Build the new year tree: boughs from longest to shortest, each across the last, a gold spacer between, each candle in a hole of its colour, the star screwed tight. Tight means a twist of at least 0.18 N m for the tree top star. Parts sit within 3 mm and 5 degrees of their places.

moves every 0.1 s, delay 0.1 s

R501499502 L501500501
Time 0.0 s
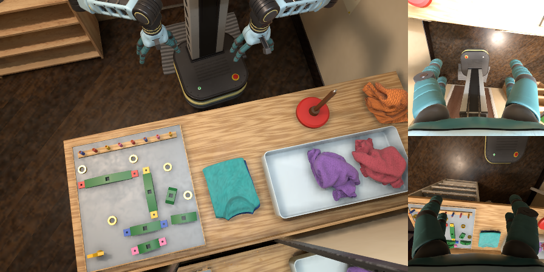C575 R460740394500600500595500532112t519434631i519566631m481566631r481434631e399713432 L541739398501600500405501469112t519566631i519434631m481434631r481566631e602711437

R500500502
R500500502500499501500
R498502503501497502500 L501499502
R497504505502495504500
R495506507503493505500e499495502
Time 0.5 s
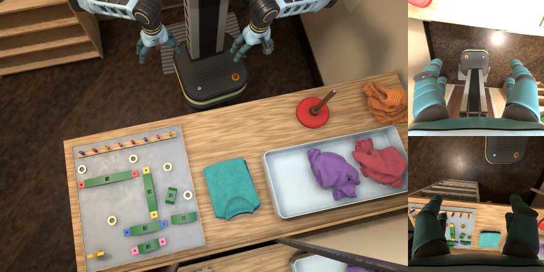C575 R460741394499600500594501533112t519434631i519566631m481566631r481434631e399713432 L541739398502600500405501469112t519566631i519434631m481434631r481566631e602711436

R492507508503491506500e498492505
R489508510504490506500e498492507
R486509511506489506500e497492509
R484511513507490506500e496491512
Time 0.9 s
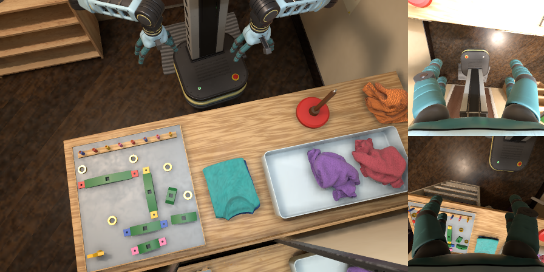C575 R457743396493600503591505542112t519434631i519566631m481566631r481434631e398711432 L541739398502600500405501469112t519566631i519434631m481434631r481566631e602711437

R483512514508490506500e496495511
R483512515508491505500e495499512
R484512516508491503500e495504512
R486511515508492501500e495506512
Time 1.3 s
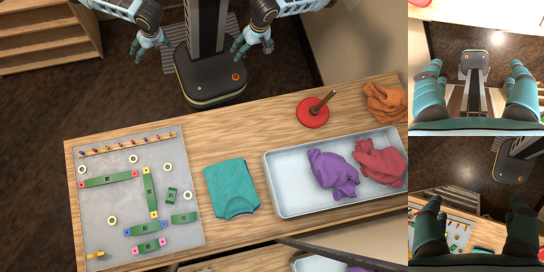C575 R452747400486599510585506553112t519434631i519566631m481566631r481434631e397708437 L541739398502600500405501469112t519566631i519434631m481434631r481566631e602711437

R488510514507493500500e496508510
R491509513507494500500e497507507
R494507510505496500500e498505505
R497505507504497500500e499503502
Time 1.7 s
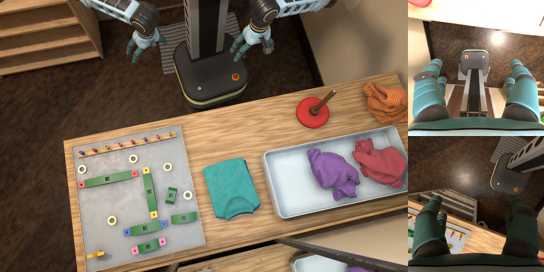C575 R447751405485597517580502560112t519434631i519566631m481566631r481434631e395710441 L541738398502600500405501469112t519566631i519434631m481434631r481566631e602711437

R499502505e499503501
hold
hold
hold
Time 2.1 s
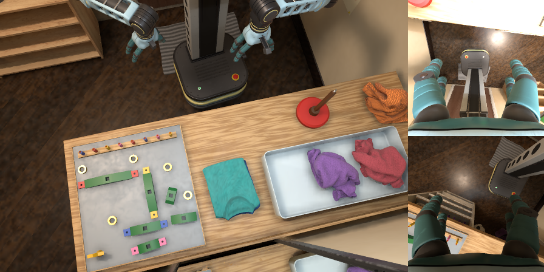C575 R446752406484597520578500562112t519434631i519566631m481566631r481434631e395711442 L541739398502600500405501469112t519566631i519434631m481434631r481566631e602711437

hold
hold
hold
R501499502
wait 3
R494499495500499500500t500511500i500490500m500490500r500510500 L505510505503499500500e504499502
R487499488500497500500t500512500i500488500m500488500r500512500 L511521510507498499500e510500505
R476501479500493500500t500511500i500489500m500489500r500511500 L517536514512496499500e515499508
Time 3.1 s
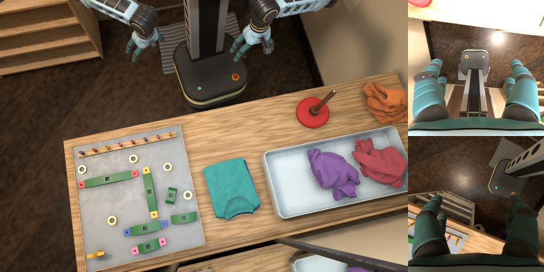C575 R446752406484597520578500562112t519436631i519564631m481564631r481436631e395711442 L541739398502600500405502469112t519566631i519434631m481434631r481566631e602711437

R467502472500489500500t500510499i500490499m500490499r500510499 L522547517516495498500e516497509
R457502463500484501500t500511500i500489500m500489500r500511500 L527556522519494498500e517497510
R450501456500480502500t500511500i500489500m500489500r500511500 L531562527520494497500e518508510
R442501451501477504500t500512500i500488500m500488500r500512500 L533567531519494497500e520521511
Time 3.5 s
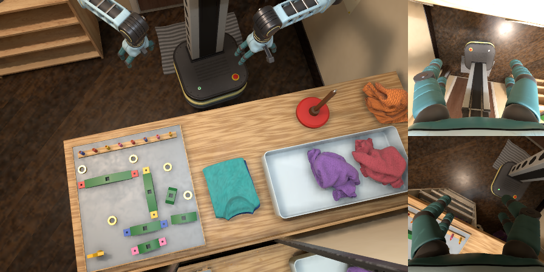C575 R437753397483597519571499570082t519452631i519550631m481550631r481450631e395711443 L547753403503599516407509465112t519566631i519434631m481434631r481566631e608710440

R437503449503474507500t500512500i500489500m500489500r500511500 L533570532518494497500
R435504451504472511500t500511500i500489500m500489500r500511500 L531573533516495497500
R436505454505472515500t500505500i500490500m500490500r500510500 L530574533515495497500
R439505457506473519500t500504500i500495500m500495500r500505500 L530573535513496497500
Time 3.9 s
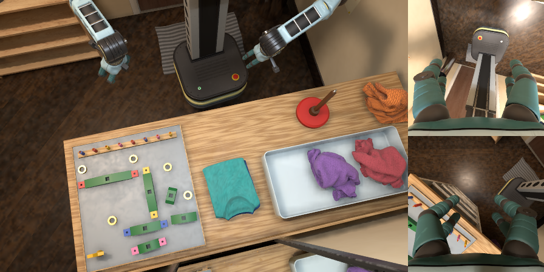C575 R417754381474595517550498587055t519466631i519537631m481537631r481463631e396712439 L558775413505593537410519462112t519566631i519434631m481434631r481566631e614718443

R443504458506475522500 L530572535511497497500
R451504457505476525500t500507499i500493499m500493499r500507499 L530569535509497498500
R458504454503478527500t500501500i500499500m500499500r500501500 L530568535507498498500
R463504451502478528500i500499500m500499500r500501500 L531567537505498498500
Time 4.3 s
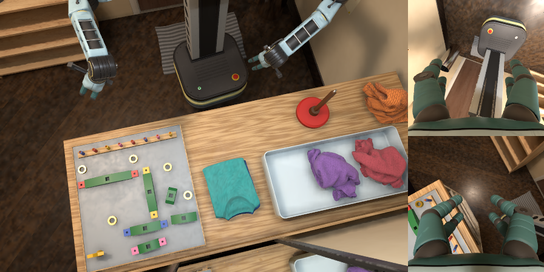C575 R398756367451586513524499597045t519470631i519532631m481532631r481468631e399716431 L567799424505587550412528461112t519566631i519434631m481434631r481566631e618730448

R466504450501480528500e516524475 L531568539503499499500
R469504453500481527500 L530569541502499499500
R472504458499483524500 L528569543
R477503466498486520500 L526568545498500500500
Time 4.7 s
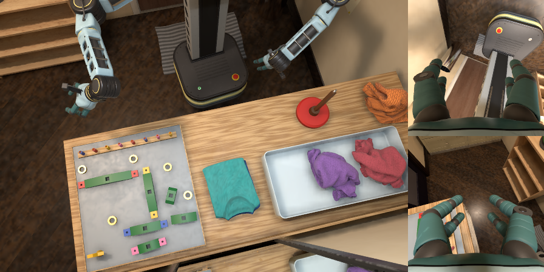C575 R385757350427568502502500600044t519470631i519530631m481530631r481470631e403723423 L577822436506584555413531461112t519566631i519434631m481434631r481566631e621739455

R482501474498490515500 L525566547496500500500
R489499484 L525563547494501501500
R495499492499496505500 L527561548493501501500
R499498497499498502500 L527560549491502501500
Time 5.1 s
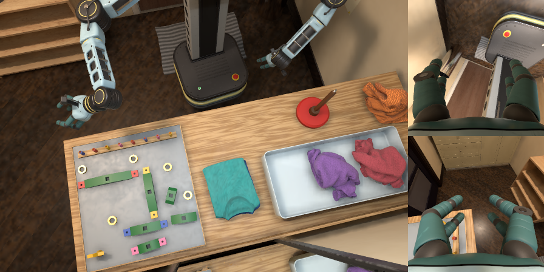C575 R378758340416554492490500600044t519470631i519530631m481530631r481470631e406727420 L585844450505585553413530461112t519566631i519434631m481434631r481566631e623748463

L525560550490502502500
L522561551488503502500
R501499501 L520562552486503502500
L515564552484504503500
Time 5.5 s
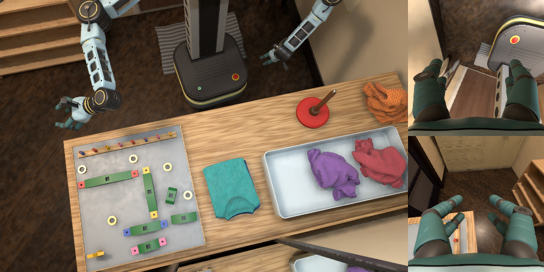C575 R377758339415552490489500599044t519470631i519530631m481530631r481470631e406727419 L593864466505589545412525460112t519566631i519434631m481434631r481566631e625754472

L511565554483504503500
L507566554481505503500
L503565554479506503500
L499559550478506503500
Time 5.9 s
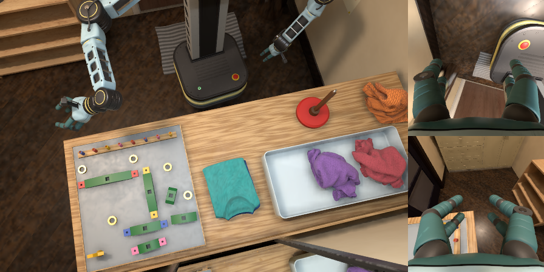C575 R378758339415552490489500599044t519470631i519530631m481530631r481470631e406727419 L598886483504596529410516460112t519566631i519434631m481434631r481566631e621764482

L494550544479506504500
L491539535483504503500e462529563
L492528528487503502500e459523565
L500517522e468514552
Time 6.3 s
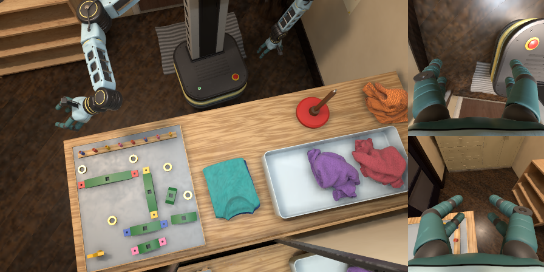C575 R377758339415552490489500599044t519470631i519530631m481530631r481470631e406727419 L596904496501600506407503464112t519566631i519434631m481434631r481566631e611775497

L505508516e481506531
L505503508498500498500e491502514
Le496501505
hold
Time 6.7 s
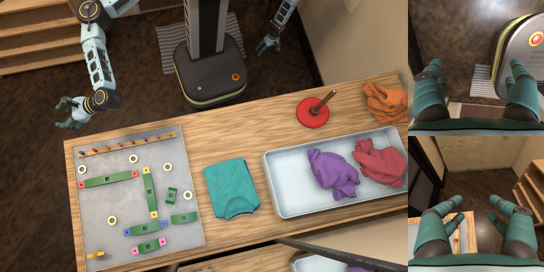C575 R377758339415552490489500599044t519470631i519530631m481530631r481470631e407727419 L596908502501600500406501466112t519566631i519434631m481434631r481566631e603778509

hold
R500499502
hold
hold
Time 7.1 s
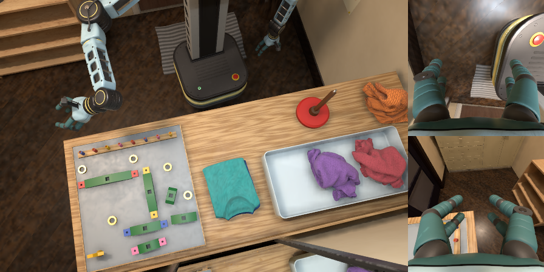C575 R377758339415552490489500599044t519470631i519530631m481530631r481470631e407727419 L596908502502600500406502466112t519566631i519434631m481434631r481566631e602779510

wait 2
L500500500 B503500501
B512498505
R500499500 B526496511
B540495516
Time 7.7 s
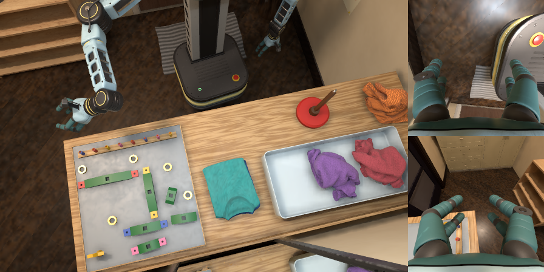C575 R379757336415552489488501599044t519470631i519530631m481530631r481470631e407727417 L596908500502600499406501465112t519566631i519434631m481434631r481566631e603779508

B550494519
B554494521
B552494521
B546495519
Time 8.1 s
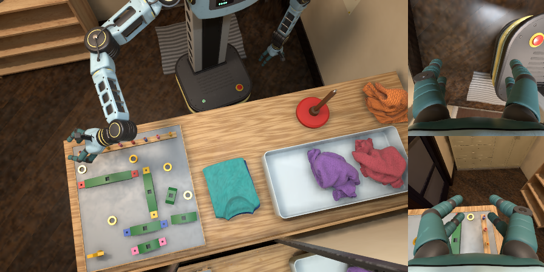C575 R393758307416552485482500598044t519470631i519530631m481530631r481470631e416727393 L601908484502600500409502459112t519566631i519434631m481434631r481566631e606779494

R500497505 B536495514
B522497509
hold
hold
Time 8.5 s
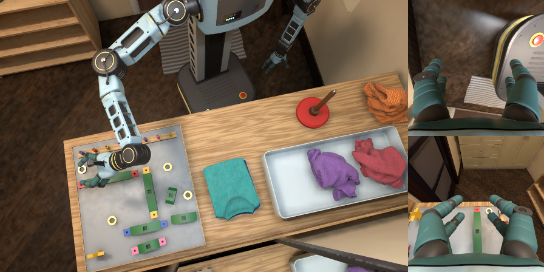C575 R403758289417552482479500598044t519470631i519530631m481530631r481470631e423727374 L604908474502600500410502456112t519566631i519434631m481434631r481566631e609779483

hold
hold
hold
hold
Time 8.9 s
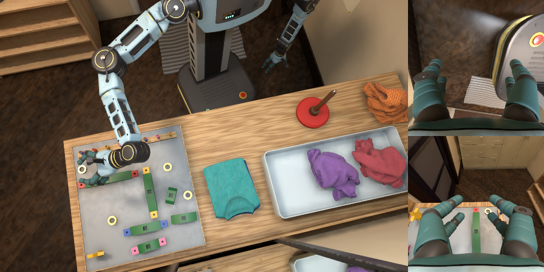C575 R403758291417552482479500598044t519470631i519530631m481530631r481470631e424727374 L604908475502600500410502456112t519566631i519434631m481434631r481566631e609779483

hold
hold
hold
hold
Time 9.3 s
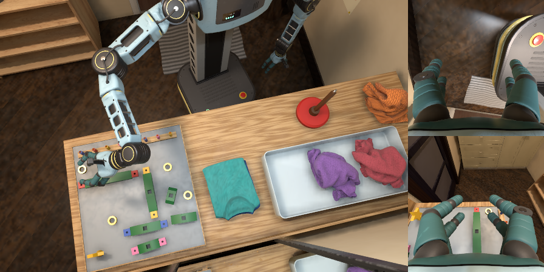C575 R403758291417552481479500598044t519470631i519530631m481530631r481470631e424727373 L604908475502600500410502456112t519566631i519434631m481434631r481566631e609779483

hold
R500500501 L500501501
R500504502e500506500 L500506501e500506500
R500512502e500513500 L500513501e500513500
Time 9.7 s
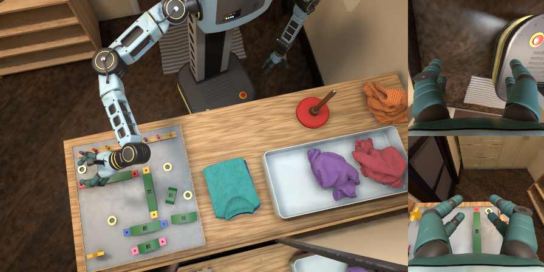C575 R403758291417552482479500598044t519470631i519530631m481530631r481470631e424727373 L604908475502600500410502456112t519566631i519434631m481434631r481566631e609779483

R501521501e500521500 L500522500e499522499
R501529501e500526500 L500530500e495529495
R501532501e500529500 L500534500e493532493
R500532501e500530500 L500533500e494532494
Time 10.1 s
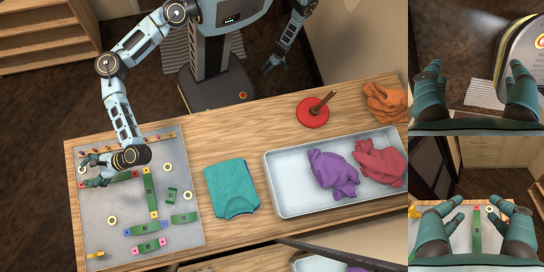C575 R403765291417552482479500598044t519470631i519530631m481530631r481470631e424732373 L604915475502600500410502456112t519566631i519434631m481434631r481566631e609784483

R500529501e500529500 L501530501e497530498
R500526501e500528500 L500528501e500528500
R500526502e500528500 L500528501e500528501
R500526502e500528500 L500528501e501528501
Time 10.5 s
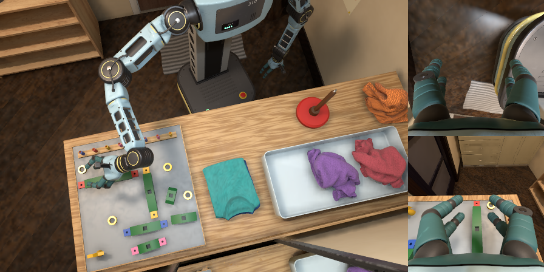C575 R403775291417552482479500598044t519470631i519530631m481530631r481470631e424742373 L604925475502600500410502456112t519566631i519434631m481434631r481566631e607795481

R500526501e500528500 L500527500e502527501
R501526501e500528500 L500527500e502527501
R501523501e500527500 L500524500e506524505
R501516501e500523500 L500518501e508519507
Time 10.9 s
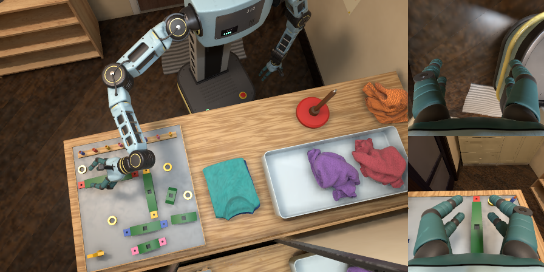C575 R403784291417552482479500598044t519470631i519530631m481530631r481470631e424751373 L604934475502600500410501456112t519566631i519434631m481434631r481566631e607804481

R500508501
hold
hold
hold
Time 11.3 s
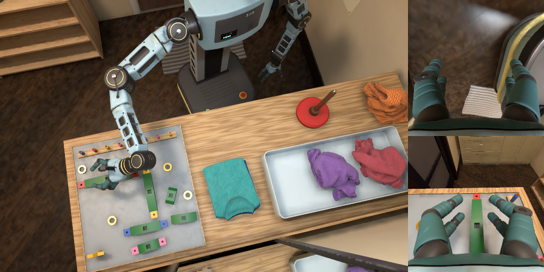C575 R403787291417552482479500598044t519470631i519530631m481530631r481470631e424756373 L604937475502600500410502456112t519566631i519434631m481434631r481566631e610808483

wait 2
R499507505
R497514507
R497520507
R497520504
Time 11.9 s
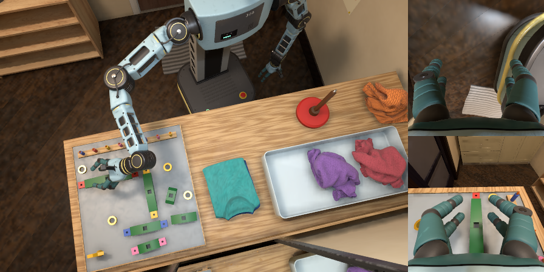C575 R402789292417552481479500598044t519470631i519530631m481530631r481470631e423756374 L604938475502600500410502456112t519566631i519434631m481434631r481566631e609808483

R499515502500501500500
hold
hold
hold
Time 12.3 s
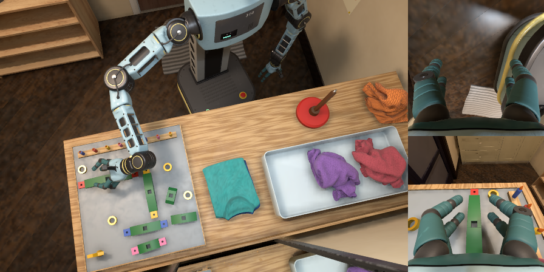C575 R402795292416552482479500598044t519470631i519530631m481530631r481470631e423758374 L604938475502600500410502456112t519566631i519434631m481434631r481566631e609808483

hold
R502500501
R503502500500499500500
R505506499
R505510499
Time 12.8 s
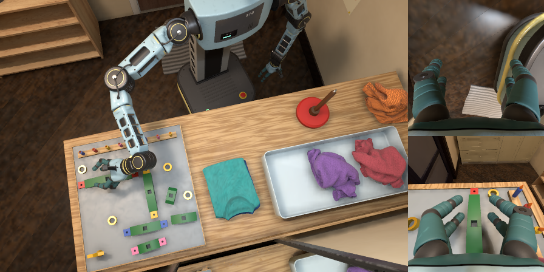C575 R402795292417552482479500598044t519470631i519530631m481530631r481470631e423758374 L604938475502600500410502456112t519566631i519434631m481434631r481566631e609808483

R505516500
R504520501
R503520501
R501517502
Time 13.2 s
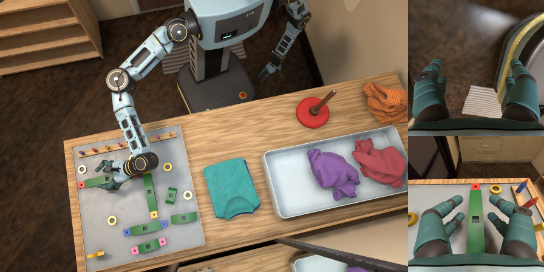C575 R404800292417552482479500598044t519470631i519530631m481530631r481470631e424760373 L604938475502600500410502456112t519566631i519434631m481434631r481566631e609808483

R501511501
R501507501
hold
hold
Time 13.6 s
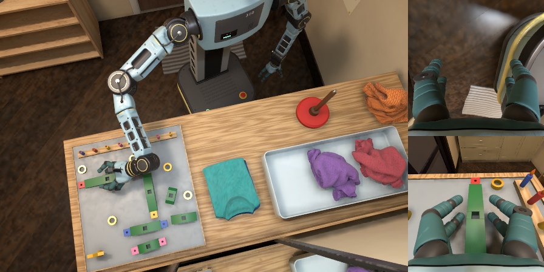C575 R404805292417552482479500598044t519470631i519530631m481530631r481470631e425761373 L604938475502600500410502456112t519566631i519434631m481434631r481566631e609808483

hold
Rt500505500i500495500m500495500r500505500
R500499501
Rt500505500i500495500m500495500r500505500
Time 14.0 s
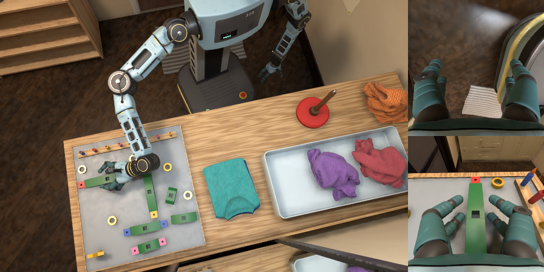C575 R404805292417552482479500598040t519472631i519529631m481529631r481471631e425761373 L604938475502600500410502456112t519566631i519434631m481434631r481566631e609808483

Rt500506500i500494500m500494500r500506500
Rt500502500i500497500m500497500r500503500
Rt500504499i500494499m500494499r500507499
Rt500506498i500490497m500490497r500511497
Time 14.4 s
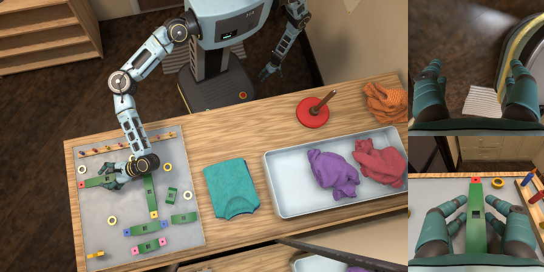C575 R404805292417552482479500598030t519477631i519523631m481524631r481476632e425761373 L604938475502600500410502456112t519566631i519434631m481434631r481566631e609808483

Rt500507497i500489496m500488496r500512496
R500497501t500505498i500492497
R500494501t500497502i500504502m500498500r500502500
R500489500i500507503m500497500r500503500
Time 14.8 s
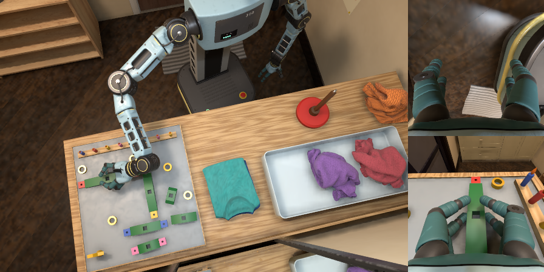C575 R404805292417552482479500598013t519484629i519513628m481523631r481477631e425761373 L604938475502600500410502456112t519566631i519434631m481434631r481566631e609808483

R501483501t500496502
R501480501m500496500r500505500
R501479501m500495500
R500483500r500506499
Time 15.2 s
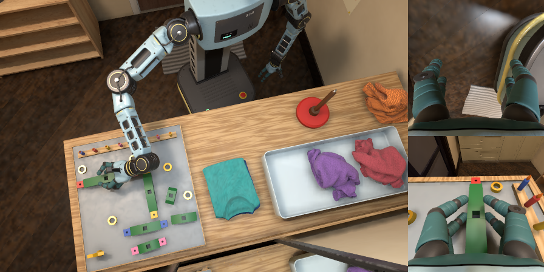C575 R404800292417552481478500598024t519480631i519520631m481524632r481477632e425760373 L604938475502600500410502456112t519566631i519434631m481434631r481566631e609808483

Rm500494499
R500495501m500493498r500506498
Rr500507498
Rm500492498
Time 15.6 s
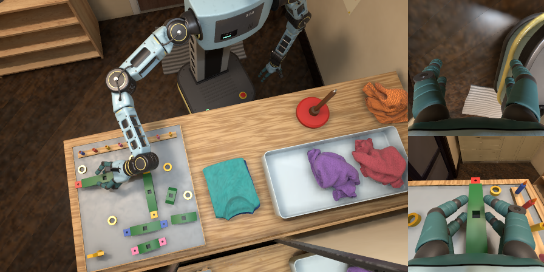C575 R404797291417552482479500598025t519479631i519520631m481523632r481477632e424759373 L604938475502600500410502456112t519566631i519434631m481434631r481566631e609808483

Rm500492498r500508498
Rm500492497
Rm500491497r500509497
hold
R501498500m500491497
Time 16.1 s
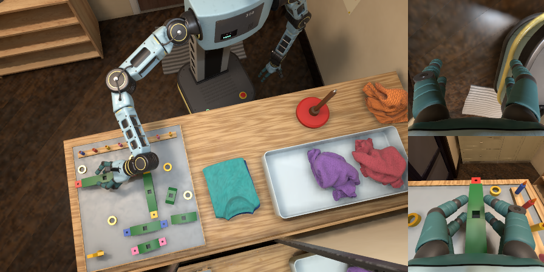C575 R404797291417552482479500598025t519479631i519520631m481523632r481477632e424759373 L604938475502600500410502456112t519566631i519434631m481434631r481566631e609808483

Rm500490497r500510497
hold
Rr500511497
Rm500489497
hold
R500497501r500512496
R501489501m500488496
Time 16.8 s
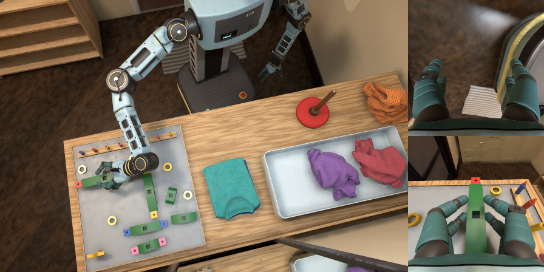C575 R404797291417552482479500598025t519479631i519520631m481523631r481477632e424759373 L604938475502600500410502456112t519566631i519434631m481434631r481566631e609808483

R503478501499499500500r500513496
R511467504500495500500
R521460507500489500500m500487496r500513496
R535455511500483499500
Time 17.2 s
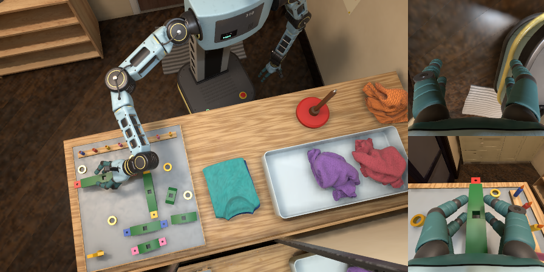C575 R405792291417552480477501597025t519479631i519520631m481523631r481477631e424757374 L604938475502600500410502456112t519566631i519434631m481434631r481566631e609808483

R547453515500478499500m500486496r500514496
R559454518501473498500
R567458521502470498500
R571463523502469498500m500485496r500515496
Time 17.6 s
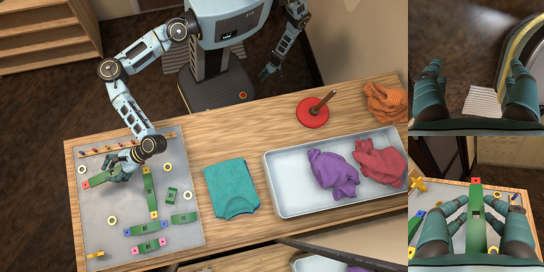C575 R419777294424553462456501590025t519479631i519521631m481523631r481477631e418751379 L604938475502600500410502456112t519566631i519434631m481434631r481566631e609808483

R572468523502468498500
R571473522502468498500
R570477521502467498500m500484495r500516495
R568480520502467499500
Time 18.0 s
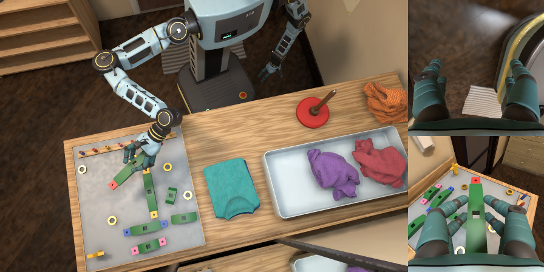C575 R442767301443555439427501569025t519479631i519521631m481523631r481478632e416747383 L604938475502600500410502456112t519566631i519434631m481434631r481566631e609808483

R566483520502466499500
R565485519502466499500m500483495r500517495
R565484517501466499500
R565483516501467499500r500517494
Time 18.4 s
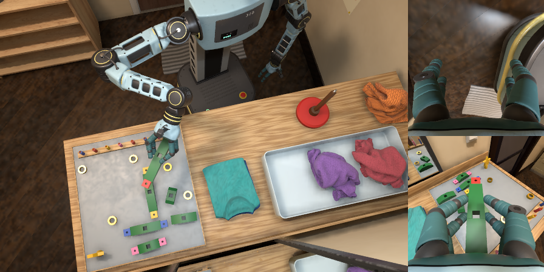C575 R464761307469557424407500538025t519479631i519521631m481523631r481478632e415746384 L604938475502600500410502456112t519566631i519434631m481434631r481566631e609808483

R565483515501467499500m500482494
R565483514501466499500r500518494
R564484514501466499500
R564485514500466499500e513506482
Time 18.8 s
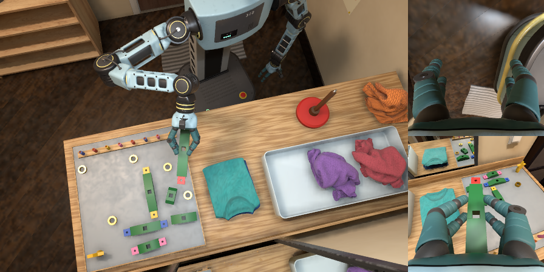C575 R485756312498558419400500502025t519479631i519521631m481522632r481478631e418748380 L604938475502600500410502456112t519566631i519434631m481434631r481566631e609808483

R564485514500466499500m500481494e517505480
R564487514499466499500r500519493
R563489515499466499500m500481493
R564490517499466499500m500480493
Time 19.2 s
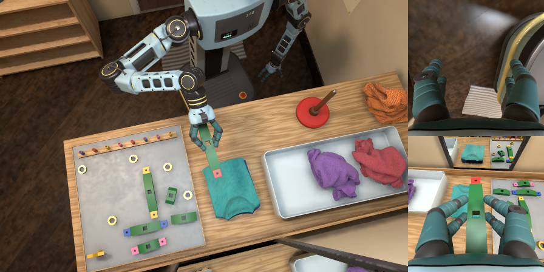C575 R506751316528558424406500466025t519479631i519521631m481522632r481478631e423750373 L604938475502600500410501456112t519566631i519434631m481434631r481566631e609808483

R564489518499466499500
R565489517499466498500r500520493
R566489516499466498500
R568488515499466498500m500479493
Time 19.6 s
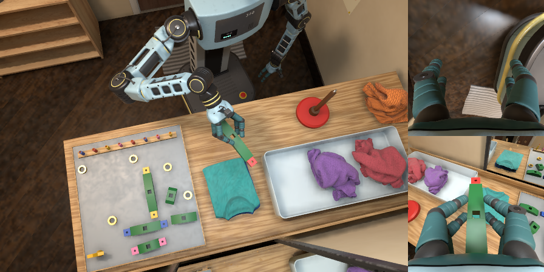C575 R527748321554558439425500434025t519479631i519521631m481522632r481478631e432753365 L604938475502600500410501456112t519566631i519434631m481434631r481566631e609808483

R569487516499466498500m500479492
R571487520499466497500r500521492
R571486523499466497500m500478492
R571485526499466496500
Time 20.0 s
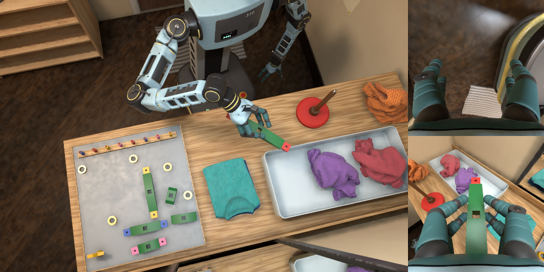C575 R550745326573557463454501411025t519479631i519521631m481522631r481478631e447756357 L604938475502600500410501456112t519566631i519434631m481434631r481566631e609808483

R572484528499467496500
R574485532499467496500r500522492
R575486535499469496500m500477491
R571487535500472497500r500522491
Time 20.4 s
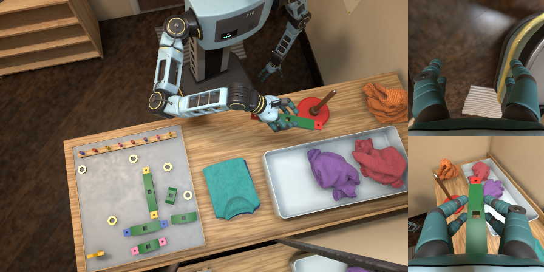C575 R573740335584554492490501401025t519479631i519521631m481522631r481478631e467755351 L604938475502600500410501456112t519566631i519434631m481434631r481566631e609808483

R563488532500476497500
R546496525500482498500r500523491
R530504517500489498500m500476491
R514506509
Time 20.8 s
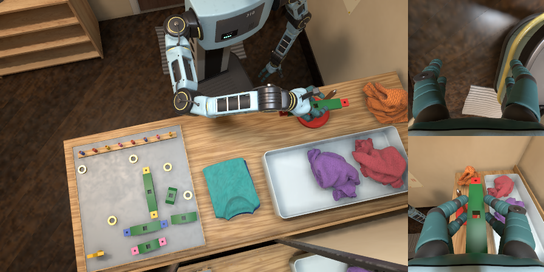C575 R594737346583553517519501402025t519479631i519521631m481522631r481478631e488751352 L604938475501600500410501456112t519566631i519434631m481434631r481566631e609808483

Rm500476490r500523491
hold
R500500501m500475490r500524491
Rr500524490
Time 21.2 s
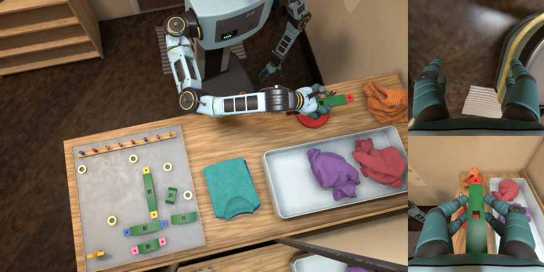C575 R598738348583552520523501403025t519479631i519521631m481522631r481478631e491752353 L604938475502600500410501456112t519566631i519434631m481434631r481566631e609808483

hold
hold
Rm500475489r500525490
R501500503m500474489 L500499500
R506500508
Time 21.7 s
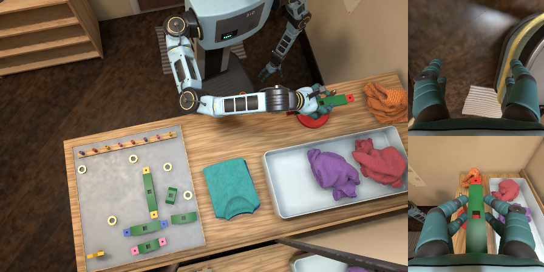C575 R598738348583552520523501403025t519479631i519521631m481522631r481478631e491752353 L604938475502600500410501456112t519566631i519434631m481434631r481566631e609808483

R513501514500500499500
R519501520
R523502523r500526489
R524503525499500499500m500473489
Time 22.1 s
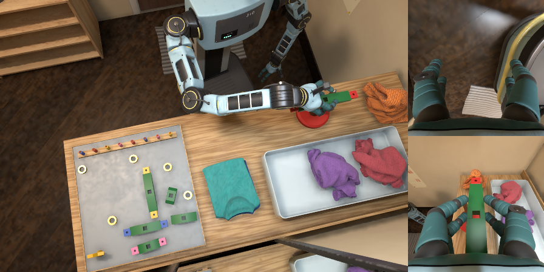C575 R603739352584551520523501403025t519479631i519521631m481522631r481478631e494752354 L604938475502600500410501456112t519566631i519434631m481434631r481566631e609808483

R525504526
R525503527499500498500m500473488
R523503524r500527489
R520502520
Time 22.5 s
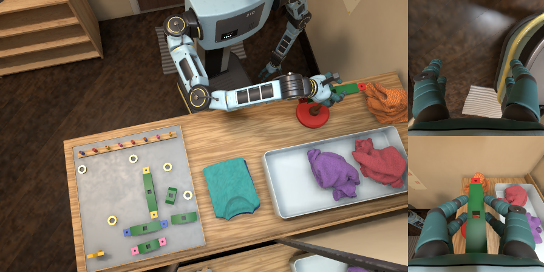C575 R612740360584551520523500403025t519479631i519521631m481522631r481478631e500751356 L604938475502600500410501456112t519566631i519434631m481434631r481566631e609808483

R515502515m500472488
R509502511
R504502506r500527488
R501503504r500528488
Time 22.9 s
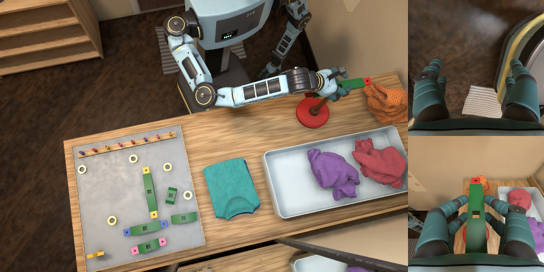C575 R617741365584550520523499403025t519479631i519521631m481522631r481478631e504751357 L604938475502600500410501456112t519566631i519434631m481434631r481566631e609808483

R500505502
R499508501m500471487
R499511500
R498514499
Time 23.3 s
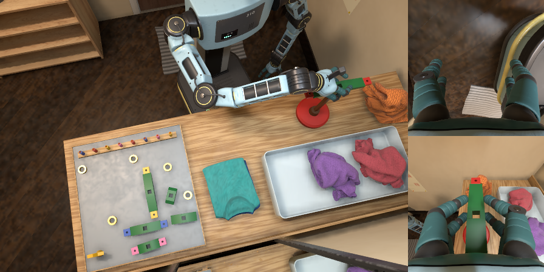C575 R618743365584550520523499403025t519479631i519521631m481522631r481478631e504752358 L604938475502600500410501456112t519566631i519434631m481434631r481566631e609808483

R498516499r500529487
R498518499
R499520500m500470487
R499523501
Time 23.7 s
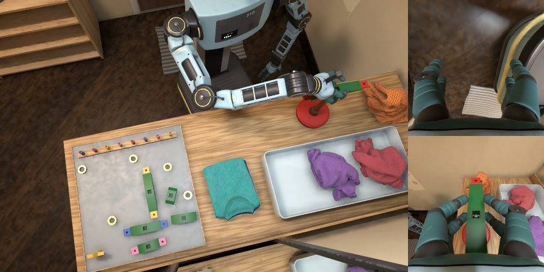C575 R618749365584550520523499403025t519479631i519521631m481522631r481478631e503755357 L604938475502600500410501456112t519566631i519434631m481434631r481566631e609808483

R499528502
R499533502m500470486r500530487
R499537501
R499539501
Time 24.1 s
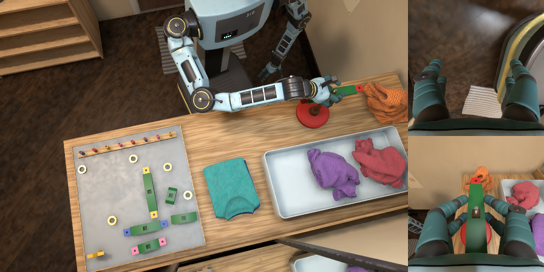C575 R618758365584550520523499403025t519479631i519521631m481522631r481478631e501760357 L604938475502600500410501456112t519566631i519434631m481434631r481566631e609808483

R499541501m500469486r500530486
R499542502
R499543502
R499542502r500531486
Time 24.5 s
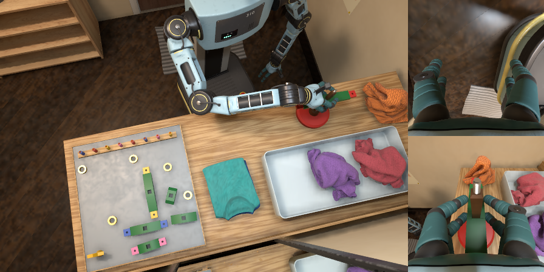C575 R618772365584550520523499403025t519479631i519521631m481522631r481478631e499767358 L604938475502600500410501456112t519566631i519434631m481434631r481566631e609808483

R499541503
R500540503m500468485
R500538504
R500534503
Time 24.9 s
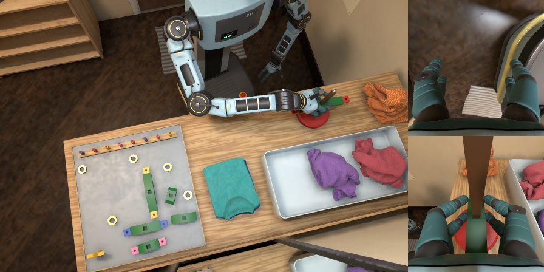C575 R618785365584550520523499403025t519479631i519521631m481522631r481478631e497773360 L604938475502600500410501456112t519566631i519434631m481434631r481566631e609808483

R500527503
R500520503m500467485
R499512503r500531485
R499506502m500467484
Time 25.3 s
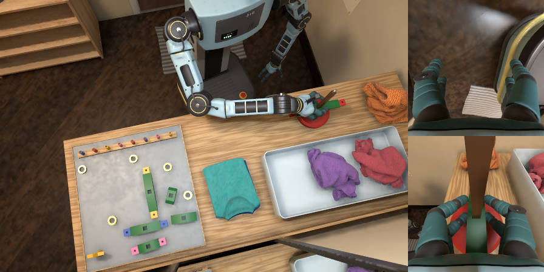C575 R618794366584550519523499403025t519479631i519521631m481522631r481479631e496777362 L604938475502600500410501456112t519566631i519434631m481434631r481566631e609808483

Rt500488500i500512500m500477489r500520490
Rt500482500i500518500m500485492r500512493
Ri500516500m500487493r500509494
Rm500489495r500506496
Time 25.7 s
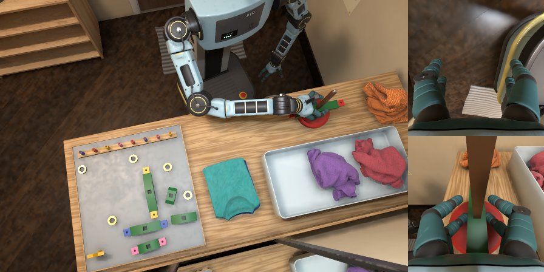C575 R618796366584550520523499403049t519467631i519532631m481524630r481479630e496778362 L604938475502600500410501456112t519566631i519434631m481434631r481566631e609808483

Rm500492496r500503498
Rm500494497r500500499
Rm500497498r500497500
Rm500499500r500494501
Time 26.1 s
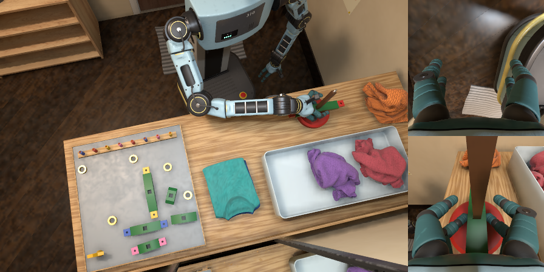C575 R618796366584550520523499403060t519462631i519538631m481525629r481477628e496778362 L604938475502600500410501456112t519566631i519434631m481434631r481566631e609808483

Rm500501500r500492501
Rm500504501r500488502
Rm500505501r500489502
Rm500507502
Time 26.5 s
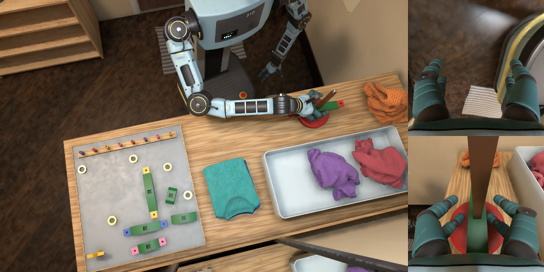C575 R618795366584550520523499403060t519462631i519538631m481527629r481468630e496778362 L604938475502600500410501456112t519566631i519434631m481434631r481566631e609808483

Rm500509502r500495501
Rm500508501
hold
hold
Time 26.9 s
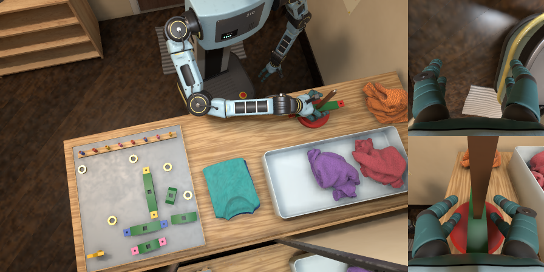C575 R618795366584550520523499403060t519462631i519538631m481536631r481462631e496778362 L604938475502600500410501456112t519566631i519434631m481434631r481566631e609808483

hold
Rm500501500
hold
R497500500
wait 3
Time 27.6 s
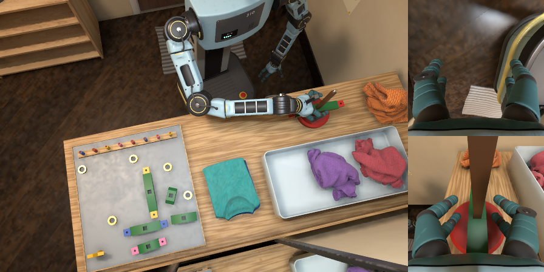C575 R617796366584550520523499403060t519462631i519538631m481538631r481462631e496778362 L604938475502600500410501456112t519566631i519434631m481434631r481566631e609808483

hold
R493492499e495502499
R485485497
R474475494
R465469491500501500500t500505500i500495500m500495500r500505500
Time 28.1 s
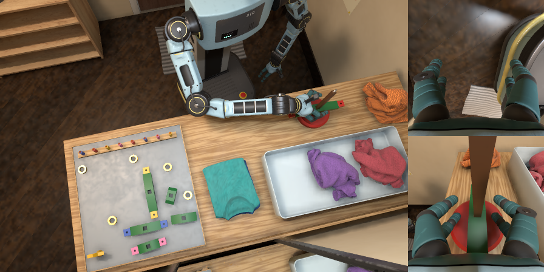C575 R616794365584550520523499403060t519462631i519538631m481538631r481462631e494778361 L604938475502600500410501456112t519566631i519434631m481434631r481566631e610808483

R458466482500507500500
R452467472500514500500t500505500i500495500m500495500
R447471460500520501500t500501500m500498500
R442476451500524501500t500505499i500492499m500492499r500508499
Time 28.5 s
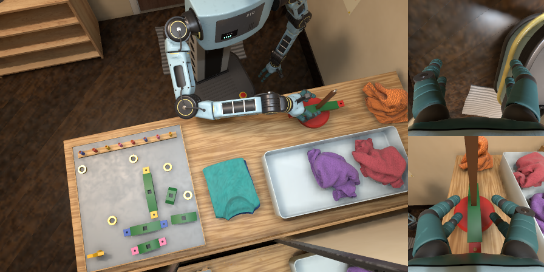C575 R604784360586550514517499401052t519466631i519534631m481534631r481466631e483776357 L604938475502600500410501456112t519566631i519434631m481434631r481566631e610808483

R437479449501526502500t500502500i500497500m500497500r500503500
R432482451501528502500t500506499i500492499m500492499r500508499
R428485456501530502500t500500501i500502500m500502500r500498500
R426488459500531502500t500499500r500498500
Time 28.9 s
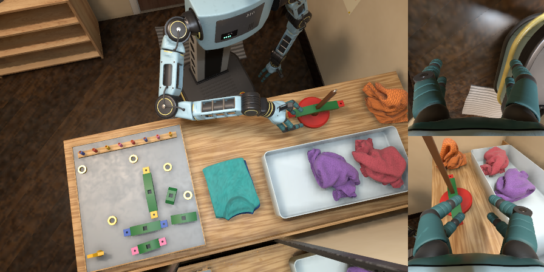C575 R584777344585551490489500401043t519470631i519529631m481529631r481471631e465772356 L604938475502600500410501456112t519566631i519434631m481434631r481566631e610808483

R427491462500532502500
R428493463501532502500t500499500
R429496464501533502500
R428498466501533501500
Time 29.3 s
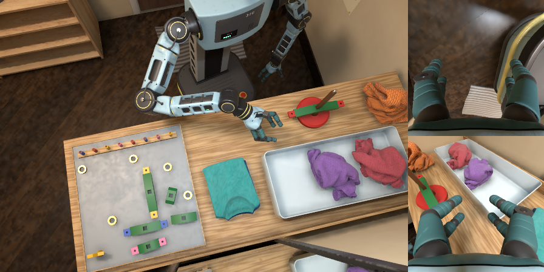C575 R561773330576553462456500410046t519469631i519531631m481531631r481469631e447769360 L604938475502600500410501456112t519566631i519434631m481434631r481566631e610808483

R428499469501533501500
R429499471501533501500
R430498473501534501500
R431498475501534501500
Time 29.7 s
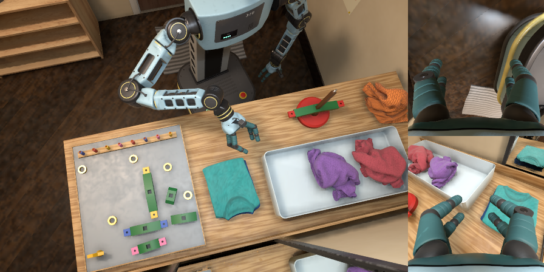C575 R537773319558554439427501432046t519469631i519531631m481531631r481469631e434764366 L604938475502600500410501456112t519566631i519434631m481434631r481566631e610808483

R430497476501534501500
R430498478501534501500
R430498478501534501500
R430498478500534501500
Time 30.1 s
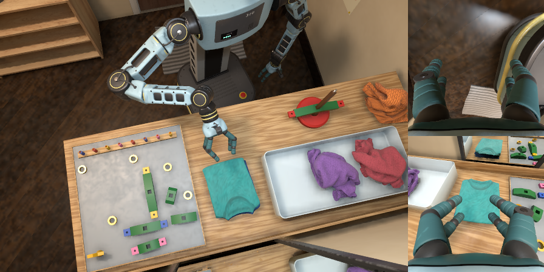C575 R515772311531555423407501463046t519469631i519531631m481531631r481469631e426759372 L604938475502600500410501456112t519566631i519434631m481434631r481566631e610808483

R431500478500534501500
R432501480500533501500
R432501480500533500500
R432501481500534500500
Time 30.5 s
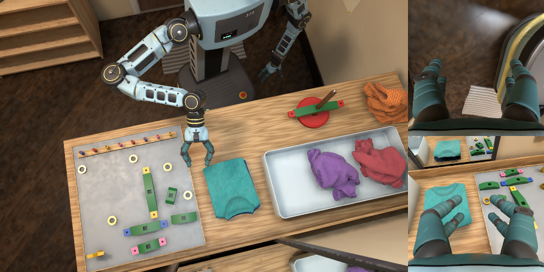C575 R492772303502556417400501499046t519469631i519531631m481531631r481469631e421755376 L604938475502600500410501456112t519566631i519434631m481434631r481566631e610808483

R431503481500534501500
R430506482500534501500
R428508484499534501500
R426508486499534501500
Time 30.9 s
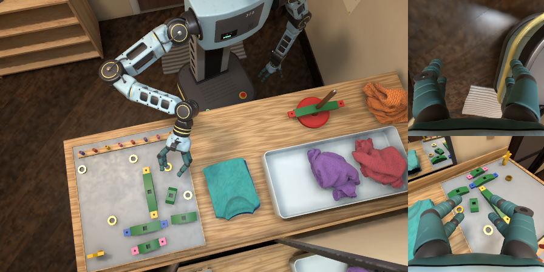C575 R470773297472556422406501535046t519469631i519531631m481531631r481469631e420754377 L604938475502600500410501456112t519566631i519434631m481434631r481566631e610808483

R424507488499534501500
R422507491499533501500
R420508492499533502500
R418509494499533502500
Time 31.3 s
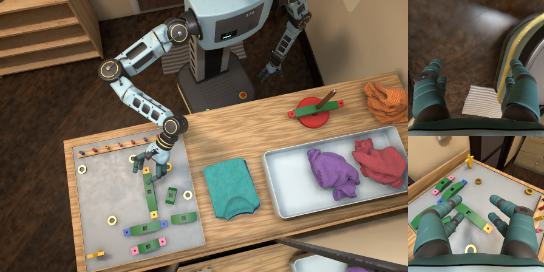C575 R445776292445555437425501566046t519469631i519531631m481531631r481469631e419753378 L604937475502600500410501456112t519566631i519434631m481434631r481566631e610808483

R418511496499533502500
R417513499499533502500
R418515505500532502500
R419517510500530502500
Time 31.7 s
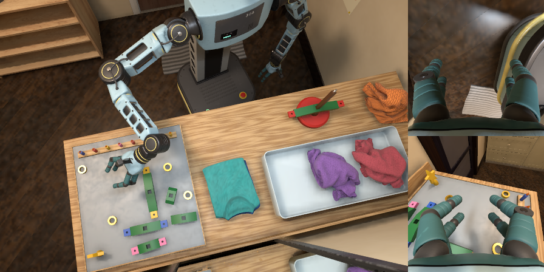C575 R418779290426554461454501589046t519469631i519531631m481531631r481469631e420754377 L604937475502600500410501456112t519566631i519434631m481434631r481566631e610808483

R421519516500529502500
R424521520499527503500
R431525522499524502500
R441529522500521502500
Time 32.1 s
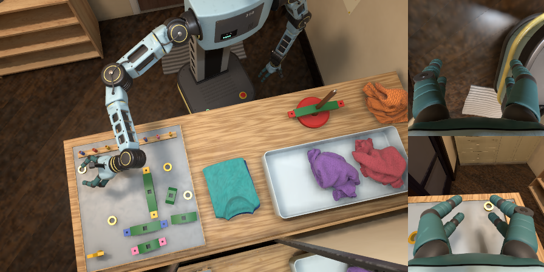C575 R392786294416553487485500599046t519469631i519531631m481531631r481469631e421757376 L604937475502600500410502456112t519566631i519434631m481434631r481566631e610808483

R460529517500514502500
R479527511
R492518505
R498510503
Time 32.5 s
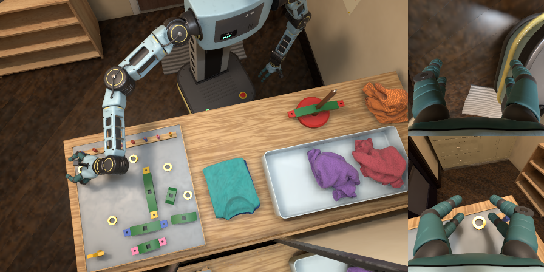C575 R376795300414551503504500600046t519469631i519531631m481531631r481469631e423759374 L604937475502600500410502456112t519566631i519434631m481434631r481566631e610808483

hold
hold
hold
hold
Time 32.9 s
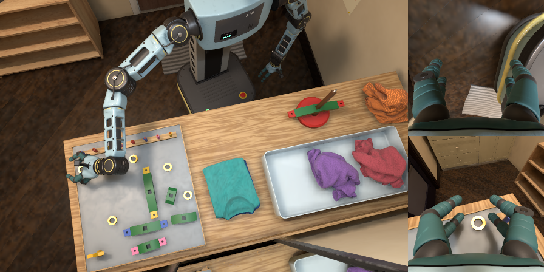C575 R376798300414551503504500600046t519469631i519531631m481531631r481469631e424760374 L604937475502600500410502456112t519566631i519434631m481434631r481566631e610808483

hold
hold
R502498502
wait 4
R501504502500500499500
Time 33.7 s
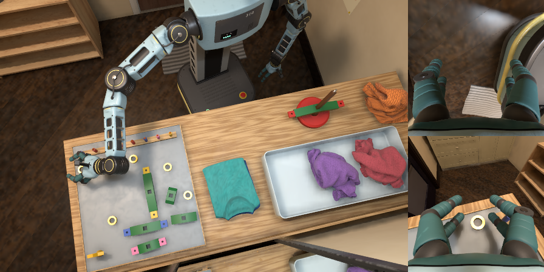C575 R376797300414551503504500600046t519469631i519531631m481531631r481469631e423760375 L604937475502600500410502456112t519566631i519434631m481434631r481566631e610808483

R502510503
R502516503
R502519502500500499500
R502518502
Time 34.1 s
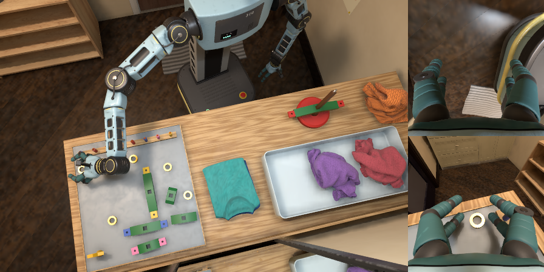C575 R376801301414552503504500600046t519469631i519531631m481531631r481469631e423761375 L604937475502600500410502456112t519566631i519434631m481434631r481566631e610808483

R502515502
R501510502
R500506502
hold
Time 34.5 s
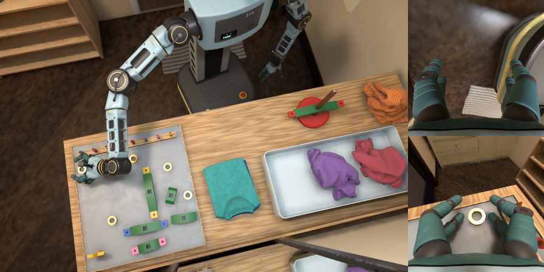C575 R377806301415552504504500600046t519469631i519531631m481531631r481469631e424763374 L604937475502600500410502456112t519566631i519434631m481434631r481566631e610808483

hold
hold
Rt500506500i500494500m500495500r500506500
Rt500501500i500498500m500499500r500502500
Rt500505499i500493499m500493499r500508499
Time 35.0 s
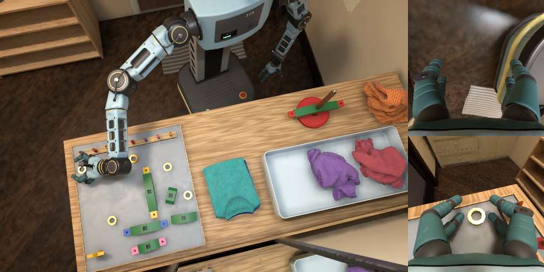C575 R377807301415552503504500600045t519470631i519531631m481531631r481469631e424763374 L604937475502600500410502456112t519566631i519434631m481434631r481566631e610808483

Rt500506498i500491498m500491498r500510498
Rt500506499m500491499
Rt500505499i500493499m500493499r500508499
Rt500504500i500495500m500494500r500506499
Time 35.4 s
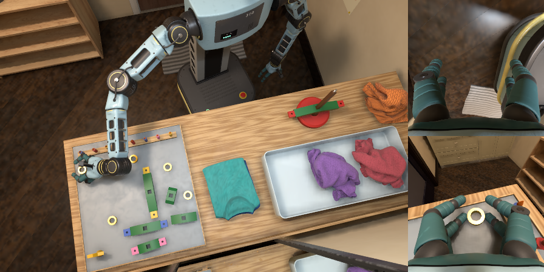C575 R377807301415552503504500600029t519476630i519522630m481523630r481477630e424763374 L604937475502600500410502456112t519566631i519434631m481434631r481566631e610808483

Ri500496500m500494499r500507499
Rt500502500
hold
hold
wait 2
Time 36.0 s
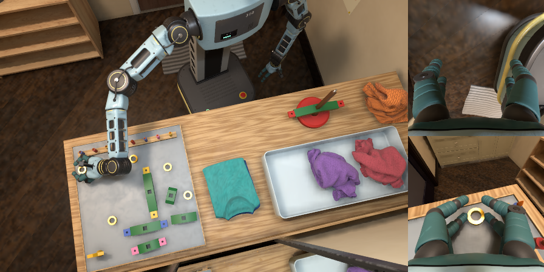C575 R377807301415552503504500600020t519480630i519517629m481523630r481477630e424763374 L604937475502600500410502456112t519566631i519434631m481434631r481566631e610808483

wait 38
R501496501
R501492501
R500486502
R499481503
R499474503
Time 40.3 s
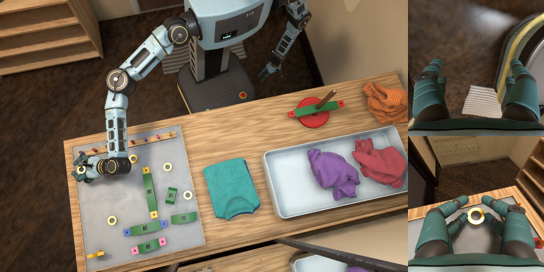C575 R377804301415552503504500600020t519480630i519517629m481523630r481477630e424762375 L604937475502600500410502456112t519566631i519434631m481434631r481566631e610808483

R499467503
R500463502
R499461501
R499463501
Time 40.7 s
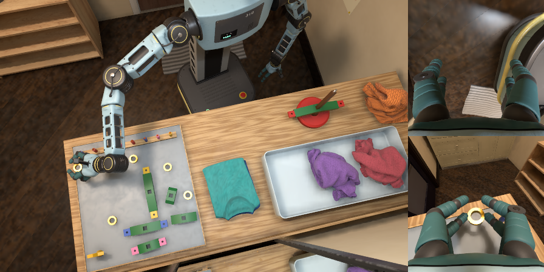C575 R376794302415552503504500600020t519480630i519517629m481523630r481477630e422758376 L604937475502600500410502456112t519566631i519434631m481434631r481566631e610808483

R500467502
R501472503
R501478503
R501485502
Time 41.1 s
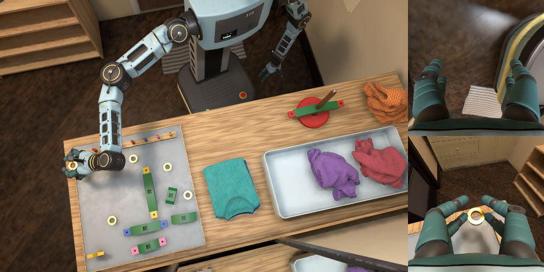C575 R376784302415553503504500600020t519480630i519517629m481523630r481477630e421756376 L604937475502600500410502456112t519566631i519434631m481434631r481566631e610808483

hold
hold
hold
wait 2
B499501500
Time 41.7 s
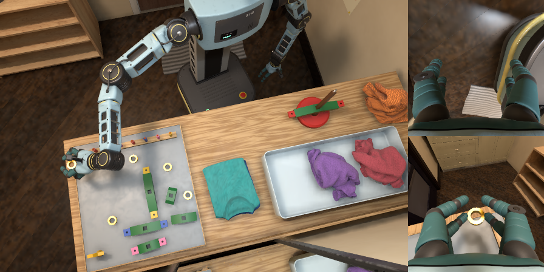C575 R376781302415552504504500600020t519480630i519517629m481523630r481477630e421755376 L604937475502600500410502456112t519566631i519434631m481434631r481566631e610808483

B499503500
B498505500
B498506500
B497507500
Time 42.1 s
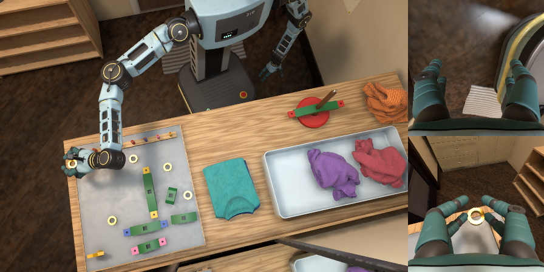C575 R377782303415552503504500600020t519480630i519517629m481523630r481477630e421755377 L605937476502600500410502456112t519566631i519434631m481434631r481566631e610808484

B496508500
B496509499
B496509499
B496509500
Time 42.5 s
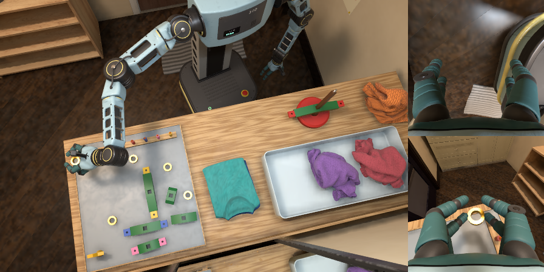C575 R380781306415552504504500600020t519480630i519517629m481523630r481477630e424755380 L607937479502600500410502456112t519566631i519434631m481434631r481566631e613808487

B496510500
B496510500
B496509500
B496508500
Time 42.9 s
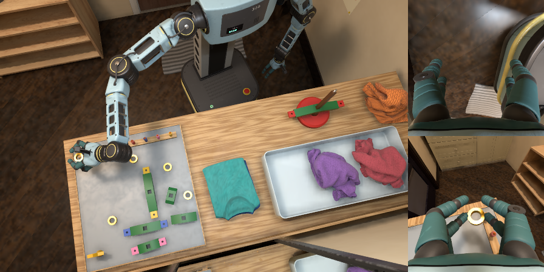C575 R383781309415552504504500600020t519480630i519517629m481523630r481477630e427755383 L610937482502600500410502456112t519566631i519434631m481434631r481566631e616808490

B497508499
B497507499
B497506500
B498504500
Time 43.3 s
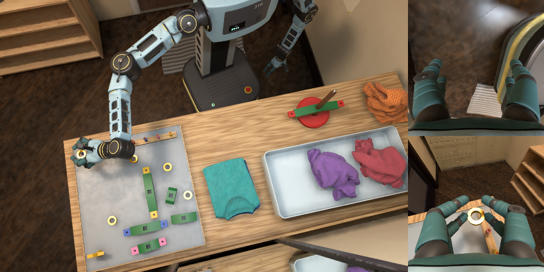C575 R385781312415552504504500600020t519480630i519517629m481523630r481477630e429755386 L613937484502600500410502456112t519566631i519434631m481434631r481566631e618808492

hold
hold
B499501500
B499503500
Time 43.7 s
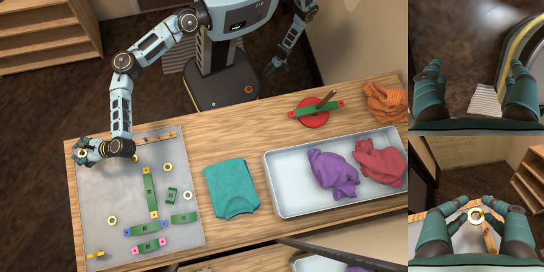C575 R385782313415552504504500600020t519480630i519517629m481523630r481477630e430755387 L613937485502600500410502456112t519566631i519434631m481434631r481566631e619808493

B498504500
B498505500
B497506500
B497507500
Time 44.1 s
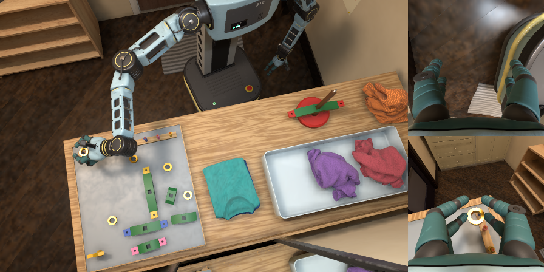C575 R386781314415552504504500600020t519480630i519517629m481523630r481477630e431755388 L614937486502600500410502456112t519566631i519434631m481434631r481566631e620808495

B496508500
B496509500
B496510500
B496510499
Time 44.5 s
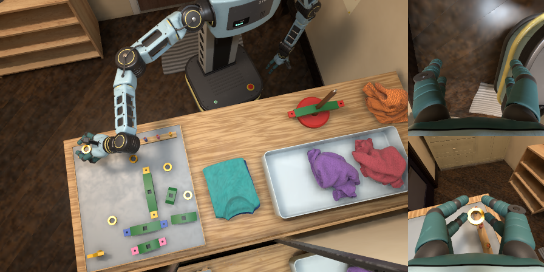C575 R389781317415552504504500600020t519480630i519517629m481523630r481477630e433755391 L617937489502600500410502456112t519566631i519434631m481434631r481566631e622808497

B496510499
B496509500
B496509500
B496508500
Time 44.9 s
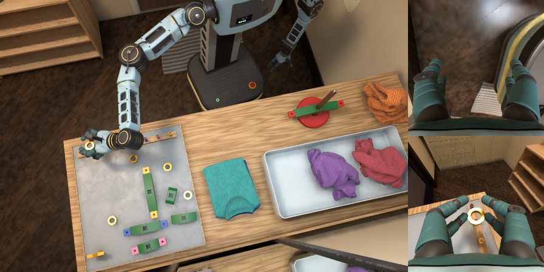C575 R392781320415552504505500600020t519480630i519517629m481523630r481477630e436755394 L620937492502600500410502456112t519566631i519434631m481434631r481566631e625808500

B497507500
B498506500
B498505500
B498503500
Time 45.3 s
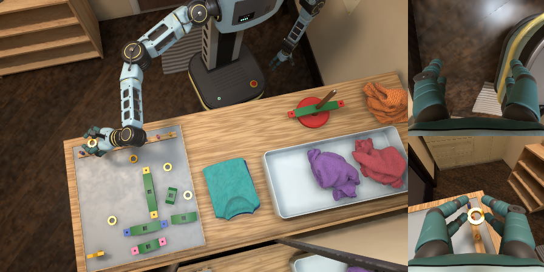C575 R394781323415552504505500600020t519480630i519517629m481523630r481477630e438755397 L622937495502600500410502457112t519566631i519434631m481434631r481566631e628808503

hold
B500502499
B499504499
B498506500
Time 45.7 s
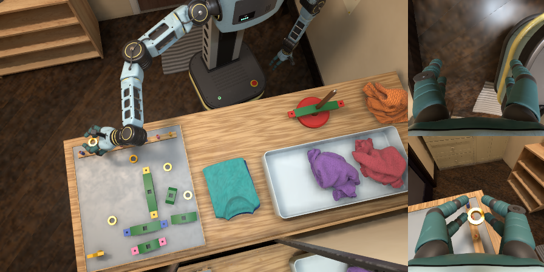C575 R394782324415552504505500600020t519480630i519517629m481523630r481477630e439755398 L623937495502600500410502457112t519566631i519434631m481434631r481566631e628808504

B497507500
B497506500
B498504500
hold
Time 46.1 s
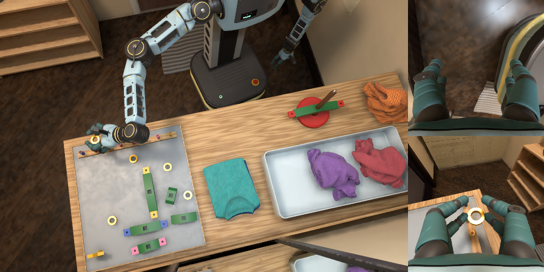C575 R396781326415552504505500600020t519480630i519517629m481523630r481477630e441755400 L625938497502600500410501457112t519566631i519434631m481434631r481566631e630808506

L500500500
hold
hold
hold
R509494501500497500500
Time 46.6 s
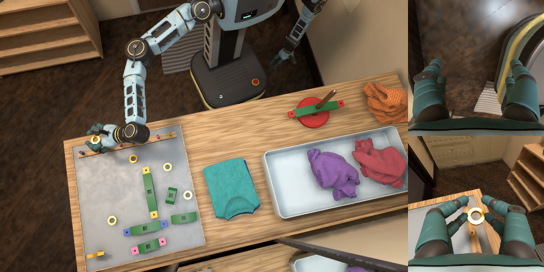C575 R396782326415552504505500600020t519480630i519517629m481523630r481477630e441755400 L625937498502600500410502457112t519566631i519434631m481434631r481566631e631808506

R518489501500494500500
R529480502500490500500
R538474503500487499500
R550469504500483499500
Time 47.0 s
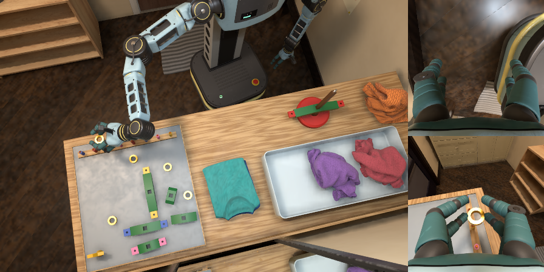C575 R402778326415552498497500600020t519480630i519517629m481523630r481477630e439753402 L625937498502600500410502457112t519566631i519434631m481434631r481566631e630808506

R560467506500479499500
R568467508500475499500
R573469510500473499500
R576472513501471499500
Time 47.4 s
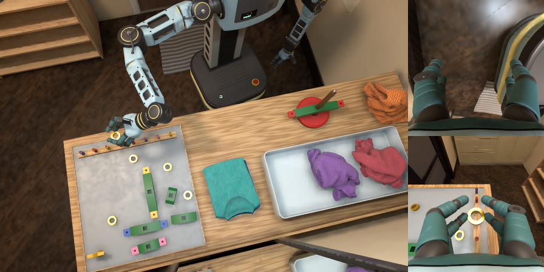C575 R422768327418553477473500596020t519480630i519517629m481523630r481477630e435747408 L625938498502600500410502457112t519566631i519434631m481434631r481566631e630808506

R578476516501469499500
R576479517501468499500
R575482516501468498500
R573484515501468498500
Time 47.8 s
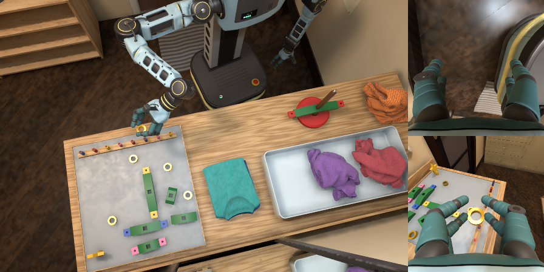C575 R447760331431553451442500582020t519480630i519517629m481523630r481477630e433742412 L625938498502600500410502457112t519566631i519434631m481434631r481566631e630808506

R572485513501468499500
R572486511501468499500
R572487509500468499500
R571488507500467499500
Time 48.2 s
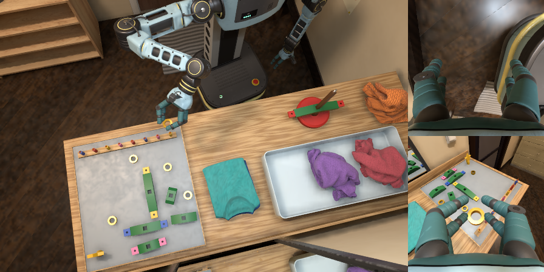C575 R470756334453554431417500556020t519480630i519517629m481523630r481477630e433741412 L625938498502600500410502457112t519566631i519434631m481434631r481566631e630808506

R570488505500467499500
R569488505500467499500
R569488505500467499500
R569490504500467500500e517516475
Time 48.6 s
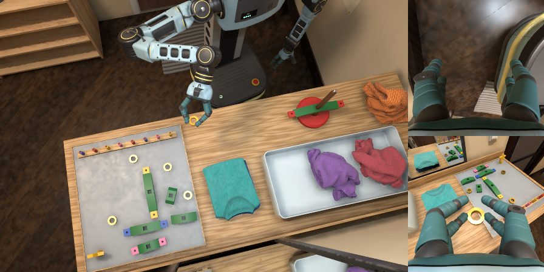C575 R493752336480555419403500524020t519480630i519517629m481523630r481477630e436746406 L625938498502600500410502457112t519566631i519434631m481434631r481566631e631808506

R570490504499467499500
R571491506499467499500
R571490509499467499500
R571489511499467499500
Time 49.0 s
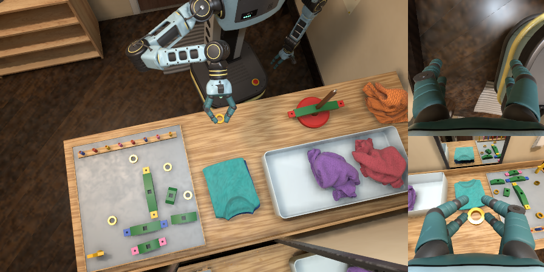C575 R516749337510555417401500488020t519480630i519517629m481523630r481477630e443752397 L625938498502600500410501457112t519566631i519434631m481434631r481566631e630808506

R571487513499467499500
R572485515499466499500
R574484518499466499500
R575485522499467499500
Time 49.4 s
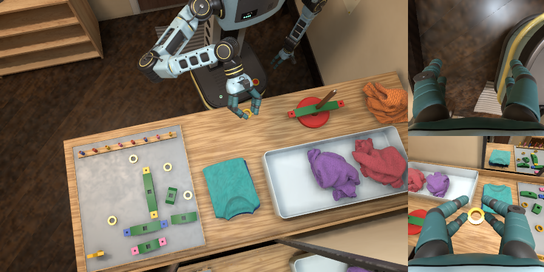C575 R540746341539555426412500453020t519480630i519517629m481523630r481477630e453757388 L625938498502600500410502457112t519566631i519434631m481434631r481566631e630808506

R575485526499467498500
R575485531499467498500
R574485535499468498500
R572486542499469498500
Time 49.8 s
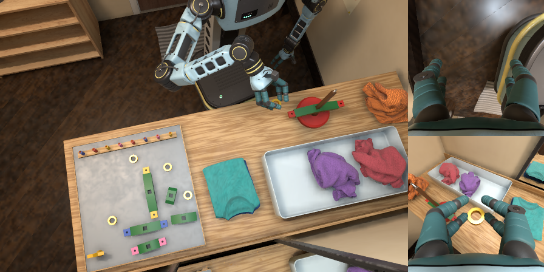C575 R565741350563554444434501425020t519480630i519517629m481523630r481477630e468758380 L625938498502600500410501457112t519566631i519434631m481434631r481566631e630808506

R568489547499470498500
R560491549499474498500
R550494546499478498500
R536501536499484498500
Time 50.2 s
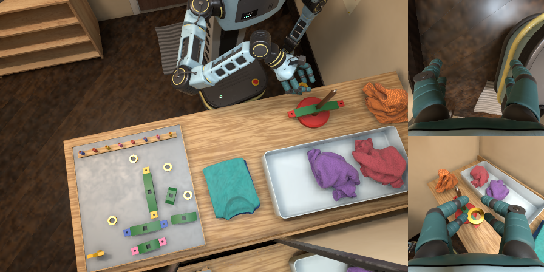C575 R586738364578553466460500408020t519480630i519517629m481523630r481477630e484757375 L625938498502600500410501457112t519566631i519434631m481434631r481566631e630808506

R522507524500489498500
R511509513500494499500
hold
hold
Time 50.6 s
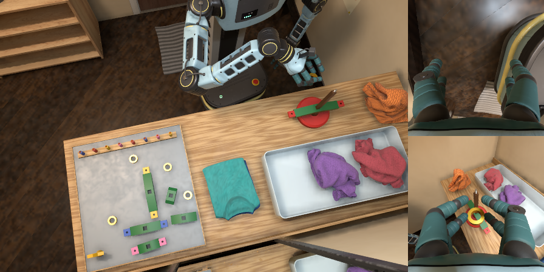C575 R594740372582552476471500404020t519480630i519517629m481523630r481477630e491758375 L625938498502600500410501457112t519566631i519434631m481434631r481566631e630808506

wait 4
R498499500
R498500500
hold
hold
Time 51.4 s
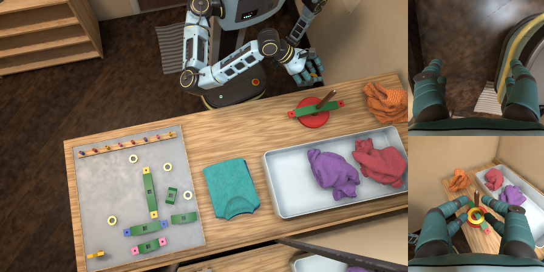C575 R594740372582552476472500404020t519480630i519517629m481523630r481477630e491759375 L625938498502600500410501457112t519566631i519434631m481434631r481566631e630808506

hold
R507500499
R515501497
R527502493
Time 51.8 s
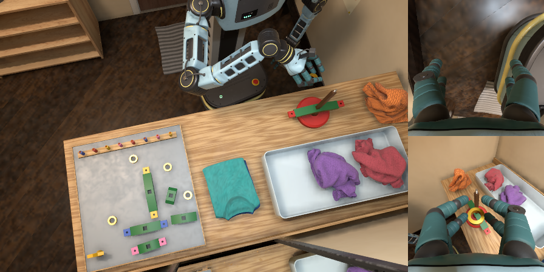C575 R595740372582552476472501404020t519480630i519517629m481523630r481477630e491759375 L625938498502600500410501457112t519566631i519434631m481434631r481566631e630808506

R535504490
R539505488
R540506488
R536505489
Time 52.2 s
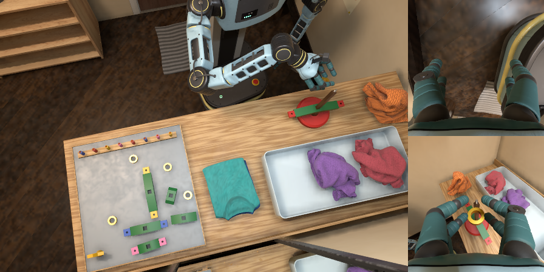C575 R607742368582552476472501404020t519480630i519517629m481523630r481477630e499758375 L625938498502600500410501457112t519566631i519434631m481434631r481566631e630808506

R530504491
R521503493
R514502496
R507502497
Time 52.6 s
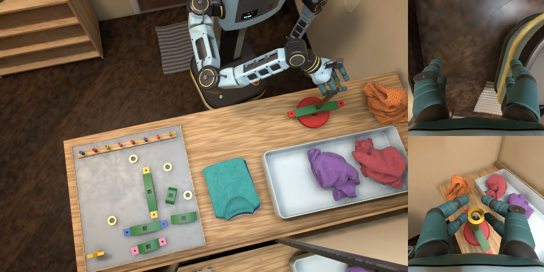C575 R616743365582552476472501404020t519480630i519517629m481523630r481477630e507756376 L625938498502600500410501457112t519566631i519434631m481434631r481566631e630808506

R502503499
R500506500
R499509501
R499512501
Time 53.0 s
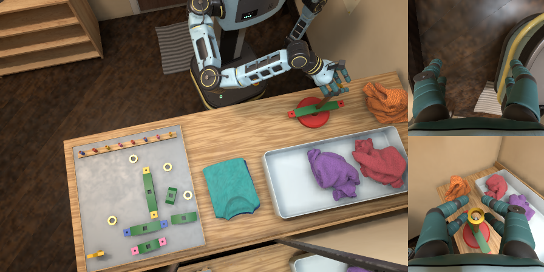C575 R618745365582552476472500404020t519480630i519517629m481523630r481477630e509757376 L625938498502600500410501457112t519566631i519434631m481434631r481566631e630808506

R499514501e499513502
R499517500e498513502
R499519500
R499523501
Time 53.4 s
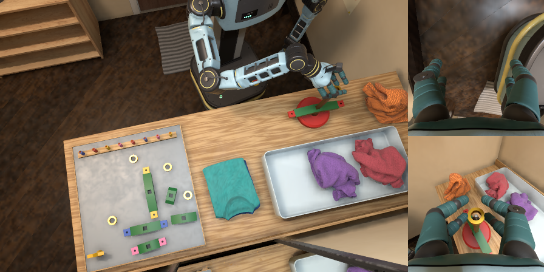C575 R618750365582552476472500404020t519480630i519517629m481523630r481477630e508760376 L625938498502600500410501457112t519566631i519434631m481434631r481566631e630808506

R499526502
R499533502
R499538500
R498541500
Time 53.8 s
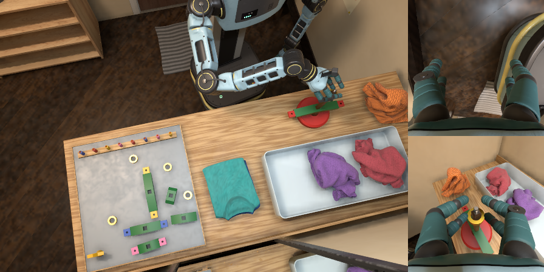C575 R618759365582552476472500404020t519480630i519517629m481523630r481477630e506765377 L625938498502600500410501457112t519566631i519434631m481434631r481566631e630808506

R498542499
R497542499
R497541500
R498541501
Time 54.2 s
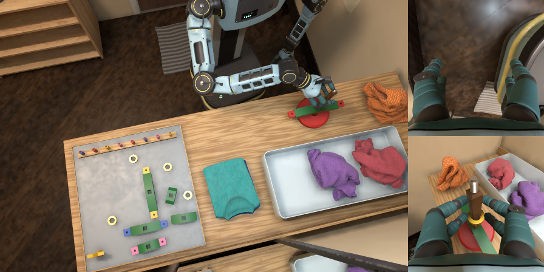C575 R618773364582552476472500404020t519480630i519517629m481523630r481477630e502772379 L625938498502600500410501457112t519566631i519434631m481434631r481566631e630808506

R499540501
R499536501
R499530501
R499523501
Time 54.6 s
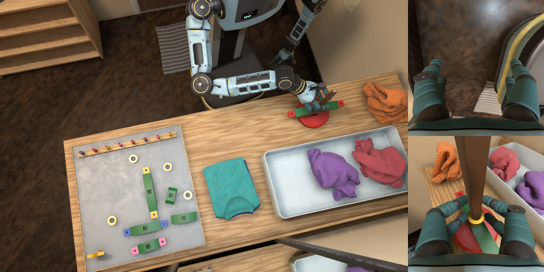C575 R618785365582552476472500404020t519480630i519517629m481523630r481477630e499777381 L625938498502600500410501457112t519566631i519434631m481434631r481566631e630808506

R500516501
R500510500t500496501i500505501m500499500r500501500
Rt500488502i500515502m500509501r500492501
Rt500482502i500520502m500515501r500485501
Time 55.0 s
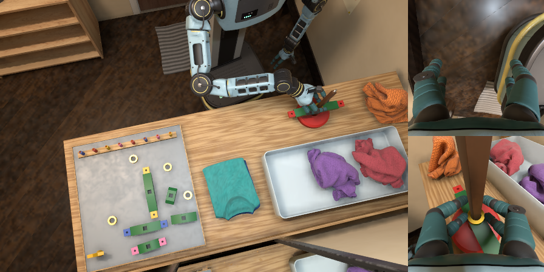C575 R618791365582552476472500404023t519479630i519518630m481523630r481477631e499780382 L625938498502600500410501457112t519566631i519434631m481434631r481566631e630808506

Rt500485500i500518501m500515500r500485500
R499500501i500511500m500510500r500490500
hold
Rt500499500
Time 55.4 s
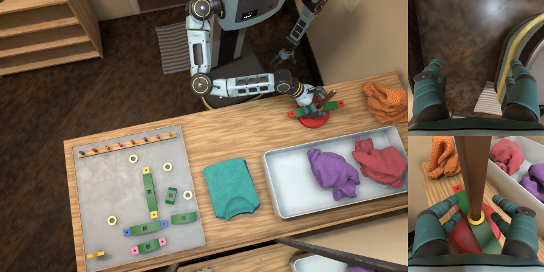C575 R618791365582552476472500404059t519462631i519537631m481537631r481463631e499780383 L625938498502600500410501457112t519566631i519434631m481434631r481566631e630808506

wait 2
R492492502
R484485504
R473476508
R465471509t500505500i500495500m500495500r500505500
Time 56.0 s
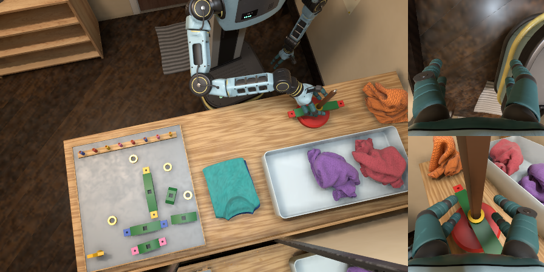C575 R616790365582552476472500404060t519461631i519538631m481538631r481462631e497780382 L625938498502600500410501457112t519566631i519434631m481434631r481566631e630808506

R453470505500501500500
R442473497500502500500t500505500i500495500m500495500
R433482483501505500500t500505500i500495500m500495500r500505500
R429492471501508500500t500503500i500495500m500495500r500505500
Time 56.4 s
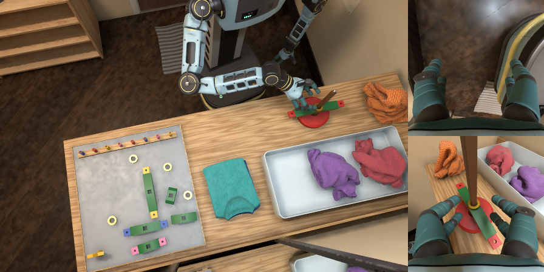C575 R603781366582551475471500404052t519466631i519534631m481534631r481466631e485777381 L625938498502600500410501457112t519566631i519434631m481434631r481566631e630808506

R429500462500510500500t500503500i500497500m500497500r500503500
R430505459500512501500t500504499i500495499m500495499r500506499
R430507458500513501500t500501500i500501500m500499500r500500499
R429506459500514501500i500501500m500501500r500499500
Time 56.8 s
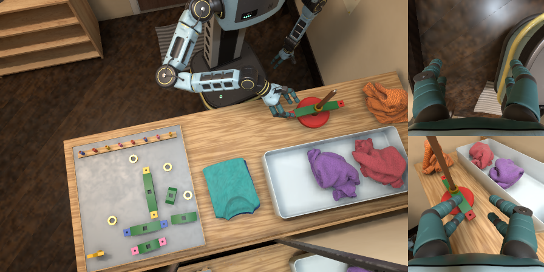C575 R580779356579551467461501408044t519470631i519530631m481530631r481470631e464772386 L625938498502600500410501457112t519566631i519434631m481434631r481566631e630808506

R427504460500515500500m500502500
R425502461500516500500m500501500
R424502460500516500500
R424503459500516501500
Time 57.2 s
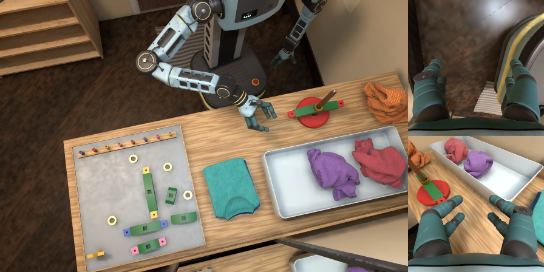C575 R557781342573551455447501415044t519470631i519530631m481530631r481470631e447763396 L625938498502600500410501457112t519566631i519434631m481434631r481566631e630808506

R425504458500516501500
R427504459500517501500
R427503459499517501500
R428503459499517501500
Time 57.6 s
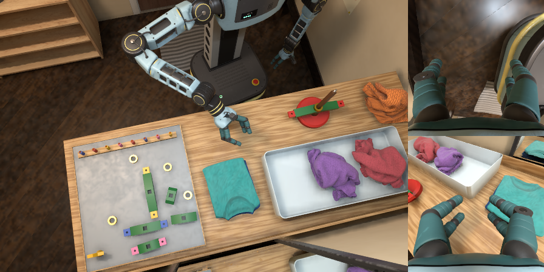C575 R532782328564552443433501426044t519470631i519530631m481530631r481469631e437751406 L625938498502600500410501457112t519566631i519434631m481434631r481566631e630808506

R429503459499517500500
R430504459500517500500
R430504459500517500500
R428504458500517501500
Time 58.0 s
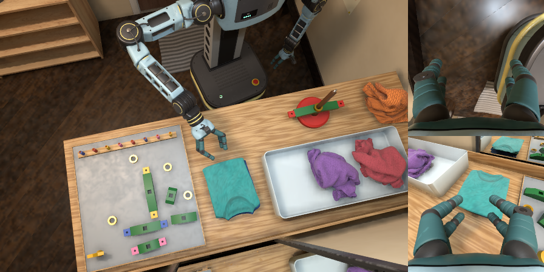C575 R509784314552551432420501440044t519470631i519530631m481530631r481469631e434744411 L625938498502600500410501457112t519566631i519434631m481434631r481566631e630808506

R427504459500516501500
R426504460500516501500
R426503460500515500500
R427503460500515500500
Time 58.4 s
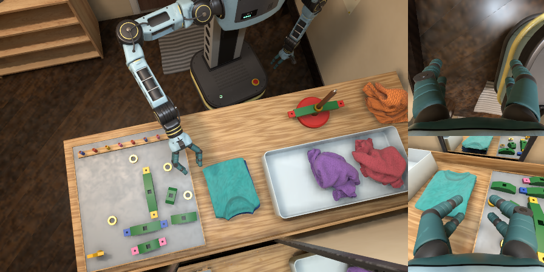C575 R485785300539552424411501455044t519470631i519530631m481530631r481469631e434743411 L625938498502600500410502457112t519566631i519434631m481434631r481566631e630808506

R427503459500514500500
R429504461500514501500
R436510465499512501500
R447516471499510501500
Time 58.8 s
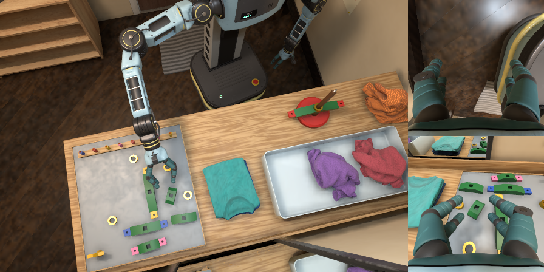C575 R461786286527552419405501469044t519470631i519530631m481530631r481469631e436750406 L625938498502600500410502457112t519566631i519434631m481434631r481566631e630808506

R465523482500507501500
R482525491
R495520498
hold
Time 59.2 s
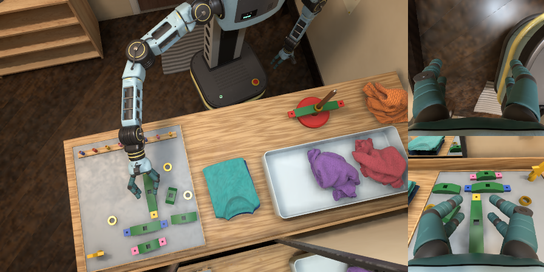C575 R447792279520552417403501477044t519470631i519530631m481530631r481469631e441758400 L625937498502600500410502457112t519566631i519434631m481434631r481566631e630808506

hold
R501500501
hold
hold
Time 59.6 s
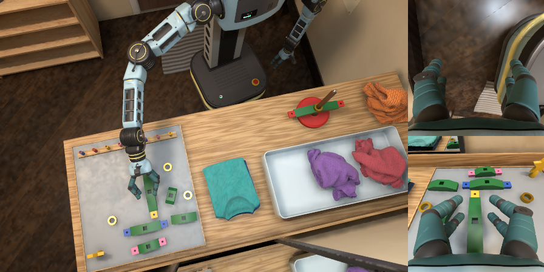C575 R447795278519552417402500478044t519470631i519530631m481530631r481469631e442759400 L625938498502600500410502457112t519566631i519434631m481434631r481566631e630808506

R502504502
R503510502499500499500
R503518501
R501522500
R500520500
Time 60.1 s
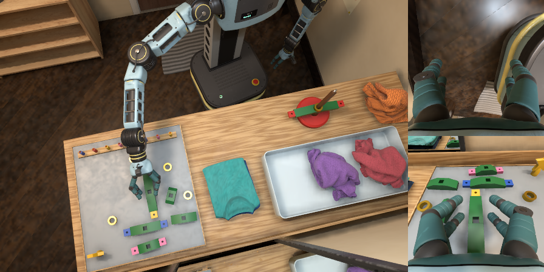C575 R447798278519552417402501478044t519470631i519530631m481530631r481469631e442760400 L625938498502600500410502457112t519566631i519434631m481434631r481566631e630808506

R499516501
R499510501
hold
R500502501
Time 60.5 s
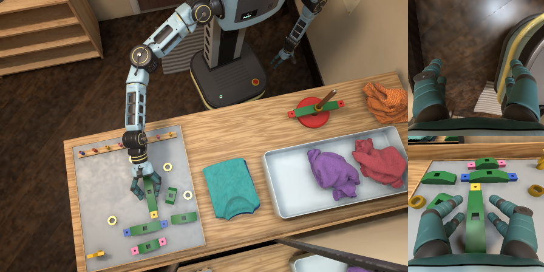C575 R447804278520551416403501478044t519470631i519530631m481530631r481469631e444763399 L625937498502600500410502457112t519566631i519434631m481434631r481566631e630808506

hold
hold
Rt500505500i500495500m500495500r500505500
hold
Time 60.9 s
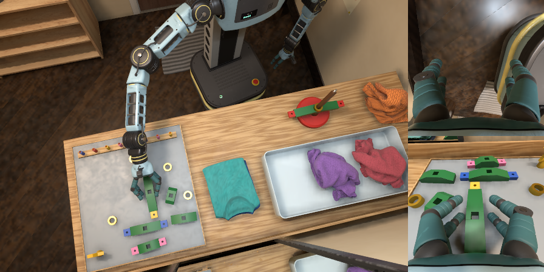C575 R447805278520551416402501478044t519470631i519530631m481530631r481470631e444764399 L625938498502600500410502457112t519566631i519434631m481434631r481566631e630808506

Rt500505500r500505500
Rt500505500i500495500m500495500r500505500
Rt500505500i500495500m500495500r500505500
Ri500495500r500505500
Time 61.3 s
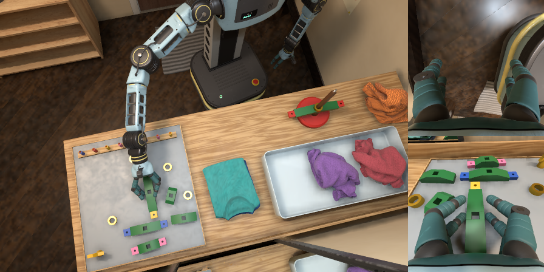C575 R447805278519551416402501478032t519477631i519525631m481525631r481475631e444764399 L625938498502600500410502457112t519566631i519434631m481434631r481566631e630808506

Rt500502499i500497499m500497499r500504499
Rt500504498i500493498m500492498r500509497
R501498501t500505498i500491497m500489497r500512496
R501496501m500489497
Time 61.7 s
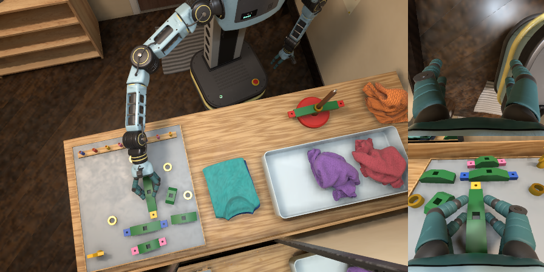C575 R447805278519551416402501478022t519481630i519519630m481523631r481477631e444764399 L625938498502600500410502457112t519566631i519434631m481434631r481566631e630808506

R502492501
R501487501
R501482501t500495502i500507503m500497500r500502500
R501480501
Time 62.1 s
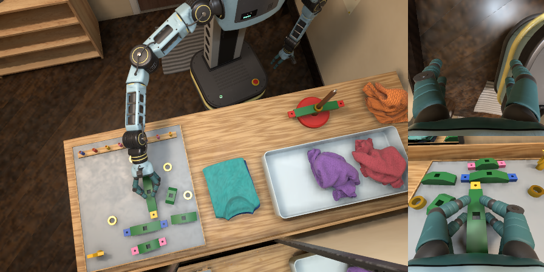C575 R447803278519551416402501478013t519484629i519513628m481523631r481478631e443763399 L625937498502600500410502457112t519566631i519434631m481434631r481566631e630808506

R501481501t500496502m500496501r500503501
R501486501m500495500r500504500
Rm500494499
Rr500505499
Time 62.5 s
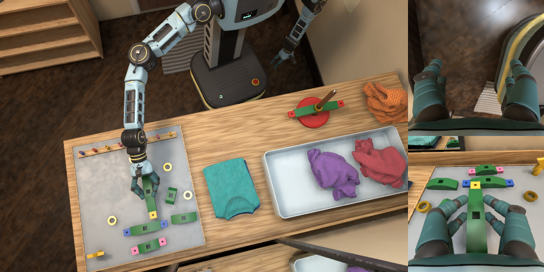C575 R447798278519551416402501478025t519479631i519520631m481523632r481476632e442760400 L625938498502600500410502457112t519566631i519434631m481434631r481566631e630808506

Rm500494498r500506499
Rm500493498
Rr500507498
Rm500493498r500508498
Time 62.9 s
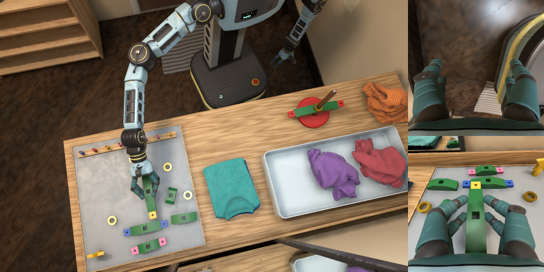C575 R447797278519551416402501478025t519479631i519520631m481523632r481476632e442760400 L625938498502600500410502457112t519566631i519434631m481434631r481566631e630808506

hold
R502498502m500492498r500509498
Rr500509497
Rr500510497
R501498501m500491497
Rr500510497
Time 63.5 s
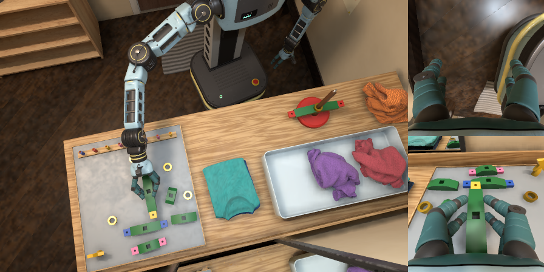C575 R448797278519551416402501478025t519479631i519520631m481523632r481477632e442760400 L625938498502600500410502457112t519566631i519434631m481434631r481566631e630808506

Rm500490497r500511497
hold
R500493501m500489497r500511496
R500483501r500512496
R505472502
R512463507m500488496r500512496
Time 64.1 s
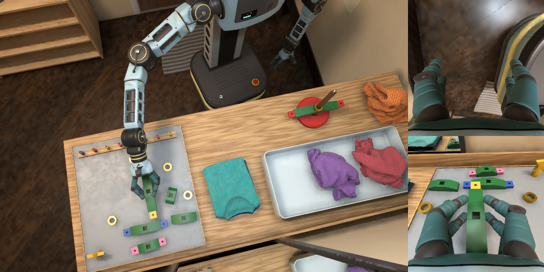C575 R448796278519551416402501478025t519479631i519520631m481523632r481477631e442760400 L625937498502600500410502457112t519566631i519434631m481434631r481566631e630808506

R523457514
R535452522m500487496r500513496
R548451528
R559452533
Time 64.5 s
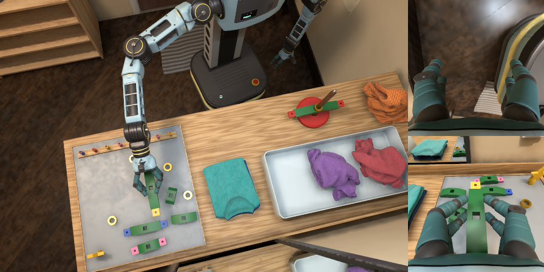C575 R453783281519551416402501478025t519479631i519520631m481523631r481478631e438753403 L625937498502600500410502457112t519566631i519434631m481434631r481566631e630808506

R567456536500499500500m500486496r500514496
R571461538
R574466540m500485496
R574470541r500515496
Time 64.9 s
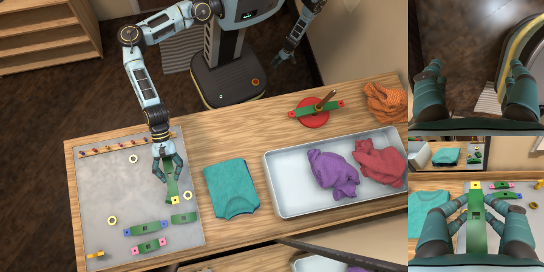C575 R473769292519551416402501478025t519479631i519520631m481523631r481478631e435746409 L625938498502600500410502457112t519566631i519434631m481434631r481566631e630808506

R576473541
R576474539500500500500m500484495e516520474
R577477538r500516495
R576479538
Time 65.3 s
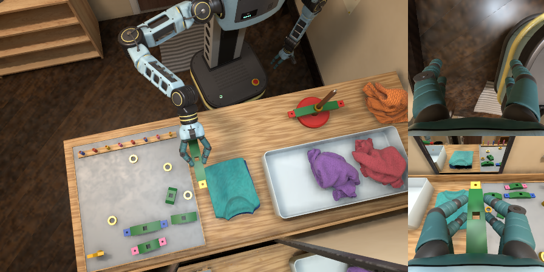C575 R497760305519552416402500478025t519479631i519520631m481523632r481478631e437748405 L625938498502600500410502457112t519566631i519434631m481434631r481566631e630808506

R576481539
R575480540m500483495r500517495
R575480541m500483494
R576481541r500517494
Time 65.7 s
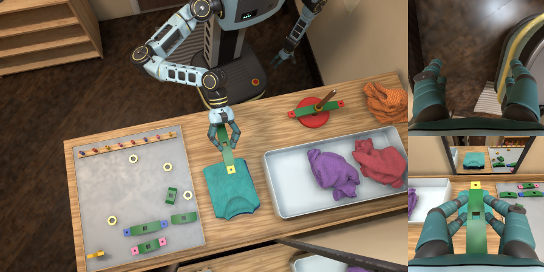C575 R521754317519552416402500478025t519479631i519520631m481523632r481478632e449757392 L625938498502600500410502457112t519566631i519434631m481434631r481566631e630808506

R578482540m500482494e570500461
R579484540r500518494e570483466
R578485541e566465473 Le500500500
R577487542m500481494e563452482
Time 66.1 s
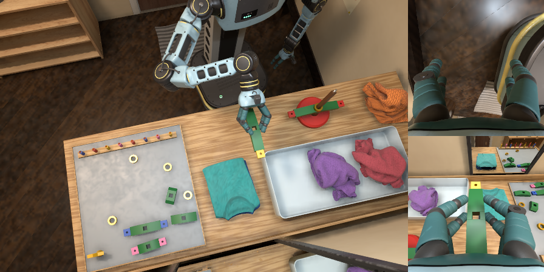C575 R546749329519552417402501478025t519479631i519520631m481522631r481478632e470758379 L625938498502600500410501457112t519566631i519434631m481434631r481566631e630808506

R575487542e560446489
R573489541m500481493r500519493e562441498
R573490540e562442506
R573491539501499500500m500480493e565445515
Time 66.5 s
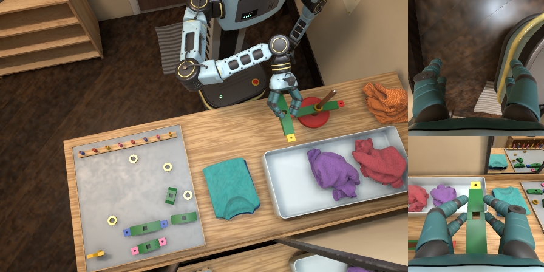C575 R572745342518551416402500479025t519479631i519520631m481522631r481478632e491742374 L625938498501600500410501457112t519566631i519434631m481434631r481566631e630808506

R573490539501499500500r500520493e568454522
R573488539e570467528
R570487537
R564488533m500479492r500520492
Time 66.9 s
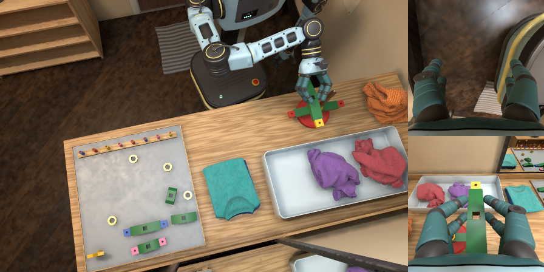C575 R596742355518552416402499479025t519479631i519520631m481522631r481478631e513726380 L625938498501600500410501457112t519566631i519434631m481434631r481566631e630808506

R551493527r500521492
R535502519
R520507512
Rm500478492
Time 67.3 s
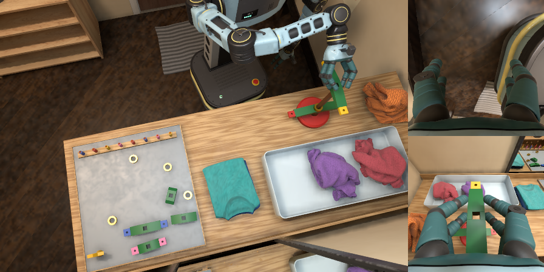C575 R614739364517552416402499479025t519479631i519520631m481522631r481478631e531722390 L625938498501600500410501457112t519566631i519434631m481434631r481566631e631808506

Rr500522492
R500501501
Rm500477491
Rr500522491
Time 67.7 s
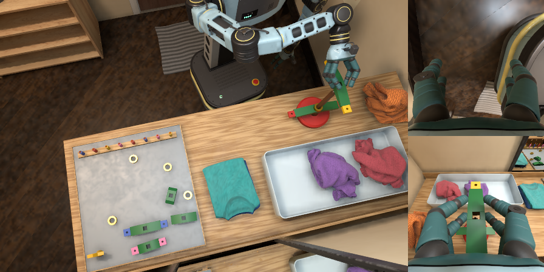C575 R617741365519552417402500478025t519479631i519520631m481522631r481478631e533723391 L625938498502600500410501457112t519566631i519434631m481434631r481566631e631808506

hold
Rr500523491
R497499500m500476491
R496500500
hold
Rm500476490r500524491
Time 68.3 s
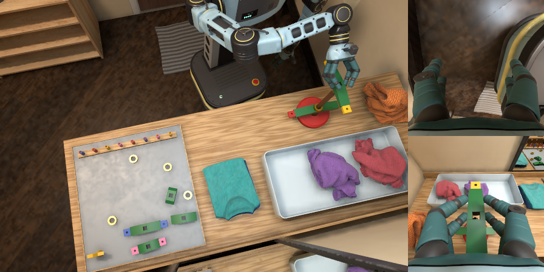C575 R616741365519552417402500478025t519479631i519520631m481522631r481478631e533723391 L625938498502600500410501457112t519566631i519434631m481434631r481566631e631808506

Rm500475490
Rr500524490
hold
R499499500
R500499498
R502499496m500474489r500525490
R503501496
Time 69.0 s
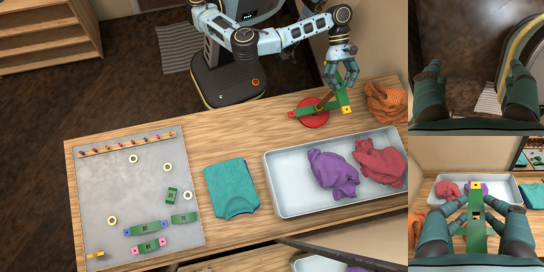C575 R616741365519552417402500478025t519479631i519520631m481522631r481478631e533723391 L625938498502600500410501457112t519566631i519434631m481434631r481566631e631808506

R502504497
R500507499
R498510500m500473489r500526489
R498513501
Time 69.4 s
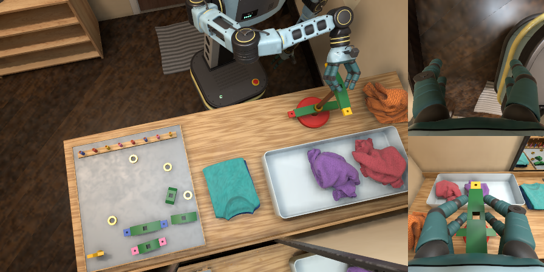C575 R618743364519552417402500478025t519479631i519520631m481522631r481478631e534724391 L625938498502600500410501457112t519566631i519434631m481434631r481566631e631808506

R499516502
R500518501m500473488
R501519500m500472488
R500522500r500527489
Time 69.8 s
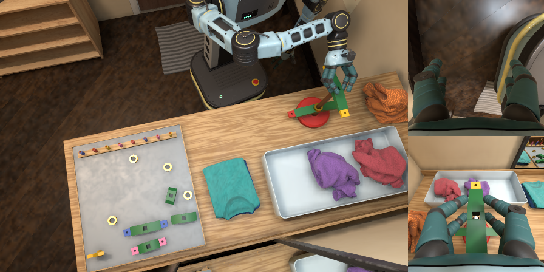C575 R618748364519552417402500478025t519479631i519520631m481522631r481478631e533726390 L625938498502600500410501457112t519566631i519434631m481434631r481566631e631808506

R499527501
R499535501
R498543500r500527488
R498547500m500471488
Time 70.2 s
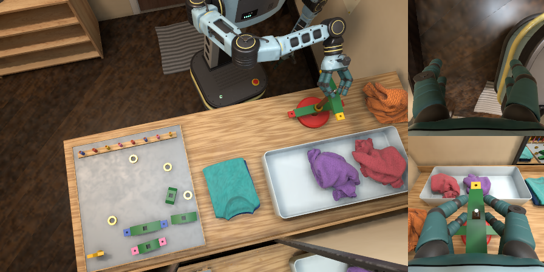C575 R618757364519552417402500478025t519479631i519520631m481522631r481478631e534730389 L625938498502600500410501457112t519566631i519434631m481434631r481566631e631808506

R498549500m500471487r500528488
R498550500
R498549500
R499543500
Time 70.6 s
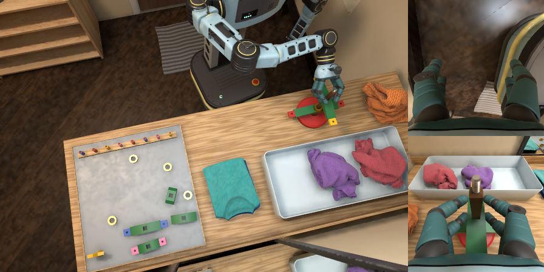C575 R618774364519552417402500478025t519479631i519520631m481522631r481478631e534737388 L625938498502600500410501457112t519566631i519434631m481434631r481566631e631808506

R499535500m500470487
R499525500
R498518500r500529487
R498511500
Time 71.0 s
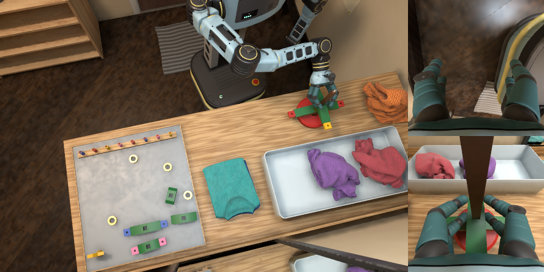C575 R618785364519552417402500478025t519479631i519520631m481522631r481478631e535742387 L625938498502600500410501457112t519566631i519434631m481434631r481566631e631808506

Rt500496500i500504500m500473488r500526488
Rt500485500i500516500m500485493r500514493
R499500500t500483500i500517500m500490494r500509494
Ri500514500m500493495r500506495
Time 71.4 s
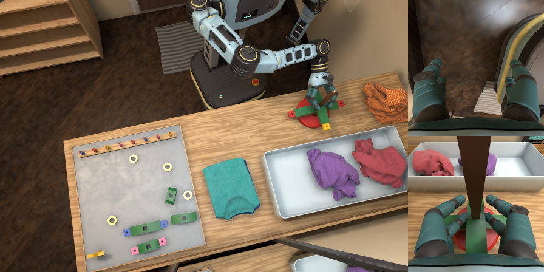C575 R617787364519552417402500478040t519471631i519528631m481522631r481477631e535744387 L625938498502600500410501457112t519566631i519434631m481434631r481566631e631808506

Rm500495497r500504497
Rm500498498r500502498
Rm500501499r500499500
Rm500504500r500497501
Rm500506501r500494501
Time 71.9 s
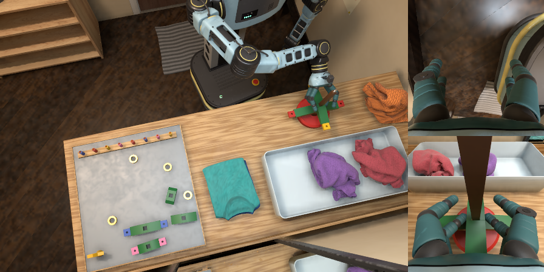C575 R618787364519552417402500478060t519462631i519538631m481524628r481475629e535744387 L625938498502600500410501457112t519566631i519434631m481434631r481566631e631808506

Rm500509502r500492502
Rm500511502r500489502
Rm500510502
Rr500494501
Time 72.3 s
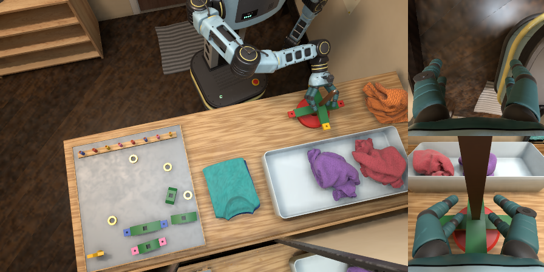C575 R618787364519552417402500478060t519462631i519538631m481533630r481467631e535744387 L625938498502600500410501457112t519566631i519434631m481434631r481566631e631808506

hold
Rr500498500
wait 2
R497493507
R495485515
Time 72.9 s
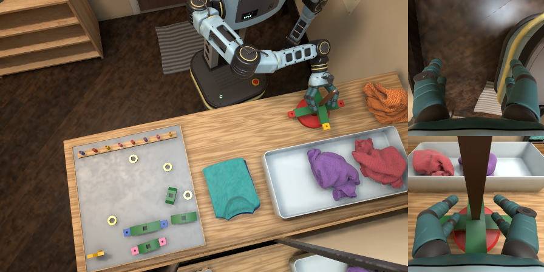C575 R617787364519552417402500478060t519462631i519538631m481538631r481462631e535744387 L625938498502600500410501457112t519566631i519434631m481434631r481566631e631808506

R493475525e503480504
R491467532t500505500i500495500m500495500r500505500e501472505
R483457532500499500500e495461504
R472448526501499500500t500505500r500505500e482459498
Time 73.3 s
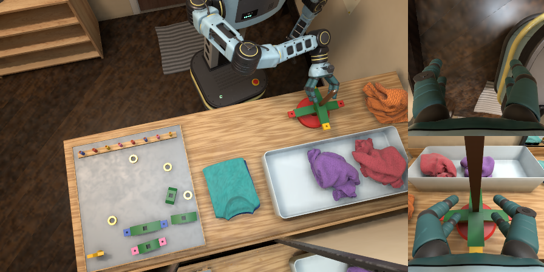C575 R616779371519552417403500477056t519464631i519536631m481536631r481463631e535739388 L625938498502600500410501457112t519566631i519434631m481434631r481566631e630808506

R459441512502498501500t500502500r500502500e465459490
R448439499502497501500t500505499i500492499m500492499r500508499e448455487
R438443487503496501500t500502499i500496499m500496499r500503499e433460485
R431448479503495501500t500506499i500491499m500491499r500509499
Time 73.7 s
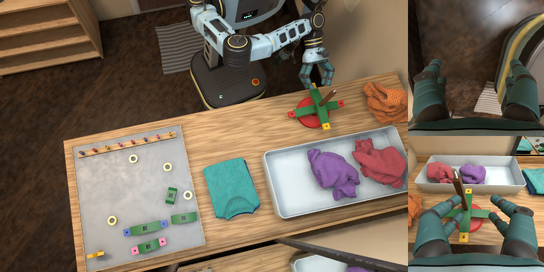C575 R603761375522553418403500474046t519469631i519531631m481531631r481469631e526725386 L625938498502600500410501457112t519566631i519434631m481434631r481566631e631808506

R425457474503495501500t500499500i500502500m500502500r500499500
R422464470502495501500
R424472462501495501500t500497501
R428478454501495501500
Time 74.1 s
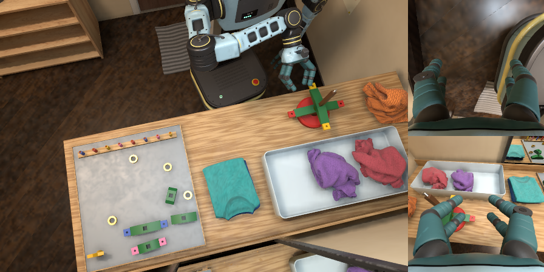C575 R580747367527556421405501467044t519469631i519530631m481530631r481471631e498718381 L625938498502600500410501457112t519566631i519434631m481434631r481566631e631808506

R434486446500495500500
R440492440499495500500
R446497436498495500500
R451499433497495499500
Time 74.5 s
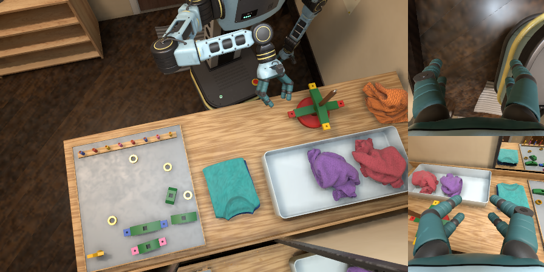C575 R559743349532556424408501461047t519468631i519531631m481531631r481469631e470725383 L625938498502600500410501457112t519566631i519434631m481434631r481566631e631808506

R455502430497495499500
R458503427497495499500
R459504426497496499500
R457506427497497499500
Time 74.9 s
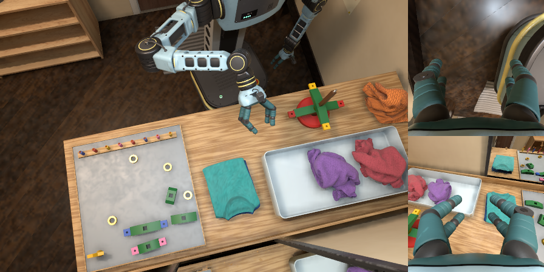C575 R545743326537554425410500456047t519468631i519531631m481531631r481469631e455734388 L625938498502600500410501457112t519566631i519434631m481434631r481566631e631808506

R452509430
R446512434498499499500
R439516442
R432521453
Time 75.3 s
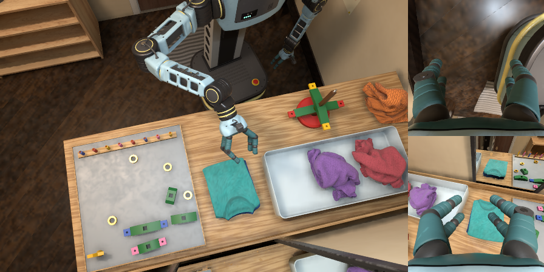C575 R530747303540552425412500453047t519468631i519531631m481531631r481469631e451739390 L625938498502600500410501457112t519566631i519434631m481434631r481566631e631808506

R426529468
R422535481
R421540493
R423544501
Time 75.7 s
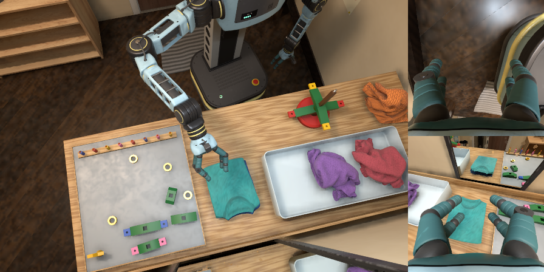C575 R506756292540552424412500453047t519468631i519531631m481531631r481469631e445743395 L625938498502600500410501457112t519566631i519434631m481434631r481566631e631808506

R426546509
R430549515
R437552521
R444555525
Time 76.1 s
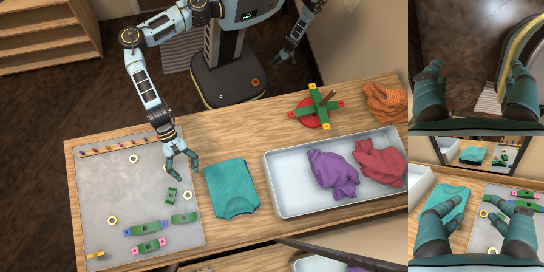C575 R482772294540551424412500453047t519468631i519531631m481531631r481469631e436747407 L625938498502600500410502457112t519566631i519434631m481434631r481566631e631808506

R452555524e487506529 Le499500500
R460552521e491507521
R473544514
R485535509
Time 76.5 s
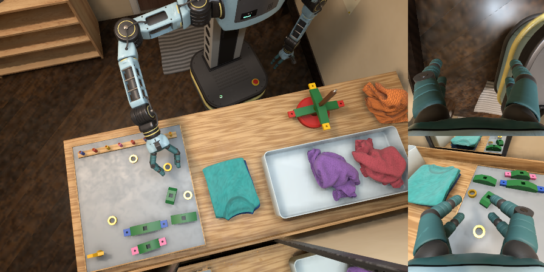C575 R466790301540551424411500454047t519468631i519531631m481531631r481469631e431749417 L625937498502600500410502457112t519566631i519434631m481434631r481566631e630808506

R495522505
hold
hold
R500500501
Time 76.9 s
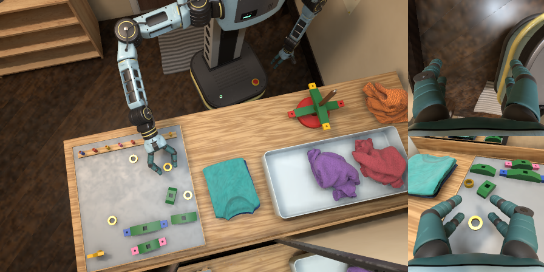C575 R464797303540551424411500454047t519468631i519531631m481531631r481469631e430750418 L625938498502600500410502457112t519566631i519434631m481434631r481566631e631808506

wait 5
R503498501
hold
hold
hold
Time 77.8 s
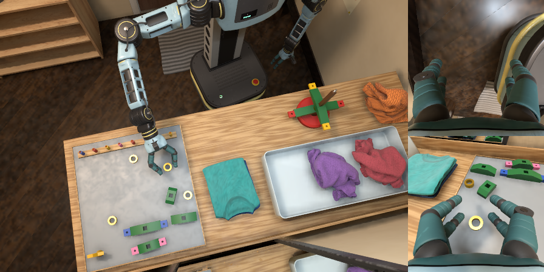C575 R464797303540552424411500454047t519468631i519531631m481531631r481469631e430750418 L625938498502600500410502457112t519566631i519434631m481434631r481566631e631808506

R501499501
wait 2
R500504502
R499510502
R499516502
R500519501
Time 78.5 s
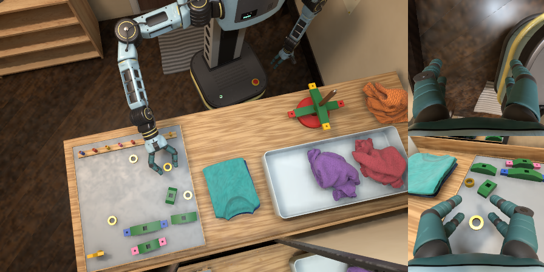C575 R464798303540551424411500454047t519468631i519531631m481531631r481469631e430750418 L625938498502600500410502457112t519566631i519434631m481434631r481566631e631808506

R501518501
R501515502
R501511502
R500507502
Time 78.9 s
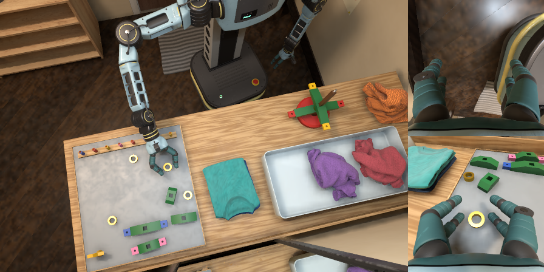C575 R465804303540551424411500454047t519468631i519531631m481531631r481469631e431750416 L625938498502600500410502457112t519566631i519434631m481434631r481566631e631808506

hold
hold
hold
Rt500506499i500495500m500494500r500505500
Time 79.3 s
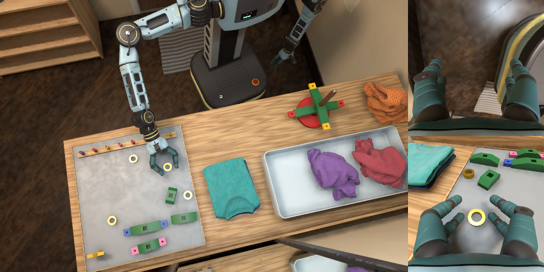C575 R464806303540552424411500454047t519468631i519531631m481531631r481469631e431751416 L625938498502600500410502457112t519566631i519434631m481434631r481566631e631808506

Rt500502499i500498500m500498500r500502500
R501499501t500505499i500492499m500492499r500508499
Rt500504500i500495500m500495500r500504500
Rr500504500
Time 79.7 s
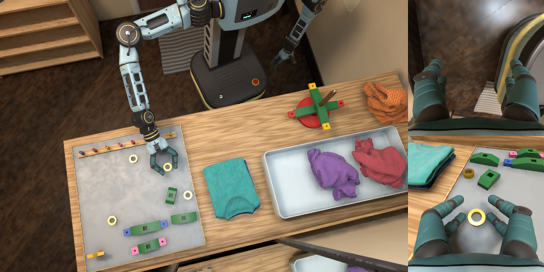C575 R464806303540552424411500454038t519472630i519527631m481526631r481474630e431751416 L625938498502600500410502457112t519566631i519434631m481434631r481566631e631808506

Rt500504501i500496501m500496501r500504501
Rt500504501i500496501
Rt500501500i500497500m500497500r500503500
Rt500503499i500494498m500492498r500507498
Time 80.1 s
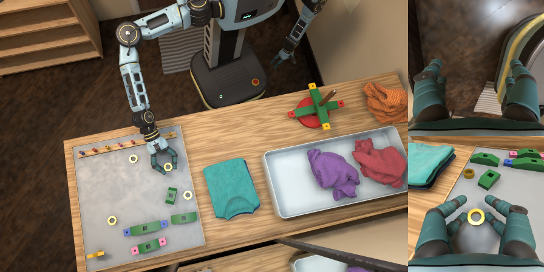C575 R465806304540552424411500454028t519478631i519522631m481523632r481477631e431751416 L625938498502600500410502457112t519566631i519434631m481434631r481566631e631808506

Rt500501500i500499500m500497500r500503500
hold
R500496501m500497500r500503500
R500493500m500496499
R500487500r500504499
R500482501r500505499
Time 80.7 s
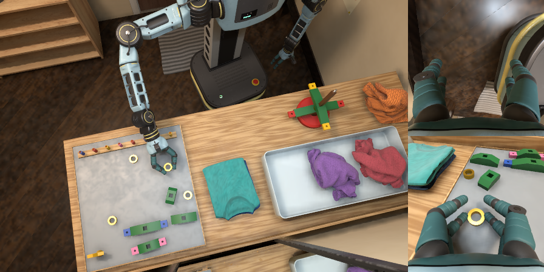C575 R464806303540552424411500454026t519479631i519521631m481523632r481477632e431750416 L625938498502600500410502457112t519566631i519434631m481434631r481566631e631808506

R500480501m500495499
R500481501
R501487501m500495498r500506498
R501492501500500500500
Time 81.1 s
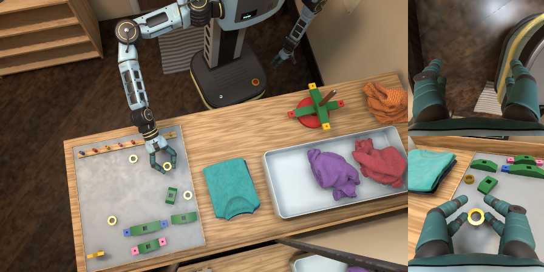C575 R464800303540552424411500454026t519479631i519521631m481523632r481477632e431750417 L625938498502600500410502457112t519566631i519434631m481434631r481566631e631808506

Rm500494498
Rr500506498
Rr500507498
Rm500493498
R500494501
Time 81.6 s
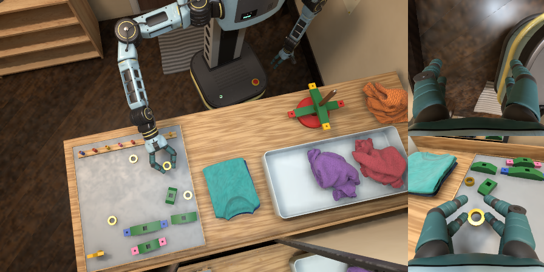C575 R464798303540552424411500454026t519479631i519521631m481523631r481478631e430749418 L625938498502600500410502457112t519566631i519434631m481434631r481566631e631808506

R501484501m500492498r500507498
R507474503
R518467507500498500500m500492498r500508498
R533467513500497500500m500491498
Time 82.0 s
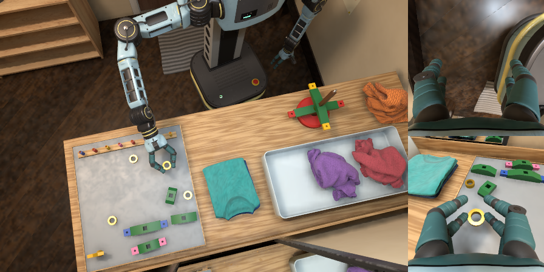C575 R465795304540552424411500454026t519479631i519521631m481523631r481478631e430749419 L625937498502600500410502457112t519566631i519434631m481434631r481566631e631808506

R549471520500495500500
R561474525500494500500r500509498e497498505
R569476529500493500500m500491498e499499501
R573475530500493500500m500490498e500500496
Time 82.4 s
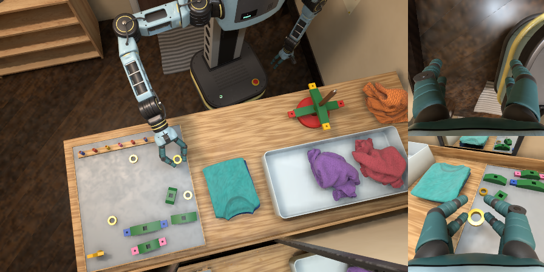C575 R478785309543552426413500450026t519479631i519521631m481522631r481478631e429747421 L625938498502600500410502457112t519566631i519434631m481434631r481566631e631808506

R575473531500492499500e503499490
R577472531500492499500r500510498e505499484
R577471532500491499500e509499478
R577472532500491500500m500490497
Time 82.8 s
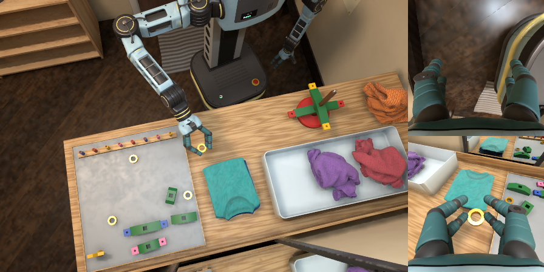C575 R502777318549552430418500443026t519479631i519521631m481522632r481477631e430747418 L625938498502600500410501457112t519566631i519434631m481434631r481566631e631808506

R577473533500491500500r500511497
R576474534500492500500m500489497
R576474534500493499500
R575473533500494499500e533492456
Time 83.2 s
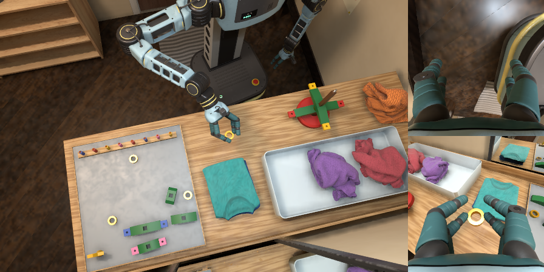C575 R527768329555553435423500436026t519479631i519521631m481522632r481478632e435747408 L625938498502600500410502457112t519566631i519434631m481434631r481566631e631808506

R574473531m500489496r500512496e540487453
R575474531499497500500e547484452
R576476532m500488496e557484452
R578476533r500512496e565482455
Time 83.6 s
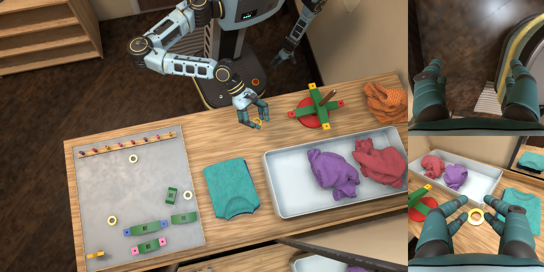C575 R552760339558553438427501432026t519479631i519521631m481522631r481478632e447743393 L625938498502600500410501457112t519566631i519434631m481434631r481566631e630808506

R578476532
R577476531
R575475529m500487496r500513496
R574474529
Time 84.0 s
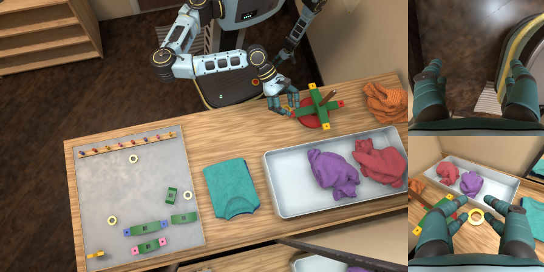C575 R577753349558553438427500431026t519479631i519521631m481522631r481478631e470737379 L625938498502600500410501457112t519566631i519434631m481434631r481566631e631808506

R573474531
R570477533
R564480533m500486496r500513495
R552488528
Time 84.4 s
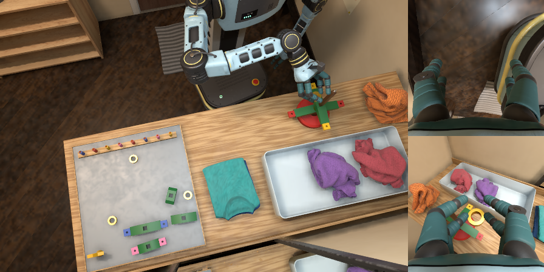C575 R601745358558553438427500432026t519479631i519521631m481522631r481478631e496730376 L625938498502600500410501457112t519566631i519434631m481434631r481566631e631808506

R536498520r500514495
R520504512
R508505505
Rm500485496
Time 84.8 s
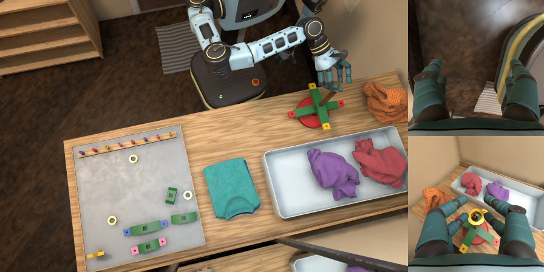C575 R616743366558552438427500432026t519479631i519521631m481522631r481478631e512727379 L625938498501600500410501457112t519566631i519434631m481434631r481566631e631808506

R499501500
hold
Rm500485495
Rr500515496
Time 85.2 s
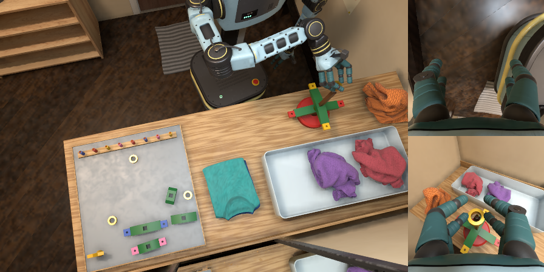C575 R617743366559552438427500431026t519479631i519521631m481522631r481478631e512728379 L625938498502600500410501457112t519566631i519434631m481434631r481566631e630808506

Rm500484495
R498499501
R496499500
hold
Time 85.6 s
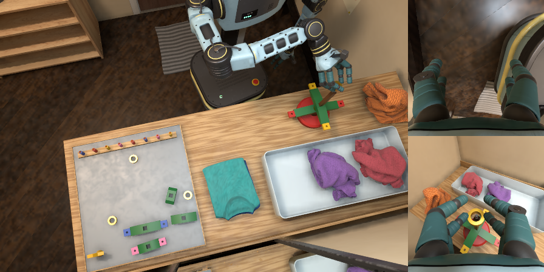C575 R617744366559552438427500431026t519479631i519521631m481522631r481478631e512728379 L625938498502600500410501457112t519566631i519434631m481434631r481566631e630808506

Rr500516495
hold
hold
R502500497m500483494
R505501494r500517495
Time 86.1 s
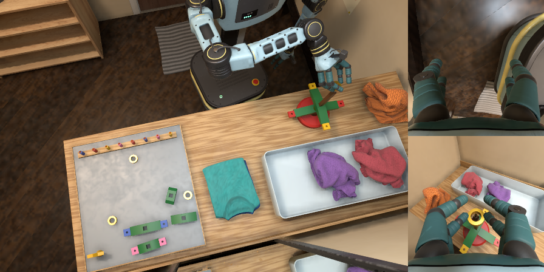C575 R616743366559552438427500431026t519479631i519521631m481522631r481478631e511728379 L625938498502600500410501457112t519566631i519434631m481434631r481566631e630808506

R505503494
R503504497
R500507499r500517494
R499509501r500518494
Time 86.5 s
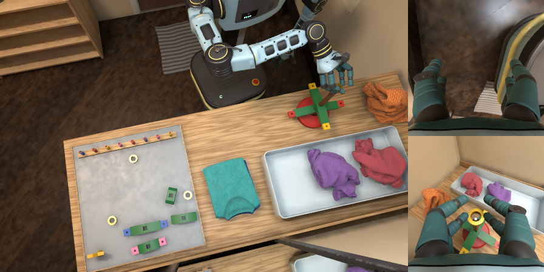C575 R618744364559552438427500431026t519479631i519521631m481522631r481478632e513729379 L625938498502600500410501457112t519566631i519434631m481434631r481566631e630808506

R499513500
R499515500m500483494
R499517500
R499518501
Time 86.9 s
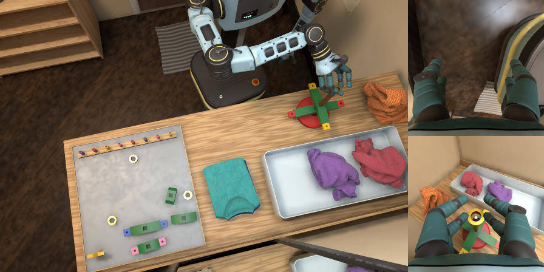C575 R618748364559552438427500431026t519479631i519521631m481522631r481478631e513730379 L625938498502600500410501457112t519566631i519434631m481434631r481566631e630808506

R499521501
R499525500m500482494r500519494e499508498
R499530499r500519493
R498535499
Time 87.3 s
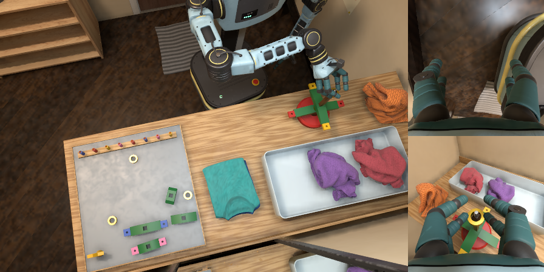C575 R618755364559552438427500431026t519479631i519521631m481522631r481478631e512733378 L625938498502600500410501457112t519566631i519434631m481434631r481566631e631808506

R499539499
R500540499r500519493
R500539499m500482493
R499538499
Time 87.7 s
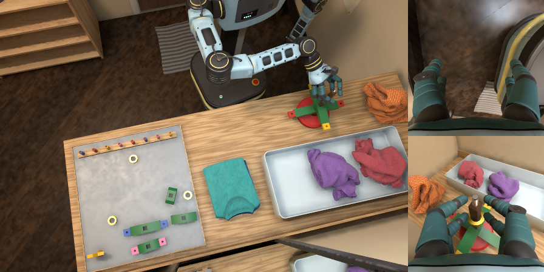C575 R618767364559552438427500431026t519479631i519521631m481522631r481478631e512738377 L625938498502600500410501457112t519566631i519434631m481434631r481566631e631808506

R499534500
R499528500r500520493
R499521500m500481494
R499515500t500494500i500506500m500487495r500514494
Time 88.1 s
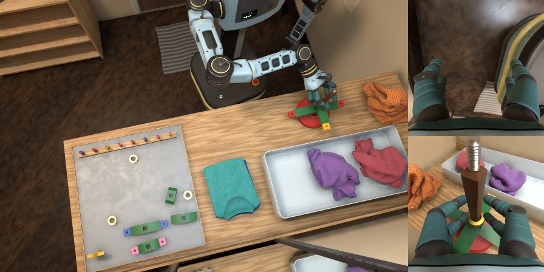C575 R618778364559552438427500431026t519479631i519521631m481521631r481478631e513744376 L625938498502600500410501457112t519566631i519434631m481434631r481566631e631808506

R499509500t500483500i500517500m500500498r500501497
Ri500517500m500503498r500498497
Rm500506499r500496498
R499500501m500508499r500494499
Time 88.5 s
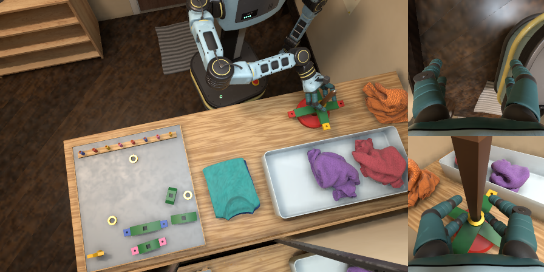C575 R618782364559552438427500431050t519466632i519532632m481523630r481477630e513746376 L625938498502600500410501457112t519566631i519434631m481434631r481566631e631808506

Rm500511501r500491501
Rm500511502r500489502
Rr500490502
Rm500505501
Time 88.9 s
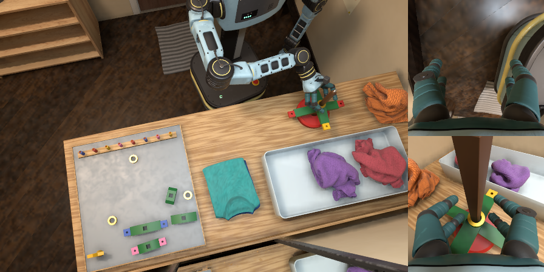C575 R618783364559552438427500431060t519462631i519538631m481533630r481469630e513746376 L625938498502600500410501457112t519566631i519434631m481434631r481566631e631808506

hold
hold
R493491506
R486481514
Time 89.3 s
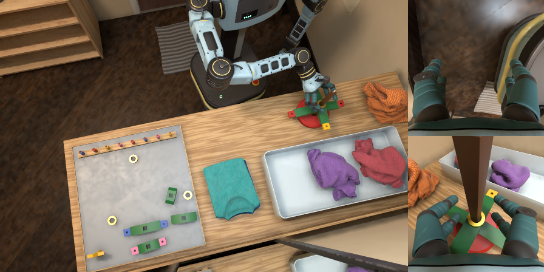C575 R618783364559552438427500431060t519462631i519538631m481538631r481462631e513746376 L625938498502600500410501457112t519566631i519434631m481434631r481566631e631808506

R476468526
R468460534t500505500i500495500m500495500r500505500
R458461535
R452467530t500505500m500495500r500505500
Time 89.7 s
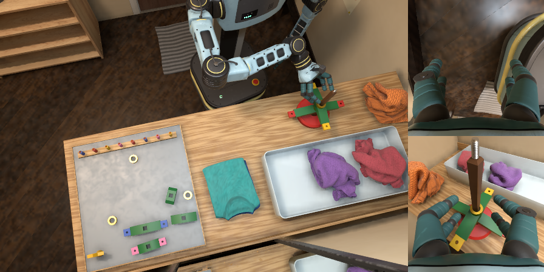C575 R611773372559552438428501431056t519464631i519537631m481536631r481464631e509742376 L625938498502600500410501457112t519566631i519434631m481434631r481566631e631808506

R453476522t500504500i500495500m500495500r500505500
R460484515t500503499i500495499m500495499r500505499
R474490508t500502500i500497500m500498500r500502500
R486496504t500504499i500495499m500495499r500505499
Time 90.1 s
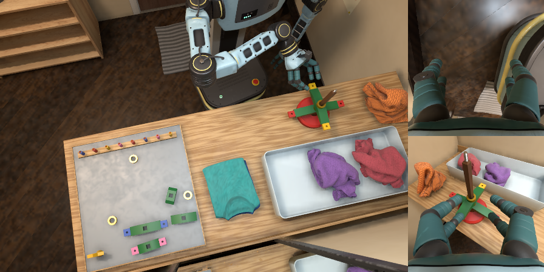C575 R597765379559552438428501431046t519469631i519531631m481531631r481469631e499737375 L625938498502600500410501457112t519566631i519434631m481434631r481566631e631808506

Rt500501500i500499500m500500501r500500501
hold
R499499501i500501500m500502500
Rt500499500m500501500r500499500
hold
Ri500501500
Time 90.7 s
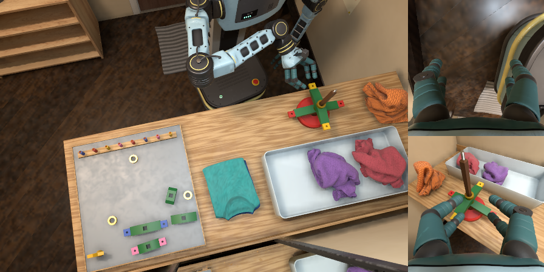C575 R595765379559552438427500431044t519470631i519530631m481530631r481470631e496737375 L625938498502600500410501457112t519566631i519434631m481434631r481566631e631808506

R500499501
hold
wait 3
R499497500e499494500 L500497500e500497498
R499491500e499488500 L500491500e500491498
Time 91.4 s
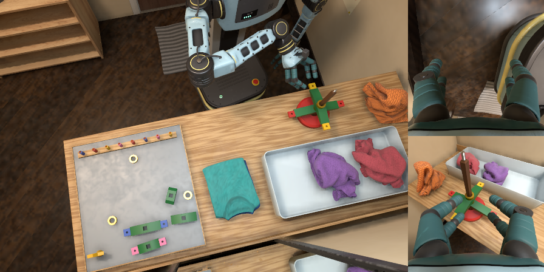C575 R595765380559552438427500431044t519470631i519530631m481530631r481470631e497737375 L625938498502600500410501457112t519566631i519434631m481434631r481566631e631808506

R499481501e499480500 L500481500e501482500
R499473501e499474500 L499473500e503474503
R499467501e499471500 L499467501e505469507
R499468501e499471500 L499468500e503470504
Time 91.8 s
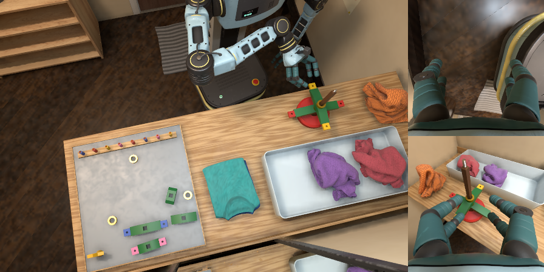C575 R595760379559552438427500431044t519470631i519530631m481530631r481470631e497731375 L625933498502600500410502457112t519566631i519434631m481434631r481566631e631804507

R499472501e499473500 L500472501e500472500
R499479500e500476499 L500479500e494478492
hold
hold
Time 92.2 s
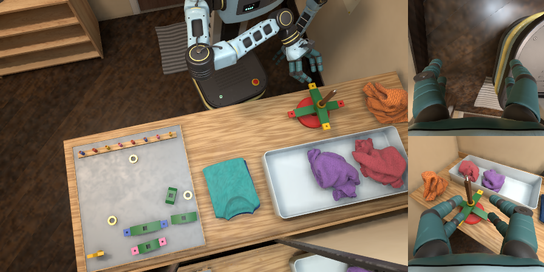C575 R595750380559552438427500431044t519470631i519530631m481530631r481470631e497722375 L625924498502600500410501457112t519566631i519434631m481434631r481566631e632794507

L499498500
hold
hold
hold
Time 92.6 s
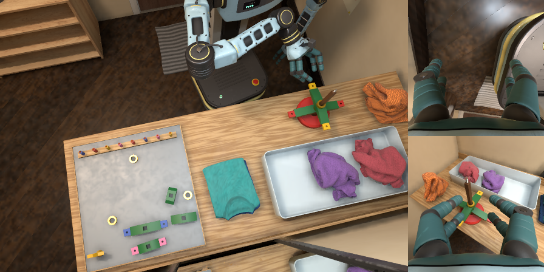C575 R595749379559552438427500431044t519470631i519530631m481530631r481470631e497720375 L625922498502600500410501457112t519566631i519434631m481434631r481566631e630793506

B500499501
B499496507
R498499501 B498489517
B496481528
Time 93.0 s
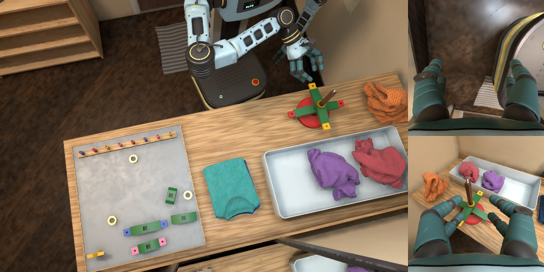C575 R595749380559552438428500431044t519470631i519530631m481530631r481470631e497720375 L624922498501600500410501456112t519566631i519434631m481434631r481566631e630793507

B495474539
B494467548
B493461557
B493456565
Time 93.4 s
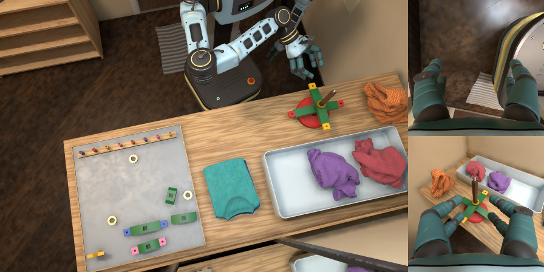C575 R596749383565552445436500424044t519470631i519530631m481530631r481470631e498720368 L612922504501600500415501447112t519566631i519434631m481434631r481566631e617793513

B492453572
B492449576
B492446580
B492444582
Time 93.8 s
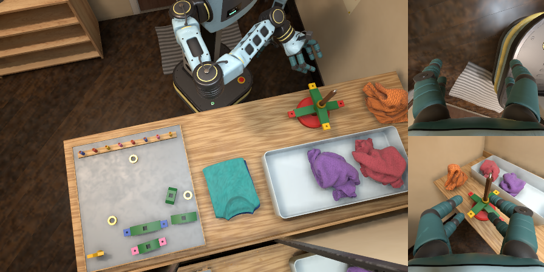C575 R596749391575552459452500412044t519470631i519530631m481530631r481470631e504720356 L588922512501600500428501431112t519566631i519434631m481434631r481566631e590793522

B492445583
B492445582
B492447579
L500500500 B492450575
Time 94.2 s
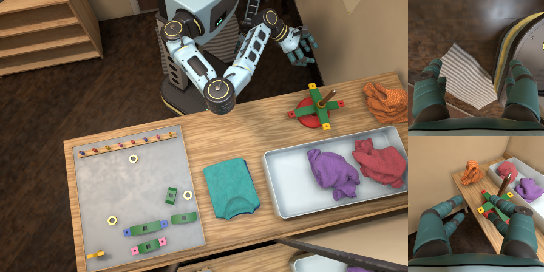C575 R594749399583552478475500403044t519470631i519530631m481530631r481470631e513720343 L557922515501600501446501416112t519566631i519434631m481434631r481566631e558793525

B493453569
B493458563
B494463555
B494470546
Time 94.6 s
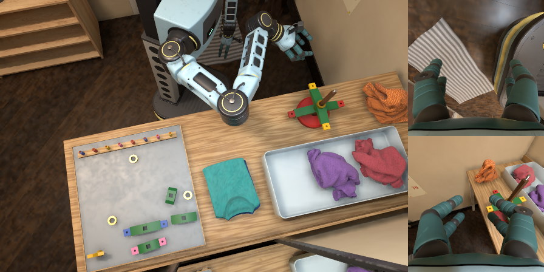C575 R591749405585552496495500400044t519470631i519530631m481530631r481470631e523720334 L531922511501600501465501406112t519566631i519434631m481434631r481566631e530793521

B495476536
B497483525
B498490514
hold
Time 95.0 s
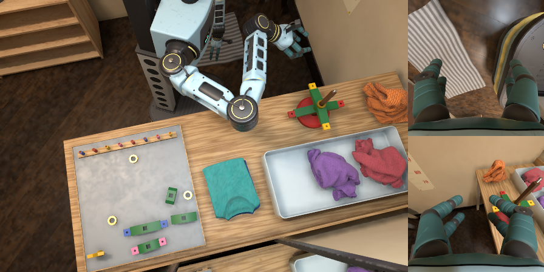C575 R589749408585552505506500400044t519470631i519530631m481530631r481470631e529720330 L518922507501600501475502403112t519566631i519434631m481434631r481566631e515793517

hold
hold
hold
hold
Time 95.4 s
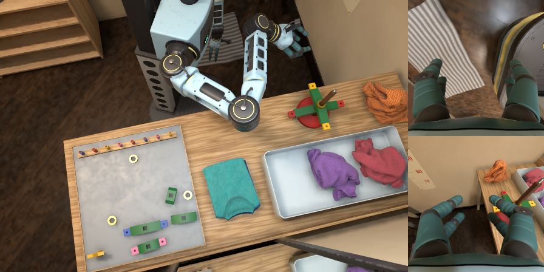C575 R589749409585552506507500400044t519470631i519530631m481530631r481470631e530720330 L517922507501600501476501403112t519566631i519434631m481434631r481566631e514793517

R500500491500502500500
R502501482500505501500
R504501468500509503500
R506502456500512504500
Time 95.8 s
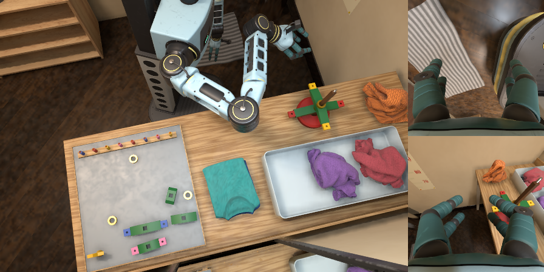C575 R589749407585552504505500400044t519470631i519530631m481530631r481470631e529720329 L517922507501600501476501403112t519566631i519434631m481434631r481566631e514793517

R506502444500516505500
R504502435500519505500
R498501426501522506500
R493500421501524506500
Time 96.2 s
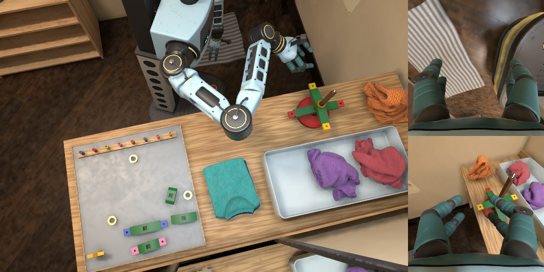C575 R591750390582557491489500401044t519470631i519530631m481530631r481470631e523721322 L517922507501600501476501403112t519566631i519434631m481434631r481566631e514793517

R485501418502526506500
R479502418502528507500e462502475
R473503420503529507500e461501478
R469502422503530506500e461501481
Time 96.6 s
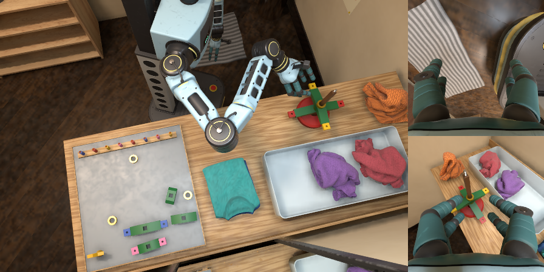C575 R588751364573562472463501407044t519470631i519530631m481530631r481470631e511723313 L517922507501600501476501403112t519566631i519434631m481434631r481566631e514793517

R465500423503531506500e461503483
R462499424503532505500e460503485
R458500425503532505500
R455502428503532504500
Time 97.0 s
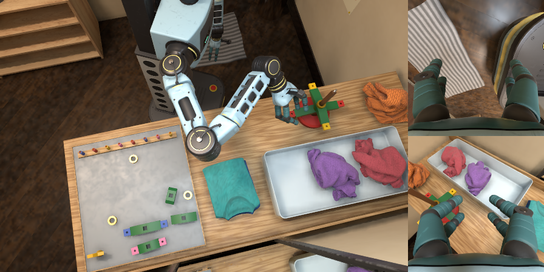C575 R577751338556568453435501424044t519470631i519530631m481530631r481469631e498724307 L517922507501600501476501403112t519566631i519434631m481434631r481566631e514793517

R451503430503533503500
R448503433503534503500
R446503435502534502500
R444502438502534502500
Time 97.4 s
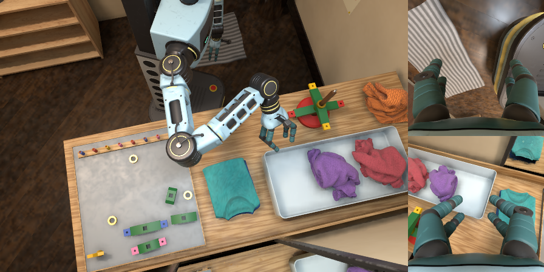C575 R562752315534572440412501452044t519470631i519530631m481530631r481469631e483726303 L517922507501600501476501403112t519566631i519434631m481434631r481566631e514793517

R443501439501533501500
R442501442500533500500
R447502448499530500500
R452504455498527501500
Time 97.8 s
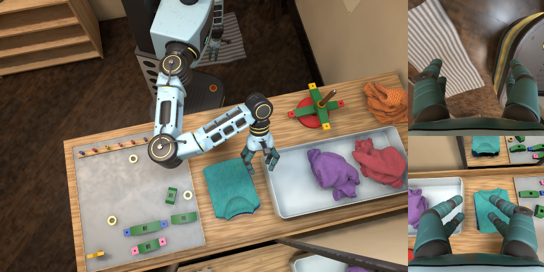C575 R544753295510574433401501486044t519470631i519530631m481530631r481469631e470729303 L517922507501600501476501403112t519566631i519434631m481434631r481566631e514793517

R456505459498525501500
R453508457497526501500e475498505 Le500500499
R446510453496529501500
R438511450495531502500
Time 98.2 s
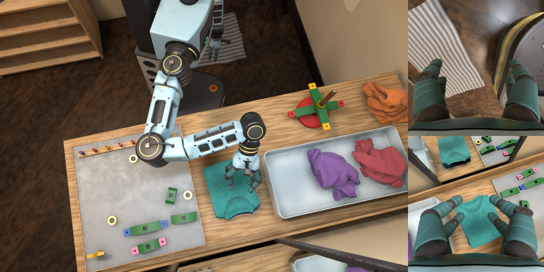C575 R529755280490573433401501516044t519470631i519530631m481530631r481469631e461731304 L517922507501600501476501403112t519566631i519434631m481434631r481566631e514793517

R433510449495532502500
R429512451495532503500
R427514453494531503500
R426518458494530504500e479497509
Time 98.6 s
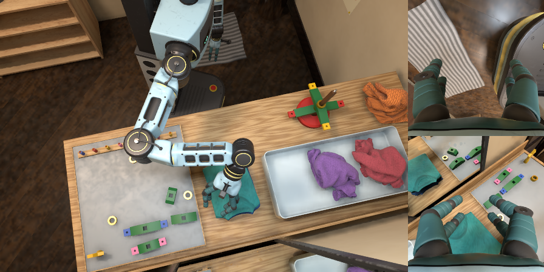C575 R508759263465570437413500549044t519470631i519530631m481530631r481469631e452729307 L517922507501600501476501403112t519566631i519434631m481434631r481566631e514793517

R426521463494530505500e483498508
R426524468494529506500e487500506
R426526472495528506500e490500505
R425528479495527506500e490501505
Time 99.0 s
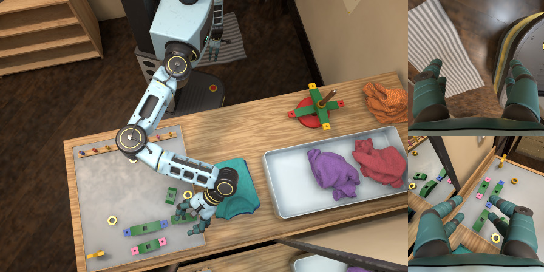C575 R484766250443564449434500575044t519470631i519530631m481530631r481469631e446728310 L517922507501600501476502403112t519566631i519434631m481434631r481566631e514793517

R424531487496526506500
R425535496496525507500
R429539503497524507500
R437542505497521506500
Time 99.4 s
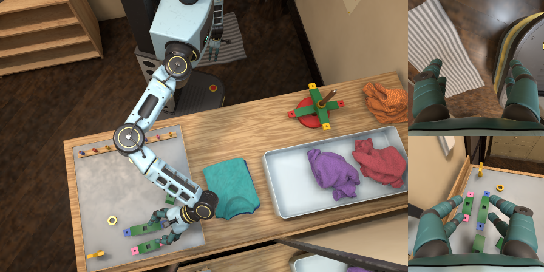C575 R459776244426558466459500591044t519470631i519530631m481530631r481469631e443728312 L517922507501600501476502403112t519566631i519434631m481434631r481566631e514793517

R448543505498518505500
R465539504498512503500
R480533503
R492521502
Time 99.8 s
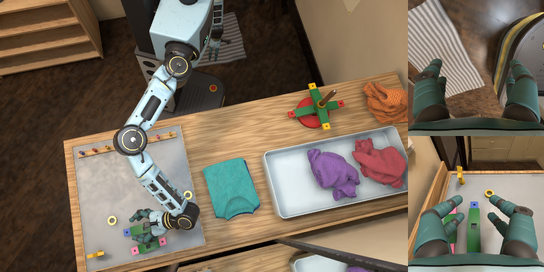C575 R440790246416552482479500598044t519470631i519530631m481530631r481469631e444729311 L517922507501600501476502403112t519566631i519434631m481434631r481566631e514793517

R498511502
R500503501500500500500
hold
hold
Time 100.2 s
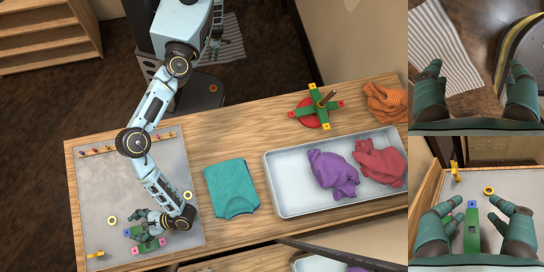C575 R439795246416552484481501598044t519470631i519530631m481530631r481469631e446730310 L517922507501600501476502403112t519566631i519434631m481434631r481566631e514793517

hold
hold
hold
R501499502
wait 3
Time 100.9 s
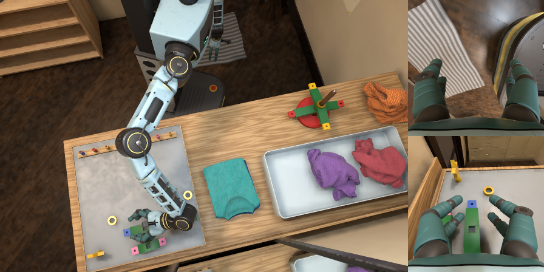C575 R439795246416551484481500598044t519470631i519530631m481530631r481469631e446730310 L517922507501600501476502403112t519566631i519434631m481434631r481566631e514793517

R504500500m500499500
R508501500500499500500t500503500i500495499m500494499r500506499
R510503498500498500500t500502500i500498500m500497500r500503500
R510504497t500503500i500495500m500495499r500505499
R510505497500498499500t500500501i500501500m500500501r500500501
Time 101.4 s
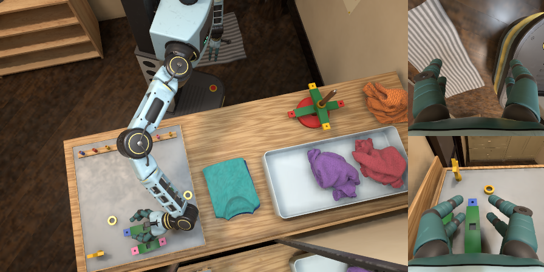C575 R441796246416551483480500598040t519471631i519528630m481527631r481472631e447730309 L517922507501600501476502403112t519566631i519434631m481434631r481566631e514793517

R509507499500498499500i500500501m500501500r500499500
R507513500
R505518500500499500500r500499500
R503518500t500501499
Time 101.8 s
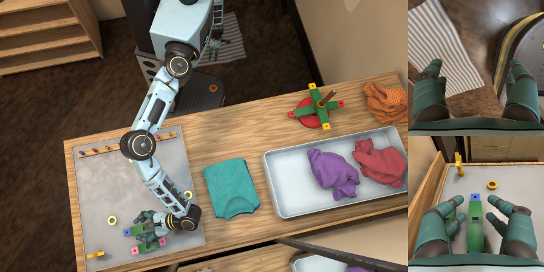C575 R444798245417552481478500598040t519471632i519528631m481527631r481472631e449731308 L517922507501600501476502403112t519566631i519434631m481434631r481566631e514793517

R501515501
R500511502
R499507502
hold
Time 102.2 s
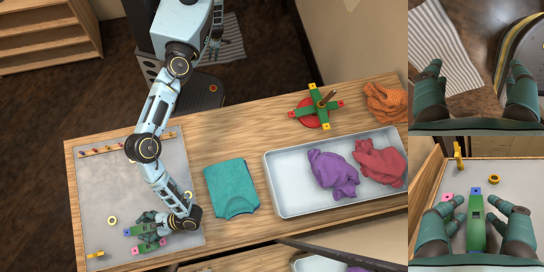C575 R444804245416552481478500598039t519472631i519528631m481528631r481472631e453732307 L517922507501600501476502403112t519566631i519434631m481434631r481566631e514793517

hold
hold
Rt500504500i500494499m500495500r500505500
hold
Rt500504500
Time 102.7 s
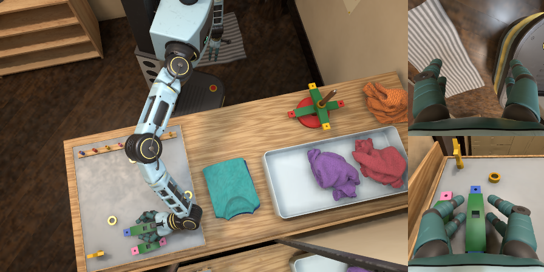C575 R444805245417552481478500598038t519473631i519527631m481527631r481473631e453732307 L517922507501600501476502403112t519566631i519434631m481434631r481566631e514793517

Rt500504500i500496500m500496500r500505500
Rt500501500i500497499m500496499r500504499
Rt500504499i500492498m500491498r500509498
Rt500505498i500491497m500489496r500511496
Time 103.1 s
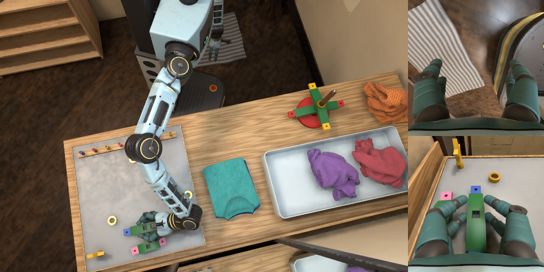C575 R444805245417552481478500598027t519478631i519521630m481524631r481476631e453732307 L517922507501600501476502403112t519566631i519434631m481434631r481566631e514793517

Rm500489497r500511497
hold
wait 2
R500496501
R501492501
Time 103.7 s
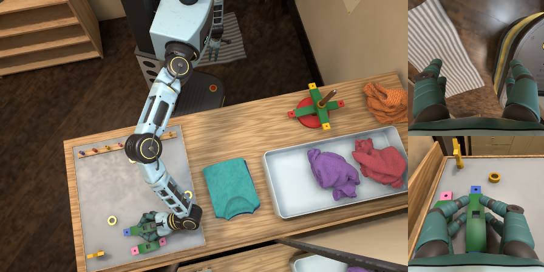C575 R444805245417552481478500598014t519483629i519513628m481523631r481477631e453732307 L517922507501600501476502403112t519566631i519434631m481434631r481566631e514793517

R500486501e491499502
R500481501e489498503
R499480501e488498504
R498481501e490498504
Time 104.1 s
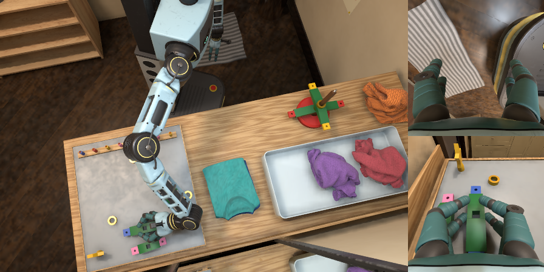C575 R444802245417552481478500598013t519483629i519512628m481523631r481477631e451732307 L517922507501600501476502403112t519566631i519434631m481434631r481566631e514793517

R499487501
R499492501
hold
hold
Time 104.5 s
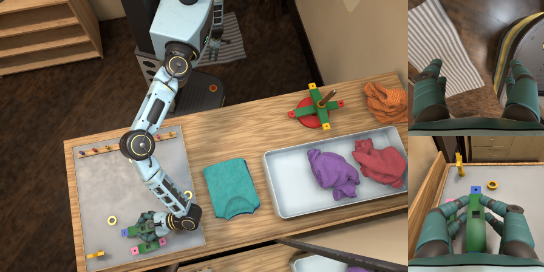C575 R444797245417552481478500598013t519483629i519512628m481523631r481477631e448731309 L517922507501600501476502403112t519566631i519434631m481434631r481566631e514793517

hold
R500489502
R503479502500499500500
R512471502500495499500
R525469501500490499500
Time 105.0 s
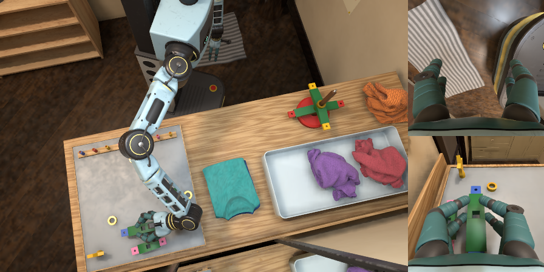C575 R444794245417552481478500598013t519483629i519512628m481523631r481477631e447731309 L517922507501600501476502403112t519566631i519434631m481434631r481566631e514793517

R543473502500483499500
R559477505501477498500
R568480510501472498500e501501499
R571481515502470498500
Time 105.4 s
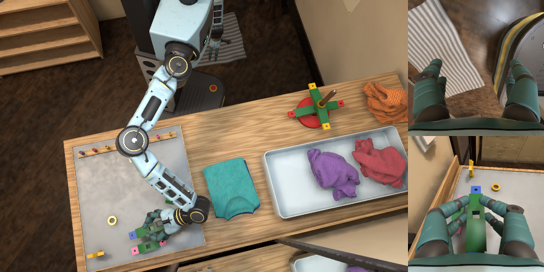C575 R456785245422554468463500593013t519483629i519512628m481523631r481477631e445729310 L517922507501600501476502403112t519566631i519434631m481434631r481566631e514793517

R569480521502468498500
R567479526502468498500
R564478529502468497500
R561478529502468498500
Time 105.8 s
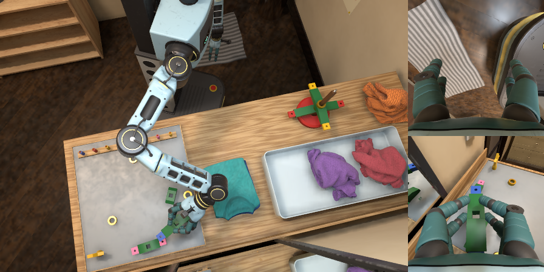C575 R479779250438556445433500575013t519483629i519512628m481523631r481477631e445729310 L517922507501600501476502403112t519566631i519434631m481434631r481566631e514793517

R559479529502467498500
R559480529502467499500
R558480529502467499500e503503498
R557481529502467499500
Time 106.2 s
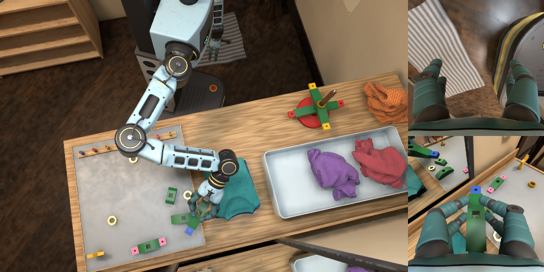C575 R499773259463559428411500546013t519483629i519512628m481523631r481477631e445728311 L517922507501600501476502403112t519566631i519434631m481434631r481566631e514793517

R555481530502467499500
R553482530501467499500
R553482530501467500500
R554481530501467500500
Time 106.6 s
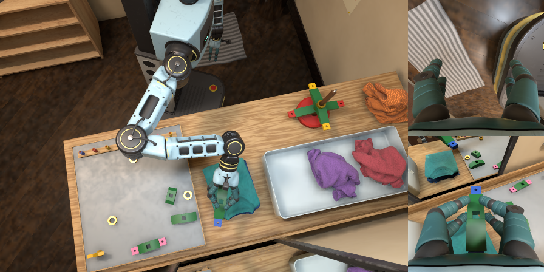C575 R517767269491560421401500511013t519483629i519512628m481523631r481477631e446729310 L517922507501600501476502403112t519566631i519434631m481434631r481566631e514793517

R553482531501467500500
R552483532500466499500
R551483533500466499500
R551482534499466499500
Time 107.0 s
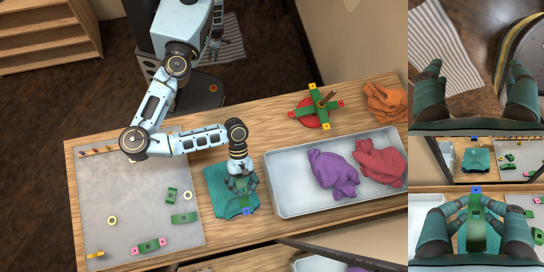C575 R535761278519561423403500475013t519483629i519512628m481523631r481477631e449729308 L517922507501600501476502403112t519566631i519434631m481434631r481566631e514793517

R550481535499466499500
R549481535499467499500
R548480536499467498500
R547480536499467498500
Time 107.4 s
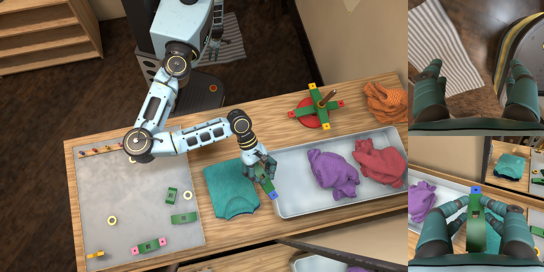C575 R552755289546560435419500442013t519483629i519512628m481523631r481477631e453729307 L517922507501600501476502403112t519566631i519434631m481434631r481566631e514793517

R548480538499466497500
R548481541499466497500
R548481544499466497500
R548481547499466497500
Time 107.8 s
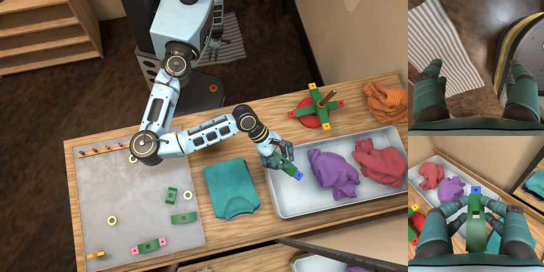C575 R568749301567559455444500417013t519483629i519512628m481523631r481477631e458729305 L517922507501600501476502403112t519566631i519434631m481434631r481566631e514793517

R548479550499466496500
R548479554500467496500
R545478560500467495500e541500497
R541480565500468496500e542498499 Le500500500
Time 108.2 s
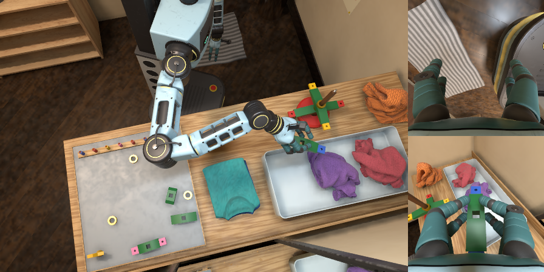C575 R583743317581557482478500402013t519483629i519512628m481523631r481477631e469730303 L517922507501600501476502403112t519566631i519434631m481434631r481566631e514793517

R533482567500470496500
R524486565500474496500
R516494551501481497500
R510503536501488498500
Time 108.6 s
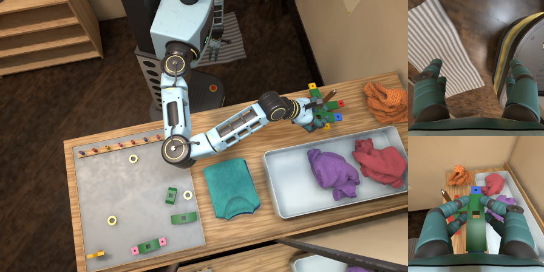C575 R596738338584554510511500401013t519483629i519512628m481523631r481477631e483730303 L517922507501600501476502403112t519566631i519434631m481434631r481566631e514793516

R505506519
hold
hold
R499500502
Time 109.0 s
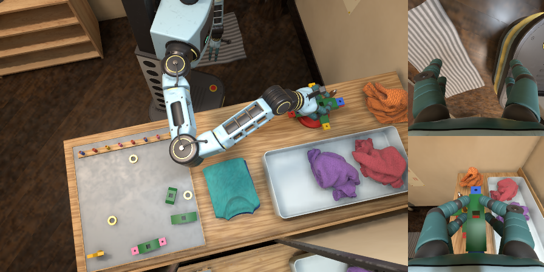C575 R598739347583552518521500402013t519483629i519512628m481523631r481477631e487730304 L517922507501600501476501403112t519566631i519434631m481434631r481566631e514793517

hold
hold
R505500506
R511500511500499499500
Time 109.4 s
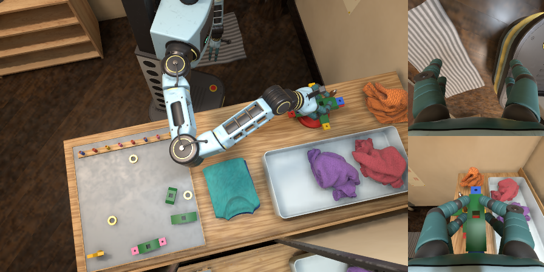C575 R598739348583552519522501402013t519483629i519512628m481523631r481477631e487730304 L517922507501600501476501403112t519566631i519434631m481434631r481566631e514793517

R518501517
R523502521
R524503523
R525503524500500499500
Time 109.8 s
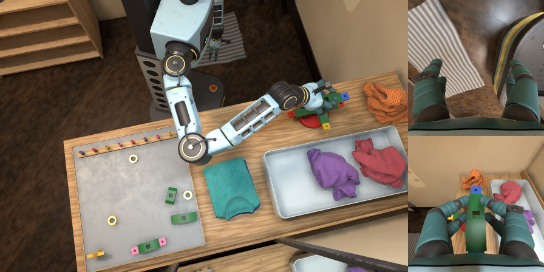C575 R604740353583552520523500403013t519483629i519512628m481523631r481477631e494731305 L517922507501600501476501403112t519566631i519434631m481434631r481566631e514793517

R525503525
R525503524500500498500
R522503522
R518502519
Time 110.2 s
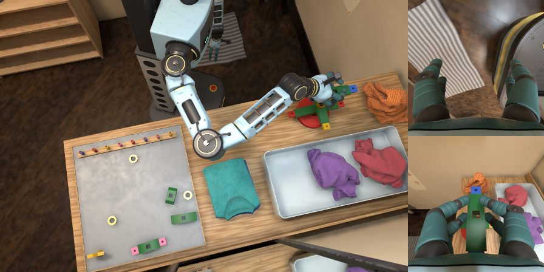C575 R613741360584551520523500403013t519483629i519512628m481523631r481477631e504732309 L517922507501600501476501403112t519566631i519434631m481434631r481566631e514793517

R512501514
R507500510
R504501506
R501503503e501498502
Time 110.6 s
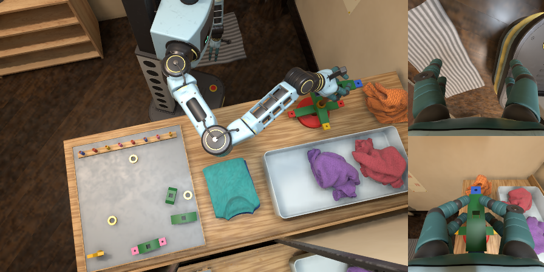C575 R618742365584551520523500403013t519483629i519512628m481523631r481477631e510732312 L517922507501600501476501403112t519566631i519434631m481434631r481566631e514793517

R500507501
R499510501
R499513500
R499516500
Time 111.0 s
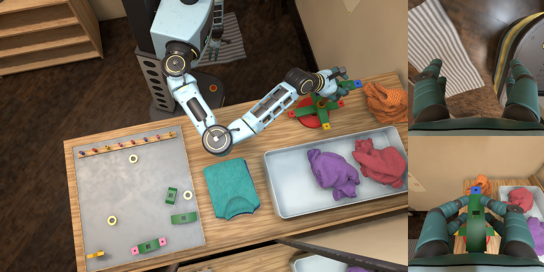C575 R618744366584550520523500403013t519483629i519512628m481523631r481477631e511732312 L517922507501600501476501403112t519566631i519434631m481434631r481566631e514793517

R499517499
R499519500
R499523500
R498529500
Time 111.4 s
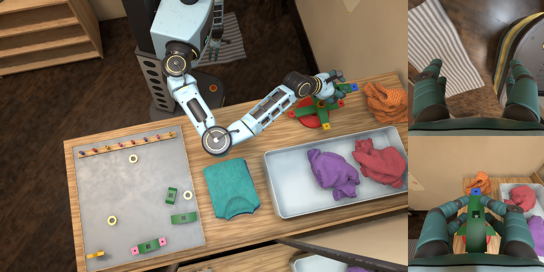C575 R618750365584550520523500403013t519483629i519512628m481523631r481477631e510734312 L517922507501600501476501403112t519566631i519434631m481434631r481566631e514793517

R498536500
R499542501
R500546502
R501545503
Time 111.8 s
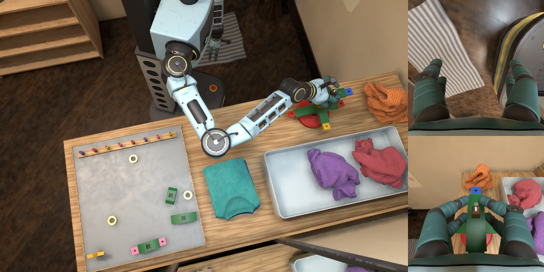C575 R618762365584550520523500403013t519483629i519512628m481523631r481477631e509739311 L517922507501600501476501403112t519566631i519434631m481434631r481566631e514793517

R501540503
R500533502
R500525501
R499517501
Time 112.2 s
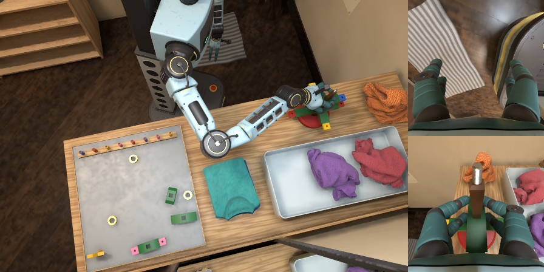C575 R618775366584550520523500403013t519483629i519512628m481523631r481478631e509744312 L517922507501600501476502403112t519566631i519434631m481434631r481566631e514793517

hold
R500504501t500499500r500509497
Rt500495502i500506502m500495499r500503499
Rt500486502i500517503m500506500r500492500
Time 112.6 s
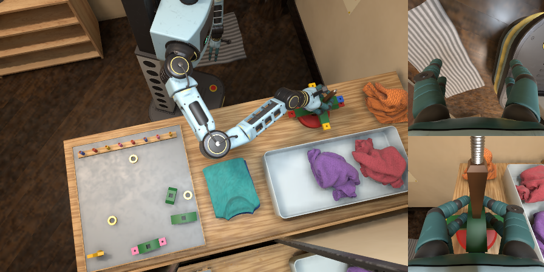C575 R618778366584550520523500403014t519482629i519512628m481523631r481478631e508746312 L517922507501600501476502403112t519566631i519434631m481434631r481566631e514793517

Rt500481502i500524503m500514500r500485500
Rt500484501i500521502m500515500r500484501
Rr500489500
R498499500m500505500r500495500
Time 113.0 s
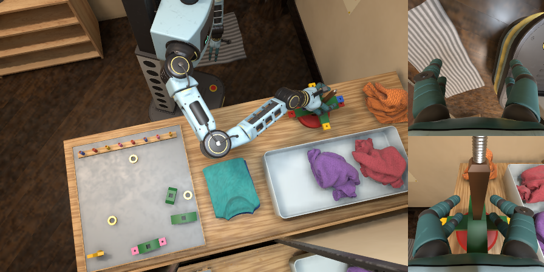C575 R618778366584550520523500403054t519464631i519534631m481535631r481465631e509747313 L517922507501600501476501403112t519566631i519434631m481434631r481566631e514793517

hold
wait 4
R498499499
hold
hold
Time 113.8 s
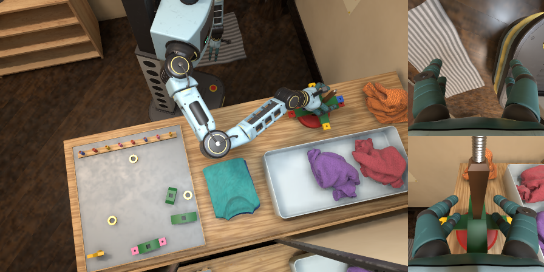C575 R618778366584550520523500403059t519462631i519538631m481538631r481462631e508747312 L517922507501600501476501403112t519566631i519434631m481434631r481566631e514793517

hold
hold
R492493499
R484485496
R473475494
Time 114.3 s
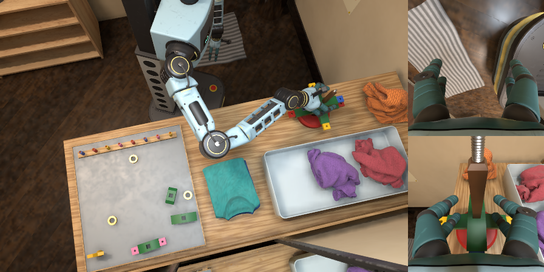C575 R617777365584550520523500403059t519462631i519538631m481538631r481462631e508746312 L517922507501600501476501403112t519566631i519434631m481434631r481566631e514793517

R465468489500502500500t500505500i500495500m500495500r500505500e473481485
R460468477499508501500
R458473462499515503500t500505500i500495500m500495500r500505500
R458483446500522504500t500501500i500498500m500498500r500502500
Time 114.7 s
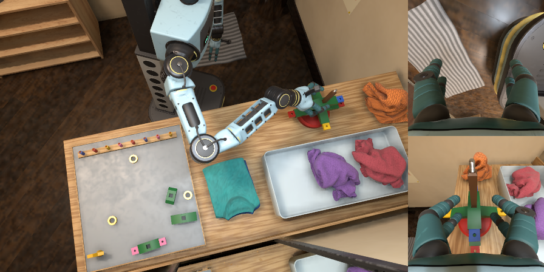C575 R606768360585551516518500402052t519466631i519534631m481535631r481465631e499742307 L517922507501600501476501403112t519566631i519434631m481434631r481566631e514793517

R458493434500526505500t500505499i500492499m500492499r500508499
R456502428500530505500t500502500i500497500m500497500r500503500
R452506428500532506500t500506499i500492499m500492499r500508499
R448507431501533506500t500499500i500502500m500501500r500498500
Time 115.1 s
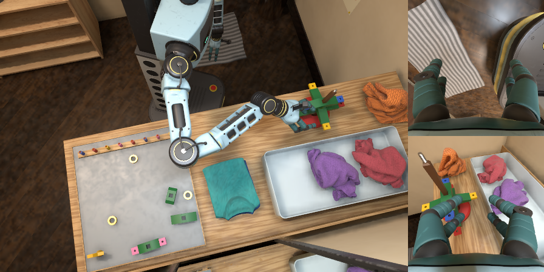C575 R592766339583555492490500401044t519470631i519529631m481530631r481470631e484737303 L517922507501600501476501403112t519566631i519434631m481434631r481566631e514793517

R445507435501534506500
R443505439502534505500
R441505443502535505500
R441504446502535504500
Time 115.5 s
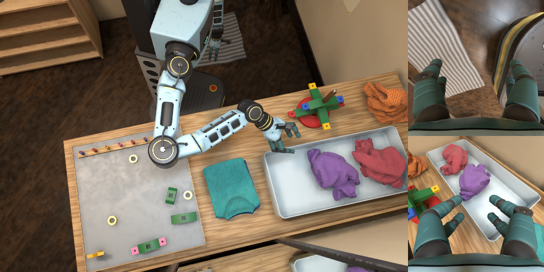C575 R575768318572560464455501411046t519469631i519531631m481530631r481469631e469734303 L517922507501600501476501403112t519566631i519434631m481434631r481566631e514793517

R442504449502535504500
R443505451502535503500
R442506451502535503500e475495507
R442506453502535503500e476495508
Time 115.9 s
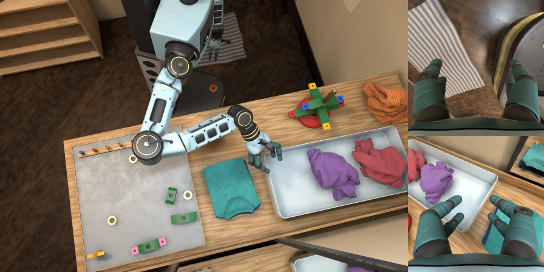C575 R556770301552563442425501434047t519469631i519531631m481531631r481469631e458729305 L517922507501600501476501403112t519566631i519434631m481434631r481566631e514793517

R442505455502535502500e478496508
R442505456502535501500
R442506457501535501500
R442505458500535501500
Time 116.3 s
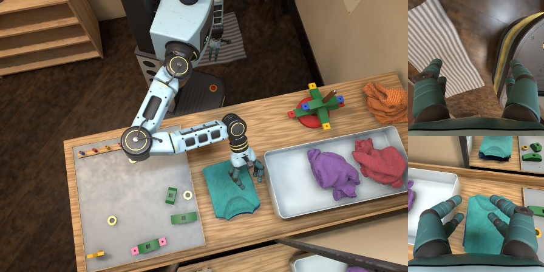C575 R537772286526566429406501466047t519469631i519531631m481531631r481468631e449728308 L517922507501600501476502403112t519566631i519434631m481434631r481566631e514793517

R442504459500535501500
R439503460500535501500
R437503461499535501500
R436504462499535501500e490500506
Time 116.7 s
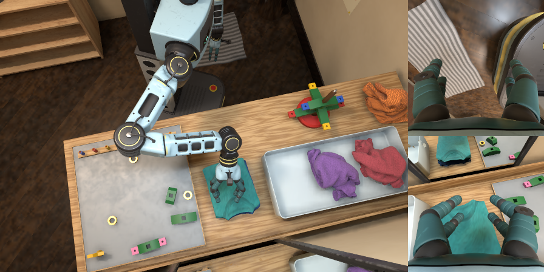C575 R518774272497566425400500504047t519469631i519531631m481531631r481468631e444726311 L517922507501600501476502403112t519566631i519434631m481434631r481566631e514793517

R435505463498535501500
R434508465498535501500
R432510466497535502500
R429511468497535502500
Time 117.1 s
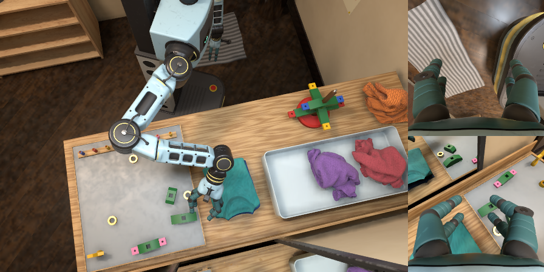C575 R496776260469565431409500541047t519469631i519531631m481531631r481468631e440725313 L517922507501600501476502403112t519566631i519434631m481434631r481566631e514793517

R426511469497535503500
R423509473496535503500e495501503
R422507477496534503500
R421506481497534504500
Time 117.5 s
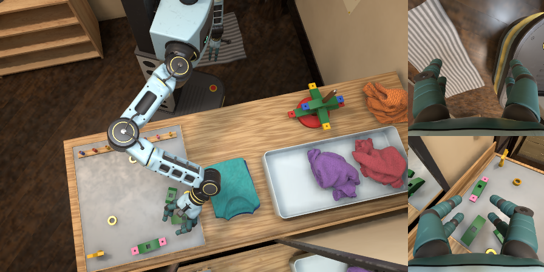C575 R472779250443562446431500573047t519469631i519531631m481531631r481468631e439724314 L517922507501600501476502403112t519566631i519434631m481434631r481566631e514793517

R419507485497534504500
R416511491497533505500e498503501
R414515497497532505500
R413517506498531505500
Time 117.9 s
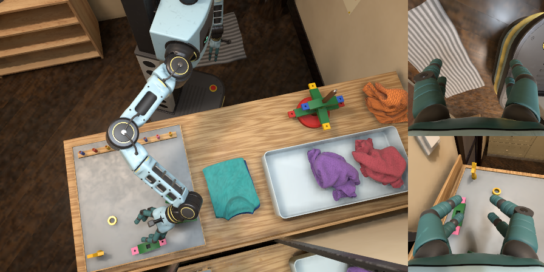C575 R446782245424558470462500593047t519469631i519531631m481531631r481468631e438724315 L517922507501600501476502403112t519566631i519434631m481434631r481566631e514793516

R416517512499530505500
R425519516499527505500e499508500
R437521517499522504500
R458524514499515503500
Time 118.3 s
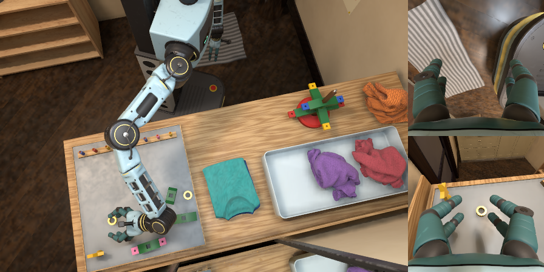C575 R419789249416553495494499600047t519469631i519531631m481531631r481468631e438726315 L517922507501600501476502403112t519566631i519434631m481434631r481566631e514793517

R477525509
R491518504
hold
hold
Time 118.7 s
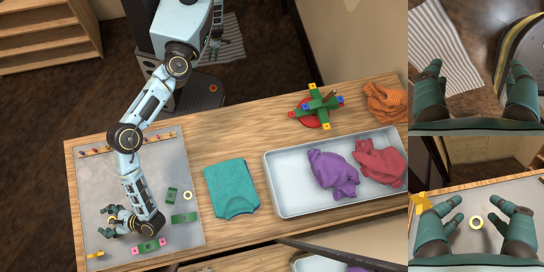C575 R411796252414552504504500600047t519469631i519531631m481531631r481468631e439729314 L517922507501600501476502403112t519566631i519434631m481434631r481566631e514793517

hold
hold
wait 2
R502500502
hold
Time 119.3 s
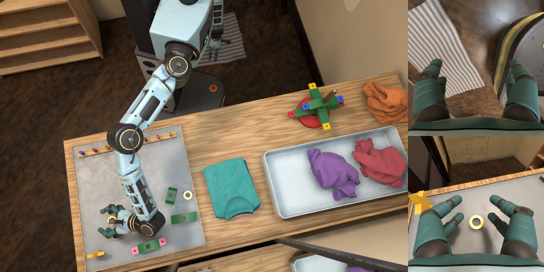C575 R411797252415552503504500600047t519469631i519531631m481531631r481468631e439729313 L517922507501600501476502403112t519566631i519434631m481434631r481566631e514793517

hold
hold
hold
R500500500500504500500
R499500500500507500500
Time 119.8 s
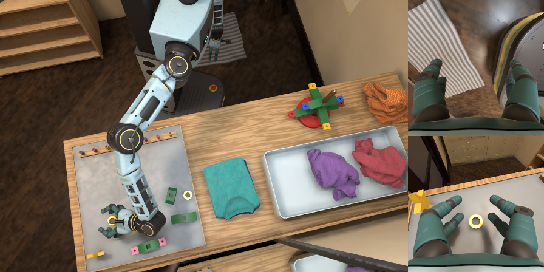C575 R411797252415552504504500600047t519469631i519531631m481531631r481468631e439729313 L517922507501600501476502403112t519566631i519434631m481434631r481566631e514793517

R499502500500509500500
R500504500500510500500
R501506501500510500500
R501508501500510500500
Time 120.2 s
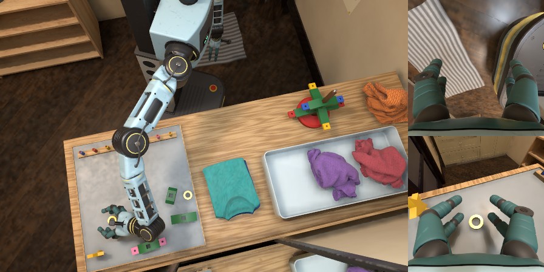C575 R411798252415552512514500599047t519469631i519531631m481531631r481468631e443731311 L517922507501600501476502403112t519566631i519434631m481434631r481566631e514793517

R502513501
R502517501
R502518501499501500500
R501515501
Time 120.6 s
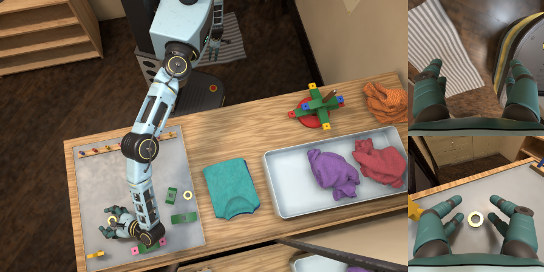C575 R411803252416552519521499598047t519469631i519531631m481531631r481468631e450734308 L517922507501600501476502403112t519566631i519434631m481434631r481566631e514793517

R500510500
R499506500
hold
R500501500
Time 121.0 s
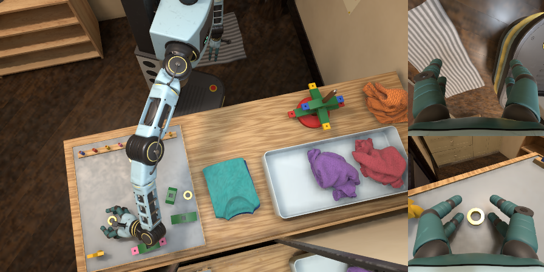C575 R411806252416552518522500598047t519469631i519531631m481531631r481468631e454736307 L517922507501600501476502403112t519566631i519434631m481434631r481566631e514793517

hold
Rt500505500i500494500m500495500r500505500
Rt500501500i500498500m500498500r500502500
R500499501t500504499i500493499m500493499r500507499
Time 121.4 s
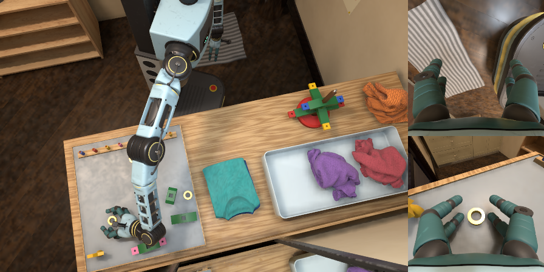C575 R411807252417552518522500598043t519471631i519529631m481529631r481470631e455736306 L517922507501600501476502403112t519566631i519434631m481434631r481566631e514793517

Rt500505499i500492499m500491499r500509499
hold
Rt500505500i500493499m500494499r500507499
Rt500505500i500494499m500494499r500506499
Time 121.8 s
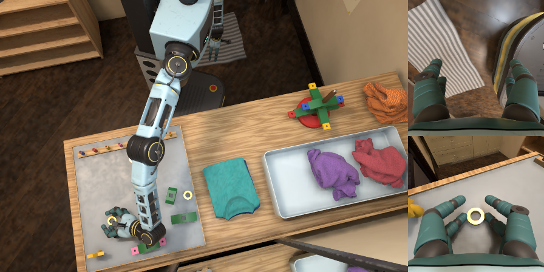C575 R411807252417552518522500598031t519475630i519522630m481523630r481476630e454736306 L517922507501600501476502403112t519566631i519434631m481434631r481566631e514793517

Rm500494499r500507499
hold
Rm500494499
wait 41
R500497501
R499493501e497496499
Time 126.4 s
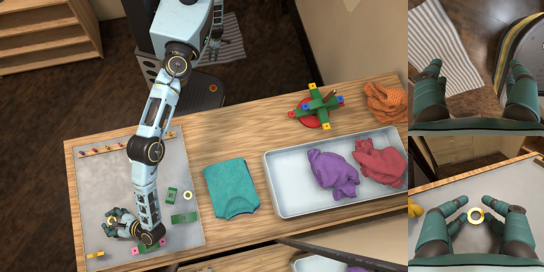C575 R411807252417552518522500598021t519480630i519517629m481522631r481477630e454736306 L517922507501600501476502403112t519566631i519434631m481434631r481566631e514793517

R499487501e493492501
R500482501
R500479501
R501480500
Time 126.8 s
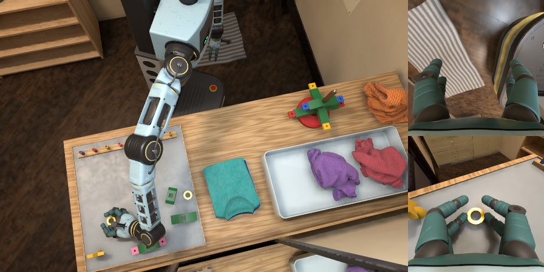C575 R411804252417552518522500598021t519480630i519517629m481522631r481477630e452734307 L517922507501600501476502403112t519566631i519434631m481434631r481566631e514793516

R500485501
R500492501
hold
hold
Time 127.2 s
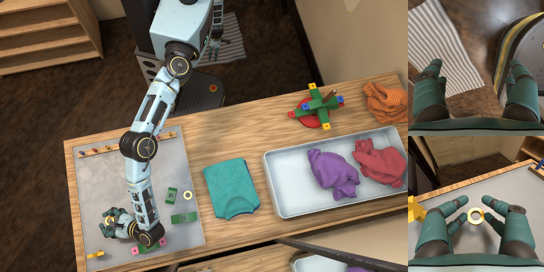C575 R411799252417552518522500598021t519480630i519517629m481522631r481477630e449732308 L517922507501600501476502403112t519566631i519434631m481434631r481566631e514793516

hold
R500489502
R502480504
R513473509500500499500
R527471515499500497500
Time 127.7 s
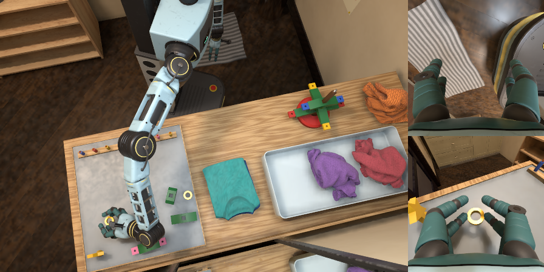C575 R411796252417552518521500598021t519480630i519517629m481522631r481477630e448731309 L517922507501600501476502403112t519566631i519434631m481434631r481566631e514793516

R542469523499500495500
R553468529499501494500e484474513
R562467534498501493500e492469510
R568467536499501493500e501465507
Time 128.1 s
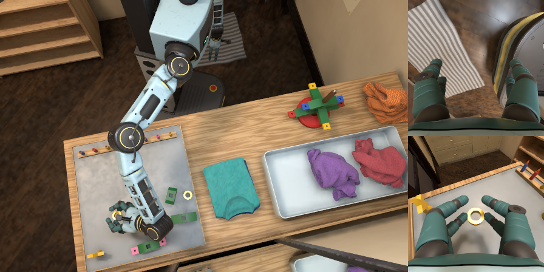C575 R423787258419556517521500598021t519480630i519517629m481522631r481477631e440724313 L517922507501600501476502403112t519566631i519434631m481434631r481566631e514793516

R573466538499501492500e508463505
R575464538499501491500e513464503
R574465538499501490500e517464503
R573465538499501490500e521465503
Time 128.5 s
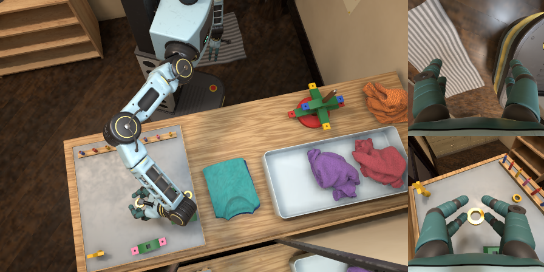C575 R445776269424564515521501598021t519480630i519517629m481522631r481477631e441712316 L517922507501600501476502403112t519566631i519434631m481434631r481566631e514793517

R572467539499501490500e525464504
R572467540499501489500e529462506
R572468540499501489500e533461508
R572468539499501489500e537461510
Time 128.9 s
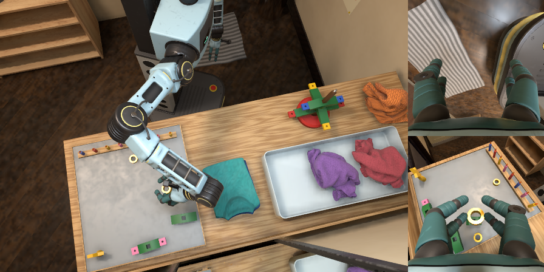C575 R469765281432572513521502598021t519480630i519517629m481522631r481477631e448701317 L517922507501600501476502403112t519566631i519434631m481434631r481566631e514793517

R573468538500501489500e539466510
R574468538500501489500e540470511
R575468539500501490500e539477508
R575468540499501490500e539485505
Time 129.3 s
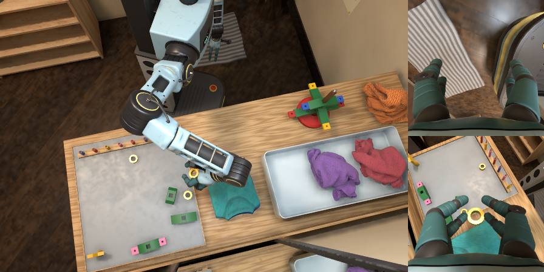C575 R493755293440579511521501598021t519480630i519517629m481522631r481477631e460689320 L517922507501600501476501403112t519566631i519434631m481434631r481566631e514793517

R576467540499501491500e540490503
R574466540500501491500
R569467537
R562471532e546496507
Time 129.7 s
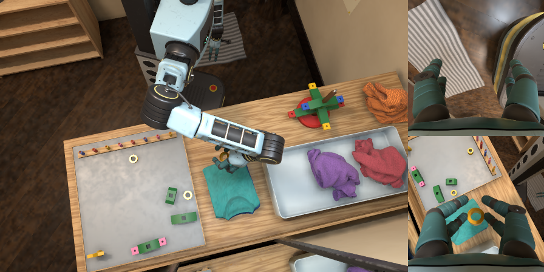C575 R518744305448585510521502598021t519480630i519517629m481522631r481477631e474684322 L517922507501600501476502403112t519566631i519434631m481434631r481566631e514793517

R549478526e539501505
R536485519501501498500e528505501
R520491512e516504500
hold
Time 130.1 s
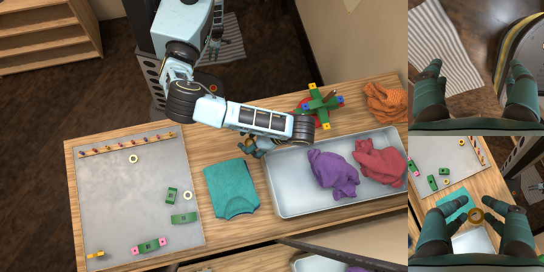C575 R536736314450586510521501598021t519480630i519517629m481522631r481477631e488683325 L517922507501600501476501403112t519566631i519434631m481434631r481566631e514793517

hold
hold
hold
hold
hold
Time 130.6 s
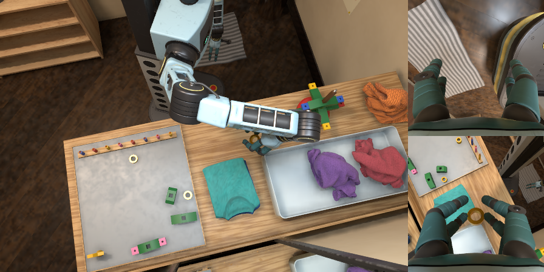C575 R538735315451587511522500598021t519480630i519517629m481522631r481477631e489683325 L517922507501600501476501403112t519566631i519434631m481434631r481566631e514793517

R498500500
hold
R498499500
hold
R499499500
hold
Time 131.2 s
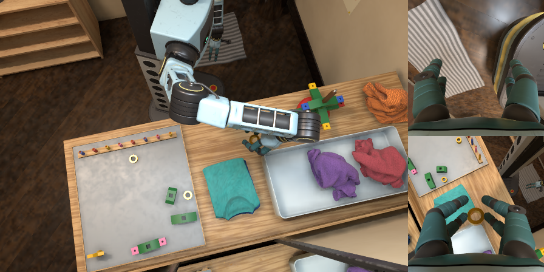C575 R538735315451587511522500598021t519480630i519517629m481522631r481477631e489683325 L517922507501600501476501403112t519566631i519434631m481434631r481566631e514793517

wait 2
R497499499501498499500
R494498497504496496500
R490497494508492493500e484501495
R485497491512488490500e476502494
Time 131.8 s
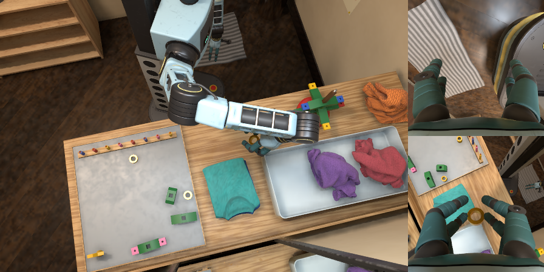C575 R537735315453587512519497598021t519480630i519517629m481522631r481477631e488684324 L517922507501600501476501403112t519566631i519434631m481434631r481566631e514793517

R482497489516483486500e470503493
R479498488519478482500e464507490
R478500488522472477500e458512488
R478503490524466473500e455518487
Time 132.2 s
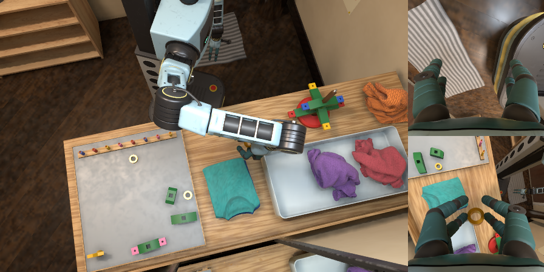C575 R532734311464591520498478597021t519480630i519517629m481522631r481477631e479685321 L517922507501600501476501403112t519566631i519434631m481434631r481566631e514793517

R480507494525461468500e454525486
R484511499525455464500e455532485
R490514506524449458500e458538484
R498516513522443453500e465545483
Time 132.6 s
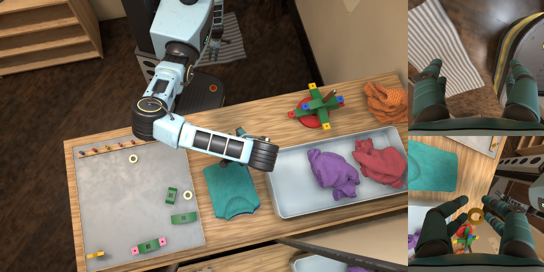C575 R526736310486592536447462576021t519480630i519517629m481522631r481477631e464692317 L517922507501600501476502403112t519566631i519434631m481434631r481566631e514793517

R507515521520439448500e473550483
R515513530516435444500
R523508540513432440500
R528501549509430436500e505552483
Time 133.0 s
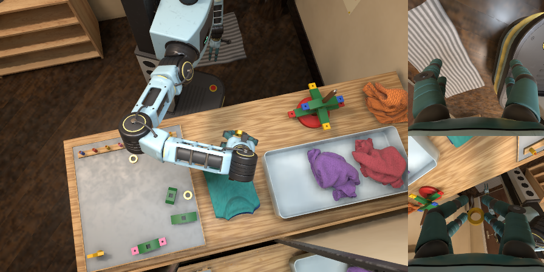C575 R528741317508583555401499515021t519480630i519517629m481522631r481477631e453708311 L517922507501600501476502403112t519566631i519434631m481434631r481566631e514793517

R531494557506429433500e517549483
R531487564503429432500e526542485
R529481569501430432500
R523477572499432433500
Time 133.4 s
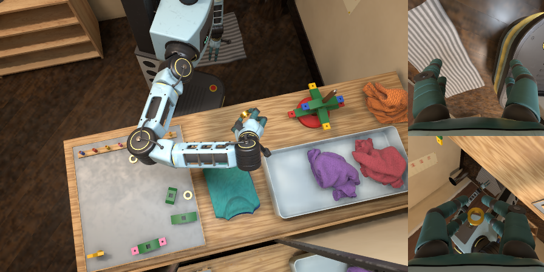C575 R538739336514570570444564447021t519480630i519517629m481522631r481477631e457724306 L517922507501600501476502403112t519566631i519434631m481434631r481566631e514793517

R517475572497435435500e540513493 Le500500500
R509474571496438438500e539504496
R503475568495441441500e538494499
R497478565494445446500e536489500
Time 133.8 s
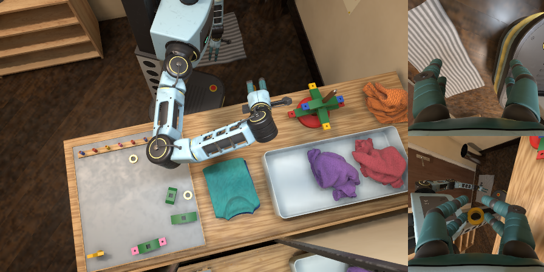C575 R543732358508564576541567439021t519480630i519517629m481522631r481477631e471730303 L517922507501600501476501403112t519566631i519434631m481434631r481566631e514793517

R493483557494450453500e532484502
R491487549495456459500e526483503
R490490541495462466500e520482503
R490493533496469472500e517484504
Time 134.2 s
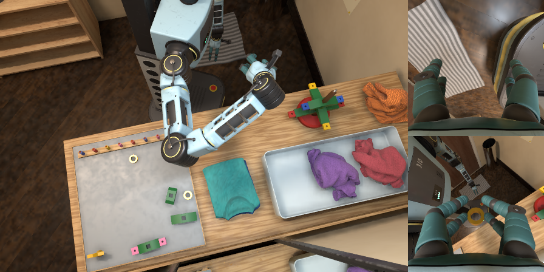C575 R542727376500568574593527475021t519480630i519517629m481522631r481477631e482726303 L517922507501600501476501403112t519566631i519434631m481434631r481566631e514793517

R491495526496476478500e512487503
R492497518498483485500e508490503
R495499510499490491500
R497499505500495496500
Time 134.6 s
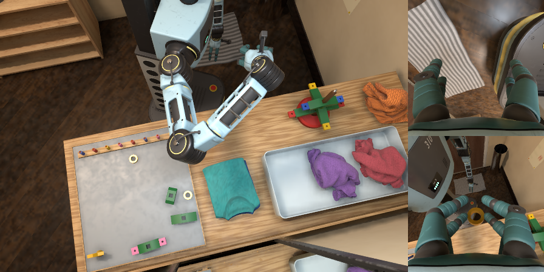C575 R539725384497571570600503501021t519480630i519517629m481522631r481477631e487721304 L517922507501600501476501403112t519566631i519434631m481434631r481566631e514793516

hold
hold
hold
R507501497500502500500
R517503494501505500500
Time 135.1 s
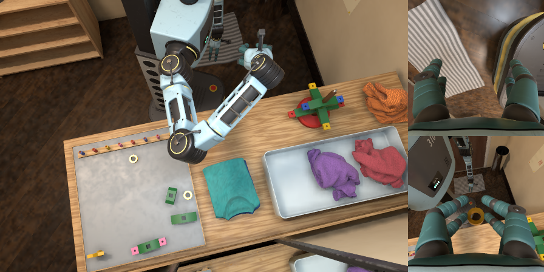C575 R539725385497571570600501504021t519480630i519517629m481522631r481477631e488720305 L517922507501600501476501403112t519566631i519434631m481434631r481566631e514793517

R531506489502509500500
R543508486503512500500
R555509484505517499500
R563511482506521499500
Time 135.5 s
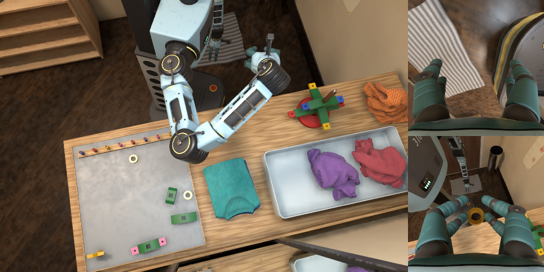C575 R547727382502570571600501496021t519480630i519517629m481522631r481477631e490721305 L517922507501600501476501403112t519566631i519434631m481434631r481566631e514793517

R570513479507525498500e511504502
R575515477507528497500e513503503
R579516476507530496500e515503504
R580516477507531495500e518504505
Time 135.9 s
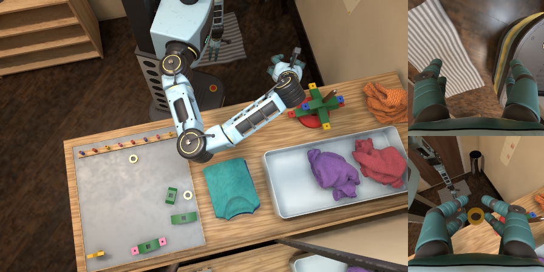C575 R570731376520564574596501472021t519480630i519517629m481522631r481477631e494723306 L517922507501600501476501403112t519566631i519434631m481434631r481566631e514793517

R580516478507530495500e522505507
R577515479507529494500e523505508
R572514480505526495500e527503511
R564513482504522495500e524502511
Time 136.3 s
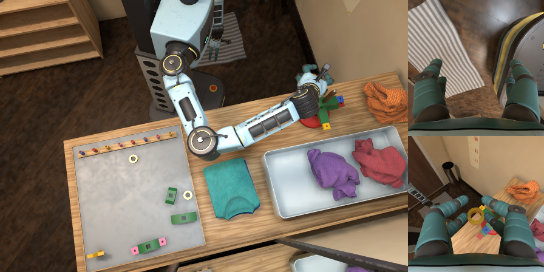C575 R596736369545557568583502444021t519480630i519517629m481522631r481477631e502724308 L517922507501600501476501403112t519566631i519434631m481434631r481566631e514793517

R547516487503516496500
R530518493
R514514497501506498500
R505507499500503498500
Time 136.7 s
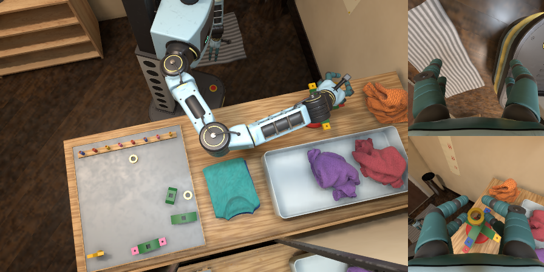C575 R614741364560553560570501429021t519480630i519517629m481522631r481477631e509725311 L517922507501600501476501403112t519566631i519434631m481434631r481566631e514793517

R501502500
hold
hold
R503500503
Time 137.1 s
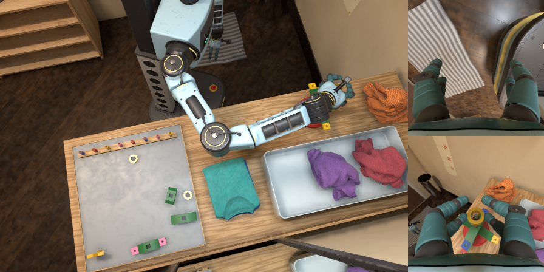C575 R616743364562552559569500427021t519480630i519517629m481522631r481477631e509726311 L517922507501600501476501403112t519566631i519434631m481434631r481566631e514793517

R506501506
R506503506
R503505504
R500507502
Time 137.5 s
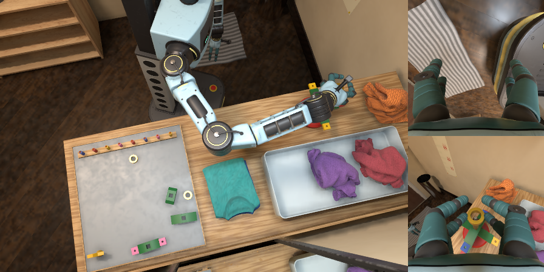C575 R618744365562552559569500427021t519480630i519517629m481522631r481477631e511726312 L517922507501600501476501403112t519566631i519434631m481434631r481566631e514793517

R499510501
R499513500
R499516499
R499518499
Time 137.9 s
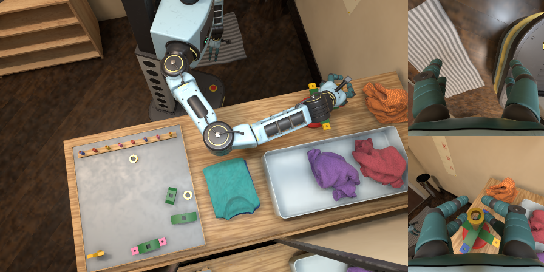C575 R618747365562552559569500427021t519480630i519517629m481522631r481477631e511727312 L517922507501600501476501403112t519566631i519434631m481434631r481566631e514793517

R499520499
R499522500
R499524500
R499529500
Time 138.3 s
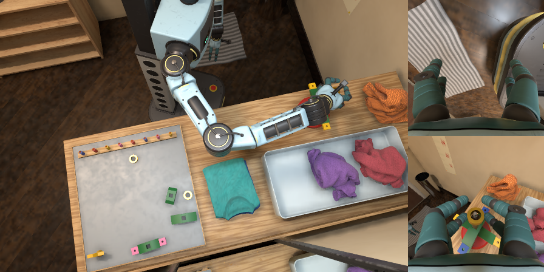C575 R618753365562552559569500427021t519480630i519517629m481522631r481477631e511730312 L517922507501600501476501403112t519566631i519434631m481434631r481566631e514793517

R498533501
R497537500
R497537500
R498533500
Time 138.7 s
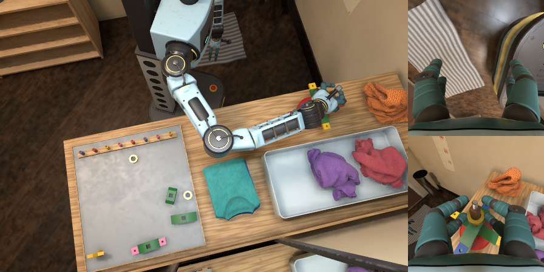C575 R618763365562552559568500427021t519480630i519517629m481522631r481477631e510734312 L517922507501600501476501403112t519566631i519434631m481434631r481566631e514793517

R498527500
R499520500
R499513500
R500507500t500496501i500505501m500499500r500501500
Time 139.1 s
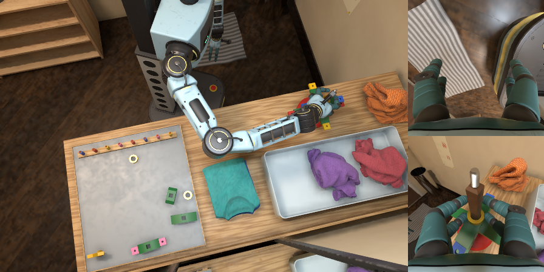C575 R618773365562552559569500427021t519480630i519517629m481522631r481477631e510739312 L517922507501600501476501403112t519566631i519434631m481434631r481566631e514793517

Rt500488501i500514502m500509500r500492500
Rt500483501i500520502m500515501r500486501
R499501500i500517501m500516500r500485500
R499500500t500492500m500510500
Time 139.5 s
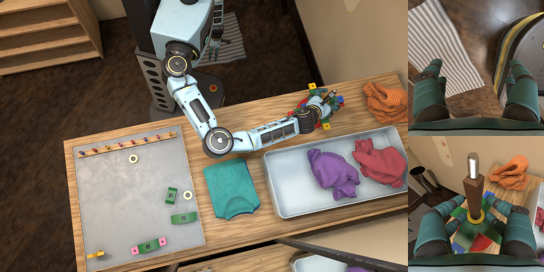C575 R618775365562552559569500427041t519470631i519527631m481528631r481471631e510739312 L517922507501600501476501403112t519566631i519434631m481434631r481566631e514793517

Rr500495500
hold
hold
hold
R494493495e497493497
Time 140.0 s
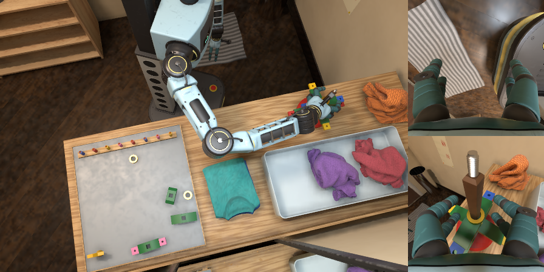C575 R618775365562552559569500427059t519462631i519538631m481538631r481461631e510740312 L517922507501600501476501403112t519566631i519434631m481434631r481566631e514793517

R489487490
R481477483
R475471477500502500500t500505500i500495500m500495500r500505500
R468471465499509501500
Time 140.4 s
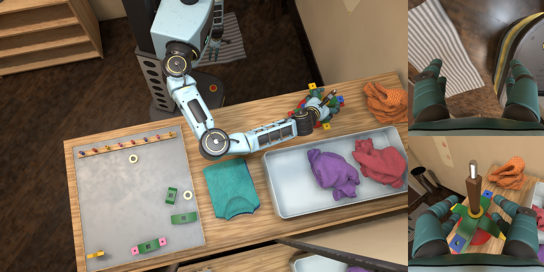C575 R614771361562552558568500427059t519462631i519538631m481538631r481461631e507737310 L517922507501600501476501403112t519566631i519434631m481434631r481566631e514793517

R462476454499517502500t500505500i500495500m500495500
R457486443499525503500t500504500i500495500m500495500r500505500
R453495437499529503500t500502500i500497500m500497500
R452502438499531503500t500506499i500491499m500491499r500509499
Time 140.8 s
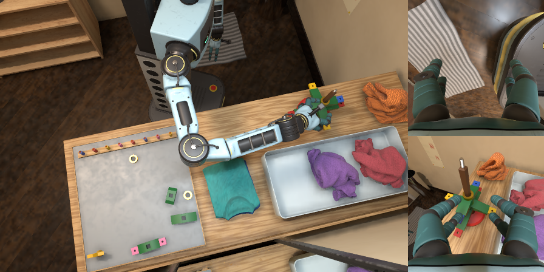C575 R602764346571554545553500415048t519468631i519532631m481532631r481467631e492732304 L517922507501600501476501403112t519566631i519434631m481434631r481566631e514793517

R451505442499532503500t500502500i500497500m500497500r500503500
R451505447499532503500t500501500i500501500m500500501r500501500
R450503451499533504500t500498500i500503500m500503500
R451501454500533504500t500499500
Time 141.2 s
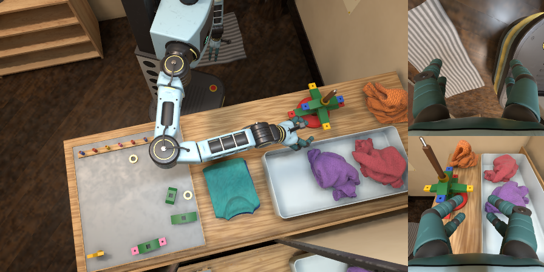C575 R587766326581557517520500402042t519471631i519529631m481529631r481471631e470732303 L517922507501600501476501403112t519566631i519434631m481434631r481566631e514793517

R452500456500533504500i500501500m500501500r500499500
R453500458500533503500
R454501459500533503500e465504513
R455502460500534503500e470505513
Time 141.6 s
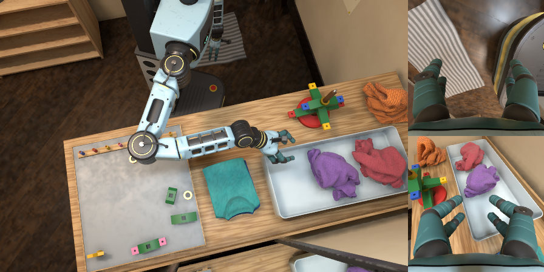C575 R572766312579560488484501401044t519470631i519530631m481530631r481470631e454732306 L517922507501600501476501403112t519566631i519434631m481434631r481566631e514793517

R455503460501534503500e475507512
R455503460501534503500
R455504461501533503500
R456504463501533503500
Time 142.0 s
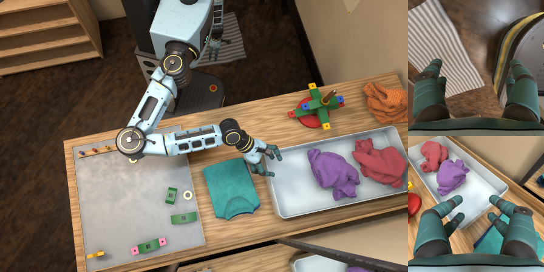C575 R557767298568562461449501414044t519470631i519530631m481530631r481470631e445734310 L517922507501600501476501403112t519566631i519434631m481434631r481566631e514793516

R456504464501534502500
R455505465501534502500
R454506466501534502500
R454505466501534502500
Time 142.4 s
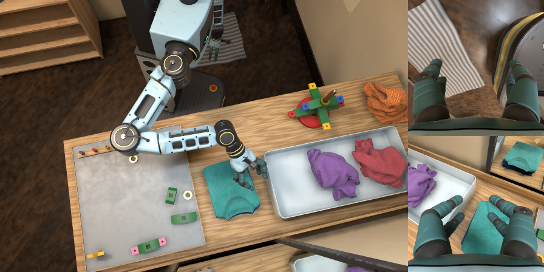C575 R542769286548564441422501438044t519470631i519530631m481530631r481470631e440734313 L517922507501600501476501403112t519566631i519434631m481434631r481566631e514793516

R455504467501534502500e497503501
R455504466501534501500
R454504465501534501500
R453505464502534501500
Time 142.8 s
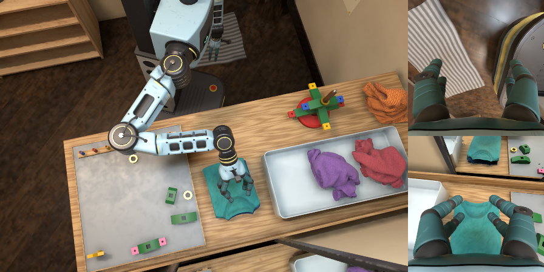C575 R527771275523566429405501470044t519470631i519530631m481530631r481470631e439735314 L517922507501600501476502403112t519566631i519434631m481434631r481566631e514793516

R453506464502534501500
R452505464501533501500
R452505464501533501500
R451505464500533501500e505502497
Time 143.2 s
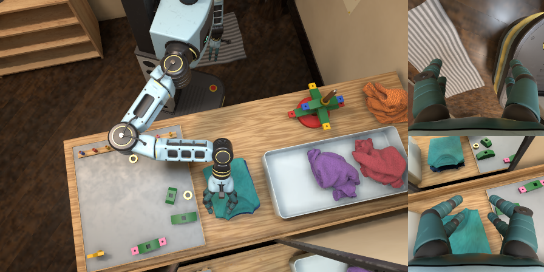C575 R512773263496568427400501506044t519470631i519530631m481530631r481470631e439734314 L517922507501600501476502403112t519566631i519434631m481434631r481566631e514793517

R450506463500534500500
R448507464500534500500
R445508464500534500500
R442510464500533500500
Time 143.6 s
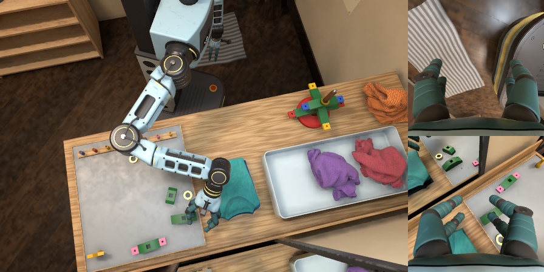C575 R495775251470569434409501542044t519470631i519530631m481530631r481470631e440735313 L517922507501600501476502403112t519566631i519434631m481434631r481566631e514793517

R438511464500533500500
R435512463500533500500e508502496
R434512464500533500500e513503493
R432515467500533500500e516502491
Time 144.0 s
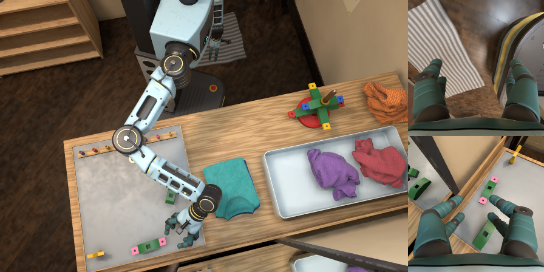C575 R475779239448570450431500572044t519470631i519530631m481530631r481470631e442734312 L517922507501600501476502403112t519566631i519434631m481434631r481566631e514793517

R431519472500532500500e518502491
R435526478499530500500
R444531483499525500500
R462530490499517501500
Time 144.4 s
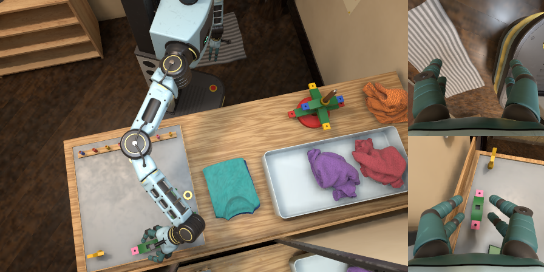C575 R453787230435570472460500592044t519470631i519530631m481530631r481470631e447735309 L517922507501600501476502403112t519566631i519434631m481434631r481566631e514793516

R480525495
R493516499
hold
R499502501
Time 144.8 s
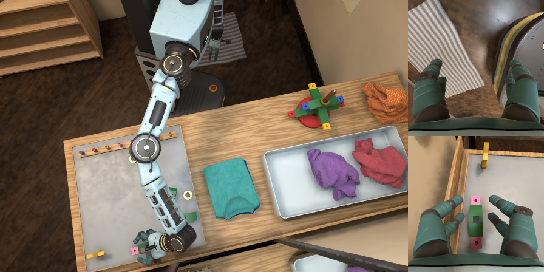C575 R446795228431570479471500596044t519470631i519530631m481530631r481470631e453735307 L517922507501600501476502403112t519566631i519434631m481434631r481566631e514793516

hold
hold
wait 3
R501499502
hold
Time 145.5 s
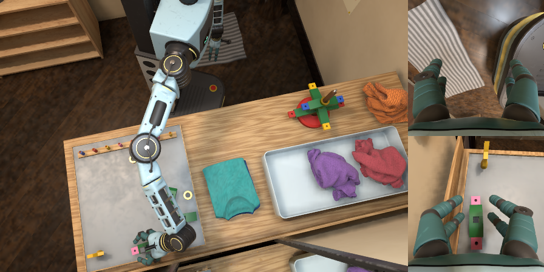C575 R446795228431570479471500596044t519470631i519530631m481530631r481470631e453735307 L517922507501600501476502403112t519566631i519434631m481434631r481566631e514793516

hold
hold
hold
R501505501
R501511501499500499500
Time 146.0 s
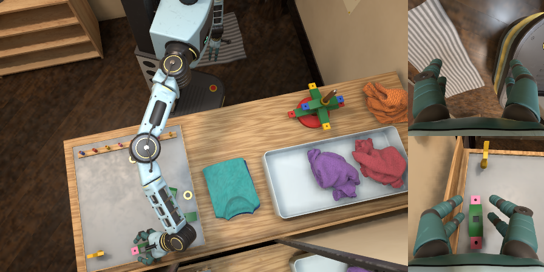C575 R446795228431570479471500596044t519470631i519530631m481530631r481470631e453735307 L517922507501600501476502403112t519566631i519434631m481434631r481566631e514793516

R502518502
R502521503
R502520503
R501516502
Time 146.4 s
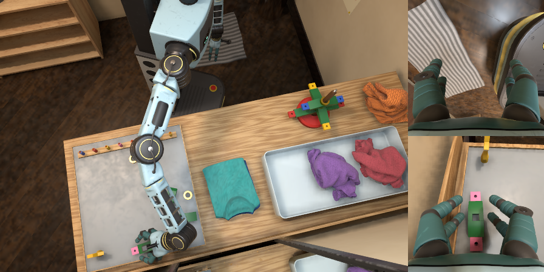C575 R447801228432570478471501596044t519470631i519530631m481530631r481470631e455736306 L517922507501600501476502403112t519566631i519434631m481434631r481566631e514793516

R500510501
R501506500
R500503500
R500501500500499500500
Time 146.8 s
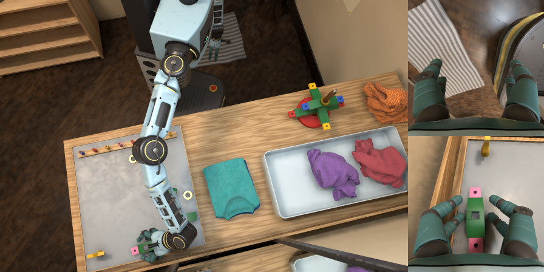C575 R447805228432570478471501596044t519470631i519530631m481530631r481470631e457736305 L517922507501600501476502403112t519566631i519434631m481434631r481566631e514793516

hold
Rt500505500i500495500m500495500r500505500
R500499501500500500500
Rm500495500r500505500
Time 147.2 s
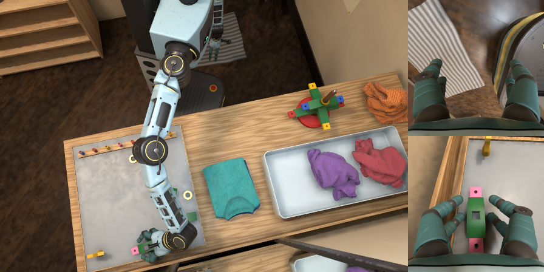C575 R447805228432570478470501595040t519472631i519529631m481529631r481471631e458736305 L517922507501600501476502403112t519566631i519434631m481434631r481566631e514793516

Rt500505500i500495500m500495500r500505500
Ri500495500m500495500r500505500
Rt500504500
Rt500501500m500496499r500504499
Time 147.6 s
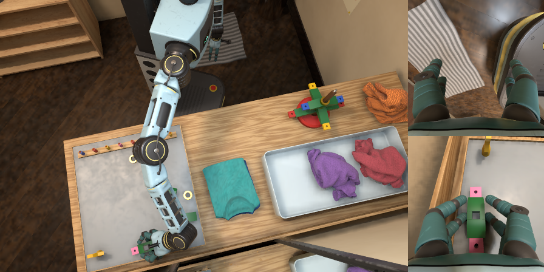C575 R447805228432570478470501595029t519477631i519523631m481524631r481476631e458736305 L517922507501600501476502403112t519566631i519434631m481434631r481566631e514793516

Rt500503499i500494498m500491497r500509497
Rt500505498i500491497m500488496r500512496
R499496501
R500492501
R500486500
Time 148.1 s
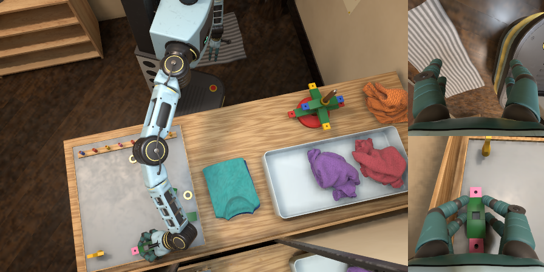C575 R447805228432570478470501595017t519482629i519515629m481523631r481477631e458736305 L517922507501600501476502403112t519566631i519434631m481434631r481566631e514793516

R500482500
R499481500
R500482500
R499487501i500501500
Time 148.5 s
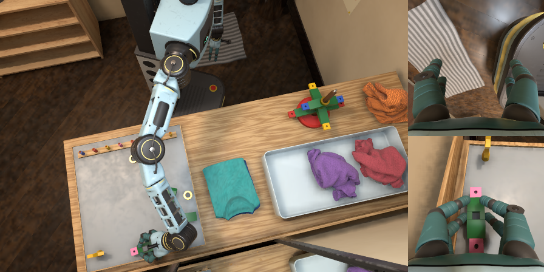C575 R447800228432570478470501595014t519483629i519513628m481523631r481477631e456735306 L517922507501600501476502403112t519566631i519434631m481434631r481566631e514793516

hold
hold
hold
hold
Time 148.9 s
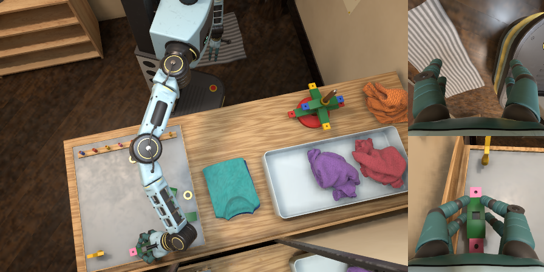C575 R447797228432570478470501595015t519483629i519514628m481523631r481477631e454735306 L517922507501600501476502403112t519566631i519434631m481434631r481566631e514793516

R508497504500499500500i500499500
R516496507500498500500
R528495512500495500500
R537494517500493500500e494502502
R547492522500491500500e495503502
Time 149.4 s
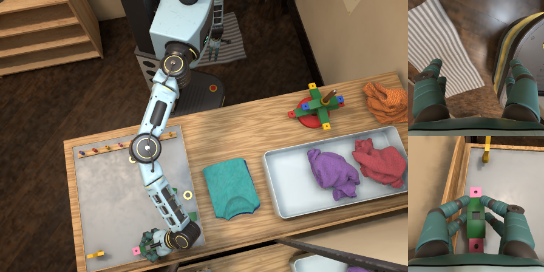C575 R451797229432570477468501595014t519483629i519513628m481523631r481477631e454735307 L517922507501600501476502403112t519566631i519434631m481434631r481566631e514793516

R555491526500489500500
R563490529500487500500i500501500
R568491530501486500500
R567491530501487500500t500499500
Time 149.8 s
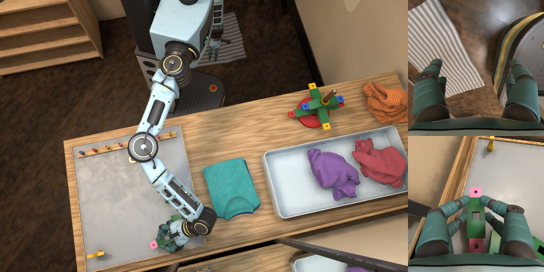C575 R468794237436570468457501590014t519483629i519513628m481523631r481477631e452735307 L517922507501600501476502403112t519566631i519434631m481434631r481566631e514793516

R561492528501489500500
R548493523500492500500
R535495516500494500500t500501500i500499500
R520497510t500501500
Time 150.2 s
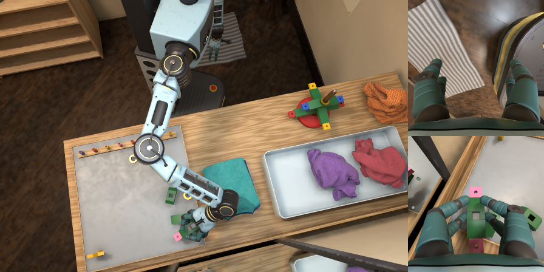C575 R488792245440570460445501584015t519482629i519514628m481523631r481477631e457734305 L517922507501600501476502403112t519566631i519434631m481434631r481566631e514793516

R509498505
hold
hold
Ri500501500
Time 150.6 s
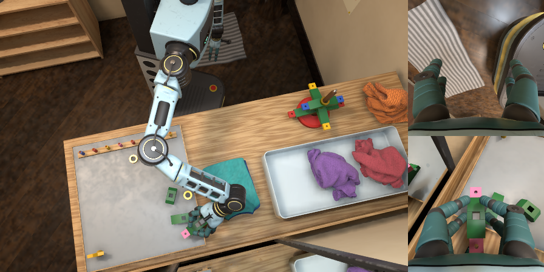C575 R494791247441570458443500582014t519483629i519513628m481523631r481477631e460734305 L517922507501600501476502403112t519566631i519434631m481434631r481566631e514793516

Rt500499500
R500497501m500490497r500510497 L500498500
R500492501e500494500 L500493500e500493501
R500483501m500489497r500511497e500486500 L500485501e500485500
R499474501t500501500i500499500e500477500 L500476501e500476502
R499467501e499473500 L499468500e498469508
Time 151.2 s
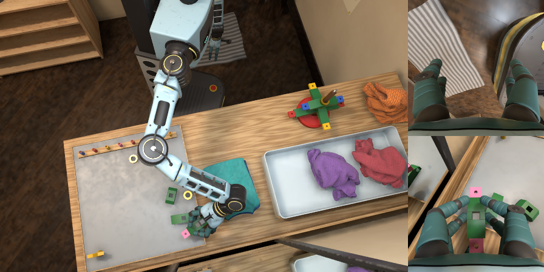C575 R494789247441570459443500582015t519482629i519514628m481523631r481477631e460733305 L517920507501600501476502403112t519566631i519434631m481434631r481566631e514791517

R499466501e499472500 L499467500e498468508
R500468501e500472500 L499469500e498470505
R500471501e500473500 L500473501e500472500
R500472501t500499500i500501500e500473500 L500473501e500473500
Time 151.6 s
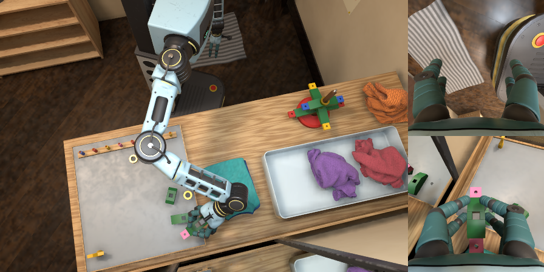C575 R494779247441570459443500582014t519483629i519513628m481523631r481477631e459724305 L517910507501600501476502403112t519566631i519434631m481434631r481566631e513781519

R500472501r500510497e500473500 L500473500e500473499
R499471501m500490497e500472500 L500472501e500472500
R499472501m500489497r500511497e500472500 L500473500e500472499
R499476501e501472500 L500477500e502476493
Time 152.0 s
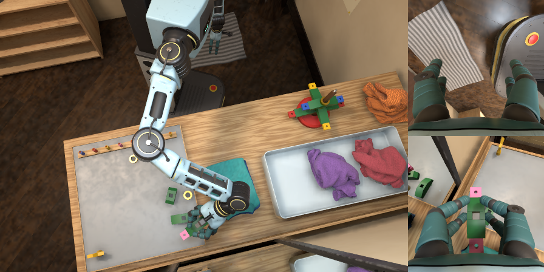C575 R494770247441570459443500582015t519483629i519514628m481523631r481477631e459715305 L517901507501600501476502403112t519566631i519434631m481434631r481566631e513772519

R500483501t500501500i500499500e502478500 L500485500e502483490
R500491501 Le502491492
hold
L500499501
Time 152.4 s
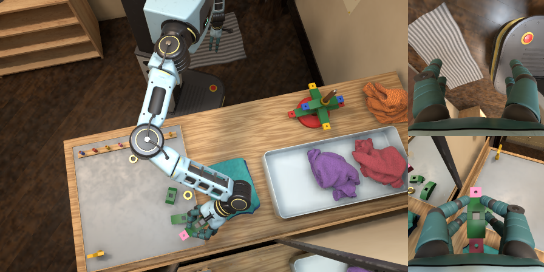C575 R494764247441570459443500582014t519483629i519514628m481523631r481477631e460707305 L517895507501600501476501403112t519566631i519434631m481434631r481566631e514766517

hold
Rt500499500i500501500
Rm500490497r500510497
hold
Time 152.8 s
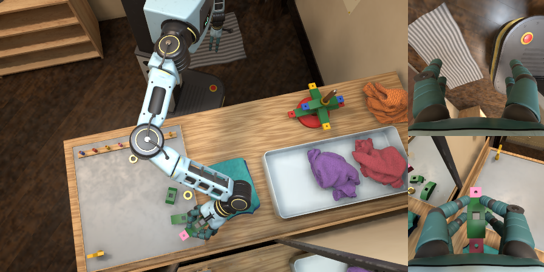C575 R494764247441570459443500582015t519483629i519514628m481523631r481477631e460707305 L517895507501600501476502403112t519566631i519434631m481434631r481566631e514765517

B501501499
Rm500489497r500511497 B503503496
Rt500501500i500499500 B505505493
B506506492
B506506492
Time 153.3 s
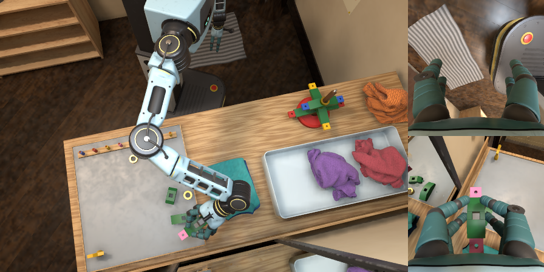C575 R493764248441570459443500582015t519483629i519514628m481523631r481477631e460707306 L519895507501600501475502403112t519566631i519434631m481434631r481566631e516765517

B506506492
B506506492
Rt500499500i500501500 B504504494
Rm500490497r500510497 B502502497
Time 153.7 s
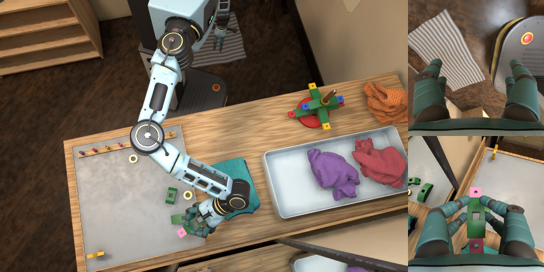C575 R492764249440570461445500584014t519483629i519513628m481523631r481477631e460707308 L524895508501600501473502404112t519566631i519434631m481434631r481566631e521765518

hold
Rm500489497r500511497
hold
Rt500501500i500499500
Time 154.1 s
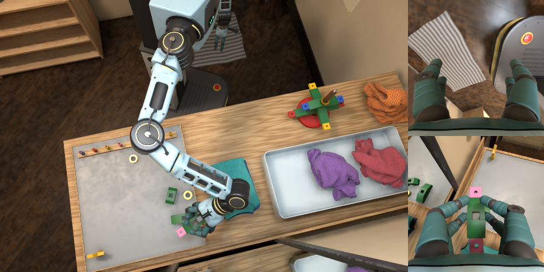C575 R491764250440570461446500584015t519483629i519514628m481523631r481477631e460707308 L525895508501600501472502404112t519566631i519434631m481434631r481566631e522765518

hold
hold
R506498508500498499500
R513497516501495498500
R522494527502491497500t500499500i500501500
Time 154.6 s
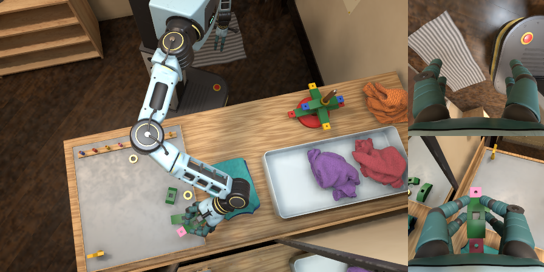C575 R492764250441570460445501584014t519483629i519513628m481523631r481477631e460707308 L525895508501600501472502404112t519566631i519434631m481434631r481566631e522765518

R529492536503487497500m500490497r500510497
R536489547504482496500
R542487555505478495500m500489497
R546485563506475495500r500511497
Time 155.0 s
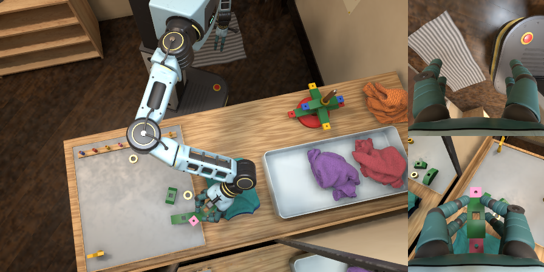C575 R502761262450573454433501574015t519483629i519514628m481523631r481477631e458707309 L525895508501600501472502404112t519566631i519434631m481434631r481566631e522765518

R550484567506472496500t500501500i500499500
R553484566505469497500
R556486564504468498500
R560486560502467499500
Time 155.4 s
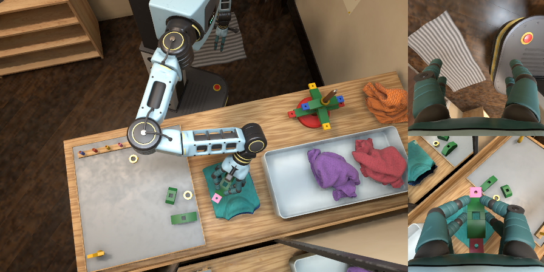C575 R519757283470578445413501549014t519483629i519513628m481523631r481477631e459706308 L525895508501600501472502404112t519566631i519434631m481434631r481566631e522765518

R565486557500467500500
R568486553497468501500t500499500i500501500e557488493 Le500500500
R570487551495469501500m500490497r500510497
R570486549493470501500
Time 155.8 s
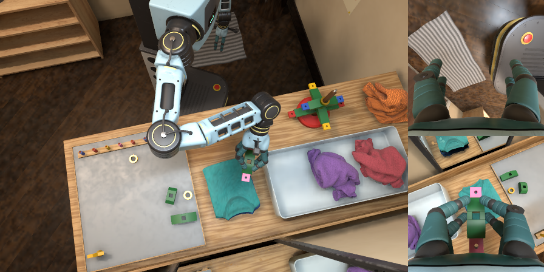C575 R541752301491577437401500515014t519483629i519513628m481523631r481477631e473704306 L525895508501600501472502404112t519566631i519434631m481434631r481566631e522765518

R570486550492472500500m500489497r500511497
R569486551493476499500
R567487552494482498500t500501500i500499500
R565487555497488498500e573484531
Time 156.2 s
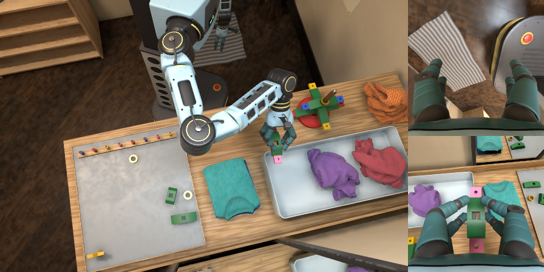C575 R563748316510571431401500486015t519483629i519514628m481523631r481477631e495700307 L525895508501600501472502404112t519566631i519434631m481434631r481566631e522765518

R564487560e574473542
R560487564e571463553
R554487567e564459562
R546485572t500499500i500501500e555460569
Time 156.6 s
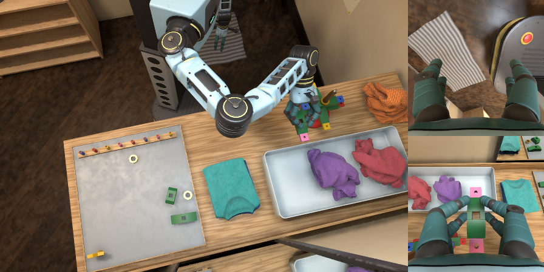C575 R584745335515570430402500479014t519483629i519513628m481523631r481477631e518693319 L525895508501600501472501404112t519566631i519434631m481434631r481566631e522765518

R539484576500500499500m500490497r500510497e547468573
R533483580e540476577
R528483581m500489497r500511497e533486576
R521486578e524489574
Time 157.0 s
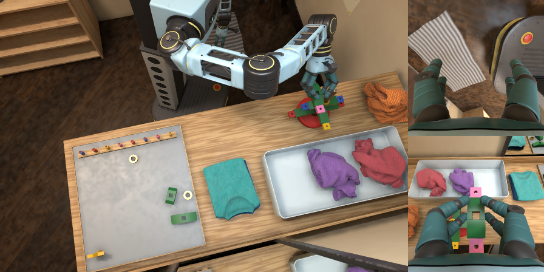C575 R597740359515570430402499479015t519483629i519514628m481523631r481477631e535682342 L525895508501600501472501404112t519566631i519434631m481434631r481566631e522765518

R513490571t500501500i500499500e517495565
R506500554e511501549
R502507535
R500509517
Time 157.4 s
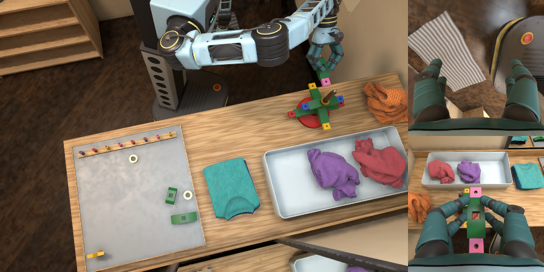C575 R602737381515570430402500479014t519483629i519513628m481523631r481477631e542680364 L525895508501600501472501404112t519566631i519434631m481434631r481566631e522765518

hold
Rt500499500i500501500
Rm500490497r500510497
hold
Rm500489497r500511497
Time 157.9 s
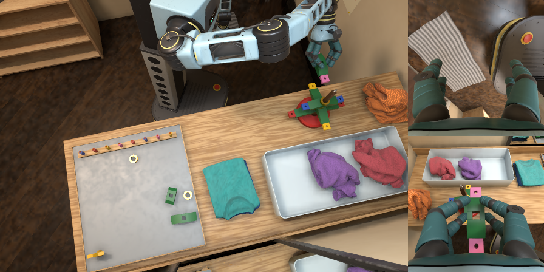C575 R602740384515570430402500479015t519483629i519514628m481523631r481477631e543681368 L525895508501600501472501404112t519566631i519434631m481434631r481566631e522765519

hold
Rt500501500i500499500
R497499498
hold
R497500498
hold
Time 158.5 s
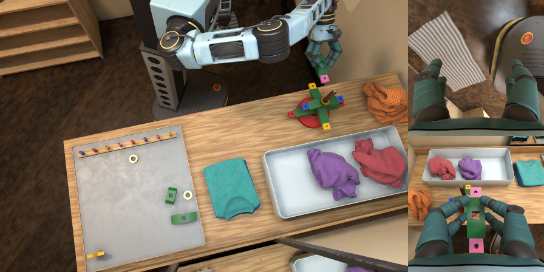C575 R602740384516570430402500478014t519483629i519513628m481523631r481477631e543681367 L525895508501600501472501404112t519566631i519434631m481434631r481566631e522765519

Rt500499500i500501500
Rm500490497r500510497
hold
R500499497m500489497r500511497
R504500493t500501500i500499500
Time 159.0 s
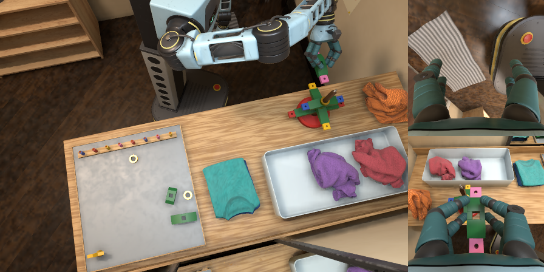C575 R602740384516570430402500478015t519483629i519514628m481523631r481477631e543681367 L525895508501600501472501404112t519566631i519434631m481434631r481566631e522765519

R510502486
R515503480
R518503475
R519502472t500499500i500501500
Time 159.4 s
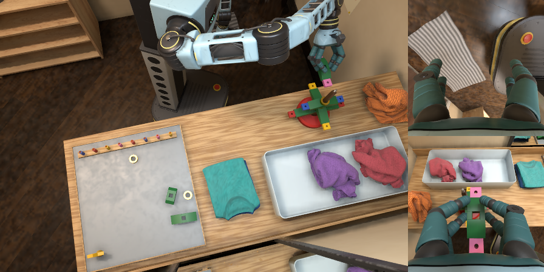C575 R606741379515570430402500479014t519483629i519513628m481523631r481477631e543682366 L525895508501600501472501404112t519566631i519434631m481434631r481566631e522765519

R519502471500499500500t500496502i500508503m500498500r500502500
R520502471r500503500
R520502472m500497500
R517501476i500503501r500504500
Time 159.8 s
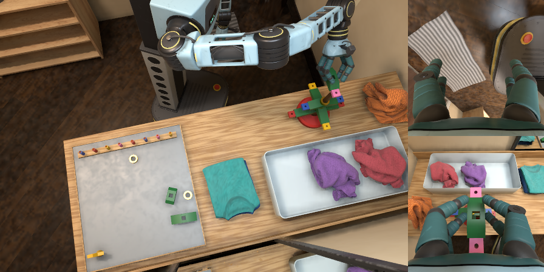C575 R612741370515570430402500478023t519480631i519519630m481524632r481476631e544684364 L525895508501600501472501404112t519566631i519434631m481434631r481566631e522765519

R512501481m500495499r500505499
R507500487
R504500491m500494499r500506499
R502502495
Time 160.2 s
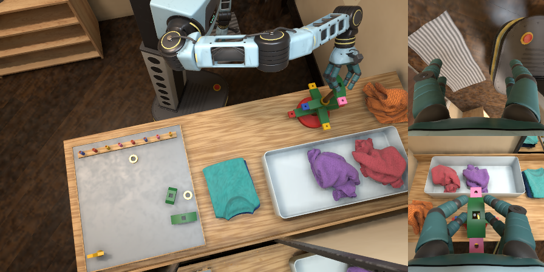C575 R617742364515570430402500478025t519480631i519521631m481524632r481477632e544686364 L525895508501600501472501404112t519566631i519434631m481434631r481566631e522765519

R501505498m500493498r500507498
R499509500
R499512500m500492498r500508498
R498515500
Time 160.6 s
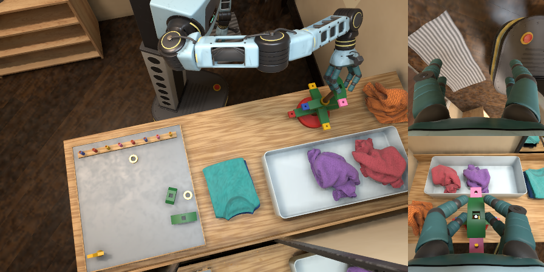C575 R618744364516570430402500478025t519480631i519521631m481523632r481477632e544687364 L525895508501600501472501404112t519566631i519434631m481434631r481566631e522765519

R499517500m500491498r500508498
R499518500r500509498
R499520500m500490498
R499523499
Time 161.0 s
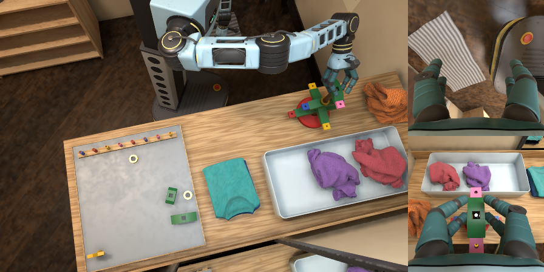C575 R618750364516570430402500478025t519480631i519521631m481523632r481477632e545690364 L525895508501600501472501404112t519566631i519434631m481434631r481566631e522765519

R498528500m500490497r500510497
R498534500m500489497
R498537500r500511497
R498536500
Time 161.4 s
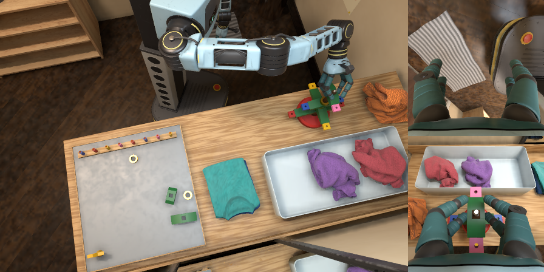C575 R618759364516570430402500478025t519480631i519521631m481523632r481477632e546695365 L525895508501600501472501404112t519566631i519434631m481434631r481566631e522765519

R498530500m500488496
R498523500r500512496
R499515499
R499508499m500488496r500513496
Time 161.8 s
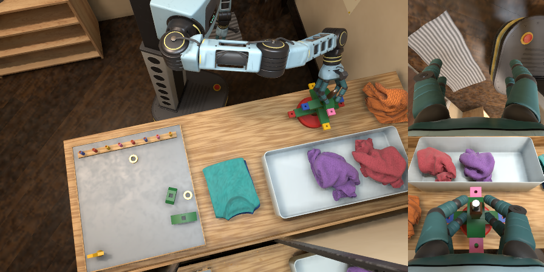C575 R618769364515570430402500478025t519480631i519521631m481522632r481477632e547701366 L525895508501600501472501404112t519566631i519434631m481434631r481566631e522765519

Rt500490500i500510500m500498497r500503497
R498501499t500482500i500518500m500508498r500492498
Rm500510499r500490499
Rm500512500r500488500
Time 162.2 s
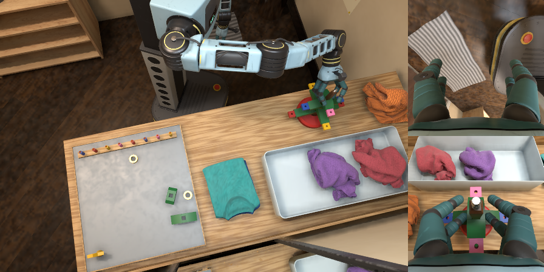C575 R618771364516570430402500478047t519468631i519531631m481526630r481474630e547703367 L525895508501600501472501404112t519566631i519434631m481434631r481566631e522765519

Rm500510501r500490501
Rm500507501r500493501
hold
hold
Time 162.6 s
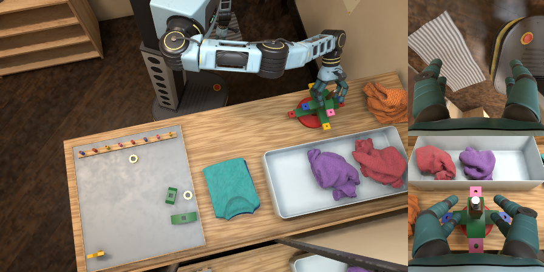C575 R618771364516570430402500478060t519462631i519538631m481537631r481463631e547703367 L525895508501600501472501404112t519566631i519434631m481434631r481566631e522765519

hold
Rr500499500
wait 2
R497494506
R496487513
R494476523
R494467527t500505500i500495500m500495500r500505500
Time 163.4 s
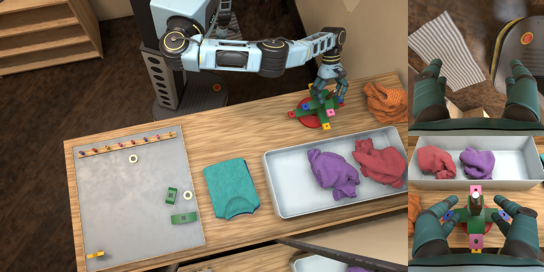C575 R617769366516570430402500478060t519462631i519538631m481538631r481462631e547702367 L525895508501600501472501404112t519566631i519434631m481434631r481566631e522765519

R496457515
R498449495t500505500i500495500m500495500r500505500
R504448468t500501500i500498500m500498500r500502500
R508450448500500500500t500504499i500493499m500493499r500507499
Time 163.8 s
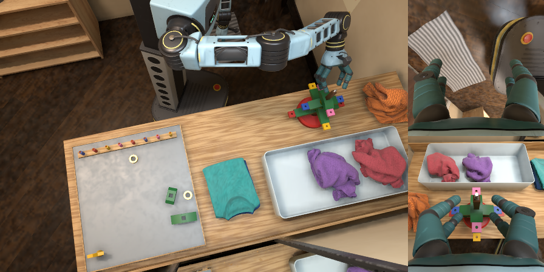C575 R616755370516570430403500478051t519467631i519534631m481533631r481466631e547695368 L525895508501600501472501404112t519566631i519434631m481434631r481566631e522765519

R511454434t500502500i500498500m500498500r500502500
R510455429t500503500i500495500m500495500r500505500
R508455427t500500501i500501501m500501501r500499501
R504455427m500501500r500499500
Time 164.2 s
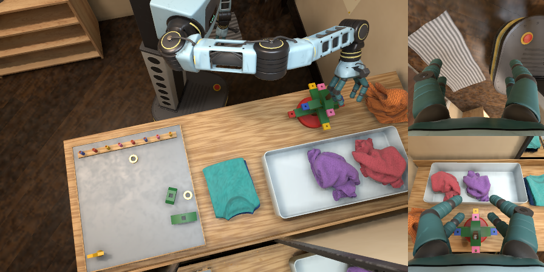C575 R620740350516570431403500478044t519469631i519530631m481529631r481470631e543687358 L525895508501600501472501404112t519566631i519434631m481434631r481566631e522765519

R501456424m500502500
R497458423
R491461423
R485465425
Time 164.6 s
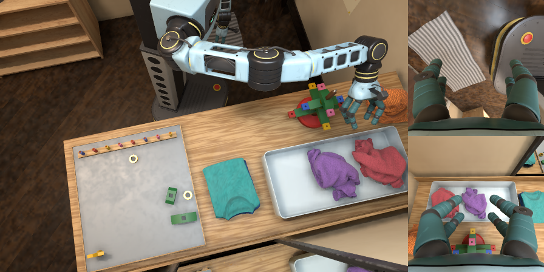C575 R621726325516570431403500478046t519469631i519531631m481531631r481469631e538682348 L525895508501600501472501404112t519566631i519434631m481434631r481566631e522765519

R479469426
R473473426
R464478426501502500500e468490465
R456482427503504500500e465491465
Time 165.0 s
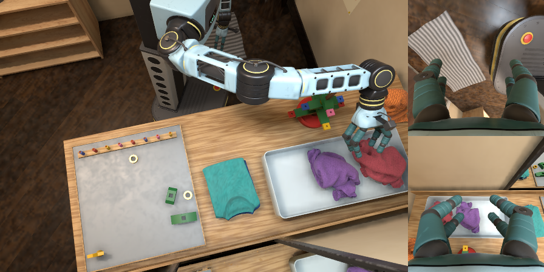C575 R615716301516570431403500478046t519469631i519531631m481531631r481469631e530679337 L525895508501600501472501404112t519566631i519434631m481434631r481566631e522765519

R448489432506508501500
R442494438510512501500
R436503445512515502500
R431508450514517501500e463511470
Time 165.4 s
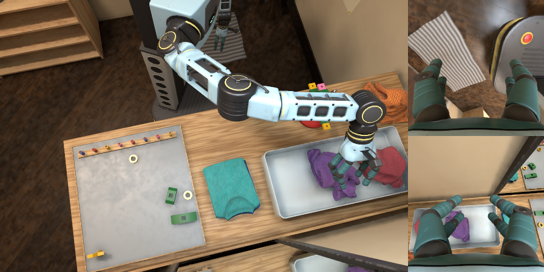C575 R598712279509575435401501487046t519469631i519531631m481531631r481469631e519676326 L525895508501600501472501404112t519566631i519434631m481434631r481566631e522765518

R426514456514519501500
R423516461514520500500
R422520468513520499500
R422525474512521499500
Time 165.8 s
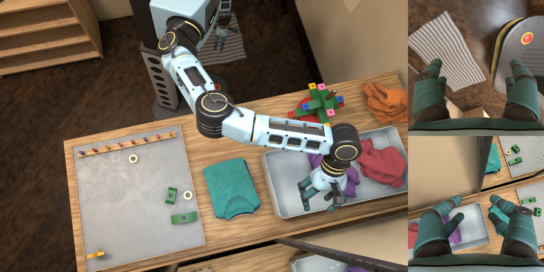C575 R575717264497585447400501507046t519469631i519531631m481531631r481469631e505680316 L525895508501600501472502404112t519566631i519434631m481434631r481566631e522765518

R423530481510521499500
R425534486508522499500
R428539489506522499500
R431542492503523500500
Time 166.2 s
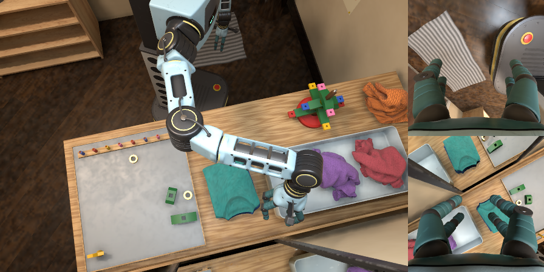C575 R550727258488590458405502530046t519469631i519531631m481531631r481469631e488687308 L525895508501600501472502404112t519566631i519434631m481434631r481566631e522765518

R433546497501523501500
R433548502498523502500
R434551508496522504500
R435554514494522505500
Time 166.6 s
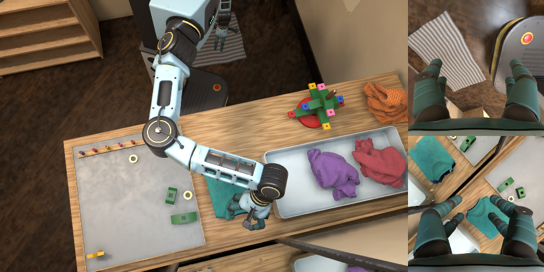C575 R528742256478590463415501553046t519469631i519531631m481531631r481469631e472699306 L525895508501600501472502404112t519566631i519434631m481434631r481566631e522765518

R439557518492522507500e461529509
R442560522491521509500e467519510
R445562525491520510500e475507508
R447563528491519511500e483501506
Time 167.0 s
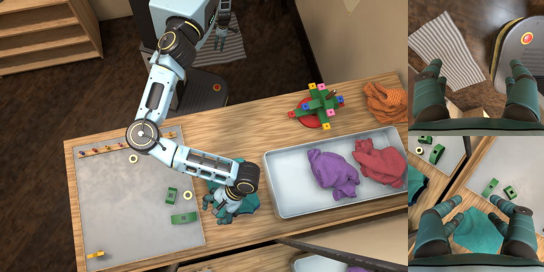C575 R508761261463585462430501571046t519469631i519531631m481531631r481469631e458710309 L525895508501600501472501404112t519566631i519434631m481434631r481566631e522765518

R449562530491519511500e491497503
R452560531492518512500e501496499
R457556528493515511500e509496496
R464553523495512509500e516497493
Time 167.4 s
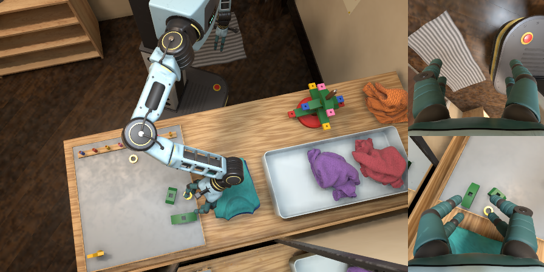C575 R491781270445575464446501584046t519469631i519531631m481531631r481469631e454709310 L525895508501600501472501404112t519566631i519434631m481434631r481566631e522765518

R476544515497508506500
R488535508
R496521504
hold
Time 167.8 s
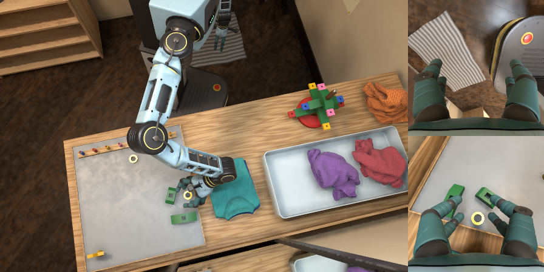C575 R484796275436569466454501589046t519469631i519531631m481531631r481469631e460709308 L525895508501600501472502404112t519566631i519434631m481434631r481566631e522765518

R499503501
hold
hold
hold
hold
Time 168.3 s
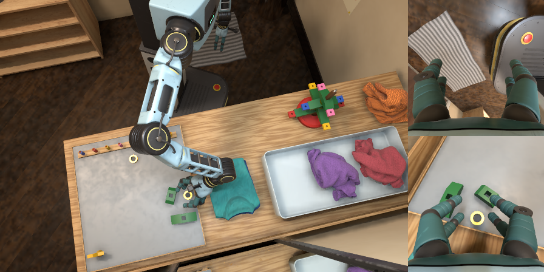C575 R483798275437570466454501589046t519469631i519531631m481531631r481469631e462709308 L525895508501600501472502404112t519566631i519434631m481434631r481566631e522765518

R500499501
R501499502
R501499503
hold
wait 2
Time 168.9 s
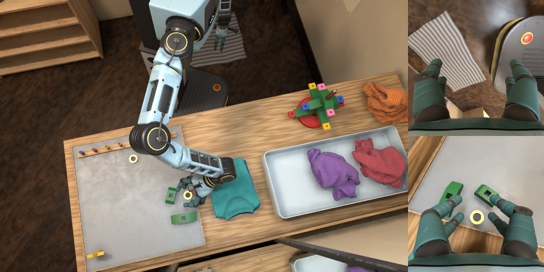C575 R484797275437570466454501589046t519469631i519531631m481531631r481469631e462709308 L525895508501600501472502404112t519566631i519434631m481434631r481566631e522765518

R498506501
R497512502
R497518501
R498520500
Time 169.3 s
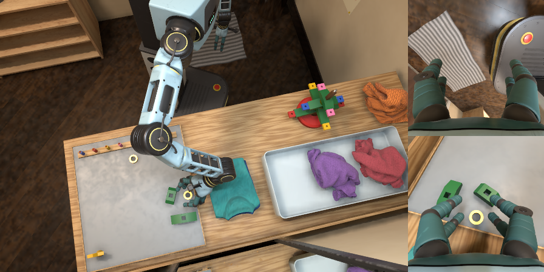C575 R483800276437570466454501589046t519469631i519531631m481531631r481469631e463709308 L525895508501600501472502404112t519566631i519434631m481434631r481566631e522765518

R498519499
R499516499
R500511500
R500506501
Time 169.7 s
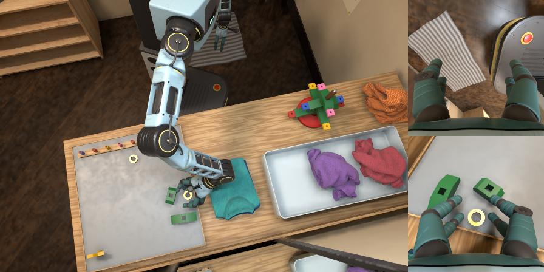C575 R483806275436569466454500589046t519469631i519531631m481531631r481469631e467711307 L525895508501600501472502404112t519566631i519434631m481434631r481566631e522765518

R500503501
hold
hold
Rt500510500i500494500m500496501r500511501
hold
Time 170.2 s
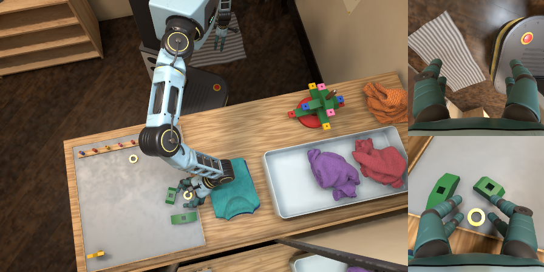C575 R483807275436569466454500589046t519469631i519531631m481530631r481468631e469711307 L525895508501600501472501404112t519566631i519434631m481434631r481566631e522765518

Rt500506500m500495500r500511500
Rt500503499i500494499m500494499r500507499
Rt500502500i500494500r500506499
Rm500494500
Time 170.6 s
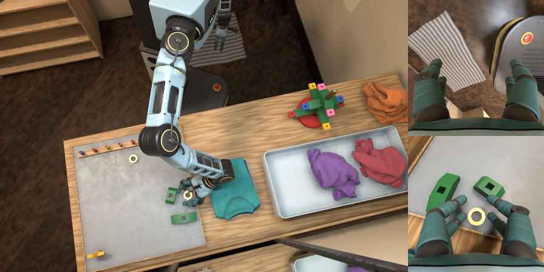C575 R483807275437570466454501589032t519477631i519526631m481530631r481474632e468711307 L525895508501600501472501404112t519566631i519434631m481434631r481566631e522765518

Ri500497500m500495500
Rm500495500
R499501500m500495500
R498498500m500493500
R498493500m500492500r500505500
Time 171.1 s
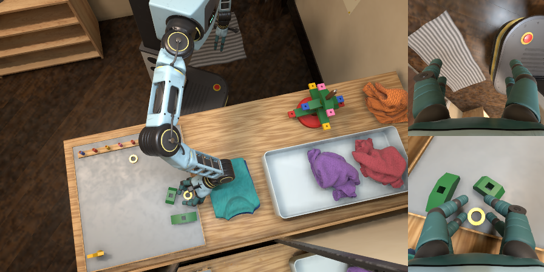C575 R483807275437570466454501589025t519479631i519521631m481527631r481475632e468711307 L525895508501600501472501404112t519566631i519434631m481434631r481566631e522765518

R499485501m500493499r500504499
R500480502m500494499r500505499
R501479503m500494499
R500484502m500493499r500506499
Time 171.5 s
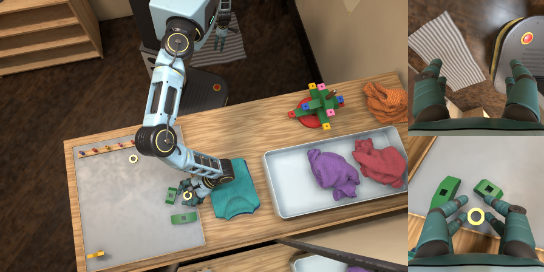C575 R483803275437570466454501589025t519479631i519521631m481523632r481477632e465710307 L525895508501600501472502404112t519566631i519434631m481434631r481566631e522765518

R501490501
Rm500493498r500507498
Rm500492498
Rr500508498
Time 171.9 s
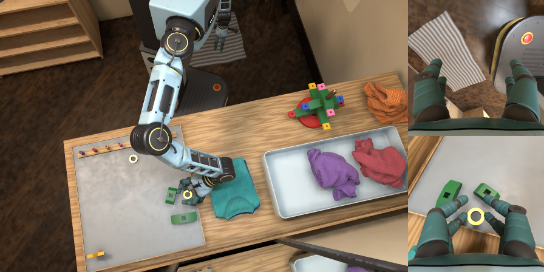C575 R483799276437570466454501589025t519479631i519521631m481523632r481476632e462709308 L525895508501600501472502404112t519566631i519434631m481434631r481566631e522765518

Rm500492497r500508498
R499498501
R500490501m500491497r500509498
R502481502r500509497
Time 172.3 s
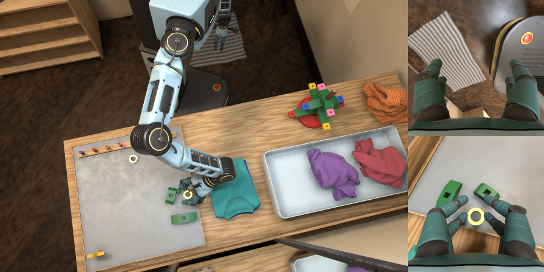C575 R483799276437570466454501589025t519479631i519521631m481523632r481477632e462709308 L525895508501600501472502404112t519566631i519434631m481434631r481566631e522765518

R510473507501498500500m500491497r500510497
R521470513501495499500
R536471523501489498500m500490497r500510497
R549473530502483498500r500510497
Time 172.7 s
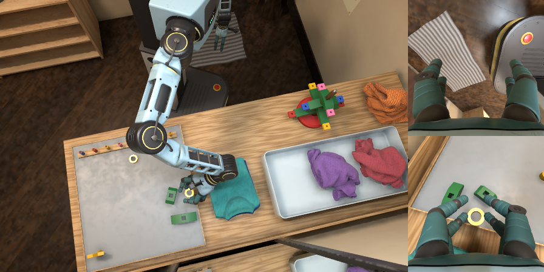C575 R486792277438570466452500588025t519479631i519521631m481523631r481477631e459708308 L525895508501600501472502404112t519566631i519434631m481434631r481566631e522765518

R559473538502478498500m500489497r500511497
R565472542503474497500
R567473543503472497500
R568474543504470497500m500488497r500511497
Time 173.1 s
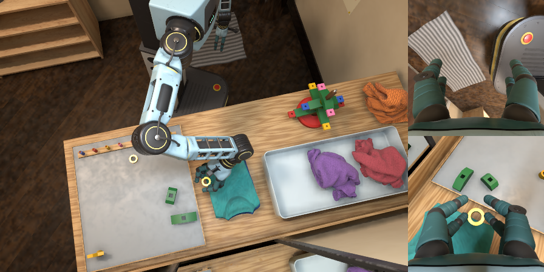C575 R504783288449573455434500575025t519479631i519521631m481523631r481477631e464708307 L525895508501600501472502404112t519566631i519434631m481434631r481566631e522765518

R568475544503469498500r500512497
R569475546503468499500
R567475548502467499500
R566476549501467499500m500487496r500512497
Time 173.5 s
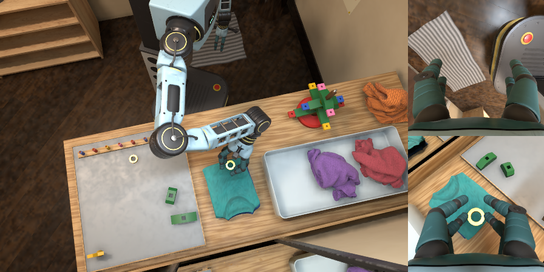C575 R526775301468576443413500549025t519479631i519521631m481523631r481478631e477708306 L525895508501600501472502404112t519566631i519434631m481434631r481566631e522765518

R564476549500467500500r500513497
R564475548499467500500m500486496
R564473548498467500500r500513496
R564472548497468499500
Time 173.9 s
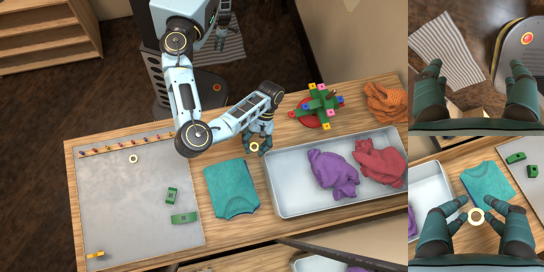C575 R548767317490576436401499514025t519479631i519521631m481523631r481478632e494707307 L525895508501600501472502404112t519566631i519434631m481434631r481566631e522765518

R563472547496469499500m500485496
R563473546496470499500r500514496
R563475545496471498500e544485525
R563476545496473498500m500485495
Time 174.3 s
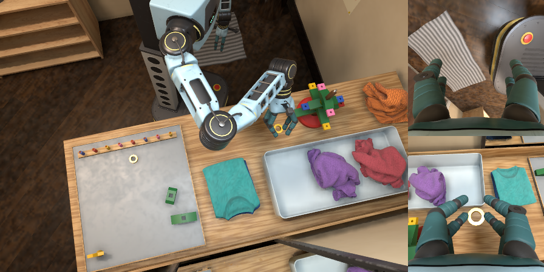C575 R569758332513573433402499480025t519479631i519521631m481523632r481478632e510704313 L525895508501600501472501404112t519566631i519434631m481434631r481566631e522765518

R563476544496479498500m500484495
R564475544497486498500r500514495
R565474544499492498500
R564473543m500484494r500515495
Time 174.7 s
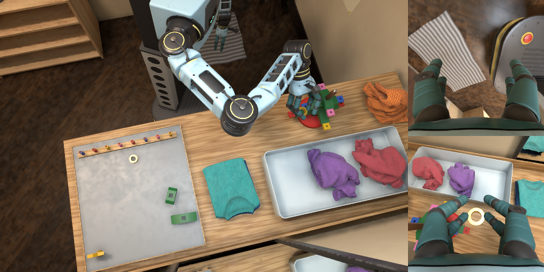C575 R590751346530570435410499457025t519479631i519521631m481522632r481478632e525700323 L525895508501600501472502404112t519566631i519434631m481434631r481566631e522765519

R560475541m500483494
R554480538
R541491530m500483494
R527501520
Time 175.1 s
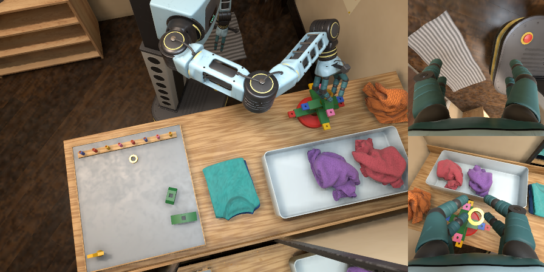C575 R610743359532570436411499454025t519479631i519521631m481522631r481478631e538697340 L525895508501600501472501404112t519566631i519434631m481434631r481566631e522765518

R514505511r500516495
R506504504m500482494
hold
hold
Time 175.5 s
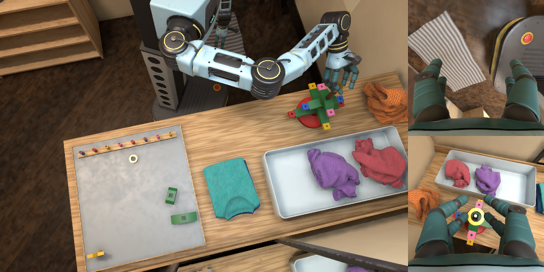C575 R618743364533570436411499454025t519479631i519521631m481522631r481478631e542698348 L525895508501600501472501404112t519566631i519434631m481434631r481566631e522765519

hold
Rm500481493r500517494
hold
R498500499
R497500498
hold
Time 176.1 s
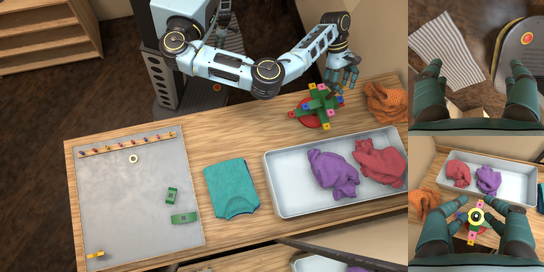C575 R618744364534570437412500453025t519479631i519521631m481522631r481478631e542698348 L525895508501600501472501404112t519566631i519434631m481434631r481566631e522765518

Rr500518494
Rm500480493
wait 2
R500501498
R501502497
R500504496m500479492r500519493
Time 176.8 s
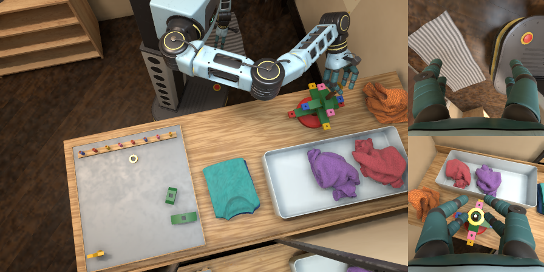C575 R618744364534570437412500453025t519479631i519521631m481522631r481478631e542698348 L525895508501600501472501404112t519566631i519434631m481434631r481566631e522765518

R499505497
R498508499
R498511500
R498514501
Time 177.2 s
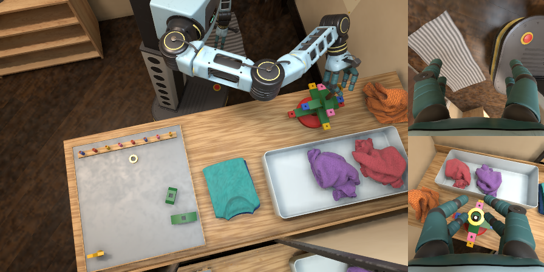C575 R618746363534570437412500453025t519479631i519521631m481522631r481478631e542699348 L525895508501600501472501404112t519566631i519434631m481434631r481566631e522765518

R498515501r500520493
R499516500m500478492
R500517500
R500518500
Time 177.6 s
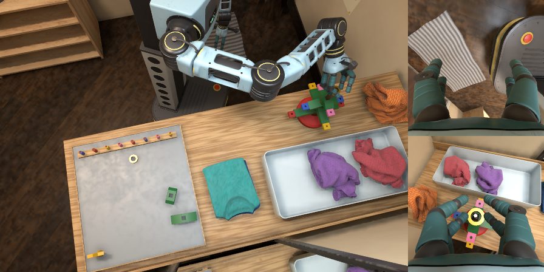C575 R618750363533570436412500453025t519479631i519521631m481522631r481478631e542701348 L525895508501600501472501404112t519566631i519434631m481434631r481566631e522765518

R500520501
R499523500
R499527500m500478491r500521492
R499527500
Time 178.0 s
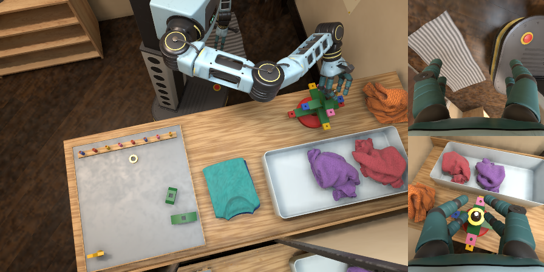C575 R618757364533570436411500453025t519479631i519521631m481522631r481478631e543705349 L525895508501600501472501404112t519566631i519434631m481434631r481566631e522765518

R499524500t500494500i500506500m500483493r500516494
R499517500t500482500i500517500m500496496r500502497
R499509499m500499497r500499497
Rm500501498r500496498
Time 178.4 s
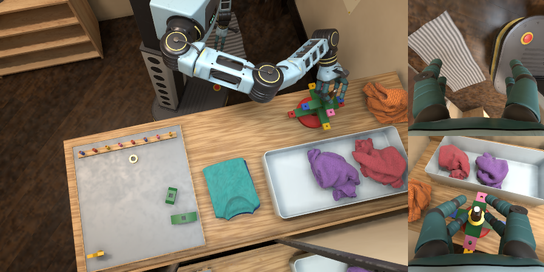C575 R618765364533570436411500453036t519473632i519526631m481523631r481478631e543709350 L525895508501600501472501404112t519566631i519434631m481434631r481566631e522765518

Rm500503499r500494499
R499500500m500506500r500492500
Rm500509501r500489502
Ri500501500m500511502r500490502
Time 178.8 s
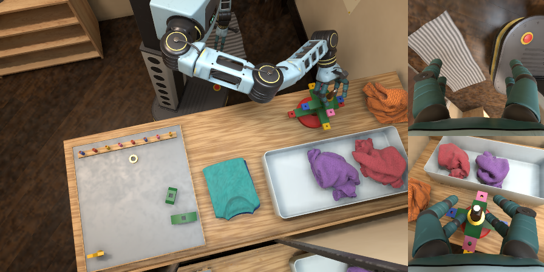C575 R618766364534570437412500453059t519462631i519537631m481526629r481472629e543709350 L525895508501600501472501404112t519566631i519434631m481434631r481566631e522765518

Rm500510502
Rr500496501
hold
R497496503
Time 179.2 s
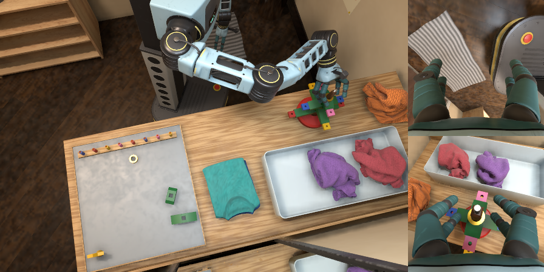C575 R618766364534570437412500453060t519462631i519538631m481537631r481463631e543709350 L525895508501600501472501404112t519566631i519434631m481434631r481566631e522765518

R494489509
R489481518
R484474526
R473473526t500505500i500495500m500495500r500505500
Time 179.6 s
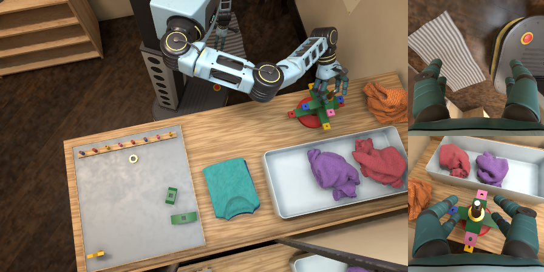C575 R617764366534570437412500453060t519462631i519538631m481538631r481462631e543708350 L525895508501600501472501404112t519566631i519434631m481434631r481566631e522765518

R458476519e495481488
R444485502t500505500i500495500m500495500r500505500e487472473
R433496481t500505500i500495500m500495500r500505500e479469461
R428506464500504501500t500504499i500494499m500494499r500506499e472470455
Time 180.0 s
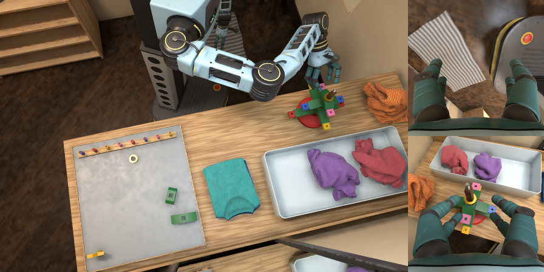C575 R606756373535569437412501452052t519466631i519534631m481534631r481466631e542702347 L525895508501600501472501404112t519566631i519434631m481434631r481566631e522765518

R426512455502509502500t500502500i500497500m500497500r500503500e469479456
R427515451503516503500t500504499i500494499m500494499r500506499e467482459
R429516449504522504500t500500501i500501500m500501500r500499500e465491460
R431517447505526504500i500501500m500501500r500499500e462499461
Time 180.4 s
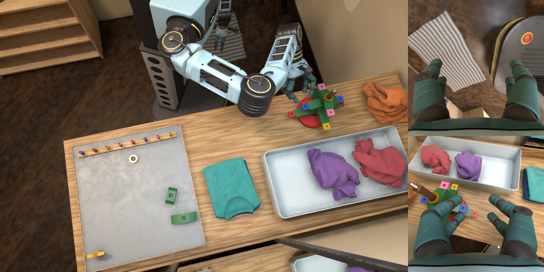C575 R583759361531570436409502458043t519470631i519529631m481529631r481471631e532694333 L525895508501600501472501404112t519566631i519434631m481434631r481566631e522765518

R432516445505528503500t500499500
R434516442505530502500
R437517439505532502500
R441517438505533501500
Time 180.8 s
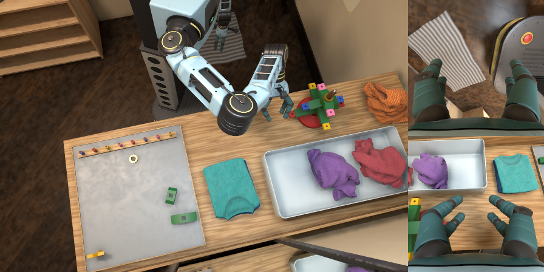C575 R562764343511575434401501485044t519470631i519530631m481530631r481470631e518694319 L525895508501600501472501404112t519566631i519434631m481434631r481566631e522765518

R444517439505534501500
R445517440505534500500
R445518439505534499500
R444518438504533499500
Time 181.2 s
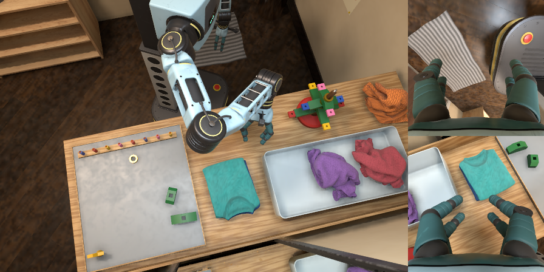C575 R544769324487579440402501522044t519470631i519530631m481530631r481470631e497699308 L525895508501600501472501404112t519566631i519434631m481434631r481566631e522765518

R442515437503533499500
R442512437503533499500
R442511436502534498500
R441513436502533498500
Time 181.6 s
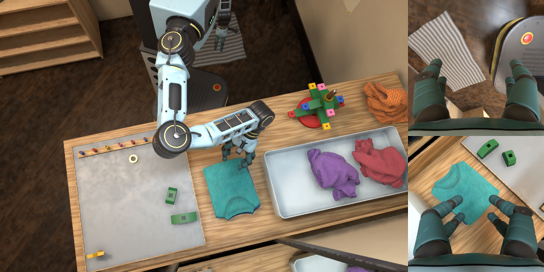C575 R526775303468582452417500556044t519470631i519530631m481530631r481470631e475705306 L525895508501600501472501404112t519566631i519434631m481434631r481566631e522765518

R438515437501533498500
R436518439501532499500
R436520440500531499500
R437521440500529499500
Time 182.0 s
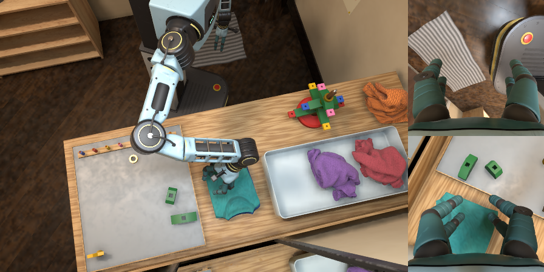C575 R507779283455584469443499582044t519470631i519530631m481530631r481470631e459708309 L525895508501600501472501404112t519566631i519434631m481434631r481566631e522765518

R439520439499527499500
R443520442499525499500
R450522449499522499500
R463524462498516499500
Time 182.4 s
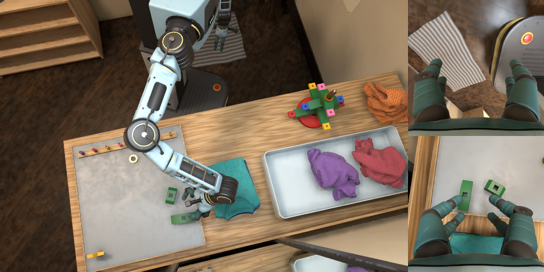C575 R487786264449585486471499596044t519470631i519530631m481530631r481470631e456709310 L525895508501600501472502404112t519566631i519434631m481434631r481566631e522765518

R477525477498509499500
R489521489
hold
R498505499499500500500
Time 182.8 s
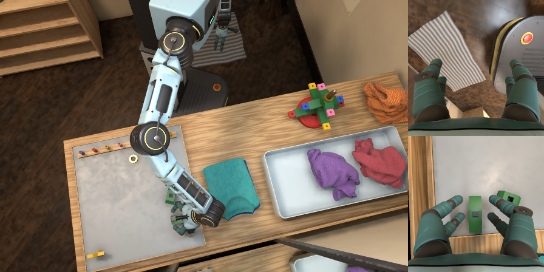C575 R478795254448585493485499599044t519470631i519530631m481530631r481470631e462709308 L525895508501600501472502404112t519566631i519434631m481434631r481566631e522765518

hold
hold
hold
hold
hold
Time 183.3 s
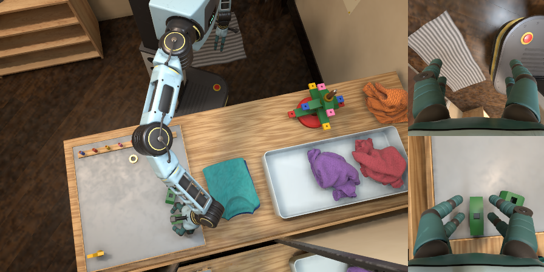C575 R478796253448585492485500599044t519470631i519530631m481530631r481470631e463709307 L525895508501600501472502404112t519566631i519434631m481434631r481566631e522765518

R500499502
R501499503
hold
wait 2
R501505502
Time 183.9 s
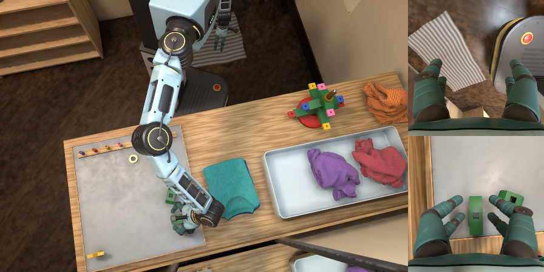C575 R478796254448585492485500599044t519470631i519530631m481530631r481470631e463709307 L525895508501600501472502404112t519566631i519434631m481434631r481566631e522765518

R501511502
R501518502
R501521501
R500520500
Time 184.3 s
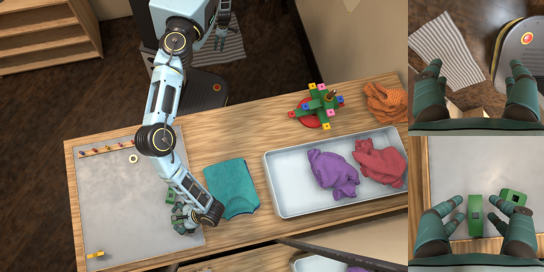C575 R478800254448585492485500599044t519470631i519530631m481530631r481470631e465709307 L525895508501600501472502404112t519566631i519434631m481434631r481566631e522765518

R500516500
R500511501
R500507501
Re499504502
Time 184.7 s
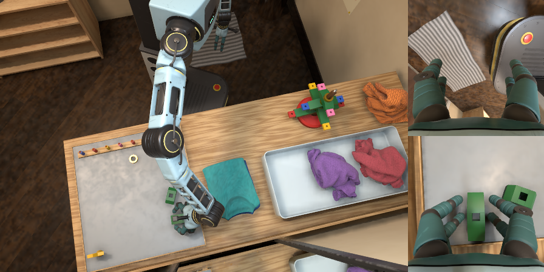C575 R479806254448585492485500599044t519470631i519530631m481530631r481470631e471711306 L525895508501600501472502404112t519566631i519434631m481434631r481566631e522765518

hold
hold
Rt500505500i500495500m500495500r500505500
hold
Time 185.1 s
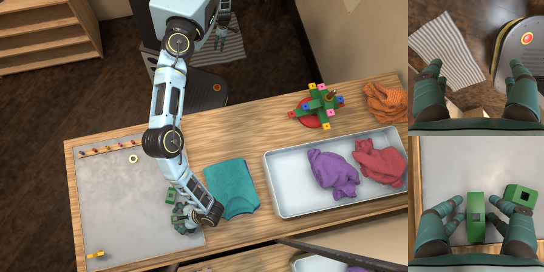C575 R478806254448585492485500599044t519470631i519530631m481530631r481470631e470712306 L525895508501600501472502404112t519566631i519434631m481434631r481566631e522765519

hold
Rt500505500i500495500m500495500r500505500
Ri500495500m500495500r500505500
Rt500502500i500498500m500498500r500502500
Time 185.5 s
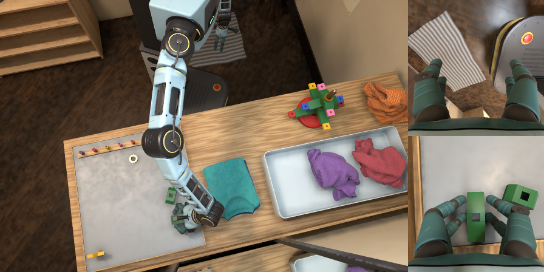C575 R478806254448585492485500599032t519476631i519524631m481524631r481476631e470712306 L525895508501600501472502404112t519566631i519434631m481434631r481566631e522765519

Rt500502499i500496499m500495499r500505499
Rt500504498i500492497m500490497r500510497
Rt500505498i500491497m500489496r500511496
Rt500504499m500489497r500511497
Rm500490497
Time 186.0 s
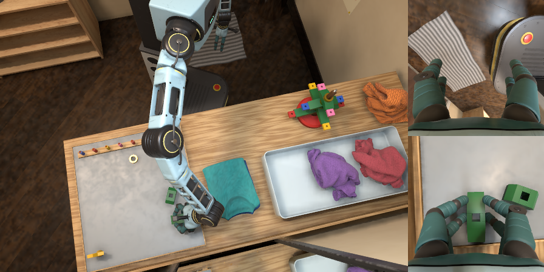C575 R478806254448585492485500599020t519481629i519517629m481523631r481477631e470712306 L525895508501600501472502404112t519566631i519434631m481434631r481566631e522765519

hold
hold
R500496501
R500493501
R500486501
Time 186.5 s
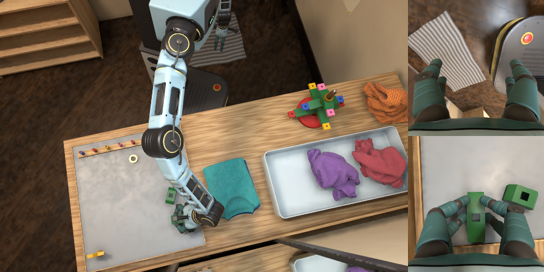C575 R479806254448585492485500599014t519483629i519514628m481523631r481477631e470712306 L525895508501600501472502404112t519566631i519434631m481434631r481566631e522765519

R499481501
R499479501
R499481501
R500487501
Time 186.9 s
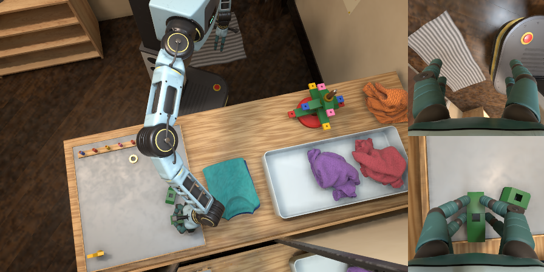C575 R478801254448585492485500599014t519483629i519514628m481523631r481477631e467710307 L525895508501600501472502404112t519566631i519434631m481434631r481566631e522765518

hold
R500497501
hold
hold
R500489501
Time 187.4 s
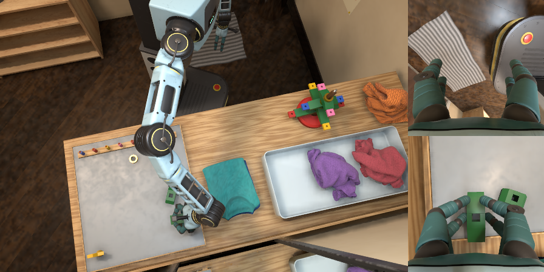C575 R479798254448585492485500599014t519483629i519514628m481523631r481477631e465709307 L525895508501600501472502404112t519566631i519434631m481434631r481566631e522765518

R501480501500499500500
R510471508500494500500
R521468517500488500500
R535469530500480500500
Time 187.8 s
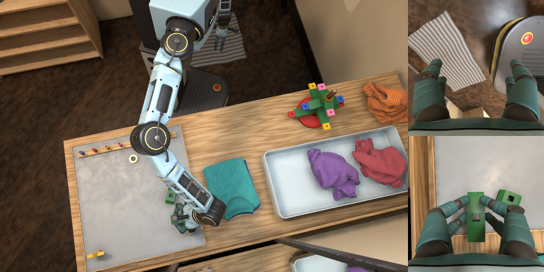C575 R480792255449585491482500598014t519483629i519514628m481523631r481477631e462709308 L525895508501600501472502404112t519566631i519434631m481434631r481566631e522765518

R546472539499475500500
R553476544500471500500
R555479546500469500500
R553481546501468500500
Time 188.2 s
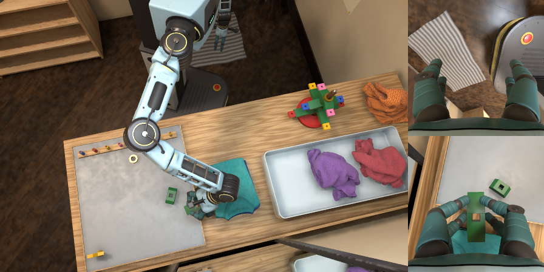C575 R495784266453585476456501590014t519483629i519514628m481523631r481477631e456707309 L525895508501600501472502404112t519566631i519434631m481434631r481566631e522765519

R550482545500468500500
R549483544500467500500
R550483544500467500500
R549483543501467500500
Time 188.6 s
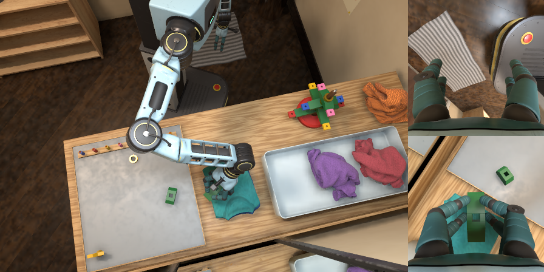C575 R512778280465585460426501568014t519483629i519514628m481523631r481477631e458707309 L525895508501600501472502404112t519566631i519434631m481434631r481566631e522765518

R549482543501467500500
R546484541501467500500
R545486539501467500500
R544486538500467500500
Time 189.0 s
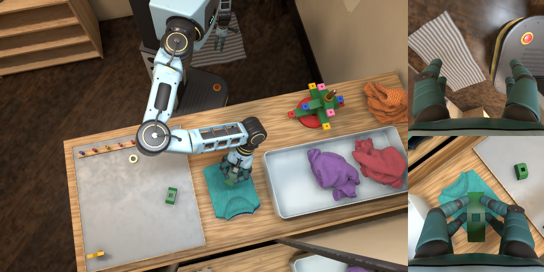C575 R528772294481585451407501536014t519483629i519513628m481523631r481477631e464707307 L525895508501600501472502404112t519566631i519434631m481434631r481566631e522765518

R545485537500467500500
R545484536500467500500e525497496
R544482534501467500500e524495497
R542481533501467499500e521494497
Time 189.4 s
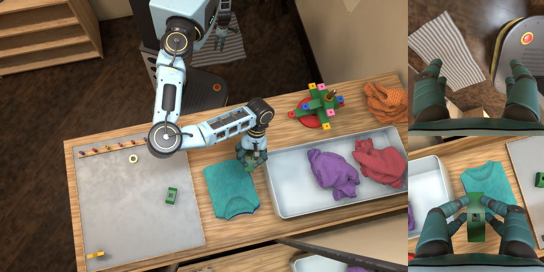C575 R543768305500585447400500500014t519483629i519513628m481523631r481477631e472707306 L525895508501600501472501404112t519566631i519434631m481434631r481566631e522765518

R540482532500467499500e519495499
R539482533500467499500e519495500
R538483534500467500500e520495501
R539483535501467500500e520494501
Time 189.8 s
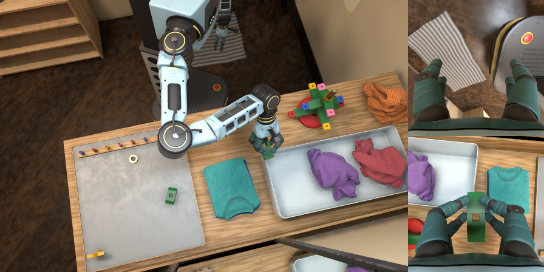C575 R556762316519585451407500464014t519483629i519513628m481523631r481477631e479705306 L525895508501600501472501404112t519566631i519434631m481434631r481566631e522765518

R540483535501467499500e521494502
R543483536500467499500
R545484537500467499500
R546484539500467499500
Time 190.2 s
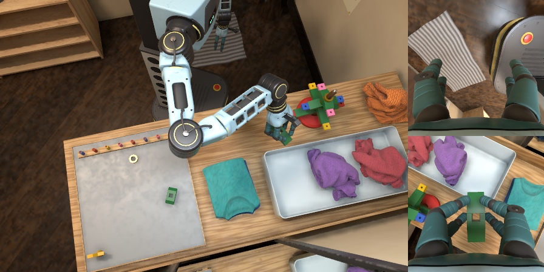C575 R570757327535585461426500433014t519483629i519513628m481523631r481477631e487703306 L525895508501600501472502404112t519566631i519434631m481434631r481566631e522765518

R546484539501467499500
R547484539501467499500
R548483538501467499500
R550483539501467499500e535490513
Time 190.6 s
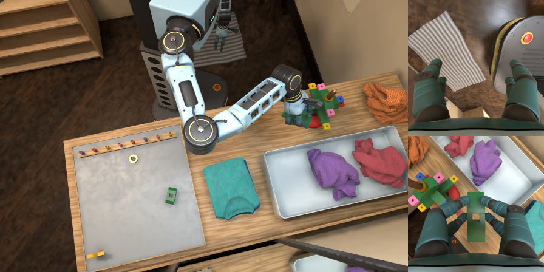C575 R586752340546585477456500410014t519483629i519513628m481523631r481477631e497701308 L525895508501600501472501404112t519566631i519434631m481434631r481566631e522765518

R553482540501467499500e538490516
R555480543501467499500
R556479544501467499500
R555479542501470498500
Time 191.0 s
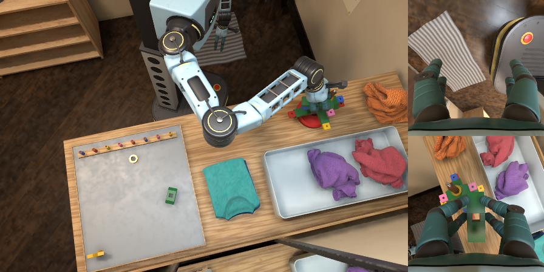C575 R603746354551586496491500400014t519483629i519513628m481523631r481477631e509698313 L525895508501600501472501404112t519566631i519434631m481434631r481566631e522765518

R552481537501474498500
R540490527500481498500
R527501518500488499500
R514505509500494499500
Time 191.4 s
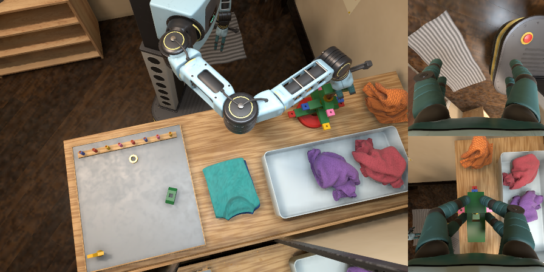C575 R619742365551586510519500402014t519483629i519513628m481523631r481477631e523697322 L525895508501600501472501404112t519566631i519434631m481434631r481566631e522765518

hold
R501501500
hold
hold
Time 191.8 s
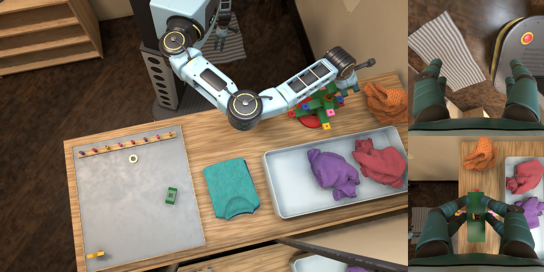C575 R622743367551585512523500403014t519483629i519513628m481523631r481477631e526698325 L525895508501600501472501404112t519566631i519434631m481434631r481566631e522765518

hold
hold
R498500498
hold
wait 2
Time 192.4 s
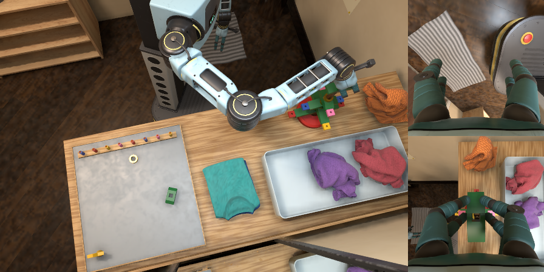C575 R622743367551585512522500403014t519483629i519513628m481523631r481477631e526699325 L525895508501600501472501404112t519566631i519434631m481434631r481566631e522765518

hold
R495501498
R492503497
R493505496
R495506498
R498508499
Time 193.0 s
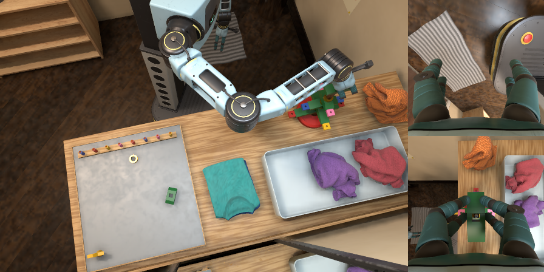C575 R620744366551585512522500403014t519483629i519513628m481523631r481477631e525699323 L525895508501600501472501404112t519566631i519434631m481434631r481566631e522765518

R499510501
R499512501
R499514500
R499517499
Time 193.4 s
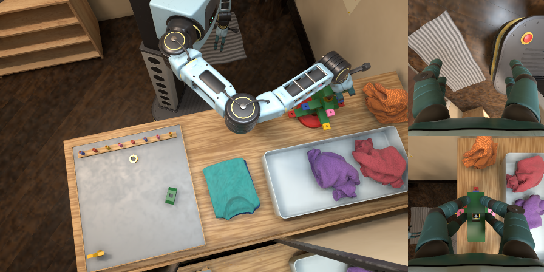C575 R620747366551585512522500403014t519483629i519513628m481523631r481477631e525700323 L525895508501600501472501404112t519566631i519434631m481434631r481566631e522765518

R499520499
R499525499
R498528500
R498528500
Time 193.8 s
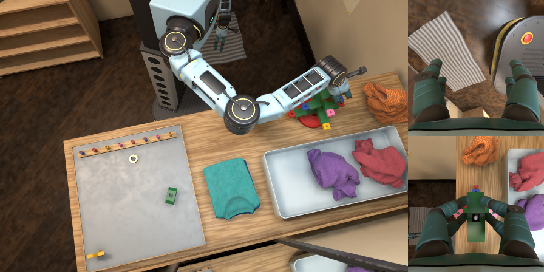C575 R620754366551585512522500403014t519483629i519513628m481523630r481477631e525703323 L525895508501600501472501404112t519566631i519434631m481434631r481566631e522765518

R498524500
R499516500
Rr500510497
Rt500495501i500506502m500496499r500504499
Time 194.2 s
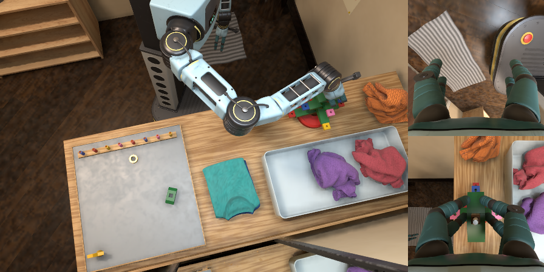C575 R620762365551585512522500403014t519483629i519513628m481523630r481477631e525706323 L525895508501600501472501404112t519566631i519434631m481434631r481566631e522765518

Rt500486502i500517503m500507500r500493500
Rt500480502i500523503m500515500r500486500
Rt500483501i500520501m500516500r500485500
Ri500513500m500511500
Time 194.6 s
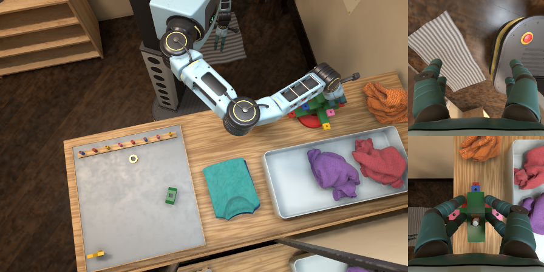C575 R620763366551585512522500403038t519471631i519526631m481528631r481472631e525707323 L525895508501600501472501404112t519566631i519434631m481434631r481566631e522765518

Ri500506500r500495500
Rt500499500
hold
hold
R492494498
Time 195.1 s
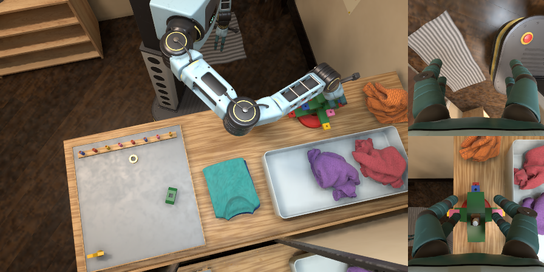C575 R620763366551585512522500403060t519462631i519538631m481538631r481462631e525707323 L525895508501600501472501404112t519566631i519434631m481434631r481566631e522765518

R485488496
R475479493
R468474491t500505500i500495500m500495500r500505500
R459472485501501500500
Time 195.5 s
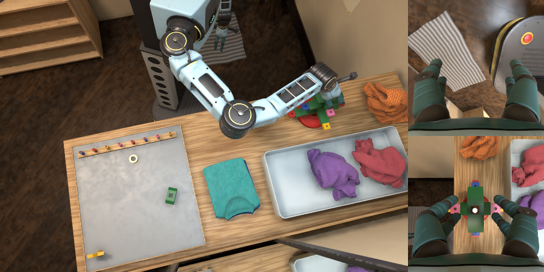C575 R615759364551585512522500403060t519462631i519538631m481538631r481462631e522705321 L525895508501600501472501404112t519566631i519434631m481434631r481566631e522765518

R454476478501503500500t500505500i500495500r500505500
R453491465500506500500t500501500i500498500r500502500e452494475
R456508455500508501500t500505499i500492499m500492499r500508499
R460519450500509501500t500502500i500497500m500497500r500503500
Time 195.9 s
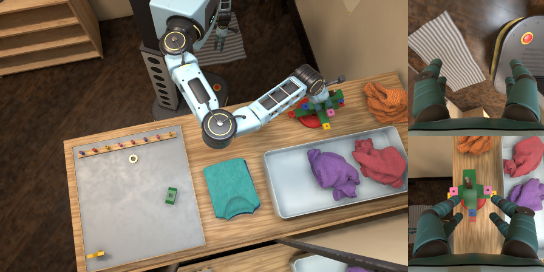C575 R601753356553585510518500402051t519467631i519533631m481534631r481467631e509703313 L525895508501600501472501404112t519566631i519434631m481434631r481566631e522765518

R464522452500509501500t500505499i500492499m500493499r500508499
R471518461500507501500t500499501i500501501m500501501r500498501
R478513473m500502501
R487507485
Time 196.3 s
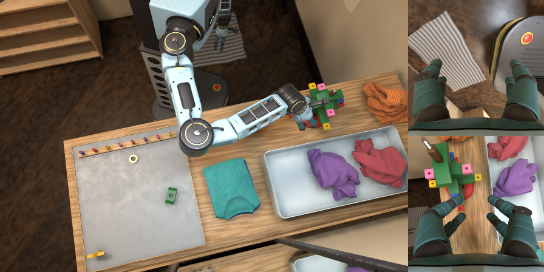C575 R590759341553585506509501400043t519470631i519528631m481529630r481471631e494704307 L525895508501600501472501404112t519566631i519434631m481434631r481566631e522765518

Ri500502500r500498500
R498500498500501500500
R499500500
hold
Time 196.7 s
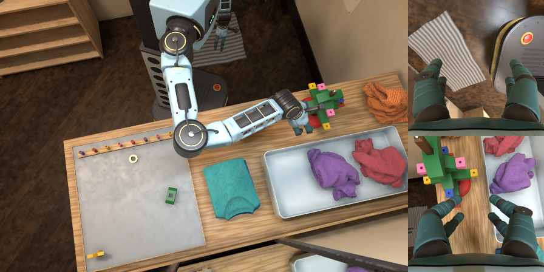C575 R588761338552585505508501400047t519468631i519531631m481531631r481469631e490705306 L525895508501600501472501404112t519566631i519434631m481434631r481566631e522765518

hold
B501502497
B503506490
B506512479
B509519468
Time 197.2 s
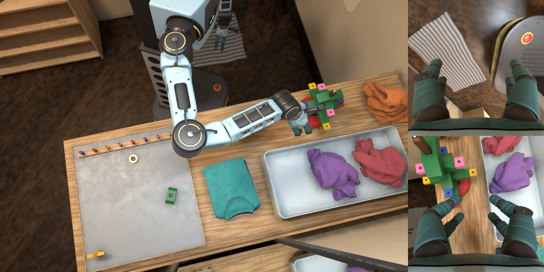C575 R588761338553585504507501400047t519468631i519531631m481531631r481469631e489705307 L526895508501600501471502404112t519566631i519434631m481434631r481566631e524765518

B512526457
B516532447
B519536439
B521540432
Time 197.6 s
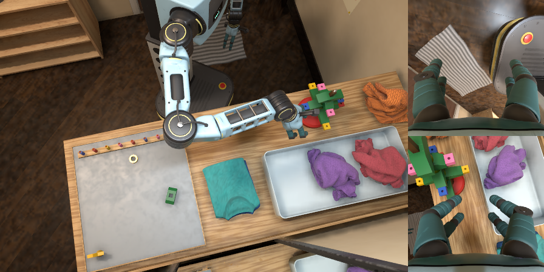C575 R583761334553585498495501400047t519468631i519531631m481531631r481469631e482705315 L542895510501600501460502408112t519566631i519434631m481434631r481566631e541765521

B523543426
B524546421
B525547418
B526548417
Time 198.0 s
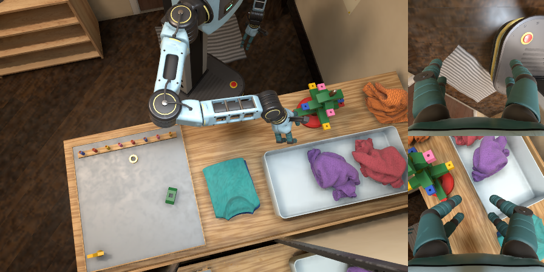C575 R574761328551585487474501403047t519468631i519531631m481531631r481469631e471705331 L571895509502600501442502419112t519566631i519434631m481434631r481566631e572765519

B526548418
B525546421
B523544425
B521541430
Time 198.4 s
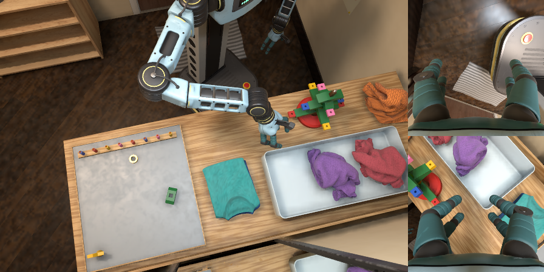C575 R563761324547585475452501412047t519468631i519531631m481531631r481469631e463705351 L603895500501600500424501435112t519566631i519434631m481434631r481566631e606765510

B519537437
R498499501 B517532445
B513527455
B510521465
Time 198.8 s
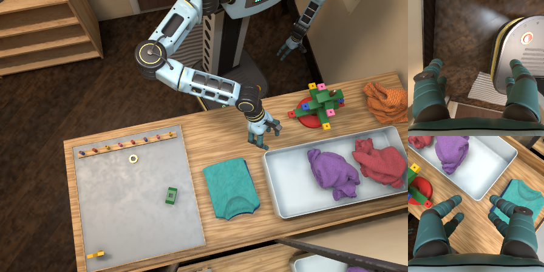C575 R554761323541585467436501423047t519468631i519531631m481531631r481469631e460705368 L626895488501600500413501450112t519566631i519434631m481434631r481566631e631765497

B507514476
B504507487
hold
hold
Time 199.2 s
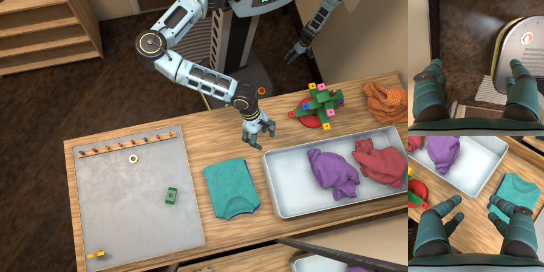C575 R550760322538585464431501428047t519468631i519531631m481531631r481469631e460705375 L634895482501600500410501457112t519566631i519434631m481434631r481566631e640765491

hold
hold
hold
R490502499
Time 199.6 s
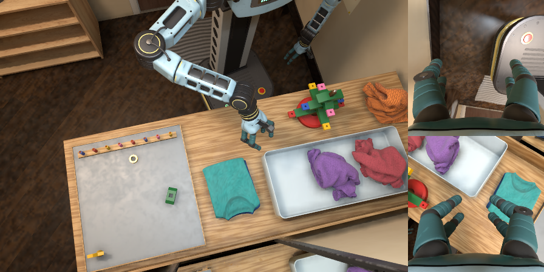C575 R549761322539585464431501428047t519468631i519531631m481531631r481469631e460705375 L634895482502600500410502457112t519566631i519434631m481434631r481566631e640765491

R477504498
R463508496500502500500
R453512496500504500500
R442517495500506500500
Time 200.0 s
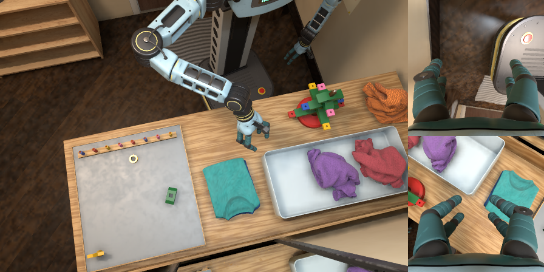C575 R544762321539585464430501428047t519468631i519531631m481531631r481469631e456706378 L634895482502600500410501457112t519566631i519434631m481434631r481566631e640765491

R432519494500508500500
R423520493500510501500
R418519492500512501500
R416520492500513501500
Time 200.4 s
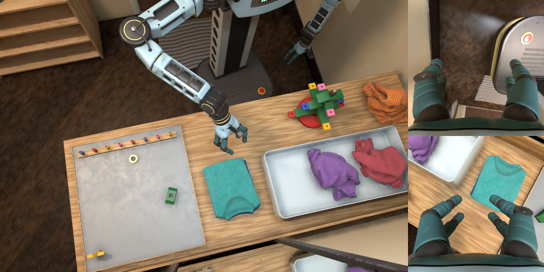C575 R523768319536585461425501434047t519468631i519531631m481531631r481469631e447706389 L634895482502600500410501457112t519566631i519434631m481434631r481566631e640765491

R415520492500514501500
R416521491500514501500
R417521491500514501500e491499526
R417521491500514500500e493501521
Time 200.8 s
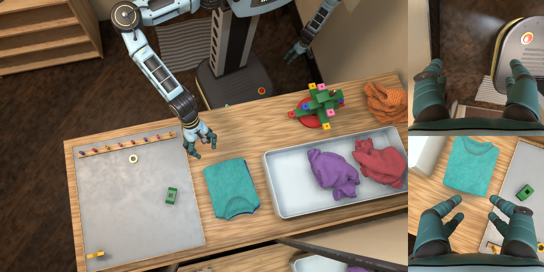C575 R496774316529585456416501446047t519468631i519531631m481531631r481469631e440705401 L634895482502600500410501457112t519566631i519434631m481434631r481566631e640765491

R415521492500514500500e494502517 Le500500500
R414519492499514501500e497502511
R413518491499514501500e499503505
R416518491499513501500
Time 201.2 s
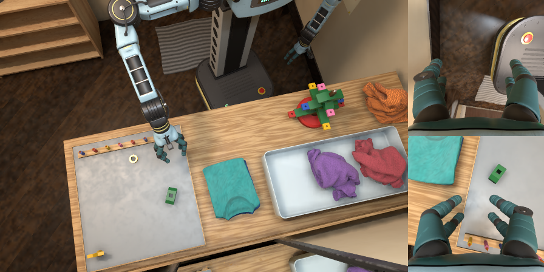C575 R468781313523585452409501459047t519468631i519531631m481531631r481469631e438706407 L634895482502600500410502457112t519566631i519434631m481434631r481566631e640765491

R419519491500512501500
R428522493500510501500
R440525494500509501500
R460528496
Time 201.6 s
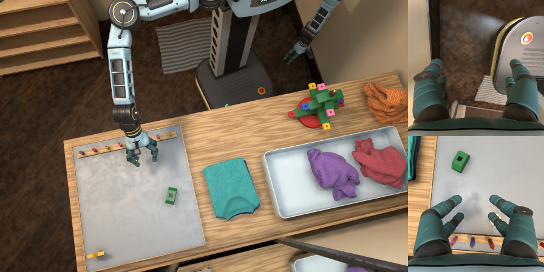C575 R442788310516585450404502472047t519468631i519531631m481531631r481469631e439707405 L634895482502600500410502457112t519566631i519434631m481434631r481566631e640765491

R479527498
R492520500
hold
hold
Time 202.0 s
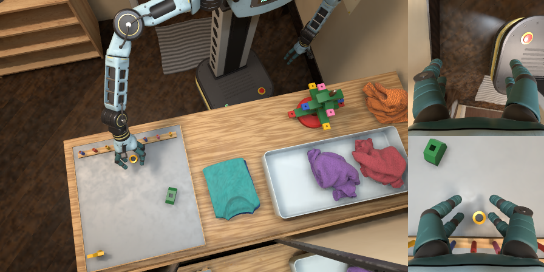C575 R431797308514585449403501476047t519468631i519531631m481531631r481469631e441709398 L634895482502600500410502457112t519566631i519434631m481434631r481566631e640765491

hold
hold
hold
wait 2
R503498501
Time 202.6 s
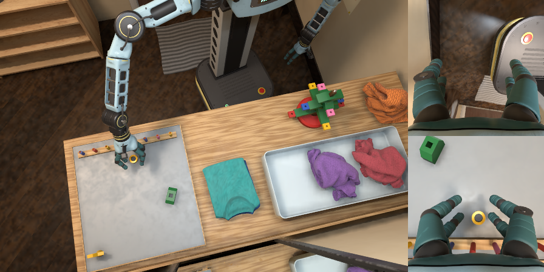C575 R431798308513585449403501477047t519468631i519531631m481531631r481469631e442709398 L634895482502600500410502457112t519566631i519434631m481434631r481566631e640765491

hold
hold
hold
hold
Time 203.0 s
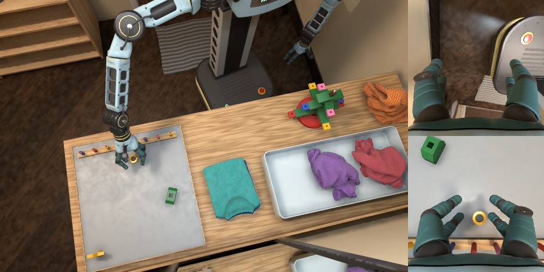C575 R432798308513585449403501477047t519468631i519531631m481531631r481469631e442709398 L634895482502600500410502457112t519566631i519434631m481434631r481566631e640765491

R497501502
R494503503
R492506504
R492510505
R494515504499500501500
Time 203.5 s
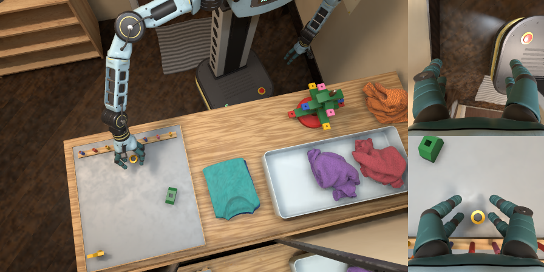C575 R430799309513585449403501477047t519468631i519531631m481531631r481469631e442709397 L634895482502600500410502457112t519566631i519434631m481434631r481566631e640765491

R497519503
R499518501
R500515501500501501500
R500510501
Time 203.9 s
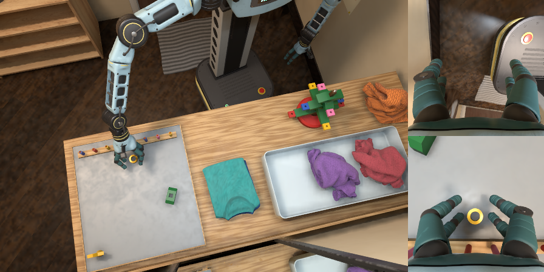C575 R429804310513585449403500476047t519468631i519531631m481531631r481469631e444710394 L634895482502600500410502457112t519566631i519434631m481434631r481566631e640765491

R501507501
R500503501500500500500
hold
hold
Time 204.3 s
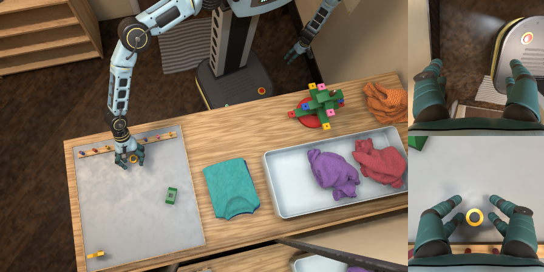C575 R429807310512585448403500477047t519468631i519531631m481531631r481469631e445711392 L634895482502600500410501457112t519566631i519434631m481434631r481566631e640765491

Rt500507500i500494500m500494500r500506500
Rt500502500i500497500m500497500r500503500
Rt500506499i500492499m500491499r500509499
Rt500506498i500491498m500489498r500511498
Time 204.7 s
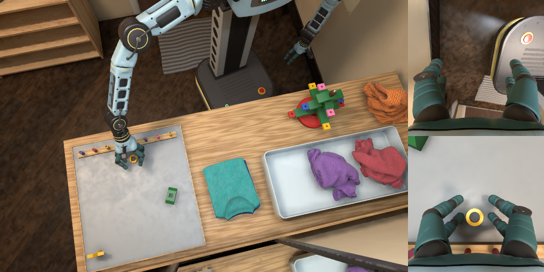C575 R428807310512585449403500477040t519472632i519528631m481530631r481469631e446711391 L634895482502600500410501457112t519566631i519434631m481434631r481566631e640765491

Rm500489498
Rt500505499i500493499m500491499r500509499
Rt500504500i500495499m500493499r500507499
Rt500503500i500496499m500493499r500507499
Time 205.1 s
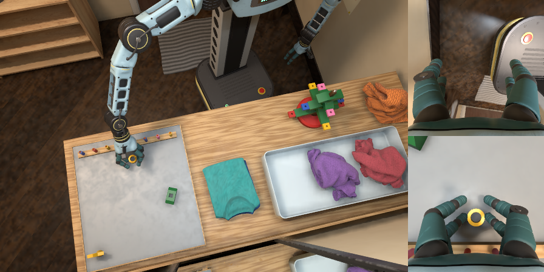C575 R428807310512585449403500477026t519478630i519520630m481524630r481476630e446711391 L634895482502600500410501457112t519566631i519434631m481434631r481566631e640765491

Rt500502500i500497500m500492499r500508499
Ri500498500
Rt500501500
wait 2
R501498500
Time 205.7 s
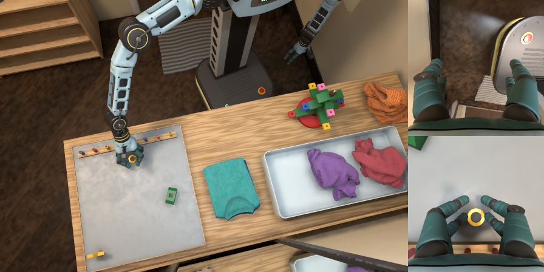C575 R428807310512585449403500477018t519481630i519516629m481523631r481477630e446711392 L634895482502600500410501457112t519566631i519434631m481434631r481566631e640765491

R502494500
R502488500
R503482501
R501479502
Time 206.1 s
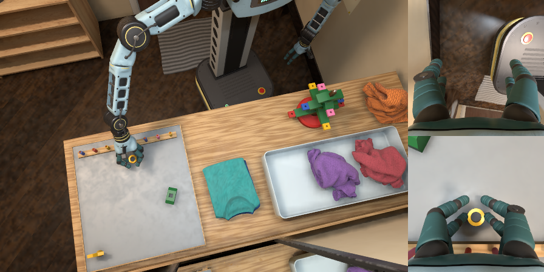C575 R429805309512585449403500477018t519481630i519516629m481523631r481477631e445711393 L634895482502600500410502457112t519566631i519434631m481434631r481566631e640765491

R501481501
R500487501
hold
hold
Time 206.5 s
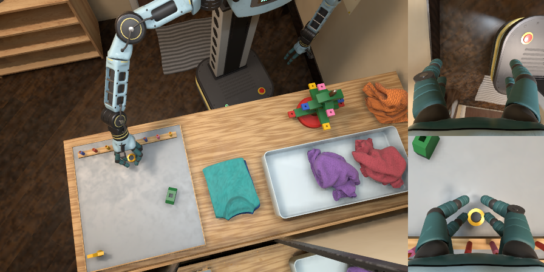C575 R429800310512585449403500477018t519481630i519516629m481523631r481477631e442709397 L634895482502600500410502457112t519566631i519434631m481434631r481566631e640765491

hold
R501499501
hold
R501494500
R499485500
R505476502500498500500
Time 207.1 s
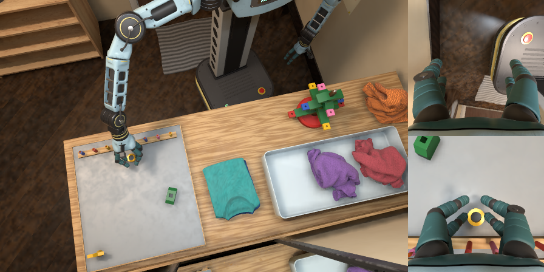C575 R429799309512585449403500477018t519481630i519516629m481523631r481477631e442709397 L634895482502600500410502457112t519566631i519434631m481434631r481566631e640765491

R517470506500494500500
R535469512500488500500
R554471518500483500500
R568473522500478500500
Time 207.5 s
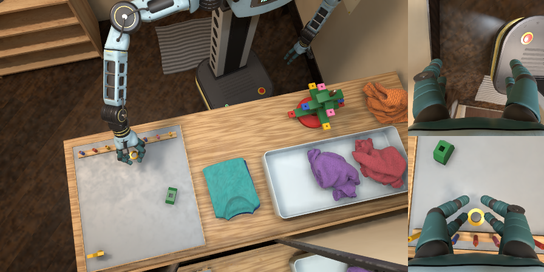C575 R435791311516585450405500470018t519481630i519516629m481523631r481477631e439707404 L634895482502600500410502457112t519566631i519434631m481434631r481566631e640765491

R576472524500475500500
R579471525500471499500e495496520
R580469526500469499500e497499514
R581470525501468499500e499501506
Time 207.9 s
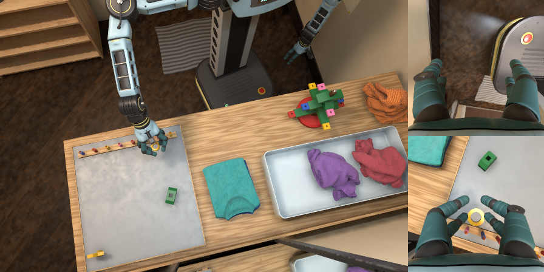C575 R459782319528585456417499445018t519481630i519516629m481523631r481477631e437705412 L634895482502600500410502457112t519566631i519434631m481434631r481566631e640765491

R583472524501467499500e501501497
R583475524501466499500e503502488
R583479525501465499500
R582480526501465499500
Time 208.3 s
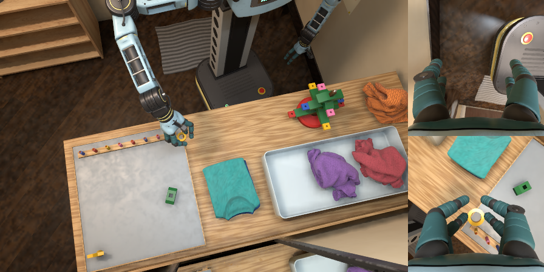C575 R485773327542585469441499419018t519481630i519516629m481523631r481477631e436705413 L634895482502600500410501457112t519566631i519434631m481434631r481566631e640765491

R581478525501466499500
R581475524501467498500
R581474522501467498500
R582474522501468499500
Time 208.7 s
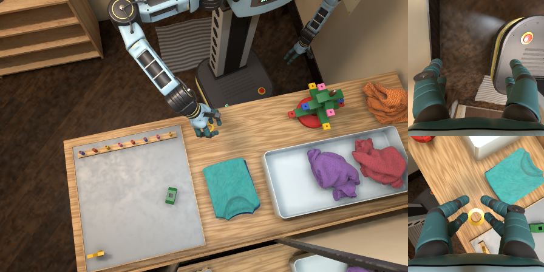C575 R511766334550585487475500403018t519481630i519516629m481523631r481477631e439705404 L634895482502600500410502457112t519566631i519434631m481434631r481566631e640765491

R581473524500470499500
R582473526500472499500
R583474527500474499500e541497446
R584475528500479499500e547494448
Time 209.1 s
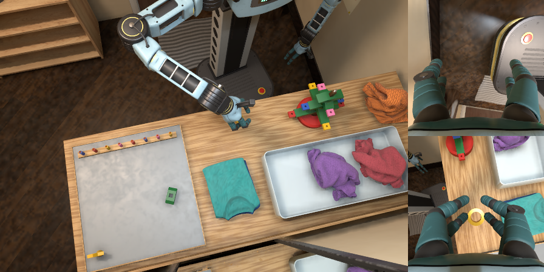C575 R537757342552585505508500400018t519481630i519516629m481523631r481477631e447705388 L634895482502600500410502457112t519566631i519434631m481434631r481566631e640765491

R583474528500487499500e550490453 Le500500502
R581473528e552488459
R580472528500498499500e556487463
R579472527e561485467
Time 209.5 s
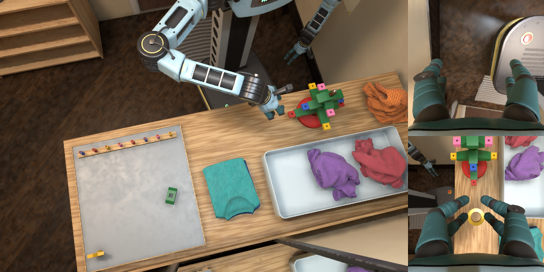C575 R564749350551585513523500403018t519481630i519516629m481523631r481477631e463703372 L634895482502600500410502457112t519566631i519434631m481434631r481566631e640765491

R579474526e565484472
R576477524e566484478
R571480521
R559487517
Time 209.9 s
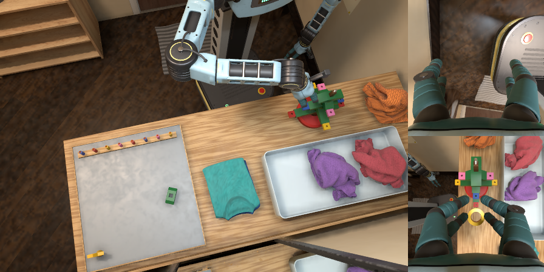C575 R590741358550585513524501403018t519481630i519516629m481523631r481477631e484698362 L634895482502600500410501457112t519566631i519434631m481434631r481566631e640766491

R541497513
R523504508
R510505504
hold
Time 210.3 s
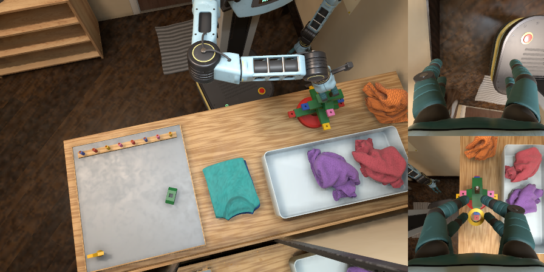C575 R603740362551585513524501403018t519481630i519516629m481523631r481477631e499696360 L634895482501600500410501457112t519566631i519434631m481434631r481566631e640765491

hold
hold
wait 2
R498500501
R497500500
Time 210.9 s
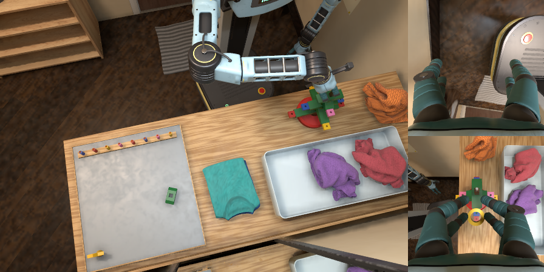C575 R604741362551585513523500403018t519481630i519516629m481523631r481477631e500696360 L634895482502600500410501457112t519566631i519434631m481434631r481566631e640765491

hold
hold
hold
hold
R507501502
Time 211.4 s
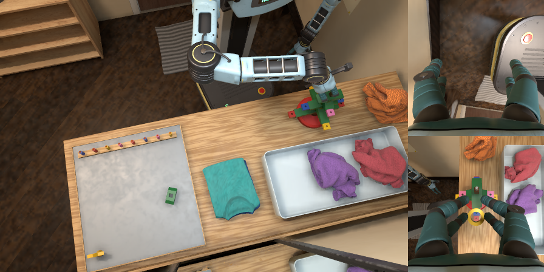C575 R603741362551585513523500403018t519481630i519516629m481523631r481477631e499696360 L634895482502600500410501457112t519566631i519434631m481434631r481566631e640765491

R516503503
R526505505
R532507507
R532507508
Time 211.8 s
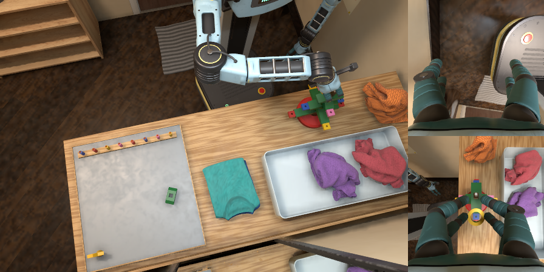C575 R609742363551585513523501403018t519481630i519516629m481523631r481477631e503696359 L634895482502600500410501457112t519566631i519434631m481434631r481566631e640765491

R529506508
R521504506
R514503505
R507503503
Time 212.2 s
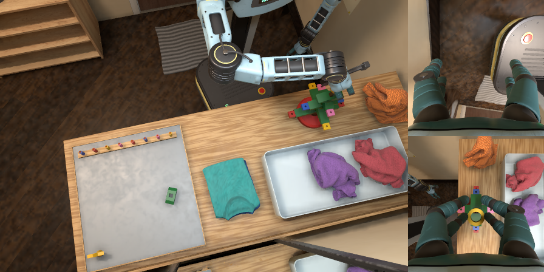C575 R618744365551585513524501403018t519481630i519516629m481523631r481477631e513697360 L634895482502600500410501457112t519566631i519434631m481434631r481566631e640765491

R502504502
R499507502
R498510502
R498513502
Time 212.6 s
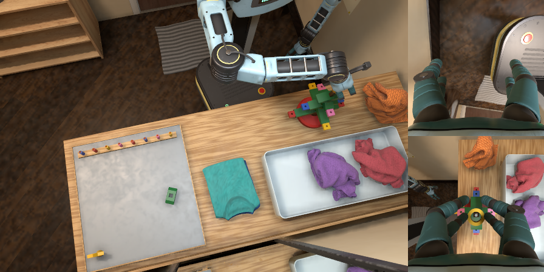C575 R620746366551585513523501403018t519481630i519516629m481523631r481477631e515698360 L634895482502600500410501457112t519566631i519434631m481434631r481566631e640765491

R498515501
R499517501
R499518500e502504500
R499518500e503504500
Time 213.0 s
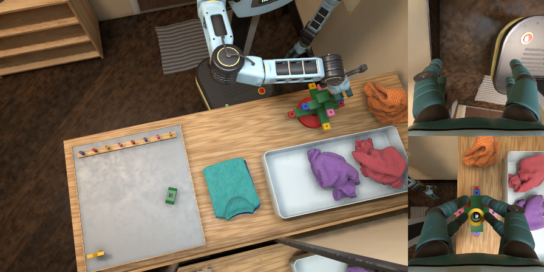C575 R620751366551585513523501403018t519481630i519516629m481523631r481477631e515700360 L634895482502600500410501457112t519566631i519434631m481434631r481566631e640765491

R499517500
R499515500t500498501i500505502m500498500r500502500
R499512500t500491501i500512502m500505500r500495500
R499508500t500481501i500522502m500517500r500482500
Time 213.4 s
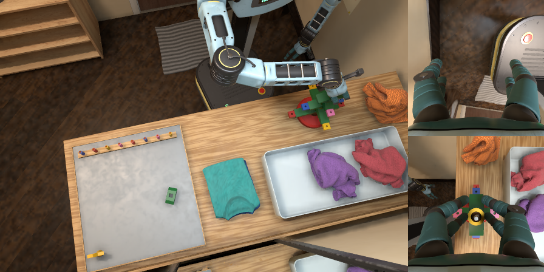C575 R620756366551585513523500403021t519480630i519517630m481524631r481477631e515701360 L634895482502600500410501457112t519566631i519434631m481434631r481566631e640765491

R499505501m500519499r500480500
Ri500513500m500513499r500487500
Rm500504500r500496500
Rm500499500r500501500
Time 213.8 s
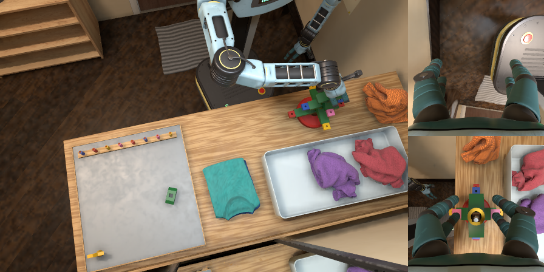C575 R620758366551585513523500403057t519463631i519537631m481540631r481460631e516703360 L634895482502600500410501457112t519566631i519434631m481434631r481566631e640765491

Rt500499500
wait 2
R491493499
R482487497
R471478494
R463473491500501500500t500505500i500495500m500495500r500505500
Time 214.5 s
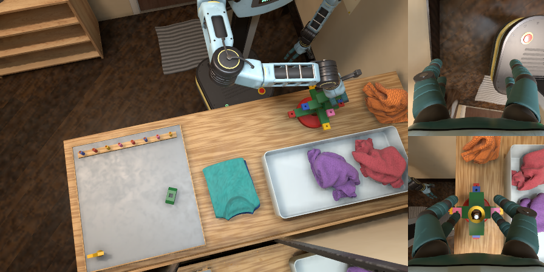C575 R618757365551585512523500403060t519462631i519538631m481539631r481461631e514702360 L634895482501600500410501457112t519566631i519434631m481434631r481566631e640765491

R453474485501506499500
R444480478501512499500t500505500i500495500m500495500r500505500
R436494471501518498500t500505500i500495500m500495500r500505500
R431507466500522498500t500502500m500497500
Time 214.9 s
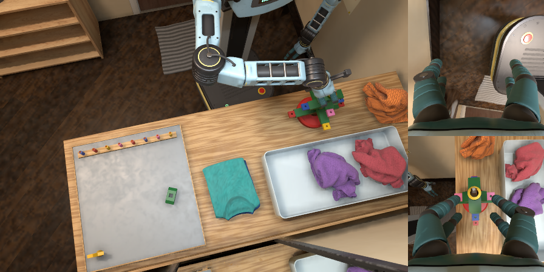C575 R604749361553584510518500402052t519466631i519534631m481535631r481465631e499699359 L634895482501600500410501457112t519566631i519434631m481434631r481566631e640765491

R429516461500524498500t500506499i500491499m500491499r500509499e431505519
R428520458500526498500t500502500i500497500m500497500r500503500
R429522458500527497500t500501500i500501500m500499500r500501500
R430524459500529497500i500503500r500498500
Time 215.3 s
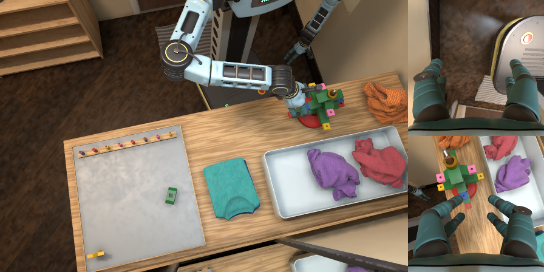C575 R582752348556583496492500400040t519471631i519528631m481528631r481472631e477700365 L634895482502600500410501457112t519566631i519434631m481434631r481566631e640765491

R430525460499530497500t500499500
R431525459499531497500m500501500
R430524459498531498500
R429523459498532498500
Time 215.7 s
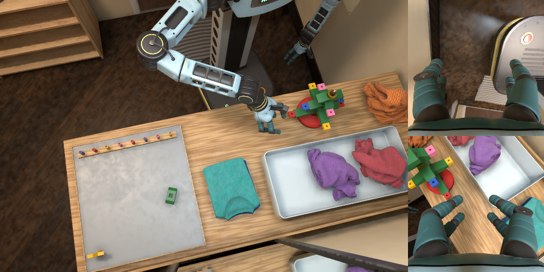C575 R560760334555580477460501408044t519470631i519530631m481530631r481470631e460704375 L634895482502600500410501457112t519566631i519434631m481434631r481566631e640765491

R429521459497532498500
R430520458497533498500
R431520456497533498500
R430519454497533498500
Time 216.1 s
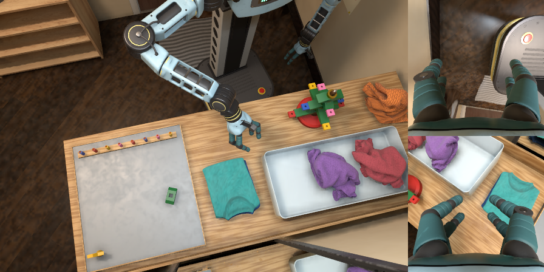C575 R537767320546578457431501428044t519470631i519531631m481530631r481470631e450707384 L634895482502600500410501457112t519566631i519434631m481434631r481566631e640765491

R430519454496532498500
R430519454496532499500
R432519454496531500500
R434518453496531500500e506501490
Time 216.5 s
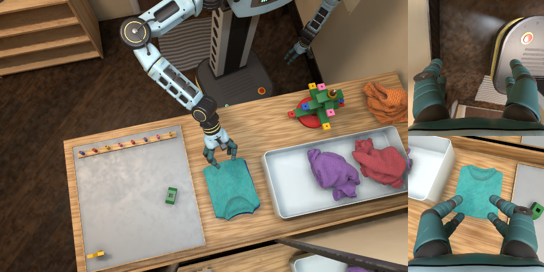C575 R515774305529576441410501457044t519470631i519531631m481530631r481470631e447708388 L634895482502600500410501457112t519566631i519434631m481434631r481566631e640765491

R434519455496530500500
R432520457495529500500
R431521458496527501500
R432522458496525501500
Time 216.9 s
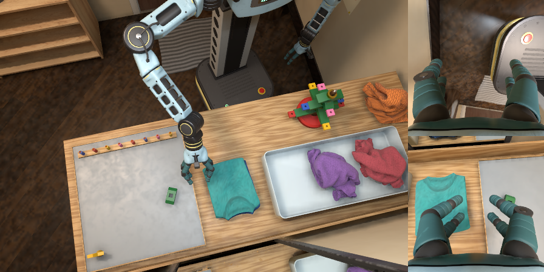C575 R493781289508573432401501489044t519470631i519531631m481530631r481470631e450709385 L634895482502600500410501457112t519566631i519434631m481434631r481566631e640765491

R440524461497522501500
R451527467497519501500
R467528479498513501500
R481526490e519512485
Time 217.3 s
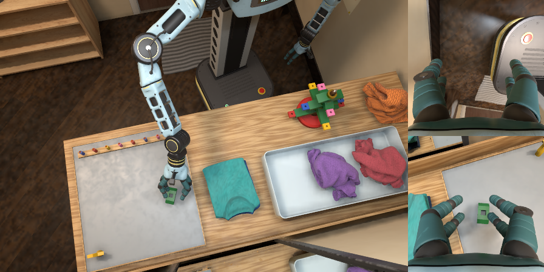C575 R472789276491571430401501514044t519470631i519531631m481530631r481470631e456713378 L634895482502600500410502457112t519566631i519434631m481434631r481566631e640765491

R492518498
R498509500
hold
hold
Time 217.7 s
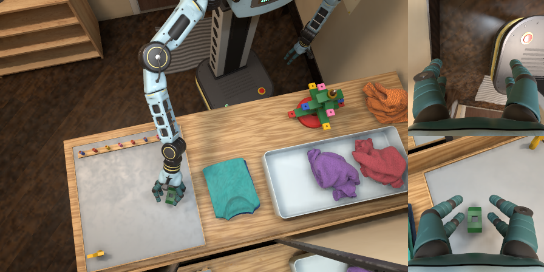C575 R467796273486570430402500520044t519470631i519531631m481530631r481470631e461716375 L634895482502600500410502457112t519566631i519434631m481434631r481566631e640765491

hold
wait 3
R502498501
hold
hold
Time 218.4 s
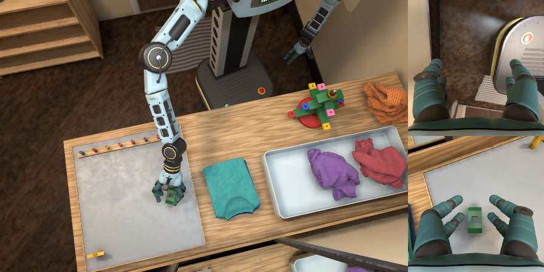C575 R467796273486570430402500520044t519470631i519531631m481530631r481470631e461716375 L634895482502600500410502457112t519566631i519434631m481434631r481566631e640765491

hold
hold
R500506502499500500500
R500513503
R500519503
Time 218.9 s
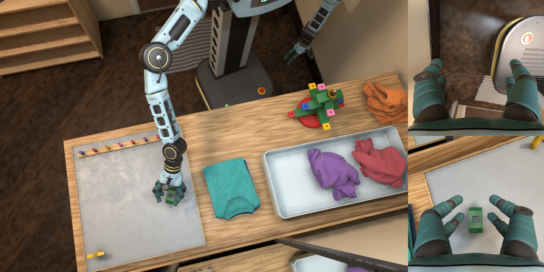C575 R467796273486570430402500520044t519470631i519531631m481530631r481470631e461716375 L634895482502600500410502457112t519566631i519434631m481434631r481566631e640765491

R500521502
R500519502
R501515502
R500509502
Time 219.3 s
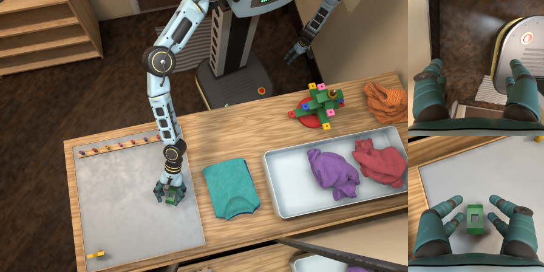C575 R467803274486570430402501520044t519470631i519531631m481530631r481470631e464720373 L634895482502600500410502457112t519566631i519434631m481434631r481566631e640765491

R500505502
hold
R500500501
hold
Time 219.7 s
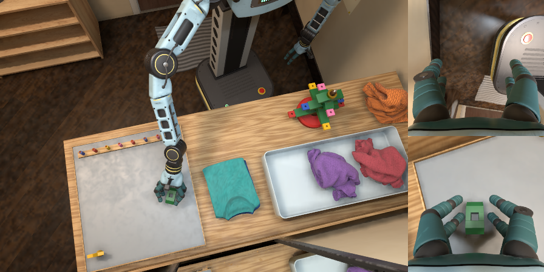C575 R467806274486570430402500520044t519470631i519531631m481530631r481470631e465721373 L634895482502600500410502457112t519566631i519434631m481434631r481566631e640765491

Rt500505500i500494500m500495500r500505500
Ri500490500
Ri500495500
Rt500505500i500495500m500495500r500505500
Rt500505500i500497500m500495500r500505500
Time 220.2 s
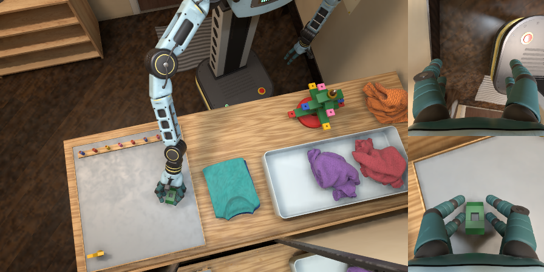C575 R467806274486570430402500520033t519474631i519524631m481526631r481473631e465721373 L634895482502600500410502457112t519566631i519434631m481434631r481566631e640765491

Rr500505500
Rt500501500i500496499m500496499r500504499
Rt500503499i500492498m500492498r500509498
Rt500504498i500490497m500489497r500511497
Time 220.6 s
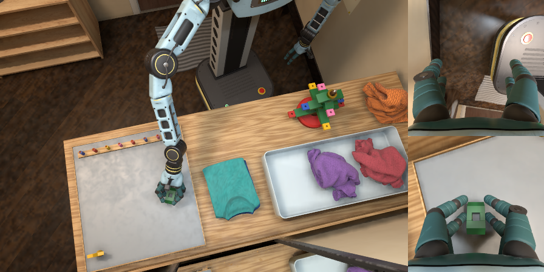C575 R467806274486570430402500520026t519479631i519521631m481524631r481476631e465721373 L634895482502600500410502457112t519566631i519434631m481434631r481566631e640765491

R501496501t500504498
R501492502r500510497
R501486502t500501500i500499500m500490497
R501481502499500500500
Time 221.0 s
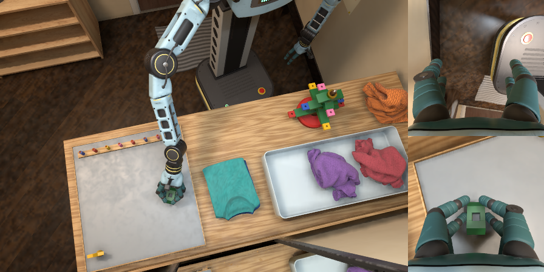C575 R467805274486570430402500520013t519483629i519512628m481523631r481477631e465721373 L634895482502600500410502457112t519566631i519434631m481434631r481566631e640765491

R500480502t500496502i500509503m500498500r500503500
R500481502m500497500
R500487502
Rm500495500r500505500
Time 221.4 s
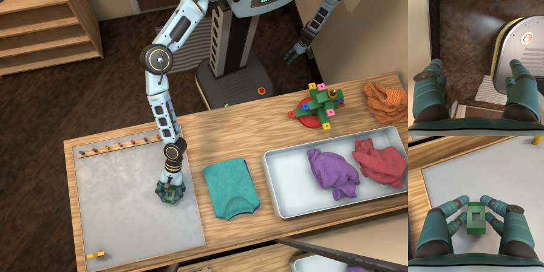C575 R467799274486569429402500520021t519480630i519517630m481524631r481476631e462718375 L634895482502600500410502457112t519566631i519434631m481434631r481566631e640765491

Rr500505499
Rm500494499r500506499
hold
Rm500493498r500507498
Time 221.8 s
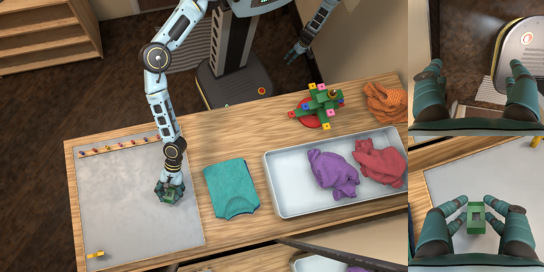C575 R467798274486569429402500520025t519479631i519520631m481523632r481477632e461717375 L634895482502600500410502457112t519566631i519434631m481434631r481566631e640765491

R500494502
R500486501m500493498r500508498
R506477504m500492498
R515469509501499500500
R529465516502497500500m500491497r500509497
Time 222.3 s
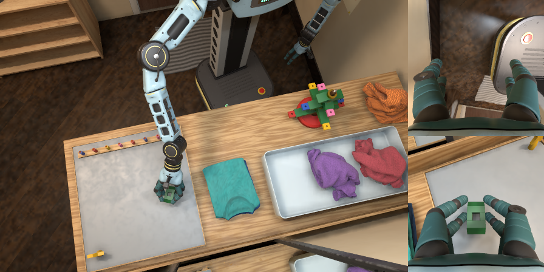C575 R468795274486569429402500520025t519479631i519520631m481523632r481477632e459715376 L634895482502600500410502457112t519566631i519434631m481434631r481566631e640765491

R544465523504496500500
R555468530505495499500
R562470537505494499500m500490497r500510497
R567472541505493499500e495489503
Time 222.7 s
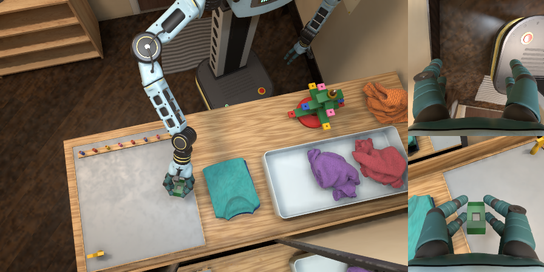C575 R479784281488572431401500517025t519479631i519520631m481523632r481477631e455711380 L634895482502600500410502457112t519566631i519434631m481434631r481566631e640765491

R571475542505493500500m500489497
R572475542505492500500r500511497
R571474542504492500500
R569473542504492500500m500488496r500512497
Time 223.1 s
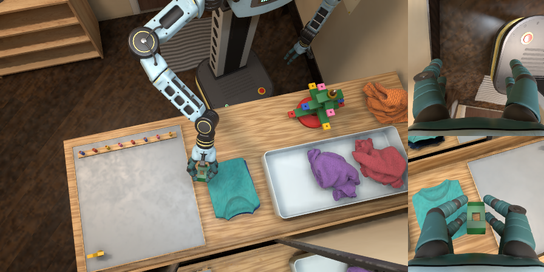C575 R501776294494575434400500510025t519479631i519520631m481523631r481477631e454708380 L634895482502600500410502457112t519566631i519434631m481434631r481566631e640765491

R567473542503492500500
R567475542502492500500m500487496
R567477542501491500500r500513496e524494479
R568479543500492500500e530493476
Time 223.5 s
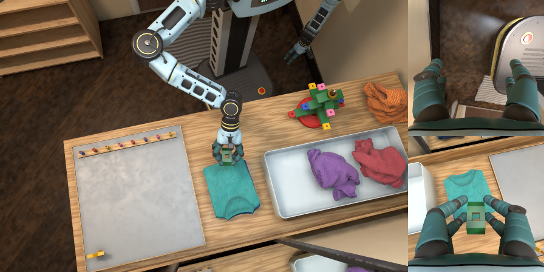C575 R523767307499577436400499501025t519479631i519520631m481522631r481477632e458707376 L634895482502600500410502457112t519566631i519434631m481434631r481566631e640765491

R568479543499492500500m500487496r500514496
R569478543498492500500
R571476542497492499500m500486496r500515496
R571475541497492499500
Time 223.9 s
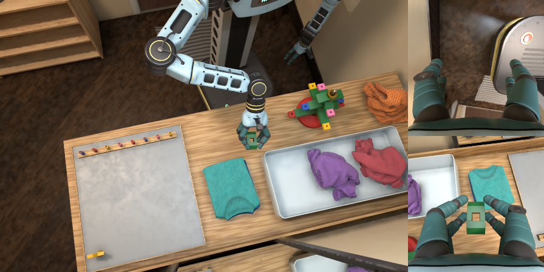C575 R545761321505576436400499492025t519479631i519520631m481522631r481477631e469705369 L634895482502600500410501457112t519566631i519434631m481434631r481566631e640765491

R570477542496492499500r500515495e559491478
R569479543496493499500m500485496r500516495
R570482544496493499500
R572481544496494499500
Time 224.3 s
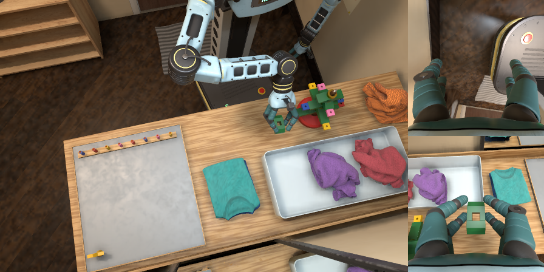C575 R568753334511574433401499483025t519479631i519520631m481523631r481477631e487703361 L634895482502600500410501457112t519566631i519434631m481434631r481566631e639765491

R573479544m500484495r500516495
R572476544498497499500r500517495
R570476543
R565478540m500483495r500517494
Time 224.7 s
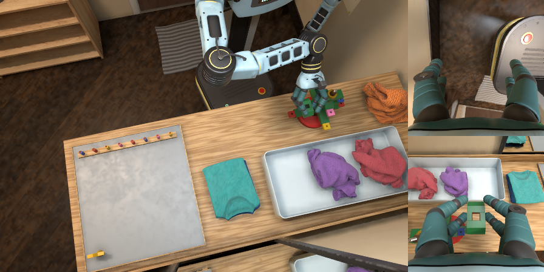C575 R592747347514571431402499479025t519479631i519520631m481523631r481478631e513701360 L634895482502600500410501457112t519566631i519434631m481434631r481566631e639765491

R560481536
R548489529m500482494r500518494
R534499521
R518505513
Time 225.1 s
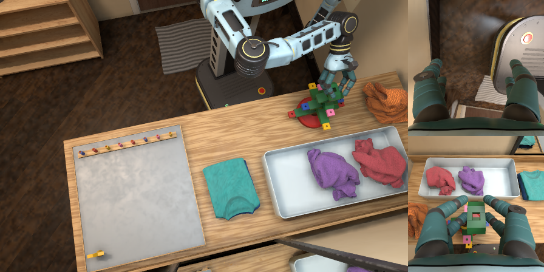C575 R613740360515571431402499478025t519479631i519520631m481523632r481478631e535698367 L634895482501600500410501457112t519566631i519434631m481434631r481566631e639765491

R507506506m500481494r500518494
hold
Rm500481493r500519493
hold
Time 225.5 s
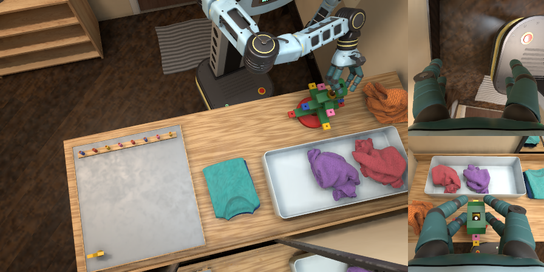C575 R618742363515571431403499478025t519479631i519520631m481523632r481478631e540699369 L634895482502600500410501457112t519566631i519434631m481434631r481566631e639765491

Rm500480493
Rr500520493
hold
R497499500m500479493
hold
R497500500m500479492
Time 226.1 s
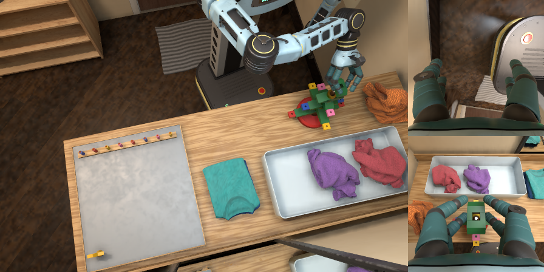C575 R618742363516571431403500477025t519479631i519520631m481522631r481478631e539699369 L634895482502600500410501457112t519566631i519434631m481434631r481566631e639765491

Rr500521492
R498500500m500478492
hold
Rr500522492
hold
R498500501m500477491
R498501502500499500500
R498502502
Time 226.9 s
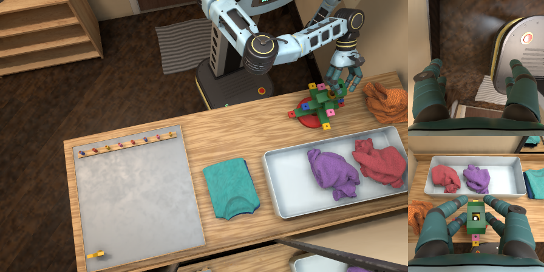C575 R618742363516571431403500477025t519479631i519520631m481522631r481478631e539699369 L634895482502600500410501457112t519566631i519434631m481434631r481566631e639765491

R498504502r500523491
R499507501m500476491
R499511501
R499514501
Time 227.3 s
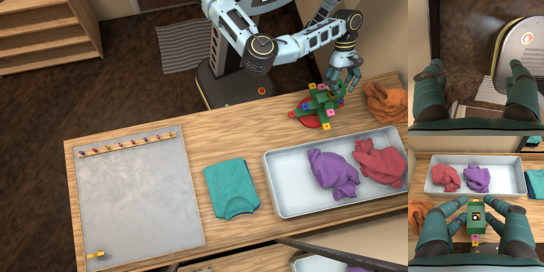C575 R617744363516571431403499476025t519479631i519520631m481522631r481478631e539700369 L634895482502600500410501457112t519566631i519434631m481434631r481566631e639765491

R500516501m500476490r500524491
R500517501m500475490
R500517501
R499515501r500524490
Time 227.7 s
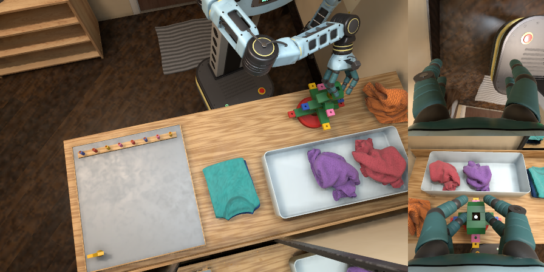C575 R618749363516571431403499477025t519479631i519520631m481522631r481478631e539702369 L634895482502600500410501457112t519566631i519434631m481434631r481566631e639765491

R498513501r500525490
R498508501
R498505500t500495500i500506500m500479491r500520491
Rt500483500i500518500m500492495r500507495
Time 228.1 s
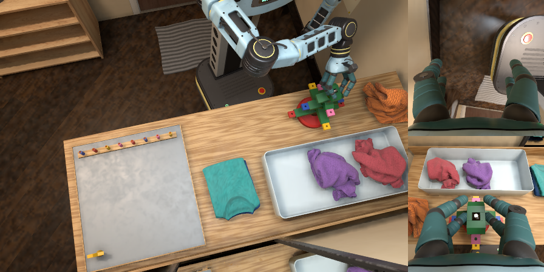C575 R618754363516571431403499477025t519479631i519521631m481522631r481478631e540704369 L634895482502600500410501457112t519566631i519434631m481434631r481566631e639765491

Rm500495496r500504496
Rt500488500m500498497r500501497
Rm500501498r500499498
Rm500504499r500497499
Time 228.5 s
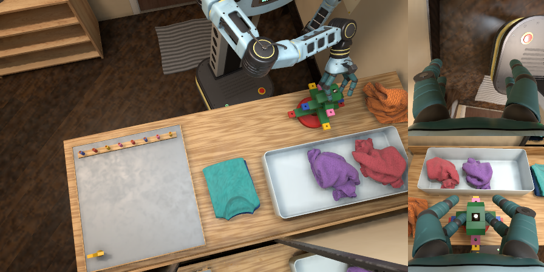C575 R618754363516571431403499477058t519463631i519537631m481523629r481476629e540705369 L634895482502600500410501457112t519566631i519434631m481434631r481566631e639765491

Rm500506500r500495500
Rm500509501r500492501
Rm500511502r500489502
Rm500510502r500491502
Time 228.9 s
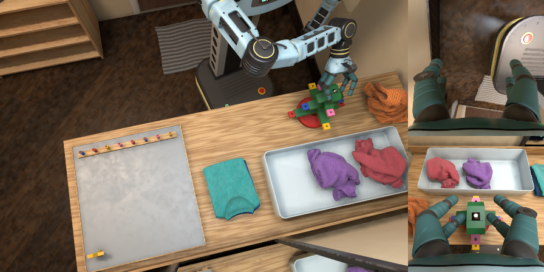C575 R618754363516571431403499476060t519462631i519538631m481530629r481470629e540705369 L634895482502600500410501457112t519566631i519434631m481434631r481566631e639765491

Rr500493502
hold
hold
hold
R498491501
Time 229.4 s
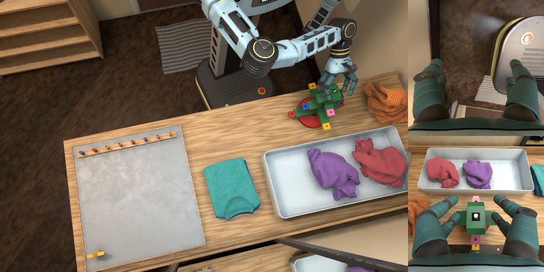C575 R618754363516571431403499476060t519462631i519538631m481538631r481462631e540705369 L634895482502600500410501457112t519566631i519434631m481434631r481566631e639765491

R497481500
R494468498501501500500
R487462496502502500500t500506500i500494500m500494500r500506500
R468472492504504501500t500512500i500488500m500488500r500512500
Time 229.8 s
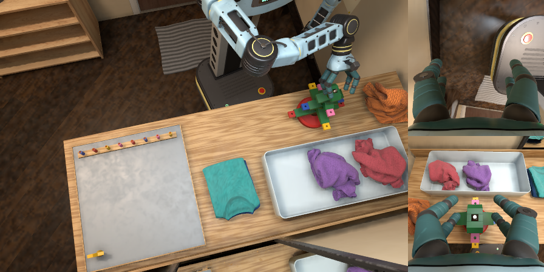C575 R617748363516571432403500477060t519462631i519538631m481538631r481462631e539702369 L634895482502600500410501457112t519566631i519434631m481434631r481566631e639765491

R448487489505506501500t500512500i500488500m500488500r500512500
R430504486507509501500t500504500i500496500m500496500r500505500e445491479
R420513486509511502500t500504499i500493499m500493499r500507499e436494480
R416517486511512502500t500504500i500496500m500496500r500505500
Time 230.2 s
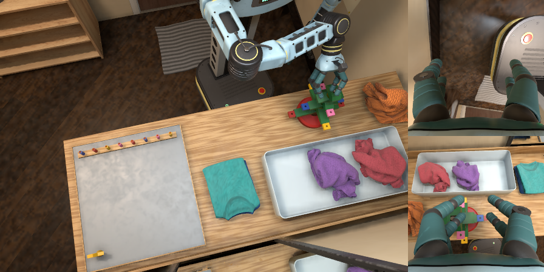C575 R601744359512575435401500483039t519473631i519528631m481528631r481472631e528699364 L634895482502600500410501457112t519566631i519434631m481434631r481566631e639765491

R414517487512512502500t500503499i500495499m500496499r500505499
R413517486512513502500t500502500i500498500m500498500r500502500
R412518485512513501500t500502499i500495499m500496499r500505499
R412518484513513501500t500499500i500501500m500501500r500500501
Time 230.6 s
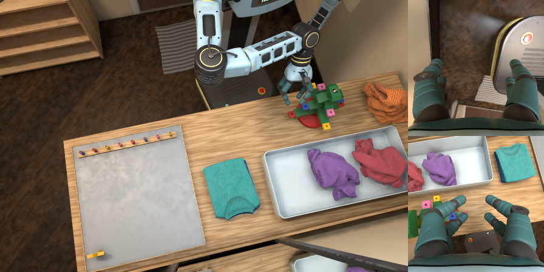C575 R574749354503583444400501496031t519476630i519524631m481524630r481476631e503699359 L634895482502600500410501457112t519566631i519434631m481434631r481566631e640765491

R413519483513513500500t500502500i500496499m500496500r500505499
R415519482513513500500t500498501i500501501m500502501r500499500
R418518481512513500500t500502500i500496500m500496500r500504499
R418518479512513500500t500500501i500502501m500502501r500497501
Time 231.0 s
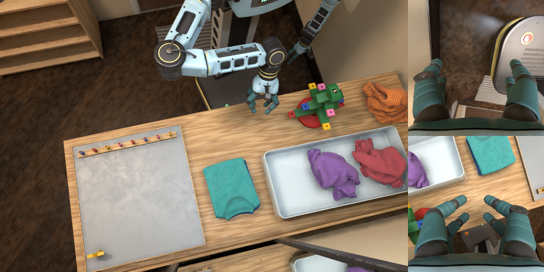C575 R546755349497590456400501510029t519476631i519522630m481522631r481479631e475703365 L634895482502600500410501457112t519566631i519434631m481434631r481566631e640765491

R418518478511512499500
R416519476510512499500
R416519475509511498500
R417517475507509498500
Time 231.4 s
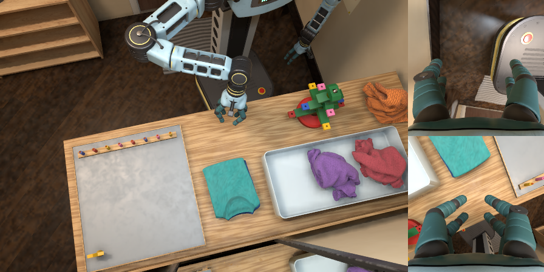C575 R519761341493595469403501523030t519477631i519523631m481523631r481477631e453705381 L634895482502600500410501457112t519566631i519434631m481434631r481566631e640765491

R418516476505506499500
R419516478503504500500
R420517479
R419518481
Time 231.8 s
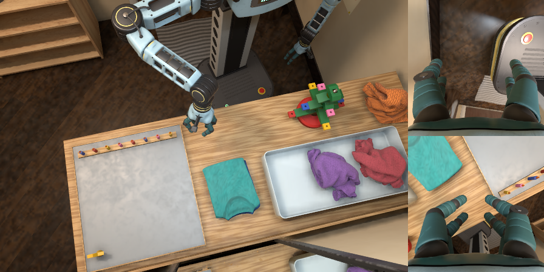C575 R493767333493597476404501530030t519477631i519523631m481523631r481477631e442705397 L634895482502600500410501457112t519566631i519434631m481434631r481566631e640765491

R416518482e488499530
R414517485e490500526
R414516487e493501521
R415515490e495500515
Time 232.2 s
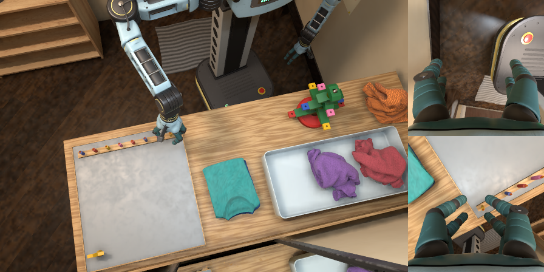C575 R466773327493597476405501530030t519477631i519523631m481523631r481477631e438704407 L634895482502600500410502457112t519566631i519434631m481434631r481566631e640766491

R415516493e496500510
R416517497e498501506
R416518501e500502501
R416518505e502503497
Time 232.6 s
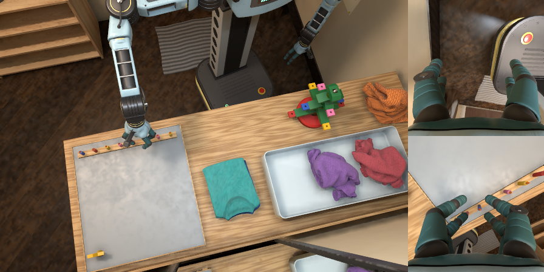C575 R438779325493597476405501530030t519477631i519523631m481523631r481477632e437705411 L634895482502600500410502457112t519566631i519434631m481434631r481566631e640765491

R416519508e503505491
R425521511e504506487
R438524513e505507485
R460525510
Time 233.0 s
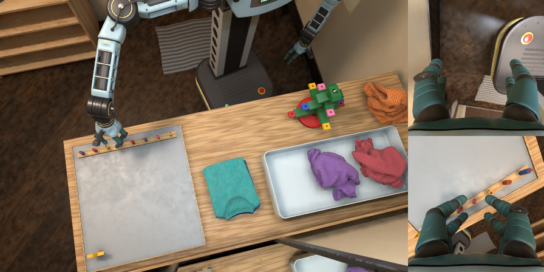C575 R411786327494597476405501530030t519477631i519523631m481523631r481477632e437706409 L634895482502600500410502457112t519566631i519434631m481434631r481566631e640766491

R479525506
R493517502
R499509500
hold
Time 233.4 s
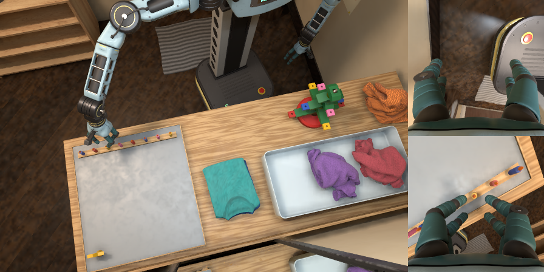C575 R403793329493597475405501530030t519477631i519523631m481523631r481477632e439708404 L634895482502600500410502457112t519566631i519434631m481434631r481566631e639765491

hold
hold
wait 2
R502499501
R503499501
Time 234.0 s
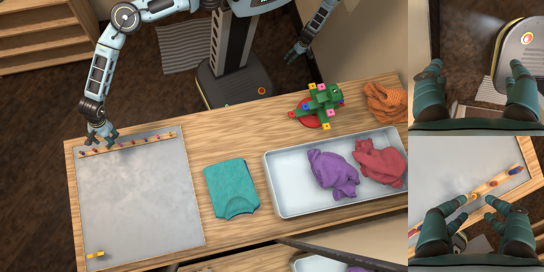C575 R403794329492597476405500530030t519477631i519523631m481523631r481477632e439708404 L634895482502600500410502457112t519566631i519434631m481434631r481566631e639765491

R503499501
hold
hold
hold
R501504500
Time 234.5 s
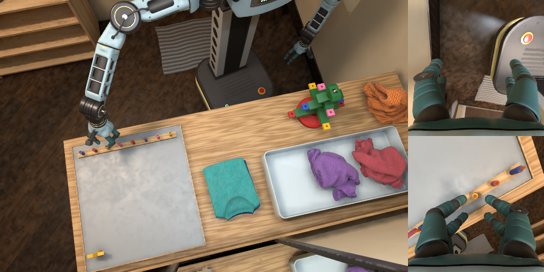C575 R404794329492597476405500530030t519477631i519523631m481523631r481477632e439708404 L634895482502600500410502457112t519566631i519434631m481434631r481566631e639765491

R500509500
R500515500
R501517500
R501513500500500500500
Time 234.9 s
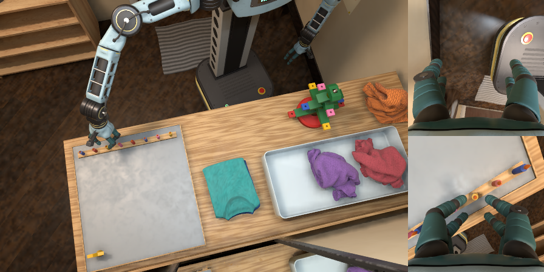C575 R404797329493597476405500530030t519477631i519523631m481523631r481477632e440708402 L634895482502600500410502457112t519566631i519434631m481434631r481566631e639765491

R501507501
hold
hold
hold
R501503500
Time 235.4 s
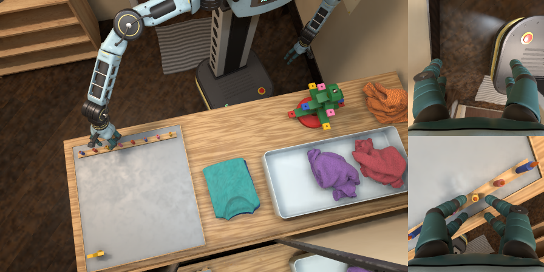C575 R404800329493597476405500530030t519477631i519523631m481523631r481477632e441709399 L634895482502600500410502457112t519566631i519434631m481434631r481566631e639765491

R501506500
R501508500
R500508500
R500506501
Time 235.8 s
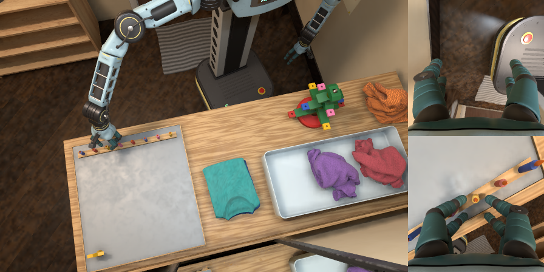C575 R404802328493597476405500530030t519477631i519523631m481523631r481477632e442709398 L634895482502600500410502457112t519566631i519434631m481434631r481566631e639765491

R501505501
R501502501
hold
hold
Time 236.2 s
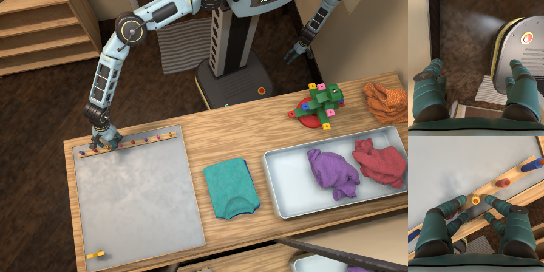C575 R404804329493597476405500530030t519477631i519523631m481523631r481477632e443710396 L634895482502600500410502457112t519566631i519434631m481434631r481566631e639765491

Rt500507500i500494500m500494500r500507500
Rt500504499i500498499m500497499r500503499
Rt500504499i500495499m500495499r500506499
Rt500506500i500495500m500495500r500506500
Rt500504500i500496500r500505500
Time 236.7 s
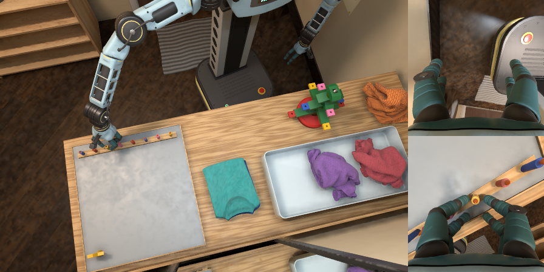C575 R404804329493597476405500530022t519481631i519520631m481520631r481481631e443710396 L634895482502600500410502457112t519566631i519434631m481434631r481566631e639765491

Rt500504500i500496500m500496500r500504500
Rt500504500i500496500m500495500r500504500
Rt500503500i500496500
Rt500501500i500499500m500499500r500501500
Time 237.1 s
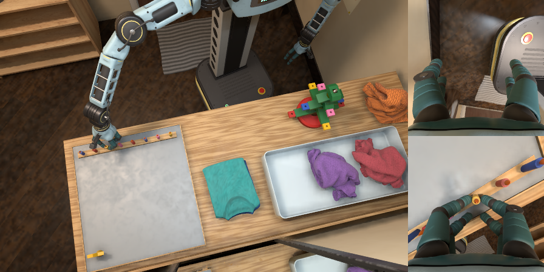C575 R404804329493597476405500530013t519486631i519515631m481515631r481486631e443710396 L634895482502600500410502457112t519566631i519434631m481434631r481566631e639765491

Rt500502499i500497499m500497499r500504499
hold
R500497501t500503499i500496499m500496499r500504499
R500494500
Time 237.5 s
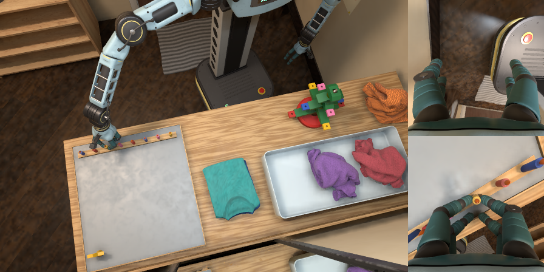C575 R404804329493597476405500530010t519488631i519514631m481512630r481489631e443710396 L634895482502600500410502457112t519566631i519434631m481434631r481566631e639765491

R500488500
R500482500
R501480501
R501481501
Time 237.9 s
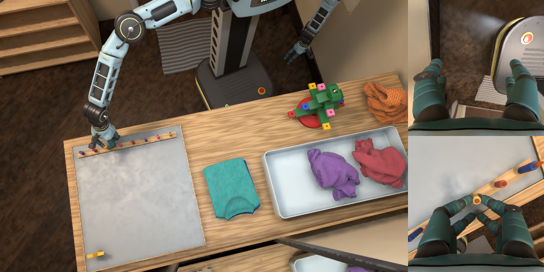C575 R404801328493597476405500530010t519488631i519514631m481509630r481491630e442709398 L634895482502600500410502457112t519566631i519434631m481434631r481566631e639765491

R501486501
hold
hold
hold
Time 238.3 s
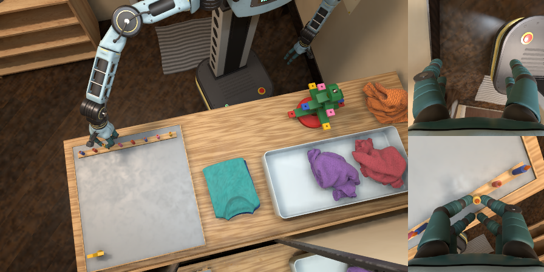C575 R404796328493597476405500530010t519488631i519514631m481509630r481491630e440708401 L634895482502600500410502457112t519566631i519434631m481434631r481566631e639765491

hold
R501489501
R503480500
R514474499501499500500
R528474499501497500500
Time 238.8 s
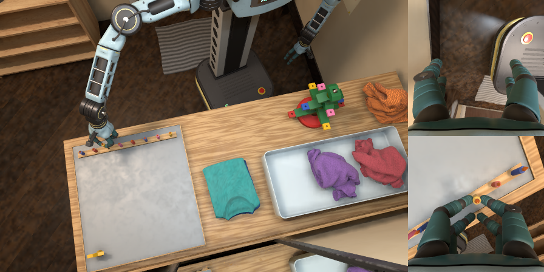C575 R404794328493597476405500530010t519488631i519514631m481509630r481491630e439708403 L634895482502600500410502457112t519566631i519434631m481434631r481566631e639765491

R547479500501496500500
R562485502502495500500
R573491506502494499500
R579495510503493499500
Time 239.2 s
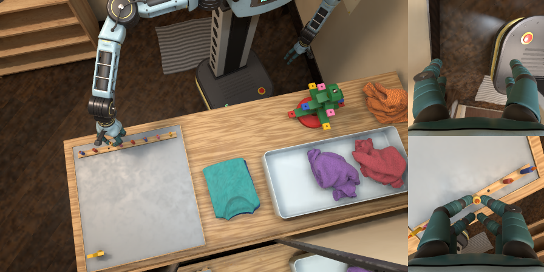C575 R416787328493597477404500527010t519488631i519514631m481509630r481491630e437705410 L634895482502600500410502457112t519566631i519434631m481434631r481566631e639765491

R581496514503492499500
R582496516503491499500
R583494518503491499500
R584493519503491499500
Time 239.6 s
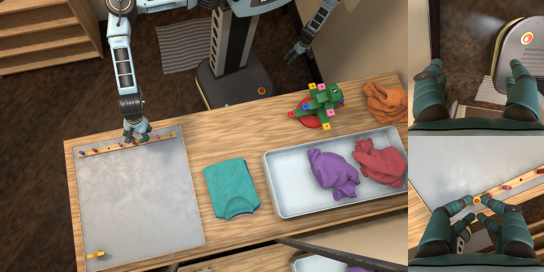C575 R441785332495598479402499519010t519488631i519514631m481509630r481491630e436703413 L634895482502600500410502457112t519566631i519434631m481434631r481566631e639765491

R585493520504491499500
R586494521504490500500
R586495522503490500500
R586496524503490500500
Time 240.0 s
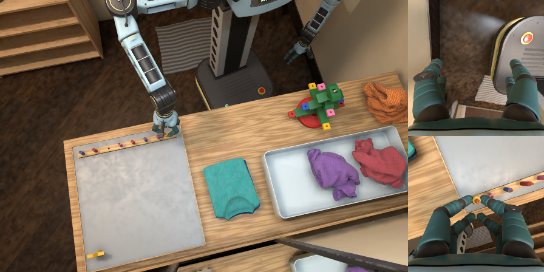C575 R468783338496598482400498509010t519488631i519514631m481509630r481491630e437702410 L634895482502600500410502457112t519566631i519434631m481434631r481566631e639765491

R584495523502490499500
R582495522502490499500
R580495524501490500500
R579496526501490500500
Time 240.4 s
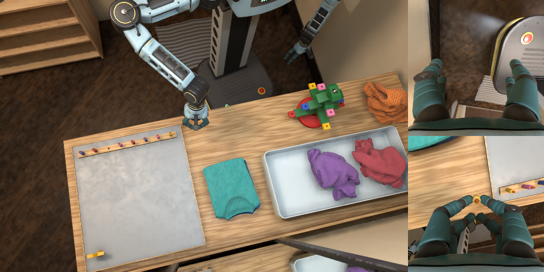C575 R495782345498599483400497497010t519488631i519514631m481509630r481491630e441704400 L634895482502600500410502457112t519566631i519434631m481434631r481566631e639765491

R579496528500490500500e533515450
R580495528500490500500
R580493528499490500500
R581492529499490500500
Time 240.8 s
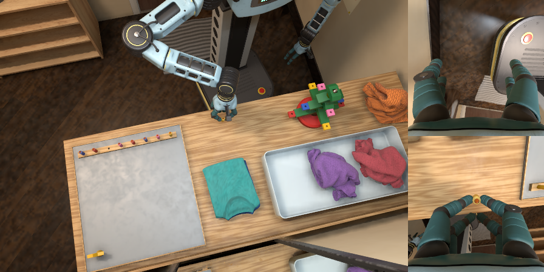C575 R521780353499599484401497486010t519488631i519514631m481509630r481491630e451710384 L634895482502600500410502457112t519566631i519434631m481434631r481566631e640765491

R581493530498490500500
R580494532498490500500e575511457
R579494535497490499500
R577494538497490499500i500495499
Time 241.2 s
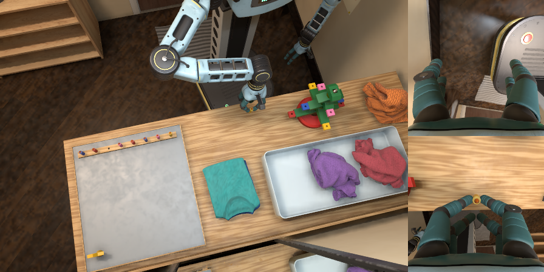C575 R548778362500598482403495475010t519488631i519514631m481509630r481491630e472715367 L634895482502600500410501457112t519566631i519434631m481434631r481566631e640765491

R575493539497491499500
R573493540497491499500
R572494543497491498500
R570495547497491498500
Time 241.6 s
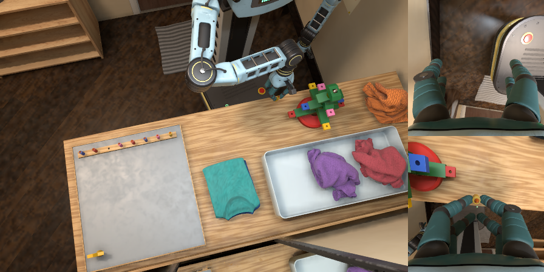C575 R573777374502598479406494466009t519488631i519514631m481509630r481491630e500717360 L634895482502600500410501457112t519566631i519434631m481434631r481566631e640765491

R568496550497492498500
R565497550498492498500
R559502543498493498500
R551508533498494498500
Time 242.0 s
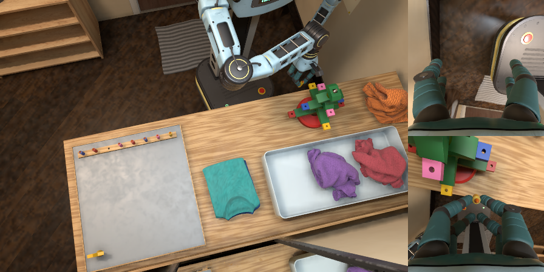C575 R595775389504597476410493457009t519488631i519514631m481509630r481491630e527719364 L634895482502600500410501457112t519566631i519434631m481434631r481566631e640765491

R534514515
R519517499
R507513492
R501508493
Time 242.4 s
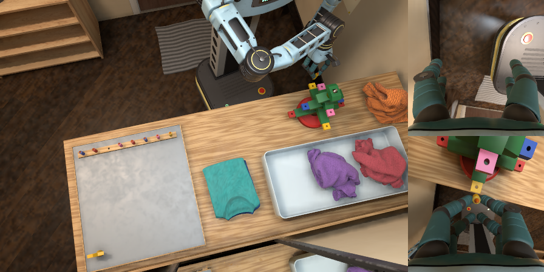C575 R609779397506596474412493453009t519488631i519514631m481509630r481491630e540720371 L634895482501600500410501457112t519566631i519434631m481434631r481566631e640765491

hold
hold
hold
hold
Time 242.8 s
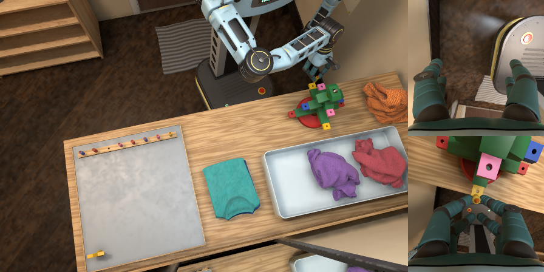C575 R610781395507596474412494453009t519488631i519514631m481509630r481491630e540721371 L634895482502600500410501457112t519566631i519434631m481434631r481566631e640766491

hold
R498500500
R496500500
hold
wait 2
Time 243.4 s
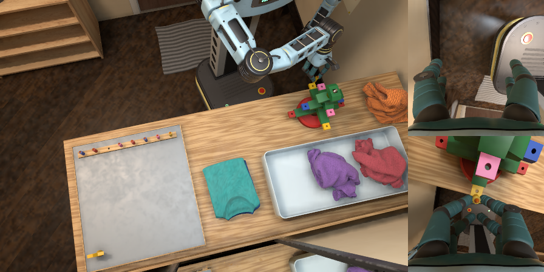C575 R609781395507596474412494453009t519488631i519514631m481509630r481491630e539721371 L634895482502600500410501457112t519566631i519434631m481434631r481566631e640766491

hold
R500501495
R500503491
R500504491
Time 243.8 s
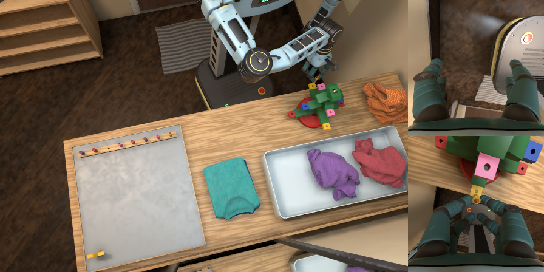C575 R609781394507596474412494453009t519488631i519514631m481509630r481491630e539721371 L634895482502600500410501457112t519566631i519434631m481434631r481566631e640766491

R499504495
hold
R499502500
hold
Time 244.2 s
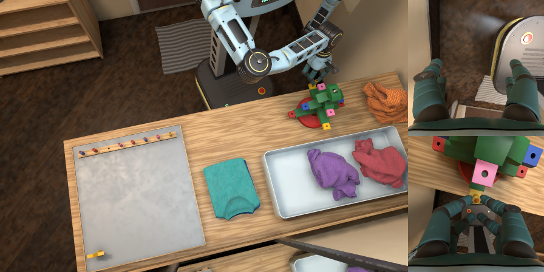C575 R610783392507596474412494453009t519488631i519514631m481509630r481491630e538721371 L634895482502600500410501457112t519566631i519434631m481434631r481566631e640766491

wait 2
R499500500
R499502499
R499503500
R499505500
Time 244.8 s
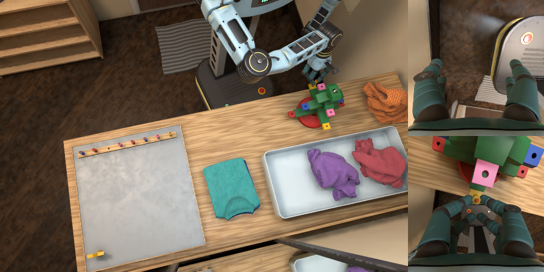C575 R610783392507596474412494453009t519488631i519514631m481509630r481491630e538721371 L634895482502600500410501457112t519566631i519434631m481434631r481566631e640766491

R498505501
R498505501
hold
hold
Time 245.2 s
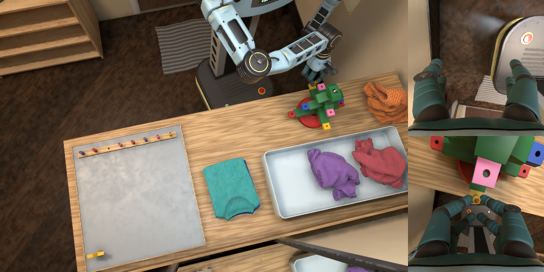C575 R610785392507596474412494453009t519488631i519514631m481509630r481491630e538722371 L634895482502600500410501457112t519566631i519434631m481434631r481566631e640766491

R499501500
hold
hold
hold
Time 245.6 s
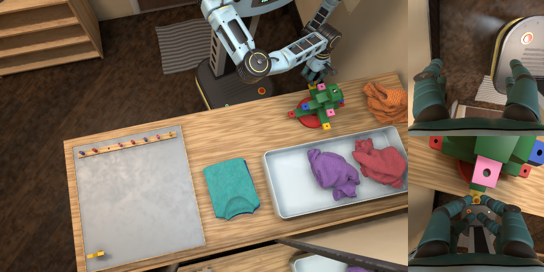C575 R610785392507596474412494453009t519488631i519514631m481509630r481491630e538722371 L634895482502600500410501457112t519566631i519434631m481434631r481566631e640766491

R498501500
R497503500t500501500i500497499
Ri500499500
R498503500t500499500i500501500m500501500r500499500
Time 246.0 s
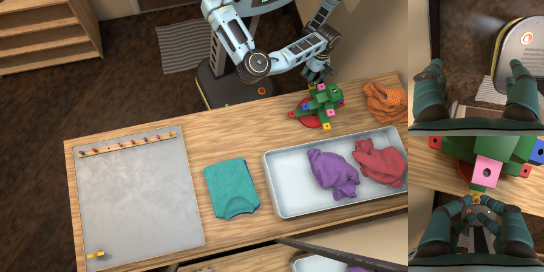C575 R609786392507596474412494453010t519488631i519514631m481509630r481491630e538723371 L634895482502600500410501457112t519566631i519434631m481434631r481566631e640766491

Rt500497500i500503500m500504500r500496500
Rt500495500i500505500m500506500r500494500
Rt500491500i500508500m500510501r500489501
Rt500494500i500506500m500509501
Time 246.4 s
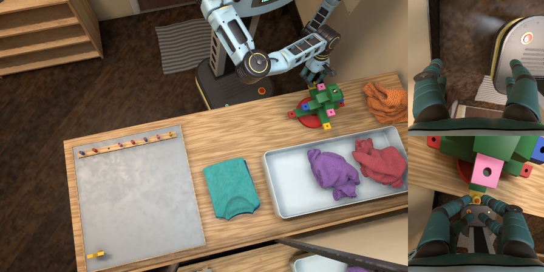C575 R609787392507596474412494453017t519484631i519517631m481513630r481488630e538723371 L634895482502600500410501457112t519566631i519434631m481434631r481566631e640766491

Rt500496500m500507501r500493501
hold
R498494500r500498500
R497486500
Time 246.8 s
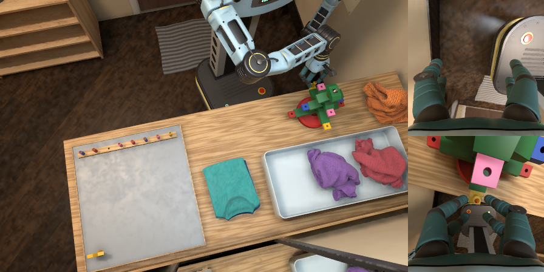C575 R609787392507596474412494453027t519479631i519522632m481520631r481480631e538723371 L634895482502600500410501457112t519566631i519434631m481434631r481566631e640766491

R495474499r500499500
R492463498
R478462494501502501500t500498500i500501500m500503500r500497500
R457473488502505501500
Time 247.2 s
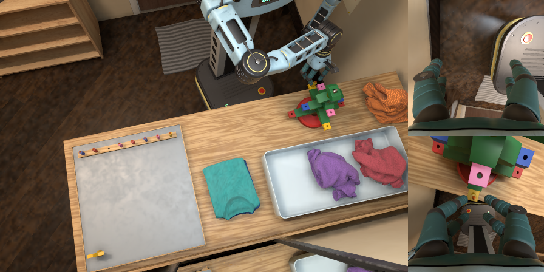C575 R608778391508596474412494453027t519479631i519522632m481521631r481479631e537720369 L634895482502600500410501457112t519566631i519434631m481434631r481566631e640766491

R436486481504508501500r500498500
R422496477505511502500
R416502475506514502500
R415505477507516502500
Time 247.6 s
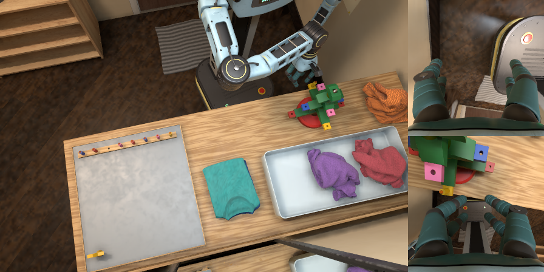C575 R588773385505597478408496460030t519477631i519523632m481523631r481477631e521717362 L634895482502600500410501457112t519566631i519434631m481434631r481566631e640766491

R415507477507517502500
R414507475506517502500
R415508469504518501500
R418509463503518501500
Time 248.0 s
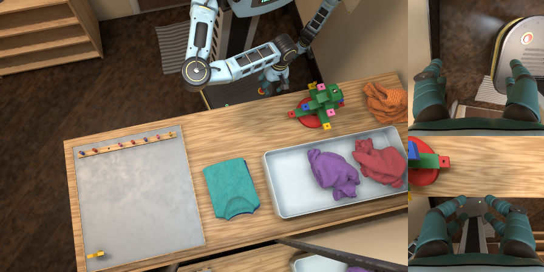C575 R561775377501599484403498477030t519477631i519523632m481524631r481477631e492717361 L634895482502600500410501457112t519566631i519434631m481434631r481566631e640766491

R422508458501519500500
R426506454500519500500
R427505453498518500500
R427506453496517500500
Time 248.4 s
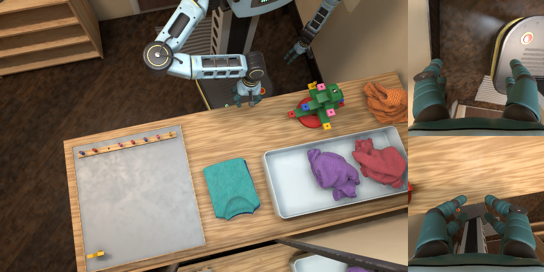C575 R537778363499599486400499498030t519477631i519523632m481524631r481477631e464714372 L634895482502600500410501457112t519566631i519434631m481434631r481566631e640766491

R426505454495517500500
R427503454493516500500
R428501454493516501500
R428502454493514501500
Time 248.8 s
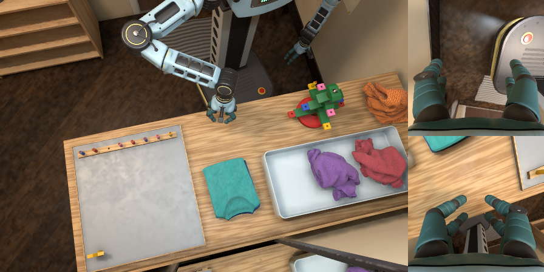C575 R513780348497598482401500517030t519477631i519523632m481524631r481477631e448709387 L634895482502600500410501457112t519566631i519434631m481434631r481566631e640766491

R427503457494512501500
R425505460
R422505466497504501500
R418506473
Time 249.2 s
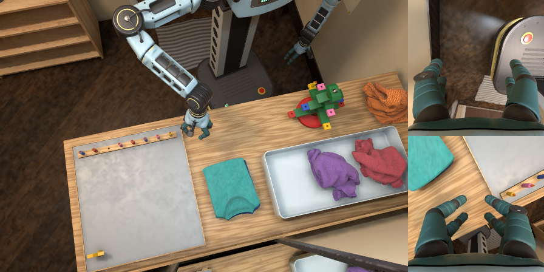C575 R490781333494597477404501529030t519477631i519523632m481524631r481477631e442706397 L634895482502600500410501457112t519566631i519434631m481434631r481566631e640766491

R415506479
R414505484e492496521 Le499500500
R414505490
R415505495
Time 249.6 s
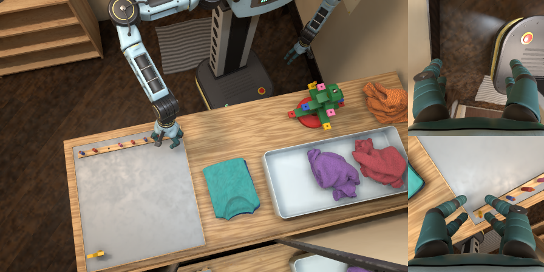C575 R462783326494597477404501529030t519477631i519523632m481524631r481477631e439703404 L634895482502600500410502457112t519566631i519434631m481434631r481566631e640766491

R415505502
R414505511
R417507517
R425512521e496503510
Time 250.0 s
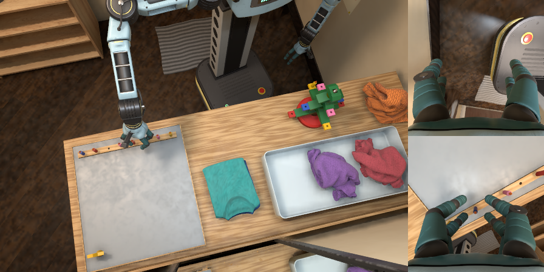C575 R435785326494597476404501529030t519477631i519523632m481524631r481477631e438702409 L634895482502600500410502457112t519566631i519434631m481434631r481566631e640765491

R443517518
R466522513
R485521507
hold
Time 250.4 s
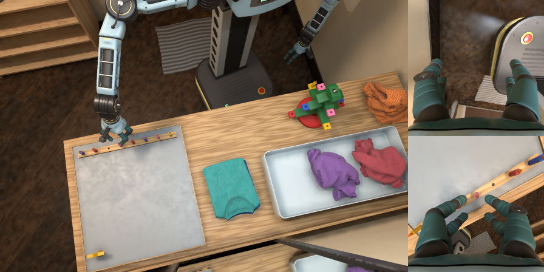C575 R417791332494597476404501529030t519477631i519523632m481524631r481477631e437703411 L634895482502600500410502457112t519566631i519434631m481434631r481566631e639765491

hold
hold
hold
hold
hold
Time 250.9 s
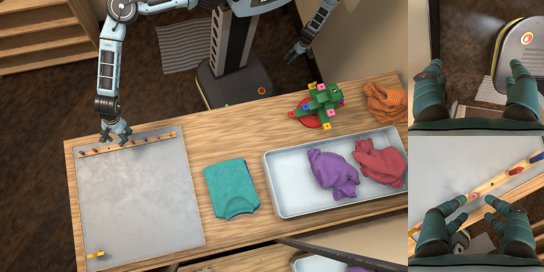C575 R416794332493597476404501529030t519477631i519523632m481524631r481477631e437704410 L634895482502600500410502457112t519566631i519434631m481434631r481566631e639765491

hold
R502499501
R503499501
hold
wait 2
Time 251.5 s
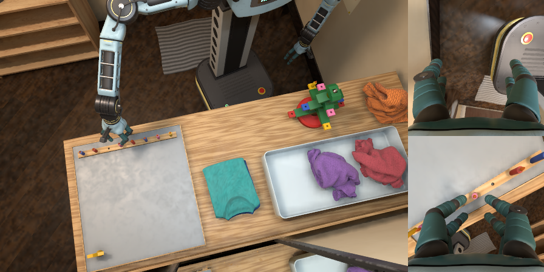C575 R416794332493597476404501529030t519477631i519523632m481524631r481477631e437704410 L634895482502600500410502457112t519566631i519434631m481434631r481566631e639765491

R502505501
R502511500499500501500
R502517500
R502518500
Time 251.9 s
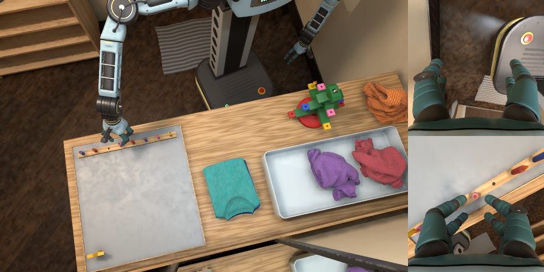C575 R417796332493597476404500529030t519477631i519523632m481524631r481477631e437704409 L634895482502600500410502457112t519566631i519434631m481434631r481566631e639765491

R501514501
hold
hold
hold
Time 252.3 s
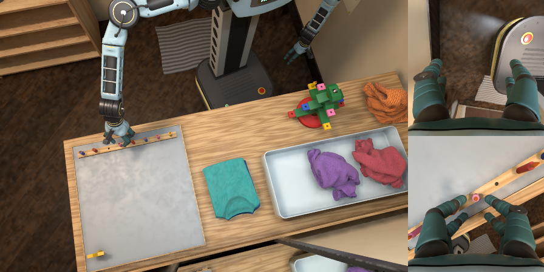C575 R417800332492597475404500529030t519477631i519523632m481524631r481477631e438705407 L634895482502600500410502457112t519566631i519434631m481434631r481566631e639765491

hold
R501502500
R502505500501500499500
R502507500
R502507500
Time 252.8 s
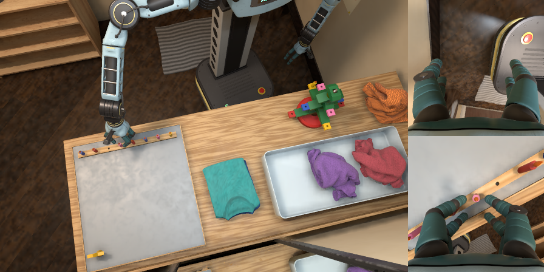C575 R417801332493597476404500529030t519477631i519523632m481524631r481477631e438705406 L634895482502600500410502457112t519566631i519434631m481434631r481566631e639765491

R501505500
R501503501
hold
R501500501
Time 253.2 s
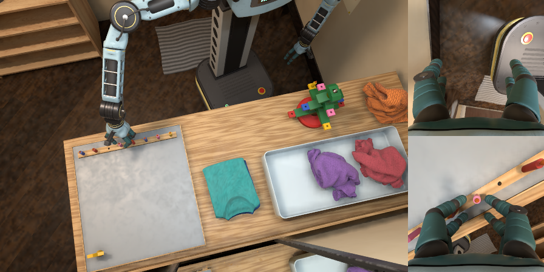C575 R417803331493597476404501529030t519477631i519523632m481524631r481477631e439706404 L634895482502600500410502457112t519566631i519434631m481434631r481566631e639765491

hold
Rt500512500i500489500m500488500r500512500
hold
Rt500506500i500494500
Rt500504500i500495500
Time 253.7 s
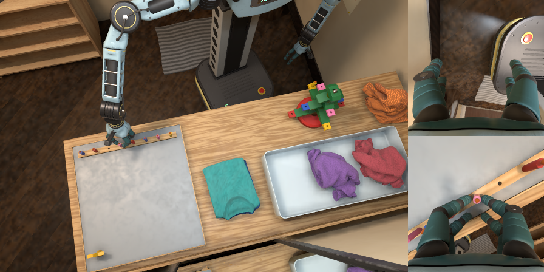C575 R417804331493597476404501529012t519486631i519515632m481515631r481485631e439706404 L634895482502600500410502457112t519566631i519434631m481434631r481566631e639765491

Rt500504499i500494498m500497499r500504499
Rm500497499
R500498500t500504499i500494498m500497499r500503499
R500495500
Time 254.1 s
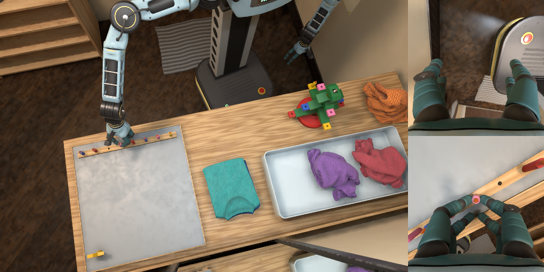C575 R417804331493597476404501529009t519488631i519513632m481511630r481490631e439706404 L634895482502600500410502457112t519566631i519434631m481434631r481566631e639765491

R500490500m500499500
R500484501t500503499i500496499m500501500r500499500
R500480501
R501480501t500502499m500502500
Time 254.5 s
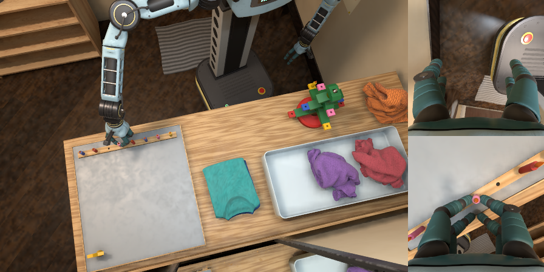C575 R417800331493597476404501529009t519488631i519514632m481510630r481491630e439705405 L634895482502600500410502457112t519566631i519434631m481434631r481566631e639765491

R501484501r500499500
Ri500497498r500499500
R501495500i500496498
Rt500503499i500494498m500498500r500502500
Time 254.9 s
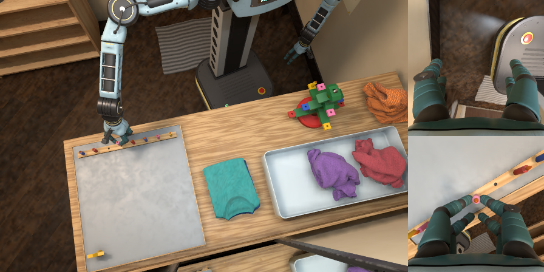C575 R417796331493597476404501529010t519488631i519514632m481511630r481489630e438704408 L634895482502600500410502457112t519566631i519434631m481434631r481566631e639765491

Rt500504499r500502499
hold
R500498501
R500489502t500503499
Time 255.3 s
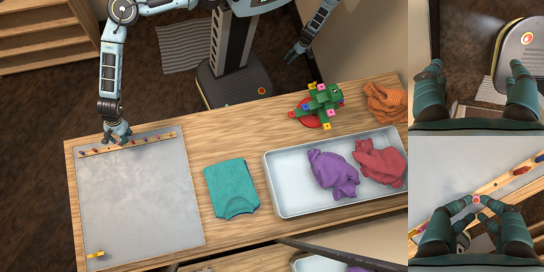C575 R417796331493597476404501529009t519488631i519513632m481510630r481491630e438704408 L634895482502600500410502457112t519566631i519434631m481434631r481566631e639765491

R502480502t500502499i500495498m500501500r500499500
R513474500500499500500i500496499r500498501
R528473498501497500500m500502500
R546478499502495499500m500501500r500499501e498495510
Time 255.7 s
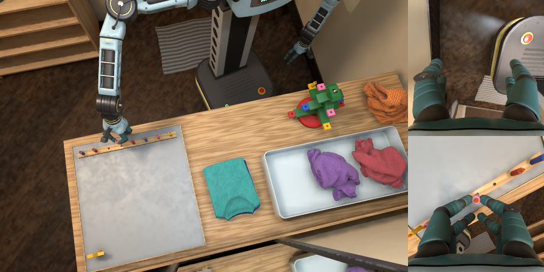C575 R419790331493597476404501529009t519488631i519514632m481510630r481490630e437702410 L634895482502600500410502457112t519566631i519434631m481434631r481566631e639765491

R561483501503493499500t500503499i500494498m500499500r500501500e498499507
R572486505503492499500i500493498
R578486509504491499500r500502499
R582487512504490498500i500494498
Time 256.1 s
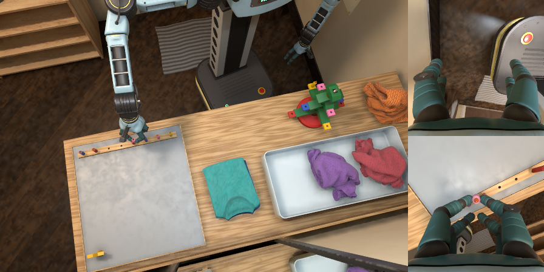C575 R438784332495597478402500522009t519488631i519513632m481510630r481491630e436701413 L634895482502600500410502457112t519566631i519434631m481434631r481566631e639765491

R584489514504489498500i500495498r500500499
R585489515504488498500m500501500r500499500
R585488516504488499500i500496498
R584487517504488499500r500499501
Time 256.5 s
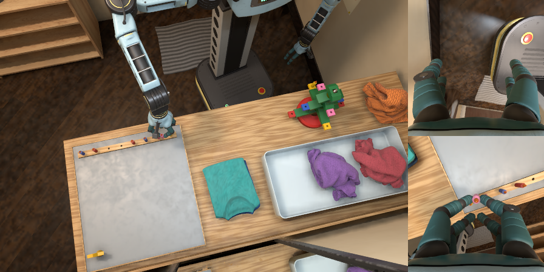C575 R465780336499598482400500510009t519488631i519513632m481510630r481491629e437700412 L634895482502600500410502457112t519566631i519434631m481434631r481566631e639765491

R582486519503488499500i500495498r500500501
R581488522502488499500i500494498m500499500r500501500
R580489525502488498500
R578489526501487498500
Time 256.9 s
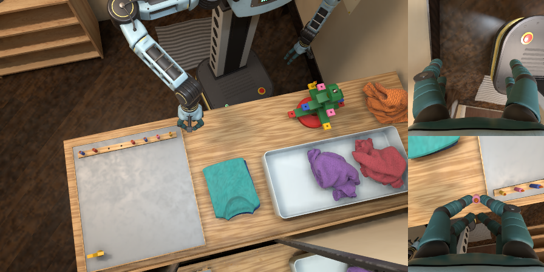C575 R491776342501599484400500497009t519488631i519513631m481510630r481491630e439702404 L634895482502600500410502457112t519566631i519434631m481434631r481566631e639765491

R577487525500487498500
R577485526499487499500
R578483528499488499500
R579483529498488499500i500495498m500501500e540512448
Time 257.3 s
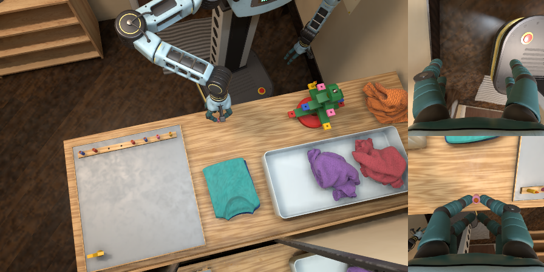C575 R516772350504599485402501482009t519488631i519513631m481509630r481491630e445706392 L634895482502600500410502457112t519566631i519434631m481434631r481566631e639765491

R579483530498488498500r500499500e548510448
R578484530497488498500
R577485531497489498500
R577487532496489497500i500494498m500499500r500501500
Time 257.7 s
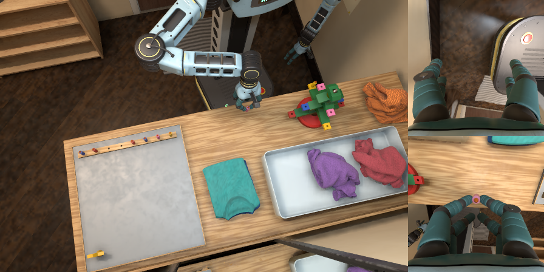C575 R542767359507598483405502470009t519488631i519513631m481510630r481491630e459710375 L634895482502600500410502457112t519566631i519434631m481434631r481566631e640765491

R577488532496490497500
R576488533496490497500
R574488532497491497500
R573488534497492497500
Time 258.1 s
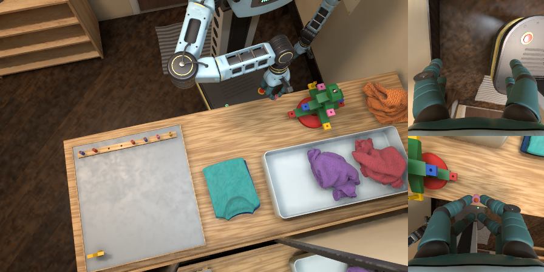C575 R567763369511597480409502459009t519488631i519513631m481509630r481492630e484713362 L634895482502600500410501457112t519566631i519434631m481434631r481566631e640765491

R571488537498494498500i500495499r500499500e580495495
R570488541m500501500
R568489543
R562495537i500496498
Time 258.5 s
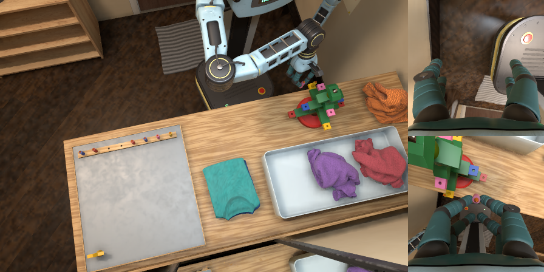C575 R591759381514597478412502453009t519488631i519513632m481510630r481491630e511712360 L634895482502600500410501457112t519566631i519434631m481434631r481566631e640765491

R553501527t500502499m500501500
R536509509500500498500
R521513495t500503499i500495498
R508512490i500494498m500499500r500501500
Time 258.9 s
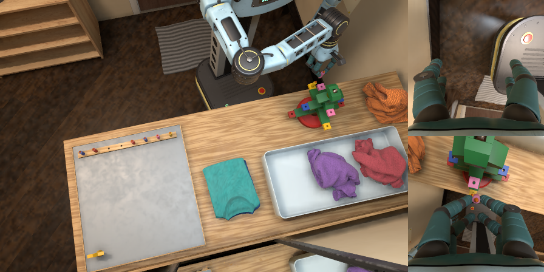C575 R608760389514597478412502453009t519488631i519513631m481510630r481491630e531711365 L634895482501600500410501457112t519566631i519434631m481434631r481566631e640765491

Rt500504499
hold
hold
hold
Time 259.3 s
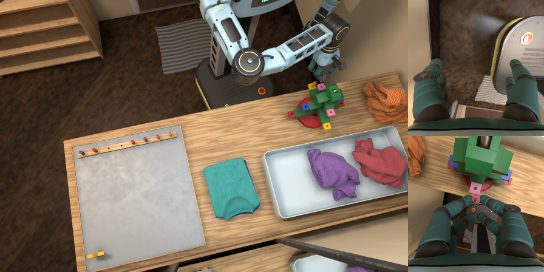C575 R609762387515597478412503453009t519488631i519513631m481510630r481492630e532712366 L634895482502600500410501457112t519566631i519434631m481434631r481566631e640765491

R499500500
Rt500503499i500495499r500499500
R501500498m500501500
R504500496
R506500494t500502499i500496498
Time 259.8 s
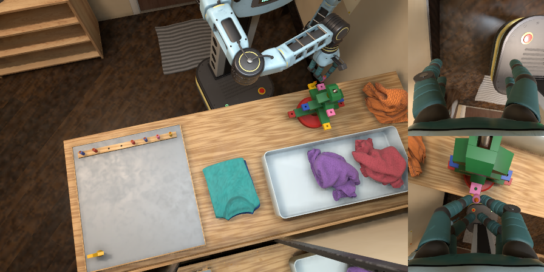C575 R609762386515597479412503453009t519488631i519514632m481510630r481491630e532712366 L634895482502600500410501457112t519566631i519434631m481434631r481566631e640765491

R506501492
R505503494
R503506496t500503499i500494498m500499500
R501507499r500501500
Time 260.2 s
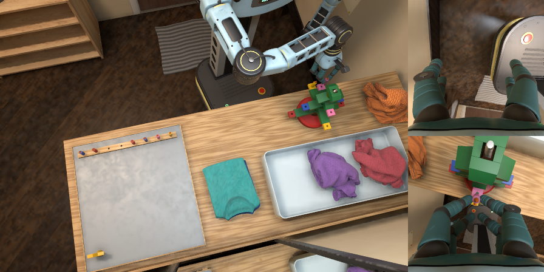C575 R611763384515597479412503453009t519488631i519513631m481510630r481491630e533712366 L634895482502600500410501457112t519566631i519434631m481434631r481566631e640765491

R499507500t500504499
hold
hold
R499501500
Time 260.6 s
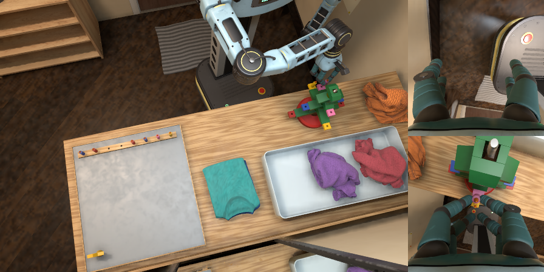C575 R612765384515597479412503453009t519488631i519513631m481510630r481491630e533713366 L634895482502600500410501457112t519566631i519434631m481434631r481566631e640765491

R499500500t500503499
Ri500495499m500501500r500499500
Rt500502499i500496499
hold
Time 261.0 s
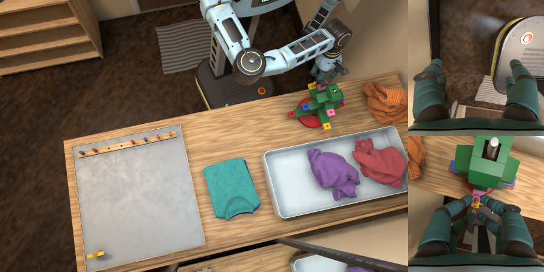C575 R612766384515597479412503453009t519488631i519513631m481509630r481492630e533714366 L634895482502600500410501457112t519566631i519434631m481434631r481566631e640765491

Rm500501500r500499500
R497500500t500503499i500494498m500499500
R496500500r500501500
hold
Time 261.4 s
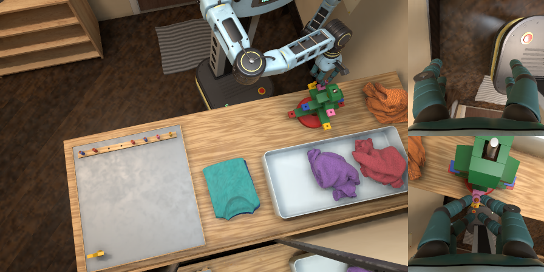C575 R612766384515597479412503453009t519488631i519514632m481510630r481490630e533714366 L634895482502600500410501457112t519566631i519434631m481434631r481566631e640765491

hold
hold
R499500501
R499501501
R499503501i500495498r500499500
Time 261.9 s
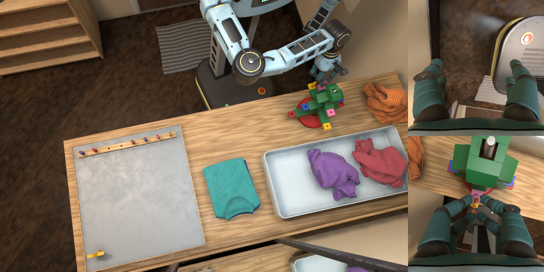C575 R611766383515597479412503453009t519488631i519513632m481509630r481492630e532714366 L634895482502600500410501457112t519566631i519434631m481434631r481566631e640765491

R499504501m500501500
R499505501
R500504501
Ri500494498m500499500r500501500
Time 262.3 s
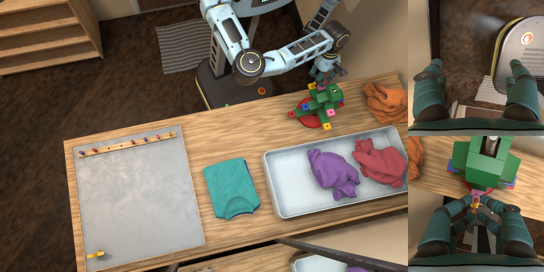C575 R611767384515597478412503453009t519488631i519513631m481510630r481491630e533714366 L634895482502600500410501457112t519566631i519434631m481434631r481566631e640765491

hold
Rt500504499
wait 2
R498499500t500503499i500495498m500501500r500499500
R497499500t500502499i500496499m500502500
Rr500498501
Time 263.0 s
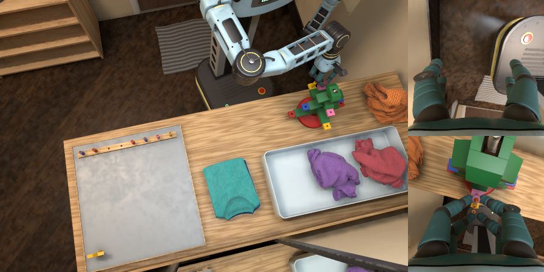C575 R612768384515597479412503453009t519488631i519513631m481509630r481492630e533715366 L634895482502600500410501457112t519566631i519434631m481434631r481566631e640765491

R497500500i500497499m500502500r500498501
R498501500t500503499i500495498m500501500r500499500
Ri500494498m500499500r500501500
R499501500r500502499
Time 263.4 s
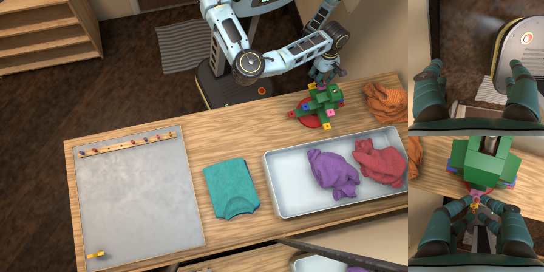C575 R611768383515597479412503453009t519488631i519514632m481511630r481490630e532715366 L634895482502600500410501457112t519566631i519434631m481434631r481566631e640765491

Rt500504499
R499500501m500499500
hold
hold
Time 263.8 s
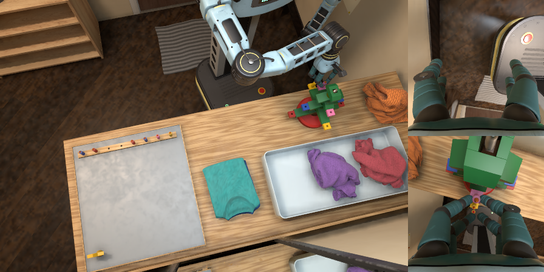C575 R611768383515597479412503453009t519488631i519513632m481510630r481491630e532715366 L634895482502600500410501457112t519566631i519434631m481434631r481566631e640765491

R499501500t500502499i500495498m500501500r500499500
R498502500i500497499
R498502500t500501500i500499500m500501500
R498502500t500499500i500501500
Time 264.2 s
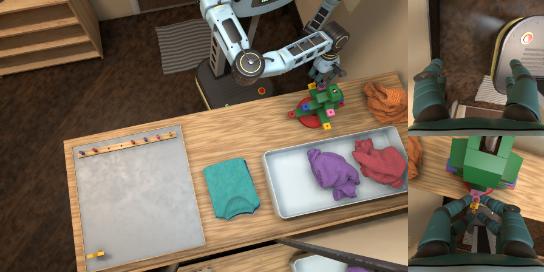C575 R611769383515597479412503453009t519488631i519514632m481510630r481491630e532715366 L634895482502600500410501457112t519566631i519434631m481434631r481566631e640765491

R499501500t500497500i500503500m500503500r500497500
Rt500495500i500505500m500505500r500495500
Rt500491500i500509500m500509501r500490501
Rt500493500i500506499m500508501r500491501
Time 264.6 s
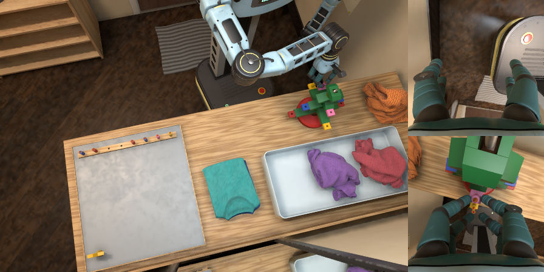C575 R611769383515597479412503453017t519484631i519517632m481513630r481488630e532715366 L634895482502600500410501457112t519566631i519434631m481434631r481566631e640765491

Rm500506501r500493501
Rm500504500
R499494500r500498501
R499484500
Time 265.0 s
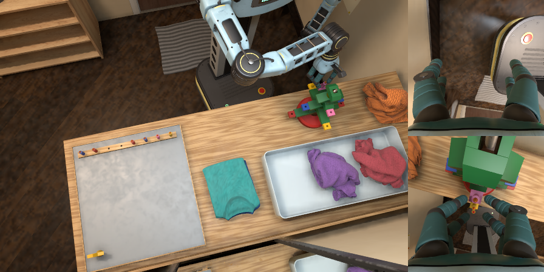C575 R611769383515597479412503453027t519478631i519522631m481520631r481480631e532715366 L634895482502600500410501457112t519566631i519434631m481434631r481566631e640765491

R497473499r500499500
R493464499500499500500
R479467495501498501500t500498500i500501500m500502500r500497500
R461480488502497502500
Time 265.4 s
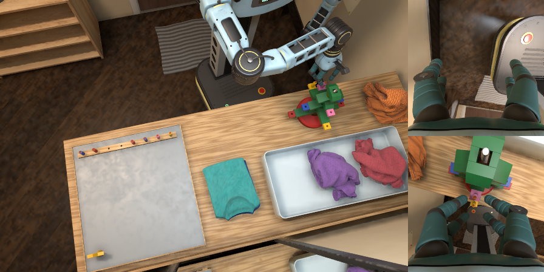C575 R610761383515596479412504453028t519478631i519522631m481521631r481479631e532712365 L634895482502600500410501457112t519566631i519434631m481434631r481566631e640765491

R441494480504496503500r500498500
R427505476504495503500i500501500
R419510476505494504500
R417513477505494505500
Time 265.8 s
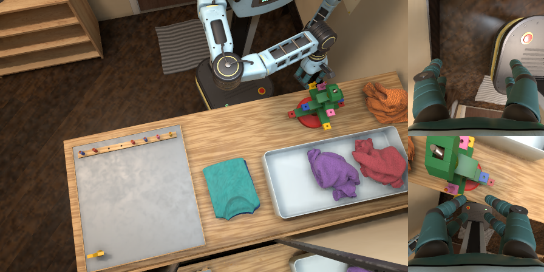C575 R592758377514597483414503449030t519476631i519523631m481523631r481477631e516711360 L634895482502600500410501457112t519566631i519434631m481434631r481566631e640765491

R416514477506494506500
R417514476506494506500
R417514475506493506500
R417514475505493506500
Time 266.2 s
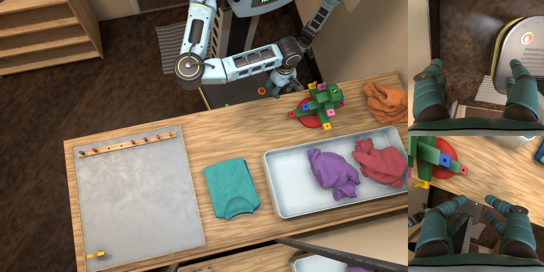C575 R566763369511599489418503443031t519476631i519523631m481523631r481477631e488712361 L634895482502600500410501457112t519566631i519434631m481434631r481566631e640766491

R417514475505494506500
R418515476505494506500
R418515476505494506500
R417514477505494506500
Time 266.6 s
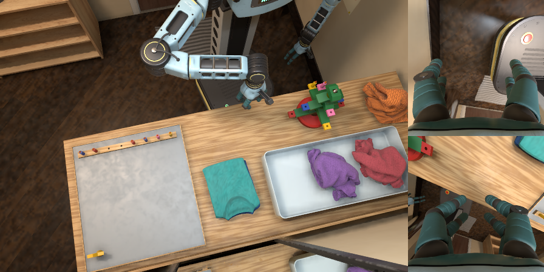C575 R540767360506600495422502437031t519476631i519523631m481523631r481477631e464711372 L634895482502600500410501457112t519566631i519434631m481434631r481566631e640765491

R416514477504495505500
R416514477503496504500
R415512477
R414510476
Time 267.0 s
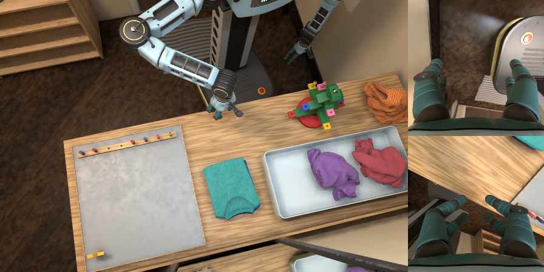C575 R513772353502600500426502433031t519476631i519523631m481523631r481477631e448708388 L634895482502600500410501457112t519566631i519434631m481434631r481566631e640765491

R414509476
R416510476
R417512475e489493525
R418513474e494498516
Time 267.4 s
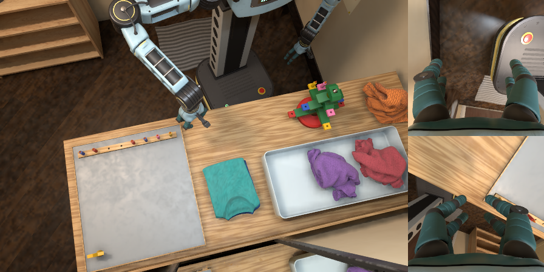C575 R485775344501600501426502432031t519476631i519523631m481523631r481477631e440703401 L634895482502600500410501457112t519566631i519434631m481434631r481566631e640765491

R419513474
R419512474
R420513475
R420514475
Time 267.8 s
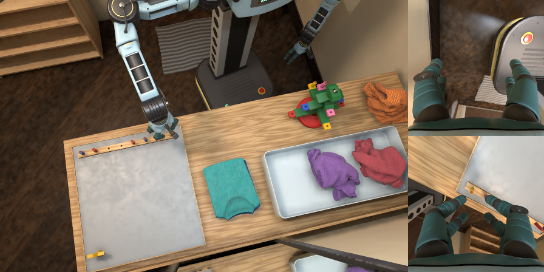C575 R459780336502600501426502432031t519476631i519523631m481523631r481477631e439702405 L634895482502600500410502457112t519566631i519434631m481434631r481566631e640766491

R425517476
R434520479
R450523485
R470526492
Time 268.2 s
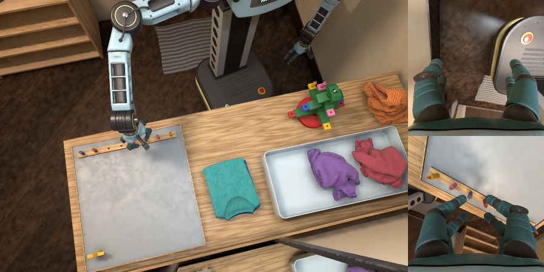C575 R435785328502600501426502432031t519476631i519523631m481523631r481477631e441705400 L634895482502600500410502457112t519566631i519434631m481434631r481566631e640766491

R487522497
R497514500
hold
R501502501
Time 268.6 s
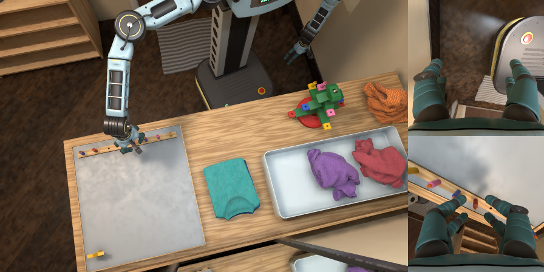C575 R430792326501600501426501432031t519476631i519523631m481523631r481477631e443707395 L634895482502600500410502457112t519566631i519434631m481434631r481566631e640766491

hold
hold
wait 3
R503499502
hold
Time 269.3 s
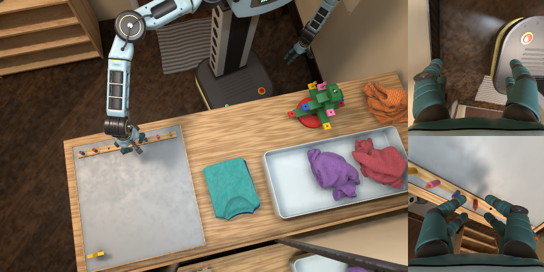C575 R430793326500600501426501432031t519476631i519523631m481523631r481477631e443707395 L634895482502600500410502457112t519566631i519434631m481434631r481566631e640766491

hold
hold
hold
R501504500
R501509500499500501500
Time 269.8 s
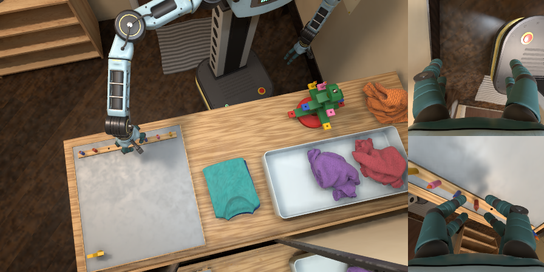C575 R430793327500600501426501432031t519476631i519523631m481523631r481477631e443707395 L634895482502600500410502457112t519566631i519434631m481434631r481566631e640766491

R502515500
R501517500
R501513500
hold
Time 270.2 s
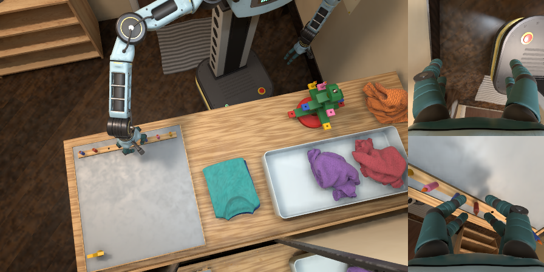C575 R431797326500600500426500432031t519476631i519523631m481523631r481477631e444708394 L634895482502600500410502457112t519566631i519434631m481434631r481566631e640766491

hold
hold
hold
R501502502
R502505502501500500500
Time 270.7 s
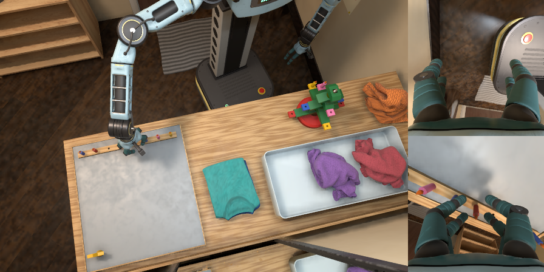C575 R431799326500600500426500432031t519476631i519523631m481523631r481477631e444709393 L634895482502600500410502457112t519566631i519434631m481434631r481566631e640766491

R503507502
R502506501
R502505501
R501503502
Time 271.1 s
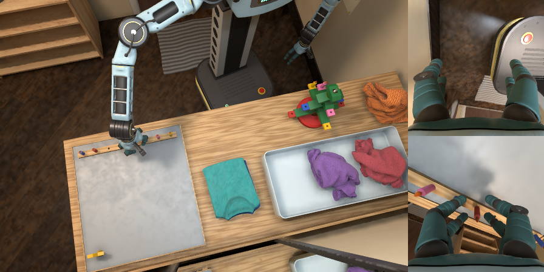C575 R431801326500600501426500432031t519476631i519523631m481523631r481477631e445710392 L634895482502600500410502457112t519566631i519434631m481434631r481566631e640766491

R501502502
hold
hold
Rt500507500i500494500m500495500r500506500
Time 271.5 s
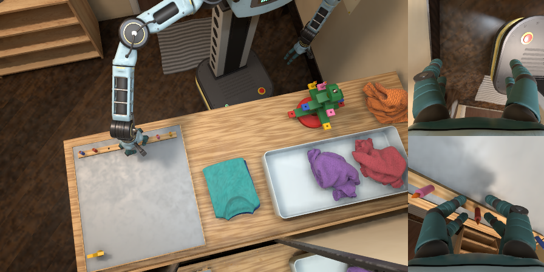C575 R431802327500600501426500432031t519476631i519523631m481523631r481477631e445710392 L634895482502600500410502457112t519566631i519434631m481434631r481566631e640766491

Rt500512500i500488500m500489500r500512500
Rt500502499i500498499m500498499r500503499
Rt500503499i500495499m500495499r500505499
Rt500504500i500495500m500496500r500504500
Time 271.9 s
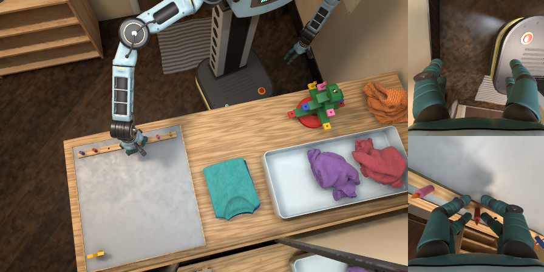C575 R431802327500600501426500432017t519483631i519517631m481517631r481484631e445710392 L634895482502600500410502457112t519566631i519434631m481434631r481566631e640766491

Rt500504501i500497501m500497501r500504501
Rt500504500i500497501m500497501r500504501
Ri500499500m500499500r500501500
R501498501t500503498i500497498m500497498r500503498
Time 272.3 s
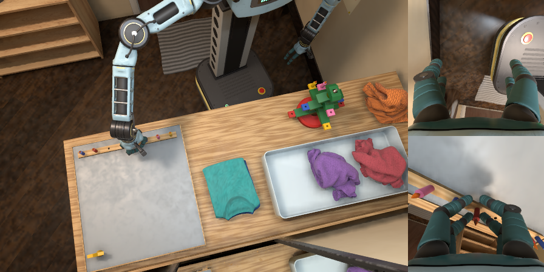C575 R431802327500600501426500432010t519487631i519513631m481514631r481487631e445710392 L634895482502600500410502457112t519566631i519434631m481434631r481566631e640766491

R500496501t500501500i500498500m500497500r500501500
R500493501m500497500r500502500
R500487501i500500501m500496500
R501481501m500496500
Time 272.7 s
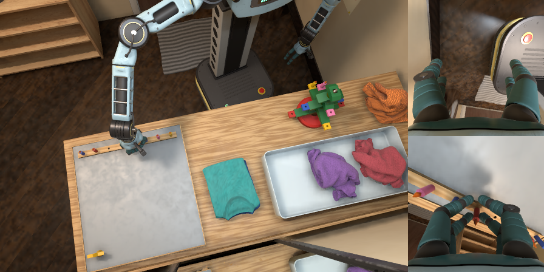C575 R431801327500600501426500432007t519489631i519511631m481513631r481487632e445710392 L634895482502600500410502457112t519566631i519434631m481434631r481566631e640766491

R501480501r500503499
R501481500
Rm500496499r500504499
R500493500
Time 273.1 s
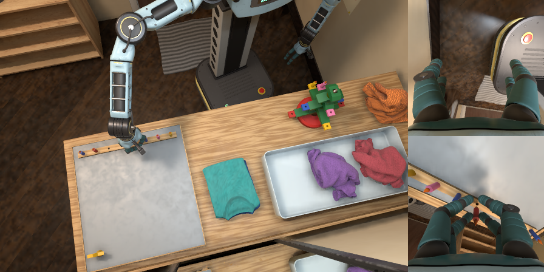C575 R431795326500600501426500432007t519489631i519512631m481513632r481487632e444708394 L634895482502600500410502457112t519566631i519434631m481434631r481566631e640766491

R500497501r500504498
Rm500496498r500505498
hold
Rm500495498
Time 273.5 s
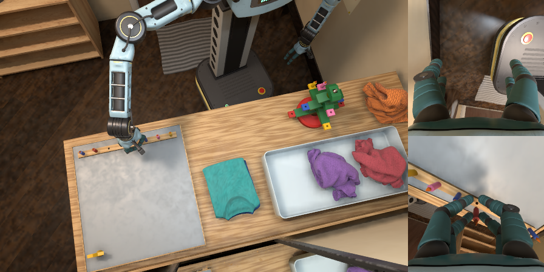C575 R431794326500600501426500432007t519489631i519512631m481513632r481487631e443708395 L634895482502600500410502457112t519566631i519434631m481434631r481566631e640766491

R501497501m500495498r500505498e500497501 L500498501e500497498
R501490501e500491501 L500491501e500491498
R501481501e500482501 L500482501e500482499
R500472501r500506498e499475501 L501474500e502474502
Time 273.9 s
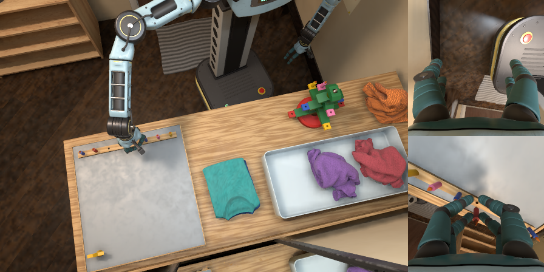C575 R431793326500600501426500432007t519489631i519512631m481513632r481487631e443707395 L634893482502600500410502457112t519566631i519434631m481434631r481566631e640765491

R500467501m500494497e499472502 L500469500e505469505
R500468501e499472502 L500469500e505469505
R501471501e500473501 L500472501e502472502
R501479501e501475498 L501480501e494478494
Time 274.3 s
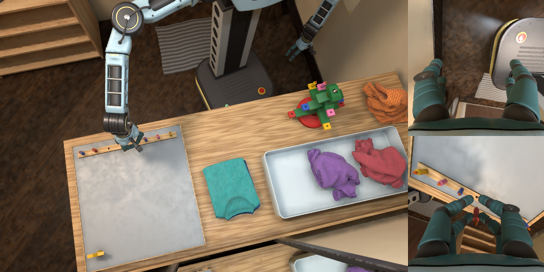C575 R431783326500600501426500432007t519489631i519512631m481512631r481487631e443699395 L634883482502600500410502457112t519566631i519434631m481434631r481566631e641756492

hold
Rm500494498r500507498
L500499500
Rm500493498
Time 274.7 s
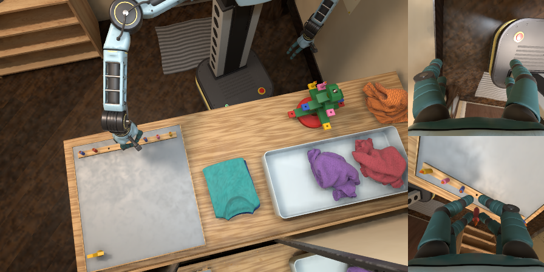C575 R431779326500600501426500432007t519489631i519512631m481512631r481488631e444693394 L634880482502600500410501457112t519566631i519434631m481434631r481566631e639750491

hold
hold
Rr500507497
B501506508
Rm500492497 B503518524
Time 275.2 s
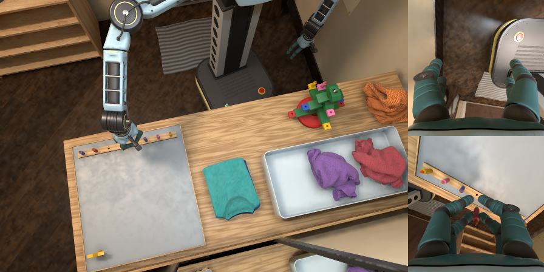C575 R431779326500600501426500432007t519489631i519512631m481512631r481488631e443693394 L634880482502600500410502457112t519566631i519434631m481434631r481566631e640750491

Rr500507497 B506532543
B507542555
B507545559
R502498502 B506540552
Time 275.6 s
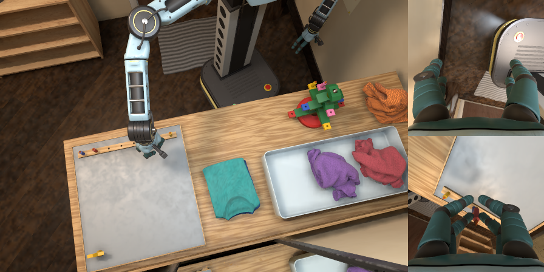C575 R458779317500600501434500425007t519489631i519512631m481513631r481488631e463692387 L643879494502600500415502447112t519566631i519434631m481434631r481566631e648750503

Rm500491497 B505529538
Rr500508497 B502514519
hold
hold
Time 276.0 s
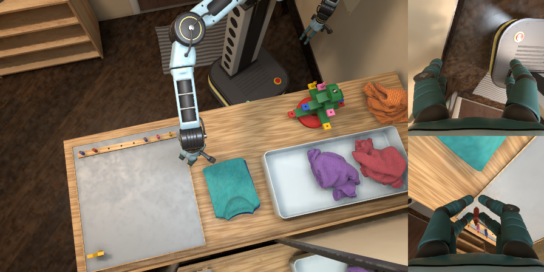C575 R490778312499600500443500418007t519489631i519512631m481512631r481488631e485692381 L653880509501600500422501438112t519566631i519434631m481434631r481566631e656750518

hold
Rm500491496
hold
hold
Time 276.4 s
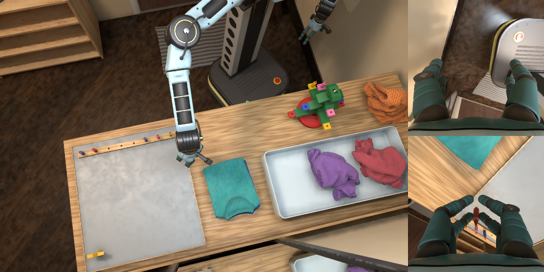C575 R487779311500600501443501418007t519489631i519512631m481512631r481488631e485692381 L651879508502600500421502438112t519566631i519434631m481434631r481566631e655750518

hold
hold
Rm500491496r500509497
hold
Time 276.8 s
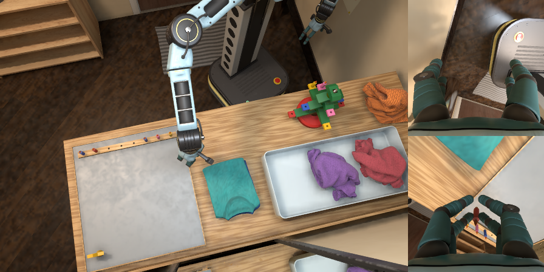C575 R488779312500600501443500418007t519489631i519512631m481512631r481488631e485692381 L651879508502600500421502438112t519566631i519434631m481434631r481566631e655750518

hold
hold
hold
Rm500490497
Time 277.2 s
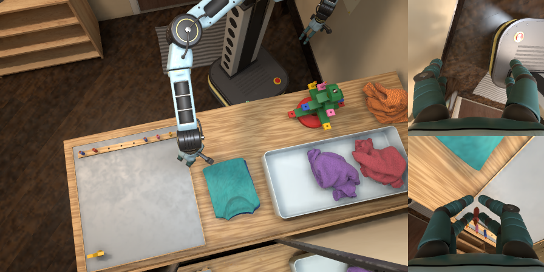C575 R488779312499600501443500418007t519489631i519512631m481512631r481488631e485692381 L651880508502600500421502438112t519566631i519434631m481434631r481566631e655750518

R504496499
R512491496500499500500
R523485492500497500500r500510496
R533478489500495501500
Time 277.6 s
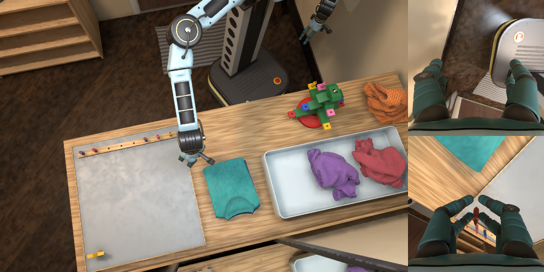C575 R490778311500600501443500418007t519489631i519512631m481512631r481488631e485692381 L651879508502600500421502438112t519566631i519434631m481434631r481566631e655750518

R545473486501493501500m500490496
R556469484501491501500
R567467485501490501500r500511496
R577466489501488501500
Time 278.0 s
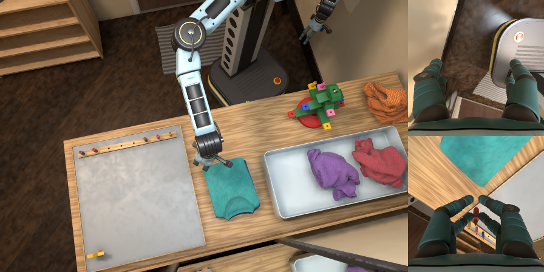C575 R504769306499600502450501413007t519489631i519512631m481512632r481488631e488693377 L651879508502600500421502438112t519566631i519434631m481434631r481566631e655750518

R583468496501487501500
R585473503501486501500m500490495
R585479508501486501500
R584483511500485500500
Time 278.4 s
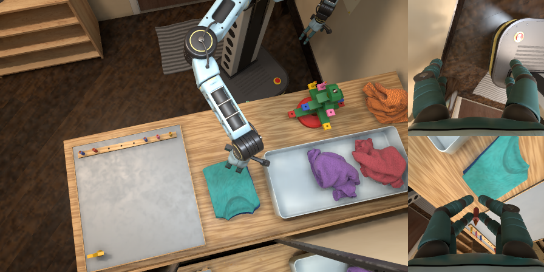C575 R531760304497600502463501407007t519489631i519512631m481512631r481488631e496694371 L652880508502600500421502438112t519566631i519434631m481434631r481566631e655750518

R583487514500486499500r500511495e535499480
R583489517500486499500
R582491521500486498500
R581493525500486498500
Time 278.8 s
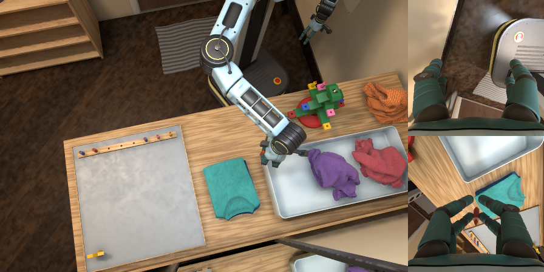C575 R558756308497600502479501402007t519489631i519512631m481512631r481488631e507694364 L652880508502600500421502438112t519566631i519434631m481434631r481566631e655750518

R580495527501487497500
R582497528501488497500
R583499530501490498500
R583500533500493498500m500489496
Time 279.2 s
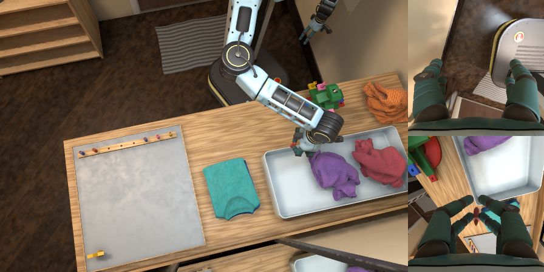C575 R585754316498600503493503400007t519489631i519512631m481512631r481488631e521695359 L652880508502600500421502438112t519566631i519434631m481434631r481566631e655750518

R581501536
R579502539r500511496
R577505541
R574508544m500488495
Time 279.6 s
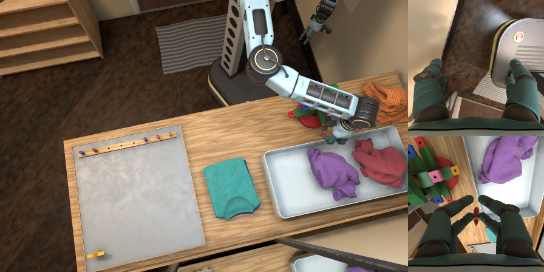C575 R611755328499600503498503400007t519489631i519512631m481512631r481488631e540696358 L652880508502600500421501438112t519566631i519434631m481434631r481566631e655750518

R571512547
R568516553
R565518557
R561520561
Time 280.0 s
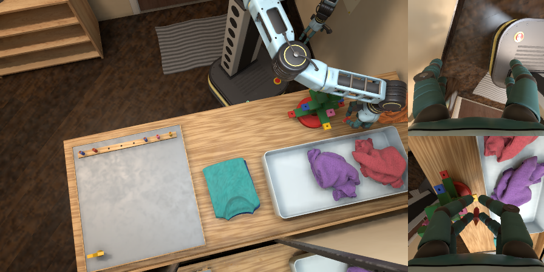C575 R635759343499600503498503400007t519489631i519512631m481512631r481488631e560698363 L652880508502600500421501438112t519566631i519434631m481434631r481566631e655750518

R556523564
R548530568
R536536566
R521541559m500487496
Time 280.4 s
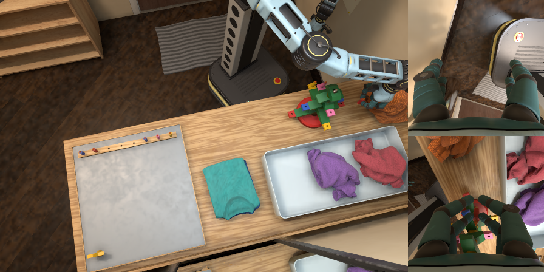C575 R653767364499600503498503400007t519489631i519512631m481512631r481488631e577702373 L652880508501600500421501438112t519566631i519434631m481434631r481566631e655750518

R506540543m500487495
R493534524
R487525509
hold
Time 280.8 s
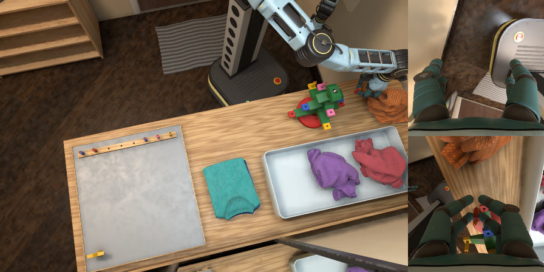C575 R656780377499600502498502400007t519489631i519512631m481512631r481488631e582708379 L652880508501600500421501438112t519566631i519434631m481434631r481566631e655750518

hold
R497501499
Rr500512495
hold
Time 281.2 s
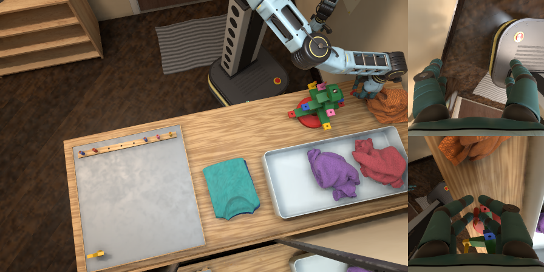C575 R654782377500600502498502400007t519489631i519512631m481512631r481488631e580710377 L652880508501600500421501438112t519566631i519434631m481434631r481566631e655750518

hold
hold
R498499500
R497499499
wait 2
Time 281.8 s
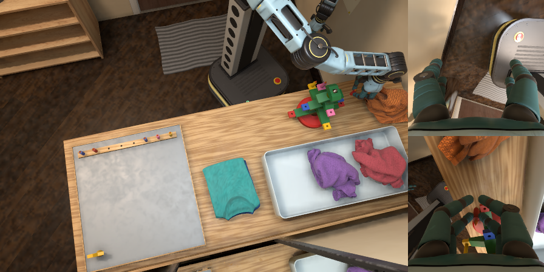C575 R654782377500600503498503400007t519489631i519512631m481512631r481488631e580710377 L652880508501600500421501438112t519566631i519434631m481434631r481566631e655750518

Rm500487494
Rr500512494
hold
hold
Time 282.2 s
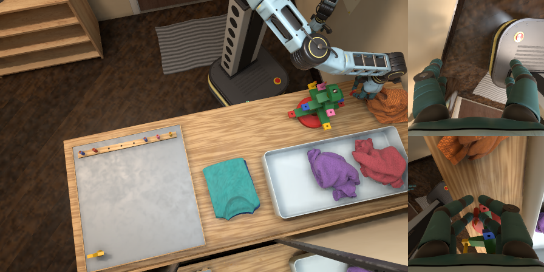C575 R654782377500600503498503400007t519489631i519512631m481511631r481488631e579710377 L652880508502600500421501438112t519566631i519434631m481434631r481566631e655750518

R493504496
R486509490501500501500r500513495
R481513485
R481512484501500502500
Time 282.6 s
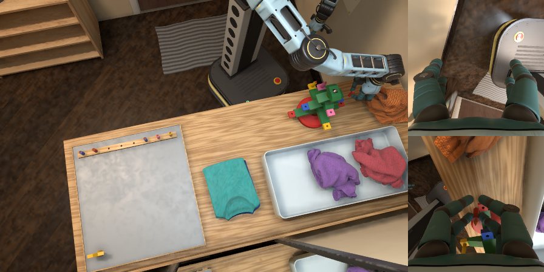C575 R652784375499600503498503400007t519489631i519512631m481511631r481488631e578710376 L652880508501600500421501438112t519566631i519434631m481434631r481566631e655750518

R485509488
hold
hold
Rr500514495
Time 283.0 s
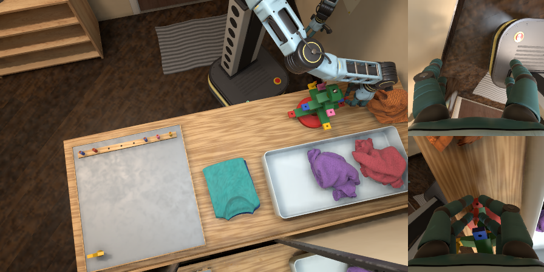C575 R647787371498600504498504400007t519489631i519512631m481511631r481488631e575712374 L652880508502600500421501438112t519566631i519434631m481434631r481566631e655750518

Rm500488495
hold
Rr500514494
hold
R499500499
R499502499
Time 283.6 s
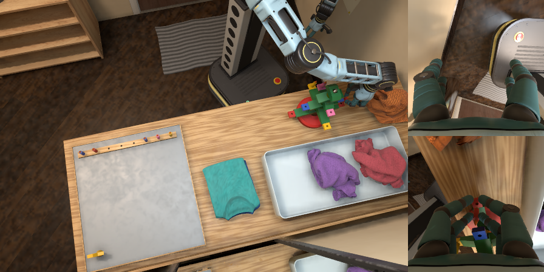C575 R647787371498600504498503400007t519489631i519512631m481511631r481488631e575712374 L652880508502600500421501438112t519566631i519434631m481434631r481566631e655750518

R498505499r500514494
R498507499
R498507500m500488494
R499505500
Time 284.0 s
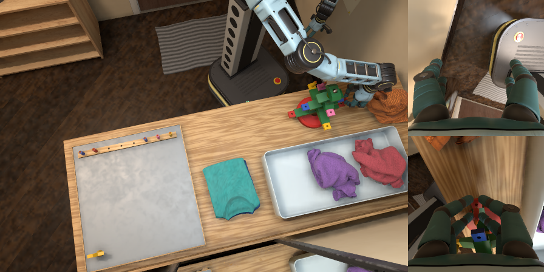C575 R647788371497600504498504400007t519489631i519512631m481511631r481488631e575712375 L652880508502600500421501438112t519566631i519434631m481434631r481566631e655750518

hold
hold
hold
hold
hold
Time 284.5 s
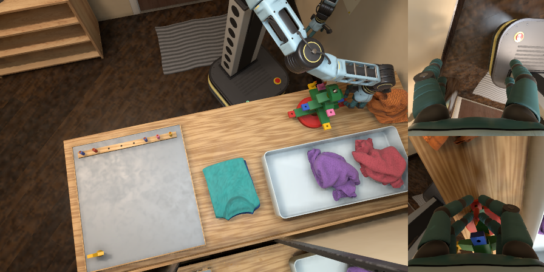C575 R647790371498600504498503400007t519489631i519512631m481512631r481488631e576713375 L652880508502600500421501438112t519566631i519434631m481434631r481566631e655750518

R499499501
R499499502
R499500502m500487495
R499502501
R498504500
R498505500r500514494
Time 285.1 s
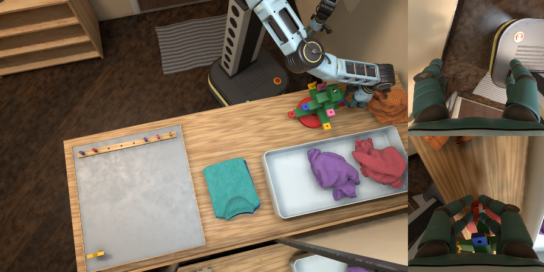C575 R647790371498600504498503400007t519489631i519512631m481512631r481488631e576713375 L652880508502600500421501438112t519566631i519434631m481434631r481566631e655750518

R498505500
R499505500
hold
hold
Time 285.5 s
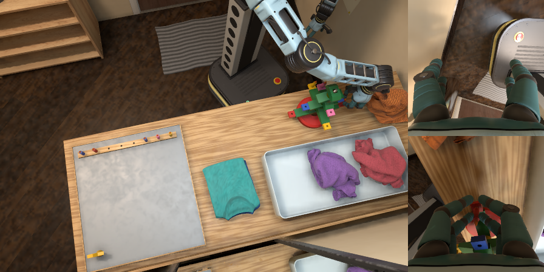C575 R647792371498600504498504400007t519489631i519512631m481512631r481489631e576714376 L652880508502600500421501438112t519566631i519434631m481434631r481566631e655750518

hold
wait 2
R498501500m500486495
R498502499t500494500i500506500m500492496r500508494
R498503499t500490500i500510500m500498496r500502495
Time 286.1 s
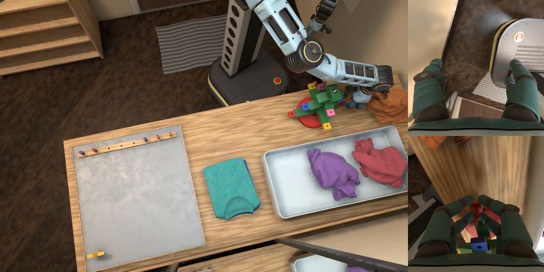C575 R647792371498600504498503400007t519489631i519512631m481512631r481489631e576714376 L652880508502600500421501438112t519566631i519434631m481434631r481566631e655750518

R499502500m500500496r500500495
Rm500501497r500499497
Rm500502499r500498499
Rm500503500r500497500
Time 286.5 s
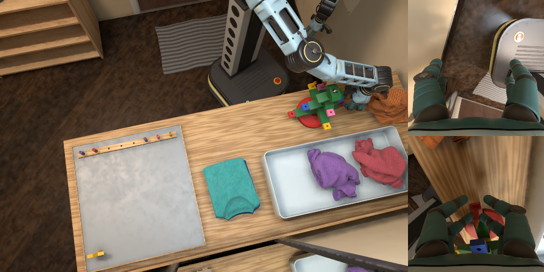C575 R647793371498600504498504400026t519479631i519521631m481514628r481487627e577714377 L652880508502600500421501438112t519566631i519434631m481434631r481566631e655750518

Rm500505501r500495502
Rm500506502r500494503
Rm500505503r500494504
Rm500504502r500496502
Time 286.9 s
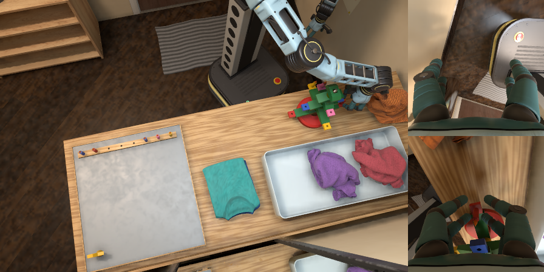C575 R647793371498600504498503400027t519479631i519521631m481519629r481482629e577714377 L652880508502600500421501438112t519566631i519434631m481434631r481566631e655750518

hold
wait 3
R499491500
R498481500
R497467498
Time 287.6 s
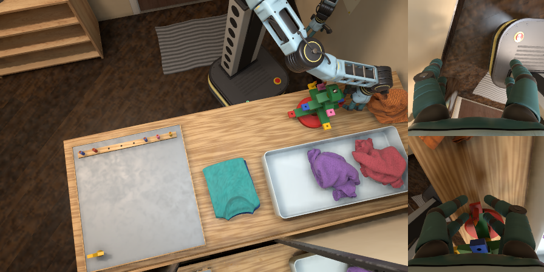C575 R647793371498600504498503400027t519479631i519521631m481521631r481479631e577714377 L652880508501600500421501438112t519566631i519434631m481434631r481566631e655750518

R494458492t500498500i500502500m500502500r500498500
R489455474
R482457454
R476462437
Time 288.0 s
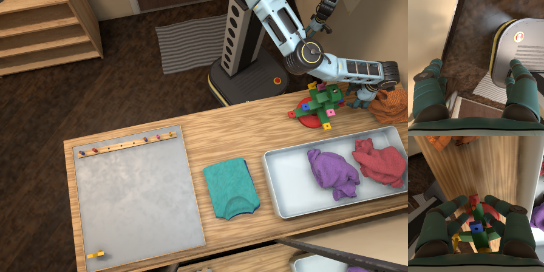C575 R646781368498600503498503400029t519477631i519523631m481522631r481478631e573709372 L652880508501600500421501438112t519566631i519434631m481434631r481566631e655750518

R471466429
R465470428
R459472430
R451475434500501500500
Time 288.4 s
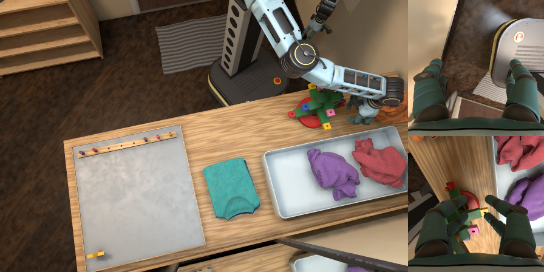C575 R638770347498600504498504400030t519477631i519523631m481523631r481477631e567703367 L652880508501600500421501438112t519566631i519434631m481434631r481566631e655750518

R444478439500503500500
R438480444499509500500
R434482448499515501500
R430486452499521501500
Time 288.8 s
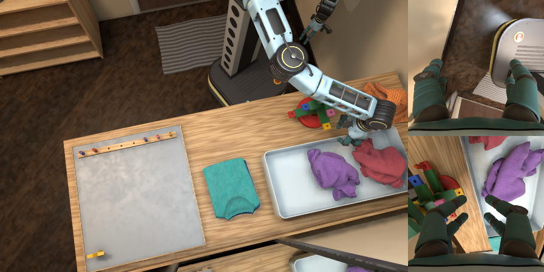C575 R622762326498600504495504400030t519477631i519523631m481523631r481477631e557699361 L652880508502600500421501438112t519566631i519434631m481434631r481566631e655750518

R427490455499524501500
R423492459499526501500
R419493464499527501500
R417494470498529500500
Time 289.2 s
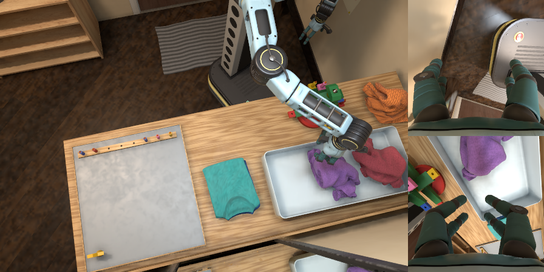C575 R599758310499600504470503405030t519477631i519523631m481523631r481477631e542697358 L652880508502600500421501438112t519566631i519434631m481434631r481566631e655750518

R416496475498529500500
R416499481498529500500
R415502486499528501500
R414504490499528501500
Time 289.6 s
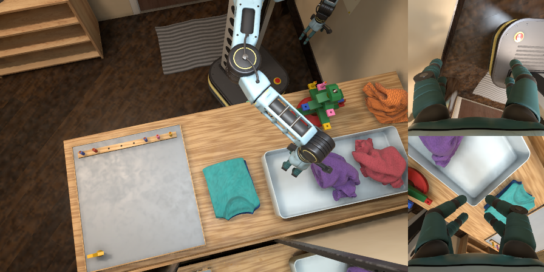C575 R572757301500600502441502419030t519477631i519523631m481523631r481477631e524696359 L652880508502600500421501438112t519566631i519434631m481434631r481566631e655750518

R413505492499527501500
R412505495499525500500
R412507499499522500500
R414511507499517500500
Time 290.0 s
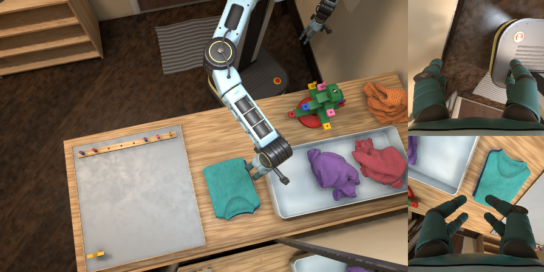C575 R544759298500600501419501441030t519477631i519523631m481523631r481477631e508695364 L652880508502600500421501438112t519566631i519434631m481434631r481566631e655750518

R416514514500511501500
R419516521
R421517526
R423520530
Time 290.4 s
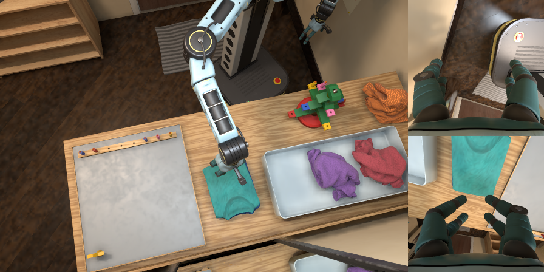C575 R516763301500600500411501454030t519477631i519523631m481523631r481477631e494694372 L651879508502600500421502438112t519566631i519434631m481434631r481566631e655750518

R425524534
R429528539
R433531545e474489532
R438532551e476489533 Le500500499
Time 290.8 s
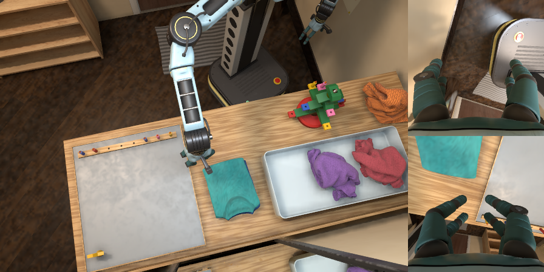C575 R492771311500600501411500454030t519477631i519523631m481523631r481477631e484691382 L651879508502600500421502438112t519566631i519434631m481434631r481566631e655750518

R442531555
R451532552
R461533544
R475532529500500500500
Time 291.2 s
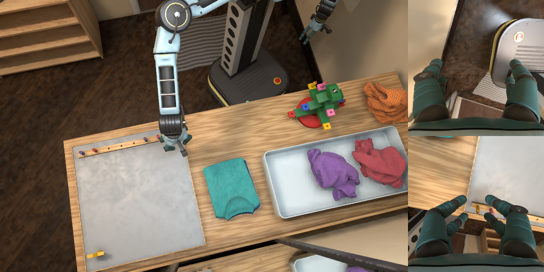C575 R472782327500600500411500454030t519477631i519523631m481523631r481477631e477687392 L651879508502600500421501438112t519566631i519434631m481434631r481566631e655750518

R487528517
R495518507
R499509503
hold
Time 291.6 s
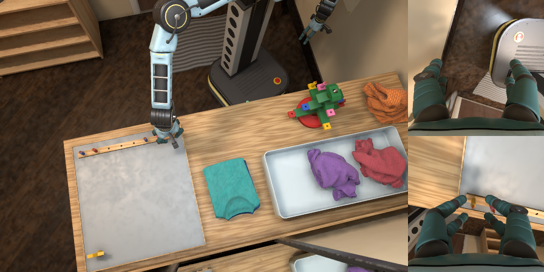C575 R466792334500600501411500454030t519477631i519523631m481523631r481477631e477688392 L651879508502600500421502438112t519566631i519434631m481434631r481566631e655750518

hold
hold
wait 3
R502499501
R503499501
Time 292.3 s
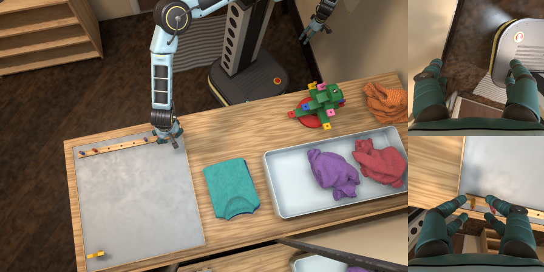C575 R466792335500600501411500454030t519477631i519523631m481523631r481477631e477688392 L651879508502600500421502438112t519566631i519434631m481434631r481566631e655750518

hold
hold
hold
R503505500
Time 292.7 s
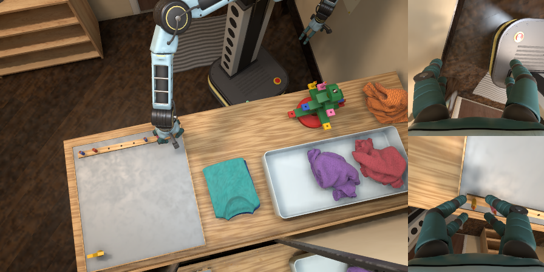C575 R466792335500600501411500454030t519477631i519523631m481523631r481477631e477688392 L651879508502600500421502438112t519566631i519434631m481434631r481566631e655750518

R505510499
R505516500
R504517500
R503513501
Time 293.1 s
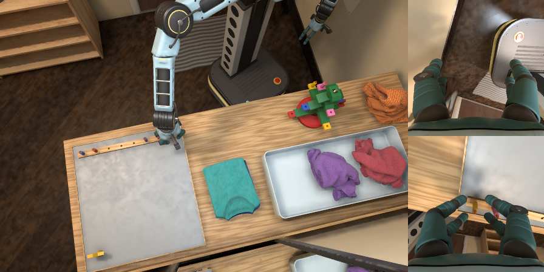C575 R467796334500600501411500454030t519477631i519523631m481523631r481477631e478690390 L651879508502600500421502438112t519566631i519434631m481434631r481566631e655750518

R502507501
hold
hold
hold
R500503500
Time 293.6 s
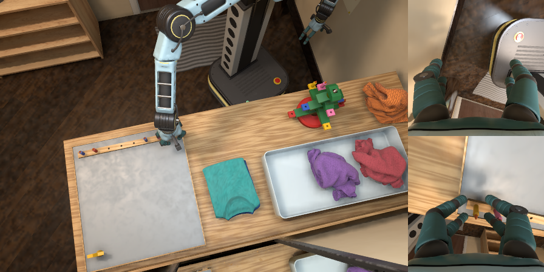C575 R468799334500600501411500454030t519477631i519523631m481523631r481477631e479691388 L651879508502600500421502438112t519566631i519434631m481434631r481566631e655750518

R500506500499500501500
R500508500
R501507500
R501505500
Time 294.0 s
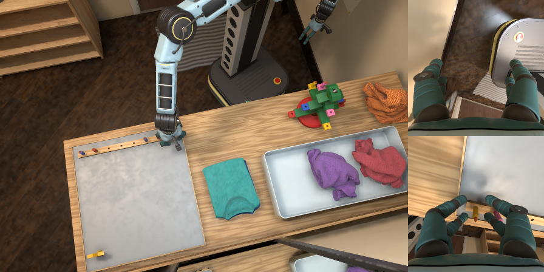C575 R468801334499600500411500454030t519477631i519523631m481523631r481477631e480692387 L651879508502600500421502438112t519566631i519434631m481434631r481566631e655750518

R500504500
hold
hold
R501500501
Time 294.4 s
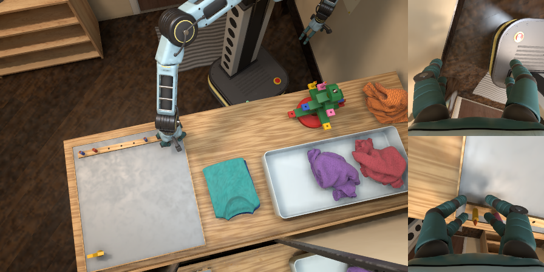C575 R468802334499600500411499454030t519477631i519523631m481523631r481477631e481693386 L651879508502600500421502438112t519566631i519434631m481434631r481566631e655750518

Rt500506500i500494500m500494500r500505500
Rt500512500i500488500m500488500r500511500
Rt500507500i500493500m500494500r500506500
Rt500503499i500495499m500495499r500505499
Rt500503500i500496500m500496500r500504500
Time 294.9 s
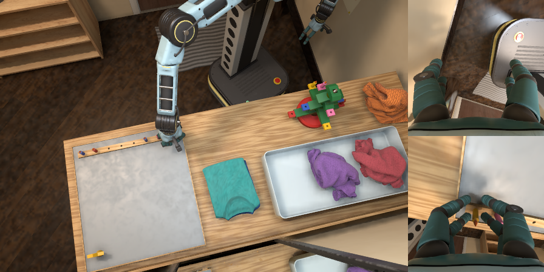C575 R468803334499600500411499454014t519485631i519516631m481515631r481484631e481693386 L651879508502600500421502438112t519566631i519434631m481434631r481566631e655750518

Rt500503499i500495499m500496499r500503499
Rt500503499i500496499r500503499
Rt500503499i500496499m500497499r500503499
hold
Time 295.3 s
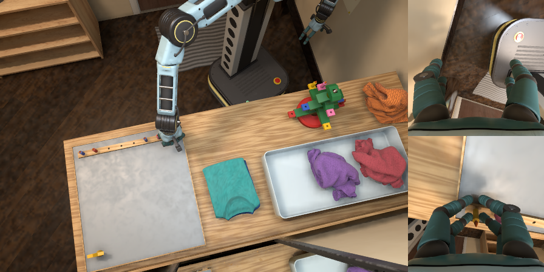C575 R468803334499600500411499454007t519488630i519511631m481513631r481486630e481693386 L651879508502600500421502438112t519566631i519434631m481434631r481566631e655750518

hold
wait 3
R500496501
R500493502
R501487502
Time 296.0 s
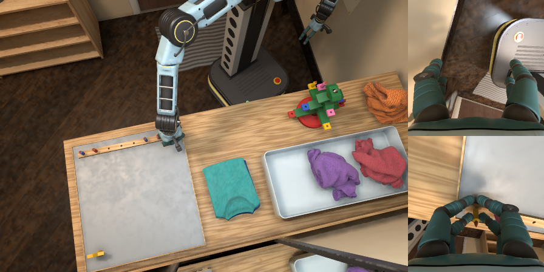C575 R468802334499600500411499454002t519490630i519509630m481513630r481487630e481693386 L651879508502600500421502438112t519566631i519434631m481434631r481566631e655750518

R501482501
R501480501
R501481501
R501487501
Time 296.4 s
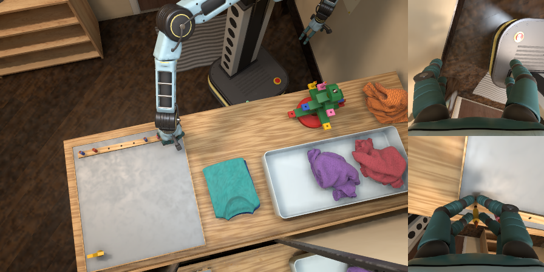C575 R468798334499600500411499454002t519490630i519509630m481513630r481487630e479690389 L651879508502600500421502438112t519566631i519434631m481434631r481566631e655750518

hold
hold
hold
R501489501
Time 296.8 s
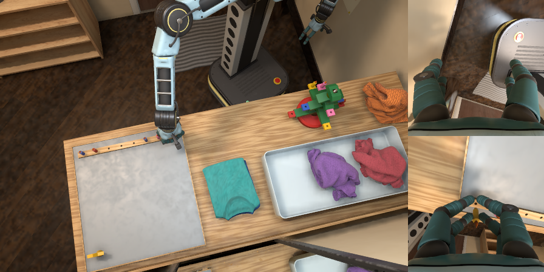C575 R468795334499600500411499454002t519490630i519509630m481513630r481487630e478689390 L651879508502600500421502438112t519566631i519434631m481434631r481566631e655750518

R504480501
R515474501500502500500e491493515
R529475501500505500500e493492514
R549481501500508500500
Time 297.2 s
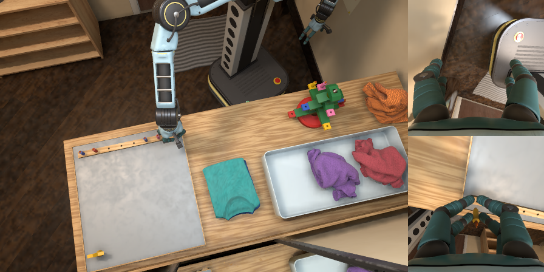C575 R470789334499600500411499455002t519490630i519509630m481513630r481487630e476687393 L651879508502600500421502438112t519566631i519434631m481434631r481566631e655750518

R565486501501510500500
R578491501501512500500
R585493501501514500500
R588494501501515500500
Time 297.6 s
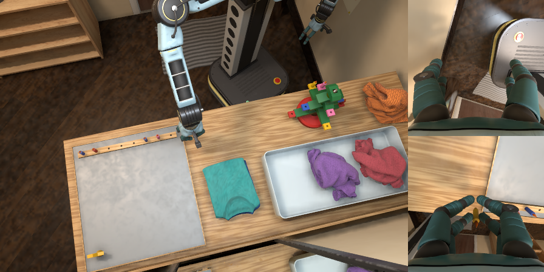C575 R491785334499600500406499465002t519490630i519509630m481513630r481487630e476685394 L651879508502600500421502438112t519566631i519434631m481434631r481566631e655750518

R588493500500516500500
R588492498500516500500
R587491496500516500500
R588491495500516500500
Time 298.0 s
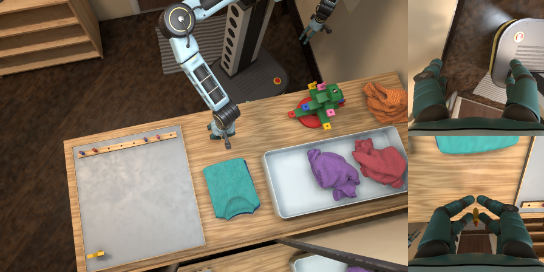C575 R520783334498600501402498482002t519490630i519509630m481513630r481487630e480688387 L651879508502600500421502438112t519566631i519434631m481434631r481566631e655750518

R588492496500515500500
R588491497500512500500
R587490498500509499500e547519464
R586489497500506499500e553514465
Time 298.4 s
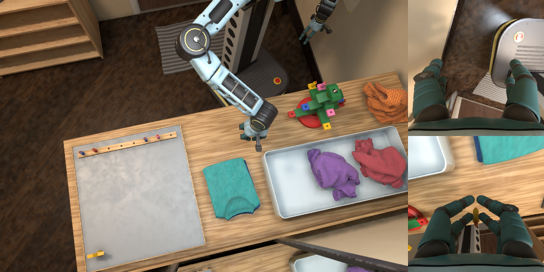C575 R548780332498600502400498498002t519490630i519509630m481513630r481487630e491696375 L652879508502600500421502438112t519566631i519434631m481434631r481566631e655750518

R586489497e560514467
R586490497e565513471
R586491498
R587491499
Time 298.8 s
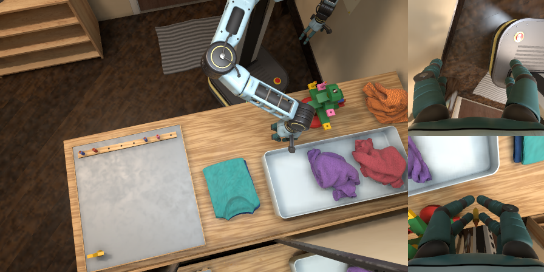C575 R576777331498600503400498502002t519490630i519509630m481513630r481487630e509701364 L652880508502600500421502438112t519566631i519434631m481434631r481566631e655750518

R588491500
R589491501
R588493503
R577498507
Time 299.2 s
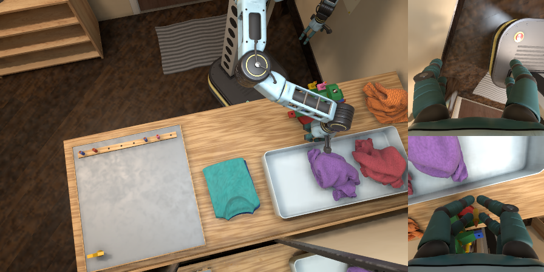C575 R605774330498600503400498502002t519490630i519509630m481513630r481487630e534704359 L652880508502600500421501438112t519566631i519434631m481434631r481566631e655750518

R561505511
R537511515
R516515517
R502512513
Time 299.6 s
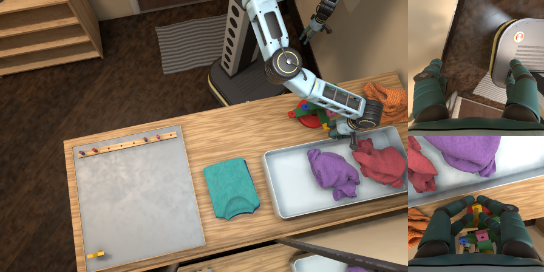C575 R625776334498600503400498502002t519490630i519509630m481513630r481487630e556706363 L652880508501600500421501438112t519566631i519434631m481434631r481566631e655750518

R498507507
hold
hold
hold
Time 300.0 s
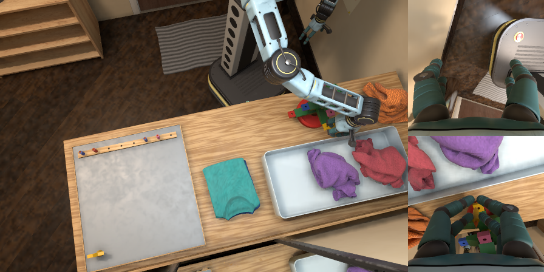C575 R625779336499600502400499502002t519490630i519509630m481513630r481487630e556707363 L652880508502600500421501438112t519566631i519434631m481434631r481566631e655750518

hold
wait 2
R497500500
hold
R497500500
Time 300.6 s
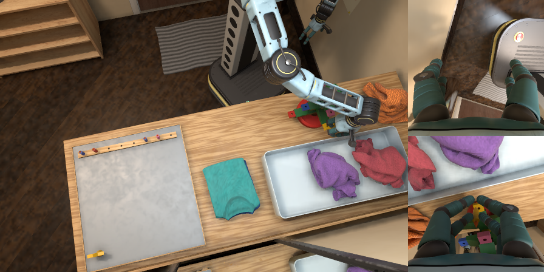C575 R625779336499600502400499502002t519490630i519509630m481513630r481487630e556707363 L652880508502600500421501438112t519566631i519434631m481434631r481566631e655750518

R498499501
hold
hold
hold
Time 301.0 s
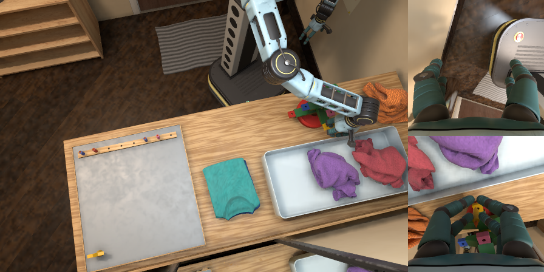C575 R624779336499600502400499502002t519490630i519509630m481513630r481487630e555707363 L652880508502600500421501438112t519566631i519434631m481434631r481566631e655750518

R500499502
R501499503
hold
hold
hold
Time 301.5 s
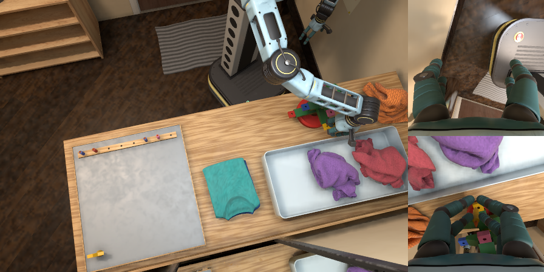C575 R625779337499600502400499502002t519490630i519509630m481513630r481487630e556707363 L652880508502600500421501438112t519566631i519434631m481434631r481566631e655750518

hold
R496501503
R494502506
R493502508
R493501508
R496503506
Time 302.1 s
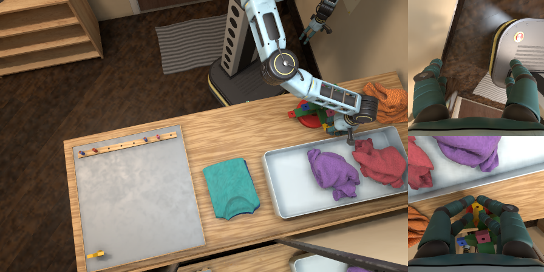C575 R624779338499600502400499502002t519490630i519509630m481513630r481487630e554707363 L652880508502600500421501438112t519566631i519434631m481434631r481566631e655750518

R498505503
R499506501
R499505501
R499503501
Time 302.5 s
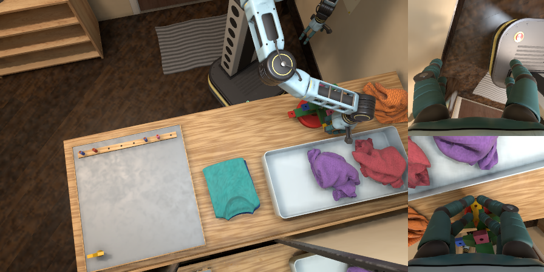C575 R623781339499600502400499502002t519490630i519509630m481513630r481487630e553708362 L652880508502600500421501438112t519566631i519434631m481434631r481566631e655750518

hold
hold
R499500501
hold
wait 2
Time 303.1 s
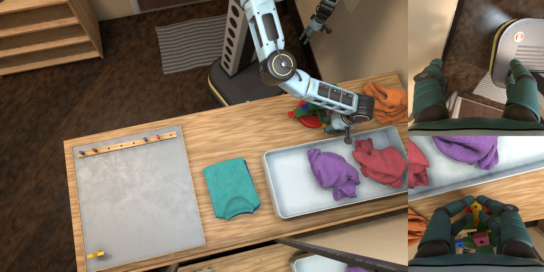C575 R623782339499600502400499502002t519490630i519509630m481513630r481487630e553709363 L652880508502600500421501438112t519566631i519434631m481434631r481566631e655750518

R499501500
R499502500
R499504500
R499505500
R499505500
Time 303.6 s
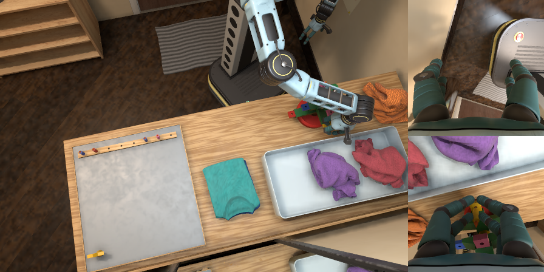C575 R623783339499600502400499502002t519490630i519509630m481513630r481487630e553709363 L652880508502600500421501438112t519566631i519434631m481434631r481566631e655750518

R499504500
hold
hold
hold
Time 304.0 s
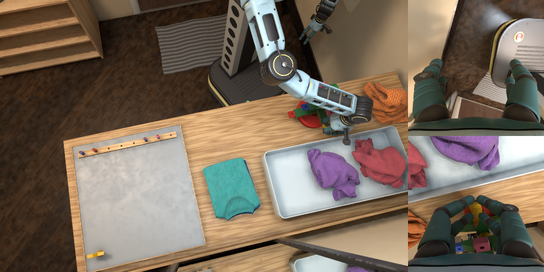C575 R623784339499600502400499502002t519490630i519509630m481513630r481487630e554710363 L652880508502600500421501438112t519566631i519434631m481434631r481566631e655750518

R499501500
R499502501
R499503501t500497501i500503500m500500499r500499500
Rt500492501i500509501m500505500r500495500
Rt500489501i500512501m500508501r500492501
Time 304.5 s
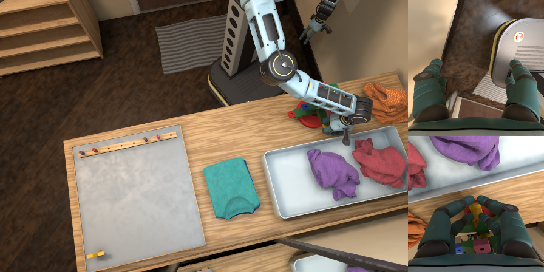C575 R623785339499600502400499502003t519490630i519509630m481513630r481487630e554710363 L652880508502600500421501438112t519566631i519434631m481434631r481566631e655750518

Rm500508501
hold
Ri500503500
hold
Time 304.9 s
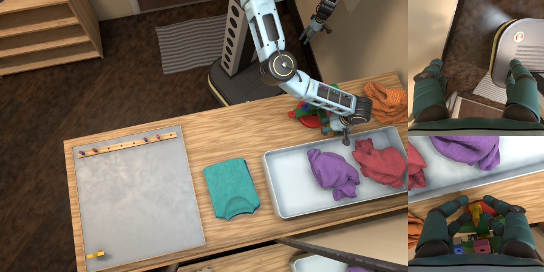C575 R623785339499600502400499502025t519479631i519520631m481520631r481480631e554710363 L652880508502600500421501438112t519566631i519434631m481434631r481566631e655750518

hold
R499490500
R498480500
R496467500500501500500
R490461500499502500500t500498500i500502500m500502500r500497500
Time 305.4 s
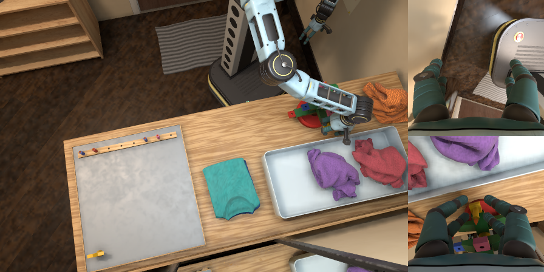C575 R623783339499600502400499502026t519479631i519521631m481521631r481479631e553709363 L652880508502600500421501438112t519566631i519434631m481434631r481566631e655750518

R472468497498504500500
R451480494497506500500r500498500
R432493491496509501500
R421501490496510501500
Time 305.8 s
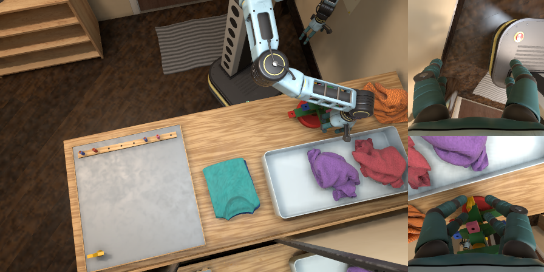C575 R616772338499600499400499506030t519477631i519523631m481523631r481477631e544704360 L652880508501600500421501438112t519566631i519434631m481434631r481566631e655750518

R416505492495511501500
R415506495495512501500
R416506497494512501500
R416505497494513502500
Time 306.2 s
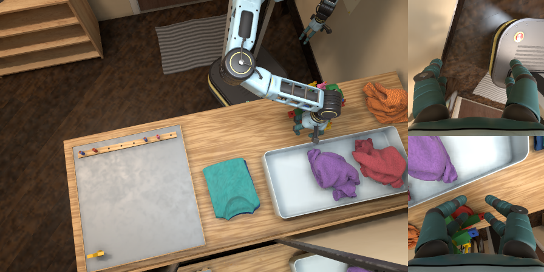C575 R590773335498600494402500517030t519477631i519523631m481523631r481477631e520702361 L652880508502600500421501438112t519566631i519434631m481434631r481566631e655750518

R417504495494513502500
R417503492495513503500
R417504491495513503500
R418506491495513503500
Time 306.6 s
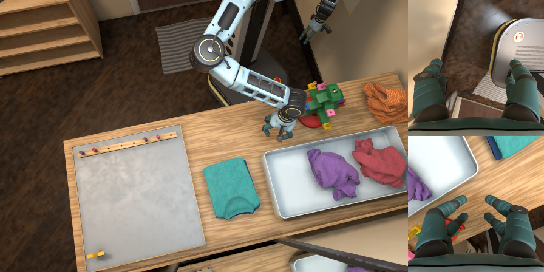C575 R564775333496599487405500531030t519477631i519523631m481523631r481477631e499698369 L652880508502600500421501438112t519566631i519434631m481434631r481566631e655750518

R417508492494512503500
R416508493494512503500
R417506492495511503500
R418505491496510502500e474485531
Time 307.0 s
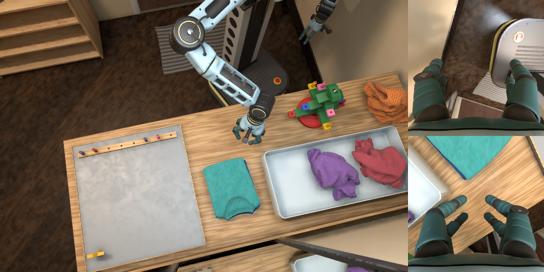C575 R537777329491598482410500544030t519477631i519523631m481523631r481477631e485692380 L652880508502600500421501438112t519566631i519434631m481434631r481566631e655750518

R418504491497508502500e478488530
R417504491
R416504493498503501500
R416503495
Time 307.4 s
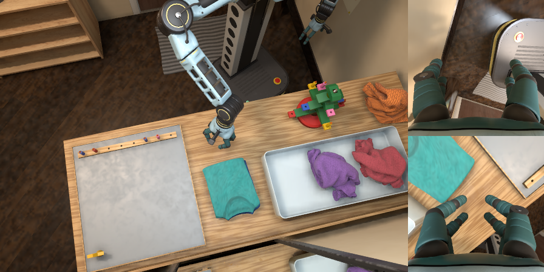C575 R510779326487597479415500553030t519477631i519523631m481523631r481477631e478688390 L652879508502600500421502438112t519566631i519434631m481434631r481566631e655750518

R415503498
R415503501
R416504502e494499513
R418505503
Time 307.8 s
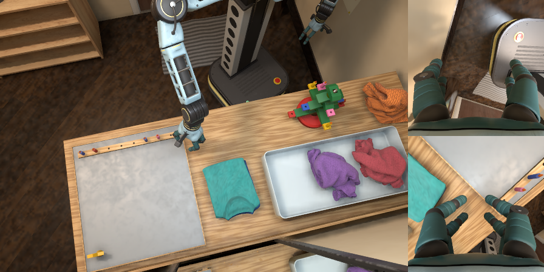C575 R482781324487597479416500554030t519477631i519523631m481523631r481477631e474684397 L651879508502600500421502438112t519566631i519434631m481434631r481566631e655750518

R419505505
R421506508
R428510511
R439515512
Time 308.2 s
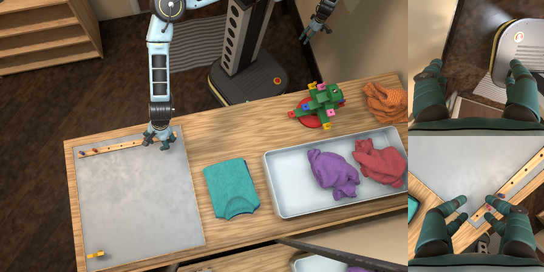C575 R455783325487597479416501554030t519477631i519523631m481523631r481477631e473686399 L651879508502600500421502438112t519566631i519434631m481434631r481566631e655750518

R458520509
R477522505
R491516502
R498509500
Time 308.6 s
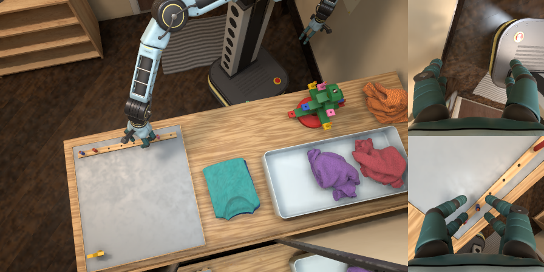C575 R439789328487597478416501554030t519477631i519523631m481523631r481477631e475691395 L651879508502600500421502438112t519566631i519434631m481434631r481566631e655750518

hold
hold
hold
hold
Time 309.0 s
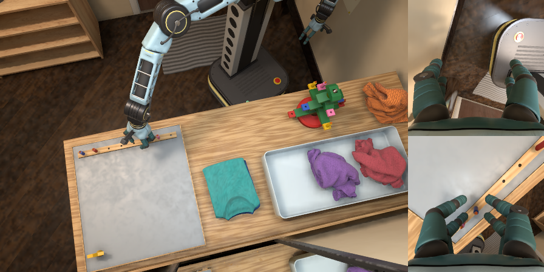C575 R438792328487597478416500554030t519477631i519523631m481523631r481477631e476692393 L651879508502600500421502438112t519566631i519434631m481434631r481566631e655750518

hold
R501499501
R503499501
hold
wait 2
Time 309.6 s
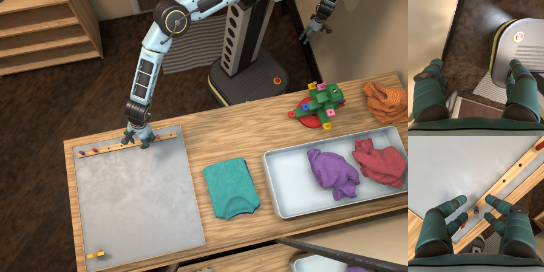C575 R439792328487597478416500554030t519477631i519523631m481523631r481477631e476692393 L651879508502600500421502438112t519566631i519434631m481434631r481566631e655750518

hold
R501504502
R502510503
R502515503
R502517503e509505485
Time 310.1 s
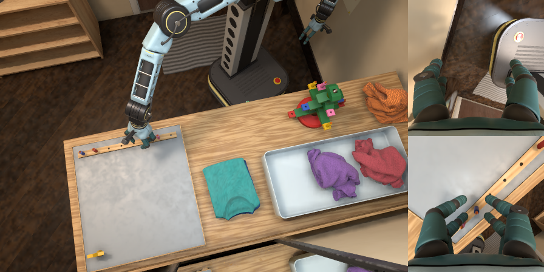C575 R439793329487597478416500554030t519477631i519523631m481523631r481477631e476693393 L651879508502600500421502438112t519566631i519434631m481434631r481566631e655750518

R501512502
R501506502500500501500
hold
hold
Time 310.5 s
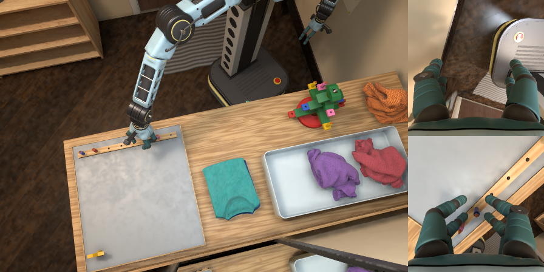C575 R439797329486597478416500554030t519477631i519523631m481523631r481477631e479694389 L651879508502600500421502438112t519566631i519434631m481434631r481566631e655750518

hold
hold
R500504501
R499507500
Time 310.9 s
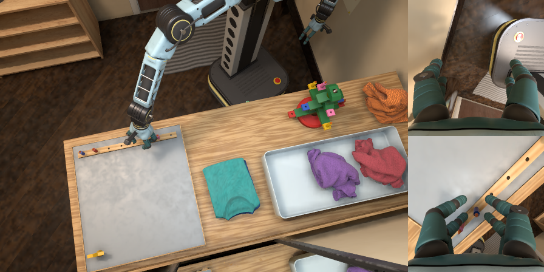C575 R439798329486597478416500554030t519477631i519523631m481523631r481477631e479694389 L651879508502600500421502438112t519566631i519434631m481434631r481566631e655750518

R499509500
R499507500
R499505501500500500500
R500503501
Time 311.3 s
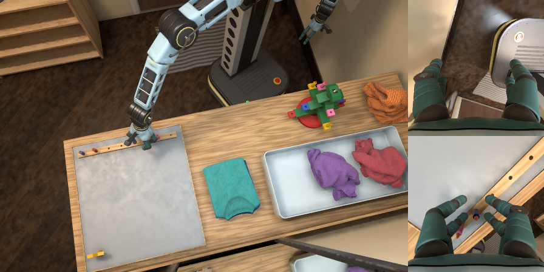C575 R439800329486597478416500554030t519477631i519523631m481523631r481477631e481696386 L651879508502600500421502438112t519566631i519434631m481434631r481566631e655750518

hold
hold
hold
Rt500506500i500494500m500494500r500506500
Rt500503500i500498500m500498500r500502500
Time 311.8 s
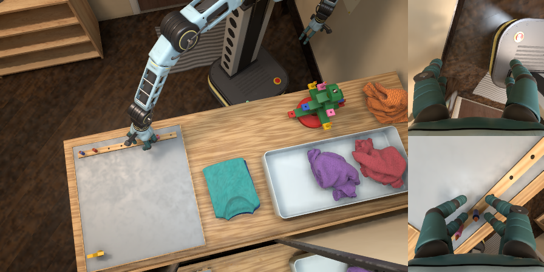C575 R439801329486597478416500554030t519477631i519523631m481523631r481477631e482696384 L651879508502600500421502438112t519566631i519434631m481434631r481566631e655750518

Rt500503499i500495499m500495499r500505499
Rt500505500i500495500m500495500r500505500
Rm500495500r500505500
Rm500496500r500504500
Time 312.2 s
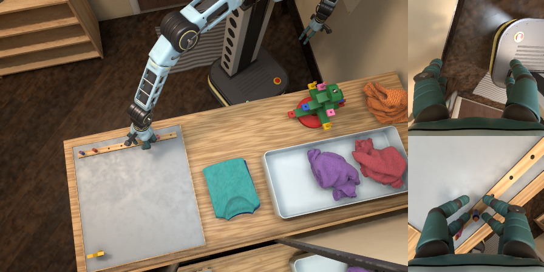C575 R439801329486597478416500554019t519483631i519518631m481518631r481482631e482696384 L651879508502600500421502438112t519566631i519434631m481434631r481566631e655750518

Rt500505500i500496500m500495500r500505500
Rt500501500i500499500m500499500r500501500
Rt500503499i500496499m500496499r500504499
Rt500502499i500496499m500496499r500504499
Rt500503499i500496499
Rm500496499r500504499
Rt500501500
hold
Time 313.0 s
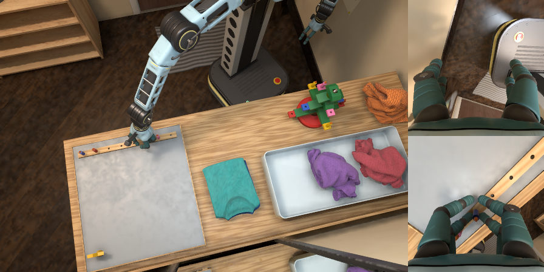C575 R439801329486597478416500554005t519490630i519511630m481513631r481487631e482696384 L651879508502600500421502438112t519566631i519434631m481434631r481566631e655750518

hold
R501497502
R501493502
R501487503
R502482502e488486514
R501479501
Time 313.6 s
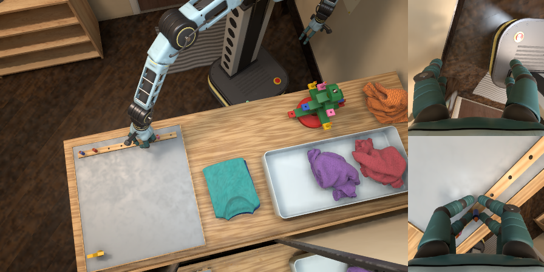C575 R439800329486597478416500554005t519490630i519511630m481513631r481487631e480695387 L651879508502600500421502438112t519566631i519434631m481434631r481566631e655750518

R500480499
R500486499
hold
R501497500
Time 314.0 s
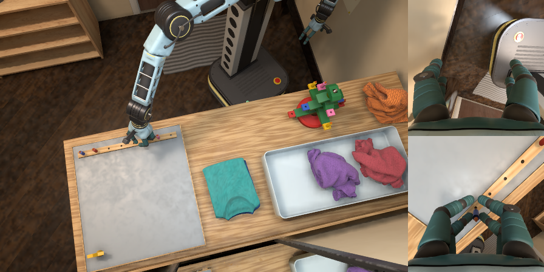C575 R439794329486597478416500554005t519490630i519511630m481513631r481487631e478691390 L651879508502600500421502438112t519566631i519434631m481434631r481566631e655750518

hold
hold
hold
R502490502
R503480501
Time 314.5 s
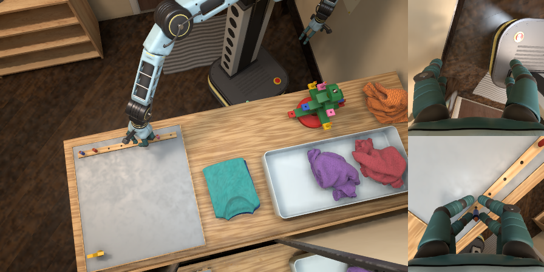C575 R439793329486597478416500554005t519490630i519511630m481513631r481487631e478691391 L651879508502600500421502438112t519566631i519434631m481434631r481566631e655750518

R508466498500496500500
R514456494500492500500
R524447488500487500500
R533441482499482500500
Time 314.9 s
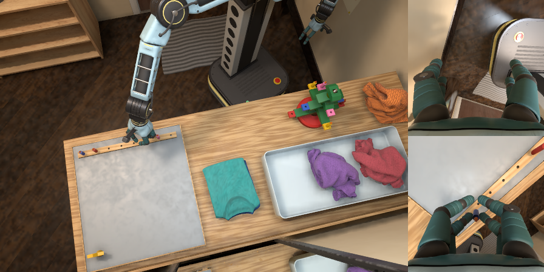C575 R442783328487597478413500550005t519490630i519511630m481513631r481487631e475686395 L651879508502600500421502438112t519566631i519434631m481434631r481566631e655750518

R542437478499478499500
R549436477500476499500
R557438478500474499500
R563443481500472500500
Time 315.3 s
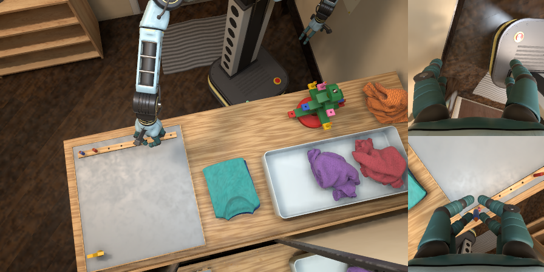C575 R455763321493597475404500528005t519490630i519511630m481513631r481487631e473677402 L651879508502600500421502438112t519566631i519434631m481434631r481566631e655750518

R569449486500471500500
R571453491500470499500
R574458494500469499500
R576462495500468499500
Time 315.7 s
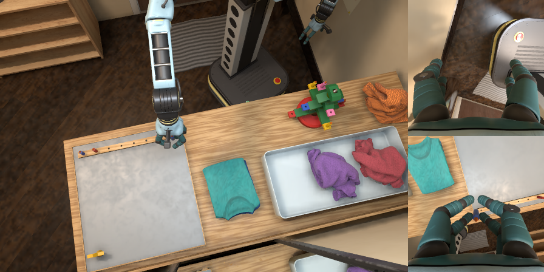C575 R476746317500597474400499496005t519490630i519511630m481513631r481487631e473673404 L651879508502600500421502438112t519566631i519434631m481434631r481566631e655750518

R579468498500468499500e502506491
R580473501500467499500
R581478504500467499500
R582481505500467498500
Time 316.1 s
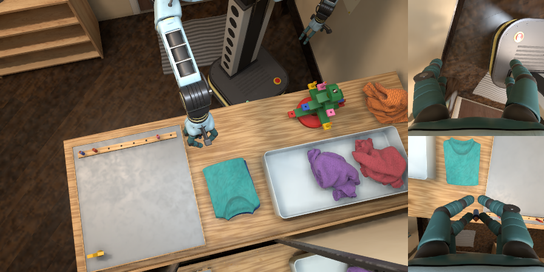C575 R501736316509596475408499462005t519490630i519511630m481513631r481487631e474673402 L651879508502600500421502438112t519566631i519434631m481434631r481566631e655750518

R584486507501467498500
R586489508501467499500
R587493510501467499500
R587495512500467499500
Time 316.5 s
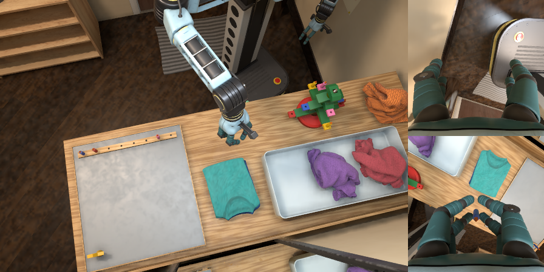C575 R528732318518597481428500431005t519490630i519511630m481513631r481487631e477678394 L651879508502600500421502438112t519566631i519434631m481434631r481566631e655750518

R586498514500468499500
R585500516500468499500
R585503518500469499500
R585504519500470499500e550534459
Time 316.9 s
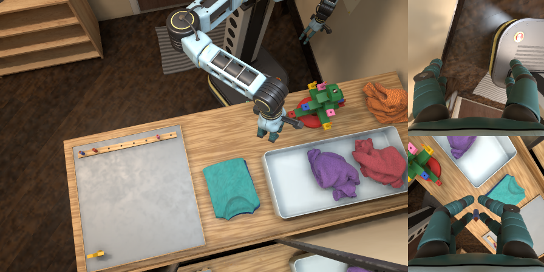C575 R556731322523597489457500410005t519490630i519511630m481513631r481487631e486688380 L651879508502600500421502438112t519566631i519434631m481434631r481566631e655750518

R583507521500471499500e553529464
R581510522500472500500e557524468
R579511524500473500500
R579511526500474500500
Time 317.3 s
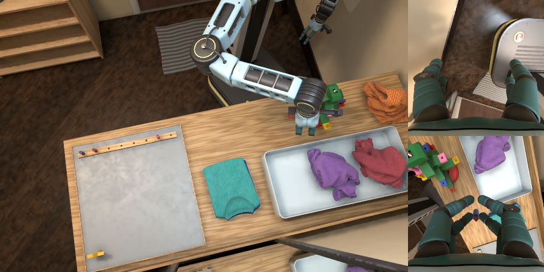C575 R583734328525597498489501401005t519490630i519511630m481513631r481487631e503699367 L652880508502600500421501438112t519566631i519434631m481434631r481566631e655750518

R579513530499475499500
R579516535499477499500
R576520539499482499500
R572523541500489499500
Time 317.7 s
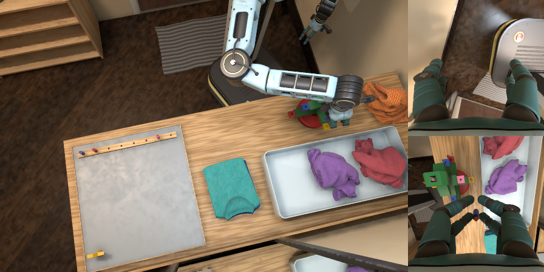C575 R609739337525597505516501401005t519490630i519511630m481513631r481487631e523705361 L652880508502600500421501438112t519566631i519434631m481434631r481566631e655750518

R567527544500494499500
R562531547
R555537551
R547543552
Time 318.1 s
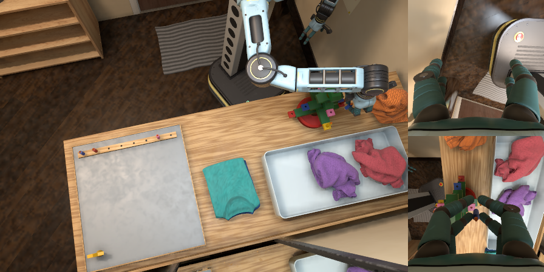C575 R631748351524597507524501403005t519490630i519511630m481513631r481487631e542709361 L652880508502600500421501438112t519566631i519434631m481434631r481566631e655750518

R534547549
R520547542
R503540527
R491530513
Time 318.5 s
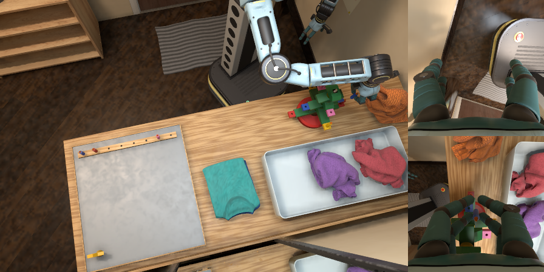C575 R642762367524597507524501403005t519490630i519511630m481513631r481487631e553715365 L652880508501600500421501438112t519566631i519434631m481434631r481566631e655750518

R488518504
hold
hold
hold
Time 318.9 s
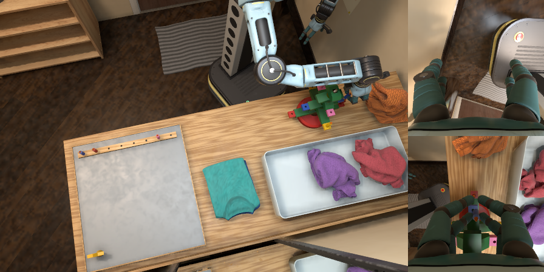C575 R640768369525597507524500403005t519490630i519511630m481513631r481487631e550719366 L652880508502600500421501438112t519566631i519434631m481434631r481566631e655750518

hold
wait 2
R497500500
R496500500
hold
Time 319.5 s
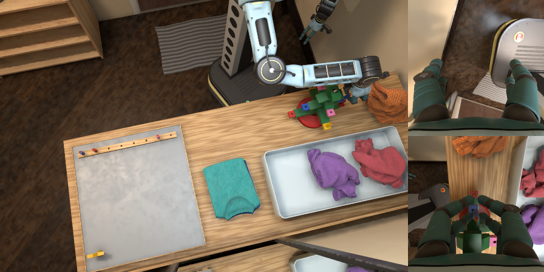C575 R640769369525597507524501403005t519490630i519511630m481513631r481487631e550719366 L652880508502600500421501438112t519566631i519434631m481434631r481566631e655750518

hold
hold
hold
R497500504
R495501508
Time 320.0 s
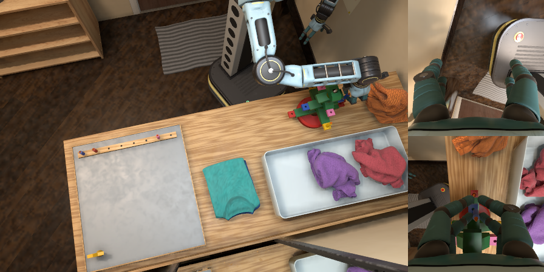C575 R639769368525597507524501403005t519490630i519511630m481513631r481487631e549719366 L652880508502600500421501438112t519566631i519434631m481434631r481566631e655750518

R494503508
R496505505
R497506502
R498505500
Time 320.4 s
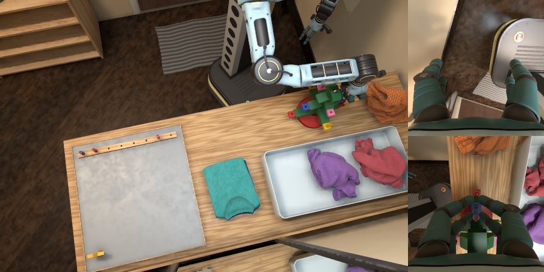C575 R638770370525597507524501403005t519490630i519511630m481513631r481487631e548720366 L652880508502600500421501438112t519566631i519434631m481434631r481566631e655750518

hold
R499501500
hold
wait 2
R499501500
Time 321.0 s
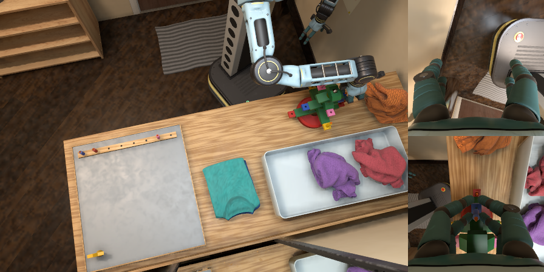C575 R637771370525597507524501403005t519490630i519511630m481513631r481487631e548720366 L652880508502600500421501438112t519566631i519434631m481434631r481566631e655750518

R499503500
R499505500
R499505500
R499505500
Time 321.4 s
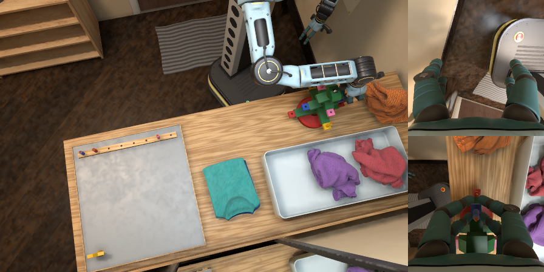C575 R638772370525597507524501403005t519490630i519511630m481513631r481487631e548720366 L652880508502600500421501438112t519566631i519434631m481434631r481566631e655750518

R499505500
hold
R499502501
hold
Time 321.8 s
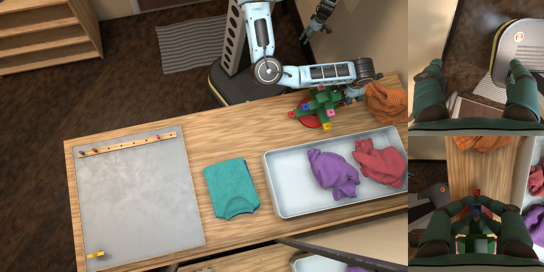C575 R638774370525597507524501403005t519490630i519511630m481513631r481487631e548721366 L652880508502600500421501438112t519566631i519434631m481434631r481566631e655750518

hold
hold
hold
R499501500
R499502500
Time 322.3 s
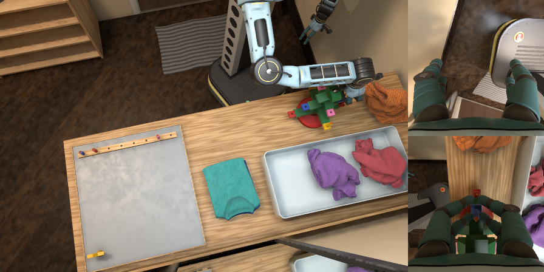C575 R638774370525597507524501403005t519490630i519511630m481513631r481487631e548721367 L652880508502600500421501438112t519566631i519434631m481434631r481566631e655750518

Rt500497500i500502500m500499499r500501499
R499502501t500492501i500507501m500505500r500495500
Rt500490501i500510501m500508500r500492500
Rt500492501i500509501m500508500r500492500
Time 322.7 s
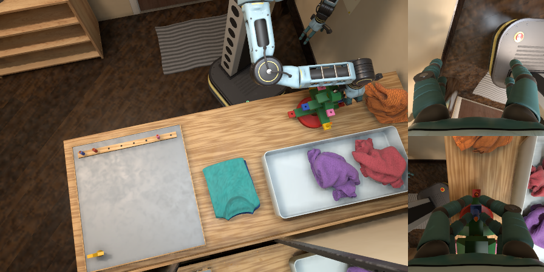C575 R638775370525597507524501403013t519485631i519514630m481515631r481485631e548721367 L652880508502600500421501438112t519566631i519434631m481434631r481566631e655750518

hold
R499499500t500498500
Rm500501500r500499500
hold
R499495500
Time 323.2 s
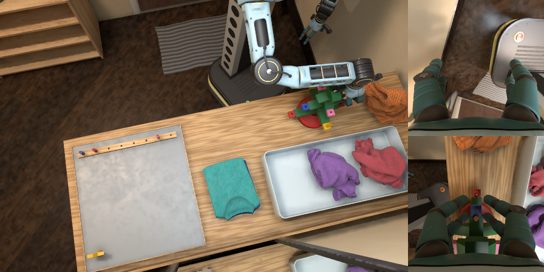C575 R638775370525597507524501403026t519479631i519521631m481522631r481478631e548721367 L652880508502600500421501438112t519566631i519434631m481434631r481566631e655750518

R498487501
R497474501
R495460501
R489448499t500498500i500502500m500502500r500498500
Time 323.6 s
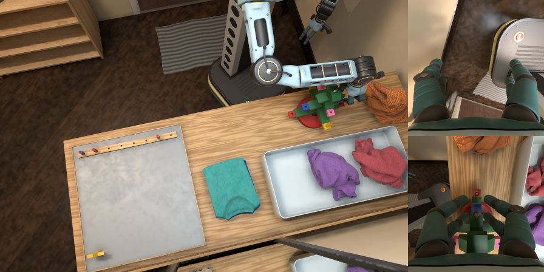C575 R637770370525597507524501403026t519479631i519521631m481522631r481478631e547720366 L652880508502600500421501438112t519566631i519434631m481434631r481566631e655750518

R480439496
R470433493500501501500e481478489
R461430489500503502500
R453432487500506502500
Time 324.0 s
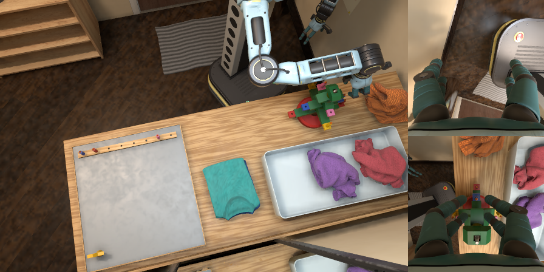C575 R631751369526596506523500403030t519477631i519523631m481523631r481477631e544714363 L652880508502600500421501438112t519566631i519434631m481434631r481566631e655750518

R445437486500509503500
R438445485500511504500
R431453483500513505500
R425461482500515506500
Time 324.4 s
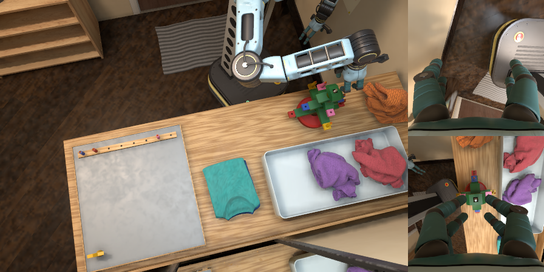C575 R614731364524597503513500401030t519477631i519523631m481523631r481476631e532706360 L652880508502600500421501438112t519566631i519434631m481434631r481566631e655750518

R420469482500516506500
R417476482500516506500
R416482483501516506500
R416488481501517506500
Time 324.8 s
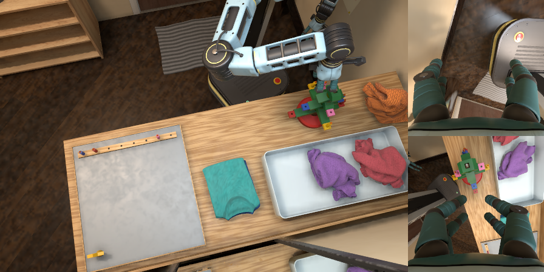C575 R588721358519598499496500400030t519477631i519523631m481523631r481476631e512699363 L652880508502600500421501438112t519566631i519434631m481434631r481566631e655750518

R415493478501518506500
R415498477501518506500
R417502478501518506500
R419506480502518506500e458466555
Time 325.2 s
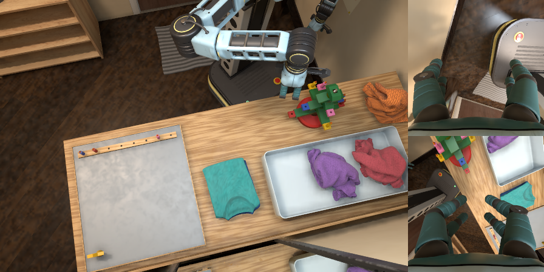C575 R561719351514599497477500403030t519477631i519523631m481523631r481476631e489689376 L652880508502600500421501438112t519566631i519434631m481434631r481566631e655750518

R420509479502518506500e468472551
R419512478501518505500
R418516480501518505500
R417520482501517504500
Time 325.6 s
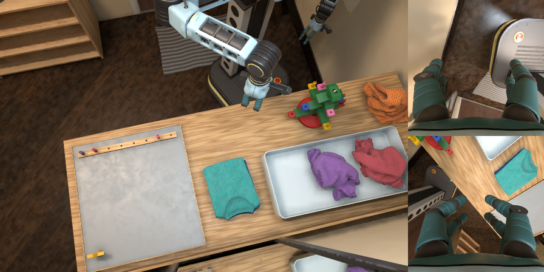C575 R535722343508600497458501409030t519477631i519523631m481523631r481476631e477679394 L652880508502600500421502438112t519566631i519434631m481434631r481566631e655750518

R418523485501517504500
R419527486501516504500
R422531486502516504500
R425537487502515504500
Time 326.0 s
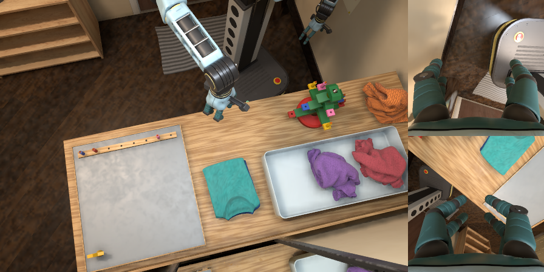C575 R509730338504600498441501419030t519477631i519523631m481523631r481476631e473673406 L651879508502600500421501438112t519566631i519434631m481434631r481566631e655750518

R428543489501514504500e498504503
R431549491501513504500
R433554493501510503500
R438559494500507502500
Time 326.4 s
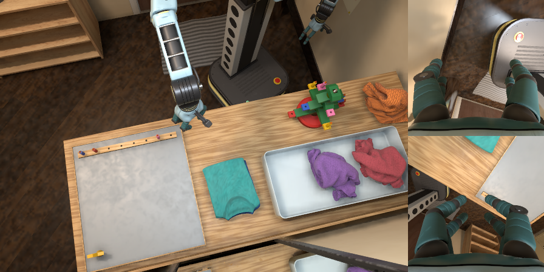C575 R485744334501600500429501429030t519477631i519523631m481523631r481476631e472673408 L651879508502600500421502438112t519566631i519434631m481434631r481566631e655750518

R444564494
R451568496
R457571500
R463570502
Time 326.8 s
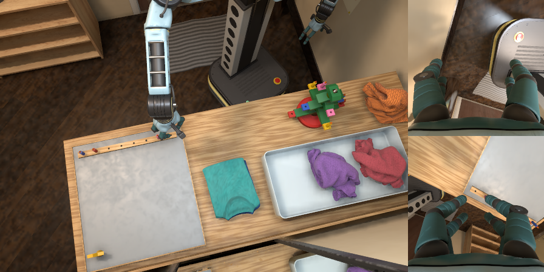C575 R467765332501600501426502433030t519477631i519523631m481523631r481476631e473678402 L651879508502600500421502438112t519566631i519434631m481434631r481566631e655750518

R470565502
R478555500
R487544499
R494531498
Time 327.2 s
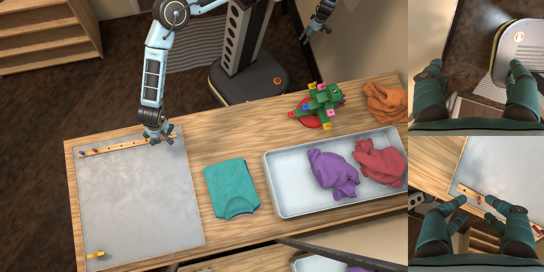C575 R457786333501600501426501433030t519477631i519523631m481523631r481476631e476686393 L651879508502600500421502438112t519566631i519434631m481434631r481566631e655750518

R499518499
hold
R501502501500500501500
hold
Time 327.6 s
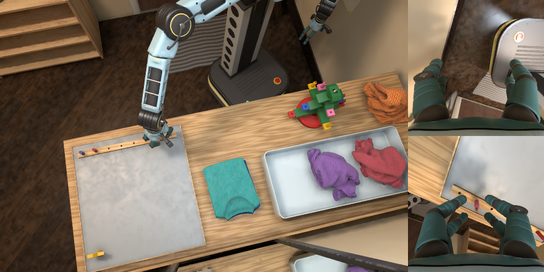C575 R456792332500600500426500433030t519477631i519523631m481523631r481476631e479690389 L651879508502600500421502438112t519566631i519434631m481434631r481566631e655750518

hold
R499504501
R498509501
R498515501
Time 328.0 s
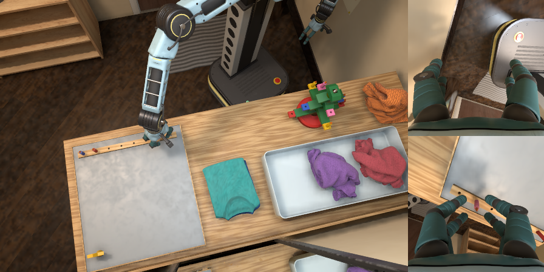C575 R456793332500600500426500433030t519477631i519523631m481523631r481476631e479690388 L651879508502600500421502438112t519566631i519434631m481434631r481566631e655750518

R499519501
R500515501
hold
hold
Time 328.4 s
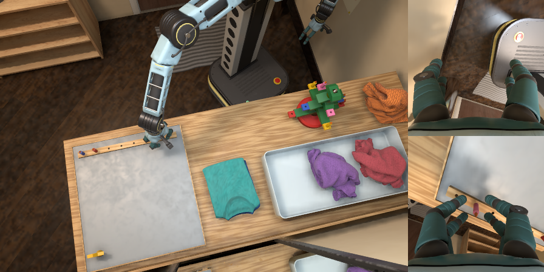C575 R456798332500600501426500433030t519477631i519523631m481523631r481476631e482694385 L651879508502600500421502438112t519566631i519434631m481434631r481566631e655750518

hold
hold
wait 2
R502499501
hold
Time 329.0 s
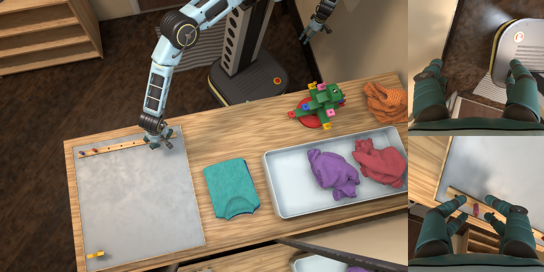C575 R456798332500600500426500433030t519477631i519523631m481523631r481476631e482694384 L651879508502600500421502438112t519566631i519434631m481434631r481566631e655750518

R502499501
hold
hold
R500504500
R499508498
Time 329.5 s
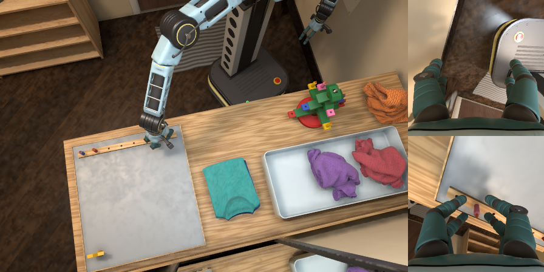C575 R456799332500600500426500433030t519477631i519523631m481523631r481476631e482694385 L651879508502600500421502438112t519566631i519434631m481434631r481566631e655750518

R499509498
R499508499
R500506500
R500504501
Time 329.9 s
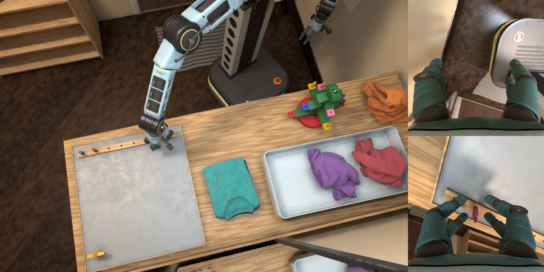C575 R456801332500600500426500433030t519477631i519523631m481523631r481476631e484696382 L651879508502600500421502438112t519566631i519434631m481434631r481566631e655750518

R500502501
R500501501
hold
Rt500506500i500494500m500494500r500506500
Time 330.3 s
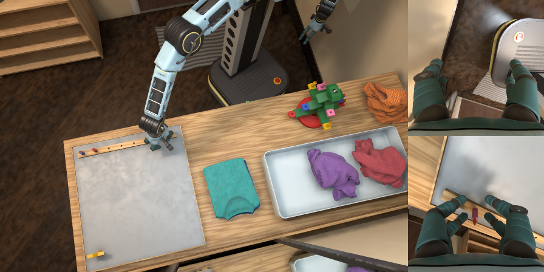C575 R455803332500600500426500433030t519477631i519523631m481523631r481476631e485697382 L651879508502600500421502438112t519566631i519434631m481434631r481566631e655750518

Rt500512500i500488500m500488500r500512500
Rt500509500i500492500m500491500r500509500
Rt500503499i500495499m500495499r500505499
Rt500503500i500496500m500496500r500504500
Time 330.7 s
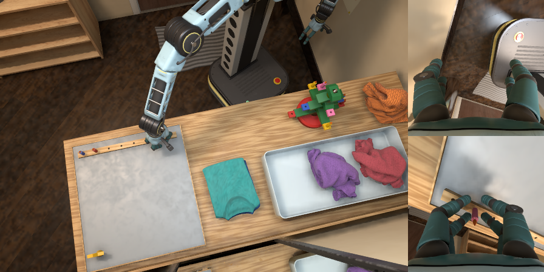C575 R455803332500600500426500433013t519486631i519515631m481515631r481485631e485698381 L651879508502600500421502438112t519566631i519434631m481434631r481566631e655750518

Rt500504499i500495499m500496499r500504499
Rt500504499i500496499
Rt500503499i500497499r500504499
Rm500497499
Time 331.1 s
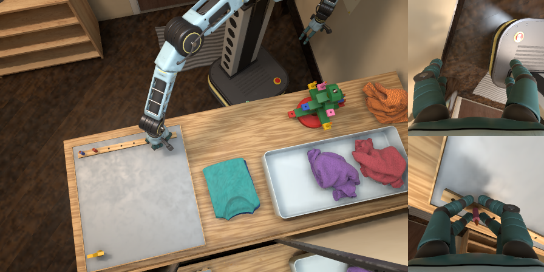C575 R455803332500600500426500433004t519490630i519510630m481513631r481487631e485698381 L651879508502600500421502438112t519566631i519434631m481434631r481566631e655750518

R500496501
R500493500
R500487500t500498501i500502501m500498500r500502500
R501482500
R501479501
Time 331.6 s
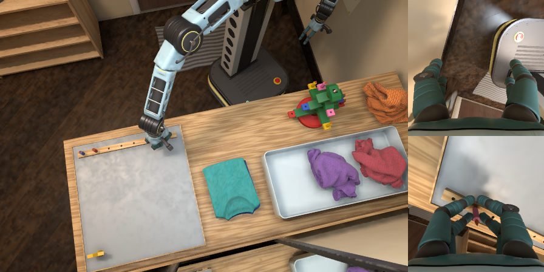C575 R455801332500600500426500433003t519490630i519510630m481513631r481487631e484696382 L651879508502600500421502438112t519566631i519434631m481434631r481566631e655750518

R502480501m500497500r500503500
R502485501
Rm500496499
Rm500496499r500504499
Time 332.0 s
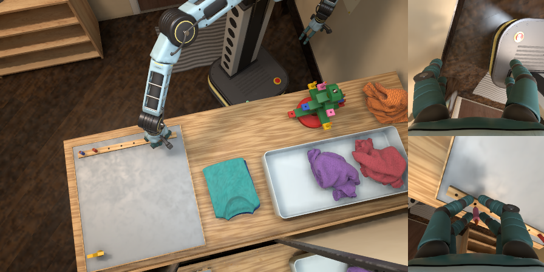C575 R456795332500600500426500433006t519489631i519511631m481513632r481487632e481692386 L651879508502600500421502438112t519566631i519434631m481434631r481566631e655750518

hold
Rm500496499r500504498
hold
R501494501m500495498r500505498
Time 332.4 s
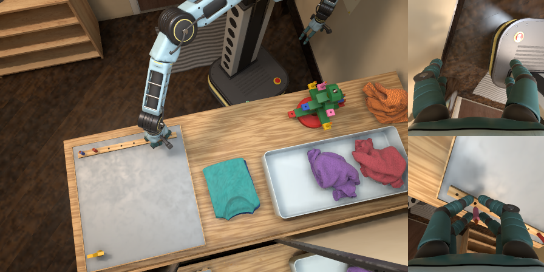C575 R456794331500600500426500433006t519489631i519511631m481513632r481487632e481692386 L651879508502600500421502438112t519566631i519434631m481434631r481566631e655750518

R500485500r500505498
R507476501
R521471502m500495498
R539472503500502500500r500506498
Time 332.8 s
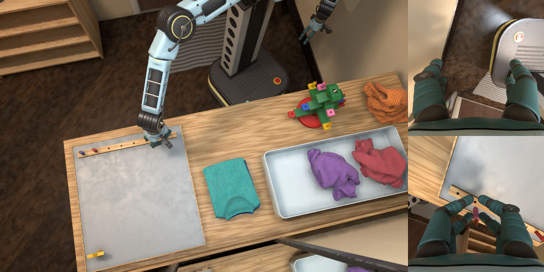C575 R456791331500600500426500433006t519489631i519511631m481513632r481487632e479690388 L651879508502600500421502438112t519566631i519434631m481434631r481566631e655750518

R557476503500505500500
R571481503500508500500r500506497
R581484503500511500500m500494497e498491505
R586485503500514500500e500497501
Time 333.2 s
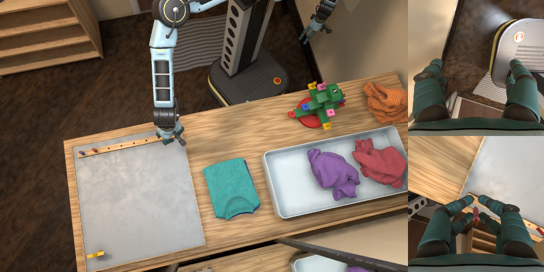C575 R471783332499600500423499436006t519489631i519511631m481513632r481487632e476684394 L651879508502600500421502438112t519566631i519434631m481434631r481566631e655750518

R587484504500515500500r500506497
R586483506500516500500r500507498
R587483507500516500500m500494498
R588483507500516500500m500493498r500507498
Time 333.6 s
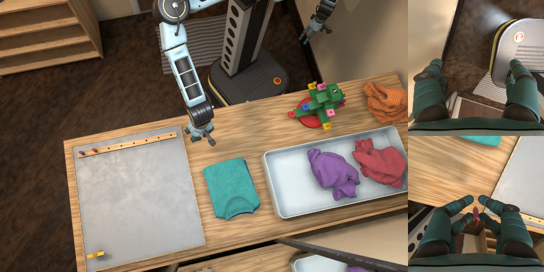C575 R499778333498600500414499449006t519489631i519511631m481512631r481487631e476683393 L651879508502600500421502438112t519566631i519434631m481434631r481566631e656750518

R588483506499516500500
R587484505499515500500
R589485505499514500500r500508497
R588485505500512500500
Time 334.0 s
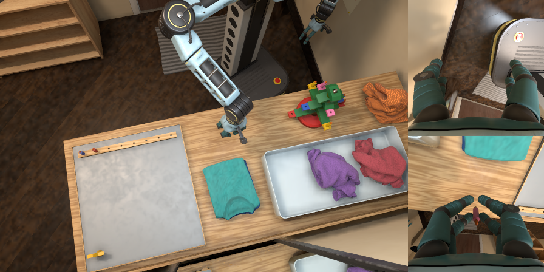C575 R528773335498600500406498465006t519489631i519511631m481512631r481487631e481688386 L652879508502600500421502438112t519566631i519434631m481434631r481566631e656750518

R586483505500508500500
R585483505m500492497e547523462
R587484507
R587484508
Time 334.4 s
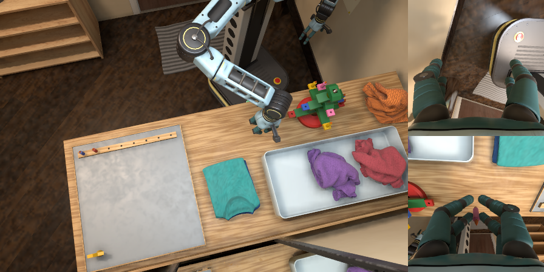C575 R556768336497600500403497475006t519489631i519511631m481512631r481488631e493697373 L652880508502600500421502438112t519566631i519434631m481434631r481566631e655750518

R585483510r500509497
R583482509
R583483507
R584485505m500491497
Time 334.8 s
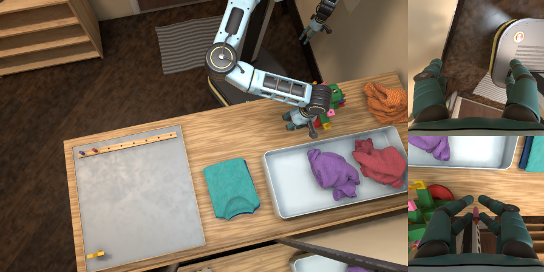C575 R584763339497600500403497475006t519489631i519511631m481512631r481488631e514702363 L652880508502600500421501438112t519566631i519434631m481434631r481566631e655750518

R586486505499500499500
R581490507r500509497
R572496512
R552503517
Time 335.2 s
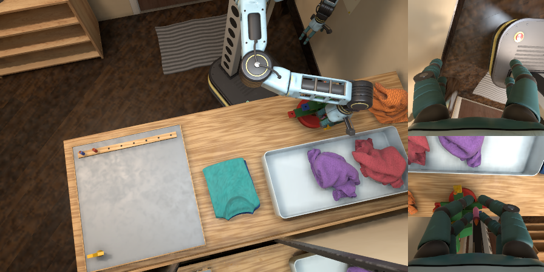C575 R612758340497600501403497475006t519489631i519511631m481512631r481488631e540704359 L652880508502600500421501438112t519566631i519434631m481434631r481566631e655750518

R529510520
R510511517m500490496
R501509511r500510496
R498504505
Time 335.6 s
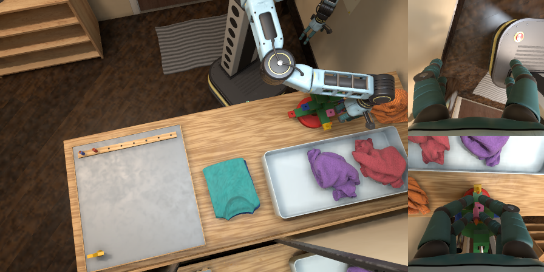C575 R625760346497600500403497475006t519489631i519511631m481512631r481488631e552705361 L652880508501600500421501438112t519566631i519434631m481434631r481566631e655750518

hold
R499500501
hold
hold
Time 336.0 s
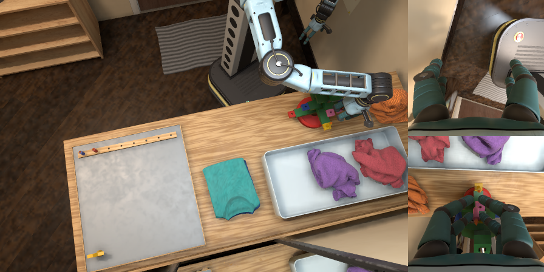C575 R625761347497600499403497475006t519489631i519511631m481512631r481488631e551706361 L652880508502600500421501438112t519566631i519434631m481434631r481566631e655750518

Rm500489496
R498499500
R497500500
Rr500511495
hold
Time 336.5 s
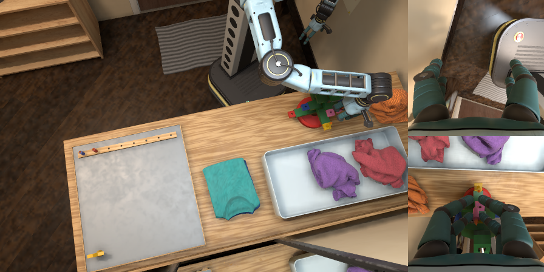C575 R625762347498600500403497475006t519489631i519511631m481512631r481488631e551706361 L652880508502600500421501438112t519566631i519434631m481434631r481566631e655750518

hold
hold
R494499503
R490500505
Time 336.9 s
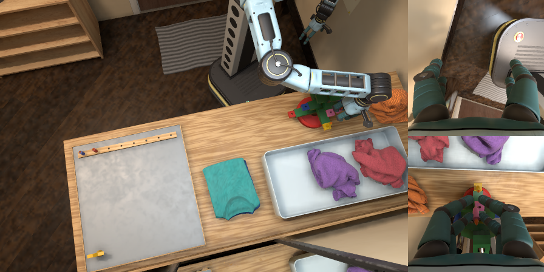C575 R625762347498600500403497475006t519489631i519511631m481512631r481488631e551706361 L652880508502600500421501438112t519566631i519434631m481434631r481566631e655750518

R488500506m500488495
R490501505
R494503503
R497505501
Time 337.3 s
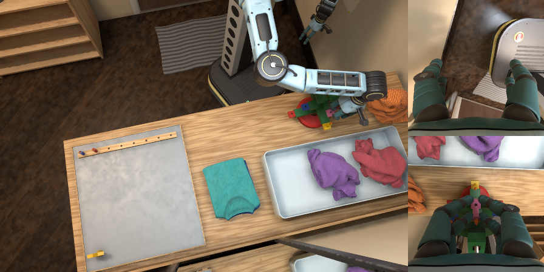C575 R621762348498600499403498475006t519489631i519511631m481512631r481488631e548706361 L652880508502600500421501438112t519566631i519434631m481434631r481566631e655750518

R499505500
R500504500
hold
Rr500512495
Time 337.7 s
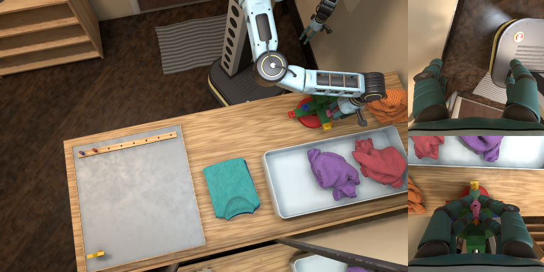C575 R621763348498600500403498475006t519489631i519511631m481512631r481488631e547707361 L652880508502600500421501438112t519566631i519434631m481434631r481566631e655750518

R499500501m500488495
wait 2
R499502501
R499504502m500487494
R499505502
R499506501
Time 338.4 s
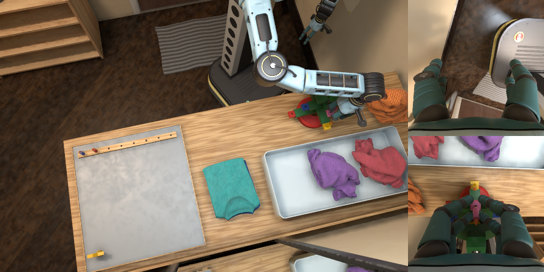C575 R621764348498600500403498475006t519489631i519511631m481512631r481488631e547707361 L652880508502600500421501438112t519566631i519434631m481434631r481566631e655750518

R499506501
R499506500
hold
Rr500513495
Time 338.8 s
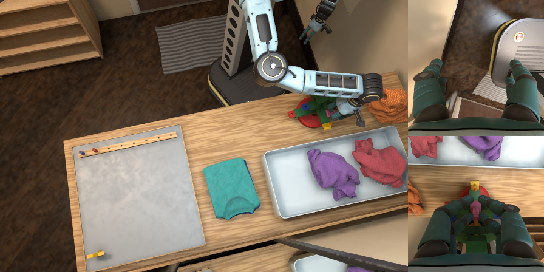C575 R621766348497600500403497475006t519489631i519511631m481512631r481488631e547708361 L652880508502600500421501438112t519566631i519434631m481434631r481566631e655750518

R499500501
R499500501
hold
hold
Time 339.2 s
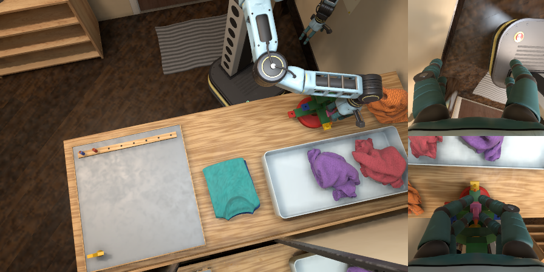C575 R621767348498600500403497475006t519489631i519511631m481512631r481488631e547708361 L652880508502600500421501438112t519566631i519434631m481434631r481566631e655750518

R499500501
R498501502t500494500i500506500m500493495r500507495
Rt500490500i500510500m500499496r500502496
R498501501m500501496r500500496
R499501501m500502498r500499497
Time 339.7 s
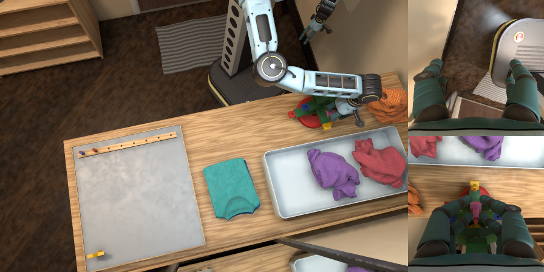C575 R621767349498600500403498475015t519484631i519515631m481512630r481487630e547708361 L652880508502600500421501438112t519566631i519434631m481434631r481566631e655750518

Rm500503499r500497499
Rm500504500r500496500
Rm500505502r500494502
Rm500505503r500494503
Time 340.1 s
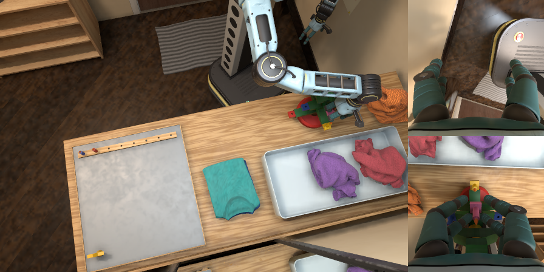C575 R621768349498600500403498475026t519479631i519521631m481516628r481485628e547709361 L652880508502600500421501438112t519566631i519434631m481434631r481566631e655750518

Rm500504503
Rm500503502
hold
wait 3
R499488501
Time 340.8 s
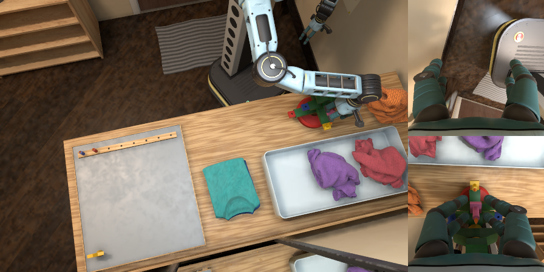C575 R621768349498600500403497475026t519479631i519521631m481521631r481479631e547709361 L652880508502600500421501438112t519566631i519434631m481434631r481566631e655750518

R498477502
R494464500
R488461496499499499500t500498500i500502500m500502500r500498500
R470474484498498499500
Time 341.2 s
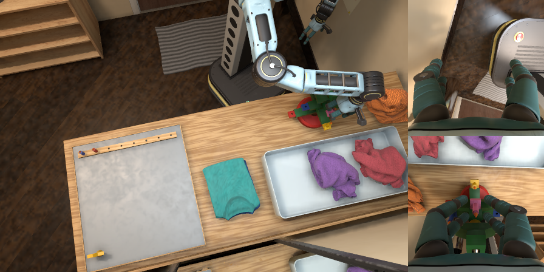C575 R621762349498600499403498475026t519479631i519521631m481522631r481479631e546707361 L652880508502600500421501438112t519566631i519434631m481434631r481566631e655750518

R451492473496497498500
R434507467495496498500
R426513467495496497500
R422516469495496497500
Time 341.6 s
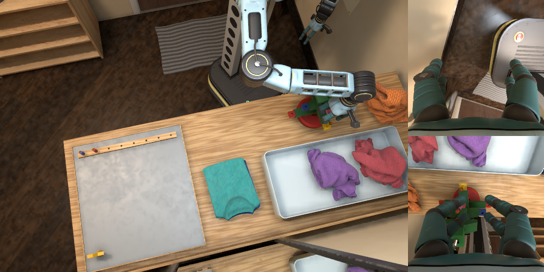C575 R608757342500600496404499473030t519477631i519523631m481523631r481477631e533704359 L652880508501600500421501438112t519566631i519434631m481434631r481566631e655750518

R420518474496497498500
R419518488
R420517503499499500500
R426515517
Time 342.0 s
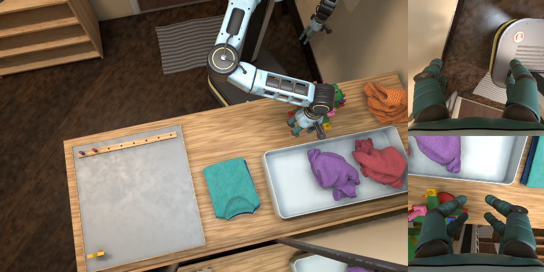C575 R583763333503599491405500469030t519477631i519523631m481523631r481477631e510702364 L652880508502600500421501438112t519566631i519434631m481434631r481566631e655750518

R434513525
R449510524
R464507519
R480503511
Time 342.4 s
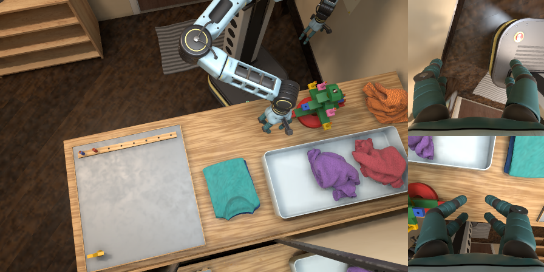C575 R561767338504599490405500468030t519477631i519523631m481523631r481477631e491695375 L651879508502600500421501438112t519566631i519434631m481434631r481566631e655750518

R490501506
hold
hold
hold
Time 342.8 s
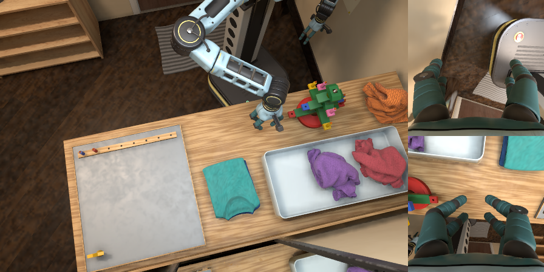C575 R555768341504599490405500469030t519477631i519523631m481523631r481477631e487693378 L652880508502600500421501438112t519566631i519434631m481434631r481566631e655750518

hold
hold
R501500501
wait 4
B500493496
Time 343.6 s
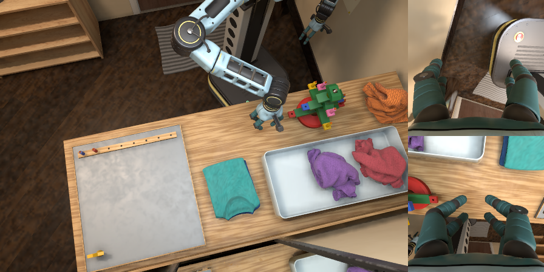C575 R556768341503600491405500469030t519477631i519523631m481523631r481477631e488693378 L652880508502600500421502438112t519566631i519434631m481434631r481566631e655750518

B500482490
R498500500 B500469483
B500458477
B500449471
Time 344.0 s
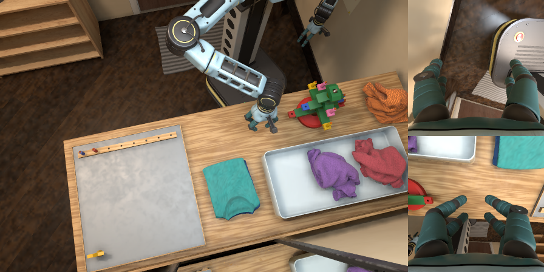C575 R548768338502599490404500471030t519477631i519523631m481523631r481477631e480693376 L648880503501600500420501440112t519566631i519434631m481434631r481566631e651750512

B499443468
B499440466
B499440466
B499443467
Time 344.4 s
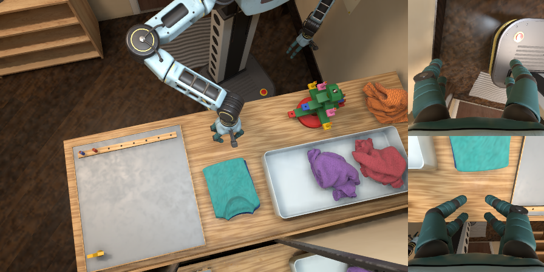C575 R516768327502600490402500480030t519477631i519523631m481523631r481477631e452693372 L630880482502600500415501448112t519566631i519434631m481434631r481566631e635750491

B499449471
B500458476
B500469483
B500482490
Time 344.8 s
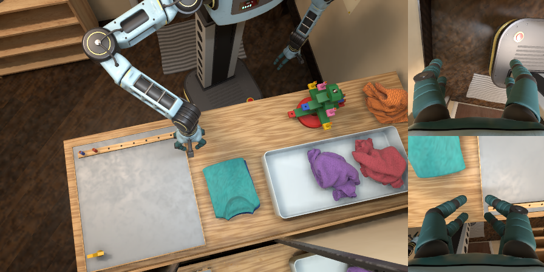C575 R485769320502600490401501488030t519477631i519523631m481523631r481477631e426693370 L613879464502600500411502455112t519566631i519434631m481434631r481566631e619750473

hold
hold
hold
hold
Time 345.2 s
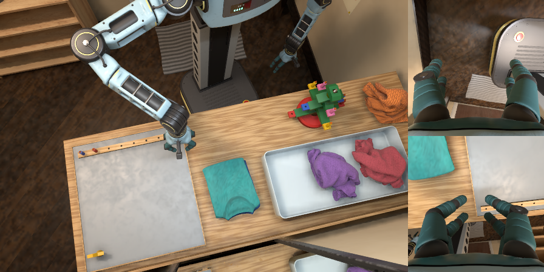C575 R480768319501599490401500490030t519477631i519523631m481523631r481477631e421693370 L609880461502600500410502457112t519566631i519434631m481434631r481566631e615750469

hold
hold
hold
hold
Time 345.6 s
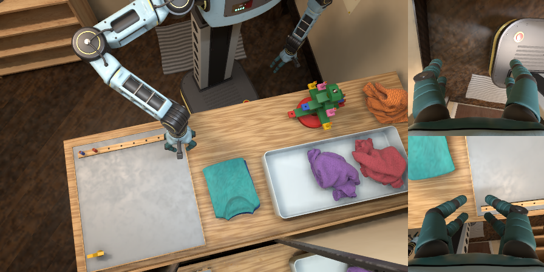C575 R479768319501600490401500490030t519477631i519523631m481523631r481477631e421693370 L609879461502600500410502457112t519566631i519434631m481434631r481566631e615750470

R492500500
R481501499499499500500
R465505499498499500500
R453508502497498500500
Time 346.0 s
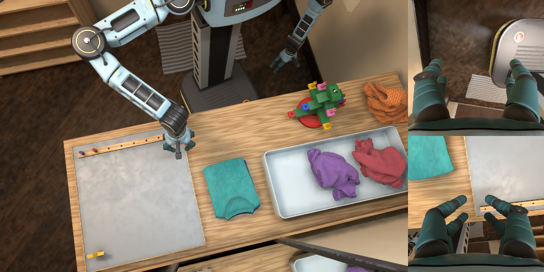C575 R477769319501599490401500490030t519477631i519523631m481523631r481477631e420692371 L609880461502600500410501457112t519566631i519434631m481434631r481566631e615750470

R441511504496498499500
R432512504495497499500
R425513504494497499500
R421513503494496500500
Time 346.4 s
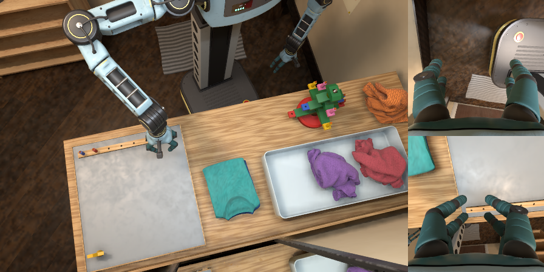C575 R460772319502599486401501487030t519477631i519523631m481523631r481477631e416686380 L609880461502600500410501457112t519566631i519434631m481434631r481566631e615750470

R418515503494496500500e493484529
R417517503494496500500
R417517504495496500500
R417517506495496500500
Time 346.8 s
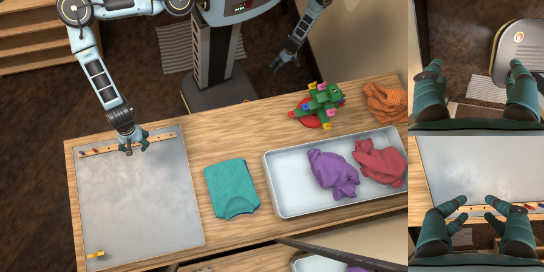C575 R434777319504598480402501483030t519477631i519523631m481523631r481477631e413680390 L609880461502600500410501457112t519566631i519434631m481434631r481566631e615750470

R416515511496497500500
R417514516496497501500
R425515517
R437519515
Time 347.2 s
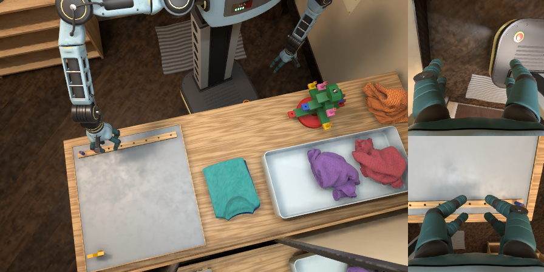C575 R407783322506597476402501479030t519477631i519523631m481523631r481477631e412680393 L609879461502600500410502457112t519566631i519434631m481434631r481566631e615750470

R459523510
R479525505
R493518502
R499510501
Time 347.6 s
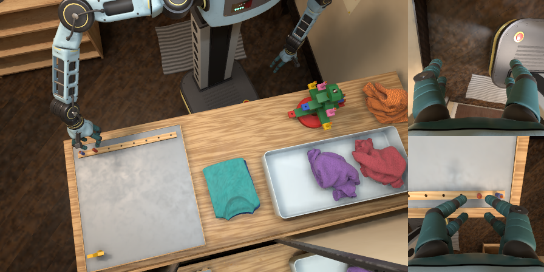C575 R390790326506597475402500478030t519477631i519523631m481523631r481477631e412686391 L609879461502600500410502457112t519566631i519434631m481434631r481566631e615750470

hold
R501500501500500500500
hold
hold
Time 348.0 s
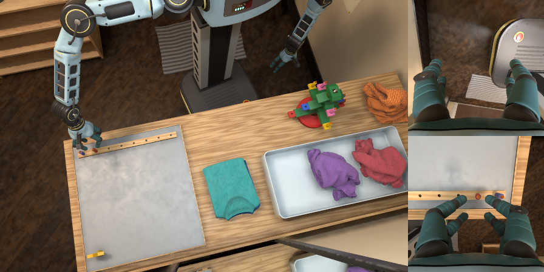C575 R390793326506597475402500478030t519477631i519523631m481523631r481477631e412687389 L609879461502600500410502457112t519566631i519434631m481434631r481566631e615750469

hold
R499503500
R497508500
R497516500
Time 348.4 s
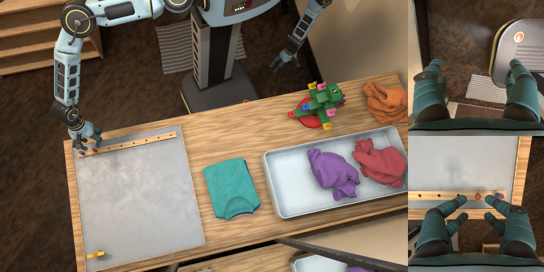C575 R390793326506597475402500478030t519477631i519523631m481523631r481477631e413687389 L609879461502600500410502457112t519566631i519434631m481434631r481566631e615750470

R499521500
R499517500
hold
hold
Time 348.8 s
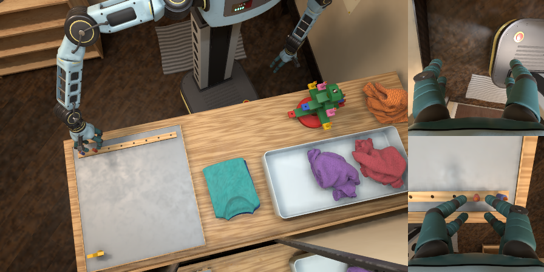C575 R389799325506597475402501478030t519477631i519523631m481523631r481477631e414691385 L609879461502600500410502457112t519566631i519434631m481434631r481566631e615750470

hold
hold
hold
R502505501
R502510502
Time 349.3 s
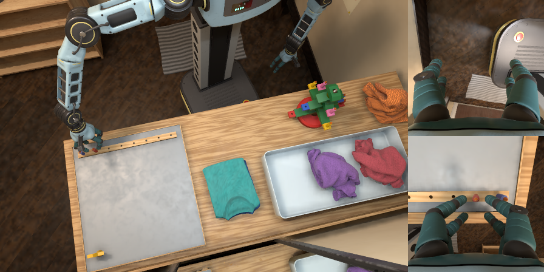C575 R389799326506597475402500478030t519477631i519523631m481523631r481477631e414691384 L609879461502600500410502457112t519566631i519434631m481434631r481566631e615750470

R501512502
R500509501
R500506500
R502504500
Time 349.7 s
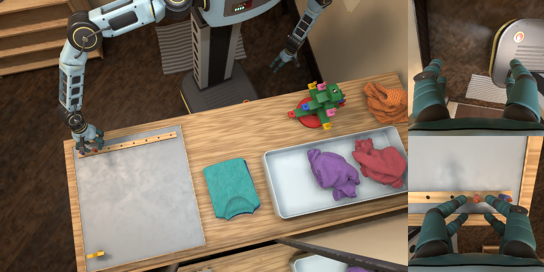C575 R389803326506597475402500478030t519477631i519523631m481523631r481477631e415693382 L609879461502600500410502457112t519566631i519434631m481434631r481566631e615750470

hold
R501501501
R501500501501500500500
Rt500506500i500494500m500493500r500505500
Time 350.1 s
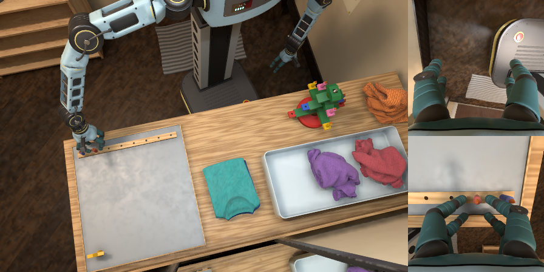C575 R389804326506597475402500478030t519477631i519523631m481523631r481477631e415693381 L609879461502600500410502457112t519566631i519434631m481434631r481566631e615750470

Rt500503500i500498500m500497500r500502500
Rt500503499i500495499m500495499r500504499
Rt500505500i500495500m500494500r500504500
Rt500504500r500504500
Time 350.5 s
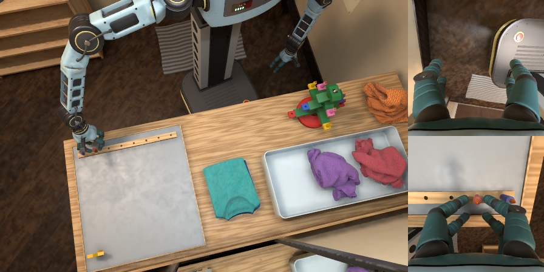C575 R389804326506597476402501478023t519480631i519520631m481520631r481480631e416694380 L609879461502600500410502457112t519566631i519434631m481434631r481566631e615750470

Ri500496500
Rt500504500i500496500m500496500r500504500
Rt500504500i500496500m500497500r500504500
Rr500504500
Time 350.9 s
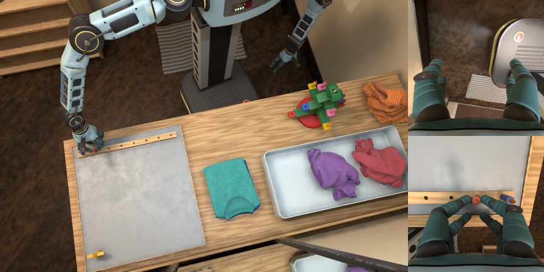C575 R389804326506597476402501478014t519485631i519515631m481514631r481484631e416694380 L609879461502600500410502457112t519566631i519434631m481434631r481566631e615750470

Rt500501500i500498499m500497499r500501500
R500498501t500501499i500496498m500496498r500502499
R501496501t500503499i500495498m500495498r500503499
R501492501
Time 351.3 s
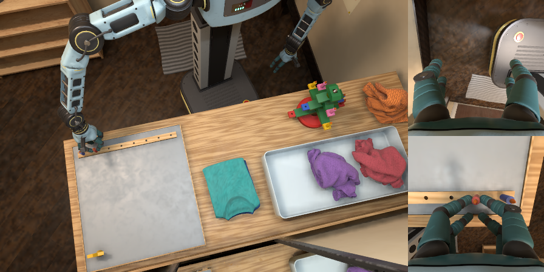C575 R389804326506597476402501478011t519487631i519514631m481511631r481487631e416694380 L609879461502600500410502457112t519566631i519434631m481434631r481566631e615750470

R501487501i500496499
R500483502
R499481502
R499482501
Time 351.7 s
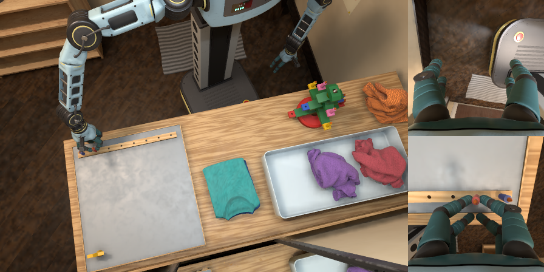C575 R389801326506597476402500478010t519487631i519513631m481507629r481489630e414692383 L609879461502600500410502457112t519566631i519434631m481434631r481566631e615750470

R500487501
hold
hold
hold
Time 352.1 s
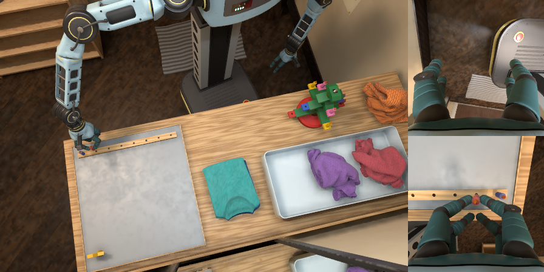C575 R389797326506597476402500478010t519487631i519513631m481507629r481490630e413690386 L609879461502600500410502457112t519566631i519434631m481434631r481566631e615750470

hold
R500490500
R502481499
R512475498500499500500
R526474496500497500500
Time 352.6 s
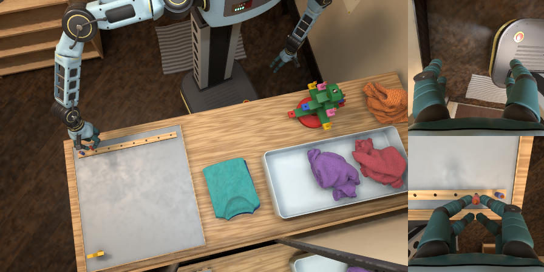C575 R389794326506597476402501478010t519487631i519513631m481507629r481490630e413689388 L609879461502600500410502457112t519566631i519434631m481434631r481566631e615750470

R545478494500492500500
R560483493500487500500
R572488496500482500500
R579490500501478499500
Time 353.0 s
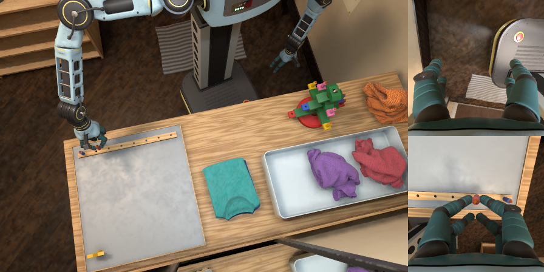C575 R400787324507597476404500471010t519488631i519513631m481507629r481490630e412683392 L609879461502600500410502457112t519566631i519434631m481434631r481566631e615750469

R584492502501476499500
R586493504501474499500
R586494506501473499500
R585495508501471499500
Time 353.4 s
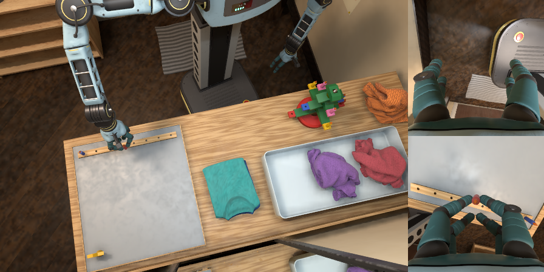C575 R426784324512597480414500448010t519488631i519513631m481507629r481490630e413679391 L609879461502600500410502457112t519566631i519434631m481434631r481566631e615750470

R585496510501471498500
R583496513501471498500
R581497515501471498500
R579497516501471499500
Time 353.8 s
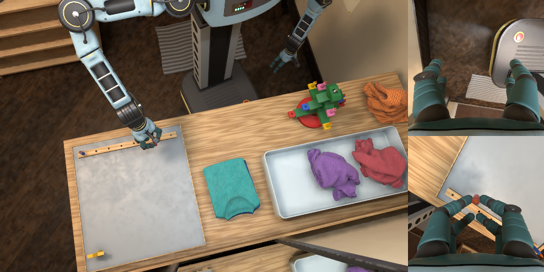C575 R453783327519597486435501424010t519488631i519513631m481507629r481490630e414681386 L609879461502600500410502457112t519566631i519434631m481434631r481566631e615750470

R580496517501471499500
R582496518501472498500
R583495519501473498500
R583495519501475498500
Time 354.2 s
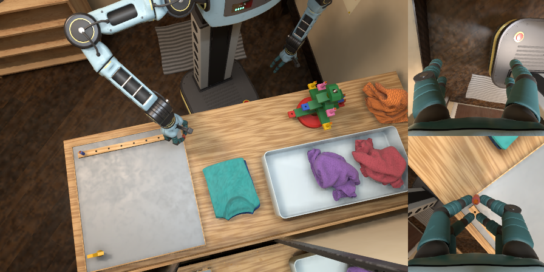C575 R479782332523597494463503407010t519488631i519513631m481507629r481490630e417689377 L609879461502600500410502457112t519566631i519434631m481434631r481566631e615750470

R582494518500476498500e532535458
R581495517500479499500e539536457
R580495518500484499500e546533457
R581495521
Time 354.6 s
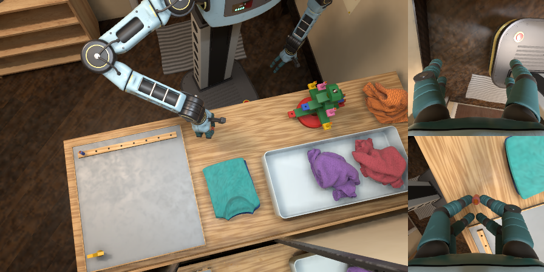C575 R506781338525597501490504401010t519488631i519513631m481507629r481490630e426701364 L609880461502600500410502457112t519566631i519434631m481434631r481566631e615750470

R582494524500496499500
R581494526
R581495527
R579496527
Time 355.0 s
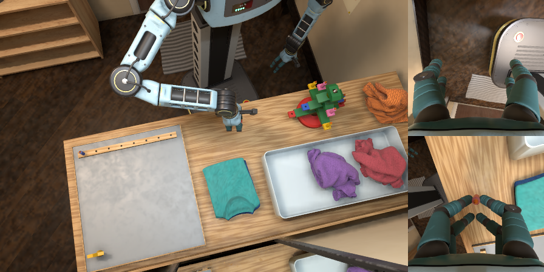C575 R533779345525597504498505400010t519488631i519513631m481507629r481490630e445711351 L609880461502600500410502457112t519566631i519434631m481434631r481566631e615750470

R577497529
R574498532
R567503532
R558508529
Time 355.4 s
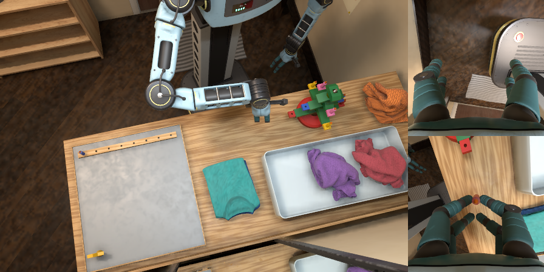C575 R558779354524597504498505400010t519488631i519513631m481507629r481490630e469719345 L610880461502600500410501457112t519566631i519434631m481434631r481566631e615750470

R544513521
R530514513
R515511507
hold
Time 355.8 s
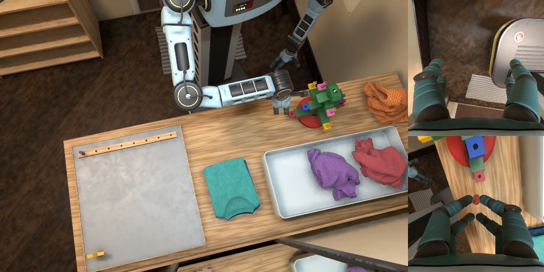C575 R575782362524597504498504400010t519488631i519513631m481507629r481490630e487723347 L610880461502600500410501457112t519566631i519434631m481434631r481566631e615750470

hold
R499501500
hold
hold
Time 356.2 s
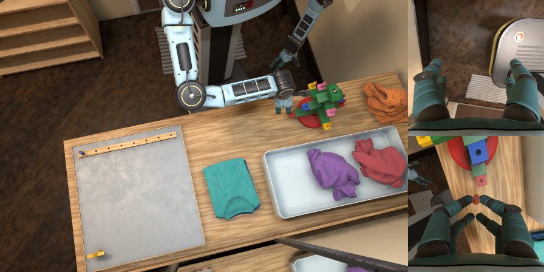C575 R577783362525597504498504400010t519488631i519513631m481507629r481490630e488724348 L610880461502600500410501457112t519566631i519434631m481434631r481566631e615750470

R506505498
R513510496499500500500
R516513495
R515512496498499500500
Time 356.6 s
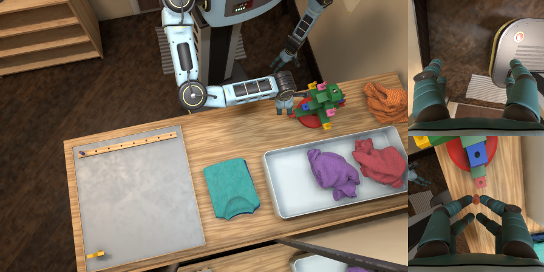C575 R579785361525597504498504400010t519488631i519513631m481507629r481490630e490724348 L610880461502600500410501457112t519566631i519434631m481434631r481566631e615750470

R509508497
R503504499499500499500
R500501500
hold
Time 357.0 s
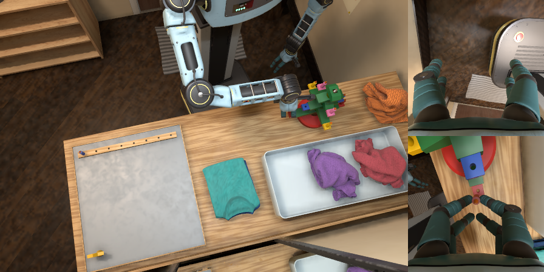C575 R583788360525597502499503400010t519488631i519513631m481507629r481490630e494725349 L610880461502600500410501457112t519566631i519434631m481434631r481566631e615750470

hold
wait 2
R498499500
hold
hold
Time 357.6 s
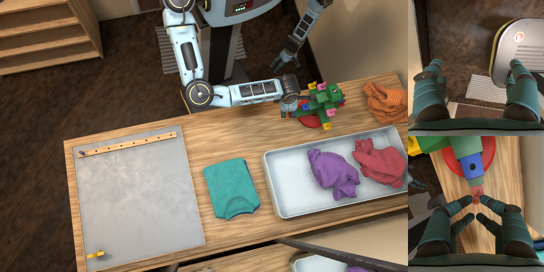C575 R583788360525597502498503400010t519488631i519513631m481507629r481490630e494725349 L610880461502600500410501457112t519566631i519434631m481434631r481566631e615750470

hold
hold
R505501498
R510502496
R509504496
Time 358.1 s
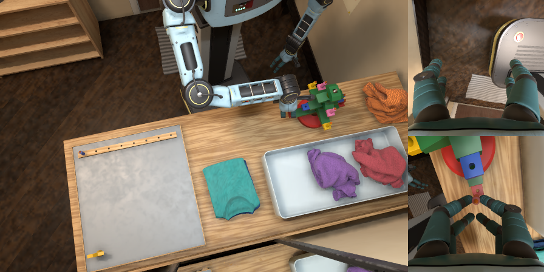C575 R583788360525597502498503400010t519488631i519513631m481507629r481490630e494725350 L610880461502600500410501457112t519566631i519434631m481434631r481566631e615750470

R505506499
R500506501
R498506501
hold
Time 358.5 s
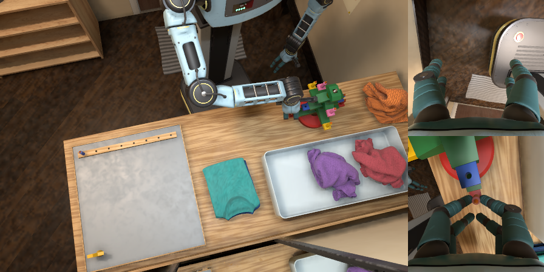C575 R586790359525597502498503400010t519488631i519513631m481507629r481490630e497725350 L610880461502600500410501457112t519566631i519434631m481434631r481566631e615750470

hold
hold
hold
R500500501
R500500502
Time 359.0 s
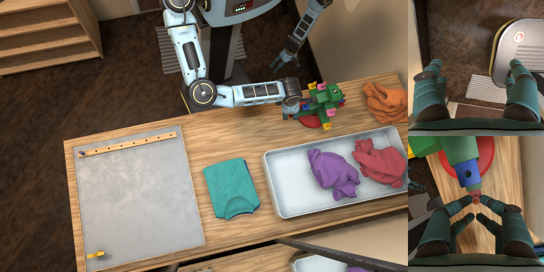C575 R585791359525597502498503400010t519488631i519513631m481507629r481490630e497726351 L610880461502600500410501457112t519566631i519434631m481434631r481566631e615750470

R500501502
R499502502
R499503501
R499505501
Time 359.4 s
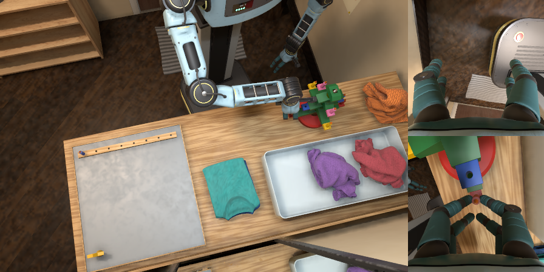C575 R586792359525597502498503400010t519488631i519513631m481507629r481490630e497726351 L610880461502600500410501457112t519566631i519434631m481434631r481566631e615750470

R499505500
R499505500
hold
hold
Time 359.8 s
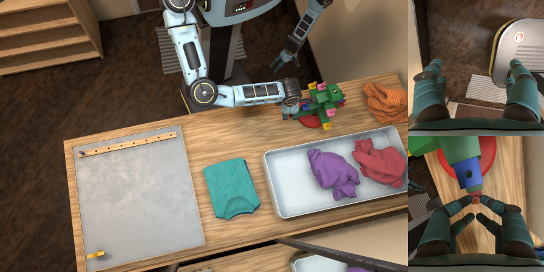C575 R586794359525597502498503400010t519488631i519513631m481507629r481490630e497726351 L610880461502600500410501457112t519566631i519434631m481434631r481566631e615750470

R499500501
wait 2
R499501500
R499502499t500502499i500496499
Rt500501500i500499500
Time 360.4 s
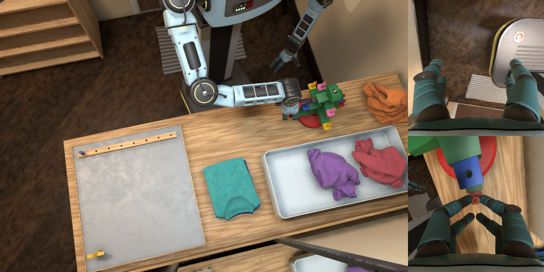C575 R586794359525597502498503400010t519488631i519513631m481507629r481490630e497727352 L610880461502600500410501457112t519566631i519434631m481434631r481566631e615750470

R499502500t500499500i500501500m500501500r500499500
Rt500496500i500503500m500504500r500496500
Rt500494500i500505500m500506500r500494500
Rt500492500i500508500m500511501r500492501
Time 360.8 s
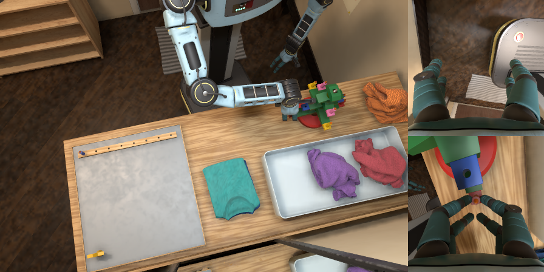C575 R586795359525597502498503400014t519485631i519515631m481509629r481488630e497727352 L610880461502600500410501457112t519566631i519434631m481434631r481566631e615750470

Ri500505500m500510501r500493501
Rt500497500m500508501r500494501
Ri500501500m500505501
R499493501
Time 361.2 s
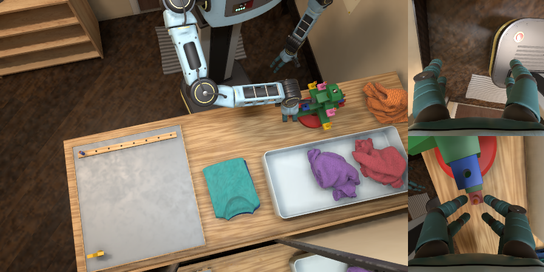C575 R586795359525597502498503400026t519479631i519521631m481519630r481480631e497727352 L610880461502600500410501457112t519566631i519434631m481434631r481566631e615750470

R498484500
R496472499500501500500
R492462497500503500500
R478464493500507500500t500498500i500502500m500503500r500498500
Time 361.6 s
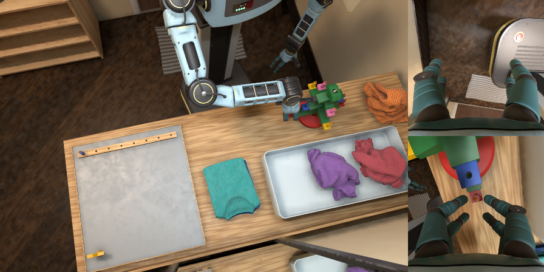C575 R585789359526597502498503400026t519479631i519521631m481521631r481479631e497726351 L610880461502600500410501457112t519566631i519434631m481434631r481566631e615750470

R457475488500512501500
R435488484500517501500m500502500r500498500
R421495481500522501500
R414499480500524501500
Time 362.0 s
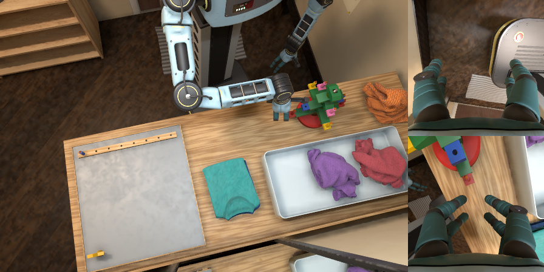C575 R572781355526597498484502401030t519477631i519523631m481523631r481477631e485722346 L610880461501600500410501457112t519566631i519434631m481434631r481566631e615750470

R412502478500526501500
R413504479500527502500
R415505482500529502500
R416504484500530502500
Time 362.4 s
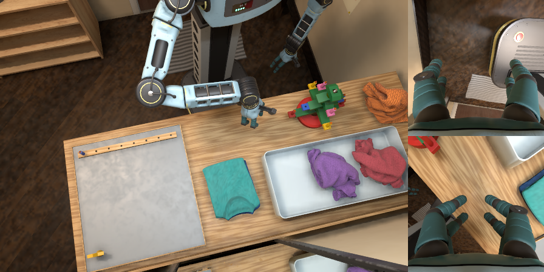C575 R544782348524597491457502410030t519477631i519523631m481523631r481477631e459719348 L609880461502600500410501457112t519566631i519434631m481434631r481566631e615750470

R414503483500530502500
R412502481500530501500
R412502480500531501500
R413501479500532501500
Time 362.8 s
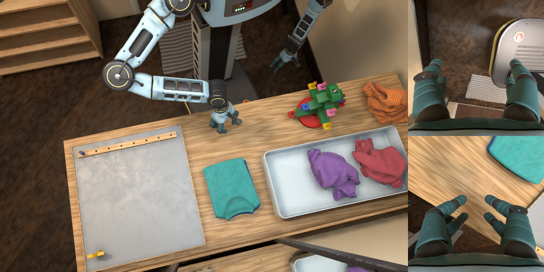C575 R517783342519597483429502429030t519477631i519523631m481523631r481477631e436711357 L609880461502600500410501457112t519566631i519434631m481434631r481566631e615750470

R416502477500532502500
R416501477500532502500
R416502477500532501500
R415502478500531501500
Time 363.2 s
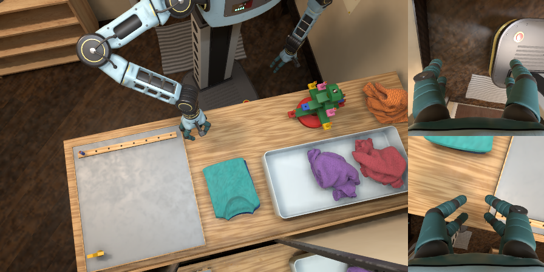C575 R489784334511597478409501459030t519477631i519523631m481523631r481477631e421697370 L609880461502600500410501457112t519566631i519434631m481434631r481566631e615750470

R414502477499531501500
R413501478499531501500
R412501482499530501500
R411501485499529501500e493481523
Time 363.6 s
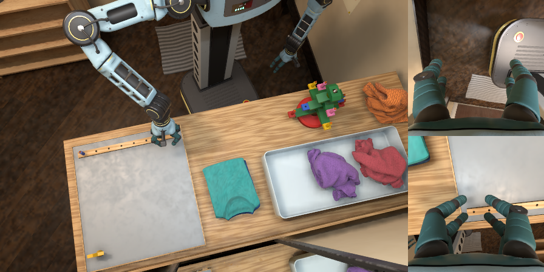C575 R461785327503597476400501493030t519477631i519523631m481523631r481477631e416686380 L609880461502600500410501457112t519566631i519434631m481434631r481566631e615750470

R412502487500529501500
R413502487499528501500
R415502489500527501500
R416501491499525501500
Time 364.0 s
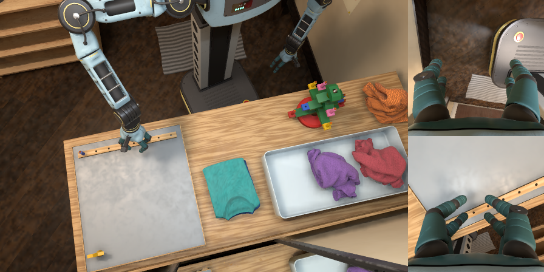C575 R433786322495597476403501525030t519477631i519523631m481523631r481477631e414680386 L609879461502600500410501457112t519566631i519434631m481434631r481566631e615750469

R417501494499524501500
R416501498499520501500
R415501503500514501500
R418504506500508501500
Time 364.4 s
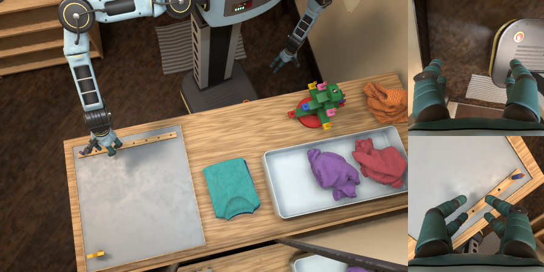C575 R405786320489597478413501549030t519477631i519523631m481523631r481477631e414680387 L609879461502600500410502457112t519566631i519434631m481434631r481566631e615750469

R425508507
R443515506
R465520504
R485520502
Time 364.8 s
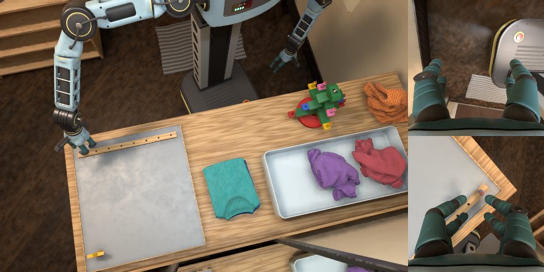C575 R382790322488597479415501553030t519477631i519523631m481523631r481477631e414684384 L609879461502600500410502457112t519566631i519434631m481434631r481566631e615750469

hold
hold
R501502501500500501500
hold
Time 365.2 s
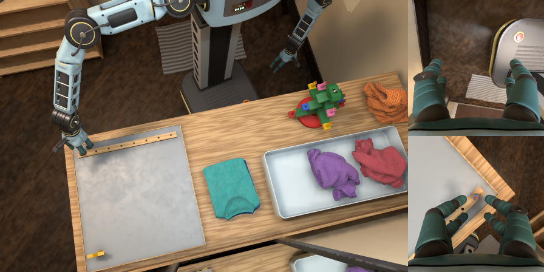C575 R380794322487597479415500553030t519477631i519523631m481523631r481477631e415688381 L609879461502600500410502457112t519566631i519434631m481434631r481566631e615750469

R501500501
hold
R501500501
R500504501
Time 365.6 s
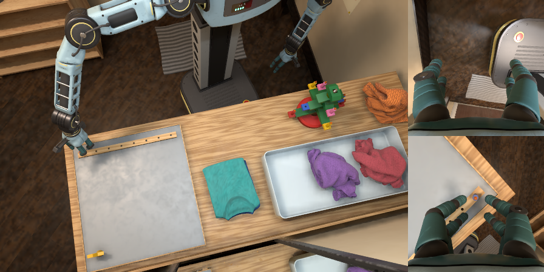C575 R380794322487597479415500553030t519477631i519523631m481523631r481477631e415688381 L609879461502600500410502457112t519566631i519434631m481434631r481566631e615750469

R500510501
R500515501
R500516501
R501512500
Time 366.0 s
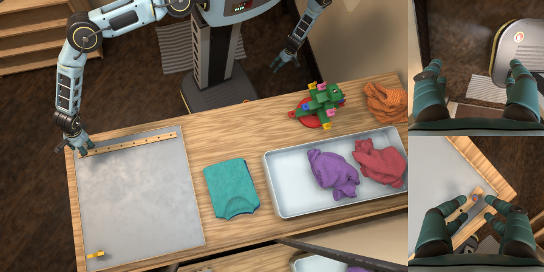C575 R380798322487597479415500553030t519477631i519523631m481523631r481477631e416690380 L609879461502600500410502457112t519566631i519434631m481434631r481566631e615750469

hold
hold
hold
hold
R500499501499500500500
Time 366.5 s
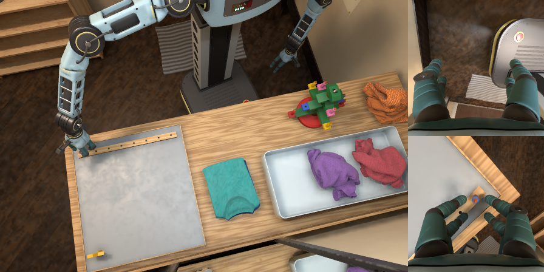C575 R380800322487597479415500553030t519477631i519523631m481523631r481477631e417692378 L609879461502600500410502457112t519566631i519434631m481434631r481566631e615750469

hold
R501502502
R501505502
R502507502
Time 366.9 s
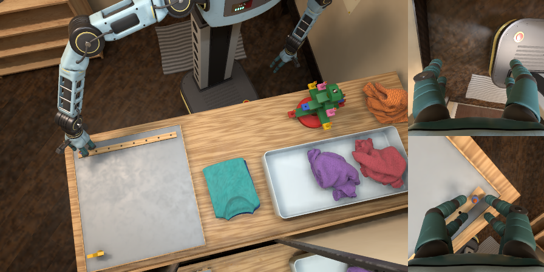C575 R380801322487597478415500553030t519477631i519523631m481523631r481477631e417692378 L609879461502600500410502457112t519566631i519434631m481434631r481566631e615750469

R501507501
R501506501
R501504501
hold
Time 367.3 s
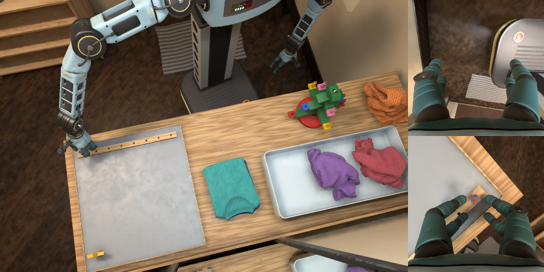C575 R380803322487597478415500553030t519477631i519523631m481523631r481477631e417694377 L609879461502600500410502457112t519566631i519434631m481434631r481566631e615750469

hold
hold
Rt500512500i500488500m500488500r500512500
Rt500503499i500495499m500496499r500504499
Rt500503500i500496500m500497500r500503500
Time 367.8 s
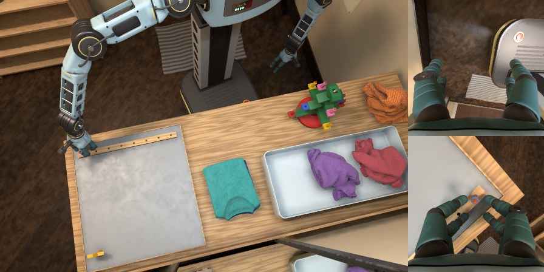C575 R380804322487597478415500553021t519482631i519519631m481519631r481481631e417694376 L609879461502600500410502457112t519566631i519434631m481434631r481566631e615750469

Rt500505500i500494500m500495500r500505500
Rt500504500i500495500m500496500r500504500
Rt500505500i500495500m500496500r500504500
Ri500497499
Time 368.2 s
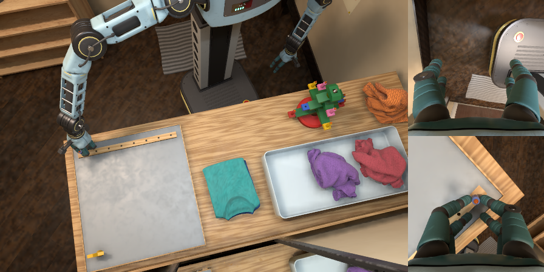C575 R380804322487597478415500553012t519486631i519514631m481515631r481485631e417694376 L609879461502600500410502457112t519566631i519434631m481434631r481566631e615750469

Rt500503499i500496498m500497499r500503499
R501498500t500503499i500495498m500496499r500504499
R501495500
R501489501
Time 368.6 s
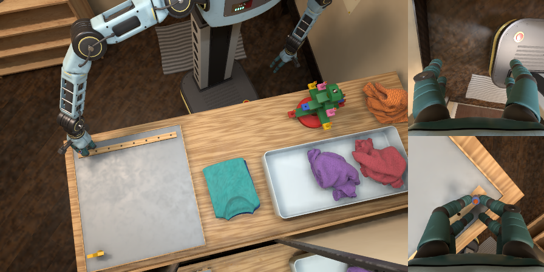C575 R380803322487597478415500553010t519487631i519513631m481512630r481488630e417694376 L609879461502600500410502457112t519566631i519434631m481434631r481566631e615750469

R502482501
R502479502
R502479502
R501483501
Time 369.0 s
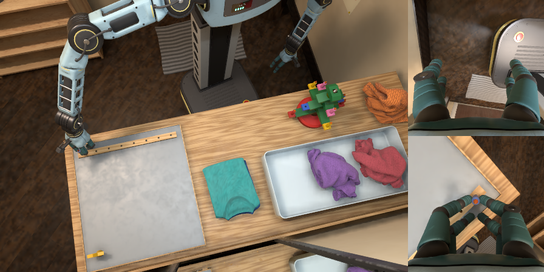C575 R380798322486597478415500553010t519487631i519513631m481510630r481490630e416691379 L609879461502600500410502457112t519566631i519434631m481434631r481566631e615750469

R500489501
hold
hold
hold
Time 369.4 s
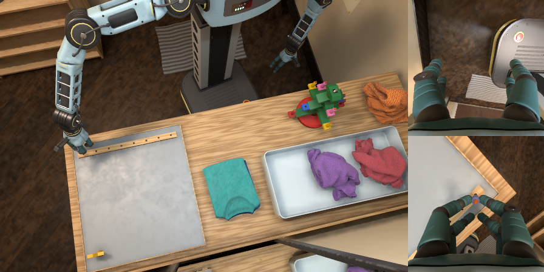C575 R380795322487597478415500553010t519487631i519513631m481510630r481490630e415688381 L609879461502600500410502457112t519566631i519434631m481434631r481566631e615750469

hold
hold
R502499501
R503499501
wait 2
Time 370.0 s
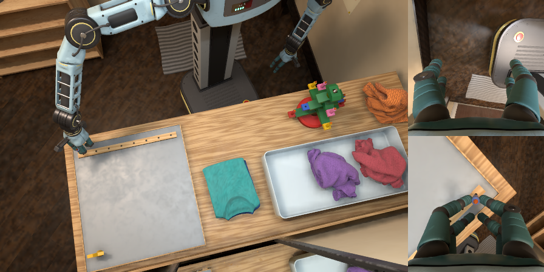C575 R380795322487597478415500553010t519487631i519513631m481510630r481490630e415688381 L609879461502600500410502457112t519566631i519434631m481434631r481566631e615750469

hold
R501488500e496496510
R503478500e496489514
R514471499e495482519
R529471497500498500500
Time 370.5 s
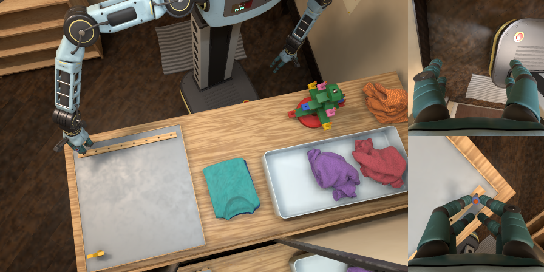C575 R381793322487597478415500553010t519487631i519513631m481510630r481490630e414687383 L609879461502600500410502457112t519566631i519434631m481434631r481566631e615750470

R549475495501492500500
R565481495501486499500
R577485499502481499500
R583488502502477498500
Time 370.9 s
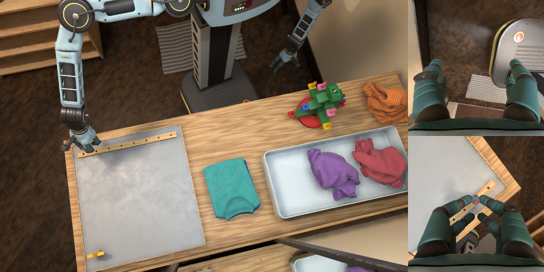C575 R393784321488597478412500548010t519487631i519513631m481510630r481490630e413680388 L609879461502600500410501457112t519566631i519434631m481434631r481566631e615750469

R585488505503475498500
R586490507503473498500e500496503
R587491508503472499500
R588492509503471499500
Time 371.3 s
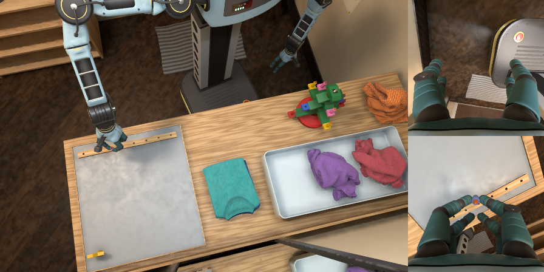C575 R420780322494597478403500523010t519487631i519512631m481510630r481490630e414676390 L609879461502600500410502457112t519566631i519434631m481434631r481566631e615750470

R590492509503470499500
R590492509503469499500
R590492509503469499500
R588491510502468500500
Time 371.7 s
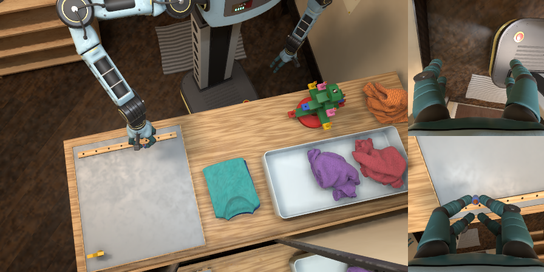C575 R448778325501598480400499490009t519487631i519512631m481510630r481490630e414678387 L609879461502600500410502457112t519566631i519434631m481434631r481566631e615750470

R587490512502468500500
R586490514501468500500
R586490516501467499500
R586491518500467499500
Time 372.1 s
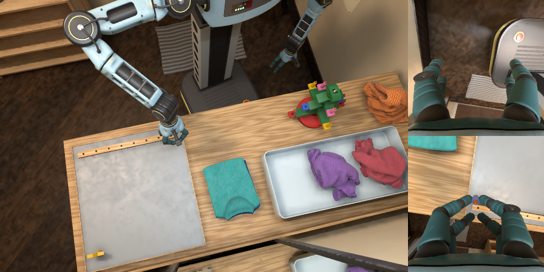C575 R477775328507599484410499456009t519487631i519512631m481510630r481490630e417688377 L609880461502600500410502457112t519566631i519434631m481434631r481566631e615750470

R586492520500467499500e534544458
R585493522499468499500e542542457
R585492521499468499500
R586490520499468498500
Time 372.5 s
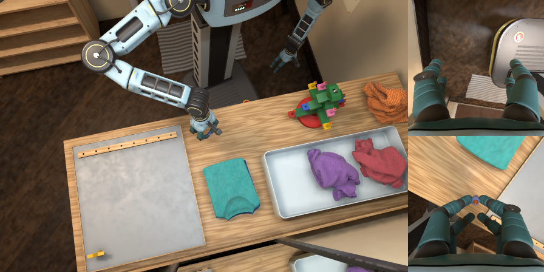C575 R504773334513599488432500426009t519487631i519512631m481510630r481490630e427702363 L609880461502600500410502457112t519566631i519434631m481434631r481566631e615750470

R586489518499469498500
R587489517499469497500
R587491517499470497500
R586493518499471496500
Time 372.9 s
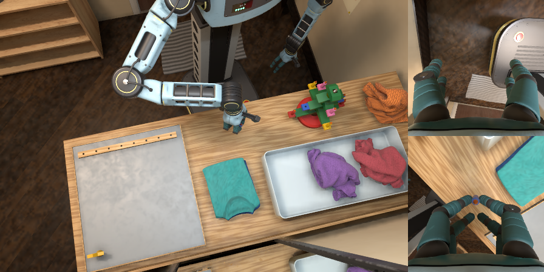C575 R532770339517598493462500407009t519487631i519512631m481510630r481490630e447713350 L609880461502600500410502457112t519566631i519434631m481434631r481566631e615750470

R584494520499472496500
R582494524499473496500
R579492527499474496500
R576492530500476496500
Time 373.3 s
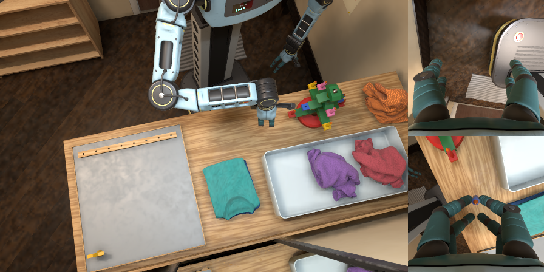C575 R560768345521598499494500400009t519487631i519512631m481510630r481490630e473718344 L610880461502600500410501457112t519566631i519434631m481434631r481566631e615750470

R569498530500479496500
R562505529500483496500
R547512522500489497500
R532515514
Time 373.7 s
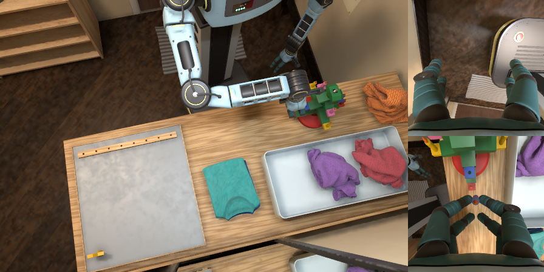C575 R584767355523597505519500402009t519487631i519512631m481510630r481490630e495718346 L610880461502600500410501457112t519566631i519434631m481434631r481566631e615750470

R516512507
hold
hold
hold
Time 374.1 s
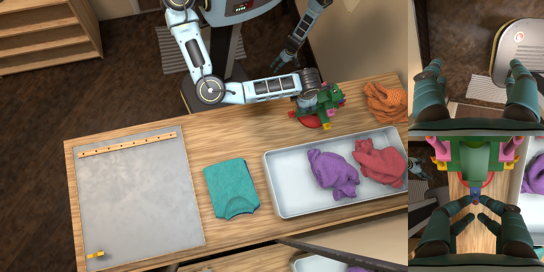C575 R593771359524597506524500403009t519487631i519512631m481510630r481490630e503718349 L610880461502600500410501457112t519566631i519434631m481434631r481566631e615750470

R499500500
hold
R502500501
R506499504
R508501504
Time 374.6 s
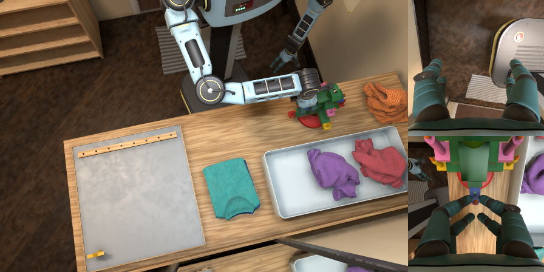C575 R593771359525597506524500403009t519487631i519512631m481510630r481490630e503719349 L610880461502600500410501457112t519566631i519434631m481434631r481566631e615750470

R505504503
R502507500
R499507499
R498505499
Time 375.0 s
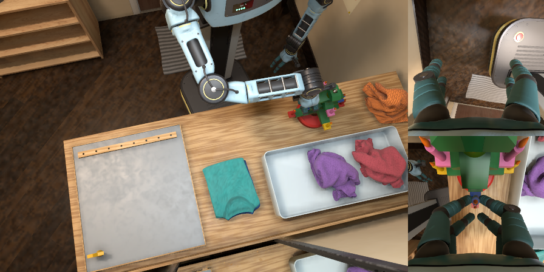C575 R595772359525597506524500403009t519487631i519512631m481510630r481490630e506719350 L610880461501600500410501457112t519566631i519434631m481434631r481566631e615750470

hold
hold
hold
hold
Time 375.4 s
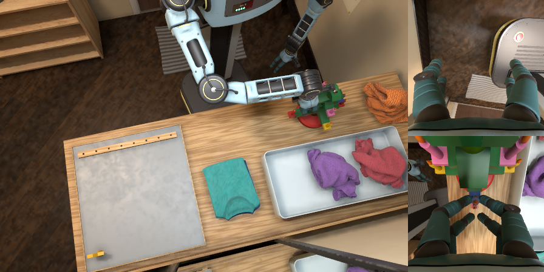C575 R595774359525597506524500403009t519487631i519512631m481510630r481490630e505719350 L610880461502600500410501457112t519566631i519434631m481434631r481566631e615750470

hold
hold
R497500500
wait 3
R498499501
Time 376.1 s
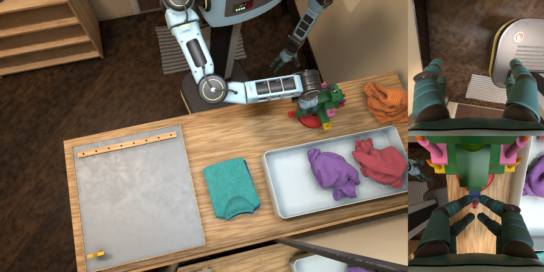C575 R595774359525597506524500403009t519487631i519512631m481510630r481490630e505719350 L610880461502600500410501457112t519566631i519434631m481434631r481566631e615750470

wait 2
R498500501
R498501502
R498502502
R498502502
R499503502
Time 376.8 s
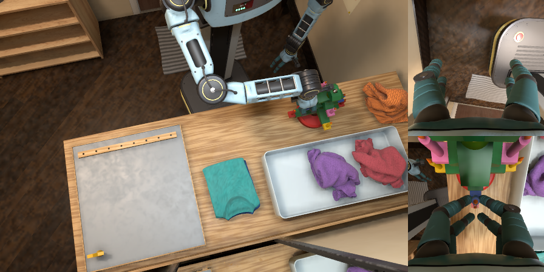C575 R594774359525597506524500403009t519487631i519512631m481510630r481490630e505719350 L610880461502600500410501457112t519566631i519434631m481434631r481566631e615750470

R499504501
R499505501
R499504500
R499503500
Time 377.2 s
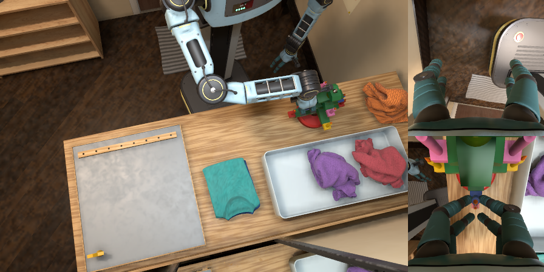C575 R594776360525597506524500403009t519487631i519512631m481510630r481490630e505720351 L610880461502600500410501457112t519566631i519434631m481434631r481566631e615750470

hold
hold
R499499501
hold
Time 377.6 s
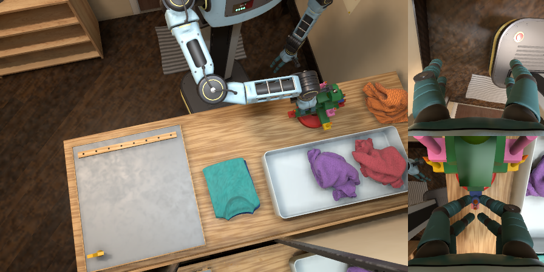C575 R595776359525597506524500403009t519487631i519512631m481510630r481490630e505720351 L610880461502600500410501457112t519566631i519434631m481434631r481566631e615750470

hold
hold
R499500499
R499501498i500498500
R499502498t500501500i500499500
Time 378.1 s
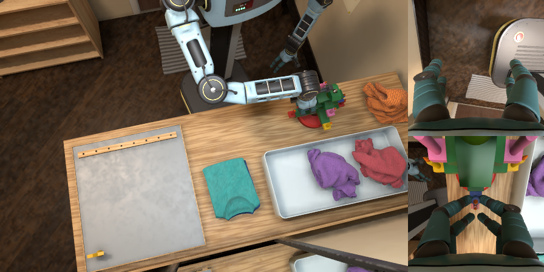C575 R595776359525597506524500403009t519487631i519512631m481510630r481490630e505720351 L610880461502600500410501457112t519566631i519434631m481434631r481566631e615750470

R499502499t500499500i500501500m500501500r500499500
Rt500496500i500503499m500504500r500496500
R498500500t500494500i500505499m500506500r500494500
Rt500492500i500508500m500509501r500491501
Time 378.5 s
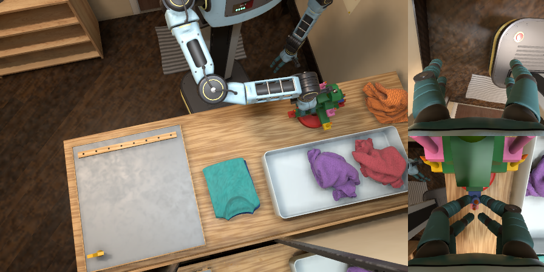C575 R595777359525597506524500403014t519485631i519514631m481512630r481488630e505720351 L610880461502600500410501457112t519566631i519434631m481434631r481566631e615750470

Rt500495500i500506500m500508501r500492501
hold
hold
R500490500
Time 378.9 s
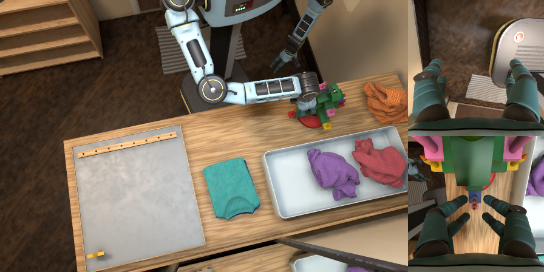C575 R595777359525597506524500403026t519479631i519521631m481520631r481480631e505720351 L610880461502600500410501457112t519566631i519434631m481434631r481566631e615750470

R499480499m500501500r500499500
R497468498
R489463497t500495500i500505500m500506500r500494500
R470471492500502501500
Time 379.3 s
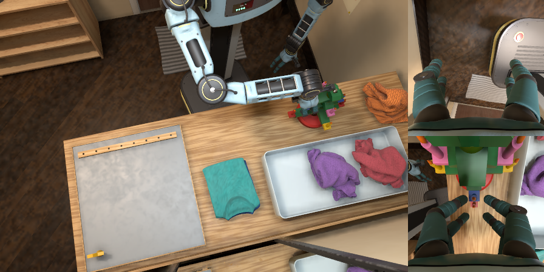C575 R594771358525597506524500403026t519478631i519521631m481521631r481479631e505718350 L610880461502600500410501457112t519566631i519434631m481434631r481566631e615750470

R449484485500505501500
R431497479500508502500e437504486
R422503477500511503500
R419506476500512504500
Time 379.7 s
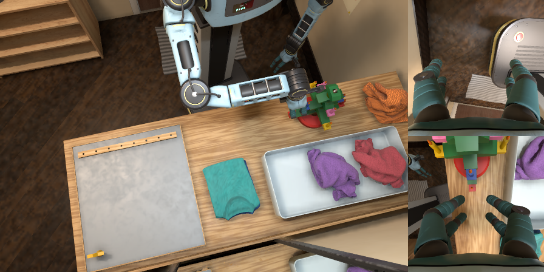C575 R579765353525597504518499402036t519474631i519526631m481526631r481474631e492716345 L610880461502600500410501457112t519566631i519434631m481434631r481566631e615750470

R419507476500513504500
R419509476500514504500
R419510475501515505500
R418511475501516505500
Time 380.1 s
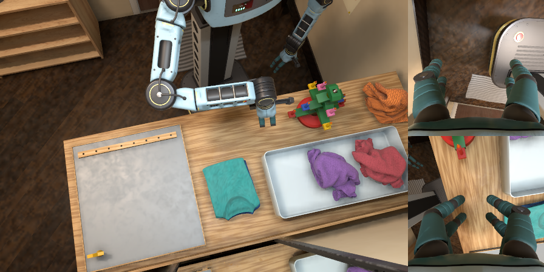C575 R553767345522597500504499400036t519474631i519526631m481526631r481474631e468716344 L610880461502600500410501457112t519566631i519434631m481434631r481566631e615750470

R417511474501516505500
R418511473501515505500
R420511472501515505500
R420510472501515504500
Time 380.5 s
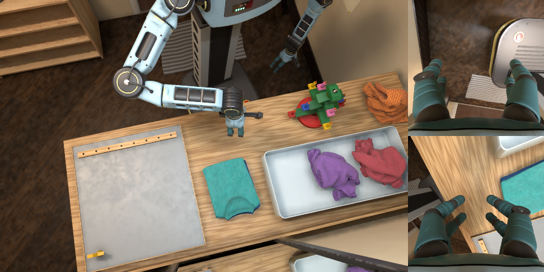C575 R527771336518598498486500401036t519474631i519526631m481526631r481474631e445711351 L609880461502600500410501457112t519566631i519434631m481434631r481566631e615750470

R419508473501515504500
R418506473500514504500
R420505473500514504500
R425505476500512504500
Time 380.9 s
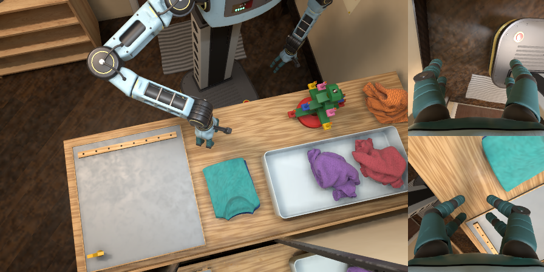C575 R501774327513599496470500405036t519474631i519526631m481526631r481474631e429702361 L609880461502600500410501457112t519566631i519434631m481434631r481566631e615750470

R433505480501510503500
R446504485501507502500
R460502488500505502500
R477501493500503501500
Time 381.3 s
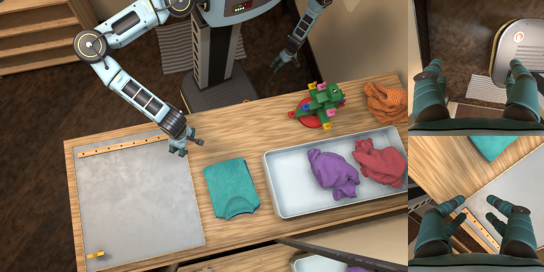C575 R480775320511599496460501408036t519474631i519526631m481526631r481474631e421695370 L609880461502600500410501457112t519566631i519434631m481434631r481566631e615750470

R489500497
hold
hold
hold
hold
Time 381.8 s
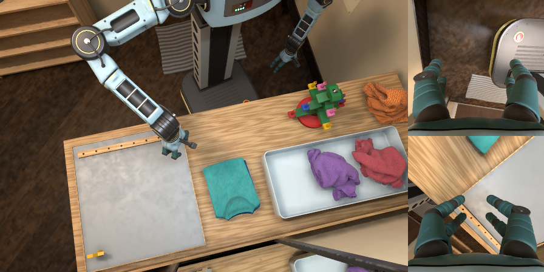C575 R475776319510599496458500409036t519474631i519526631m481526631r481474631e420693371 L609880461502600500410502457112t519566631i519434631m481434631r481566631e615750470

hold
R501499501
R502499501
hold
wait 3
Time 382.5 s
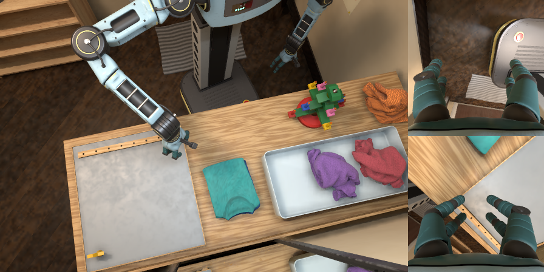C575 R476776319510599496458500409036t519474631i519526631m481526631r481474631e420693371 L609880461502600500410502457112t519566631i519434631m481434631r481566631e615750470

B498498503
B494493508
B489488515
R498500502 B485483521
B481478526
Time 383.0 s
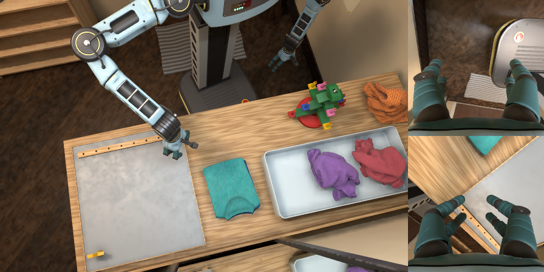C575 R476776319509599496460500408036t519474631i519526631m481526631r481474631e419693370 L606880464501600500411501455112t519566631i519434631m481434631r481566631e611750473

B477473532
B474468538
B471463543
B467459547
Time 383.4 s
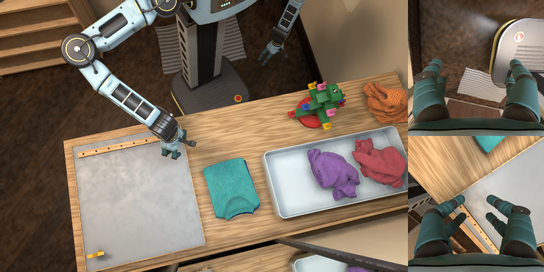C575 R474776319510599497469500405036t519474631i519526631m481526631r481474631e412693364 L590880475501600500415501447112t519566631i519434631m481434631r481566631e595750484

B464456552
B462453556
B460450559
R499500500 B457447562
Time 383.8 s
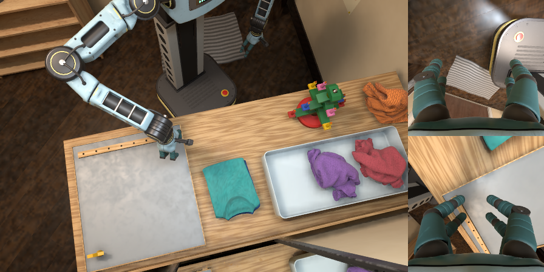C575 R471776318510599498483500401036t519474631i519526631m481526631r481474631e403693353 L563880489502600500424501435112t519566631i519434631m481434631r481566631e566750499

B456444565
B455442567
B454441568
B453440569
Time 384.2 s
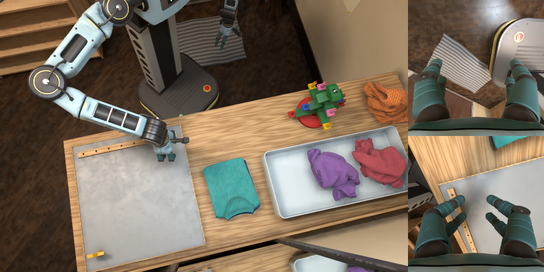C575 R467776316510599500502500400036t519474631i519526631m481526631r481474631e394693338 L525880502501600501438501422112t519566631i519434631m481434631r481566631e527750512

B453440570
B453440570
B454441568
B454442567
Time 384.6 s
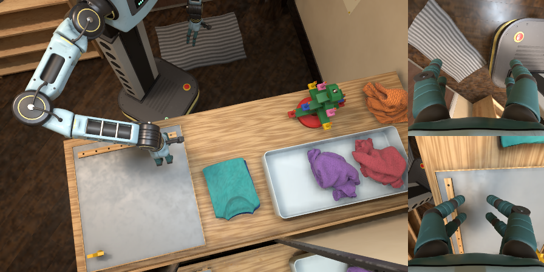C575 R463776313510599502522500402036t519474631i519526631m481526631r481474631e387693320 L483880507501600501455501411112t519566631i519434631m481434631r481566631e482750517

B456444565
B457446563
B459449560
B461452557
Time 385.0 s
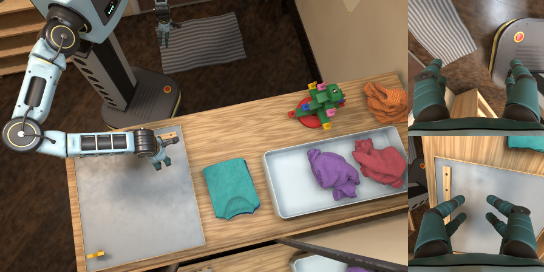C575 R460776309510599504540500408036t519474631i519526631m481526631r481474631e385693302 L443879503501600501472501404112t519566631i519434631m481434631r481566631e440750513

B464455553
B467459548
B470463544
B473467539
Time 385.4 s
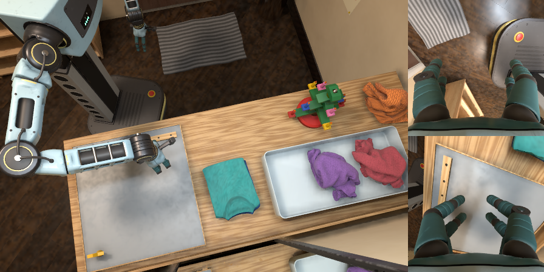C575 R458776306509599506554500416036t519474631i519526631m481526631r481474631e385693287 L411879495501600501488502401112t519566631i519434631m481434631r481566631e407750505

B476472533
B480477527
B485482522
B489487516
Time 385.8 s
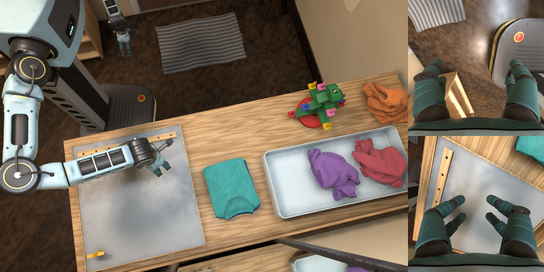C575 R457776304508599507562500421036t519474631i519526631m481526631r481474631e386693278 L391879487501600502498502400112t519566631i519434631m481434631r481566631e386750496

B493492510
hold
hold
hold
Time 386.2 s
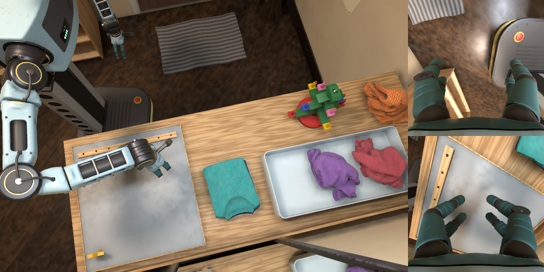C575 R458776303508599507565500424036t519474631i519526631m481526631r481474631e387693275 L385879484501600502501502400112t519566631i519434631m481434631r481566631e380750493

hold
hold
R498499498
R495500492500502500500
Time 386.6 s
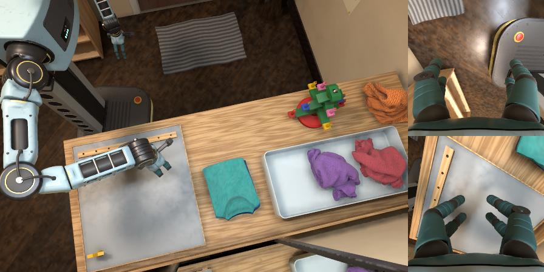C575 R458776303508599507564500424036t519474631i519526631m481526631r481474631e387693275 L386880484501600501501501400112t519566631i519434631m481434631r481566631e380750493

R490500483499504501500
R483501472499507501500
R476502462498510502500
R469503452498514502500
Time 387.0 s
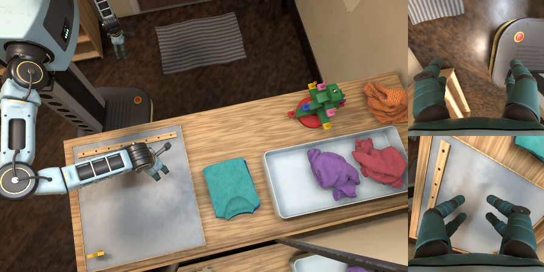C575 R456776299507600506562500421036t519474631i519526631m481526631r481474631e385691275 L386880485501600501501501400112t519566631i519434631m481434631r481566631e380750493

R464504446498517503500
R461503440498520504500
R459501437498521505500
R456501434498521505500
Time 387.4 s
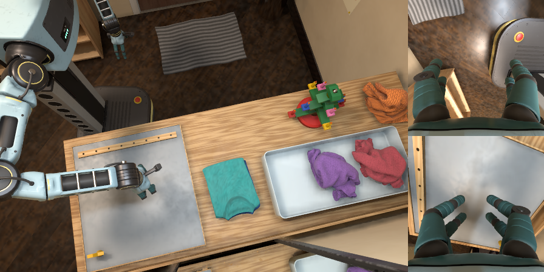C575 R445777282505600503547501412036t519474631i519526631m481526631r481474631e377684275 L386880484501600502501502400112t519566631i519434631m481434631r481566631e380750493

R454502434498520504500
R453504432498515503500e485491503
R454505431498510502500
R454505431
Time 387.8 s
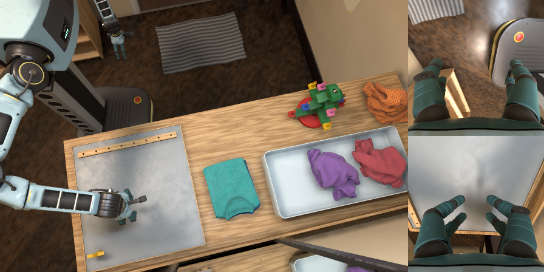C575 R431778261501600501526501404036t519474631i519526631m481526631r481474631e371678276 L386880484501600502501502400112t519566631i519434631m481434631r481566631e380750493

R453506433499502501500
R450505435
R450505438
R453508445
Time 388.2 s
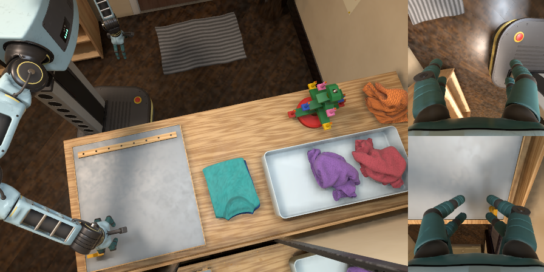C575 R415780238500600501522501402036t519474631i519526631m481526631r481474631e369679276 L386879484501600502501502400112t519566631i519434631m481434631r481566631e380750493

R460513456
R474518471
R487520485
R496515495
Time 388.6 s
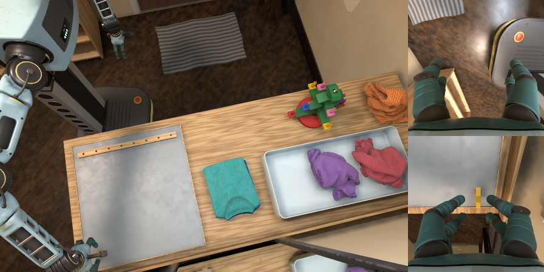C575 R402784222500600501522501402036t519474631i519526631m481526631r481474631e371684275 L385879484501600502501502400112t519566631i519434631m481434631r481566631e380750493

hold
R500503501
hold
R500500501
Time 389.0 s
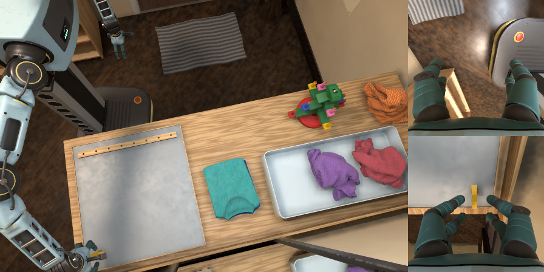C575 R401788221500600500522500402036t519474631i519526631m481526631r481474631e373687275 L386879484501600502501502400112t519566631i519434631m481434631r481566631e380750493

hold
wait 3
R501499502
hold
hold
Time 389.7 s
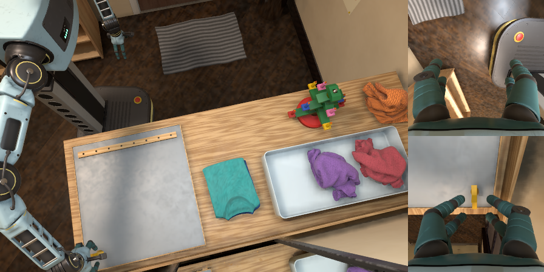C575 R401788221500600500522500402036t519474631i519526631m481526631r481474631e374687275 L385879484501600502501502400112t519566631i519434631m481434631r481566631e380750493

R500499501
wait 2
R500504502
R501509502
R501517503
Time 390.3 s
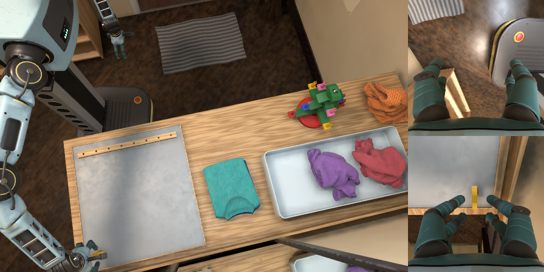C575 R401789221500600500522500402036t519474631i519526631m481526631r481474631e374687275 L386879484501600502501502400112t519566631i519434631m481434631r481566631e380750493

R500522503
R500522504499500500500
R500518502
R500512502
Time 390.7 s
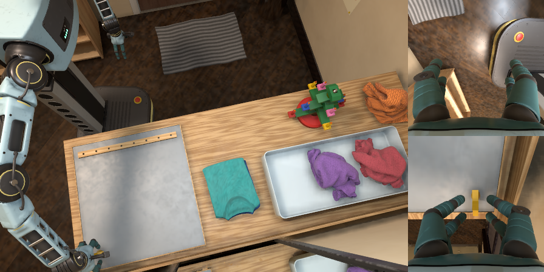C575 R401795222500600500522500402036t519474631i519526631m481526631r481474631e377691275 L386879484501600502501502400112t519566631i519434631m481434631r481566631e380750493

R501508501
hold
R500501500
hold
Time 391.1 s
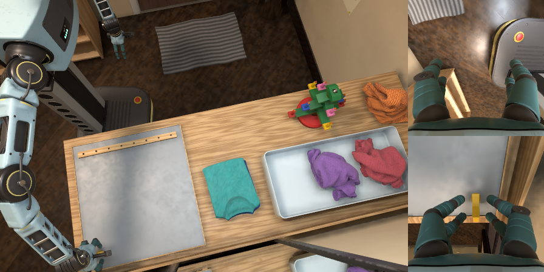C575 R402799222500600500522500402036t519474631i519526631m481526631r481474631e379693275 L386879484501600502501502400112t519566631i519434631m481434631r481566631e380750493

Rt500506500i500495500m500494500r500505500
Rt500512500i500489500m500488500r500512500
Rt500512500i500489500
Rt500510500i500489500m500489500r500512500
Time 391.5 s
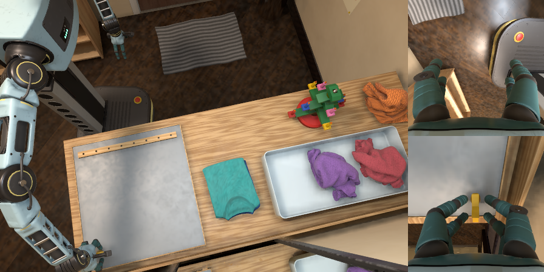C575 R402799222500600500522500402023t519481631i519520631m481520631r481480631e379693275 L386879484501600502501502400112t519566631i519434631m481434631r481566631e380750493

Rt500506498i500491497m500491497r500509497
Rt500503500i500497500m500496500r500504500
Rt500507497i500491496m500491496r500509496
Rt500514494i500481491m500481491r500519491
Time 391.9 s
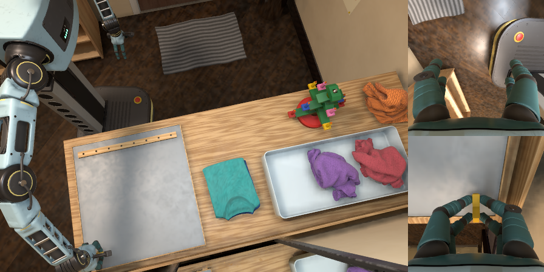C575 R402799222500600500522500402010t519488631i519513630m481513631r481487631e379693275 L386879484501600502501502400112t519566631i519434631m481434631r481566631e380750493

Rt500518490i500473485m500473485r500527485
R500496501t500516492i500475487m500476487r500524487
R500493502t500515493i500476488r500523488
R500487502
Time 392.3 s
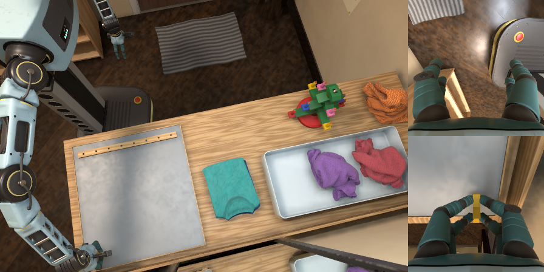C575 R402798222500600500522500402006t519490630i519512630m481511630r481489630e379693275 L386879484501600502501502400112t519566631i519434631m481434631r481566631e380750493

R500482502
R500480501
R501481501t500514493i500477488m500477488r500522488
R501487501m500478488
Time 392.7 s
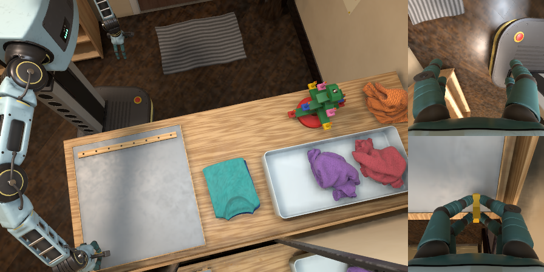C575 R402793222500600499522499402006t519490630i519512630m481511630r481489630e376689275 L386879484501600502501502400112t519566631i519434631m481434631r481566631e380750493

Rt500514494r500521489
hold
hold
R505496508500499500500
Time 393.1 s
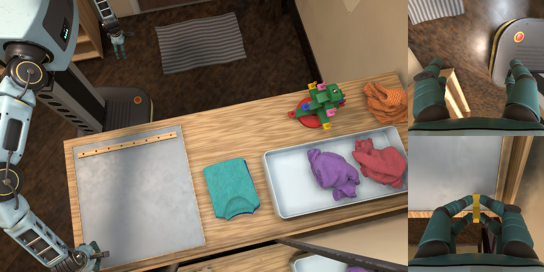C575 R402791222500600500522500402006t519490630i519512630m481511630r481489630e375688275 L386879484501600502501502400112t519566631i519434631m481434631r481566631e380750493

R512491517500497500500i500478489m500479489
R520485528500494500500e485487502
R527480536500492500500
R533474545501488500500
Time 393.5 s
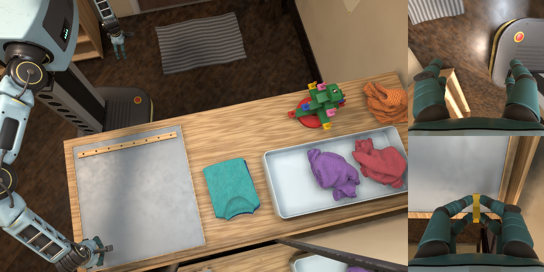C575 R406788227499600499526500403006t519490630i519512630m481511630r481489630e373685275 L386879484501600502501502400112t519566631i519434631m481434631r481566631e380750493

R538469553501486500500t500513494i500479489r500520490
R542466560501483500500
R546466564501482500500
R549465565501481500500
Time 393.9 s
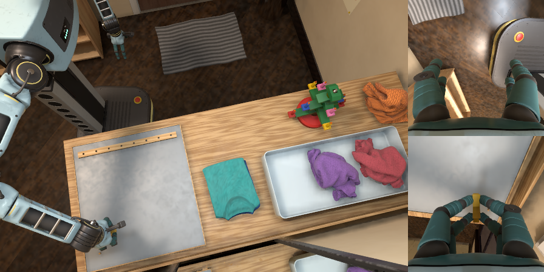C575 R419779244499600499541500409006t519490630i519512630m481511630r481489630e367679276 L386879484501600502501502400112t519566631i519434631m481434631r481566631e380750494

R550465564501481500500
R551465563501482500500
R551466563501484500500
R550468565501489500500
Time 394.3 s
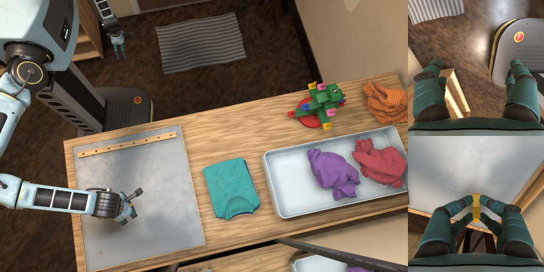C575 R435767264499600499559500419006t519490630i519512630m481511630r481489630e368677277 L386879484501600502501502400112t519566631i519434631m481434631r481566631e380750494

R549468566
R548467566501497500500
R548466565
R548466565
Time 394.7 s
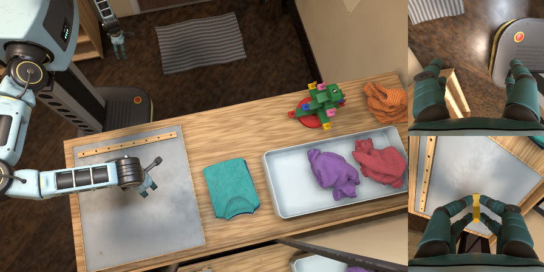C575 R451757285499600500565500424006t519490630i519512630m481511630r481489630e377683275 L386879484501600502501502400112t519566631i519434631m481434631r481566631e380750493

R548466564
R544468561e560532512
R538470556e557523516
R529477545
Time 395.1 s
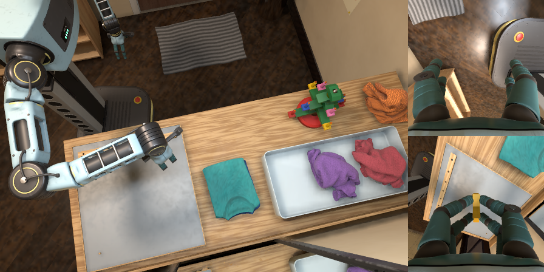C575 R467746305499600500565501424006t519490630i519512630m481511630r481489630e394695276 L386880484501600502501502400112t519566631i519434631m481434631r481566631e380750494

R520483533500500499500
R511490519
hold
R501498503
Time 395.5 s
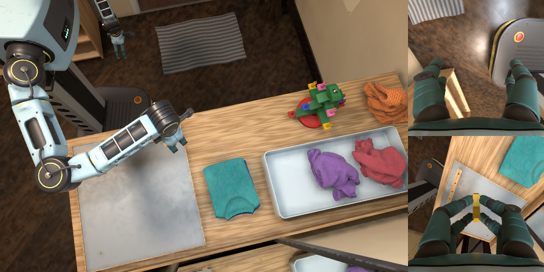C575 R473741316500600500565500424006t519490630i519512630m481511630r481489630e407699281 L386880485501600501501501400112t519566631i519434631m481434631r481566631e380750493

hold
hold
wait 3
R497500499
hold
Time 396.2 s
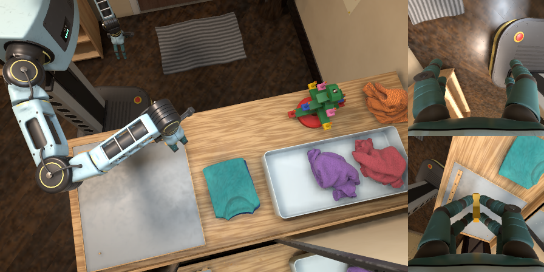C575 R474741316500600500565500424006t519490630i519512630m481511630r481489630e408699281 L386880484501600501501501400112t519566631i519434631m481434631r481566631e380750493

hold
hold
hold
hold
B505501500
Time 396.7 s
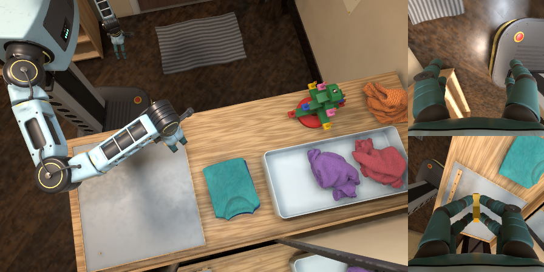C575 R473741316500600500565500424006t519490630i519512630m481511630r481489630e407699281 L386880484501600501501501400112t519566631i519434631m481434631r481566631e380750493

B514503499
B525506498
B535509497
B543511496
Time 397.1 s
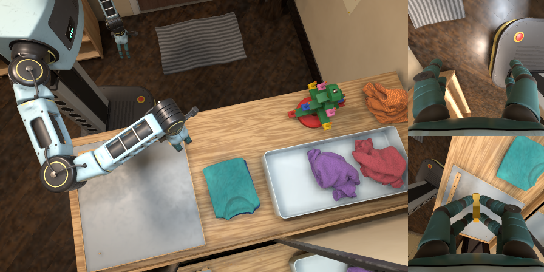C575 R479741316500600501565500424006t519490630i519512630m481511630r481489630e412699282 L392879486501600502501502400112t519566631i519434631m481434631r481566631e386750494

B550512496
B555513495
B559514495
B561515495
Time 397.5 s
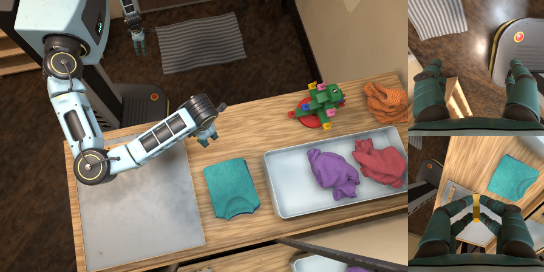C575 R500741320500600500564500423006t519490630i519512630m481511630r481489630e431699286 L415880491501600501499501400112t519566631i519434631m481434631r481566631e407750499

B561515495
B560514495
B556513495
B550512496
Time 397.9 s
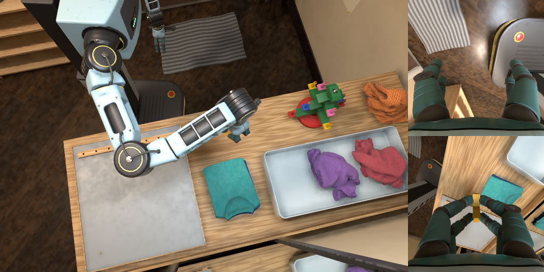C575 R525741324500600500563500422006t519490630i519512630m481511630r481489630e455699291 L442880496501600501498501400112t519566631i519434631m481434631r481566631e434750504

B542511496
B534509497
B525506498
B515503499
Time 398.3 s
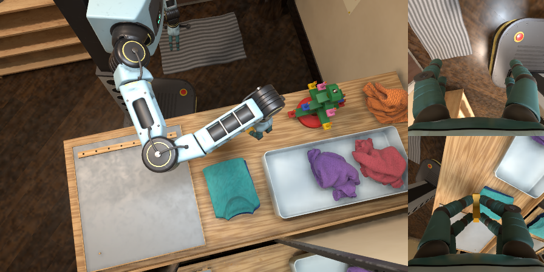C575 R541741327500600500562500422006t519490630i519512630m481511630r481489630e471699294 L460880499501600501497501400112t519566631i519434631m481434631r481566631e453750508

hold
B501501500
B501501500
B502501500
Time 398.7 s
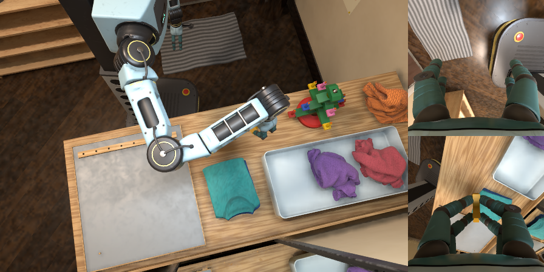C575 R543741327500600500562500421006t519490630i519512630m481511630r481489630e475699295 L462879499501600502497502400112t519566631i519434631m481434631r481566631e457750508

B503500500
B505501500
B506501499
B506502499
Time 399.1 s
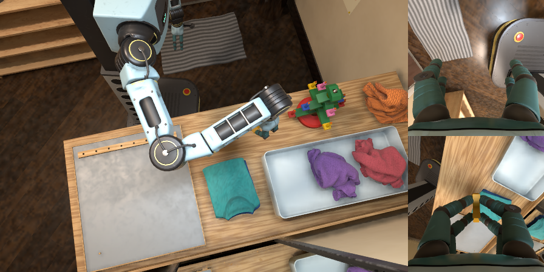C575 R545741327500600500562501421006t519490630i519512630m481511630r481489630e477699295 L464880499501600502497502400112t519566631i519434631m481434631r481566631e459750508

B506502499
B507502500
B508502500
B509502499
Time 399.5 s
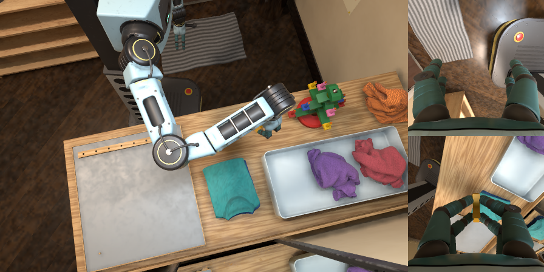C575 R547741327500600500562500421006t519490630i519512630m481511630r481489630e479699295 L467880500501600501497501400112t519566631i519434631m481434631r481566631e462750509

B510502499
B510502499
B510502499
B510503499
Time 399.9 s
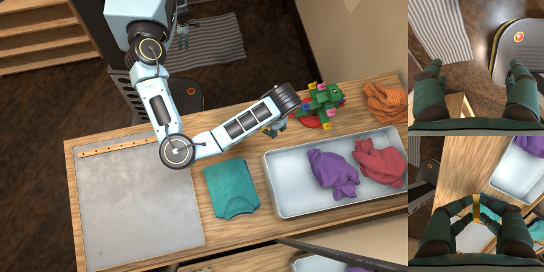C575 R551741328500600500562500421006t519490630i519512630m481511630r481489630e483699296 L472880501501600501496502400112t519566631i519434631m481434631r481566631e466750510

B511503499
B511503499
B511502499
B511503499
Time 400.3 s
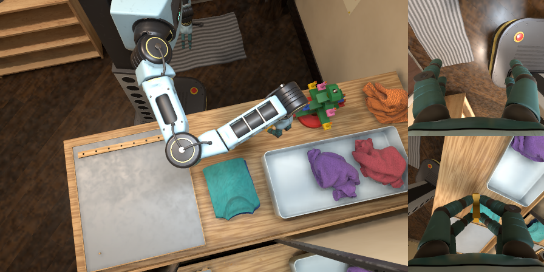C575 R555741328500600500561500421006t519490630i519512630m481511630r481489630e487699297 L476880502501600501496501400112t519566631i519434631m481434631r481566631e471750510

B511503499
B511503499
B510502499
B510502499
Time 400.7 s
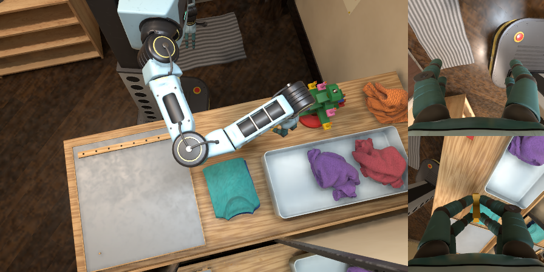C575 R560741329500600500561500421006t519490630i519512630m481511630r481489630e491699298 L481880502501600501496501400112t519566631i519434631m481434631r481566631e476750511

B509502500
B509502500
B508502499
B508502499
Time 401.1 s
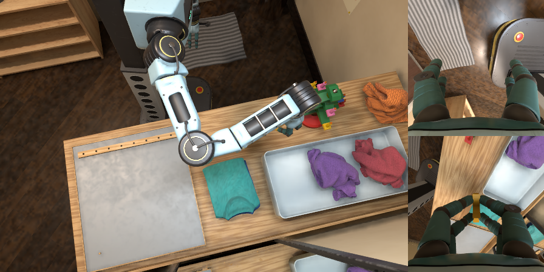C575 R564741329500600500561500421006t519490630i519512630m481511630r481489630e495699298 L485880503501600501496501400112t519566631i519434631m481434631r481566631e480750512

B507502499
Rt500512495i500478489 B507502500
B506501500
B505501500
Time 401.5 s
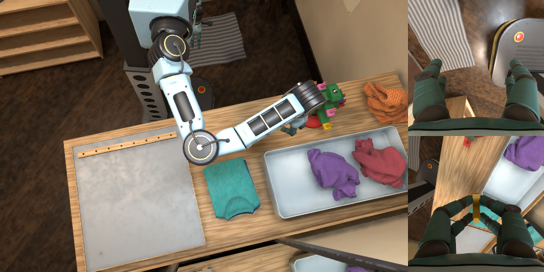C575 R566741330500600500561500421006t519489630i519512630m481511630r481489630e498699299 L488880503501600501495501400112t519566631i519434631m481434631r481566631e483750512

B503501499
B502501499
B502500500
Rt500512495i500479489m500480490r500519491
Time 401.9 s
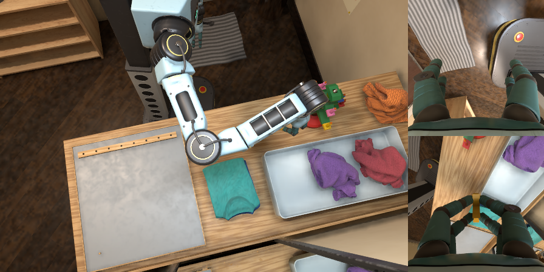C575 R567741330500600500561500420006t519489630i519512630m481511630r481489630e499699299 L490880504501600501495501400112t519566631i519434631m481434631r481566631e485750513

hold
hold
hold
B496499500
B490497501
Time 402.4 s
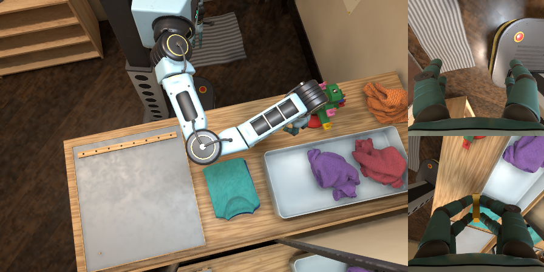C575 R568741330500600500561500421006t519489630i519512630m481511630r481489630e500699299 L490880504501600501495501400112t519566631i519434631m481434631r481566631e485750513

B490497501
hold
hold
hold
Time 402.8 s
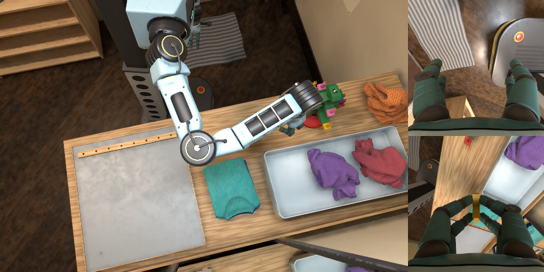C575 R564741329500600500561500421006t519489630i519512630m481511630r481489630e497699298 L486879503501600501496502400112t519566631i519434631m481434631r481566631e482750512

hold
hold
hold
hold
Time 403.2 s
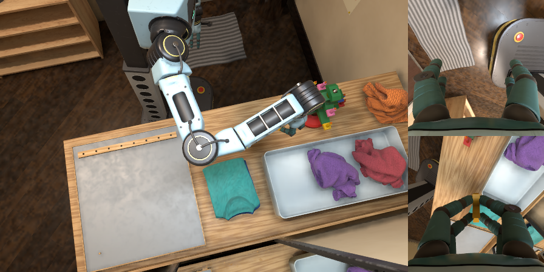C575 R565741329500600500561501421006t519489630i519512630m481511630r481489630e497699298 L487880503501600501495501400112t519566631i519434631m481434631r481566631e482750512

hold
hold
hold
hold
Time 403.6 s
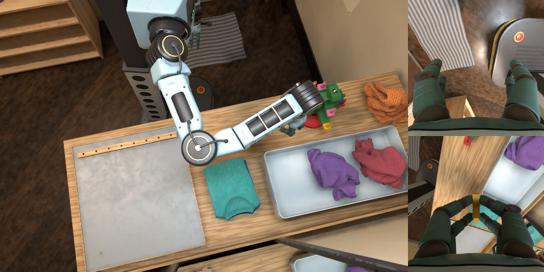C575 R565741329500600500561500421006t519489630i519512630m481511630r481489630e497699298 L487880503501600501495501400112t519566631i519434631m481434631r481566631e482750512

hold
hold
hold
R510493505500499500500
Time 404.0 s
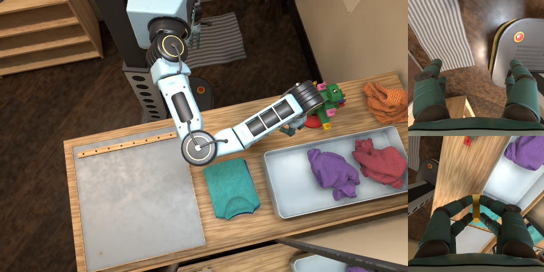C575 R565741329500600500561500421006t519489630i519512630m481511630r481489630e497699298 L487880503501600501495501400112t519566631i519434631m481434631r481566631e482750512

R521486511500497500500
R535477517500494500500
R544471521499492500500e549494526
R544470521499492500500t500511495i500480490m500481491e547485527
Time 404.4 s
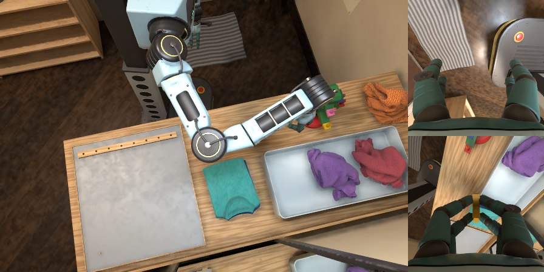C575 R572737332499600501564501423006t519489630i519512630m481511630r481489630e504700301 L487880503501600502495502400112t519566631i519434631m481434631r481566631e482750512

R538472518499494499500e539478524
R524481512499496499500
R512489506
hold
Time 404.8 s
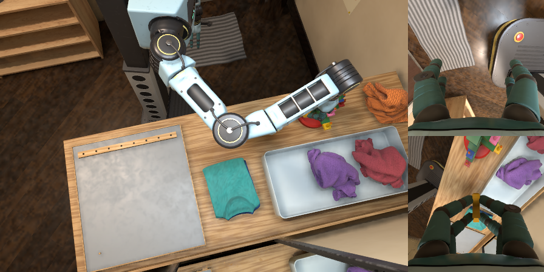C575 R584729338499600500569501427006t519489630i519512630m481511630r481489630e517695309 L487880503501600501495501400112t519566631i519434631m481434631r481566631e482750512

R500498500
hold
hold
B503503500
B511511500
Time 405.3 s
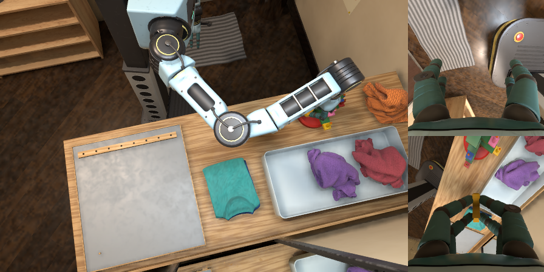C575 R585728338499600500569500428006t519489630i519512630m481511630r481489630e518694310 L487880503501600501495501400112t519566631i519434631m481434631r481566631e482750512

B523521500
B533531500
B539537500
B540538500
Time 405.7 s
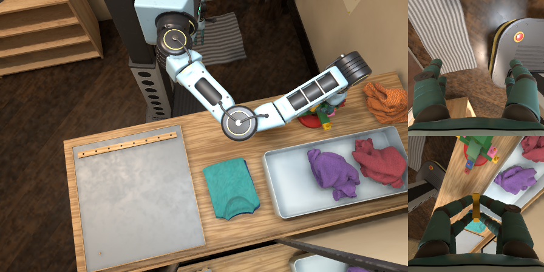C575 R592728344500600500569500428006t519489630i519512630m481511630r481489630e527694317 L495879510501600502495502400112t519566631i519434631m481434631r481566631e491750519

B537535500
B529527499
B518517499
hold
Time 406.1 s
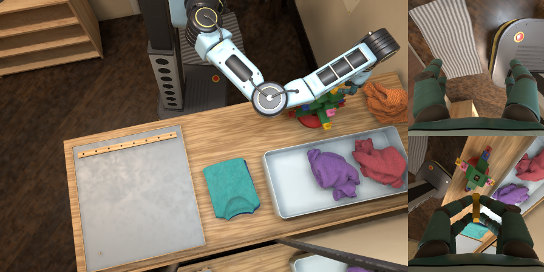C575 R611728360499600499569500428006t519489630i519512630m481511630r481489630e542694330 L512880524500600501495501400112t519566631i519434631m481434631r481566631e507750533

hold
hold
hold
hold
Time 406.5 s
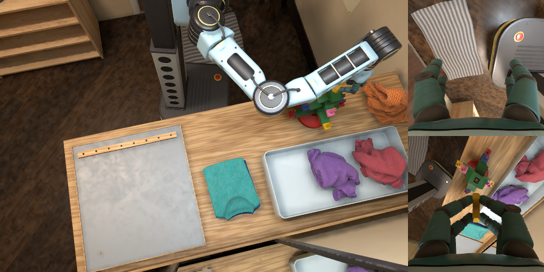C575 R610728359500600500569500428006t519489630i519512630m481511630r481489630e544694332 L513879525501600502495502400112t519566631i519434631m481434631r481566631e508750534

hold
hold
hold
hold
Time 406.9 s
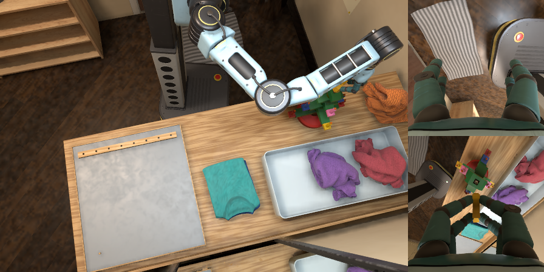C575 R612728360499600499569500428006t519489630i519512630m481511630r481489630e544694332 L514880525501600501495501400112t519566631i519434631m481434631r481566631e508750534

hold
hold
R502503503
R505506505
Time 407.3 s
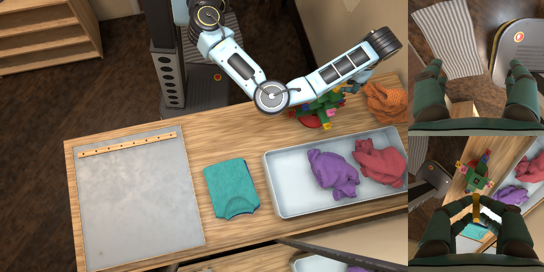C575 R611728360499600500569500428006t519489630i519512630m481511630r481489630e544694332 L514880525501600501495501400112t519566631i519434631m481434631r481566631e508750534

R508511508
R510514511
R510515511
R509515510
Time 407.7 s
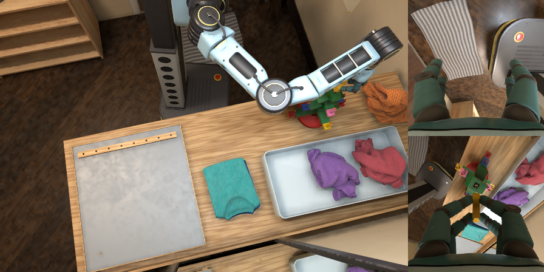C575 R614731362499600500569500428006t519489630i519512630m481511630r481489630e546695334 L514880525501600501495501400112t519566631i519434631m481434631r481566631e508750534

R505511507
R502507503
R500505501
R500505500
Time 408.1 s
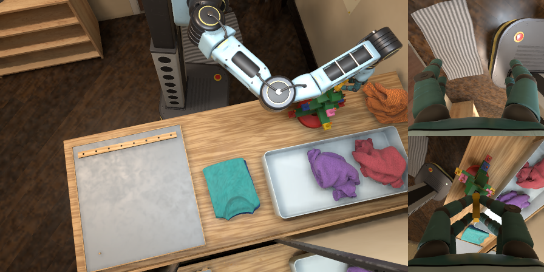C575 R616736365499600500569500428006t519489630i519512630m481511630r481489630e548696336 L514880525501600501495501400112t519566631i519434631m481434631r481566631e508750534

R499506500
R499507500
R499506500
R499506500
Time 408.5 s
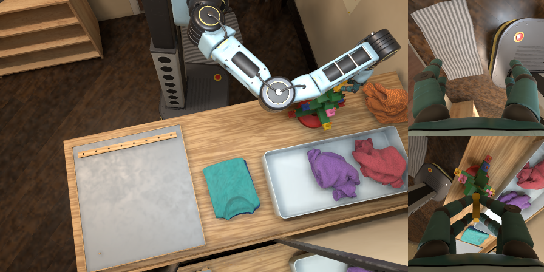C575 R617738364499600500569500428006t519489630i519512630m481511630r481489630e548697336 L514880525501600501495501400112t519566631i519434631m481434631r481566631e508750534

hold
hold
R499500501
hold
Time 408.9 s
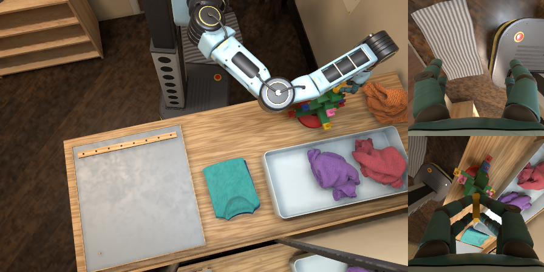C575 R617739364499600500569500428006t519489630i519512630m481511630r481489630e548698336 L514880525501600501495501400112t519566631i519434631m481434631r481566631e508750534

hold
R499503500
R499507500500504499500
R499507500500522499500
R498504500500543499500
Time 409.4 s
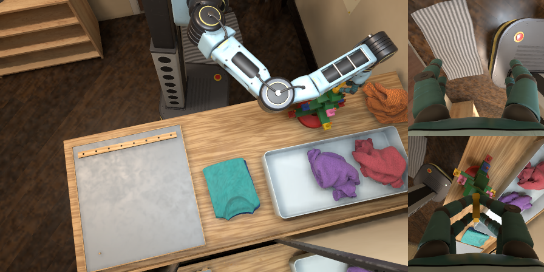C575 R617740365500600499567500426006t519489630i519511630m481511630r481489630e548698336 L514880525501600501495501400112t519566631i519434631m481434631r481566631e508750534

R499504500500559500500
R499504500500567500500t500512495i500479489m500480490r500519490
R499504500500570500500
R499504500500571500500
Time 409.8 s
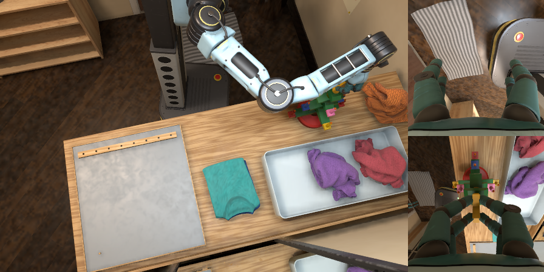C575 R616741365500600500511500401006t519489630i519511630m481511630r481489630e548699336 L513880525501600501495501400112t519566631i519434631m481434631r481566631e509750534

R499504500500571500500
R499504500500571500500
R499504500500571500500
R499504500500571500500
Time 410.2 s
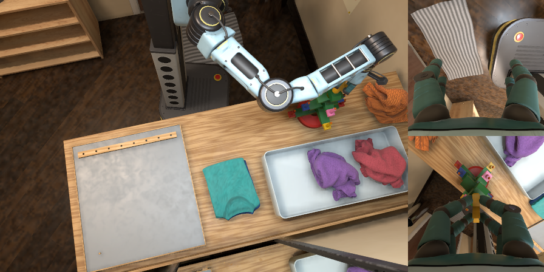C575 R617741366500600500437500422006t519489630i519511630m481511630r481489630e548700336 L513880525501600501495501400112t519566631i519434631m481434631r481566631e509750534

R499504500500571500500
R499504501500570500500
R499503501500570500500
R499503500500570500500
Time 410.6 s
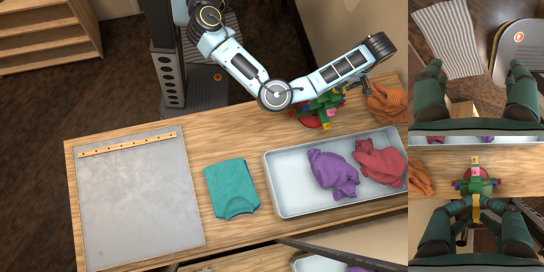C575 R617741366500600500401500490006t519489630i519511630m481511630r481489630e548701337 L513880525501600501495501400112t519566631i519434631m481434631r481566631e509750534

R499503500500571500500
R499504500500571500500
R499503500500571500500
R499503500501571500500
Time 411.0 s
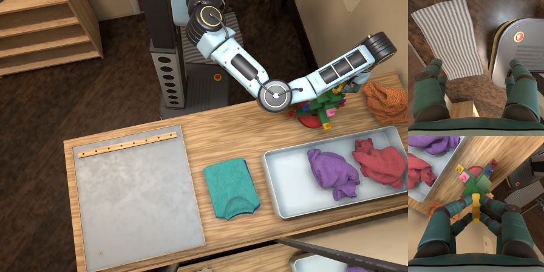C575 R618741365501600500423501564006t519489630i519511630m481511630r481489630e548703337 L513880525501600501495501400112t519566631i519434631m481434631r481566631e509750534

R499503500501571500500
R499503500501571500500
R499503500500571501500e500499500
R499503500500570501500
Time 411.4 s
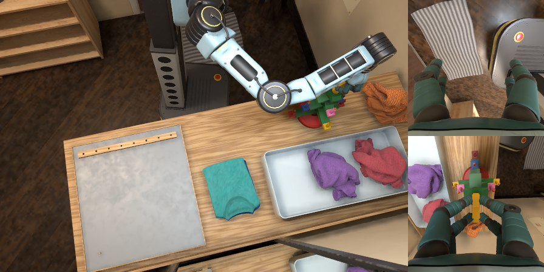C575 R618741365501600500491500600006t519489630i519511630m481511630r481489630e548704338 L513880525501600501495501400112t519566631i519434631m481434631r481566631e509750534

R499503500500570501500
R500503500500567500500t500510496i500484493m500484493r500515493
R500501500500549500500t500503499i500494498m500494498r500505498
R500499500500528500500t500499500i500501500m500501500r500499500
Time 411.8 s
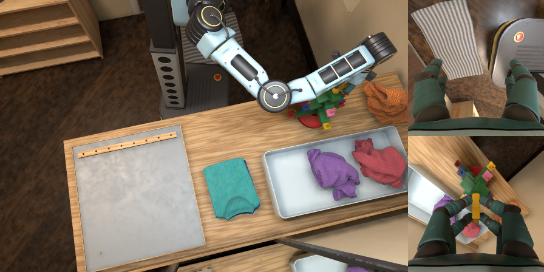C575 R618741364500600500562500578006t519489630i519511630m481511630r481489630e548704338 L513880525501600501495501400112t519566631i519434631m481434631r481566631e509750534

Rt500497500i500503500m500503500r500497500
Rt500495500i500505500m500505500r500495500
Rt500482500i500518500m500518500r500482500
Rt500471499i500525501m500526500r500474500
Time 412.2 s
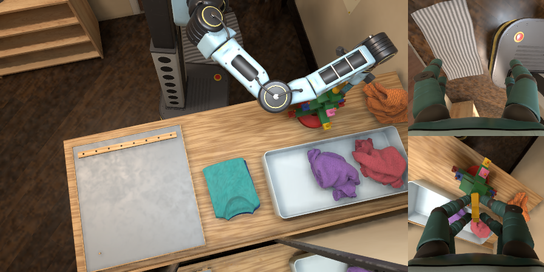C575 R618741364500600500574500567015t519484631i519515630m481515630r481485630e548705338 L514880525501600501495501400112t519566631i519434631m481434631r481566631e509750534

Rt500478500m500522501r500478501
Rt500489500m500513500r500487500
hold
Rt500501500r500498500
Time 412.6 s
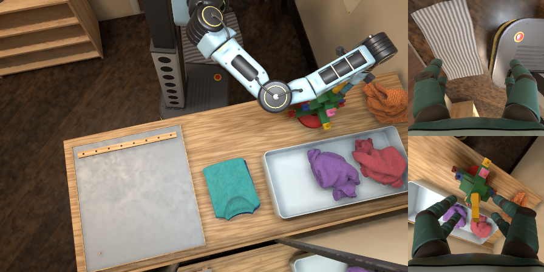C575 R618741364500600500574500567061t519460631i519537631m481538631r481462631e548705338 L514880525501600501495501400112t519566631i519434631m481434631r481566631e509750534

R499500500500488500500t500501500
R499500500500468500500i500501500
R499500501500448500500
R498499501500436500500
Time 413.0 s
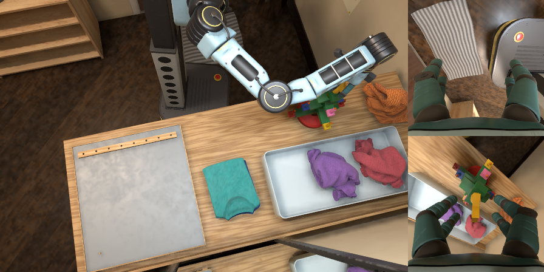C575 R618741364500600500560500580062t519461631i519539631m481539631r481461631e548704338 L514880525501600501495501400112t519566631i519434631m481434631r481566631e509750534

R498499501500432500500
R498500500500431500500
R499500500500431500500
R499499500500430500500
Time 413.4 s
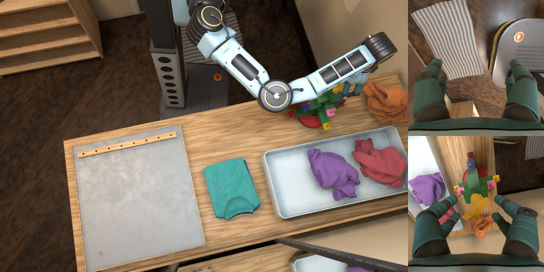C575 R618741365500600500489500599062t519461631i519539631m481539631r481461631e548703337 L514880525501600501495501400112t519566631i519434631m481434631r481566631e509750534

R499499500500430500500
R499500500500430500500
R499500500500431500500
R499500500500431500500
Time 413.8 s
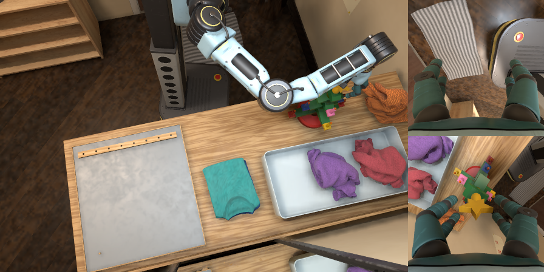C575 R618741366500600500421500562062t519461631i519539631m481539631r481461631e548701337 L514880525501600501495501400112t519566631i519434631m481434631r481566631e509750534

R499499500500431500500
R499500500500430500500
R499499500500430500500
R499499500500430500500
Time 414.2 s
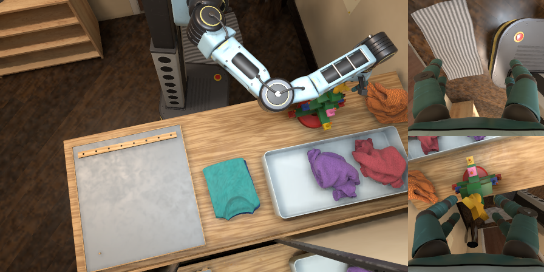C575 R618741366499600500401499488062t519461631i519539631m481539631r481461631e548700337 L514880525501600501495501400112t519566631i519434631m481434631r481566631e509750534

R498499500500442500500t500512500i500488500m500488500r500512500
R498500500501463500500
Rt500512500i500488500m500488500r500512500
R499500499t500512500i500488500m500488500r500512500
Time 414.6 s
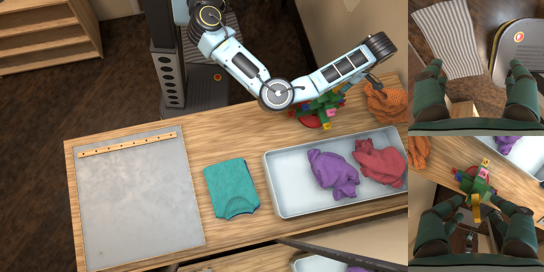C575 R617741366499600500424500434043t519471631i519530631m481530631r481469631e548699336 L514880525501600501495501400112t519566631i519434631m481434631r481566631e509750534

R499499499t500512500i500488500m500488500r500512500
Rt500512500i500488500m500488500r500512500
Ri500489500m500488500r500512500
R499499500t500506498i500490497m500490497r500510497
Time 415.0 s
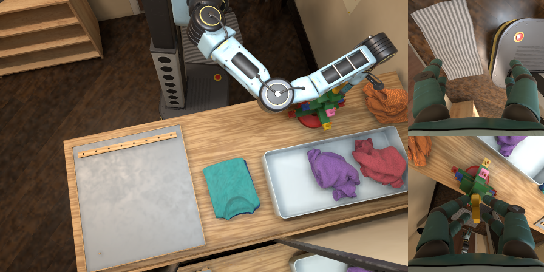C575 R617741365499600500426500433017t519484631i519517631m481518631r481482631e548699336 L514880525501600501495501400112t519566631i519434631m481434631r481566631e509750534

Rt500504500i500496500m500496500r500504500
Rt500506498i500492497m500491497r500508497
Rt500513495i500483492m500481491r500518492
R499501500t500518490i500474485m500472484r500526485
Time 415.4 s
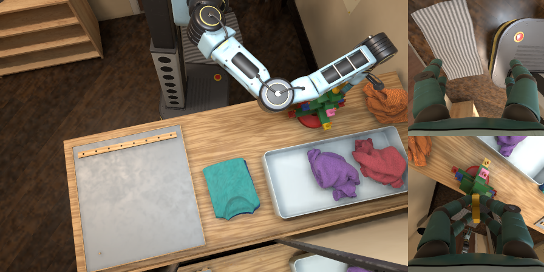C575 R617741365499600500426500433008t519488631i519512631m481513631r481488631e548699336 L514880525501600501495501400112t519566631i519434631m481434631r481566631e509750534

R499503500500504499500t500516492i500477487m500476486r500523487
R499503500500522499500t500514493i500479489m500478488r500521489
R499503500500543500500
R499503500500559500500i500478488
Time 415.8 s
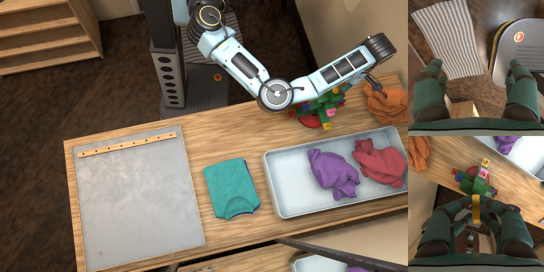C575 R617741365500600500419500442006t519489630i519511630m481511630r481489630e548699336 L513880525501600501495501400112t519566631i519434631m481434631r481566631e509750534

R499503500500567501500m500477488r500521488
R499502501500570500500
R499502501500571500500
R499502501500571500500
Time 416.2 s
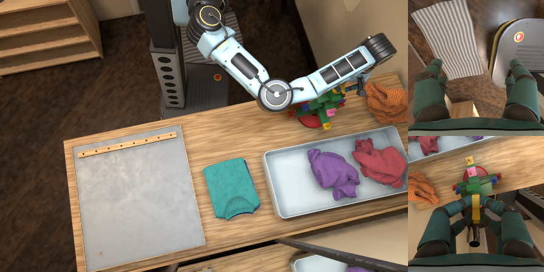C575 R617741366500600501401500511006t519489630i519511630m481511630r481489630e548700336 L513880525501600501495501400112t519566631i519434631m481434631r481566631e509750534

R499502501500570501500t500515493i500477488m500476487r500522488
R499502501500570501500
R500502501500570501500
R500501501500571500500
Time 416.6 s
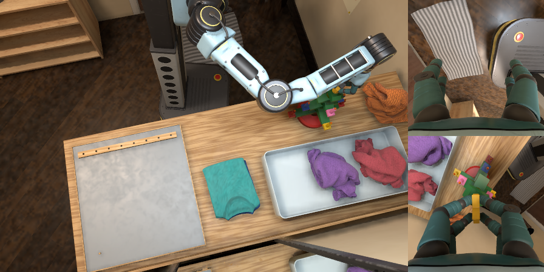C575 R618741365500600500438500578006t519489630i519511630m481511630r481489630e548702337 L513880525501600501495501400112t519566631i519434631m481434631r481566631e509750534

R500501501500571500500
R500502501500571500500
R499502501500570500500
R499502500500570500500
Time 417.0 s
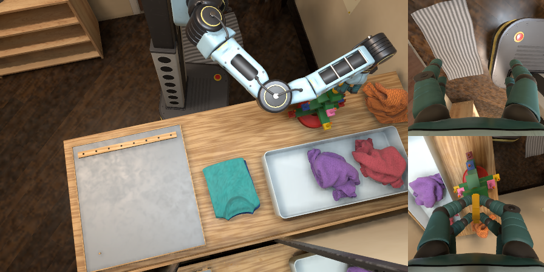C575 R618741365500600500512500599006t519489630i519511630m481511630r481489630e548703337 L513880525501600501495501400112t519566631i519434631m481434631r481566631e509750534

R499502500500567500500t500511495i500483492m500482491r500517492
R499500500500549500500t500504499i500494498m500494498r500506498
R499498500t500499500i500501500m500501500r500499500
R499498500500511500500t500497500i500503500m500503500r500497500
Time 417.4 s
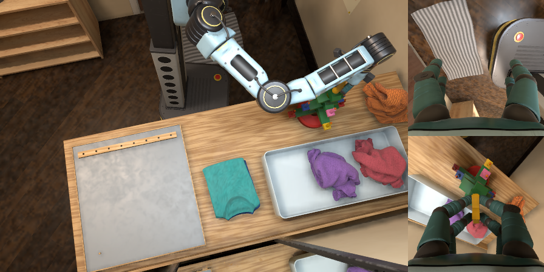C575 R618741364500600500571500571007t519488630i519511630m481512630r481488630e548705338 L513880525501600501495501400112t519566631i519434631m481434631r481566631e509750534

R499498500500500500500t500495500i500505500m500505500r500495500
R499498500500479500500t500482500i500519500m500518500r500482500
R498499500500457500500t500474500i500525500m500526500r500474500
R498499501500441500500t500480500i500522500m500521500r500478500
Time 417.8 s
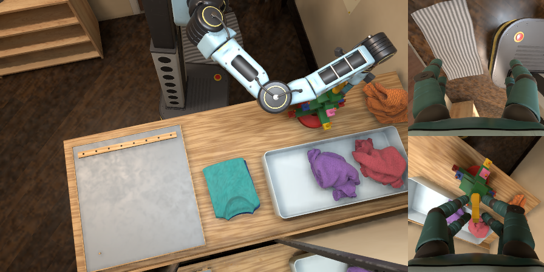C575 R618741364500600500566500575029t519476631i519521631m481522631r481479631e548705338 L514880525501600501495501400112t519566631i519434631m481434631r481566631e509750534

R499499501500434500500i500513500r500487500
R500499501500431500500m500505500
R500500500500430500500
R499499500500430500500
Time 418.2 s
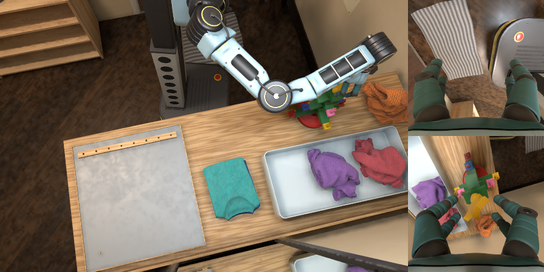C575 R618741365500600500499500600061t519461631i519538631m481538631r481462631e548703337 L514880525501600501495501400112t519566631i519434631m481434631r481566631e509750534

R499499500500431500500
R499499500500431500500
R499500500500431500500
R499500500500430500500
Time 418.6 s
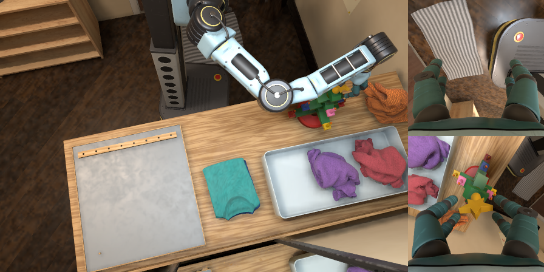C575 R618741366500600500429500570061t519461631i519538631m481539631r481462631e548702337 L514880525501600501495501400112t519566631i519434631m481434631r481566631e509750534

R499499501500430500500
R499499500500430500500
R498499500500430500500
R498499500500431499500
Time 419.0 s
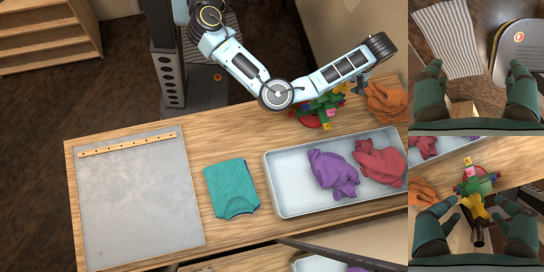C575 R618741366499600500400499499061t519461631i519538631m481539631r481461631e548700337 L514880525501600501495501400112t519566631i519434631m481434631r481566631e509750534

R498499500500434499500t500507500i500494500m500494500r500506500
R499500499500452500500t500513500i500488500m500488500r500512500
R499501499i500488500m500488500r500512500
R499500499500490500500t500512500i500488500m500488500r500512500
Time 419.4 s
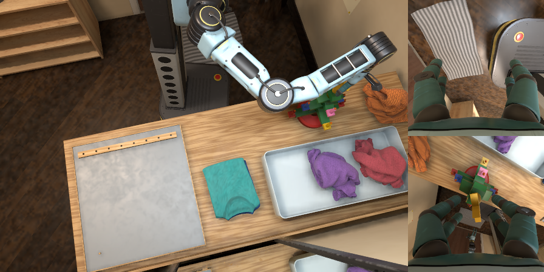C575 R617741366500600500422500437046t519469631i519532631m481532631r481468631e548699336 L514880525501600501495501400112t519566631i519434631m481434631r481566631e509750534

R499499500t500511500i500488500m500488500r500512500
Rt500511500i500489500m500488500r500512500
Rt500511500i500489500m500488500r500512500
Rt500502500i500496499m500496499r500504499
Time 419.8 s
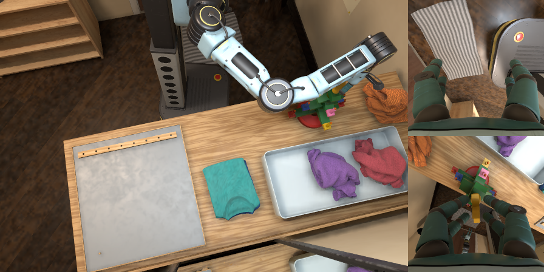C575 R617741366500600500426500433020t519483631i519519631m481519631r481481631e548699336 L514880525501600501495501400112t519566631i519434631m481434631r481566631e509750534

Rt500510496i500484494m500484494r500516494
Rt500499500i500496500m500496500r500504500
Rt500498501m500502501
R499500500t500505499i500493498m500491497r500507498
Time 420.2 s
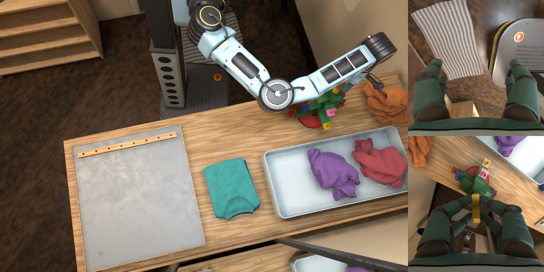C575 R617741366500600500426500433010t519486630i519512630m481513631r481488630e548699336 L514880525501600501495501400112t519566631i519434631m481434631r481566631e509750534

R499503500t500516493i500478489m500477488r500522488
R499504500500512500500t500523487i500468479m500466478r500532478
R499504500500533500500t500519489i500471481m500470481r500529481
R499503500500552500500t500517491i500473483m500471483r500527483
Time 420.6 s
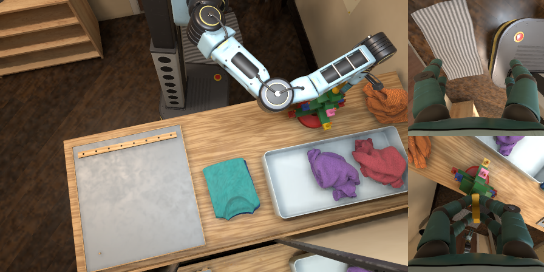C575 R617741366500600500422500438005t519489629i519510630m481512630r481490629e548699336 L513880525501600501495501400112t519566631i519434631m481434631r481566631e509750534

R498503500500564500500t500517491m500471482
R498503501500568500500t500519490i500471481m500469480r500529481
R499503501500570500500
R499503501500570500500t500520490r500530480
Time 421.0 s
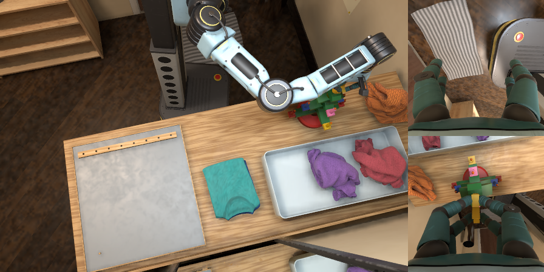C575 R617741366500600500400500501005t519488629i519510629m481511630r481490629e548700336 L513880525501600501495501400112t519566631i519434631m481434631r481566631e509750534

R499503501500571500500
R499503501500571500500i500470480
R500503500500570500500
R500502500500570500500
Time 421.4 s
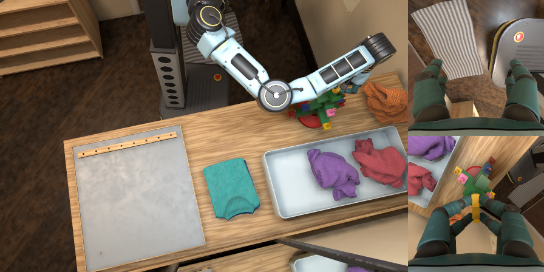C575 R618741365501600500431500572005t519489629i519510629m481511630r481490629e548702337 L513880525501600501495501400112t519566631i519434631m481434631r481566631e509750534

R499502500500570501500
R499502500500571500500
R500502500500571500500
R500502500500570500500
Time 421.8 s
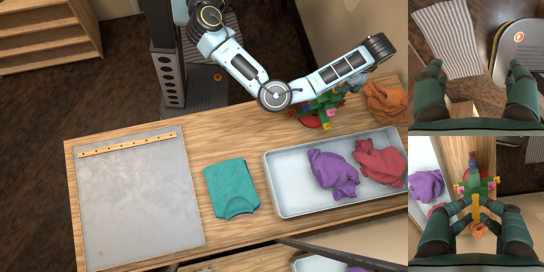C575 R618741365500600500502500600005t519489629i519510629m481511630r481490629e548703337 L513880525501600501495501400112t519566631i519434631m481434631r481566631e509750534

R500502500501570500500
R500501500500558500500t500510496i500484492m500483492r500516492
R500499500500538500500t500501500i500501500m500501500r500501500
R499498500t500498500i500502500m500502500r500498500
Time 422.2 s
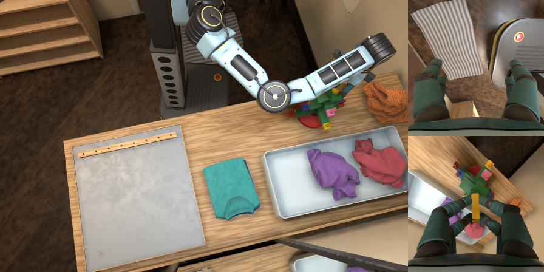C575 R618741364500600500567500574006t519488629i519510629m481512630r481489630e548705338 L513880525501600501495501400112t519566631i519434631m481434631r481566631e509750534

Rt500496500i500504500m500504500r500496500
R499499500500490500500t500489500i500512500m500511500r500488500
R499499501500468500500t500474500i500525501m500525500r500473500
R499499501500448500500t500477501i500524501m500523501r500476501
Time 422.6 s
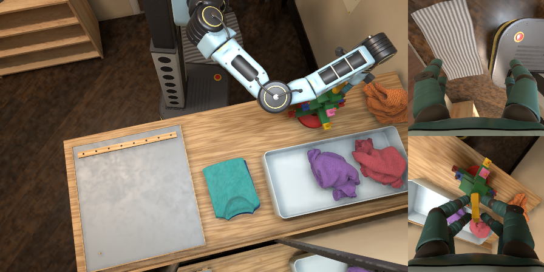C575 R618741364500600500570500571021t519480630i519518630m481519630r481482630e548705338 L514880525501600501495501400112t519566631i519434631m481434631r481566631e509750534

R499499500500436500500t500485501i500517501
R499499499500432500500
R498499499500431500500i500504500
R498500500500431500500i500502500
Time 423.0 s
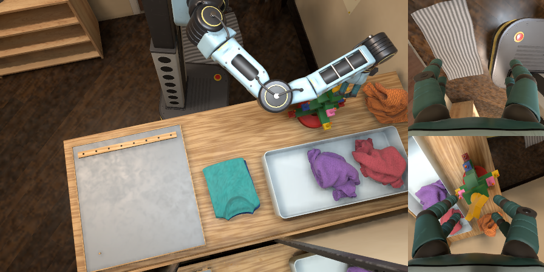C575 R618741365500600500508500600061t519461631i519538631m481538631r481462631e548703338 L514880525501600501495501400112t519566631i519434631m481434631r481566631e509750534

R498500500500430500500
R499500500500430500500
R499500500500430500500
R499499500500431500500
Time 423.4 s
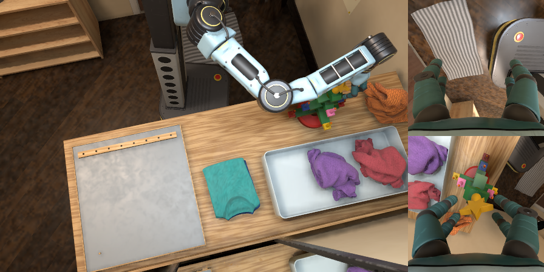C575 R618741365500600500435500576062t519461631i519539631m481539631r481461631e548702337 L514880525501600501495501400112t519566631i519434631m481434631r481566631e509750534

R499499500500431500500
R499499500500431500500
R499499500500430500500
R499499501500430500500
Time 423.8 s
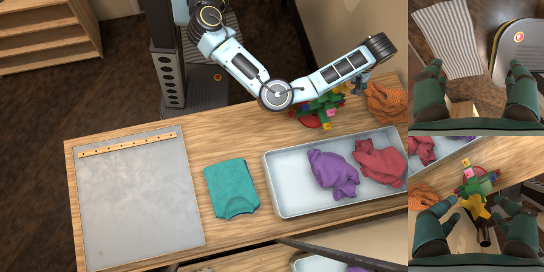C575 R618741366500600500400500509062t519461631i519539631m481539631r481461631e548701336 L514880525501600501495501400112t519566631i519434631m481434631r481566631e509750534

R499499501500430500500
R499500501500442500500t500512500i500488500m500488500r500512500
R498501500500463500500
Rt500512500i500488500m500488500r500512500
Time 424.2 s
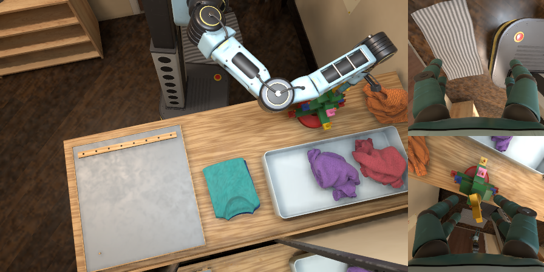C575 R617741366499600500420499440052t519466631i519535631m481535631r481465631e548699336 L514880525501600501495501400112t519566631i519434631m481434631r481566631e509750534

R499499500t500512500i500488500m500488500r500512500
R499498500t500512500i500488500m500488500r500512500
Rt500512500i500488500m500488500r500512500
Rt500506500i500491500m500491500r500509500
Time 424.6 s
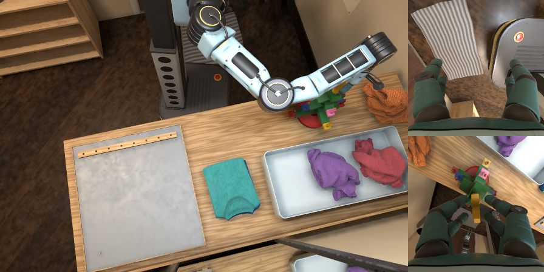C575 R617741366499600500426499433023t519481631i519521631m481521631r481479631e548699336 L514880525501600501495501400112t519566631i519434631m481434631r481566631e509750534

Rt500507498i500489497m500489497r500511497
Rt500504500i500496500m500496500r500504500
Rt500507497i500491496m500490496r500509496
Rt500514494i500481491m500479490r500519491
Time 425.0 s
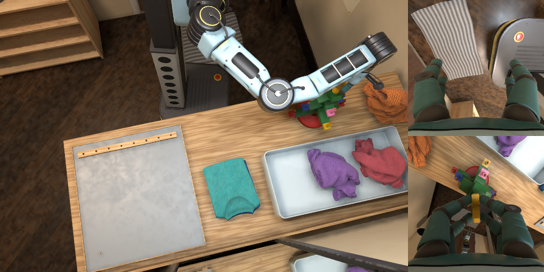C575 R617741366500600500426499433009t519487631i519513630m481514631r481488630e548699336 L514880525501600501495501400112t519566631i519434631m481434631r481566631e509750534

R499502500t500519490i500474485m500472484r500526485
R499503500500504500500t500516492i500476487m500475486r500523487
R499503500500522500500m500476487r500522488
R499503500500543500500t500515493i500477488
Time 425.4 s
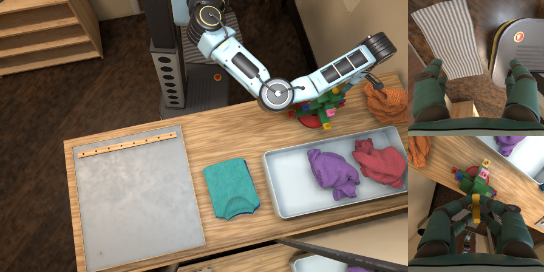C575 R617741366500600500424499435006t519489630i519511630m481512630r481490629e548699336 L513880525501600501495501400112t519566631i519434631m481434631r481566631e509750534

R498503500500559500500i500477487
R498502500500567500500
R499502500500570500500
R499502500500570500500
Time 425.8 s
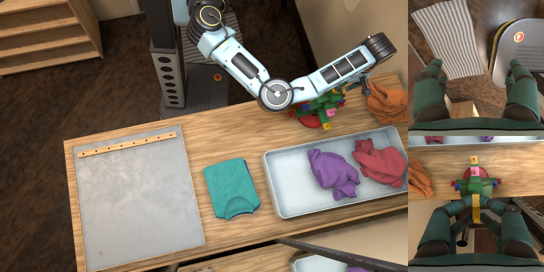C575 R617741366500600500400500492006t519489630i519511630m481512630r481490629e548700336 L514880525501600501495501400112t519566631i519434631m481434631r481566631e509750534

R499503500500570500500
R499503500500570500500
R499503501500571500500
R499503501500571500500
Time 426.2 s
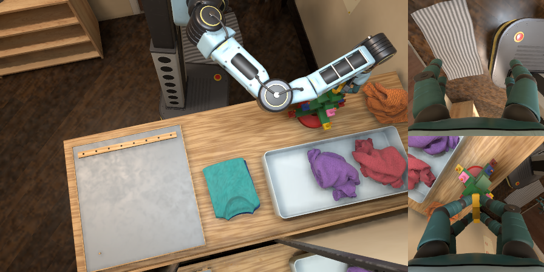C575 R618741365500600500423500564006t519489630i519511630m481512630r481490629e548701337 L513880525501600501495501400112t519566631i519434631m481434631r481566631e509750534

R499502500500570500500
R499502500500570500500
R499502500500570500500m500475486
R499502500500571500500
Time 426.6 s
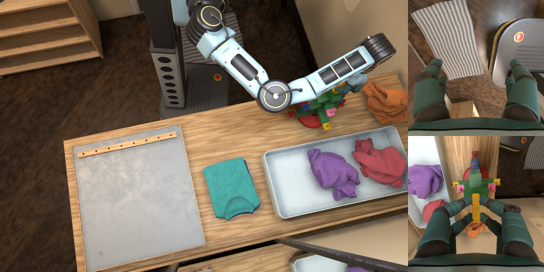C575 R618741365501600500491500600006t519489630i519511629m481512630r481490629e548703337 L513880525501600501495501400112t519566631i519434631m481434631r481566631e509750534

R499502500501571500500
R499502500501567500500t500512494i500482491m500481490r500517491
R499500500500548500500t500504499i500494498m500493498r500506498
R499498500500527500500t500499500i500501500m500501500r500499500
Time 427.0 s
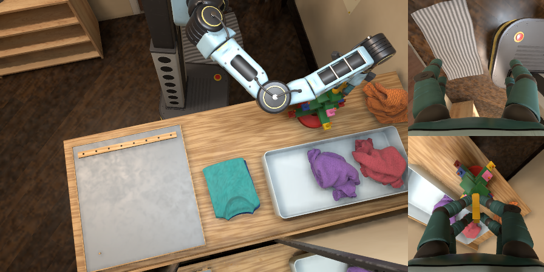C575 R618742364501600500563500578006t519489630i519511630m481512630r481490629e548705337 L513880525501600501495501400112t519566631i519434631m481434631r481566631e509750534

Rt500497500i500503500m500503500r500497500
R499498500500500500500t500495500i500505500m500505500r500495500
R499498500500480500500t500482500i500519500m500518500r500481500
R499498501500458500500t500474500i500525501m500525500r500474501
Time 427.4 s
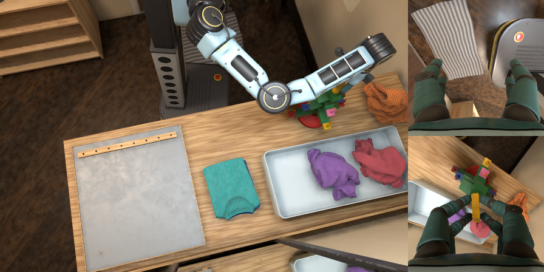C575 R618741364500600500573500569015t519484630i519515630m481516631r481486630e548705338 L514880525501600501495501400112t519566631i519434631m481434631r481566631e509750534

R499499501500441500500t500479500m500521500r500478501
R499500500500433500500t500489500
R499500499500431500500m500505500
R499500499500430500500
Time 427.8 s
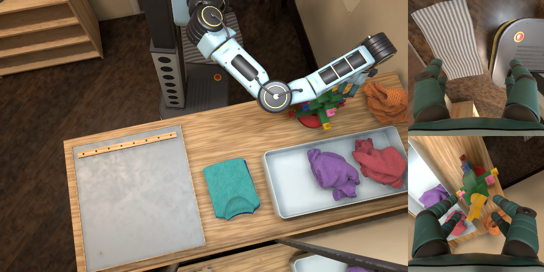C575 R618741365500600500518500598060t519461631i519537631m481538631r481463631e548704337 L514880525501600501495501400112t519566631i519434631m481434631r481566631e509750534

R499500500500430500500
R499499501500430500500i500501500r500499500
R499499501500431500500
R499499500500431500500
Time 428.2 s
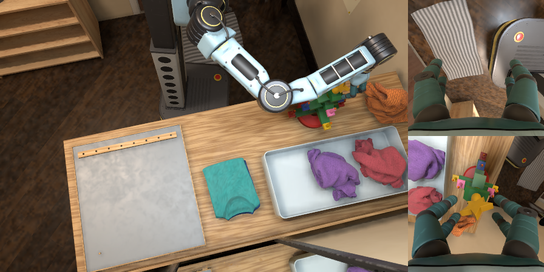C575 R618741365500600500443500582062t519461631i519539631m481539631r481461631e548702337 L514880525501600501495501400112t519566631i519434631m481434631r481566631e509750534

R499500500500431500500
R499499500500430499500
R499499500500430499500
R499499500500430499500
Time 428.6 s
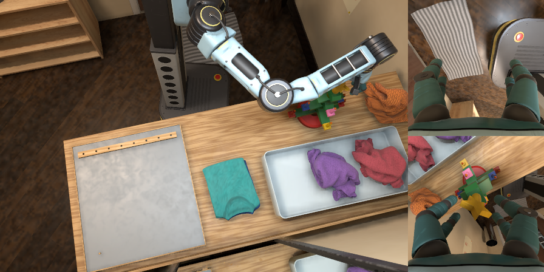C575 R618741366500600500402500518062t519461631i519539631m481539631r481461631e548701337 L514880525501600501495501400112t519566631i519434631m481434631r481566631e509750534

R498500500500431500500
R498500500500434500500t500506500i500494500m500494500r500506500
R498500500500452500500t500512500i500488500m500488500r500512500
R499500500t500512500i500488500m500488500r500512500
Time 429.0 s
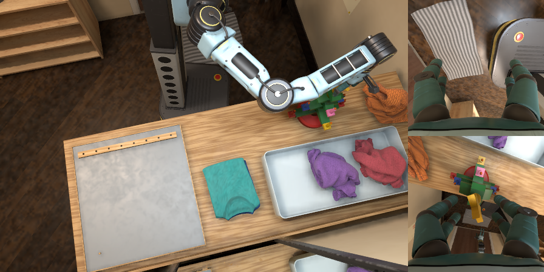C575 R617741366500600500417500445057t519463631i519537631m481537631r481463631e548700336 L514880525501600501495501400112t519566631i519434631m481434631r481566631e509750534

Rt500512500i500488500m500488500r500512500
Rt500512500i500488500m500488500r500512500
R499499500t500512500i500488500m500488500r500512500
Rt500512500i500488500m500488500r500512500
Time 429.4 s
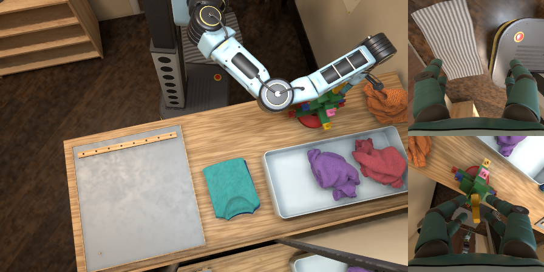C575 R617741365500600500426500433027t519479631i519522631m481523631r481477631e548699336 L514880525501600501495501400112t519566631i519434631m481434631r481566631e509750534

Rt500502499i500496499m500496499r500505499
Rt500510496i500484494m500483494r500517494
Rt500518491i500473485m500472485r500528485
Rt500525487i500466478m500465477r500535477
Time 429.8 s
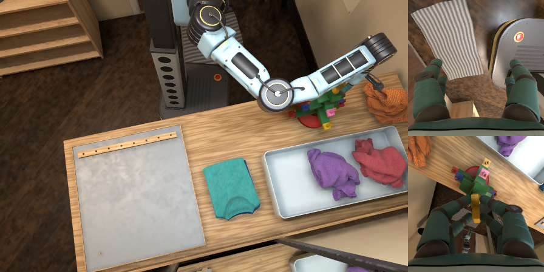C575 R617741365500600500426500433008t519487629i519511629m481513630r481489630e548699336 L514880525501600501495501400112t519566631i519434631m481434631r481566631e509750534

R499500501t500522488i500469480m500467478r500532479
R499502501
R499503501500511500500m500468479
R499503501500532500500
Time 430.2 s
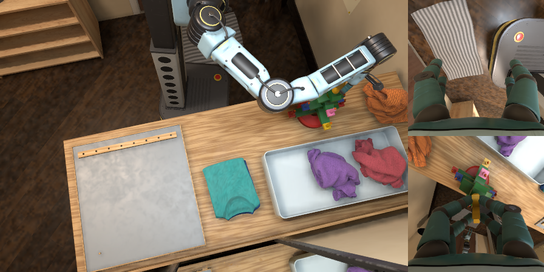C575 R617742366500600500425500434005t519489629i519510629m481511629r481490629e548699336 L514880525501600501495501400112t519566631i519434631m481434631r481566631e509750534

R499503501500552500500t500521489
R499503501500564500500
R499503501500569500500
R499503501500570500500
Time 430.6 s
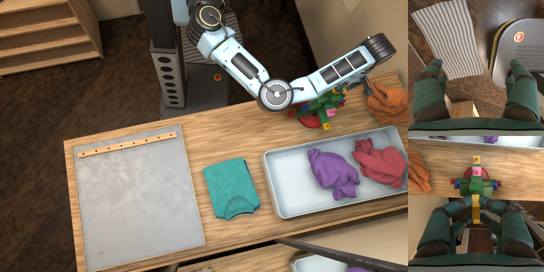C575 R617742366500600500402500482005t519489629i519510629m481511629r481490629e548700336 L513880525501600501495501400112t519566631i519434631m481434631r481566631e509750534

R499503501500570500500
R499503501500570501500
R499503501500570501500
R499503501500571501500
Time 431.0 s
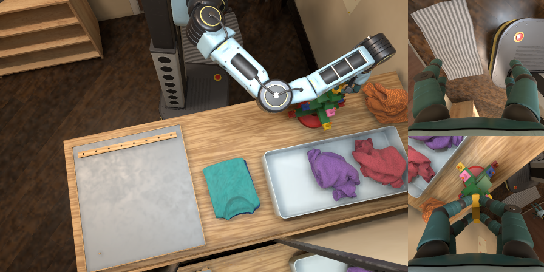C575 R618742365500600500417500556005t519489629i519510629m481511629r481490629e548701337 L513880525501600501495501400112t519566631i519434631m481434631r481566631e509750534

R500502501500571500500
R500502501500571500500
R500502501500570500500
R500502501500570500500
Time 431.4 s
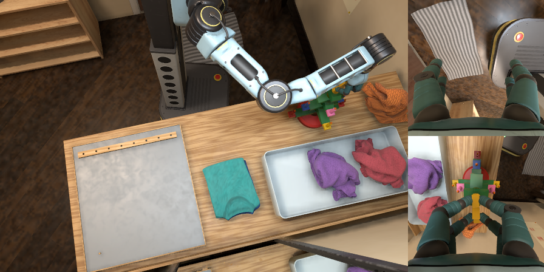C575 R618742365500600500482500598005t519489629i519510629m481511629r481490629e548703337 L513880525501600501495501400112t519566631i519434631m481434631r481566631e509750534

R500502500500570500500
R500502500500570500500
R499501500500559500500t500511495i500483491m500482491r500517491
R499499500500538500500t500499500i500499500m500499500r500499500
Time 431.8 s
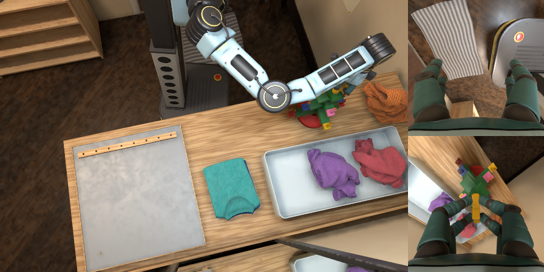C575 R618742364500600500556500583005t519489629i519510629m481511629r481490629e548704338 L513880525501600501495501400112t519566631i519434631m481434631r481566631e509750534

Rt500498500i500502500m500502500r500498500
Rt500496500i500504500m500504500r500496500
R499499499500490500500t500490500i500512500m500512500r500488500
R499499500500468500500t500474501i500525502m500526501r500473501
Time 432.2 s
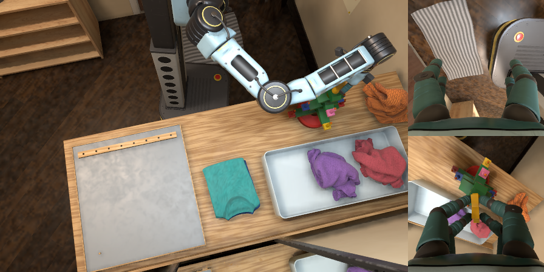C575 R618742364500600500574500568012t519485629i519513629m481515630r481486630e548705338 L514880525501600501495501400112t519566631i519434631m481434631r481566631e509750534

R499498500500448500500i500524502m500523501r500476501
R499498500500436500500t500485501
R499498500500432500500r500493500
R499499500500431500500
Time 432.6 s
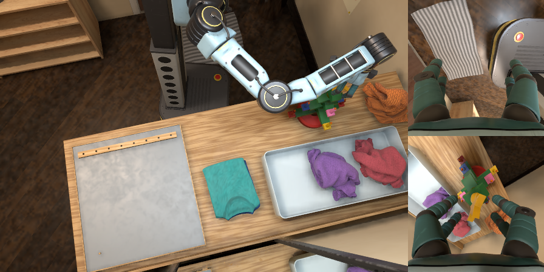C575 R618741365500600500527500596059t519461631i519537631m481537631r481462631e548704338 L514880525501600501495501400112t519566631i519434631m481434631r481566631e509750534

R499500500500431500500i500502500
R499500500500431500500
R499500500500430500500
R499500500500430500500
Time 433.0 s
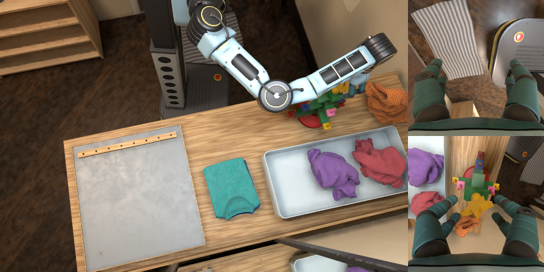C575 R618741365500600500452500588061t519461631i519539631m481539631r481461631e548702337 L514880525501600501495501400112t519566631i519434631m481434631r481566631e509750534

R499500501500430500500
R498499501500431500500
R498499501500431500500
R498499501500431500500
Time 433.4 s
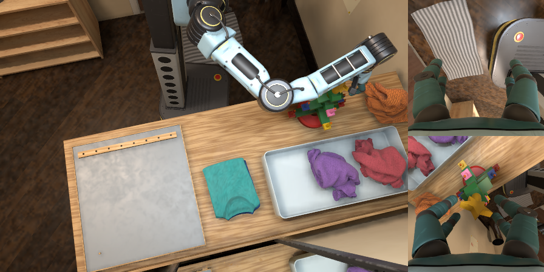C575 R618741366500600500404500527062t519461631i519539631m481539631r481461631e548701337 L514880525501600501495501400112t519566631i519434631m481434631r481566631e509750534

R498500500500430500500
R499500500500430500500
R499500500500442500500t500512500i500488500m500488500r500512500
R499500500500463499500
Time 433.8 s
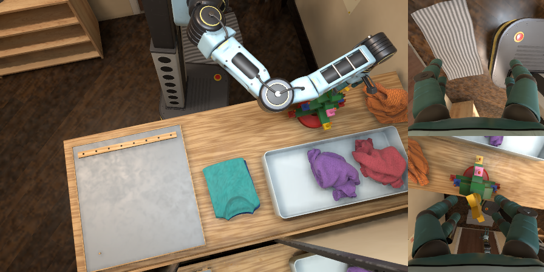C575 R617742366499600500413499452061t519461631i519539631m481539631r481461631e548700336 L514880525501600501495501400112t519566631i519434631m481434631r481566631e509750534

Rt500512500i500488500m500488500r500512500
Rt500512500i500488500m500488500r500512500
R500499499500499500500t500512500i500488500m500488500r500512500
Rt500512500i500488500m500488500r500512500
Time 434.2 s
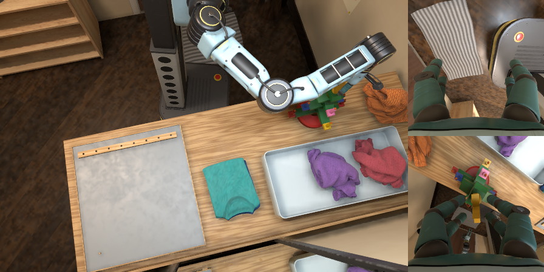C575 R617742366500600500426500433031t519477631i519524631m481524631r481476631e548699336 L514880525501600501495501400112t519566631i519434631m481434631r481566631e509750534

Rt500505500i500491500m500491500r500509500
Rt500507498i500489497m500489497r500511497
Rt500504500i500495500m500496500r500504500
Rt500507497i500490496m500489496r500510496
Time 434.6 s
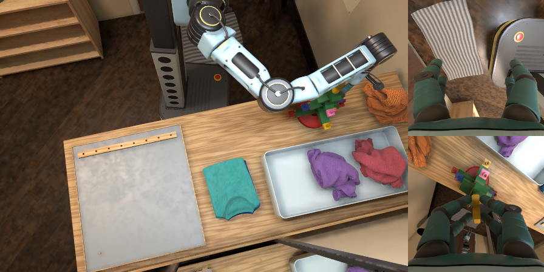C575 R617742365500600500426500433010t519487631i519513631m481514631r481488630e548699336 L514880525501600501495501400112t519566631i519434631m481434631r481566631e509750534

Rt500514494i500480490m500478490r500519491
R499501501t500518490i500473484m500472484r500526485
R498502501500504500500t500516492i500476486m500475486r500523487
R499502501500522500500t500514493i500477488m500476487r500521488
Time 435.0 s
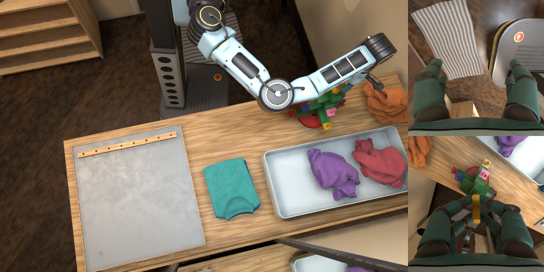C575 R617742365500600500426500433006t519489630i519511630m481512630r481490630e548699336 L514880525501600501495501400112t519566631i519434631m481434631r481566631e509750534

R499502500500543500500m500477487
R499502500500559500500
R498502501500567500500
R498502501500570500500t500515493i500477487m500476487r500522488
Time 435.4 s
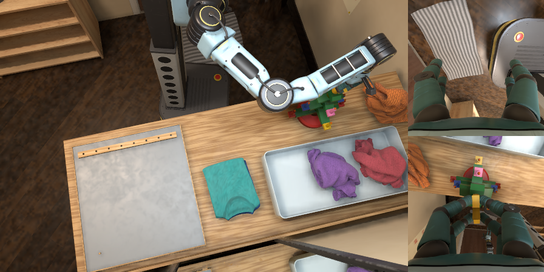C575 R617742365500600500404500472006t519489630i519511630m481512630r481490630e548700336 L513880525501600501495501400112t519566631i519434631m481434631r481566631e509750534

R498502501500571500500i500476486m500475486r500523487
R499502501500571500500
R499502501500570500500
R499502501500570500500
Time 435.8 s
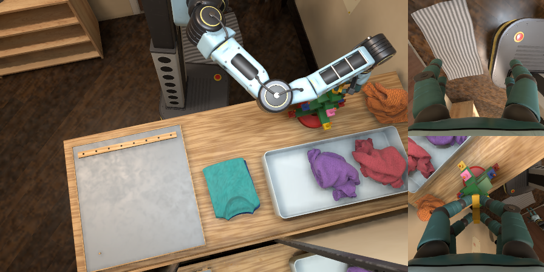C575 R618742365500600500413500549006t519489630i519511630m481512630r481490630e548701336 L513880525501600501495501400112t519566631i519434631m481434631r481566631e509750534

R500502501500570500500
R500502501500571500500
R500502501500571500500
R500502501500571500500
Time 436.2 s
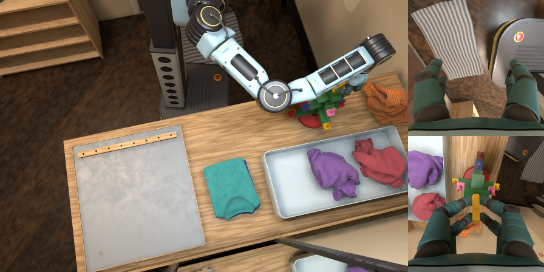C575 R618742365500600500472500596006t519489630i519511630m481512630r481490630e548703337 L513880525501600501495501400112t519566631i519434631m481434631r481566631e509750534

R500502500500570500500
R500502500500570500500
R500502500500567500500t500512495i500481491m500480490r500518491
R500500500500549500500t500504498i500493497m500493497r500506497
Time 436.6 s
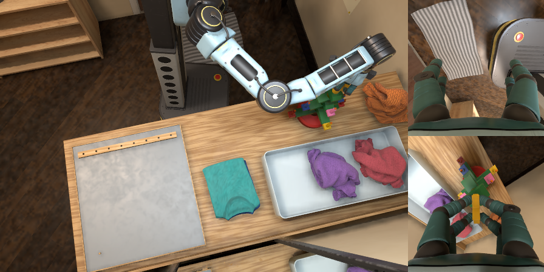C575 R618742365500600500548500588006t519489630i519511630m481512630r481490630e548704338 L513880525501600501495501400112t519566631i519434631m481434631r481566631e509750534

R500499499500528500500t500499500i500501500m500501500r500499500
Rt500497500i500503500m500503500r500497500
R499499499500500500500t500496500i500505500m500505500r500496500
R499499500500479500500t500482500i500519500m500518500r500481500
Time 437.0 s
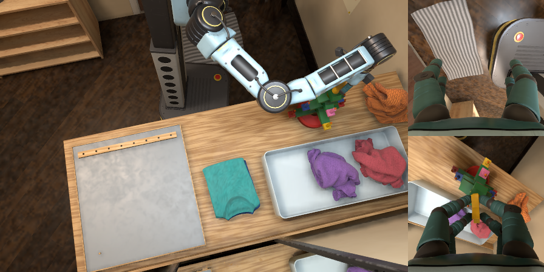C575 R618742364500600500574500567011t519485630i519513630m481514630r481487630e548705338 L514880525501600501495501400112t519566631i519434631m481434631r481566631e509750534

R498499500500457500500t500472500i500525501m500525500r500473501
R498499500500441500500t500479501i500522501r500477501
R498499500500434500500m500512500
R499498500501431500500m500505500r500495500
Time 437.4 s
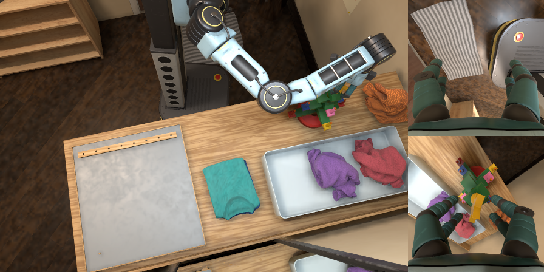C575 R618742364500600500537500593058t519461631i519535631m481536631r481464631e548704338 L514880525501600501495501400112t519566631i519434631m481434631r481566631e509750534

R499498500500430500500
R499499500500430500500
R499499500500430500500
R499499500500431500500
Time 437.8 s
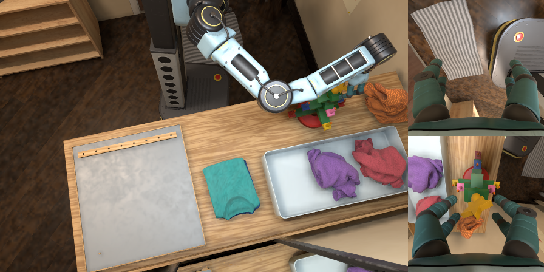C575 R618742365500600500461500592062t519460631i519539631m481539631r481461631e548703337 L514880525501600501495501400112t519566631i519434631m481434631r481566631e509750534

R499499500500431500500
R499500500500431500500
R499500501500430500500
R499500501500430500500
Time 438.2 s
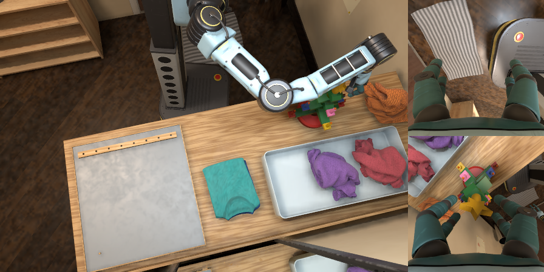C575 R618742365499600500407500537062t519460631i519539631m481539631r481461631e548701337 L514880525501600501495501400112t519566631i519434631m481434631r481566631e509750534

R499500501500430500500
R499499500500431500500
R498498500501434500500t500506500i500494500m500494500r500506500
R498499500501452499500t500512500i500488500m500488500r500512500
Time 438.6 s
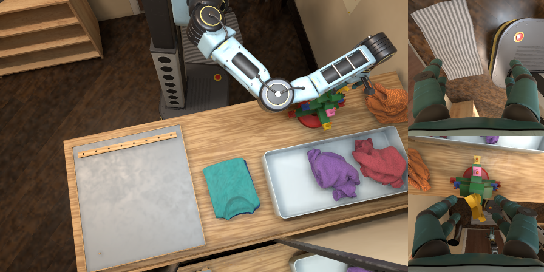C575 R617742366499600500408499461062t519461631i519539631m481539631r481461631e548700336 L514880525501600501495501400112t519566631i519434631m481434631r481566631e509750534

Rt500512500i500488500m500488500r500512500
R499500500500490499500t500512500i500488500m500488500r500512500
R500499500t500512500i500488500m500488500r500512500
Rt500512500i500487500m500488500r500512500
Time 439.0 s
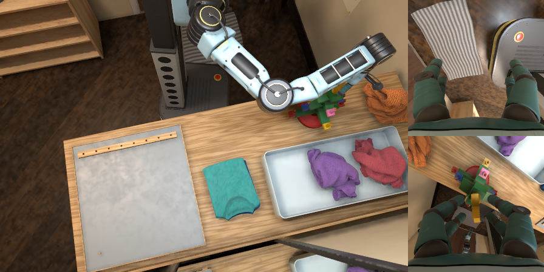C575 R617742366500600500425500433035t519475631i519526631m481526631r481474631e548700336 L514880525501600501495501400112t519566631i519434631m481434631r481566631e509750534

Rt500512500i500487500m500488500r500512500
Rt500503499i500495499m500496499r500505499
Rt500511495i500483493m500484493r500517493
Rt500503499i500495499m500496499r500505499
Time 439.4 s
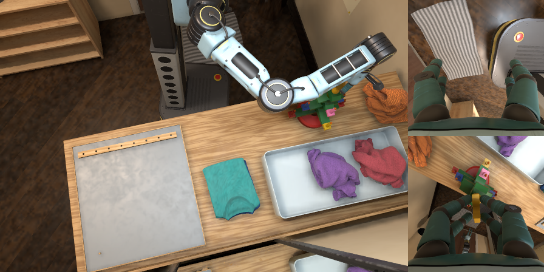C575 R617741366500600500426500433012t519486631i519514631m481515631r481485631e548699336 L514880525501600501495501400112t519566631i519434631m481434631r481566631e509750534

Rt500511496i500484493m500484494r500515494
R499500501t500519492i500473485m500473486r500524487
R499503501t500524487i500466477m500466478r500532479
R499504500500512500500t500521488i500468479m500468480r500529481
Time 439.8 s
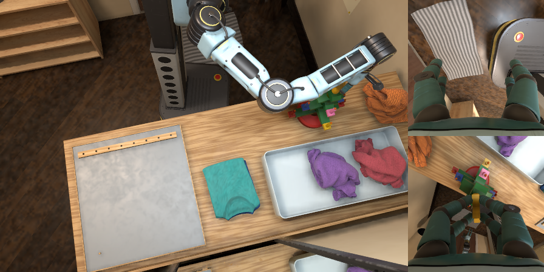C575 R617742366500600500426500433006t519489630i519511630m481512630r481490629e548699336 L514880525501600501495501400112t519566631i519434631m481434631r481566631e509750534

R499504500500533500500t500519490i500471482m500471483r500527484
R499504500500552501500t500518491i500472483m500472484r500525485
R499504501500564501500t500517491i500473484m500473485
R499503501500568500500t500517492r500524486
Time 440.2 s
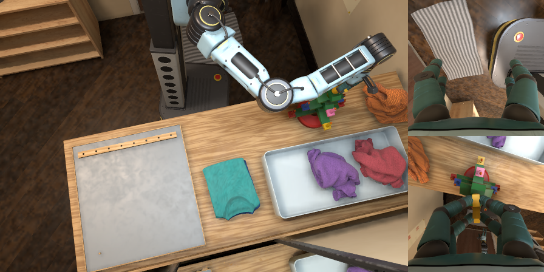C575 R617742366500600500407500464005t519489630i519511630m481512630r481490629e548700336 L513880525501600501495501400112t519566631i519434631m481434631r481566631e509750534

R499503501500570500500i500473485m500474486
R499503501500570500500i500474485
R499503501500571500500
R499503501500571500500
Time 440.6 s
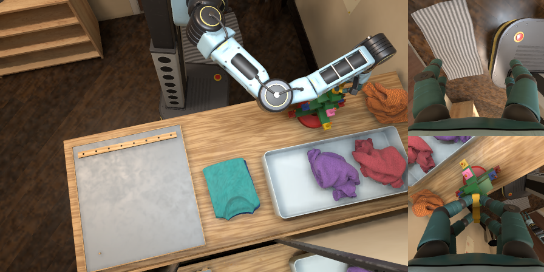C575 R618742365500600500408500540006t519489630i519511630m481512630r481490629e548701337 L513880525501600501495501400112t519566631i519434631m481434631r481566631e509750534

R499503501500570500500t500516492m500475486r500523487
R499503501500570500500
R499503501500570500500
R500503501501570500500
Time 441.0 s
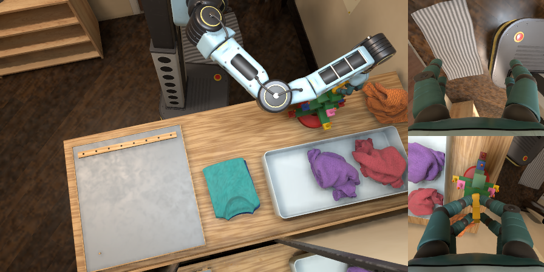C575 R618742365500600500463500593006t519489630i519511630m481512630r481490629e548703337 L513880525501600501495501400112t519566631i519434631m481434631r481566631e509750534

R500503501501570500500
R500503501501571500500
R500503502500571500500
R500502502500559500500t500509496i500486493m500486494r500513494
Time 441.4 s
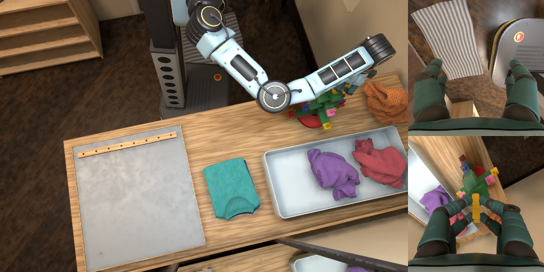C575 R618742364500600500540500592006t519489630i519511630m481512630r481490629e548704337 L513880525501600501495501400112t519566631i519434631m481434631r481566631e509750534

R501500501500538500500t500501500i500501500m500501500r500501500
R500499501t500498500i500502500m500502500r500498500
R500499500t500496500i500504500m500504500r500496500
R499499500500490500500t500489500i500511500m500511500r500488500
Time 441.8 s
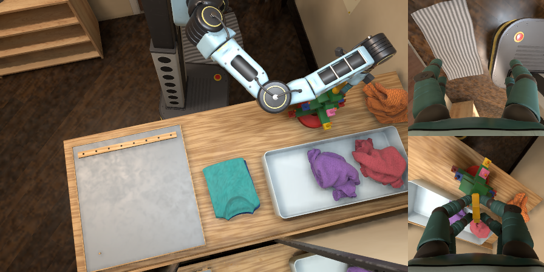C575 R618742364500600500574500567010t519487630i519513630m481514630r481488630e548705338 L514880525501600501495501400112t519566631i519434631m481434631r481566631e509750534

R499499500500468500500t500475500i500524501m500524501r500473500
R499499500500448500500t500474500i500524501r500473500
R498499500500436500500t500484500r500482500
R498499500500432500500r500493501
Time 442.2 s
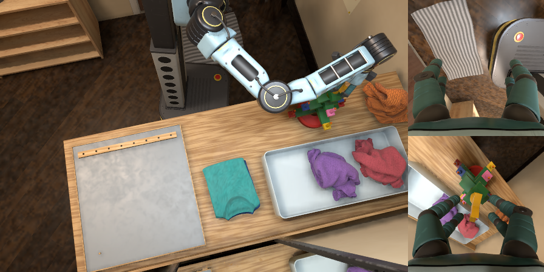C575 R618742365500600500545500589055t519462630i519533631m481534631r481465630e548705338 L514880525501600501495501400112t519566631i519434631m481434631r481566631e509750534

R498499500500431500500t500500501
R498499500500430500500m500502500
R498499501500430500500
R499499501500430500500
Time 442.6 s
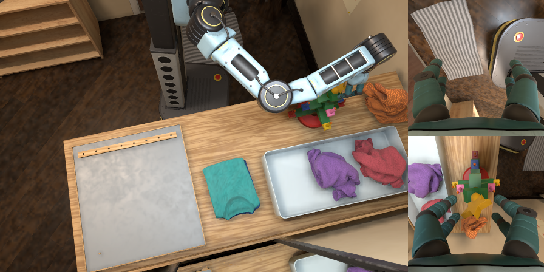C575 R618742365500600500470500595062t519460631i519539631m481538631r481461631e548703337 L514880525501600501495501400112t519566631i519434631m481434631r481566631e509750534

R499500500500431500500
R499500500500431500500
R499501500500430500500
R499500500500430499500
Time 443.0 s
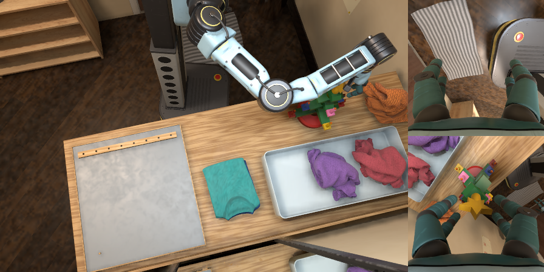C575 R618742366499600500411499546062t519460631i519539631m481539631r481461631e548701337 L514880525501600501495501400112t519566631i519434631m481434631r481566631e509750534

R499500500500430499500
R499499499500431500500
R499499499500431500500
R499499499500442500500
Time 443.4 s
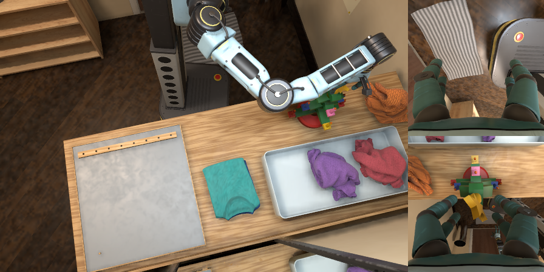C575 R617742366500600500405500470062t519460631i519539631m481539631r481461631e548700336 L514880525501600501495501400112t519566631i519434631m481434631r481566631e509750534

R499499500500463500500
hold
hold
Rt500505500i500495500m500495500r500505500
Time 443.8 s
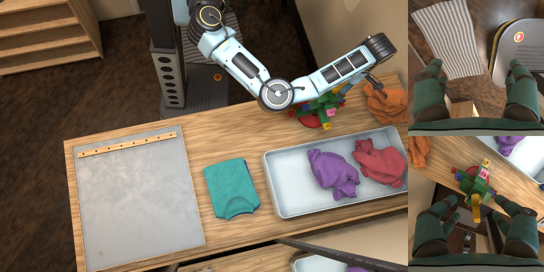C575 R617742366499600500425499433062t519460631i519539631m481539631r481461631e548699336 L514880525501600501495501400112t519566631i519434631m481434631r481566631e509750534

hold
Ri500495500m500495500
R498500500t500505500i500495500m500495500r500505500
Rt500505500i500495500m500495500r500505500
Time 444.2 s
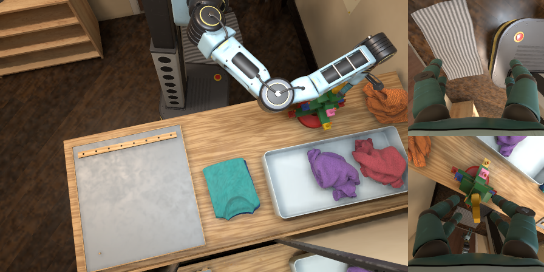C575 R617742366499600500425499433053t519465631i519535631m481535631r481465632e548699336 L514880525501600501495501400112t519566631i519434631m481434631r481566631e509750534

Rt500505500i500495500m500495500r500505500
Rt500505500i500495500m500495500r500506500
Rt500505500i500495500m500495500r500506500
Rt500506500i500495500m500495500r500506500
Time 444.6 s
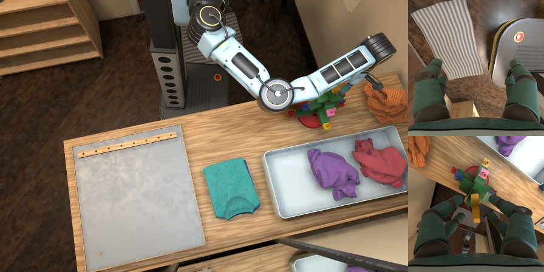C575 R617742366499600500425499433042t519471631i519529631m481529631r481471632e548700336 L514880525501600501495501400112t519566631i519434631m481434631r481566631e509750534

Rt500506500i500495500m500495500r500506500
Rt500506500i500495500m500495500r500506500
Rt500506500i500495500m500495500r500506500
Rt500506500i500495500m500495500r500506500
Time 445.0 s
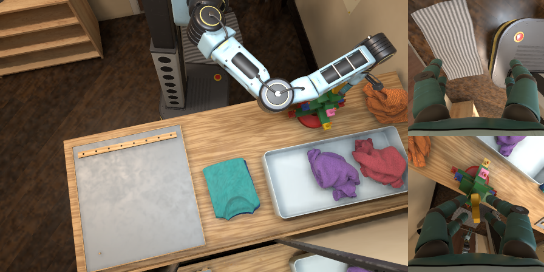C575 R617742366499600500425499433029t519478631i519524631m481524631r481478632e548700336 L514880525501600501495501400112t519566631i519434631m481434631r481566631e509750534

Rt500506500i500495500m500495500r500506500
Rt500506500i500495500m500495500r500506500
Rt500506500i500495500m500495500r500506500
Rt500506500i500495500m500495500r500506500
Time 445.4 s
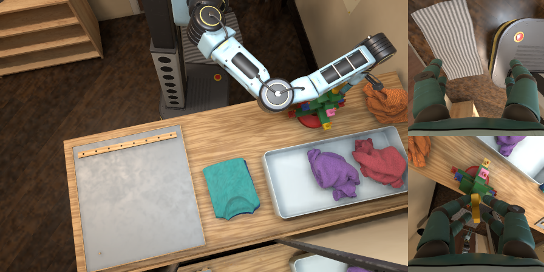C575 R617742366499600500425499433017t519485632i519518631m481518631r481484632e548700336 L514880525501600501495501400112t519566631i519434631m481434631r481566631e509750534

Rt500501500i500495500m500495500r500506500
Rt500500499i500495500m500495500r500506499
Ri500495500m500497500r500502499
Ri500495500m500500499
Rt500511496i500487494m500486494r500516493
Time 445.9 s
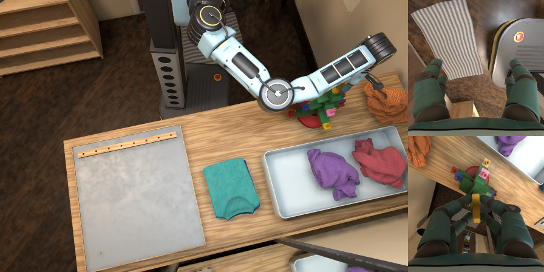C575 R617742366499600500425499433010t519486631i519513632m481514632r481488632e548700336 L514880525501600501495501400112t519566631i519434631m481434631r481566631e508750534

Rt500521491i500474485m500472485r500530483
Rt500527485i500465475m500464476r500539472
R499499500m500464476r500538473
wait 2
R499501500
R499503500500503499500
R499503500500520499500
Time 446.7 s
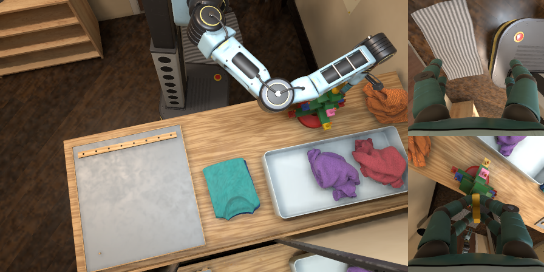C575 R617742366499600500425499433005t519489630i519511631m481512631r481491631e548700336 L514880525501600501495501400112t519566631i519434631m481434631r481566631e508750534

R499503500500539500500
R499503500500554500500
R499503500500561500500
R499502500500564500500
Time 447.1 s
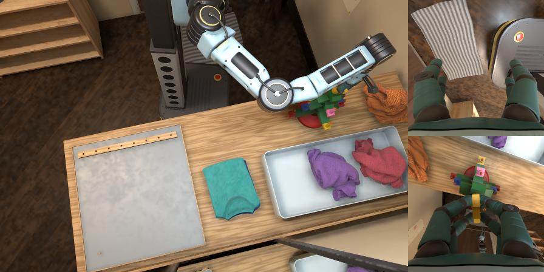C575 R617742366500600500408500461005t519489630i519511631m481512631r481491631e548700336 L513880525501600501495501400112t519566631i519434631m481434631r481566631e509750534

R499502500500565500500
R499502500500565500500
R499502501500564500500
R499502501500564500500t500524487i500465475r500536474
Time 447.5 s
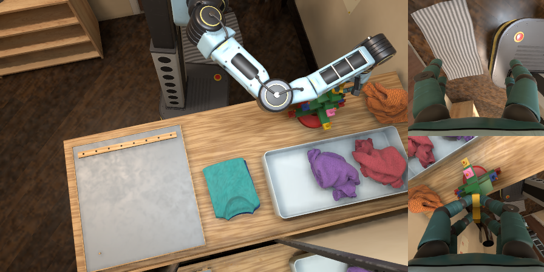C575 R618742366500600500405500531005t519489630i519511631m481512631r481491631e548701337 L514880525501600501495501400112t519566631i519434631m481434631r481566631e509750534

R499502501500564500500
R499502500500565501500
R499502500500563501500
R499502500500552500500
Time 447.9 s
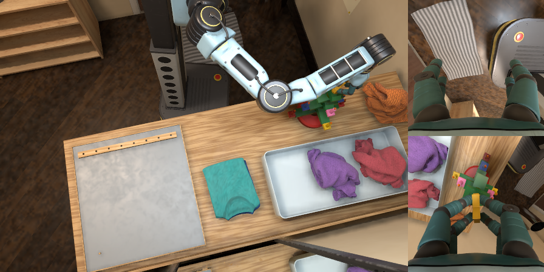C575 R618742365500600500449500586005t519489630i519511631m481512631r481491631e548703337 L513880525501600501495501400112t519566631i519434631m481434631r481566631e509750534

R499502501500540500500
R499502501500531500500
R499502501500527500500
R499502501500526500500
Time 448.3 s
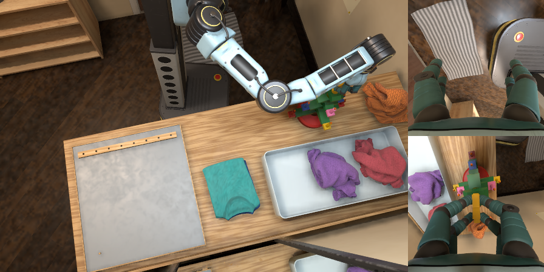C575 R618742365500600500497500600005t519489630i519511631m481512631r481491631e548704337 L513880525501600501495501400112t519566631i519434631m481434631r481566631e509750534

R500502501500524500500
R500502501500518501500
hold
hold
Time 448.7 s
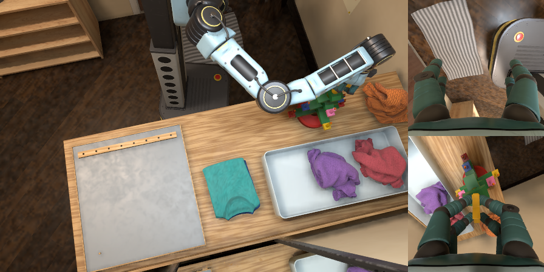C575 R618742364500600500524500597005t519489630i519511631m481512631r481491631e548704337 L513880525501600501495501400112t519566631i519434631m481434631r481566631e509750534

hold
hold
R499502500500506500500
R499502500500512500500
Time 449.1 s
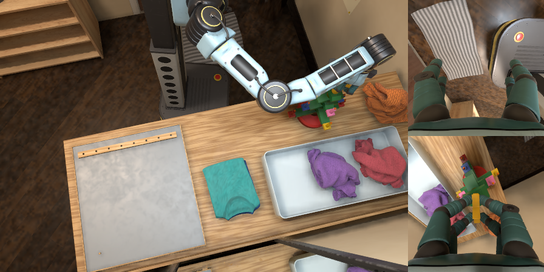C575 R618742364500600500527500596005t519489630i519511631m481512631r481491631e548704338 L513880525501600501495501400112t519566631i519434631m481434631r481566631e509750534

R499501500500517500500
R500501500500518500500
R499502500500519500500
R499502501500518500500
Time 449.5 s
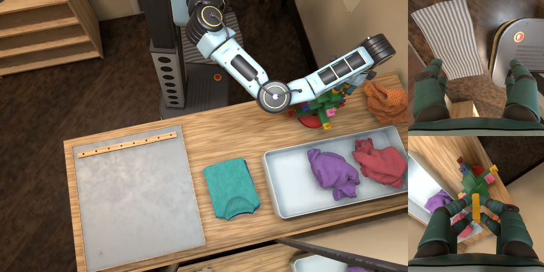C575 R618742364500600500543500590005t519489630i519511631m481512631r481491631e548704338 L513880525501600501495501400112t519566631i519434631m481434631r481566631e509750534

R499502501500514500500
hold
hold
hold
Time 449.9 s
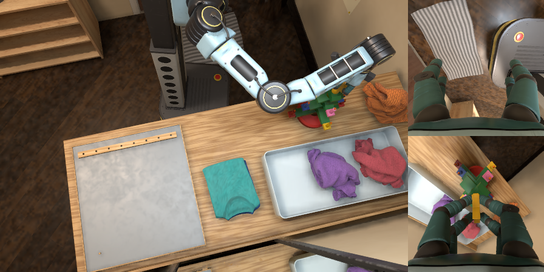C575 R618742364500600500555500583005t519489630i519511631m481512631r481491631e548705338 L513880525501600501495501400112t519566631i519434631m481434631r481566631e509750534

hold
R500500500t500518491i500472483m500472484r500529482
R500498501t500506498i500490496m500490496r500511496
R500497501t500499500i500501500m500501500r500499500
Rt500497500i500503500m500503500r500497500
Rt500496500i500505500m500505500r500495500
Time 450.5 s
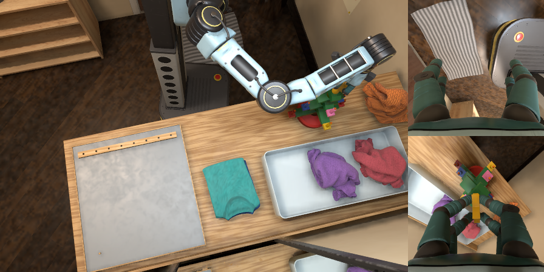C575 R618742364500600500556500583008t519488631i519512631m481513631r481490632e548705338 L514880525501600501495501400112t519566631i519434631m481434631r481566631e509750534

Rt500483500i500518500m500517500r500481499
Rt500472499i500526500m500526500r500469498
Rt500477500m500521500r500476499
Rt500488499r500486499
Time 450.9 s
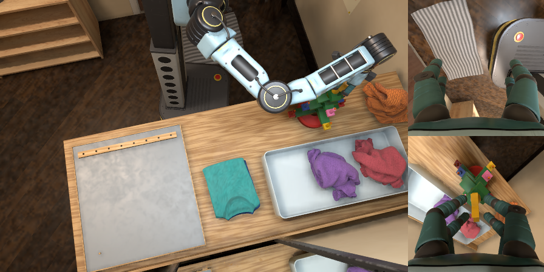C575 R618742365500600500556500583037t519472631i519525632m481527631r481474632e548705338 L514880525501600501495501400112t519566631i519434631m481434631r481566631e509750534

Rt500498500r500496500
hold
hold
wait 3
R499500500500478500500
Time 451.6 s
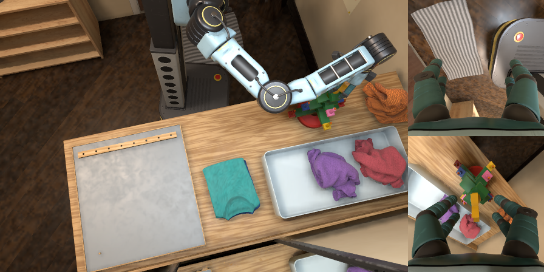C575 R618742365500600500556500583062t519461631i519539631m481539631r481460631e548705338 L514880525501600501495501400112t519566631i519434631m481434631r481566631e509750534

R499500500500456500500
R499500499500439500500
R499500499500433500500
R498500499500431500500
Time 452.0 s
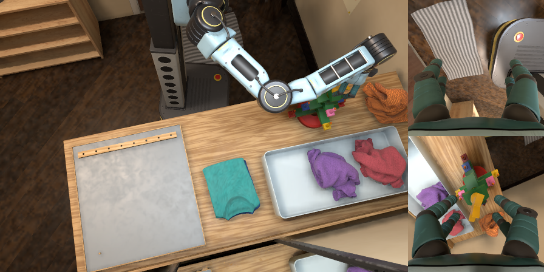C575 R618742365500600500513500599062t519461631i519539631m481539631r481460631e548704338 L514880525501600501495501400112t519566631i519434631m481434631r481566631e509750534

R498499500500430500500
R499499501500430500500
R500499501500430500500
R500500501500431500500
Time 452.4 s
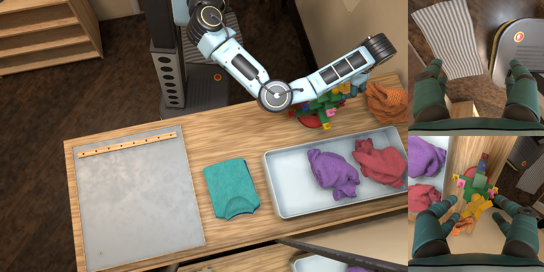C575 R618742365500600500439500579062t519461631i519539631m481539631r481460631e548702337 L514880525501600501495501400112t519566631i519434631m481434631r481566631e509750534

R499500501500431500500
R499499500500431500500
R499499500500430500500
R499499499500430500500
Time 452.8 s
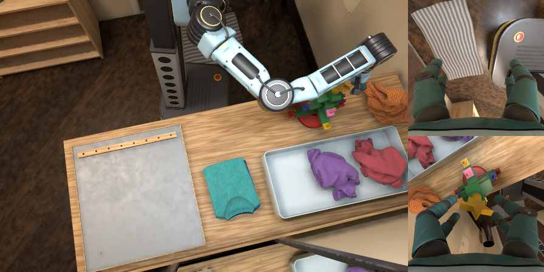C575 R618742366499600500401499513062t519461631i519539631m481539631r481460631e548701337 L514880525501600501495501400112t519566631i519434631m481434631r481566631e509750534

R498499499501430500500
R498499499501431500500
R498499500501434500500
R499499500500452499500
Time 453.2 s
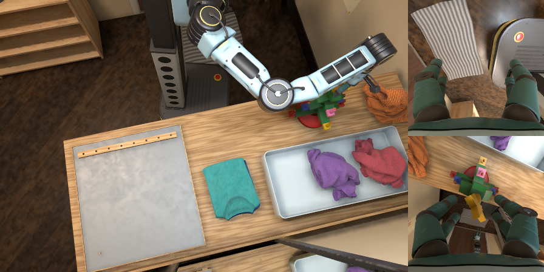C575 R617742365499600500421499439062t519461631i519539631m481539631r481460631e548700336 L514880525501600501495501400112t519566631i519434631m481434631r481566631e509750534

hold
R499500500
Rt500505500i500495500m500495500r500505500
hold
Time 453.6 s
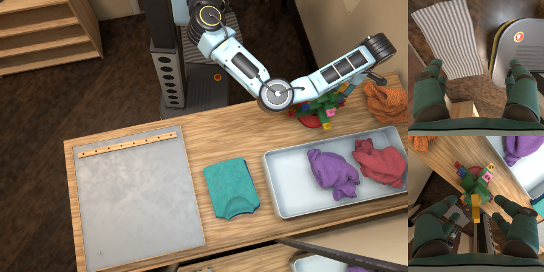C575 R617742365500600500444500417062t519461631i519539631m481539631r481460631e548699336 L514880525501600501495501400112t519566631i519434631m481434631r481566631e509750534

R499500500500500500500t500505500i500495500m500495500r500505500
Rt500505500i500495500m500495500r500505500
Rt500505500i500495500m500495500r500505500
Rt500505500i500495500m500495500r500505500
Rt500505500i500495500m500495500r500505500
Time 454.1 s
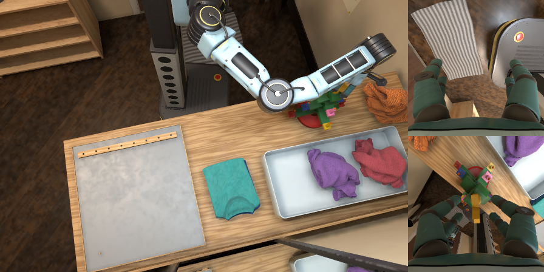C575 R617742365500600500444500417048t519468631i519533631m481533631r481467631e548699336 L514880525501600501495501400112t519566631i519434631m481434631r481566631e509750534

Rt500505500i500495500m500495500r500505500
Rt500505500i500495500m500495500r500505500
Rt500505500i500495500m500495500r500505500
Rt500505500i500495500m500495500r500505500
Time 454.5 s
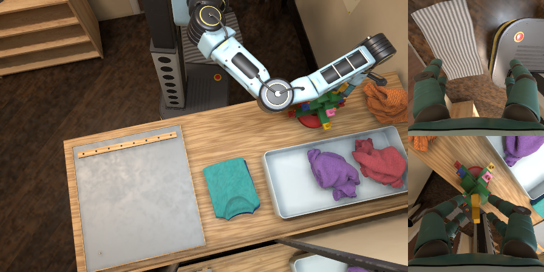C575 R617742365500600500444500417037t519474631i519527631m481528631r481472631e548699336 L514880525501600501495501400112t519566631i519434631m481434631r481566631e509750534

Rt500505500i500495500m500495500r500505500
Rt500505500i500495500m500495500r500505500
Rt500505500i500495500m500495500r500505500
Rt500505500i500495500m500495500r500505500
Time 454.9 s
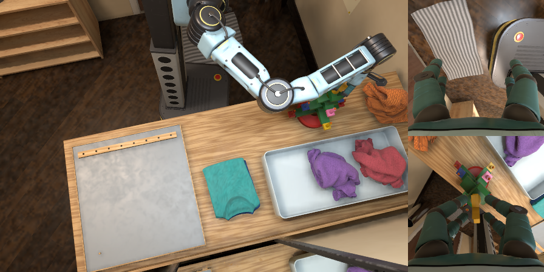C575 R617742365500600500444500417026t519480631i519522631m481522631r481478631e548699336 L514880525501600501495501400112t519566631i519434631m481434631r481566631e509750534

Rt500505500i500495500m500495500r500505500
Rt500505500i500495500m500495500r500505500
Rt500505500i500495500m500495500r500505500
Rt499500500i500495500m500495500r500505500
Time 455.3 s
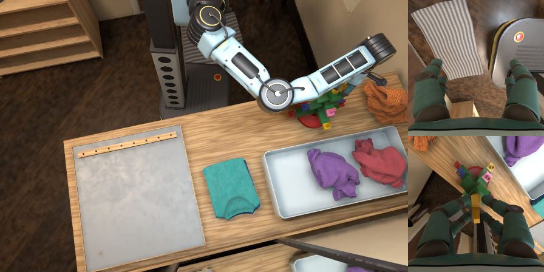C575 R617742365500600500444500417015t519486631i519516631m481517631r481483631e548699336 L514880525501600501495501400112t519566631i519434631m481434631r481566631e509750534

Rt500499500i500495500m500495500r500505500
Ri500495500m500500499r500505500
Ri500495500r500505500
Rt500506498i500493497m500491497r500508497
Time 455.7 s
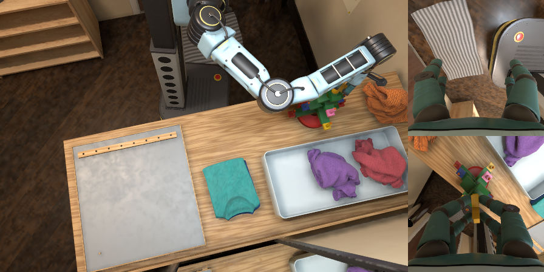C575 R617742365500600500444500417010t519485631i519512631m481514632r481488632e548699336 L514880525501600501495501400112t519566631i519434631m481434631r481566631e509750534

Rt500516493i500479489m500476489r500522488
Rt500524487i500467477m500465479r500533477
Rt500525486i500465474m500463475r500536474
Rr500535475
hold
R499502501
R498503501500503500500t500523487i500466475
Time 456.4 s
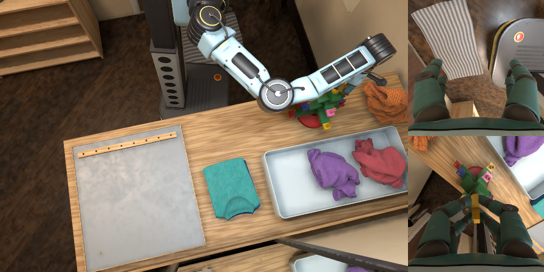C575 R617742365500600500444500417005t519488630i519509631m481512631r481490631e548699336 L514880525501600501495501400112t519566631i519434631m481434631r481566631e509750534

R498503501500509500500
R498503501500515500500
R498503501500519500500
R498503501500520500500
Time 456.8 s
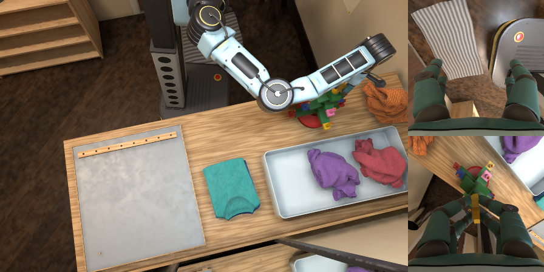C575 R617742365500600500436500423005t519488630i519509631m481512631r481490631e548699336 L513880525501600501495501400112t519566631i519434631m481434631r481566631e509750534

R499503501500521500500
R499503501500517500500
R499503501500512500500
hold
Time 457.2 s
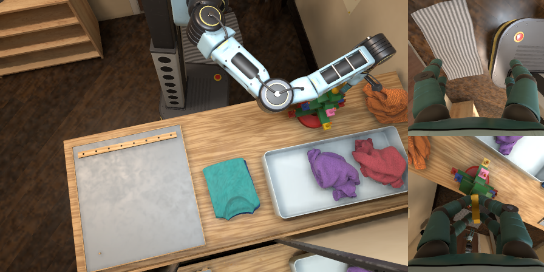C575 R617742366500600500422500438005t519488630i519509630m481512631r481490631e548700336 L513880525501600501495501400112t519566631i519434631m481434631r481566631e509750534

hold
hold
hold
R499502500500506500500
R499502500500512500500
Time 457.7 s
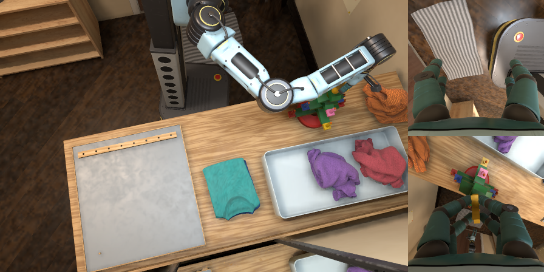C575 R617742366500600500420500440005t519488630i519509630m481512631r481490631e548700336 L513880525501600501495501400112t519566631i519434631m481434631r481566631e509750534

R499502500500517500500
R499502501500519500500
R499502501500519500500
R499502501500518500500
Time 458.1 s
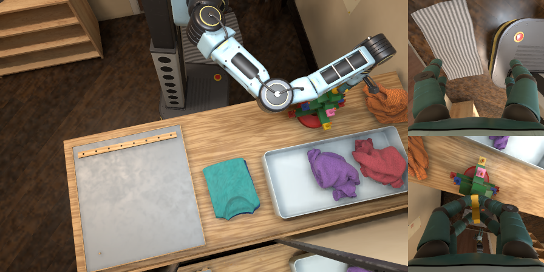C575 R617742365500600500412500452005t519488630i519509630m481512631r481490631e548700336 L513880525501600501495501400112t519566631i519434631m481434631r481566631e509750534

R499502501500513500500
hold
hold
Ri500466476m500463474r500534476
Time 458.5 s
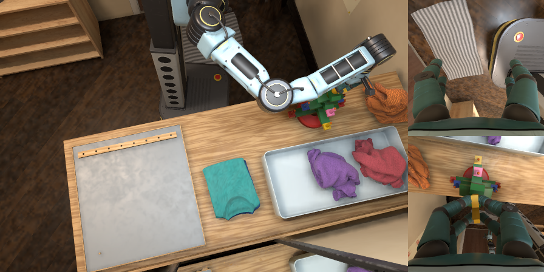C575 R617742365500600500406500466005t519488630i519509630m481512631r481490631e548700336 L513880525501600501495501400112t519566631i519434631m481434631r481566631e509750534

hold
hold
R499502501500507500500
R499502502500513500500
R499502501500518500500
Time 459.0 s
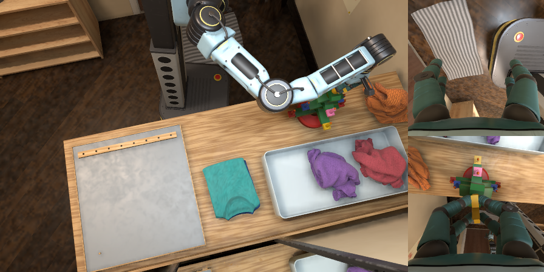C575 R617742365500600500405500470005t519488630i519509630m481512631r481490631e548700336 L513880525501600501495501400112t519566631i519434631m481434631r481566631e509750534

R499502501500519500500
R499502501500519500500
R499502501500518500500
R500502501500514500500
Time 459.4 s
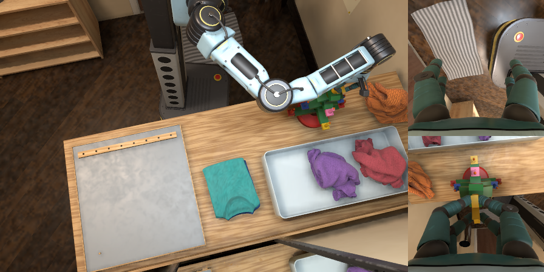C575 R617742366500600500401500489005t519488630i519509630m481512631r481491631e548701336 L513880525501600501495501400112t519566631i519434631m481434631r481566631e509750534

hold
hold
hold
hold
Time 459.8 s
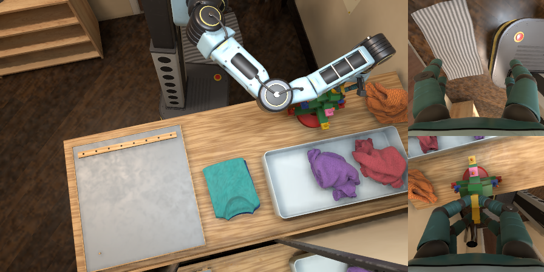C575 R617742366500600500400500498005t519488630i519509630m481512631r481491631e548701336 L513880525501600501495501400112t519566631i519434631m481434631r481566631e509750534

R500500500t500512495i500482490m500479489r500519490
R500499500t500499500i500499500m500499500r500499500
Rt500498500i500502500m500502500r500498500
Rt500496500i500504500m500504500r500496500
Rt500490500i500513500m500510500r500487500
Rt500477500i500528499m500523499r500475500
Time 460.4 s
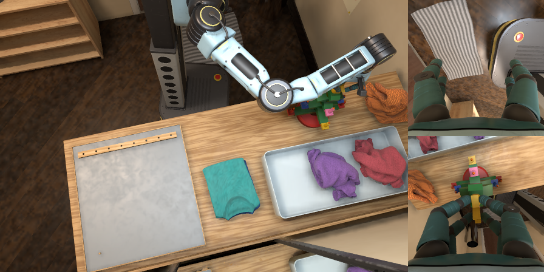C575 R617742366500600500400500498013t519484630i519513631m481517631r481488631e548701336 L514880525501600501495501400112t519566631i519434631m481434631r481566631e509750534

Rt500478501i500528499m500526499r500475500
Ri500519500m500517500
Rt500494500i500507500m500507500
hold
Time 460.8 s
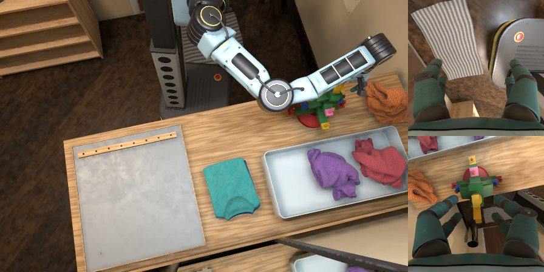C575 R618742366500600500400500499061t519462631i519539631m481539631r481463631e548701336 L514880525501600501495501400112t519566631i519434631m481434631r481566631e509750534

R499495500
R499488500
R499478501
R498468501
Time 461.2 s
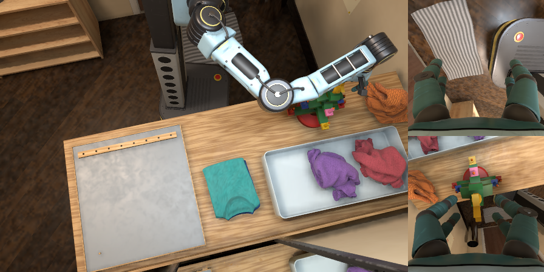C575 R617740366500600500400500499062t519461631i519539631m481539631r481461631e548700336 L514880525501600501495501400112t519566631i519434631m481434631r481566631e509750534

R492461502e501478497
R480459505e493470489
R464463507e481470480
R447471508e470477475
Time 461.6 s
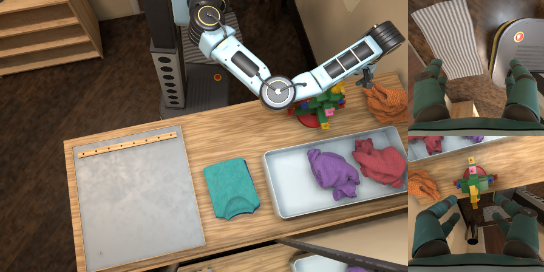C575 R615728367500600500400500499062t519461631i519539631m481539631r481461631e548694335 L514880525501600501495501400112t519566631i519434631m481434631r481566631e508750534

R439482509e466487473
R439491509
R448496508
R460499507
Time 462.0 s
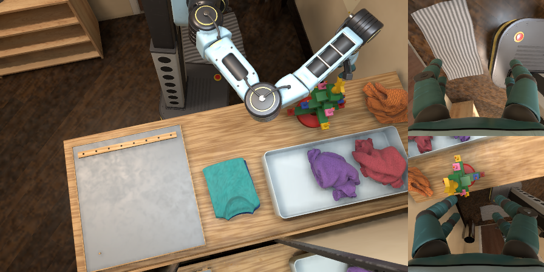C575 R596722370501600500400501499062t519461631i519539631m481539631r481461631e538689327 L513880525501600501495501400112t519566631i519434631m481434631r481566631e508750534

R473499504
hold
R493500501500500501500
hold
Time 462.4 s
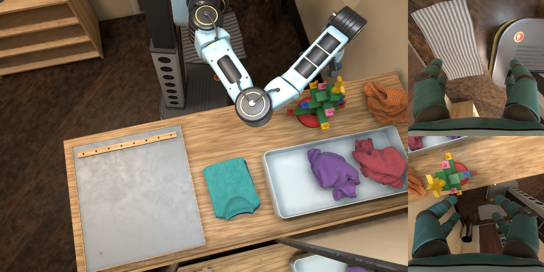C575 R588722371500600500400500499062t519461631i519539631m481539631r481461631e532689323 L514880525501600501495501400112t519566631i519434631m481434631r481566631e509750534

hold
hold
hold
hold
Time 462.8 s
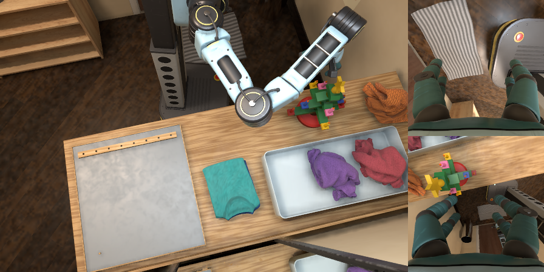C575 R588722371500600500400500499062t519461631i519539631m481539631r481461631e532689323 L514880525501600501495501400112t519566631i519434631m481434631r481566631e509750534

hold
hold
hold
hold
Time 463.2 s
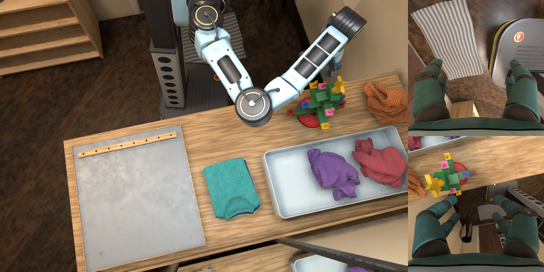C575 R588722371500600500400500499062t519461631i519539631m481539631r481461631e532689323 L514880525501600501495501400112t519566631i519434631m481434631r481566631e509750534

done
